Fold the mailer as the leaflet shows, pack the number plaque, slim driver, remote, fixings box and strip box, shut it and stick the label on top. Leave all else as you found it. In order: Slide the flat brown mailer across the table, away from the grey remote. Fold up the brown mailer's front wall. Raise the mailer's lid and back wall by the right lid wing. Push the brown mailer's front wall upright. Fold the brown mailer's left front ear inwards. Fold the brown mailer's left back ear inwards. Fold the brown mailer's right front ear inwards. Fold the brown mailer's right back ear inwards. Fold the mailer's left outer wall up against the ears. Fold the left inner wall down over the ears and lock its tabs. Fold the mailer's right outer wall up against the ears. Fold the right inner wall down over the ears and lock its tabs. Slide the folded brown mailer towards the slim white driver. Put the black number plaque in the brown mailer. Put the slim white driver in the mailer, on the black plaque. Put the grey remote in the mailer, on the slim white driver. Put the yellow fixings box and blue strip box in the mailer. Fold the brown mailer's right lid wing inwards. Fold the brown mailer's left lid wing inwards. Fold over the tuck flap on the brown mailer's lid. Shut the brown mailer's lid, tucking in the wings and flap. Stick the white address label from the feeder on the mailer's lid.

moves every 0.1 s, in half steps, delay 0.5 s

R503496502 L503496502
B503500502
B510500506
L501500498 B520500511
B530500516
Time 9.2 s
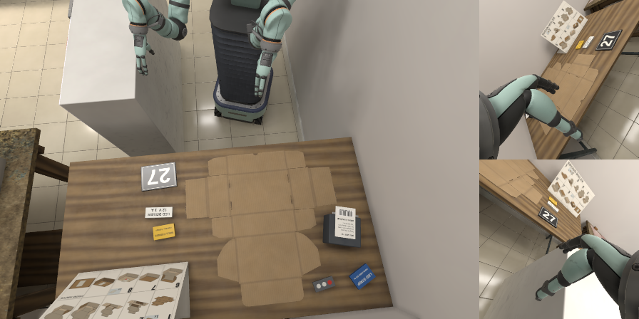C573 R413708413500600500479500402081t513490603i518589604m503589605e433724472 L523683375499600501520499598081t513510603i518411604m503410605e524698438

B539501521
B546501526
R501496498 B552501529
B557501532
B559502533
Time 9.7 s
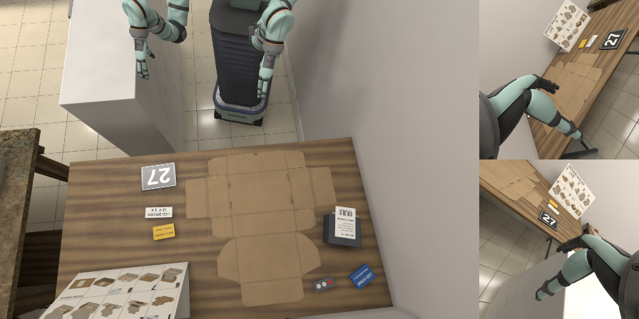C573 R415707402500600500482500402081t513490603i518589604m503589605e432724462 L526683368500600501517499599081t513510603i518411604m503410605e525698430

B560502534
B560501534
B558501532
B553501529
B547501526
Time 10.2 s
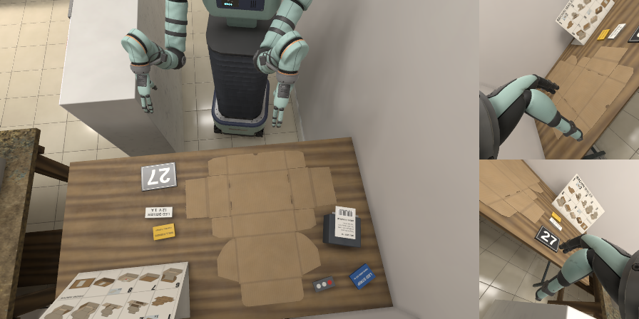C573 R424708362500600500493500400081t513490603i518589604m503589605e435724424 L538683341500600501505499600081t513510603i518411604m503410605e531698403

R503492510 B541501523
B532501518
B522500513
B512500507
hold
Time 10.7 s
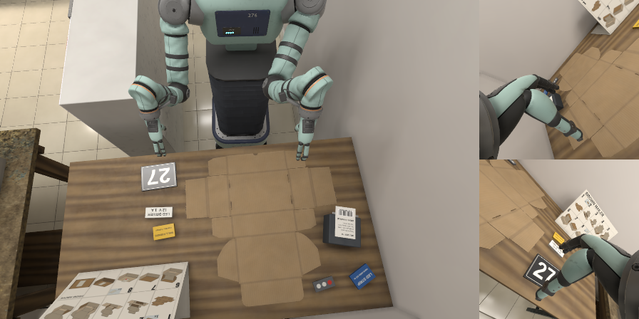C573 R438708322500600500505500400081t513490603i518589604m503589605e442724386 L554684314499600501494499600081t513510603i518411604m503410605e539698376

hold
hold
hold
hold
hold
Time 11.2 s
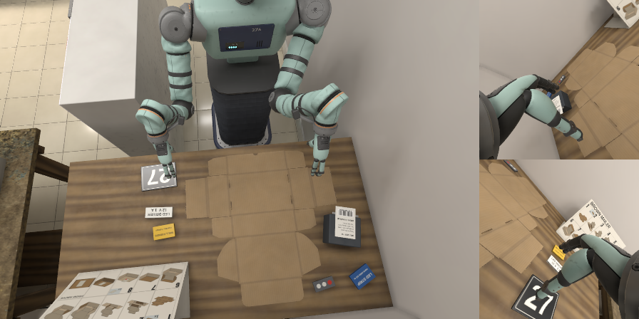C573 R445708309500600500509500400081t513490603i518589604m503589605e446724372 L561684306499600501489499599081t513510603i518411604m503410605e542698367

hold
hold
hold
Ri499500500m500496500
Ri498500500m500476497
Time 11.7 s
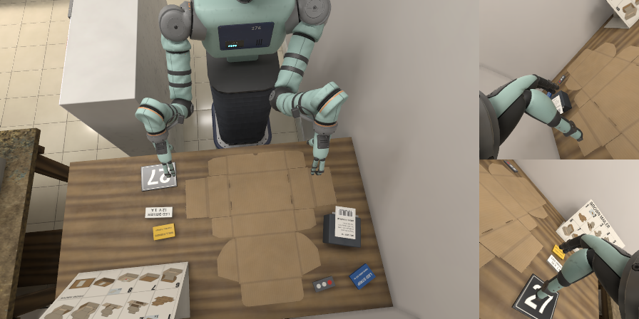C573 R445708309500600500509500400081t513490603i518589604m503589605e445724372 L561684306499600501489499599081t513510603i518411604m503410605e543698367

Ri496500500m501455480
Ri496500500m501456466
Rm501474463
Rm500491477
Rm501498491
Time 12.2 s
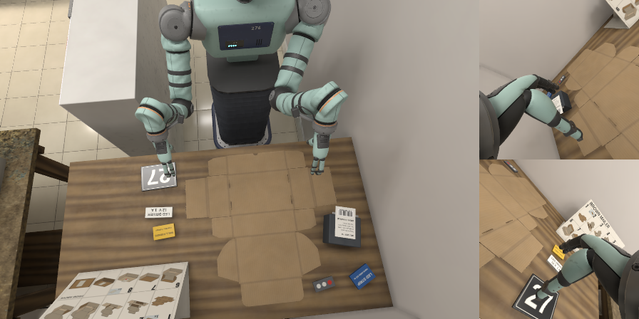C573 R445708310500600500509500400081t513490603i517589604m503581605e445724372 L561683307499600501489499599081t513510603i518411604m503410605e543698367

Rm501500497
R505498504t500502501i500498501 L502500501t500498501i500502501m500502500
R527508511497500500500t500507501i500493499m500500499e481512518 L497520495500508500500t500493501i500507501m500508500e528522504
R551522520496500499500t500510499i500488494e463522534 L491544485500518500500t500489501i500511501m500512500e555544508
R561530525496500499500t500512494i500487488e465524538 L489558481499522502500t500493500i500505500m500510500e574550510
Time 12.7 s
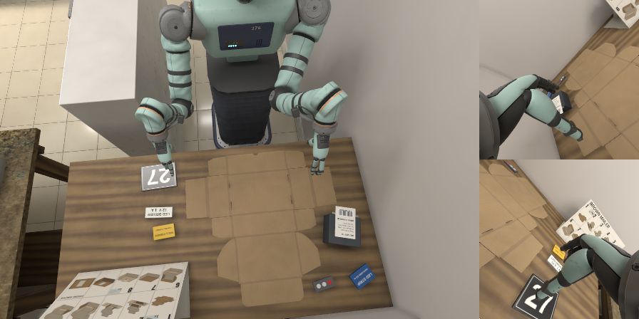C573 R445708310500600500509500400060t513489603i513588604m505537564e445724372 L561683307499600501489499599081t513510603i518411604m503410605e543698367

R566532526496500499500i500489488 L489560481499524502500t500495500i500504500m500505500e584548513
R566532526496500499500i500497494e483518535 L489560481499524502500t500497500m500501500e588538514
R566532526494500498500t497498492i500498497e475514531 L489560481500524503500t500487501i500509501m500504500e589528517
R563532527494498498500t499496489 L488560483500524503500t500499500i500499500m500501500e584520516
R561532525496498499500t499499488 L486560482500522503500i500500499e577512515
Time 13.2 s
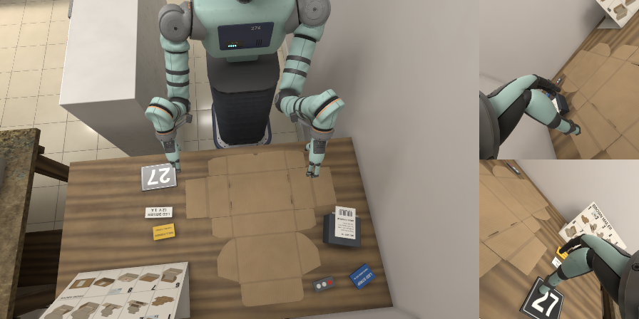C573 R454713313500600498509498400044t512499602i513573599m505537563e440728379 L559692303500600501500499600067t513501605i518421605m503421605e552706368

R561532525496500499500t499502493 L486560482499522502500i500498499e570504512
R564532525494500498500t500504495 L489560481498524503500
R564532525t500502500i500498500 L491560483499524504500
R561532525496500499500t500504501i500494499m500500498 L488558483499522502500
R560532527494500498500t499500500i500499500m500500499 L486556482499522502500
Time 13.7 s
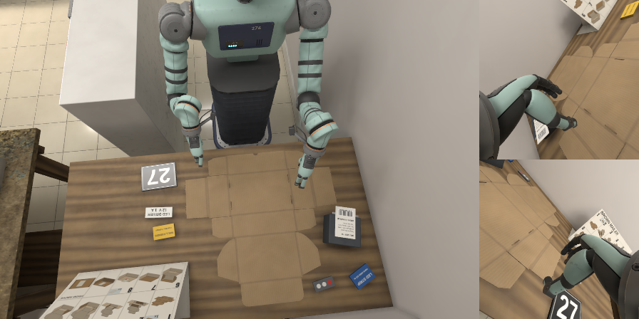C573 R470721319500600493509493401033t513507597i513568591m505537563e438732386 L555707298501600501520499598057t513494605i518424606m503425605e571712371

R563534527494498498500t500501498i500502500e495500503 L488558480499524502500
R564534525496498499500m500500501e489494489 L488558480499524502500
R563532524496500499500 L486558482497522500500
R561532525497500498500e512498494 L485556480497522500500
R557530525496498499500e504492482 L486554482499522502500
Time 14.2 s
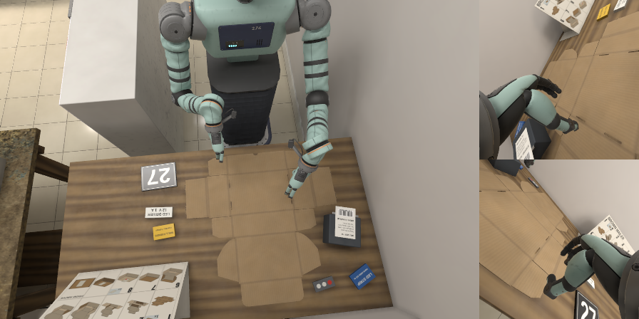C573 R487731325501599488509488401027t513511592i513564591m505537562e442736392 L552725292500600501541499591061t513498604i518424605m503424605e580714374

R536518516 L490534490499514502500
hold
R500498503500500497500 L499496502498500499500
hold
R499496502
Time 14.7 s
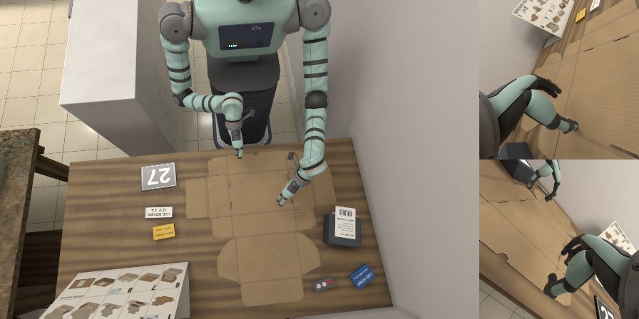C573 R507742332501599483509483402028t513511590i513567591m505537562e443735392 L548743286500600501561499579061t513498604i518424605m503424605e578712372

hold
hold
R500496503
R500494503 L499494504
Re499496492
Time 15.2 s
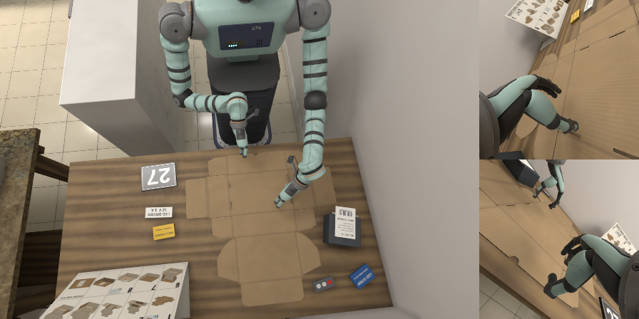C573 R508743332502598483509483402028t513511590i513567591m505537562e443735391 L548745285500600501563500578061t513498604i518424605m503424605e578712372

hold
L499496502
hold
R499502502502500501500 L499502502
R498512499504500501500 L499516502
R500520497507500501500 L499526502
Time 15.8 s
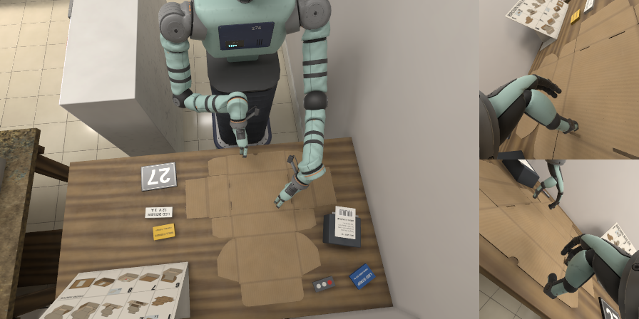C573 R508742332502598483509483402028t513511590i513567591m505537562e443735391 L548744285500600501563500578061t513498604i518424605m503424605e578712372

R500522497507500501500 L499528502
R498524499507500501500 L500528503
R500524500507500501500 L500528503
R500518500506500499500 L500522503e505496497
R500506500503500500500 L499508502
hold
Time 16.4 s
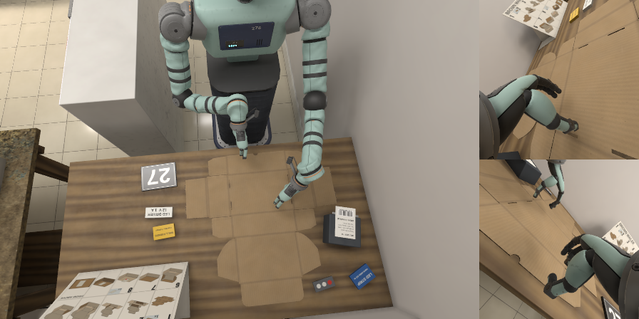C573 R508746332501599487509487401028t513511590i513567591m505537562e443735391 L547749285500600501563500578061t513498604i518424605m503424605e577712372

hold
hold
hold
L500500503
L500502503
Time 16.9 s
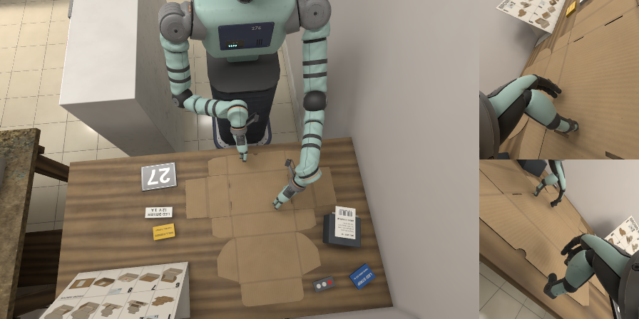C573 R508751331501600492509492401028t513511590i513567591m505537562e442735391 L548755285500600501563499578061t513498604i518424605m503424605e578713373

hold
hold
hold
L500500503
L500502503
hold
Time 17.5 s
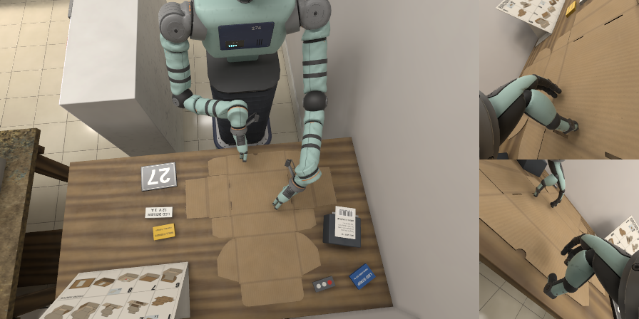C573 R508751331501600492509492401028t513511590i513567591m505537562e443735391 L548756285500600501563500578061t513498604i518424605m503424605e578713373

hold
hold
L499500502
L499502502
hold
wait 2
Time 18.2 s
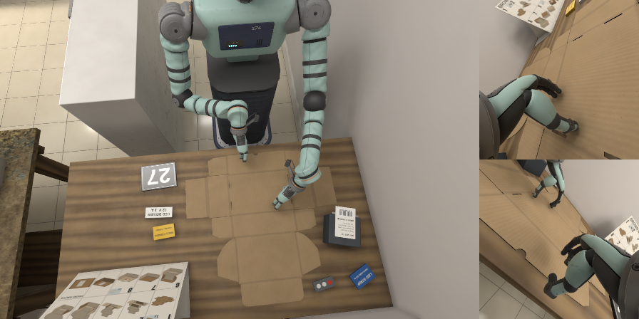C573 R508751331501600492509492401028t513511590i513567591m505537562e443735391 L548756285500600501563500578061t513498604i518424605m503424605e577713373

L500500503
L500502503
hold
hold
L500502503
L500504503
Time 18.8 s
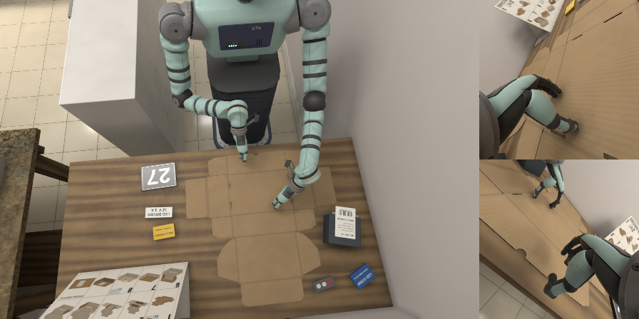C573 R508751331501600492509492401028t513511590i513567591m505537562e443735391 L548757285500600501563500578061t513498604i518424605m503424605e577713373

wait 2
L499506502
L499508502m500499501
L500510503t500499500
hold
Lm500497501
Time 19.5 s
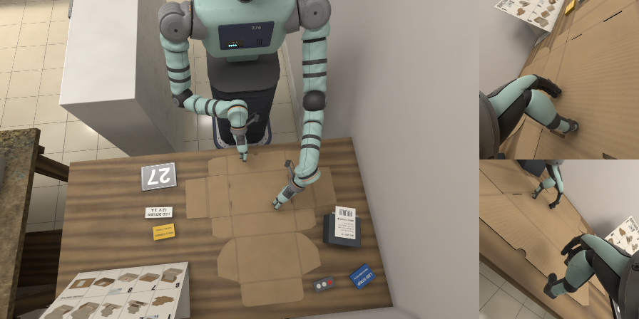C573 R508751331501600491509491401028t513511590i513567591m505537562e443735391 L548758285500600500563500578061t513498604i518424605m503424605e577713373

hold
R500500500
R501508498 L500508503t500498500
R501518496 Lm500496501
R501522496e489496491
R501522496 L502506504t500497501
R502522497500498500500
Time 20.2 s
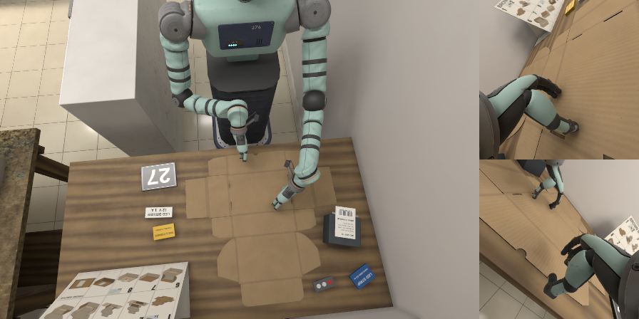C573 R508751332501600491509491401028t513511590i513567591m505537562e442735391 L547758285500600500563500578062t513499604i518424605m503425605e577712372

R502520497 L500506503m501496501
R500510497
hold
Lm500496501
hold
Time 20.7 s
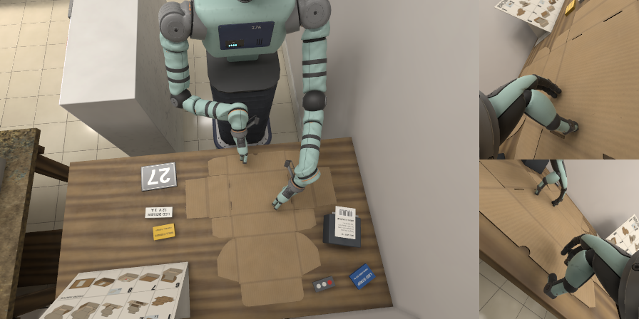C573 R509757330501600491510491401028t513511590i513567591m505537562e440734389 L547758285500600500563500578062t513498604i518424605m503424605e577713373

hold
R500500500
R502502501 Lm500495501
hold
Lt500498500
hold
L499506502
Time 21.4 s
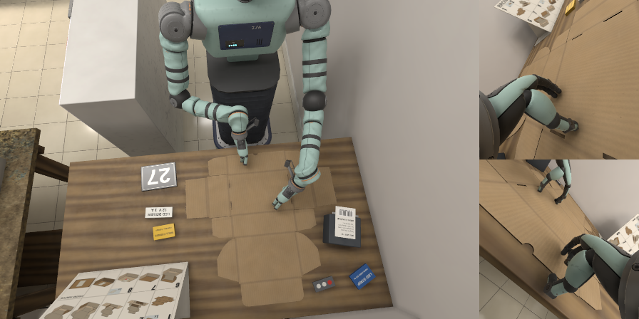C573 R509759330501600491510491401028t513511590i513567591m505537562e440734389 L548758285500600500563500578061t513498605i518424605m504424605e577713373

hold
R498500499
R498502499
Lt499498499
hold
Lm500494501
hold
Lt500501501
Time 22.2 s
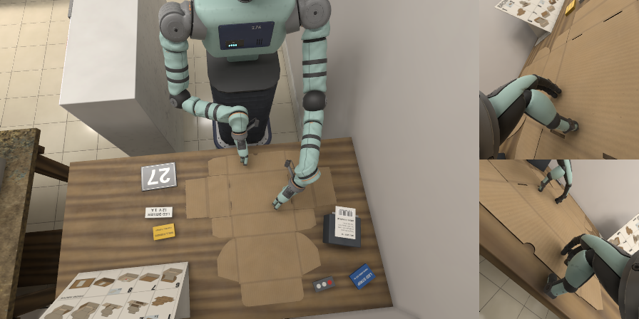C573 R509760330501600491510491401028t513511590i513567591m505537562e440734389 L548758285500600500563500578061t513498605i518424605m504424605e577713373

R499500502 Lt501502501
R499502502
L500506503t501502500
Lt501503500
hold
R500498500 Lm500494500
hold
R500500500
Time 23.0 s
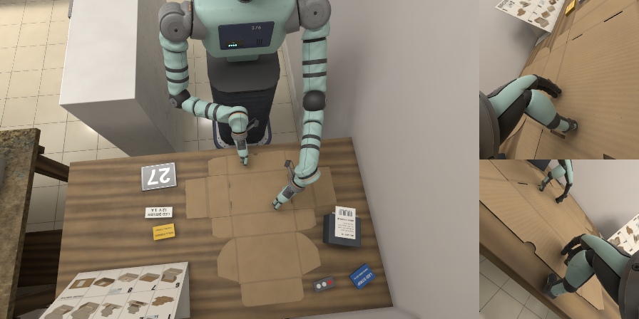C573 R509761330501600491510491401028t513511590i513567591m505537562e440734389 L547758285500600500563500578060t512496605i518424605m504424606e577713373

R502502501
Lt500501500i500501500m500497500
Rt500499500 Lt500495500i500504500m500501500
Lt500490500i500507500m500504500
Lt501487500i500507500m500505500
Rt501499500 Lt500492500i500502500
R500500497 Lt500495500i500498500m500503500
R499502494 Lt500498500i500496500
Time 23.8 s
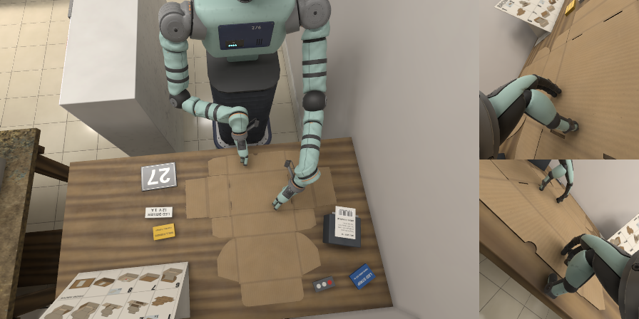C573 R509761330501600491510491401028t512512590i513567591m505537562e440734389 L547758285500600500563500578062t513498605i518425605m504421605e577713373

R501502493 Lt500499500i500496500m500501500
R500502490 Lt501500500i500496500
R500502490
R499502492 Lt500501500
R499502492t501499500 Li500498500
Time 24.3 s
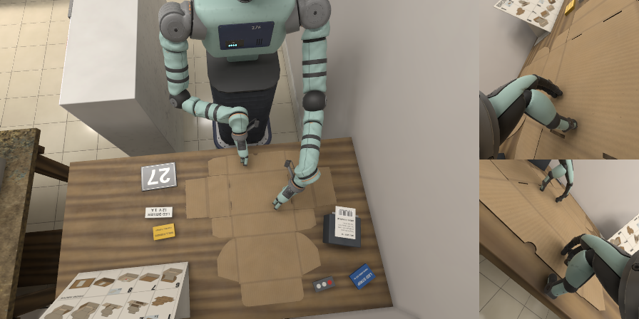C573 R509761330501600492510492401028t513511590i513567591m505537562e440734389 L548758285500600501563500578055t512495605i518430605m503424605e577713372

R500502490
R502502491 Lm500499500
R502502491 Lt501501500
hold
Rt501502500
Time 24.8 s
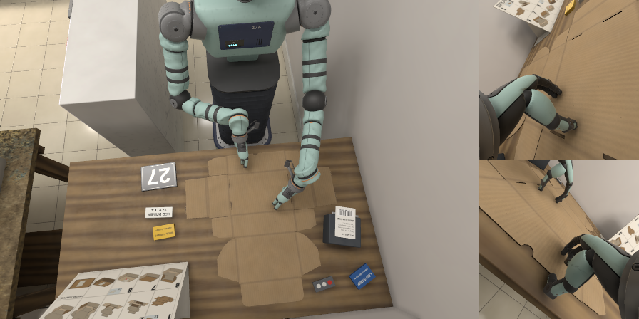C573 R509761327501600492510492401029t513511590i513567591m505537562e440733388 L547758285500600501563500578057t512495604i518426605m503425605e577712372

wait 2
R499500494 Lt501502500
R499496494t501503499
R501492496t500503499
R500490497
R501488498
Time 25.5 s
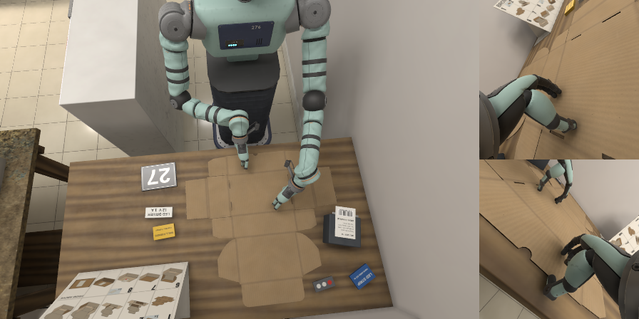C573 R509761326501600492510492401030t513509591i513567591m505537562e441733387 L547758285500600501563500578058t511495604i518425605m503424605e577712372

R501488498t500502499e500494490
R501486498
R501488498
R500492500t500499500
hold
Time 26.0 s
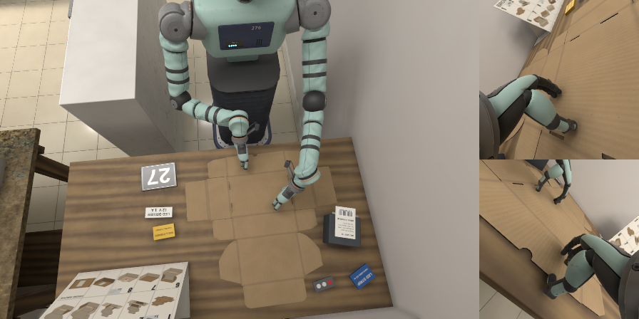C573 R509760325501600492510492401029t513511591i513567591m505537562e441733387 L547758284500600501563500578060t512496604i518425605m503424604e577712372

hold
hold
R499492512497498500500 L500504513
R495484522494496498500 L498502522
R492480527491496498500 L499502524500502500500
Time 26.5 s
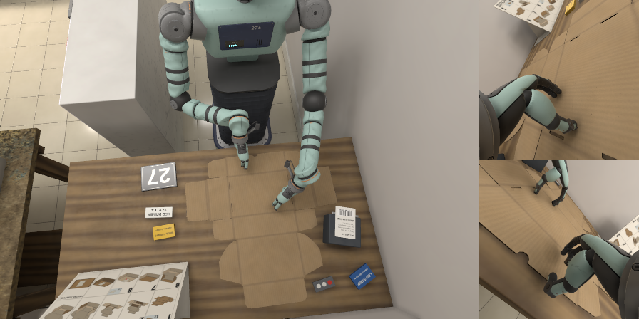C573 R509757325501600491510491401028t513512590i513567591m505537562e441732386 L547758285500600501563500578060t512496604i518424605m503424605e577712372

R493480528493496499500 L499502524
R495482526493496499500 L497502523
R492486527491494498500 L497502523
R491492528488492499500 L497502523
R489496530487492497500e464496510 L498502522
R491500531487492497500 L498502522502502501500
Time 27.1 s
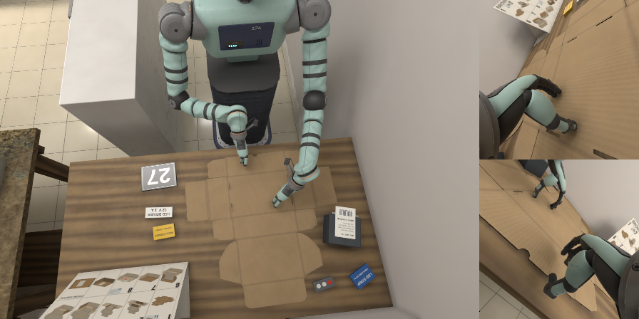C573 R508755329502599487513487402028t513511590i513567591m505537562e438734389 L547758288500600500563500577060t511496604i518424605m503423605e579716376

R491502531487492497500 L497504523
R491502531485492496500 L497504523
R489502530485492496500 L499504524500502500500
R489502530485492496500 L500504523
R492500529485492496500e465488508 L500504523
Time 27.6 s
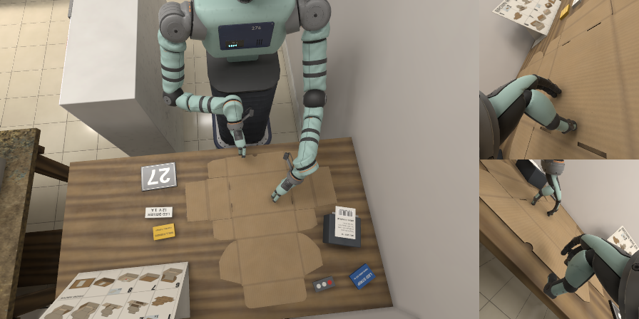C573 R506752337505597477519476405028t513511590i513567591m505537562e429734393 L547758293500600500564500577060t511496604i518424605m503423605e580720380

R492504527487492497500 L500504523
R492508527488490496500 L498504522
R494514523487490494500 L497504523
R496520515487490494500 L497504523
R498514509 L500504516500502500500
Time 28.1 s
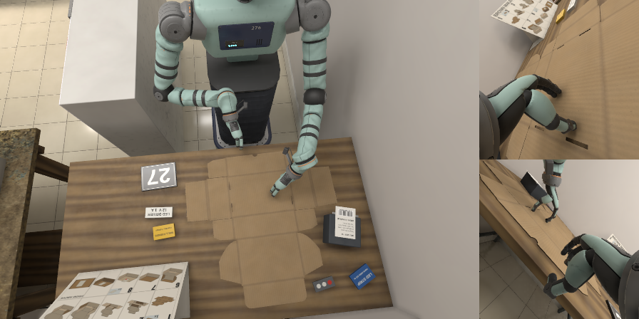C573 R504753344510593464525462411028t513511590i513567591m505537562e419732398 L546758299500600500565500576060t510496604i518424605m503423605e582723385

R500502503497498500500
R500498500
hold
L500502503
L498488496
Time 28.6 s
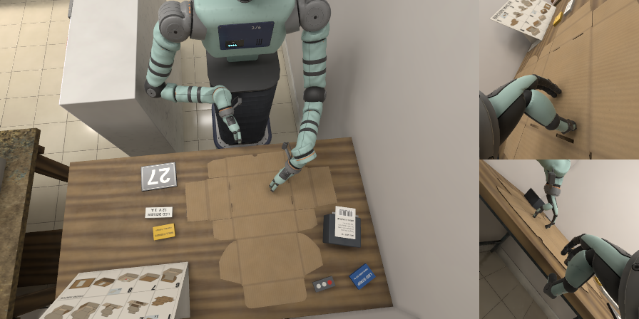C573 R502757350518587454531451419028t513511590i513567591m505537562e413729400 L545758304500600500565500576060t510496604i518424605m503423605e583726388

L494474488
L490476477500502500500t501501500i500499500
L488488470500506500500
L486494466500508500500
L486494463500508500500
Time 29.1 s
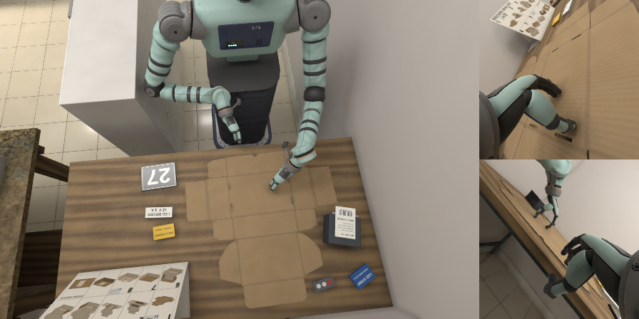C573 R502757350518587453531450419028t513511590i513567591m505537562e412729400 L545757304500600501565499576060t512496604i518424605m503423605e583725388

L486494463499506502500
L488494467497506500500
L495496481
L499496494
hold
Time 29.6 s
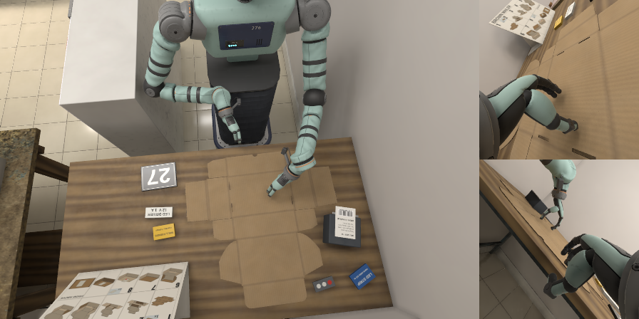C573 R502757350517587453531450419028t513511590i513567591m505537562e413729400 L542754296500600501569499573061t513497604i518424605m503423605e580720381

hold
hold
hold
Lt500502500i500498500
Lt500510499i500489497m500494499
Lt499521495i500478492m500482496
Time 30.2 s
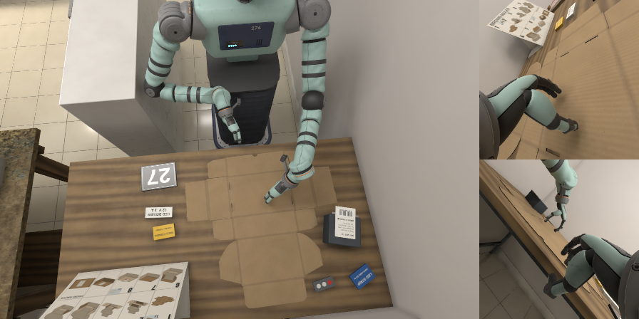C573 R502757350518587453531450419028t513511590i513567591m505537562e412729400 L540754290500600500571500570061t513497604i518424605m503423605e576714374

Lt500527489i500473487m500476492
Lt499523487i500478487m500478490
Lt499514489i500487492m500482490
Lt501506493
hold
Lt501501499
L500502503
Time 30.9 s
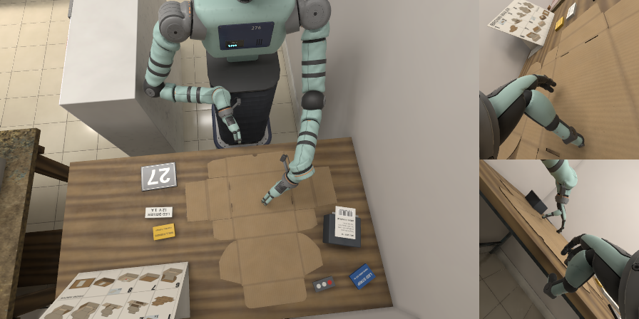C573 R502757350518587453531450419028t513511590i513567591m505537562e412729400 L540754290500600500571500570081t512525596i518395593m503400597e576715374

L500514503498500503500
L500522503496500505500
L502522504496500505500
L502516504e506502502
L500510503
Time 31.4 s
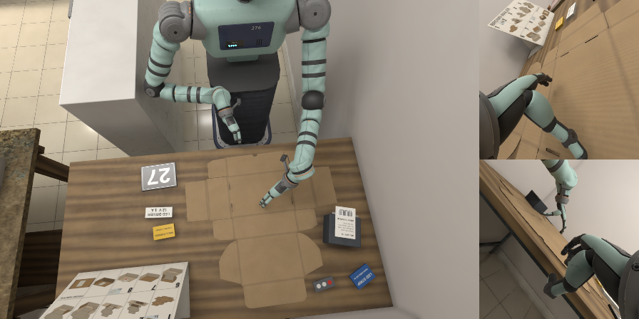C573 R502757350518587453531450419028t513511590i513567591m505537562e412729400 L540754290500600500571500570081t513531589i518390590m503389591e576715374

L500506500
L499506502499500502500
L500504503
L501500506
L501500508
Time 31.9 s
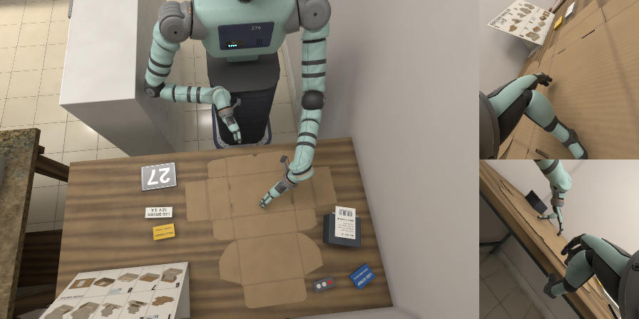C573 R502757350517587453531450419028t513511590i513567591m505537562e412729400 L540760290497600498571503570081t513531589i518390590m503389591e577716376

L500500516
L500500520
L498498522t502500500
L498498522e513510513
L500500523500502500500
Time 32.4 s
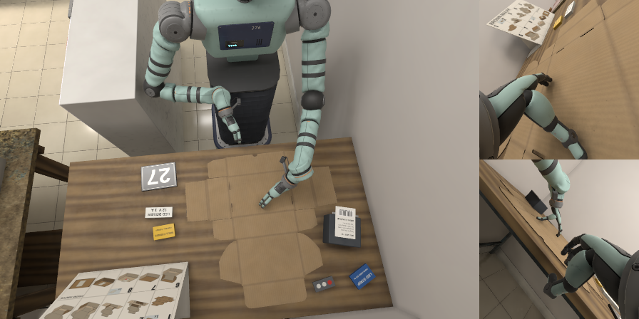C573 R502757350518587453531450419028t513511590i513567591m505537562e412729400 L540761290497600498571504570081t512532589i518390590m503389591e577717376

L500500520t502499500
hold
hold
hold
R487478474513506503500 L506474502499498502500t503500501
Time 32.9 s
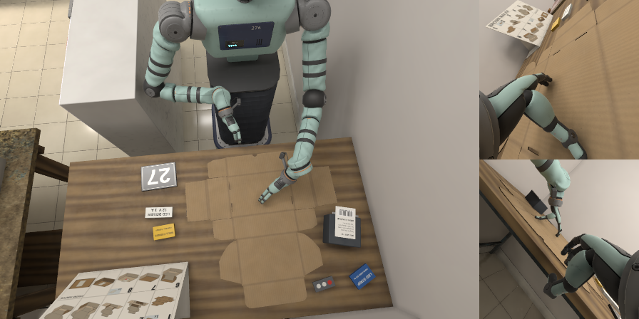C573 R502757350518587453531450419028t513511590i513567591m505537562e412729400 L540761295497600498572504570081t512531589i518390590m503389591e579719379

R474462449523510506500e498484460 L516454502499494502500
R471468439522508507500 L530464501500486500500t500500501
R472482432518506506500 L540484501503480500500t498500500
R472490429515506504500 L543494501503476500500
R467496426513508503500e494470452 L540496498501474498500
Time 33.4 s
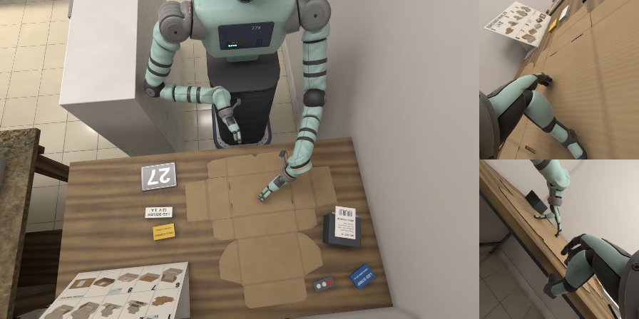C573 R501755347516589457530454416028t513511590i513567591m505537562e413729399 L540759296497600498572503569081t514531589i518390590m503389591e581720381

R464500423513508503500 L538496497501474498500
R493500499501500498500 L486498502500504500500
hold
hold
hold
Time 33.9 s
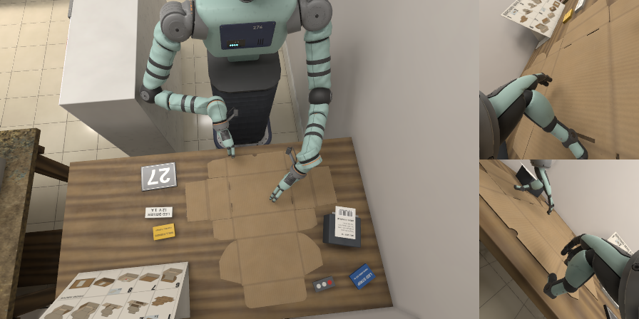C573 R494751331509595471526470408028t513511590i513568591m505537562e411723388 L551755296497600499557503582081t513531589i518390590m503389591e586721384

L496496499
R494498501
Re510514513
Re514522524
Re514522524 L498496503
hold
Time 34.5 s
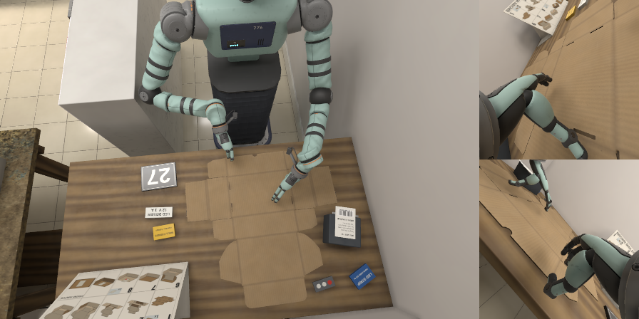C573 R494751330510595472526470408028t513511590i513567591m505537562e411722388 L550755296497600499559503581081t513531589i518390590m503389591e586721383

hold
hold
hold
hold
Re517522526
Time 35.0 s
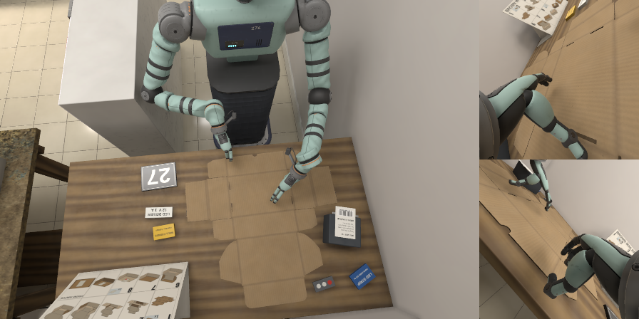C573 R493752330510595472526470408028t513511590i513567591m505537562e413726392 L549755296497600499559503581081t513531589i518390590m503389591e586721383

Re538544558
Re552548569
Re561544571
Re566538568
Re548522546
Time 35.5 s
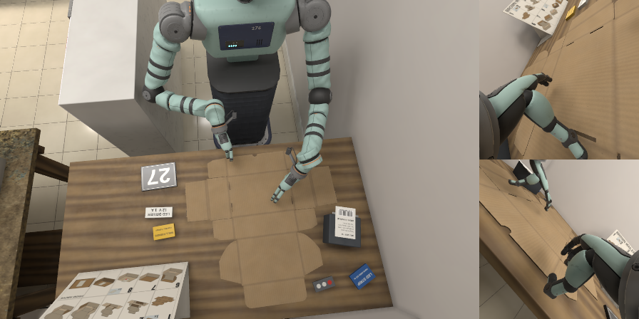C573 R494751330510595472526470408028t513511590i513567591m505537562e414726392 L550755296497600499559503581081t513531589i518390590m503389591e586721384

hold
hold
R498496496 L502498501500498500500
R489496471504502501500 L517496501501490498500
R479498445510504503500 L534494502501480498500
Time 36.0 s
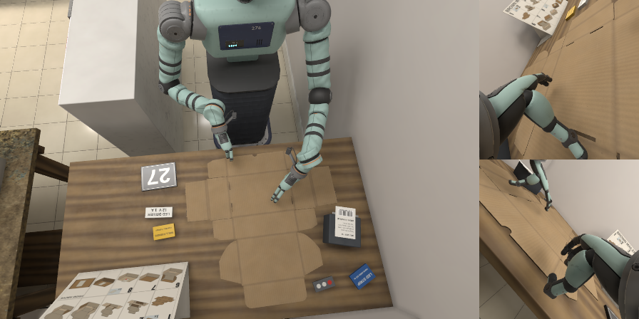C573 R494751330510595472526470408028t513511590i513567591m505537562e430739412 L550755296497600499559503581081t513531589i518390590m503389591e586721384

R475498435512506504500 L541494499501476498500
R474498433512506501500 L542494498501476498500
R474498433512506501500 L541494499501476498500
R474496433510506503500 L540494501503476500500
R475496432510506503500 L541494499503478500500
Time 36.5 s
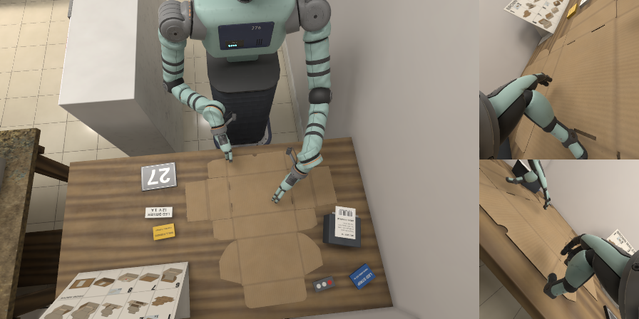C573 R492752326509596474525473407028t513511590i513567591m505537562e431738407 L552755296498600499554502584081t513531589i518390590m503389591e587722385

R474498433510506503500 L540494498501478498500
R474498433510506503500 L540496498501476498500
R472496432510506503500 L541496499501476498500
R474496433512504504500 L541494499501476498500
R474496433510506503500 L541494499501476498500
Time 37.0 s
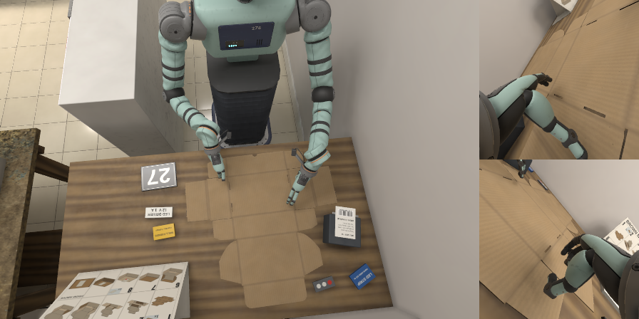C573 R484752307506599485521484403028t513511590i513567591m505537562e433733390 L564754296498600501533500594081t513531589i518390590m503389591e591722387

R472496432510506503500 L541494499501478498500
R472496432510506503500 L541494499501478498500
R473498431510506503500 L538494500501476498500
R474502433509504505500 L537498498501478498500
R478516447506504502500 L529516492501486498500
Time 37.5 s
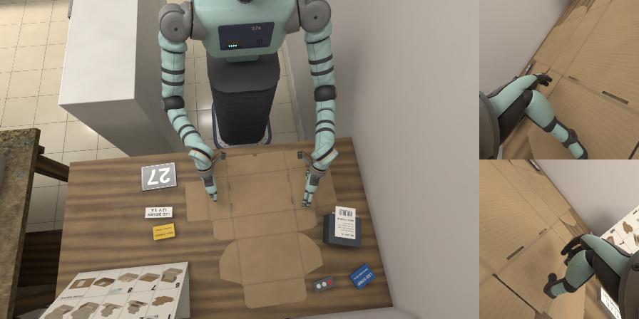C573 R477753288502600497516497401028t513511590i513567591m505537562e436724374 L575753295499600502511498599081t513531589i518390590m503389591e593722388

R484530462503504502500 L517530488501494498500
R492522481 L508520493
hold
hold
hold
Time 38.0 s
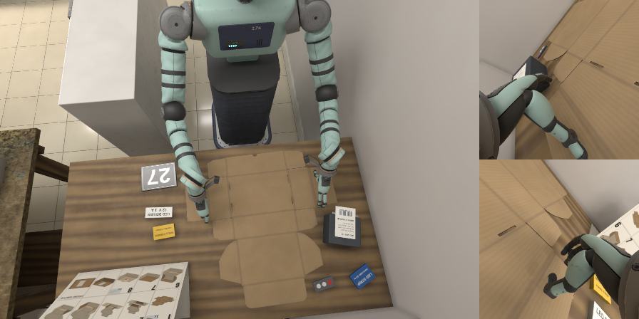C573 R470754269500600508511508401028t513511590i513568591m505537562e443708358 L586754294499600503490496599081t513531589i518390590m503389591e594721387

hold
hold
R498498503
R498496506
R498496506
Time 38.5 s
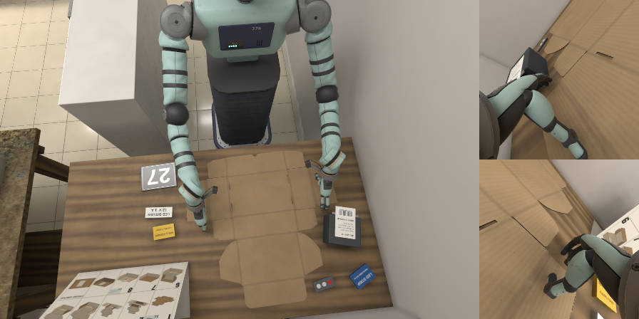C573 R468758265499600509510509401028t513511590i513567591m505537562e445705355 L588758292499600504489496599081t513531589i518390590m503389591e593721387

hold
hold
R500502503 L499504502
R501506506 L499510502
R499508504 L499510502
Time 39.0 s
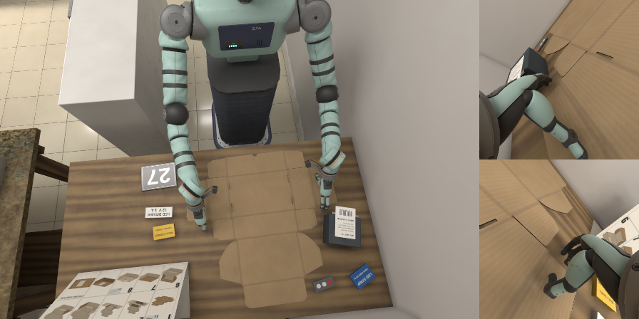C573 R468758265499600509510509401028t513511590i513568591m505537562e445705356 L588758292499600504489496599081t513531589i518390590m503389591e593721387

R498508506 L499510504
R499504512 L499506507
R498498516 L498500509
R498498519 L499498512
R497498523 L499496514
R496498530 L497496523
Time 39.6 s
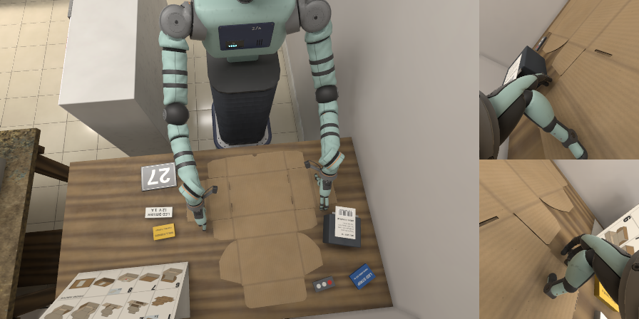C573 R468761265499600509510509401028t513511590i513568591m505537562e445706356 L588760292500600504489496599081t513531589i518390590m503389591e593721387

R496498538i500500501 L495498529
R495498542 L495498532
R495498542 L497496533
R496500540i500499500e477522525 L497498533
R496500538i500498500 L496498530
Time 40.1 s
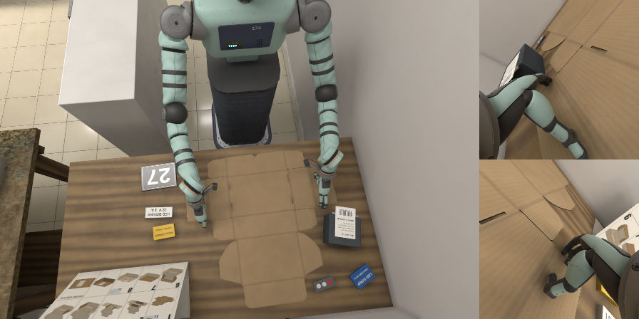C573 R468761269499600508510509401028t513511590i513568591m505537562e441712361 L588761295499600504489496599081t513531589i518390590m503389591e594723390

R496500525 L498498519i500501500
Lm500501500
R500500503
L499498502
R499498507 L498498506m500501501
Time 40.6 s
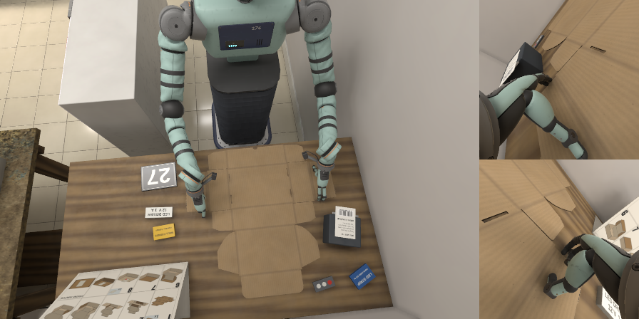C573 R466761280499600508510508401029t513511590i513568591m505537562e435720369 L587761304500600503489497599081t513531589i518389590m503388591e595728398

R497498526 L496498525
R495498545 L495496545
R495498555 L495496555i500501501m500502501
R494500556 L494498556
R492500555 L494498556
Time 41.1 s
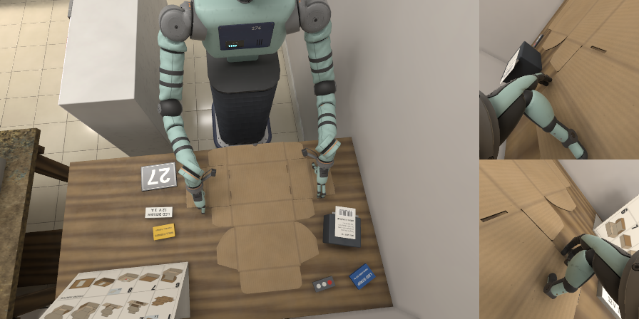C573 R466761282499600509510509401028t513511590i513567591m505537562e434720370 L586761305500600504489496599081t513531589i518390589m503389590e595728399

R492500555 L494498553
R495498555 L494500553
R495498555 L495500555
R494498553 L494500556m501502501
R494498553 L492498555
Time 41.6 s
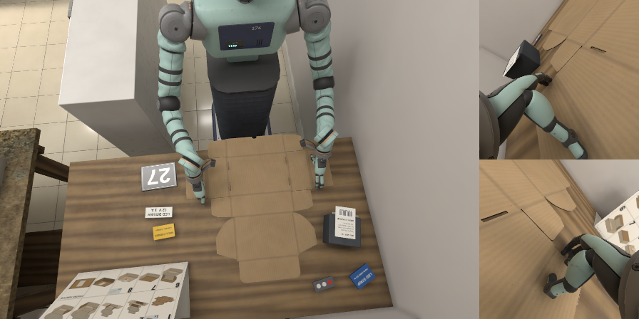C573 R465761292499600508510508401028t513511590i513567591m505537562e431726378 L585761316500600503489497599081t513531589i518390590m503389591e596732408

R495498552i500500501 L492498552
R494500546 L494500549m500503502
R496498535 L497498536
R497498523 L498496522
R499490507 L499490507
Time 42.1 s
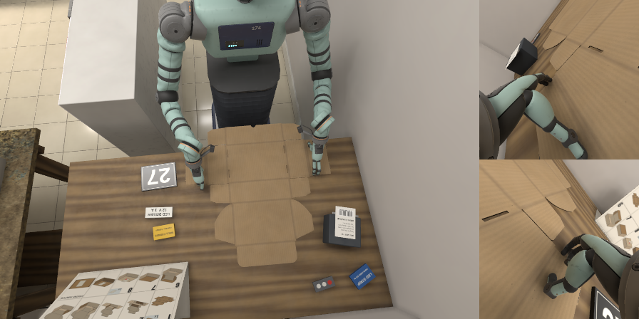C573 R464761307499600508510508401028t513511590i513567591m505537562e426732390 L584761331500600503489497599081t513531589i518390590m503388590e596736422

R502476497 L498478496
R504456495i500500499 L498456493m499500500
R505442497 L497442498m500498499
R503460500 L497460500
R502484501 L499484502
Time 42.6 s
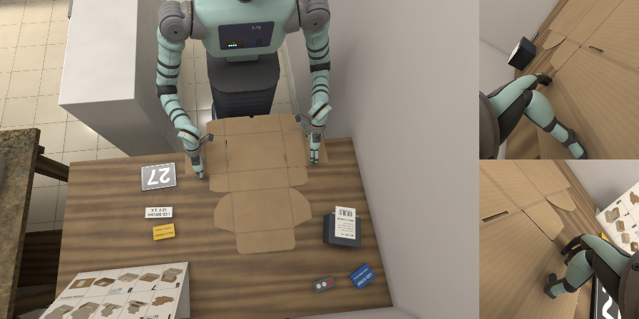C573 R462761318499600508510508401028t513511590i513568592m505537562e424734399 L582761342500600503489497599081t513531589i518390590m504390591e596737432

hold
hold
hold
hold
hold
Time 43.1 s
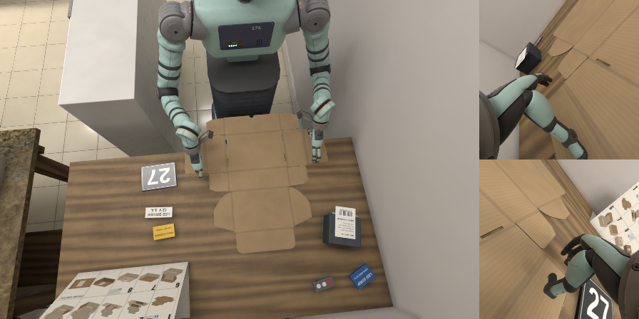C573 R463751317499600509510509401028t513511590i513568591m505537562e426733395 L582751341499600504489496599081t513531589i518390590m504390591e595737427

R500498500
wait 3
B496500500
B484500500
B469499500
B457499500
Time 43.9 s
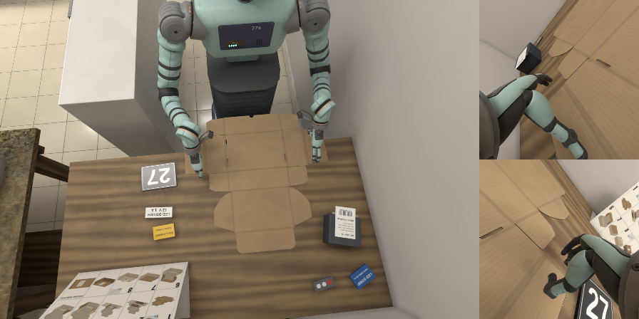C573 R463751316499600509510509401028t513511590i513568591m505537562e426733395 L582751341499600504489496599081t513531589i518390590m504389591e595737427

B451500500
B453500499
B463500499
B477500500
hold
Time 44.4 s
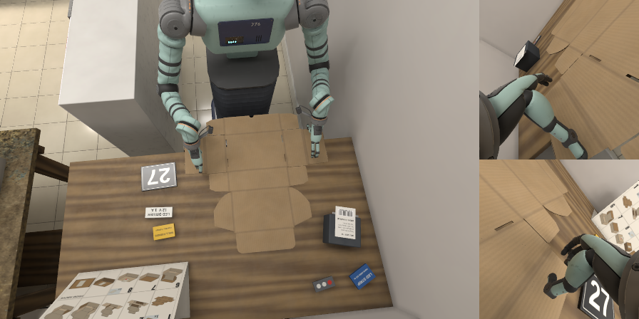C573 R462751328499600509510509401028t513511590i513568591m505537562e425734408 L581752352499600504489496599081t513531589i518390590m504389591e594737440

hold
hold
hold
R500492510
hold
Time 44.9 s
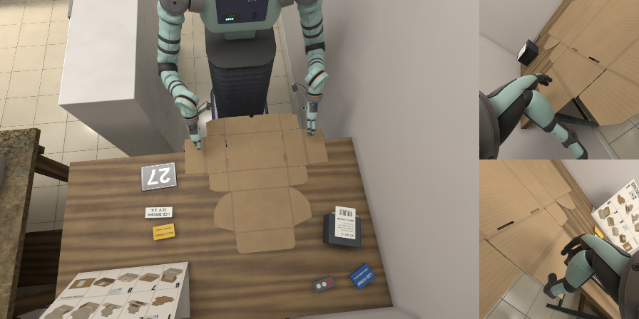C573 R460751346499600508510508401028t513511590i513568591m505537562e423733423 L579751370500600503489497599081t513531589i518390590m504389591e592737456

hold
hold
hold
hold
R517494521491496498500 L478496493500512503500
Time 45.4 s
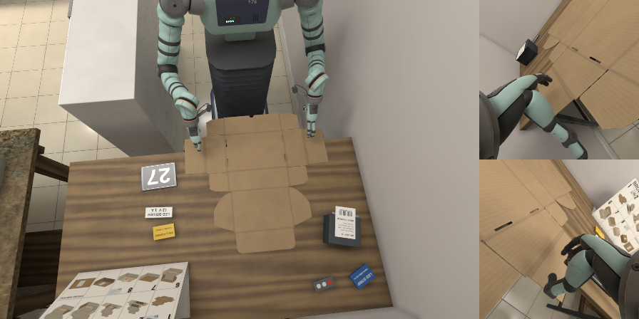C573 R460751345499600509510509401028t513511590i513568591m505537562e423733424 L579751370499600504489496599081t513531589i518390590m504389591e592737456

R533492539484494498500 L455498480501526506500
R538492543482492496500 L450498473499530507500
R539494541482492496500 L450498473501530508500
R539494541482492496500 L450498473501528508500
R538494543484492495500 L448498472501528508500
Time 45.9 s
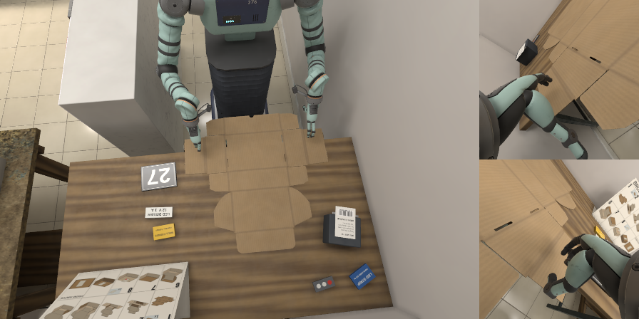C573 R461751345499600508510508401028t513511590i513568591m505537562e423733424 L578751369499600504490496599081t513531589i518390590m504389591e592737456

R538494543484492495500 L449498475501530508500
R538492543482492496500 L449498475500530510500
R538492543481492495500 L450498473498528509500
R539494541481492495500 L450498473499528507500
R536494541482492496500 L451498474501530508500
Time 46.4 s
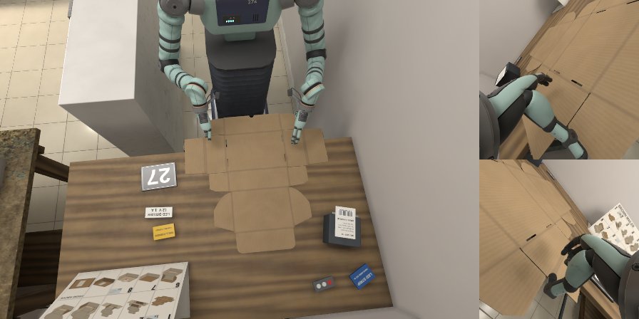C573 R472750356502600491517491402028t513511590i513568591m505537562e423737435 L564752361494600506518495598081t513531589i518390590m504389591e592735446

R536496541482492496500 L450498476501530508500
R539502538482492496500 L449496475499528507500e475490457
R538506535482492494500 L449496475499528507500
R536518528482492494500e488496521 L450498473501528508500
R537532521482492494500 L453502476501526508500
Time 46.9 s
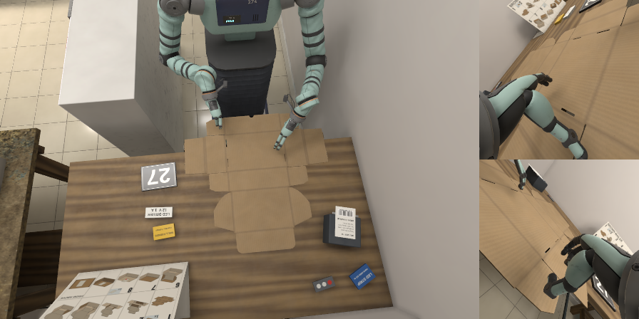C573 R484748368508596473524471407028t513511590i513568591m505537562e422738448 L549752353489599510548496588081t513531589i518390590m504389591e589732432

R534538514485494493500 L471522485499516504500
R530540511489494494500 L488540496499506502500
R522536497 L497534500
R518530481 L499518502
R514516466 L499510502
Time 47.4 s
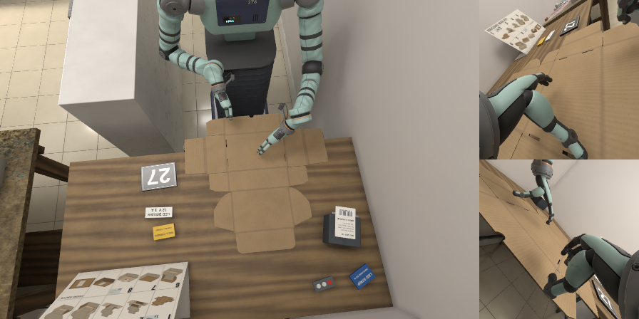C573 R495752376515589457529455416028t513511590i513568591m505537562e421738456 L535753345485598515570500571081t513531589i518390590m504389591e583727420

R512502459500500500500 L499508502
R507496472 L502504501
R502496491
L500500503500500500500
Lm500503502
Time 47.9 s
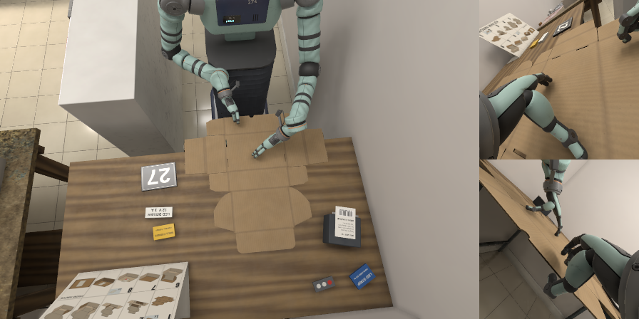C573 R501761372518587453530450419028t513511590i513568591m505537562e425739454 L533761344485598515572501569081t513531589i518390590m504389591e580728420

hold
R501500498 L500502503501500498500m500503502
L500502503502500497500
R501500496 L500504503m500504502
R501500493 L500506503504498498500t500501500
R501494493500498500500e494498485 Lm500505503
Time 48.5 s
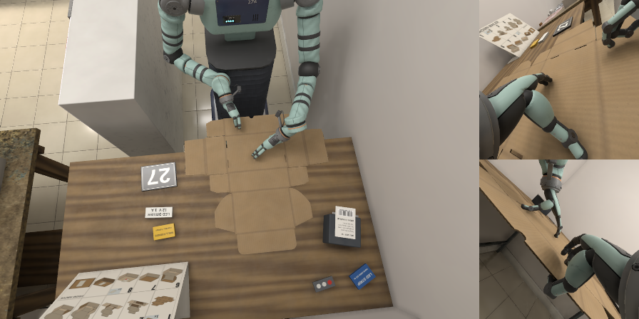C573 R502761369518587453530450419029t513511590i513568591m505537562e426740451 L533762344484598515572501569081t513531589i518390590m503388590e580728420

R501488496t499500500 Lm500506504
R501480496
R501476498 Lm500507505
R501474498 Lt499500499m500508505
R501474498
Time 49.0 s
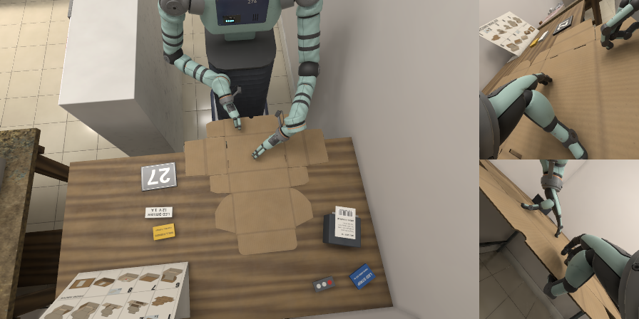C573 R502761368518587454531450419029t513511590i513568591m505537562e426740450 L533762344485598515571500570081t513532589i518390590m504387589e580728420

R501474498t500501500 Lt498499500m499509506
R501474496
R502474494 Lm499509506
R502474494 Lm499510506
R502474491t500502499e502498481
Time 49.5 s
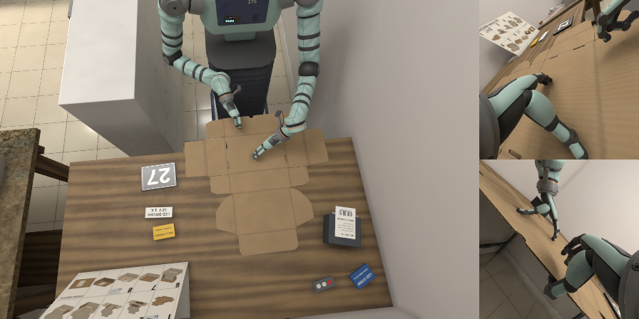C573 R502757367518587454531450419029t512510591i513568591m505537562e426739448 L533762344484598515571501570081t513532589i518390590m504387589e580728420

R501476488 Lm500510506
R501478488 Lm500511506
R501478486t500503498 Lt499499501
R502478484
R502480484 Lm500512506
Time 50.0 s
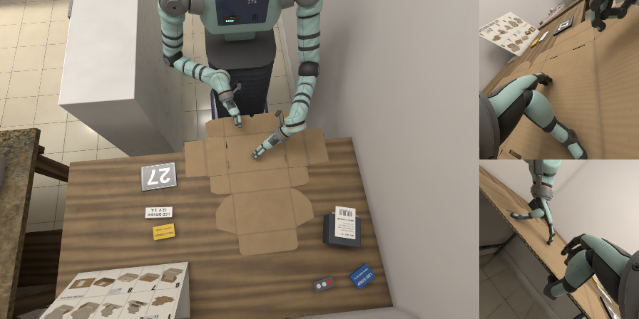C573 R503750365518587453531450419030t513510591i513568591m505537562e427739445 L533761344485598515571501570081t512531588i518390590m503387590e580728420

R502480484
R504482482 Lm500513506
R502484481
R502484481
R503486480t499501499 Lm500513507
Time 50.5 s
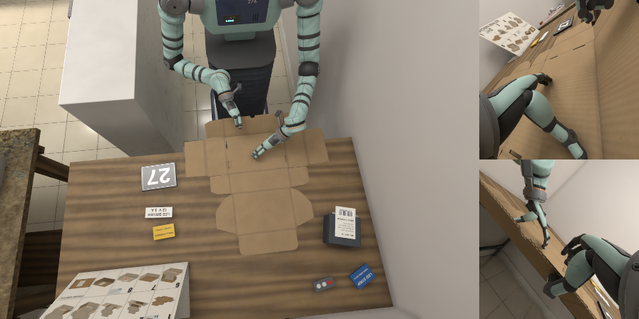C573 R503746361518587453531450419028t514511591i513568591m505537562e428739441 L533761344484598515571501570081t512531588i518390590m503387590e580728420

R503488480 Lt500499502
R503490480 Lm500514507
R503490477t498501499
R503492474
R504494472e502494471 Lm499514506
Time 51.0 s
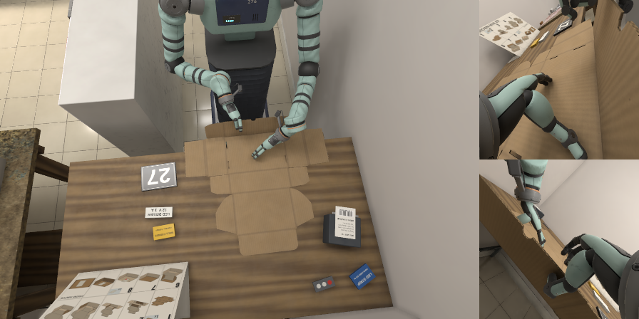C573 R503742356518587453531450419028t514511590i513568591m505537562e430739436 L533761344484598515571501570081t512531588i518390590m504388590e580728420

R502496481
R499498492 Lt500500499
Lm499514506
R500498500
R498498509
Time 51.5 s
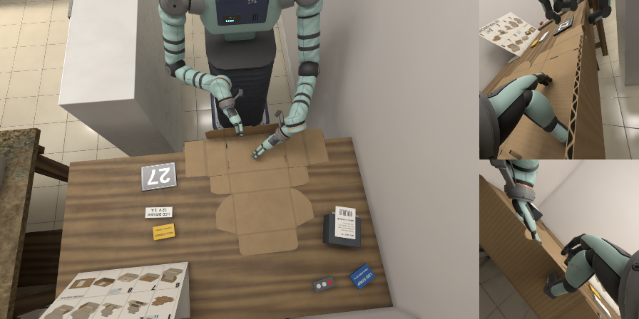C573 R504741350518587454531450419028t513511590i513568591m505537562e431738430 L533761344484598514571501570081t513531590i518390590m504389590e580728420

R498500519
R497502526
R496504530t500500499
R497510533 Lm500514507
R496514535t500499500
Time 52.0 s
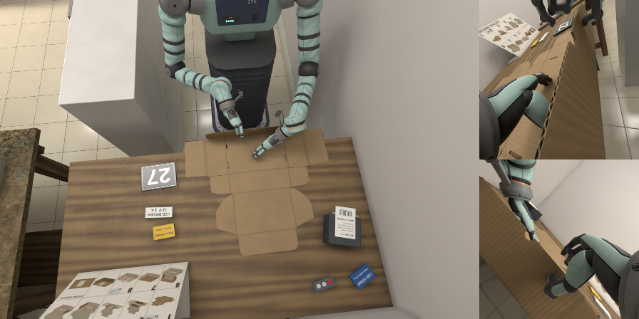C573 R504741350518587454531450419028t513512590i513568591m505537562e431738430 L532761344484598514571501570081t513531589i518390590m503389591e580728420

R496514530
R497514526t500498500
R499508517e493500509
Rt501499500
Rt501500500
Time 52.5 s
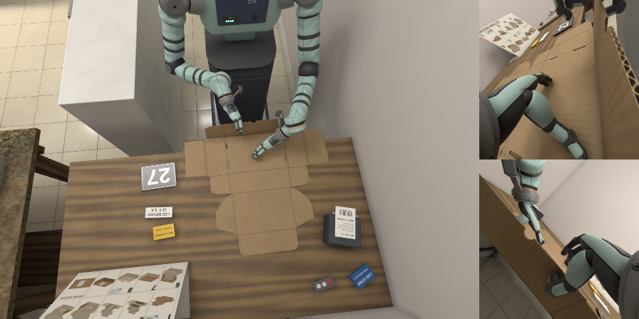C573 R503743358518587454531450419027t512512590i513568591m505537562e430739438 L532761344484598514571502570081t513531589i518390590m503390591e580728420

Lm499513506
R499494502502500501500
R494476511513500506500
R489458517527498511500
R485458506533496513500e538500464
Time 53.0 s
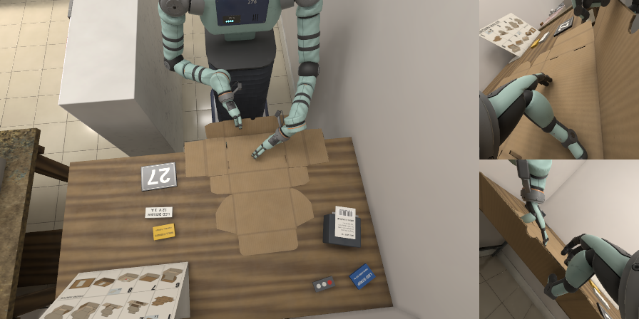C573 R503745361518587454531450419029t513511590i513568591m505537562e428739441 L532761344484598514571502570081t513531589i518390590m504390591e580729420

R485464490533498513500e539494444
R485468480533500513500e539488431
R481472475532500515500e534482428
R479484458524498511500e510476429
R477496441515498507500
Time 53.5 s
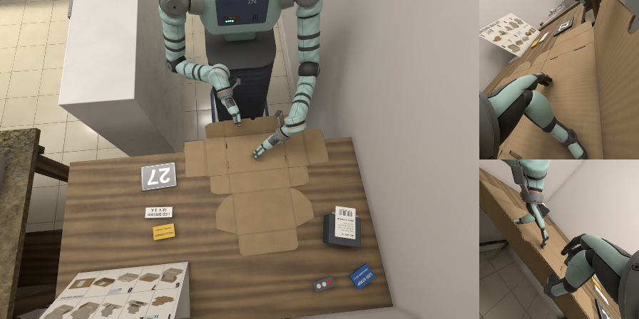C573 R501740364514593466534463413029t513511590i513568591m505537562e431740439 L532761344484598514571502570081t513531589i518390590m503390591e580729420

R473504431509498505500
R474510426506498502500
R474510423503498502500
R474510423502498501500 Lm499512506
R475510422502498501500
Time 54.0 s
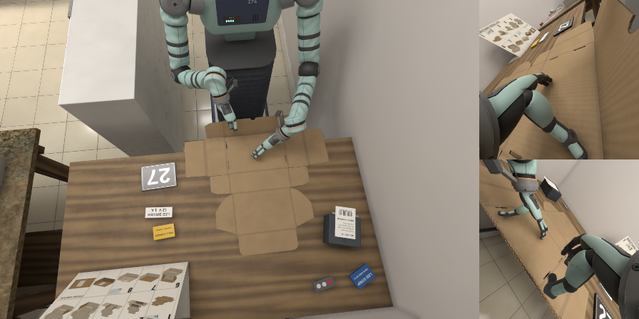C573 R495735354503600493538492408029t513511590i513568591m505537562e438735419 L532761344484598514571502570081t513531589i518390590m503390591e580728421

R475512425503496502500
R474510433502490501500
R475510447498484499500
R474510465495476496500
R476512479494470495500
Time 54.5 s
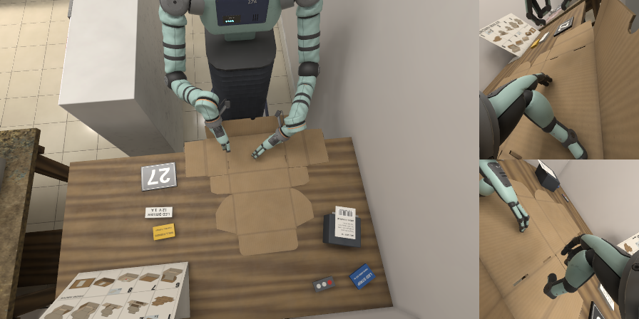C573 R488738335502600498540498408029t513511590i513568591m505537562e435729408 L532761344484598514571502570081t513531589i518390590m503390591e580728421

R478510483492466494500 Lm499512505
R478510485494466495500
R478510485494466495500
R478510485494466495500
R480510484494466495500 Lm500511506
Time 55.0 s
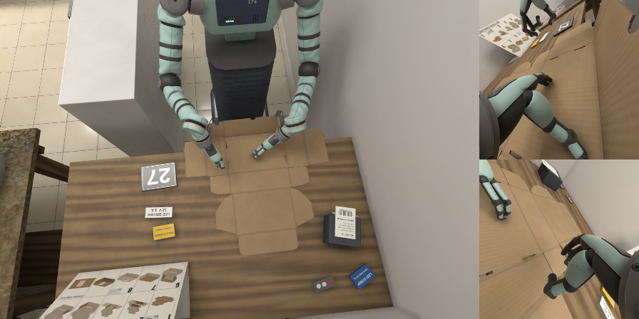C573 R481741320503600499554498416029t513511590i513568591m505537562e431721399 L532761344484598514571502570081t513531589i518390590m503390591e580729421

R480508484492468494500
R481508488491476488500
R484512495488484483500
R486512499486490476500
R489514501485496470500
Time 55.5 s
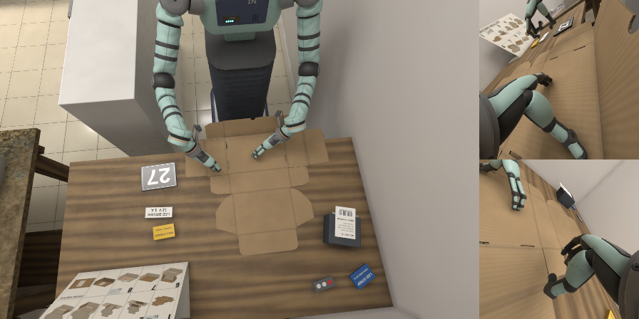C573 R475745315509599495580490441029t513511590i513568591m505537562e426716397 L532761344484598514571502570081t513531589i518390590m503390591e580728421

R489514501484500469500 Lm499511506
R490514503484502469500
R490514503484502469500
R492514501484500472500
R494508501490500484500 Lm499511505
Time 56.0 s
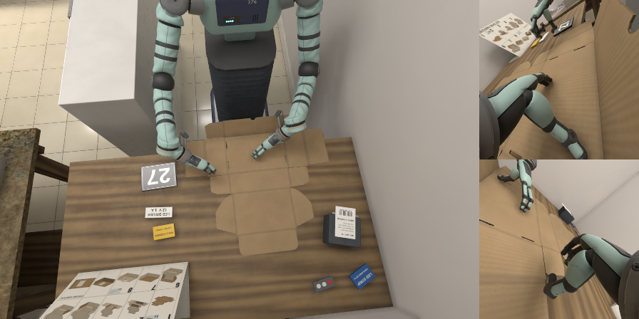C573 R471749313529595486584467456029t513511590i513568591m505537562e426719399 L533761344484598514571502570081t513531589i518390590m504390591e580729421

hold
R502498501498500499500
hold
hold
Lm499510505
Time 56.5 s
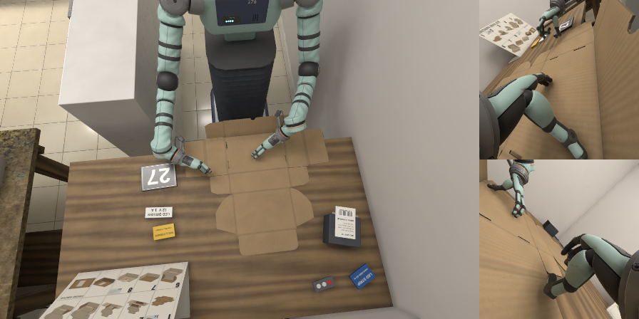C573 R469752313552581473572442462029t513511590i513568591m505537562e429723403 L532761344484598514571502570081t513531589i518390590m504390591e580729421

hold
hold
R503496502
hold
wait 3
L502506507 B501500500
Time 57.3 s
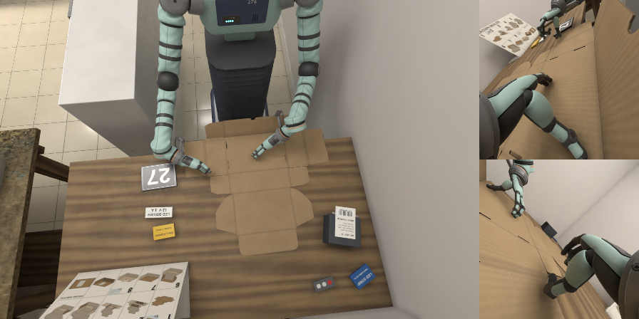C573 R469752313552581473571441462029t513511590i513568591m505537562e429723403 L532761344484598514571502570081t513531589i518390590m503390591e580729421

L501506511 B503500500
L503508515 B505500500
L504508518m500510505 B507500500
L501506521 B509500500
L501506524 B510500500
L500506526m500510506 B511500500
L499506530e496510515 B512500500
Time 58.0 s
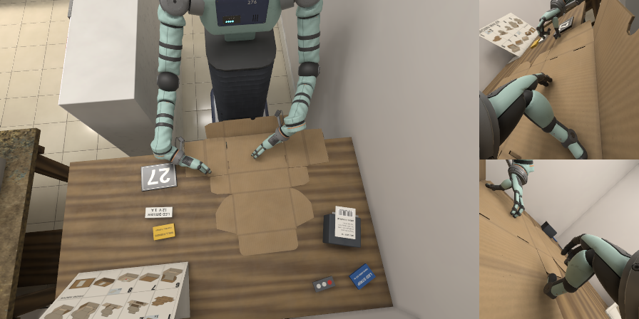C573 R469752311552581473571441462029t513511590i513568591m505537562e429723402 L532761344484598514571501570081t513531589i518390590m503389590e580729421

L500508533 B513500500
L500508533 B514500500
L498506534 B515500500
L497506536 B516501500
L499508537m501511505 B516501500
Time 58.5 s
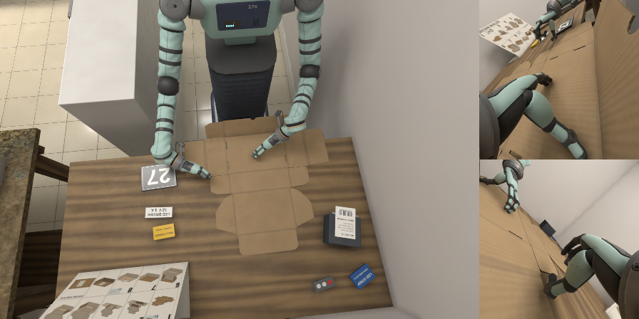C573 R470752306552581473571441462029t513511590i513568591m505537562e430723396 L533761344484598514571501570081t513531589i518390590m503389591e582732420

L500508536 B516500500
R500496503 L499506537 B516500501
L499506537 B515500501
L500506536 B515500500
L500506536 B515500500
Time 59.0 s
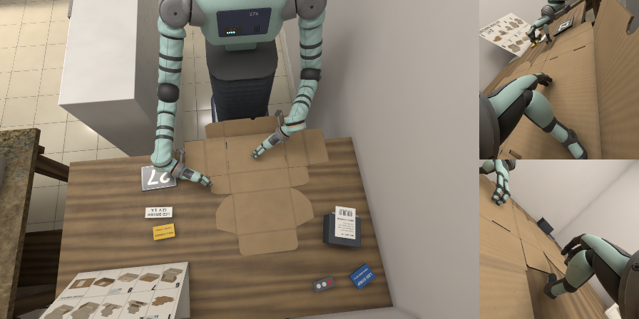C573 R471752297552581473571441462029t513511590i513568591m505537562e431723388 L533761344484598514571502570081t513531589i518390590m503389591e584735419

L500506533 B514500500
L499506530e496506518 B513500500
L499506530m499511505 B512500500
L499506527 B511500500
L500506526 B510500500
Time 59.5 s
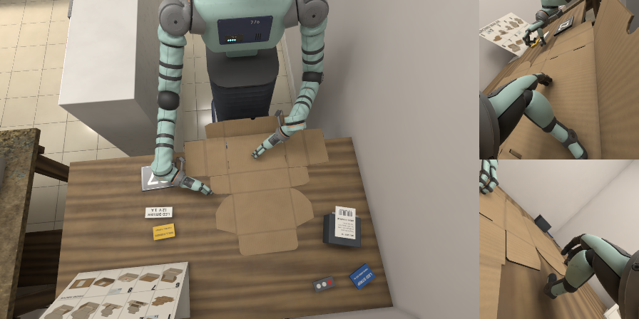C573 R472752289552581473571441462029t513511590i513568591m505537562e432723379 L533761344484598514571501570081t513531589i518390590m504389591e586737417

L501506521 B508500500
L502506517 B506500500
L502506514 B505501500
L501506511
hold
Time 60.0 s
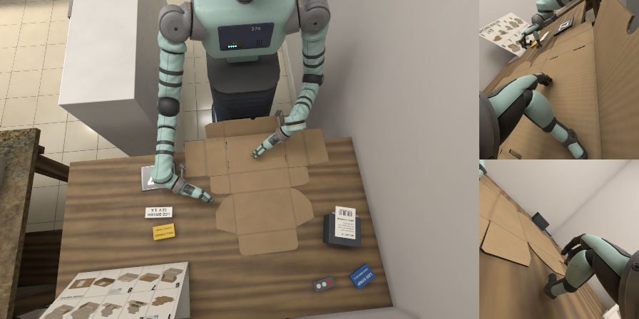C573 R472752282552581473571441462029t513511590i513568591m505537562e432723373 L533761344484598514571501570081t513531589i518390590m504389591e587738416

hold
L502506507m498511505
hold
hold
L502496501496500499500
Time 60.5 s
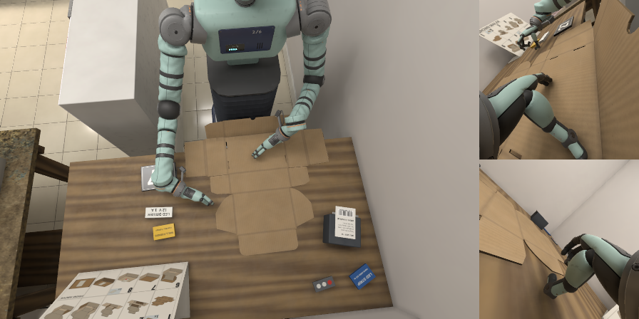C573 R473752280552581473571441462029t513511590i513568591m505537562e433723371 L533761344484598514571501570081t513531589i518390590m504389590e588738416

L500496503493500499500
L502498504491500498500
L502498504490500497500m500503502
L500498503485500496500m501499500
L500498503484498498500m501493497
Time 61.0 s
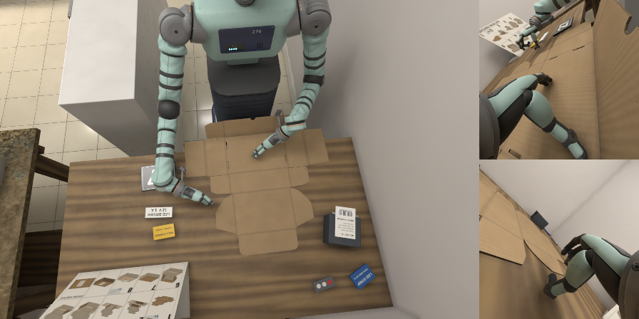C573 R473752280552581473571441462029t513511590i513568591m505537562e433723371 L533761344484598512571503570081t513531589i518390590m503394593e588738417

L500498503483498499500t501500500m501492496
L500500503481500498500m500493497
L500500503480500500500
L499498504480500500500t501500501
L499498504483500499500
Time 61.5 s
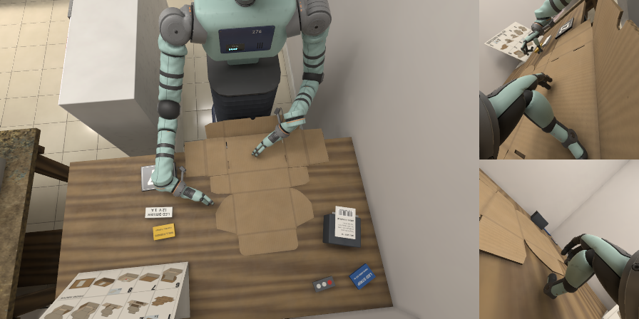C573 R473752280552581473571441462029t513511590i513568591m505537562e433723371 L533761344486599501571510570081t513531588i518390590m503396594e587739422

L500498503486500499500t500500501
L502500501490500500500t499500501
hold
Lt498499501
hold
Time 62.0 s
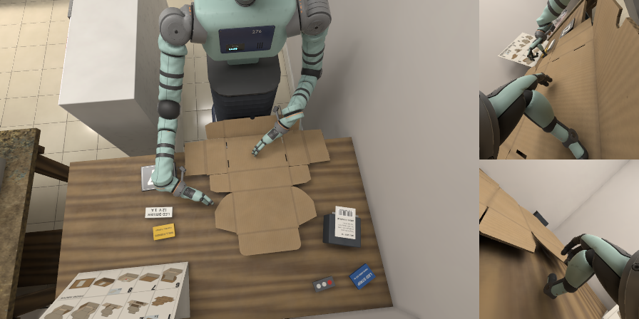C573 R473752280552581473571441462029t513511590i513568591m505537562e433723371 L533760344488598484571520567081t514532588i518390590m503389591e586740428

R503496500 Lt498499501
R510488487497500495500 Lt497499500
R515480474495502491500
R519480469494502488500
R521480470494502488500 L500500500499500502500
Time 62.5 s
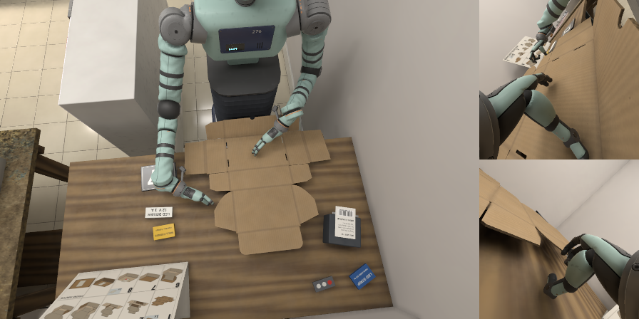C573 R473752280552581473571441462029t513511590i513568591m505537562e433723371 L533760344489597481571522567081t514532589i518390590m503389591e586740430

R523486477
R524494486 L502498501
R526496490
R526496490 Lt498499501
R527496488
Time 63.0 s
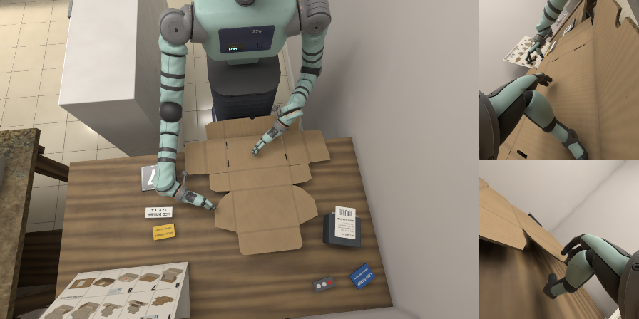C573 R477748273559575469566433464029t513511590i513568591m505537562e437719364 L533760344489597481571522567081t513531588i518390590m503389591e586740430

R527496488
R526496490
R525496491 Lt498499502
R526496490
R526494490
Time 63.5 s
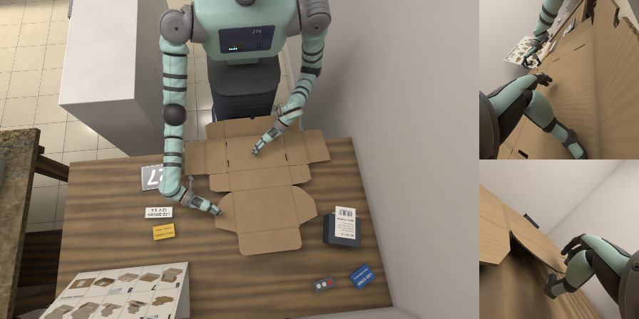C573 R484748269559574468565433464029t513511590i513568591m505537562e442715359 L533760344488597481571522567081t513531588i518390590m503389591e586740430

R515496497
hold
R500496503 Lt497500500
hold
hold
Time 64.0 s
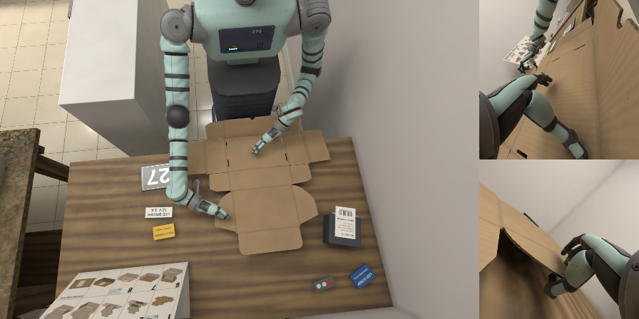C573 R491747266559574468565433464029t513511590i513568591m505537562e447710355 L533760344488597481571522567081t513531590i518390590m503389591e586740430

R500494503497500500500 L503502500507500501500e495500491
R502492504 L504500498514500501500t497499500
R502490504497500500500 L504488498514502501500t497499500
R501490506496500499500 L502474494
R499490507 L496460482502508494500t501500500
R499490507497498500500 L491454470499516489500t503501500
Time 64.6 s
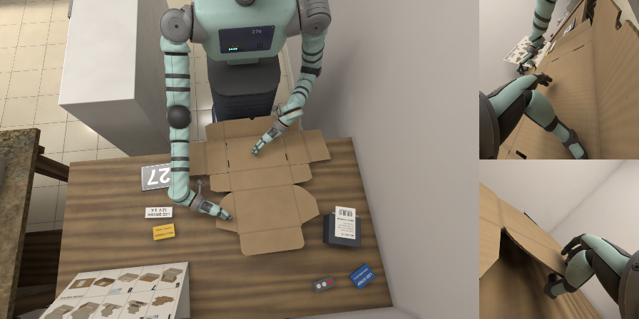C573 R492747266559574468565433465029t513511590i513568591m505537562e447710355 L533760344489598483571520568081t512531589i518390590m503389591e585740429

L488466470493520487500
R499496502498500499500 L489480476486520486500
L491490483480520487500
Rt499500500 L491496485477520487500
R501494506 L488500486477520487500
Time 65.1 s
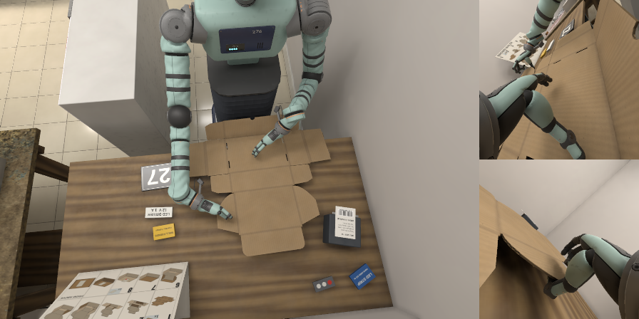C573 R492746266559573466566432467029t513511590i513568591m505537562e447712356 L533753340492599490576513564081t511531589i518390590m503389591e587738417

L490500484477520487500e497498490
L490500484477520487500
L490500484476518486500
L488500486476518486500
L488500486477520487500
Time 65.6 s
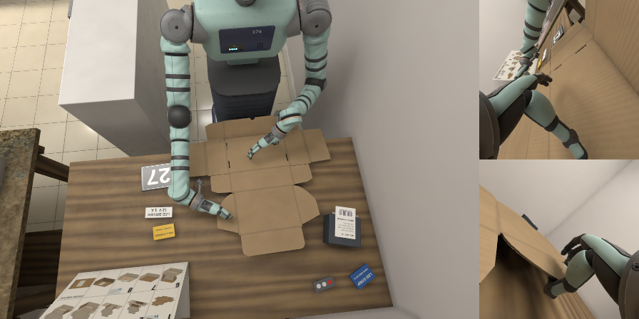C573 R492746266559573466565431468029t513511590i513568591m505537562e447712357 L530751333502596473588511545081t513531589i518390590m503389591e589736410

L491502485478520485500
L494504485480518487500
Rt501500500 L493510489488510493500
L497520495496504499500
L497526498
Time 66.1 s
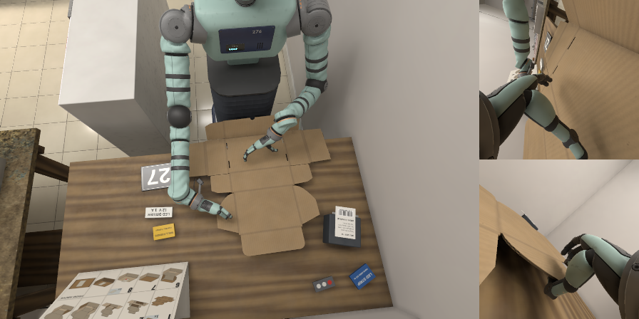C573 R492746266559573466565431468029t512511590i513568591m505537562e447712357 L527752327507587451596507526081t513531589i518390590m503389591e590735407

L498526499
L500518500
L499514502t498500500i500499500
L500512503
Rt499500500 L502512501t499499500
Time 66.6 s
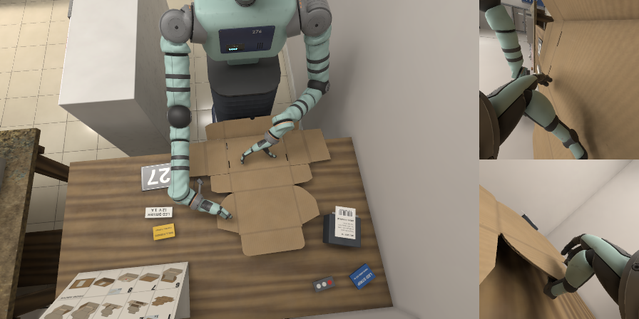C573 R492746266559573466565431468029t513511591i513568591m505537562e447712357 L525756324507581442599503516081t513531589i518390590m503389591e591735406

Li502500500
Lt501499500
Lt504500500
Rt500501499 L499500502t505500500i503501500
R500494503 Lt505500500
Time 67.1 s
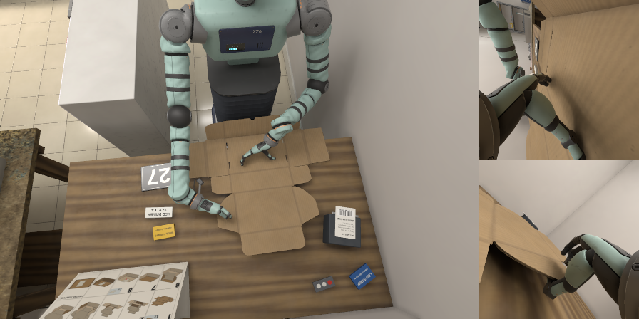C573 R492746266559573466565431468029t514510591i513568591m505537562e447712357 L525761324507581442599503517081t509531589i516389590m503389591e590735407

R508486503494498501500t499502499 L500502503t506500500
R513478503487498500500 L500504503i503501501
R511474509483498499500
R508470516478496498500 Lt506500501
R504468521476496499500 Lt507500501i504502502
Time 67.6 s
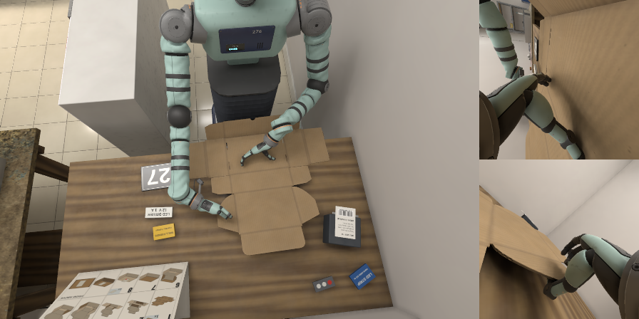C573 R492746266559573466565431468029t514510591i513568591m505537562e447712357 L525761324507581442599503517081t510531588i517389589m503389591e590735407

R503466522476496499500
R501466524476496499500 Lt507500501
R501468524474498497500 Lt507500501
R500470526474498497500t501500500 Lt507500501i504502502
R500470526474496500500e490518520 Lt508500501
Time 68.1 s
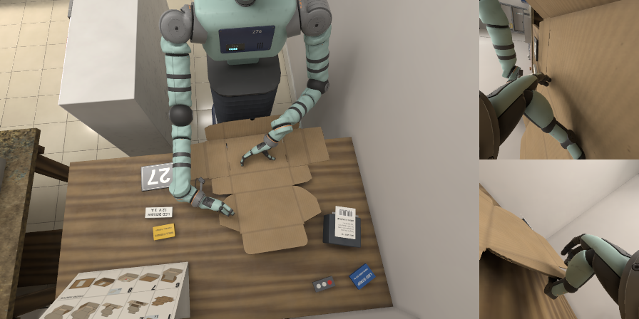C573 R494739269561566455566427482028t512511590i513568591m505537562e447718361 L525761323507581442599503517081t511531588i517389589m503389591e590735407

R501472528473492499500e482512514
R499474530471490498500e480508512 Lt508500500
R498474532471488498500t500501499 Li503503502
R500476533470486499500e488506509 Li503503502
R500478533470488499500
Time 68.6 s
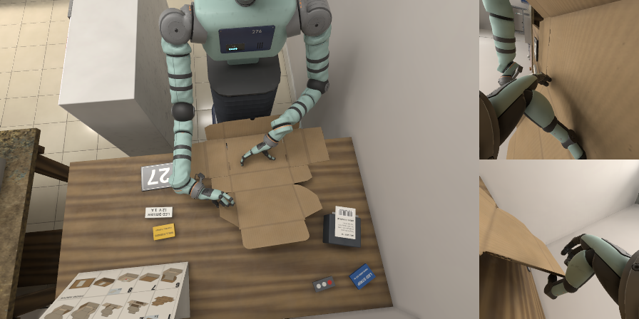C573 R494731275562553442566424502029t513511591i513568591m505537562e446724369 L525761324507581442599503516081t512531589i518389589m503389591e590735407

R500478533472488501500t500501499
R498480534472488501500
R497482533472488501500 Li502504503
R498484532476490501500
R496488528482492504500
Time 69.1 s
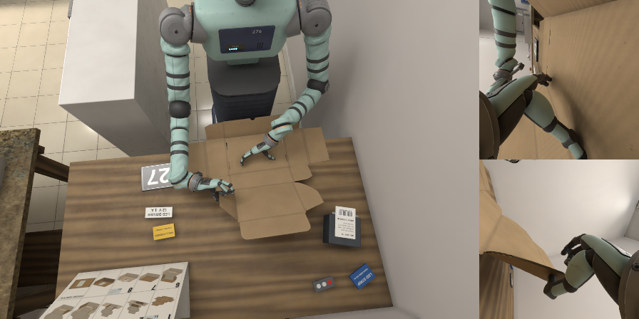C573 R494725283569535437563428530029t513511591i513568591m505537562e442727373 L525761324507581442599503516081t513531589i518389589m503389591e590735406

R499492517490494503500
hold
hold
hold
R504498501498494499500 L500508503
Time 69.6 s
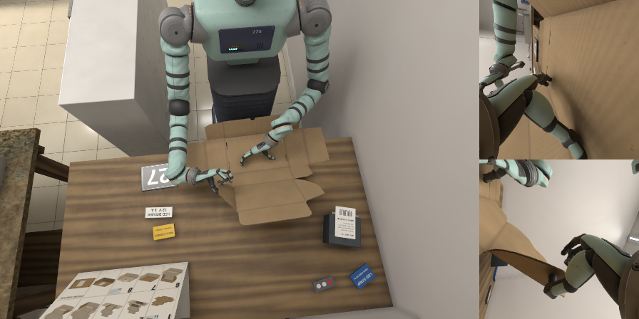C573 R493721291575521437560440552028t513511590i513568591m505537562e441729376 L525761324507581442599503516081t513531589i518389589m503389591e590735406

R510500500497486498500 Li501505503
R513502500497484498500 L502510501500498500500
R512502501496484499500 Lt509500500i502505504
R506496512492486501500t501500500 L502508501
R500490523484490500500
R494486533477490500500t501499500
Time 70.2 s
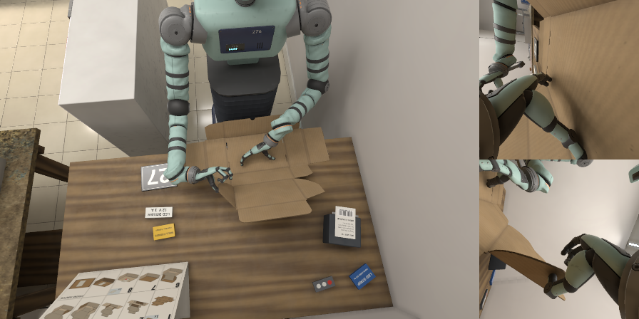C573 R494720292578519440557440556028t513512590i513568591m505537562e441727373 L525761324507581442599503516081t512531589i518389589m503389591e591735407

R492484539474488500500 Li503505504
R491488541474486500500 Li503506504
R492490539473486502500 Lt510499501
R492492539475490503500t499500500 Li504506505
R495494539473494505500
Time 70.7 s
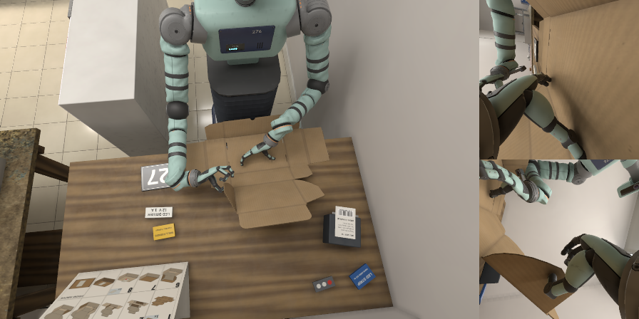C573 R496720295585513449549446569029t513511591i513568591m505537562e440726371 L525761324507581442599503516081t512531588i517389589m503389591e591735407

R496496540473496505500
R496498540475498506500
R496500540475498506500 Lt510499501
R496504540475498506500
R495506539475498506500 Lt511499501
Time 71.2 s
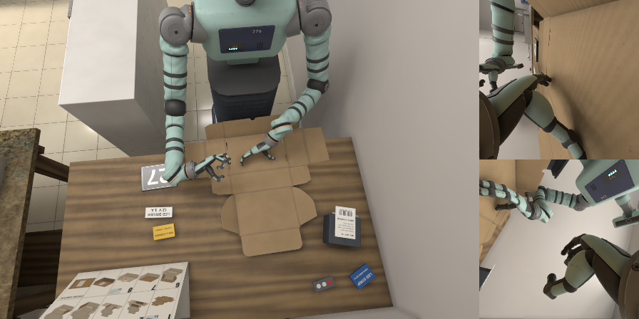C573 R493717307590503456542467584029t513511591i513568591m505537562e437728376 L525761324507581442599503516081t512531589i517389589m503389591e591735406

R495506539473498505500 Li504507504
R496508538473498502500
R496510538476498499500
R497510536480500497500
R498510532480500497500 Li504507504
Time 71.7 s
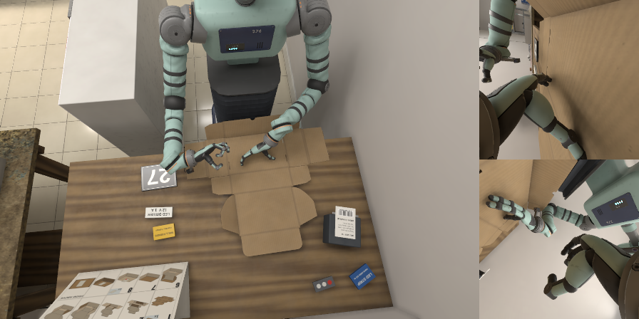C573 R492718318590498457543491590029t513511590i513568591m505537562e435733385 L525761324507581442599503516081t512531589i517389590m503389591e591735406

R498512529480498497500
R498514529480498497500e496506528
R497512523484500498500 Lt511499501
R498508519488500499500e491502518 Li504507505
R500504510493500499500
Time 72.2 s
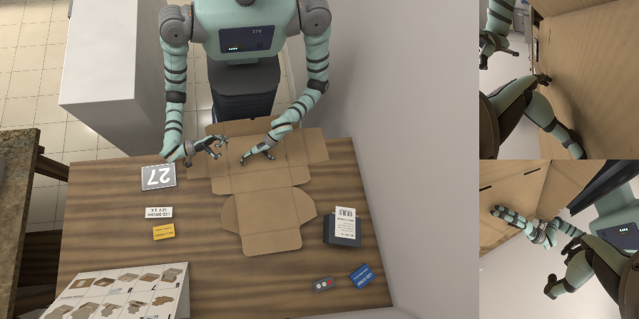C573 R491721327590490459543511590029t513511590i513568591m505537562e435736393 L525761324507581442599503516081t513531589i517390589m503389591e590735406

R500500503
hold
hold
hold
Li504507505
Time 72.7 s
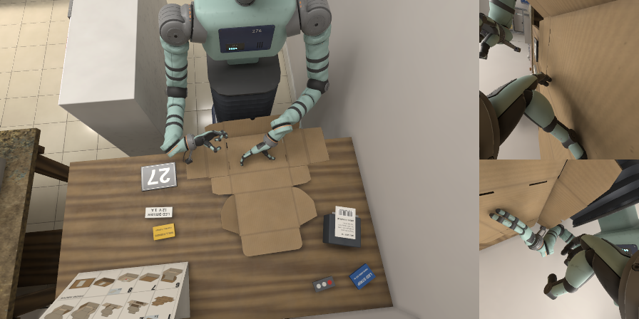C573 R490724334590480461543525587029t513511590i513568591m505537562e434738401 L525761324507581442599503516081t513531589i518390589m503389591e590735406

R500498500 Li504507506
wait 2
Rt501500501i500501502
Rt501497507i499505508
Rt502490511i499513512
Rt499483511i500516510
Rt500483506i501512504 Lt510498501
Rt499490502i501507500 Li505508504
hold
Rt499498500 Lt510498502
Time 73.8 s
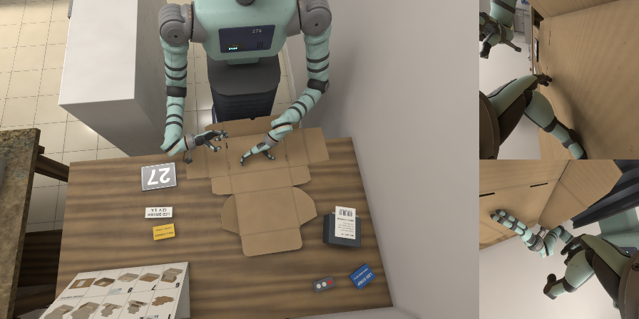C573 R490724334590480461543526587031t513510593i513570595m505537562e434738401 L525761324507581442599503516081t513531589i518390590m503389591e591735406

hold
R496496492507500498500t500506501i500495502
R490496477521504496500t500512501i500489502
R485496468531508496500t500512501i500489501
R482496465535508494500t500512500i500489500
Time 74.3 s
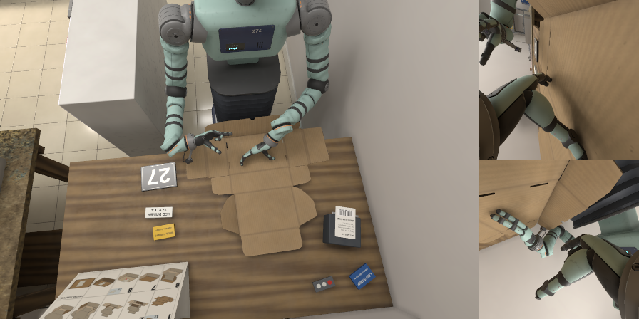C573 R490724334590480461543526587060t513490604i513589604m505537562e434738401 L525761324507581442599503516081t513532588i518390589m503389591e590735406

R483494466533508493500t500511500i500490500
R482494468532508495500t500503500i500498500
R483496466532508495500t500509500i500491500m500500499 Li504507505
R482496465533508493500t500500499i500499500m500499500 Lt510498502i504507506
R482494465535508494500t500502500i500496500m500499500
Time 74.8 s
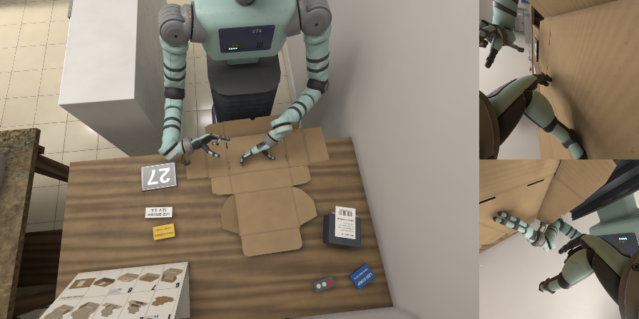C573 R487724327588486454547505588041t513503605i513576605m505537562e432737397 L525761324507581442599503516081t513531589i518390589m503389591e590735406

R482494465535508494500t500505499i500493499m500501500
R482494465533508493500t501520497i502479496m500500498
R482494465532508495500t500502500i500497500m500501500
R484496465532508495500t500495501i500507501m500500501
R489498466534510496500
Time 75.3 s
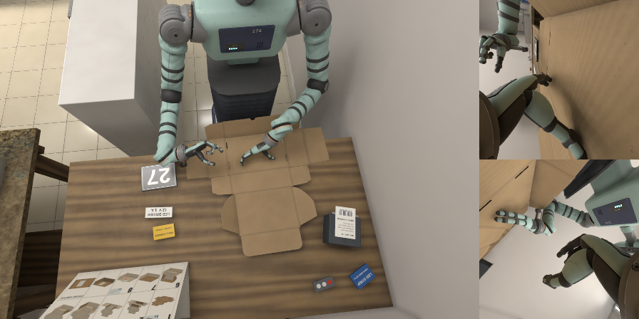C573 R481723317584497445552475581029t513511604i513568606m505536562e429734392 L525761324507581442599503516081t513531589i518390590m503389591e590735406

R494500465534512499500 Li504507504
R500504467532514502500
R503508467530516504500
R504506465530516504500 L502510501
R506506464532514505500
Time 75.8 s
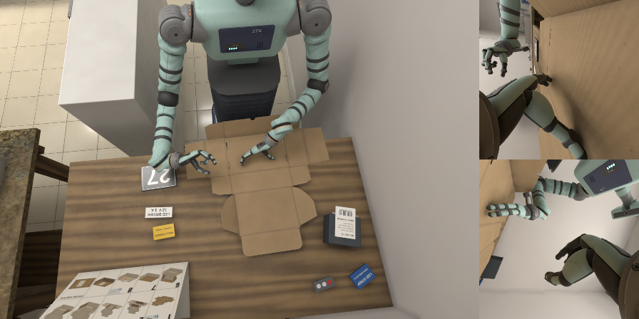C573 R477723307580512441556448565024t513515605i513564605m505537562e428732387 L525761324507581442599503516081t513531589i518390590m503389591e591735407

R504506465532514505500
R504508465532516505500
R506508467532516505500
R507506465530514504500
R506506464530514504500
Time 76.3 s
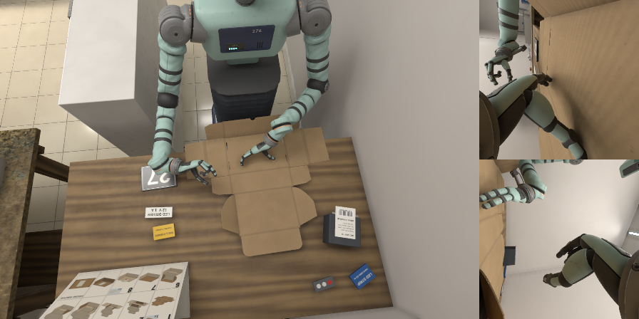C573 R477726297571532437564433538026t513513605i513566605m505537562e428731384 L525761324507581442599503516081t513531589i518390590m503389591e590735406

R507510465526512505500
R513518467517508511500
R521526470503500515500
R528536471490490520500
R529540472482488519500
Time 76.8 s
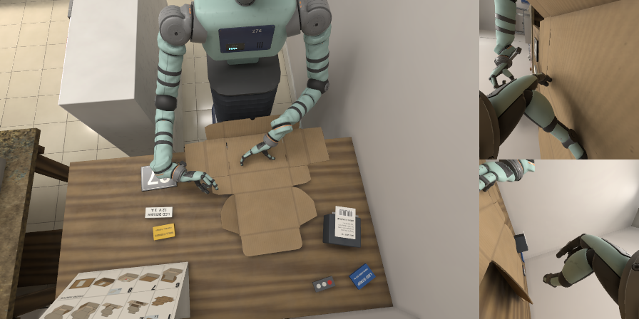C573 R478729287561553442569428507026t513513605i513566605m505537562e427727379 L525761324507581442599503516081t513531589i518390590m503389591e590735407

R527534475486490514500
R525526479491494511500
R519520482
R518518484499500502500
R515516484
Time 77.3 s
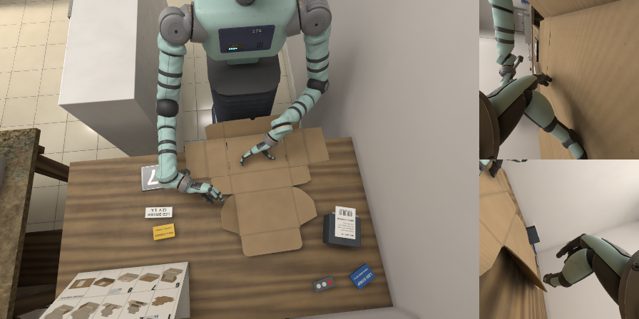C573 R484738278555561443578439509026t513513605i513566605m505537562e433722370 L525761324507581442599503516081t513531589i518390590m503389591e590735407

R515516484
R516516482
R513510487 Li503507504
R507504495
hold
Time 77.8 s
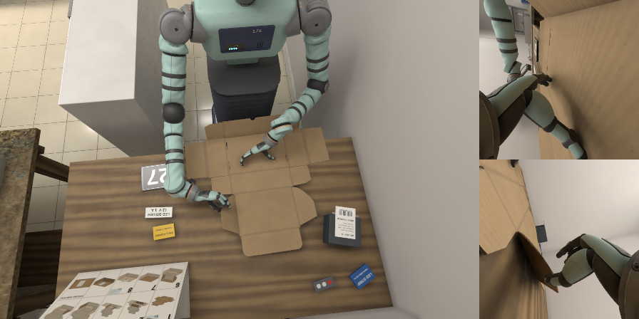C573 R489745272554561442581443514026t513513605i513566605m505537562e440718362 L525761324507581442599503516081t513531589i518390590m503389591e590735407

hold
R500494503t500505500i500497500
R503492502t500507500i500495500
Ri500495500 Lt510498501i504507505
Rt500505500i500495500
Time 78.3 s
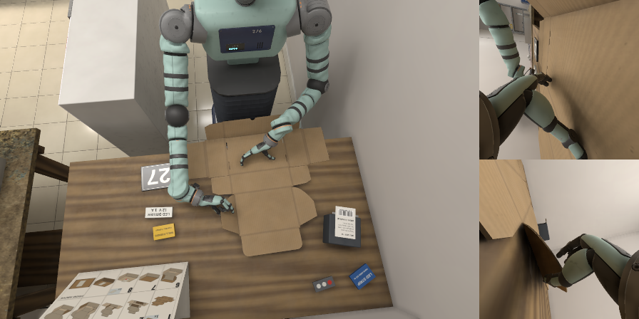C573 R492748269554561442581443514026t513513605i513566605m505537562e444713358 L525761324507581442599503516081t513531589i518390589m503389591e590735407

Rt500505500i500495500
Rt500505500i500495500
Rt500505500i500495500
Rt500505500i500495500
Rt500505500i500494500
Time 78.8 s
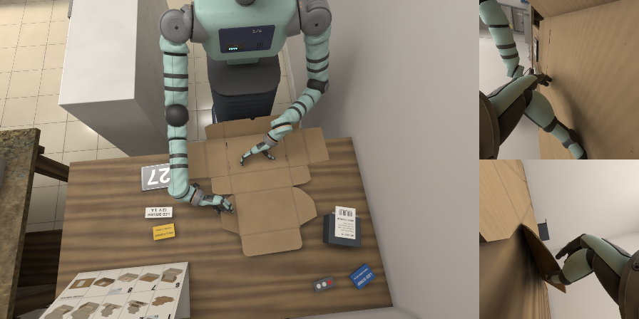C573 R492747270553561442581443514017t513519605i513561605m505537562e444714358 L525761324507581442599503516081t513531589i518390589m503389591e590735407

Rt500500499i500494500 Lt510497502i504506505
Ri500494500
Ri501494500
Ri501494499
Rt500502500i501495499
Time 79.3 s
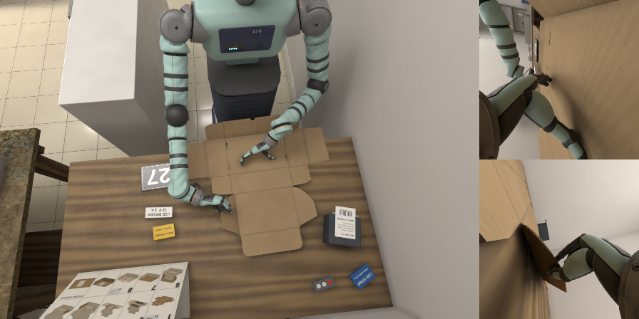C573 R492747270554561442581443514006t513526605i513553606m505537562e444714358 L525761324507581442599503516081t513532588i518390589m503389591e590735407

Rt501514496i502487494m500500498
Rt500504500i500498500m500499500
R500496503497500500500t500505499i501496499
R501488506493498499500t502517493i504483491m500500498
R500480510487498497500t503529485i506472480m500500497 Lt510497502
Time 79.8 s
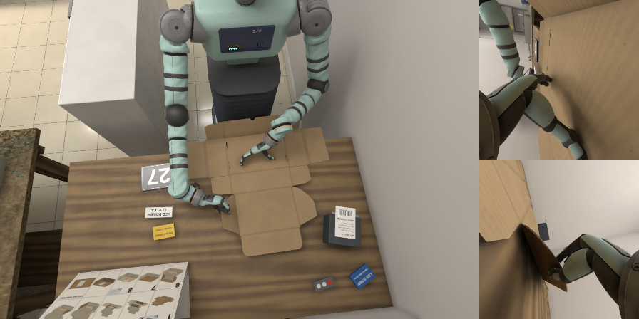C573 R492747270554561442581443514002t513526604i514544605m505537562e444714358 L525761324507581442599503516081t513531588i518390590m503389591e590735407

R499474514481498498500t504530484i507472480 Lt510497503
R499470517477498497500t504531483m500500497
R498468522475498496500 Li504506504
R497466523475498496500m500500497
R499466524474496497500i506472480m500500497
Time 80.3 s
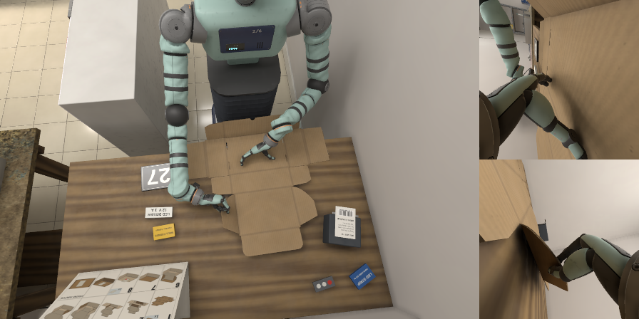C573 R492745270554558439580443518000t514530604i515539604m505536560e443716360 L525761324507581442599503516081t513531588i518390590m503389591e590735407

R500468526474496497500
R499468527477494500500
R498470529479492501500t503530484m500501498
R498472532482492501500
R497472533483492502500
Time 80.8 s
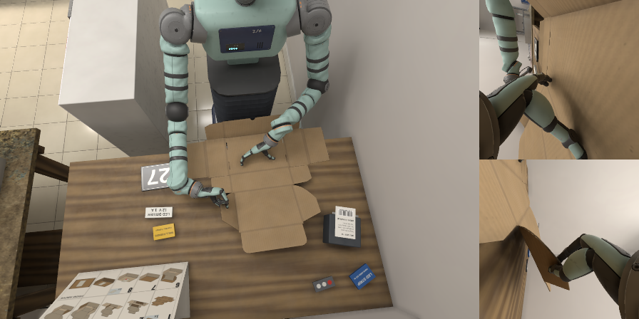C573 R492737275557543430579446531000t514530603i515539604m505536557e441722367 L525761324507581442599503516081t513531589i518390590m503389591e590735407

R497474533482492504500
R495478532482492504500 Li504506503
R494480533482492504500
R494480533483492505500
R494482533485492506500
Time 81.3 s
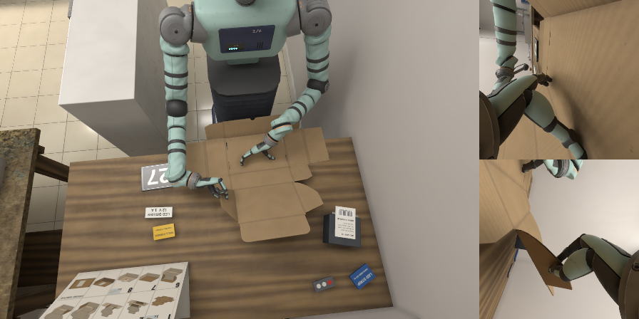C573 R491728283561527426577456547000t513530603i515539604m505537553e439728375 L525761324507581442599503516081t513531589i518390590m503389591e590735407

R494484533487494507500
R495486529488496506500 Li504506505
R496490525489496504500
R498494516 Lt510497502
R499496507499498502500
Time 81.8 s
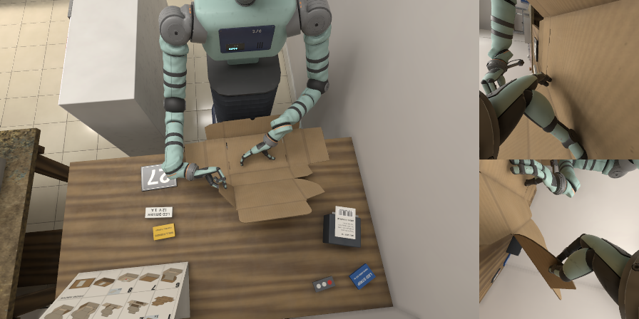C573 R490723292565518426575468558000t513531603i515540604m505537553e435730380 L525761324507581442599503516081t513531589i518390589m503389591e590735407

hold
Lt509497502
R498498503
R497496513496498502500
R496492525491498505500
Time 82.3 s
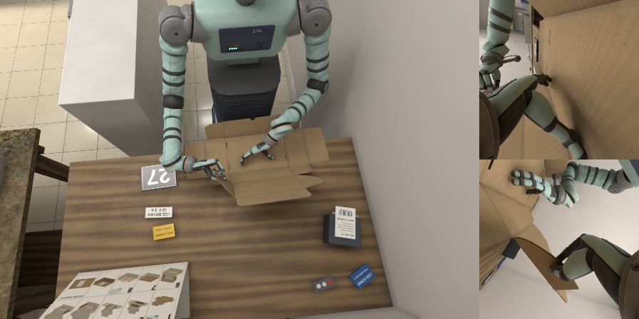C573 R490721297566515427574475562000t513531603i515540604m505537553e433732383 L525761324507581442599503516081t513531589i518390590m503389591e590735407

R494492531489498507500
R494492533488496509500 Li505506504
R496494535485496509500
R494496536487496507500
R494500536485496506500
R494502536484498508500
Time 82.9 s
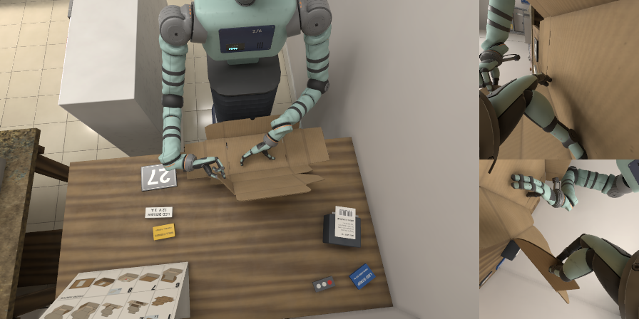C573 R489720301567513427574480564000t513531603i515540604m505537553e432733386 L525761324507581442599503516081t513531589i518390590m503389591e590735407

R495504539484498508500
R495506539483498509500
R494508536483498509500
R496510535484498508500 Lt509497503
R496512535484500508500
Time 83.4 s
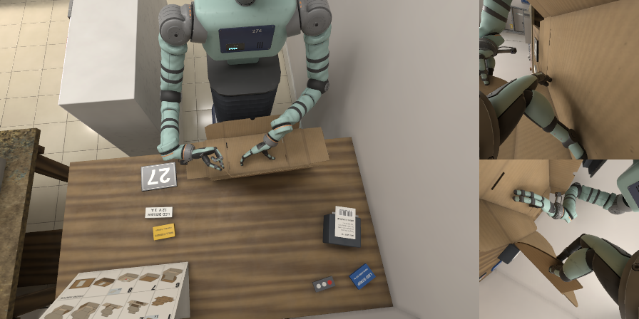C573 R488719310568507427573494568000t513531603i515540604m505537553e429735394 L525761324507581442599503516081t513531589i518390590m503389591e590735406

R496514535484502508500
R494516533484502508500
R495518532484502508500
R496516528487502507500
R498514522489502507500
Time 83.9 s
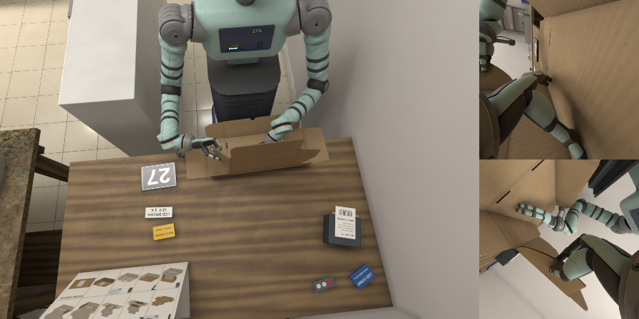C573 R486721321569501427572511568000t513531603i515540604m505537553e428738404 L525761324507581442599503516081t513531589i518390590m503389591e590735406

R499512517492502507500
R499512514495502506500 Lt509497502
R499508507
hold
hold
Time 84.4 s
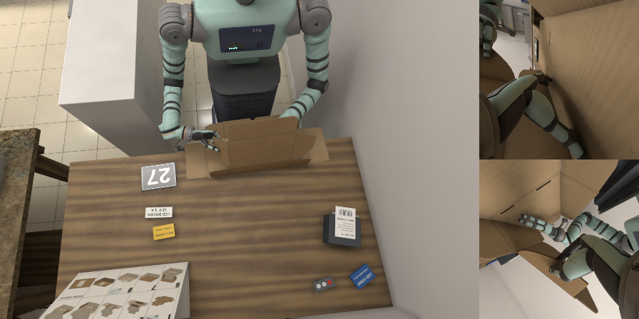C573 R485725329567494426572526564000t512531603i515540604m505537553e430740415 L525761324507581442599503516081t513531589i518390590m503389591e590735406

L502508501
Rt506530484i507471480 L500502503
L501496506
L502488507500498500500i504505504
L504482511502496501500
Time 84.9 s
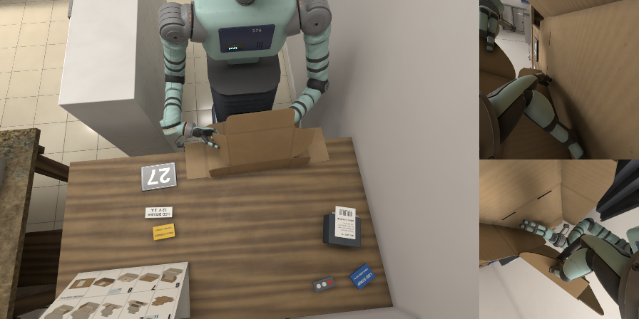C573 R485727332567493426572531562000t512531603i515540604m505538553e431740418 L525761324507581442599503516081t513531589i518390590m503389591e590735406

L513468523508486503500t503499501e491510518
L520452536515476504500t497501499i497496497
R500500500 L522454537519472505500t493502498i496495496
L520462533519472508500t493502498
L519476525514472511500
L518490519511470511500
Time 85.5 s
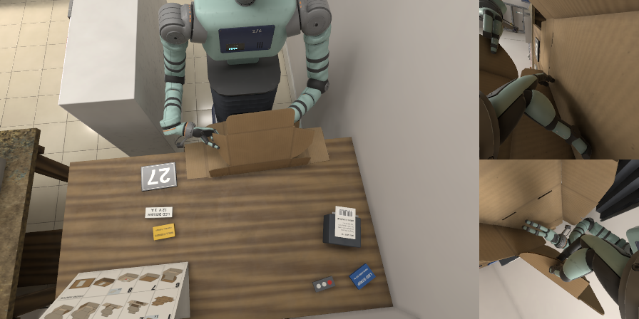C573 R485727332567493426572531562000t512531603i515540604m505538553e431740418 L526758326508582444598503519081t521529591i522395594m503389591e590736409

L518494516510470513500t499501500
L517494514512470514500
L517496514512470514500e487504523
L517496514510470513500e501500518
L517496514510470513500
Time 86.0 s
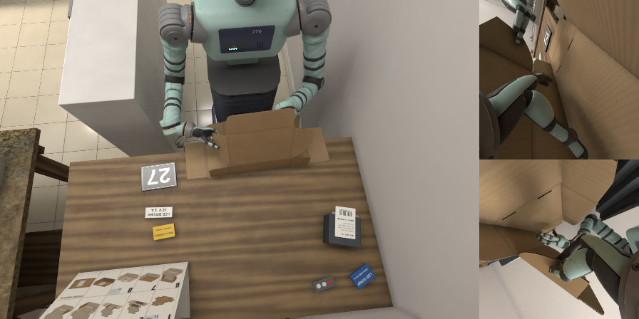C573 R484727332567493426572531562000t513530603i515540604m505537553e430740418 L532749335514591460589506544081t513531589i518390590m503389591e585739415

L517496514510472513500e498504516
L516496515510472513500e509500512
L516496515510470513500
L517494514510470513500e496502515
L520496513510472513500e510500510
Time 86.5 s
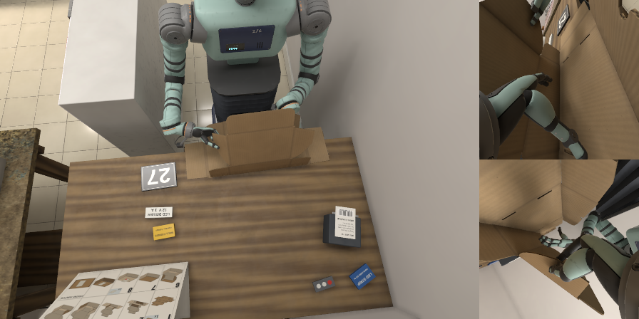C573 R484727332567493426572531562000t513530603i515540604m505537553e431740418 L536749339511596474572511569081t513531589i518390590m503389591e582740422

L540496514507474511500
L561498513502476507500
L570502514502476504500
L572502516502476504500
L571502513500476503500
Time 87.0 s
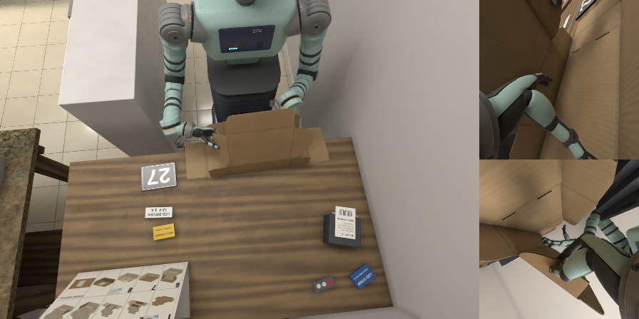C573 R484727332567493426572531562000t513530603i515540604m505537553e431740418 L541748343503599486548511587081t513531589i518390590m503389591e583741426

L571504513500474503500
L571502513502474504500
L571502513502476504500
L571504507500478503500
L570506502502480501500
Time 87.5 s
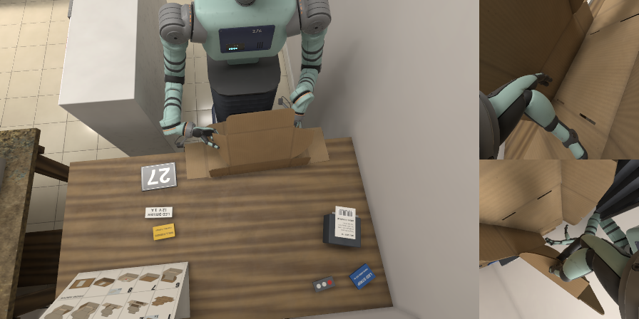C573 R484727332567493426572531562000t513530603i515540604m505537553e431740418 L558749347500599489525511596081t513531589i518390590m503389591e588739436

Rt507530484i507472480 L569506496500484500500
L569508490500486500500
L570510489500488500500
L566510488498488499500
L541504494
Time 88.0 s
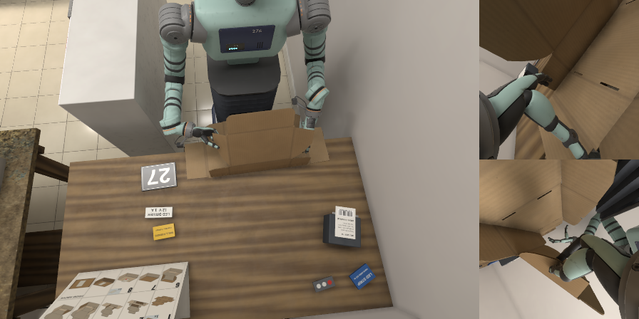C573 R484727332567493426572531562000t513530603i515539604m505537553e431740418 L578750350498599490502510599081t513531589i518390590m503389591e593737444

hold
hold
hold
hold
hold
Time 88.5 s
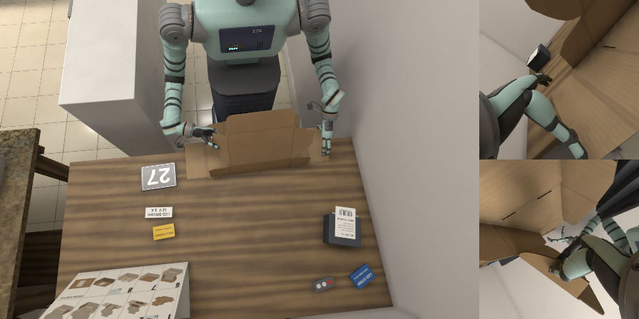C573 R485727332567493426572531562000t513530603i515539604m505537553e431740418 L596753347499599489490511599081t513531589i518390590m503389591e599735444

R501502496 B499500500
R500502490 B497500500
R501500486 B494500500
R501500483 B491500500
R502500481 B489501500
R500500477 B488501500
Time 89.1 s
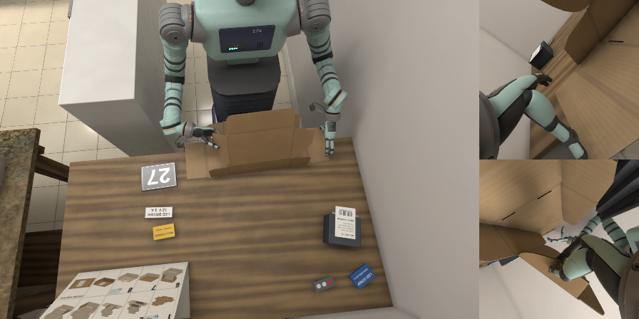C573 R485727332567493426572531562000t513530603i515539604m505537553e431740418 L596753347499599489490511599081t513531589i518390590m503389591e598735444

R503500474 B487500500
R502500471 B486500500
R501502470 B485500500
R501500470 B485501500
R502500471 B485501500
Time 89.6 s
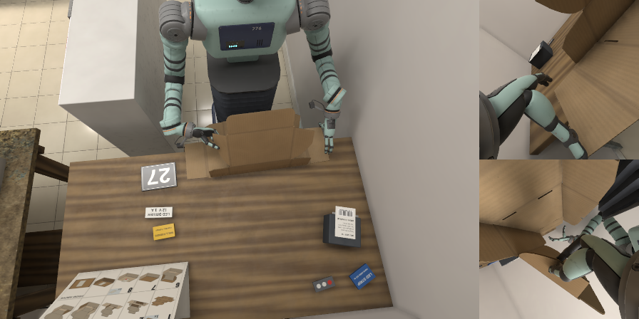C573 R485727332567493426572531562000t513530603i515539604m505537553e430740418 L596753352499599489490511599081t513531589i518390590m503389591e598735449

R503500474 B487500500
R501500476 B488500500
R500502477 B489500500
R501500483 B492500500
R500500487 B494501500
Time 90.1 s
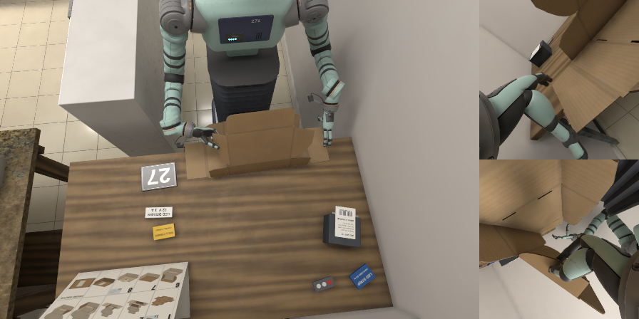C573 R485727332567493426572531562000t513530603i515539604m505537553e430739418 L596753360499599489490511599081t513531589i518390590m503389591e598735457

R500500490
hold
hold
hold
hold
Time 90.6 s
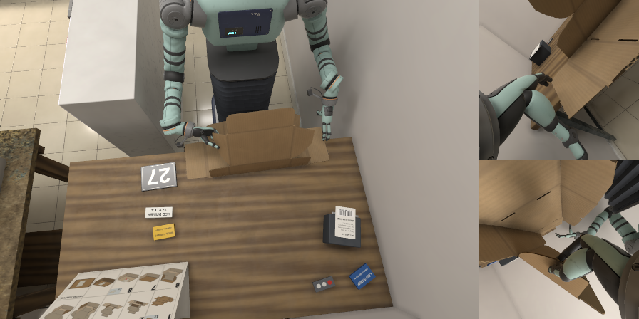C573 R484727332567493426572531562000t513530603i515539604m505538553e430738419 L595753366499599489490511599081t513531589i518390590m503389591e597735463

R497502513496502502500
R497510523489504504500
R499514524489504504500
R497514523489504504500
R495516522491504505500
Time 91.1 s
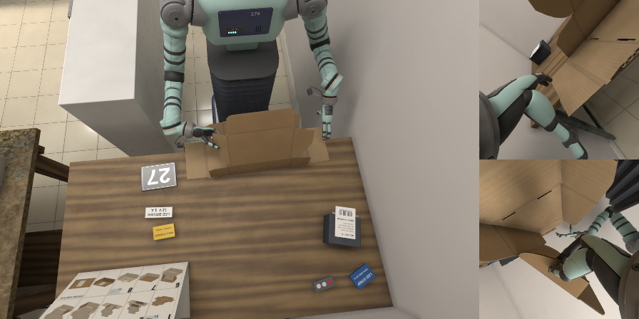C573 R485727332567493426572531562000t513530603i515539604m505538553e430738419 L595753366499599489490511599081t513531589i518390590m503389591e597735463

R497518520492504504500e501504531
R498518519492506504500e496502530
R498518519492506504500
R498520519492504504500e499502530
R499520517492504504500
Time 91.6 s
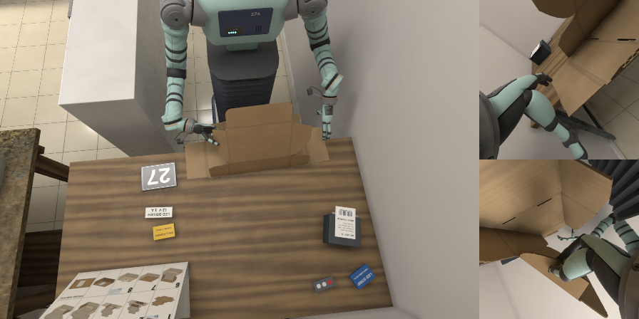C573 R484730337565488424573539556000t514530604i515539604m505538553e433740428 L595753366499599489490511599081t513531589i518390590m503389591e597735463

R500520516492504504500e505502527
R500518513493504502500t506532482i506474481
R499516512495504503500
R499516512495504503500e527504521
hold
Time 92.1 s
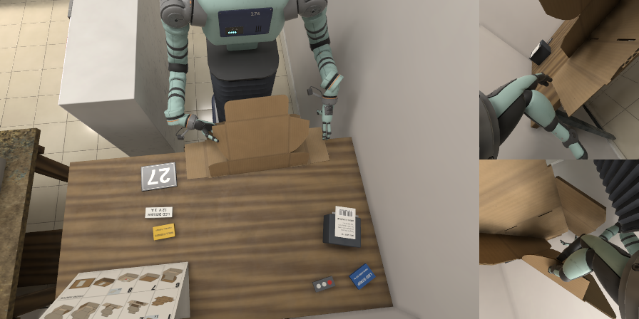C573 R483735342561483423574546549000t514529604i515539604m505538552e433741436 L595753366499599489490511599081t513531589i518390590m503389591e597735463

R500502503
hold
hold
R502488494508498499500
R503474487516496500500e464494469
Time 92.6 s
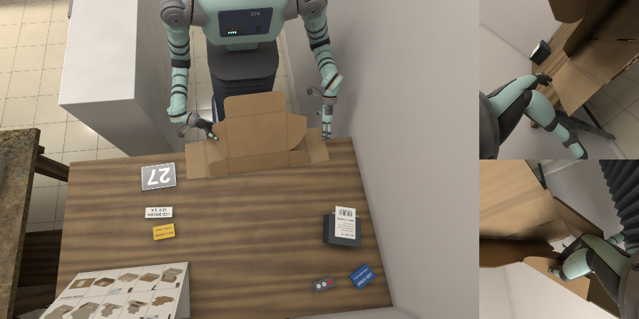C573 R483739345559479422575551543000t514529604i515538604m505538553e437741441 L595753366499599489490511599081t513531589i518390590m503389591e597735463

R502466481520494498500
R502464478521492496500
R501464476521492496500
R503466474521492496500
R504466472522494495500
R502468471521496493500
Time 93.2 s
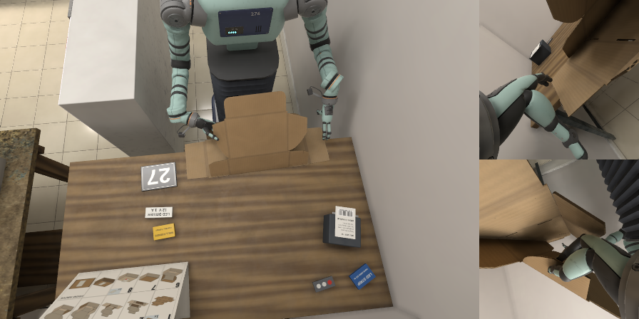C573 R483736343560484422574547548000t514529604i515538604m505538553e432740436 L595753366499599489490511599081t513531589i518390590m503389591e597735463

R504470470521496493500
R504472470522496495500
R502474468521496493500
R503474467521496493500
R505478468519498495500
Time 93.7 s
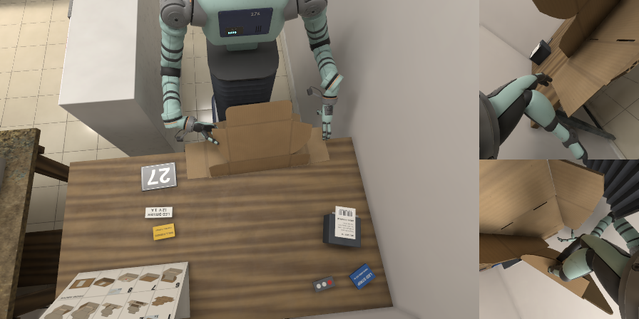C573 R484728336565497424572532561000t514530604i515539604m505538553e424736421 L595753366499599489490511599081t513531589i518390590m503389591e597735463

R504482470517500495500
R503484474514500496500
R502488481511500496500
R500492490507500498500
hold
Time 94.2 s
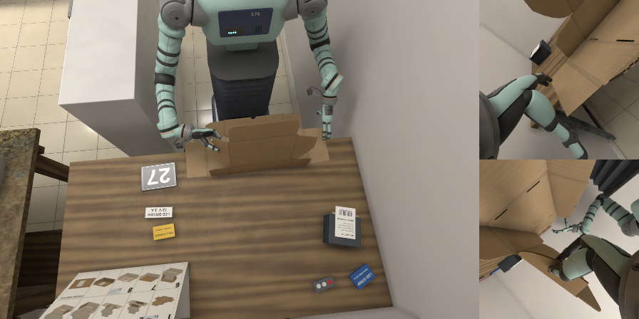C573 R485721326568509427571514569000t514530604i515539604m505537553e421731407 L595753366499599489490511599081t513531589i518390590m503389591e597735463

hold
hold
hold
hold
hold
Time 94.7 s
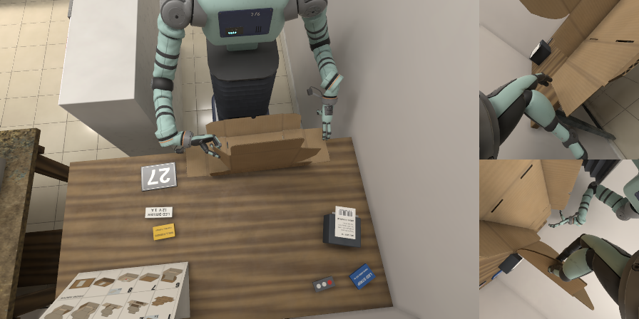C573 R486719321569514429571504570000t514530604i515539604m505537553e421728401 L595753366499599489490511599081t513531589i518390590m503389591e597735463

hold
R499498504t502517493i503486492
Rt500501500i500499500
Rt500499500i500501500
Rt500499500i500501500
Rt500499499i500501499
Rt501498499i500502499
Rt500492500i499513500m500500502
Rt499485500i498520501m500499506
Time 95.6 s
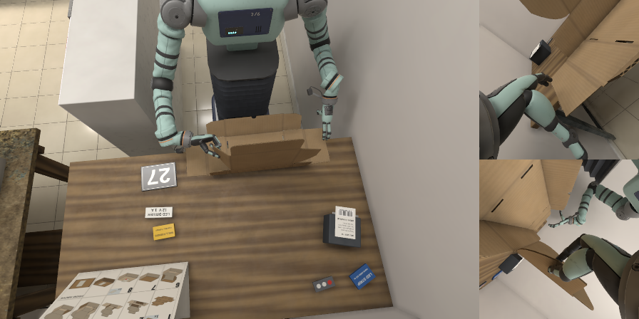C573 R486719321569514429571505570000t514528604i514541605m505537553e421728402 L595753366499599489490511599081t513531589i518390590m503389591e597735463

Rt499484501i499522502m500500504
Rt499485500i499519501m500500502
Rt500492500i500512500m500500504
Rt500497500
Rm500500504
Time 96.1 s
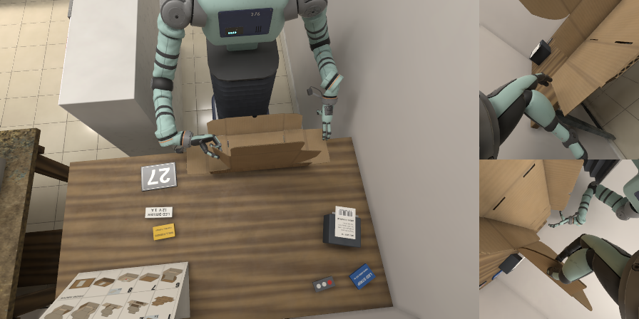C573 R486719321569514429571505570008t514522604i514548604m505537554e421728402 L595753366499599489490511599081t513531589i518390590m503389591e597735463

hold
hold
hold
R500496500
R497496498
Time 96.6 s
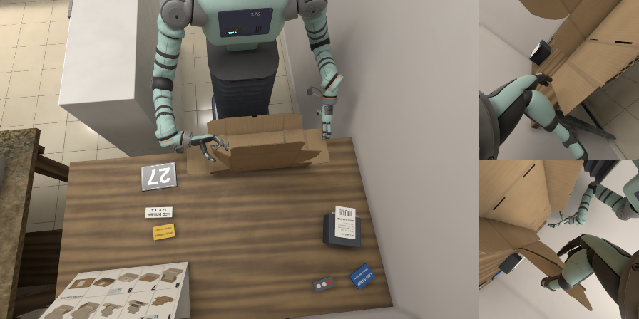C573 R486719321569514429571505570035t513506604i513571605m505537561e421728402 L595753366499599489490511599081t513531589i518390590m503389591e597735463

R495496496
R495496496
R493496499
R491496505
R484494513
R478492521
R472492529
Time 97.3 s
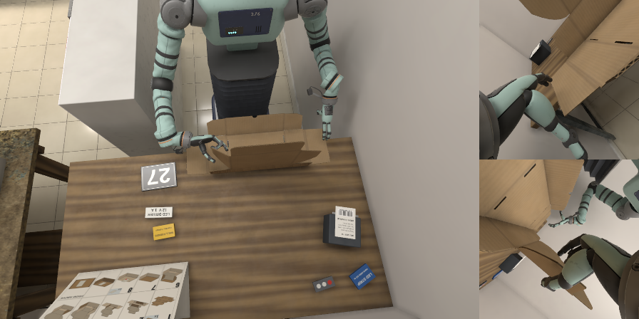C573 R485719320569514429571505570035t513507604i513571605m505537563e421728401 L595753366499599489490511599081t513531589i518390590m503389591e597735463

R468490534
R475492529
R488494516
hold
hold
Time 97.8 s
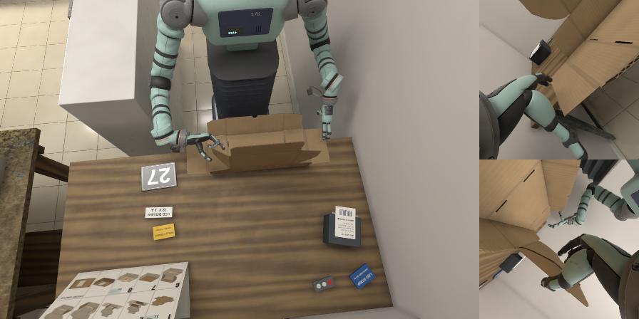C573 R481718323569514429571505570035t513507604i513571605m505537563e417728405 L595753366499599489490511599081t513531589i518390590m503389591e597735463

hold
R500486503e501490498 L499486502e510486500
R500468503498500499500e500470500 L499470502e520466500
R500454503e500454500 L500454503e522450502
R499448504e498448499 L500446503e523444500
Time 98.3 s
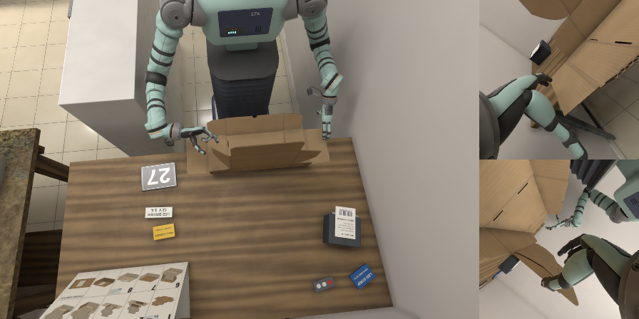C573 R477717328569514429571505570035t513507604i513571605m505537563e414728408 L595753366499599489490511599081t513531589i518390590m503389591e597735463

R499444502e500448497 L500446503e521446499
R500454500e501452498 L502454501e514450501
R500460500e502454501 L500458500e512452501
R499460502e503456502 L500458500e512452501
R499460502e504456501 L499460502e512452501
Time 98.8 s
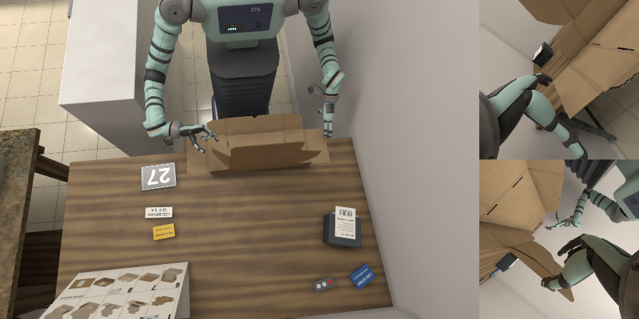C573 R477710328569513429571505570035t513507604i513571605m505537563e414719408 L595746366499599489490511599081t513531589i518390590m503389591e602725463

R500470503e506458502 L500468503e509452505
R500484503e508470503 L500484503e509462505
R499496502502500501500
hold
R500496500
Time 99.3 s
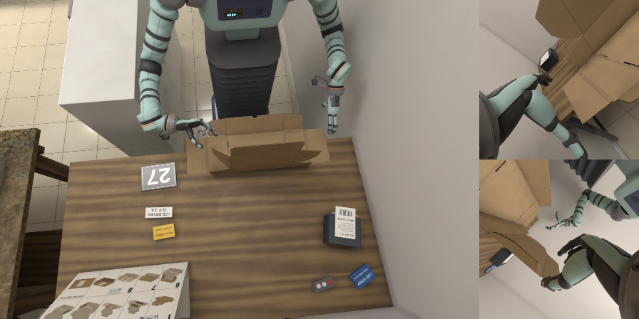C573 R477698328569513429571505570035t513507604i513571605m505537563e414709409 L595735366499599489490511599081t513531589i518390590m503389591e605714463

hold
Rt499500500
Rt499498500i500503500m500500501
Rt499489500i501514498m499504512
Rt498475495i502527492m498526531
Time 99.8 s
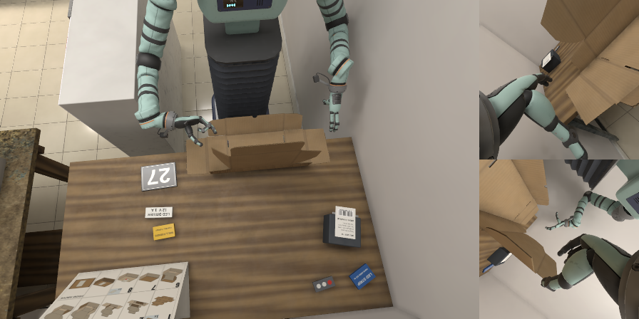C573 R477695328569514429571504570035t513507604i513571605m505537563e415702409 L595731366499599489490511599081t513531589i518390590m503389591e607706463

Rt500469488i504529488m498551531
Rt501474486i504524488m499561516
Rt499486489i503514491m500550497
Rt501494494
Rt501498497
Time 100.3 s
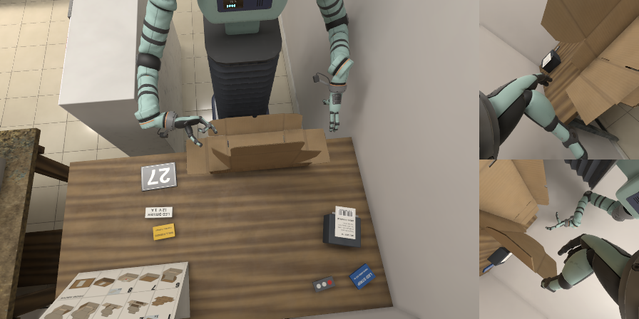C573 R477695328569514429571504570047t512500604i513581604m505538571e415702409 L595731366499599489490511599081t513531589i518390590m503389591e607706464

hold
Le486508499
Rm500501500 Le458524498
Le440532496
Le433532491
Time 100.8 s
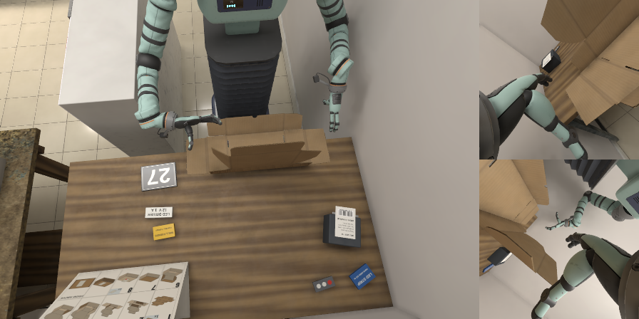C573 R477695327569514429571504570081t512469590i518610590m503608592e415702409 L595731366499599489490511599081t513531589i518390590m503389591e607706464

Le448522492
hold
hold
hold
R508500506513504503500 L483498502494504501500
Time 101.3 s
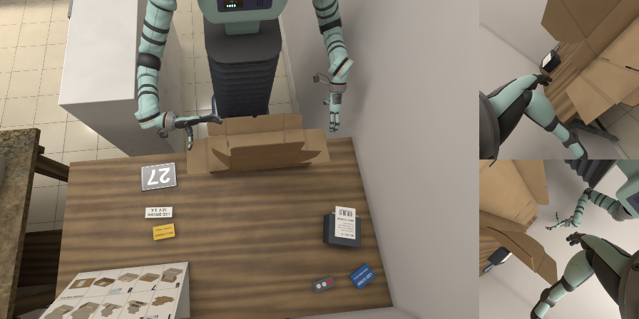C573 R477695327569514429571504570081t513469589i518610589m503611591e415702409 L595731366499599489490511599081t513531589i518390590m503389591e596712463

R513502510526508505500 L465500503490506500500
R511502511530508504500 L458502505487508500500
R511502511530508504500 L459502503487508500500
R513502513532508505500 L461502505487508500500
R514502511532508505500 L462504503487508500500
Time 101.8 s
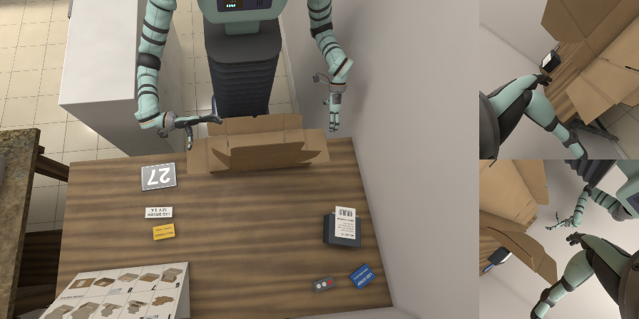C573 R477695328569515429572504570081t513469589i518610589m503611591e415702409 L595731366499599489491511599081t513531589i518390590m503389591e592714463

R514504511532508505500 L462504503489508501500
R514504511532506505500 L461504505488508503500
R513506510531506506500 L459502503486508502500
R514504511531508506500 L461502505487508500500
R514504511532508505500 L461504505489508501500
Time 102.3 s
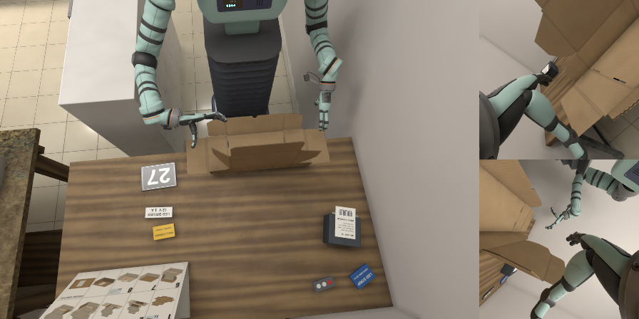C573 R480697330562539432577487562081t513469589i518610589m503611591e411699408 L584732366498597477498523597081t513531589i518390590m503389591e587715469

R514504511530508504500 L459504503489508501500
R514504508529508505500 L459502503487508500500
R513502510532508505500 L461502505487508500500
R514502511532508505500 L461504505488508503500
R515504510531508506500 L461504505488508503500e508496509
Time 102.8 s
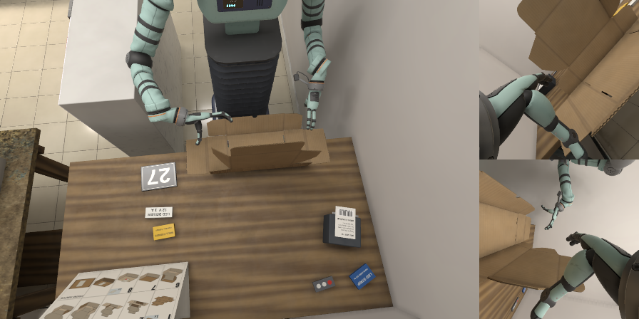C573 R484700333554562443583474550081t513469589i518610589m503611591e408695405 L572734366495594466505534594081t513531589i518390590m503389591e582715474

R515504510532508505500 L462502503487508500500
R514504508532508505500 L462502503487508500500
R514504508531508506500 L462504503492508501500
R513504510530508504500 L460506502494506501500
R513504510530508504500 L460508502
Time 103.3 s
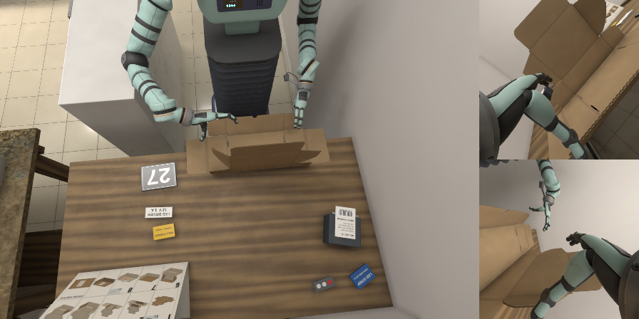C573 R488703336547579460587465533081t513469589i518610589m503611591e407690400 L561735366491589456511545589081t513531589i518390590m503389591e579714477

R515504510531508506500 L462508503
R517508508529508505500 L463510502
R519514508526508505500 L463510502499500502500
R532532505517508511500 L462510500
R543550501505508517500 L462510500
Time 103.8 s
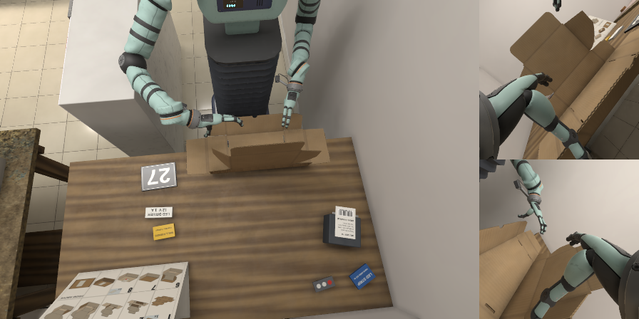C573 R491705338541590483591461515081t513469589i518610589m503611591e408686395 L550737366489585449517552584081t513531589i518390590m503389591e574715478

R547556499499508517500 L463508499
R547558499499508517500 L462506496
R547558499499508517500 L465504490e474502485
R548558497499508517500 L468500485
R548558497499508517500 L482498491e494504485
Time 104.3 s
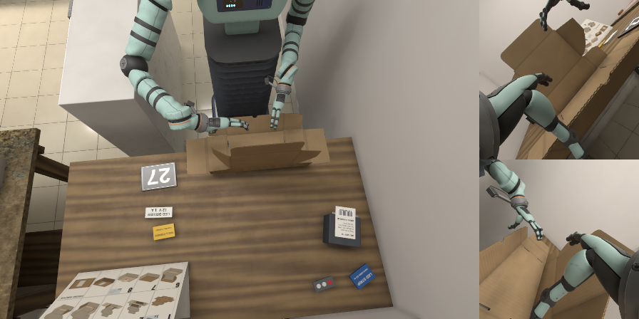C573 R498712340533594501594467499081t513469589i518610589m503611591e414686390 L539741366488585449516553583081t513531589i518390590m503389591e564715478

R550558498499508517500
R548558500499508517500 L502496501
R545558497499508517500
R538560494500506513500
R526564493500504510500
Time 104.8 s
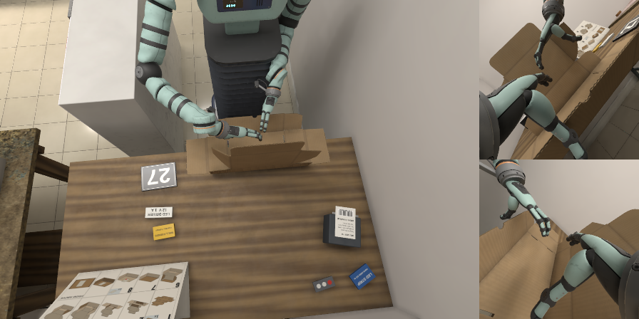C573 R509728339518598500598482492081t513469589i518610589m503611591e424689387 L530743363488585449516553584081t513531589i518390590m503389591e557715475

R514568488498504506500
R506566487
R500552490
R498534496
R498522499
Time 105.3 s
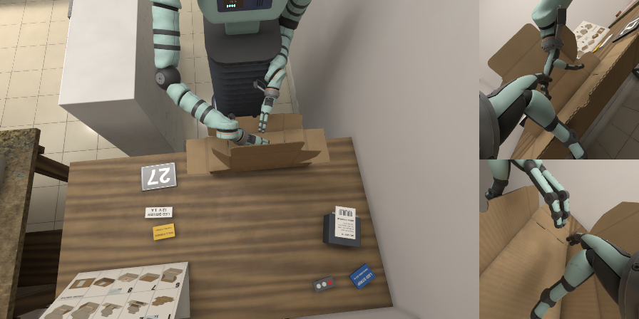C573 R522747337503600501599498485081t513469589i518610589m503611591e444692384 L529742363488585449516553583081t513531589i518390590m503389591e558716475

R500514500
R500514503
hold
R499512502m500498502
Rt500501501m500498503
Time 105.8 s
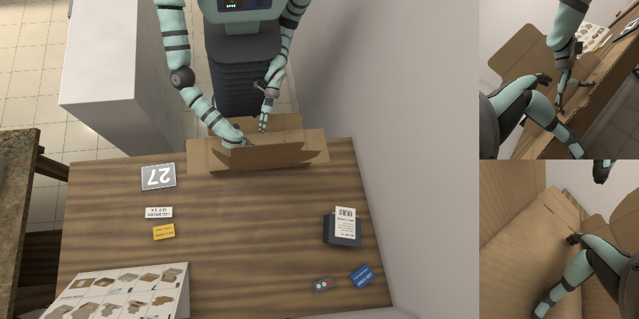C573 R523762334501600500599499484081t513469589i518610589m504612590e453694386 L529742363488585449516553583081t513531589i518390590m503389591e558716475

Ri500499501m500497503
hold
hold
Rt499501502m499496504 L502500497
hold
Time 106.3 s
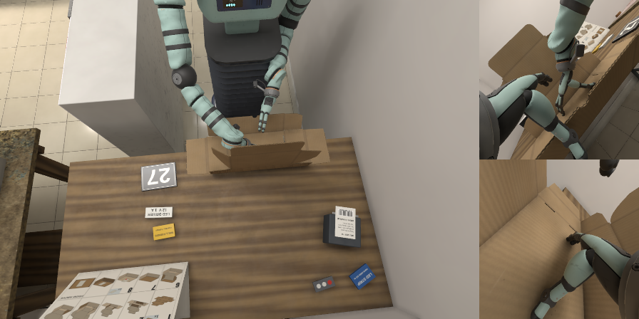C573 R523762334501600499599499484081t513468588i518611589m504612589e453694386 L529742363488585449516553583081t513531589i518390590m503389591e558716475

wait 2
Rm500495504 L503496490500502500500
L503492480500504500500
L504488475
L503486477t499500500
Rt499502502 L503486477
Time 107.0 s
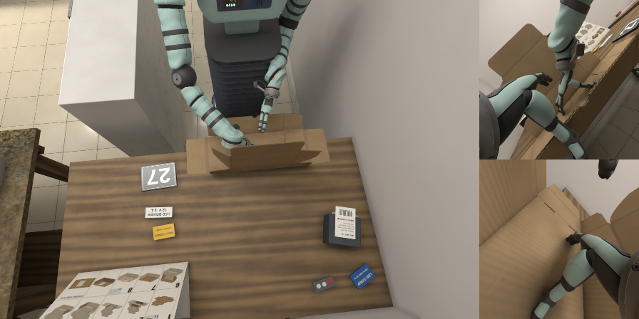C573 R523762334502600499599498484081t513468589i518610590m503612590e453694386 L529743363488585449516553583081t513531589i518390590m503389591e558716474

Rm499494504 L504488475t498499500e513504474
L503490474
L504492475e514504473
Rm500494505 L505492474t500500499
Rm500493505 L504492472e516504470
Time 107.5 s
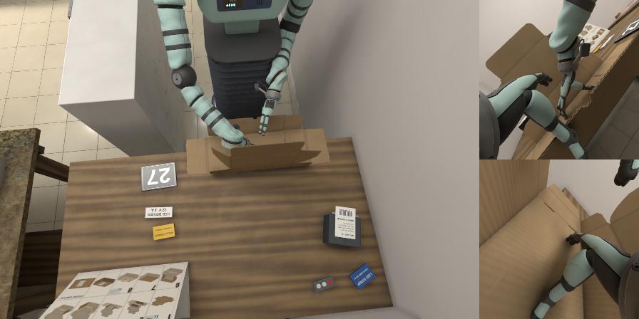C573 R523762334502600499599498484081t513468589i518610590m504612590e453694386 L530740358487585449518553583081t513532589i518390590m503389591e560717469

L504494472
L504496472t500500501e516502470
L503496474t500500501
L503496474e516500470
Rm500492505 L503498474t499500500
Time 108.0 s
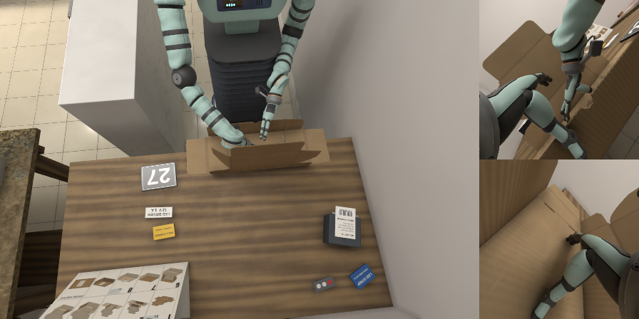C573 R523762334502600499599498484081t513468588i518610590m503612590e453694386 L530738352487585449518553583081t513531588i518390590m503389591e564718461

L504500472e516498470
L504504472t498499500
L503506474e515498471
L501508476
Rt500503503 L503508477e513496474
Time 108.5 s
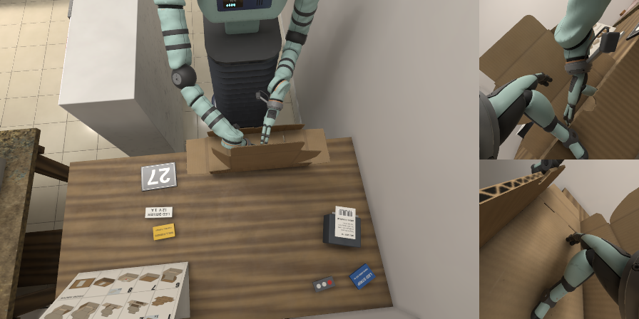C573 R523762334502600499599498484081t513468588i518610590m503612590e453694386 L531737345487585449518553583081t514532589i518390590m503389591e568718453

Rm500491505 L504504485
hold
hold
L499496507e512500504
L500492520t498499501e521500512
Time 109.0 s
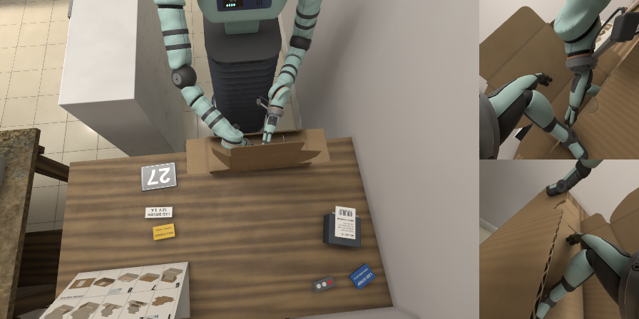C573 R523762334502600499599498484081t513468588i518610590m504612590e453694386 L531739338487585449518553583081t514531588i518390590m503389591e571718446

L499492527e526500515
Rm499491505 L499494530e525500517
L503496535503498500500e520500523
Rt499503504 L507498543506492499500t498500501e515500532
L512498556511486499500e508500542
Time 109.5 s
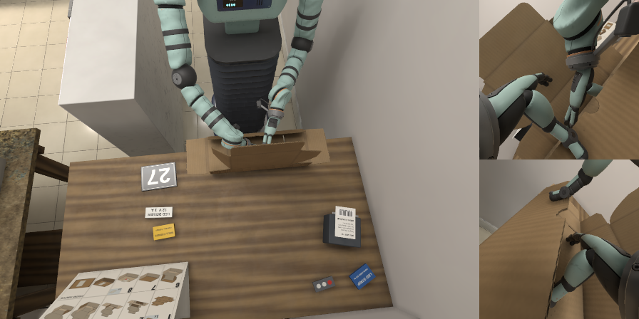C573 R523762334502600499599498484081t513468588i518610590m504611590e453694386 L531739339487585449518553583081t514531588i518390590m503389591e574718447

Rm499490506 L514500560514482498500e501500544
L509500537510488497500t501500500
L503500512
Rt499503503 Lt501500499
hold
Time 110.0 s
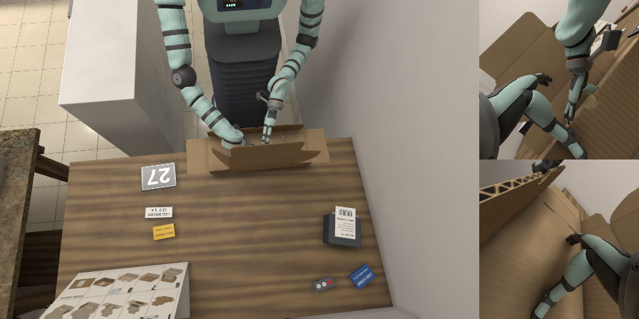C573 R523762334502600499599498484081t513468589i518610590m503611590e453694386 L532738350490587451514550585081t512531589i518390590m503389591e578718454

Rm500490505
Rt499503502
hold
L498500499
Rm500489506
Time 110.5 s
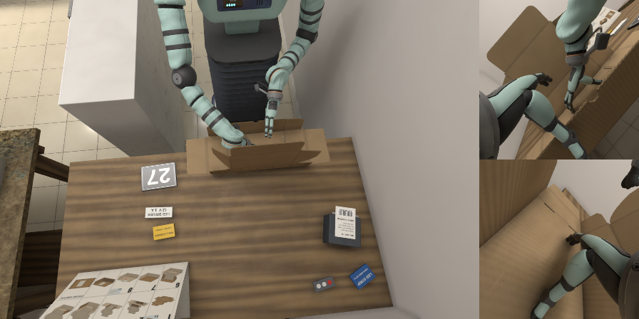C573 R523762334502600499599498484081t513469589i518610590m503611591e453694386 L534738357494589455509545589081t512531589i518390590m503389591e578718458

hold
L501498498
hold
Rt499504504 L516502500503496500500t500495506i500505505m500507505
L542510505507490501500t500490509i500511509m500512509
L558516507510488500500t500489509i500513509m500513509e523496513
L563518507510486500500t500492505i500514509m500513508
L565518505511486499500t500495503i500513507m500513506
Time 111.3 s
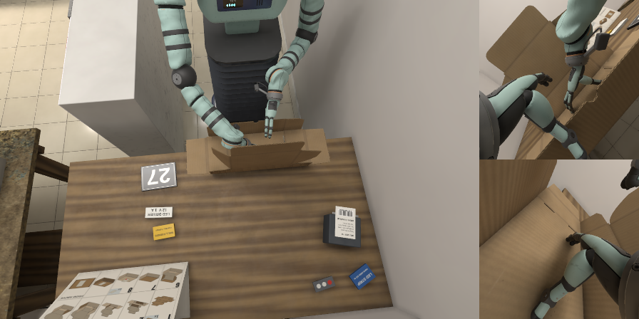C573 R523762334502600499599498484081t513468588i518610590m503611590e453694386 L534738357494589455509545589081t513531589i518390590m503389591e578718458

L565516505511486499500t500496502i500513505m500512504
L565514505510486500500t500495503m500511502
L567508502510488500500t500493503i500502501m500506500
L567502499510490500500t500492503i500503500m500504500e535490497
L567500496510492500500t500494502i500504500
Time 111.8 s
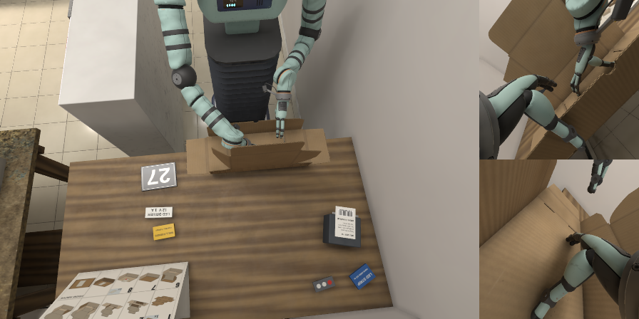C573 R523762334502600499599498484081t513468589i518610590m503611590e453694386 L549742359499593463499537593081t512519599i518407603m503408604e582717462

L551498497507494501500
Rm500489506 L524498499503496500500t500496501
Lt500495501i500501500
Lt500490502i500504501m500502500
L500498497t500497501i500501500m500501500
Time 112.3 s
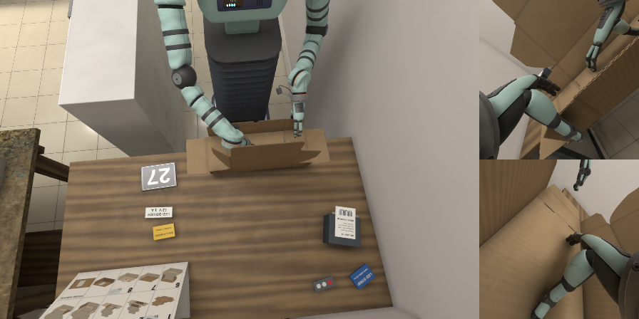C573 R523762334502600499599498484081t513468589i518610590m503611590e453694386 L567745360502596472489528595078t512509603i518418605m503419605e590714462

L499498489t500499500i500498500m500499500
L500500474
Rt500505504 L499502466
Rm500488506 L496500463
L493498464
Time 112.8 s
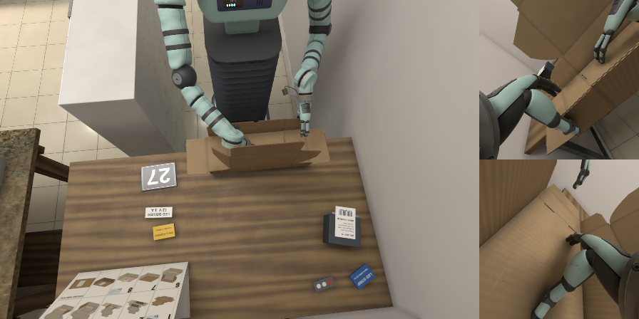C573 R523762334502600499599498484081t513468589i518610590m503611590e453694386 L570745360502596473487527595068t512501605i518421606m503420605e592714462

L490494464t501500500
Rt499505505 L483492466
L478494470t502499500
L474494475t502498500
L472494478
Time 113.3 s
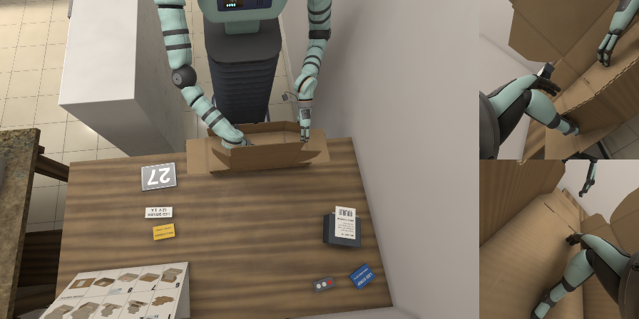C573 R523762334502600499599498484081t513469588i518610590m503611590e453694386 L570745352502596473487527595073t512503605i518418606m503419605e591715456

L471496482
Rm500489507 L468496485t502499500
L467496490e481502485
L465498493e488500486
L466498498e496498486
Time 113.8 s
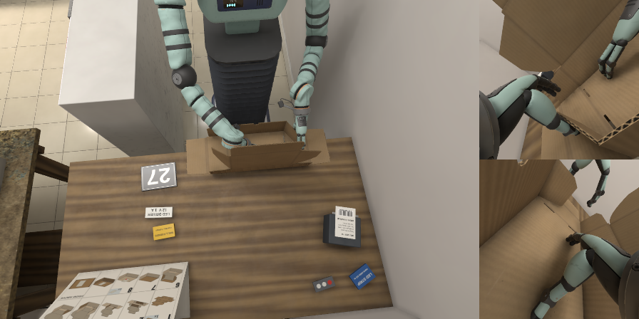C573 R523762334502600499599498484081t513469589i518610590m503611590e453694386 L565744345502596473487527595072t512503604i518418606m503419605e586715447

L465500506
L467502510e494502498
Rm499488506 L467502512e505500497
L476502511
Lt501501501
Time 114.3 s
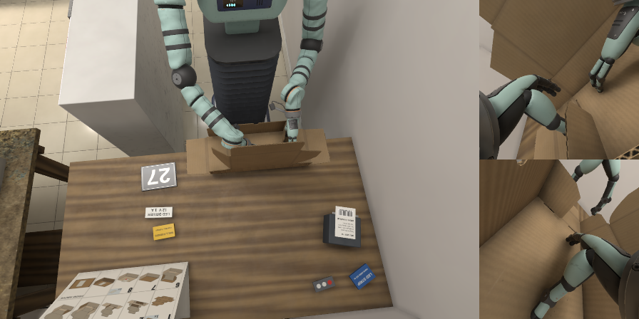C573 R523761334502600499599498484081t513469589i518610590m504611591e453694386 L554743342502596473487527595071t513502604i518418606m503419605e581716442

Rm499488505
hold
Lt502501500
hold
Rm500489506 Lt502501499
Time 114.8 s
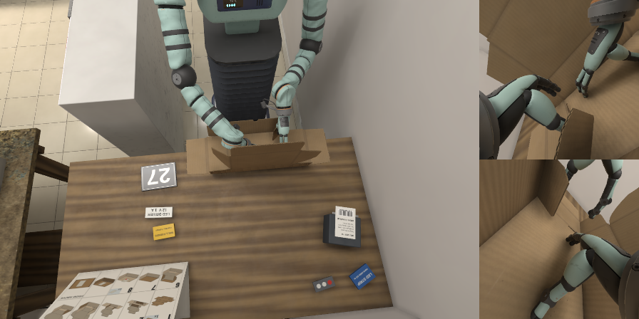C573 R523761334502600499599498484081t513469589i518610590m503611591e453694386 L548744345502596473487527595071t513502604i518418606m503418605e580716442

L513496493e515496494
L531494486
L544494486503500500500t501502499
L550494488506500502500
L558494495512498501500t499501500
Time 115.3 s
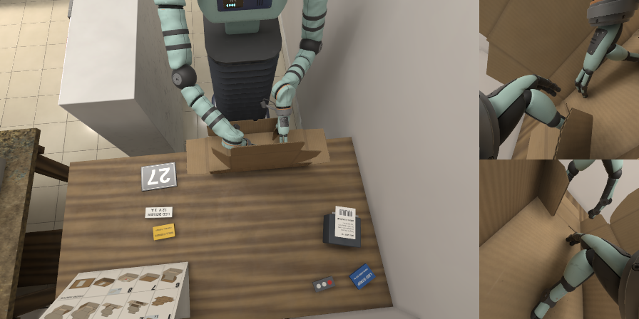C573 R523762334502600499599498484081t513469589i518610590m503611591e453694386 L548744345502596473487527595071t513502605i518418606m503418605e580716442

L561494500516496502500t498500501
L543494501512498501500
L518496499t499499500
hold
hold
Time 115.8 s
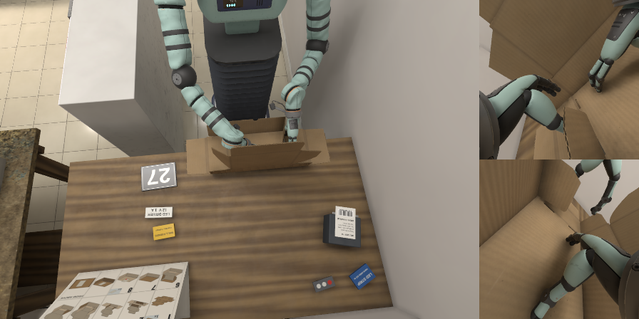C573 R523762334502600499599498484081t513469589i518610590m504611591e453694386 L560743342502598478486522597073t514504604i518418606m503418605e588714440

L521500506513498506500t500502500i500498500m500498500e516492492
L544500512526498513500t500507499i500493499m500492500
Rm499488506 L551502512527498514500t500512496i500488496m500487497
L550502511527498514500t500515493i500485492m500484493
L548500504529498515500t501517491i500486492m500484491
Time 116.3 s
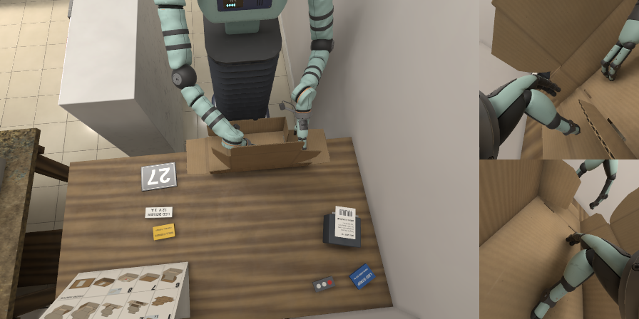C573 R523762334502600499599498484081t513469589i518610590m504611591e453694386 L565742342501599483486517597072t513503604i518418606m503418605e591713439

Rm499489506 L541500494529498515500t498517488i500483488m500487491
L527498473529498515500t500511491i500487490m500489492
L516496454527496514500i500490491m500493494
L512496446527494514500i500493493
L508498448526496513500t500501499i500494494
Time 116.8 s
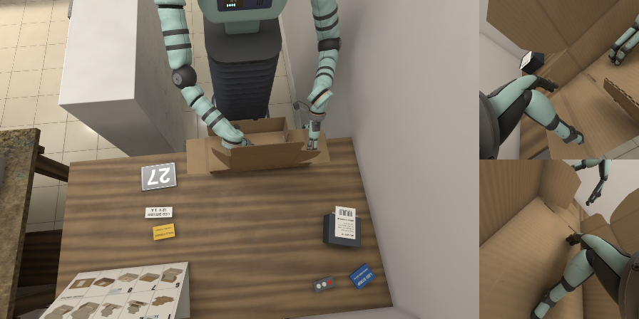C573 R523762334502600499599498484081t513469589i518610590m503611591e453694386 L578743346489599508483490598081t513520598i518404601m503400599e599709435

L490500461518498509500i500496495
L470502476511498506500i500497496
Rm499489506 L457504489504498501500i500497496
L451506497i500497496
L470504499500500500500i501498496
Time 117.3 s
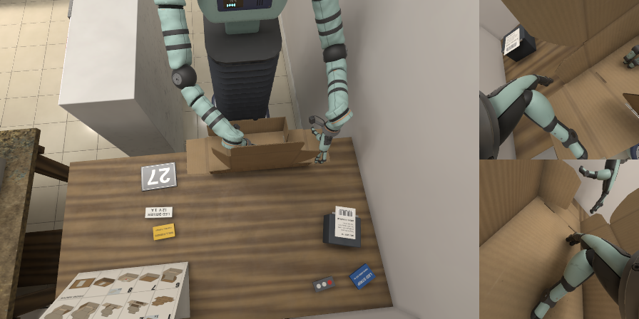C573 R523762334502600499599498484081t513469589i518610590m503611591e453694386 L582743336474591533483462591081t513531589i518391593m503389591e598700415

L490500500i501498496
hold
Li500501500
L499500502
Rt499505504 L496498515501502496500
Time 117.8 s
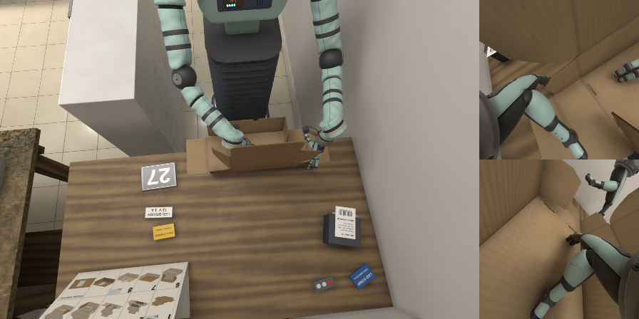C573 R523762334502600499599498484081t513469589i518610590m504611591e453694386 L573744333472588538483457589081t513531589i517388591m503389591e592699410

L495498529501504488500
L496498535503506487500
L493498535503506487500i500501500
L484498533503508487500
L476496530504508485500
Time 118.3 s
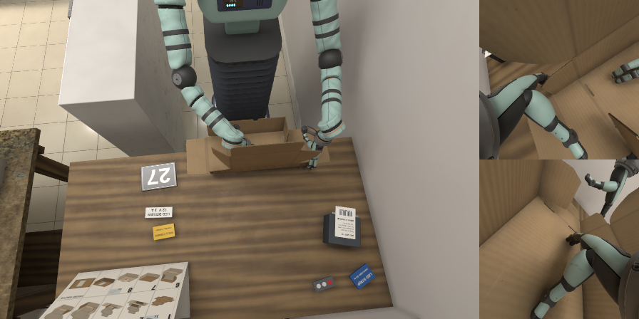C573 R523762334502600499599498484081t513469589i518610590m504611591e453694386 L572744334472588538484457589081t512531589i518389589m503389591e592699410

L473496527504506488500i500501501
Rt499506504 L472496526503504492500
L468496528502504497500i503505505
Rm496491507 L463496527i504506506m502503502
Rm496492507 L458498521i505508507m503504503
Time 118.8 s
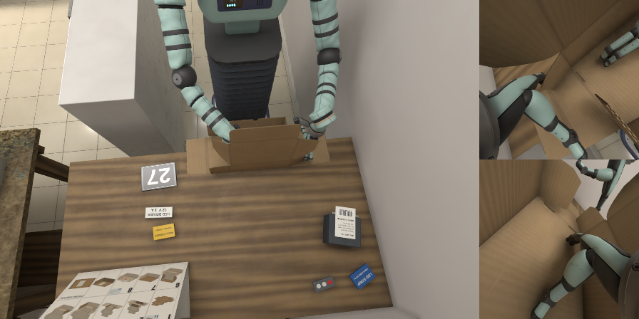C573 R523761334502600499599498484081t513469589i518610590m504610591e453694386 L570744344488591541483458589081t513531589i516388587m503389590e592703416

Rt499506505m495493507 L455500515i508510509m504506504
Rm493493506 L453500514i509511509m505506504
Rm492493506 L451502510i510512510m505507504
Rm491493506 L451502504i511513510m506507504
L447502499i512513510m506507504
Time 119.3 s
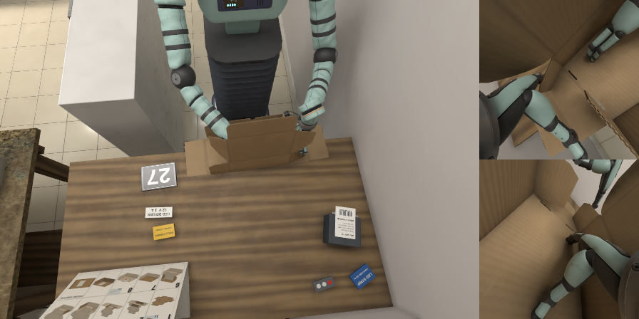C573 R523761335504600498599496485081t513469588i518610590m508609591e452694387 L563742350491591541480458589081t512531589i512385585m501386588e589706419

Rm493493505 L447502494i513513510
Rm494494505 L446502491i514513510m506506503
Rt502506505m496496504 L448502485i514513509
L450502483i513512508e488486470
Rm498501502 L460502489m505502501
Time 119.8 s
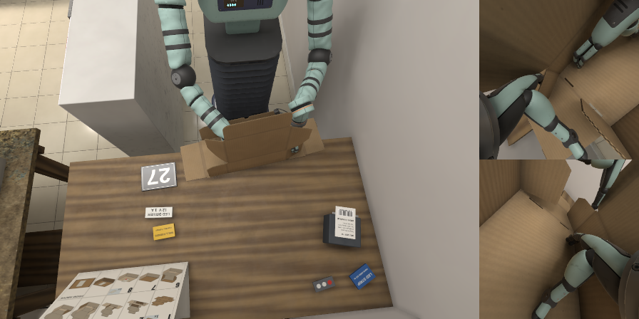C573 R523761334504600498599496485081t511469588i518610590m504609592e452694387 L554742351491591541479458588081t512531589i512388587m502389591e583707419

Rt503505505m500506501 L472502496m505501500
Rm501509499 Li515510506m502498499
Rt503504504m502511499 Li516509506m500497498
Rt503504503m502513497 L477502500
Rt504503503m501511497 L487502497i517509506
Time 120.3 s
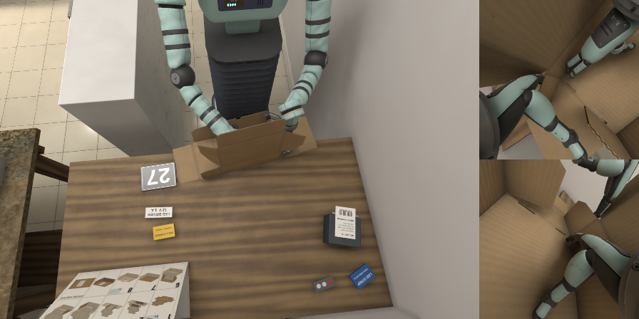C573 R523761334505600497599495484081t511470589i518610590m499600595e451695387 L547742347490591540477458588081t512531589i512391590m503393593e580706414

Rt504503503m502506498 L501502496i518509505m501498499
L511502496i518509505
Rt504504503m501500500 L517502495i514507503
Rt504504503m500498501 L525502494503506502500i511504501
R499510504i499500500m500496501 L531502494502502507500i506502500
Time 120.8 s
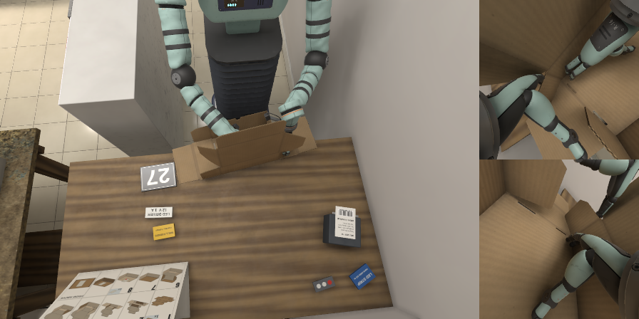C573 R523762334502600498599498484081t512470590i518610590m502613591e452694386 L547743347490591540478459588081t512531589i515392591m503390591e580706414

R492500507m500495502 L539502493503496515500i501500500
R487488507m500494502 L545504492503488522500i497498499
R484478508m500495502 L545504492500484526500i490494497
R479474507501498498500 L539506493500482526500i488494497
R470484499501488498500t498498498m500499500 L521514499502482527500i490495497
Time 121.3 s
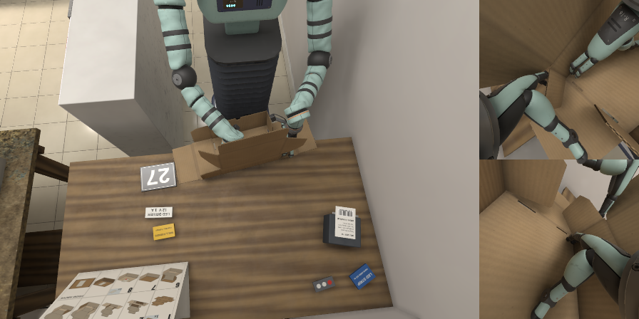C573 R523762334501600499599499484081t513468588i518610589m504617589e453693386 L553743346490591541481458589081t512531589i531397593m504389591e583705414

R460498489500480500500t497496497m500501499 L505522504503484522500
R456504485500476500500 L499514504500490513500
R456504485500476500500m500501500
R463506489500480500500 L499498502500500500500
R472508493500486500500
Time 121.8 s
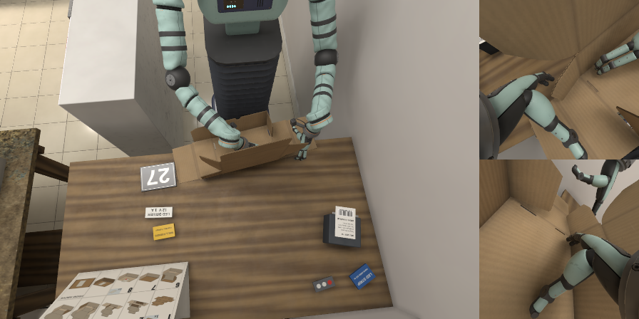C573 R518758334501600500599499488081t515472592i517610589m503610591e446694386 L563746343462583539480451585081t512531589i520391590m504389591e590705418

R486510499500492500500
R498510503
R500512503
R500516503
Rm500498501
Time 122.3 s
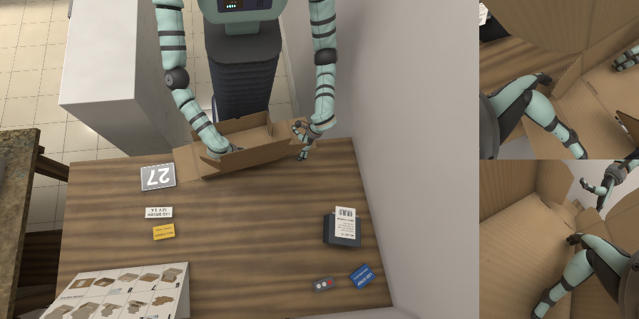C573 R507760331501600500600499508081t513469589i517610589m503611591e448691384 L563748343455581538479449584081t512531589i518390590m504389591e590706419

R499514504
Ri501499500m500497502
Rm499497503
Rt499501501m499496504 L498498503
Ri500499501 L493498515
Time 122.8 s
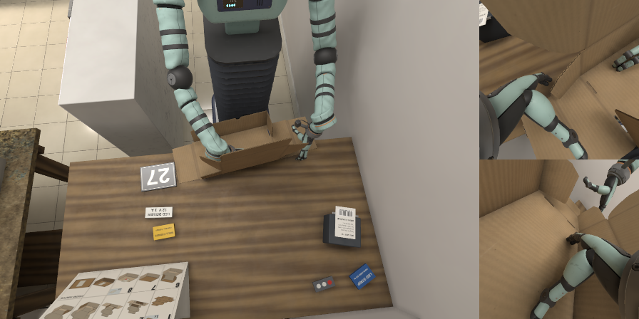C573 R507762331501600500600499509081t513468588i517611589m504613589e451690383 L562748344455581538479449584081t512531589i518390589m504389591e590705419

L492498527
Rt498501501m499495505 L491496531
Ri500499501m498495505 L488496531
Rm498494505 L485496529
Rt498502502i500499501 L482496526
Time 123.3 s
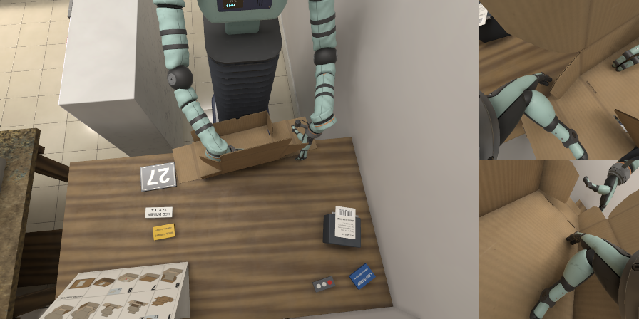C573 R507762330501600500600499509081t514468588i518610589m504613589e450690383 L562748345456581538479449584081t512531589i518390589m504389591e590706420

Rm498494505 L479496524
Rm498493505 L477496523
L475496521
Rm498493505 L474494517
Rm498492505 L472492513i500501501
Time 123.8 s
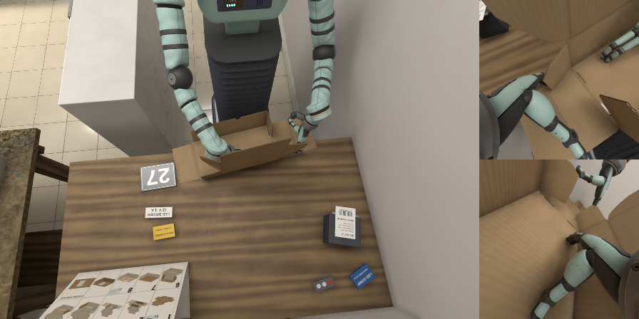C573 R507762330502600500600498509081t513468588i518610590m504612590e450690383 L558747353456581538479450584081t512531589i518390589m504389591e590709427

L472494513i500501501
Ri500500501 L484494508
Rt498502503m498492506 L494496501
Rm498491506 L498498499
Li501502501
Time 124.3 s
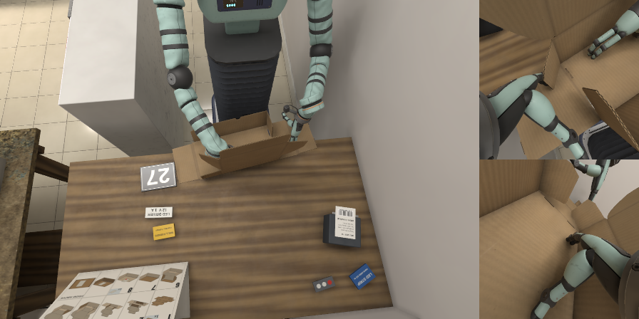C573 R507762330502600499600498509081t513468588i518610590m504612590e450691383 L551746359455581538479450584081t512531589i517389589m504389591e588712431

Ri500499500 L498498499
Rt498503502 L487494500
Ri500500499m498490505 L473488502i501501501
L467486500
Rt498503503m498490506 L467488497
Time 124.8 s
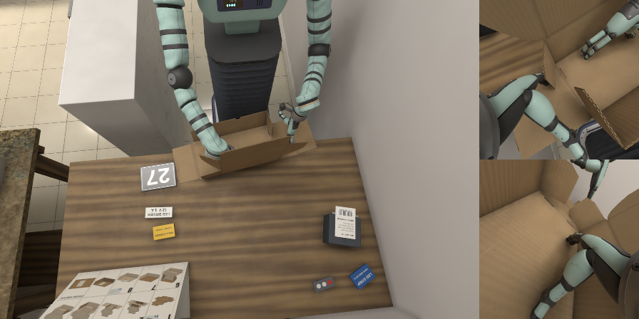C573 R507762331502600499600498509081t513468589i518610591m503612590e450690383 L549746360455581538479449584081t512531589i517389589m504389591e587712431

L469488494i501501501
Rm499489506 L470488489
L470490486i502501501
L470492484e494490475
L469494481e506486469
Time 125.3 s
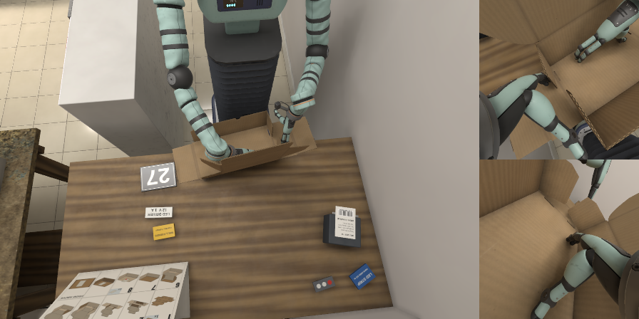C573 R507762331502600499600498510081t513468588i518610590m503612590e450691383 L543744360455581538479449584081t512531589i517390590m504389591e585712430

Rt498503504 L473498479
Rm499488506 L475498477i501500500
L477498477i501499500e497486472
Rt498504503 L487500484
Li501499499
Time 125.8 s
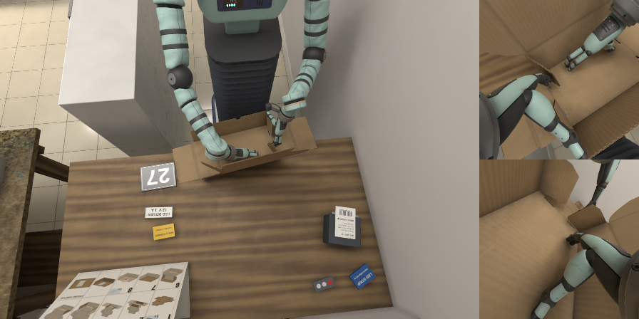C573 R507762331502600499600498509081t513468588i518610590m503612590e451690383 L534741356456581538479449584081t512531589i518391591m504389591e581710423

L500498497i501499499
Rm498487507
Rt498504504 Li501498498
hold
Le488506506
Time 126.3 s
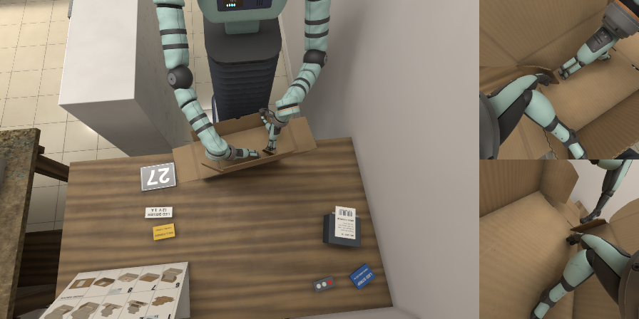C573 R507762330502600499600498510081t513468588i518610590m504612590e451690383 L529741352456581538479449584081t512531589i518391591m504389591e580708418

Le459514516
Li500499499e440518521
Rm499486507 Le434516522
Le441510517
hold
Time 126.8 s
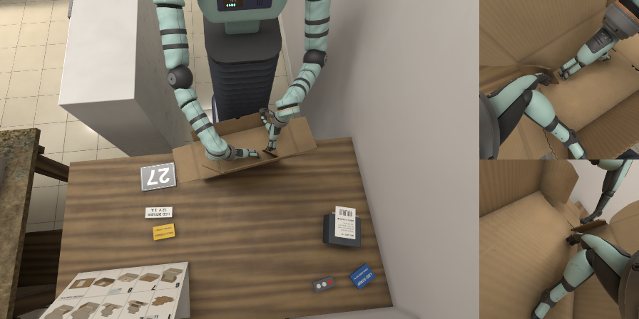C573 R507762331502600499600498510081t513468588i518610590m503612590e450690383 L529741352455581538479449584081t512531589i518390589m504389591e579708418

Li501499500
hold
hold
L517500514e519506512
Rt499505505 L536500528e543510523
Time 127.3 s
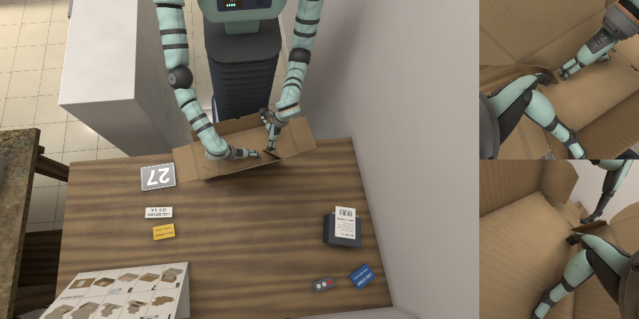C573 R507762331502600499600498510081t513468588i518610590m503611590e451690383 L529741352455581538480449584081t512531589i517390589m504389591e566712423

Rm499485507 L542498531e554508525
L546498529i500500501e559502521
L548498523e561498520
L549500518i499501500
L547500514498500496500
L544502512492498491500
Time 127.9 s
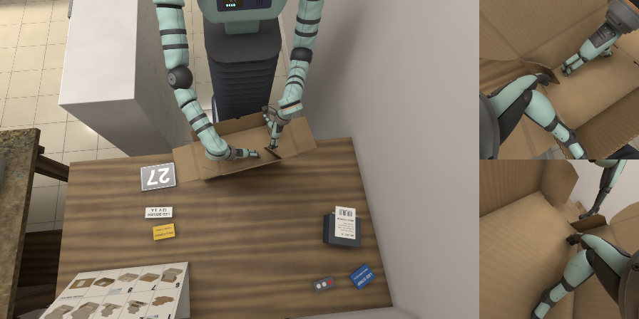C573 R507762331502600499600498510081t513468589i518610590m503611590e451690383 L534741356456581538479450584081t512531589i518389589m504389591e573713427

L538504507484498485500
Rm499485508 L532506505480496480500
L532508505480496477500
Rm499484508 L530510504477496477500
L530510504477496477500
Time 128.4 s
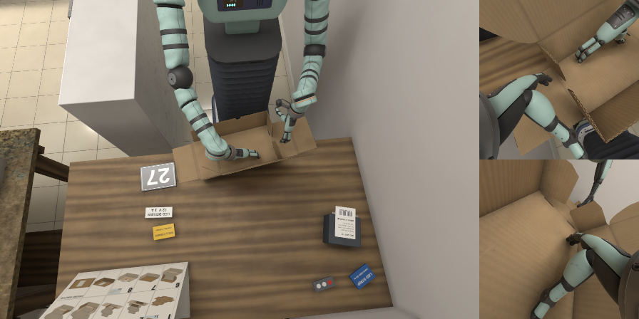C573 R507762331502600499600498510081t513468589i518610590m503611590e451690383 L548742362457583536478452585081t512531589i518390590m504389591e585713434

L532510505477496477500
L532510505477496477500
Rm499484507 L529512505477494477500
L528518507477492477500
Rt498506504 L525524510478490480500
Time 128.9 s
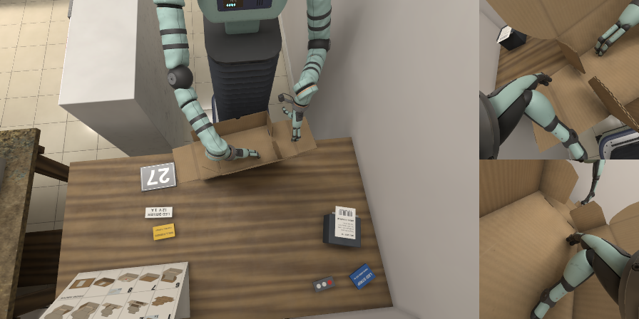C573 R507762331502600499600498510081t513468589i518610590m503611591e451690383 L558745363474595517467475591081t512531589i517390589m504389591e590714443

L526530513478488480500
L523532513476486481500
L523532513476486481500
Rt499506505 L521532512478488483500e497500523
L513532503486492489500
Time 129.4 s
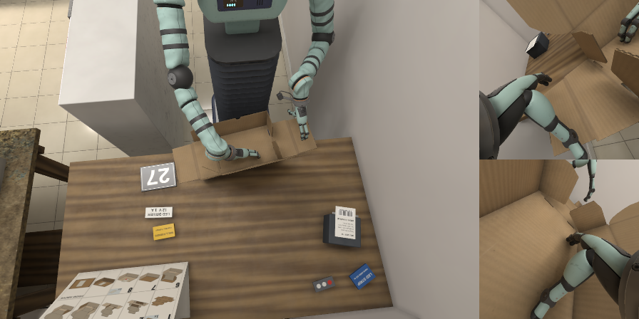C573 R507762331502600499600498510081t513469589i518610590m503611591e451690383 L567749364495600494459503591081t512531589i517390589m504389591e594713454

L505528494
Rt499506506 L501516493
Rt500506506 Lt499499500
hold
Rm501484506 Lt501500500
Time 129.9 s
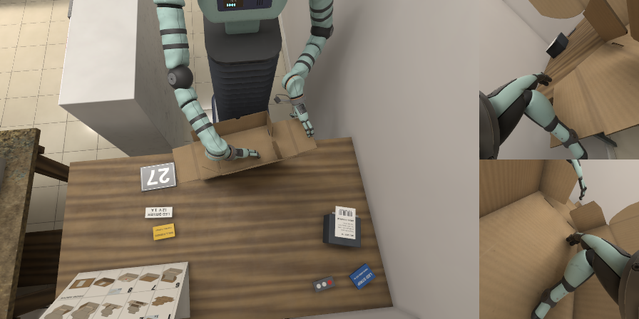C573 R507762331503600499600497509081t512469588i518610590m503611591e451690383 L574758367513596474452529583081t512531589i517390589m504389591e593714461

L502502494t502500500
L507502485
Rm501485507 L513502474
Rm503485507 L514500470
L512500469
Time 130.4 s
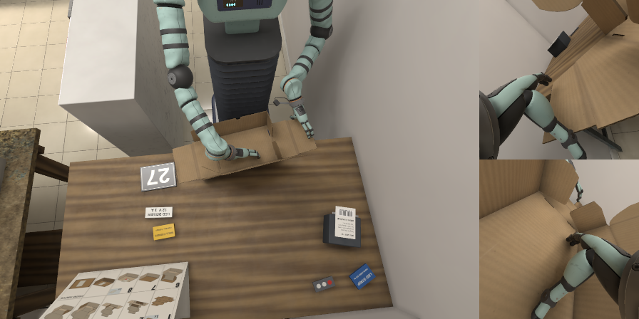C573 R507762331502600499600498509081t512469589i518610590m502611591e451690383 L574761366514595473451530582081t511531589i517390589m504389591e593714460

Rt500506505 L512500469t503500500
Rm505487506 L514500470
L514500470t504500501
Rm506489506 L512500469t504500501e507496472
Rm508489506 L512500466
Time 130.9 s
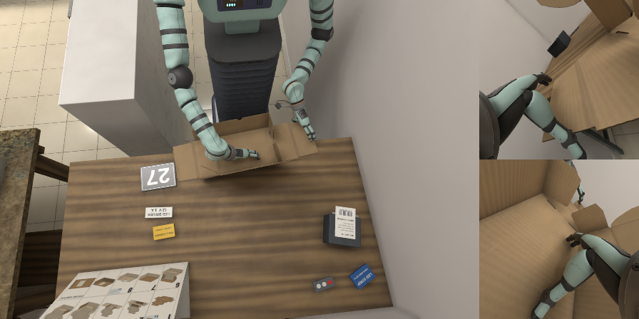C573 R507761330502600499600498508081t513469589i518610590m499609591e451690383 L576761361514596474452530582081t511531588i517390589m504389591e593714456

Rm507490506 L512500469t505500500
Rt500505504m508491506 L512500469t506500500
Rm508491506 L511500470
Rm509492506 L507500478498498499500t506500500
Rm509492505
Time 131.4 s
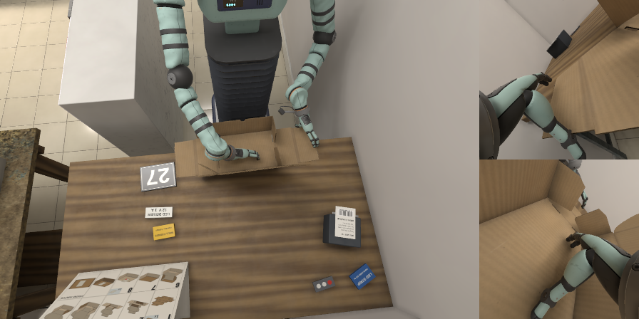C573 R507761330503600499600498508081t513469589i518610590m499608591e450690383 L579761354514596474452530582081t511531589i517390589m504389591e595713450

Rt500505504m509492505
hold
R497516508m508492505 L499498494
R497504508m507492504 L497484500
R497488508502498504500 L492466507500498500500
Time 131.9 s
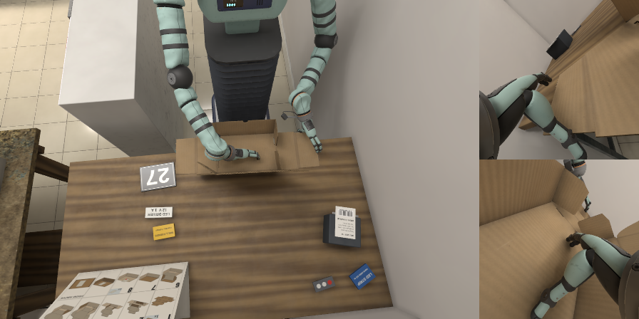C573 R507761330503600499600497508081t513469589i518610590m502609592e450690383 L582761349514595474452530582081t512531589i517390589m504389591e596712446

R492470507500504503500t501504503m504493503 L483454509503502500500t504501499
R490452510500512500500t501501501m502499501 L474446510506508502500t498500499e506496499
R486438517500520497500t500497497m498506497 L466438504509512505500t496500500
R484432520499526494500t500496497m497507496 L460436496513516506500
R481432521499530494500t500496497m497505496 L455438493513518506500
R481432518502530494500m496503498 L456438491513518506500t499500500e493498461
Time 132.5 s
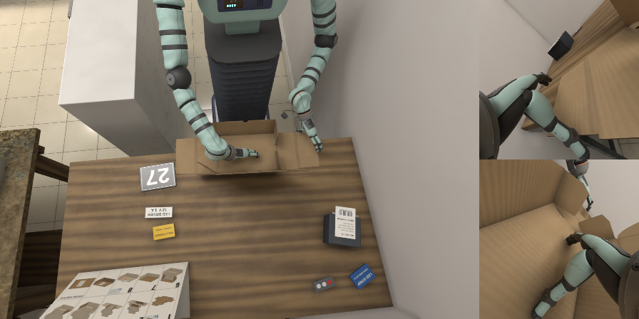C573 R507760330501600500600499508081t513472592i519610590m509604595e445691384 L581757350514596474452529583081t517531589i517390589m504389591e595713448

R481438518502530494500m497501499 L457436489515518507500
R478448518499530494500 L457440489513518506500
R475464521498530496500 L460460489510524503500
R474482523498528496500 L465482490507528501500
R483492515498518496500 L481494495503518500500
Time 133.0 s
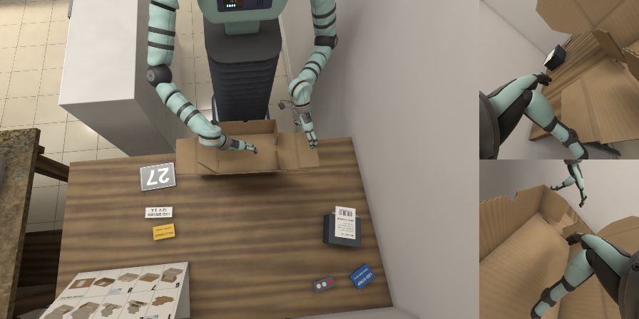C573 R503745334504600498599496488081t513470590i518610590m506610592e429691387 L571742350507598481462520590081t513531589i517390589m504389591e595712444

L494496501
hold
hold
hold
hold
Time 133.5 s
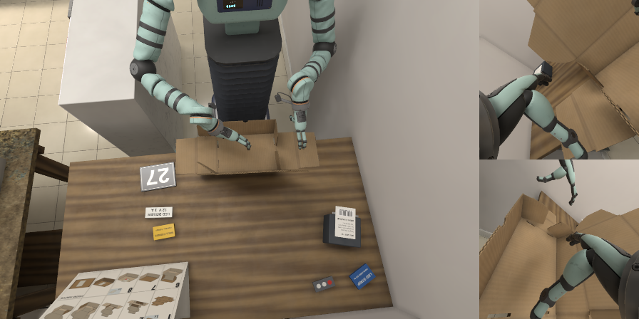C573 R497733339508600495591491459081t513469589i518610590m503611591e414691395 L560730347501600492483508598081t513531589i517390589m504389591e593710433

hold
L499496504
hold
hold
hold
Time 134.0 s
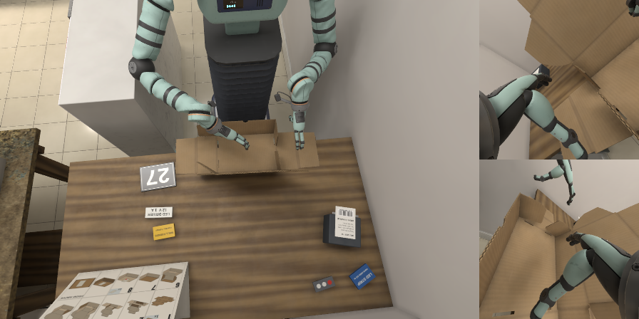C573 R497733339508600495590491458081t513469589i518610590m503611591e414691395 L559730347501600492484508598081t513531589i517390589m504389591e593710433

R486494512498514499500t500505505i500495505m500494505 L482496496500514500500
R474490520497526498500t500510508i500489509m500489509 L466492491503528500500
R469490524497530498500t500511508i500488509m500488509 L463490489503532500500
R469490524497530498500t500508505i500486509m500488508 L461490487503534500500e517480465
R471490523497530498500t500505503i500487507m500488507 L461492487504534501500
R473492522497530498500t500504502i500487505m500488504 L463492489504532501500
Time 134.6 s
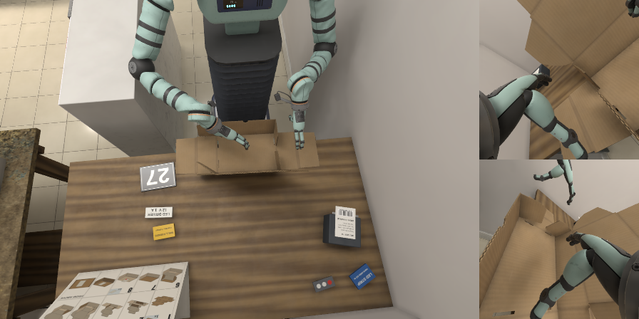C573 R496733339508600495590490457081t513469589i518610590m503610591e414691395 L559730347501600492485508599081t513531589i517390589m504389591e593711433

R471490521495530496500t500505503i500489503m500488502 L463492489504532501500
R471490523495530496500t500506503m500496500 L461492487502532501500
R471490523497530498500t499507503m500495500 L463498489502532501500
R471490521497530498500t499508503 L463506489503532500500
R473490522497530498500i500499500m500499500 L464516487503532500500
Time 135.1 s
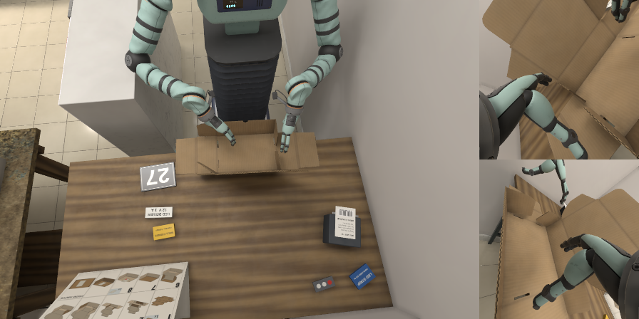C573 R487731345509599489571486431081t513482599i518588604m503590605e407697409 L547728343499600495519505598081t513531589i517390589m504389591e596705423

R471490523497530498500t500508502i500493501m500497501 L467524487502532501500
R471492523497530498500t500505501i500499500m500499501 L467526487500534500500
R472496519497532498500t500510502i500495501m500496500 L464528487500534500500
R472508513496532499500t501519502i500490501m500494500 L464526487500532500500
R471518508494530501500t501500500i500501500m500501500 L466526488500532500500
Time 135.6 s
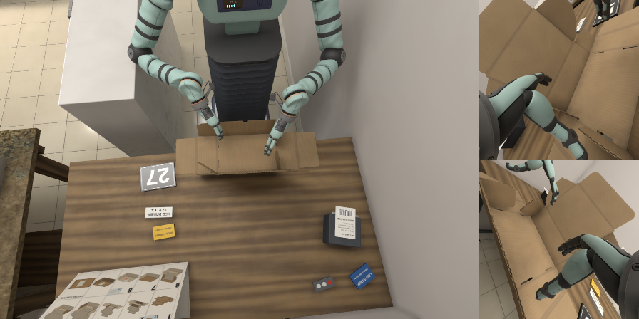C573 R479728351508598483548481414077t512492604i518582605m503582605e406703423 L537730339499600499549502587081t513531589i517390589m504389591e595701414

R474524507494530501500t500493498i500507499 L466526488501532498500
R474526507494530501500 L467526487501532498500
R472524506494530501500 L469532488500532500500
R474522507494530501500 L473538489500530500500
R479526507494526501500 L485552493500528500500
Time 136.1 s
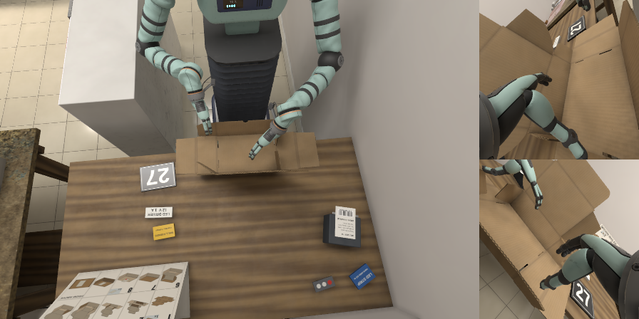C573 R470729354505597478520477405056t513507607i518573607m504577606e411709437 L527739334499600500574501567081t513531589i517390589m504389591e590697406

R486530504497520500500 L497564498499526502500
R493534499499514502500 L501558498499520502500
R498534496499510502500 L501544498499514502500
R501536496500508500500e508502496 L503530500498508499500
R502534497498506499500 L502518501
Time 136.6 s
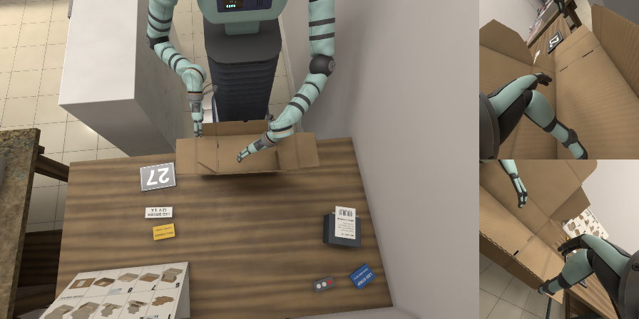C573 R463737355498596473493473404072t513497604i518581606m503581606e419713448 L519750331500600501590499543081t513531589i517390589m504389591e579694399

R502520501 L500510503500500500500
L502512504m499501501
L500512503m500502502
hold
hold
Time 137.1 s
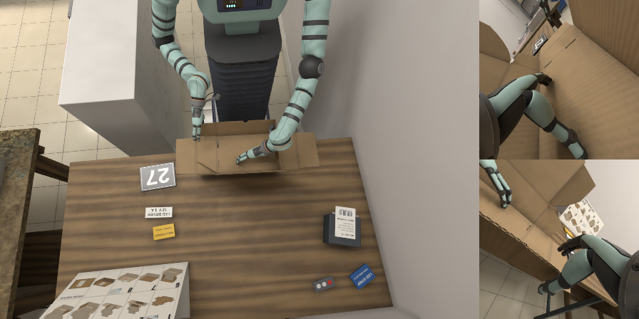C573 R462747354496596472484472405072t513497604i518581606m503581606e422714449 L519762330499600501595500532081t513531589i517390589m504388590e570693397

Li501500501m500503503
L502512504t500499501
R500498497
R499498494 Li500501501m499504504
Lt500499502
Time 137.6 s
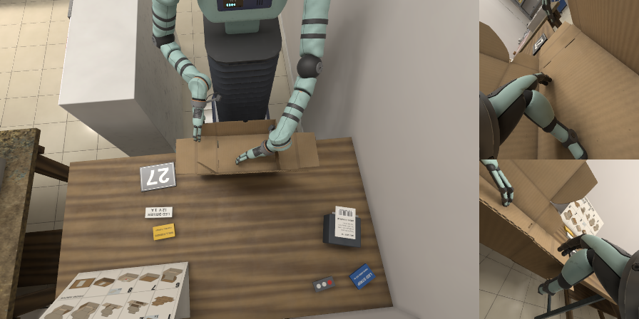C573 R462748355496596472483472406072t513497604i518581606m503581606e423714449 L519762330499600500595501532081t513532588i517390589m504388589e569693397

Li500501500
Lm499505504
hold
R500496490
R503492474502498501500 Lm499506504
R504490465
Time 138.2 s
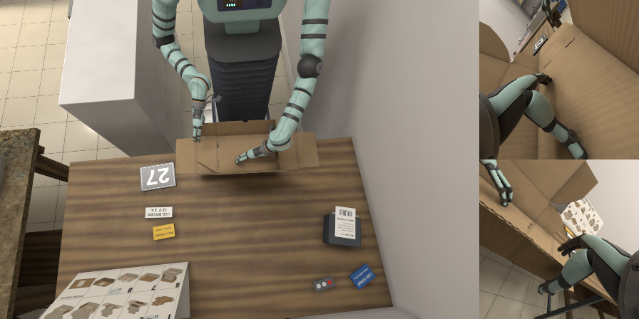C573 R462748354496596472483472406072t513497604i518581606m503581606e423714449 L519762330499600500595501532081t513532588i518390590m504388590e569693397

R503490464500496500500 Lt500499502m499506505
R506488464500494500500t500501500
R507490465500494500500 Lm499506505
R512490466500494500500 Lt499498502m499507505
R517490465501492498500e497496462 Lt498498502
R520490468501490498500t501501501 Lt499498502
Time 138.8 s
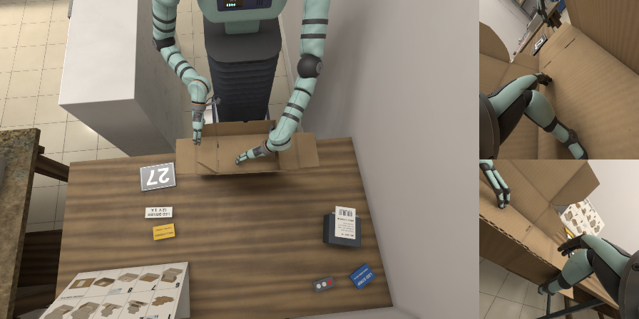C573 R462747349496596473485472405072t512497604i518581606m503581606e423714443 L519762330499600500595501532081t513532589i518390590m503388590e569693397

R522492472500490500500
R525494474500490500500t501502501
R529494477500490500500 Lm500508505
R533492480500490500500t501502500
R534494486500492500500 Lt500498502
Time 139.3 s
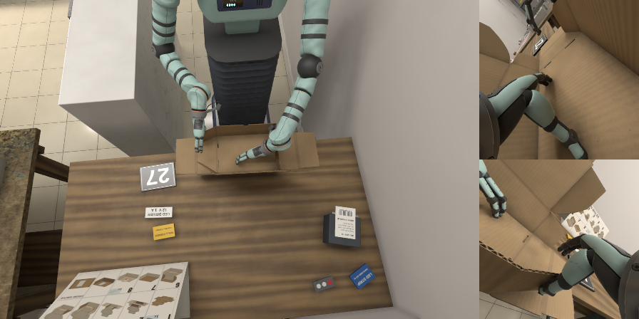C573 R465745340498596472491472404072t512496604i518581606m503581606e423714433 L519762330499600500595501532081t512532589i518390590m503388591e569693397

R535494492500494500500
R535494497501494498500 Lm499508504
R537496501501494498500t501500500e513500487
R538498504500494500500 Lm499509504
R537500508500496500500t502500500 Lm499509505
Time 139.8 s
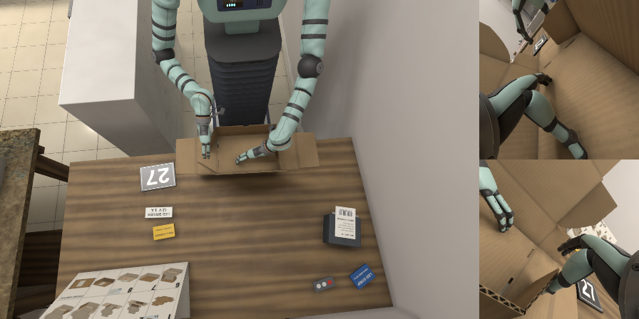C573 R473743334500596472501472404071t512498605i518581606m503581606e426713425 L519762330498600500595501532081t513532589i518390590m504388591e569693397

R534502514
R531504519
R530506521
R522506517t501499500
Lt499497503m499510506
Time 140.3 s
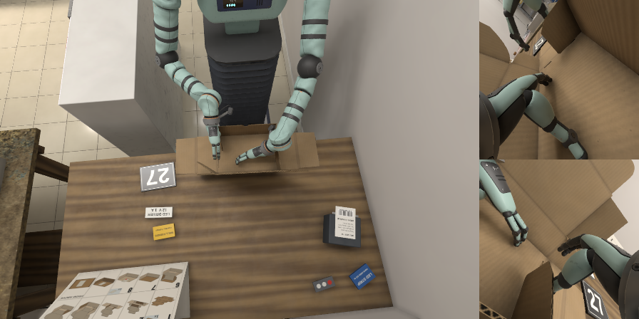C573 R483743334502596472506472404071t512498605i518581606m503581606e431714423 L519762330499600500595501532081t513532588i518390590m504389590e569693397

hold
Rt501498500
hold
R492498494
R475494483
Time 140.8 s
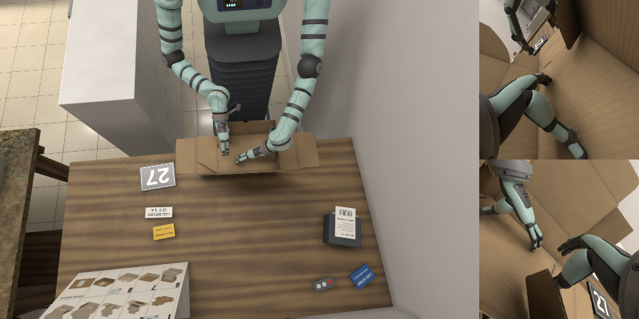C573 R490745338502596472506472404070t513499605i518581606m503581606e435715426 L519762330499600500595501532081t513532588i518390590m503388590e569693397

R460494476503500500500t501498500 Lm499511506
R453494476506498499500t501498499e459486481
R445492479510496497500 Lm500511507
R432492482515492494500t499500500
R444494487515494494500t499501500 Lt499497504
R474494495508498496500
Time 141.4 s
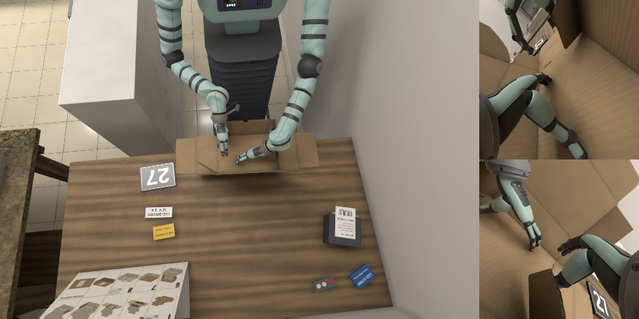C573 R487744336502596473506472404071t513498605i518581606m503581606e432714424 L519762330499600500595501532081t513532588i518390590m503388590e569693397

hold
Lm499511506
hold
R501500498 Lt499497503
R498500499503500500500t500497500i500502500m500503500
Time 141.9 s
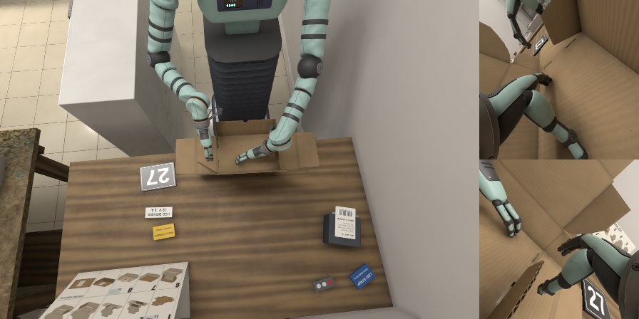C573 R472743332507598483510482402072t513497604i518581606m503581606e420709420 L519762330498600500595502532081t513532589i518390590m504389591e569693397

R482500501511500493500t500492499i500508499m500509500 Lm499512506
R463500502521502486500t500487496i500512496m500514497
R458500502526502483500t500485493i500515492m500515493 Lt499497502
R458500502528502484500t500484491i500515491m500517490
R458500502527502485500t498485489i500516488m500515489
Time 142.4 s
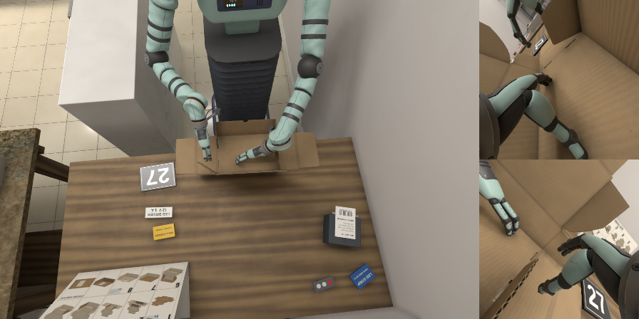C573 R472743332508598484510483402073t513497604i518582605m503582606e420709420 L519762330499600500595501532081t513531589i518390590m503389591e569693397

R459500501525502484500t500490492i500512491m500511491
R465500496526504483500m500506495 Lm500512505
R471500488528504484500t501497497
R484498475528504484500 Lt500496503
R494496462526504483500
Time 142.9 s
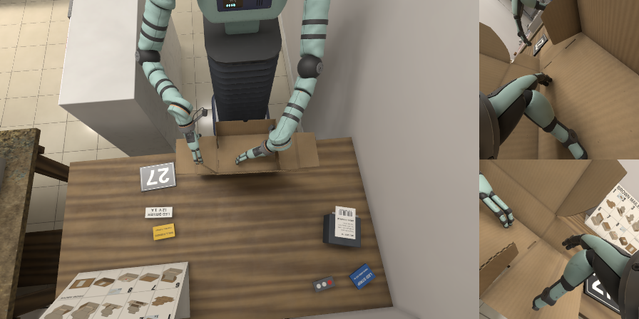C573 R461743334522597506507505400081t512474595i518604595m503605596e411704418 L519762330498600500595502532081t513532588i518390590m503389591e569693397

R501496457525504484500 Lt500496504
R502496458525506484500
R501496460525506484500 Lt499496504m499512506
R500498462524506486500
R508500468521506486500
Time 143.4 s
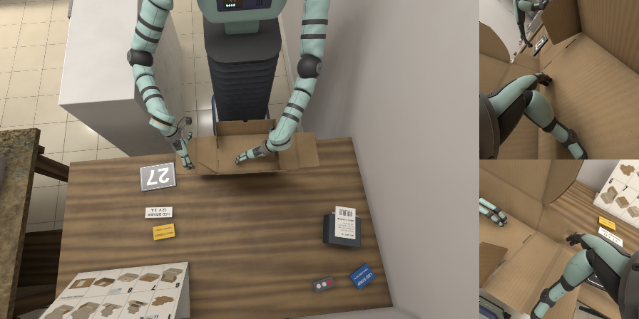C573 R455744331536589527506527404081t513469589i518610590m503611591e408699411 L519762330498600500595502532081t513532588i518390590m503389590e569693397

R519502476517504488500
R535506492509504492500 Lm499512507
R546512503502504494500 Lt499495505
R532508505
hold
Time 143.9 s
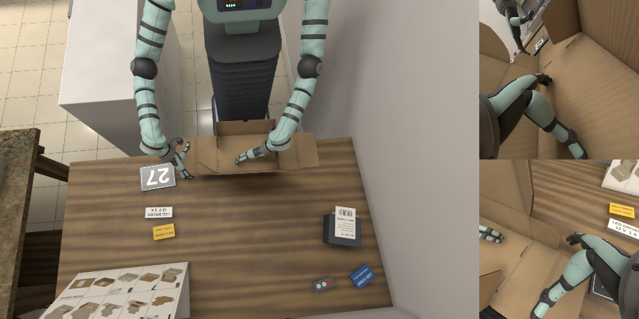C573 R456743320553571546508550414081t513468589i518610590m503611591e418691392 L519762330498600500595502532081t513532588i518390590m504389590e569693397

hold
hold
R500496516499496507500
R504494531499494512500
R503492535499492512500
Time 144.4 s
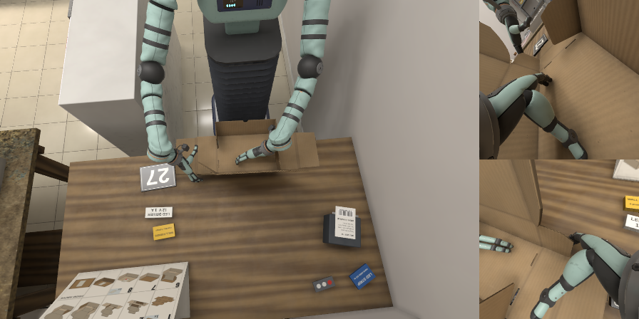C573 R464745319557567548509553416081t513468589i518610590m503611591e424692390 L519762330498600500595502532081t513531589i518390590m503389591e569693397

R503492535500492513500
R506492535499490514500
R511492534499490514500i500499501
R513494536499490517500
R517494534499488517500
R522492530500490516500i501498501
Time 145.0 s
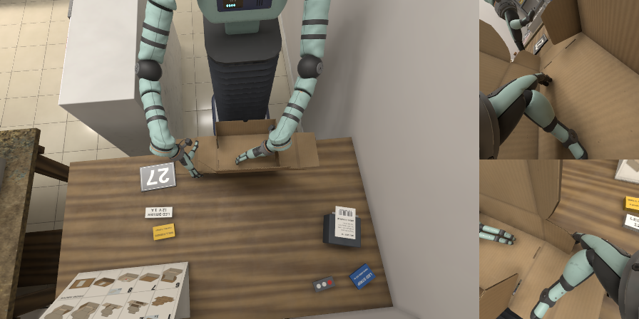C573 R464744325549572549509552415081t513468589i518611589m503611591e418694395 L519762330498600500595502532081t513531589i518390590m503389591e569693397

R527494527501492511500
R531494522501492508500
R532494520499494507500i502498501
R534496519499494507500
R536498516499494507500
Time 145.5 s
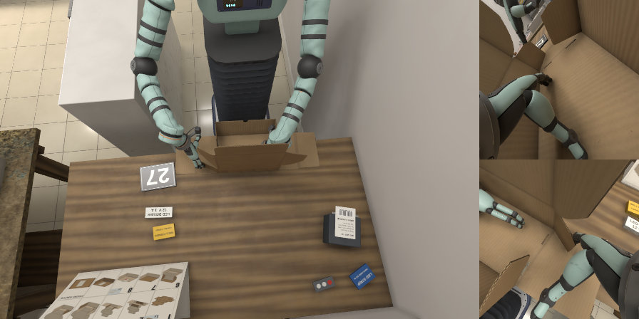C573 R467743335532579552508552415081t513468589i517611589m503611591e415694398 L519762330498600500595502532081t513531589i518390590m503389591e569693397

R537498508
R538500504
R536500500 Lm500512506
R535500497
R536502493i501500501
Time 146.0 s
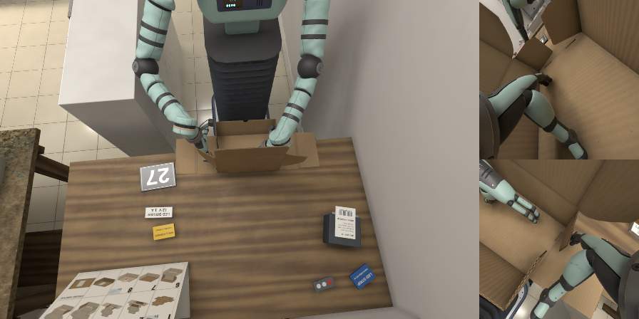C573 R475742341522582553508553415081t513468589i518610589m503611591e418695396 L519762330498600500595502532081t513531589i518390590m503389591e569693397

R537502488
R535502484
R530502485i502501500
R520498490
R508498496500498500500i503503498 Lt500495504
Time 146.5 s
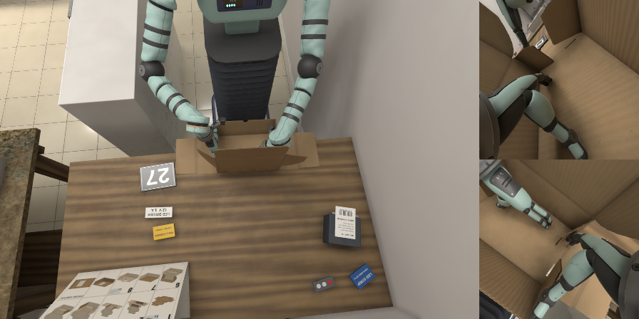C573 R485743341521582553508553415081t513468589i518609590m503611591e425696393 L519762330498600500595502532081t513531589i518390590m504389591e569693397

Ri504504497
hold
R500500500i505505497
R481498508i506505496
R462494516i505506496
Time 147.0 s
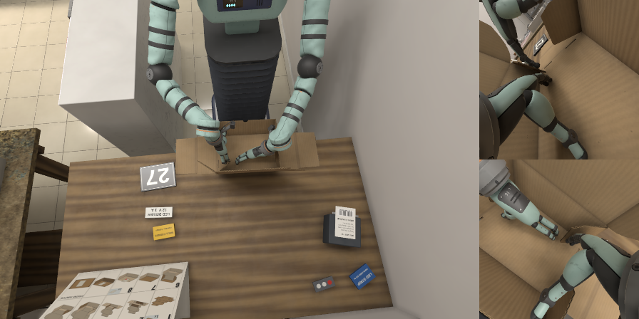C573 R492743338521582553508553415081t513468589i515607592m503611591e430695390 L519762330498600500595502532081t513531589i518390590m503389591e569693397

R449494516i503504497
R442494513i501502498
R435494505i500500499
R435496495501500496500i497498501 Lm499511506
R456500488500498484500i497498502
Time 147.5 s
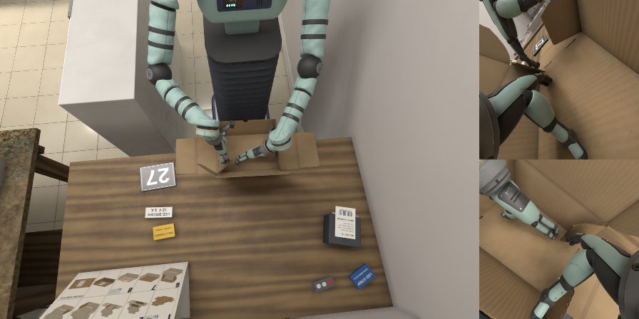C573 R489743340521582553508553415081t513468589i520610590m503611591e426695392 L519762330498600500595502532081t513531589i518390590m504389591e569693397

R475504483497496475500i497498502
R483506479495494471500
R486506479495496468500 Lt499494505
R485506480495496468500
R485506480495496468500
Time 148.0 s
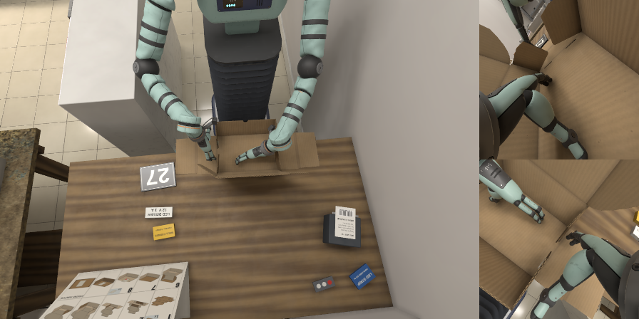C573 R473742341523582553511552415081t513468589i520612588m503611591e415695398 L519762330498600500595502532081t513531589i518390590m504389591e569693397

R491504473495498468500
R499506466495500468500
R505506458496502469500
R512506453499504469500
R516506451498504470500
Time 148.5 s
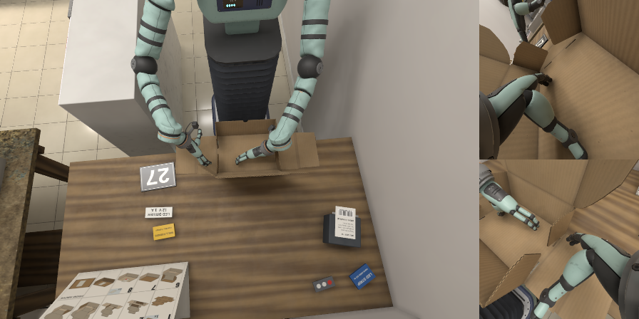C573 R469743336542575551527544414081t513468589i517610590m503611591e414697401 L519762330498600500595502532081t513531589i518390590m503389591e569693397

R519506456497504475500
R527502478498504486500
R534498496 Lm499511505
R534496502500500500500
R530496504
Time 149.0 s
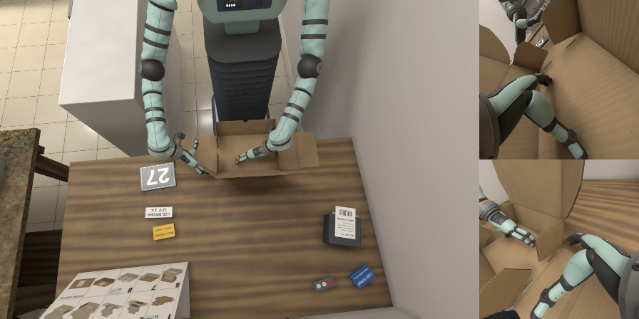C573 R470745324565558549540529413081t513468589i517610590m503611591e426695392 L519762330498600500595502532081t513531589i518390590m503389591e569693397

R521496509
R509496515
R502494520 Lm499511506
R498494522
R498494522 Lt500494506
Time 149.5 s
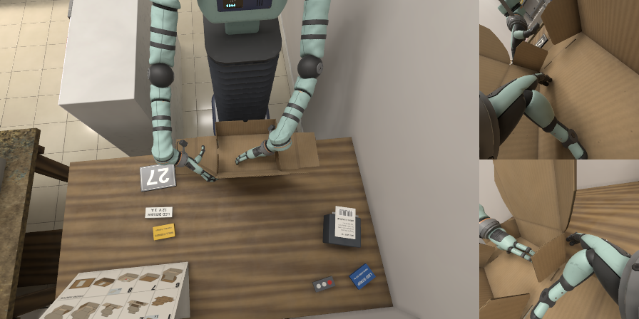C573 R478745320571552547541524412081t513468589i517610590m503611591e432694389 L519762330498600500595502532081t513531589i518390590m503389590e569693397

R499496517i501499500
R501496508
Lt500494505
R502498501
hold
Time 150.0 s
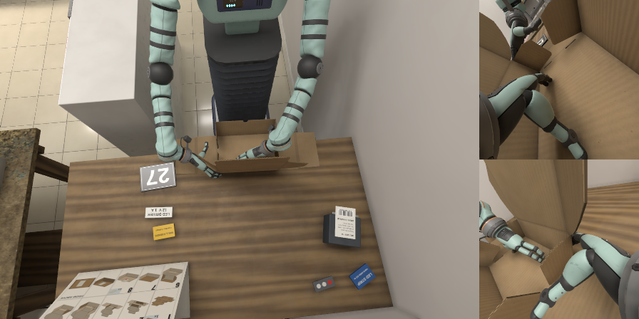C573 R479744325571552547541524412081t513468589i517611589m503611591e428699396 L519762330498600500595502532081t513531589i518390590m503389590e569693397

R501498498i500500501
R501500486
R499502476 Lm500511507
R475502480
R449500490500500503500
R442496513497500510500 Lm499511506
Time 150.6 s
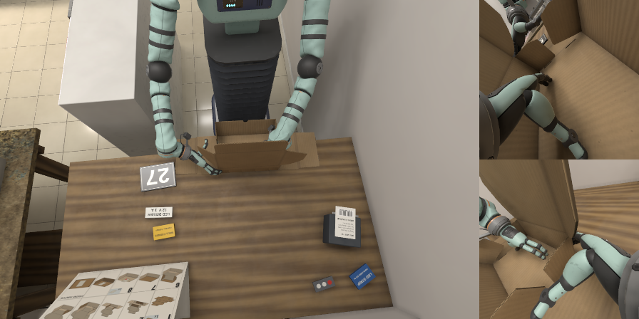C573 R479744327571552547541524412081t513468589i518610589m503611591e427700397 L519762330499600500595501532081t513531589i518390590m503389590e569693397

R447492535494500518500 L503512505
R458486553493498522500 L503500505
R468482564490496525500 L503482505501498498500
R481478559487494526500 L506464505501490498500t500495504
R497476546486492524500 L505448507501482498500t500500499m500500499
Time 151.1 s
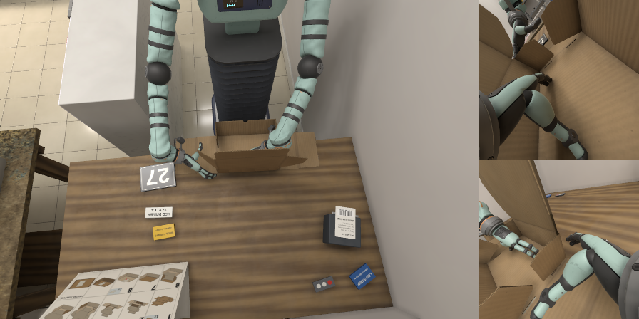C573 R470744324570554547540525412081t513468589i518610590m503611591e425697394 L519762330498600500595502532081t513531589i518390590m504389591e570693397

R515472527481488521500 L504440511500476500500t500504496m500492496
R528470509478486518500 L506438512500470500500t500505496m501491495
R533470500476486517500e509502495 L507438511501466498500
R532470498476484517500 L505436509500466500500m500497498
R533472500475484519500 L504436511500468500500
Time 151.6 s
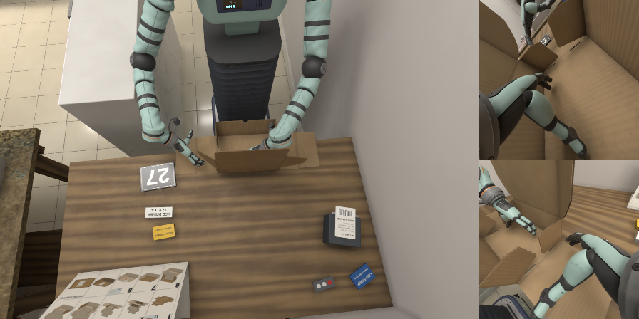C573 R462740338552574542537524410081t513468589i518610590m503611591e409700411 L519755330500600501592500539081t513526593i518390590m503399596e576695399

R533472503475486519500 L506444515503468500500
R532472502476486517500 L508464532502468501500
R532472502476484517500 L508484547500466500500
R534472502476484517500 L509494553500466500500
R534474502478484518500 L512494553500468500500
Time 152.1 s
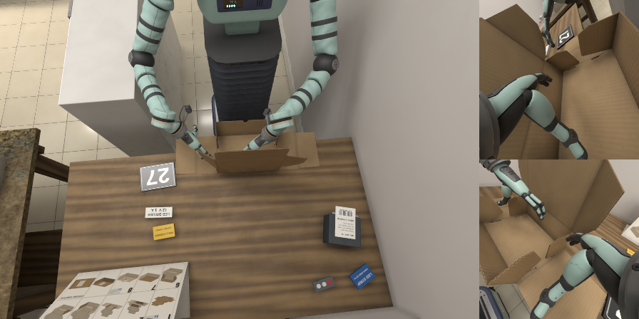C573 R470733338532590529547511412081t513468589i518610590m503611591e409700411 L521738333500600500576500565081t513531589i518390590m503390591e586695402

R537486498483478515500 L512494553500468500500
R538500494488472509500 L509494553501468498500
R538506494491470505500 L508494552503468500500
R538508494493468505500 L509494550501466498500
R538508494493468505500 L509494550501466498500
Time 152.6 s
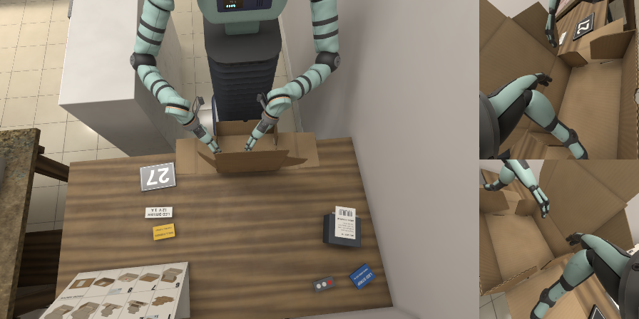C573 R478727338513599510558501419081t513468589i518610590m503611591e412699407 L523733345499600500552500586081t513531589i518390590m503390591e590702412

R538506494493468505500 L509496553500468500500
R539508495493468505500 L513502558497472500500
R539512493493470505500e537500478 L514512562496478499500
R542532492495472503500 L515522568496484499500
R542552492497472500500 L517528572494486498500
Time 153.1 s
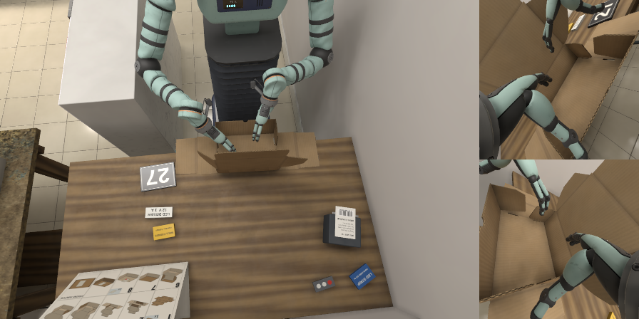C573 R488729335504600504579499439081t513468589i518610590m503611591e418698400 L526731359499600501522499598081t513531589i518390590m503390591e586710426

R538560494498474499500 L517528572493486499500e527502569
R532564495500478500500 L517528569493488499500
R519568495500486500500 L515532558493490499500
R507570498498494499500 L512534543496492499500
R501564498497496498500 L512538520498496499500
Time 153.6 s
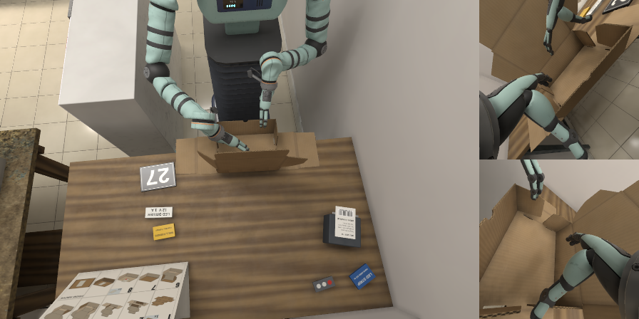C573 R499737333500600500594500465081t513468589i518610590m503611591e429698394 L530736376499600496501504600081t513531589i518390590m503390591e586715445

R498550499 L510544500500498500500e522492495
R500532500 L511546493
R502518501 L510540490
R499512502 L505524497
R498514503t498501500
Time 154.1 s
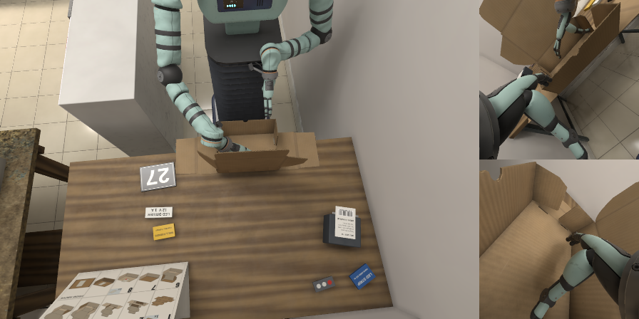C573 R504757331501600500597499477081t513468589i518610590m503611591e440699393 L534745389500599490492510599081t513531589i518390590m503390591e593714458

Rm500499501
Rt499501501 L501498498
Rt500501501m500498502
Ri500499500
Rt500501501m500497503
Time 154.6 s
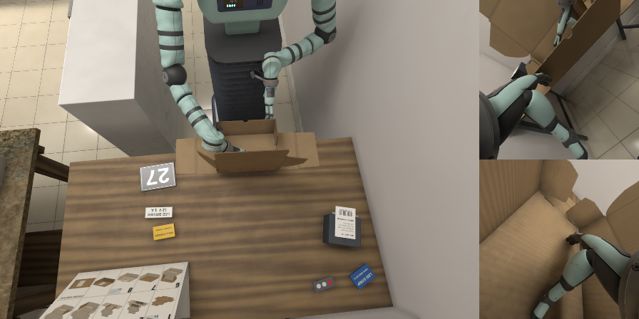C573 R504762331501600499597498477081t513468589i518610590m503612589e442700393 L536754388500600490492510599081t513531589i518390590m503390591e596713456

Rt500501501
L500498497
Rm500496503 L498498496
Rm500496504
Rt501501502
hold
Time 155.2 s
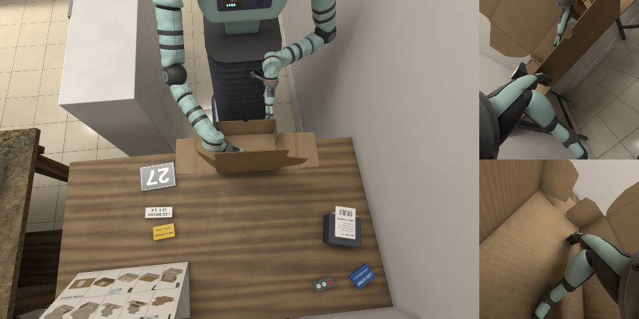C573 R504762331501600499597498477081t512468588i518610589m503612589e442700393 L536754388500600490492510599081t513531589i518390590m503390591e596713456

Rm500495504
L502496494
L503494487
L502492481
Rm500494504 L502492478
L502492478
Rt500502502 L502492481
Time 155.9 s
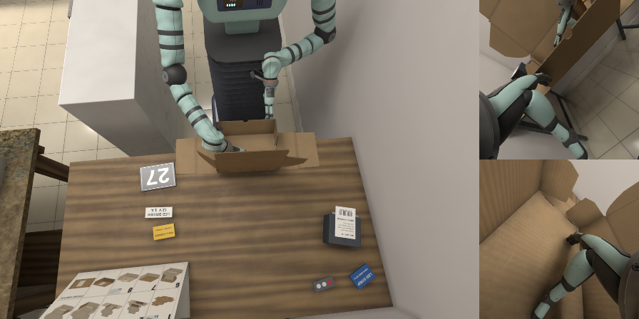C573 R504762331502600499597498477081t513468588i518610589m503612590e442700393 L536754387500600490492510599081t513531589i518390590m503390591e596713456

L502492481
Rm500493504 L502494481m501499499e502498481
L501496483
L501496483
L500496487
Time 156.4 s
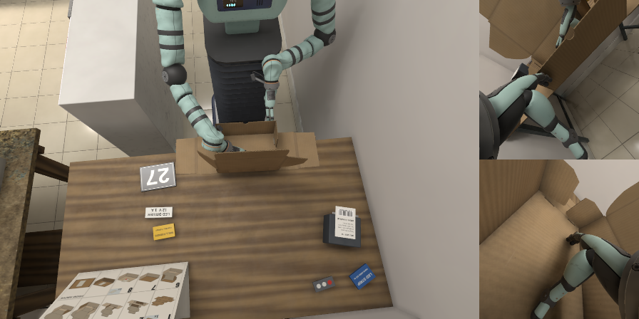C573 R504762331502600499597498477081t513468589i518610589m503612590e442700393 L536752382500600490492510599081t513531589i518390590m503390591e595713452

Rm501493505 Lm500497499
hold
Rt501502503m502492505 Lm501496498
Lm501496497
Lm501495497e491504511
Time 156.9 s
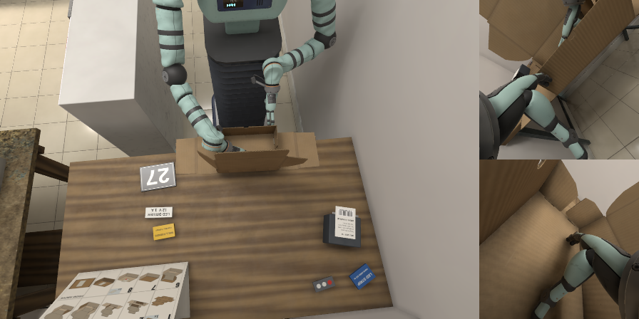C573 R504762331502600499597498477081t513468588i518610589m503612590e442700393 L537751378500600490492510599081t513531589i518390590m503391592e595713449

Le470514535
Lm501495497e452518551
Rm502491505 Lm501495497e442518554
Le456510539
Rm503491505 Lm502495497
Lm502495497
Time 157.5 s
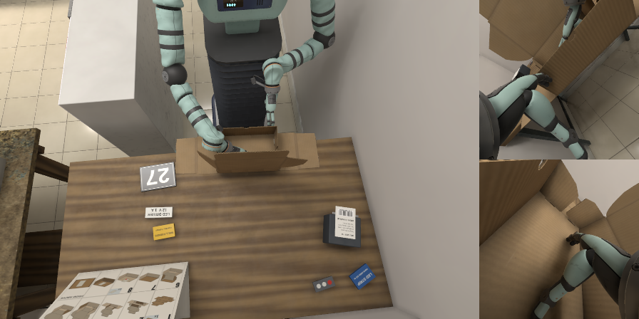C573 R504762331502600499597498477081t513469589i518610590m503612590e442700393 L537751378500600490492510599081t513531589i518391590m503391592e592714452

Lm502495496
Rm503490505
R498514503502498501500 L501498498
L506500512
L511506529m501495497
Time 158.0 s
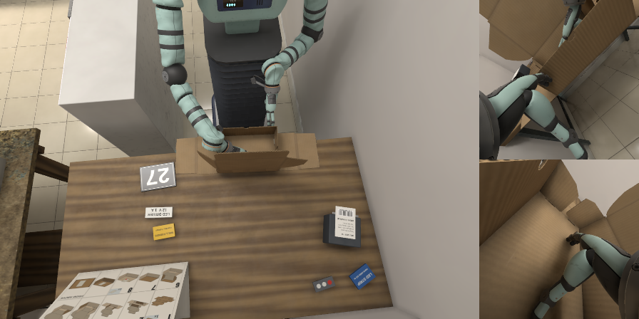C573 R504762331501600499597498477081t513469589i518610590m503612590e443700393 L537751378500600490492510599081t513531589i518391590m503390591e583716460

Rt500502502 L516518531500496500500
Rm503490506 L521532525502490501500m499502502
Rt499503502 L526550513503484500500m499504503
L529562502503478500500
Rm503489506 L530566501504476501500e488504503
Rt499503502 L531566499504478501500
L539560495503484500500
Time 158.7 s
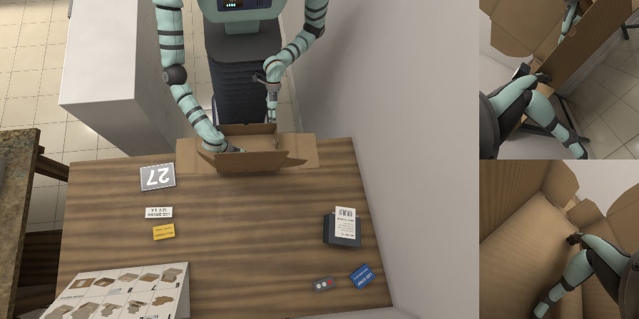C573 R504762331501600499597498477081t514469589i518610590m503611590e443700393 L539755383500600490489510599081t513531589i518391590m505385588e586715467

Rt499503503 L547552492
L542540482500498500500
L531524471
Rt499503503 L517510462e511500463
Rm503489506 L509502459
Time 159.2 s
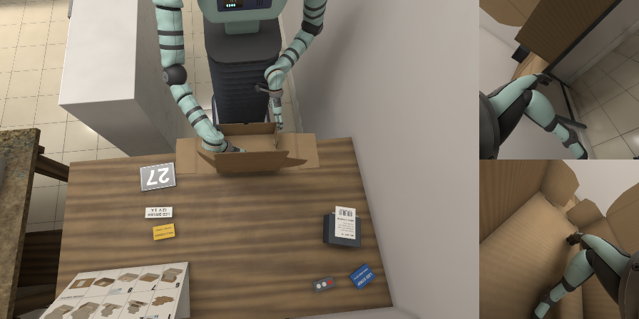C573 R504762331502600499597498477081t513468588i518610590m503611590e442700393 L548772384501600494470506595081t513531589i518391590m504389591e584716468

L506498457
L503496457
Rt499503504 L501496473
Rm503488506
hold
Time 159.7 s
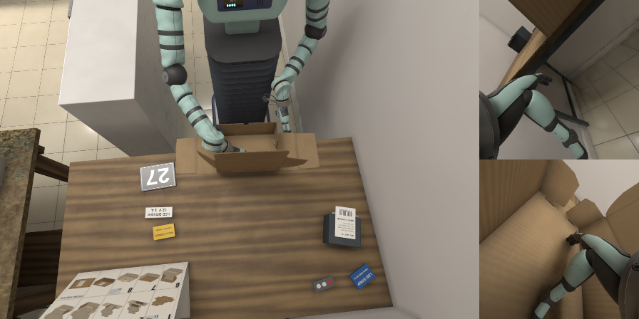C573 R504762331502600499597498477081t513468588i518610590m503611590e443700393 L556781377501600494468506595081t513531589i518391590m504389591e587715459

Rt498504503 L500498500
hold
Le485504509
Le465508521
Le459508523
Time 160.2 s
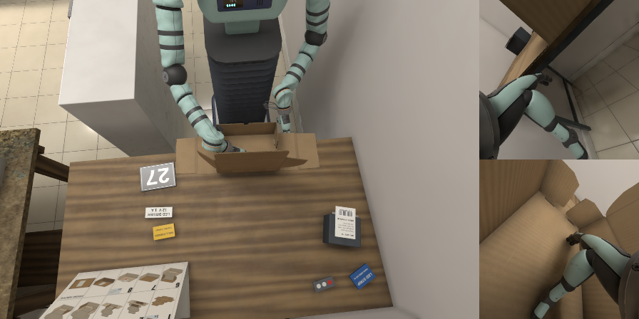C573 R504762331502600499597498477081t513469589i518610590m504611591e443700393 L557781370501600494468506595081t513531589i518391590m504389591e587716455

hold
hold
Rt498504504
hold
hold
L500484500
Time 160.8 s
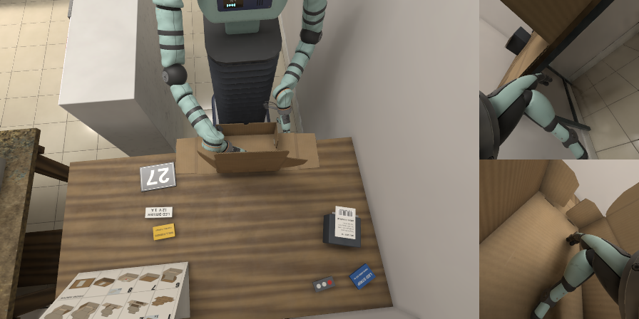C573 R504762331502600499597498477081t513469588i518610590m504611591e443700393 L557781370501600494468506595081t513531589i518391590m504389591e580717458

L503470500500502500500
L504468501
L504468501500502500500
Rm502488506 L502466501500504500500m499501500
L498466499
L497466498500504500500
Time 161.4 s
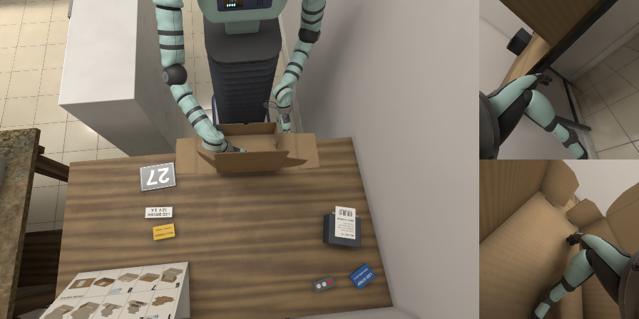C573 R504762331502600499597498477081t513469589i518610590m504611591e443700393 L557778370501600494468506595081t513531589i518391590m504389591e580717459

Rm503487506 L495464496i500498499
L494464498500504500500
L491464498500504500500
L492464497500504500500i500499499
L491464495500506500500
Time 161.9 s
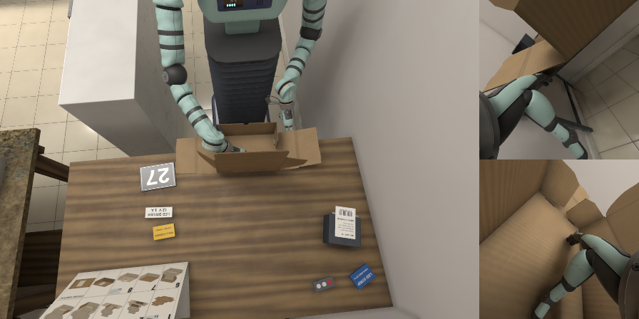C573 R504762331502600499597498477081t513469589i518610590m503611591e443700393 L558769370501600494472506596081t513531589i518391591m503390591e582717462

L491466495498506499500
L491466493498508499500
L489466494500508500500i501499499
L491466495498508499500
L491468495498508499500
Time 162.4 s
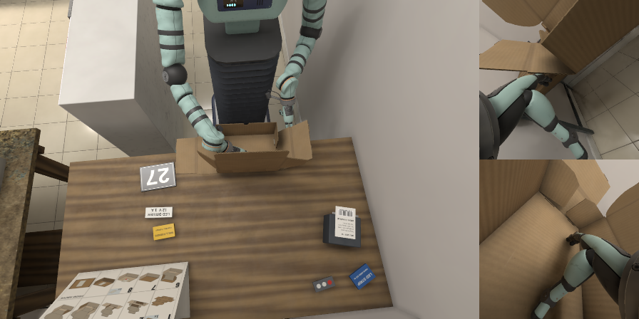C573 R504762331502600499597498477081t513469589i518610590m503611591e443700393 L556760370500600494476506597081t513531589i517390590m503390591e582716462

L491470495500508500500
L494482498i501500500
hold
L498498499
hold
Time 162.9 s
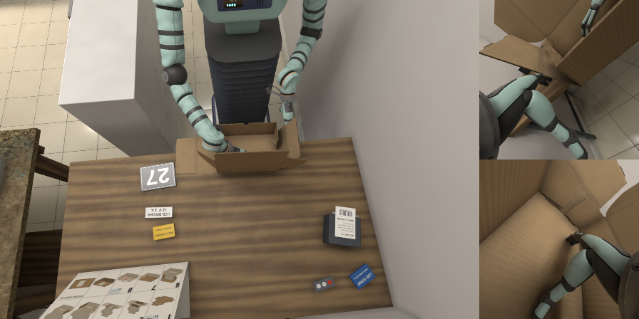C573 R505762331502600499597498477081t513469589i518610590m503611591e443700393 L554752369500600492482508598081t513531589i518389589m503390591e583716461

L500496497498502499500i500501500
Rt499505504 L499486489498508499500e518498486
L495476481497514500500
L495472478497518500500
L497470478496520499500
Rm503488507 L497470478497518500500
Rt499505505 L497472478497518500500
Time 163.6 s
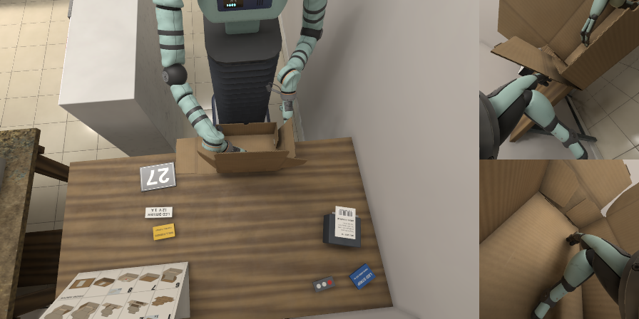C573 R504762331502600499597498477081t513469589i518610590m503611591e443700393 L553749369500600492485508599081t513531589i518390589m503390591e583716460

L496472476496518499500i500499501
L496472479497516500500
L497482488500510500500
L499494494500504500500
Li501500499
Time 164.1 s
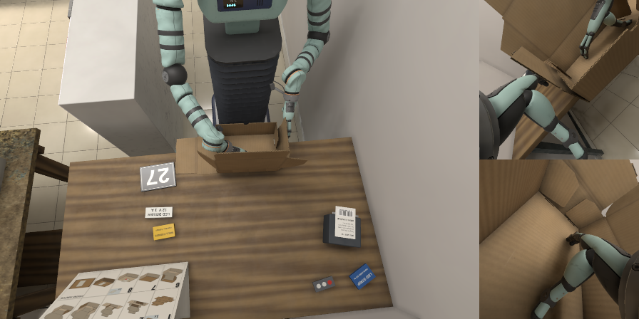C573 R504762331502600499597498477081t513469589i518610590m504611591e442700393 L552741362498599489503511599081t513531589i518390589m503390591e591714451

Rt498505504m502488506
L498496499500502500500t500498502i501506504m500502502
L493488489497508500500t500492507i500511509m500508507
L486480479497514500500t500489509i500512509m500512509
Rm502487505 L483476476497518500500t500490507i501513508m500512509
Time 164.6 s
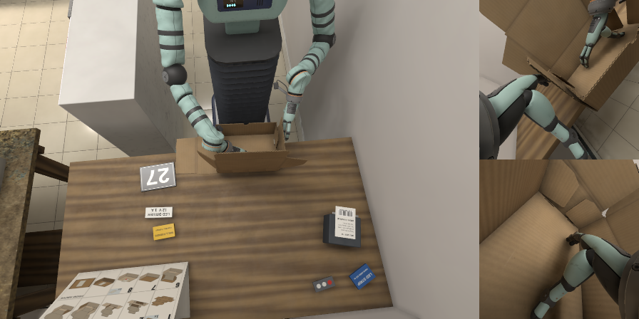C573 R504761331502600499597498477081t513469589i518610590m504611591e442700393 L552737359497599487513513598081t513531589i517390591m503390591e594713447

L483474476494518501500t500493504i501513507m500513508
L483472474494518501500t500496502i502511505m500513505
L481474475496520502500t500495502i502510502m500513503
Rm503488506 L480474477496520502500t500494503i502509500m500511501
L482476478496518502500t500493504i502503500m500511501
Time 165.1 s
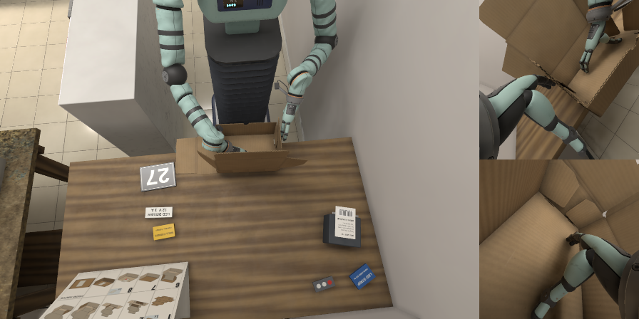C573 R505761331502600499597498477081t513469589i518610590m503611591e442700393 L550734355496599486521515597081t513521598i516405601m503401600e596711442

Rt499505504 L488484486t500491503i502503500m500505500
Lt500488502m500505500
L498498499500502500500t500488502
Lt500491500m501500500
Lt500494501i501506500m500504500
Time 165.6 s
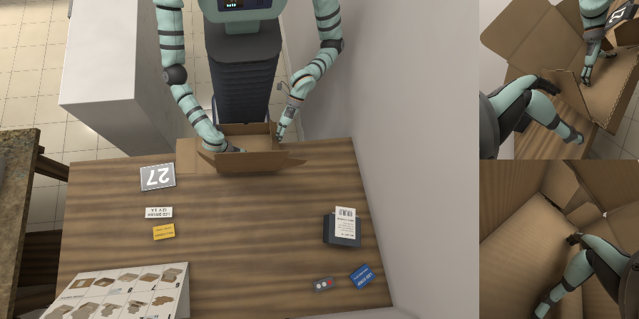C573 R505762331502600499597498477081t513469589i518610590m503610590e442700393 L545727348492598482537520591079t513513602i516424605m503420605e600707433

Lt501482500i501515499m500509499
Lt501468497i500523497m500513498
L497500500t502470494e472518513
Rt498505505m502488507 Lt499514499i501484501m500493501e439534526
Rm502489507 Li501473501e425536527
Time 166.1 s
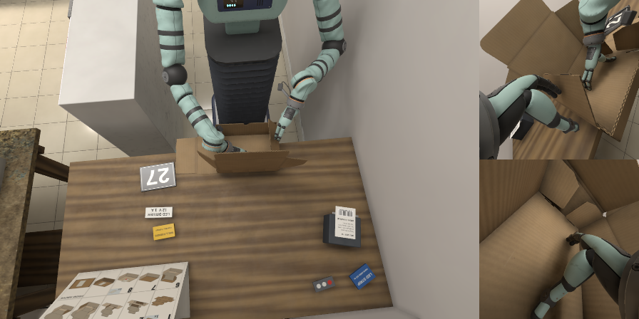C573 R505762331502600499597498477081t513469589i518610590m504610590e442700393 L545726347491598482539520590060t513498605i517426605m504424605e600707432

Li502472500m500491501e419532525
Li502482498e425524520
Li502489498
Rt499505504m502488506 Li501495499
Li501499500
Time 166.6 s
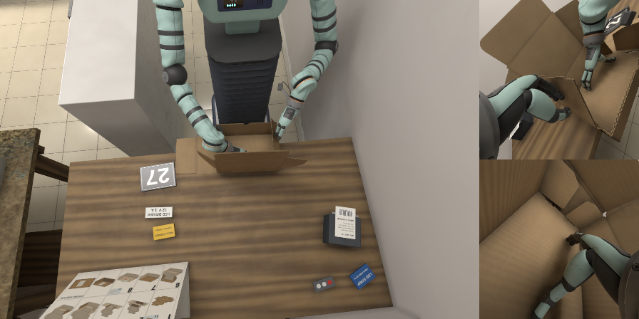C573 R504762331502600499597498477081t513469589i518610590m504611591e442700393 L545726348491598482539520590044t513487605i517431605m503428605e590712436

Li501501501
Li501503501
Rm502488505 L497500498500504500500i501505501
L495504493497514500500i501507501
L493508492496522502500i501507501
L493508492495524503500i501506500
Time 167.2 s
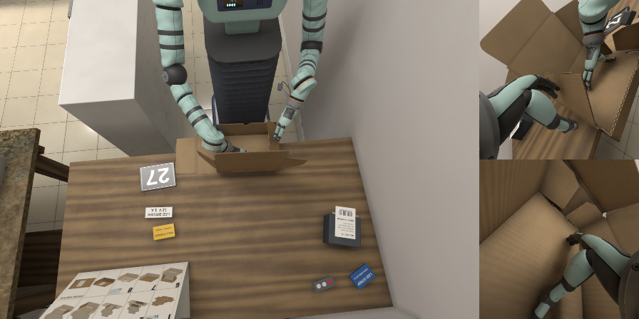C573 R504761331502600499597498477081t513469589i518610590m503611591e443700393 L545726348491598482539520590063t512496604i518416604m503425605e581715439

Rm502489506 L492508491496524505500i501505500
L492508491496524505500i501504500e518492486
L492508491495524503500i501503500
L492510491496522502500
L493512492498524503500
L495518493496524505500i500500501
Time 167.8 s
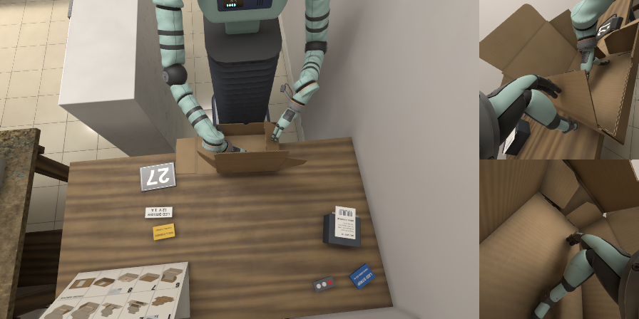C573 R505762331502600499597498477081t513469589i518610590m503610591e443700393 L543728346486597480552525582059t512496604i518424605m503425605e587713436

L498522493496524505500i500499501
L498522493496522505500
L498522493495522506500i500499500
L497524490495522506500
L498520493498518503500
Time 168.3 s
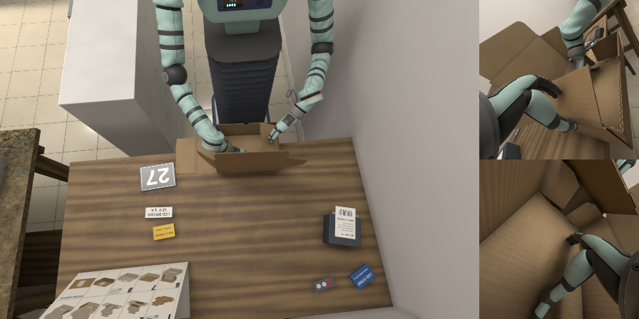C573 R504762331502600499597498477081t513469589i518610590m503611591e443700393 L541731343478595480568530567058t512496604i518427605m503425605e592711432

hold
Rt499504504 L498504499500502500500
hold
hold
L497508495505508491500
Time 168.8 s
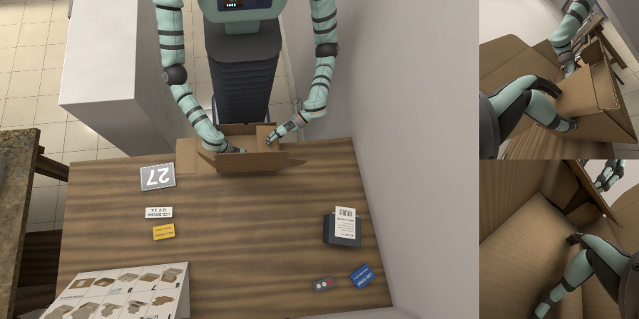C573 R504762331502600499597498477081t513469589i518610590m503611591e443700393 L541737341468593481579537550058t512496604i518426606m503425605e594708428

L495516491507516485500
Rt500504503 L496518489508518483500
L497522490511518483500
L499524492509516482500m500500502
Rm503489506 L499526494509512482500
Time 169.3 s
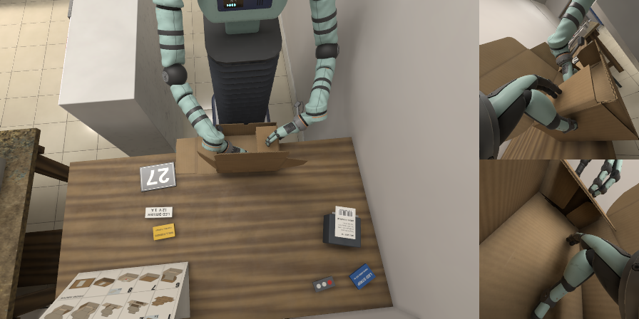C573 R504762331502600499597498477081t513469589i518610590m503611591e443700393 L541738341467593482580537547058t512496604i518426606m503425605e594707426

L501528496509510482500m500503502
L502522494505510484500
L501514498503506490500m500504500
L502508501502502494500m500506500
Lm500507500
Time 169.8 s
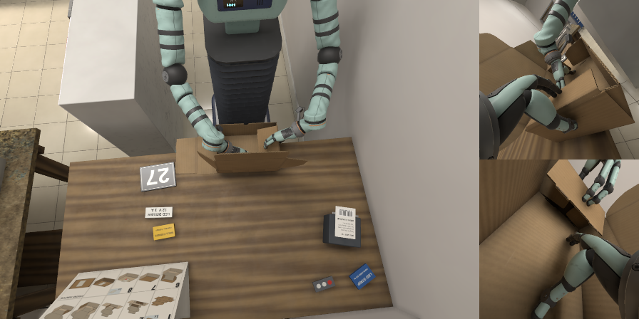C573 R504762331502600499597498477081t513469589i518610590m503611591e443700393 L540742339477597491590525536060t512496604i518425606m504422605e593703418

Li499501500m500508500
R496512505 Lm500508500
R495500506t499505504 Lm500509500
R493484505 Lm500509500
R495474503m501491504 Lm500510500
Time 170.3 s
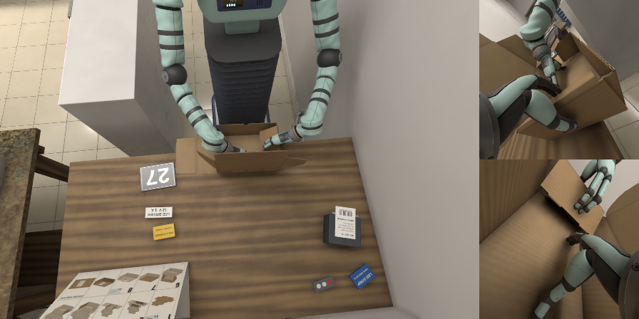C573 R504762331502600499597498477081t513469589i518610590m504611591e443700393 L540746338486599496594515530061t512496604i518425605m503421606e592701413

R498468503t500499500m499499500 L503506502
R499478502t501496497m498508496 Lm500510500
Rm498509495 Li500501500
R502496501m499507496 Lm500511500
hold
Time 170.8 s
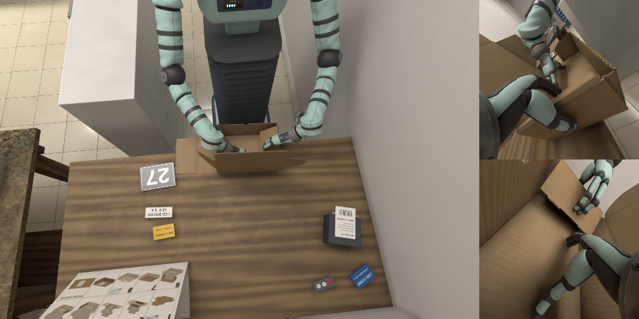C573 R503759331501600499597499477081t512473592i518610590m506601596e440700393 L540746338486599496594515529060t512496604i517425605m504423605e592701413

R499494502t500502502i500498502m500498502
R491470505500496500500t500508507i500492507m500491507 Li501500500m500511499
R485446509500490500500t500511509i500489509m500488509
R481436511502488501500t500510507i500488508m500488508 Lm500511499
R480436512500488503500i500487508m500488507
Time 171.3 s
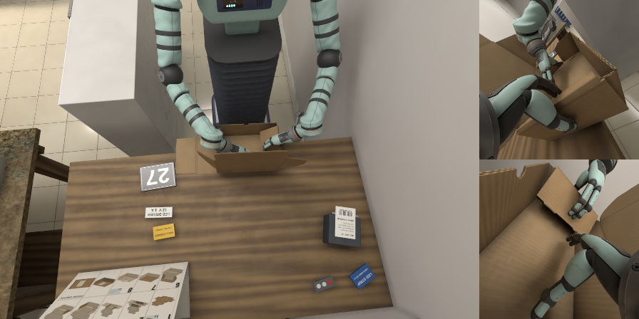C573 R503756331501600500597499477081t513469589i518610590m504610591e439699393 L540746338486599496594515529059t512496604i517426605m504424605e592701413

R475442516499488502500t500504502i500488507m500488506 Lt501498500m500508500
R468448518500486500500t500504502i500488505m500489503 Lt501497500
R460458525497486500500t500505503i500488502m500489501
R451468530494486501500t500507504i500491501m500488501 Lm500507500
R446472533493486499500t500507503i500489500m500487500 Lt501496501m500507501
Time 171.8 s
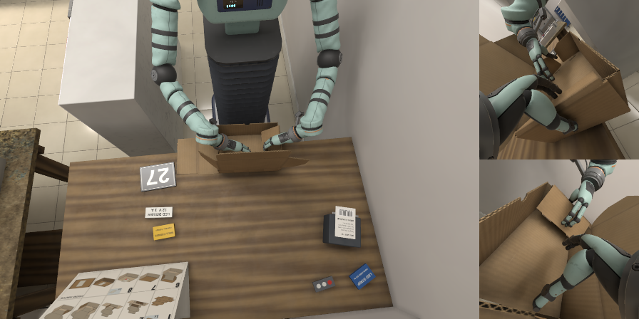C573 R499743333500600499599500485081t513481599i518596600m504595602e431697392 L540746338486599496594515530059t512498604i518426605m503427605e592701413

R448476533493488499500t500511502i500488500m500488500
R461492527494490501500t500513502i500495500m500495500 Lm500506501
R475510516497494500500t500512501i500495500m500496500 Lt501496500m500506500
R488528509500496500500t500509499e502516517
R498538503t500506499 Lt501496500m500506500
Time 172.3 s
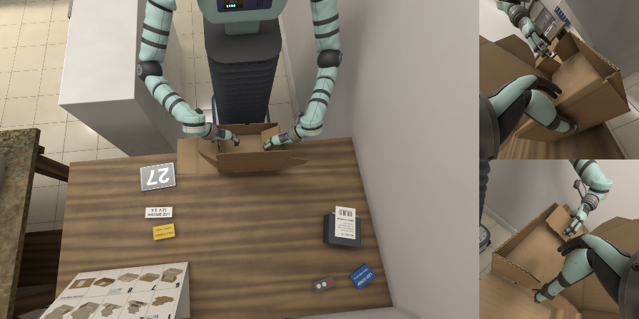C573 R487732340500600494600500498076t513489603i518578605m504576605e417694396 L541746338486599496594514529059t512498604i518426605m503427605e592701413

R502542501t500501500 Lm500505500
R502538501t500507500i500494499m500497499
R499522502t500501500i501500500m499500500 Lt501495500
Rt500503499i500502500m500501500 Lm500505500
R502498501
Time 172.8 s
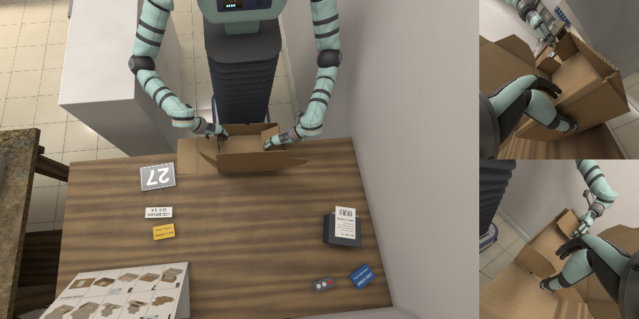C573 R481737344501600491600500504051t513505605i518568605m504569605e413696402 L541746338486599496594514529059t512497604i518426605m503426606e592701413

R502498501t500502500 Lm500505500
hold
Lm500504500
hold
R500498503
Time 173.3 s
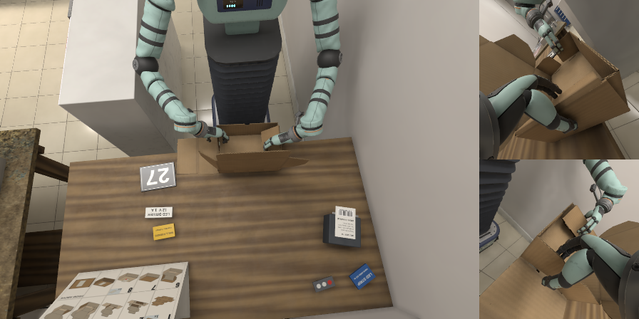C573 R481743344500600491600500503046t513509604i518568605m504568605e415698403 L541746338486599496594514529058t513496604i518426605m503426605e592701413

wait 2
R502496501
hold
R503498502t499505500i500495500m500495500
R507498508500502500500 Lt501496501
R508498509i500495500m500495500
Rt500504500i500495500m500496500
Rt500504500i500495500m500496500
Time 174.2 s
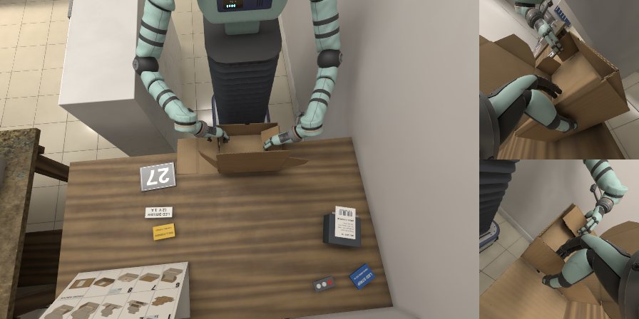C573 R481743344500600491600500503046t513510605i518568605m504569605e415698403 L541746338486599496594514529058t513496604i518426605m504425605e592701413

Rt500504500i500495500m500496500
Rt500505500i500495500m500496500 Lt501496500
Rt500505500i500495500m500496500
Rt500505500i500495500m500496500
Rt500505500i500495500m500496500
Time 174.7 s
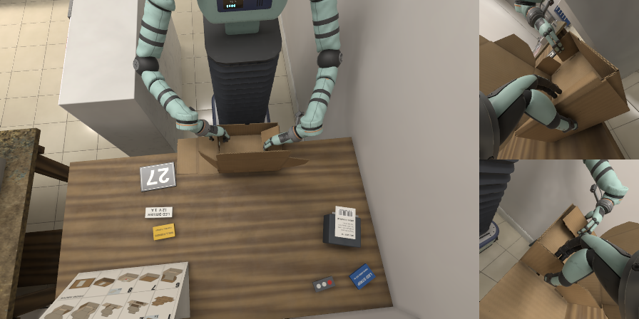C573 R482743345500600491600500503033t512516605i517561605m504562605e415699403 L541746338486599496594514530058t513496605i518426605m504425605e592701413

Rt500505500i500495500m500496500
Rt500505500i500495500m500496500
Rt500505500i500495500m500496500 Lt501496500m499504500
Rt500506500i500495500m500496500
R500500497504500501500t500506500i500494500m500495500
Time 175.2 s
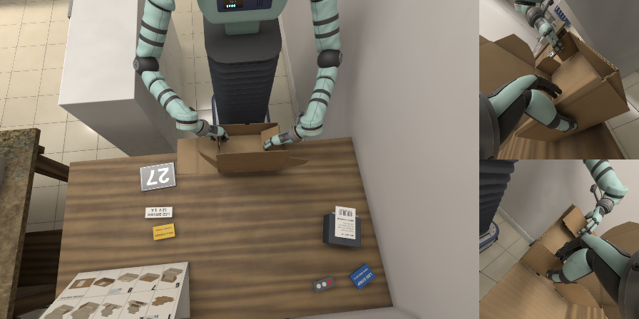C573 R482743345500600491600500503019t513523605i517554605m504556605e415699403 L541746338486599496594514530058t513496605i518426605m504425605e592701413

R501502493510500500500t500506500i500495500m500495500
R502504491513500500500m500495500
R501504493512500501500t500501499i500498499m500495500
R501504493512500501500t501511496i499492497m500498499
R501506493512500501500t502525489i499485493m500495496 Lt502497500m500504501
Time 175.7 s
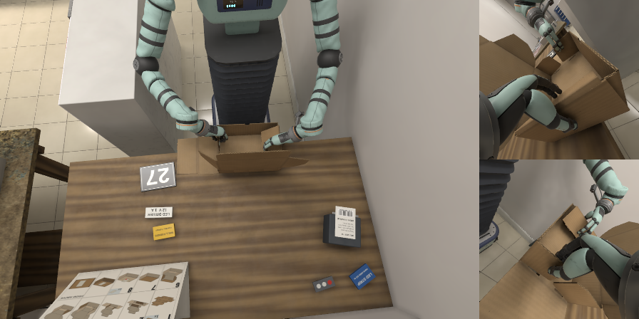C573 R482743345500600492600500503005t513530605i517546606m504550605e415698403 L541746338486599496595514529058t512496605i518426605m503425605e592701413

R501506493512500501500t504536479i498479488m500492494
R501506493512500501500t505538478i499478488m500492495
R500508490510502500500i499478487 Lm501504500
R499510492510500500500t505535479
R498510496507500501500
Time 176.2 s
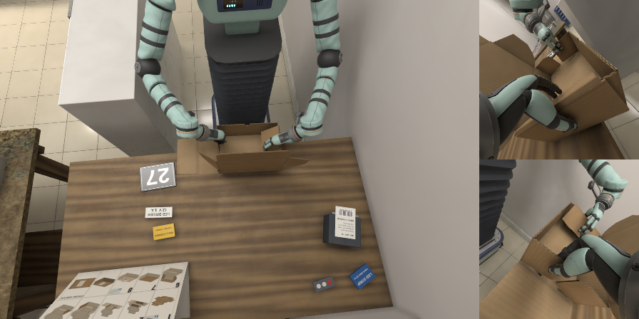C573 R482744343500600503600500503000t513532605i517542605m504544605e419696397 L541746338486599496595514529058t512496605i518426605m503425605e592701413

Lt501498500
hold
hold
L502498504501500498500t499498500i500503500
L506502502502502497500t499499500i500505500m500501500
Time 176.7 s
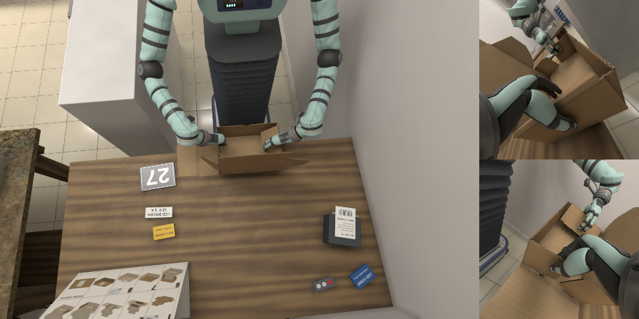C573 R482746342499599514600500503000t512534605i518542605m503545604e422695393 L541747338487599496595514530057t513495604i518426605m503427606e592701413

L507502501501504496500i500505500
L509502502501504496500i500505500
L510502503501504496500i500505500m500500499
L510502503t500492500i499504500m500503499
L509502502500502497500
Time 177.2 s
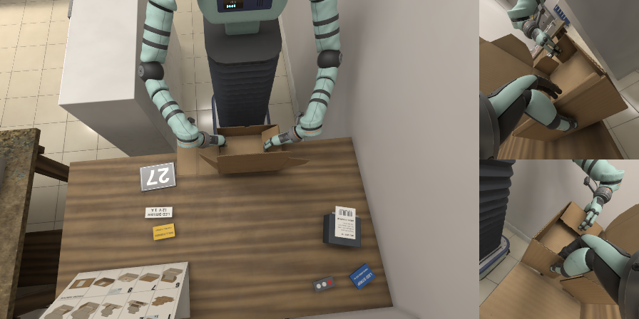C573 R482746342499599514600500502000t512534604i518542605m503545604e422695394 L541747338488599497595512530055t513495604i518427605m504427606e592701412

L509504502501504496500t500492500i499505500m500503500
L509504502501504496500t500495500i500506500m500504500
L510504503501502496500t500496500m500504500
L510504503501502496500
Rt506534480i497475486m501490495 L510506503501504496500
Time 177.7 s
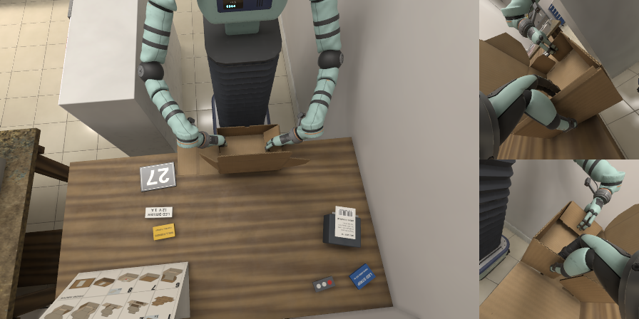C573 R482746342499599514600500502000t512534604i518543606m503545604e422695394 L543748338491600498596509526049t513491604i518431605m504428605e593700412

L509504502
hold
hold
hold
hold
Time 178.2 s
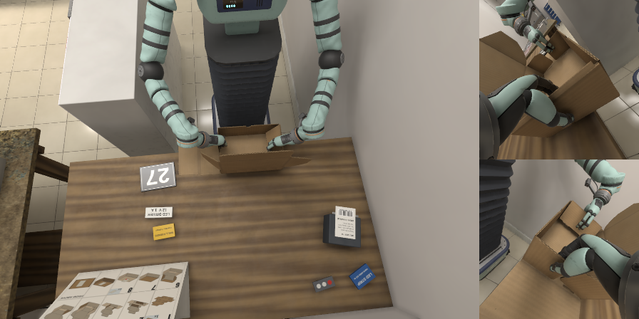C573 R482746342500599514600500502000t513535604i518543606m503545604e422695394 L545749338494600499597506523041t513485604i518432606m504430605e593699410

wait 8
Rt504534480i497474485m503491495
hold
hold
Rm500492496
hold
hold
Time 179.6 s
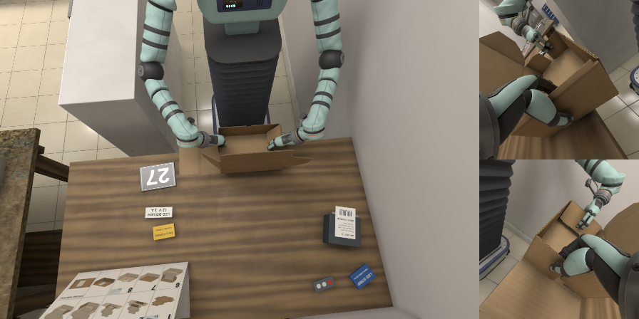C573 R482746342500599514600500502000t513534604i518543606m502544604e422695394 L546750338495600499597505522041t513484604i518432606m504430605e593699410

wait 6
Lt500500499
Lt500502500i499502500m500502500
Lt499505500i499500500m500501500
L503502502t499506501i500499500
Lt500504500
Lt500502500
Lm499503501
hold
Lm499504501
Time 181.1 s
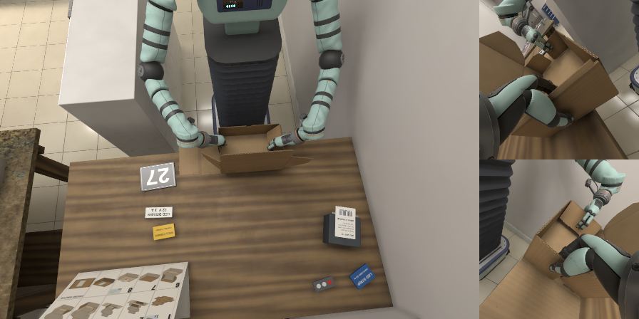C573 R482746342500599514600500502000t513534604i518543606m505544604e422695394 L546750338495600499597505522044t513487604i518431606m504430605e593699410

Lm500504500
Lm500505500
Lt500495500i499500500m500501500
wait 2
Lt500496500m500501500
Lt500496500i501500500m500501500
Lt500496500
Lt500497500m500501500
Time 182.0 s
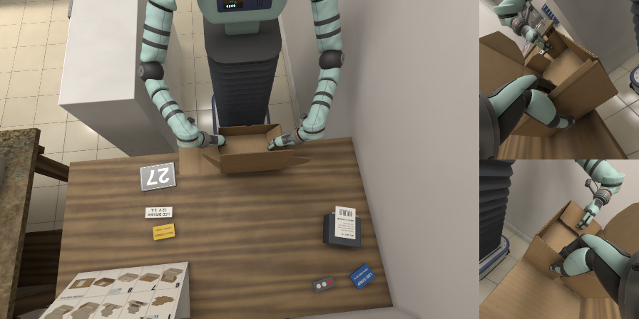C573 R482746342500599514600500502000t513534604i518543606m505544604e422695394 L546750339495600499597505522045t513487605i517430605m503428605e593699410

Lt500497500
Lt500494499i499505500m500503500
Lt500495499
hold
Lt500495499i500505500m500503500
Lt501494499m500504500
Lt501493499i500506500
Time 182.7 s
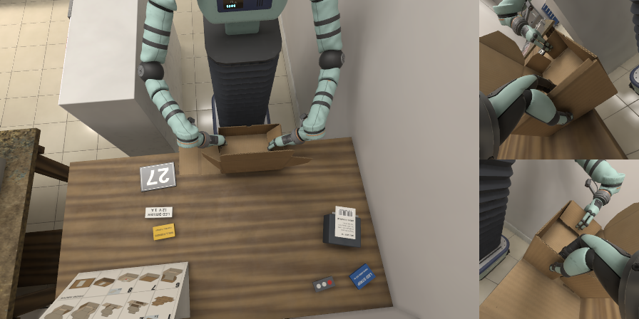C573 R482746342499599514600500502000t513534604i518543606m505544604e422695394 L546750339495600499597505522041t513481605i518429605m503427605e593699410

Lt501492498i500507500
L500500500501496498500t501491498m500504500
L500500500500490500500t501490497i500508499m500505499
L500498500500484500500t501489497
L501498498500482500500t501487497i499508499
L500498497500484500500
L502498497500484500500t504486496i499509499m499507499
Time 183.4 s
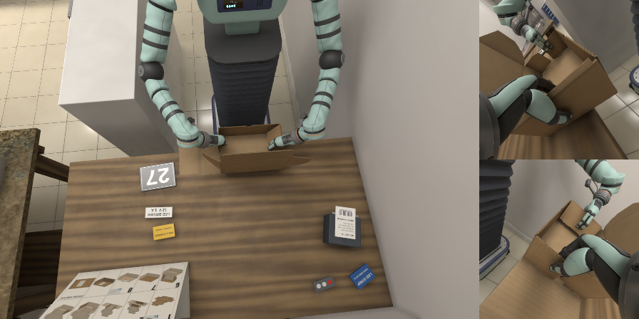C573 R482746342499599514600500502000t513534604i518543606m505544604e422695394 L546750338495600500597505523038t513480604i518431606m504428605e593699410

L502498497500482500500t506483496i499511499m499510499
L501498498500482500500
L503498500500482500500t508482495i499511498m499511499
L504498498501482498500t509480494i498511498
L504500498501480498500t510479494i498511498m498512498
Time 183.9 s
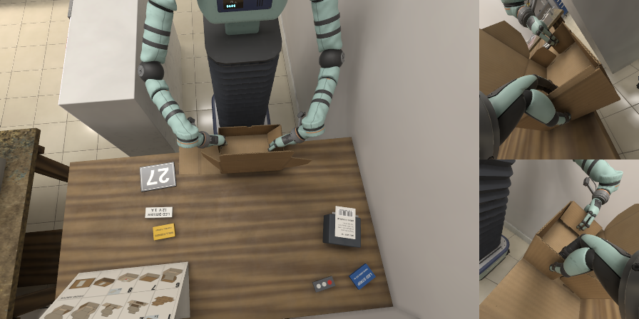C573 R482746342499599514600500502000t513534604i518543606m505544604e422695394 L546750338495600499593505537037t509480604i518432605m504428605e594701413

L504500498500480500500t511478493i498511498m498513498
L505498497500480500500t512477493i498511498m497514498
L505500497503480500500t513476492i498512498
L505500497503480500500t514475491m497515497
Rt505534480i497473484m499493496 L505500497501480498500t515474490i498512498m497516497
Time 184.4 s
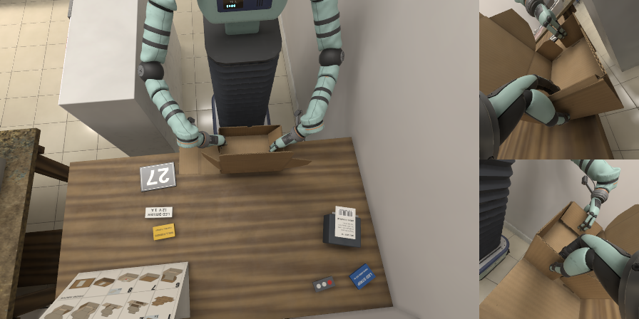C573 R482746342500599514600500502000t513534604i518544606m505544604e422695394 L547750338495600499586505550036t508479604i519435605m506427605e594702416

L505500497501478498500t516473490i498512498
L505500497501478498500t517472489i498513498m496517497
R500502503 L504500498501482498500t519471488i498513497m495518496
L504500498501486498500t520469487i497513497m495519496
Lt521468486i497514497
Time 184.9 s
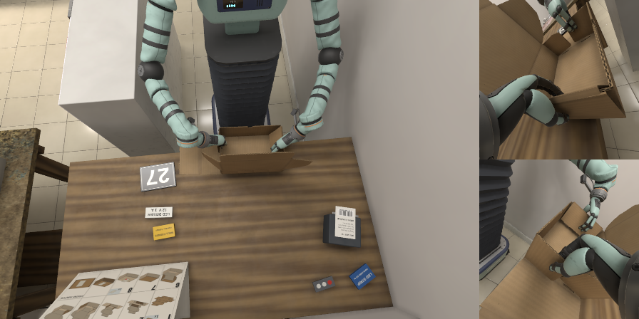C573 R482745341500599514600500502000t514534604i518544606m504544604e422695394 L547750337494600499578506562035t506479604i519437605m507427605e594704418

Lt522467485
Lt522466484i497515496m495520495
Rt501519492i499485493m501497498
Rt501500500i500499500m500499500
Rt500499500i501501500m500501500
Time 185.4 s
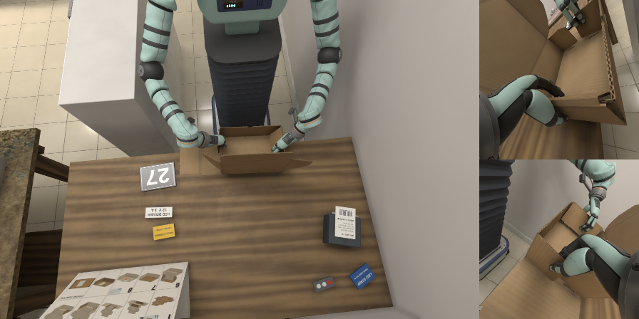C573 R483745341500599514600500502000t514534604i518544606m503543604e422695393 L547750337493600499573506568034t505479603i519438605m507426605e594705420

Rt501499500i501502500m500502500
Rt501499500i501502500m500503500
Rt501500499i500503500m500502500 Lt517466483i498516496m497517496
Rt501494499i500512500m500509500
Rt501488499i500518500m500514501
Rt501482499i500522498m500517501
Rt500483500i501526496m500517501
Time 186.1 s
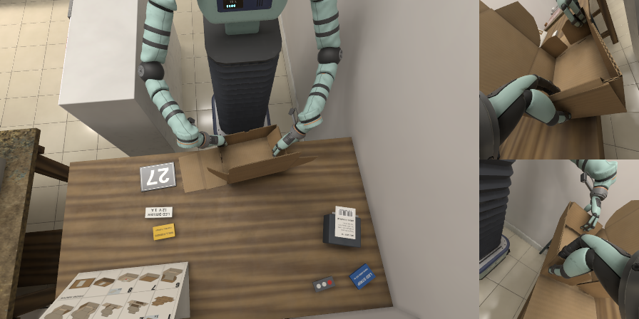C573 R482746341499599514600500502004t512530605i517545606m503546604e422695394 L548750337494600499572505569034t511479604i518437605m504428605e594704420

Rt500483500i501527495m500518500
Rt499484500i501527495m500519500
Rt500483499i501526494m500519499
Rt500483497m500518497
Rt500484495i503518489m500516494 Lt514467484m499515497
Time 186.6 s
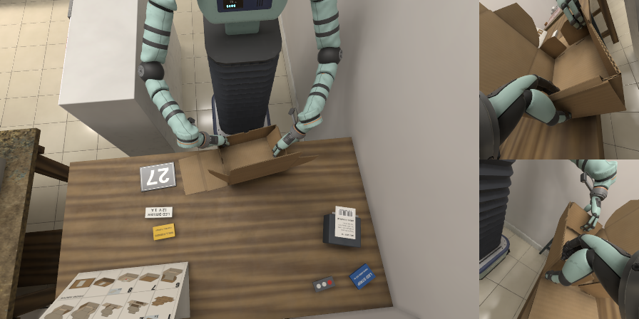C573 R482746341499599514600500502041t513513604i517569604m503565605e422695394 L548750337494600499572505569033t512479604i517437605m503428605e594704420

Rt497486493i503514488m500513493
Rt497491495i504510491m500507496
Rt500495497i503503497 Lt511468484
Rt502498499i503498502
Ri503495505
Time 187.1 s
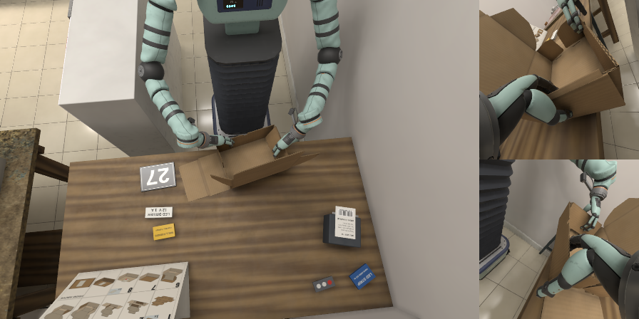C573 R482746341499599514600500502081t513488602i516605595m503594603e422695394 L548750337494600499572505569033t515478604i517437605m502429605e594705420

R500490503i503492507
R500480503i503491507
R502470504i504490507 Lt509468485m500514497
R506462505496498499500i504491506 L500500500
R519456505490500497500i504492505
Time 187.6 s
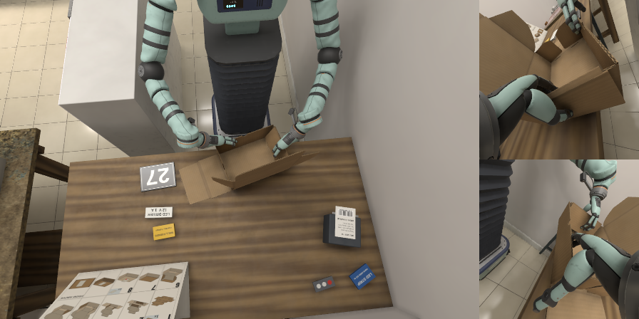C573 R482746341499599514600500502081t512478597i517613588m503601599e422695394 L548750337494600499572505570032t516478604i517437605m501429605e594705420

R536448506485504493500i504494503
R551454507485506493500
R559470506492506494500i499501499 Lt503472487i500519495m501511498
R566486504501508496500i497503499e540512491 Lt496471487i501524493m502511498
R570498504505510497500i497503499 Lt494471487
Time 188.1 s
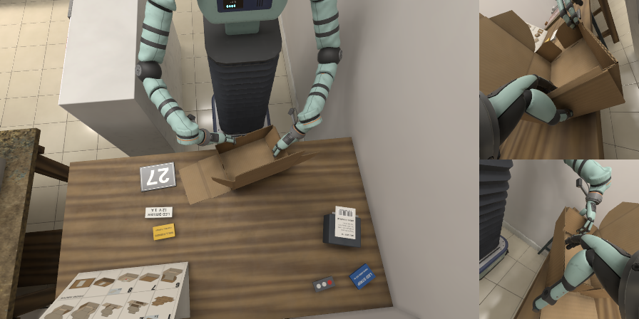C573 R485738342500599510600500501081t513479597i518600598m503601599e420693393 L548750337494600498572505570032t516478604i517437605m502429605e594705420

R566516506504508498500 Lt493471487
R554538509 Lt492471486
R546550513
R540554514 Lt492470486
R539554513
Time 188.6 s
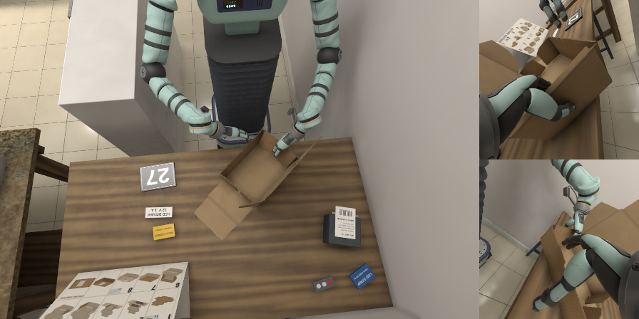C573 R500732342504600505600496495081t513479597i519600598m503601599e424695392 L548750336494600498570505571025t526473603i515436605m501436604e594705420

R538552510 Lt491471486m502511498
R535544507
R529538508 Lt492470485i503522494m502511497
R521528506500500500500i503501499
R510514503i504502499 Lt500467485i502518495m502513496
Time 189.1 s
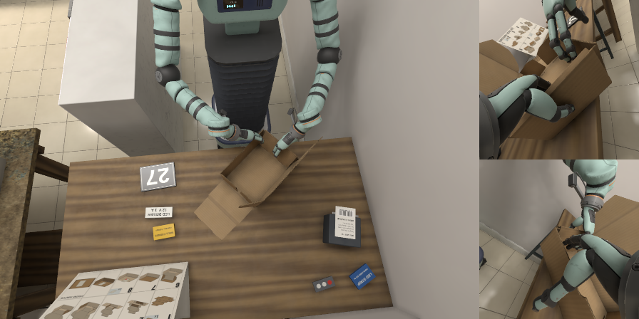C573 R515746345505600507600496492081t513478597i518600598m503601599e439700393 L548750336494600498570505571024t522473603i514437605m501436604e594705420

Ri504504498
Ri505505498
Ri506506498
R502500501i506507497 Lt504467484i499515495
R496490499i507507497
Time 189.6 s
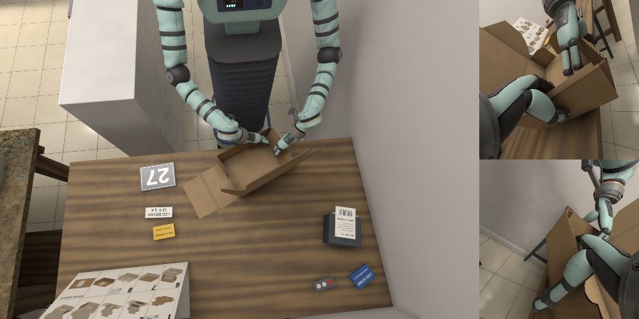C573 R521754346507600506599493491081t513478597i514597599m503601599e445702395 L548750337495600498570505571025t510475604i518441604m502436605e594705420

R492474497t499500499i507507496
R489458494i507507496
R488448493i504504498
R488440493i498498502
R488438496i496496503
R489438494t501500501i496496502
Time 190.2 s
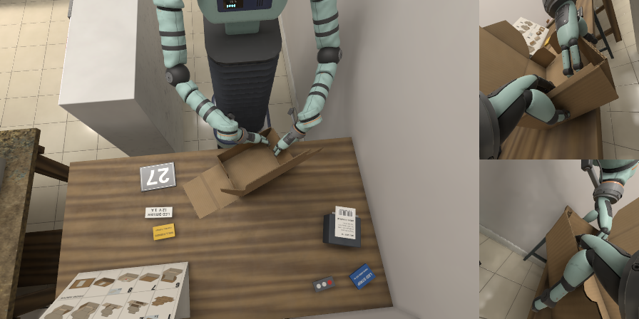C573 R520752345506600506599494491081t513478597i519601597m503601599e444701394 L548750336494600499570505571024t510475604i518441604m503436605e594705420

R491452495 L499500502501506498500t505468485i500517495
R492476501 L502500504501512498500
R493492505 L503500505500516500500
R493498505 L505498504500518500500
R492498507 L505498504501518498500
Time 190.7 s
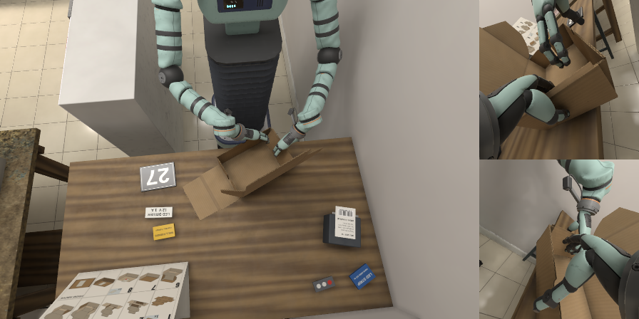C573 R518737343506600506600495492081t512478596i519601597m503601599e439697390 L548750336494600498570505571024t510475604i518441604m503436605e594705420

R492496507500498500500 L505498504501518498500t502471486i499519494m500512496
R493498505 L505498504500518500500
R493498505 L505498504500518500500
R495498506e501506508 L505498504500518500500
R495498506 L503498505500518500500
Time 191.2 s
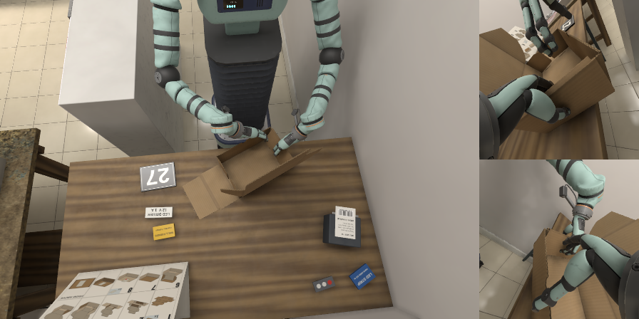C573 R516734344506600507600495492081t513478597i518600597m503601599e436696389 L549750337494600499579505561022t514473604i518439605m503437605e595703418

R493498505 L505498504501518498500t499473486m501509497
R492498507 L505498504500518497500
R492496507 L505498504498518499500
R493496505 L505496504500518500500
R496498505 L505496504500514500500t497475487i499520493
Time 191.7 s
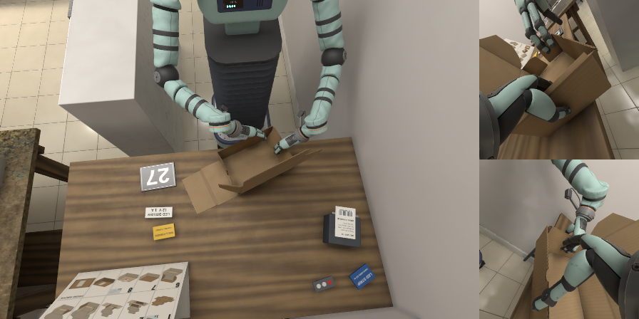C573 R514734345506600507600495493081t513478597i518600597m503601599e436697391 L550750337494600500588505547020t516471603i518439605m503438604e596701415

R498498503
hold
L498496503
hold
hold
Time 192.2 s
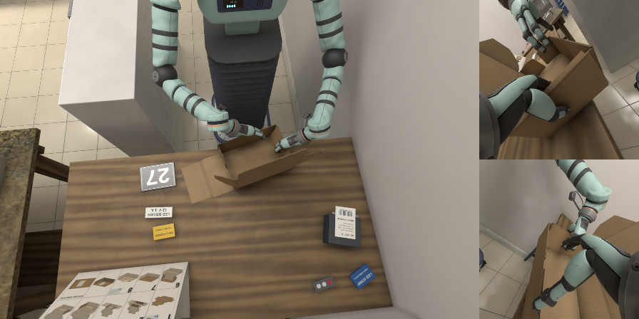C573 R513734346506600507600495493081t513478597i518600597m503601599e434697392 L552750337494600501594505533018t515470603i517440605m503439604e596699412

hold
L499498504
hold
Lt498476488
hold
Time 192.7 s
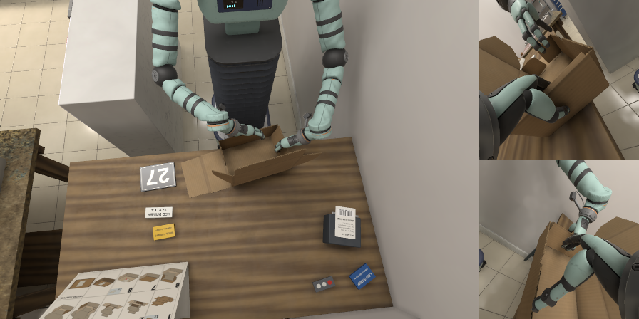C573 R512734346506600507600495493081t513478597i518600597m503601599e434697392 L552750338494600501594505533018t514470603i516440604m503439604e596699412

hold
R509506482500486500500
R518518464500472500500
R526526467500474500500
R528534481498482499500
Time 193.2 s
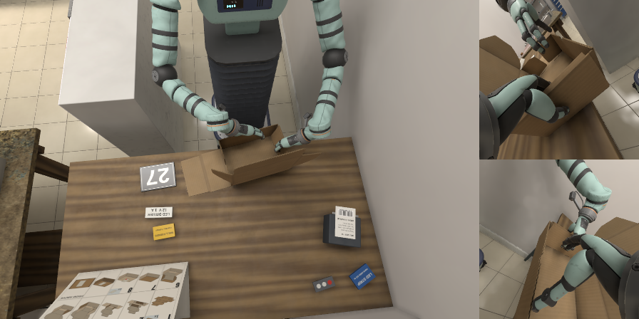C573 R512734346506600507600495493081t513478597i518600597m503601599e434697392 L552750338494600501594505533018t513470603i516440604m503439604e596699412

R525544497497490500500
R525550507 L499496504
R527550511
R527542511
R524534509
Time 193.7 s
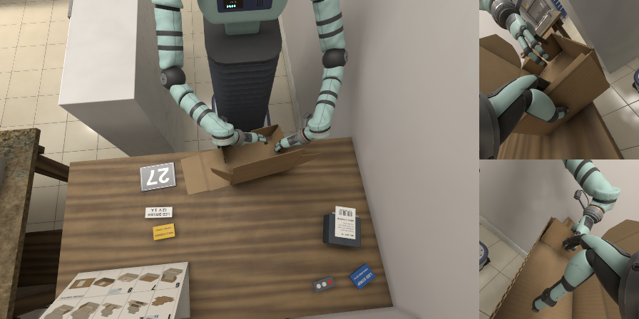C573 R518741339505600508599494511081t513478597i518600597m503601599e446693386 L552750338494600501594505533018t513470603i516440604m503439604e596699412

R521528509
R517516508
R513502506
R511498506
R512498507
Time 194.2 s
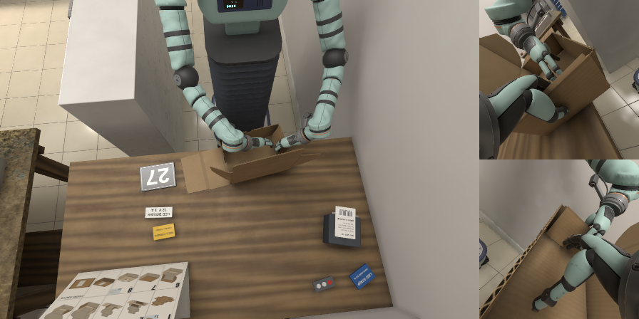C573 R525754341504600508599495512081t513478597i518600597m503601599e457694387 L552750338494600501594505533018t512470603i516440604m503439604e596699412

R514498508
R514500508
R515500507i500503499m501503499
R513500506 Lt502475488i501515495
R508500506m501505498 Lt504471487i501516495m500509498
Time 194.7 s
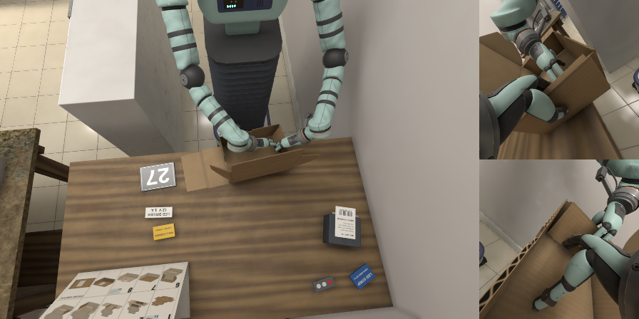C573 R529757342504600507599495512081t513478597i518599598m503600599e461694387 L552750338495600501594505533017t511470603i516442604m503439604e596699412

R505498507
Rm501506497 Lt506472486i500513495
Ri500500499m501507497 Lt506472486
Ri500499500 Li499512495
R497498510499508502500m501508497 Lt507472486
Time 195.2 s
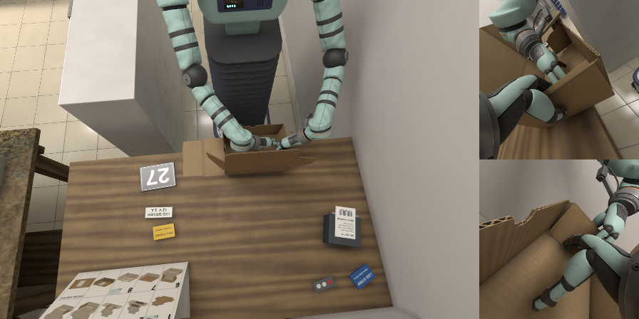C573 R532757342505600507599494512081t513479597i518601598m503598600e463693388 L553750338495600501594504533012t508470602i518447603m504443603e597699412

R492498517497516500500
R488498519497518500500m501507497
R488498519497518500500
R495498516497518500500
R499498514497520500500 Lt508478489i499511496m500508497
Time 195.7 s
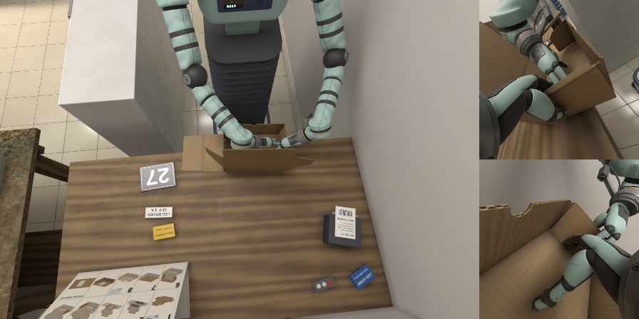C573 R532757343505600506599495509081t513479597i518600597m503599599e461695389 L553750338495600501594505532011t508469603i519448603m503443604e597699412

R502498517500520500500m499498501
R503498515500520500500
R503498515500518500500m499497502 Lt508475487i498513495m499510496
R502498514500518500500 Lt509473486i498515494
R501498508m500498501 Lt509471486i499517494m500512496
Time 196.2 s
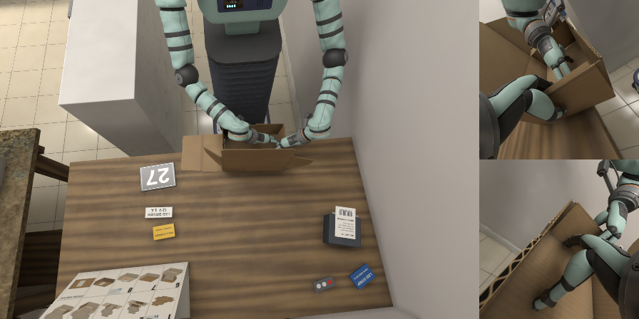C573 R530758347505600503599495491081t513479597i518600597m504605597e452701395 L552750338495600501595505532011t509468603i519447604m504442604e596699412

Lt509472485
hold
hold
R503498502i500501500
R508498503
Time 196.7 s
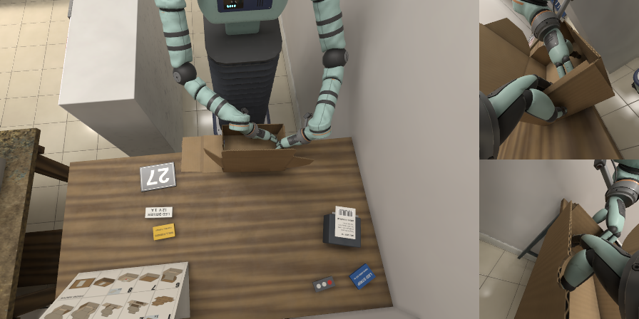C573 R531758350506600502597495475081t513478597i518600598m503602599e450705399 L552750338494600501595505532010t509467603i518447604m503442604e596699412

R510496503i500502499 Lt509472485i497516493
R510498503i500504498
R510498503500500500500
R510498503i501505497
Ri501506497m501502499 L494498501
Ri501507496 L493502502t511472484
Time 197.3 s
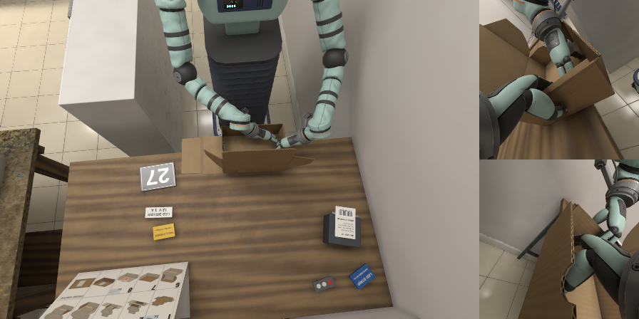C573 R532758350506600502597495475081t513479597i517598599m503601599e451705399 L552750338495600501595505532009t510467603i519448604m503443604e596699412

R505498504m502504498 L493504502
Ri501507496 L493508502
Ri502508496
Rm502504498
Ri502508496m503504498 L493506502
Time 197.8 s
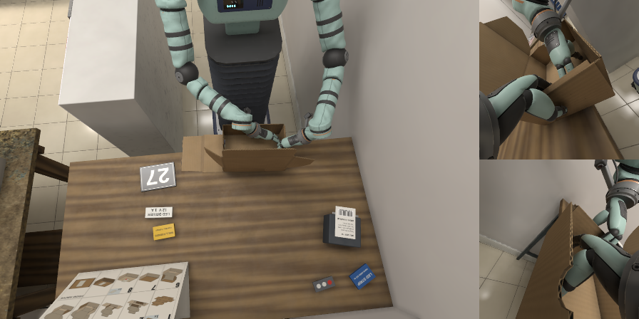C573 R534758350506600502597494475081t513479597i517597599m502599600e452705399 L553750338495600501595504532007t510467603i517449603m503445604e596699412

hold
Lt509479490i500510496m500506498
Ri502508496 Lt503493498i500503499m500502500
Rm503504499 Lt500501500i500499500m500499500
Ri502508495 Li500498500
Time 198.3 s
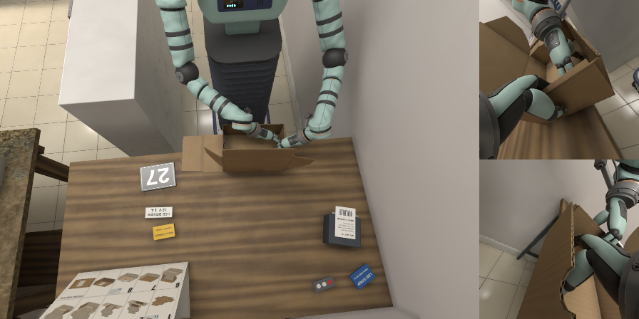C573 R534758350506600502596495474081t513479597i517599598m503600598e453705399 L553751338495600501595505532006t510466603i517450603m503445603e596699412

Ri502508495 Lt501499499i500497500m500498500
Rm501502499 Lt502499499i500497500m500497500
Ri501505496 Lt503504500i500494501m500494501
Ri501505497m500501500 Lt504512500i500489502m500490501
Ri500504498m499500500 Lt506513500m500493501
Ri499502499m498498501 Lt506512500i500495501m500497501
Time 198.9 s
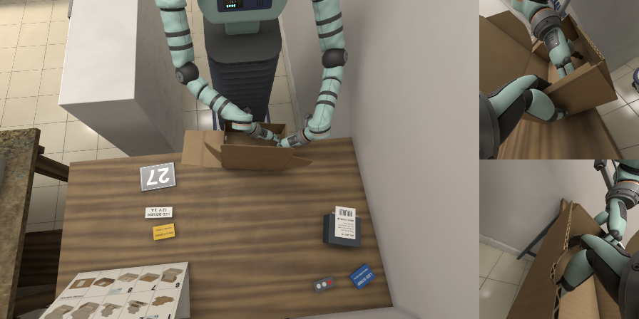C573 R534758350506600502597495474081t513479597i518602597m505603598e453705399 L552751338495600501595505532013t508472604i517449603m503444603e596699412

Rm498497501 Lt505508500m501501500
Ri499499500 Lm501502500
Ri499498501 Lt501501500i500499500
R494498501i499498501 Lt500499501
R492498501i499498501 Lt499498501
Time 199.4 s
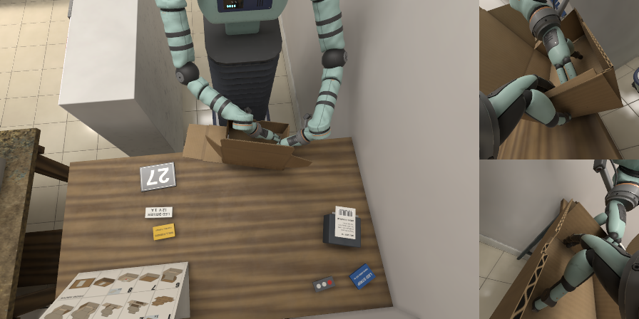C573 R534758350506600502597495475081t513478597i519605595m505604598e453705399 L552752338495600501595505532037t512485604i517437605m503435605e596699412

R492496501 L500494503t498497501
R492496501i500499501 L500490503t498496500
R492498501i500499501 L500488503
R492498501 L502488501t499497500
hold
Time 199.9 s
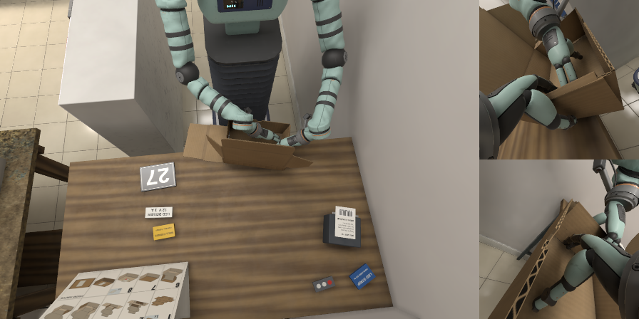C573 R534758350506600502597495475081t513478597i518603596m503601599e452705399 L552752338494600501595505532041t515490604i517436605m504436605e596699412

R498498503i500499500
hold
hold
hold
Ri500501500
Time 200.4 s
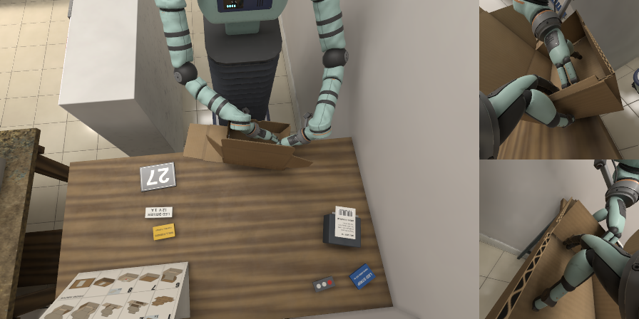C573 R532758350506600502597495475081t513479597i518601597m503601599e451705399 L552750338494600501595505532037t513486605i517436605m504436605e597699412

R499496502
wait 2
Ri501501499 L499498502502506504500
L499498502500512510500
Ri501502499 L500496503499512512500
L500496503500512510500
L500498500501512511500
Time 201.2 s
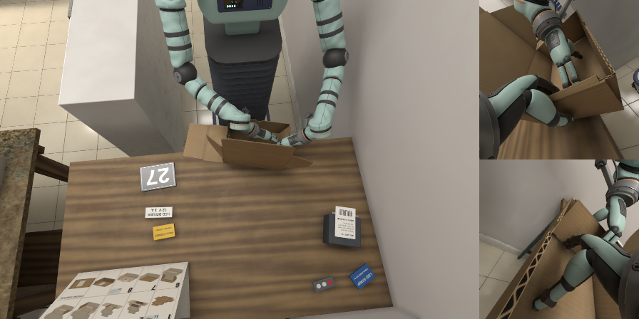C573 R532758350506600502597495475081t513479597i517600598m503601599e451705399 L552750338494600501595505532036t513485605i517436605m504436605e597699412

L500498500500512513500
Ri500501500 L499498502500512510500
L499498502499510507500
L499502502499506504500
L499506502
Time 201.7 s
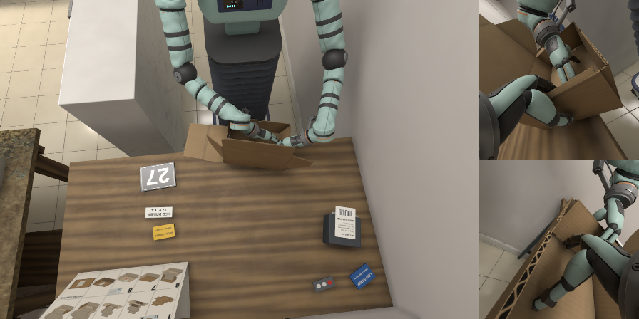C573 R532758350506600502597495475081t513479597i518601597m503601599e451705399 L553750338486599502597513522036t513485605i517436605m504436605e595698410

L499508502
Ri499500499 L499508502
Lt499500499
hold
hold
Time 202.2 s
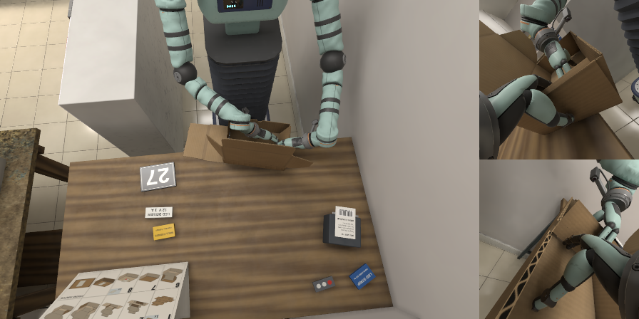C573 R532758350506600502597495475081t513478597i518601598m503601599e451705399 L552751338478598504597521514037t513485605i517436605m504436605e593697407

hold
L500500503t500499500
L499504502
L498506503
L498506503
R502498501500494500500i501500501
R504496498497490500500 Lt501500501
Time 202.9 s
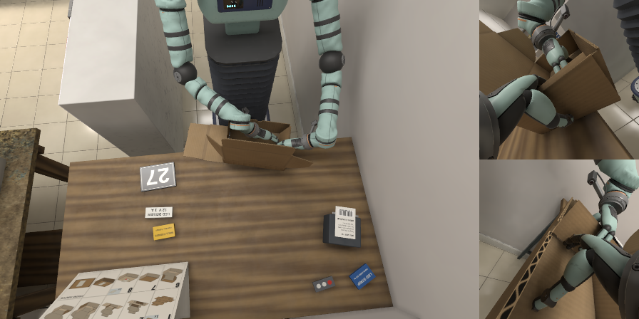C573 R532758350506600502597495475081t513478597i517600597m503601599e451705399 L552753338479598504597521514037t512486604i517436605m504436605e592697406

R507496498497488500500
R508498499497488500500
R510498497497492500500 Lt501499500
R511496499497494500500
R513498500497494500500i500501499 Lt501498500
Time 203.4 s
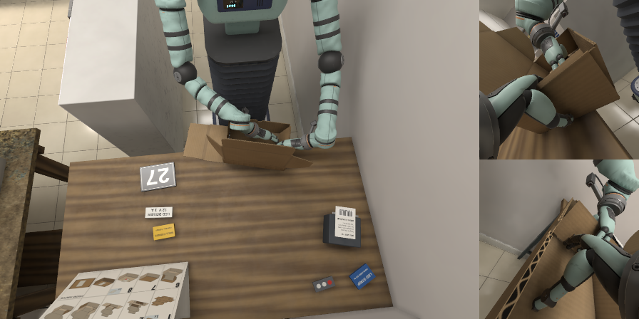C573 R532758350506600502597495478081t513478597i518600597m503601599e451704398 L552754338479598504597521514037t512486604i517436605m504436605e591697406

R511498499499494502500i500500499
R508496499m501501499
hold
Rm501502499
Rm501503499
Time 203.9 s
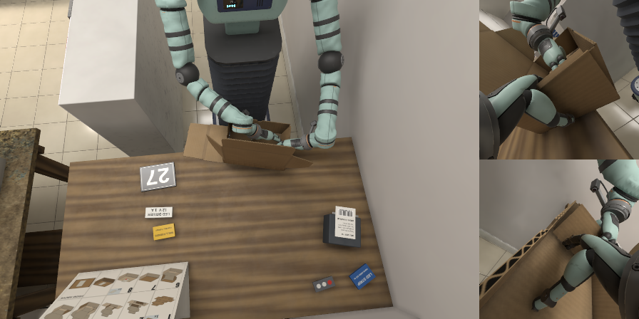C573 R535758349505600500599495486081t513478597i518600598m503600599e455702396 L552754338479598503597520514037t513486605i517436605m504436605e591697406

L498502503
R502498501m501503499 L498504503t501497499
Rm500503499 L498506503
R503498500m500503499 L499508502
R503500500 L499510502
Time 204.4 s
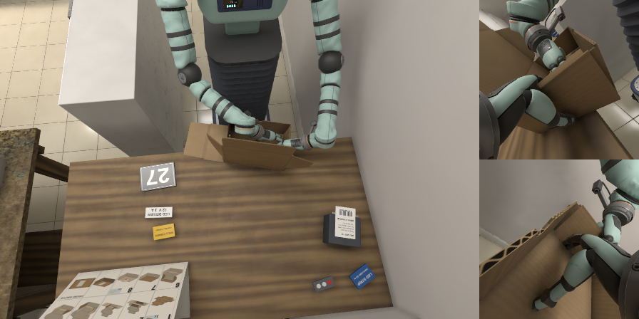C573 R536758349505600500599495488081t513479597i518600597m503599599e456702396 L552754338479598503597520514037t513486605i517436605m504436605e591697406

R503498500m500503499 L498512503t500496500
L499514504
L499514504
L499514504503500502500
Lt501495500
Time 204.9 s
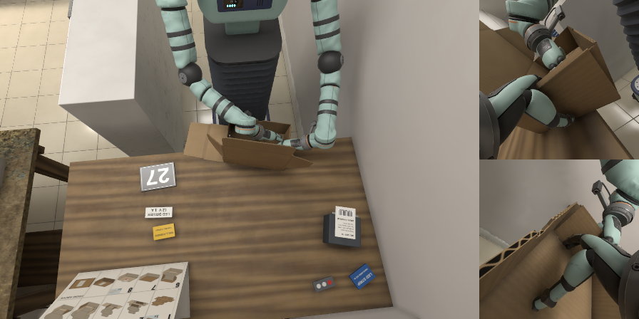C573 R537758349505600500599495488081t513479597i518600597m503601599e457701395 L552755337479598503597520514038t513486604i517436605m504436605e590697406

hold
Rm501501499
Lt501494500
R501498498
Rm500501499
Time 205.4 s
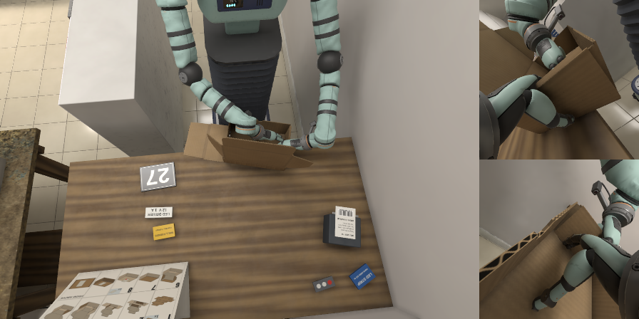C573 R537758349505600500599495488081t513478597i518600597m504602598e457701395 L552755337479598503597520514038t513486605i517436605m504436605e590697406

hold
Lt500494499
Rm499501500 Lt500493499
hold
R501498498
hold
R504500498m499500500
L499516504t501493499
R503498500 L499520504
R504498498 L498520506
R504500498 L498522506
L498524506t501492499
Rm500502499 L498524506
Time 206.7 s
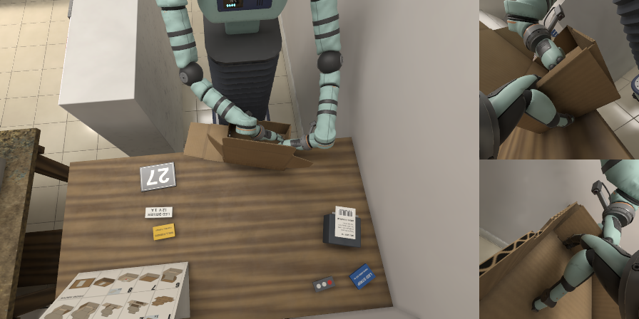C573 R538759349505600499599495489081t513478597i518600597m503601598e458701395 L552755337479598503597520514037t512486605i517436605m504436605e590697405

hold
Rm500503499 L499524504
R501498498500500500500 Lt501491499
L498524506
Rt500500499m501504498
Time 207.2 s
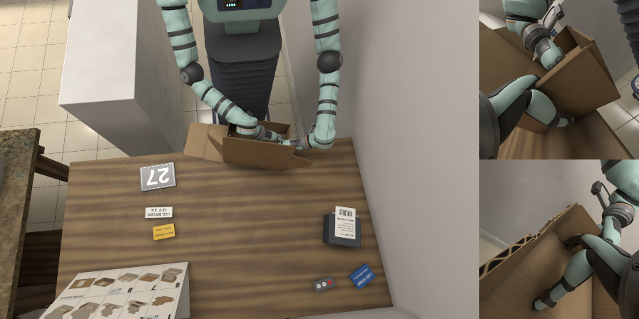C573 R538758349505600499599495489081t513478597i518600597m503599599e459701395 L552755337479598502597520514038t512486604i517436605m504436605e590696405

R501500498 Lt501490499
L498526506
R501500498 L498528506
Rt501500500 L498530506
Rt502500501m501504499 L498532506
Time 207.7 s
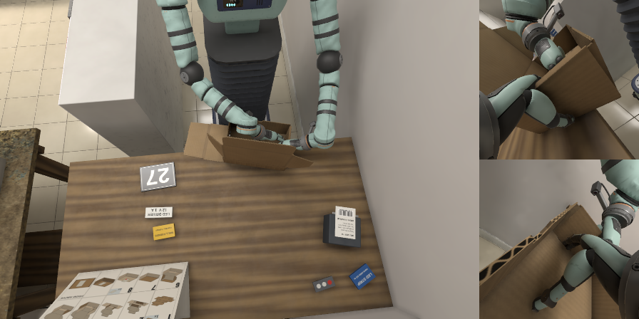C573 R538758349505600499599495488081t513478597i518600597m503600599e459701395 L552755337480598502597520514038t513486604i517436605m504436605e590697405

R502500497 L498534506t501489499
Rt500500501
hold
L498534506
Lt501488499
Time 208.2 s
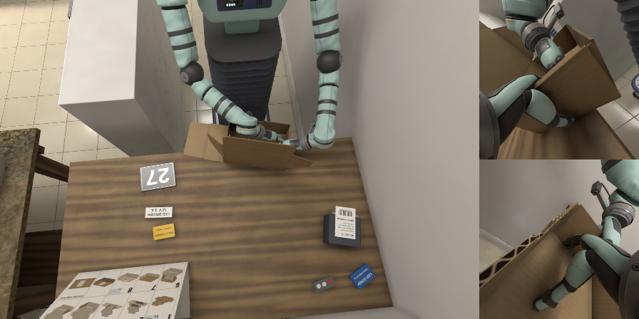C573 R538759349505600499599495488081t513478596i518600597m503600599e459701395 L552756337480598502597520514038t513486604i517436605m504436605e589696405

Rt499500499
R500500497m501504498 Lt501487499
R497500498
R492498497m501503498 Lt501487499
R490498497 Lt501487499
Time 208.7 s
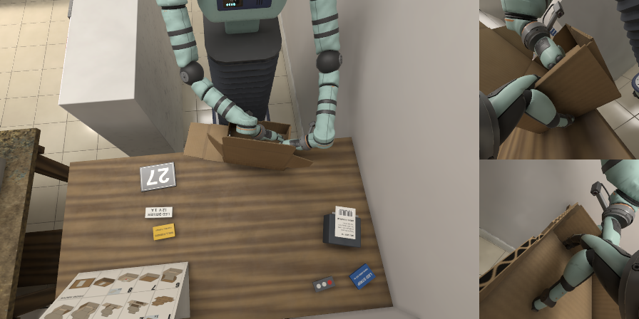C573 R538758349505600499599495488081t513478597i518600597m503601599e459701395 L552756337480598501597520514038t513487604i517436605m504436605e589696405

R491500495m500498500 L497530508t501487499
Rm499497501 L498524506
L501518506
L501512506
Rt501500501m500499501 L501506506t502488498
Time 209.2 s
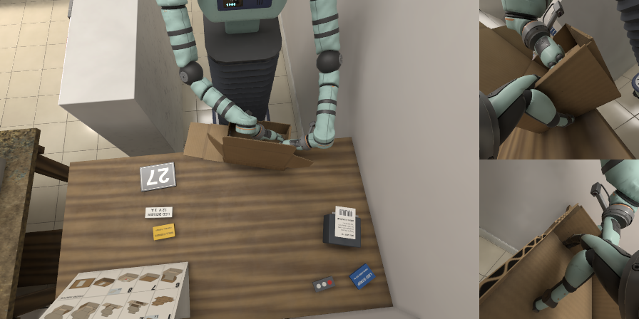C573 R537758349505600499599495488081t512478596i518600597m504604597e457701395 L552756337480598501597520514037t513486605i517436605m504436605e589696405

L501498506
R499498502t500501501 L501492506
L502488504
L502484504
Rt500501500 L500480503t502493498
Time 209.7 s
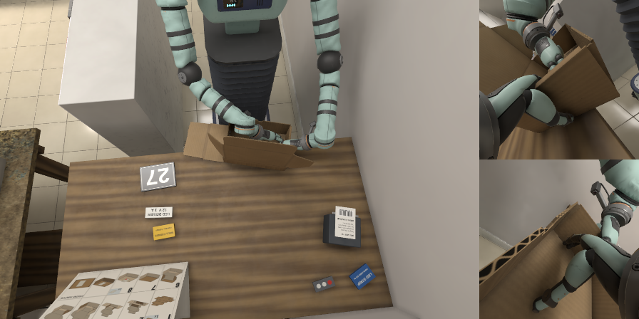C573 R536758349505600499599495488081t513478596i518600597m503601598e456702395 L552755337480598502597519514036t512484605i517436605m504436605e590697406

L500484503
Lt501500499
Lt500502499
Lt500504500
Rm500501499 Lt499506501
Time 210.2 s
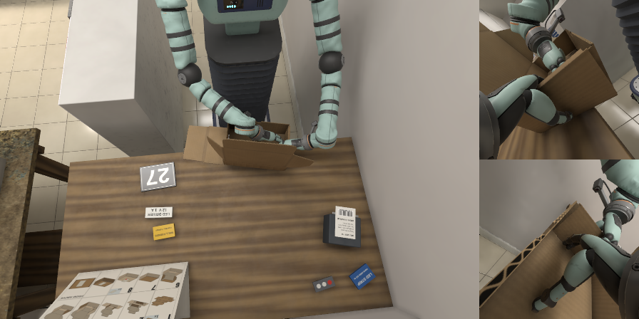C573 R536758348505600499599495488081t513478597i518600597m503601599e456702395 L553754337479598504597520514030t513479604i517436605m504436605e592697406

Lt499506501
Lt499505501
R499498504
R496498505t500499500m500501500
hold
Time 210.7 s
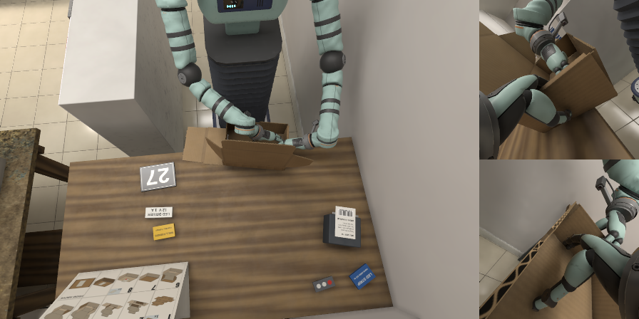C573 R536758349505600499599495488081t513479597i518600597m504600599e456702396 L553752338478597504597521514031t514480603i517436605m504436605e592697407

hold
hold
R493466499m500499500 Lt500506500i500494500m500494500
R487436497 Lt500512500i500489500m500488500
R481428498e463484479 Lt500516500i500485500m500484500
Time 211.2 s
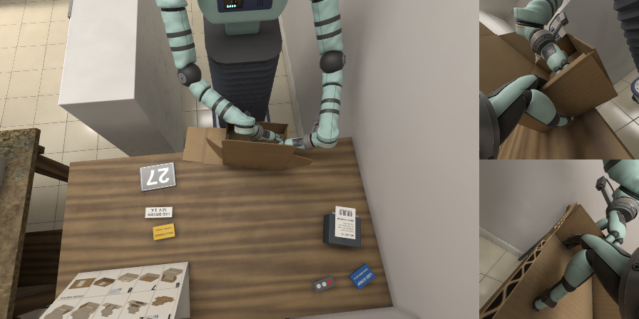C573 R536758349505600499599495488081t513478597i518600597m503601598e456702396 L553752338478597504597521514036t513485604i517436605m504436605e592697407

R478430498500504500500 L498494503t500517500i500483500m500483500
R473432502500514500500 L500480503t500518498i500483498m500483499
R467436507501524498500 L505466504t500516495i500484494m500483496
R464446510501528498500 L505460504t500516492i500484491m500483492
R464460513500530500500 L503460502t499517490i500482488m500484490
R468480515500530500500 L499460502500500497500t500515488i500485489m500488491
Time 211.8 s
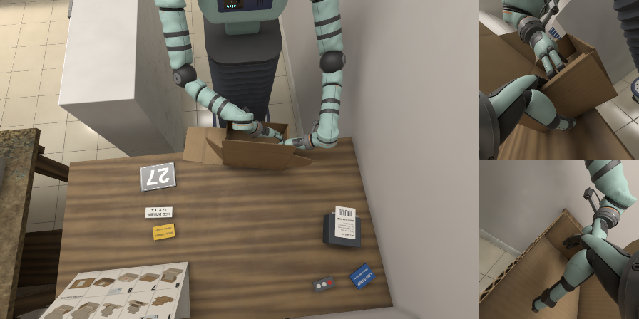C573 R533746348505600499599495488081t513478597i518600597m503601598e448700392 L553752338478597504597521514063t513498605i517422606m504423605e592696407

R468494518501532498500 L496460499498500493500t500509492i501489491m500491493
R468500518500532500500 L491460498497502490500i501492492
R469502516500532500500 L488458499499502489500i501494493
R471502518498532499500 L488460496499500489500t500501499i500496495
R471502518498530499500 L482466496497500490500
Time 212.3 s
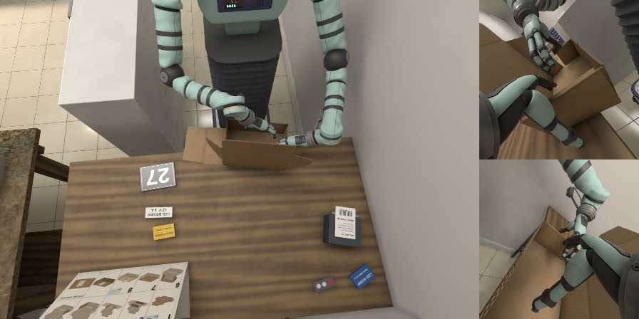C573 R524732350505600497593494464081t513478597i518600597m503601598e437702396 L554743338479598504597521514081t512525596i517397597m504396596e597695408

R471502518500530500500 L474484495499502492500i500501500
R468502518500532500500 L465498496499502494500i500502501
R465502518500532500500 L461504495498502496500
R465502518499532502500 L461506495499502494500
R466502517499532502500 L461504495499502494500
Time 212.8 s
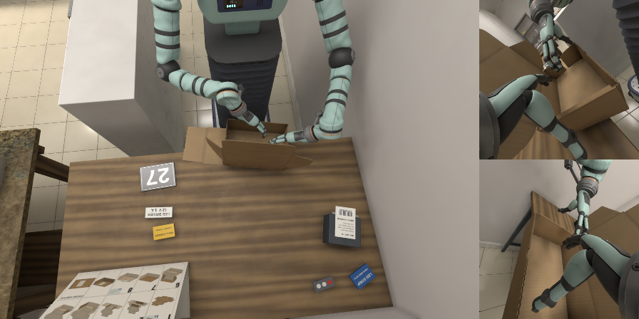C573 R516733354506600496578493438081t513478597i518600597m503601598e433708408 L552733336489599502598511513081t512531589i518388589m504389591e600692406

R466502517500532500500 L461504495498502496500
R465504518500530500500 L461504495498502496500
R465504518499530502500 L464504494498502496500
R466502517499532502500 L462504496499502494500
R466502517500532500500 L465504496
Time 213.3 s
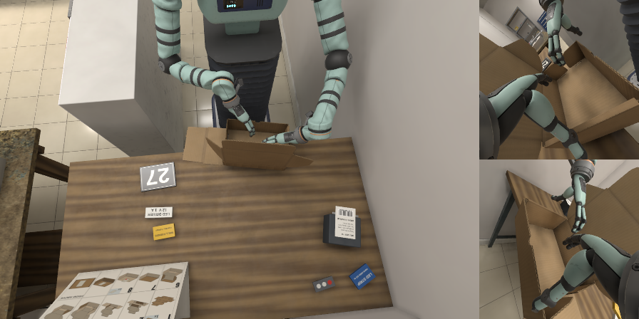C573 R508734358504600494558493419081t513478597i518600597m503601598e433713419 L544733335494600502599506512081t512531589i518390590m504389591e595691402

R465506516500530500500 L478500498
R460512515500530503500 L492498501
R453524511500528503500
R447536509500526500500
R443540508500524500500e471494531
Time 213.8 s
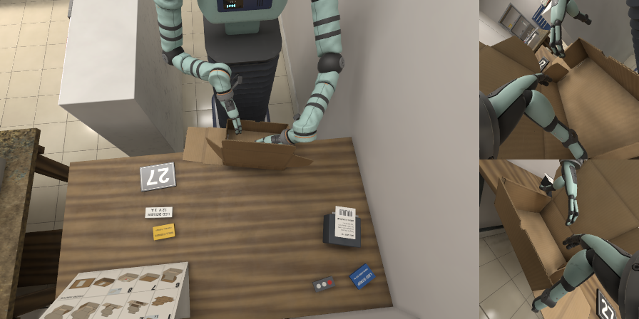C573 R497735363503600493528492404081t513478597i518600597m503601598e435717435 L532735333499600501600501509081t512531589i518390590m504389591e586690397

R441540510499524502500
R444542509499524502500
R448538508500522500500
R469520506500514500500
hold
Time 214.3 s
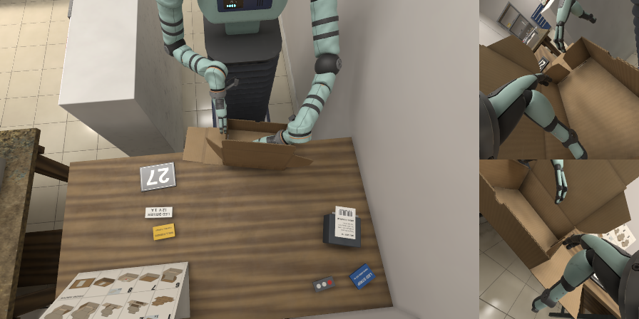C573 R484742366501600493501493400081t513478597i518600597m503601598e432717446 L530736332499600501600501509081t512531589i518390590m504389591e585690397

R499498502
hold
hold
R502498501
R500498503 L499496504
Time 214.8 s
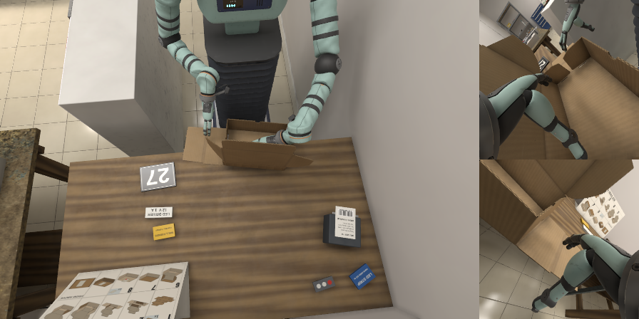C573 R472751367499600493484493402081t513478597i518600597m503601598e429716452 L530736332499600501600501510081t512531589i518390590m504389591e585690397

R498498509 L498496509 B503500500
R498498516 L499498514 B506501500
R496498518 L496500518 B509501500
R497498520e487496513 L495498522 B511501500
R496498525 L496498525 B512502500
R493498528 L495498526 B513502500
R495496529 L495496529 B514502500
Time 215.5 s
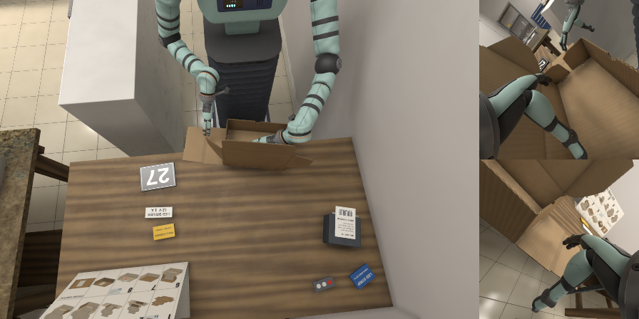C573 R472751368499600493483493402081t513478597i518600597m503601598e429715452 L530735333499600501600501509081t512531589i518390590m504389591e586691397

R495496526 L495496529 B513502500
R494498523 L496498525 B512501500
R497498520 L497498520e500510513 B510501500
R496498515 L496498515 B507501500
R497498510 L497496510 B504501500
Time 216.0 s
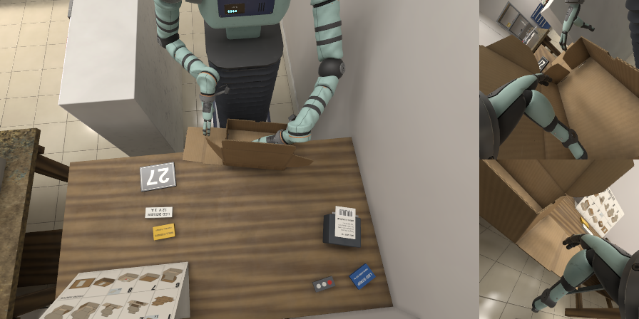C573 R472751368499600493483493402081t513478597i518600597m503601598e427714451 L530735332499600500600501510081t512531589i518390590m504389591e591694394

hold
hold
R500496503
hold
hold
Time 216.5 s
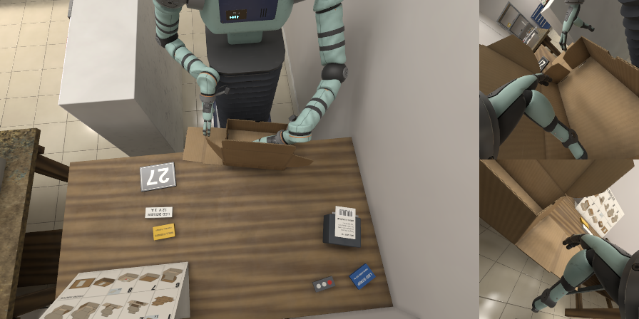C573 R472751367499600493483493402081t513478597i518600597m503601598e427712450 L530736332499600501600501510081t512531589i518390590m504389591e593696393

L499528502
L498558503
L496568505
L496564505498500499500
L495556503
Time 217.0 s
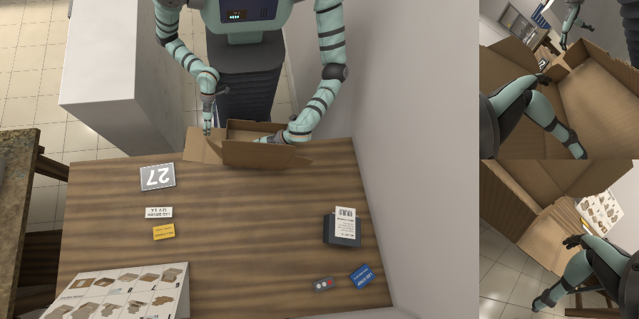C573 R472751367499600493483493402081t513478597i518600597m503601598e427712450 L531735332499600501600501509081t512531589i518390590m504389591e593696393

L496546502
L500536500
L500528500
L502526501
L500524503
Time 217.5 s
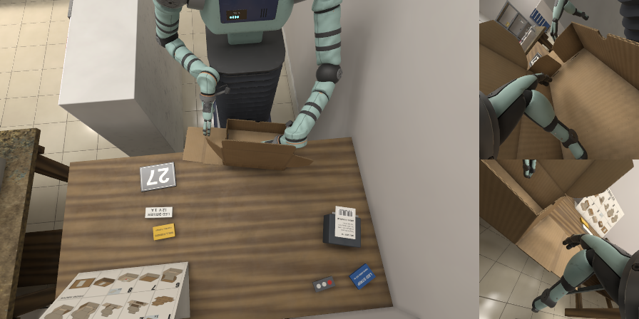C573 R472751367499600493483493402081t513478597i518600597m503601598e427712450 L530750333499600501600501509081t512531589i518390590m504389591e588700395

L499514502
hold
L500506500501496498500
L501506496501490498500
L502506494501488498500t501499500m499502502
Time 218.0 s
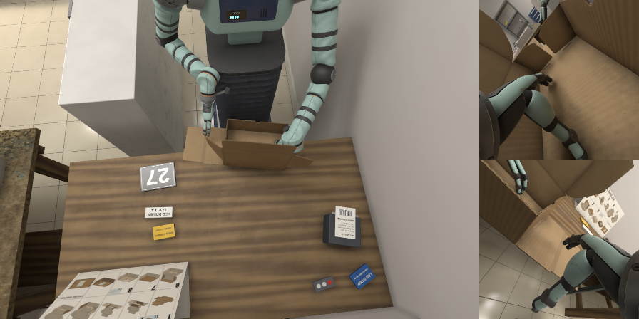C573 R472751367499600493483493402081t513478597i518600597m503601598e427712450 L529762333499600501600501509081t512532589i518390590m504389590e583702396

L502506494500486500500m498503503
L502506494500486500500m497504503
L502506494500486500500t501499501m497505503
L501506496500486500500
L502506497503486500500i499501500m497506503
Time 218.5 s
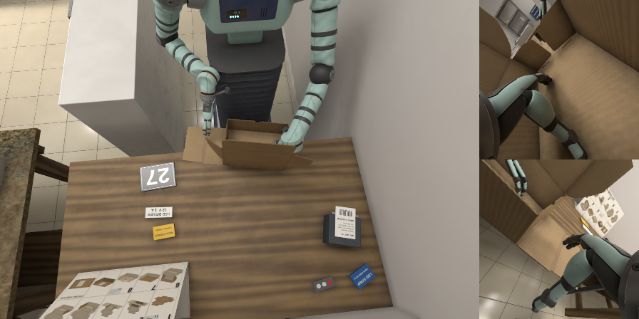C573 R472751367499600493483493402081t513478597i518600597m503601598e427712450 L529762332500600500599500514081t512532589i518390590m505387589e583702396

L502506497508490499500m497506504
L501508498513496500500m496506504
L501510498517498501500t503499502m496507505
L503510500518498499500
L502512501518498496500m495508505
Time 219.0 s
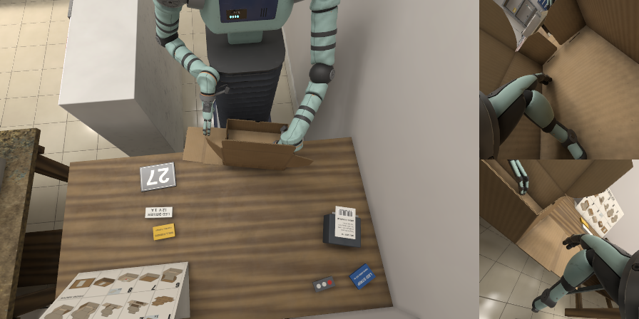C573 R472751368499600493483493402081t513478597i518600597m503601598e427712450 L530762330499600500597501525081t511531588i518389589m505387589e583703397

L500514500518498496500t503499501
L502514501518498496500m495509506
L502514501519498495500m495509507
L502514501521498493500
L500516503519498492500m494511508
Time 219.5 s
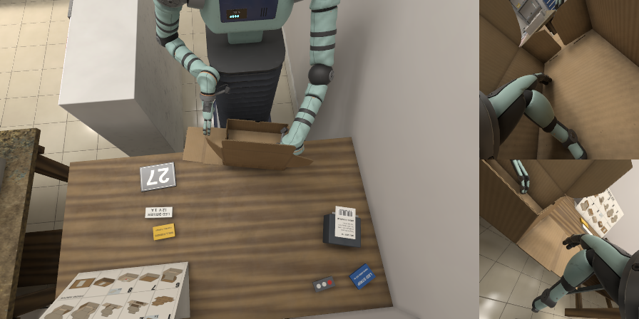C573 R472751368499600493483493402081t513478597i518600597m503601598e427712450 L530762330497599510596500526081t512531589i517390589m505387589e581700393

L500516503515498491500
Lt500499501m493512509
Lm493513509
Lt499500501m492514510
Rt500497497i500504498m500504498
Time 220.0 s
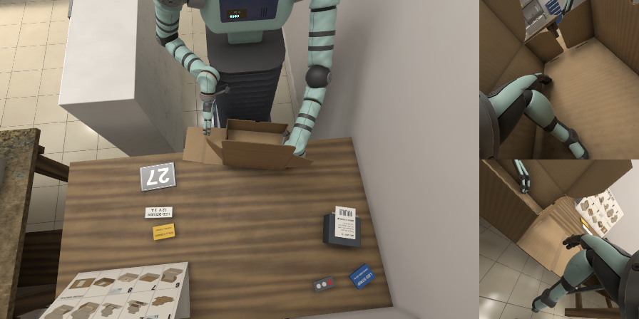C573 R472751368499600493483493402081t513478597i518600597m503601598e427712450 L530762330493597525596500526081t514531589i517390589m505387588e576696387

Rt500491492i500509493m500509493 L499516504500500487500m492515509
R500494497t500493493i500509493m500509493 L499516504491500485500t498499500m492515509
R509466495 L502516504488500486500m492515509
R519434492497500500500t500498498 L503516502487500487500t497499500m492515509
R523422490 L503516502486498489500t498500500
R523422490497500500500e541514484 L504514501486498489500m493515507
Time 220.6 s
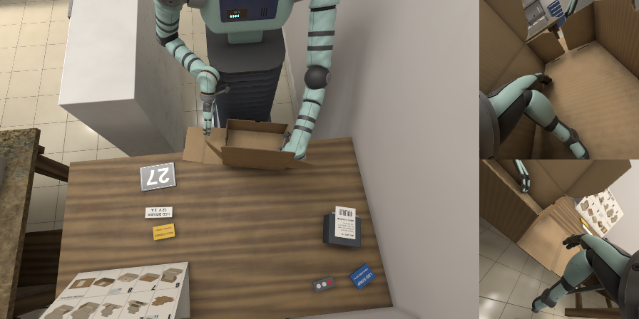C573 R472751368499600493483492402081t513475595i518603596m503603597e427712450 L530762330492596526596501527081t514531590i517390589m505387590e577696388

R519428482496498502500e525514461 L506514499487498490500
R515434471e516512441 L506514499487498490500m494515506
R510442452499496502500e511510425 L507512498493498492500
R502452436497492500500e501506414 L507512498m497514505
R497456429497492500500e494502414 Lt499499500
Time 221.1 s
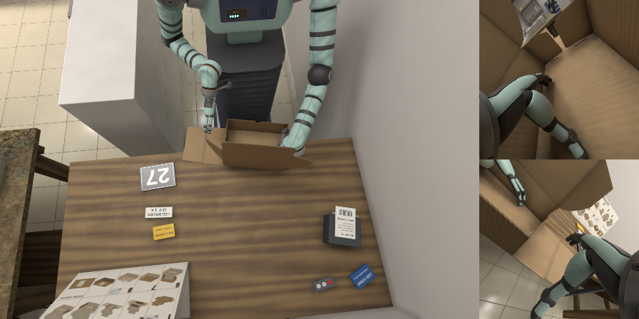C573 R475739367499600491483491402081t513469589i518610590m503611591e434714450 L529762330495599511596502526081t513531589i517390589m503388591e581701394

R496460431496494502500
R497474442497496500500
R499490453 Lt498499501m498512505
R498498458e493494464 Lt499499501m499512505
R498502458
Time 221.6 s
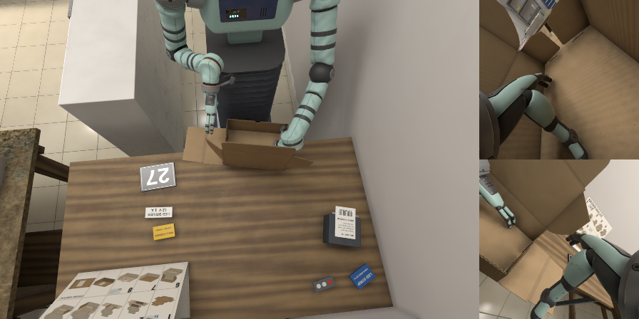C573 R478721355499599488488488401081t513469589i518610590m503611591e437717428 L529762330498600500597502526081t513532589i517390589m500390592e583703397

R496502456 Lt500499502m500512506
R497500455
R498500458 Lt499499502m500511506
R497500465 Lt498499501m500511505
R498500496 Lm501511505
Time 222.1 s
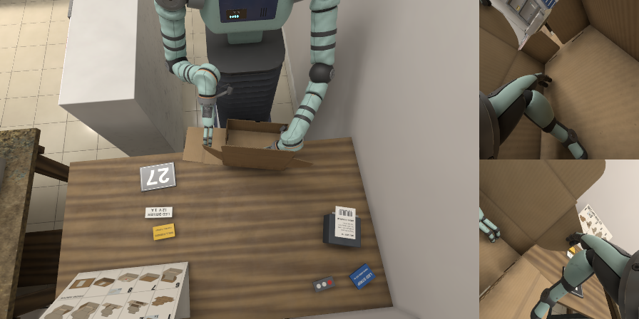C573 R477717341499599487491487401081t513469589i518610590m503610591e438716416 L529762330498600500596502526081t513531588i517390589m501390591e583703397

R501500531i499502499 Lt497499501
R504498547e493508535
R503498548 Lm500511506
R502504550
R502512552503502500500 Lt497499501m501510506
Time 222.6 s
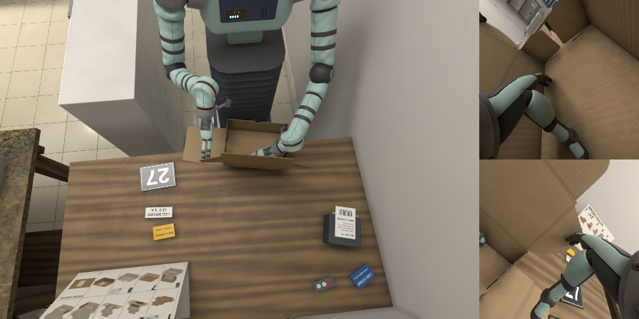C573 R476718330499599487491487401081t513469589i518609590m503610591e438714410 L529762330498600500596502527081t514531589i517390589m502390591e583703397

R500522558504502501500i500499500e502508562
R496530566506502499500 Lt496499501
R495534568507504501500
R497532562507504501500
R499518537e486494534 Lm501510505
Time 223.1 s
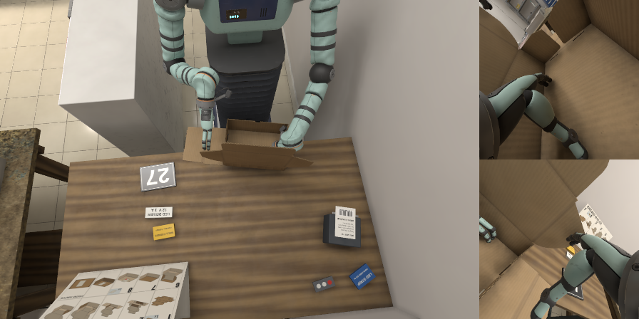C573 R476719343499599486490486401081t513469589i517611590m503610591e436716422 L530762330498600500596502527081t514531589i517390589m502390591e583703397

R500506513 Lm502510505
hold
R502498497
hold
L504512498 B498500500
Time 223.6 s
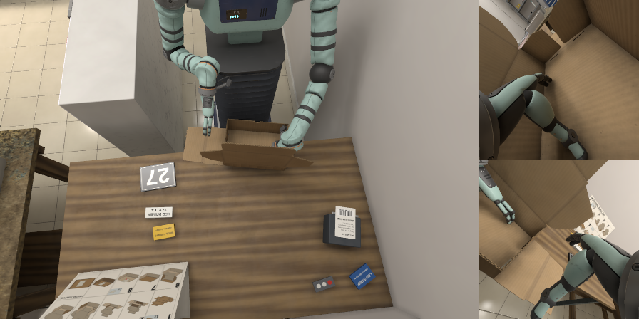C573 R476727360499600491488491401081t513469589i517610590m503610591e433716438 L530762330498600500596502527081t513531589i517390589m502390591e583703397

L506512492m502510505 B495500500
L507512488 B493500500
L506512482 B490499500
R500498500 L507512478 B488499501
L507512478t495499501m500509505 B487500501
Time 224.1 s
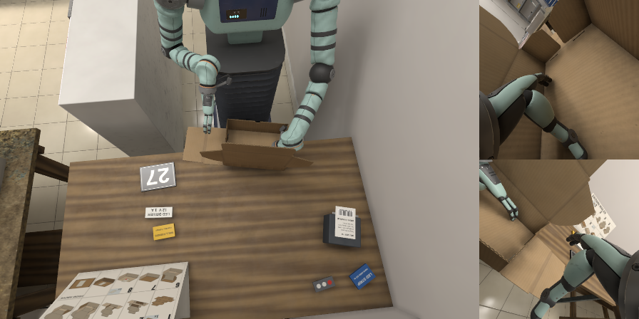C573 R476727361499600491487491401081t513469589i517610590m503610591e433716439 L530762330498600500596502528081t513531589i517390589m503390591e583702397

L509512476 B487500500
L509512476t495499501 B487499500
L508512481 B489499501
L507512485 B491500501
L506512489 B494500500
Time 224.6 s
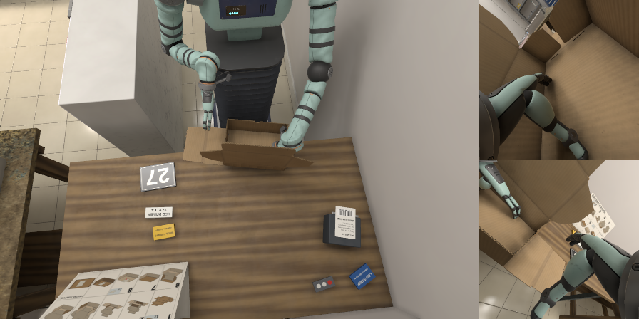C573 R475727366499600491488491401081t513469589i517610590m503610591e432716444 L530762329498600500596501528081t514531589i517390589m504390591e579699398

hold
L506512499501502498500
hold
hold
hold
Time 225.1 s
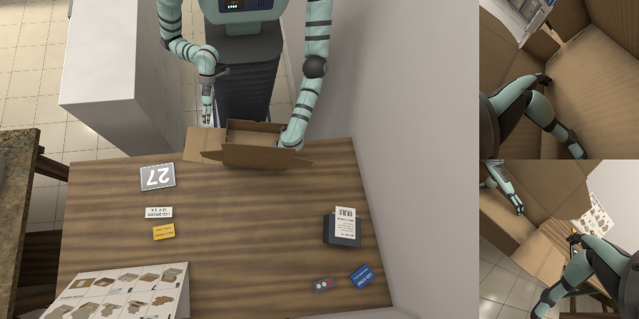C573 R474727372499600491488491401081t513469589i517610590m503610591e431716450 L530762330499600500596501528081t512531589i517390589m503389591e574695398

R503526510500502500500 L501498498500500500500m500508505
R505556522500504500500
R506564528501504498500
R505564529501504498500e475490521 Lm498505503
R505564529503504500500 Lt499500499m498504502
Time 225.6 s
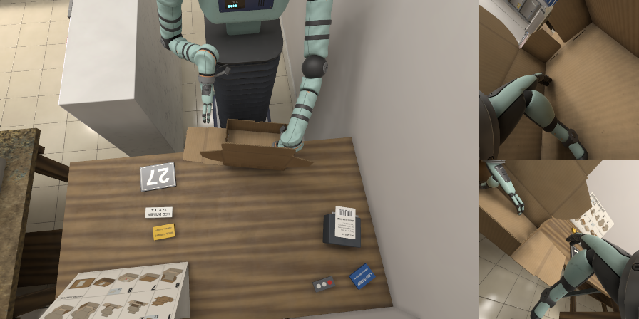C573 R474727372499600491488491401081t513469589i517610590m503610591e431716450 L530762329498600500596502528081t513531589i517390589m504390591e574695398

R503564528503504500500 Lt499500500m498503502
R505562529501504498500e488492516
R506562528500504500500 Lt501500500m498502501
R505566519500504500500 Lm497501501
R504566511e498498493 Lm497501500
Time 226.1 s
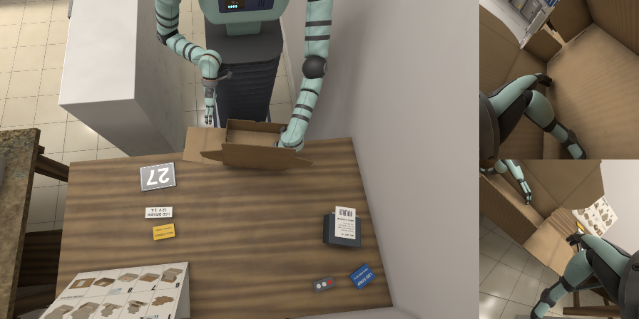C573 R475743378499600492484492402081t513469589i517610590m503610591e425714456 L529761329498600499596502528081t510531589i517390589m505393593e575696398

R500562503 L502502501t501500500m497500500
R498560496
R497552490 Lt501500500m499500500
R498542486 Lt502500500m499499500
R499534479e504506470
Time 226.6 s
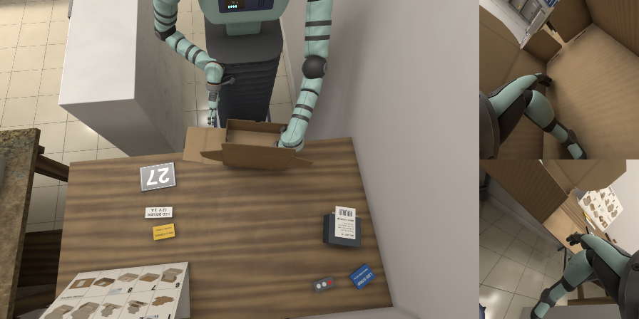C573 R476762385499600493480493402081t513469589i517610590m503610591e424713459 L530761329498600499596502527081t511531589i517390589m504392593e575695398

R499524472 Lm499499499
R499510466
R497494465 Lm500499499
R496470479 Lt502500500m500499500
R498452496
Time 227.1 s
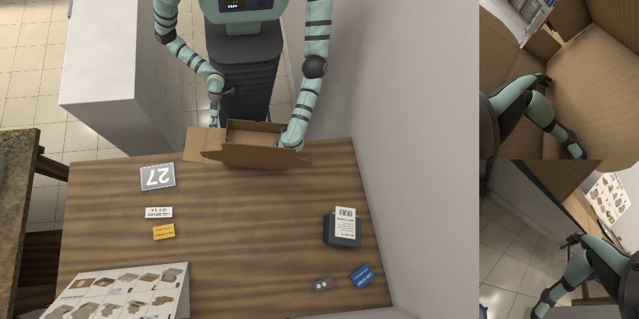C573 R476777382499600493480493402081t513469589i517610590m503610591e425714453 L530762329498600500596502527081t512531589i517390589m503391592e574695398

R503446502500500500500e492498507 Lm501500500
R506444502 Lt502500500
R513446500
R517446498i501501500
R515446497499496502500 Li501500500
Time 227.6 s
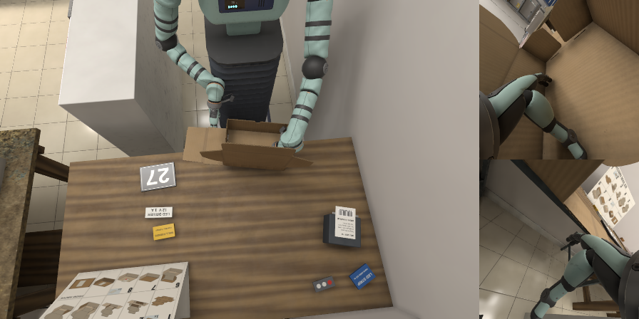C573 R475776375499600493480493402081t513469589i517610590m503610591e425714449 L530762329499600500596501527081t513531588i517390589m502389591e574695398

R515446494499492502500e502502494 Lt502500501m502501502
R515446494497492500500
R516446492497490500500i501501499
R513448487497486500500
R510452480497482500500e488498467
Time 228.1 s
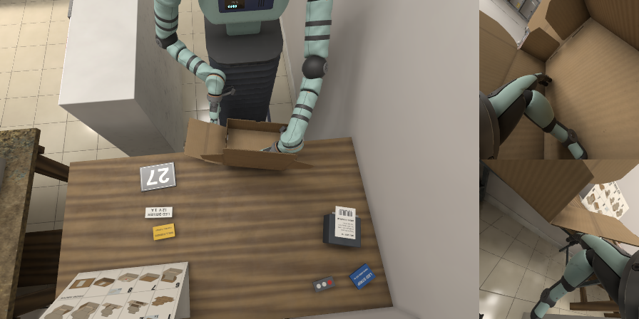C573 R478763375499600494480493402081t513469589i517609590m503610591e426715451 L530761329499600500596501528081t513531588i517390589m502389590e575695398

R507456475499480502500
R505456471499478502500
R508456471498478499500i499500500 Lt501499501m500501500
R507460472498480499500
R504474482500488500500 Lt500499501
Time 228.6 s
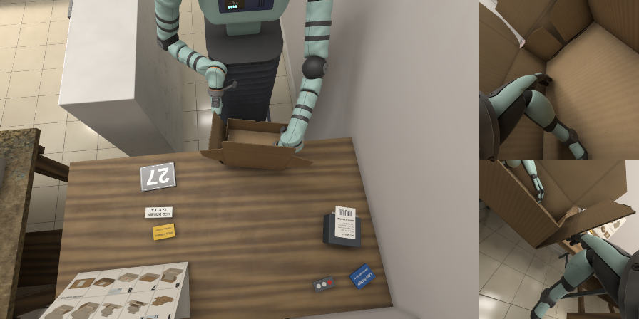C573 R481748372500600491491491401081t513469589i518610590m503610591e426715446 L530762329499600500596501527081t513532589i518390589m504389591e575695398

R502490494500496500500 Lm499501500
R502496501
hold
Ri502500500
hold
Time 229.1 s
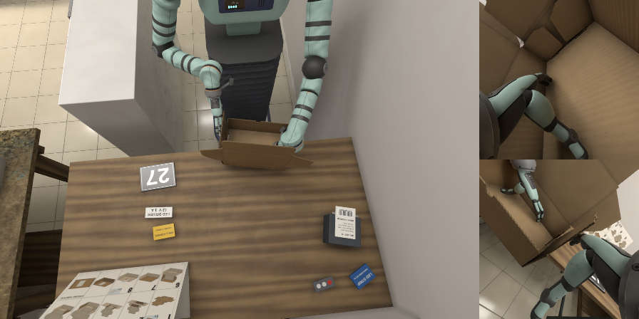C573 R483737364502599490511490401081t513469589i517610590m503610591e423714436 L530762329499600500596501527081t513531589i518390589m504389591e575695398

R502498501
R503498500i501500499
hold
Lm499501501
Ri501501500
Lt501500500
R502496497500498500500t500505505i500495505m500495505
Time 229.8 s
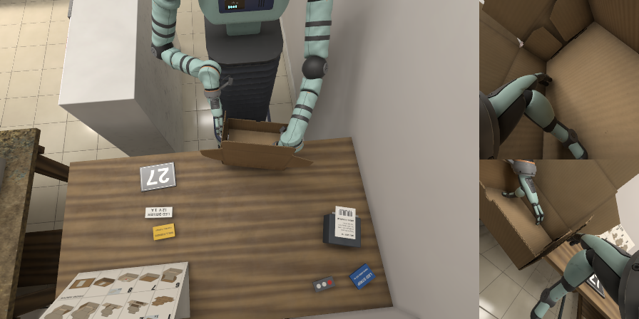C573 R483737363502600490511490401081t513469589i518610590m503610591e423714436 L530762329499600500596501527081t513531589i518390589m504390591e575695398

R507490488500494500500t500510509i500489509m500489509
R509486482500490500500t500511508i500488509m500488509e495494468
R510484480499490502500t500508505i501487508m500487508 Lm500500501
R511484483499490502500t500505503i501487508m500487507
R511484483500490500500t500503502i501489506m500487505
R512484481500490500500t500504502i502490503m500488502
R512484481500488500500t500506503i502491501m500489500 Lt502500500m500501500
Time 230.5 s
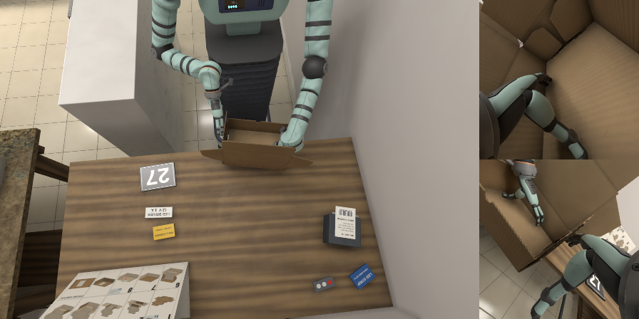C573 R484735361502599490514490401081t513475595i517603596m503603597e423713432 L530762329499600500596501527081t513531589i518390589m503390591e575695398

R514484483500488500500t500508504i502490500m500489500
R512484481501490498500t500510503i502491499m500488500
R512484481500490497500t500512502i502491499m500488500 Lt501499501
R512484481498490499500t500512501i502496500m500489500
R512484481500490500500t500511500i501496500m500495500 Lt501499501
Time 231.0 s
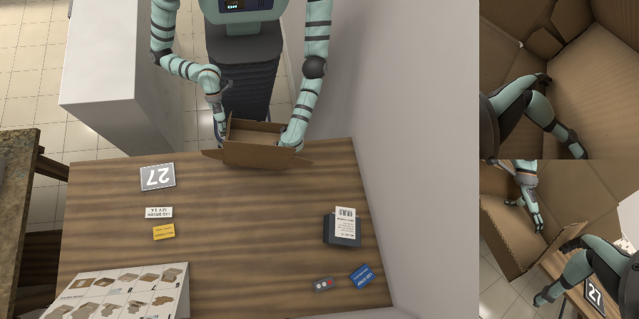C573 R487732356502599490523490403081t513484601i515580606m504584605e423712425 L530762329499600500596501527081t513531589i518390589m503389591e575695398

R512484481500490500500t500509499m500497500 Lt502499501
R511490483500486500500t500510500
R508500486500478500500t500503500
R506504489500474500500t500508500i501497500m500496499
R506506489500474500500t501520497i500490498m500492498
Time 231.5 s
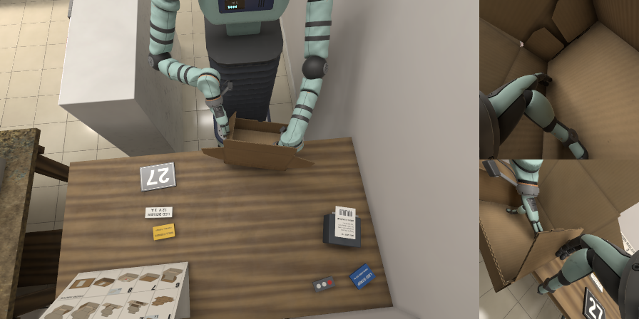C573 R490728350504599491532490406052t513501605i517564605m504566605e423710418 L530762329499600500596501527081t514531588i518390589m503390591e575695398

R506508489502474501500t502532492i500484496m500489497
R505508491502474501500t500498500i501509502m500503501 Lm501500500
R505508491502474501500i501518503
R505508491500474500500t499484503i501523503 Lt502499501
R502512491500472500500i501518502
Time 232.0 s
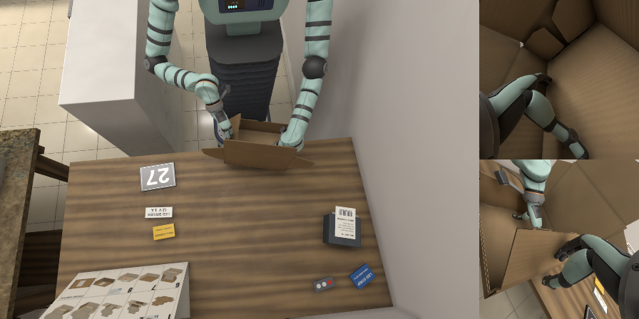C573 R492728346505600491549490413035t513512605i517557604m504562605e419705411 L530762329499600500596501527081t514531588i518390589m503390591e575695398

R502514491502472501500i501514501
R500514490503474500500
R499512489500474500500
R499514489500474500500i500504500 Lm499500500
R499514489500474500500i500502500
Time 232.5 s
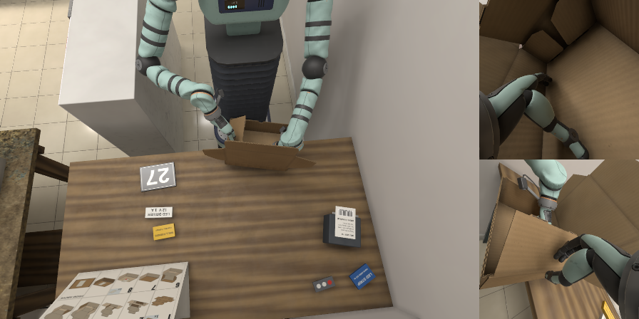C573 R493730343506600493569491428034t513516604i518562605m504563605e414699405 L530762329499600500596501527081t515531588i518390589m504389591e575695398

R499510492500480500500i499500500
Ri499498500 Lm500500501
Ri499496500
Ri499495500m500501500
Ri499494500m500502500
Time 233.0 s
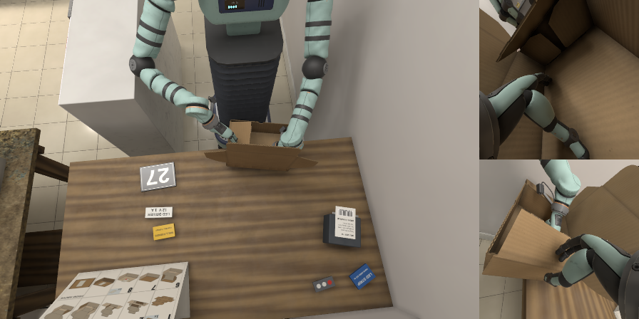C573 R493734340508600496585491448040t513515604i519571605m504563605e412694399 L530762329499600500596501527081t515531588i518390589m504389590e575695398

Ri500493500
Ri500494500
Ri500494500
Ri500494500
hold
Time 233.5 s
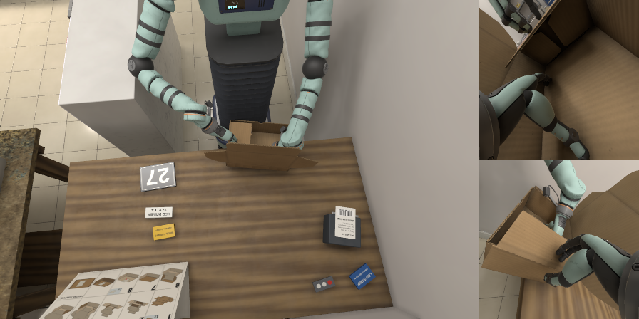C573 R493735339509600496588491454039t513515604i518569605m504563605e412693398 L530762329499600500596501527081t515531588i518390589m503389591e575695398

Rm500499500 Lt500499501m499501500
hold
hold
L505498504
R502502501i501499499 L509498507
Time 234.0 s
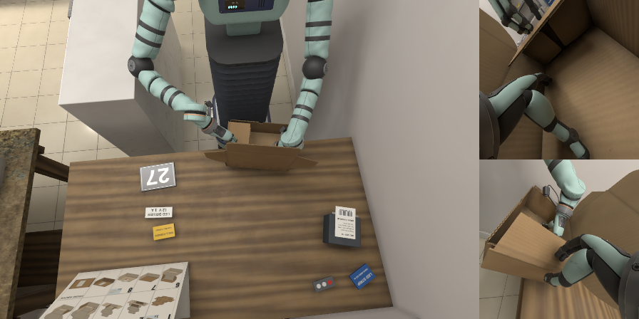C573 R493735339509600496588491454037t513515604i517563606m504564605e412693398 L530762329499600500596501527081t515531588i518390589m504389591e575695398

R506508499503494500500 L512498507
R510514497502488497500 L512498507m501500500
R512518494502486497500i500501500m500501501 L512498507
R511522493502486497500i500502500 L513498506
R508526496501486496500
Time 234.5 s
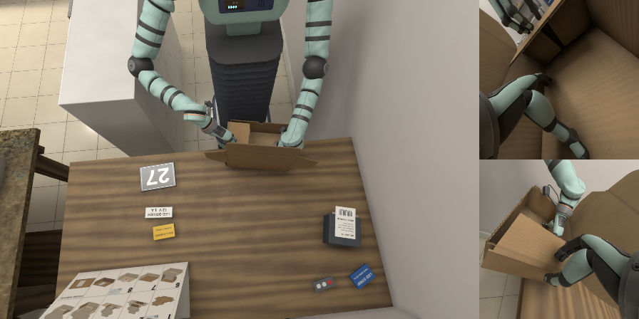C573 R492735339509600496588491454036t513515604i517562606m504563605e412693398 L530762329499600500596501527081t515531589i518390589m503389591e575696398

R506530499500488497500i500501501m499504503
R503532500500492497500m499505503
R503526500500492497500
R502522504500494497500 L502498504t499500500
R501522506499496494500m500498500
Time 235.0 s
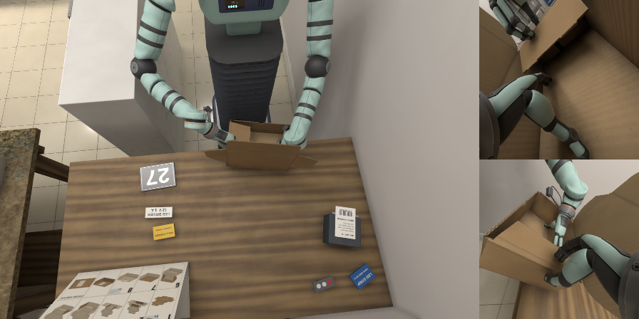C573 R495739338514599498593486466035t513515604i518563605m504561603e416693396 L533762330499600500596501528081t515531589i518390589m504389591e578697400

R499524504499496494500m500497500
R500524503498496496500i500500499m500496499
R500516503
R500506503m500496499
Rt500501500
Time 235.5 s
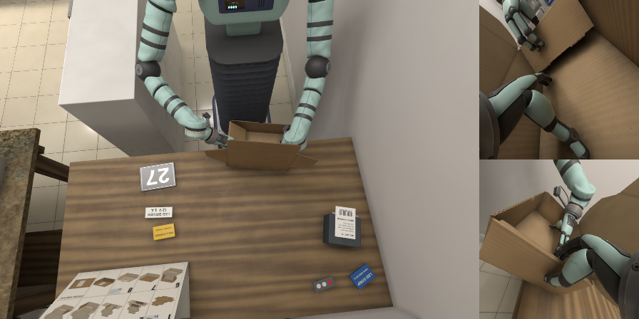C573 R496746337519598499594482472039t513514604i518564606m503567606e419696397 L533762330499600500596501528081t516531589i518390589m504389591e578697400

Rt500504500i500498500m501498500
Rt500509499i499495500m501497500 L500498503499502502500t499500499
R500504503t501513498i499492499m500495499 L494496511499510504500
R502508501t501510498i500495499m500496499 L491492518499520507500
R502510501t500507499i500497500 L488490521500524510500t501500500
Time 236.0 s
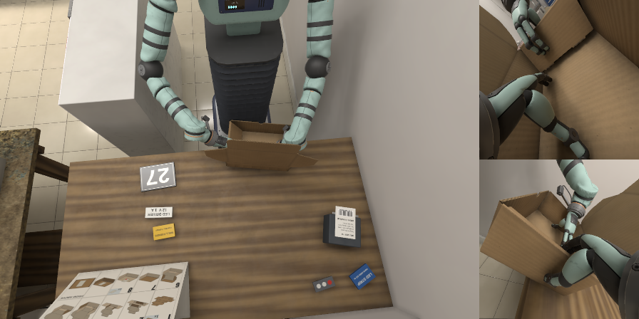C573 R496749337521598498594479474038t513514604i518564605m503565605e420698398 L533762330499600500596501528081t515531589i518390589m504389591e578697400

R502510501t500502500i500499500m500499500 L487492520499526512500
R502508501t500500501i500501500 L485492522498526509500
R500508500t500499500i500501500 L484492523498524509500
Rt500499500i500501500m500500501 L480494525499524507500t499500501
Rt500499500i500501500 L476494527501526506500
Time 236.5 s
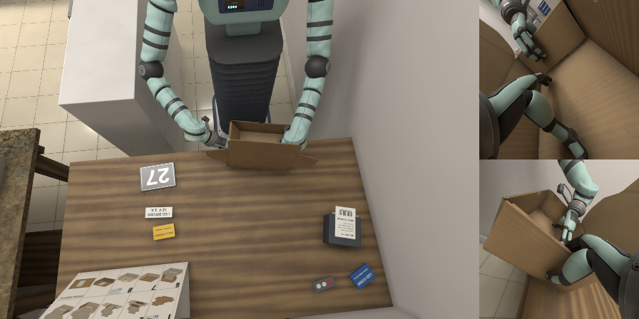C573 R496750337521598498594480474028t513520604i518559605m504562605e421698398 L531761333494600500599505515081t514531588i518390589m504389591e578697400

Rt500499500 L474494530500526503500t498500501
L472496529502522501500
Rt500499500i500501500m500499499 L472498519500514500500t498500500
L475498509t498499500
L476498504500500497500t498499500
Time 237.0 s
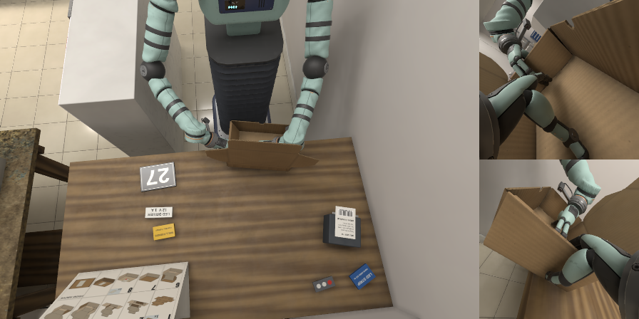C573 R496752336521598498594480474032t513518604i518561605m503564606e422699398 L526760339487599501599513491081t514532588i518390589m504389591e575697400

L476498504t499499500
Rt500499500i500501500m500501500 L482498504
Rt501500500 L485500503t501500500m499497499
L486500502500500497500m498496498
Rt503503500 L488498503t502500500m498495498
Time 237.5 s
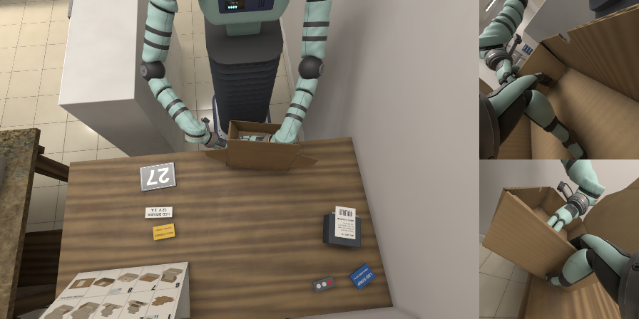C573 R495752337520598498594480474034t512516604i518563605m504563605e422699398 L519760343488599502597512480081t512531589i518390589m504391591e571697399

Rt504505500 L485500503500500497500t501500500m497495498
R503498502501500498500t505507500 L485500503m497494498
Rt505509500 Lm496493498
Rt506510500
Rt507512500 Lm496491497
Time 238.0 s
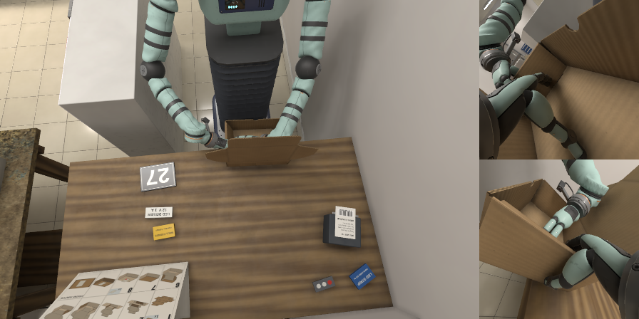C573 R495752336520598498594480474041t510510604i518563605m503564605e421698398 L514760343489599502597511480081t512531589i518390589m505392591e568696399

Rt507513500 Lm496490496
Rt507514500 Lm495490495
R506498502503506500500t508515499 L493498499500494500500m495489495
R507498501507512501500t508516499 L494496498502490504500m495489494
R509498502507512501500 L494492498502490507500t501500500m494488494
R509496502506514502500t509516498 L494490498502490507500m493487493
R509496502506514502500t510516498 L492490497501488506500m493486492
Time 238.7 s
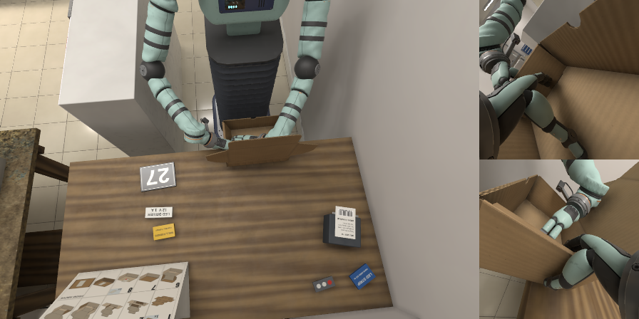C573 R495752336520598498594480474042t510509605i518563605m503564605e421698398 L513759344488599502597512479081t513531589i518390589m505393593e567696399

R509496502506514499500t511516498 L491492498501488506500m493485491
R509494502504516498500 L488494499501490506500m492484490
R509494505503516500500t512516498 L487494497500492503500
R509494505503516500500t513516498 L486494499499492502500m491483489
R510496503504516498500t515516497 L486494499499490502500t500500501m490482488
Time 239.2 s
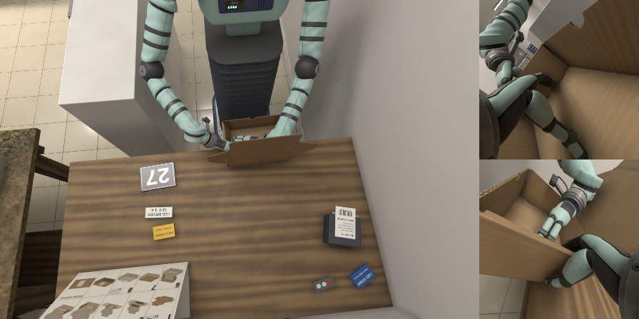C573 R494752335518598501592483464039t509512605i518564605m503564605e421698398 L512759343483599503597517486081t514531588i518390589m505394593e569698400

R510496503504516498500t515516497e502500501 L487494497502490501500m490482487
R512496504504516501500t516516497 L487496497502490501500t499500501m489481486
R511496506t517515497 L487496497
R512496507501506498500t518515497 Lm488482486
Rt519515497 Lt498499501m488482486
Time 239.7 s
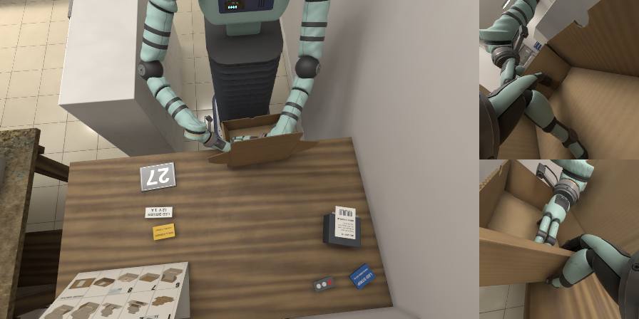C573 R494752334519598502587484453037t508514604i518564605m503564605e420698399 L511758343480598502598520491081t514531588i518390589m506394593e569699402

hold
Rt520515497 Lt498499501m488483487
Rt520515496
Rt520515496 Lm490486488
Rt521515496 Lm490487488
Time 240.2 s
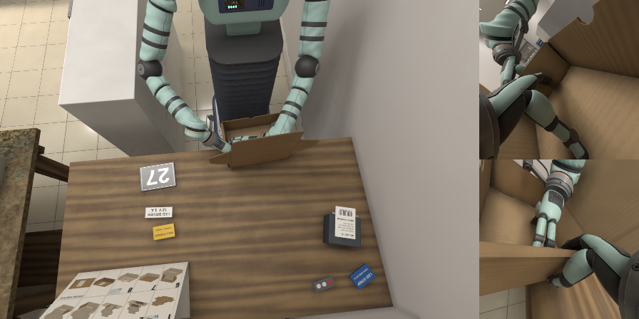C573 R493751334519598502582486444036t508515604i518564605m503564605e419698399 L510758342480598501598520495081t514532589i518390589m505391591e569699402

L492496497501494498500m491487489
Rt521516496 L494496495501490496500t497499501m491488489
Rt521516496 L493496492501488493500m491488490
L495496491500488490500t498499501m490489491
Rt519516495 L493496492501490488500m491489491
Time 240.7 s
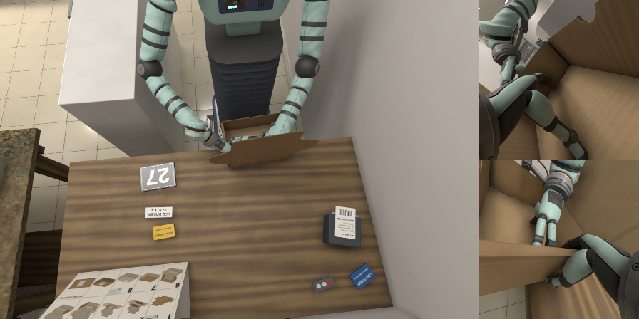C573 R493751334519598502582486444036t510515604i518564605m503564605e419698399 L510758342480598501598520495081t514532589i518390589m502387590e569699402

R514496508501502498500 L493498492501490488500t501500500m490489492
L493498489501488488500t502501499m489490492
L490498487501486488500m489490493
Rt519517495 L487496490503488490500
L486494492m489490492
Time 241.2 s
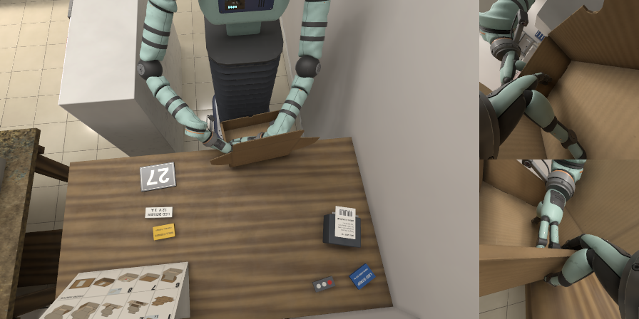C573 R493752334518598502582486444037t513514605i518564605m503564605e419698399 L511758341487599499599513501081t511531590i518390589m504387589e570699402

R512494507 L487494494m491490492
Rt514520494 L490494500501498496500i500493496m495493494
Rt508520495 Li502488494m499499499
Rt504519496 Li503486492m506507506
Rt501519496 Li504485490m511509507
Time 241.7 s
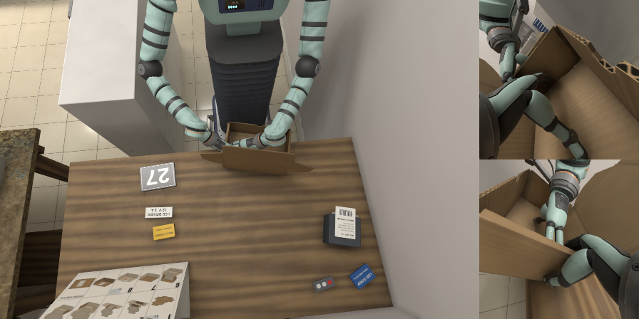C573 R494752334518598502582486444040t520512605i518564605m503564605e419698399 L510758339493600500599507508081t513531589i518396593m496386589e568698401

Rt499518497 Li505484489m508508506
Rt498518497 L501496498498508499500i506484488m505504503
Rt497518497 L511494493498516499500i507483487m503502501
Rt497518497 L515492491500518500500i508484486m501501500
Rt495516497 L515490494500520500500
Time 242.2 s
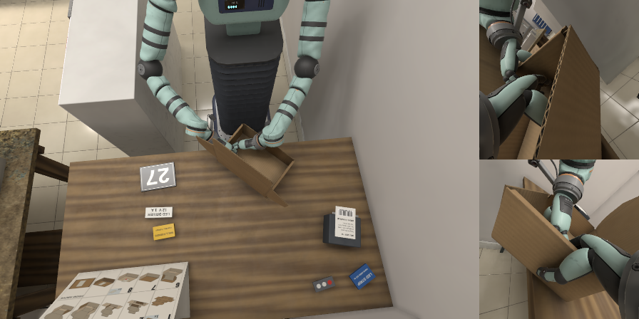C573 R494752335519598502582486444037t529514603i518564605m503564605e419698400 L510758338495600500599505509081t513531589i514398595m496383587e568697400

Rt493513498 L517488498499522502500i509487488
Rt492511499i500500501 L520486500499522502500i510489489
Rt492510499 L520488503499522502500i510491491
Rt491509498 L519488502499524502500i511493493
Rt490507498 L517486501500522500500i509496496
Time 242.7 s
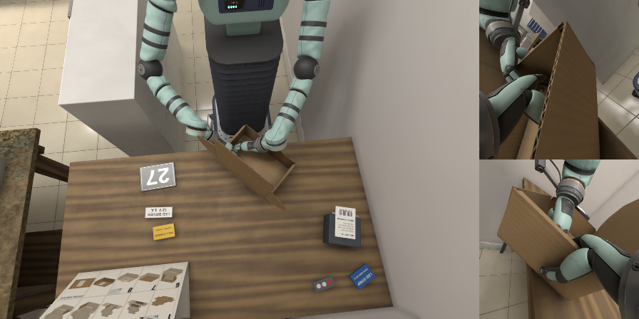C573 R495751335519598503581486444032t526519604i518564605m503564605e419698399 L513758335496600501600504498081t513531589i513390589m503389591e566693396

Rt492504498 L516480500500518500500i506499499
Rt496496501 L517478501500518500500i500503504
Rt501490502 L517480501500516500500i494508508
Rt503489502 L512484501i493508507
hold
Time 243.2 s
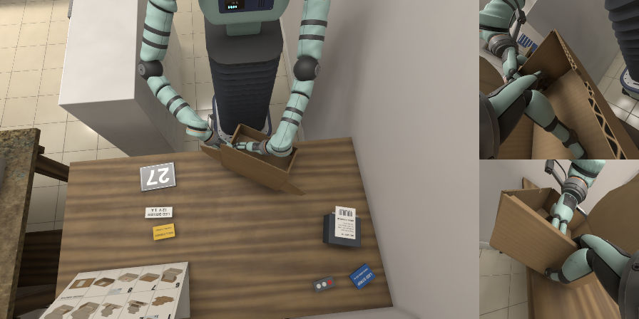C573 R495751334519598502581486443026t514526603i518564606m503564605e420698399 L518756334495600501598505479081t513531589i524381581m503389591e564688391

L502496504
Li499501501
L500494503
L501478508
L502460517
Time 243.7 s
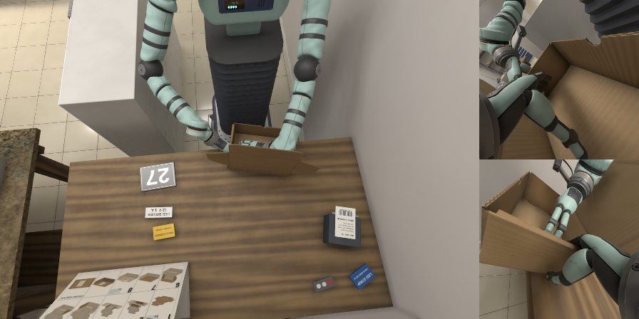C573 R495751334519598502581485443035t512517605i518564606m503564605e420698400 L521752334495600501595505469081t513531589i519389589m503389591e564685389

L502452520
R502496504499498502500 L504452521500498500500
R502496504498492503500 L509454527501488498500
R502496501498484503500 L518456535501476498500e565526534
R502496501496482505500 L524456537501470498500
R503494502496482505500 L523458536501468498500
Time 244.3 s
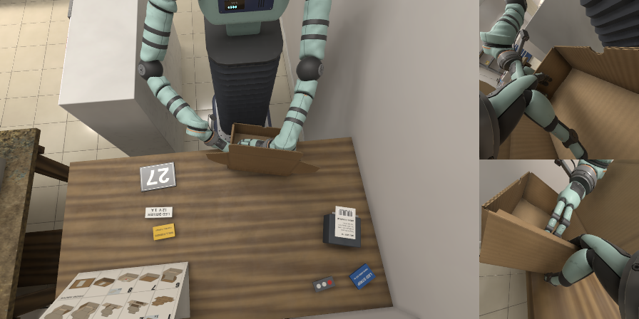C573 R495751334519598502581485443036t513515605i518564606m503564605e420698400 L521747336496600501595505469081t513531589i518390590m503389591e570689392

R503496502496482505500 L519466530502468501500
R502496501495482503500 L519472525502468501500
R500496500495480503500 L518474519502468501500
R500496503496480505500 L519476518500468503500
R502494501496482505500 L519476518500468503500
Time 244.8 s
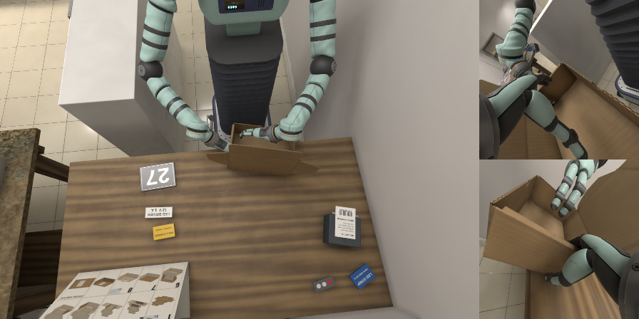C573 R495751335516599502587487453036t513515605i518564606m503564605e420697397 L525735343498600500599502488081t513531589i518390590m503389591e587696402

R502494501496482505500 L519476518500468503500
R502496504496482505500 L519478518500468503500e518512532
R503496502496484505500 L518478516500470500500
R502496501498490503500 L510486510500482500500
hold
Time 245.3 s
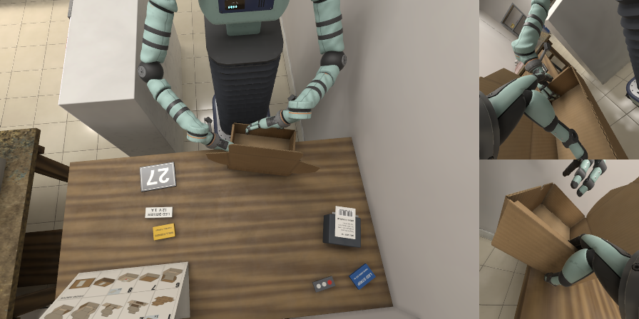C573 R495751335512599500595489471036t513515605i518564606m503564605e422695393 L531728349497600499598503519081t513531589i518390590m503389591e597699411

hold
hold
L500496503
hold
R499496504
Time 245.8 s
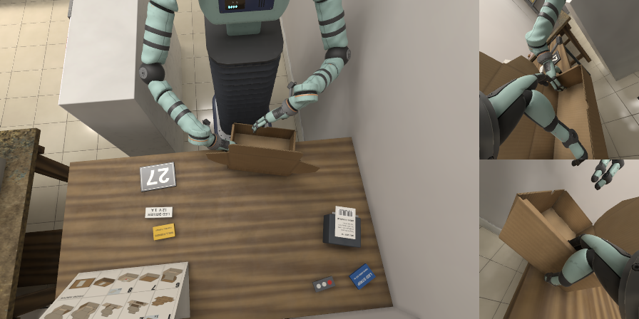C573 R495751335508600499598492484036t513515605i518564606m503564605e423693391 L535724353496600498591505542081t513531589i518390590m503389591e600701417

hold
hold
hold
Rt500506500i500494500m500496501
hold
Rt500506500i500493500m500495500
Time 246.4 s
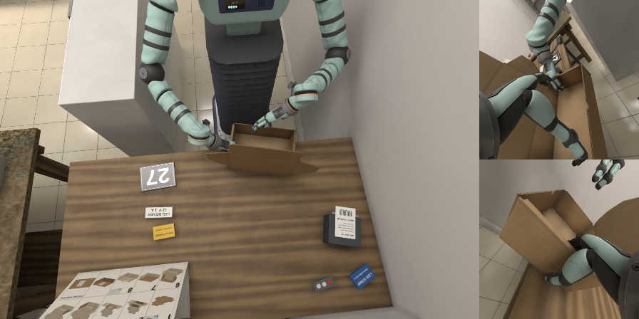C573 R495751335508600499598492484036t513515605i518564606m503564605e423693391 L535723353496600498591505541081t513531589i518390590m503389591e600701417

Rt500505500i500493500m500494500
Rt500505500i500493500m500494500
Rt500504500i500493500m500494500
Rt500504500i500493500m500494500
Rt500505500i500493500m500494500
Rt500505500i500492500m500494500
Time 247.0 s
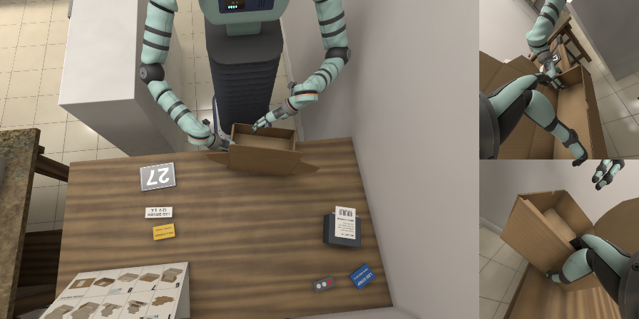C573 R495751335508600499598492484022t513522605i518556606m504558606e423693391 L535724353496600498591505541081t513531589i518390590m503389591e600701417

Ri500497499m500494500
Rt500500499m500494499
Rt500507498i499493498m500498499
Rt501518494i499488496m500497498
Rt503527489i499484493m500495496
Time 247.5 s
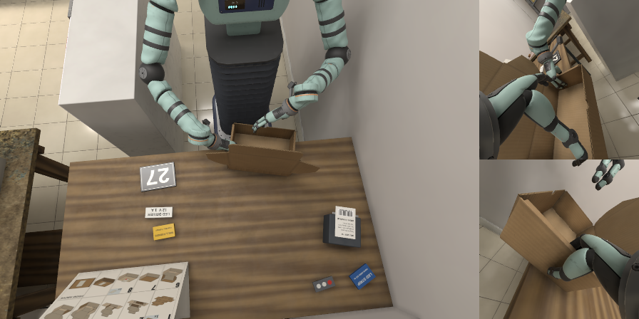C573 R495751335508600499598492484008t513528605i518547607m504549606e423693391 L535724353496600498591505541081t513531589i518390590m503389591e600701417

Rt503529488i498483492m500494496
Rt503527488i499482492 B504499500
B515497500
B529495501
B541493502
B548491502
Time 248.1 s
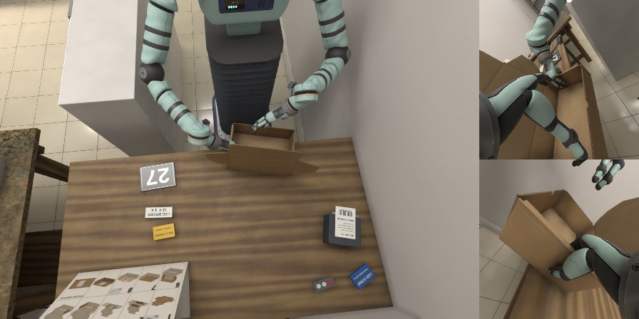C573 R495751335508600499598492484004t512528605i517544606m503546605e423693391 L535724353496600498591504541081t513531589i518390590m503389591e600701417

B548491501
Rt506525489m501491496 B542492501
B532494501
B517497501
hold
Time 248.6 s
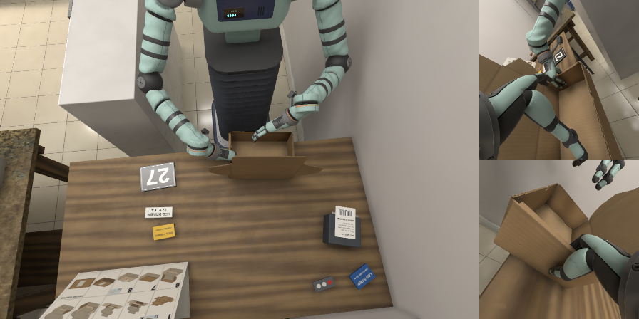C573 R495751318508600499598492484004t510529604i517544606m503547605e422693373 L534723335496600498591505542081t513531589i518390590m503389591e599701399

hold
Rt507526489i499483492
hold
hold
hold
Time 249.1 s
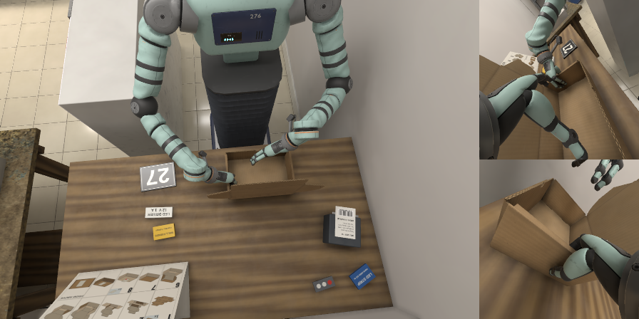C573 R493751303508600499598492485004t510529604i517543606m503547605e420693359 L533724321496600499591504542081t513531589i518390590m503389591e598701386

hold
hold
R489494504500496500500
R477494500500492500500
R473496499500490500500t507526489
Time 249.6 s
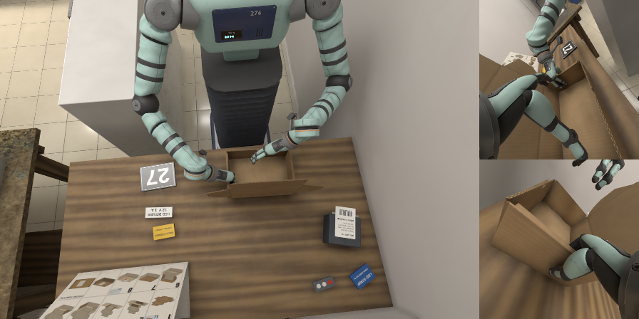C573 R494751303508600499598492485004t511529605i517543606m503547605e421693359 L533724321496600499591504542081t513531589i518390590m503389591e598701386

R473498499500490500500
R473498499500490500500
R473496499500490500500
R474496500500490500500
R476496499500490500500
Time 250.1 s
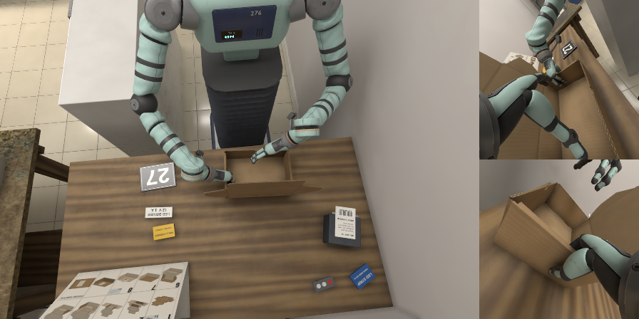C573 R490750303508600499599492490004t512529605i518544606m503547605e419693359 L533724321496600498591505542081t513531589i518390590m503389591e598701386

R474496497500490500500
R474498497500490500500
R484498500
R496496502500498500500
hold
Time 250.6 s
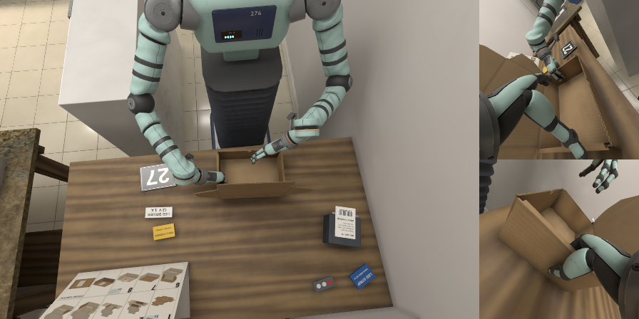C573 R482750303509600500600491500004t513529605i518544606m503546605e417691359 L533723321496600498591505542081t513531589i518390590m503389591e598701386

hold
Rt503520492i499485494m501495497
Rt501507498i500495498m500498499
Rt500499500i501500500m500501500
Rt501499500i502501500m500501500
Rt501499500i500502500m500502500
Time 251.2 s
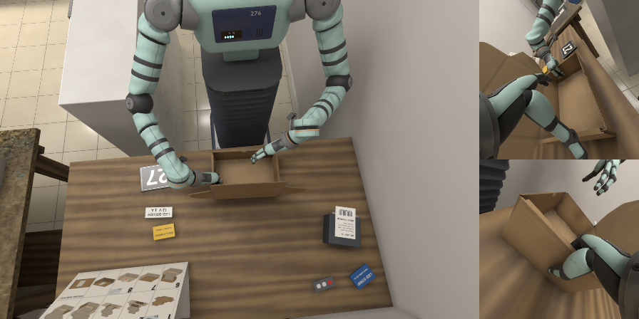C573 R479751302509600501600491505004t513529605i518545606m503546605e417691359 L533723321496600498591504542081t513531589i518390590m503389591e598701386

Rt500498500i500502500m500502500
Rt500495500i500507500m500505500
Rt500491499i500513499m500510500
Rt500487499i500516499m500514500
Rt500491500m500512500
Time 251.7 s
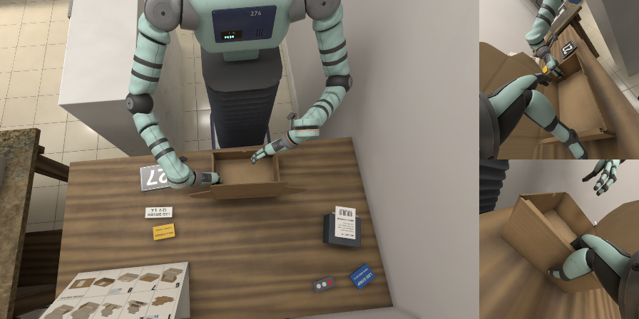C573 R479751302509600501600491505008t513526605i517547606m503548605e417691359 L533724321496600498591504542081t513531589i518390590m503389591e598701386

hold
hold
hold
Rt500501500
hold
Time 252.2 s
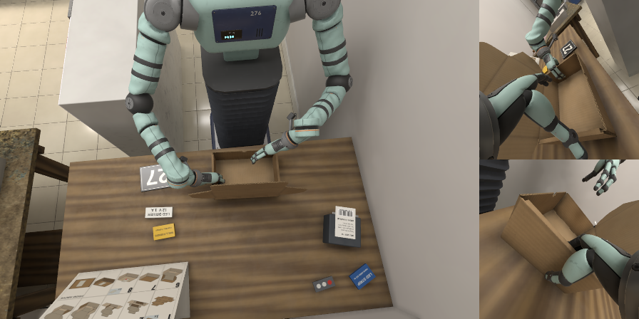C573 R479750302509600501600491505032t513516604i517561606m503560605e417691359 L533724321496600498591504542081t513531589i518390590m503389591e598701386

hold
R499462504t500495500i500505500m501505500
R499428504t500489500i500511500m501511500
R495422503500504500500t500485500i500515500m500515500
R488430506500510500500t500483499i500516499m500517500
R473446509502520501500t500483497i500516497m500518498
R460462512502528501500t500483494i500516494m500518495
R454472513500534503500t500483492i500517491m500517492
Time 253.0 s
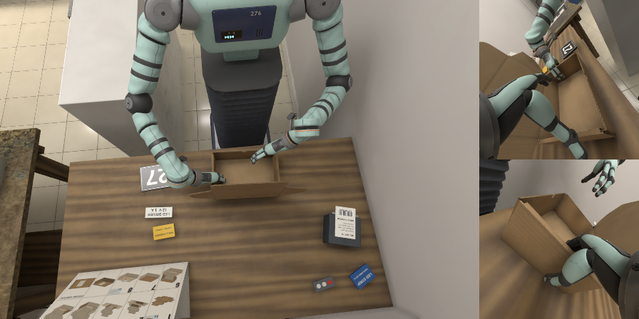C573 R479745302509600500600491504044t513511605i518568606m503568605e413688358 L533724321496600498591505542081t513531589i518390590m503389591e598701386

R452480513500534503500t498483490i500518488m500514491
R451488510502534501500t499487490i500514490m500513490
R451498507502534501500t500492493
R452502506502534501500i500503497
R451502504502534501500t501498498
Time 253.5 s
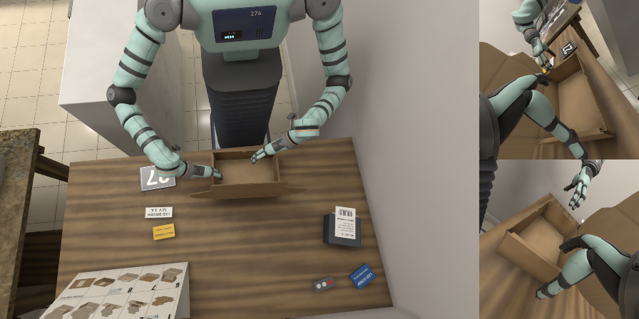C573 R472730304507600499599493486081t513485601i518594602m503595602e400681364 L533724321496600498591505542081t513531589i518390590m503389591e598701386

R449504506502534501500
R450504509502534501500
R449502506500534503500
R449502506500534503500
R452502506502534501500
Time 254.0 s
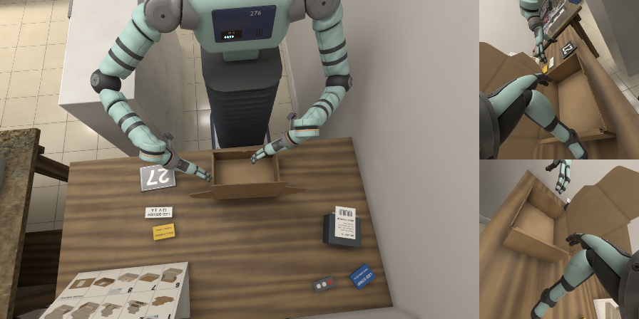C573 R458729305505600498589495454081t513469590i518610590m503610591e389677374 L533724321496600498591504542081t513531589i518390590m503389591e598701386

R452502506503534502500
R449502506502536504500
R451504507500536503500
R449502506500534503500
R449504506500534503500
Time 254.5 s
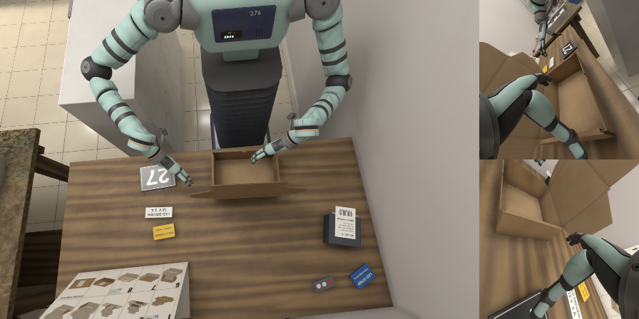C573 R443731307503600498569496428081t513469589i518610590m503611591e383674383 L533723321496600498591504542081t513531589i518390590m503389591e598701386

R453518504502532501500
R456534504502530501500
R458550505500526503500
R465554506499522502500
R479534504499514502500
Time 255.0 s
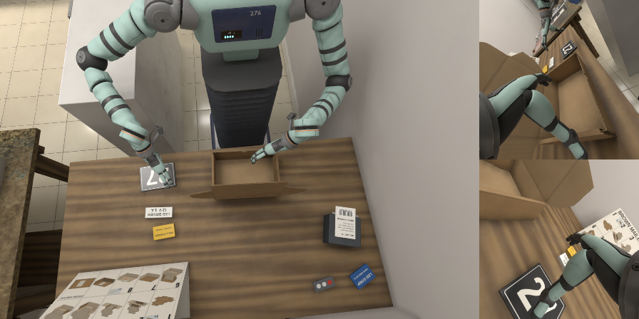C573 R429732308501600499541499409081t513469589i518610590m503611591e380673391 L533723321496600498591504542081t513531589i518390590m503389591e598701386

R495510503
hold
hold
R502496501500500500500
hold
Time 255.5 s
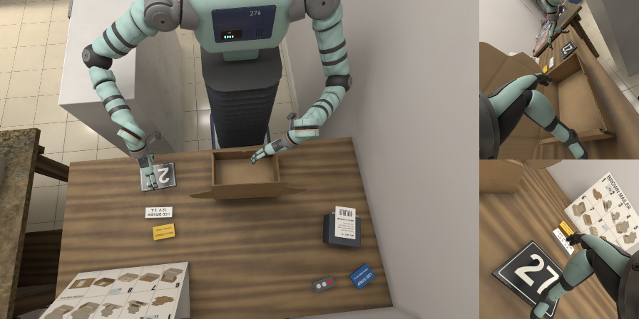C573 R417744308501600500517500401081t513469589i518610590m503611591e382680396 L533724321496600498591504542081t513531589i518390590m503389591e598701386

R501512498t500501501i500499501m500499501
R499538494500498500500t500506504i500495503m500497501
R499550494t500502501i500499501m500499500
R501544496t500507504i500495503m500497501
R503534500t500499499i500500501m500500501
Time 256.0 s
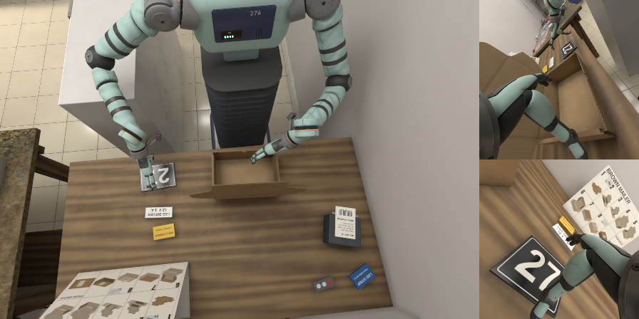C573 R417745308500600500516500401081t513469589i518610590m503611591e382680396 L533724321496600498591504542081t513531589i518390590m503389591e598701386

R502528501t500502502i500498502m500499501
R500520503t500497499i500502499m500500501
Ri500501499
hold
hold
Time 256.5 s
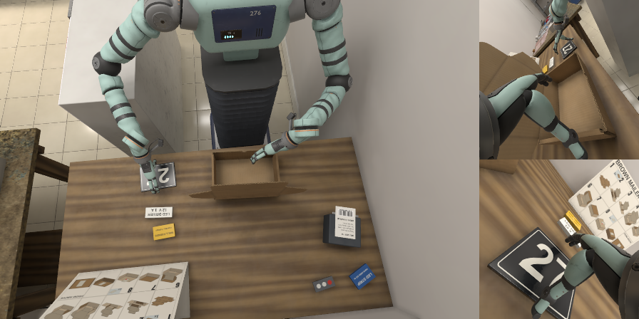C573 R417757307501600500517500401081t513474593i518606593m503608592e387686394 L533724321496600498591504542081t513531589i518390590m503389591e598701386

R502498501
Rt500502501i500497502m500497502
Rt500505503i500495504m500495504
Rm500495504
Rt500502502i500496503m500495503
Rt500497498i500495503m500495503
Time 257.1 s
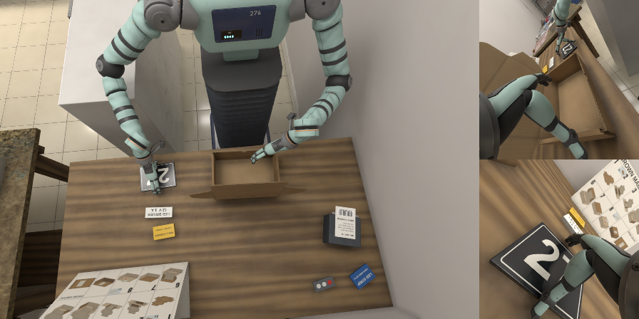C573 R417760307500600500517500401081t513471592i518607592m503608593e388688394 L533724321496600498591504542081t513531589i518390590m503389591e598701386

Ri500495504m500495504
Ri500496503
Ri500495503m500495503
Ri500493504m500493504
Ri500499501
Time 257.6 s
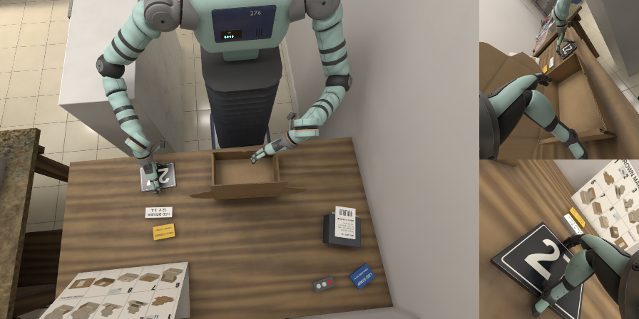C573 R417760307500600500517500401081t513474594i517602596m503602598e388688394 L533723321496600498591504542081t513531589i518390590m503389591e598701386

Rm500492504
Rm500491504
hold
Rm500490503
Rm500489503
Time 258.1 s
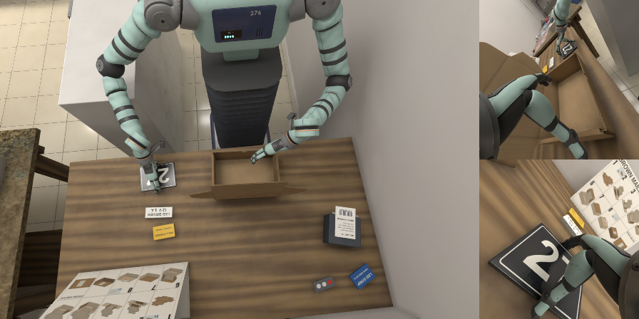C573 R417759306500600499517499401081t513471592i517595601m503599601e388688394 L533724321496600498591504542081t513531589i518390590m503389591e598701386

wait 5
Rt500502501i500494502m500493501
Rt500511506i500487504m500489502
Rt500521510i500480505m500484502
Rt501523510i500480504m500483503
Rt500518508i499478505m500488503
hold
Rt499517506
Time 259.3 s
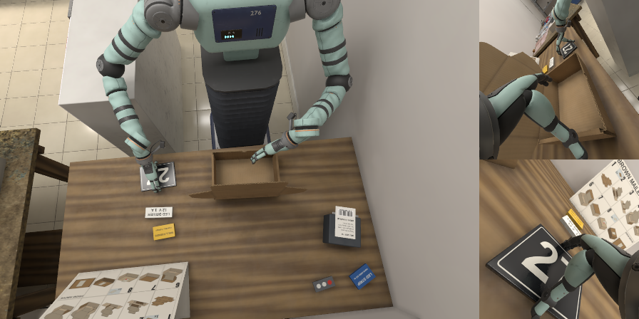C573 R417759306500600498517498401081t513473593i517592602m503597602e388688394 L533724321496600498591504542081t513531589i518390590m503389591e598701386

Ri499477505
hold
Rt500514506i499482505m500491502
Rt499504502i500494502m500497501
Rt500499500i500501500m500501500
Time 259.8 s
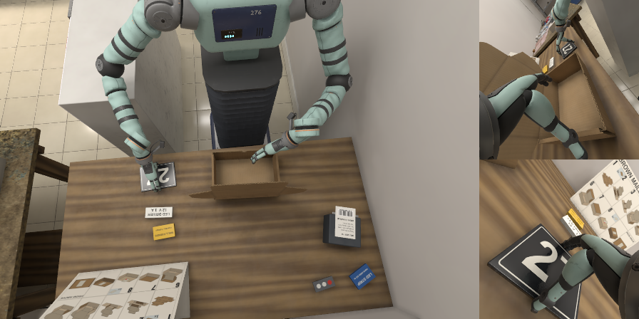C573 R417759307500600500517500401081t513478598i518594602m503594603e388687393 L533724322496600498591505542081t513531589i518390590m503389591e598701386

Rt499499499i500501499m500502499
R500506503t500499498i500501499m500502499
Rt500498498i500501499m500502499
Rt500496496i500507495m500507495
Rt499493492i500513490m500513491
Ri500512490m500517486
Rt500497496i500507494m500510492
Rt500499499m500503498
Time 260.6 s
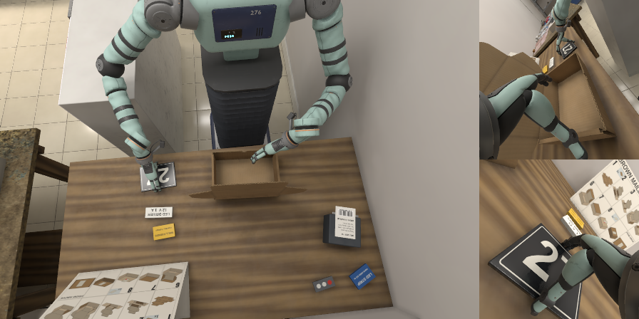C573 R417759307500600499517499401081t513475596i518597600m503596602e388688394 L533724321496600498591505542081t513531589i518390590m503389591e598701386

Rm500498501
hold
Rm500499501
hold
R501496506504498501500
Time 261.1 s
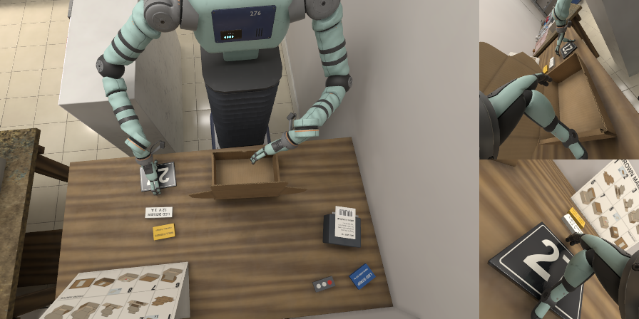C573 R417760307500600500517500401081t513469589i518609590m503612589e388688394 L533723321496600498591504542081t513531589i518390590m503389591e598701386

R501496508507498501500
R503496510506500502500
R503496510506500502500
R503496510507498501500
R501496508507498501500
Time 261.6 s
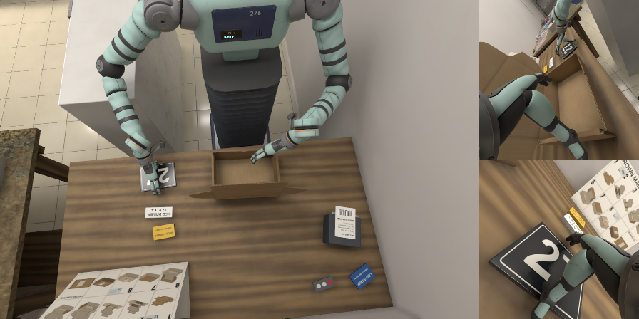C573 R417760307500600502517502402081t513468589i518610590m503611591e387687393 L533723321496600498591504542081t513531589i518390590m503389591e598701386

R499496507
hold
hold
hold
Rt500505505i500495504m500495504
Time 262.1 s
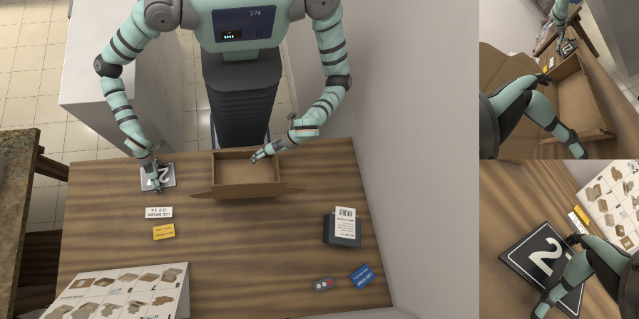C573 R417760310499600508518508402081t513468589i518610590m503611591e387686392 L533723321496600498591504542081t513531589i518390590m503389591e598701386

hold
Ri500495504m500495504
Rt500502502i500502499m500494504
Rt500502501m500494504
Rt500502501m500493504
Rt500503502m500493504
Rm500493504
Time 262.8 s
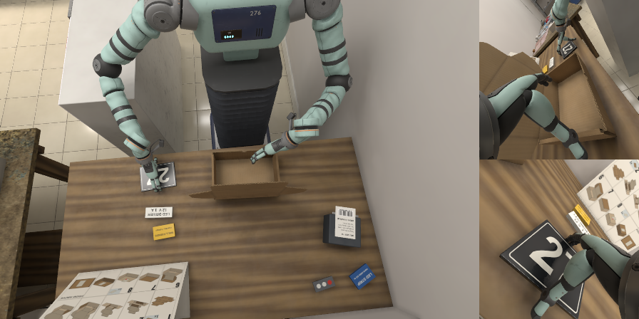C573 R417760310499600508518508402081t513472593i518606593m503608594e386685392 L533723321496600498591504542081t513531589i518390590m503389591e598701386

Rm500493504
Rt500502501m500492504
Rm500492504
Rt500501501
Rt500501501m500492505
Rt500496497m500491504
Rm500490505
hold
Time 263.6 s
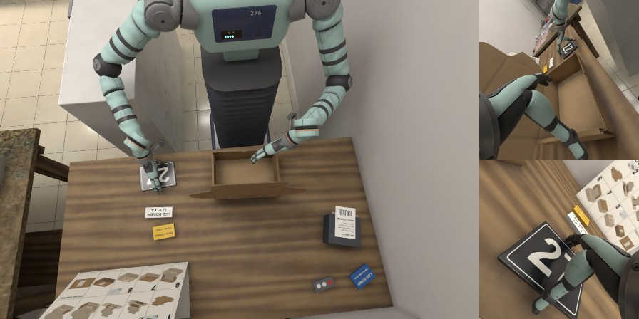C573 R417759309499600507518507402081t513478597i518609591m503605597e386685392 L533723321496600498591504542081t513531589i518390590m503389591e598701386

Rt500498499
Rt500498499m500489505
hold
hold
Rm501488505
hold
hold
Rm500488505
hold
Rm500487505
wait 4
Rm500487505
hold
hold
Rm501486505
hold
Rt500501500i500497501m501491502
Rt500507504i499493504m500488503
Rt500517509i499487507m500483504
Rt501528511i499482508m500478505
Rt501527509i500483506m500478505
hold
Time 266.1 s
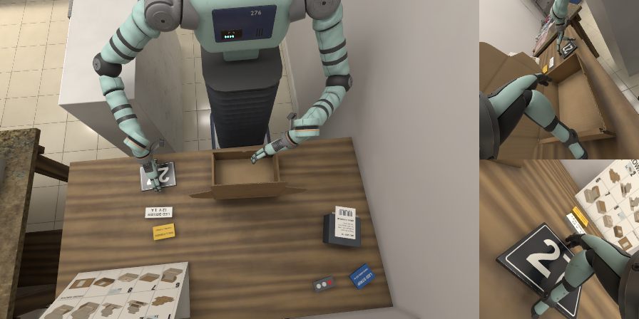C573 R417759309499600506518506402081t513473593i518608592m503604600e386685393 L533724321496600498591505542081t513531589i518390590m503389591e598701386

Rt501522505i500488504m501484503
Rt502523504i500488504m501484503
Rt502525503i500486504m501483503
Rt502528502i500483505m501480503
Rt501529501i500483504
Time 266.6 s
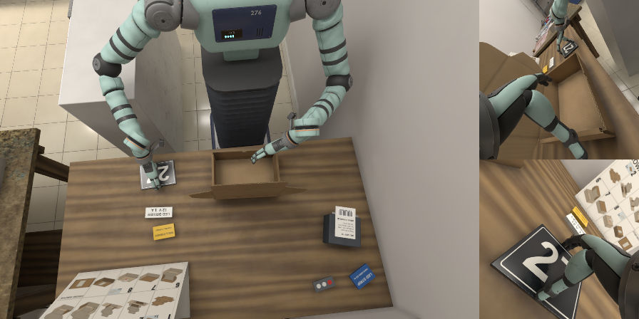C573 R417758309499600507518507402081t513490602i517593599m503594602e386685392 L533723321496600498591505542081t513531589i518390590m503389591e598701386

Rt501529501i499484504m500482502
R498516509t500522501i499489502m500488500
R497512508t500502501i500505498m500504497
R497510508t503479491i501520490m500518491
R498508506t504471484i501522489m500521489
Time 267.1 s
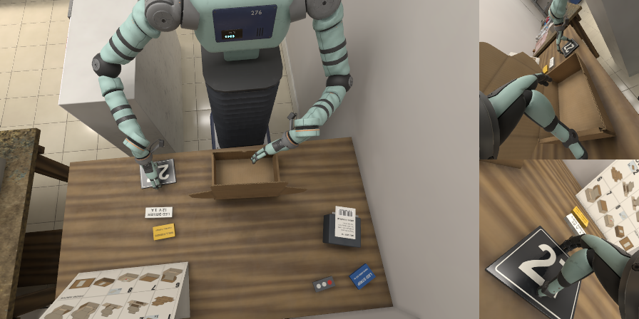C573 R417757309499600509518509402081t513494604i518588602m503589604e386684391 L533724321496600498591505542081t513531589i518390590m503389591e598701386

R499504504t498473482i500518489
Rt498486488m500511493
Rt500493494
Rt501498498i500501499
R500498503497500500500m500501499
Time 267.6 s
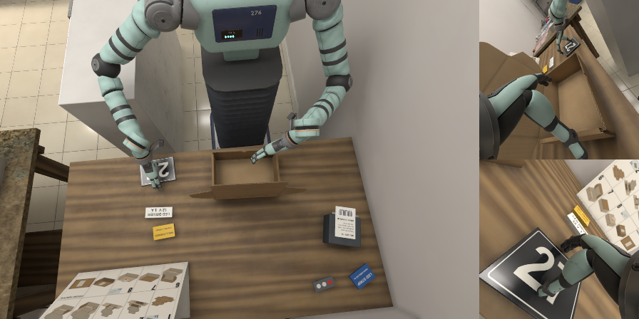C573 R417758310499600510518510402081t515481598i518601596m503600597e386685392 L533724321496600499591504542081t513531589i518390590m503389591e598701386

R498500506493500499500
R498500509488500499500
R500500510488500499500
R499500507491500498500
R501500506
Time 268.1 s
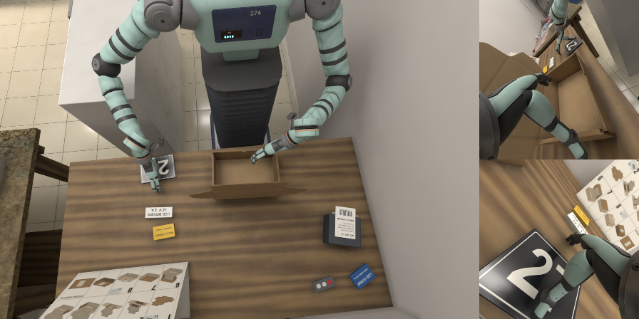C573 R417758310499600508518508402081t513469589i518610589m503611591e386685393 L533723321496600498591504542081t513531589i518390590m503389591e598701386

hold
hold
hold
hold
R502496501
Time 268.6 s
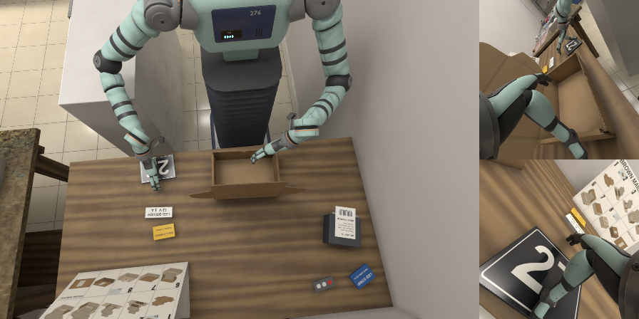C573 R416759311500600500518500402081t513468589i518610589m503611590e386686397 L533723321496600498591504542081t513531589i518390590m503389591e598701386

hold
R503498500
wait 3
R500496503t500505505i500495505m500495505
hold
Ri500495504m500495504
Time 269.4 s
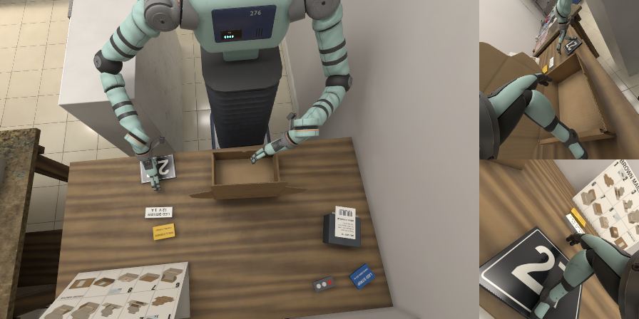C573 R416759311501600500518500402081t513468589i518610589m503611590e386686397 L533723321496600498591504542081t513531589i518390590m503389591e598701386

Ri500493505m500494504
Rt500503503i500493505m500494504
Rt500504503i500494504m500495504
Rt500504503i500494504m500495503
Rt500505503i500494503m500495503
Rt500505503i500494503m500495503
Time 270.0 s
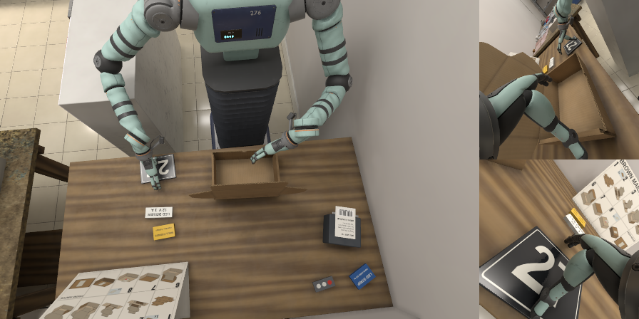C573 R416759311500600500518500402081t513471592i517603595m503605596e386686397 L533723321496600498591504542081t513531589i518390590m503389591e598701386

Rt499505504i500494503m500495503
Rt499505504m500495503
Rt499506503i500496502m500495503
Rt499507503i500497502m500494502
Rt500507503m500493501
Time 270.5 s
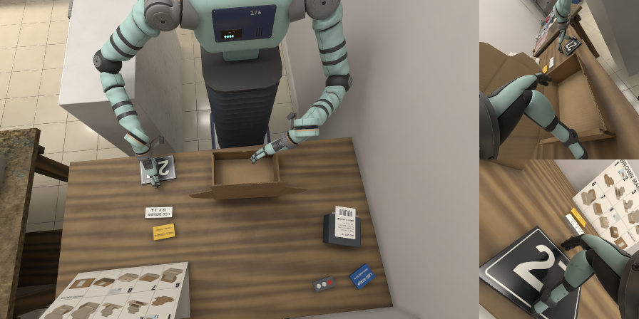C573 R416759311500600501518501402081t513475595i517594601m503597601e386686397 L533723321496600498591504542081t513531589i518390590m503389591e598701386

Rt500507504i500497501m500493501
Rt500508504i501500500
Rt500510505m500495501
Rt500514506m500494501
hold
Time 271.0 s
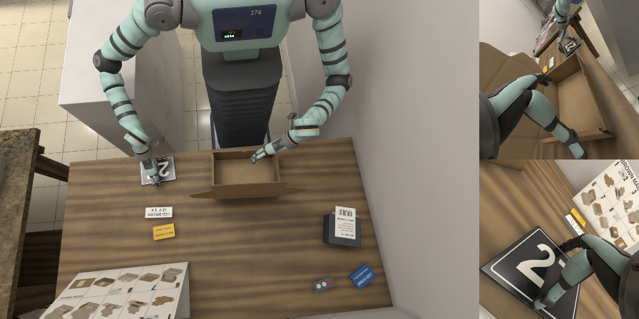C573 R417758311500600501518501402081t513479598i517589604m503591605e385686396 L533723322496600498591505542081t513531589i518390590m503389591e598701386

Rt500515506m500494500
Rt500515506
R499506502t500508503i500507497m500509498
R499500502t500502500i500512493m501516494
R500496503t500499497i500514490m501520490
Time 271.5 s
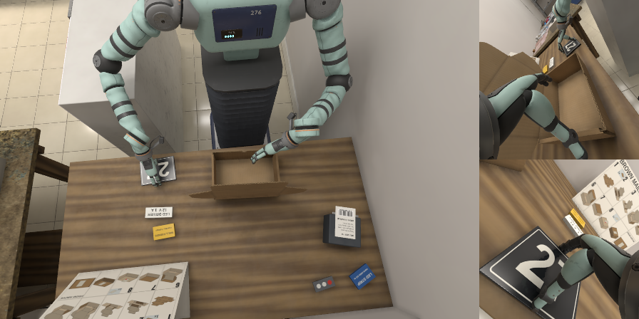C573 R417758311500600501518501402081t513479599i518588605m503586605e386686396 L533723322496600498591505542081t513531589i518390590m503389591e598701386

Rt499499497i500511493m500510494
Rt497499497i500504496m500502498
Rt499499498
R500496503t501498498
R499496507500500500500t502495497
R499498512t503494497
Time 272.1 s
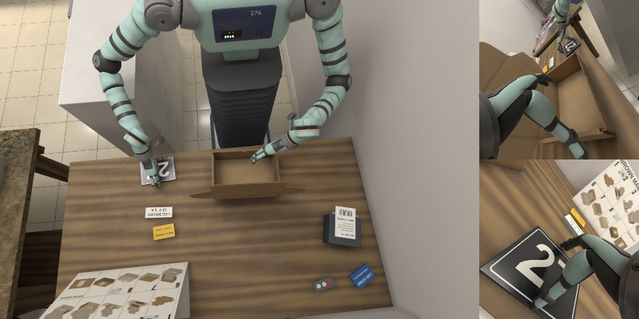C573 R416758311500600501518501402081t513479597i518599599m504603598e385685397 L533724321496600499591504542081t513531589i518390590m503389591e598701386

R499500514t502497498
R500502513t501500501
R499506507t500501502
R499506507t500501501
R500502513
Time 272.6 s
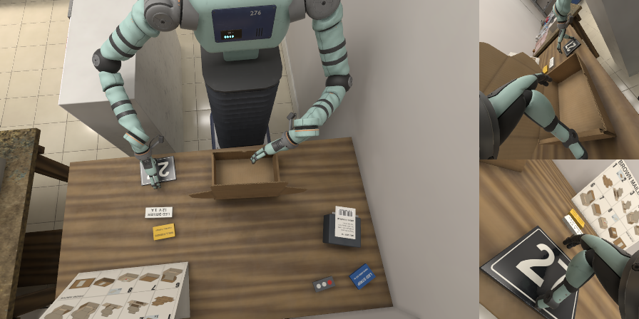C573 R416758312500600501518500402081t511477595i518601597m504603597e385685398 L533723321496600498591504542081t513531589i518390590m503389591e598701386

R500498520
R500496523
R500496523
R498498522
R499498517497500500500
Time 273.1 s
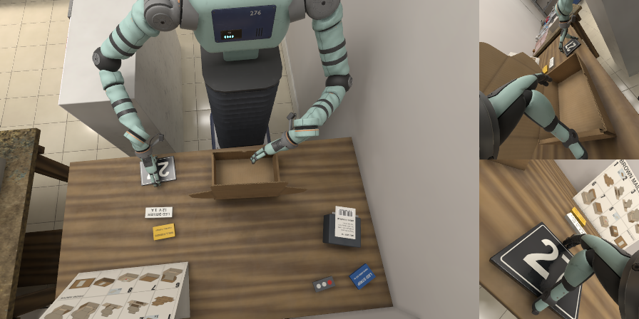C573 R416760314500600500518500402081t513477596i518601597m504603597e385686400 L533723321496600498591504542081t513531589i518390590m503389591e598701386

R499500517493500499500
R500502516491500498500
R501502511490500497500
R501500508491500498500
hold
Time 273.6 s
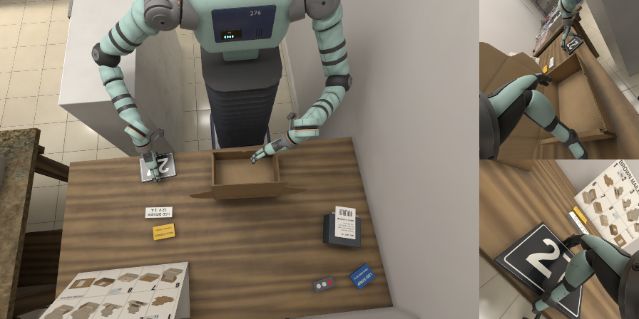C573 R415760319500600500518500402081t513477596i518602596m504603597e384685404 L533723321496600498591504542081t513531589i518390590m503389591e598701386

hold
R502498501
hold
R502498501500498500500m500494504
R499500502500494500500m500489507
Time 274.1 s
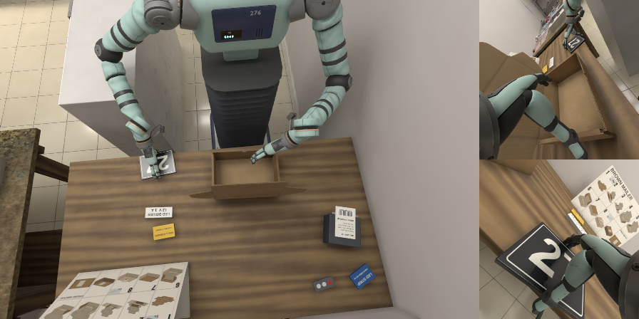C573 R415760322502600493518492402081t513476595i518602596m504603597e385687410 L533723321496600498591504542081t513531589i518390590m503389591e598701386

R499500502498492499500t500506503i500496502m500499500
Rt500519508i500488505m500496499
Rt500532510i499481507m500492500
Rt500534509i499479506m500489501
R500500500499500502500t500533508i499478507m500488502
Ri500477507
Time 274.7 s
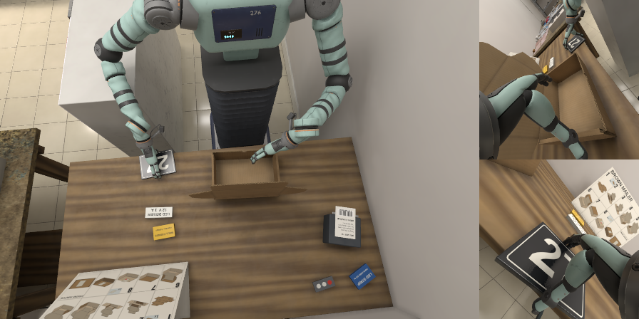C573 R415761322502600492521492403081t514476595i518602596m503600601e383685409 L533723321496600498591504542081t513531589i518390590m503389591e598701386

hold
Rm501487503
hold
R500500503
hold
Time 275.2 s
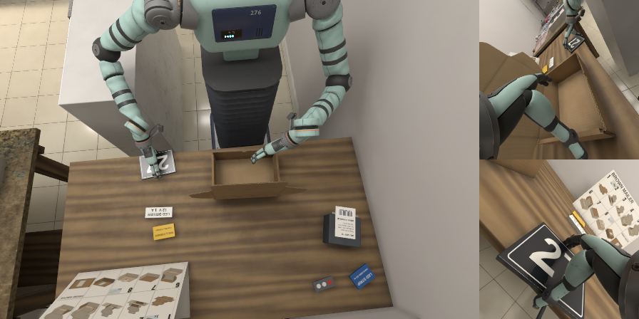C573 R415761322502600492522492403081t513481598i518601597m503601598e383685409 L533724321496600498591504542081t513531589i518390590m503389591e598701386

hold
R502496501
R502490501t501528506i499475507m500486503
R502486501
R502482501
R500482503
R500484503
hold
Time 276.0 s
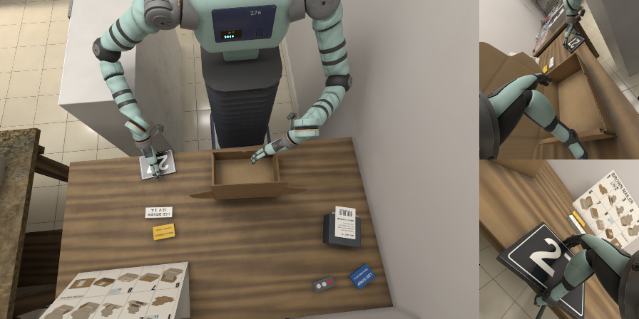C573 R415760322502600492522492403081t513483599i518601597m504601598e383685409 L533724321496600498591504542081t513531589i518390590m503389591e598701386

R502492501
R502494501
Rt501526506i498475507m500485503
R502494501 L504496501500498500500t500497502i500503502m500503502
R504484498 L517494495500484500500t500492507i500508507m500508507
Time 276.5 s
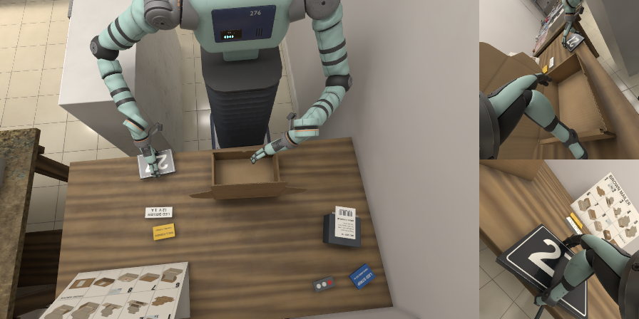C573 R415757322502600492522492403081t513484599i518601597m504601598e382683409 L533723321496600498591504542081t513531589i518390590m503389591e598701386

R509474492 L530494488500470500500t500489509i500512509m500511509
R516470490 L536494487500466500500t500491507i500512509m500511509
R521468489 L536492487501464498500t500494504i500513508m500512508
R530464485501502498500 L536492487501464498500t500496502i500513507m500513506
R540462481 L537494488500464500500t500495502i500514504m500514503
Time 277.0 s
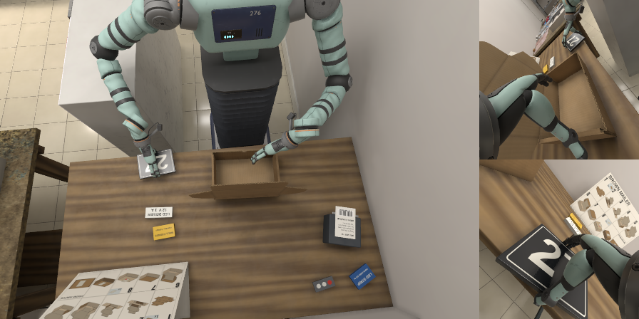C573 R415756322502600492522492403081t513483599i518600597m503601598e382683409 L534723321496600498588504547081t513528592i518393592m503393593e598701386

R543462481502502501500 L540494488500464500500t500494503i500512502m500513501e500508516
R544462483502504501500 L543494488500464500500t500492504i500509500m500511500
R544462483501504498500 L544494489500464500500t500493503i500505500m500505500
R544460483501502498500t500526506i499474507m501486503 L546494490500464500500t500490502i500504500m500505500
R545460482501502498500 L546496490498464499500t500489501i500503500
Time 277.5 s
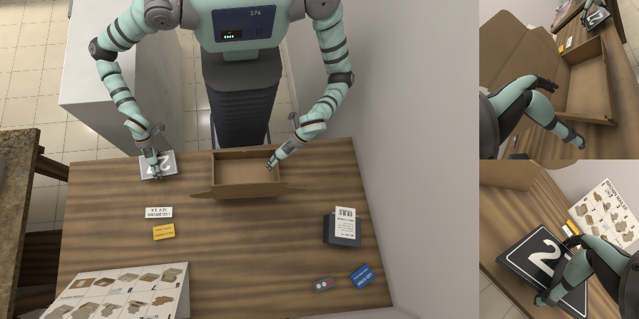C573 R422748317503600493521492403081t513483599i518600597m503601599e382683406 L544722317497600498567503574081t513517600i518414605m503412605e601702390

R543462481 L546496490500464497500
R545464485501502498500 L543496491500466500500t500494500
R548468487501504498500 L543496491498466499500i500502500m500502500
R551472490501504498500 L545496492498464499500t500490501i500506500m500504500
R553476491 L545494492498464499500t500498500i500499500m501500500
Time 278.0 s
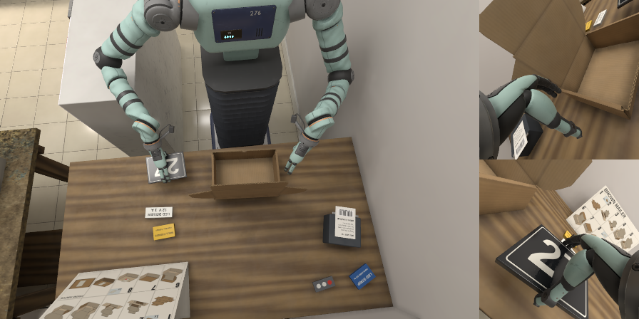C573 R434738312503600494518494402081t513482598i518599598m504600599e386687398 L556721313497600498538503593067t513504604i518424605m503424605e601703394

R553476491501504498500 L543496491498464499500i500498500m500499500
R549476493 L542496492498466499500m500498500
R531484496 L527498495498480499500
R510492500500500500500
hold
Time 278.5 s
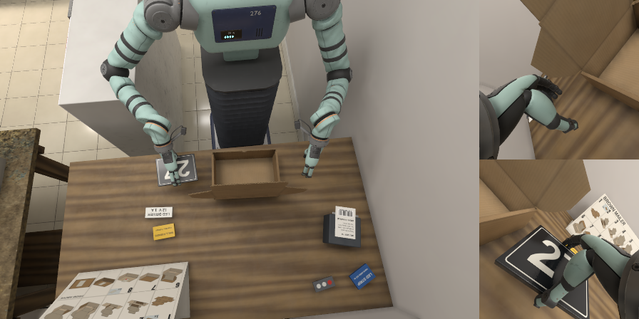C573 R447731308504600496515495401081t512482598i518599598m504600599e392692389 L568720310499600497505503600054t513494605i518428605m503427605e600704396

Rt501524502i500486503m500488504
Rt501515501i500494503m499493504
Rt501479498i501517499m499506502
R502498501t500472497 L502496501
Rt499475497 L502496501
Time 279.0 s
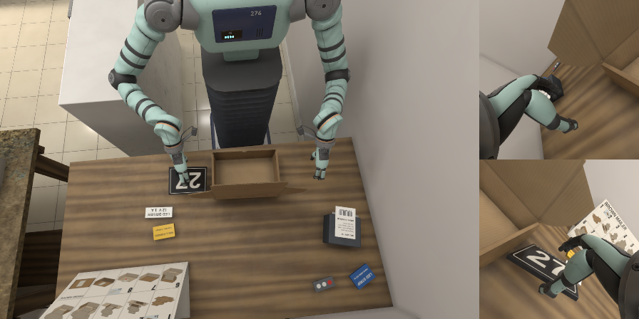C573 R454728306504600496514496401064t513505604i517576604m504588601e397694385 L574721309500600496488504599058t513496604i518426605m503425605e599705396

L500496500
hold
hold
hold
R496522489502496501500t500494497i500505497m500505497
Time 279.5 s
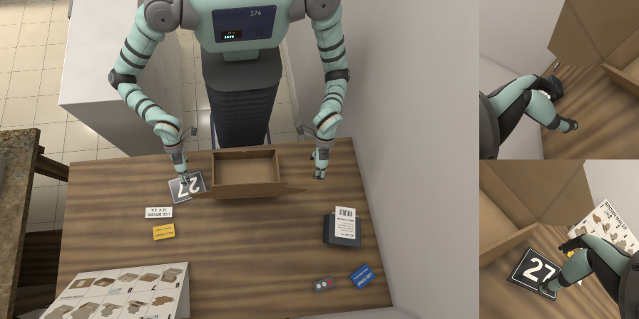C573 R454728306504600496514496401081t513491604i518589604m503591605e397694385 L574720308500600496489504599058t513496604i518426605m503425605e599705396

R491546475503490502500t500490494i500513492m500511493
R491554470503488505500t500487492i500515490m500512492
R491554470502490504500t498490493i500512491m500510493
R491552473502490504500t500494495
R491550475502490504500i500503496
R496548486502492501500i500501498
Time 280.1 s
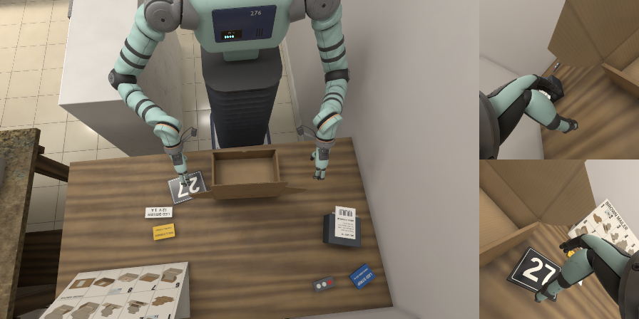C573 R453732304504600497516497401081t513485601i518592603m503594603e398694384 L574720308500600496489504599058t513496604i518426605m503425605e599705396

R498546496
R499542502
R500538503
R500532503
R500522503
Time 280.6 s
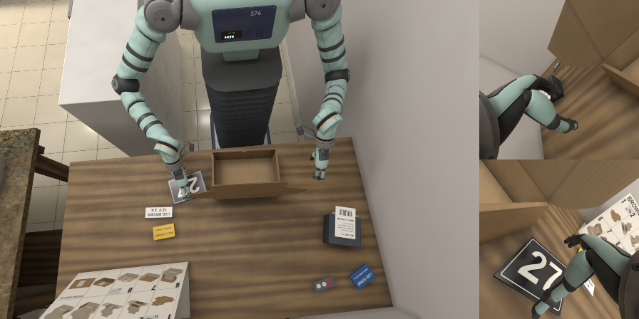C573 R451746297500600500525500403081t512473593i517605594m503606595e401695379 L574720308500600496489504599058t513496604i518426605m503425605e599705396

R500510503
hold
hold
hold
hold
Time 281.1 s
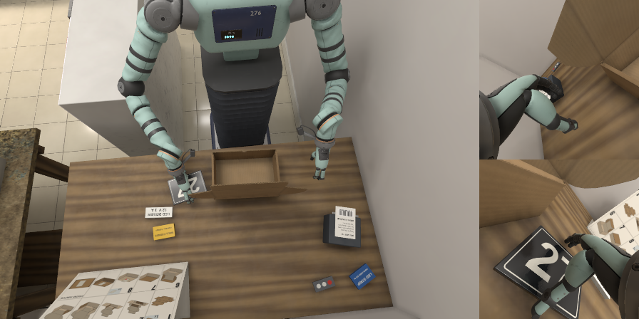C573 R451759296501600501527501404081t513473593i517605593m503606594e405698379 L574720308500600496489504599058t513496604i518426605m503425605e599705396

R499496502t500502502i500499501m500498502
R496496505t500503502i500500501m500499500
R494496518t500511506i500494503m500496501
R490496533500502500500t500503502i500497502m500497502
R489496537500504500500t500507504i500494503m500497502
R489498537t501517507i500487505m500493502
R490498538500502500500t502527509i500482506m500490502
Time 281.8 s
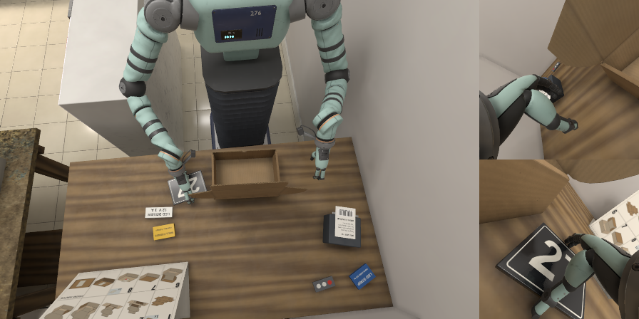C573 R450760297500600501527501404081t513473594i517605594m503605595e405698380 L574720308500600496489504599058t513496604i518426605m503425605e599705396

R490498538t501523507i499484505m500492502
R489500537500502500500i499485506m500492503
R489500537500504500500t500518506i499487505m500493503
R489500537t500514505i500488505
R489500537497502500500t500509503i500490504m500494502
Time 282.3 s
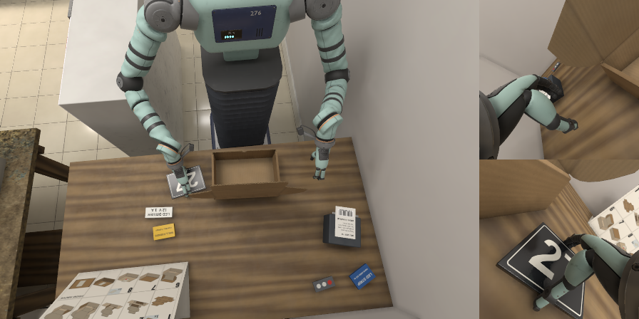C573 R448760305500600501525501403081t513481598i518600596m503601597e400699388 L574720308500600496489504599058t513496604i518426605m503425605e599705396

R490500538t499505502i500493504m500496502
R490500538500502500500t499503501i500495503m500497501
R492500537500504500500t499501501i500497502m500499501
R491502534496504499500t500499499i500498501m500499500
R495504526491502498500t501498499i500499500m501500500
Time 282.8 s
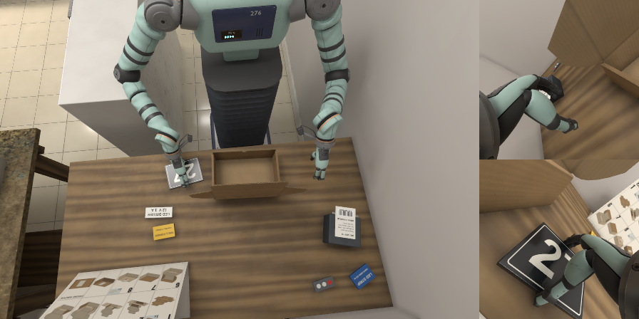C573 R445760315500600501522501403081t513482599i518601596m503602597e397699398 L574720308500600496489504599058t513496604i518426605m503425605e599705396

R496506518491500498500t501498499
R498506509493500499500t500498499i499500500m500501500
R499504504494500498500i500500501
R500502503t499501500i500498501
Rt500502501
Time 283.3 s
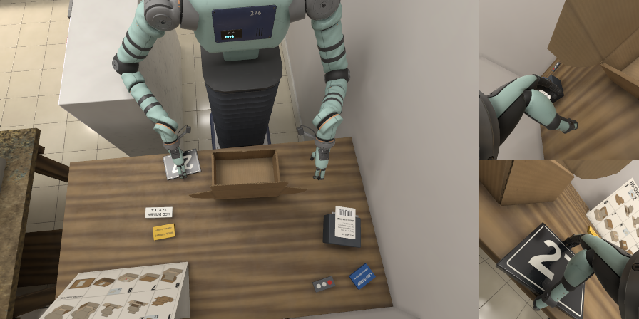C573 R442760324501600498520498402081t513479597i518601597m503602597e395698408 L574720308500600496489504599058t513496604i518426605m503425605e599705395

Rt500501501
hold
R500500503499498502500t500504502i500496502m500499500
R499502502500494500500t500505502
R496504502500492500500t500506503i500496503
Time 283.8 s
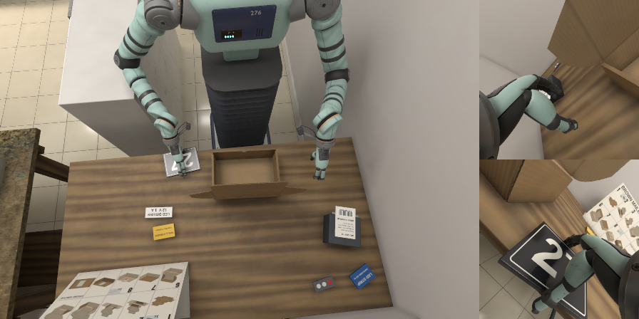C573 R442761325502600493520492402081t513477596i518603595m503604597e396699411 L574720308500600496489504599058t513496604i518426605m503425605e599705395

R496504502500494500500i500495503
R497502500500496500500t497504503
Rt496504502
Ri501495503
Rt497505502
hold
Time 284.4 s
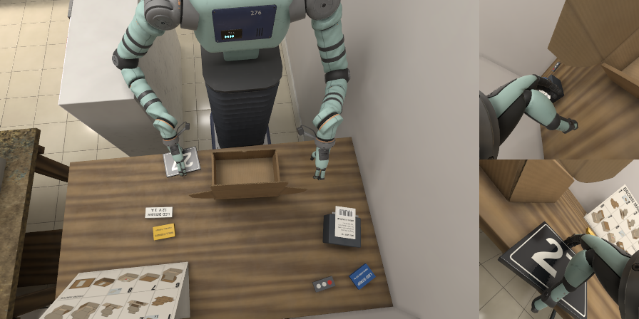C573 R441761326502600493523493403081t515477596i517603595m503603597e394697409 L574720308500600496489504599058t513496604i518426605m503425605e599705395

Rt498506503
hold
Rt497506503
hold
Rt497507504i501494503
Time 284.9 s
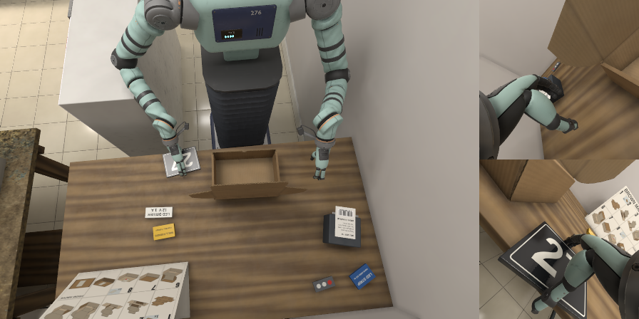C573 R441761325502600493524493403081t513477596i518603596m503603597e394697409 L574720308500600496489504599058t513496604i518426605m503425605e599705395

Rt497509504i501493503m500498501
R499504502t498507503i501494503
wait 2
Rt498508504i500493504
hold
Rt498510505i500491504
Rt498511505i500490504m500497501
Rt498512505
Rt498513505i500490505m500496501
Rt498514506i500489505
hold
Rt498515506i500487506m500495502
Rt499516506i500486506
Rt499517507
Rt499518507i500485506
Rt499519507m500494502
Rt499520507i500484507
hold
Rt499522507i500482507m500493502
hold
Rt499523507i500480507m500492502
Rt499524507i500479507
hold
Rt499526507i500478507m501491502
hold
Rt499528508i500477508m500490503
Ri500476508
Rt500529508i499475508
Rt500530508i499474508m500489503
R500504500
R500500500
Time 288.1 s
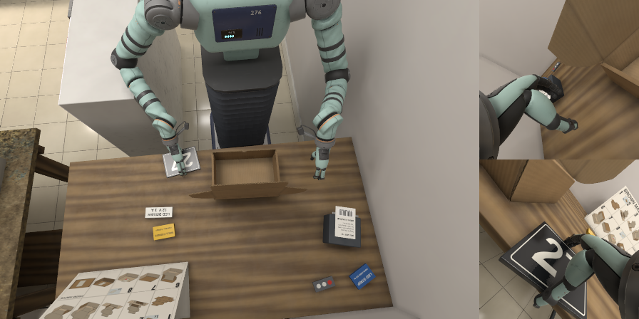C573 R441761326502600493524493403081t513482598i518602596m504603597e394697409 L574720308500600496489504599058t513496604i518426605m503425605e599705395

R500496500
R500494500
R500490500
R502486501
R500486503
R500490503t502529507i499473508
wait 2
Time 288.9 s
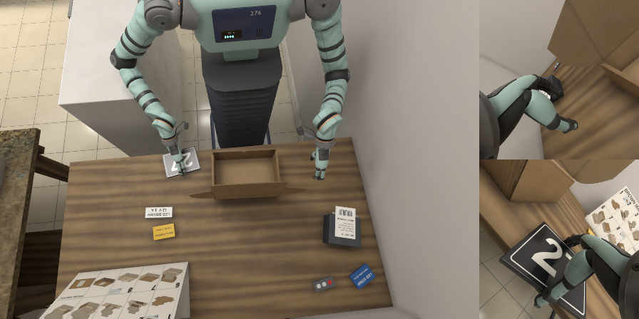C573 R441760325502600493524493403081t512482599i518602596m504603597e393697409 L573720308500600496489504599058t513496604i518426605m503425605e599705395

hold
hold
hold
Rt503528507i499472508
hold
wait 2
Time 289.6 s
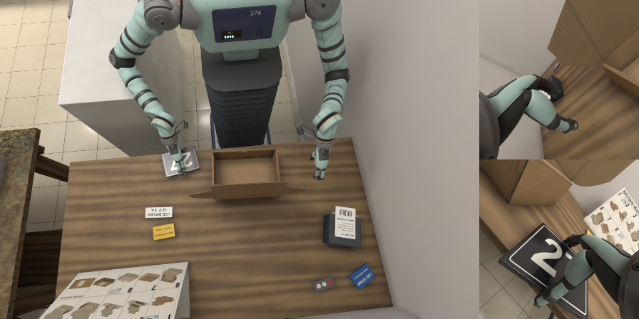C573 R441759326502600493525493403081t513483599i518602596m504603597e393696409 L573720308500600496489504599058t513496604i518426605m503425605e599705395

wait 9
Rt502527507i498471508
hold
hold
R501490498
R502484494
R504478488500502500500
R505474484
R505468481
R507460478500502500500
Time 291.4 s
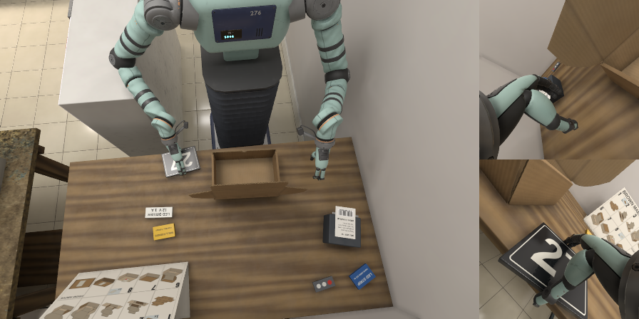C573 R441759325502600493525493403081t514482599i518602596m504603597e392696409 L573720308500600496489504599058t513496604i518426605m503425605e599705395

R510450475
R513442474503504500500t500527507i499470508
R514440476503504500500e497488462
R517440475501504498500
R523448477501504498500
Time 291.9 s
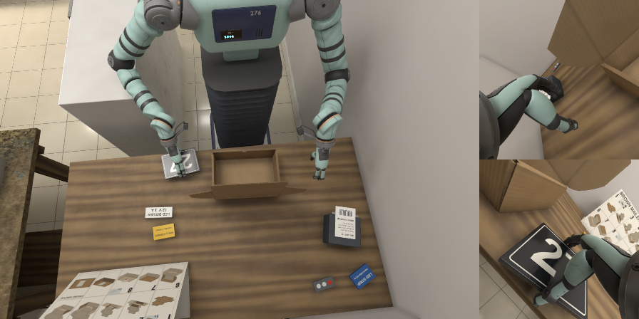C573 R442754321502600493524493403081t514482599i518602596m504603597e392695406 L574720308500600496489504599058t513496604i518426605m503425605e599705395

R527458478501504498500
R538466481501504498500
R550472486503506500500
R560478489502506501500
R564484490500506500500
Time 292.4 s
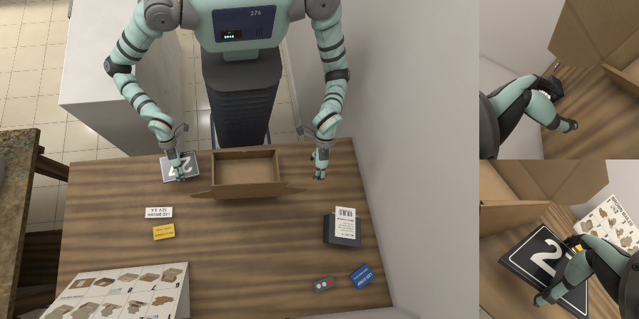C573 R446738313503600495520494402081t513483599i518602596m504603597e392693395 L573720308500600496489504599058t513496604i518426605m503425605e599705396

R563490494501506498500
R561494497
R560496499500504500500
R558496500502504501500
R558496500500504500500
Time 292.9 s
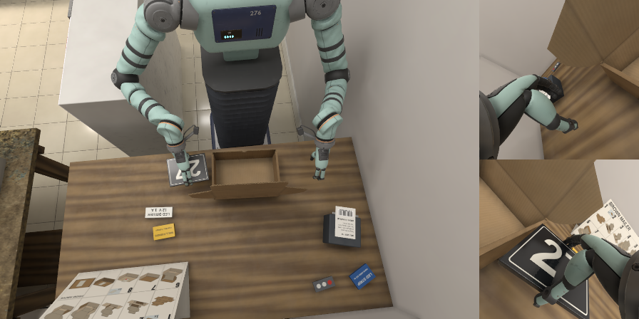C573 R459731308503600497515496401081t513483599i518602596m504603597e402699384 L574720308500600496489504599058t513496604i518426605m503425605e599705396

R560496501500504500500e550512478
R560496501501504498500t501526507i499469508
R560496501501504498500 L500498503
R560496501501504498500
R560496501500504500500
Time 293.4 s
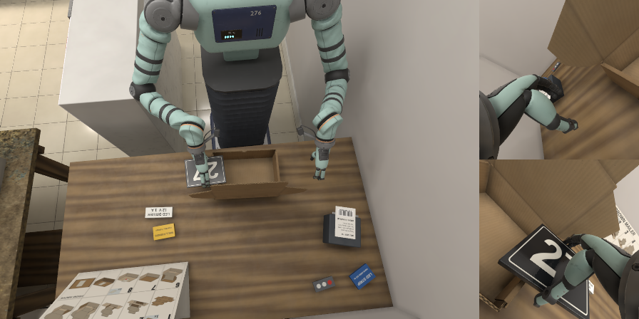C573 R476731307503600498510498401081t513483599i518602596m504603597e417705378 L574720308500600496489504599058t513496604i518426605m503425605e599705396

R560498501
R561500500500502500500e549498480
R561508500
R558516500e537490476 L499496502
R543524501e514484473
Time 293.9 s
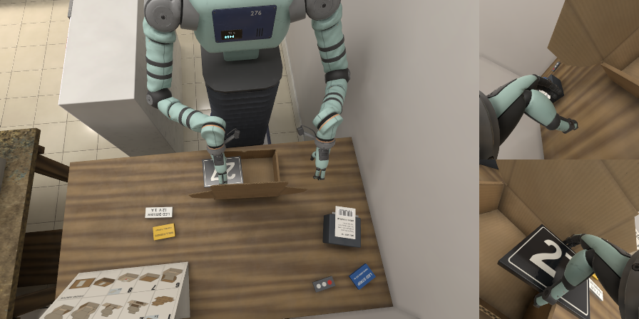C573 R492731307504600500506499400081t513482599i518601597m504603597e432707373 L574721308500600496489504599058t513496604i518426605m503425605e599705396

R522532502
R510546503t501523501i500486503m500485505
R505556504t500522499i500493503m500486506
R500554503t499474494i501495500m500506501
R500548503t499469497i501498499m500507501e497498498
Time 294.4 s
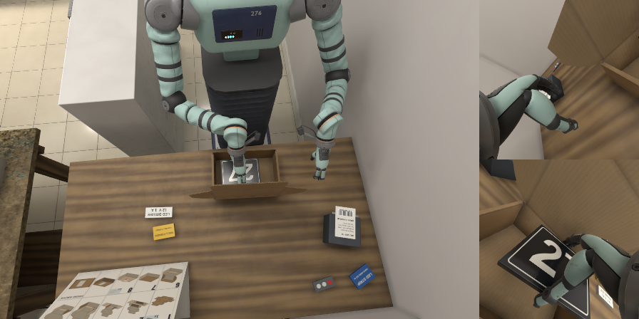C573 R509735306503600500504500400081t513488601i518593600m504598599e443705367 L574720308500600496489504599058t513496604i518426605m503425605e599705396

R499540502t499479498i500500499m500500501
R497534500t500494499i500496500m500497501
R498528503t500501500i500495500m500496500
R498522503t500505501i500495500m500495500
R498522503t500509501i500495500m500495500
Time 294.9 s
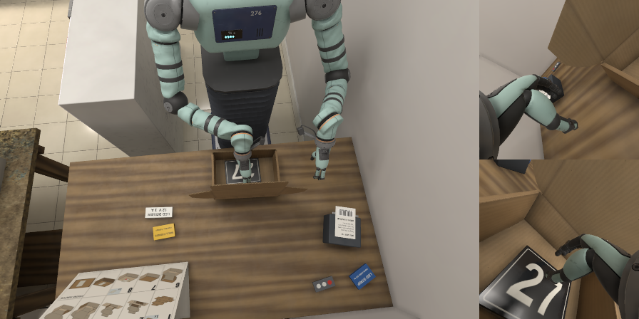C573 R512749306503600500504500400061t513504605i518566606m504588604e444706367 L574720308500600496489504599058t513496604i518426605m503425605e599705396

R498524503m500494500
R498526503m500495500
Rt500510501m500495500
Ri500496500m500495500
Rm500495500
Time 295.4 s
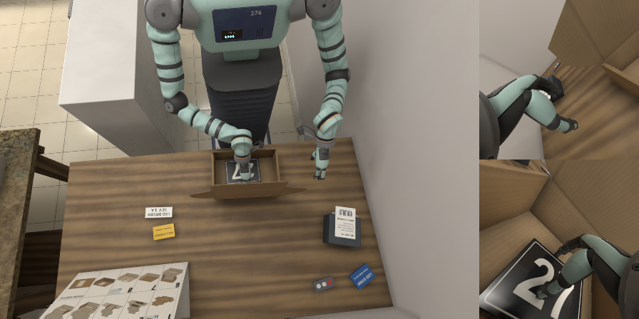C573 R512755306504600498504498400070t513491603i518564605m504584605e444705367 L574720309500600495489504599058t513496604i518426605m503425605e599705396

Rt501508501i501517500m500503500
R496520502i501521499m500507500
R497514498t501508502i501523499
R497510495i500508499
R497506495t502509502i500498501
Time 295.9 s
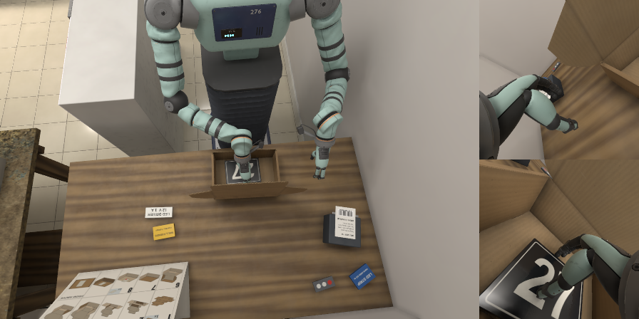C573 R512755306504600499504499400065t512492603i517564605m504575605e444705367 L574720309500600495489505599058t513496604i518426605m503425605e599705396

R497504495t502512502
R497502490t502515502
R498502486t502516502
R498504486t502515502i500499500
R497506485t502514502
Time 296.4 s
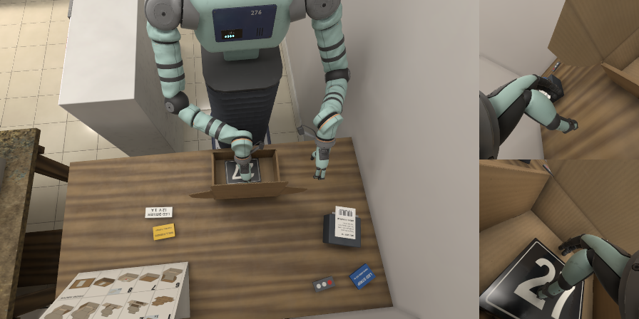C573 R512756306504600502505502400080t512491603i518586604m504581605e445705367 L574721308500600496489504599058t513496604i518426605m503425605e599705396

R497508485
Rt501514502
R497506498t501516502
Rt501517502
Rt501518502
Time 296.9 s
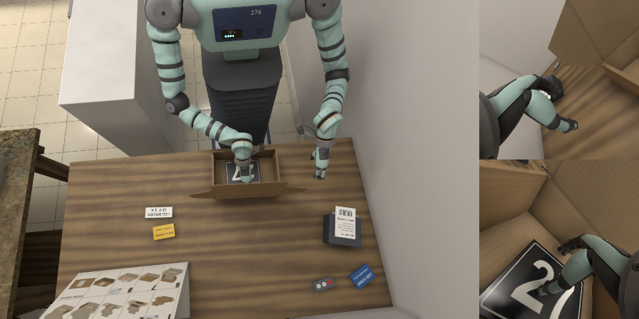C573 R513755303504600501505501400074t513495604i518581606m504581605e446704365 L574720309500600496489504599058t513496604i518426605m503425605e599705396

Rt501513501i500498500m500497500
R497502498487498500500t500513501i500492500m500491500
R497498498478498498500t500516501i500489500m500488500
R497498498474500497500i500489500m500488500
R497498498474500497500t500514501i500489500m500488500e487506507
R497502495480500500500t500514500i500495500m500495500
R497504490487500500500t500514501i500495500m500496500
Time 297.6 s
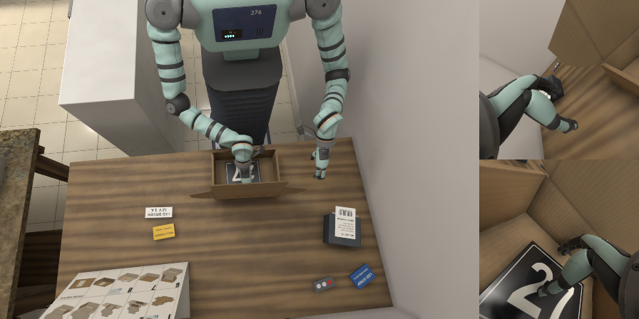C573 R513755301504600500505500400073t513494604i518580606m504580605e446704365 L574720309500600496489504599058t513496604i518426605m503425605e599705396

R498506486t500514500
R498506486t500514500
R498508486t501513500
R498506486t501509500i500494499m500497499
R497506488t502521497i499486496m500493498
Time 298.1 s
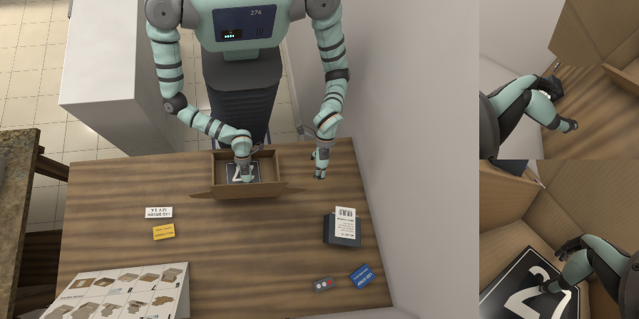C573 R513753300505599484506484402051t512501604i518565606m504564605e444705366 L574720309500600496489504599058t513496604i518426605m503425605e599705395

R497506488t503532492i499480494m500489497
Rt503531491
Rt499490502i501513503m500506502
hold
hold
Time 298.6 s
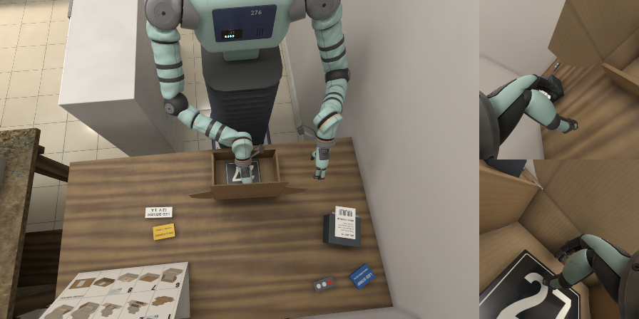C573 R513753297505598483506482402038t512510604i518561605m504562605e445704364 L574720308500600496489504599058t513496604i518426605m503425605e599705395

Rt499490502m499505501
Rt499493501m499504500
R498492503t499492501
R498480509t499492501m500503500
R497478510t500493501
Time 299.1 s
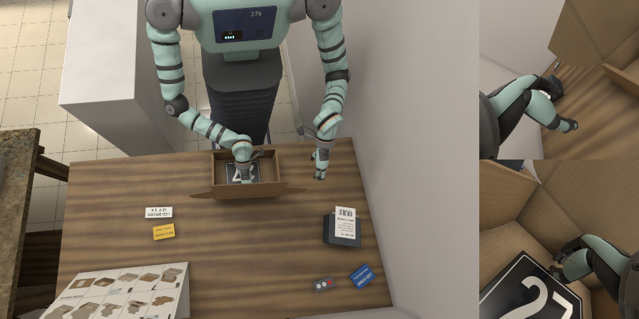C573 R513754295505598482506481402024t513522603i518559605m504559605e445703364 L574720308500600496489504599058t513496604i518426605m503425605e599705396

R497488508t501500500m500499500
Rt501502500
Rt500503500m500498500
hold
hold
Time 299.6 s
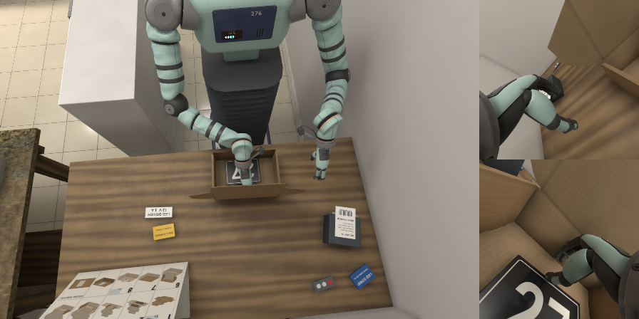C573 R513752296505598481506481402034t512516604i518561605m503563605e444704364 L574720308500600496489504599058t513496604i518426605m503425605e599705396

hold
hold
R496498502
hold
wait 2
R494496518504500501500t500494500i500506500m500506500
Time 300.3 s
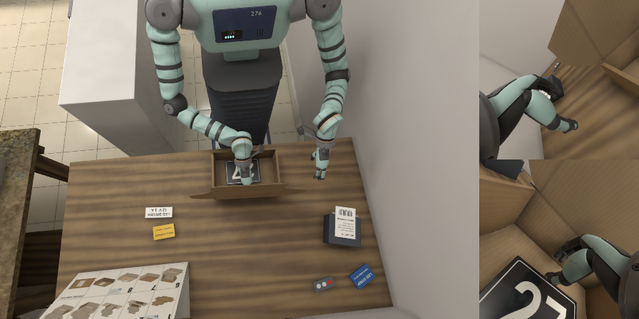C573 R513751297505598482506481402033t513517605i518561605m503562605e444704365 L574720308500600496489504599058t513496604i518426605m503425605e599705396

R487496533509500505500t500489500i500512500m500511500
R484496536509500505500t500484500i500516500m500516500e486506512
R484498536510500503500t500482500i500517500m500517500
R486500537510500503500
R487500536510500503500
R491502534506500502500
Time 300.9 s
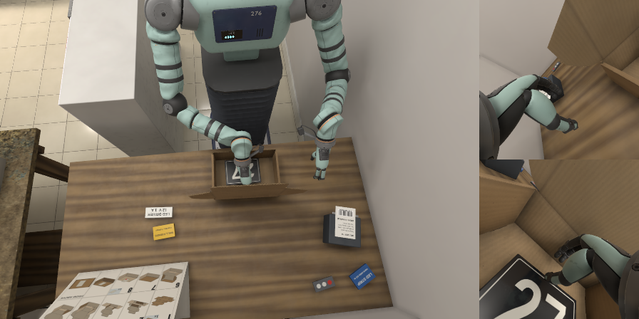C573 R512751299504599484506484402039t513514605i518565605m503565605e442705367 L574720308500600496489504599058t513496604i518426605m503425605e599705396

R495504529
R496502518
R499500507
R500506503
R500514503
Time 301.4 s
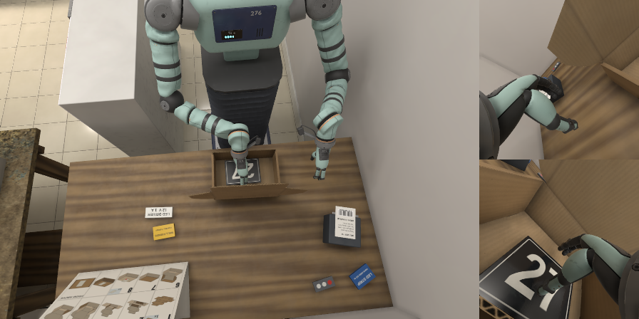C573 R508752309501600493506493400078t513494605i518584605m503584605e439708372 L574720308500600496489504599058t513496604i518426605m503425605e599705396

R498514503
R497510500
R497512500
R498512499t500502500
R498512493
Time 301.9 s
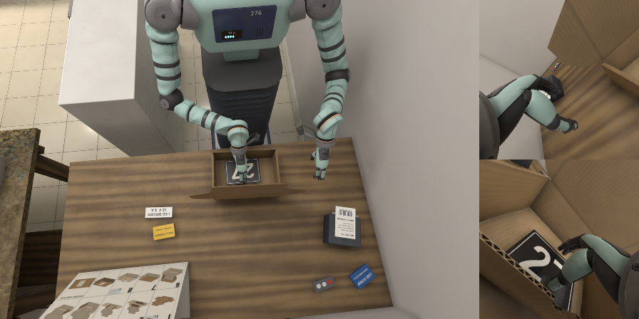C573 R508754312501600493506493400078t513494605i518584605m503584605e439709373 L574720308500600496489504599058t513496604i518426605m503425605e599705396

R497510488t501504501
R497508485e501492486
R498506483t501510503
R499506482t501514504
R498504480t501516505
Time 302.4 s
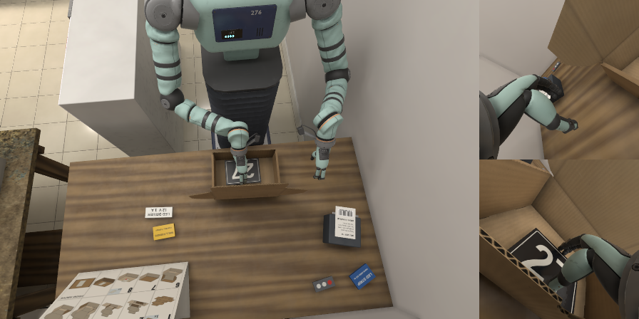C573 R508755312501600495506495400080t512491604i518584605m503584605e439708373 L574720309500600496489504599058t513496604i518426605m503425605e599705396

R499504479t502519505
R499506479t502520505
R499506482t502521505
R498506480t502522504
R498506480t502523504
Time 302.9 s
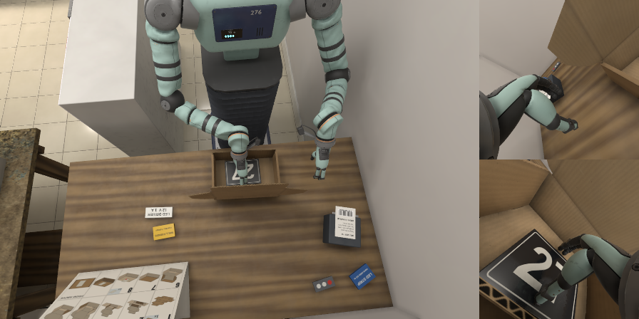C573 R508756307501600495506495400081t512484601i518584605m503584605e441706369 L574720309500600496489504599058t513496604i518426605m503425605e599705396

R498508480t502523504
Rt502522504
Rt502523503
R497510495t502522503
Rt502521503
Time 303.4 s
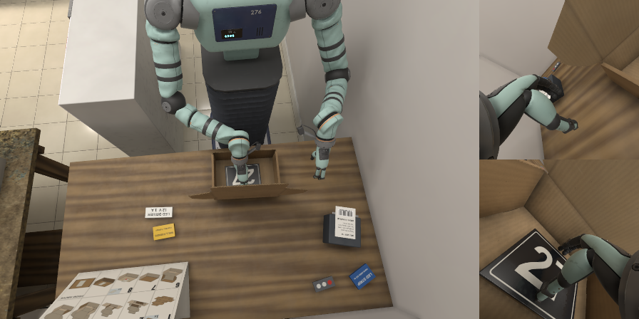C573 R509755302501600495506495400081t512489603i518584605m503584605e442704366 L574720309500600496489504599058t513496604i518426605m503425605e599705396

hold
hold
hold
R496512499t502516501
Rt502514501
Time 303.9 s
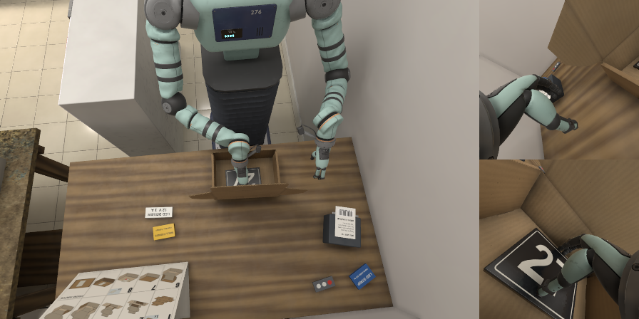C573 R509755301501600496507496400077t513494604i518584605m503584605e443704365 L574720309500600496489504599058t513496604i518426605m503425605e599705396

Rt502513501
R496510499t501506500i500495500m500496500
R496502499t500503499i500494500m500495500
R496488502t500502499i500495500m500495500
R496468505t500504500i500496500m500495500
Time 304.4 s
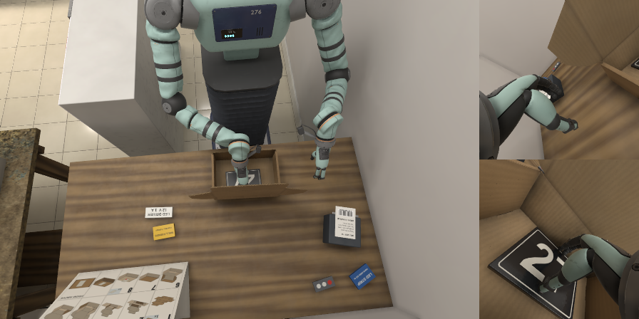C573 R509755301501600496507496400073t513499606i518584605m503584605e443704365 L574720309500600496489504599058t513496604i518426605m503425605e599705396

R497448510t500503500i500497500m500498500e488498499
R494434518t500513501i500490501m500495500
R490430520t500502500i500498500m500499500
R486436517t500498500i500501500m500499500
R479446514502500501500
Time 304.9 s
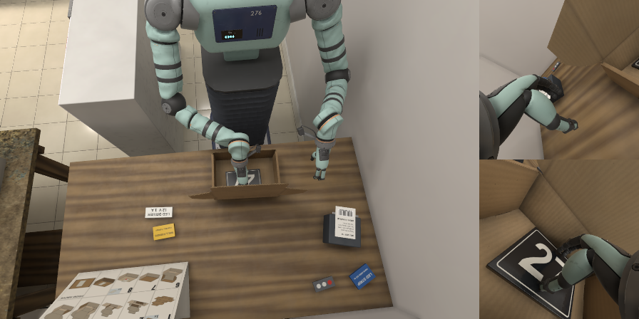C573 R509752300501600494506494400064t513501605i518578605m503578605e442704366 L574721308500600496489504599058t513496604i518426605m503425605e599705396

R460458509504500501500i500502500e472498503
R442468505504500501500
R432478502504500501500
R427488499504500501500
R430494496
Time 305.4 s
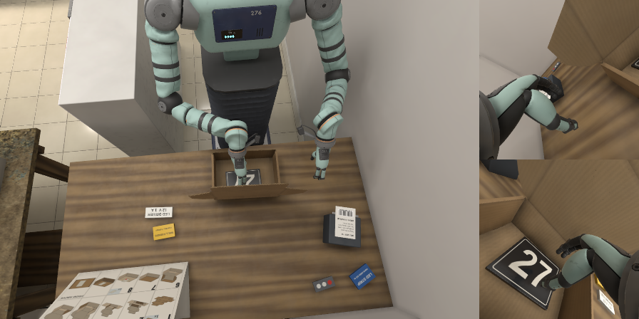C573 R505735305501600493506493400058t513504605i518574606m503575605e438705367 L574720308500600496489504599058t513496604i518426605m503425605e599705396

R432498492502502501500e447484506
R433500488502502501500
R432500487
R432498487503502500500
R432498487
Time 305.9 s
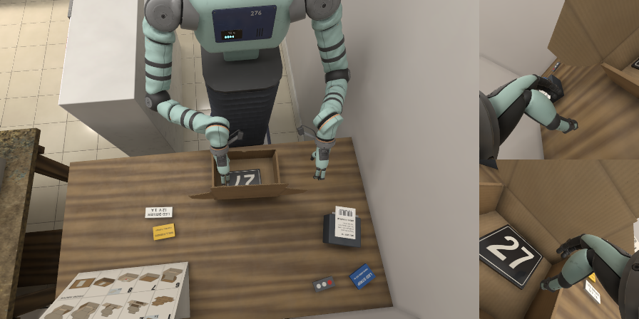C573 R487730305501600497507497400060t513503605i518575606m503575605e424704371 L574720308500600496489504599058t513496604i518426605m503425605e599705396

R434500486
R436502485
R436506480502502501500
R436510478
R437512476
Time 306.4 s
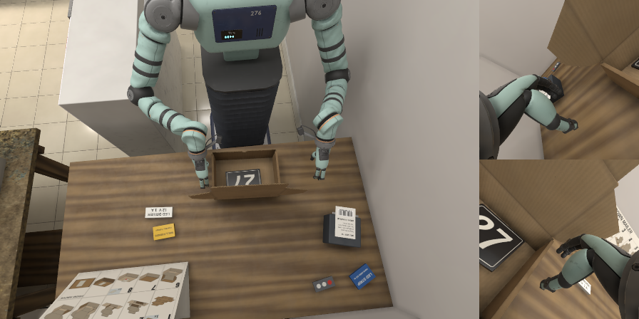C573 R468731301501600499505499400060t513503605i518575606m503575605e410698374 L574720308500600496489504599058t513496604i518426605m503425605e599705396

R440514473
R442514470500502500500
R444514468
R446514465
R449514462
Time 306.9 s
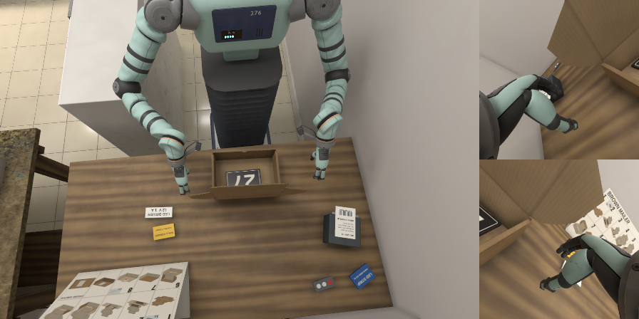C573 R452733296500600500504500400060t513503605i518575606m503575605e402694376 L574720308500600496489504599058t513496604i518426605m503425605e599705396

R450512453
R452512447
R457516445
R463520450
R471524462
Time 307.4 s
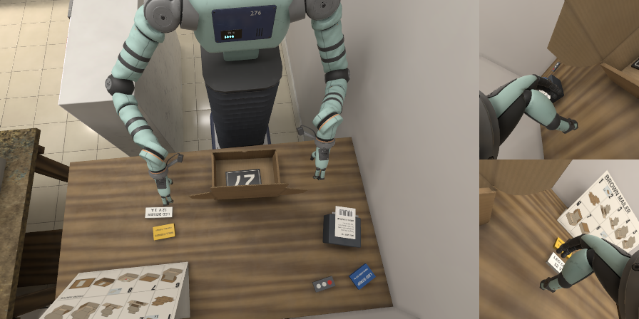C573 R435738285501600500504500400060t513503605i518575606m503575605e398689374 L574720308500600496489504599058t513496604i518426605m503425605e599705396

R480532474
R488542486
R497546495
R500540500
R503530502
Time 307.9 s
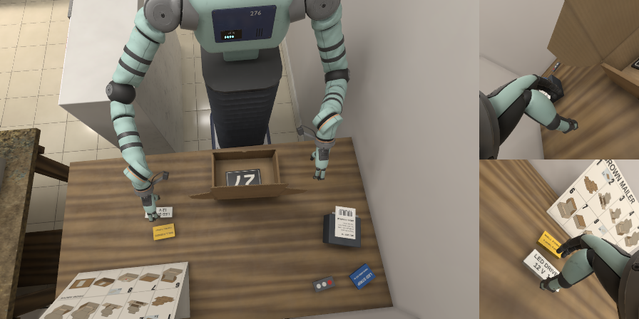C573 R423745271501600500504500400060t513503605i518575606m503575605e403686365 L574720308500600496489504599058t513496604i518426605m503425605e599705396

R503522502
R500514503
hold
R502500504502500501500t500498500i500501500
Rt500505500i500497500m500498500
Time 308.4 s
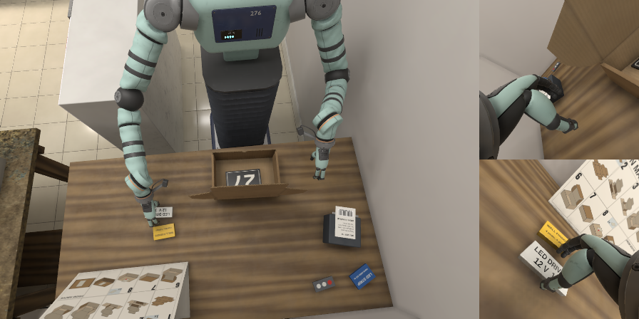C573 R421756269501600500504500400060t513503605i518575606m503575605e410688361 L574720308500600496489504599058t513496604i518426605m503425605e599705396

Rt500512500i500492500m500495500
Rt500514500i499491500m501494500
R500498503t501521497i499486499m501491499
Rt501520496i500486498m500491499
Rt501519495i500485497m500488498
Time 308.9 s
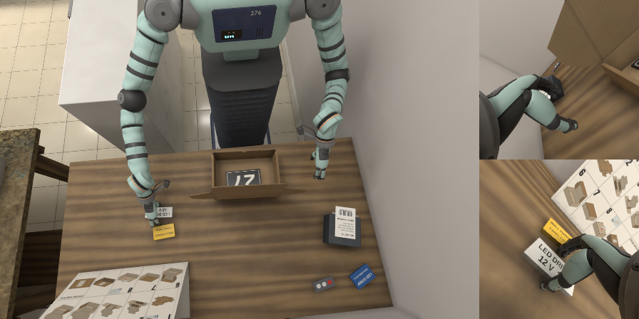C573 R421758269500600500503500400060t513503605i518575606m503576605e411689361 L574720308500600496489504599058t513496604i518426605m503425605e599705396

Rt501518496i500484497
Rt501519496m500491499
hold
Rt502520495
hold
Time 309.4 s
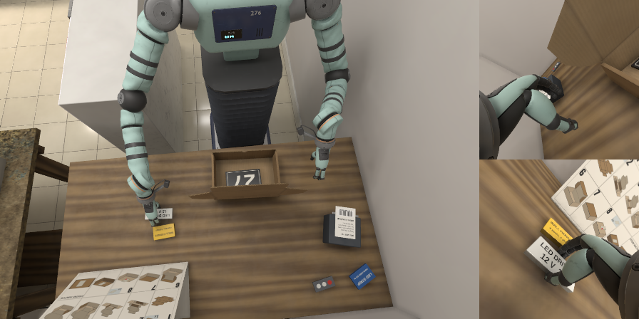C573 R421758268500600500504500400037t513516604i518566605m504567605e411689361 L574720308500600496489504599058t513496604i518426605m503425605e599705396

hold
R500488503
R502478504
R503466502
R502458504
R509450517
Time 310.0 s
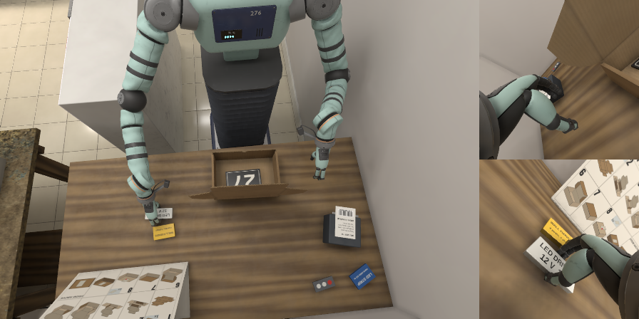C573 R421758268500600500504500400037t513516604i518565605m504565605e411689361 L574720308500600496489504599058t513496604i518426605m503425605e599705396

R518446529
R524450537e465492526
R526456541
R529464544
R532468546
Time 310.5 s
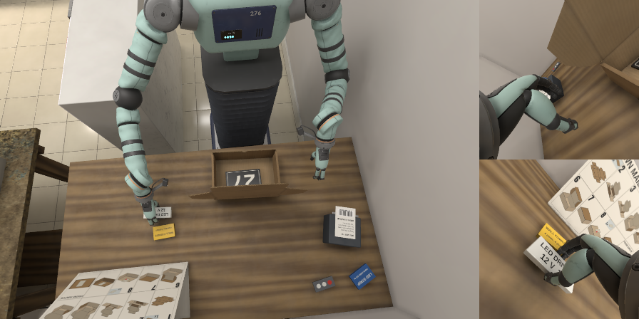C573 R422749270500600500503500400037t513515604i518564605m503565605e406687364 L574720308500600496489504599058t513496604i518426605m503425605e599705396

R536472548
R537474550
R540476549
R542478546
R546482539
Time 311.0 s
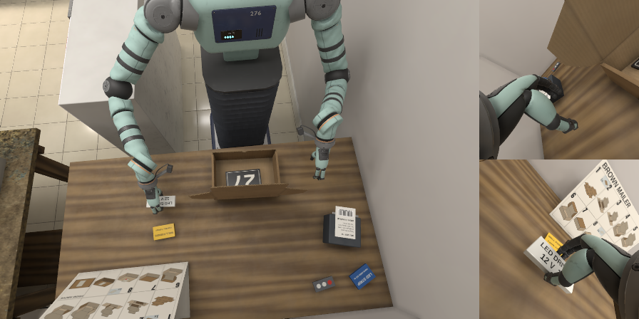C573 R430739281500600500503500400037t513515604i518564605m503565605e397686372 L574720308500600496489504599058t513496604i518426605m503425605e599705396

R548486533
R552488528501498498500
R556488526
R560490524500498500500
R561490523500498500500
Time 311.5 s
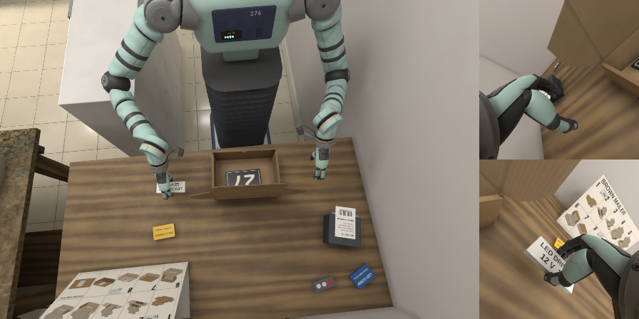C573 R441733293500600500503500400037t513515604i518564605m503565605e396689377 L574720308500600496489504599058t513496604i518426605m503425605e599705396

R562492518500498500500
R562494515500498500500
R561496513
R562494508500498500500
R562496508
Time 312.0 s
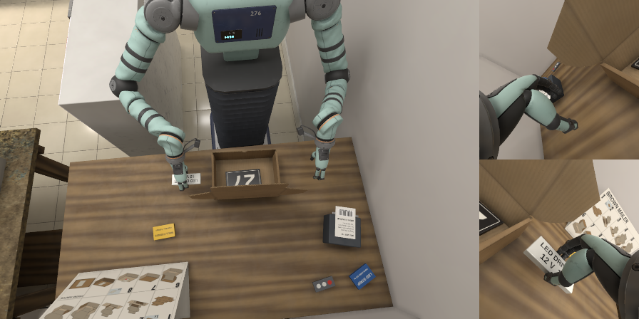C573 R456731300500600500505500400037t513515604i518564605m503565605e402694376 L574720308500600496489504599058t513496604i518426605m503425605e599705396

R562496508
R562498505e546510480
R562498505t500520495m501492498
R559498506
R556500506
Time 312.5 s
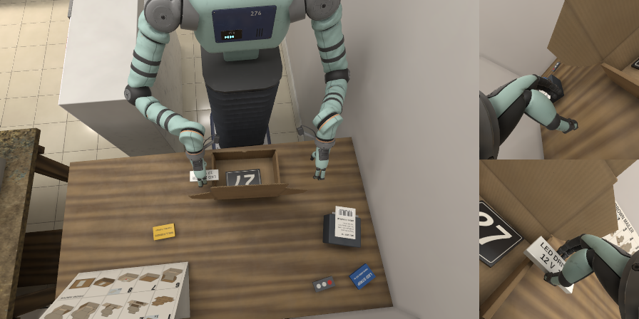C573 R472730302500600500506500400037t513515604i518564605m503565605e411698372 L574720308500600496489504599058t513496604i518426605m503425605e599705396

R554514502
R550528501
R534540502
R517548501e510500497
R507548501
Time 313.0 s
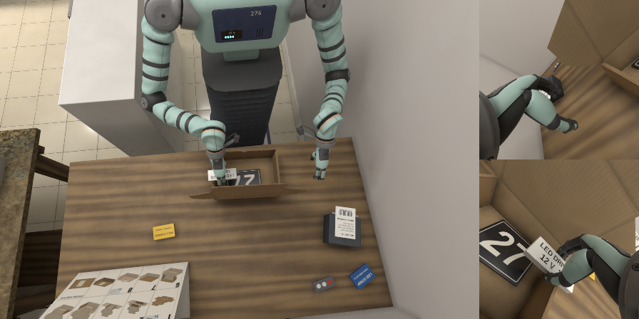C573 R491731303500600501506501400037t512515604i518564605m504565605e427702367 L574720308500600496489504599058t513496604i518426605m503425605e599705396

R502546501
R499542502t503521495
R499536502
R499528502
R499522502
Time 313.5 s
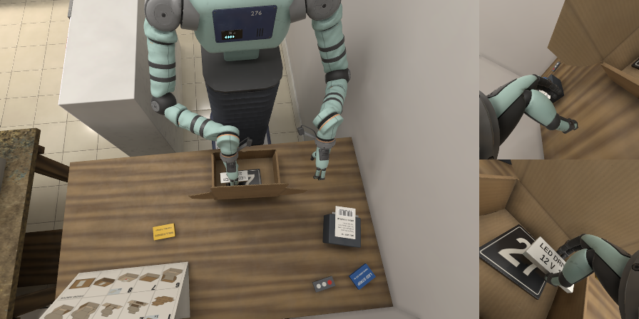C573 R499743303500600501506501400037t512515604i518564605m504565605e434703366 L574720308500600496489504599058t513496604i518426605m503425605e599705396

R499516504
R500510503
hold
hold
hold
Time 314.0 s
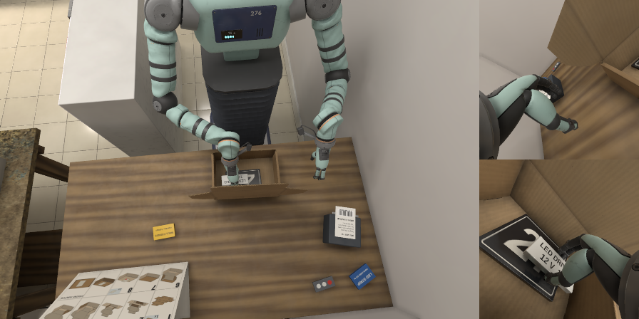C573 R499753303500600500506500400037t513515604i518564605m504565605e434704367 L574720308500600496489504599058t513496604i518426605m503425605e599705396

Rt501515497i499490498m500494498 L502498497
Rt500505500i500497500m500498500 L506498492500498500500
Rt500499500i500501500m500501500 L508498486
Rt500499500i500502500m500502500 L512498481500498500500
R498490503t500499500i500502500m500502500 L516498477500498500500
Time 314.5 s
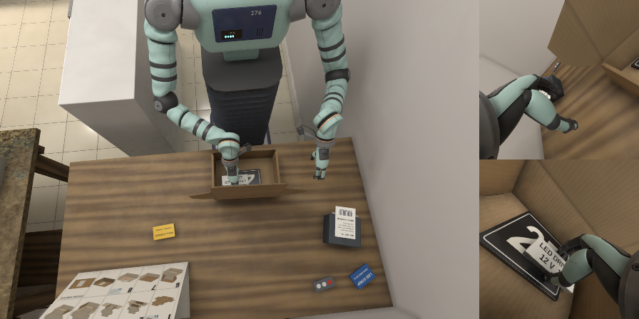C573 R499755303500600500506500400037t513515604i518564605m504564605e435704368 L574720308500600496489504599058t513496604i518426605m503425605e599705396

R498476503t500498500i500503500m500502500 L517500472500496500500
R499462502t500494500i500505500m500505500e493494492 L516500470
R499450502t500493500i500506500m500506500 L518500471500498500500
R498436503m499505500 L518502471500496500500
R493424505 L518504471
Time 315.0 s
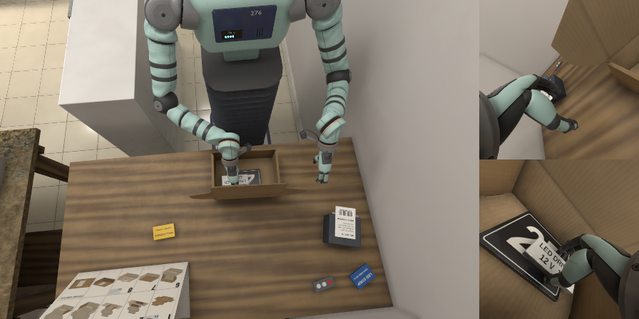C573 R499754303500600500506500400041t513512605i518566605m504566605e435705368 L577721304500600496487504599058t513496604i518426605m503425605e600703393

R490424510t500499500 L516502470500498500500
R486430512e492494494 L515502471500496500500
R474440510 L515502471500496500500
R463448509497500500500 L515502471500496500500
R447456509497498500500 L514502470500496500500
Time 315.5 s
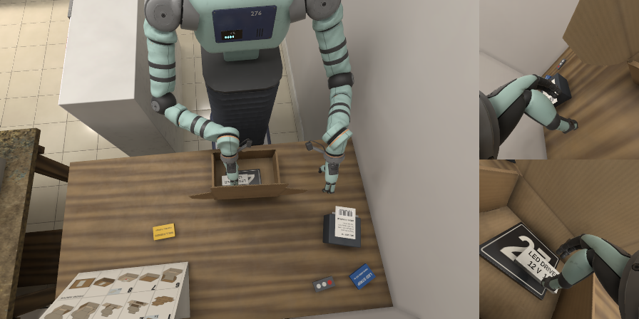C573 R499739303500600500506500400054t513506605i518572605m504573605e433704366 L582722295499600497484503599058t513496604i518426605m503425605e600700386

R434460509497498500500 L514504470501494498500
R427464506 L514506470501494498500
R425466502497498500500e437478512 L512508471500496500500
R426466500 L511508470500496500500
R432466500497500500500 L512508469500494500500
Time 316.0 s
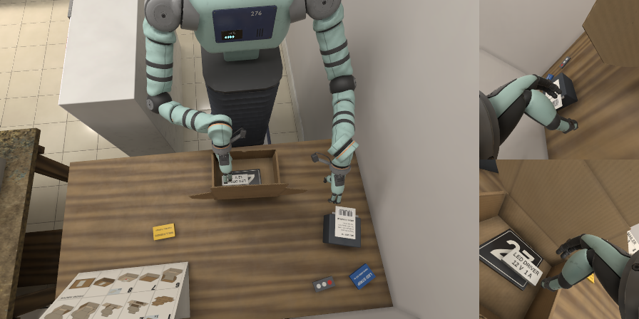C573 R490724306500600499507499400055t513505605i518572605m504573605e427703368 L587724286499600498481502598058t513496604i518426605m503425605e599696380

R433468501497500500500 L514508470500494500500
R432468500497498500500 L512508471500496500500
R430468498497498500500 L510508475500496500500
R433468498497500500500 L508506481500496500500
R443474498497500500500 L506504487
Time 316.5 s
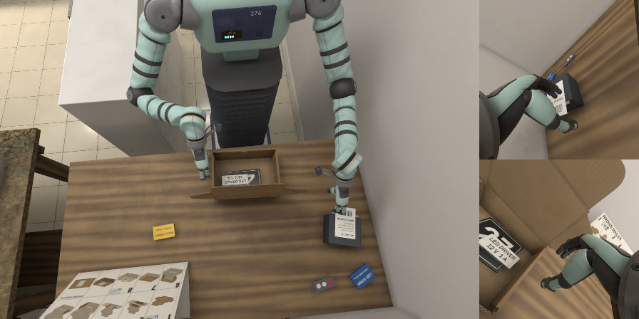C573 R470715306501600496508496400055t513505605i518572605m503573605e410698372 L590727277499600500475500597058t513496604i518426605m503425605e596691372

R453478498497500500500 L505502491498498499500
R464482500497500500500
R476488499
R487492500 L503496502
hold
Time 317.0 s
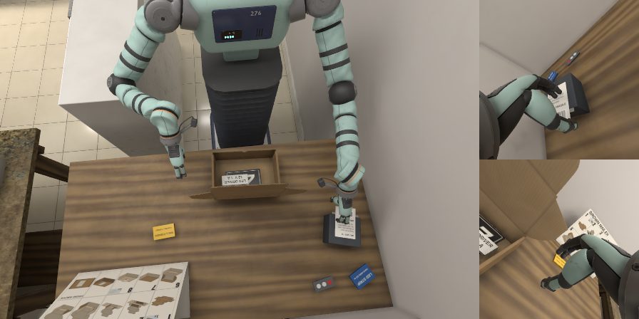C573 R452707305501600493510493401055t513505605i518572605m503573605e396690379 L593730270498600501472499596058t513496604i518426605m503425605e593686366

hold
hold
hold
hold
R503498502
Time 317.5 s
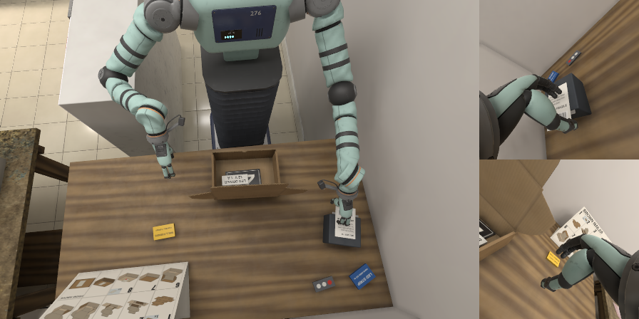C573 R446705305501600492510492401055t513505605i518572605m503573605e392687381 L593731269499600500472500596058t513496604i518426605m503425605e592686365

L499496504
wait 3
L503498502
B500500499
L505496504500498500500 B500500498
L506496505 B499500497
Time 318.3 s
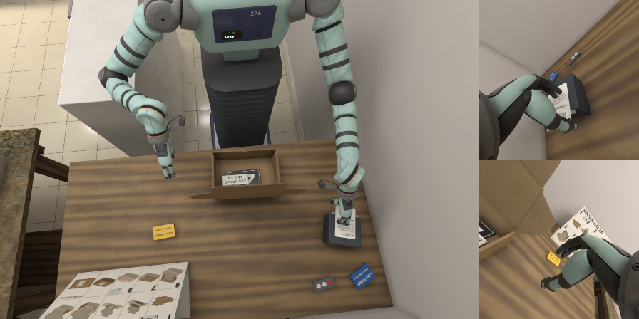C573 R446705305501600492510492401055t513505605i518572605m503573605e393687381 L593730269499600500472500596058t513496604i518426605m503425605e593686365

L509496505 B499500497
L511496506500498500500 B499500496
L512496507 B498500495
L513498506500498500500 B498500494
L515498507500496500500 B498500493
L519496508500496500500 B497500492
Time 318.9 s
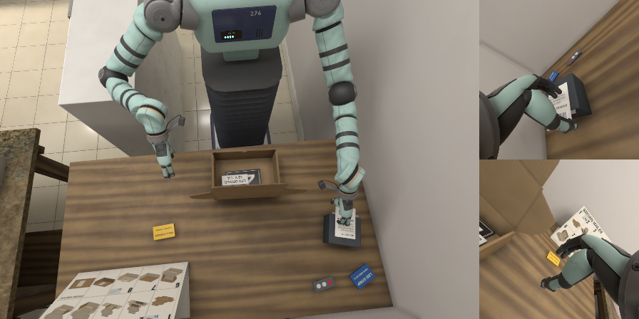C573 R445705305501600492509492401055t513505605i518572605m503573605e392687382 L593731269499600500471499596058t513496604i518426605m503425605e593686365

L521496509500496500500 B497500491
L523498510500496500500 B497500490
L524498509500496500500 B496500489
L524496509500496500500 B496500489
L527496511500496500500 B496500488
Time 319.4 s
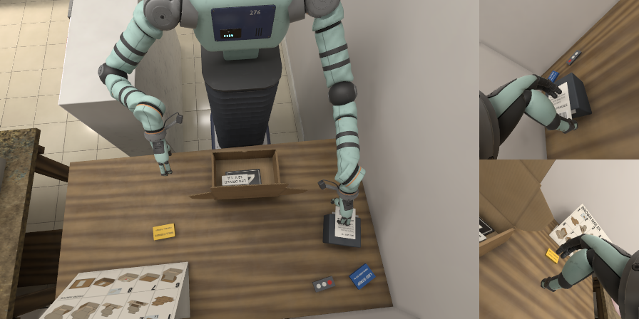C573 R443705308501600492507492401055t513505605i518572605m503573605e391687386 L594731269499600500471499596058t513496604i518426605m503425605e593686365

L530496511500494500500 B496500487
L530496511500494500500 B496500486
L531498512500494500500 B496500486
L534498512500494500500 B495500485
L535496510500494500500 B495500484
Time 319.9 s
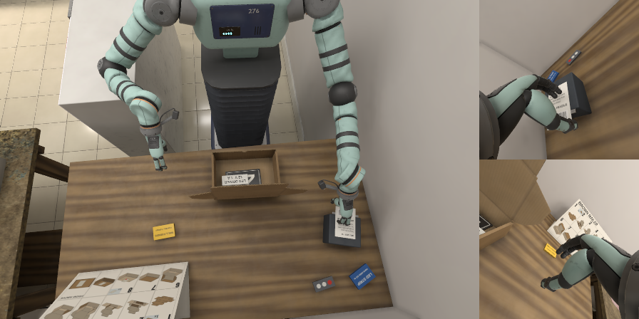C573 R438705312500600492503492400055t513505605i518572605m503573605e390687391 L594731269499600501471499596058t513496604i518426605m503425605e593686365

L536496513500494500500 B495500483
L537496514500494500500 B494500483
L540496514498492499500 B494500482
L542496515498492499500 B494500482
L542498515500492500500 B494500481
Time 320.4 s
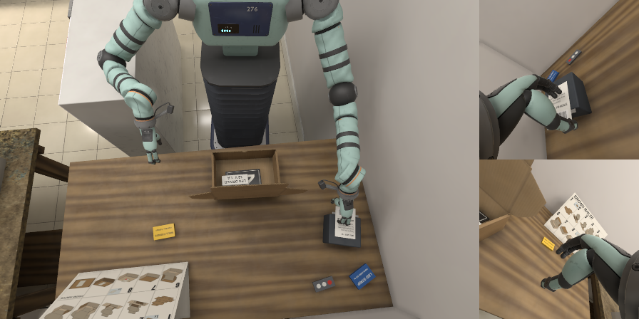C573 R432705319500600492497492400055t513505605i518572605m503573605e388687402 L594731269499600501471499596058t513496604i518426605m503425605e593686365

L544498515500492500500 B494500480
L544496515500492500500 B494500480
L544496515500492500500 B493500480
L546498516500492500500 B493500479
L548496517500490500500 B493500478
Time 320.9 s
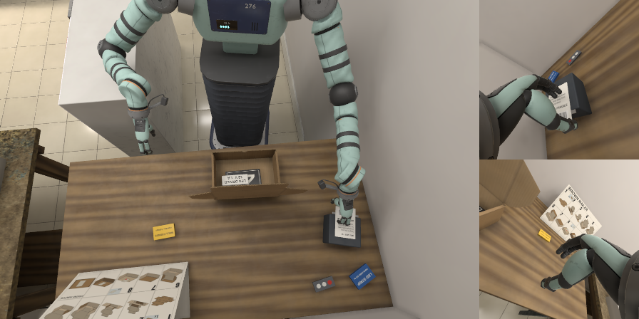C573 R424705327499600492490492401055t513505605i518572605m503573605e386687414 L594731269499600500471499596058t513496604i518426605m503425605e594687365

L550496517500490500500 B493500478
L550498517500492500500 B493500478
L550498517500492500500 B493500477
L550496517500490500500 B492500477
L550496517500490500500 B492500477
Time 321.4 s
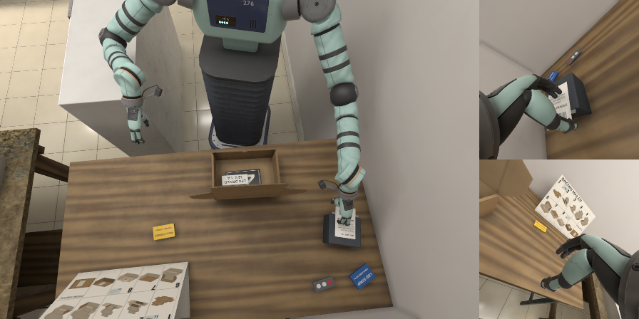C573 R417705338499600492482492402055t513505605i518572605m503573605e386687427 L593731269499600500471499596058t513496604i518426605m503425605e594687365

L552496518501490498500 B493500476
L552496518500490497500 B492500476
L553498516498490499500 B492500476
L555496518500490500500 B492500476
L555498518500490500500 B492500476
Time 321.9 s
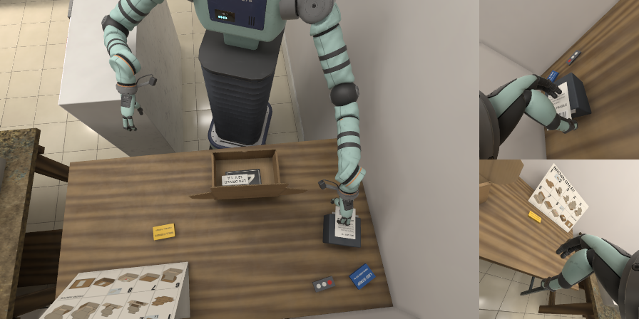C573 R409705350498600492474492404055t513505605i518572605m503573605e386687442 L594731269498600501471499596058t513496604i518426605m503425605e595687365

L555496518500490500500 B492500475
L554496519500490500500 B492501475
L555496518500490500500e527492514 B492501475
L555498518500490500500 B492500475
L555498518500490500500 B492500475
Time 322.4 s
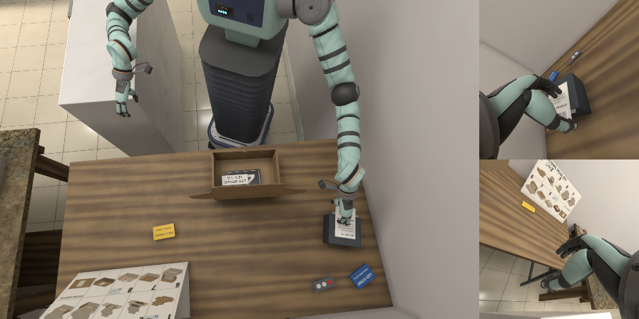C573 R403705362497600492466492406055t513505605i518572605m503573605e388687454 L594731270499600501471499596058t513496604i518426605m503425605e595687365

L552496518500490500500 B492500476
L554496519501490498500 B492500476
L555496518500490497500 B493500475
L555496518498490499500 B493500475
L553498516500490500500 B492500476
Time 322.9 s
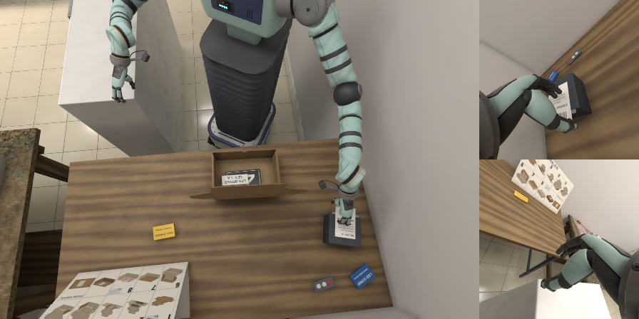C573 R397705378496600493456492411055t513505605i518572605m503573605e392687473 L594731269498600501471499596058t513496604i518426605m503425605e597685365

L552496518500492500500 B492500477
L552496518500492500500 B492500477
L550496517500490500500 B492500476
L550496517500490500500 B493500477
L550496517500490500500 B493500477
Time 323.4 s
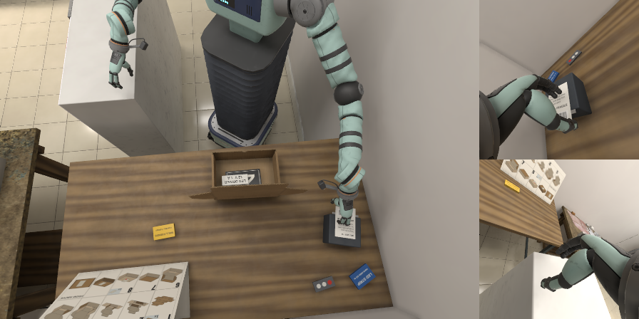C573 R393705393496600493448492415055t513505605i518572605m503573605e397687488 L594731269499600500471499596058t513496604i518426605m503425605e597684364

L549498516500492500500 B493500477
L549496516500492500500 B493500478
L548496517500490500500 B493500479
L546496516498490499500 B493500479
L544496515500492497500 B493500479
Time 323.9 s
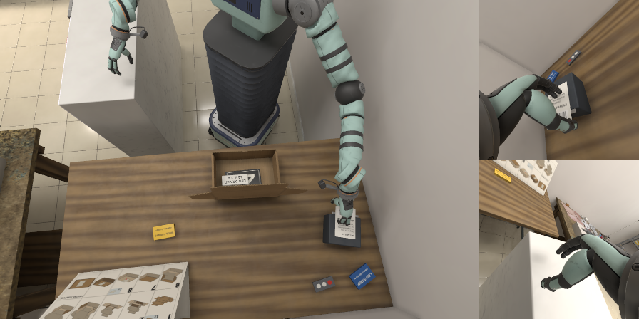C573 R391705408495600493440492420055t513505605i518572605m503573605e403687501 L594730269498600501471499596058t513496604i518426605m503425605e598683364

L544496515501492498500 B494500480
L543496513500492500500 B494500481
L540498514500492500500 B494500481
L540496514500494500500 B494500482
L540496514500494500500 B494500482
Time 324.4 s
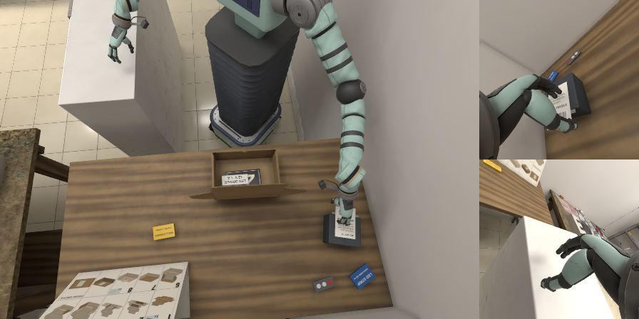C573 R389705421495600494434492426055t513505605i518572605m503573605e409687514 L593731269499600500471499596058t513496604i518426605m503425605e598682364

L539496515500492500500 B494500483
L536496513500492500500 B495500484
L534496512498494499500 B495500484
L533496510498494499500 B495500485
L531496512500494500500 B495500486
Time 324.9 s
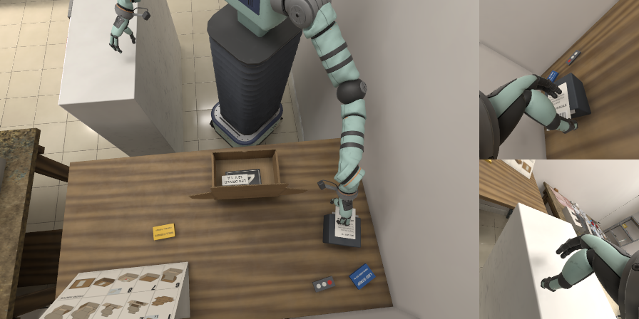C573 R389705433494600494428492431055t513505605i518572605m503573605e416687524 L593731269499600501472499596058t513496604i518426605m503425605e598681364

L530496511500494500500 B496500486
L530496511 B496500487
L527496508500496500500 B496500488
L524496509500494500500 B496500489
L524496509 B497500490
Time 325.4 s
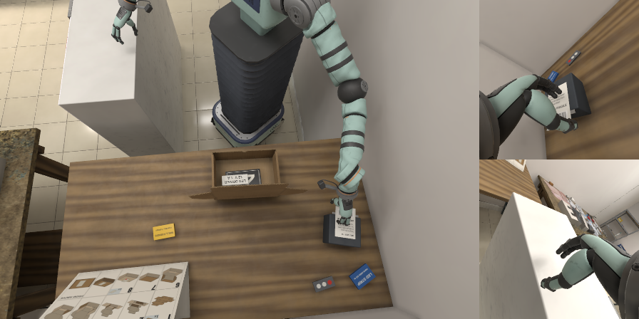C573 R390705443494600495424492435055t513505605i518572605m503573605e422687532 L593731269499600500471499596058t513496604i518426605m503425605e599680364

L521496509500496500500 B497500490
L519496508 B497500491
L518496506500496500500 B498500492
L515496507 B498500493
L513496506 B498500494
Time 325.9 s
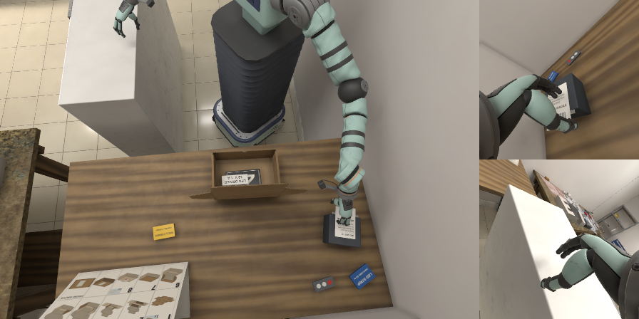C573 R391705451494600495421492439055t513505605i518572605m503573605e427687537 L593731269499600500471499596058t513496604i518426605m503425605e599679364

L512496504498498499500 B498500495
L509496505 B498500495
L506496505500498500500 B499500496
L505496504
L503496502 B499500499
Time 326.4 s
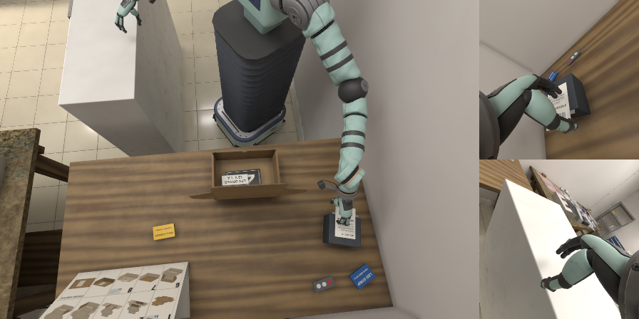C573 R391705455493600495420492441055t513505605i518572605m503573605e429687540 L593731269498600501471499596058t513496604i518426605m503425605e598679364

hold
L503494502
hold
L500496503
hold
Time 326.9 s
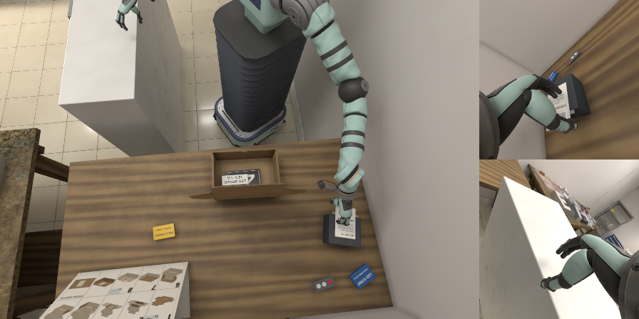C573 R392705458493600495419492442055t513505605i518572605m503573605e431687542 L593731269499600500471499596058t513496604i518426605m503425605e598678364

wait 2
B503505500
B509516500
B517529500
B523539500
B527545500
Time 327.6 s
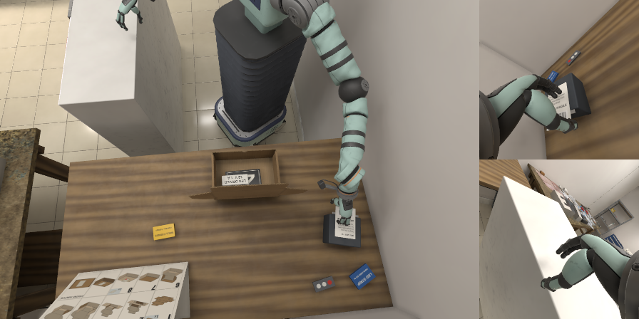C573 R392705458493600495419492443055t513505605i518572605m503573605e432687543 L593731269499600500472499596058t513496604i518426605m503425605e599678364

B527546500
B524542499
B520533499
B513520500
hold
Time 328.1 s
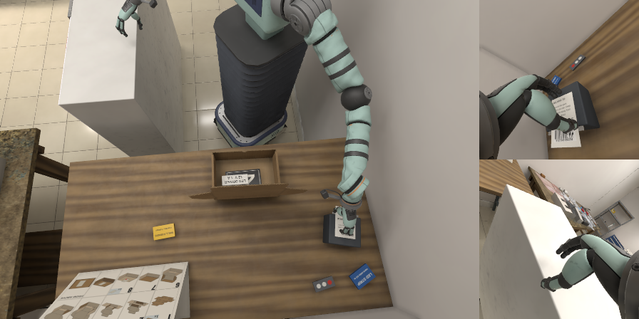C573 R394705443493600495419492443055t513505605i518572605m503573605e433688523 L595730254499600500472500596058t513496604i518426605m503425605e600678344

B500501500
B500501500
B501502500
B502503500
B502504500
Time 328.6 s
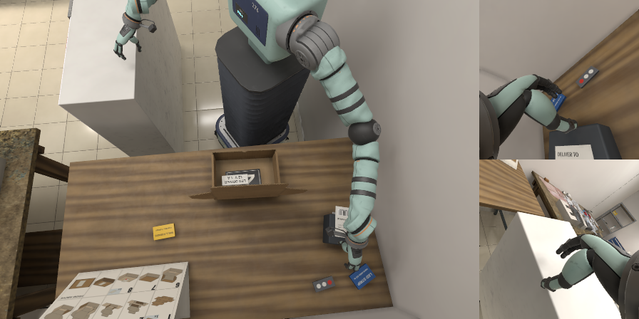C573 R395704421493600496418492443055t513505605i518572605m503573605e435687507 L596732232499600501472499596058t513496604i518426605m503425605e602678328

B502504500
B503505500
B503505500
B504506500
B504507500
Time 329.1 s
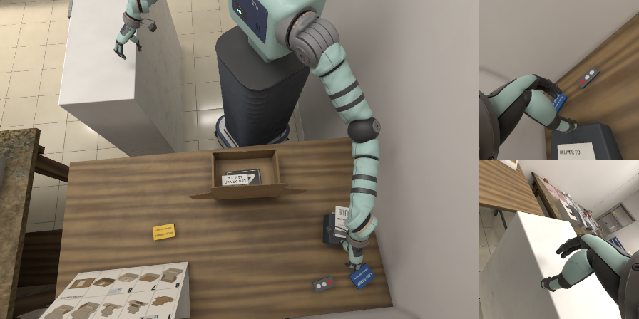C573 R395705422493600495418492443055t513505605i518572605m503573605e435687505 L596730232499600500472499596058t513496604i518426605m503425605e602678326

B504507500
B505508500
B505508500
B505508500
B505509500
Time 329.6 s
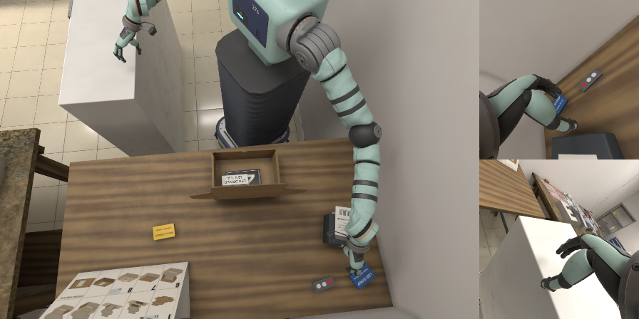C573 R396705418493600495418492443055t513505605i518572605m503573605e435687501 L597730228499600500472499596058t513496604i518426605m503425605e602678322

B505509500
B505509500
B505509500
B506509500
B506509500
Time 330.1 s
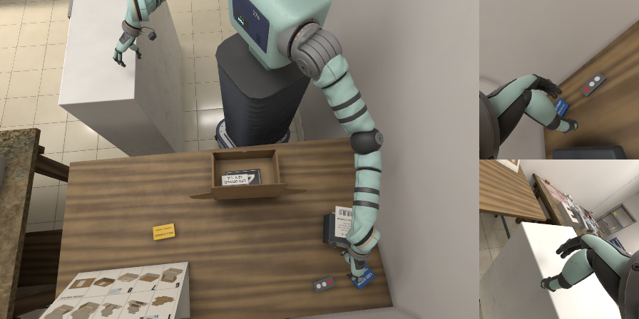C573 R396705412493600495418492443055t513505605i518572605m503573605e436687496 L597731223499600500472499596058t513496604i518426605m503425605e603678317

B505509500
B505509500
B505508500
B505508500
B504508500
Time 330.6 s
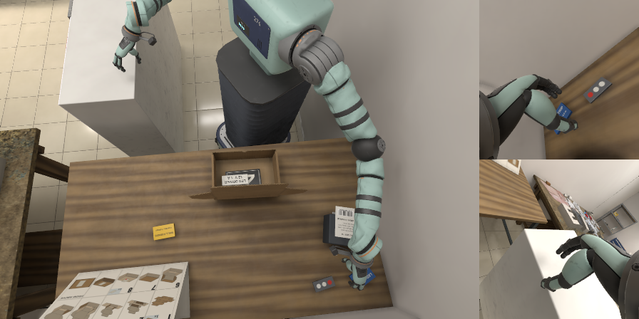C573 R397705406493600495418492443055t513505605i518572605m503573605e436687490 L598731217499600500472499596058t513496604i518426605m503425605e603678311

B504507500
B504506500
B503506500
B503505500
B503505500
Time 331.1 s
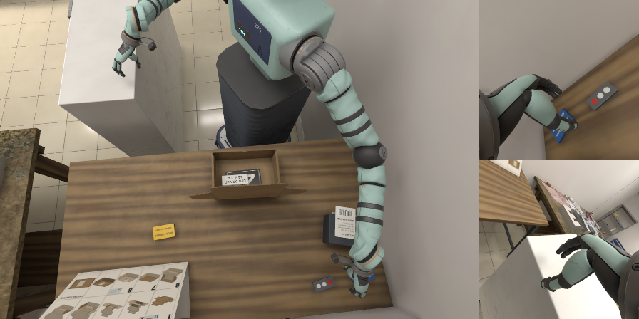C573 R397705401493600495418492443055t513505605i518572605m503573605e437687486 L598731212499600500472499596058t513496604i518426605m503425605e603678307

B502504500
B502503500
B502502500
hold
B500501500
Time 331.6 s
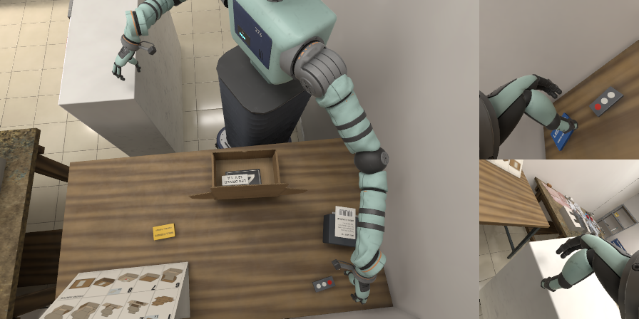C573 R397705397493600495418492443055t513505605i518572605m503573605e437687481 L598731208499600500472499596058t513496604i518426605m503425605e604678302

hold
hold
hold
hold
hold
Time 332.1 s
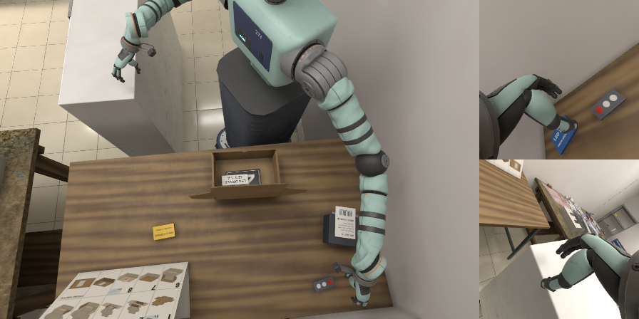C573 R397705395493600495418492443055t513505605i518572605m503573605e437687480 L598731206499600501472499596058t513496604i518426605m503425605e604678301

hold
hold
hold
hold
hold
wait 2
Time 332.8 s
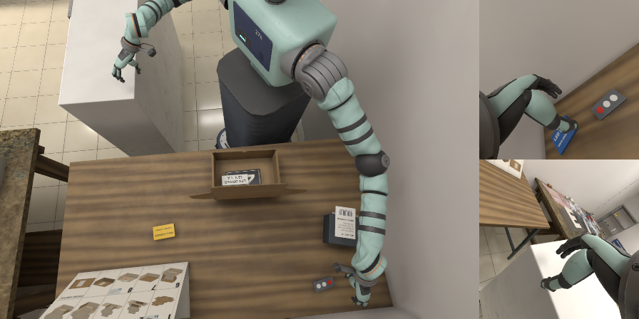C573 R398705395493600495418492443055t513505605i518572605m503573605e437687480 L599731206499600500472499596058t513496604i518426605m503425605e604678301

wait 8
Li500499500m500501500
Lt500504501i499495501m500512497
Lt500509500i497490500m501531482
Lt500512499i496488499m501534467
Lt500510498i496492498m501523464
Li498496499m501508480
Lm501502492
Lt500501500m500500495
Lt500498501m500500496
L494500501t500490500i499505502
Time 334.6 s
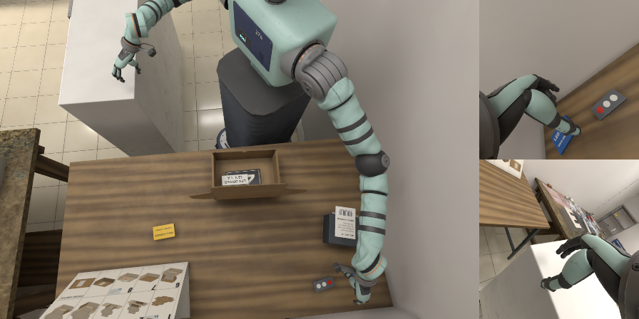C573 R398705395493600495418492443055t513505605i518572605m503573605e437687480 L599731206499600500472499596058t513508604i514413604m504462573e604678301

L483508499t500486495i499510498
L471520498t500488492i500511495
L464530494500498500500t500489488i500512488
L462534493t500496493i500509489
L467534494502498501500t500496494i500503494
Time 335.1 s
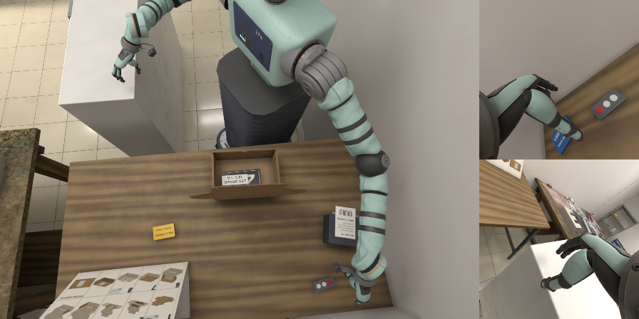C573 R398705395493600495418492443055t513505605i518572605m503573605e437687480 L598731206499600500472499596057t513507604i513413604m505463563e604679301

L472536496t500499498i500499500
L477540500t500494499i501505500m500500499
L486540502t500499499i500502498m500500499
L494540501500498500500t500496500i500505499
L499538502t500489497i501511495m500500497
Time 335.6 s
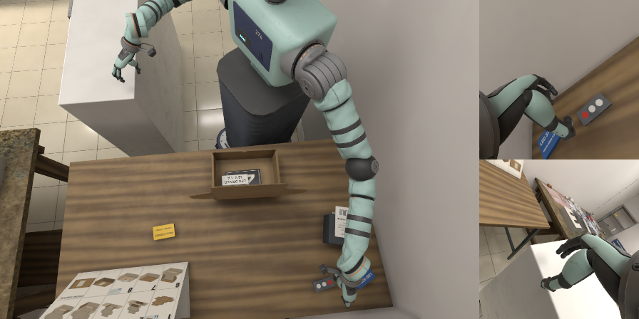C573 R398705395493600495418492443055t513505605i518572605m503573605e437687480 L590739204499600501471499596032t513492593i513431593m505463563e598682298

L500536503t500502500i500498499m500500501
L500532503t500505500
L500526503
L500518503
L502512501
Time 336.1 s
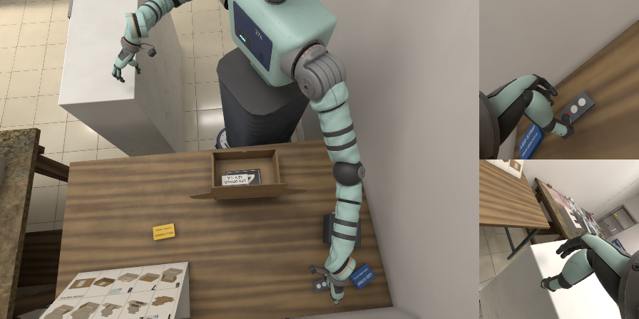C573 R398705395493600495418492443055t513505605i518572605m503573605e437687480 L585752204498600502469497595022t513485591i513437591m505463561e587686295

L502506501
hold
L500496503
hold
hold
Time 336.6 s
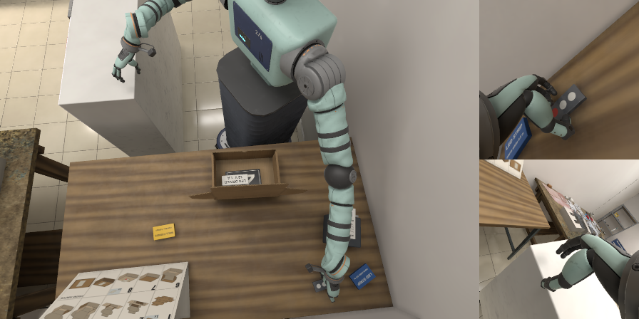C573 R398705395493600495418492443055t513505605i518572605m503573605e437687480 L585760204498600502469498595030t513490591i513431591m505463563e581687293

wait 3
L500496503
hold
hold
L500502503
L502506501
L500506500
L499502502
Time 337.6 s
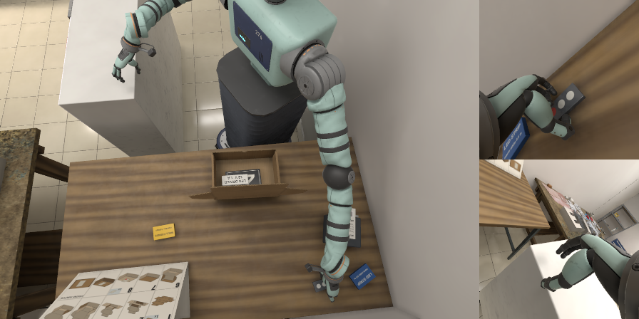C573 R398705395493600495418492443055t513505605i518572605m503573605e437687480 L585760204498600502469498595030t513490591i513431591m505463563e581687293

L500502503
Li500500501
hold
hold
Lt501495500i501505501
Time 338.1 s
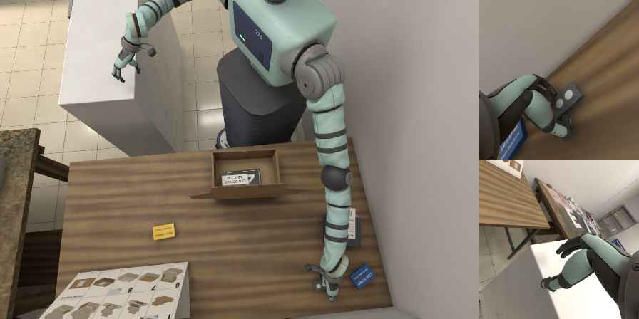C573 R397705395493600495418492443055t513505605i518572605m503573605e437687480 L585762204498600502469498595030t513490591i513432591m505463563e579686291

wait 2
Lt500497500i500505501
hold
Lt500498500i500505501
Lt500499500i500500501
L500498503t500501500i500502500m500500499
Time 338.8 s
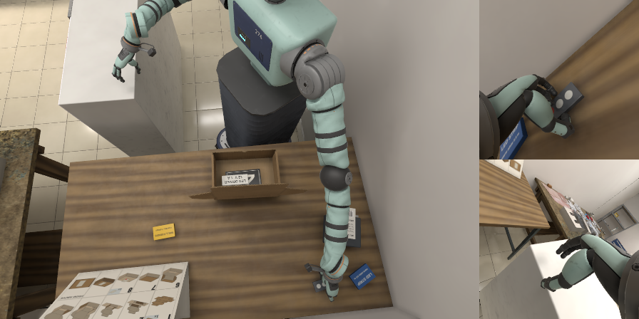C573 R397705396493600495418492443055t513505605i518572605m503573605e437687480 L585762203498600501469498595024t514486591i513434591m505463563e579686291

L500490503t500499499i501503499m500500497
L500484503
L500478503t500496499i500505499m500500497
L500476503m500500497
L502476504
L500482503t500496499m500500497
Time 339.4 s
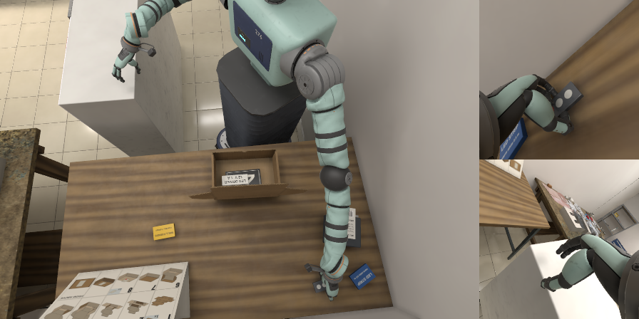C573 R397705395493600495418492443055t513505605i518572605m503573605e437687480 L585762204498600502469498595021t513485591i514438591m505463562e580686292

L500490503
Li501504499m500500498
hold
hold
L503486502
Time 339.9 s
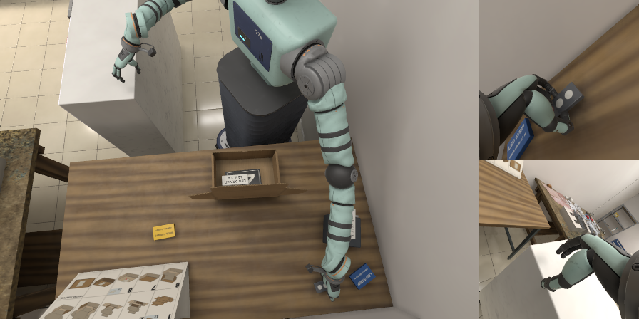C573 R398705395493600495418492443055t513505605i518572605m503573605e437687480 L586757204498600502469498595020t513484590i514439591m505463557e584687294

L505472504
L509460505
L513452506
L516450505
L520452503
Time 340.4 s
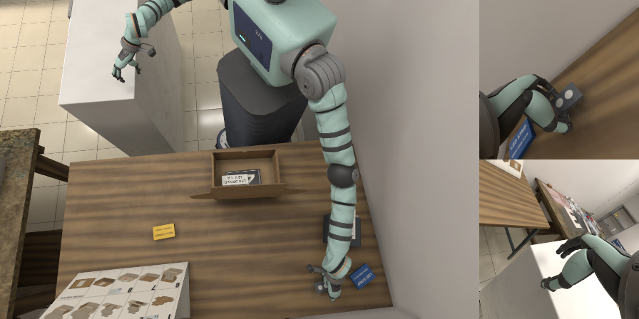C573 R398705395493600495418492443055t513505605i518572605m503573605e437687480 L585756204498600502469498595019t513483590i514439591m505463555e585687294

L522454505500502500500
L526454505498502499500
L531456506498502499500
L533460506
L531468506498502499500
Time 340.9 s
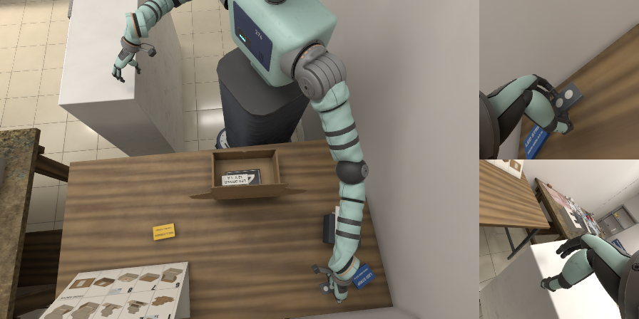C573 R398705395493600495418492443055t513505605i518572605m503573605e437687480 L589745204498600502469498595019t513483590i514439591m505463555e594684297

L523476506t501497500m500499499
L512486504
L503494502
hold
hold
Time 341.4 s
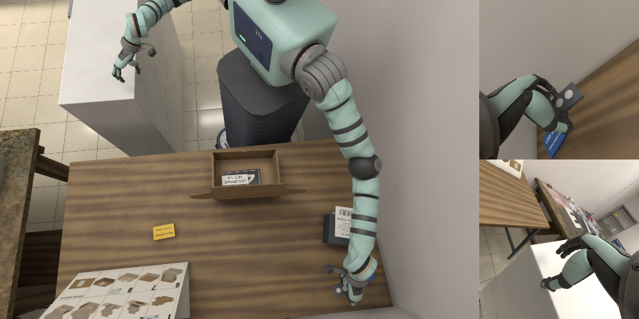C573 R398705395493600495418492443055t513505605i518572605m503573605e437687480 L597734205499600501471499596019t513483590i514439591m505463555e601680300

hold
Le490514503
Le476532504
Le468540505
Le463538504
L500496503500500500500
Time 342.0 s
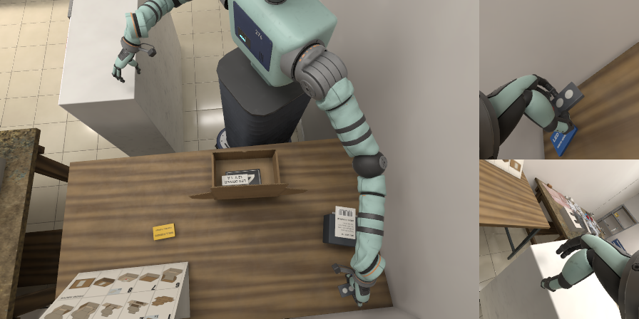C573 R398705395493600495418492443055t513505605i518572605m503573605e437687480 L599733205500600500471500596020t514483591i514439591m505462554e603679300

Le489508501
hold
hold
hold
B497495500
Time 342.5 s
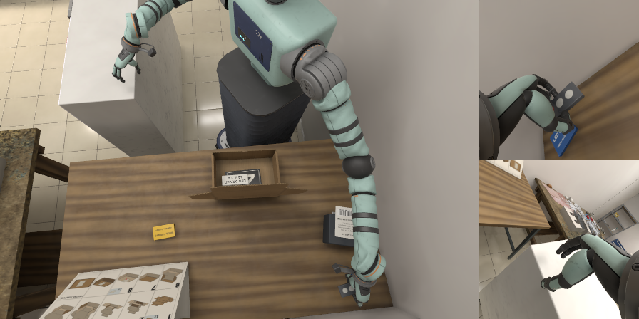C573 R398705395493600495418492443055t513505605i518572605m503573605e437687480 L599733205499600500471499596020t514483591i514439591m505462554e596687301

B492485500
B486474500
B480465500
B476457500
B473450500
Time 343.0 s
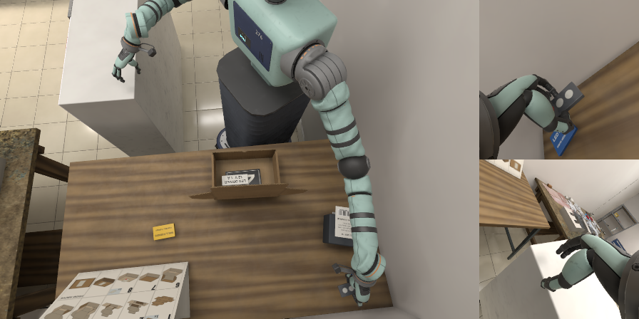C573 R398705395493600495418492443055t513505605i518572605m503573605e437687481 L599733206499600501471499596020t514483591i514439591m505462554e595688302

B470447500
B470446500
B471447500
B472450500
B476456499
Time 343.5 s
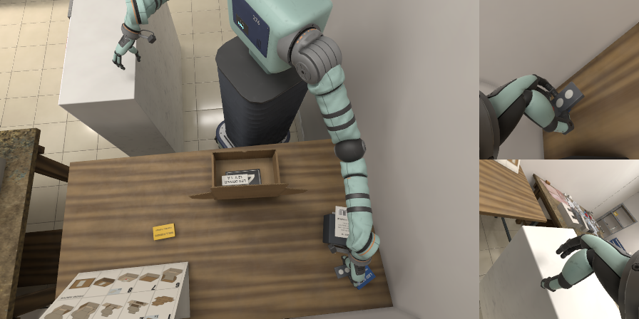C573 R395705417493600495418492443055t513505605i518572605m503573605e435687505 L597732227499600500471499596020t514483591i514439591m505462554e592688326

B480465499
B485475500
B492485500
hold
hold
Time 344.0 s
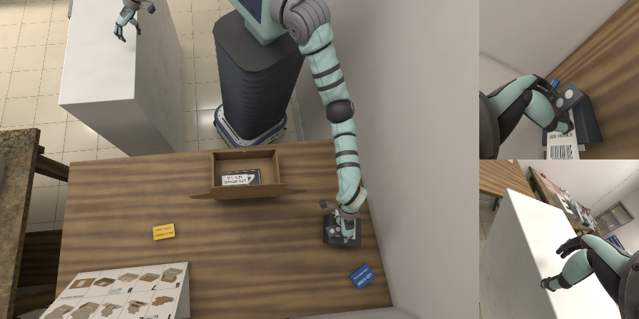C573 R391705450493600495418492443055t513505605i518572605m503573605e431687536 L593732260499600500471500596020t514483591i514439591m505462554e588688357

hold
hold
hold
hold
hold
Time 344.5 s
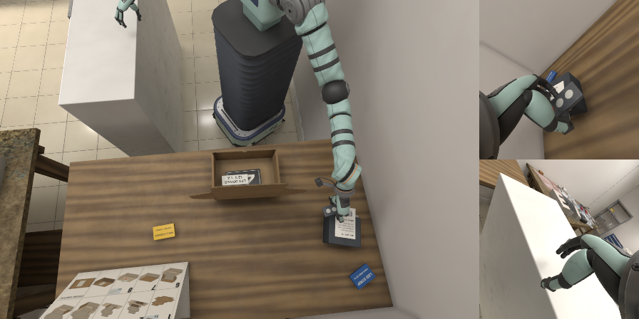C573 R390705461493600495418491443055t513505605i518572605m503573605e430687544 L592732271499600500472500596020t514483591i514439591m505462554e587688365

hold
hold
L500496510
L497492523500502500500
L492492537500504500500
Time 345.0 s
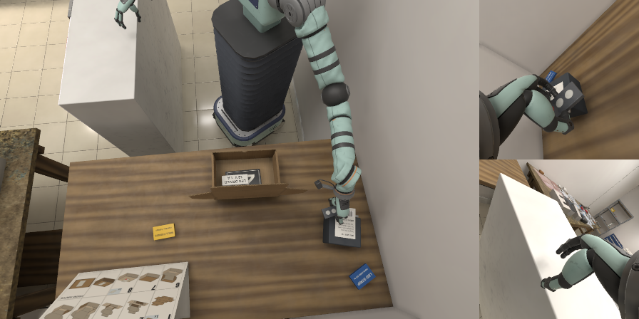C573 R390705460493600495418492443055t513505605i518572605m503573605e430687544 L591732270499600500472499596020t514483591i514439591m505462554e587688365

L487492546500504500500
L481490554500506500500
L477490558500506500500
L473492560502506501500
L470494558502506501500
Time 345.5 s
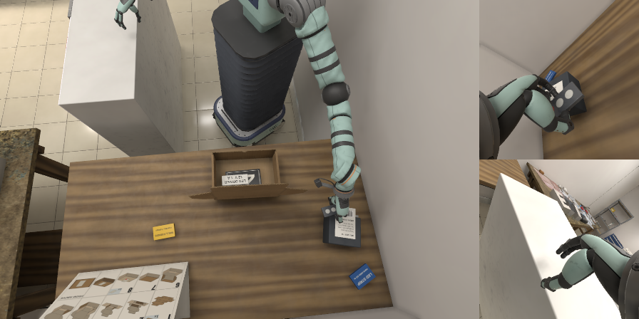C573 R390705460493600495418492443055t513505605i518572605m503573605e430687544 L591732273499600501473499596020t514483591i514439591m505462554e590690370

L468496556500506500500
L467496555502508501500
L462498554502508501500
L455498554502506501500
L449498552502506501500
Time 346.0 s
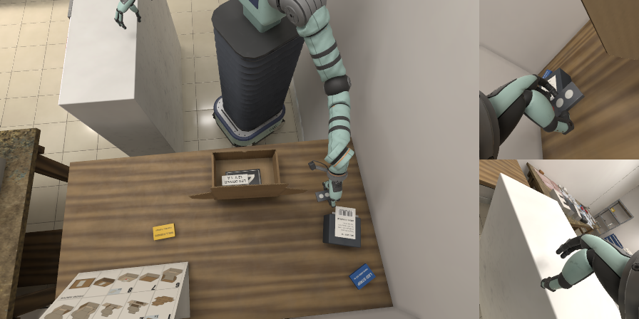C573 R390705460493600495418492443055t513505605i518572605m503573605e430687544 L585731288500600500478500597020t514483591i514439591m505462554e594697383

L447498545502508501500
L446498533502508501500
L443498524502506501500
L442498515
L443498508500502500500
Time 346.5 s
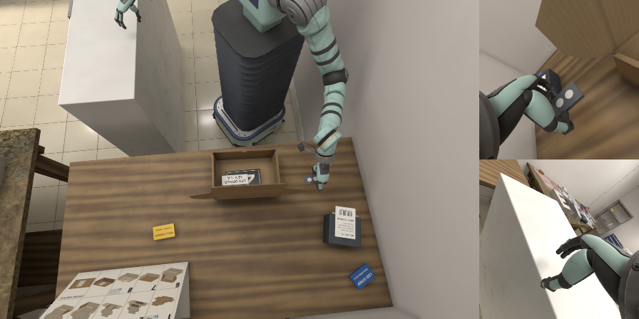C573 R390705460493600495418492443055t513505605i518572605m503573605e430687544 L574731302500600500484500599020t514483591i514439591m505462554e594702394

L438498505502502501500
L435500505
L432500502502502501500
L433500498
L434500496501502498500
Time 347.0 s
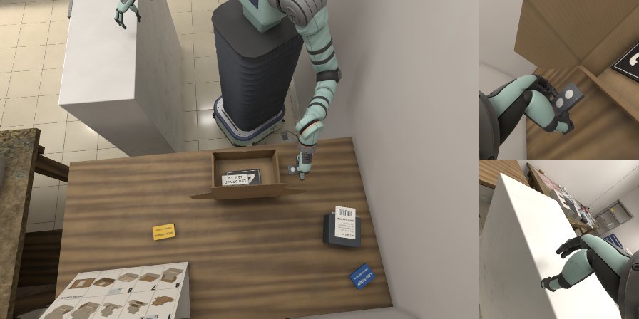C573 R390705460493600495418492443055t513505605i518572605m503573605e430687544 L558731310499600500489499599020t514483591i514439591m505462554e588706395

L434500496503504500500
L434500494
L435500492499500502500
L432500492e455500477
L429502493
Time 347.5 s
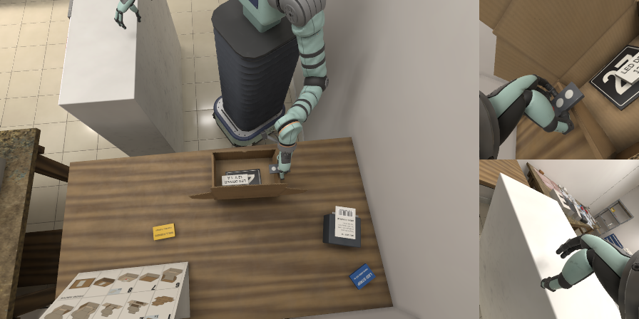C573 R390705460493600495418492443055t513505605i518572605m503573605e430687544 L540732310499600502490498599020t514483591i514439591m505462554e575710390

L431504491
L433508491
L441510491
L451512492
L462524493
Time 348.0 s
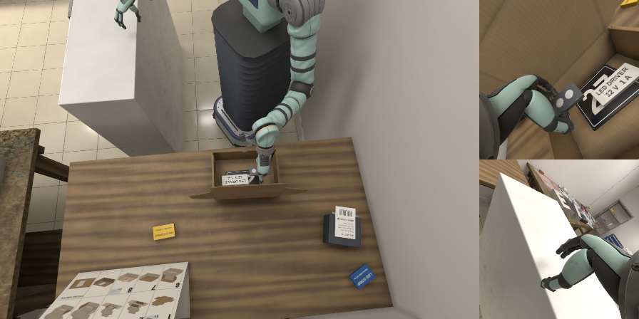C573 R390705460493600495418492443055t513505605i518572605m503573605e430687544 L521733308499600502491498600020t514483591i514439591m505462554e562711384

L474536495
L482544496e499496492
L488550499
L496546499
L500538500
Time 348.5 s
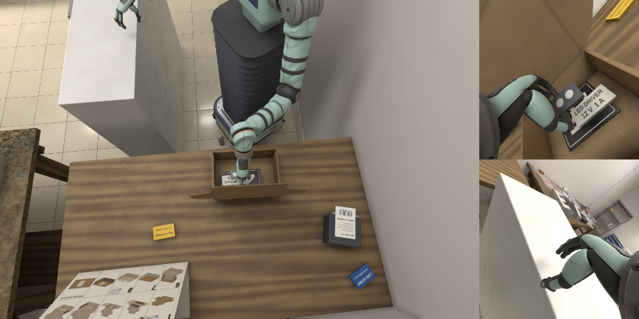C573 R390705460493600495418492443055t513505605i518572605m503573605e430687544 L505736305499600502491498600020t514483591i514439591m505462554e552710380

L502530501
L503524502
L503518502
L502512501
hold
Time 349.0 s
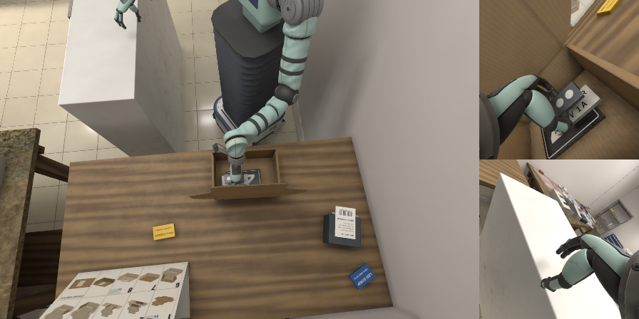C573 R390705460493600495418492443055t513505605i518572605m503573605e430687544 L500749304499600502491498600020t514483591i514439591m505462554e550709379

L502502501
hold
hold
L500506503
L500508503
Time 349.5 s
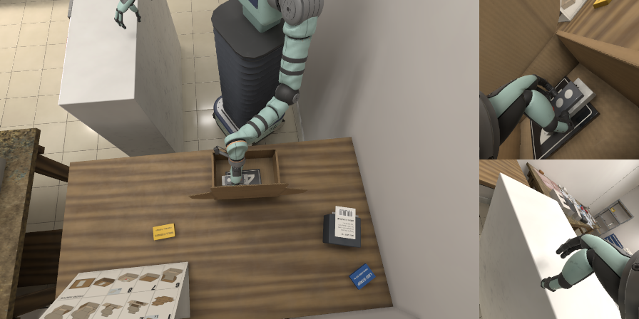C573 R390705460493600495418492443055t513505605i518572605m503573605e430687544 L500755304499600502491498600020t514483591i514439591m505462554e551710379

L500508503
hold
hold
Lt500499500i500502500
Lt501500500i500501500
Lt500501500i500499500
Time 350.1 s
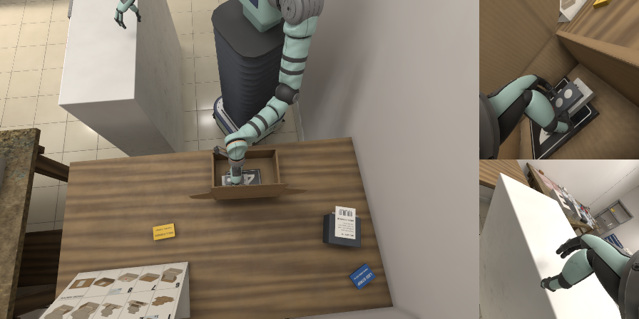C573 R390705460493600495418492443055t513505605i518572605m503573605e430687544 L500755304499600502491498600020t514483590i514439590m505462554e550709379

Lt500502500i500498500
Lt500503501i500498501
Lt499504501i500497501
Lt499507501i499493502m500501503
Lt499508501m500500505
L503506502t500509501i499497501m500500505
Lt501508501m500500505
Lt501507500
Lt501506500
L503504502
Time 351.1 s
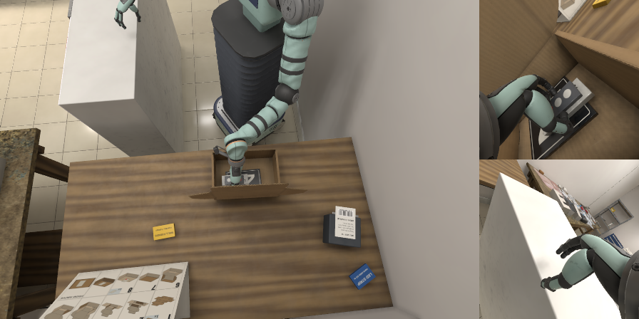C573 R390705460493600495418492443055t513505605i518572605m503573605e430687544 L499755304499600502491498600025t512485590i513433591m505463556e550709379

L503494502t502503500m500500501
L503478502t501500500
L503456502t500497500
L505438504t500496500
L509424505e501498496
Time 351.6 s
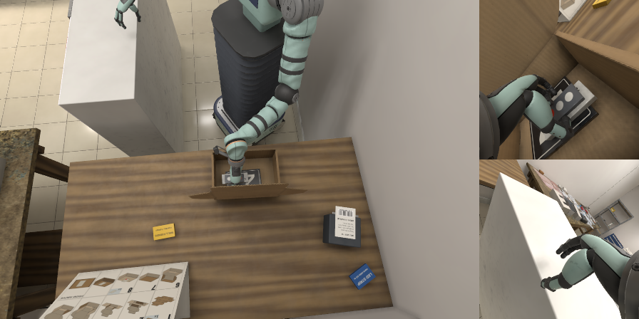C573 R390705460493600495418492443055t513505605i518572605m503573605e430687544 L499755304499600503491497600033t512493591i513431592m505463562e550709379

L518424506
L526438505
L539456505
L551470507
L564480510
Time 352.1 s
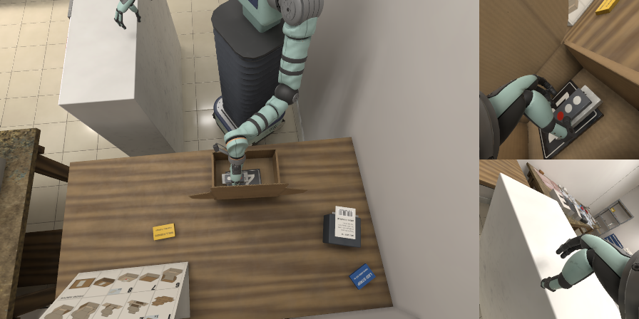C573 R390705460493600495418492443055t513505605i518572605m503573605e430687544 L500747304499600502491498600032t513492591i513431592m505463562e550710380

L578484511
L585486508e559500519
L587490510
L584494510
L581494508501498498500
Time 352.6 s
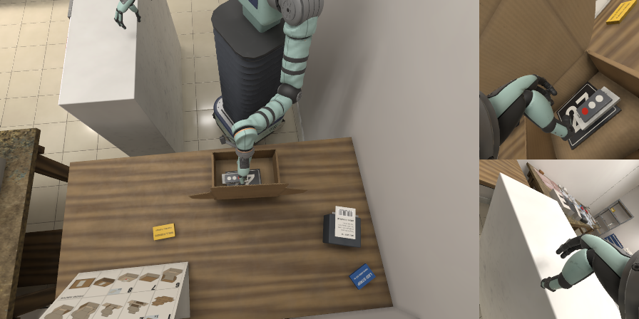C573 R390705460493600495418492443055t513505605i518572605m503573605e430687544 L508733306499600502491498600031t513490591i513431592m505463562e554711381

L578494505498496499500
L576496504498496499500
L577496502500496500500e552486518
L578496498500494500500
L575496495498494499500
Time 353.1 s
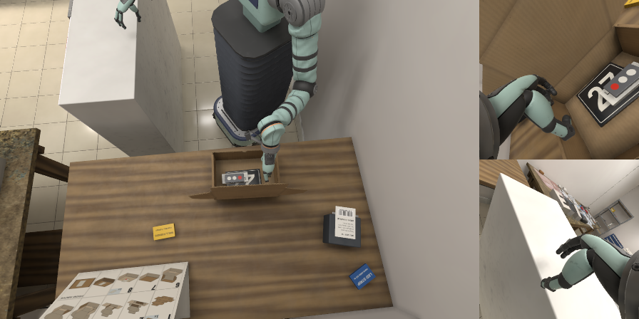C573 R390705460493600495418492443055t513505605i518572605m503573605e430687544 L533730309499600502491498600031t513490591i513431592m505463562e573711389

L572496493498494499500
L570498489498494499500
L568498482500490500500
L567498474500486500500
L567500464498486499500
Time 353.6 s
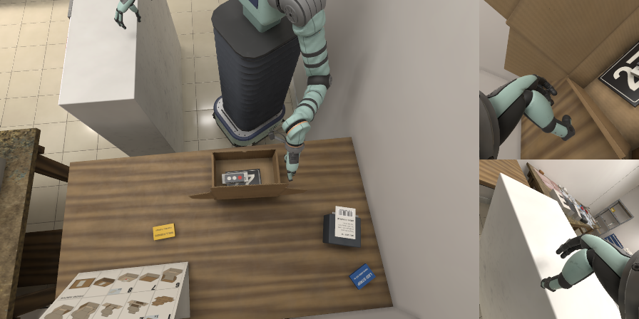C573 R390705460493600495418492443055t513505605i518572605m503573605e430687544 L554729309499600501487499599031t513490591i513431592m505463562e586707394

L565500457498488499500
L563500453500488500500
L561500451500486500500
L562498454498484499500
L559498457498482499500
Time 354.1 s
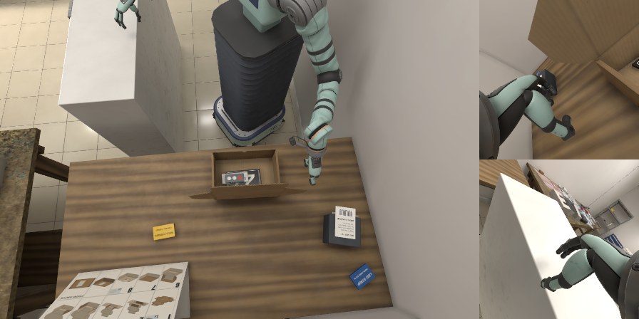C573 R390705460493600495418492443055t513505605i518572605m503573605e430687544 L573729303499600501478499597031t513490591i513431592m505463562e592703392

L559500457498480499500
L557500456498480499500
L556500455498480499500
L550500456498482499500
L543498462497484498500
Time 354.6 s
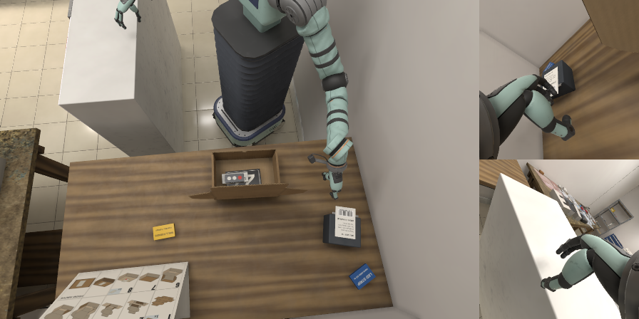C573 R390705460493600495418492443055t513505605i518572605m503573605e430687544 L591730290499600501465499594031t513490591i513431592m505463562e593697382

L534498470498488499500
L525496479500492497500
L514496488500494497500
L505496497
hold
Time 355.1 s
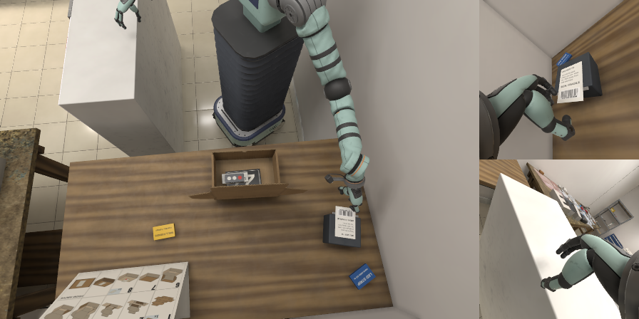C573 R390705460493600495418492443055t513505605i518572605m503573605e430687544 L606732277498600501449498586031t513490591i513431592m505463562e591689370

hold
hold
hold
Li500499501
Lt501503506i500495508m500500510
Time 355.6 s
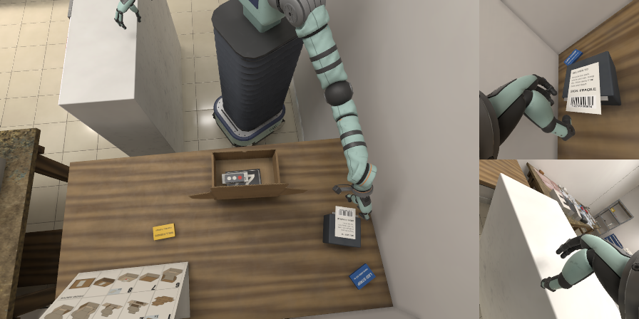C573 R390705460493600495418492443055t513505605i518572605m503573605e430687544 L610732273499600501444499583031t513490591i513431592m505463562e589686365

Lt501510511i502487512m499489528
Lt500516511i504485510m498463539
Lt500516506i504489505m499452531
Lt501510501i503496501m500464513
Lt499504500i502497500m500480501
Lm500490499
Lt499501500
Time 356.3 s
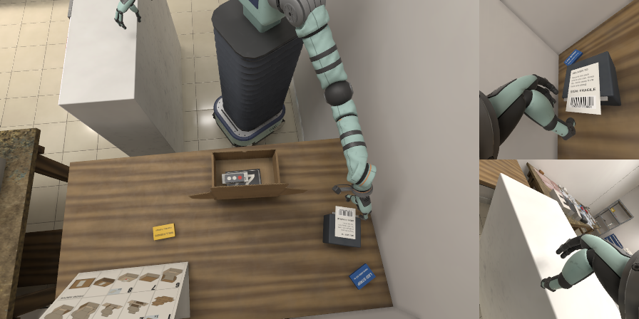C573 R390705460493600495418492443055t513505605i518572605m503573605e430687544 L610732273499600500444499583045t514497600i513420602m504459583e589686365

hold
B502504500
B507514500
B514525500
B519535500
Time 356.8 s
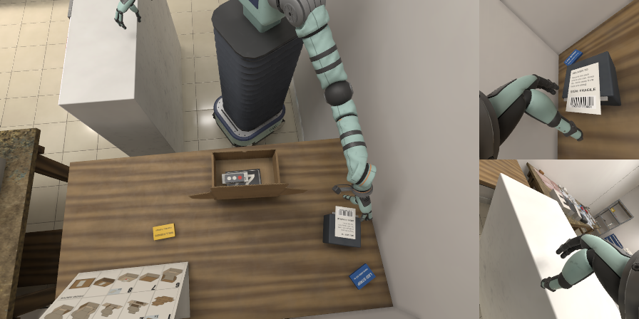C573 R390705460493600495418492443055t513505605i518572605m503573605e430687544 L610732273499600500444499583081t513510603i518411604m504411605e589686365

B523544501
B527550501
B529553500
B529554500
B528553501
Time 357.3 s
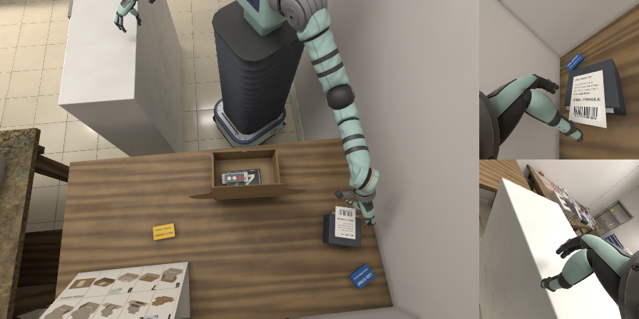C573 R392705450493600495418491443055t513505605i518572605m503573605e431687533 L612730263499600500444500583081t513511603i518411604m504410605e591686354

B526548501
B523541500
B518533500
B512524500
B506512500
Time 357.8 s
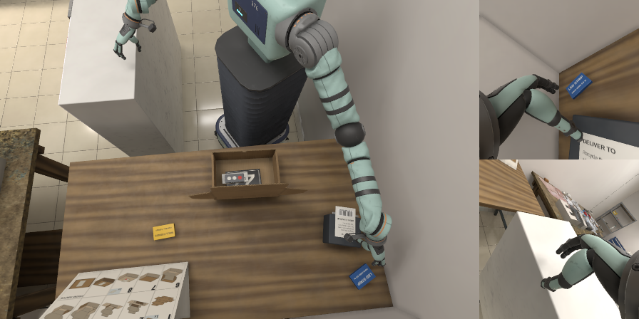C573 R395705419493600495419492443055t513505605i518572605m503573605e435687507 L616732232499600501443499582081t513511603i518411604m504410605e594686328

hold
L500488510497500500500
hold
hold
hold
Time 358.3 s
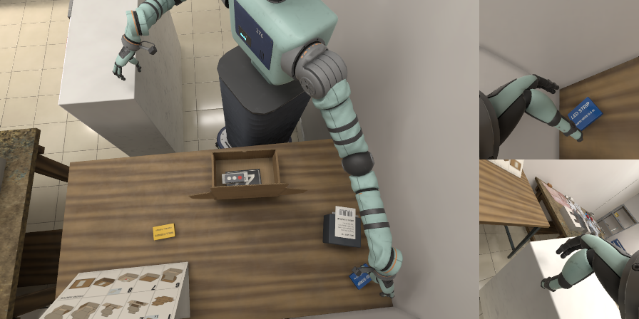C573 R398705397493600496419492443055t513505605i518572605m503573605e438687483 L619733210499600501443499582081t513511603i518411604m504410605e598686304

hold
hold
hold
hold
R500496503 L500498503
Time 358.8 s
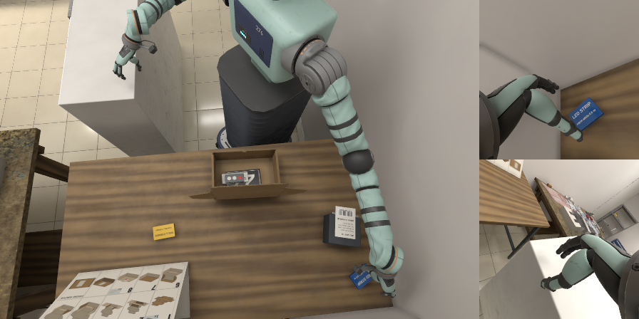C573 R398705398493600495419492443055t513505605i518572605m503573605e438687482 L619731211499600500443500582081t513511603i518411604m504410605e598686304

Re493506499 L502508501e494514498
Re488510499 L500518500e491528498
Re483516499 L499524502e491536498
Re478516498 L499526502e493540499
Re478516498 L500528503e494542498
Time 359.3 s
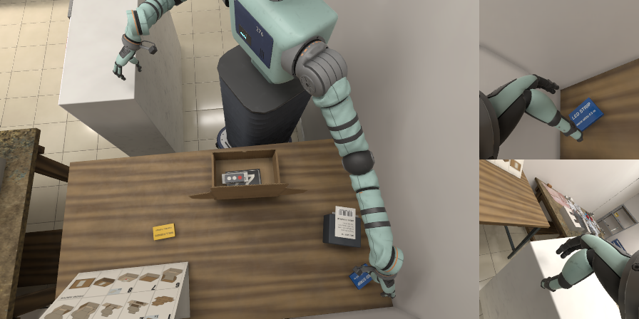C573 R398704398493600495419492443055t513505605i518572605m503573605e437687482 L619732212499600500443500582081t513511603i518411604m504410605e598686304

Re478514498 L500526503e491538498
R500496503e483510499 L500522503e491532498
R500498503e486508499 L500516503e494526498
L502506501
hold
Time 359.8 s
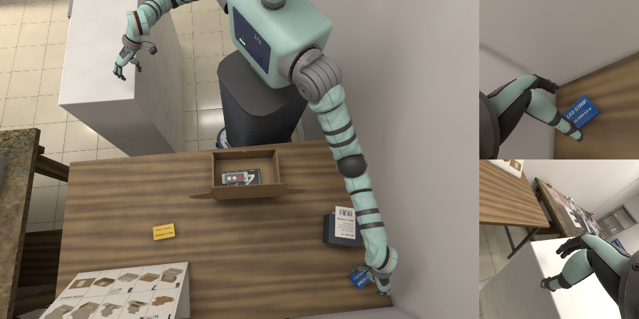C573 R398705398493600495419492443055t513505605i518572605m503573605e433691482 L619740211499600500443500582081t513511603i518411604m504410605e595696304

hold
hold
hold
hold
L504504501t500494501i500506501m500505500
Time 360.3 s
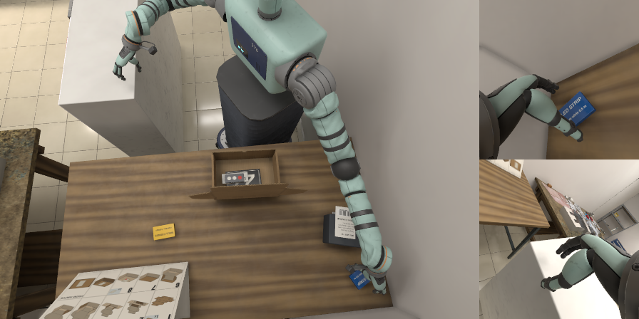C573 R398705398493600495419492443055t513505605i518572605m503573605e430693481 L619744211499600500443500582081t513511603i518411604m504410605e594701303

L510512500
L514520501498502499500t500495501m500505500
L514528501498504499500t500497501i500503501m500501500
L512532501t500501500i500500501m500501500
L506532502t500500501i500501500m500501500
L503528502t500496501i500504500m500503500
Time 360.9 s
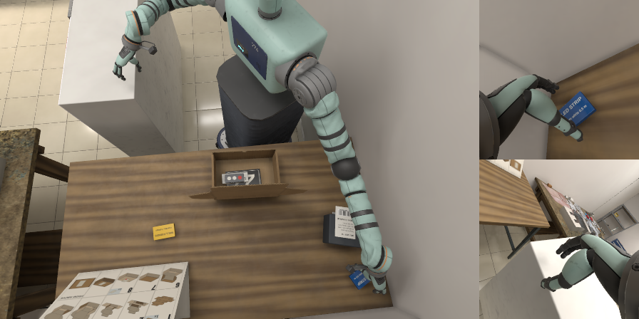C573 R398705398493600495419492443055t513505605i518572605m503573605e430693481 L619745211499600500443500582081t513508604i518414605m504413605e594701303

L500522503t499500500i500499500m500501500
L500516503t500496500i500500501m500502500
L500510503t500502499i500498499m500499500
hold
L500498503i500499499
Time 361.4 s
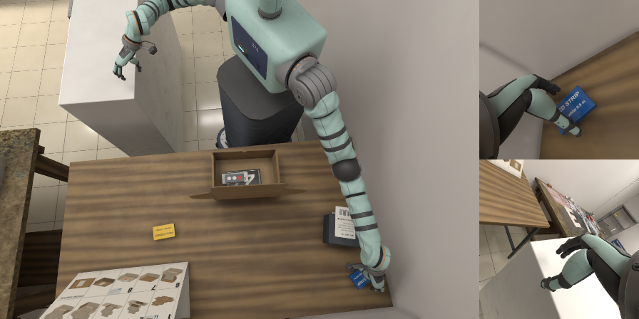C573 R398705398493600495419492443055t513505605i518572605m503573605e430693481 L622753211500600500445500583076t513505605i518417606m504416605e594700302

Li500500499
Li500501500
Lt500497500i500495498m500503500
Lt500495500i500496498m500505500
Lt500495500i500496498m500505500
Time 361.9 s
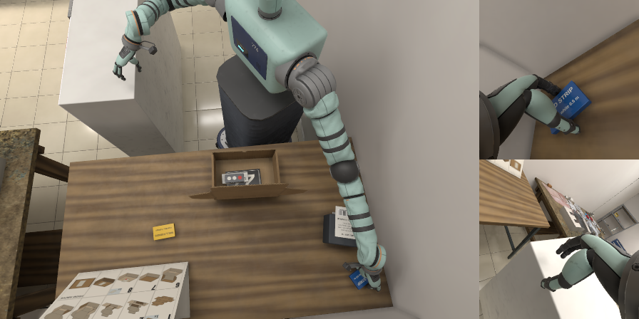C573 R398705398493600495419492443055t513505605i518572605m503573605e430693481 L622758211500600499445500583073t513504605i518420607m504417605e592700301

Lt500495500i500497498m500505500
Lt500495500i500497498m500505500
Lt500495500i500497498m500505500
Lt500495500i500492498m500505500
Lt500495500m500505500
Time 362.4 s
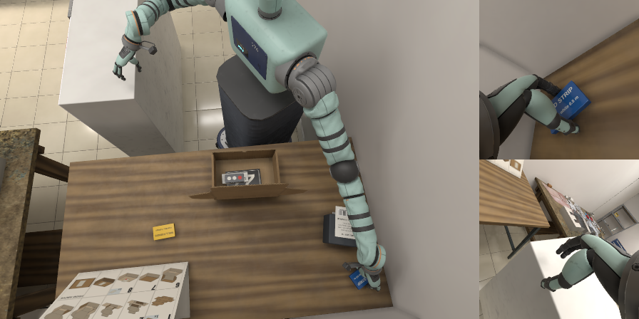C573 R398705398493600495419492443055t513505605i518572605m503573605e430693481 L622758211500600499445500583067t513500605i517421607m504421605e592700301

Lt500495500m500505500
Lt500498500i500499500m500501500
Lt500493500i500504501m500501500
Lt500487500i500507502m500503500
Lt500486499i500507502m500505499
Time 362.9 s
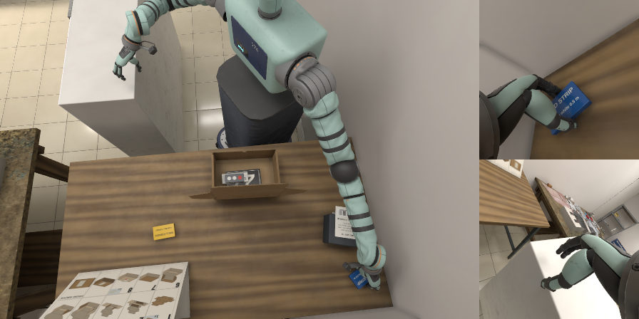C573 R398705398493600495419492443055t513505605i518572605m503573605e430693481 L622758211500600499445500583060t513495604i517416606m504428605e592700301

Lt500487499i500506501m500507499
Lt500489499m500509499
Li500503500m500511499
L502494501t500489499
L502490501
L502486501
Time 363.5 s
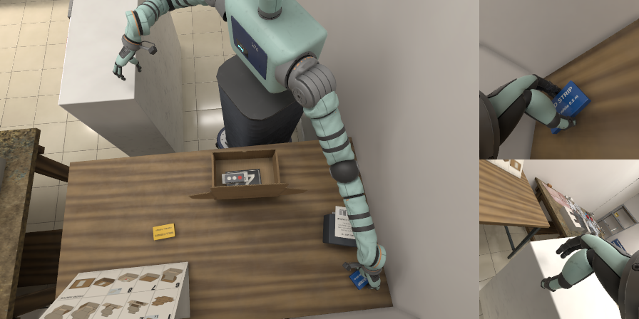C573 R398705398493600495419492443055t513505605i518572605m503573605e430693481 L622758211500600500445500583055t513491605i517420607m504427605e592699301

L500482503
L500478503
L500476503t499488498m501511498
L499478502
L499480502
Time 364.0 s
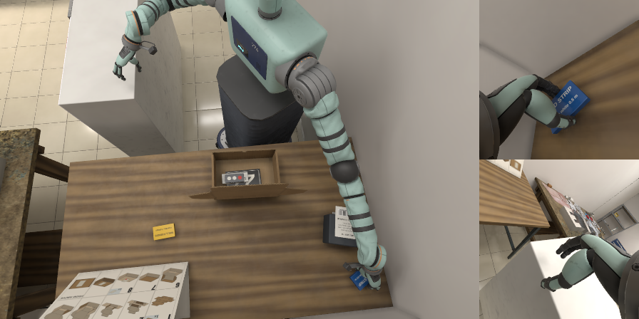C573 R398705398493600495419492443055t513505605i518572605m503573605e430693481 L622757211500600500445500583052t514490605i517424607m503427606e593699301

L502480501
L502482501
hold
L500494503
hold
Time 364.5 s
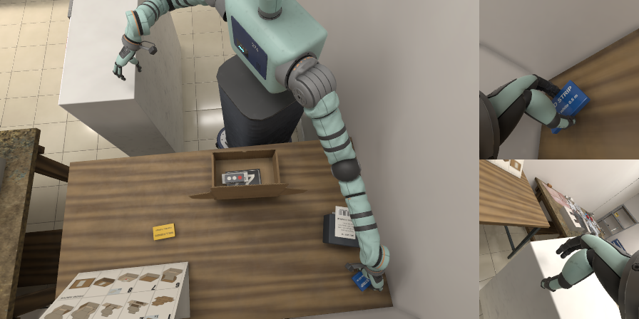C573 R398705398493600495419492443055t513505605i518572605m503573605e430693481 L622753211500600499445500583052t514490604i517424607m503427605e594700302

Lt498488499
hold
R500498503 L500490503
R500500503e509498502 L500480503e497492500
Re517492501 L500472503499500502500e496478499
Re522488502 L500466503e497466500
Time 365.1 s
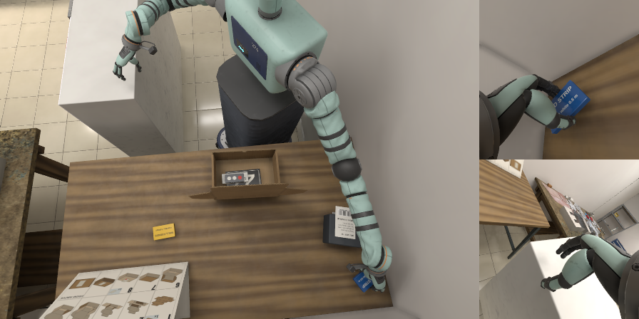C573 R398705398493600495419492443055t513505605i518572605m503573605e430693481 L622750211500600499445500583052t514490604i517424607m503427605e594700302

Re523486503 L500464503e498464499
R502500504e522484502 L500464503e498464499
R500498503e519486502 L500468503e498468499
Re514488501 L500472503e497474500
R500498503 L499480502
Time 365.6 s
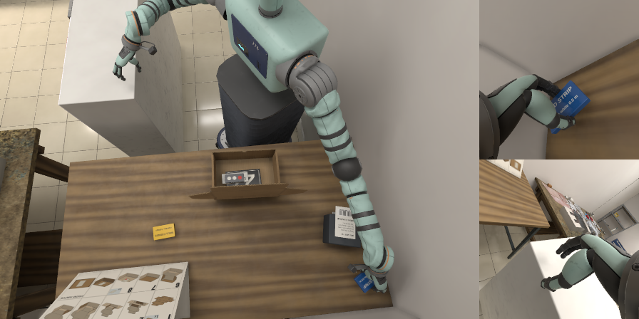C573 R398705398493600495419492443055t513505605i518572605m503573605e433691482 L622746211499600499445500583052t513490604i517424607m503427605e594696302

Re504496501 Le500492500
L500494503
hold
hold
hold
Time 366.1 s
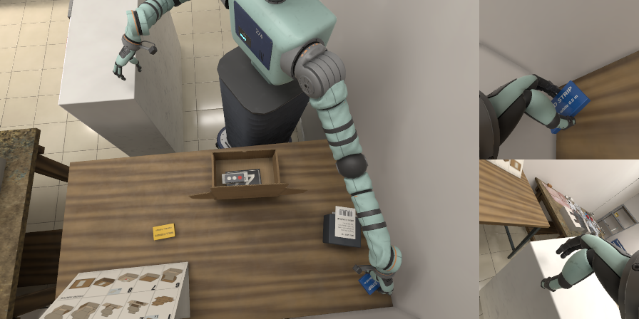C573 R398705398493600495419492443055t513505605i518572605m503573605e437688482 L622738211499600499445500583052t513490604i517424607m503427605e593688302

L497488508
L493480512
L487474520
L482470526500502500500
L476476537501504498500
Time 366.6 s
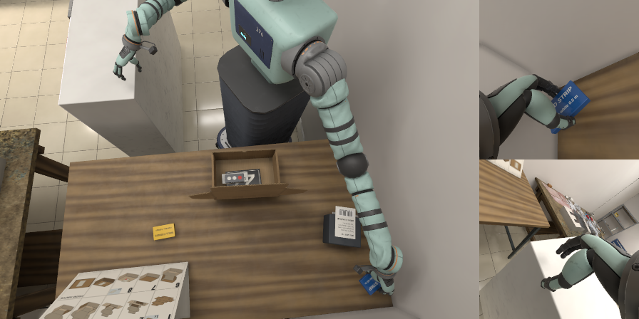C573 R398705398493600495419492443055t513505605i518572605m503573605e438688482 L622738211499600499445500583052t513490604i517424607m503427605e594688302

L468482544500506500500
L466488547500510500500
L463492550502514501500
L462494551502514501500
L462494551502512501500
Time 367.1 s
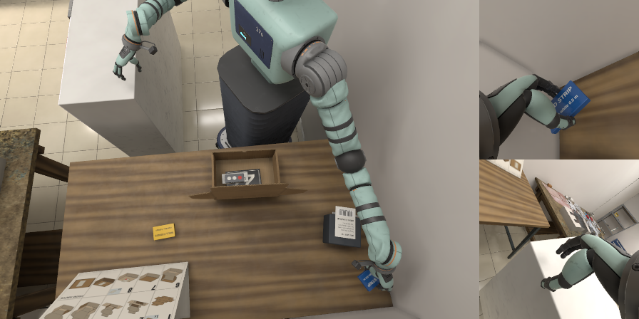C573 R398705398493600495419492443055t513505605i518572605m503573605e438688482 L618732217500600499446501584052t512490604i517424607m503427605e594694309

L465496554503514500500
L465498554503514500500
L468498554502512501500
L469498555500512503500
L469498555502514501500
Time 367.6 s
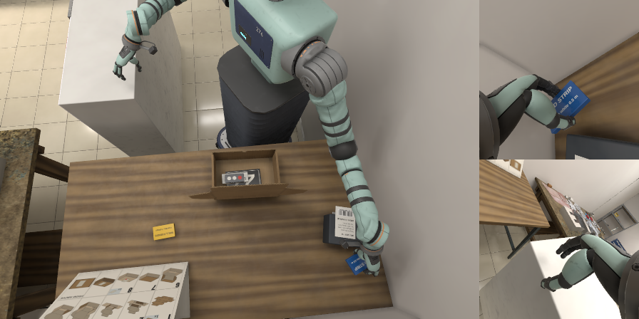C573 R398705398493600495419492443055t513505605i518572605m503573605e438688482 L609731229500600499455501589052t512490604i517424607m503427605e594702320

L471498553502514501500
L476498547502512501500
L481500541502508501500
L485500532502506501500
L491498521502506501500
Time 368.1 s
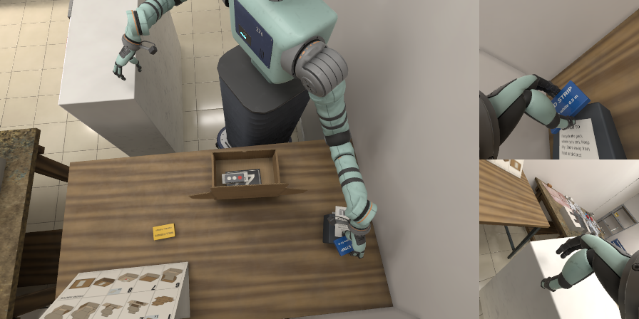C573 R398705398493600495419492443055t513505605i518572605m503573605e438688482 L599731245500600499467501595052t512490604i517424607m503427605e593709337

L494498511
hold
hold
hold
hold
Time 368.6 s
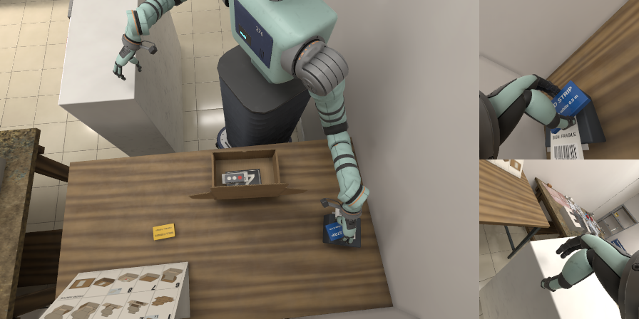C573 R398705398493600495419492443055t513505605i518572605m503573605e438688482 L594731255500600500475500597052t512490604i517424607m503427605e593710346

hold
L502498501
hold
L500498500
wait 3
L500496500
L498496499 B500500501
L497498498 B500500503
L495498496500502500500 B500499503
L492496497 B501499504
L490496497500502500500 B501499505
L489498494 B500499506
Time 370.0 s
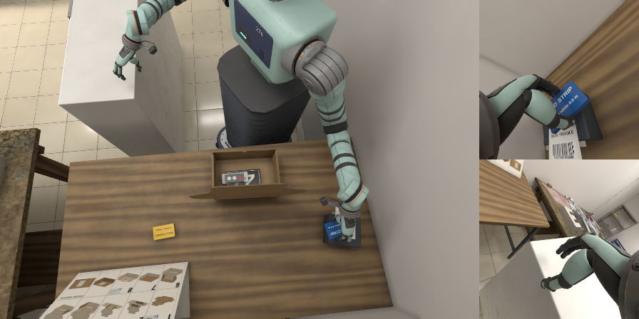C573 R398705398493600495419492443055t513505605i518572605m503573605e438688482 L593731255499600500475500597052t512490604i517424607m503427605e593711346

L488498493500502500500 B500499507
L488496493500504500500 B501499507
L486496492500504500500 B501498508
L485498490500504500500 B501498509
L482498491499504502500 B501498510
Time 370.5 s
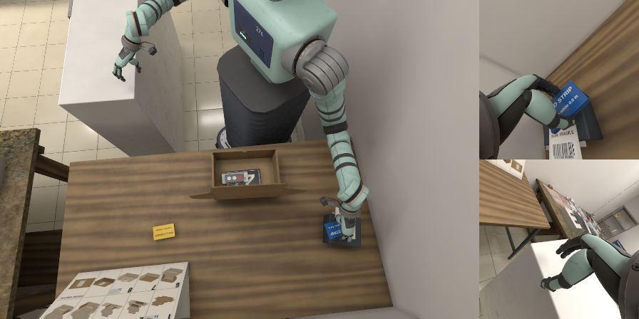C573 R398705396493600495419492441055t513505605i518572605m503573605e436688481 L593731255499600501475499597052t512490604i517424607m503427605e593711346

L480496490499504502500 B501498511
L481496488500504500500 B500498512
L480496487500506500500 B500498513
L477496487500506500500 B501497513
L476498486500506500500 B502497514
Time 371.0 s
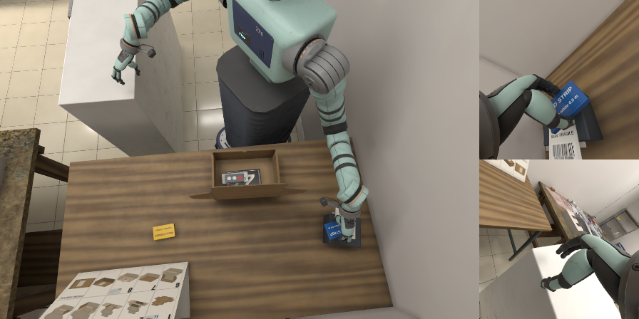C573 R397705392494600495421492439055t513505605i518572605m503573605e432688478 L593731255500600501475499597052t512490604i517424607m503427605e593711346

L473498486498506499500 B501497515
L471496485500506500500 B501497516
L472496483499506502500 B501497516
L472496483499506502500 B501497517
L471496482500508500500 B502497517
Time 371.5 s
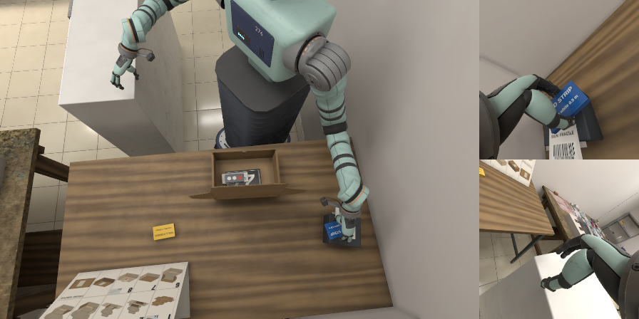C573 R397705387494600495424492435055t513505605i518572605m503573605e429688475 L593731255499600501475499597052t512490604i517424607m503427605e592711346

L469498481500508500500 B502497518
L465498480500508500500 B501496519
L466496481500508500500 B501496519
L466494481499508502500 B502496520
L465496480499508502500 B502496521
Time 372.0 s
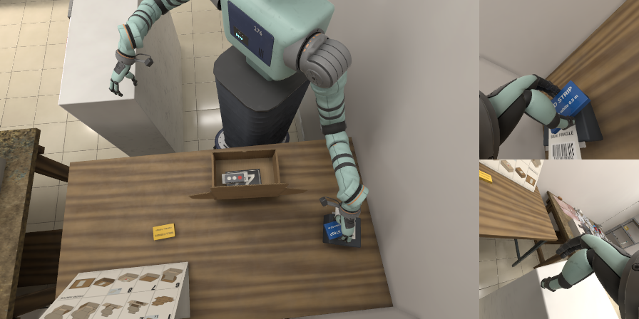C573 R397705379494600494429492430055t513505605i518572605m503573605e422688468 L593731255499600500475500597052t512490604i517424607m503427605e592711346

L463498479500508500500 B501496521
L463498479500508500500 B501496521
L463496479500508500500 B502496522
L460496479500510500500 B502496522
L459496478497510500500 B502496522
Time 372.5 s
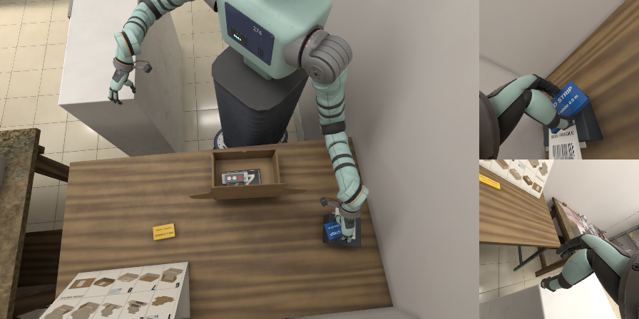C573 R397705372495600494434492426055t513505605i518572605m503573605e417688462 L593731255499600500476499597052t512490604i517424607m503427605e591711346

L459496478499508502500 B502496523
L460496476500510500500 B502496524
L460496476500510500500 B502495524
L459496478500510500500 B502495523
L457496477499510502500 B502496524
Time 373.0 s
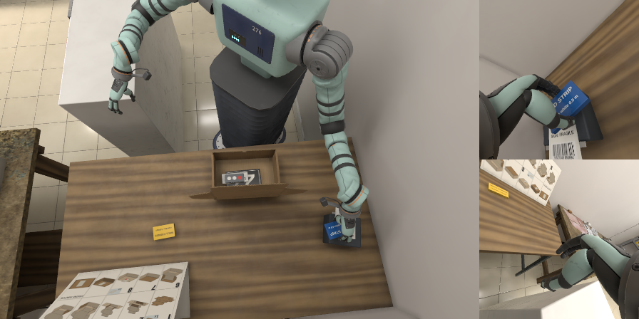C573 R398705361495600493441492420055t513505605i518572605m503573605e409688452 L593731255500600501476499597052t512490604i517424607m503427605e590711346

L457496477499510502500 B502496524
L459496475500510500500 B502495524
L459498475500510500500 B502495525
L456496475499510502500t500489499i500501500m500510498 B502495525
L455496477499510502500 B502495525
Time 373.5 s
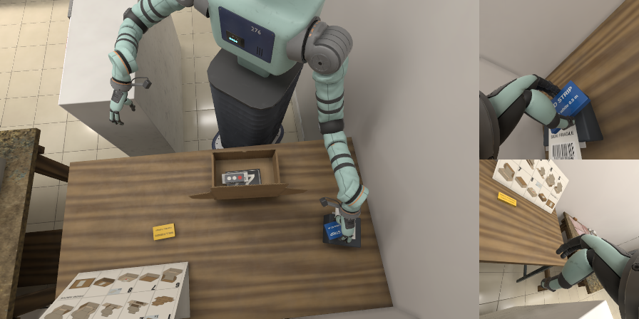C573 R401705350496600493448492415055t513505605i518572605m503573605e403688442 L593731255500600501476499597052t512490604i517424607m503427605e589710346

L457496477498510499500 B502496525
L457496477498510499500 B502496524
L459498475499510502500 B502495524
L456498475500510500500 B501495525
L456494475500510500500 B501496525
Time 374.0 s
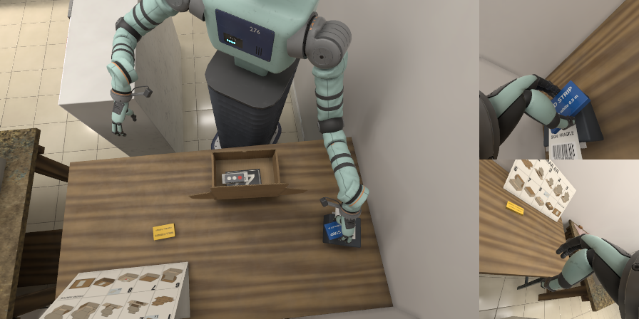C573 R404705339496600493457492410055t513505605i518572605m503573605e397688431 L593731254499600501476499597052t513490604i517425607m503427605e588708347

L457494477499510502500 B502496524
L459498478499508502500 B502495524
L457498477500508500500 B502495524
L457496477500510500500 B502495524
L459496475500510500500 B502496524
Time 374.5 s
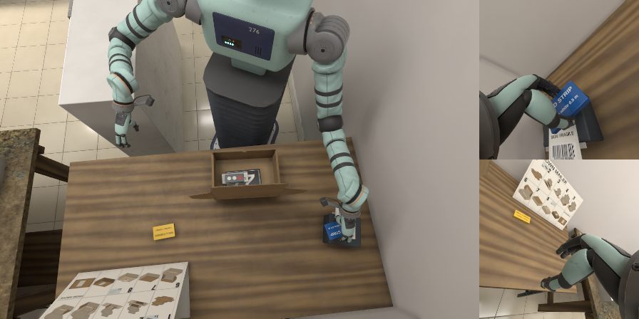C573 R409705329497600492465492406055t513505605i518572605m503573605e393688420 L593731255500600501476499597052t513490604i517425607m503427605e587706348

L460496476500510500500 B502496523
L460496479499510502500 B502495523
L460496479499508502500 B502496523
L460496479500508500500 B502496522
L463496479500510500500 B501496521
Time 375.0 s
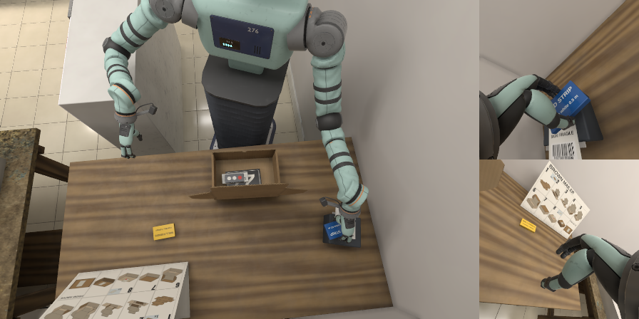C573 R414705319498600492474492404055t513505605i518572605m503573605e390688408 L593731255500600501475499597052t513490604i517425607m503427605e585704348

L463496479497510500500 B501496521
L465496480497508500500 B502496521
L466496481500508500500 B502496520
L465498480500508500500 B502496520
L466498481500508500500 B501496519
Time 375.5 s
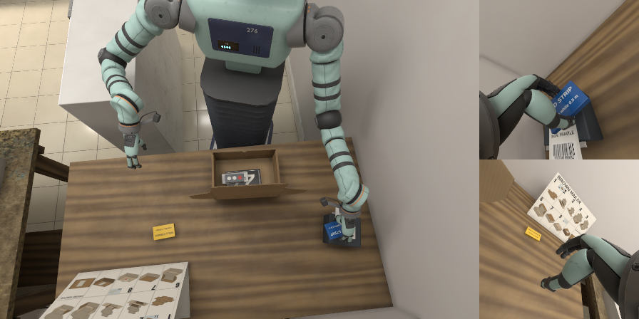C573 R420705311499600492483492402055t513505605i518572605m503573605e388688398 L594731255499600501475499597052t513490604i517425607m503427605e584701349

L468496482500506500500 B501497519
L468496485499506502500 B502497518
L470496484499508502500 B502497517
L472498483500508500500 B501497517
L472496483500506500500 B501497516
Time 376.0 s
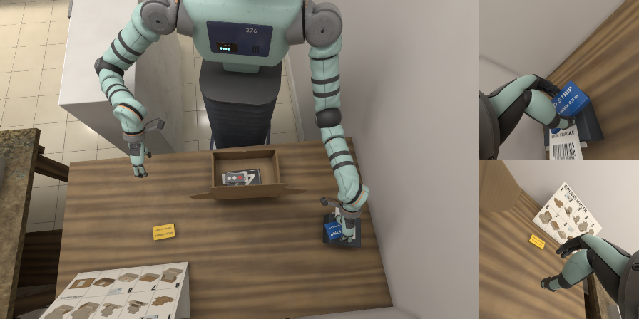C573 R425705304499600492491492401055t513505605i518572605m503573605e387688388 L594731255500600500475500597052t513490604i517425607m503427605e583699349

L473496486500506500500 B501497515
L474496487500506500500 B501497515
L476496489499506502500 B501497514
L479496488 B501497513
L479496488500504500500 B501498512
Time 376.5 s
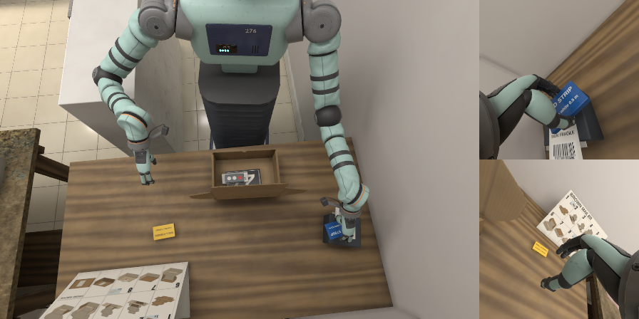C573 R430705298500600492497492400055t513505605i518572605m503573605e387688381 L594731255500600500475499597052t513490604i517425607m503427605e582697349

L480496490500506500500 B501498511
L483496492 B501498511
L483496492498504499500 B501498510
L483496492 B501498509
L485496493500504500500 B500498508
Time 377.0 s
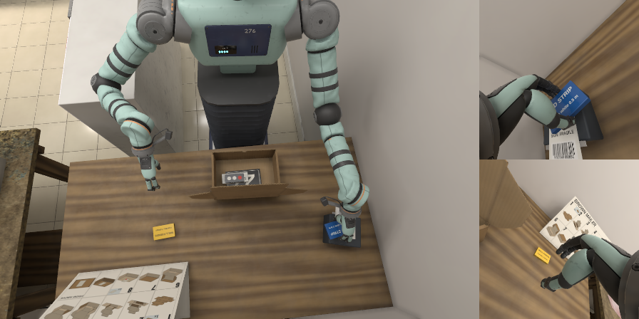C573 R435705294500600492503492400055t513505605i518572605m503573605e387688373 L594731255499600500475499597052t513490604i517425607m503427605e581694350

L488496496 B500499507
L490496497500502500500 B501499507
L492498497500502500500 B501499506
L494498495 B500499504
L494496498499502502500 B500499503
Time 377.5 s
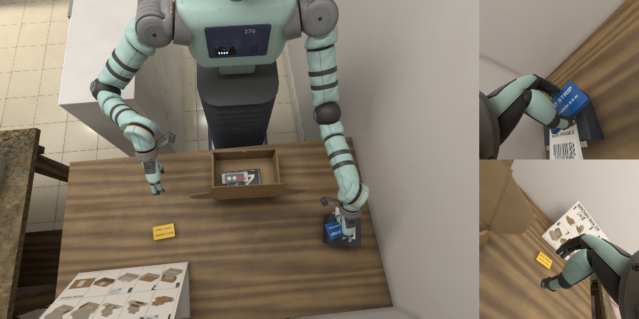C573 R439705291501600492507492401055t513505605i518572605m503573605e387688369 L594731255500600500475500597052t513490604i517425607m503427605e580693350

L494496501 B500500503
B500500502
L499496502
hold
hold
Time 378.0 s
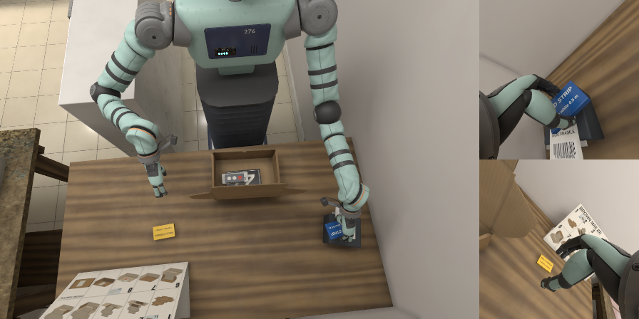C573 R441705289501600492509492401055t513505605i518572605m503573605e388688365 L594731255500600500475499597052t513490604i517425607m503427605e580691350

hold
R497502498t500495500i500506500m500505500
R493510489t500493500i500508500m500508500
R488518483500498500500 Lt499488499i499501500m502510498
R484526475502496501500
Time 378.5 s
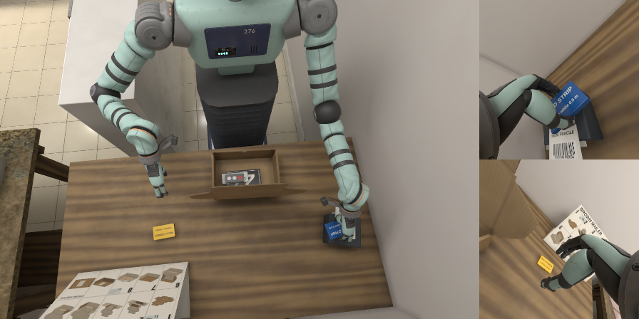C573 R441705289501600492509492401055t513505605i518572605m503573605e388688365 L594731255499600500475500597052t513490604i517425607m503427605e580691350

R480534467503496500500
R477538461
R478540460502496501500
R482542458502496501500
R484542459500496500500
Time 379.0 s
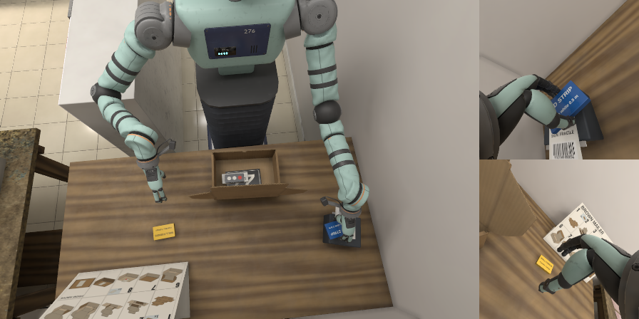C573 R439709284501600493511493401069t513499605i518580605m503581605e388688365 L594731255499600500475500597052t513490604i517425607m504427605e580691350

R487542459500496500500
R489542459502496501500
R491542457
R493542454500498500500
R494542449502498501500
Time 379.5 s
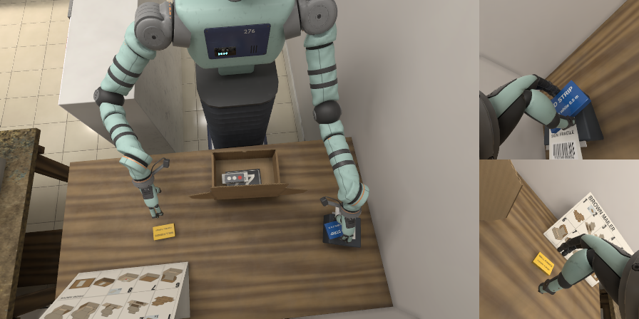C573 R433722273501600496515495401070t513498605i518580605m503581605e391690362 L594731255499600500475500597052t512490604i516425607m505427605e580691350

R495542448
R497542452500498500500
R498544463500498500500
R500548477502500501500
R502548491
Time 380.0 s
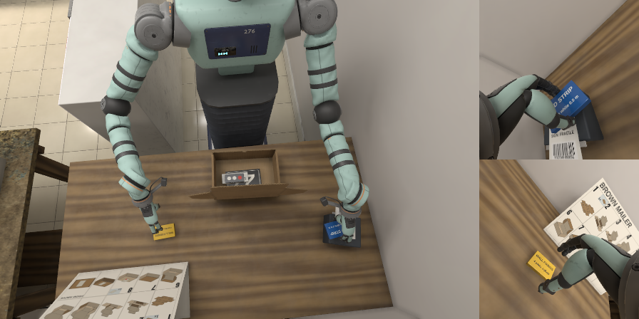C573 R430735259501600498517498402070t513498605i518580605m503581605e399690353 L594731255499600500475500597052t512490604i516425607m505427605e580691350

R501546498
R500540503 Lt500488499i501501500m499510498
R502530504
R500522503
R502514501
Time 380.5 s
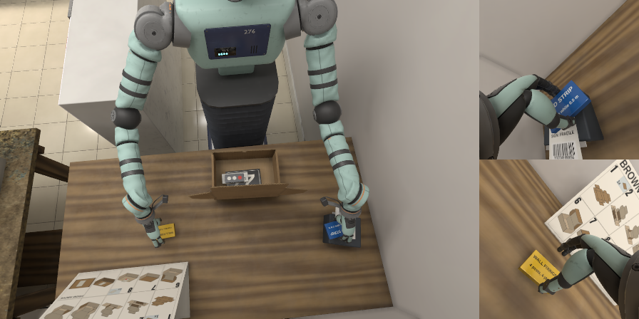C573 R429747250501600500518500402070t513498605i518580605m503581605e407690345 L594731255499600500475500597052t512490604i516425607m505427605e580691350

R502504501
hold
hold
hold
hold
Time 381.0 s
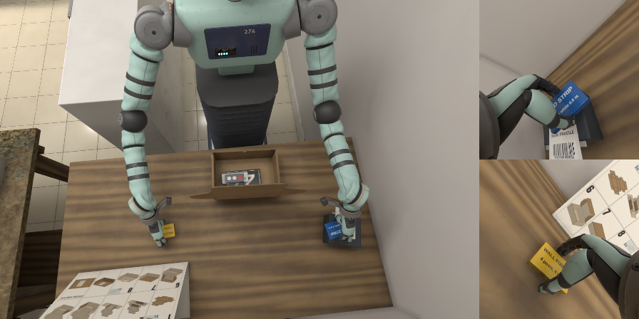C573 R429757250501600500518500402070t513498605i518580605m503581605e413692343 L594731255499600500475500597051t512490605i517425607m504427605e580691350

hold
R500494503
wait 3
R499496502t500504500i500495500m500494500
R497498498
Rt500504500i500495500m500495500
Rt500504500i500495500m500495500
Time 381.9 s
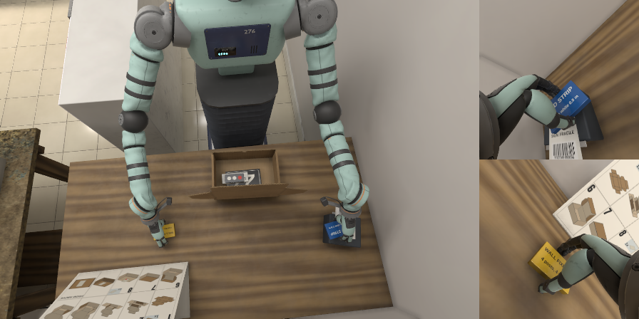C573 R429758250501600500518500402070t513498605i518580605m503581605e413692343 L594731255499600500475500597051t512490605i517425607m504427605e580691350

Rt500504500i500495500m500495500
Rt500504500i500495500m500495500
Rt500504500i500495500m500495500
R500496503t500504500i500495500m500495500
Rt500504500i500495500m500495500
Ri500498500m500499500
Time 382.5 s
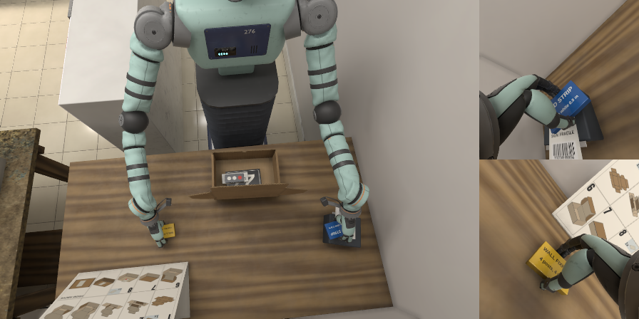C573 R429758250501600500518500402056t513504605i518572605m504572605e414691342 L594731255499600500475500597051t512490605i517425607m504427605e580691350

Rt500511500i500494500m500498500
Rt501519498i500490499m500496499
Rt501520498i499488499m500495499
Rt501521497i499487498m500493499
R500494503m500492498
R500486503i500486497
R500476503
R502466504
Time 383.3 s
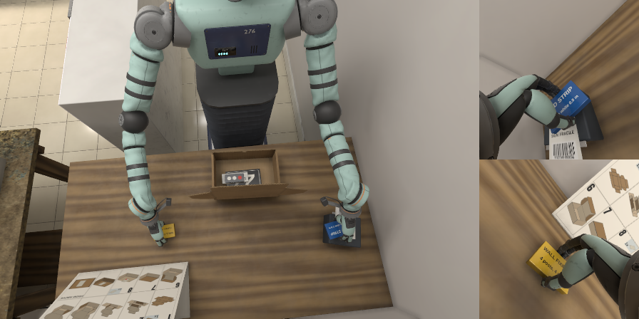C573 R429758250501600500518500402047t513508605i518567606m504568605e414691342 L594731255499600500475500597051t512490605i517425607m504427605e580691350

R501456508500498500500
R503450525500494500500
R504448544500494500500
R506452553500494500500 Lt501488499m500510499
R510460559501492498500
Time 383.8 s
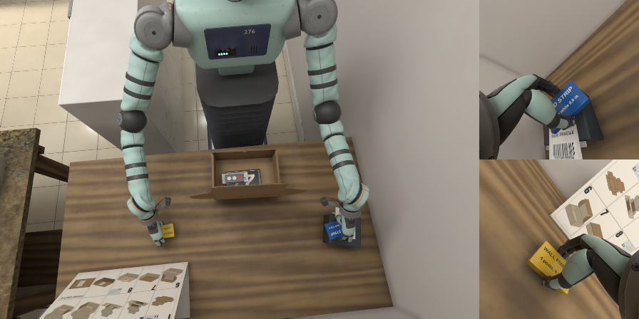C573 R429754250500600500518500402047t513508605i518567605m503567605e411691344 L594731255499600500475500597051t512490605i517425607m504427605e580691350

R512466563501492498500
R515468565501490498500
R518472568501490498500
R520474569503490500500
R524476567502490501500
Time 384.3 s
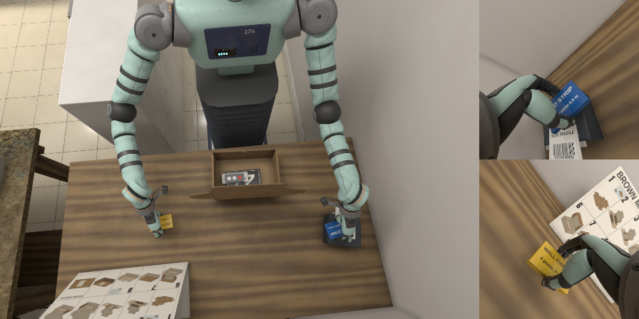C573 R430742261500600499524499403047t513508605i518566605m503567605e400692354 L594731255499600500475500597051t513490605i517425607m503427605e580691350

R528480565501492498500
R531484558501492498500
R534486550503492500500
R541488542
R549488538
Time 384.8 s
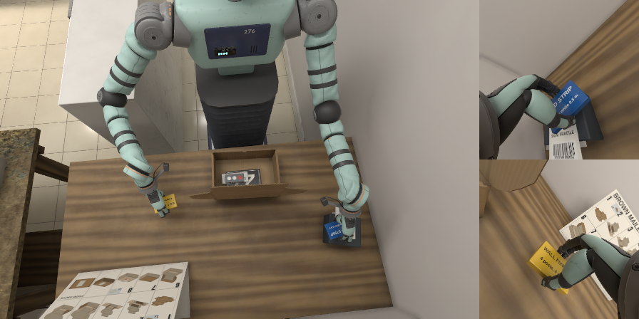C573 R435734279500600499532499405047t513508605i518566605m503567605e391691366 L594731255499600500475500597051t514490605i517425607m503427605e580691350

R557490537500498500500
R561492535 Lt499488499
R565492531
R569492526
R569492519501502498500
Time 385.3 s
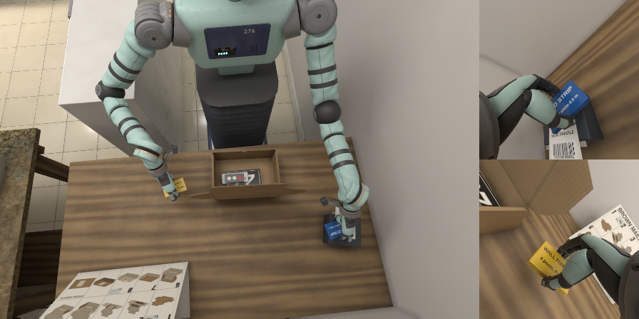C573 R446731292500600500536500407047t513508605i518566605m503567605e390693371 L594731255499600500475500597051t514490605i517425607m503427605e580691350

R567494515501504498500
R565496511500506500500
R565496511500508500500
R567496512500510500500
R567498512500510500500 Lt498489499
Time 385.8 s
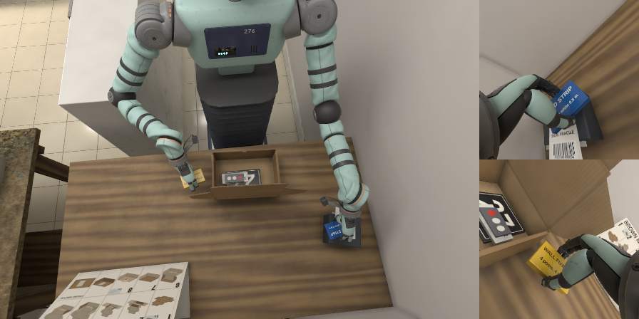C573 R464730299501600500536500407047t513508605i518566605m503567605e399700369 L594731255499600500475500597051t513490605i517425607m503427605e580691350

R568498510498510499500
R568498510498510499500
R567498512500510500500
R565498511499510502500
R567498509497510500500e564504490
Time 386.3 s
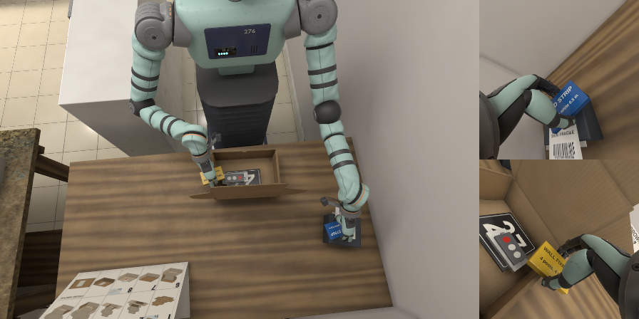C573 R480730302500600501530501405047t513508605i518566605m503567605e412706365 L594731255499600500475500597051t513490605i517425607m503427605e580691350

R565500508498510499500e550494476
R565500508500510500500e543484462
R565502508500510500500e548484469
R568508505500510497500
R570516504500508497500
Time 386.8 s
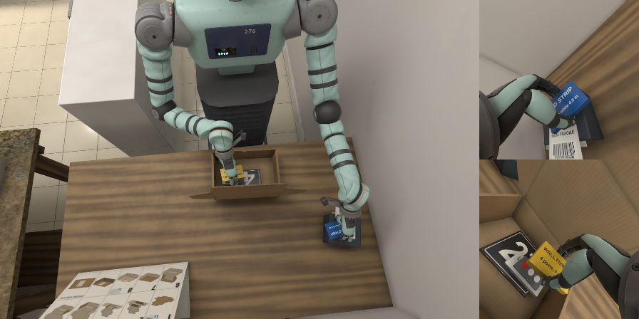C573 R501730304500600500519500402047t513508605i518566605m503567605e435712363 L594731255499600500475500597052t512490605i517425607m503427605e580691350

R558524505500508500500
R539532503500506500500e530492491
R517542501
R504548501
R499544502500500497500
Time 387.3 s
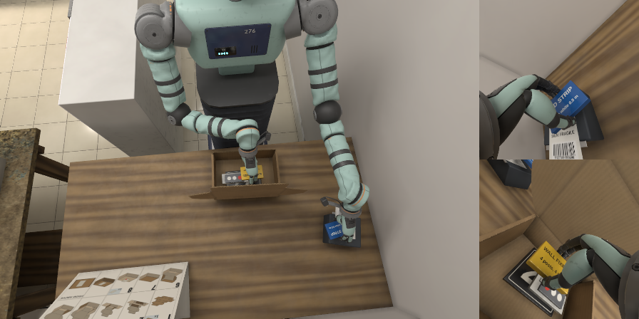C573 R520733305500600500509500400047t513508605i518566605m503567605e451708357 L594731255499600500475500597052t512490605i517425607m503427605e580691350

R498538503
R498532503
R496526502e496496492
R496518502
R497510500
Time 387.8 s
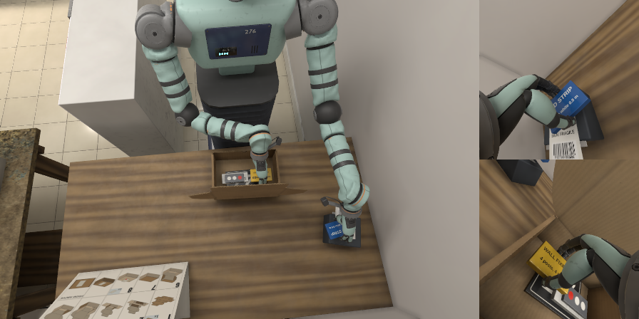C573 R526746305500600500506500400047t513508605i518566605m503567605e454707356 L594731255499600500475500597052t512490605i517425607m503427605e580691350

R493508502
R490506503
R492502501
Lt500488499
hold
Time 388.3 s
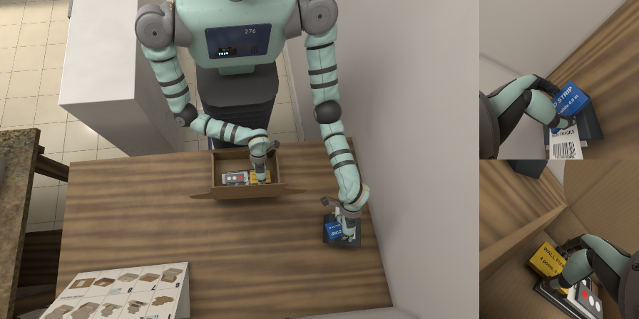C573 R526753305501600500506500400047t513508605i518566605m503567605e453707356 L594731255499600500475500597052t512490605i517425607m503427605e580691350

hold
hold
Rt502521497i499487498m500493499
R496498502
hold
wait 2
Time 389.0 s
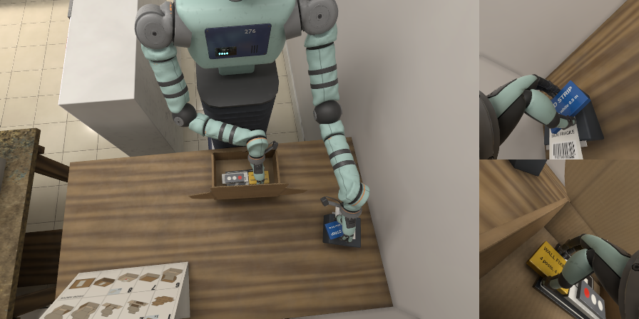C573 R525754305501600500507500400047t513508605i518566605m503567605e452708356 L594731255499600500475500597051t512490605i517425607m503427605e580691350

Rt501510499i500493499m500497499
R499498502t499500500i500499500m500499500
Rt500499500i500501500m500501500
Rt500499500i500502500m500502500
Rt500499500i500502500m500503500
Rt500498500i500503500m500503500
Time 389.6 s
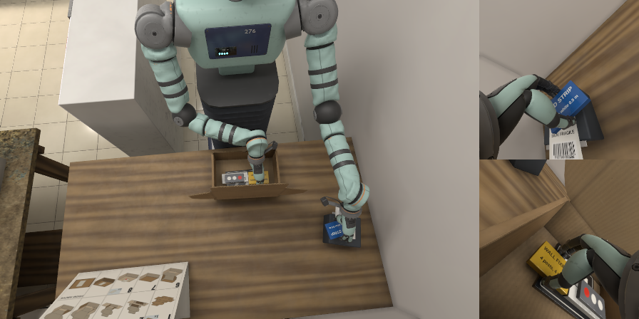C573 R525755305501600500507500400047t513507605i517567605m503567605e452708356 L594731255499600500475500597051t512490605i517425607m503427605e580691350

R497488500t500493500i500510500m500509500
R497476500t500488500i500515500m500514500
R499466502t500491500m500512500
R499458502
R493448502500498500500e497498495
R486440504500494500500
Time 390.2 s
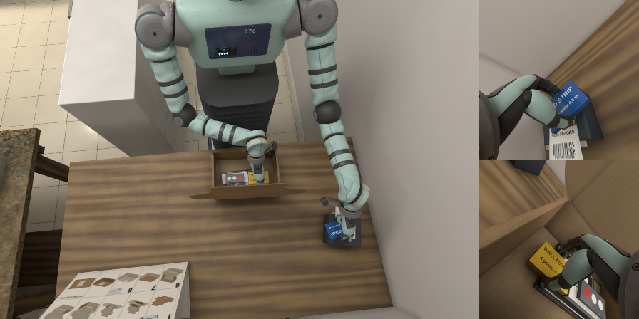C573 R525754305501600500507500400057t513502605i518573605m503572605e452708356 L594731255499600500475500597051t512490605i517425607m503427605e580691350

R478438505502494501500
R474442507502494501500
R482464506
hold
hold
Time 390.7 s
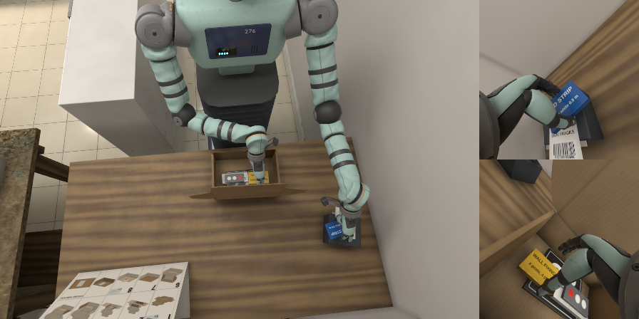C573 R523742305501600500509500400078t513494605i518584605m503584605e451708356 L594731255499600500475500597051t512490605i517425607m503427605e580691350

R499498502
R495494503 L498496503
R475480503501496493500e468500498 L497496510t501488499i499502501
R453466504501492486500e436498490 L497494520500502500500
R442462505502490484500 L492492532
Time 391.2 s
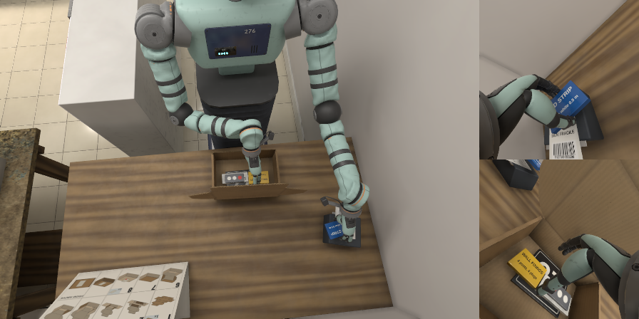C573 R520734306500600501511501401078t513494605i518584605m503584605e449709357 L594731255499600500475500597051t512490605i517425607m503427605e580691350

R439466503502490484500e427496499 L492494542500502500500
R439470500504492482500 L493496551500504500500
R437476499504496482500 L491496559500506500500
R437480499505498481500 L488496570502506501500
R437482496506498479500 L485494577503508500500
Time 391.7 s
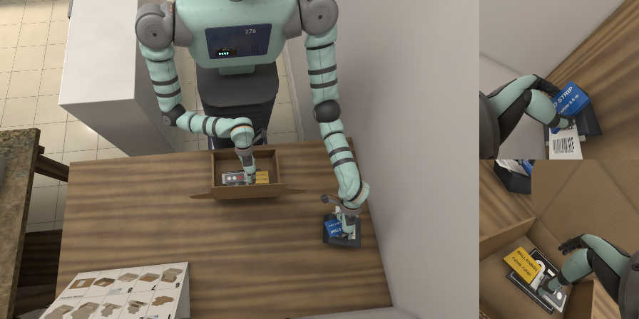C573 R512728307509600502516500401078t513494605i518584605m503584605e438709357 L594731259499600500476500597052t513490605i516424608m503427605e580695354

R434484496506498479500 L475492577501508498500t499488499i500502500m501510499e508532565
R434486496505498478500 L466494575502508501500
R432488495505498478500 L457496573502510501500e494526559
R432488495505498478500 L453496570502510501500e503522558
R432490495505498478500 L448496566502506501500e507518556
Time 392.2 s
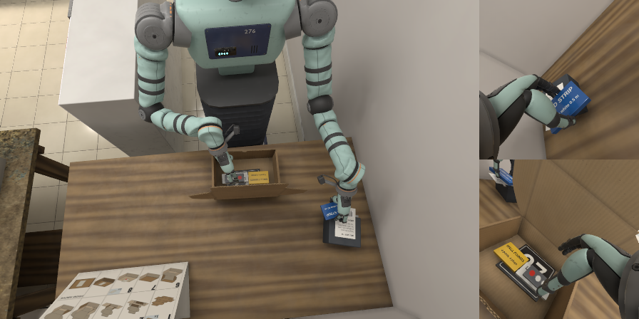C573 R497723306525597505521500402078t513494605i518584605m503584605e421707360 L591730274499600500480500598051t513490605i516424608m503427605e579704365

R434490494506498479500 L446498565502504501500
R429488490506500477500 L440498563502504501500e500512548
R423486488505500474500 L433496556502504501500
R422488482507500475500 L431498542502504501500t498488498e487506526
R426488477507500475500 L429498525e495502509
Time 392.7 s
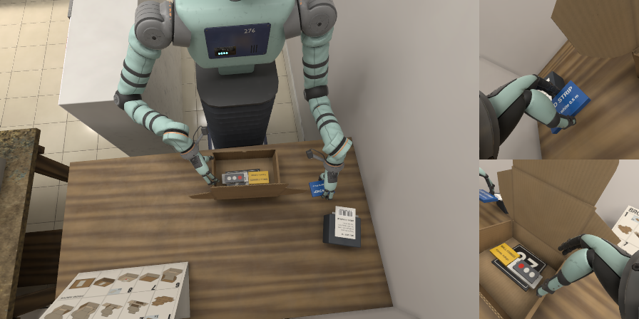C573 R477719305546588511523500403078t513494605i518584605m503584605e397700371 L579729295500600500488500599051t513490605i516425607m504427605e579713386

R441490474507500472500 L425498515e494500495
R459494471505500474500 L420498508500502503500e490500487
R482496458505500478500 L416498503499502502500e490498477
R499498446504500482500 L416498503e488498470
R508502448504502488500 L419498500e487496464
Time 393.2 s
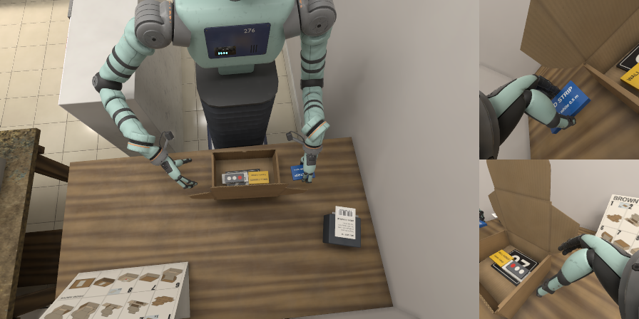C573 R457715300565574516524500403078t513494605i518584605m503584605e384690379 L561729308500600500491500600051t512490605i516425607m504427605e577716395

R513506461502502491500 L423502498e491492460
R522510482501500496500 L436504498e497490462
R534516499 L450508496e502490466
R541518507 L462518496e508490471
R539516508 L472526496
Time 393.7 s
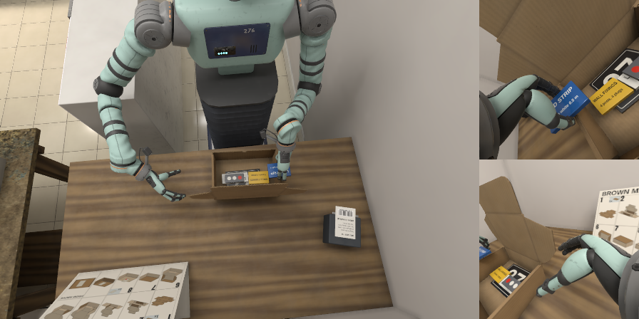C573 R452715288579559519524500403078t513494605i518584605m503584605e389692372 L538729309500600500492500600051t512490604i516425607m504427605e574715389

R533512506 L481524495499500502500t501489499i501501500
R525508504 L488516496
R513504503 L496508499
hold
hold
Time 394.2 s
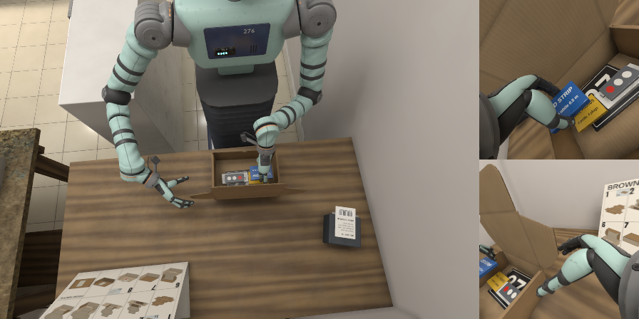C573 R460720286580557520524500403078t513494605i518584605m503584605e394696369 L524734307500600500492500600051t512490604i516425607m504427605e573713380

hold
hold
R503496502
hold
R503496502
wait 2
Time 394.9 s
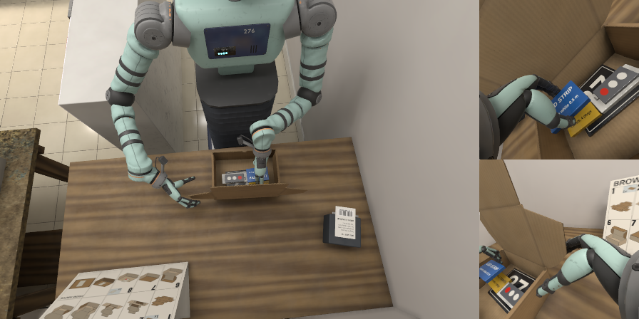C573 R464722286580557520524500403078t513494605i518584605m503584605e396697369 L522737307499600499492501600051t513490604i517425607m504427605e573713380

L500506503
L500516503
L502528504
L501536506
L498534506e511498499
L499530504
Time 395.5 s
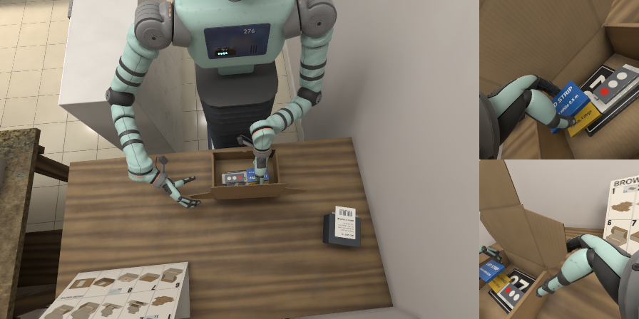C573 R464722286580557520524500403078t513494605i518584605m503584605e396697368 L522738307499600499492500600051t513490604i517425607m504427605e573713380

L500526503
L500520503
L500514503
L500508503
hold
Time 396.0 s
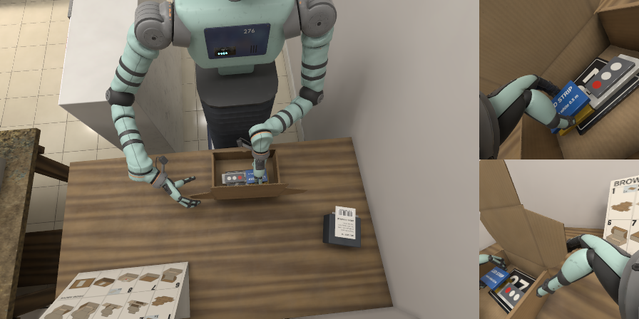C573 R464722286580557520524500403078t513494605i518584605m503584605e396697368 L522747307500600499492500600051t513490604i517425607m504427605e575713380

hold
L502498501
hold
Lt500491499m500508499
Lt500497500m500503500
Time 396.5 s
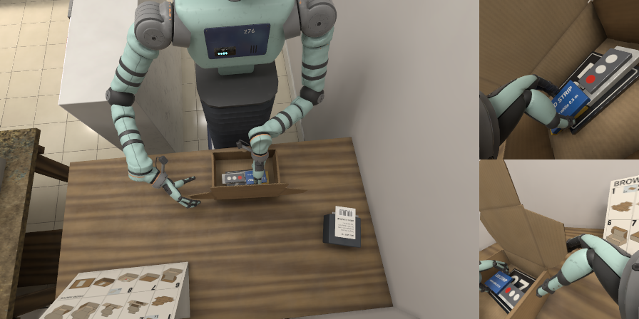C573 R464722286580557520524500403078t513494605i518584605m503584605e396697368 L522751308499600499492501600051t513490604i517425607m504427605e575713381

L502500501t500501500i500499500m500499500
Lt500501500i500498500
L500496503t500501500i500498500m500498500
L500488503500502500500t500502500i500498500m500497500
L500480503500504500500t500507500i500496499m500493500
L500470503502508501500t500511500i500493498
L499464504503508500500i500492498
L499476502
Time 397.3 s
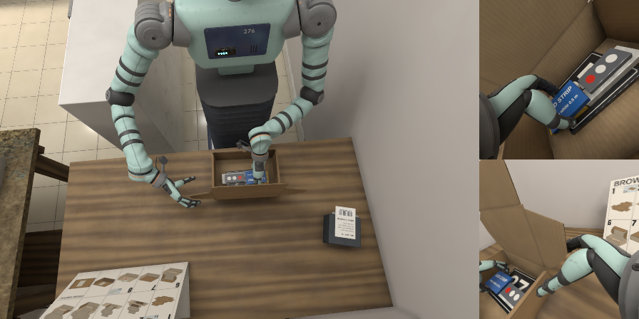C573 R464722286580557520524500403078t513494605i518584605m503584605e396697368 L522752307499600499492501600055t513492604i517424607m504426605e575713381

L500490500500502500500i500495499
Li500499500
Li500502500
L500496503t500497500m500502500
L493490509504508501500t500495500i500502500m500505500
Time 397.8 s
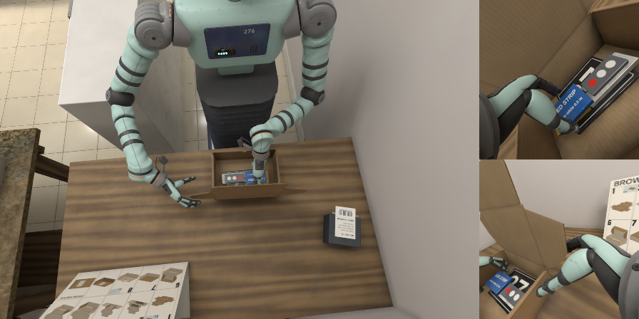C573 R464722286580557520524500403078t513494605i518584605m503584605e396697368 L521745308500600501497499600072t513502605i517417606m504419605e575712380

L485484516507516501500t500495500
L482486519508520499500t500495500m500505500e506494489
L483492522508520499500t500495500m500505500
L483496525510520500500t500495500i501497498m500505500
L482500529510518500500t500495500i501492498m500505500
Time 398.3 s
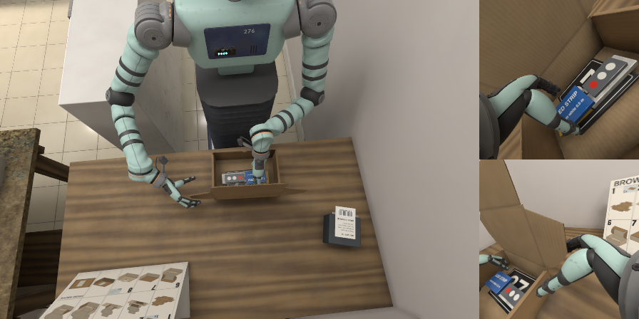C573 R464722286580557520524500403078t513494605i518584605m503584605e396697368 L521745308499600501499499600070t513502605i517419607m504419605e575712380

L482504529510518497500t500496500m500505500
L483508528510518497500t500496500i500494498m500505500
L482516526506514499500t500496500m500505500
L483526525504508501500t500496500m500505500
L488534519503504500500t500496500m500505500
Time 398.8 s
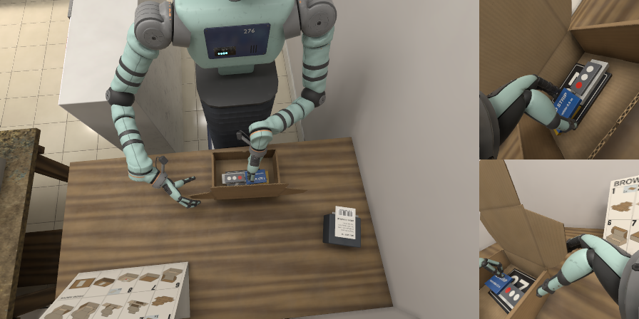C573 R464722286580557520524500403078t513494605i518584605m503584605e396697369 L516743314501600510517490598058t513494605i518420607m504427605e576711378

L494536511m500505500
L501542508503502500500t500497500m500505500
L503552505t500497500m500505500
L503556502t500497500m500505500
L499502492501500498500t501509500i503519503m500491500
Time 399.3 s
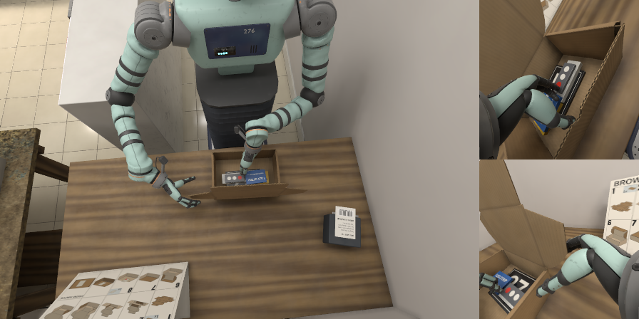C573 R464722286580557520524500403078t513494605i518584605m503584605e396697368 L511748321504599515529484594052t513488605i517413605m504435605e575712379

Lt502511500i503532504
L501502496507500498500t501510500i502531501
Lt500503500i502526496
L505506509i502521496
Lt500499500i500501500
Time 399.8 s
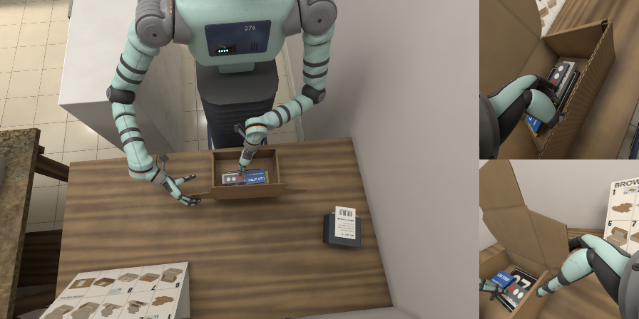C573 R464721287580557519524500403078t513494605i518584605m503584605e396698368 L510750322501600508530492595044t512480604i514404601m504442606e577712381

R502498501 Li500490503m499498500
Lt500501500i499488503
hold
hold
Li500498500
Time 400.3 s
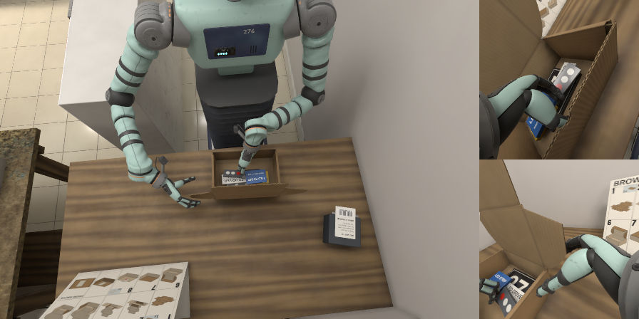C573 R464721286580557520524500403078t513494605i518584605m503584605e396697368 L509750321501600510530490595037t513489604i518445602m504433605e576712381

Lm500501500
hold
L502496501t500501500i500498500m501500500
L503490500501500498500t500502500i500497500m500499500
L504482498504500498500
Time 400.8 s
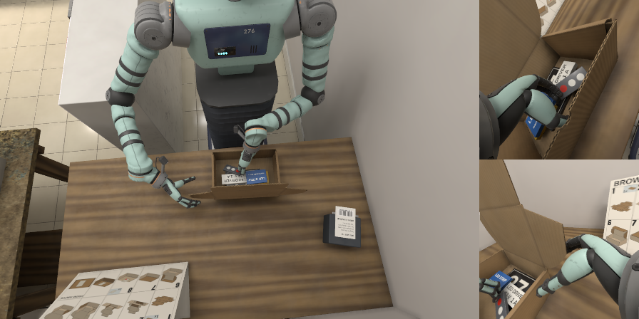C573 R464722286580557520524500403078t513494605i518584605m503584605e396697369 L510750321502599510530490595045t513489604i517433605m503431605e576712380

L505478497506500499500t500501500i500499500m500499500
L507476495507500498500i500501500
L507476495505500497500i500501500
L507478495505500497500
L504484498
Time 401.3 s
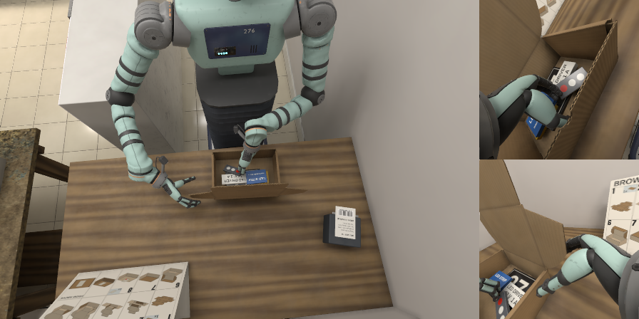C573 R464722286580557520524500403078t513494605i518584605m503584605e396697368 L510749320503599511530488595047t513490604i518430605m503431605e575712380

hold
hold
L508498503t500499500i500501500m500501500
L515500504t500495500i500505500m500505500
L516500505
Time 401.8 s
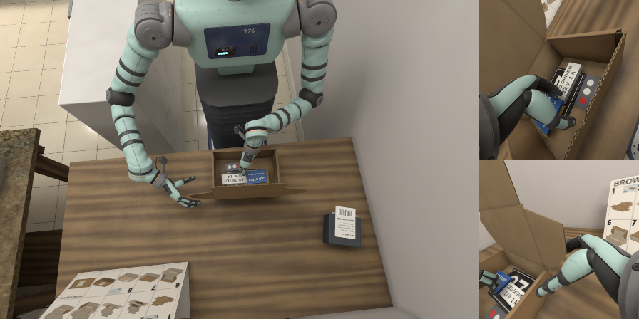C573 R464722286580557520524500403078t513494605i518584605m503584605e396697368 L511743319505599517530483594048t513491604i518431605m503431605e574712377

L516500505t500495500i500505500m500505500
L515500507t500496500i500505500m500505500
L517500508t500496500i500505500m500505500
L518500506t500496500i500505500m500505500
L515500507t500496500i500505500m500505500
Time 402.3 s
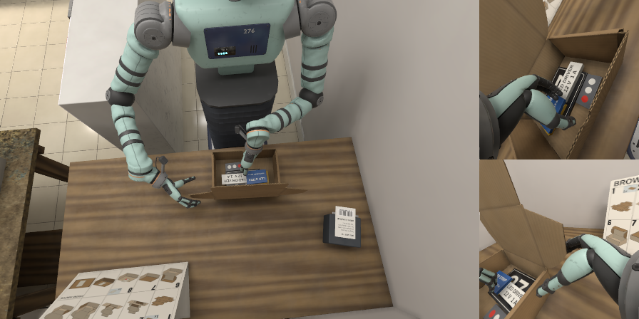C573 R464722286580557520524500403078t513494605i518584605m503584605e396697369 L513743319505598517530482594042t513488605i517433605m504433605e575712378

L509498505t500496500i500505500m500505500
Lt500496500i500505500m500505500e505494494
Lt500495500i500505500m500505500
Lt500495500i500505500m500505500
Lt500495500i500505500m500505500
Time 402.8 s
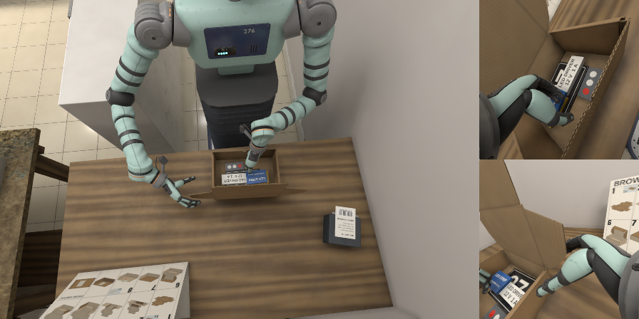C573 R464722286580557520524500403078t513494605i518584605m503584605e396697369 L517744320505598517530482594029t513482605i517441605m504441605e579712380

Lt500495500i500505500m500505500
Lt500495500i500505500m500505500
Lt500495500i500506500m500505500
Lt500495500i500506500m500505500
L500502503t500495500m500504500
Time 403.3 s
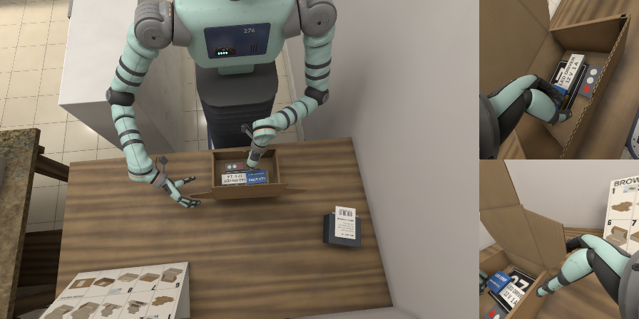C573 R464722286580557520524500403078t513494605i518584605m503584605e396697369 L518744320505598517530482594014t513476605i517449605m504449605e579711380

L495516506t499495500
L493530509t500498499i500503499
L494536508500500500500t501488496i499509497m500504498
L495536506t503476488i498516492m500508495
L499534504t505467480i498523487m501511493
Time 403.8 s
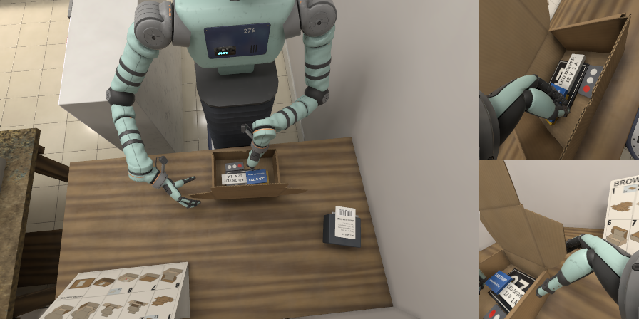C573 R464722286580557520524500403078t513494605i518584605m503584605e396697369 L518744320505598517530482594000t513469605i518456606m504456606e579711380

L503530502
L503522502
L502516504t506474483
L500510503
L502508501
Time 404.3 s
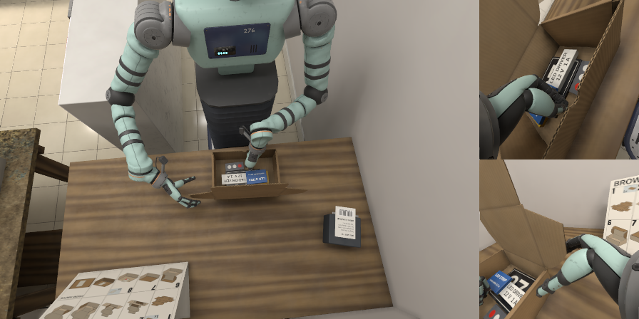C573 R464722286580557520524500403078t513494605i518584605m503584605e396697369 L516753322505598517530482594000t511462603i518460605m502461604e579712382

L503512502
L503516502i498518489
hold
hold
R501494511
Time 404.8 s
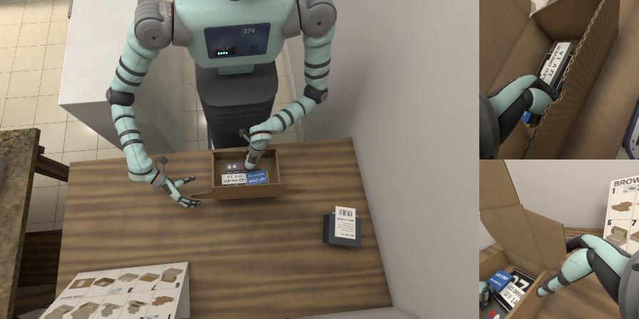C573 R464722286580557520524500403078t513494605i518584605m503584605e396697369 L516758322505598517530482594000t511459602i517463604m503461603e579712382

R501492521
R498494522
R499496517
R500498516
R502496517
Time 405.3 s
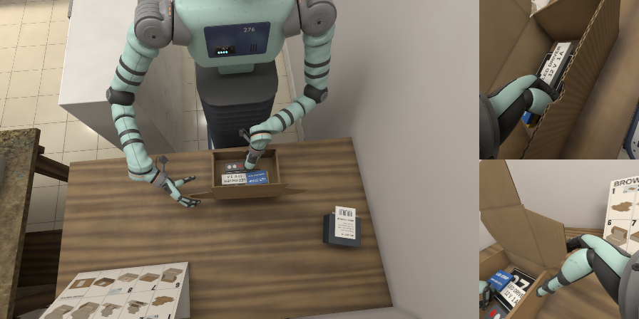C573 R464722286580557520524500403078t513494605i518584605m503584605e396697368 L516758322505599516530483594000t511460602i517463603m503462603e579712382

R502496520
R504498521
R507498521
R510496520i501498501
R511496519
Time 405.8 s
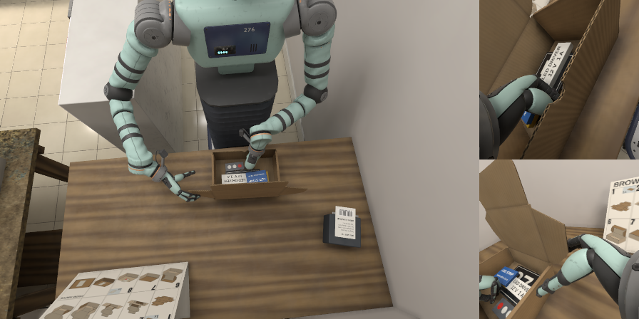C573 R464721292580557519524500403079t513494605i518585605m503584605e393697374 L516758322505599516530483594000t511460602i517463603m503462603e579712382

R511498519
R512498517i501497501
R512498514
R508498509i501497501
Ri501496501
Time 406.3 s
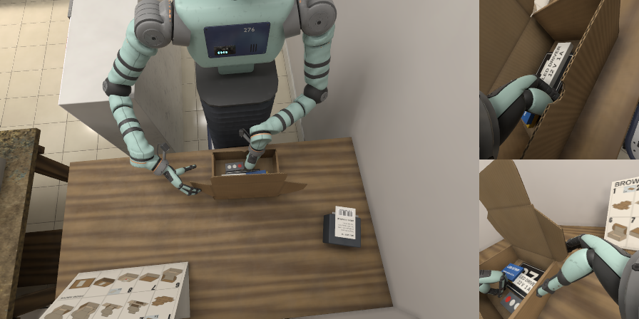C573 R465720298580557519523500403079t513494605i517586605m503584605e391697378 L516758322505599516530483594000t511460602i517463603m503462603e579712382

hold
hold
hold
R506498502
R511498506
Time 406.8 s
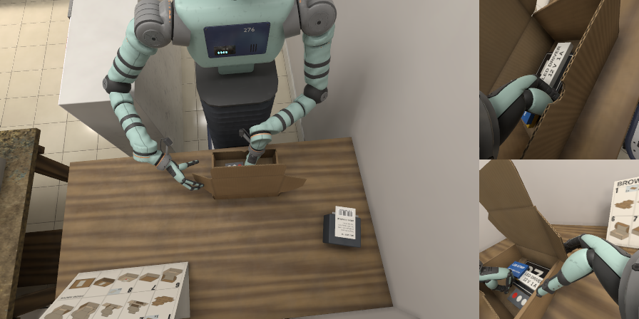C573 R466720302580557519523500403079t513494605i517586605m503584605e391697380 L516758322505599516530483594000t511460602i517463603m503462603e579712382

R514498508
R518498509
R521498509
R523498510i502497501
R521498509
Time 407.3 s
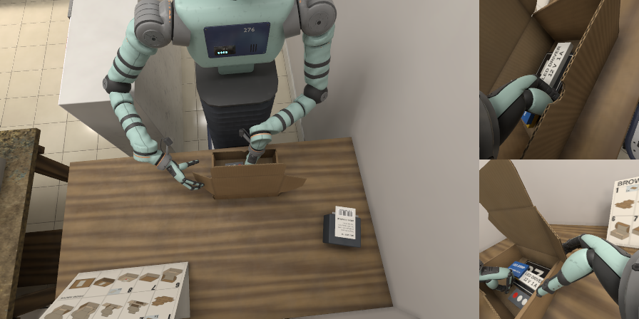C573 R467720302580557519523500403078t513494605i517585605m503584605e391697381 L516758322505599516530483594000t511460602i517463603m503462603e579712382

R522496507i502499500
R523496506
R523498503
R520498500
R516498500i503499500
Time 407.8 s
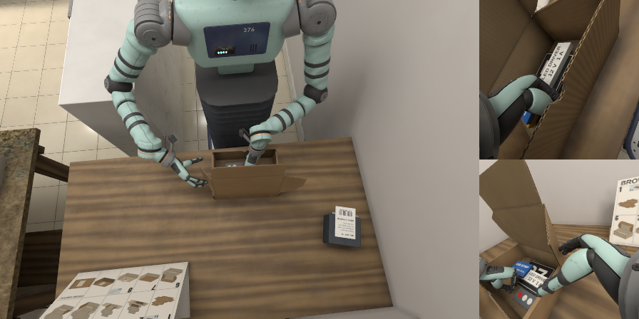C573 R471721305580557519523500403078t513494605i517583606m503584605e392699382 L516758322505599516530483594000t511460602i517463603m503462603e579712382

R510498500
hold
hold
Ri502500501
hold
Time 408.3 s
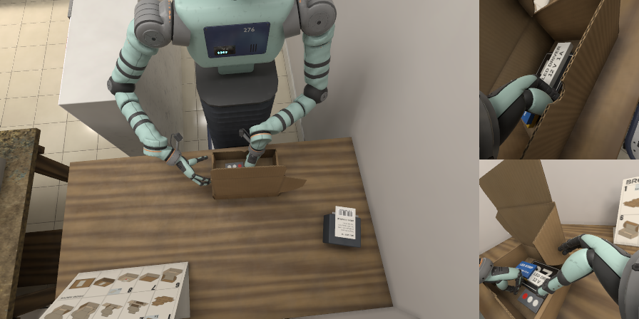C573 R475720306580557519523500403078t513494605i517584605m503584605e394700381 L516758322505599516530483594000t511460602i517463603m503462603e579712382

R502498501i501499501
R496498502
R488496506
R481496508i500499500
R474496510499498502500e485490516
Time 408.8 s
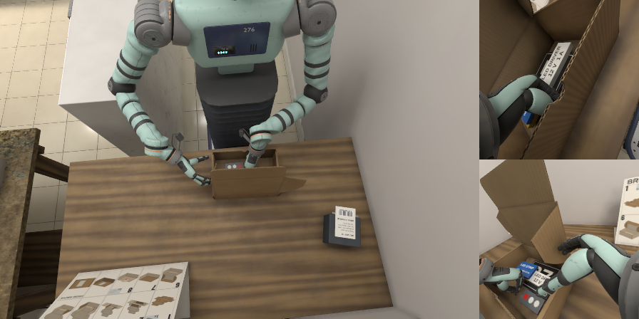C573 R476720306580557519523500403079t513494605i519585606m503584605e394700381 L516758322505599516530483594000t511460602i517463603m503462603e579712382

R469496514499496504500
R466494517499494507500i500502498 L503506502
R470494519498494509500i499503498 L503494502
R473490522497492510500 L503472502
R475488529497488513500 L503448500
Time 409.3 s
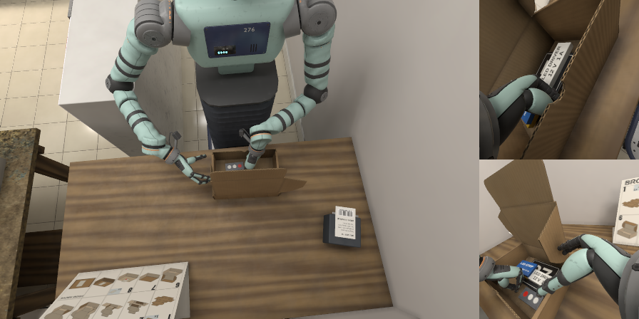C573 R472720307580557519524500403078t513494605i519583606m503584605e391698384 L516758322505599516530483594000t511460602i517463603m503462603e579712382

R482490532496486515500 L506436499499496502500e501496493
R488490531494486513500 L507434498495492503500
R496492528493486515500 L511438496493490505500
R507494523493484515500 L515440494492488507500
R515494522494484513500 L521444493493488509500
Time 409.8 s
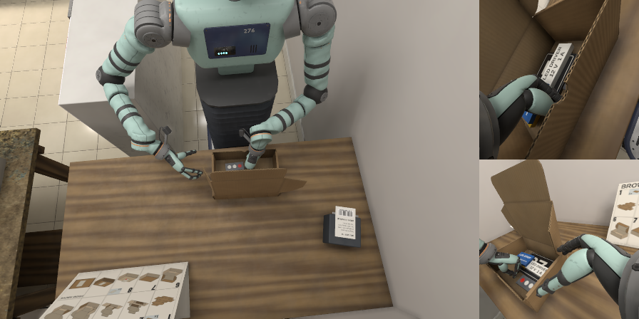C573 R463719313573564523529500404076t513494605i518581607m503584605e384691388 L516754322505598517530482594000t511459602i517463604m503461604e579712382

R523494523493486512500e501500488 L528446494493486515500
R531494522493486512500 L537450496492482519500
R540494521494484513500 L544454496491482521500
R530494514495490509500 L532466498493488512500
R513496506498496503500 L514486501496494505500
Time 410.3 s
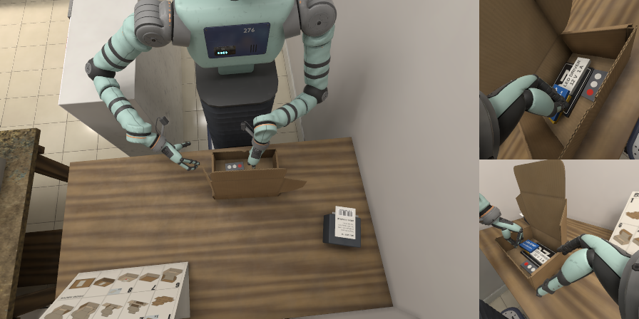C573 R461718320560575528542500409076t513494605i517581607m503584605e380686387 L519737320499599512522489597000t511459602i517463604m503461604e579712383

hold
hold
hold
R500496503 L502498501
R508496503499498502500t499504500m500496500 L509496502500500503500t506476485i498516490m501507495
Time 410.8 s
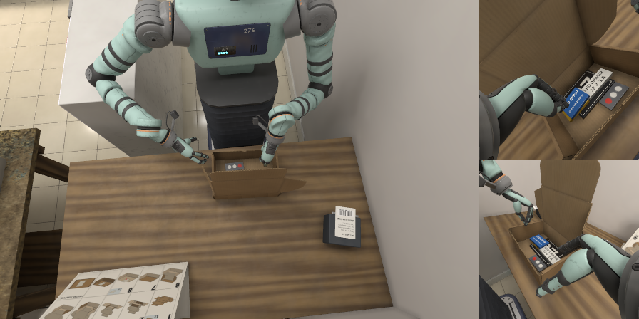C573 R468717325549582530552500415076t513494605i517581607m503584605e381687383 L527726318483598504510498599000t511459602i517463604m503461604e584712388

R525498504494488508500t499509500i500497499m500495500 L527490501501494511500t503494498i500499500m500493502
R542502505490478513500t500504500i500495499m500495500 L543484501501488518500t501527505i501472505m499468504
R549502503487476513500t500503499i500494498m500495500 L548484500500488523500t500544503i502458502m499459502e541490529
R550502501487476513500t500503500i500500499m500495500 L548490497500488523500t501543502i500465500m500468500
R550502501487476513500t500502500m500499500e538518449 L548492494500488520500t501526498i499478497m501482498
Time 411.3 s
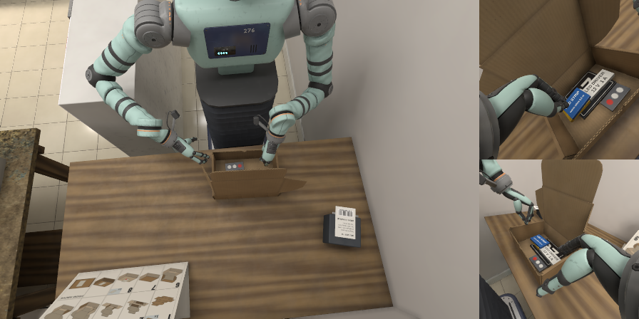C573 R468717325549582530553500415076t513494605i517581607m503584605e382687382 L527726318482598504510498600000t511459602i517463604m503461604e585712388

R547504502487476513500t500512500i500494500m500495500 L548494494500488520500t501511498m500492498
R549504503487476513500t500501500i500499500m500499500 L546496493500488523500m500496499
R552504502487476513500t500499500 L547498492500488523500
R554506499487474510500i500502500 L551504490497488520500
R557506496485474506500e554516461 L551508487497488520500
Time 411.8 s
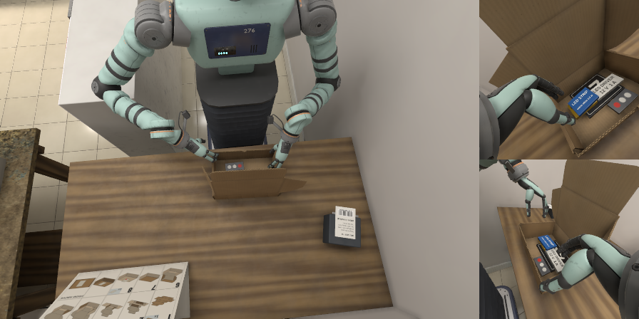C573 R479719325533590530569499428062t513502604i517576605m503576605e389691369 L537724317464593502500498600065t512499606i519422607m503421607e594710396

R557506496485474506500 L550512486498488519500
R550506498488478506500 L544512486498490516500
R528502499493488502500 L523506493498494509500
L506500499
hold
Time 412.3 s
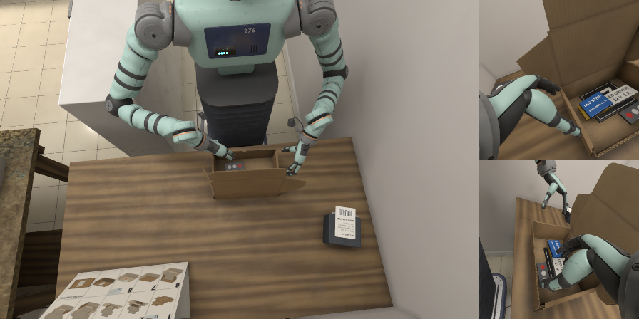C573 R493722325515596524584500446058t513504605i517575605m503575605e402695356 L550724314446584496489498599078t513506605i518416606m503415605e600707404

hold
hold
hold
R499498502 L499498502
hold
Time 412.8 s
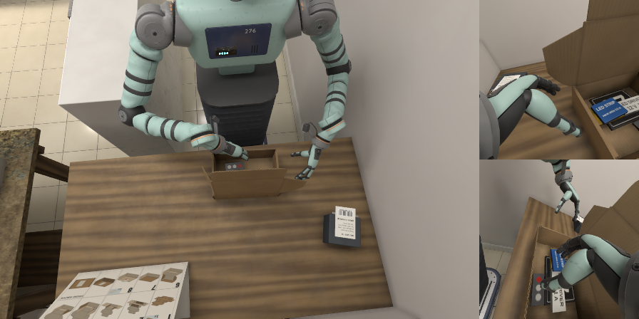C573 R502723324510598519591499458059t513504605i517575605m503575605e409696351 L558726311438578492483497599078t513506605i518416606m503415605e602706407

L498496503
hold
hold
R523504500492490504500 L513504490498496509500
R548510497487478507500 L526510477496490518500
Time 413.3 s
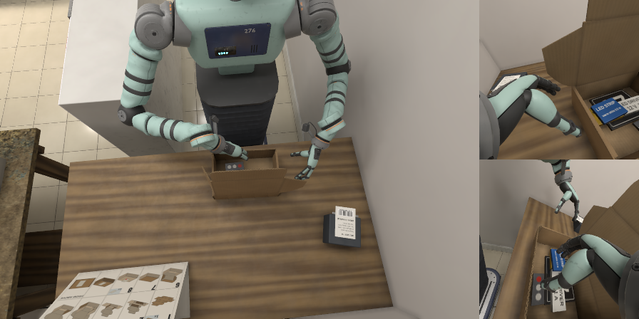C573 R502723324510598519591499458059t513504605i517575605m503575605e409696351 L557726311438578492483497599078t513506605i518416606m503415605e602706407

R555514495485474506500 L529514467496490518500
R551518497485476506500 L524514460497492510500
R548524500486478504500 L513508454498494506500
R546532500488480503500e551516500 L504500450
R537542501489484501500 L496496453499498502500
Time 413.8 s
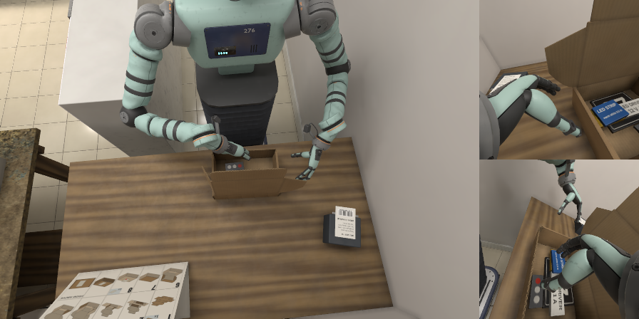C573 R505724324507599516593499463059t513504605i517575605m503575605e411696350 L559727310435575490481497598078t513506604i518416606m503415605e602706407

R524548501490486500500 L490492461
R513552503493490499500 L485486478
R504552501 L479482491
R500546503 L476480499
R499540504 L475480503
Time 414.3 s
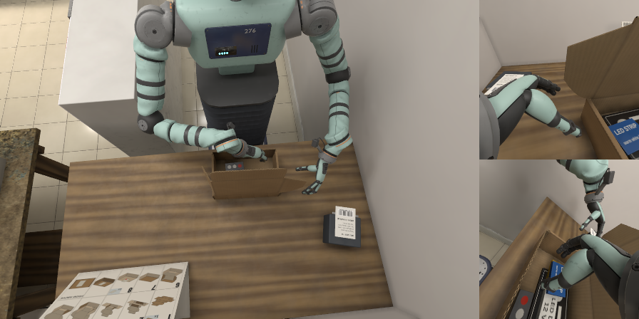C573 R520734322499600503599501485059t513504605i517575605m503575605e427699345 L563729295429569485476497597078t513506604i518416606m503415605e600707397

R499530502 L478482503
R497520500 L483486499
R499510502
hold
hold
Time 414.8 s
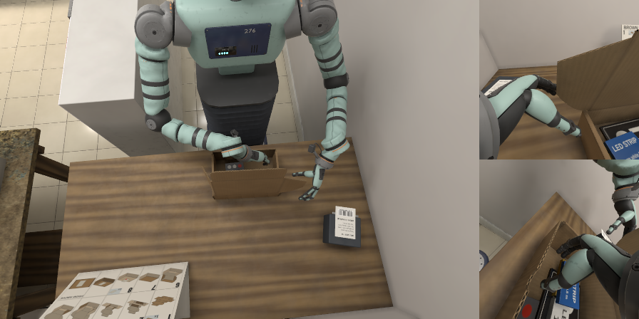C573 R522747322499600501599501490059t513504605i517575605m503575605e430702348 L558726292430569485476497597078t513506604i518416606m503415605e598707393

hold
hold
R497508500 L496498505e493504502
R497522500 L497502508
R498524503 L497504510
R498522503 L497506510
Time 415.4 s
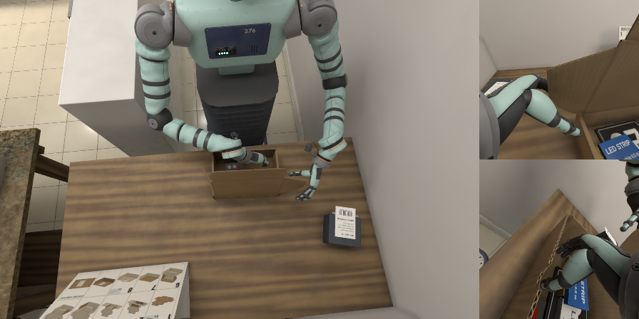C573 R522751322500600500599500489059t513504605i517575605m503575605e431704350 L555724292430569485476497597078t513506604i518416606m503415605e597707392

R499516502 L497508513
R499512502 L497510513
R499512502 L496508512
R499516502 L496508512
R497518500 L498506516
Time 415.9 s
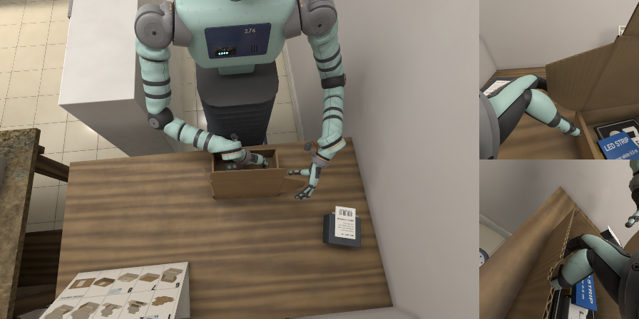C573 R521756322500600500599500489059t513504605i517575605m503575605e431704351 L555725293430569485476497597078t513506604i518416606m503415605e596708393

Rt500501500i501501500 L500504523
Ri501502500m501503501 L500500526
Rt500502500 L497500526
Rt500502500 L495500526i499500499
Rm500504501 L495500526
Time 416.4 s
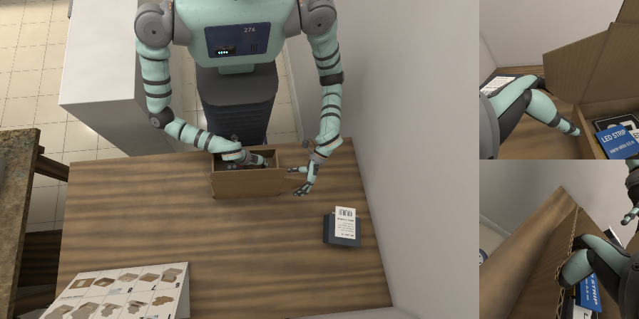C573 R522757322500600500599500489058t512503604i517574605m503573605e432705351 L554728297430569485476497597078t513506604i518416606m503415605e595709397

Rt500503500i500502500 L493500525
Ri500503500 L490498523
Rm500504502 L487498523
L485500522i501503502
Rm500505502 L485500516i501505502
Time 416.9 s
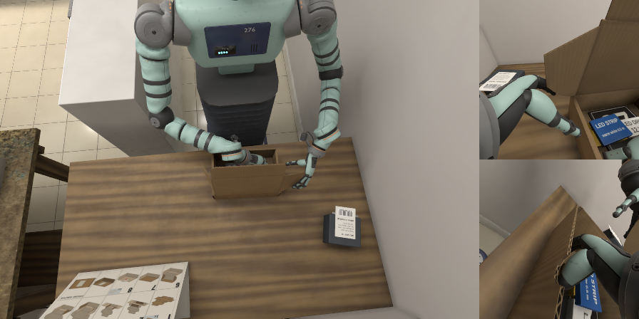C573 R522757322501600500599499489059t513503604i518574605m504574605e432705352 L553729305430569485476497597078t513506605i517415605m503415605e595710404

Rt499504501 L487498510i502508503
Rm499505502 Li502509503
Rm499506502 Li502509502
Ri499500500 L497498500i501508502
Ri500499500 Li501507502
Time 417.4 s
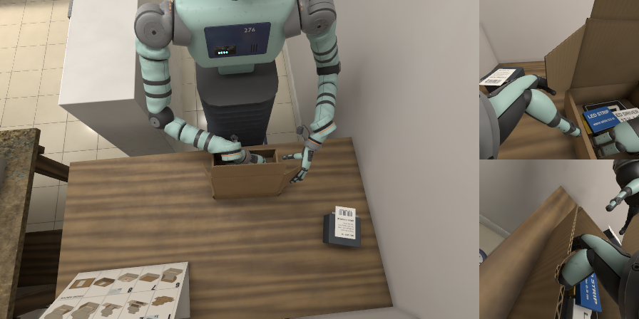C573 R522757322501600500599499489059t513503604i518575605m504574605e432705352 L550730310430569484476497597081t513506605i517410604m503415605e593711410

Ri500498500m500507502
Rt500505500 L497498500i501507501
Rm500508502 L495498503
L491498505
Rt499505501m499508502 L485498506
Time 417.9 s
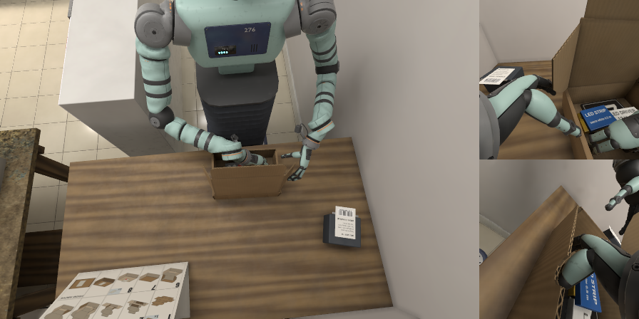C573 R522757322500600500599500489060t513503605i518577605m503573605e432705352 L550730311430569484476497597079t513506605i518414605m503415605e593711410

L482496506
Rt499505501m499508502 L481496505i500505501
Rt499505500m499509502 L479496504
L480496502
L480496502e479508501
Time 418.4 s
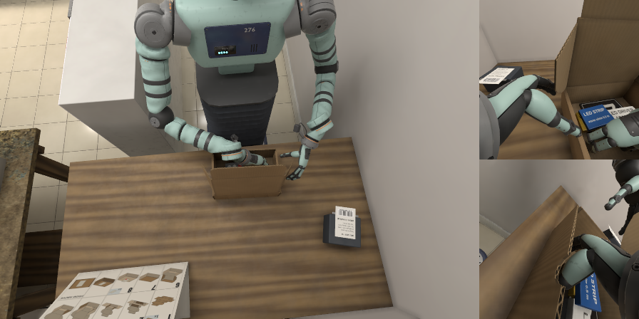C573 R522757322501600500599499489059t513503604i518575605m504574605e432705352 L548730312430570484476497597078t513506605i518416605m503415605e592711411

Rt500505500 L483498499i501503501
Rm500509502 L488498499
Rm500509502 Li501502501
hold
R499518502 Li501502501
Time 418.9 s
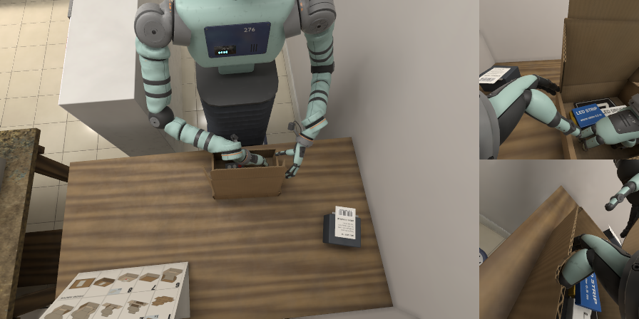C573 R522757322501600500599499489058t513504605i518575605m503574605e432705352 L543729313430570484476497597077t513506604i517417605m503415605e587713412

Li501501501
Rt500501500i500504500m500514501
Rt500494501i500509501m500521500 L508498496i501500500
Rt500488499i500513499m500528497 L517496495
Rt500482497i500511498m500531495 L525492494
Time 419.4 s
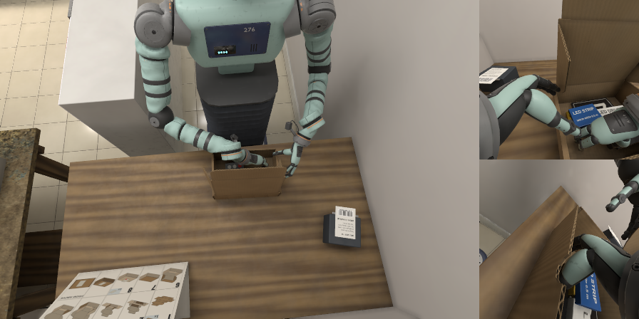C573 R522757322501600499599499489058t513504605i518575605m503574605e432705352 L541729314430569484476497597077t513506604i517417606m503415605e586714412

Rt501481495m500516495 L529486492500500497500i501498499
Rt501480494m500495501 L524476489502500491500i501497499
R489506501t501486494m500487502 L515466484504500485500i501497498
R493490499m500487503 L511458483505502481500i500496499
R497470500t501500500m500487503 L508452483505502481500
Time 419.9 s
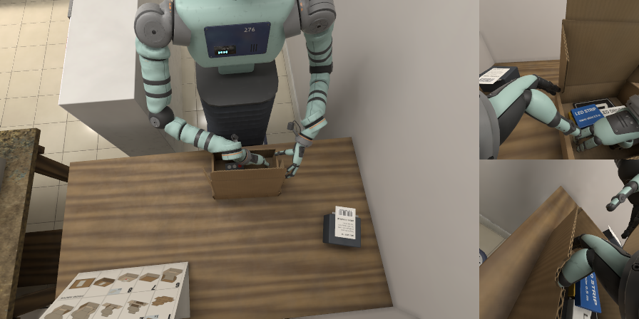C573 R523757322500600500599500489081t512500605i518587605m503600603e433705351 L545728313430569484476497597077t513506604i518418607m503415605e589713412

R499446502t500506503 L503452487504500485500i499497499
R496430502497500500500t500507503m500499500 L499452492503502487500
R493426502490498500500m500502500 L495450493501504488500
R489424501483496499500t500503501 L493448492501502488500
R487424497477494500500e480488490 L493448492503502490500
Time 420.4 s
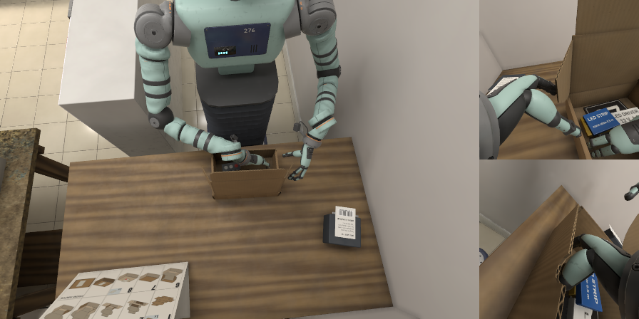C573 R521756322500600500599500489081t513480599i518590604m503591604e431705351 L550720309439579487476497597078t513506604i518416606m503415605e595710402

R484428495474492500500 L493452492503504490500
R484438495473492499500 L492452494502504491500
R485446493470494499500 L492450494502504494500
R488454493467496500500 L490448490501506496500
R491460493466496501500 L486446489500508497500e502474448
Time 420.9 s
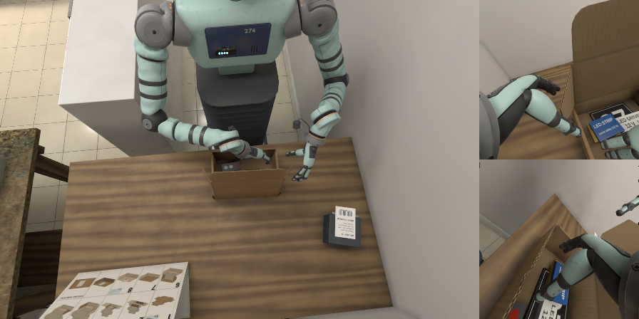C573 R520738322500599490600499491081t513488602i518590604m503591605e427701348 L550708306448585490477498597078t513506604i518415606m503415605e598707392

R492464491465496503500 L485448490500508497500
R493468489464496500500 L482450491501508498500
R493470489464496500500 L479456491501508498500
R491472488464496500500 L475462493500508497500
R493474487464496500500 L472472496500508497500
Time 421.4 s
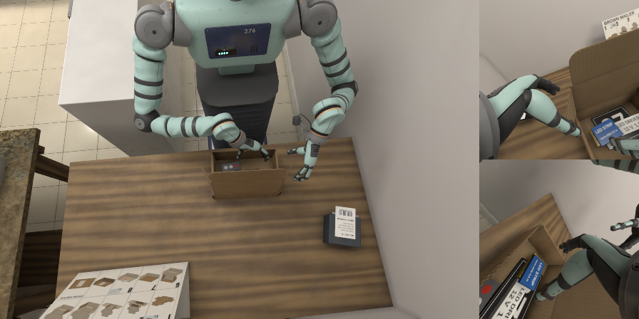C573 R516721318502591459600497498081t513488602i518590604m503591605e422698346 L548693303453588494483498598078t513506604i518415606m503415605e601698375

R493476487464498500500 L466482498500508500500e481492472
R493480487463498502500 L457488499500508500500
R492482484463496502500 L451490497500508500500
R494482485464496500500 L448490498499508502500
R494482485463498499500 L449492500499508502500
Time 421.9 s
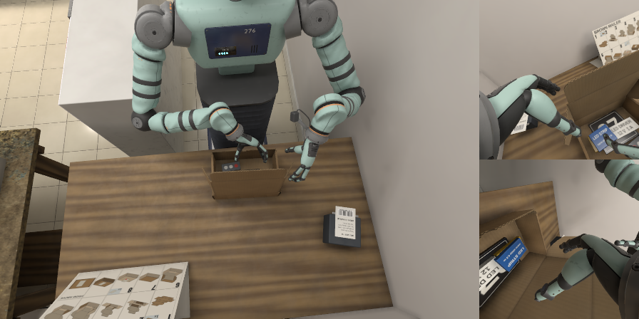C573 R514713313504572431600498503081t513488602i518590604m503591605e419699348 L542683301455589498490497599078t513506604i518415606m503415605e602690363

R496484486463498502500 L452492503e467500477
R496486486463498502500 L453492504
R497488485464498500500 L458494505
R497490485464498500500 L465496506
R498490483463498502500 L472496506
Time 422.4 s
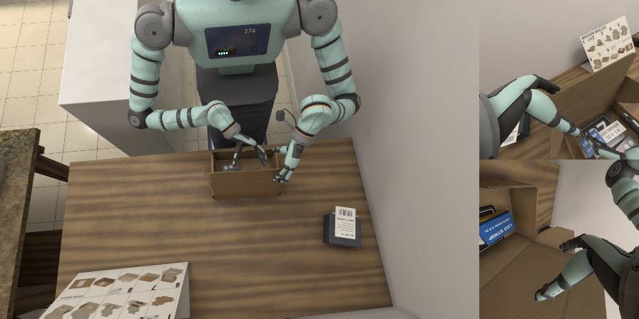C573 R512708308505544411600500506081t513488602i518590604m503591605e415699350 L529681300455589501498497600078t513506604i518415606m503415605e595689355

R498490483463500502500 L478496505
R498492483463500502500 L483498505
R500492484466498501500 L489498504
R500494487473498502500
R499496492482500501500
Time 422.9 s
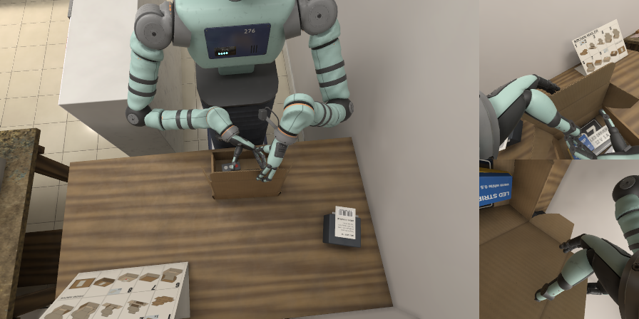C573 R512704302507511401600504507081t513488602i518590604m503591605e413700353 L518680300455589501498497600078t513506604i518415606m503415605e588688350

L500496503
R502498501497500500500
hold
hold
R499494494 L500498500
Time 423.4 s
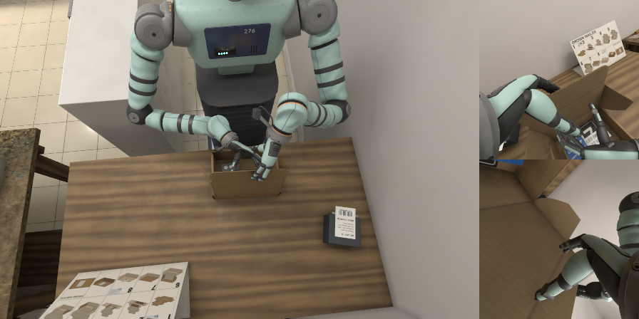C573 R511702298507484402600507506081t513488602i518590604m503591605e413702355 L516680301454589501498497600078t513506604i518415606m503415605e586688349

R500494490 L500498497
R501494488 L500498500
R501494488 L499496507
R500494490 L499498512
R499494494 L499498512
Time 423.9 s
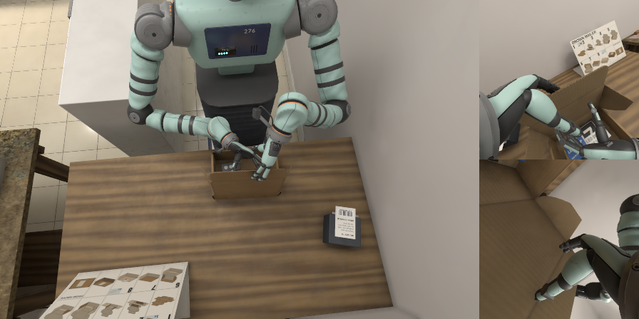C573 R512702297507483402600507506081t513488602i518590604m503591605e414701355 L516680301454589501498497600078t513506604i518415606m503415605e586688349

R500496497 L501496511
R500496497 L500496513
L499498514
L500500516503500500500e498504503
L499502517
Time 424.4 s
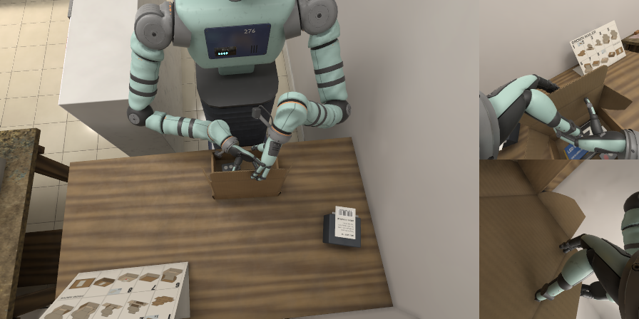C573 R512701294508483402600507506081t513488602i518590604m503591605e414701353 L515680302454589501498498600078t513506604i518415606m503415605e586688350

L498502519503500500500
L500504520503500500500i500501500
L500506520504500501500i500502500m500502500
L498506522m500504500
L498508522504500501500
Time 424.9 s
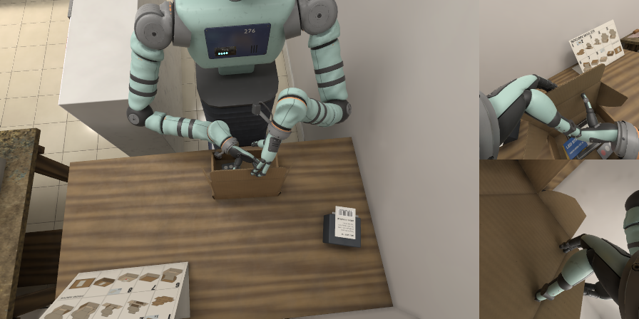C573 R512701293508483402600507507081t513488602i518590604m503591605e414700353 L515680305454589502498496600079t513506604i518414605m503414605e586689350

L497512523506500499500i500503501m499506501
L497514523506500499500
L497514520m499507502
R501496496t499500501m500499500 L498516519506502499500i500503501m499508502
L498518519507502501500m499509502
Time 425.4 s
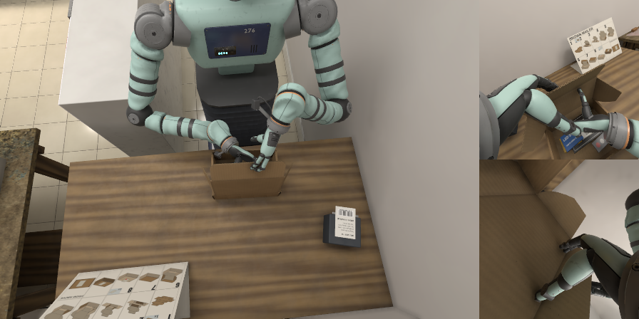C573 R512701294508483402599507507081t513488602i518590604m503591604e414700353 L515682310454589504498495600081t513506604i518414605m504412604e588689352

L498520516i499500500m499510502e498516516
L499512512504500501500i500498499m499511501
L498504506m499512501
Li500499500
Lm498512501
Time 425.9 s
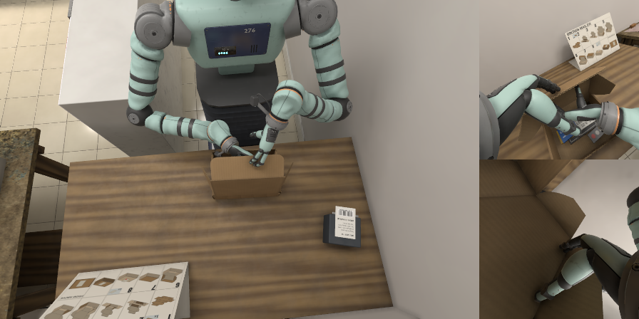C573 R512701294508483402599507507081t513487603i518590604m504591604e414700353 L515686315455589507498491600079t513506605i518417606m504411605e589691354

Rt499501500m499500500
hold
hold
Rm500500501
hold
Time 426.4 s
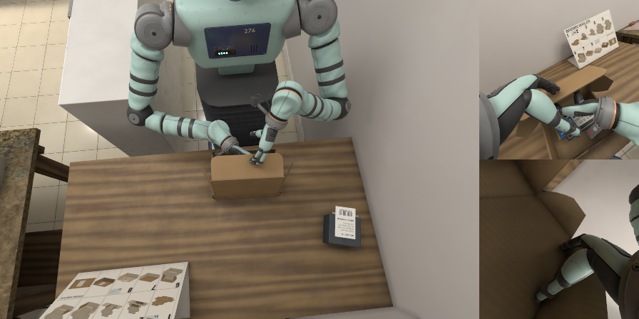C573 R512701294508483402600507507081t513488603i518590604m504591604e414700353 L515687316454589508498490599078t513506605i518415605m504415605e589693356

R500498500501500498500t500505502i500494502m500496502 Lm500506500
R499504504507500498500t500510502i500489501m500491501
R498512509511502496500t500511502i500488501m500488501 Lm500504500
R496518515516502492500i500492499m500488500e499506512
R495522519523502490500t501506500m500495500 Lm500501501
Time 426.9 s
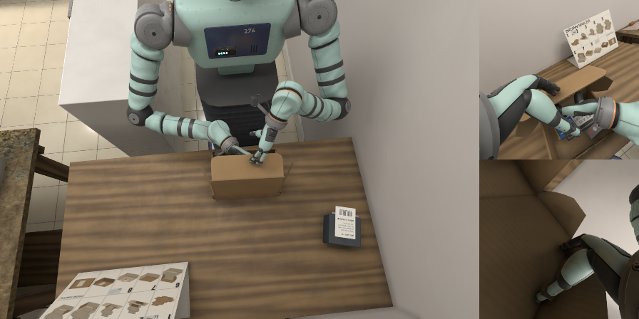C573 R512701294508483402600507507081t513488602i518590604m503591604e414700353 L515687316454589508498490599077t513506605i518415606m503418606e589693355

R495524522527502491500t500504500i500499500m500495500 Lm499498501
R497524523532502492500t500504500i500497500m500498500 Lm499496501
R497522520533502490500t501518500i500488500m500493500 Lm499495500
R498520519533502490500t500503500i500498500m500499500 L499500502m500495500
R496516518533502490500t500497500i500504500 L500504503m500495500
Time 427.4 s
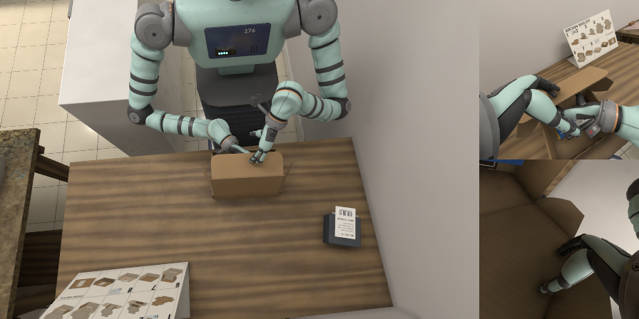C573 R511706297506496400600501506065t513500605i518576605m503579605e414702356 L515687316454589509498489599074t513506604i518415606m503422605e589693356

R496514518533502490500i500507500 L499508504503500500500m500496500
R498514516533504490500 L498510506m499497499
R496512515531506489500e500500500 L499514507503500500500
R496512515530510488500 L499516507504500501500
R497512513528514487500 L499518504504500501500
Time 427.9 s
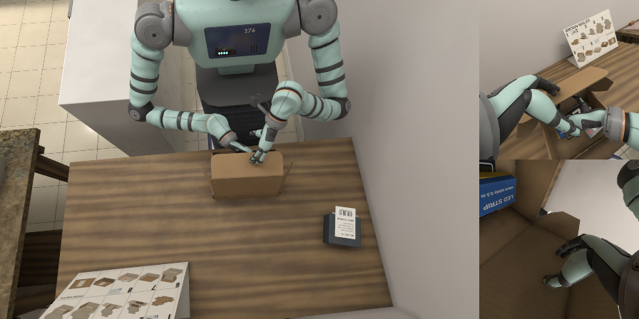C573 R510713302505526404599490503053t513507605i518572605m503575605e413704359 L515688317454589509498489599077t513506604i518415606m504417606e589693356

R497510513528514487500 L499520504504500501500
R497510513528514487500 L499520504506500499500m498500501
R497510513528514487500 L500518503
R496510512528516487500 L499516502504500501500
R496510512526516487500 L500516500m497502501e494514513
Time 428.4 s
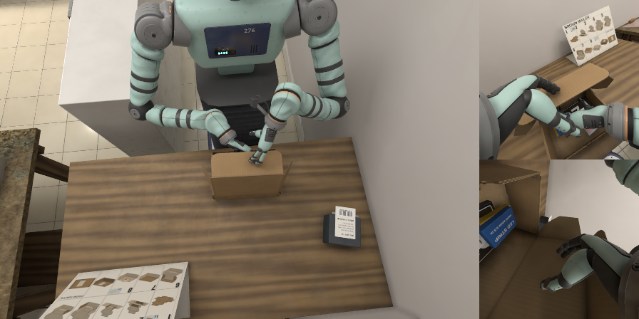C573 R509718306503553415597479490059t513503605i518575605m503576605e414705362 L515691318454588510498487599079t513506604i518415606m504414604e589695358

R496508512526514487500 L500516500504500501500
R496506512528514487500 L500512500
R496504512528514487500 L500508500m498501501
R494502511527516488500 L500506500
R495500509521512489500
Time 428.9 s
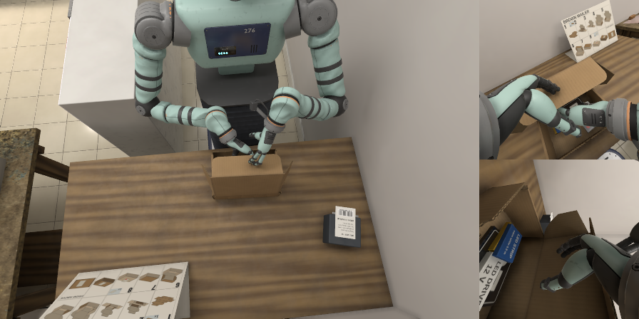C573 R508722310500574432591472470060t513503605i518575605m503576605e418710368 L515696318454588513498485599079t513506604i518415606m504413605e589698361

R498498506509506495500 L499502502503500500500m499499500
R499498502503502500500
L500500500m500498500
hold
R500498503501502498500 L500496503t500495500i500504500m501504500
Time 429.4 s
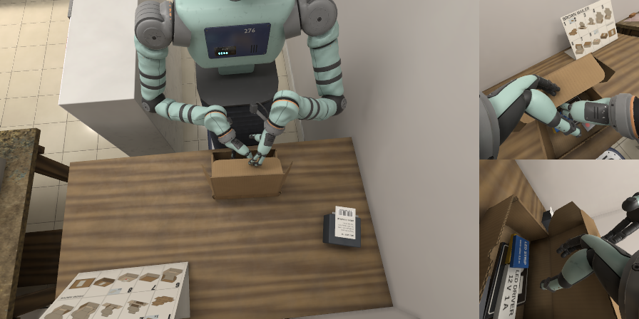C573 R507724313503588453583471452060t513503605i518575605m503576605e421712373 L515698318454588514498484599077t513506604i518415606m502417606e588699363

R498498506506508499500 L499488504498500499500i500509500
R495500509510516497500 L502476504496500499500t500496500i500503500m500504500
R494500511515522497500 L502466504494500501500t500496500i500503500m500505500
R490498513519524495500e532512528 L506460502t500496500i500503500
R486498514519526495500 L512460497497500500500t500496500i500503500
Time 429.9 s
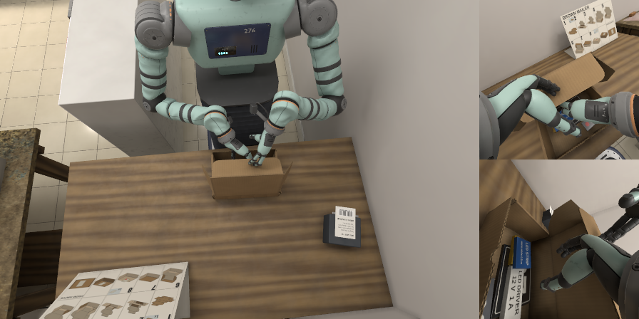C573 R507725313503589454582472450060t513503605i518575605m503576605e422713374 L515698318454588514498483599075t513505605i517417606m503417606e588698362

R482500514519528495500e531510529 L518466494494500501500t500498500i500499500
R479498514521528496500e520506516 L523476493494500501500t500488500i500506500m500505499e512496504
R476498511521526496500e512502507 L527486491494500501500t501479499i500513500m500508499
R473498512519526495500e506500505 L533490488494500501500t501478497i500514499
R470498512519528495500e506502505 L537492486494500501500t500509500i500495500m500496501
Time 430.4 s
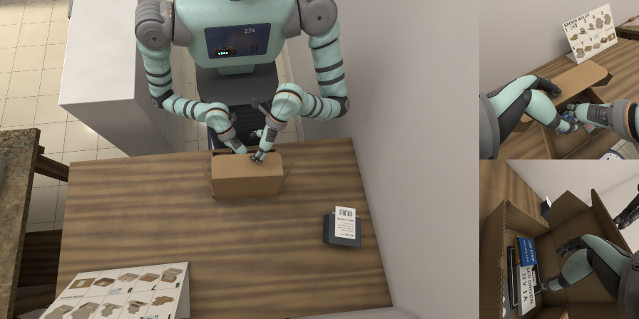C573 R505725316499594467571477433060t513503605i518575605m503576605e428715379 L516690318454588511498487599061t513498605i517424606m504424605e590695359

R469498511521528496500e506502505 L540492485494498501500i500490500
R466498511518526496500e502500507 L541494484493498499500
R460496512517526495500e495500509 L541494484493500499500
R452496513515526494500e481500511 L538498487494502501500
R440496514512526491500e473498522 L537500488496504502500
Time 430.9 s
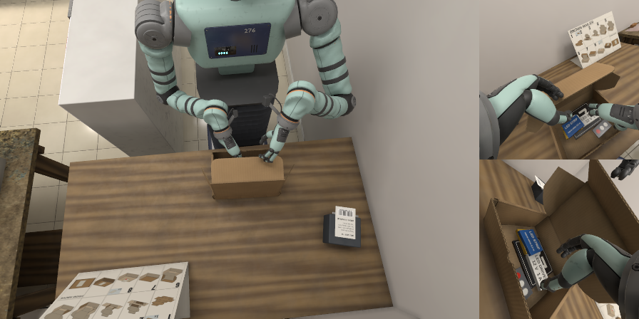C573 R497726320499599488547490412060t513503605i518575605m503576605e432717384 L525686314453588506499492600035t513480604i517435606m504431605e595693361

R430494511509526492500 L538502487496504502500
R427492506509524492500 L540504488496504502500
R426492500507522488500e474494530 L541506489496504502500
R427488493507520485500 L540510488496504502500
R433486488505516484500 L536512487496506502500
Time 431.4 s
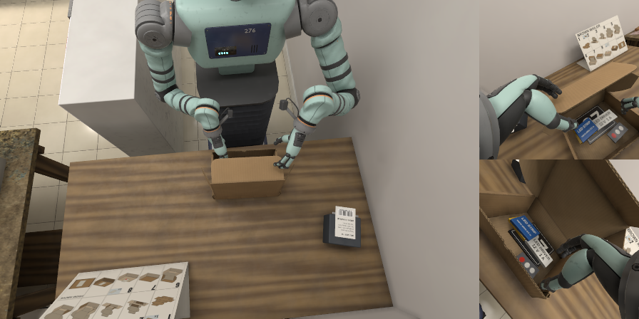C573 R485725323504600503523502403060t513503605i518575605m503576605e429717388 L536685309453588502500498600058t513496605i517426606m504425606e600695367

R445484482499510482500 L531514486498506503500
R457480471493506479500e450484499 L527514485496506502500
R467476451490502477500 L521516483494508501500
R477472439487498477500 L516522482493510502500
R488472434486494479500 L515528481493510502500e479520511
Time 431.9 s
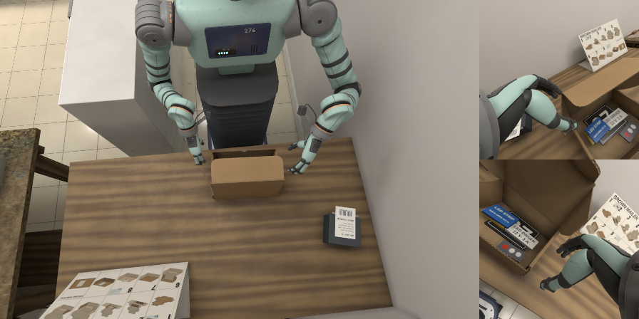C573 R465723322519598508504508400060t513503605i518575605m503576605e421716396 L547688305451587501505501600058t513496605i517426606m504425606e603697375

R501472434486490482500 L515532481493510502500
R512470436488482483500 L512534481492510501500
R517474440488476486500 L504534482493510499500
R522476443487476487500 L498534486494508501500
R529478454490478490500 L497532490
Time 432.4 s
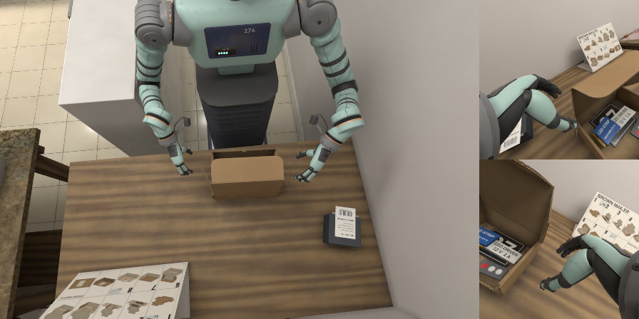C573 R458717310537593501504500400060t513503605i518575605m503576605e413713393 L553694301449586502512506599058t513496605i517426606m504425606e602700378

R535482472495480493500 L498528496
R536488483498482496500 L498522499
R530492488500488497500 L500516500e486508502
R519494495501492498500 L498510499
R508496499 L497502500
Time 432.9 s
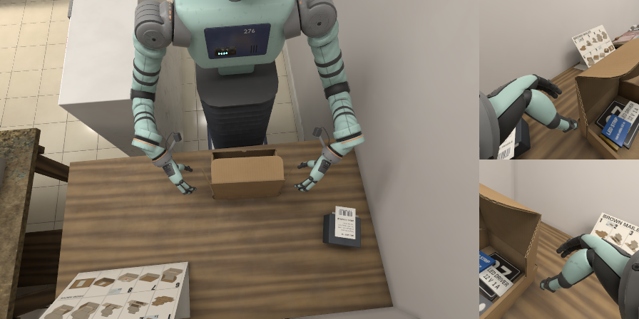C573 R464710292550586501524487404060t513503605i518575605m503576605e411709375 L555705295448585501521511597058t513496605i517426606m504425606e596705380

hold
hold
hold
hold
R507494495 L495492491
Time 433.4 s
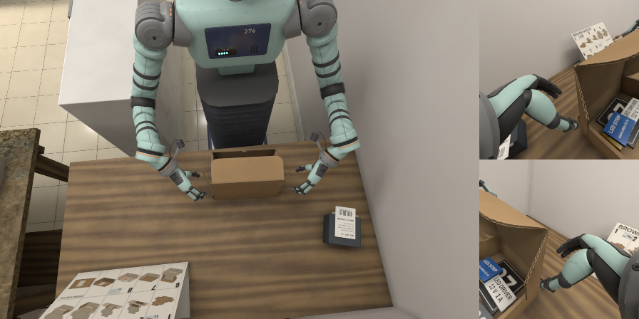C573 R471708288552585507534487407060t513503605i518575605m503576605e412707368 L554710294448585501521512597058t513496605i517426606m504425606e593706381

R513490490 L488488483
R514492496 L483492492503500500500
R513496506503500500500 L483496505
R514498511 L484498513
R516498512 L483498515502500501500
R516498512502500501500e513506503 L483498512
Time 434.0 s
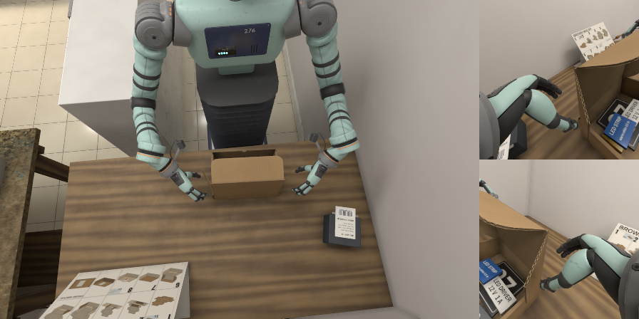C573 R472708288552585507534487407060t513503605i518575605m503576605e413707367 L553709293448585501521512597058t513496605i517426606m504425606e593706380

R514498511 L484498510503500500500
R514498508503500500500 L484498508
R514500508 L482498506t500501500
R514498508t501499499 L482498506502500501500
R514498508 L482498506
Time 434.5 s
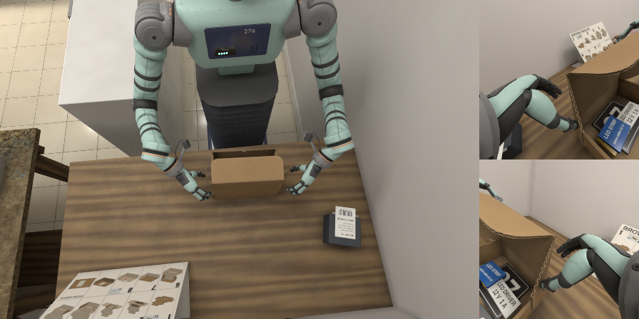C573 R476708289552585508534488407059t512503605i518575605m503576605e415708366 L548709294447585503521510597058t513496605i517426606m504425606e591707379

R513498506503500500500 L483498505503500500500
R513498506 L486498504t502500500e487504494
R512496504 L488498503
R510496503502500501500 L490498503502500501500
Rt502500501 L493498502t503499500
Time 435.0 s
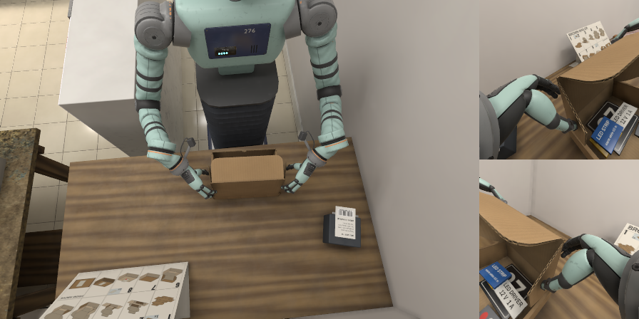C573 R480708291552585509534489406060t512503604i518575605m503576605e417708366 L544709296447585504521508598059t511497605i517426606m504425606e590707379

Rt503500501
hold
Lt503499500
Rt503500500
R500498503 L500498503t504499500
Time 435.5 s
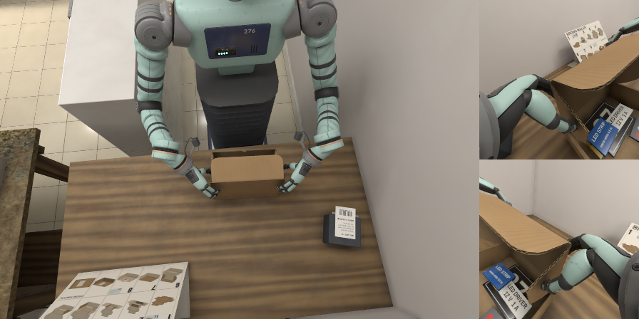C573 R483708291551585511534492406060t511502604i518575605m503576605e419708364 L541709296447585506521506598059t511497605i517426606m504425606e588708378

R499500504498500499500t503501500 L501500506498500499500
R499502507496500499500 L499502507496500499500t503499500
R499504512493500499500t503500500 L500504510494500501500
R499508514493500499500 L500506513493500499500
R500510516491502498500 L498508516490500500500
R501510518488500499500t501500500 L498510519487500500500t501499500
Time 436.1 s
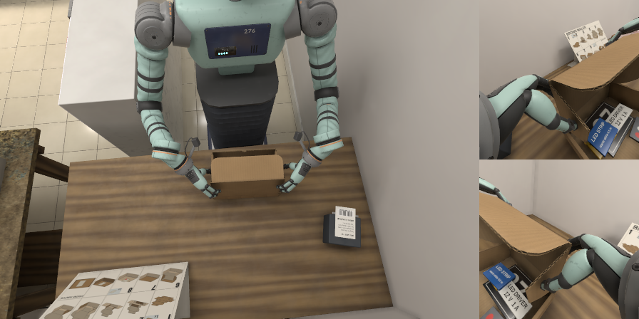C573 R483709291552585511534491406060t513503604i518575605m503576605e419709365 L541710296447585506521506598059t513497604i517426606m504425606e588708379

R500510523486500499500 L498512522486500499500t500499500
R499512524486500499500t500501500 L497512523486500499500
R499512524483500499500 L497512526484500498500
R499514524483500499500e512514556 L497514526483500499500
R499516524483500499500t500501500 L499516524483500499500
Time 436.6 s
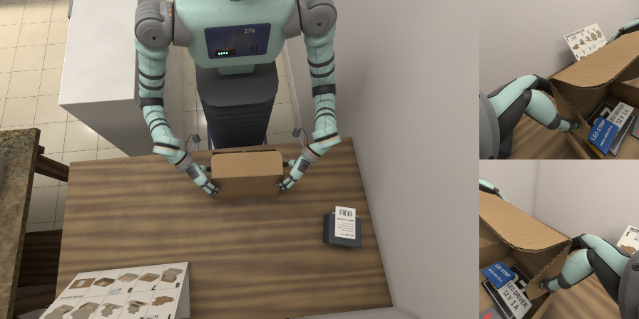C573 R482711294552585505534484407060t514503604i518575605m503576605e419711370 L541712299448585500521513597058t514496604i517426606m504425606e586710383

R498514522483500499500 L498516522483500499500t500500501
R499508514 L497510513i501501499
Rt500500501 Li501502499
hold
Lt500500499i500502500
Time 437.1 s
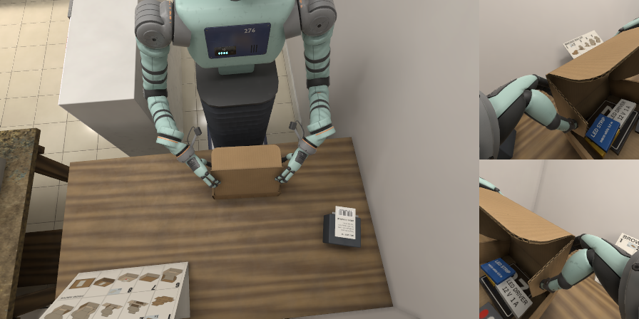C573 R482715301553584491534469411060t514503604i518575605m503576605e421715386 L541716305449585485522529593059t514496604i517424606m504425606e582715398

R500500503498500499500 L499500504
R498504509493502499500t500501500 L500504510493500499500i500502501
R497508513488502499500 L500508516488500499500
R498512519486500499500t500501499 L499512517487500500500t501500500i499503501
R498514519486498499500 L498516519486500499500m500500499
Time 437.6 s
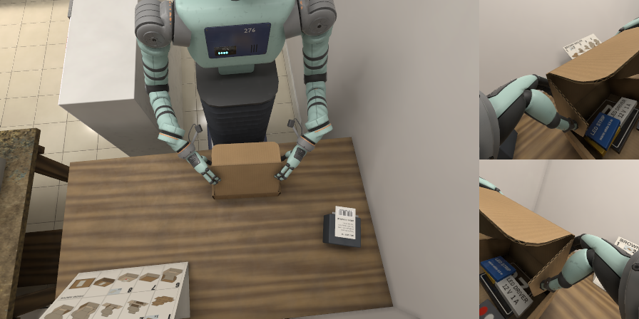C573 R482717302553584487534465413060t513503605i518576605m503576605e421715390 L541718306449584482522533592059t513496605i518424604m504425606e581715402

R499516517486500499500 L498518519486500499500
R500516516486500499500t501500500 L499518517484500500500i500504501e485502539
R500516516486500499500 L499518517486500499500t502500501i500505501m499501500
R499516514486500499500t502500500 L500518516487500497500i500505500
R499514512490500500500 L500516513490500500500i500505500
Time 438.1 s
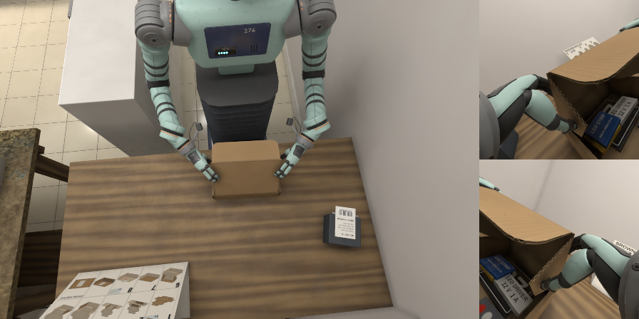C573 R481720305554582479534456417060t512503604i518576605m503576605e421715397 L541721309449582474522542588060t512496604i518423605m504424605e579716409

R499510507496500499500i500499500 L500512510494500501500t501498500i500501500m500501500
R502504504t502501500 L499506504t501491500i499504500m500503500
Lt501485499i499508500m501505500
Lt502484499i499510501m501506500
Ri500499500 Lt501492500i500506501m500504500
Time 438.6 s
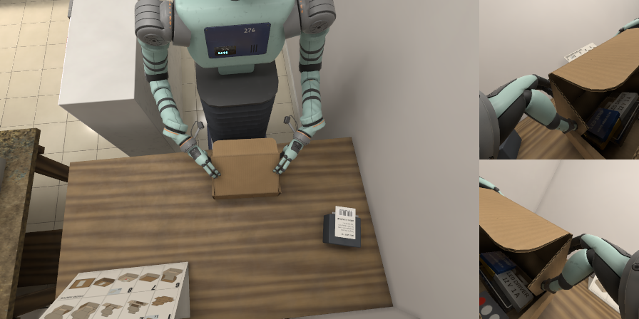C573 R481725308554578468533445423060t512503604i518576605m503576605e419714405 L540726313450578463522553582060t512497605i518424605m503424605e577716418

Rt503501501 L502500501t501496500i500507500m500506500
Lt501500500i500505500m500505500
Lt501502500i499504500m500504500
R503496500t502502500 Lt501503500i499502500m500502500
Lt501503500i500501500
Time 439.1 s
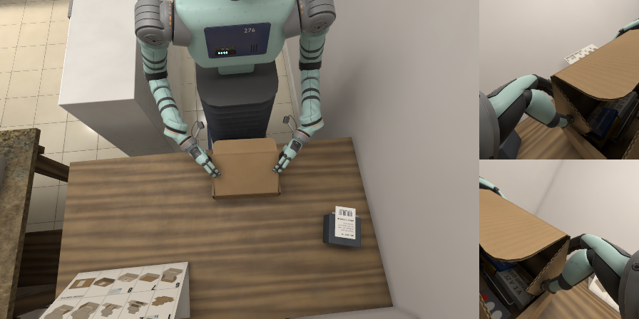C573 R481726309555577468533445423060t512503604i518575605m503576605e418714406 L540726313450578462522554581045t512484604i518426606m504427605e577715419

R502496501 Lt501503500
Rt501503500 Li500501500
Lt501503500i500501500m500501500
hold
R496496499 L506498499i499500500
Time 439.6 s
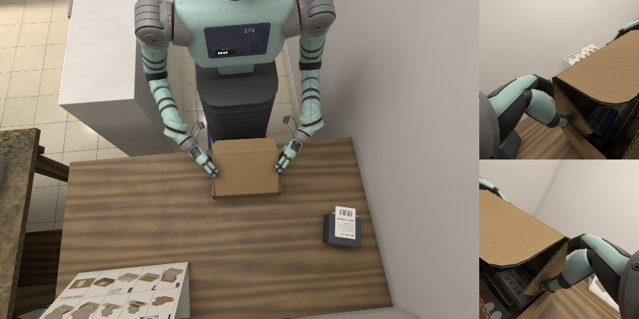C573 R481725309555577468533445423061t513502605i518575605m503576605e419714405 L540726313450578462522554581047t511487604i518427606m503428605e577715419

R491494498 L510498497
R487492497 L514496496
R485490493 L519492495t501504500i500502500m500500499
R487484484506502505500 L526488493504500501500t501506500i500499499m500497499
R490478474517502511500t499499500 L533486488510500500500m500496500
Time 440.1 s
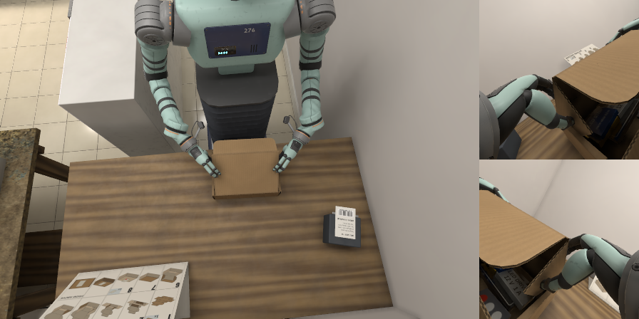C573 R481725308555577468533445423059t513503604i518575605m503576605e418714405 L541726313450578462522554581050t511490604i518426606m504428605e578715419

R495476471523502513500e518508445 L537488488513500500500
R498476470520502513500 L533492490510500500500i500499500
R499482482513500510500 L522494495t500501500
R499490494505500504500
hold
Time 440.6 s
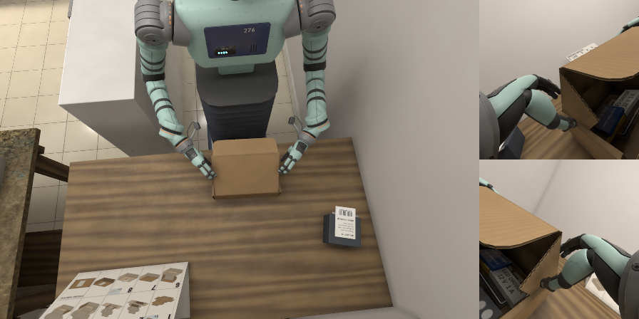C573 R477722305552581472534451420058t514505604i518575605m503576605e417714400 L547725311450579465522551583057t513495604i518425605m504426605e584714415

hold
hold
hold
hold
R499500502
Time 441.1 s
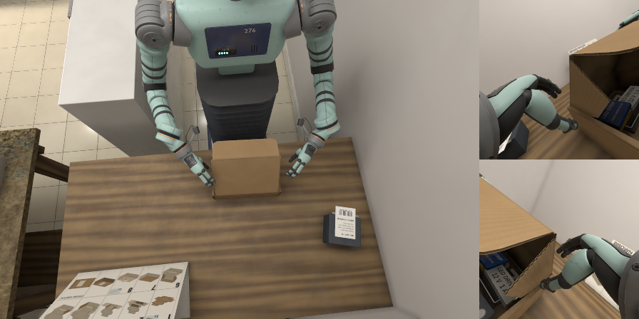C573 R477719301546587481537462415059t513504604i518575605m503576605e419714391 L552724310450581469522547585059t513496604i518424605m504425605e588713413

hold
hold
R500494490503500502500
R502488478511498506500
R505484468515498510500
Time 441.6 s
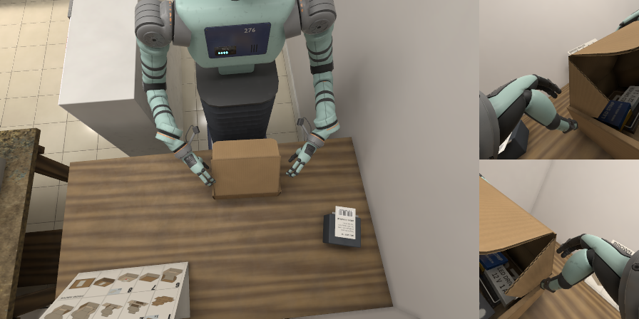C573 R477720301546587481537462415059t513504604i518575605m503576605e418714392 L552724310450581469522547585059t513496604i518424605m504425605e588713413

R505480461519500512500 L500498500502500501500
R508474468518500516500
R511472476516502518500
R514470483516504518500
R517468488514502518500
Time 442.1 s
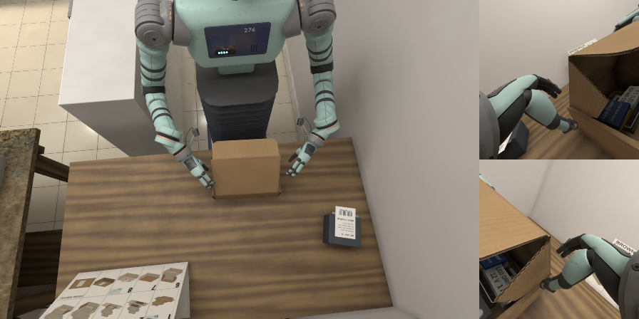C573 R477718297542590487539469413059t513504604i518575605m503576605e418713383 L552724310450581469522547585059t513496604i518424605m504425605e588713413

R521468496509502517500e524484447
R525470504506504515500
R531468512502506514500
R536468518500504513500
R540470524500504513500
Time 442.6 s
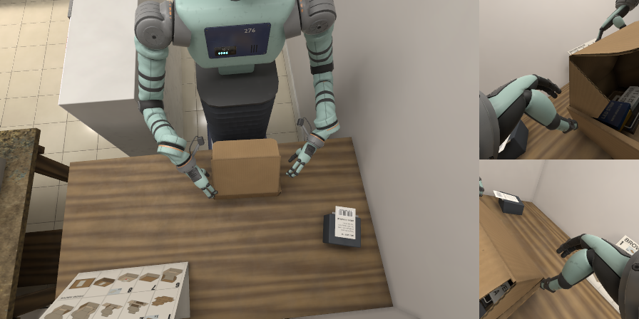C573 R480712290527596502541490409059t513504604i518575605m503576605e420708362 L552724310449581469522546586059t513496604i518424605m504425605e588713413

R543472526500504513500
R542476528499504512500
R538480530500504510500
R535482533498504509500e531494486
R536484536497504508500e519490482
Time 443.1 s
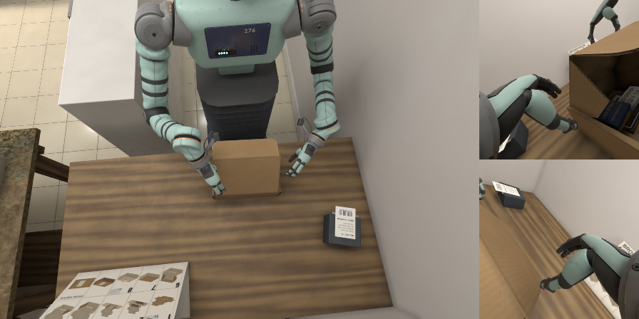C573 R489704293514599503537498407059t513504604i518575605m503576605e429705353 L552724310449581470522546586059t513496604i518424605m504425605e588713413

R534488537498504506500e515488481
R533490539498504506500e515488484
R530492539496504505500e516490487
R527496539498502503500e514492488
R529506544499500502500e504490485
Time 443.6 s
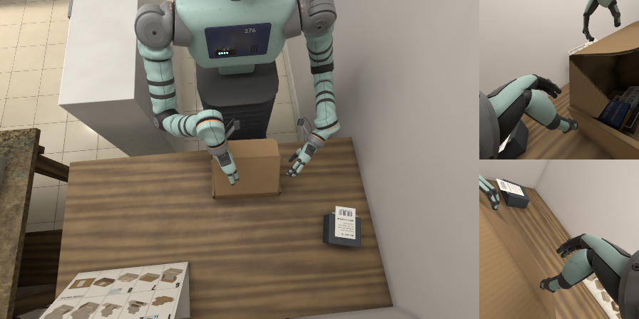C573 R500699301505600501533500406059t513504604i518575605m503576605e439703348 L552724310449581470522546586059t513496604i518424605m504425605e588713413

R527516544e494486482
R516520531500500500500e486488486
R506518515
R501516506e485494493
R498514499
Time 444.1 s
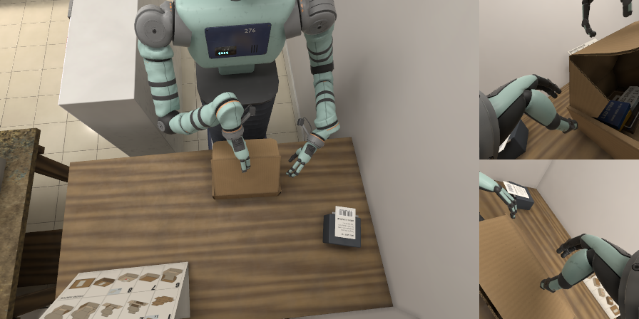C573 R509699312501600498531498405059t513504604i518575605m503576605e442701344 L552724310449581470522546586059t513496604i518424605m504425605e588713413

R497506498
R497500500
hold
hold
hold
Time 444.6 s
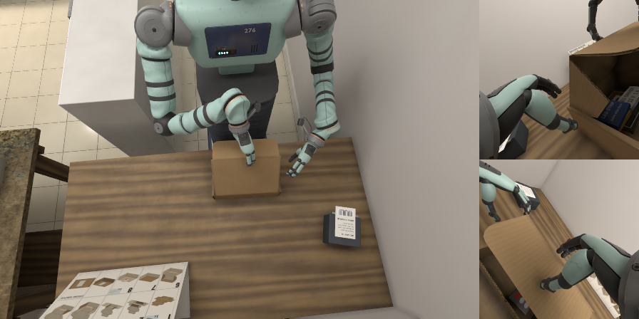C573 R511705316500600498530498405059t513504604i518575605m503576605e439698342 L552724310449581470522546586059t513496604i518424605m504425605e588713413

hold
R498498503
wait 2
R499502502
R497508500
R497512500498500499500
R498514503496500499500
R498518506492500497500
R498522506491500495500t499499500
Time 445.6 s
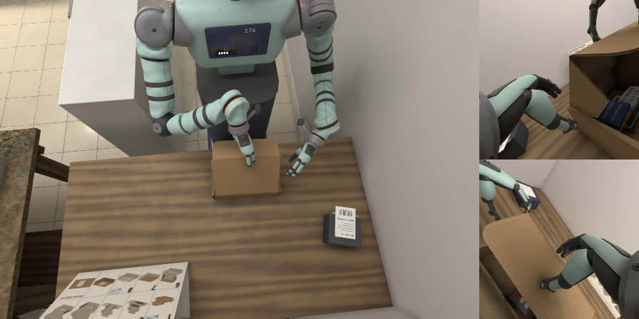C573 R511706316500600498531498405059t513504604i518575605m503576605e438698342 L552724310449581470522546586059t513496604i518424605m504425605e588713413

R498524506488500496500
R497526508485500496500
R497528508484500495500
R497528508484500495500t499502500
R497526508482500494500t499503500
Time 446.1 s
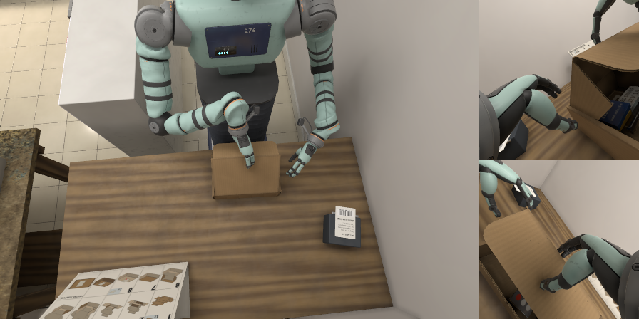C573 R511711316502600493530493405060t513502604i518575605m503576605e434699343 L552724310449581470522546586059t513496604i518424605m504425605e588713413

R497524508482500494500
R497522508484500495500t499504501
R498518506487500494500
R496514505488500496500t499505501
R496510505490498497500
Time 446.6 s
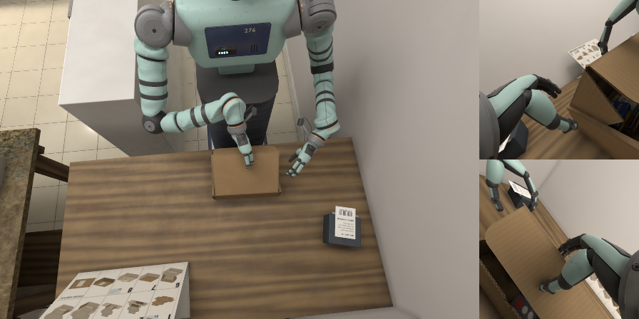C573 R511718318507597479529478407062t513501604i518575605m503576605e428699345 L552724310449581469522546586059t513496604i518424605m504425605e588713413

Rt499505500
R498502499
R498500499t499504500
Re501496493
Rt499504500i500501500
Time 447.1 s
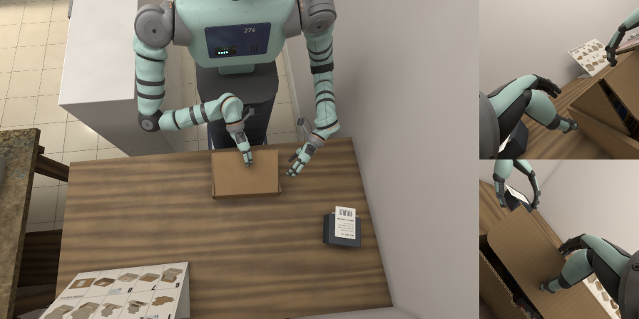C573 R510723319511594467529465411061t513502605i518575605m503576605e424700347 L552724310449581469522546586059t513496604i518424605m504425605e588713413

hold
hold
R499504502496500499500
R498512506490502497500i500498501
R497516508488502496500
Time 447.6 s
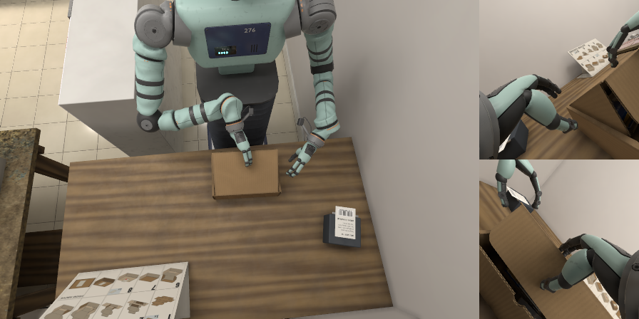C573 R510723319511594466529465411060t513503605i518576605m503576605e424699346 L552724310449581470522546586059t513496604i518424605m504425605e588713413

R497516508488500496500t500502500
R497514508487500494500i500497500
R498514506488500496500
R499508504491500498500
Rt500502500i500497500
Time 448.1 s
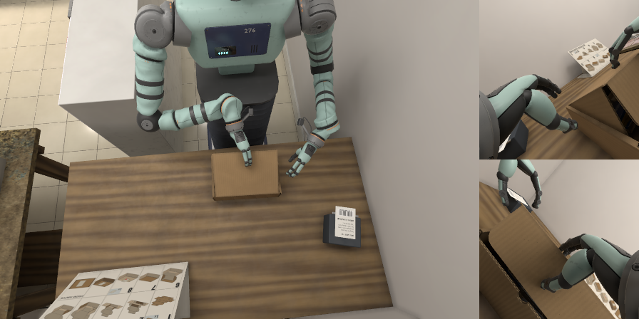C573 R510725320512592462528460413060t512504604i518577605m503576605e424700347 L552724310449581469522546586059t513496604i518424605m504425605e588713413

R499500502
hold
hold
R499498502513500503500
R499496504525500507500e504496495
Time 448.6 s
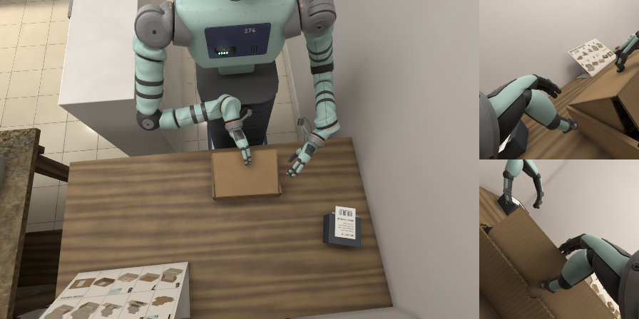C573 R510728321515587453527451417060t513504604i518576605m503576605e423701349 L552724310449581470522546586059t513496604i518424605m504425605e588713413

R499498507528500509500
R499500507530500511500t500499500i499496500
R499504507528498509500t500498500
R499504507527498508500
R499506507525500507500i500496500m500498500e512502497
R499508507522500507500
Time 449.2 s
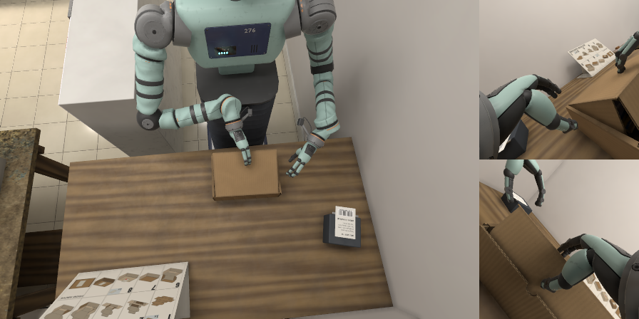C573 R510728322513592462528460413059t513505604i518577605m503576605e423701348 L552724310449581469522546586059t513496604i518424605m504425605e588713413

R499510504519500508500
R499512504518500506500i501498500m501497500
R499512504515500504500
R498510503512500504500i501500500
R499510502510500503500i500502500
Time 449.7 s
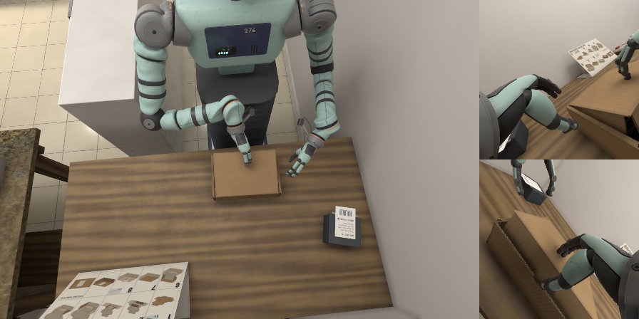C573 R510731324504599489530488405060t513503604i517575605m503577605e427702349 L552724310449581470522546586059t513496604i518424605m504425605e588713413

R499508502
R499506502i500502500
R499506502
R498504503m499498500
R498500503502500501500
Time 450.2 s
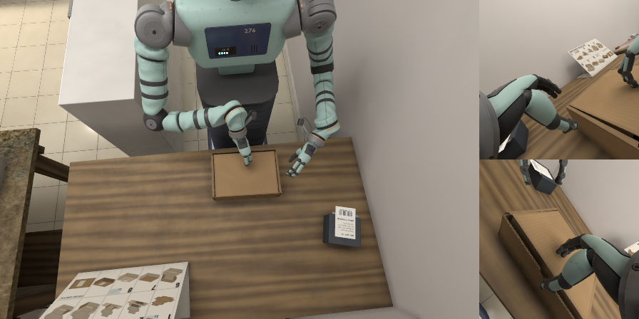C573 R510734325499600504531504405059t513503604i518573605m504576605e429702349 L552724310449581470522546586059t513496604i518424605m504425605e588713413

hold
Rm500499501
R499498502t500503500i500496500m500496500 Lt500496500i500505500m500503500
R499490502t500506500i500494500m500495500 L500494503500496497500t500491500i500510500m500508500
R499482502i500494500m500495500 L503492502501492496500t500487500i500513500m500512500
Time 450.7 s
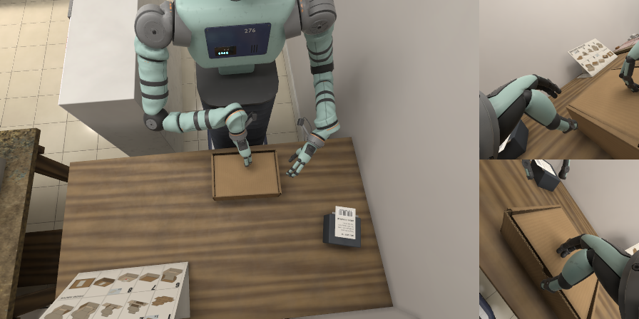C573 R510736325499600505531505405059t513503604i518575605m504575605e429703349 L552724310449581470522546586059t513496604i518424605m504425605e588713413

R499472502498498499500t500505500i500495500m500495500e499492492 L506492502501488496500t500488500i500513500m500512500
R497468500498494499500t500501500i500499500m500500501 L509490502502484494500t500490500i500507500m500511500
R491468493498484499500t500510500i500493500m500497500 L513490500502480491500t500493499i500504499m500502499e459512506
R482468484496476499500t500502500i500498500m500498500 L517492498503476490500t500501500i500501500m500501500
R477470477494474498500t500507499i500495499m500496499 L520492498504474488500t499500500
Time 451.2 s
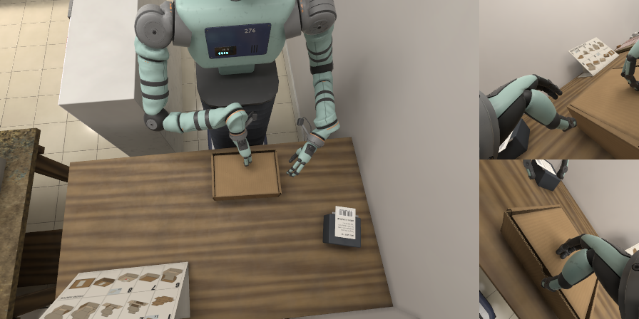C573 R510734325498600506531506405050t513508604i518570605m503570605e429703349 L553723310451582468520546587043t513489604i517434605m504432605e587713414

R475476473495474496500t500498500i500502500m500499500 L524492496504474488500t501488497i500507499m500506499e473506502
R475482473497474498500 L527494495503476490500t500499500i500500501m500502500e488502499
R479484475498472499500m500501500 L529494495503476490500t501495499i500503499m500502499e494502498
R480486480500472500500 L531498494500478487500t501486495i500510497m500505498e502500497
R480486480500474500500 L533500490498482483500t500503501i500499500m500500501e510498497
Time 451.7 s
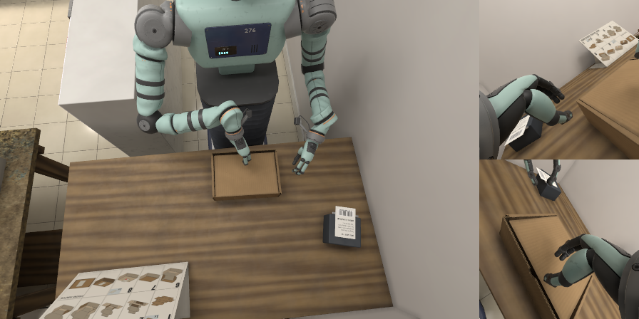C573 R507726322499600502546502411038t513514604i518564605m503566605e422696343 L558722309465586462506542590027t513481604i517441605m504440605e577716415

R482488478501474498500 L538504487496484482500t499507502e515498494
R482488478501472498500 L544508483495484483500
R480490480500472500500 L547512479495484483500m500499500
R482492481500474500500 L549512477496484482500
R483494479500474500500 L546512477494484482500
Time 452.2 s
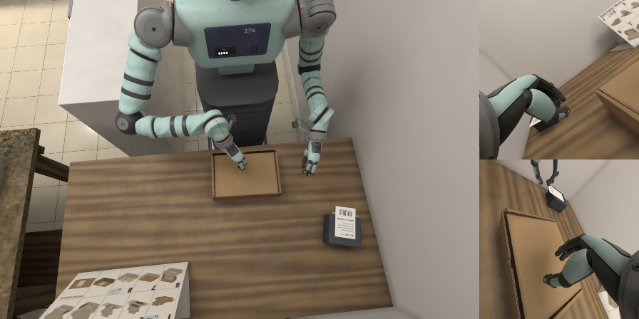C573 R501723315499600500567501426041t513512604i518566605m503566605e411685338 L567722307484589458492541591008t514468601i518449603m504446604e577716415

R483494479500472500500 L543512478491488485500
R483496479500472500500 L546514477486494489500
R486496479500474500500 L547518479481498492500
R486496479500474500500 L545520479478502495500
R485496478500472500500 L543522478478504498500
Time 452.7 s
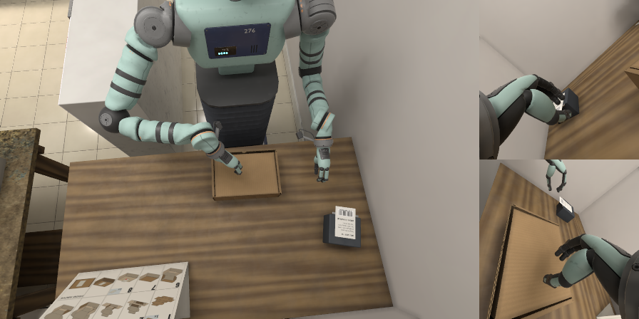C573 R496721308500600500584501446041t513512604i518566605m503566605e404676336 L580726300505588453485547587022t513478604i517443605m504443605e576717411

R485498478500472500500 L540524478478502498500
R486498476500474500500 L540524478477502497500
R488498480500476500500 L536526477477504497500
R490496484500480500500 L530524478477506497500
R493496487500482500500 L525522481478508498500
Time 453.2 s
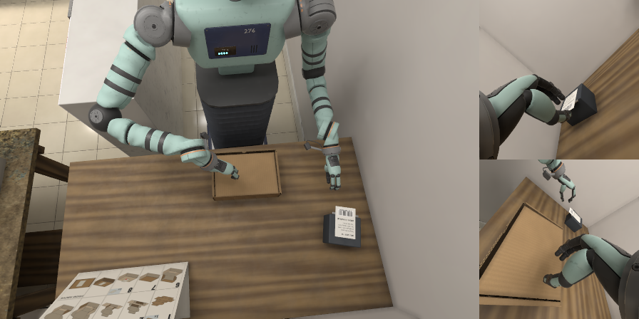C573 R492721303499600500595501468041t513512604i518566605m503566605e401670334 L592730293511580441487560579022t512478604i517443605m504443605e580716411

R494498488500486500500 L521520483480508500500
R495498491500490500500 L516518487483506499500
R495496496500492500500 L510514490486506499500
R497496500 L508508493490504500500
L505506497493502499500
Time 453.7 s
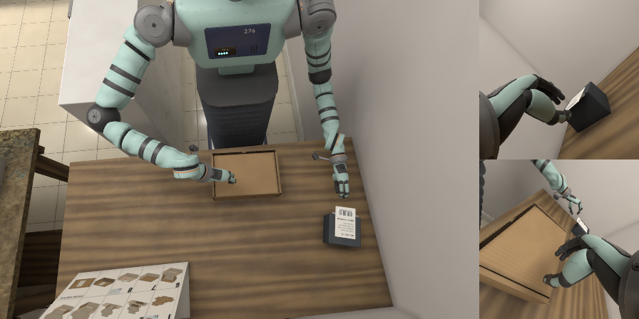C573 R489721297500600501600500492041t513512604i518566605m503566605e403667332 L602738285509564423493577563022t512478604i517443605m504443605e587713404

hold
hold
hold
L501496493
L501498483
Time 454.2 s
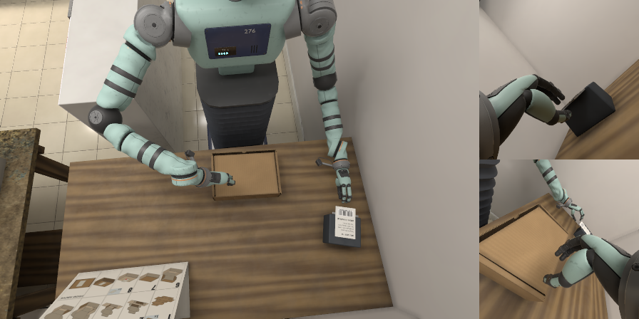C573 R488720295500600501600500498041t513512604i518566605m503566605e403667331 L605742282505554416496584553022t512478604i517443605m504443605e589712397

L503498474
L502496468
L502496468
L501496476
L501496483
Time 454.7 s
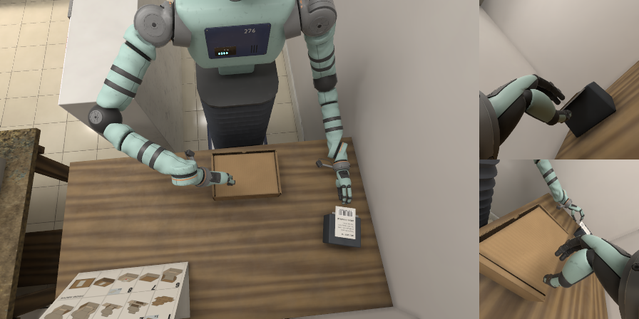C573 R488720295500600501600500498041t513512604i518566605m503566605e403667331 L605743280505553416496585553022t512478604i517443605m504443605e589712396

L500496490
L499496494
hold
hold
hold
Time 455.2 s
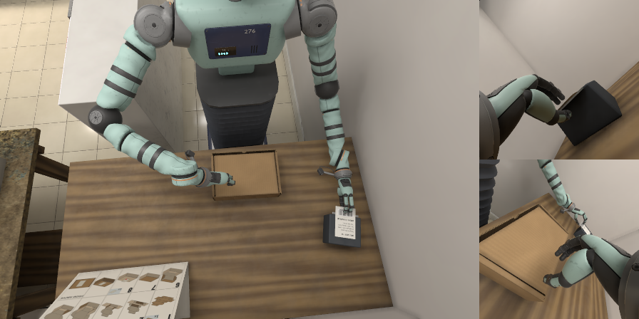C573 R488721295500600501600500498041t513512604i518566605m503566605e403667331 L606743272505553416496585553022t512478604i517443605m504443605e589710386

Lt500495500i500503500m500505500
hold
Lt500495500i500504500m500505500
Lt500496500i500504500m500505500
Lt500496500m500505500
Lt500496500i500504500m500505500
Lt500496500i500504500m500503500
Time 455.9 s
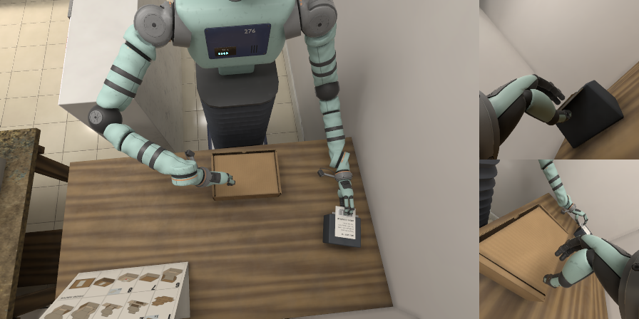C573 R488721295500600501600500498041t513512604i518566605m503566605e403667331 L606743271505553416496585553018t513476604i517444605m504445605e589709385

Lt500496500i500504500m500500499
Lt500496500i500504500
Lt500496500i500501500
Lt500498499i500501499m500502500
Lt501493497i500505498m500503499
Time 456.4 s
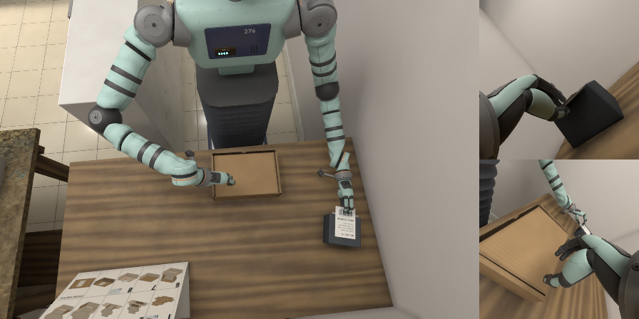C573 R488720295500600501600500498041t513512604i518566605m503566605e403667331 L606743271505553416496585553006t513470604i517450605m503452606e589709385

Lt501489495i500509497m500505498
Lt501488495
Lt501490496m500505498
Li499507497
L499494502
L500490500
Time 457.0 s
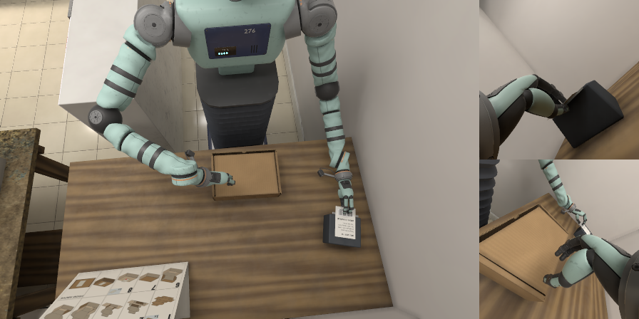C573 R488720295500600501600500498041t513512604i518566605m503566605e403667331 L606743271505553416496585553002t513466604i518452605m503452605e589709385

L501488498
L500486497
L498484499
L498484499
L500484497
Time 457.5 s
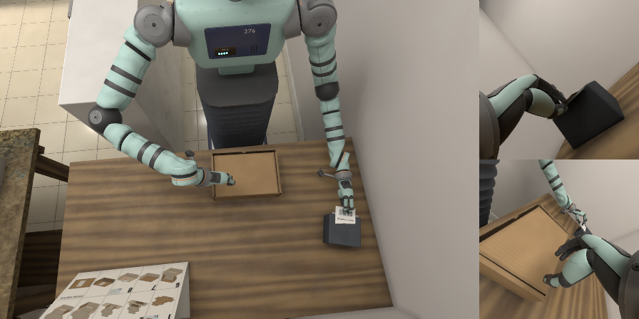C573 R488721295500600501600500498041t513512604i518566605m503566605e403667331 L606742271505553415496585553000t513465603i518454605m503452605e589709385

L500486497
hold
hold
hold
L500488500497500500500
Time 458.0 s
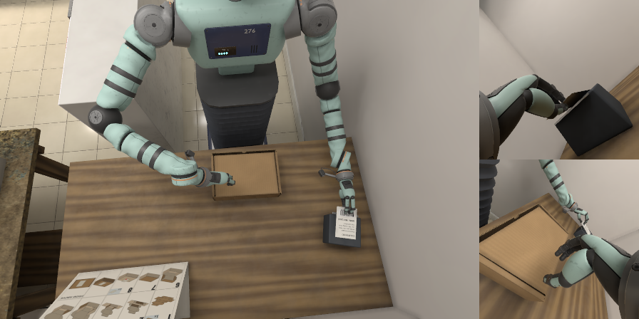C573 R488721295500600501600500498041t513512604i518566605m503566605e403667331 L606739270505553416496585553000t513464603i518454604m503454604e590709386

L498478499
L498468499494500501500
L500462500491500498500
L496458505490498500500t500493497
L491458508490498500500
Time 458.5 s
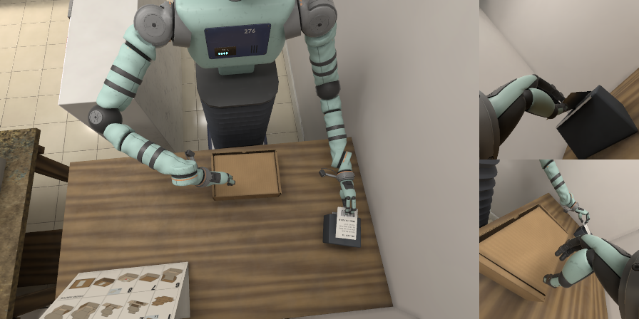C573 R488721295500600501600500498041t513512604i518566605m503566605e403667331 L606738270505553415496585553000t513464603i518455604m503454604e590709386

L483462515488496499500
L478466518488496499500
L475474519490496500500
L475482519493496499500
L471488518494496498500
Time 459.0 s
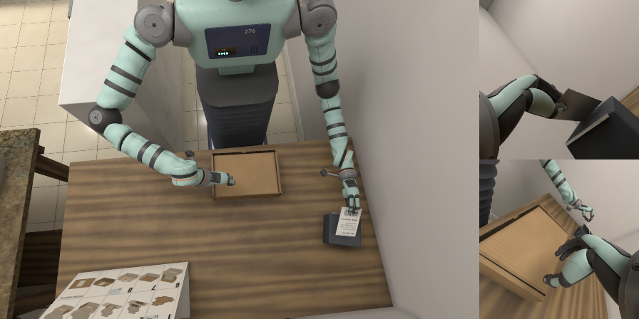C573 R488721295500600501600500498041t513512604i518566605m503566605e403667331 L605728269506547412495588547000t513463603i518455604m503454604e590710388

L466488517494496498500
L464490520496496499500
L461492520496496499500t500494498m501504498
L465494518
L474496513497498500500
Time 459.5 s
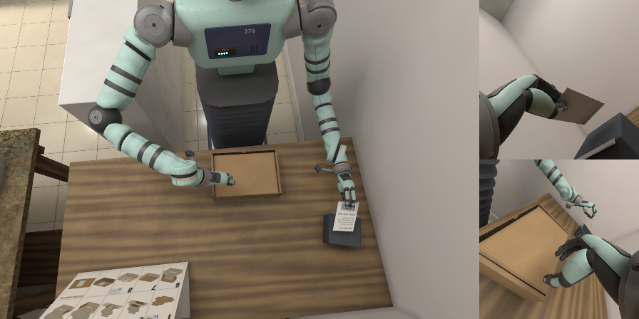C573 R488721295500600501600500498041t513512604i518566605m503566605e403667331 L598722274510540409495592539000t513463603i518455604m503454604e581714394

L487498507
hold
hold
hold
hold
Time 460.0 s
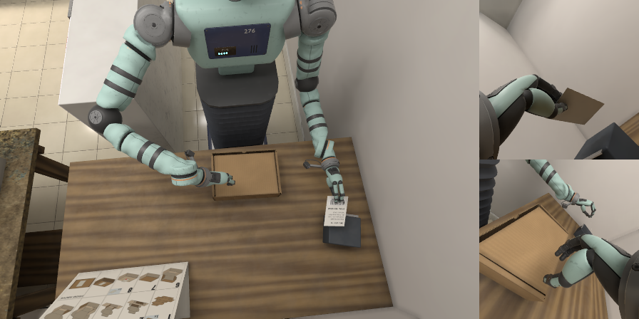C573 R488720295500600501600500498041t513512604i518566605m503566605e403667331 L589720279514537408494593536000t513463603i518455604m504455604e571717399

L499496502e511498499
Le527494501
Le537494501
Le540492501
Le541490499
Le545488497
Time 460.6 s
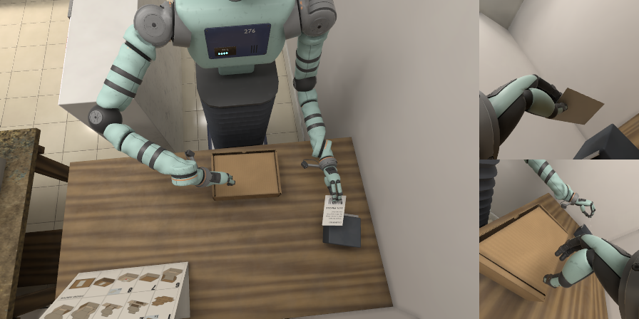C573 R488721295500600501600500498041t513512604i518566605m503566605e403667331 L589720279514537408494593536000t513463603i518455604m504455604e571717399

Le551484497
Le555480492
Le560474489
Le565468482
L499496502e568462475
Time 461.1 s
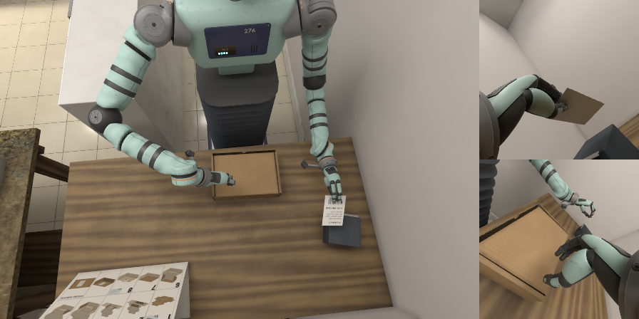C573 R488721295500600501600500498041t513512604i518566605m503566605e404667331 L589720279514537408494593536000t513463603i518455604m504455604e582715400

Le566456468
L500498500500502500500e563450463
Le556446455
L499498502500500500500e550442450
Le542440447
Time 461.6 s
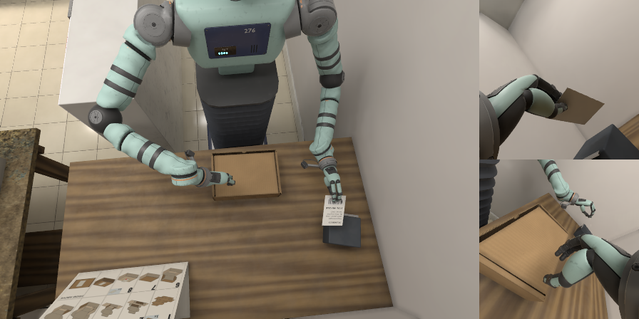C573 R488721295500600501600500498041t513512604i518566605m503566605e404667331 L589720279514536408494593536000t513463603i518455604m504455604e599707396

L499496502e532440444
Le523444445
L488494509
L474492517501498498500
L455490528501496498500
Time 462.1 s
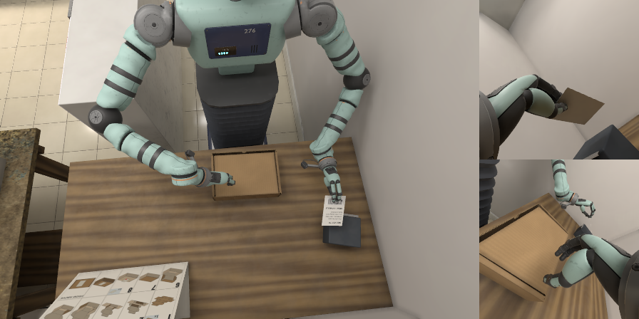C573 R488721295500600501600500498041t513512604i518566605m503566605e403667331 L589720279514536408494593535000t513463603i518455604m504455604e614692384

L439490536503496500500
L433490536502496501500t501494498i499506498m500504498e481526508
L433492536500496500500
L432494535501496498500
L430492537501496498500
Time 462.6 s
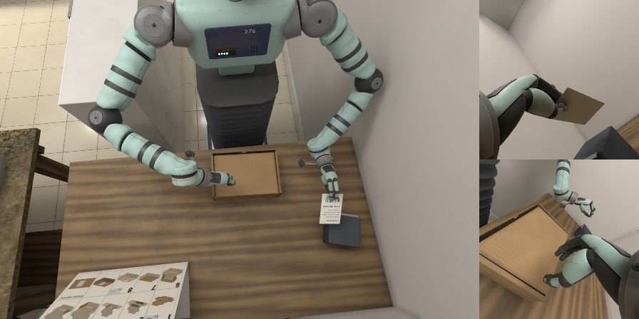C573 R488721295500600501600500498041t513512604i518566605m503566605e403667331 L583719282515537408494593536000t513463603i518455604m504455604e616687379

L431494540
L433494539500498497500
L433496539501500496500e464532510
L434498542502500497500
L435496540502500497500
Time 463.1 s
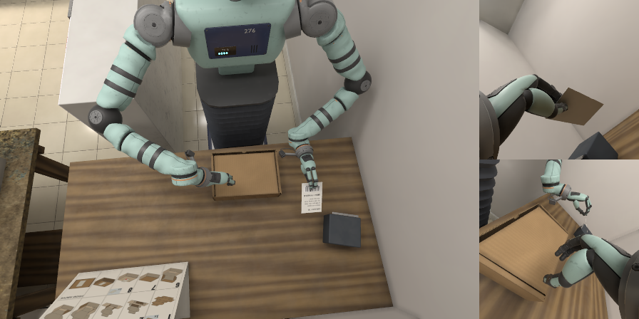C573 R488721295500600501600500498041t513512604i518566605m503566605e404667331 L567718291519538410493592538000t513463603i517455604m504455604e611693382

L433496539502502497500
L432498538501502496500
L432498535501500496500
L431498530504500495500e448524508
L432498525
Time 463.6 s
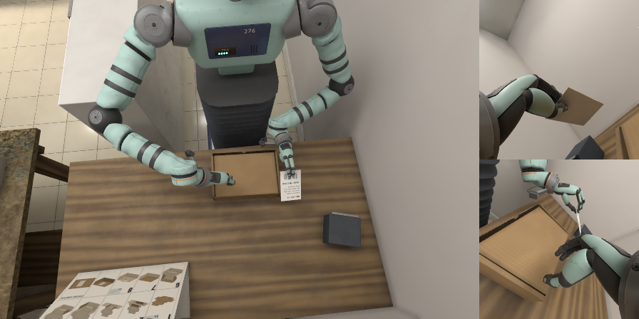C573 R488721295500600501600500498041t513512604i518566605m503566605e403667331 L546718303522540411495592540000t513464603i517455604m504455604e599705388

L431502520501502498500
L430504514501502498500
L436508510
L443512508e451506484
L452512506
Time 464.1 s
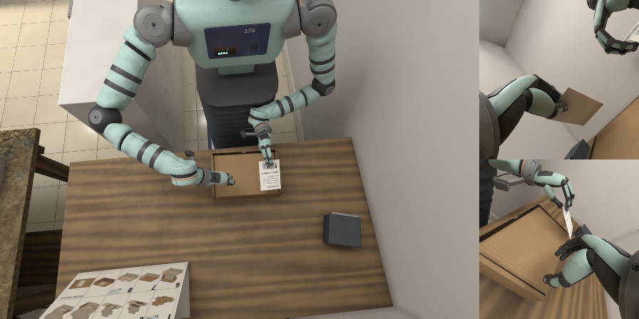C573 R488720295500600501600500498041t513512604i518566605m503566605e404667331 L529718311523541412498591542000t513464603i517455604m504455604e587712391

L462512503
L470510502e472500491
L478506503
L490502503
L499498502
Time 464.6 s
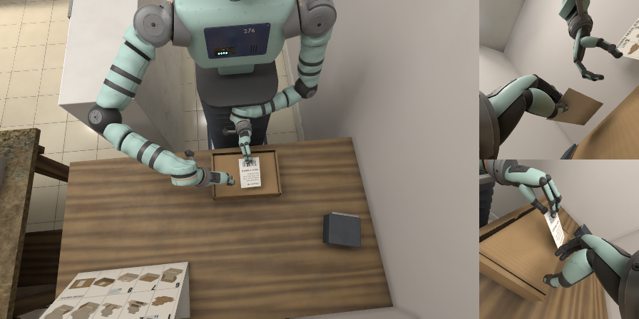C573 R487721295500600501600500498041t513512604i518566605m503566605e404667331 L510721314523541412500591542000t513464603i517456604m504456604e569716391

hold
hold
hold
hold
L503498502
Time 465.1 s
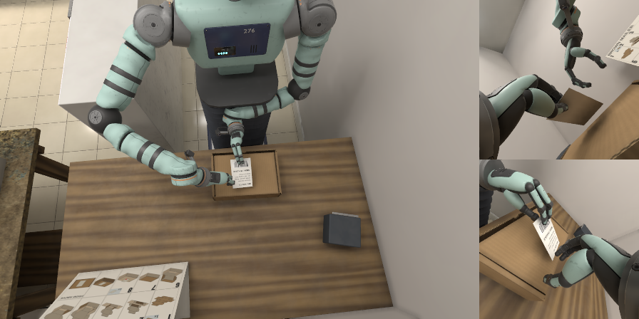C573 R487721295500600501600500498041t513512604i518566605m503566605e404667331 L505723314523541412499591542000t513464603i517456604m504456604e564716390

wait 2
R506498502 L502502504
R510498503500498500500 L502506504500502500500
R516500505 L500508503500504500500
R522500505 L500508503
R526502505500498500500 L502508504500502500500
R529504505500496500500 L502508504
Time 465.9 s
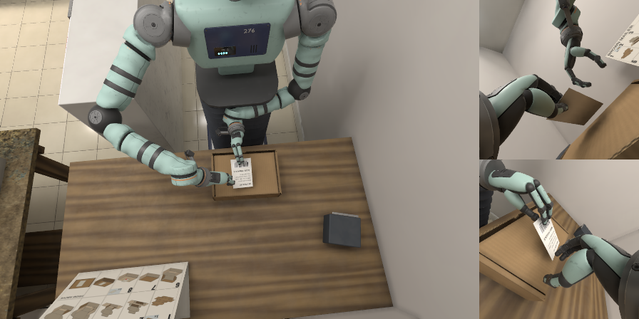C573 R488721295500600501600500498041t513512604i518566605m503566605e404667331 L505723314523541412499591542000t513464603i517456604m504456604e564716390

R529504505 L501510506502500501500
R529506505500498500500 L500512510503498505500
R531508506498496499500 L501514511505498507500
R529510508 L500514510505498507500
R529512508 L500514510505496507500t500492497i500506497m500502499
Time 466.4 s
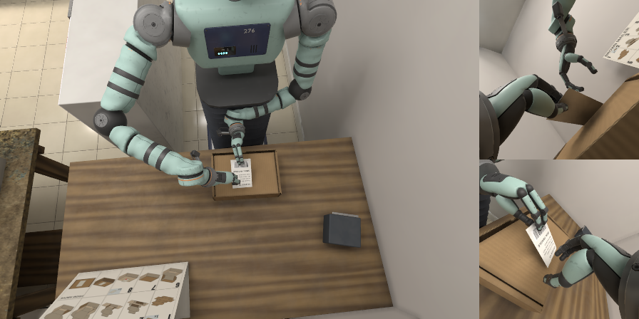C573 R494722296500600501600500500041t513512604i518566605m503566605e408669329 L505726315521541411501591542000t513464603i517456604m504456604e565716389

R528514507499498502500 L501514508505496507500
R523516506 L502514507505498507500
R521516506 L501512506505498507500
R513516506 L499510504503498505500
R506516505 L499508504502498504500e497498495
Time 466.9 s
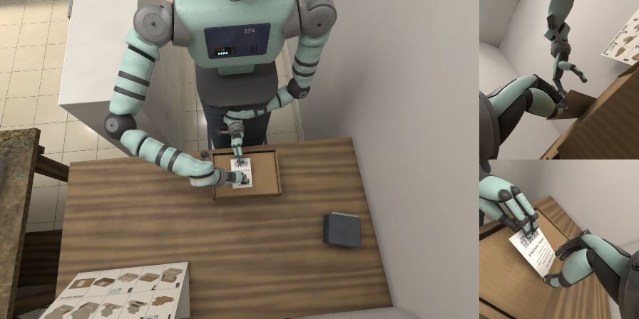C573 R502725297500600501600500502041t513512604i518566605m503566605e415671327 L505731317520546414495589546000t513464603i517456604m504456603e563717392

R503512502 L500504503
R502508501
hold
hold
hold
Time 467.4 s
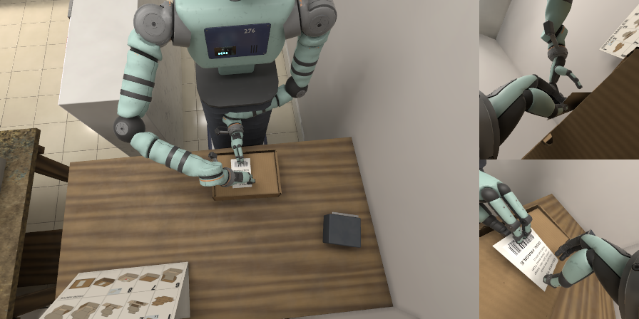C573 R506731298499600501600501503041t513512604i518566605m503566605e419675327 L505735318520550416489587549000t513465604i517456604m504455604e562717392

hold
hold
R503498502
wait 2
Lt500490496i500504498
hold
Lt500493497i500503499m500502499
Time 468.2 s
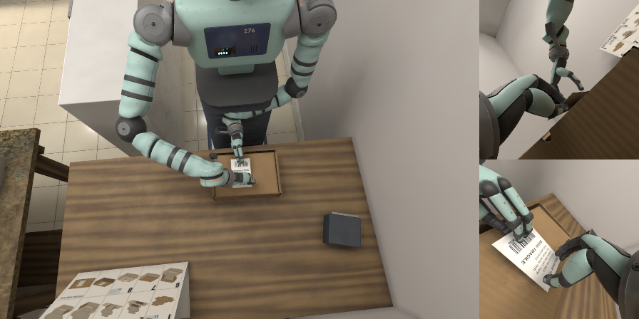C573 R507732298499600500600501503041t513512604i518566605m503566605e420675328 L505735318520550416489586549000t513465604i517456604m504455603e562717392

R502500501 Lt500498499i500501500m500501500
R504506501 L500494503502500501500t500501500i499500500m500499500
R504508501 Lt500501500i500499500
R504508501 L502494501t500501500i500498500m500498500
R502506501
R500502503
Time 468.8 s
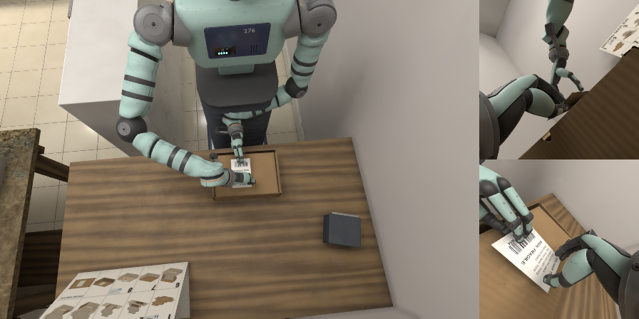C573 R507732298499600500600501503041t513512604i518566605m503566605e420676328 L505735318520550416489586549000t513465604i517456604m504455604e562717392

R500502503 Li500501500
hold
L501496506
L500496510
L499496514
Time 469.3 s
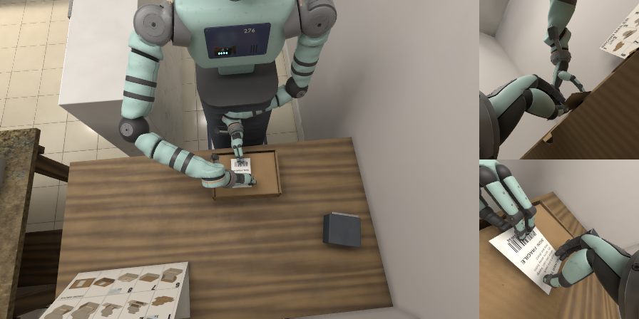C573 R507734298500600500600500503041t513512604i518566605m503566605e421677328 L505735318519551416489586550002t513468604i517454604m504453604e562717392

Ri499500501 L499494517t501498499
L501494518
L501494518
L500494520
L501494518t500501500i500499500
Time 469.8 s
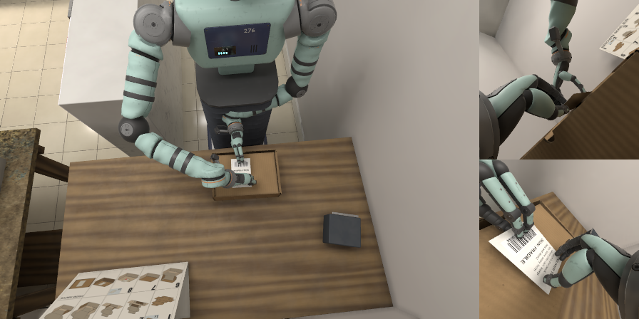C573 R507735298500600500600500503041t513512604i518566605m503566605e421677328 L505735319519551416489586550002t513468604i517455604m504453604e562717393

Ri501500499 L500496513t499503501i500498501m500499501
Li501497501m500498501
Lt500503501i501497501
hold
L502496501t500504500i500496500m499497500
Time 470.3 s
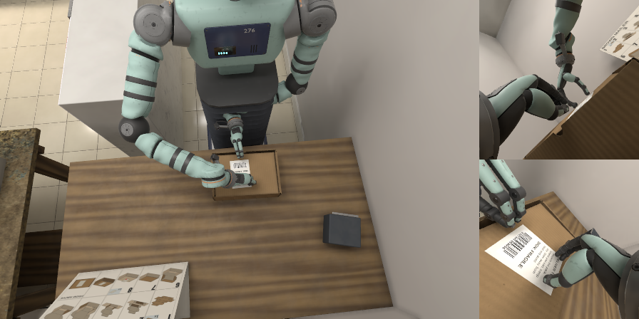C573 R507735297499600500600501503042t513512604i517566606m503566605e421677328 L504734324519551416489586550000t513467603i517455604m504453604e562718398

R502500501 L508488503t500509500i500491500m499491500
R502504501 L516482505500502500500t500513500i500487500m500486501
R500506503 L528474507502506501500t500516500i500484500m500484501
R500508503 L537468508500506503500t500515500i500485500m500485500e552496498
L549468508499506502500
Rm500501501 L560470504500506500500t500506500
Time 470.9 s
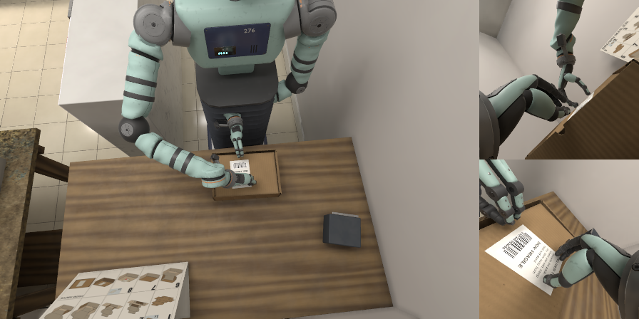C573 R507735297499600500600501503042t513512604i518566605m503566605e422677328 L505733325519551416489586550013t513474604i518448605m503448605e563718398

L568470505500506500500
L565474508498506499500
Ri499501501m500502502 L539484505
Rt501501500 L514494501
Rt501502500
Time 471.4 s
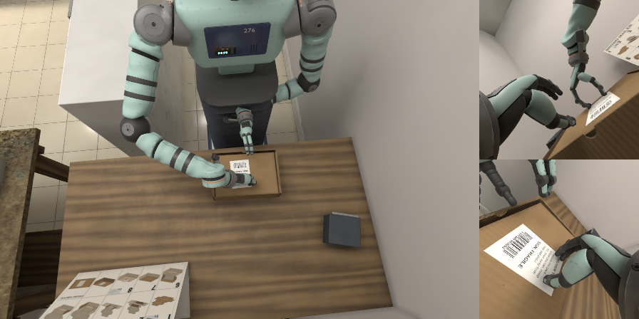C573 R508736298500600500600500503042t512512604i518566605m503566604e422678328 L516725327514552416491585552051t513492605i518429605m503429605e579716399

hold
Rm501503501
Rm501503502
R499504502t500502500i500502500m501504502
R498498503
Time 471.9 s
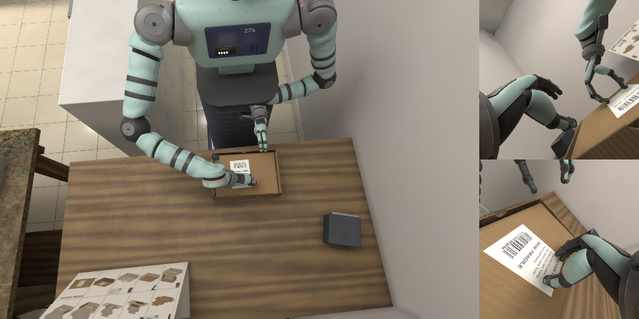C573 R508736298500600500600500503041t513512604i518566606m503565605e422678328 L525722328511552415493585551053t513493605i518428605m503428605e589712400

R498492506t500501500
R500486513t500499500i500499500 L499496502
R499486524m500501500
R496492538m499498499
R496498540m499498498
R498506532
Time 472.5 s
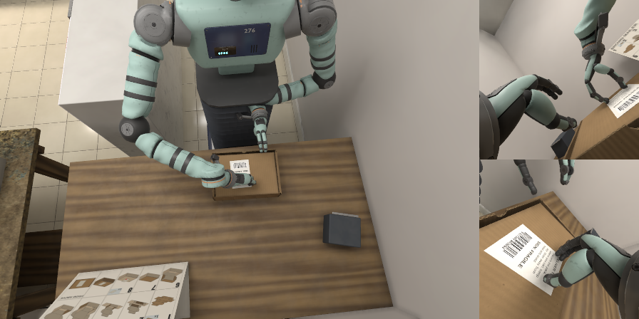C573 R507735298500600500600500503042t513513604i517568606m504568607e421677328 L525722327512552415493585551053t513493605i518428605m503428605e589713400

R500510520
R501510508
R500510503
R499508502
R499508502
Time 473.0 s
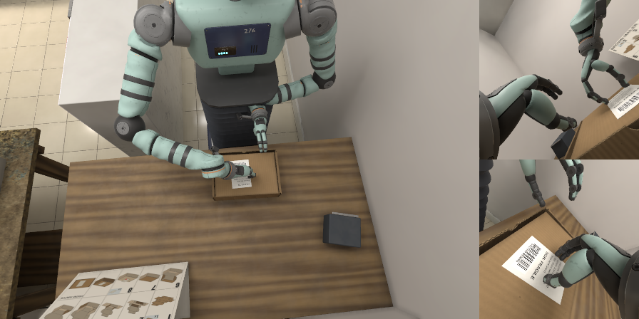C573 R507734306499600500600501503042t513512604i517567606m503567605e417678330 L525722327512552415493586551053t513493605i518428605m503428605e589713400

hold
Ri501500500m501500501
hold
hold
R499500502i501501499
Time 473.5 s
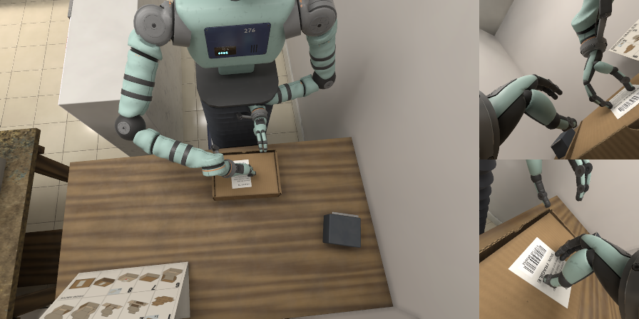C573 R507736307500600500600500503041t513512604i517566606m503566605e418679330 L525722328512552415493586551053t513493605i518428605m503428605e589713400

R498494503
R497488510i500501500m500501501
R498482519
R497486533
R497496543i499499500
R497504539
R499508527
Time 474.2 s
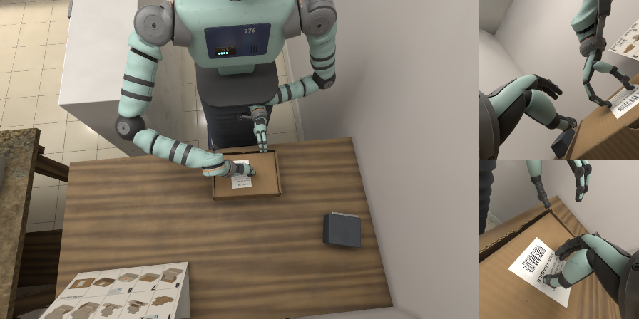C573 R507735307500600500600500503042t513512604i519566605m504566605e417679330 L525722327512552415493585551053t513493605i518428605m503428605e589713400

R499510514
R499512504
R500510500
R500508500
hold
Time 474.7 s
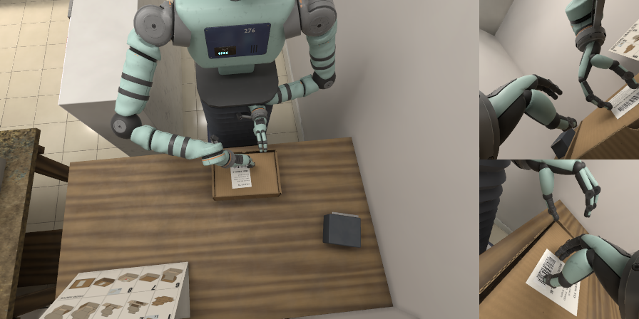C573 R506735316499600500600501503042t513512604i517566605m504567606e414679332 L525722327512552415493586551053t513493605i518428605m503428605e589713400

R497508500502500501500
hold
hold
R497500500
R497490500t499501500
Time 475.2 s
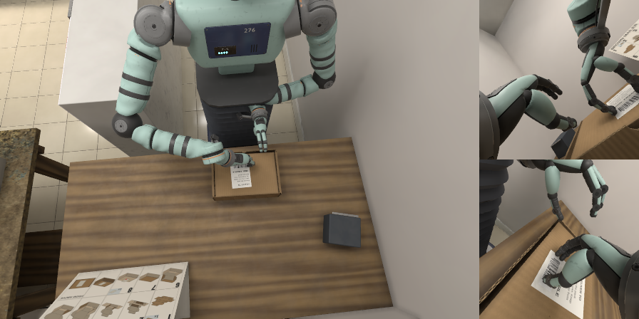C573 R506736317500600500600500503042t513512604i517566605m504566605e414680333 L525722328512552415493586551053t513493605i518428605m503428605e589713400

R500478500t500501500
R500468500
R498464503
R498466503
R499476502
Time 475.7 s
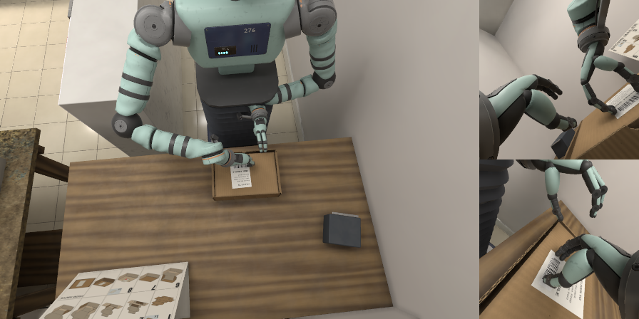C573 R506736316500600501600500503042t513512604i517566605m504567606e414680333 L525722327512552415493586551053t513493605i518428605m503428605e589713400

hold
Rm500499499
hold
R498496503t500497500i500503500m500502500 Lt500502500i500497500m500497500
R495488503t500491500i500508500m500509500 L500492503t500508500i500492500m500492500
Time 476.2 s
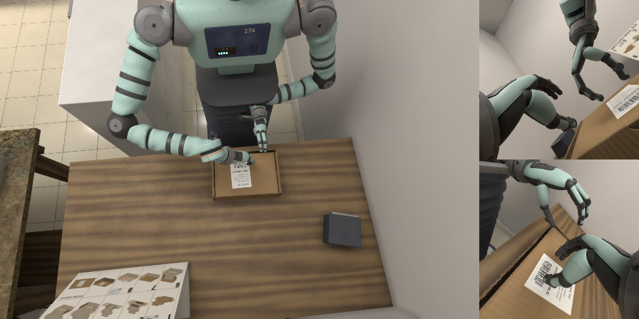C573 R506728316500600501600500503042t513513604i517566605m504567606e412675331 L525722327512552415493586551053t513493605i518428605m503428605e589713400

R490478503t500486500i500513500m500514500 L502484504497500500500t500513500i500487500m500487500
R483466499t500483500i500516500m500516500 L502478504494500501500t500515498i500489500m500486500
R478458498t500483498i500515499m500517499 L500474503493500499500i500493499m500490500e502498494
R473458499i500511498 L500472503494500498500i500495499
R470460499 L502470504493498499500
R468462498 L502468504493498499500
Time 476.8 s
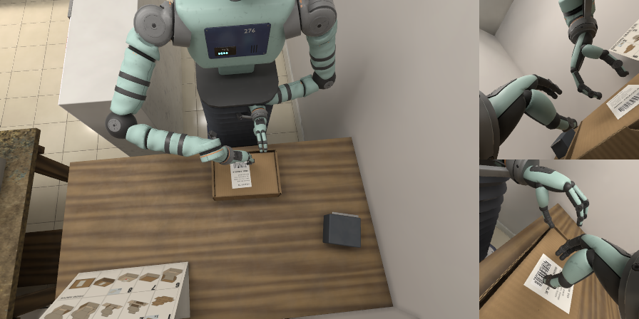C573 R505727316500600501600500503052t513507605i517572605m504572605e411674330 L525721327512552415492586551063t513498605i518423605m503423605e589712400

R466462498 L501470506493500499500
R464464497 L501470506493500499500
R464468497 L500470503493500499500
R467472497 L500472503494500498500
R471478495 L500478503494498498500
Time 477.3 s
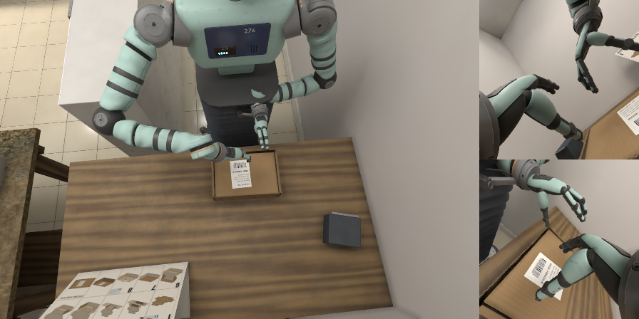C573 R498716316500600501600500503081t513488603i518591604m504591604e403666331 L526714328512546412493589546081t513511603i518410604m503411605e589712400

R478484498 L500484503
R486488499 L500488503497500500500
R493492499
L502496501
hold
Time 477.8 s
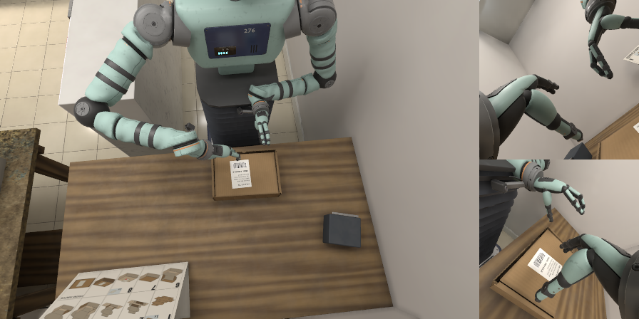C573 R488708314500600501600500503081t513488603i517591604m504591604e395658334 L526706328513541410494591541081t513511603i518410604m503410605e589712401

hold
hold
R500498503
hold
hold
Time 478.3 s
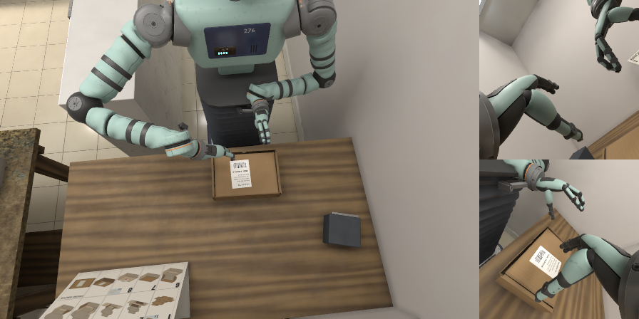C573 R485706314500600501600500503081t513488603i517591604m504591604e394657335 L526705328513540409493592539081t513511603i518410604m503410605e589712401

hold
hold
hold
hold
hold
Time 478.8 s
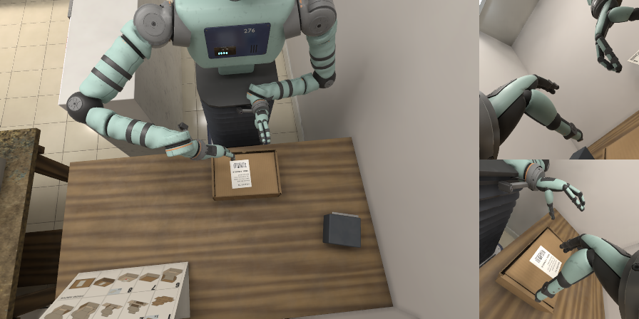C573 R485706314500600501600500503081t513488603i517591604m504591604e394657335 L526705328513540409493592539081t513511603i518410604m503410605e589712401

hold
hold
hold
hold
hold
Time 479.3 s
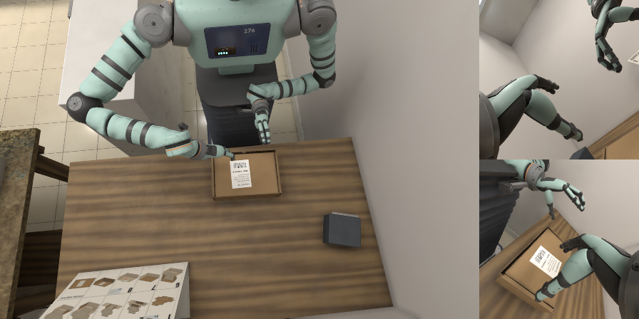C573 R485706314500600501600500503081t513488603i517591604m504591604e394657335 L526705328513540409493592539081t513511603i518410604m503410605e589712401

done
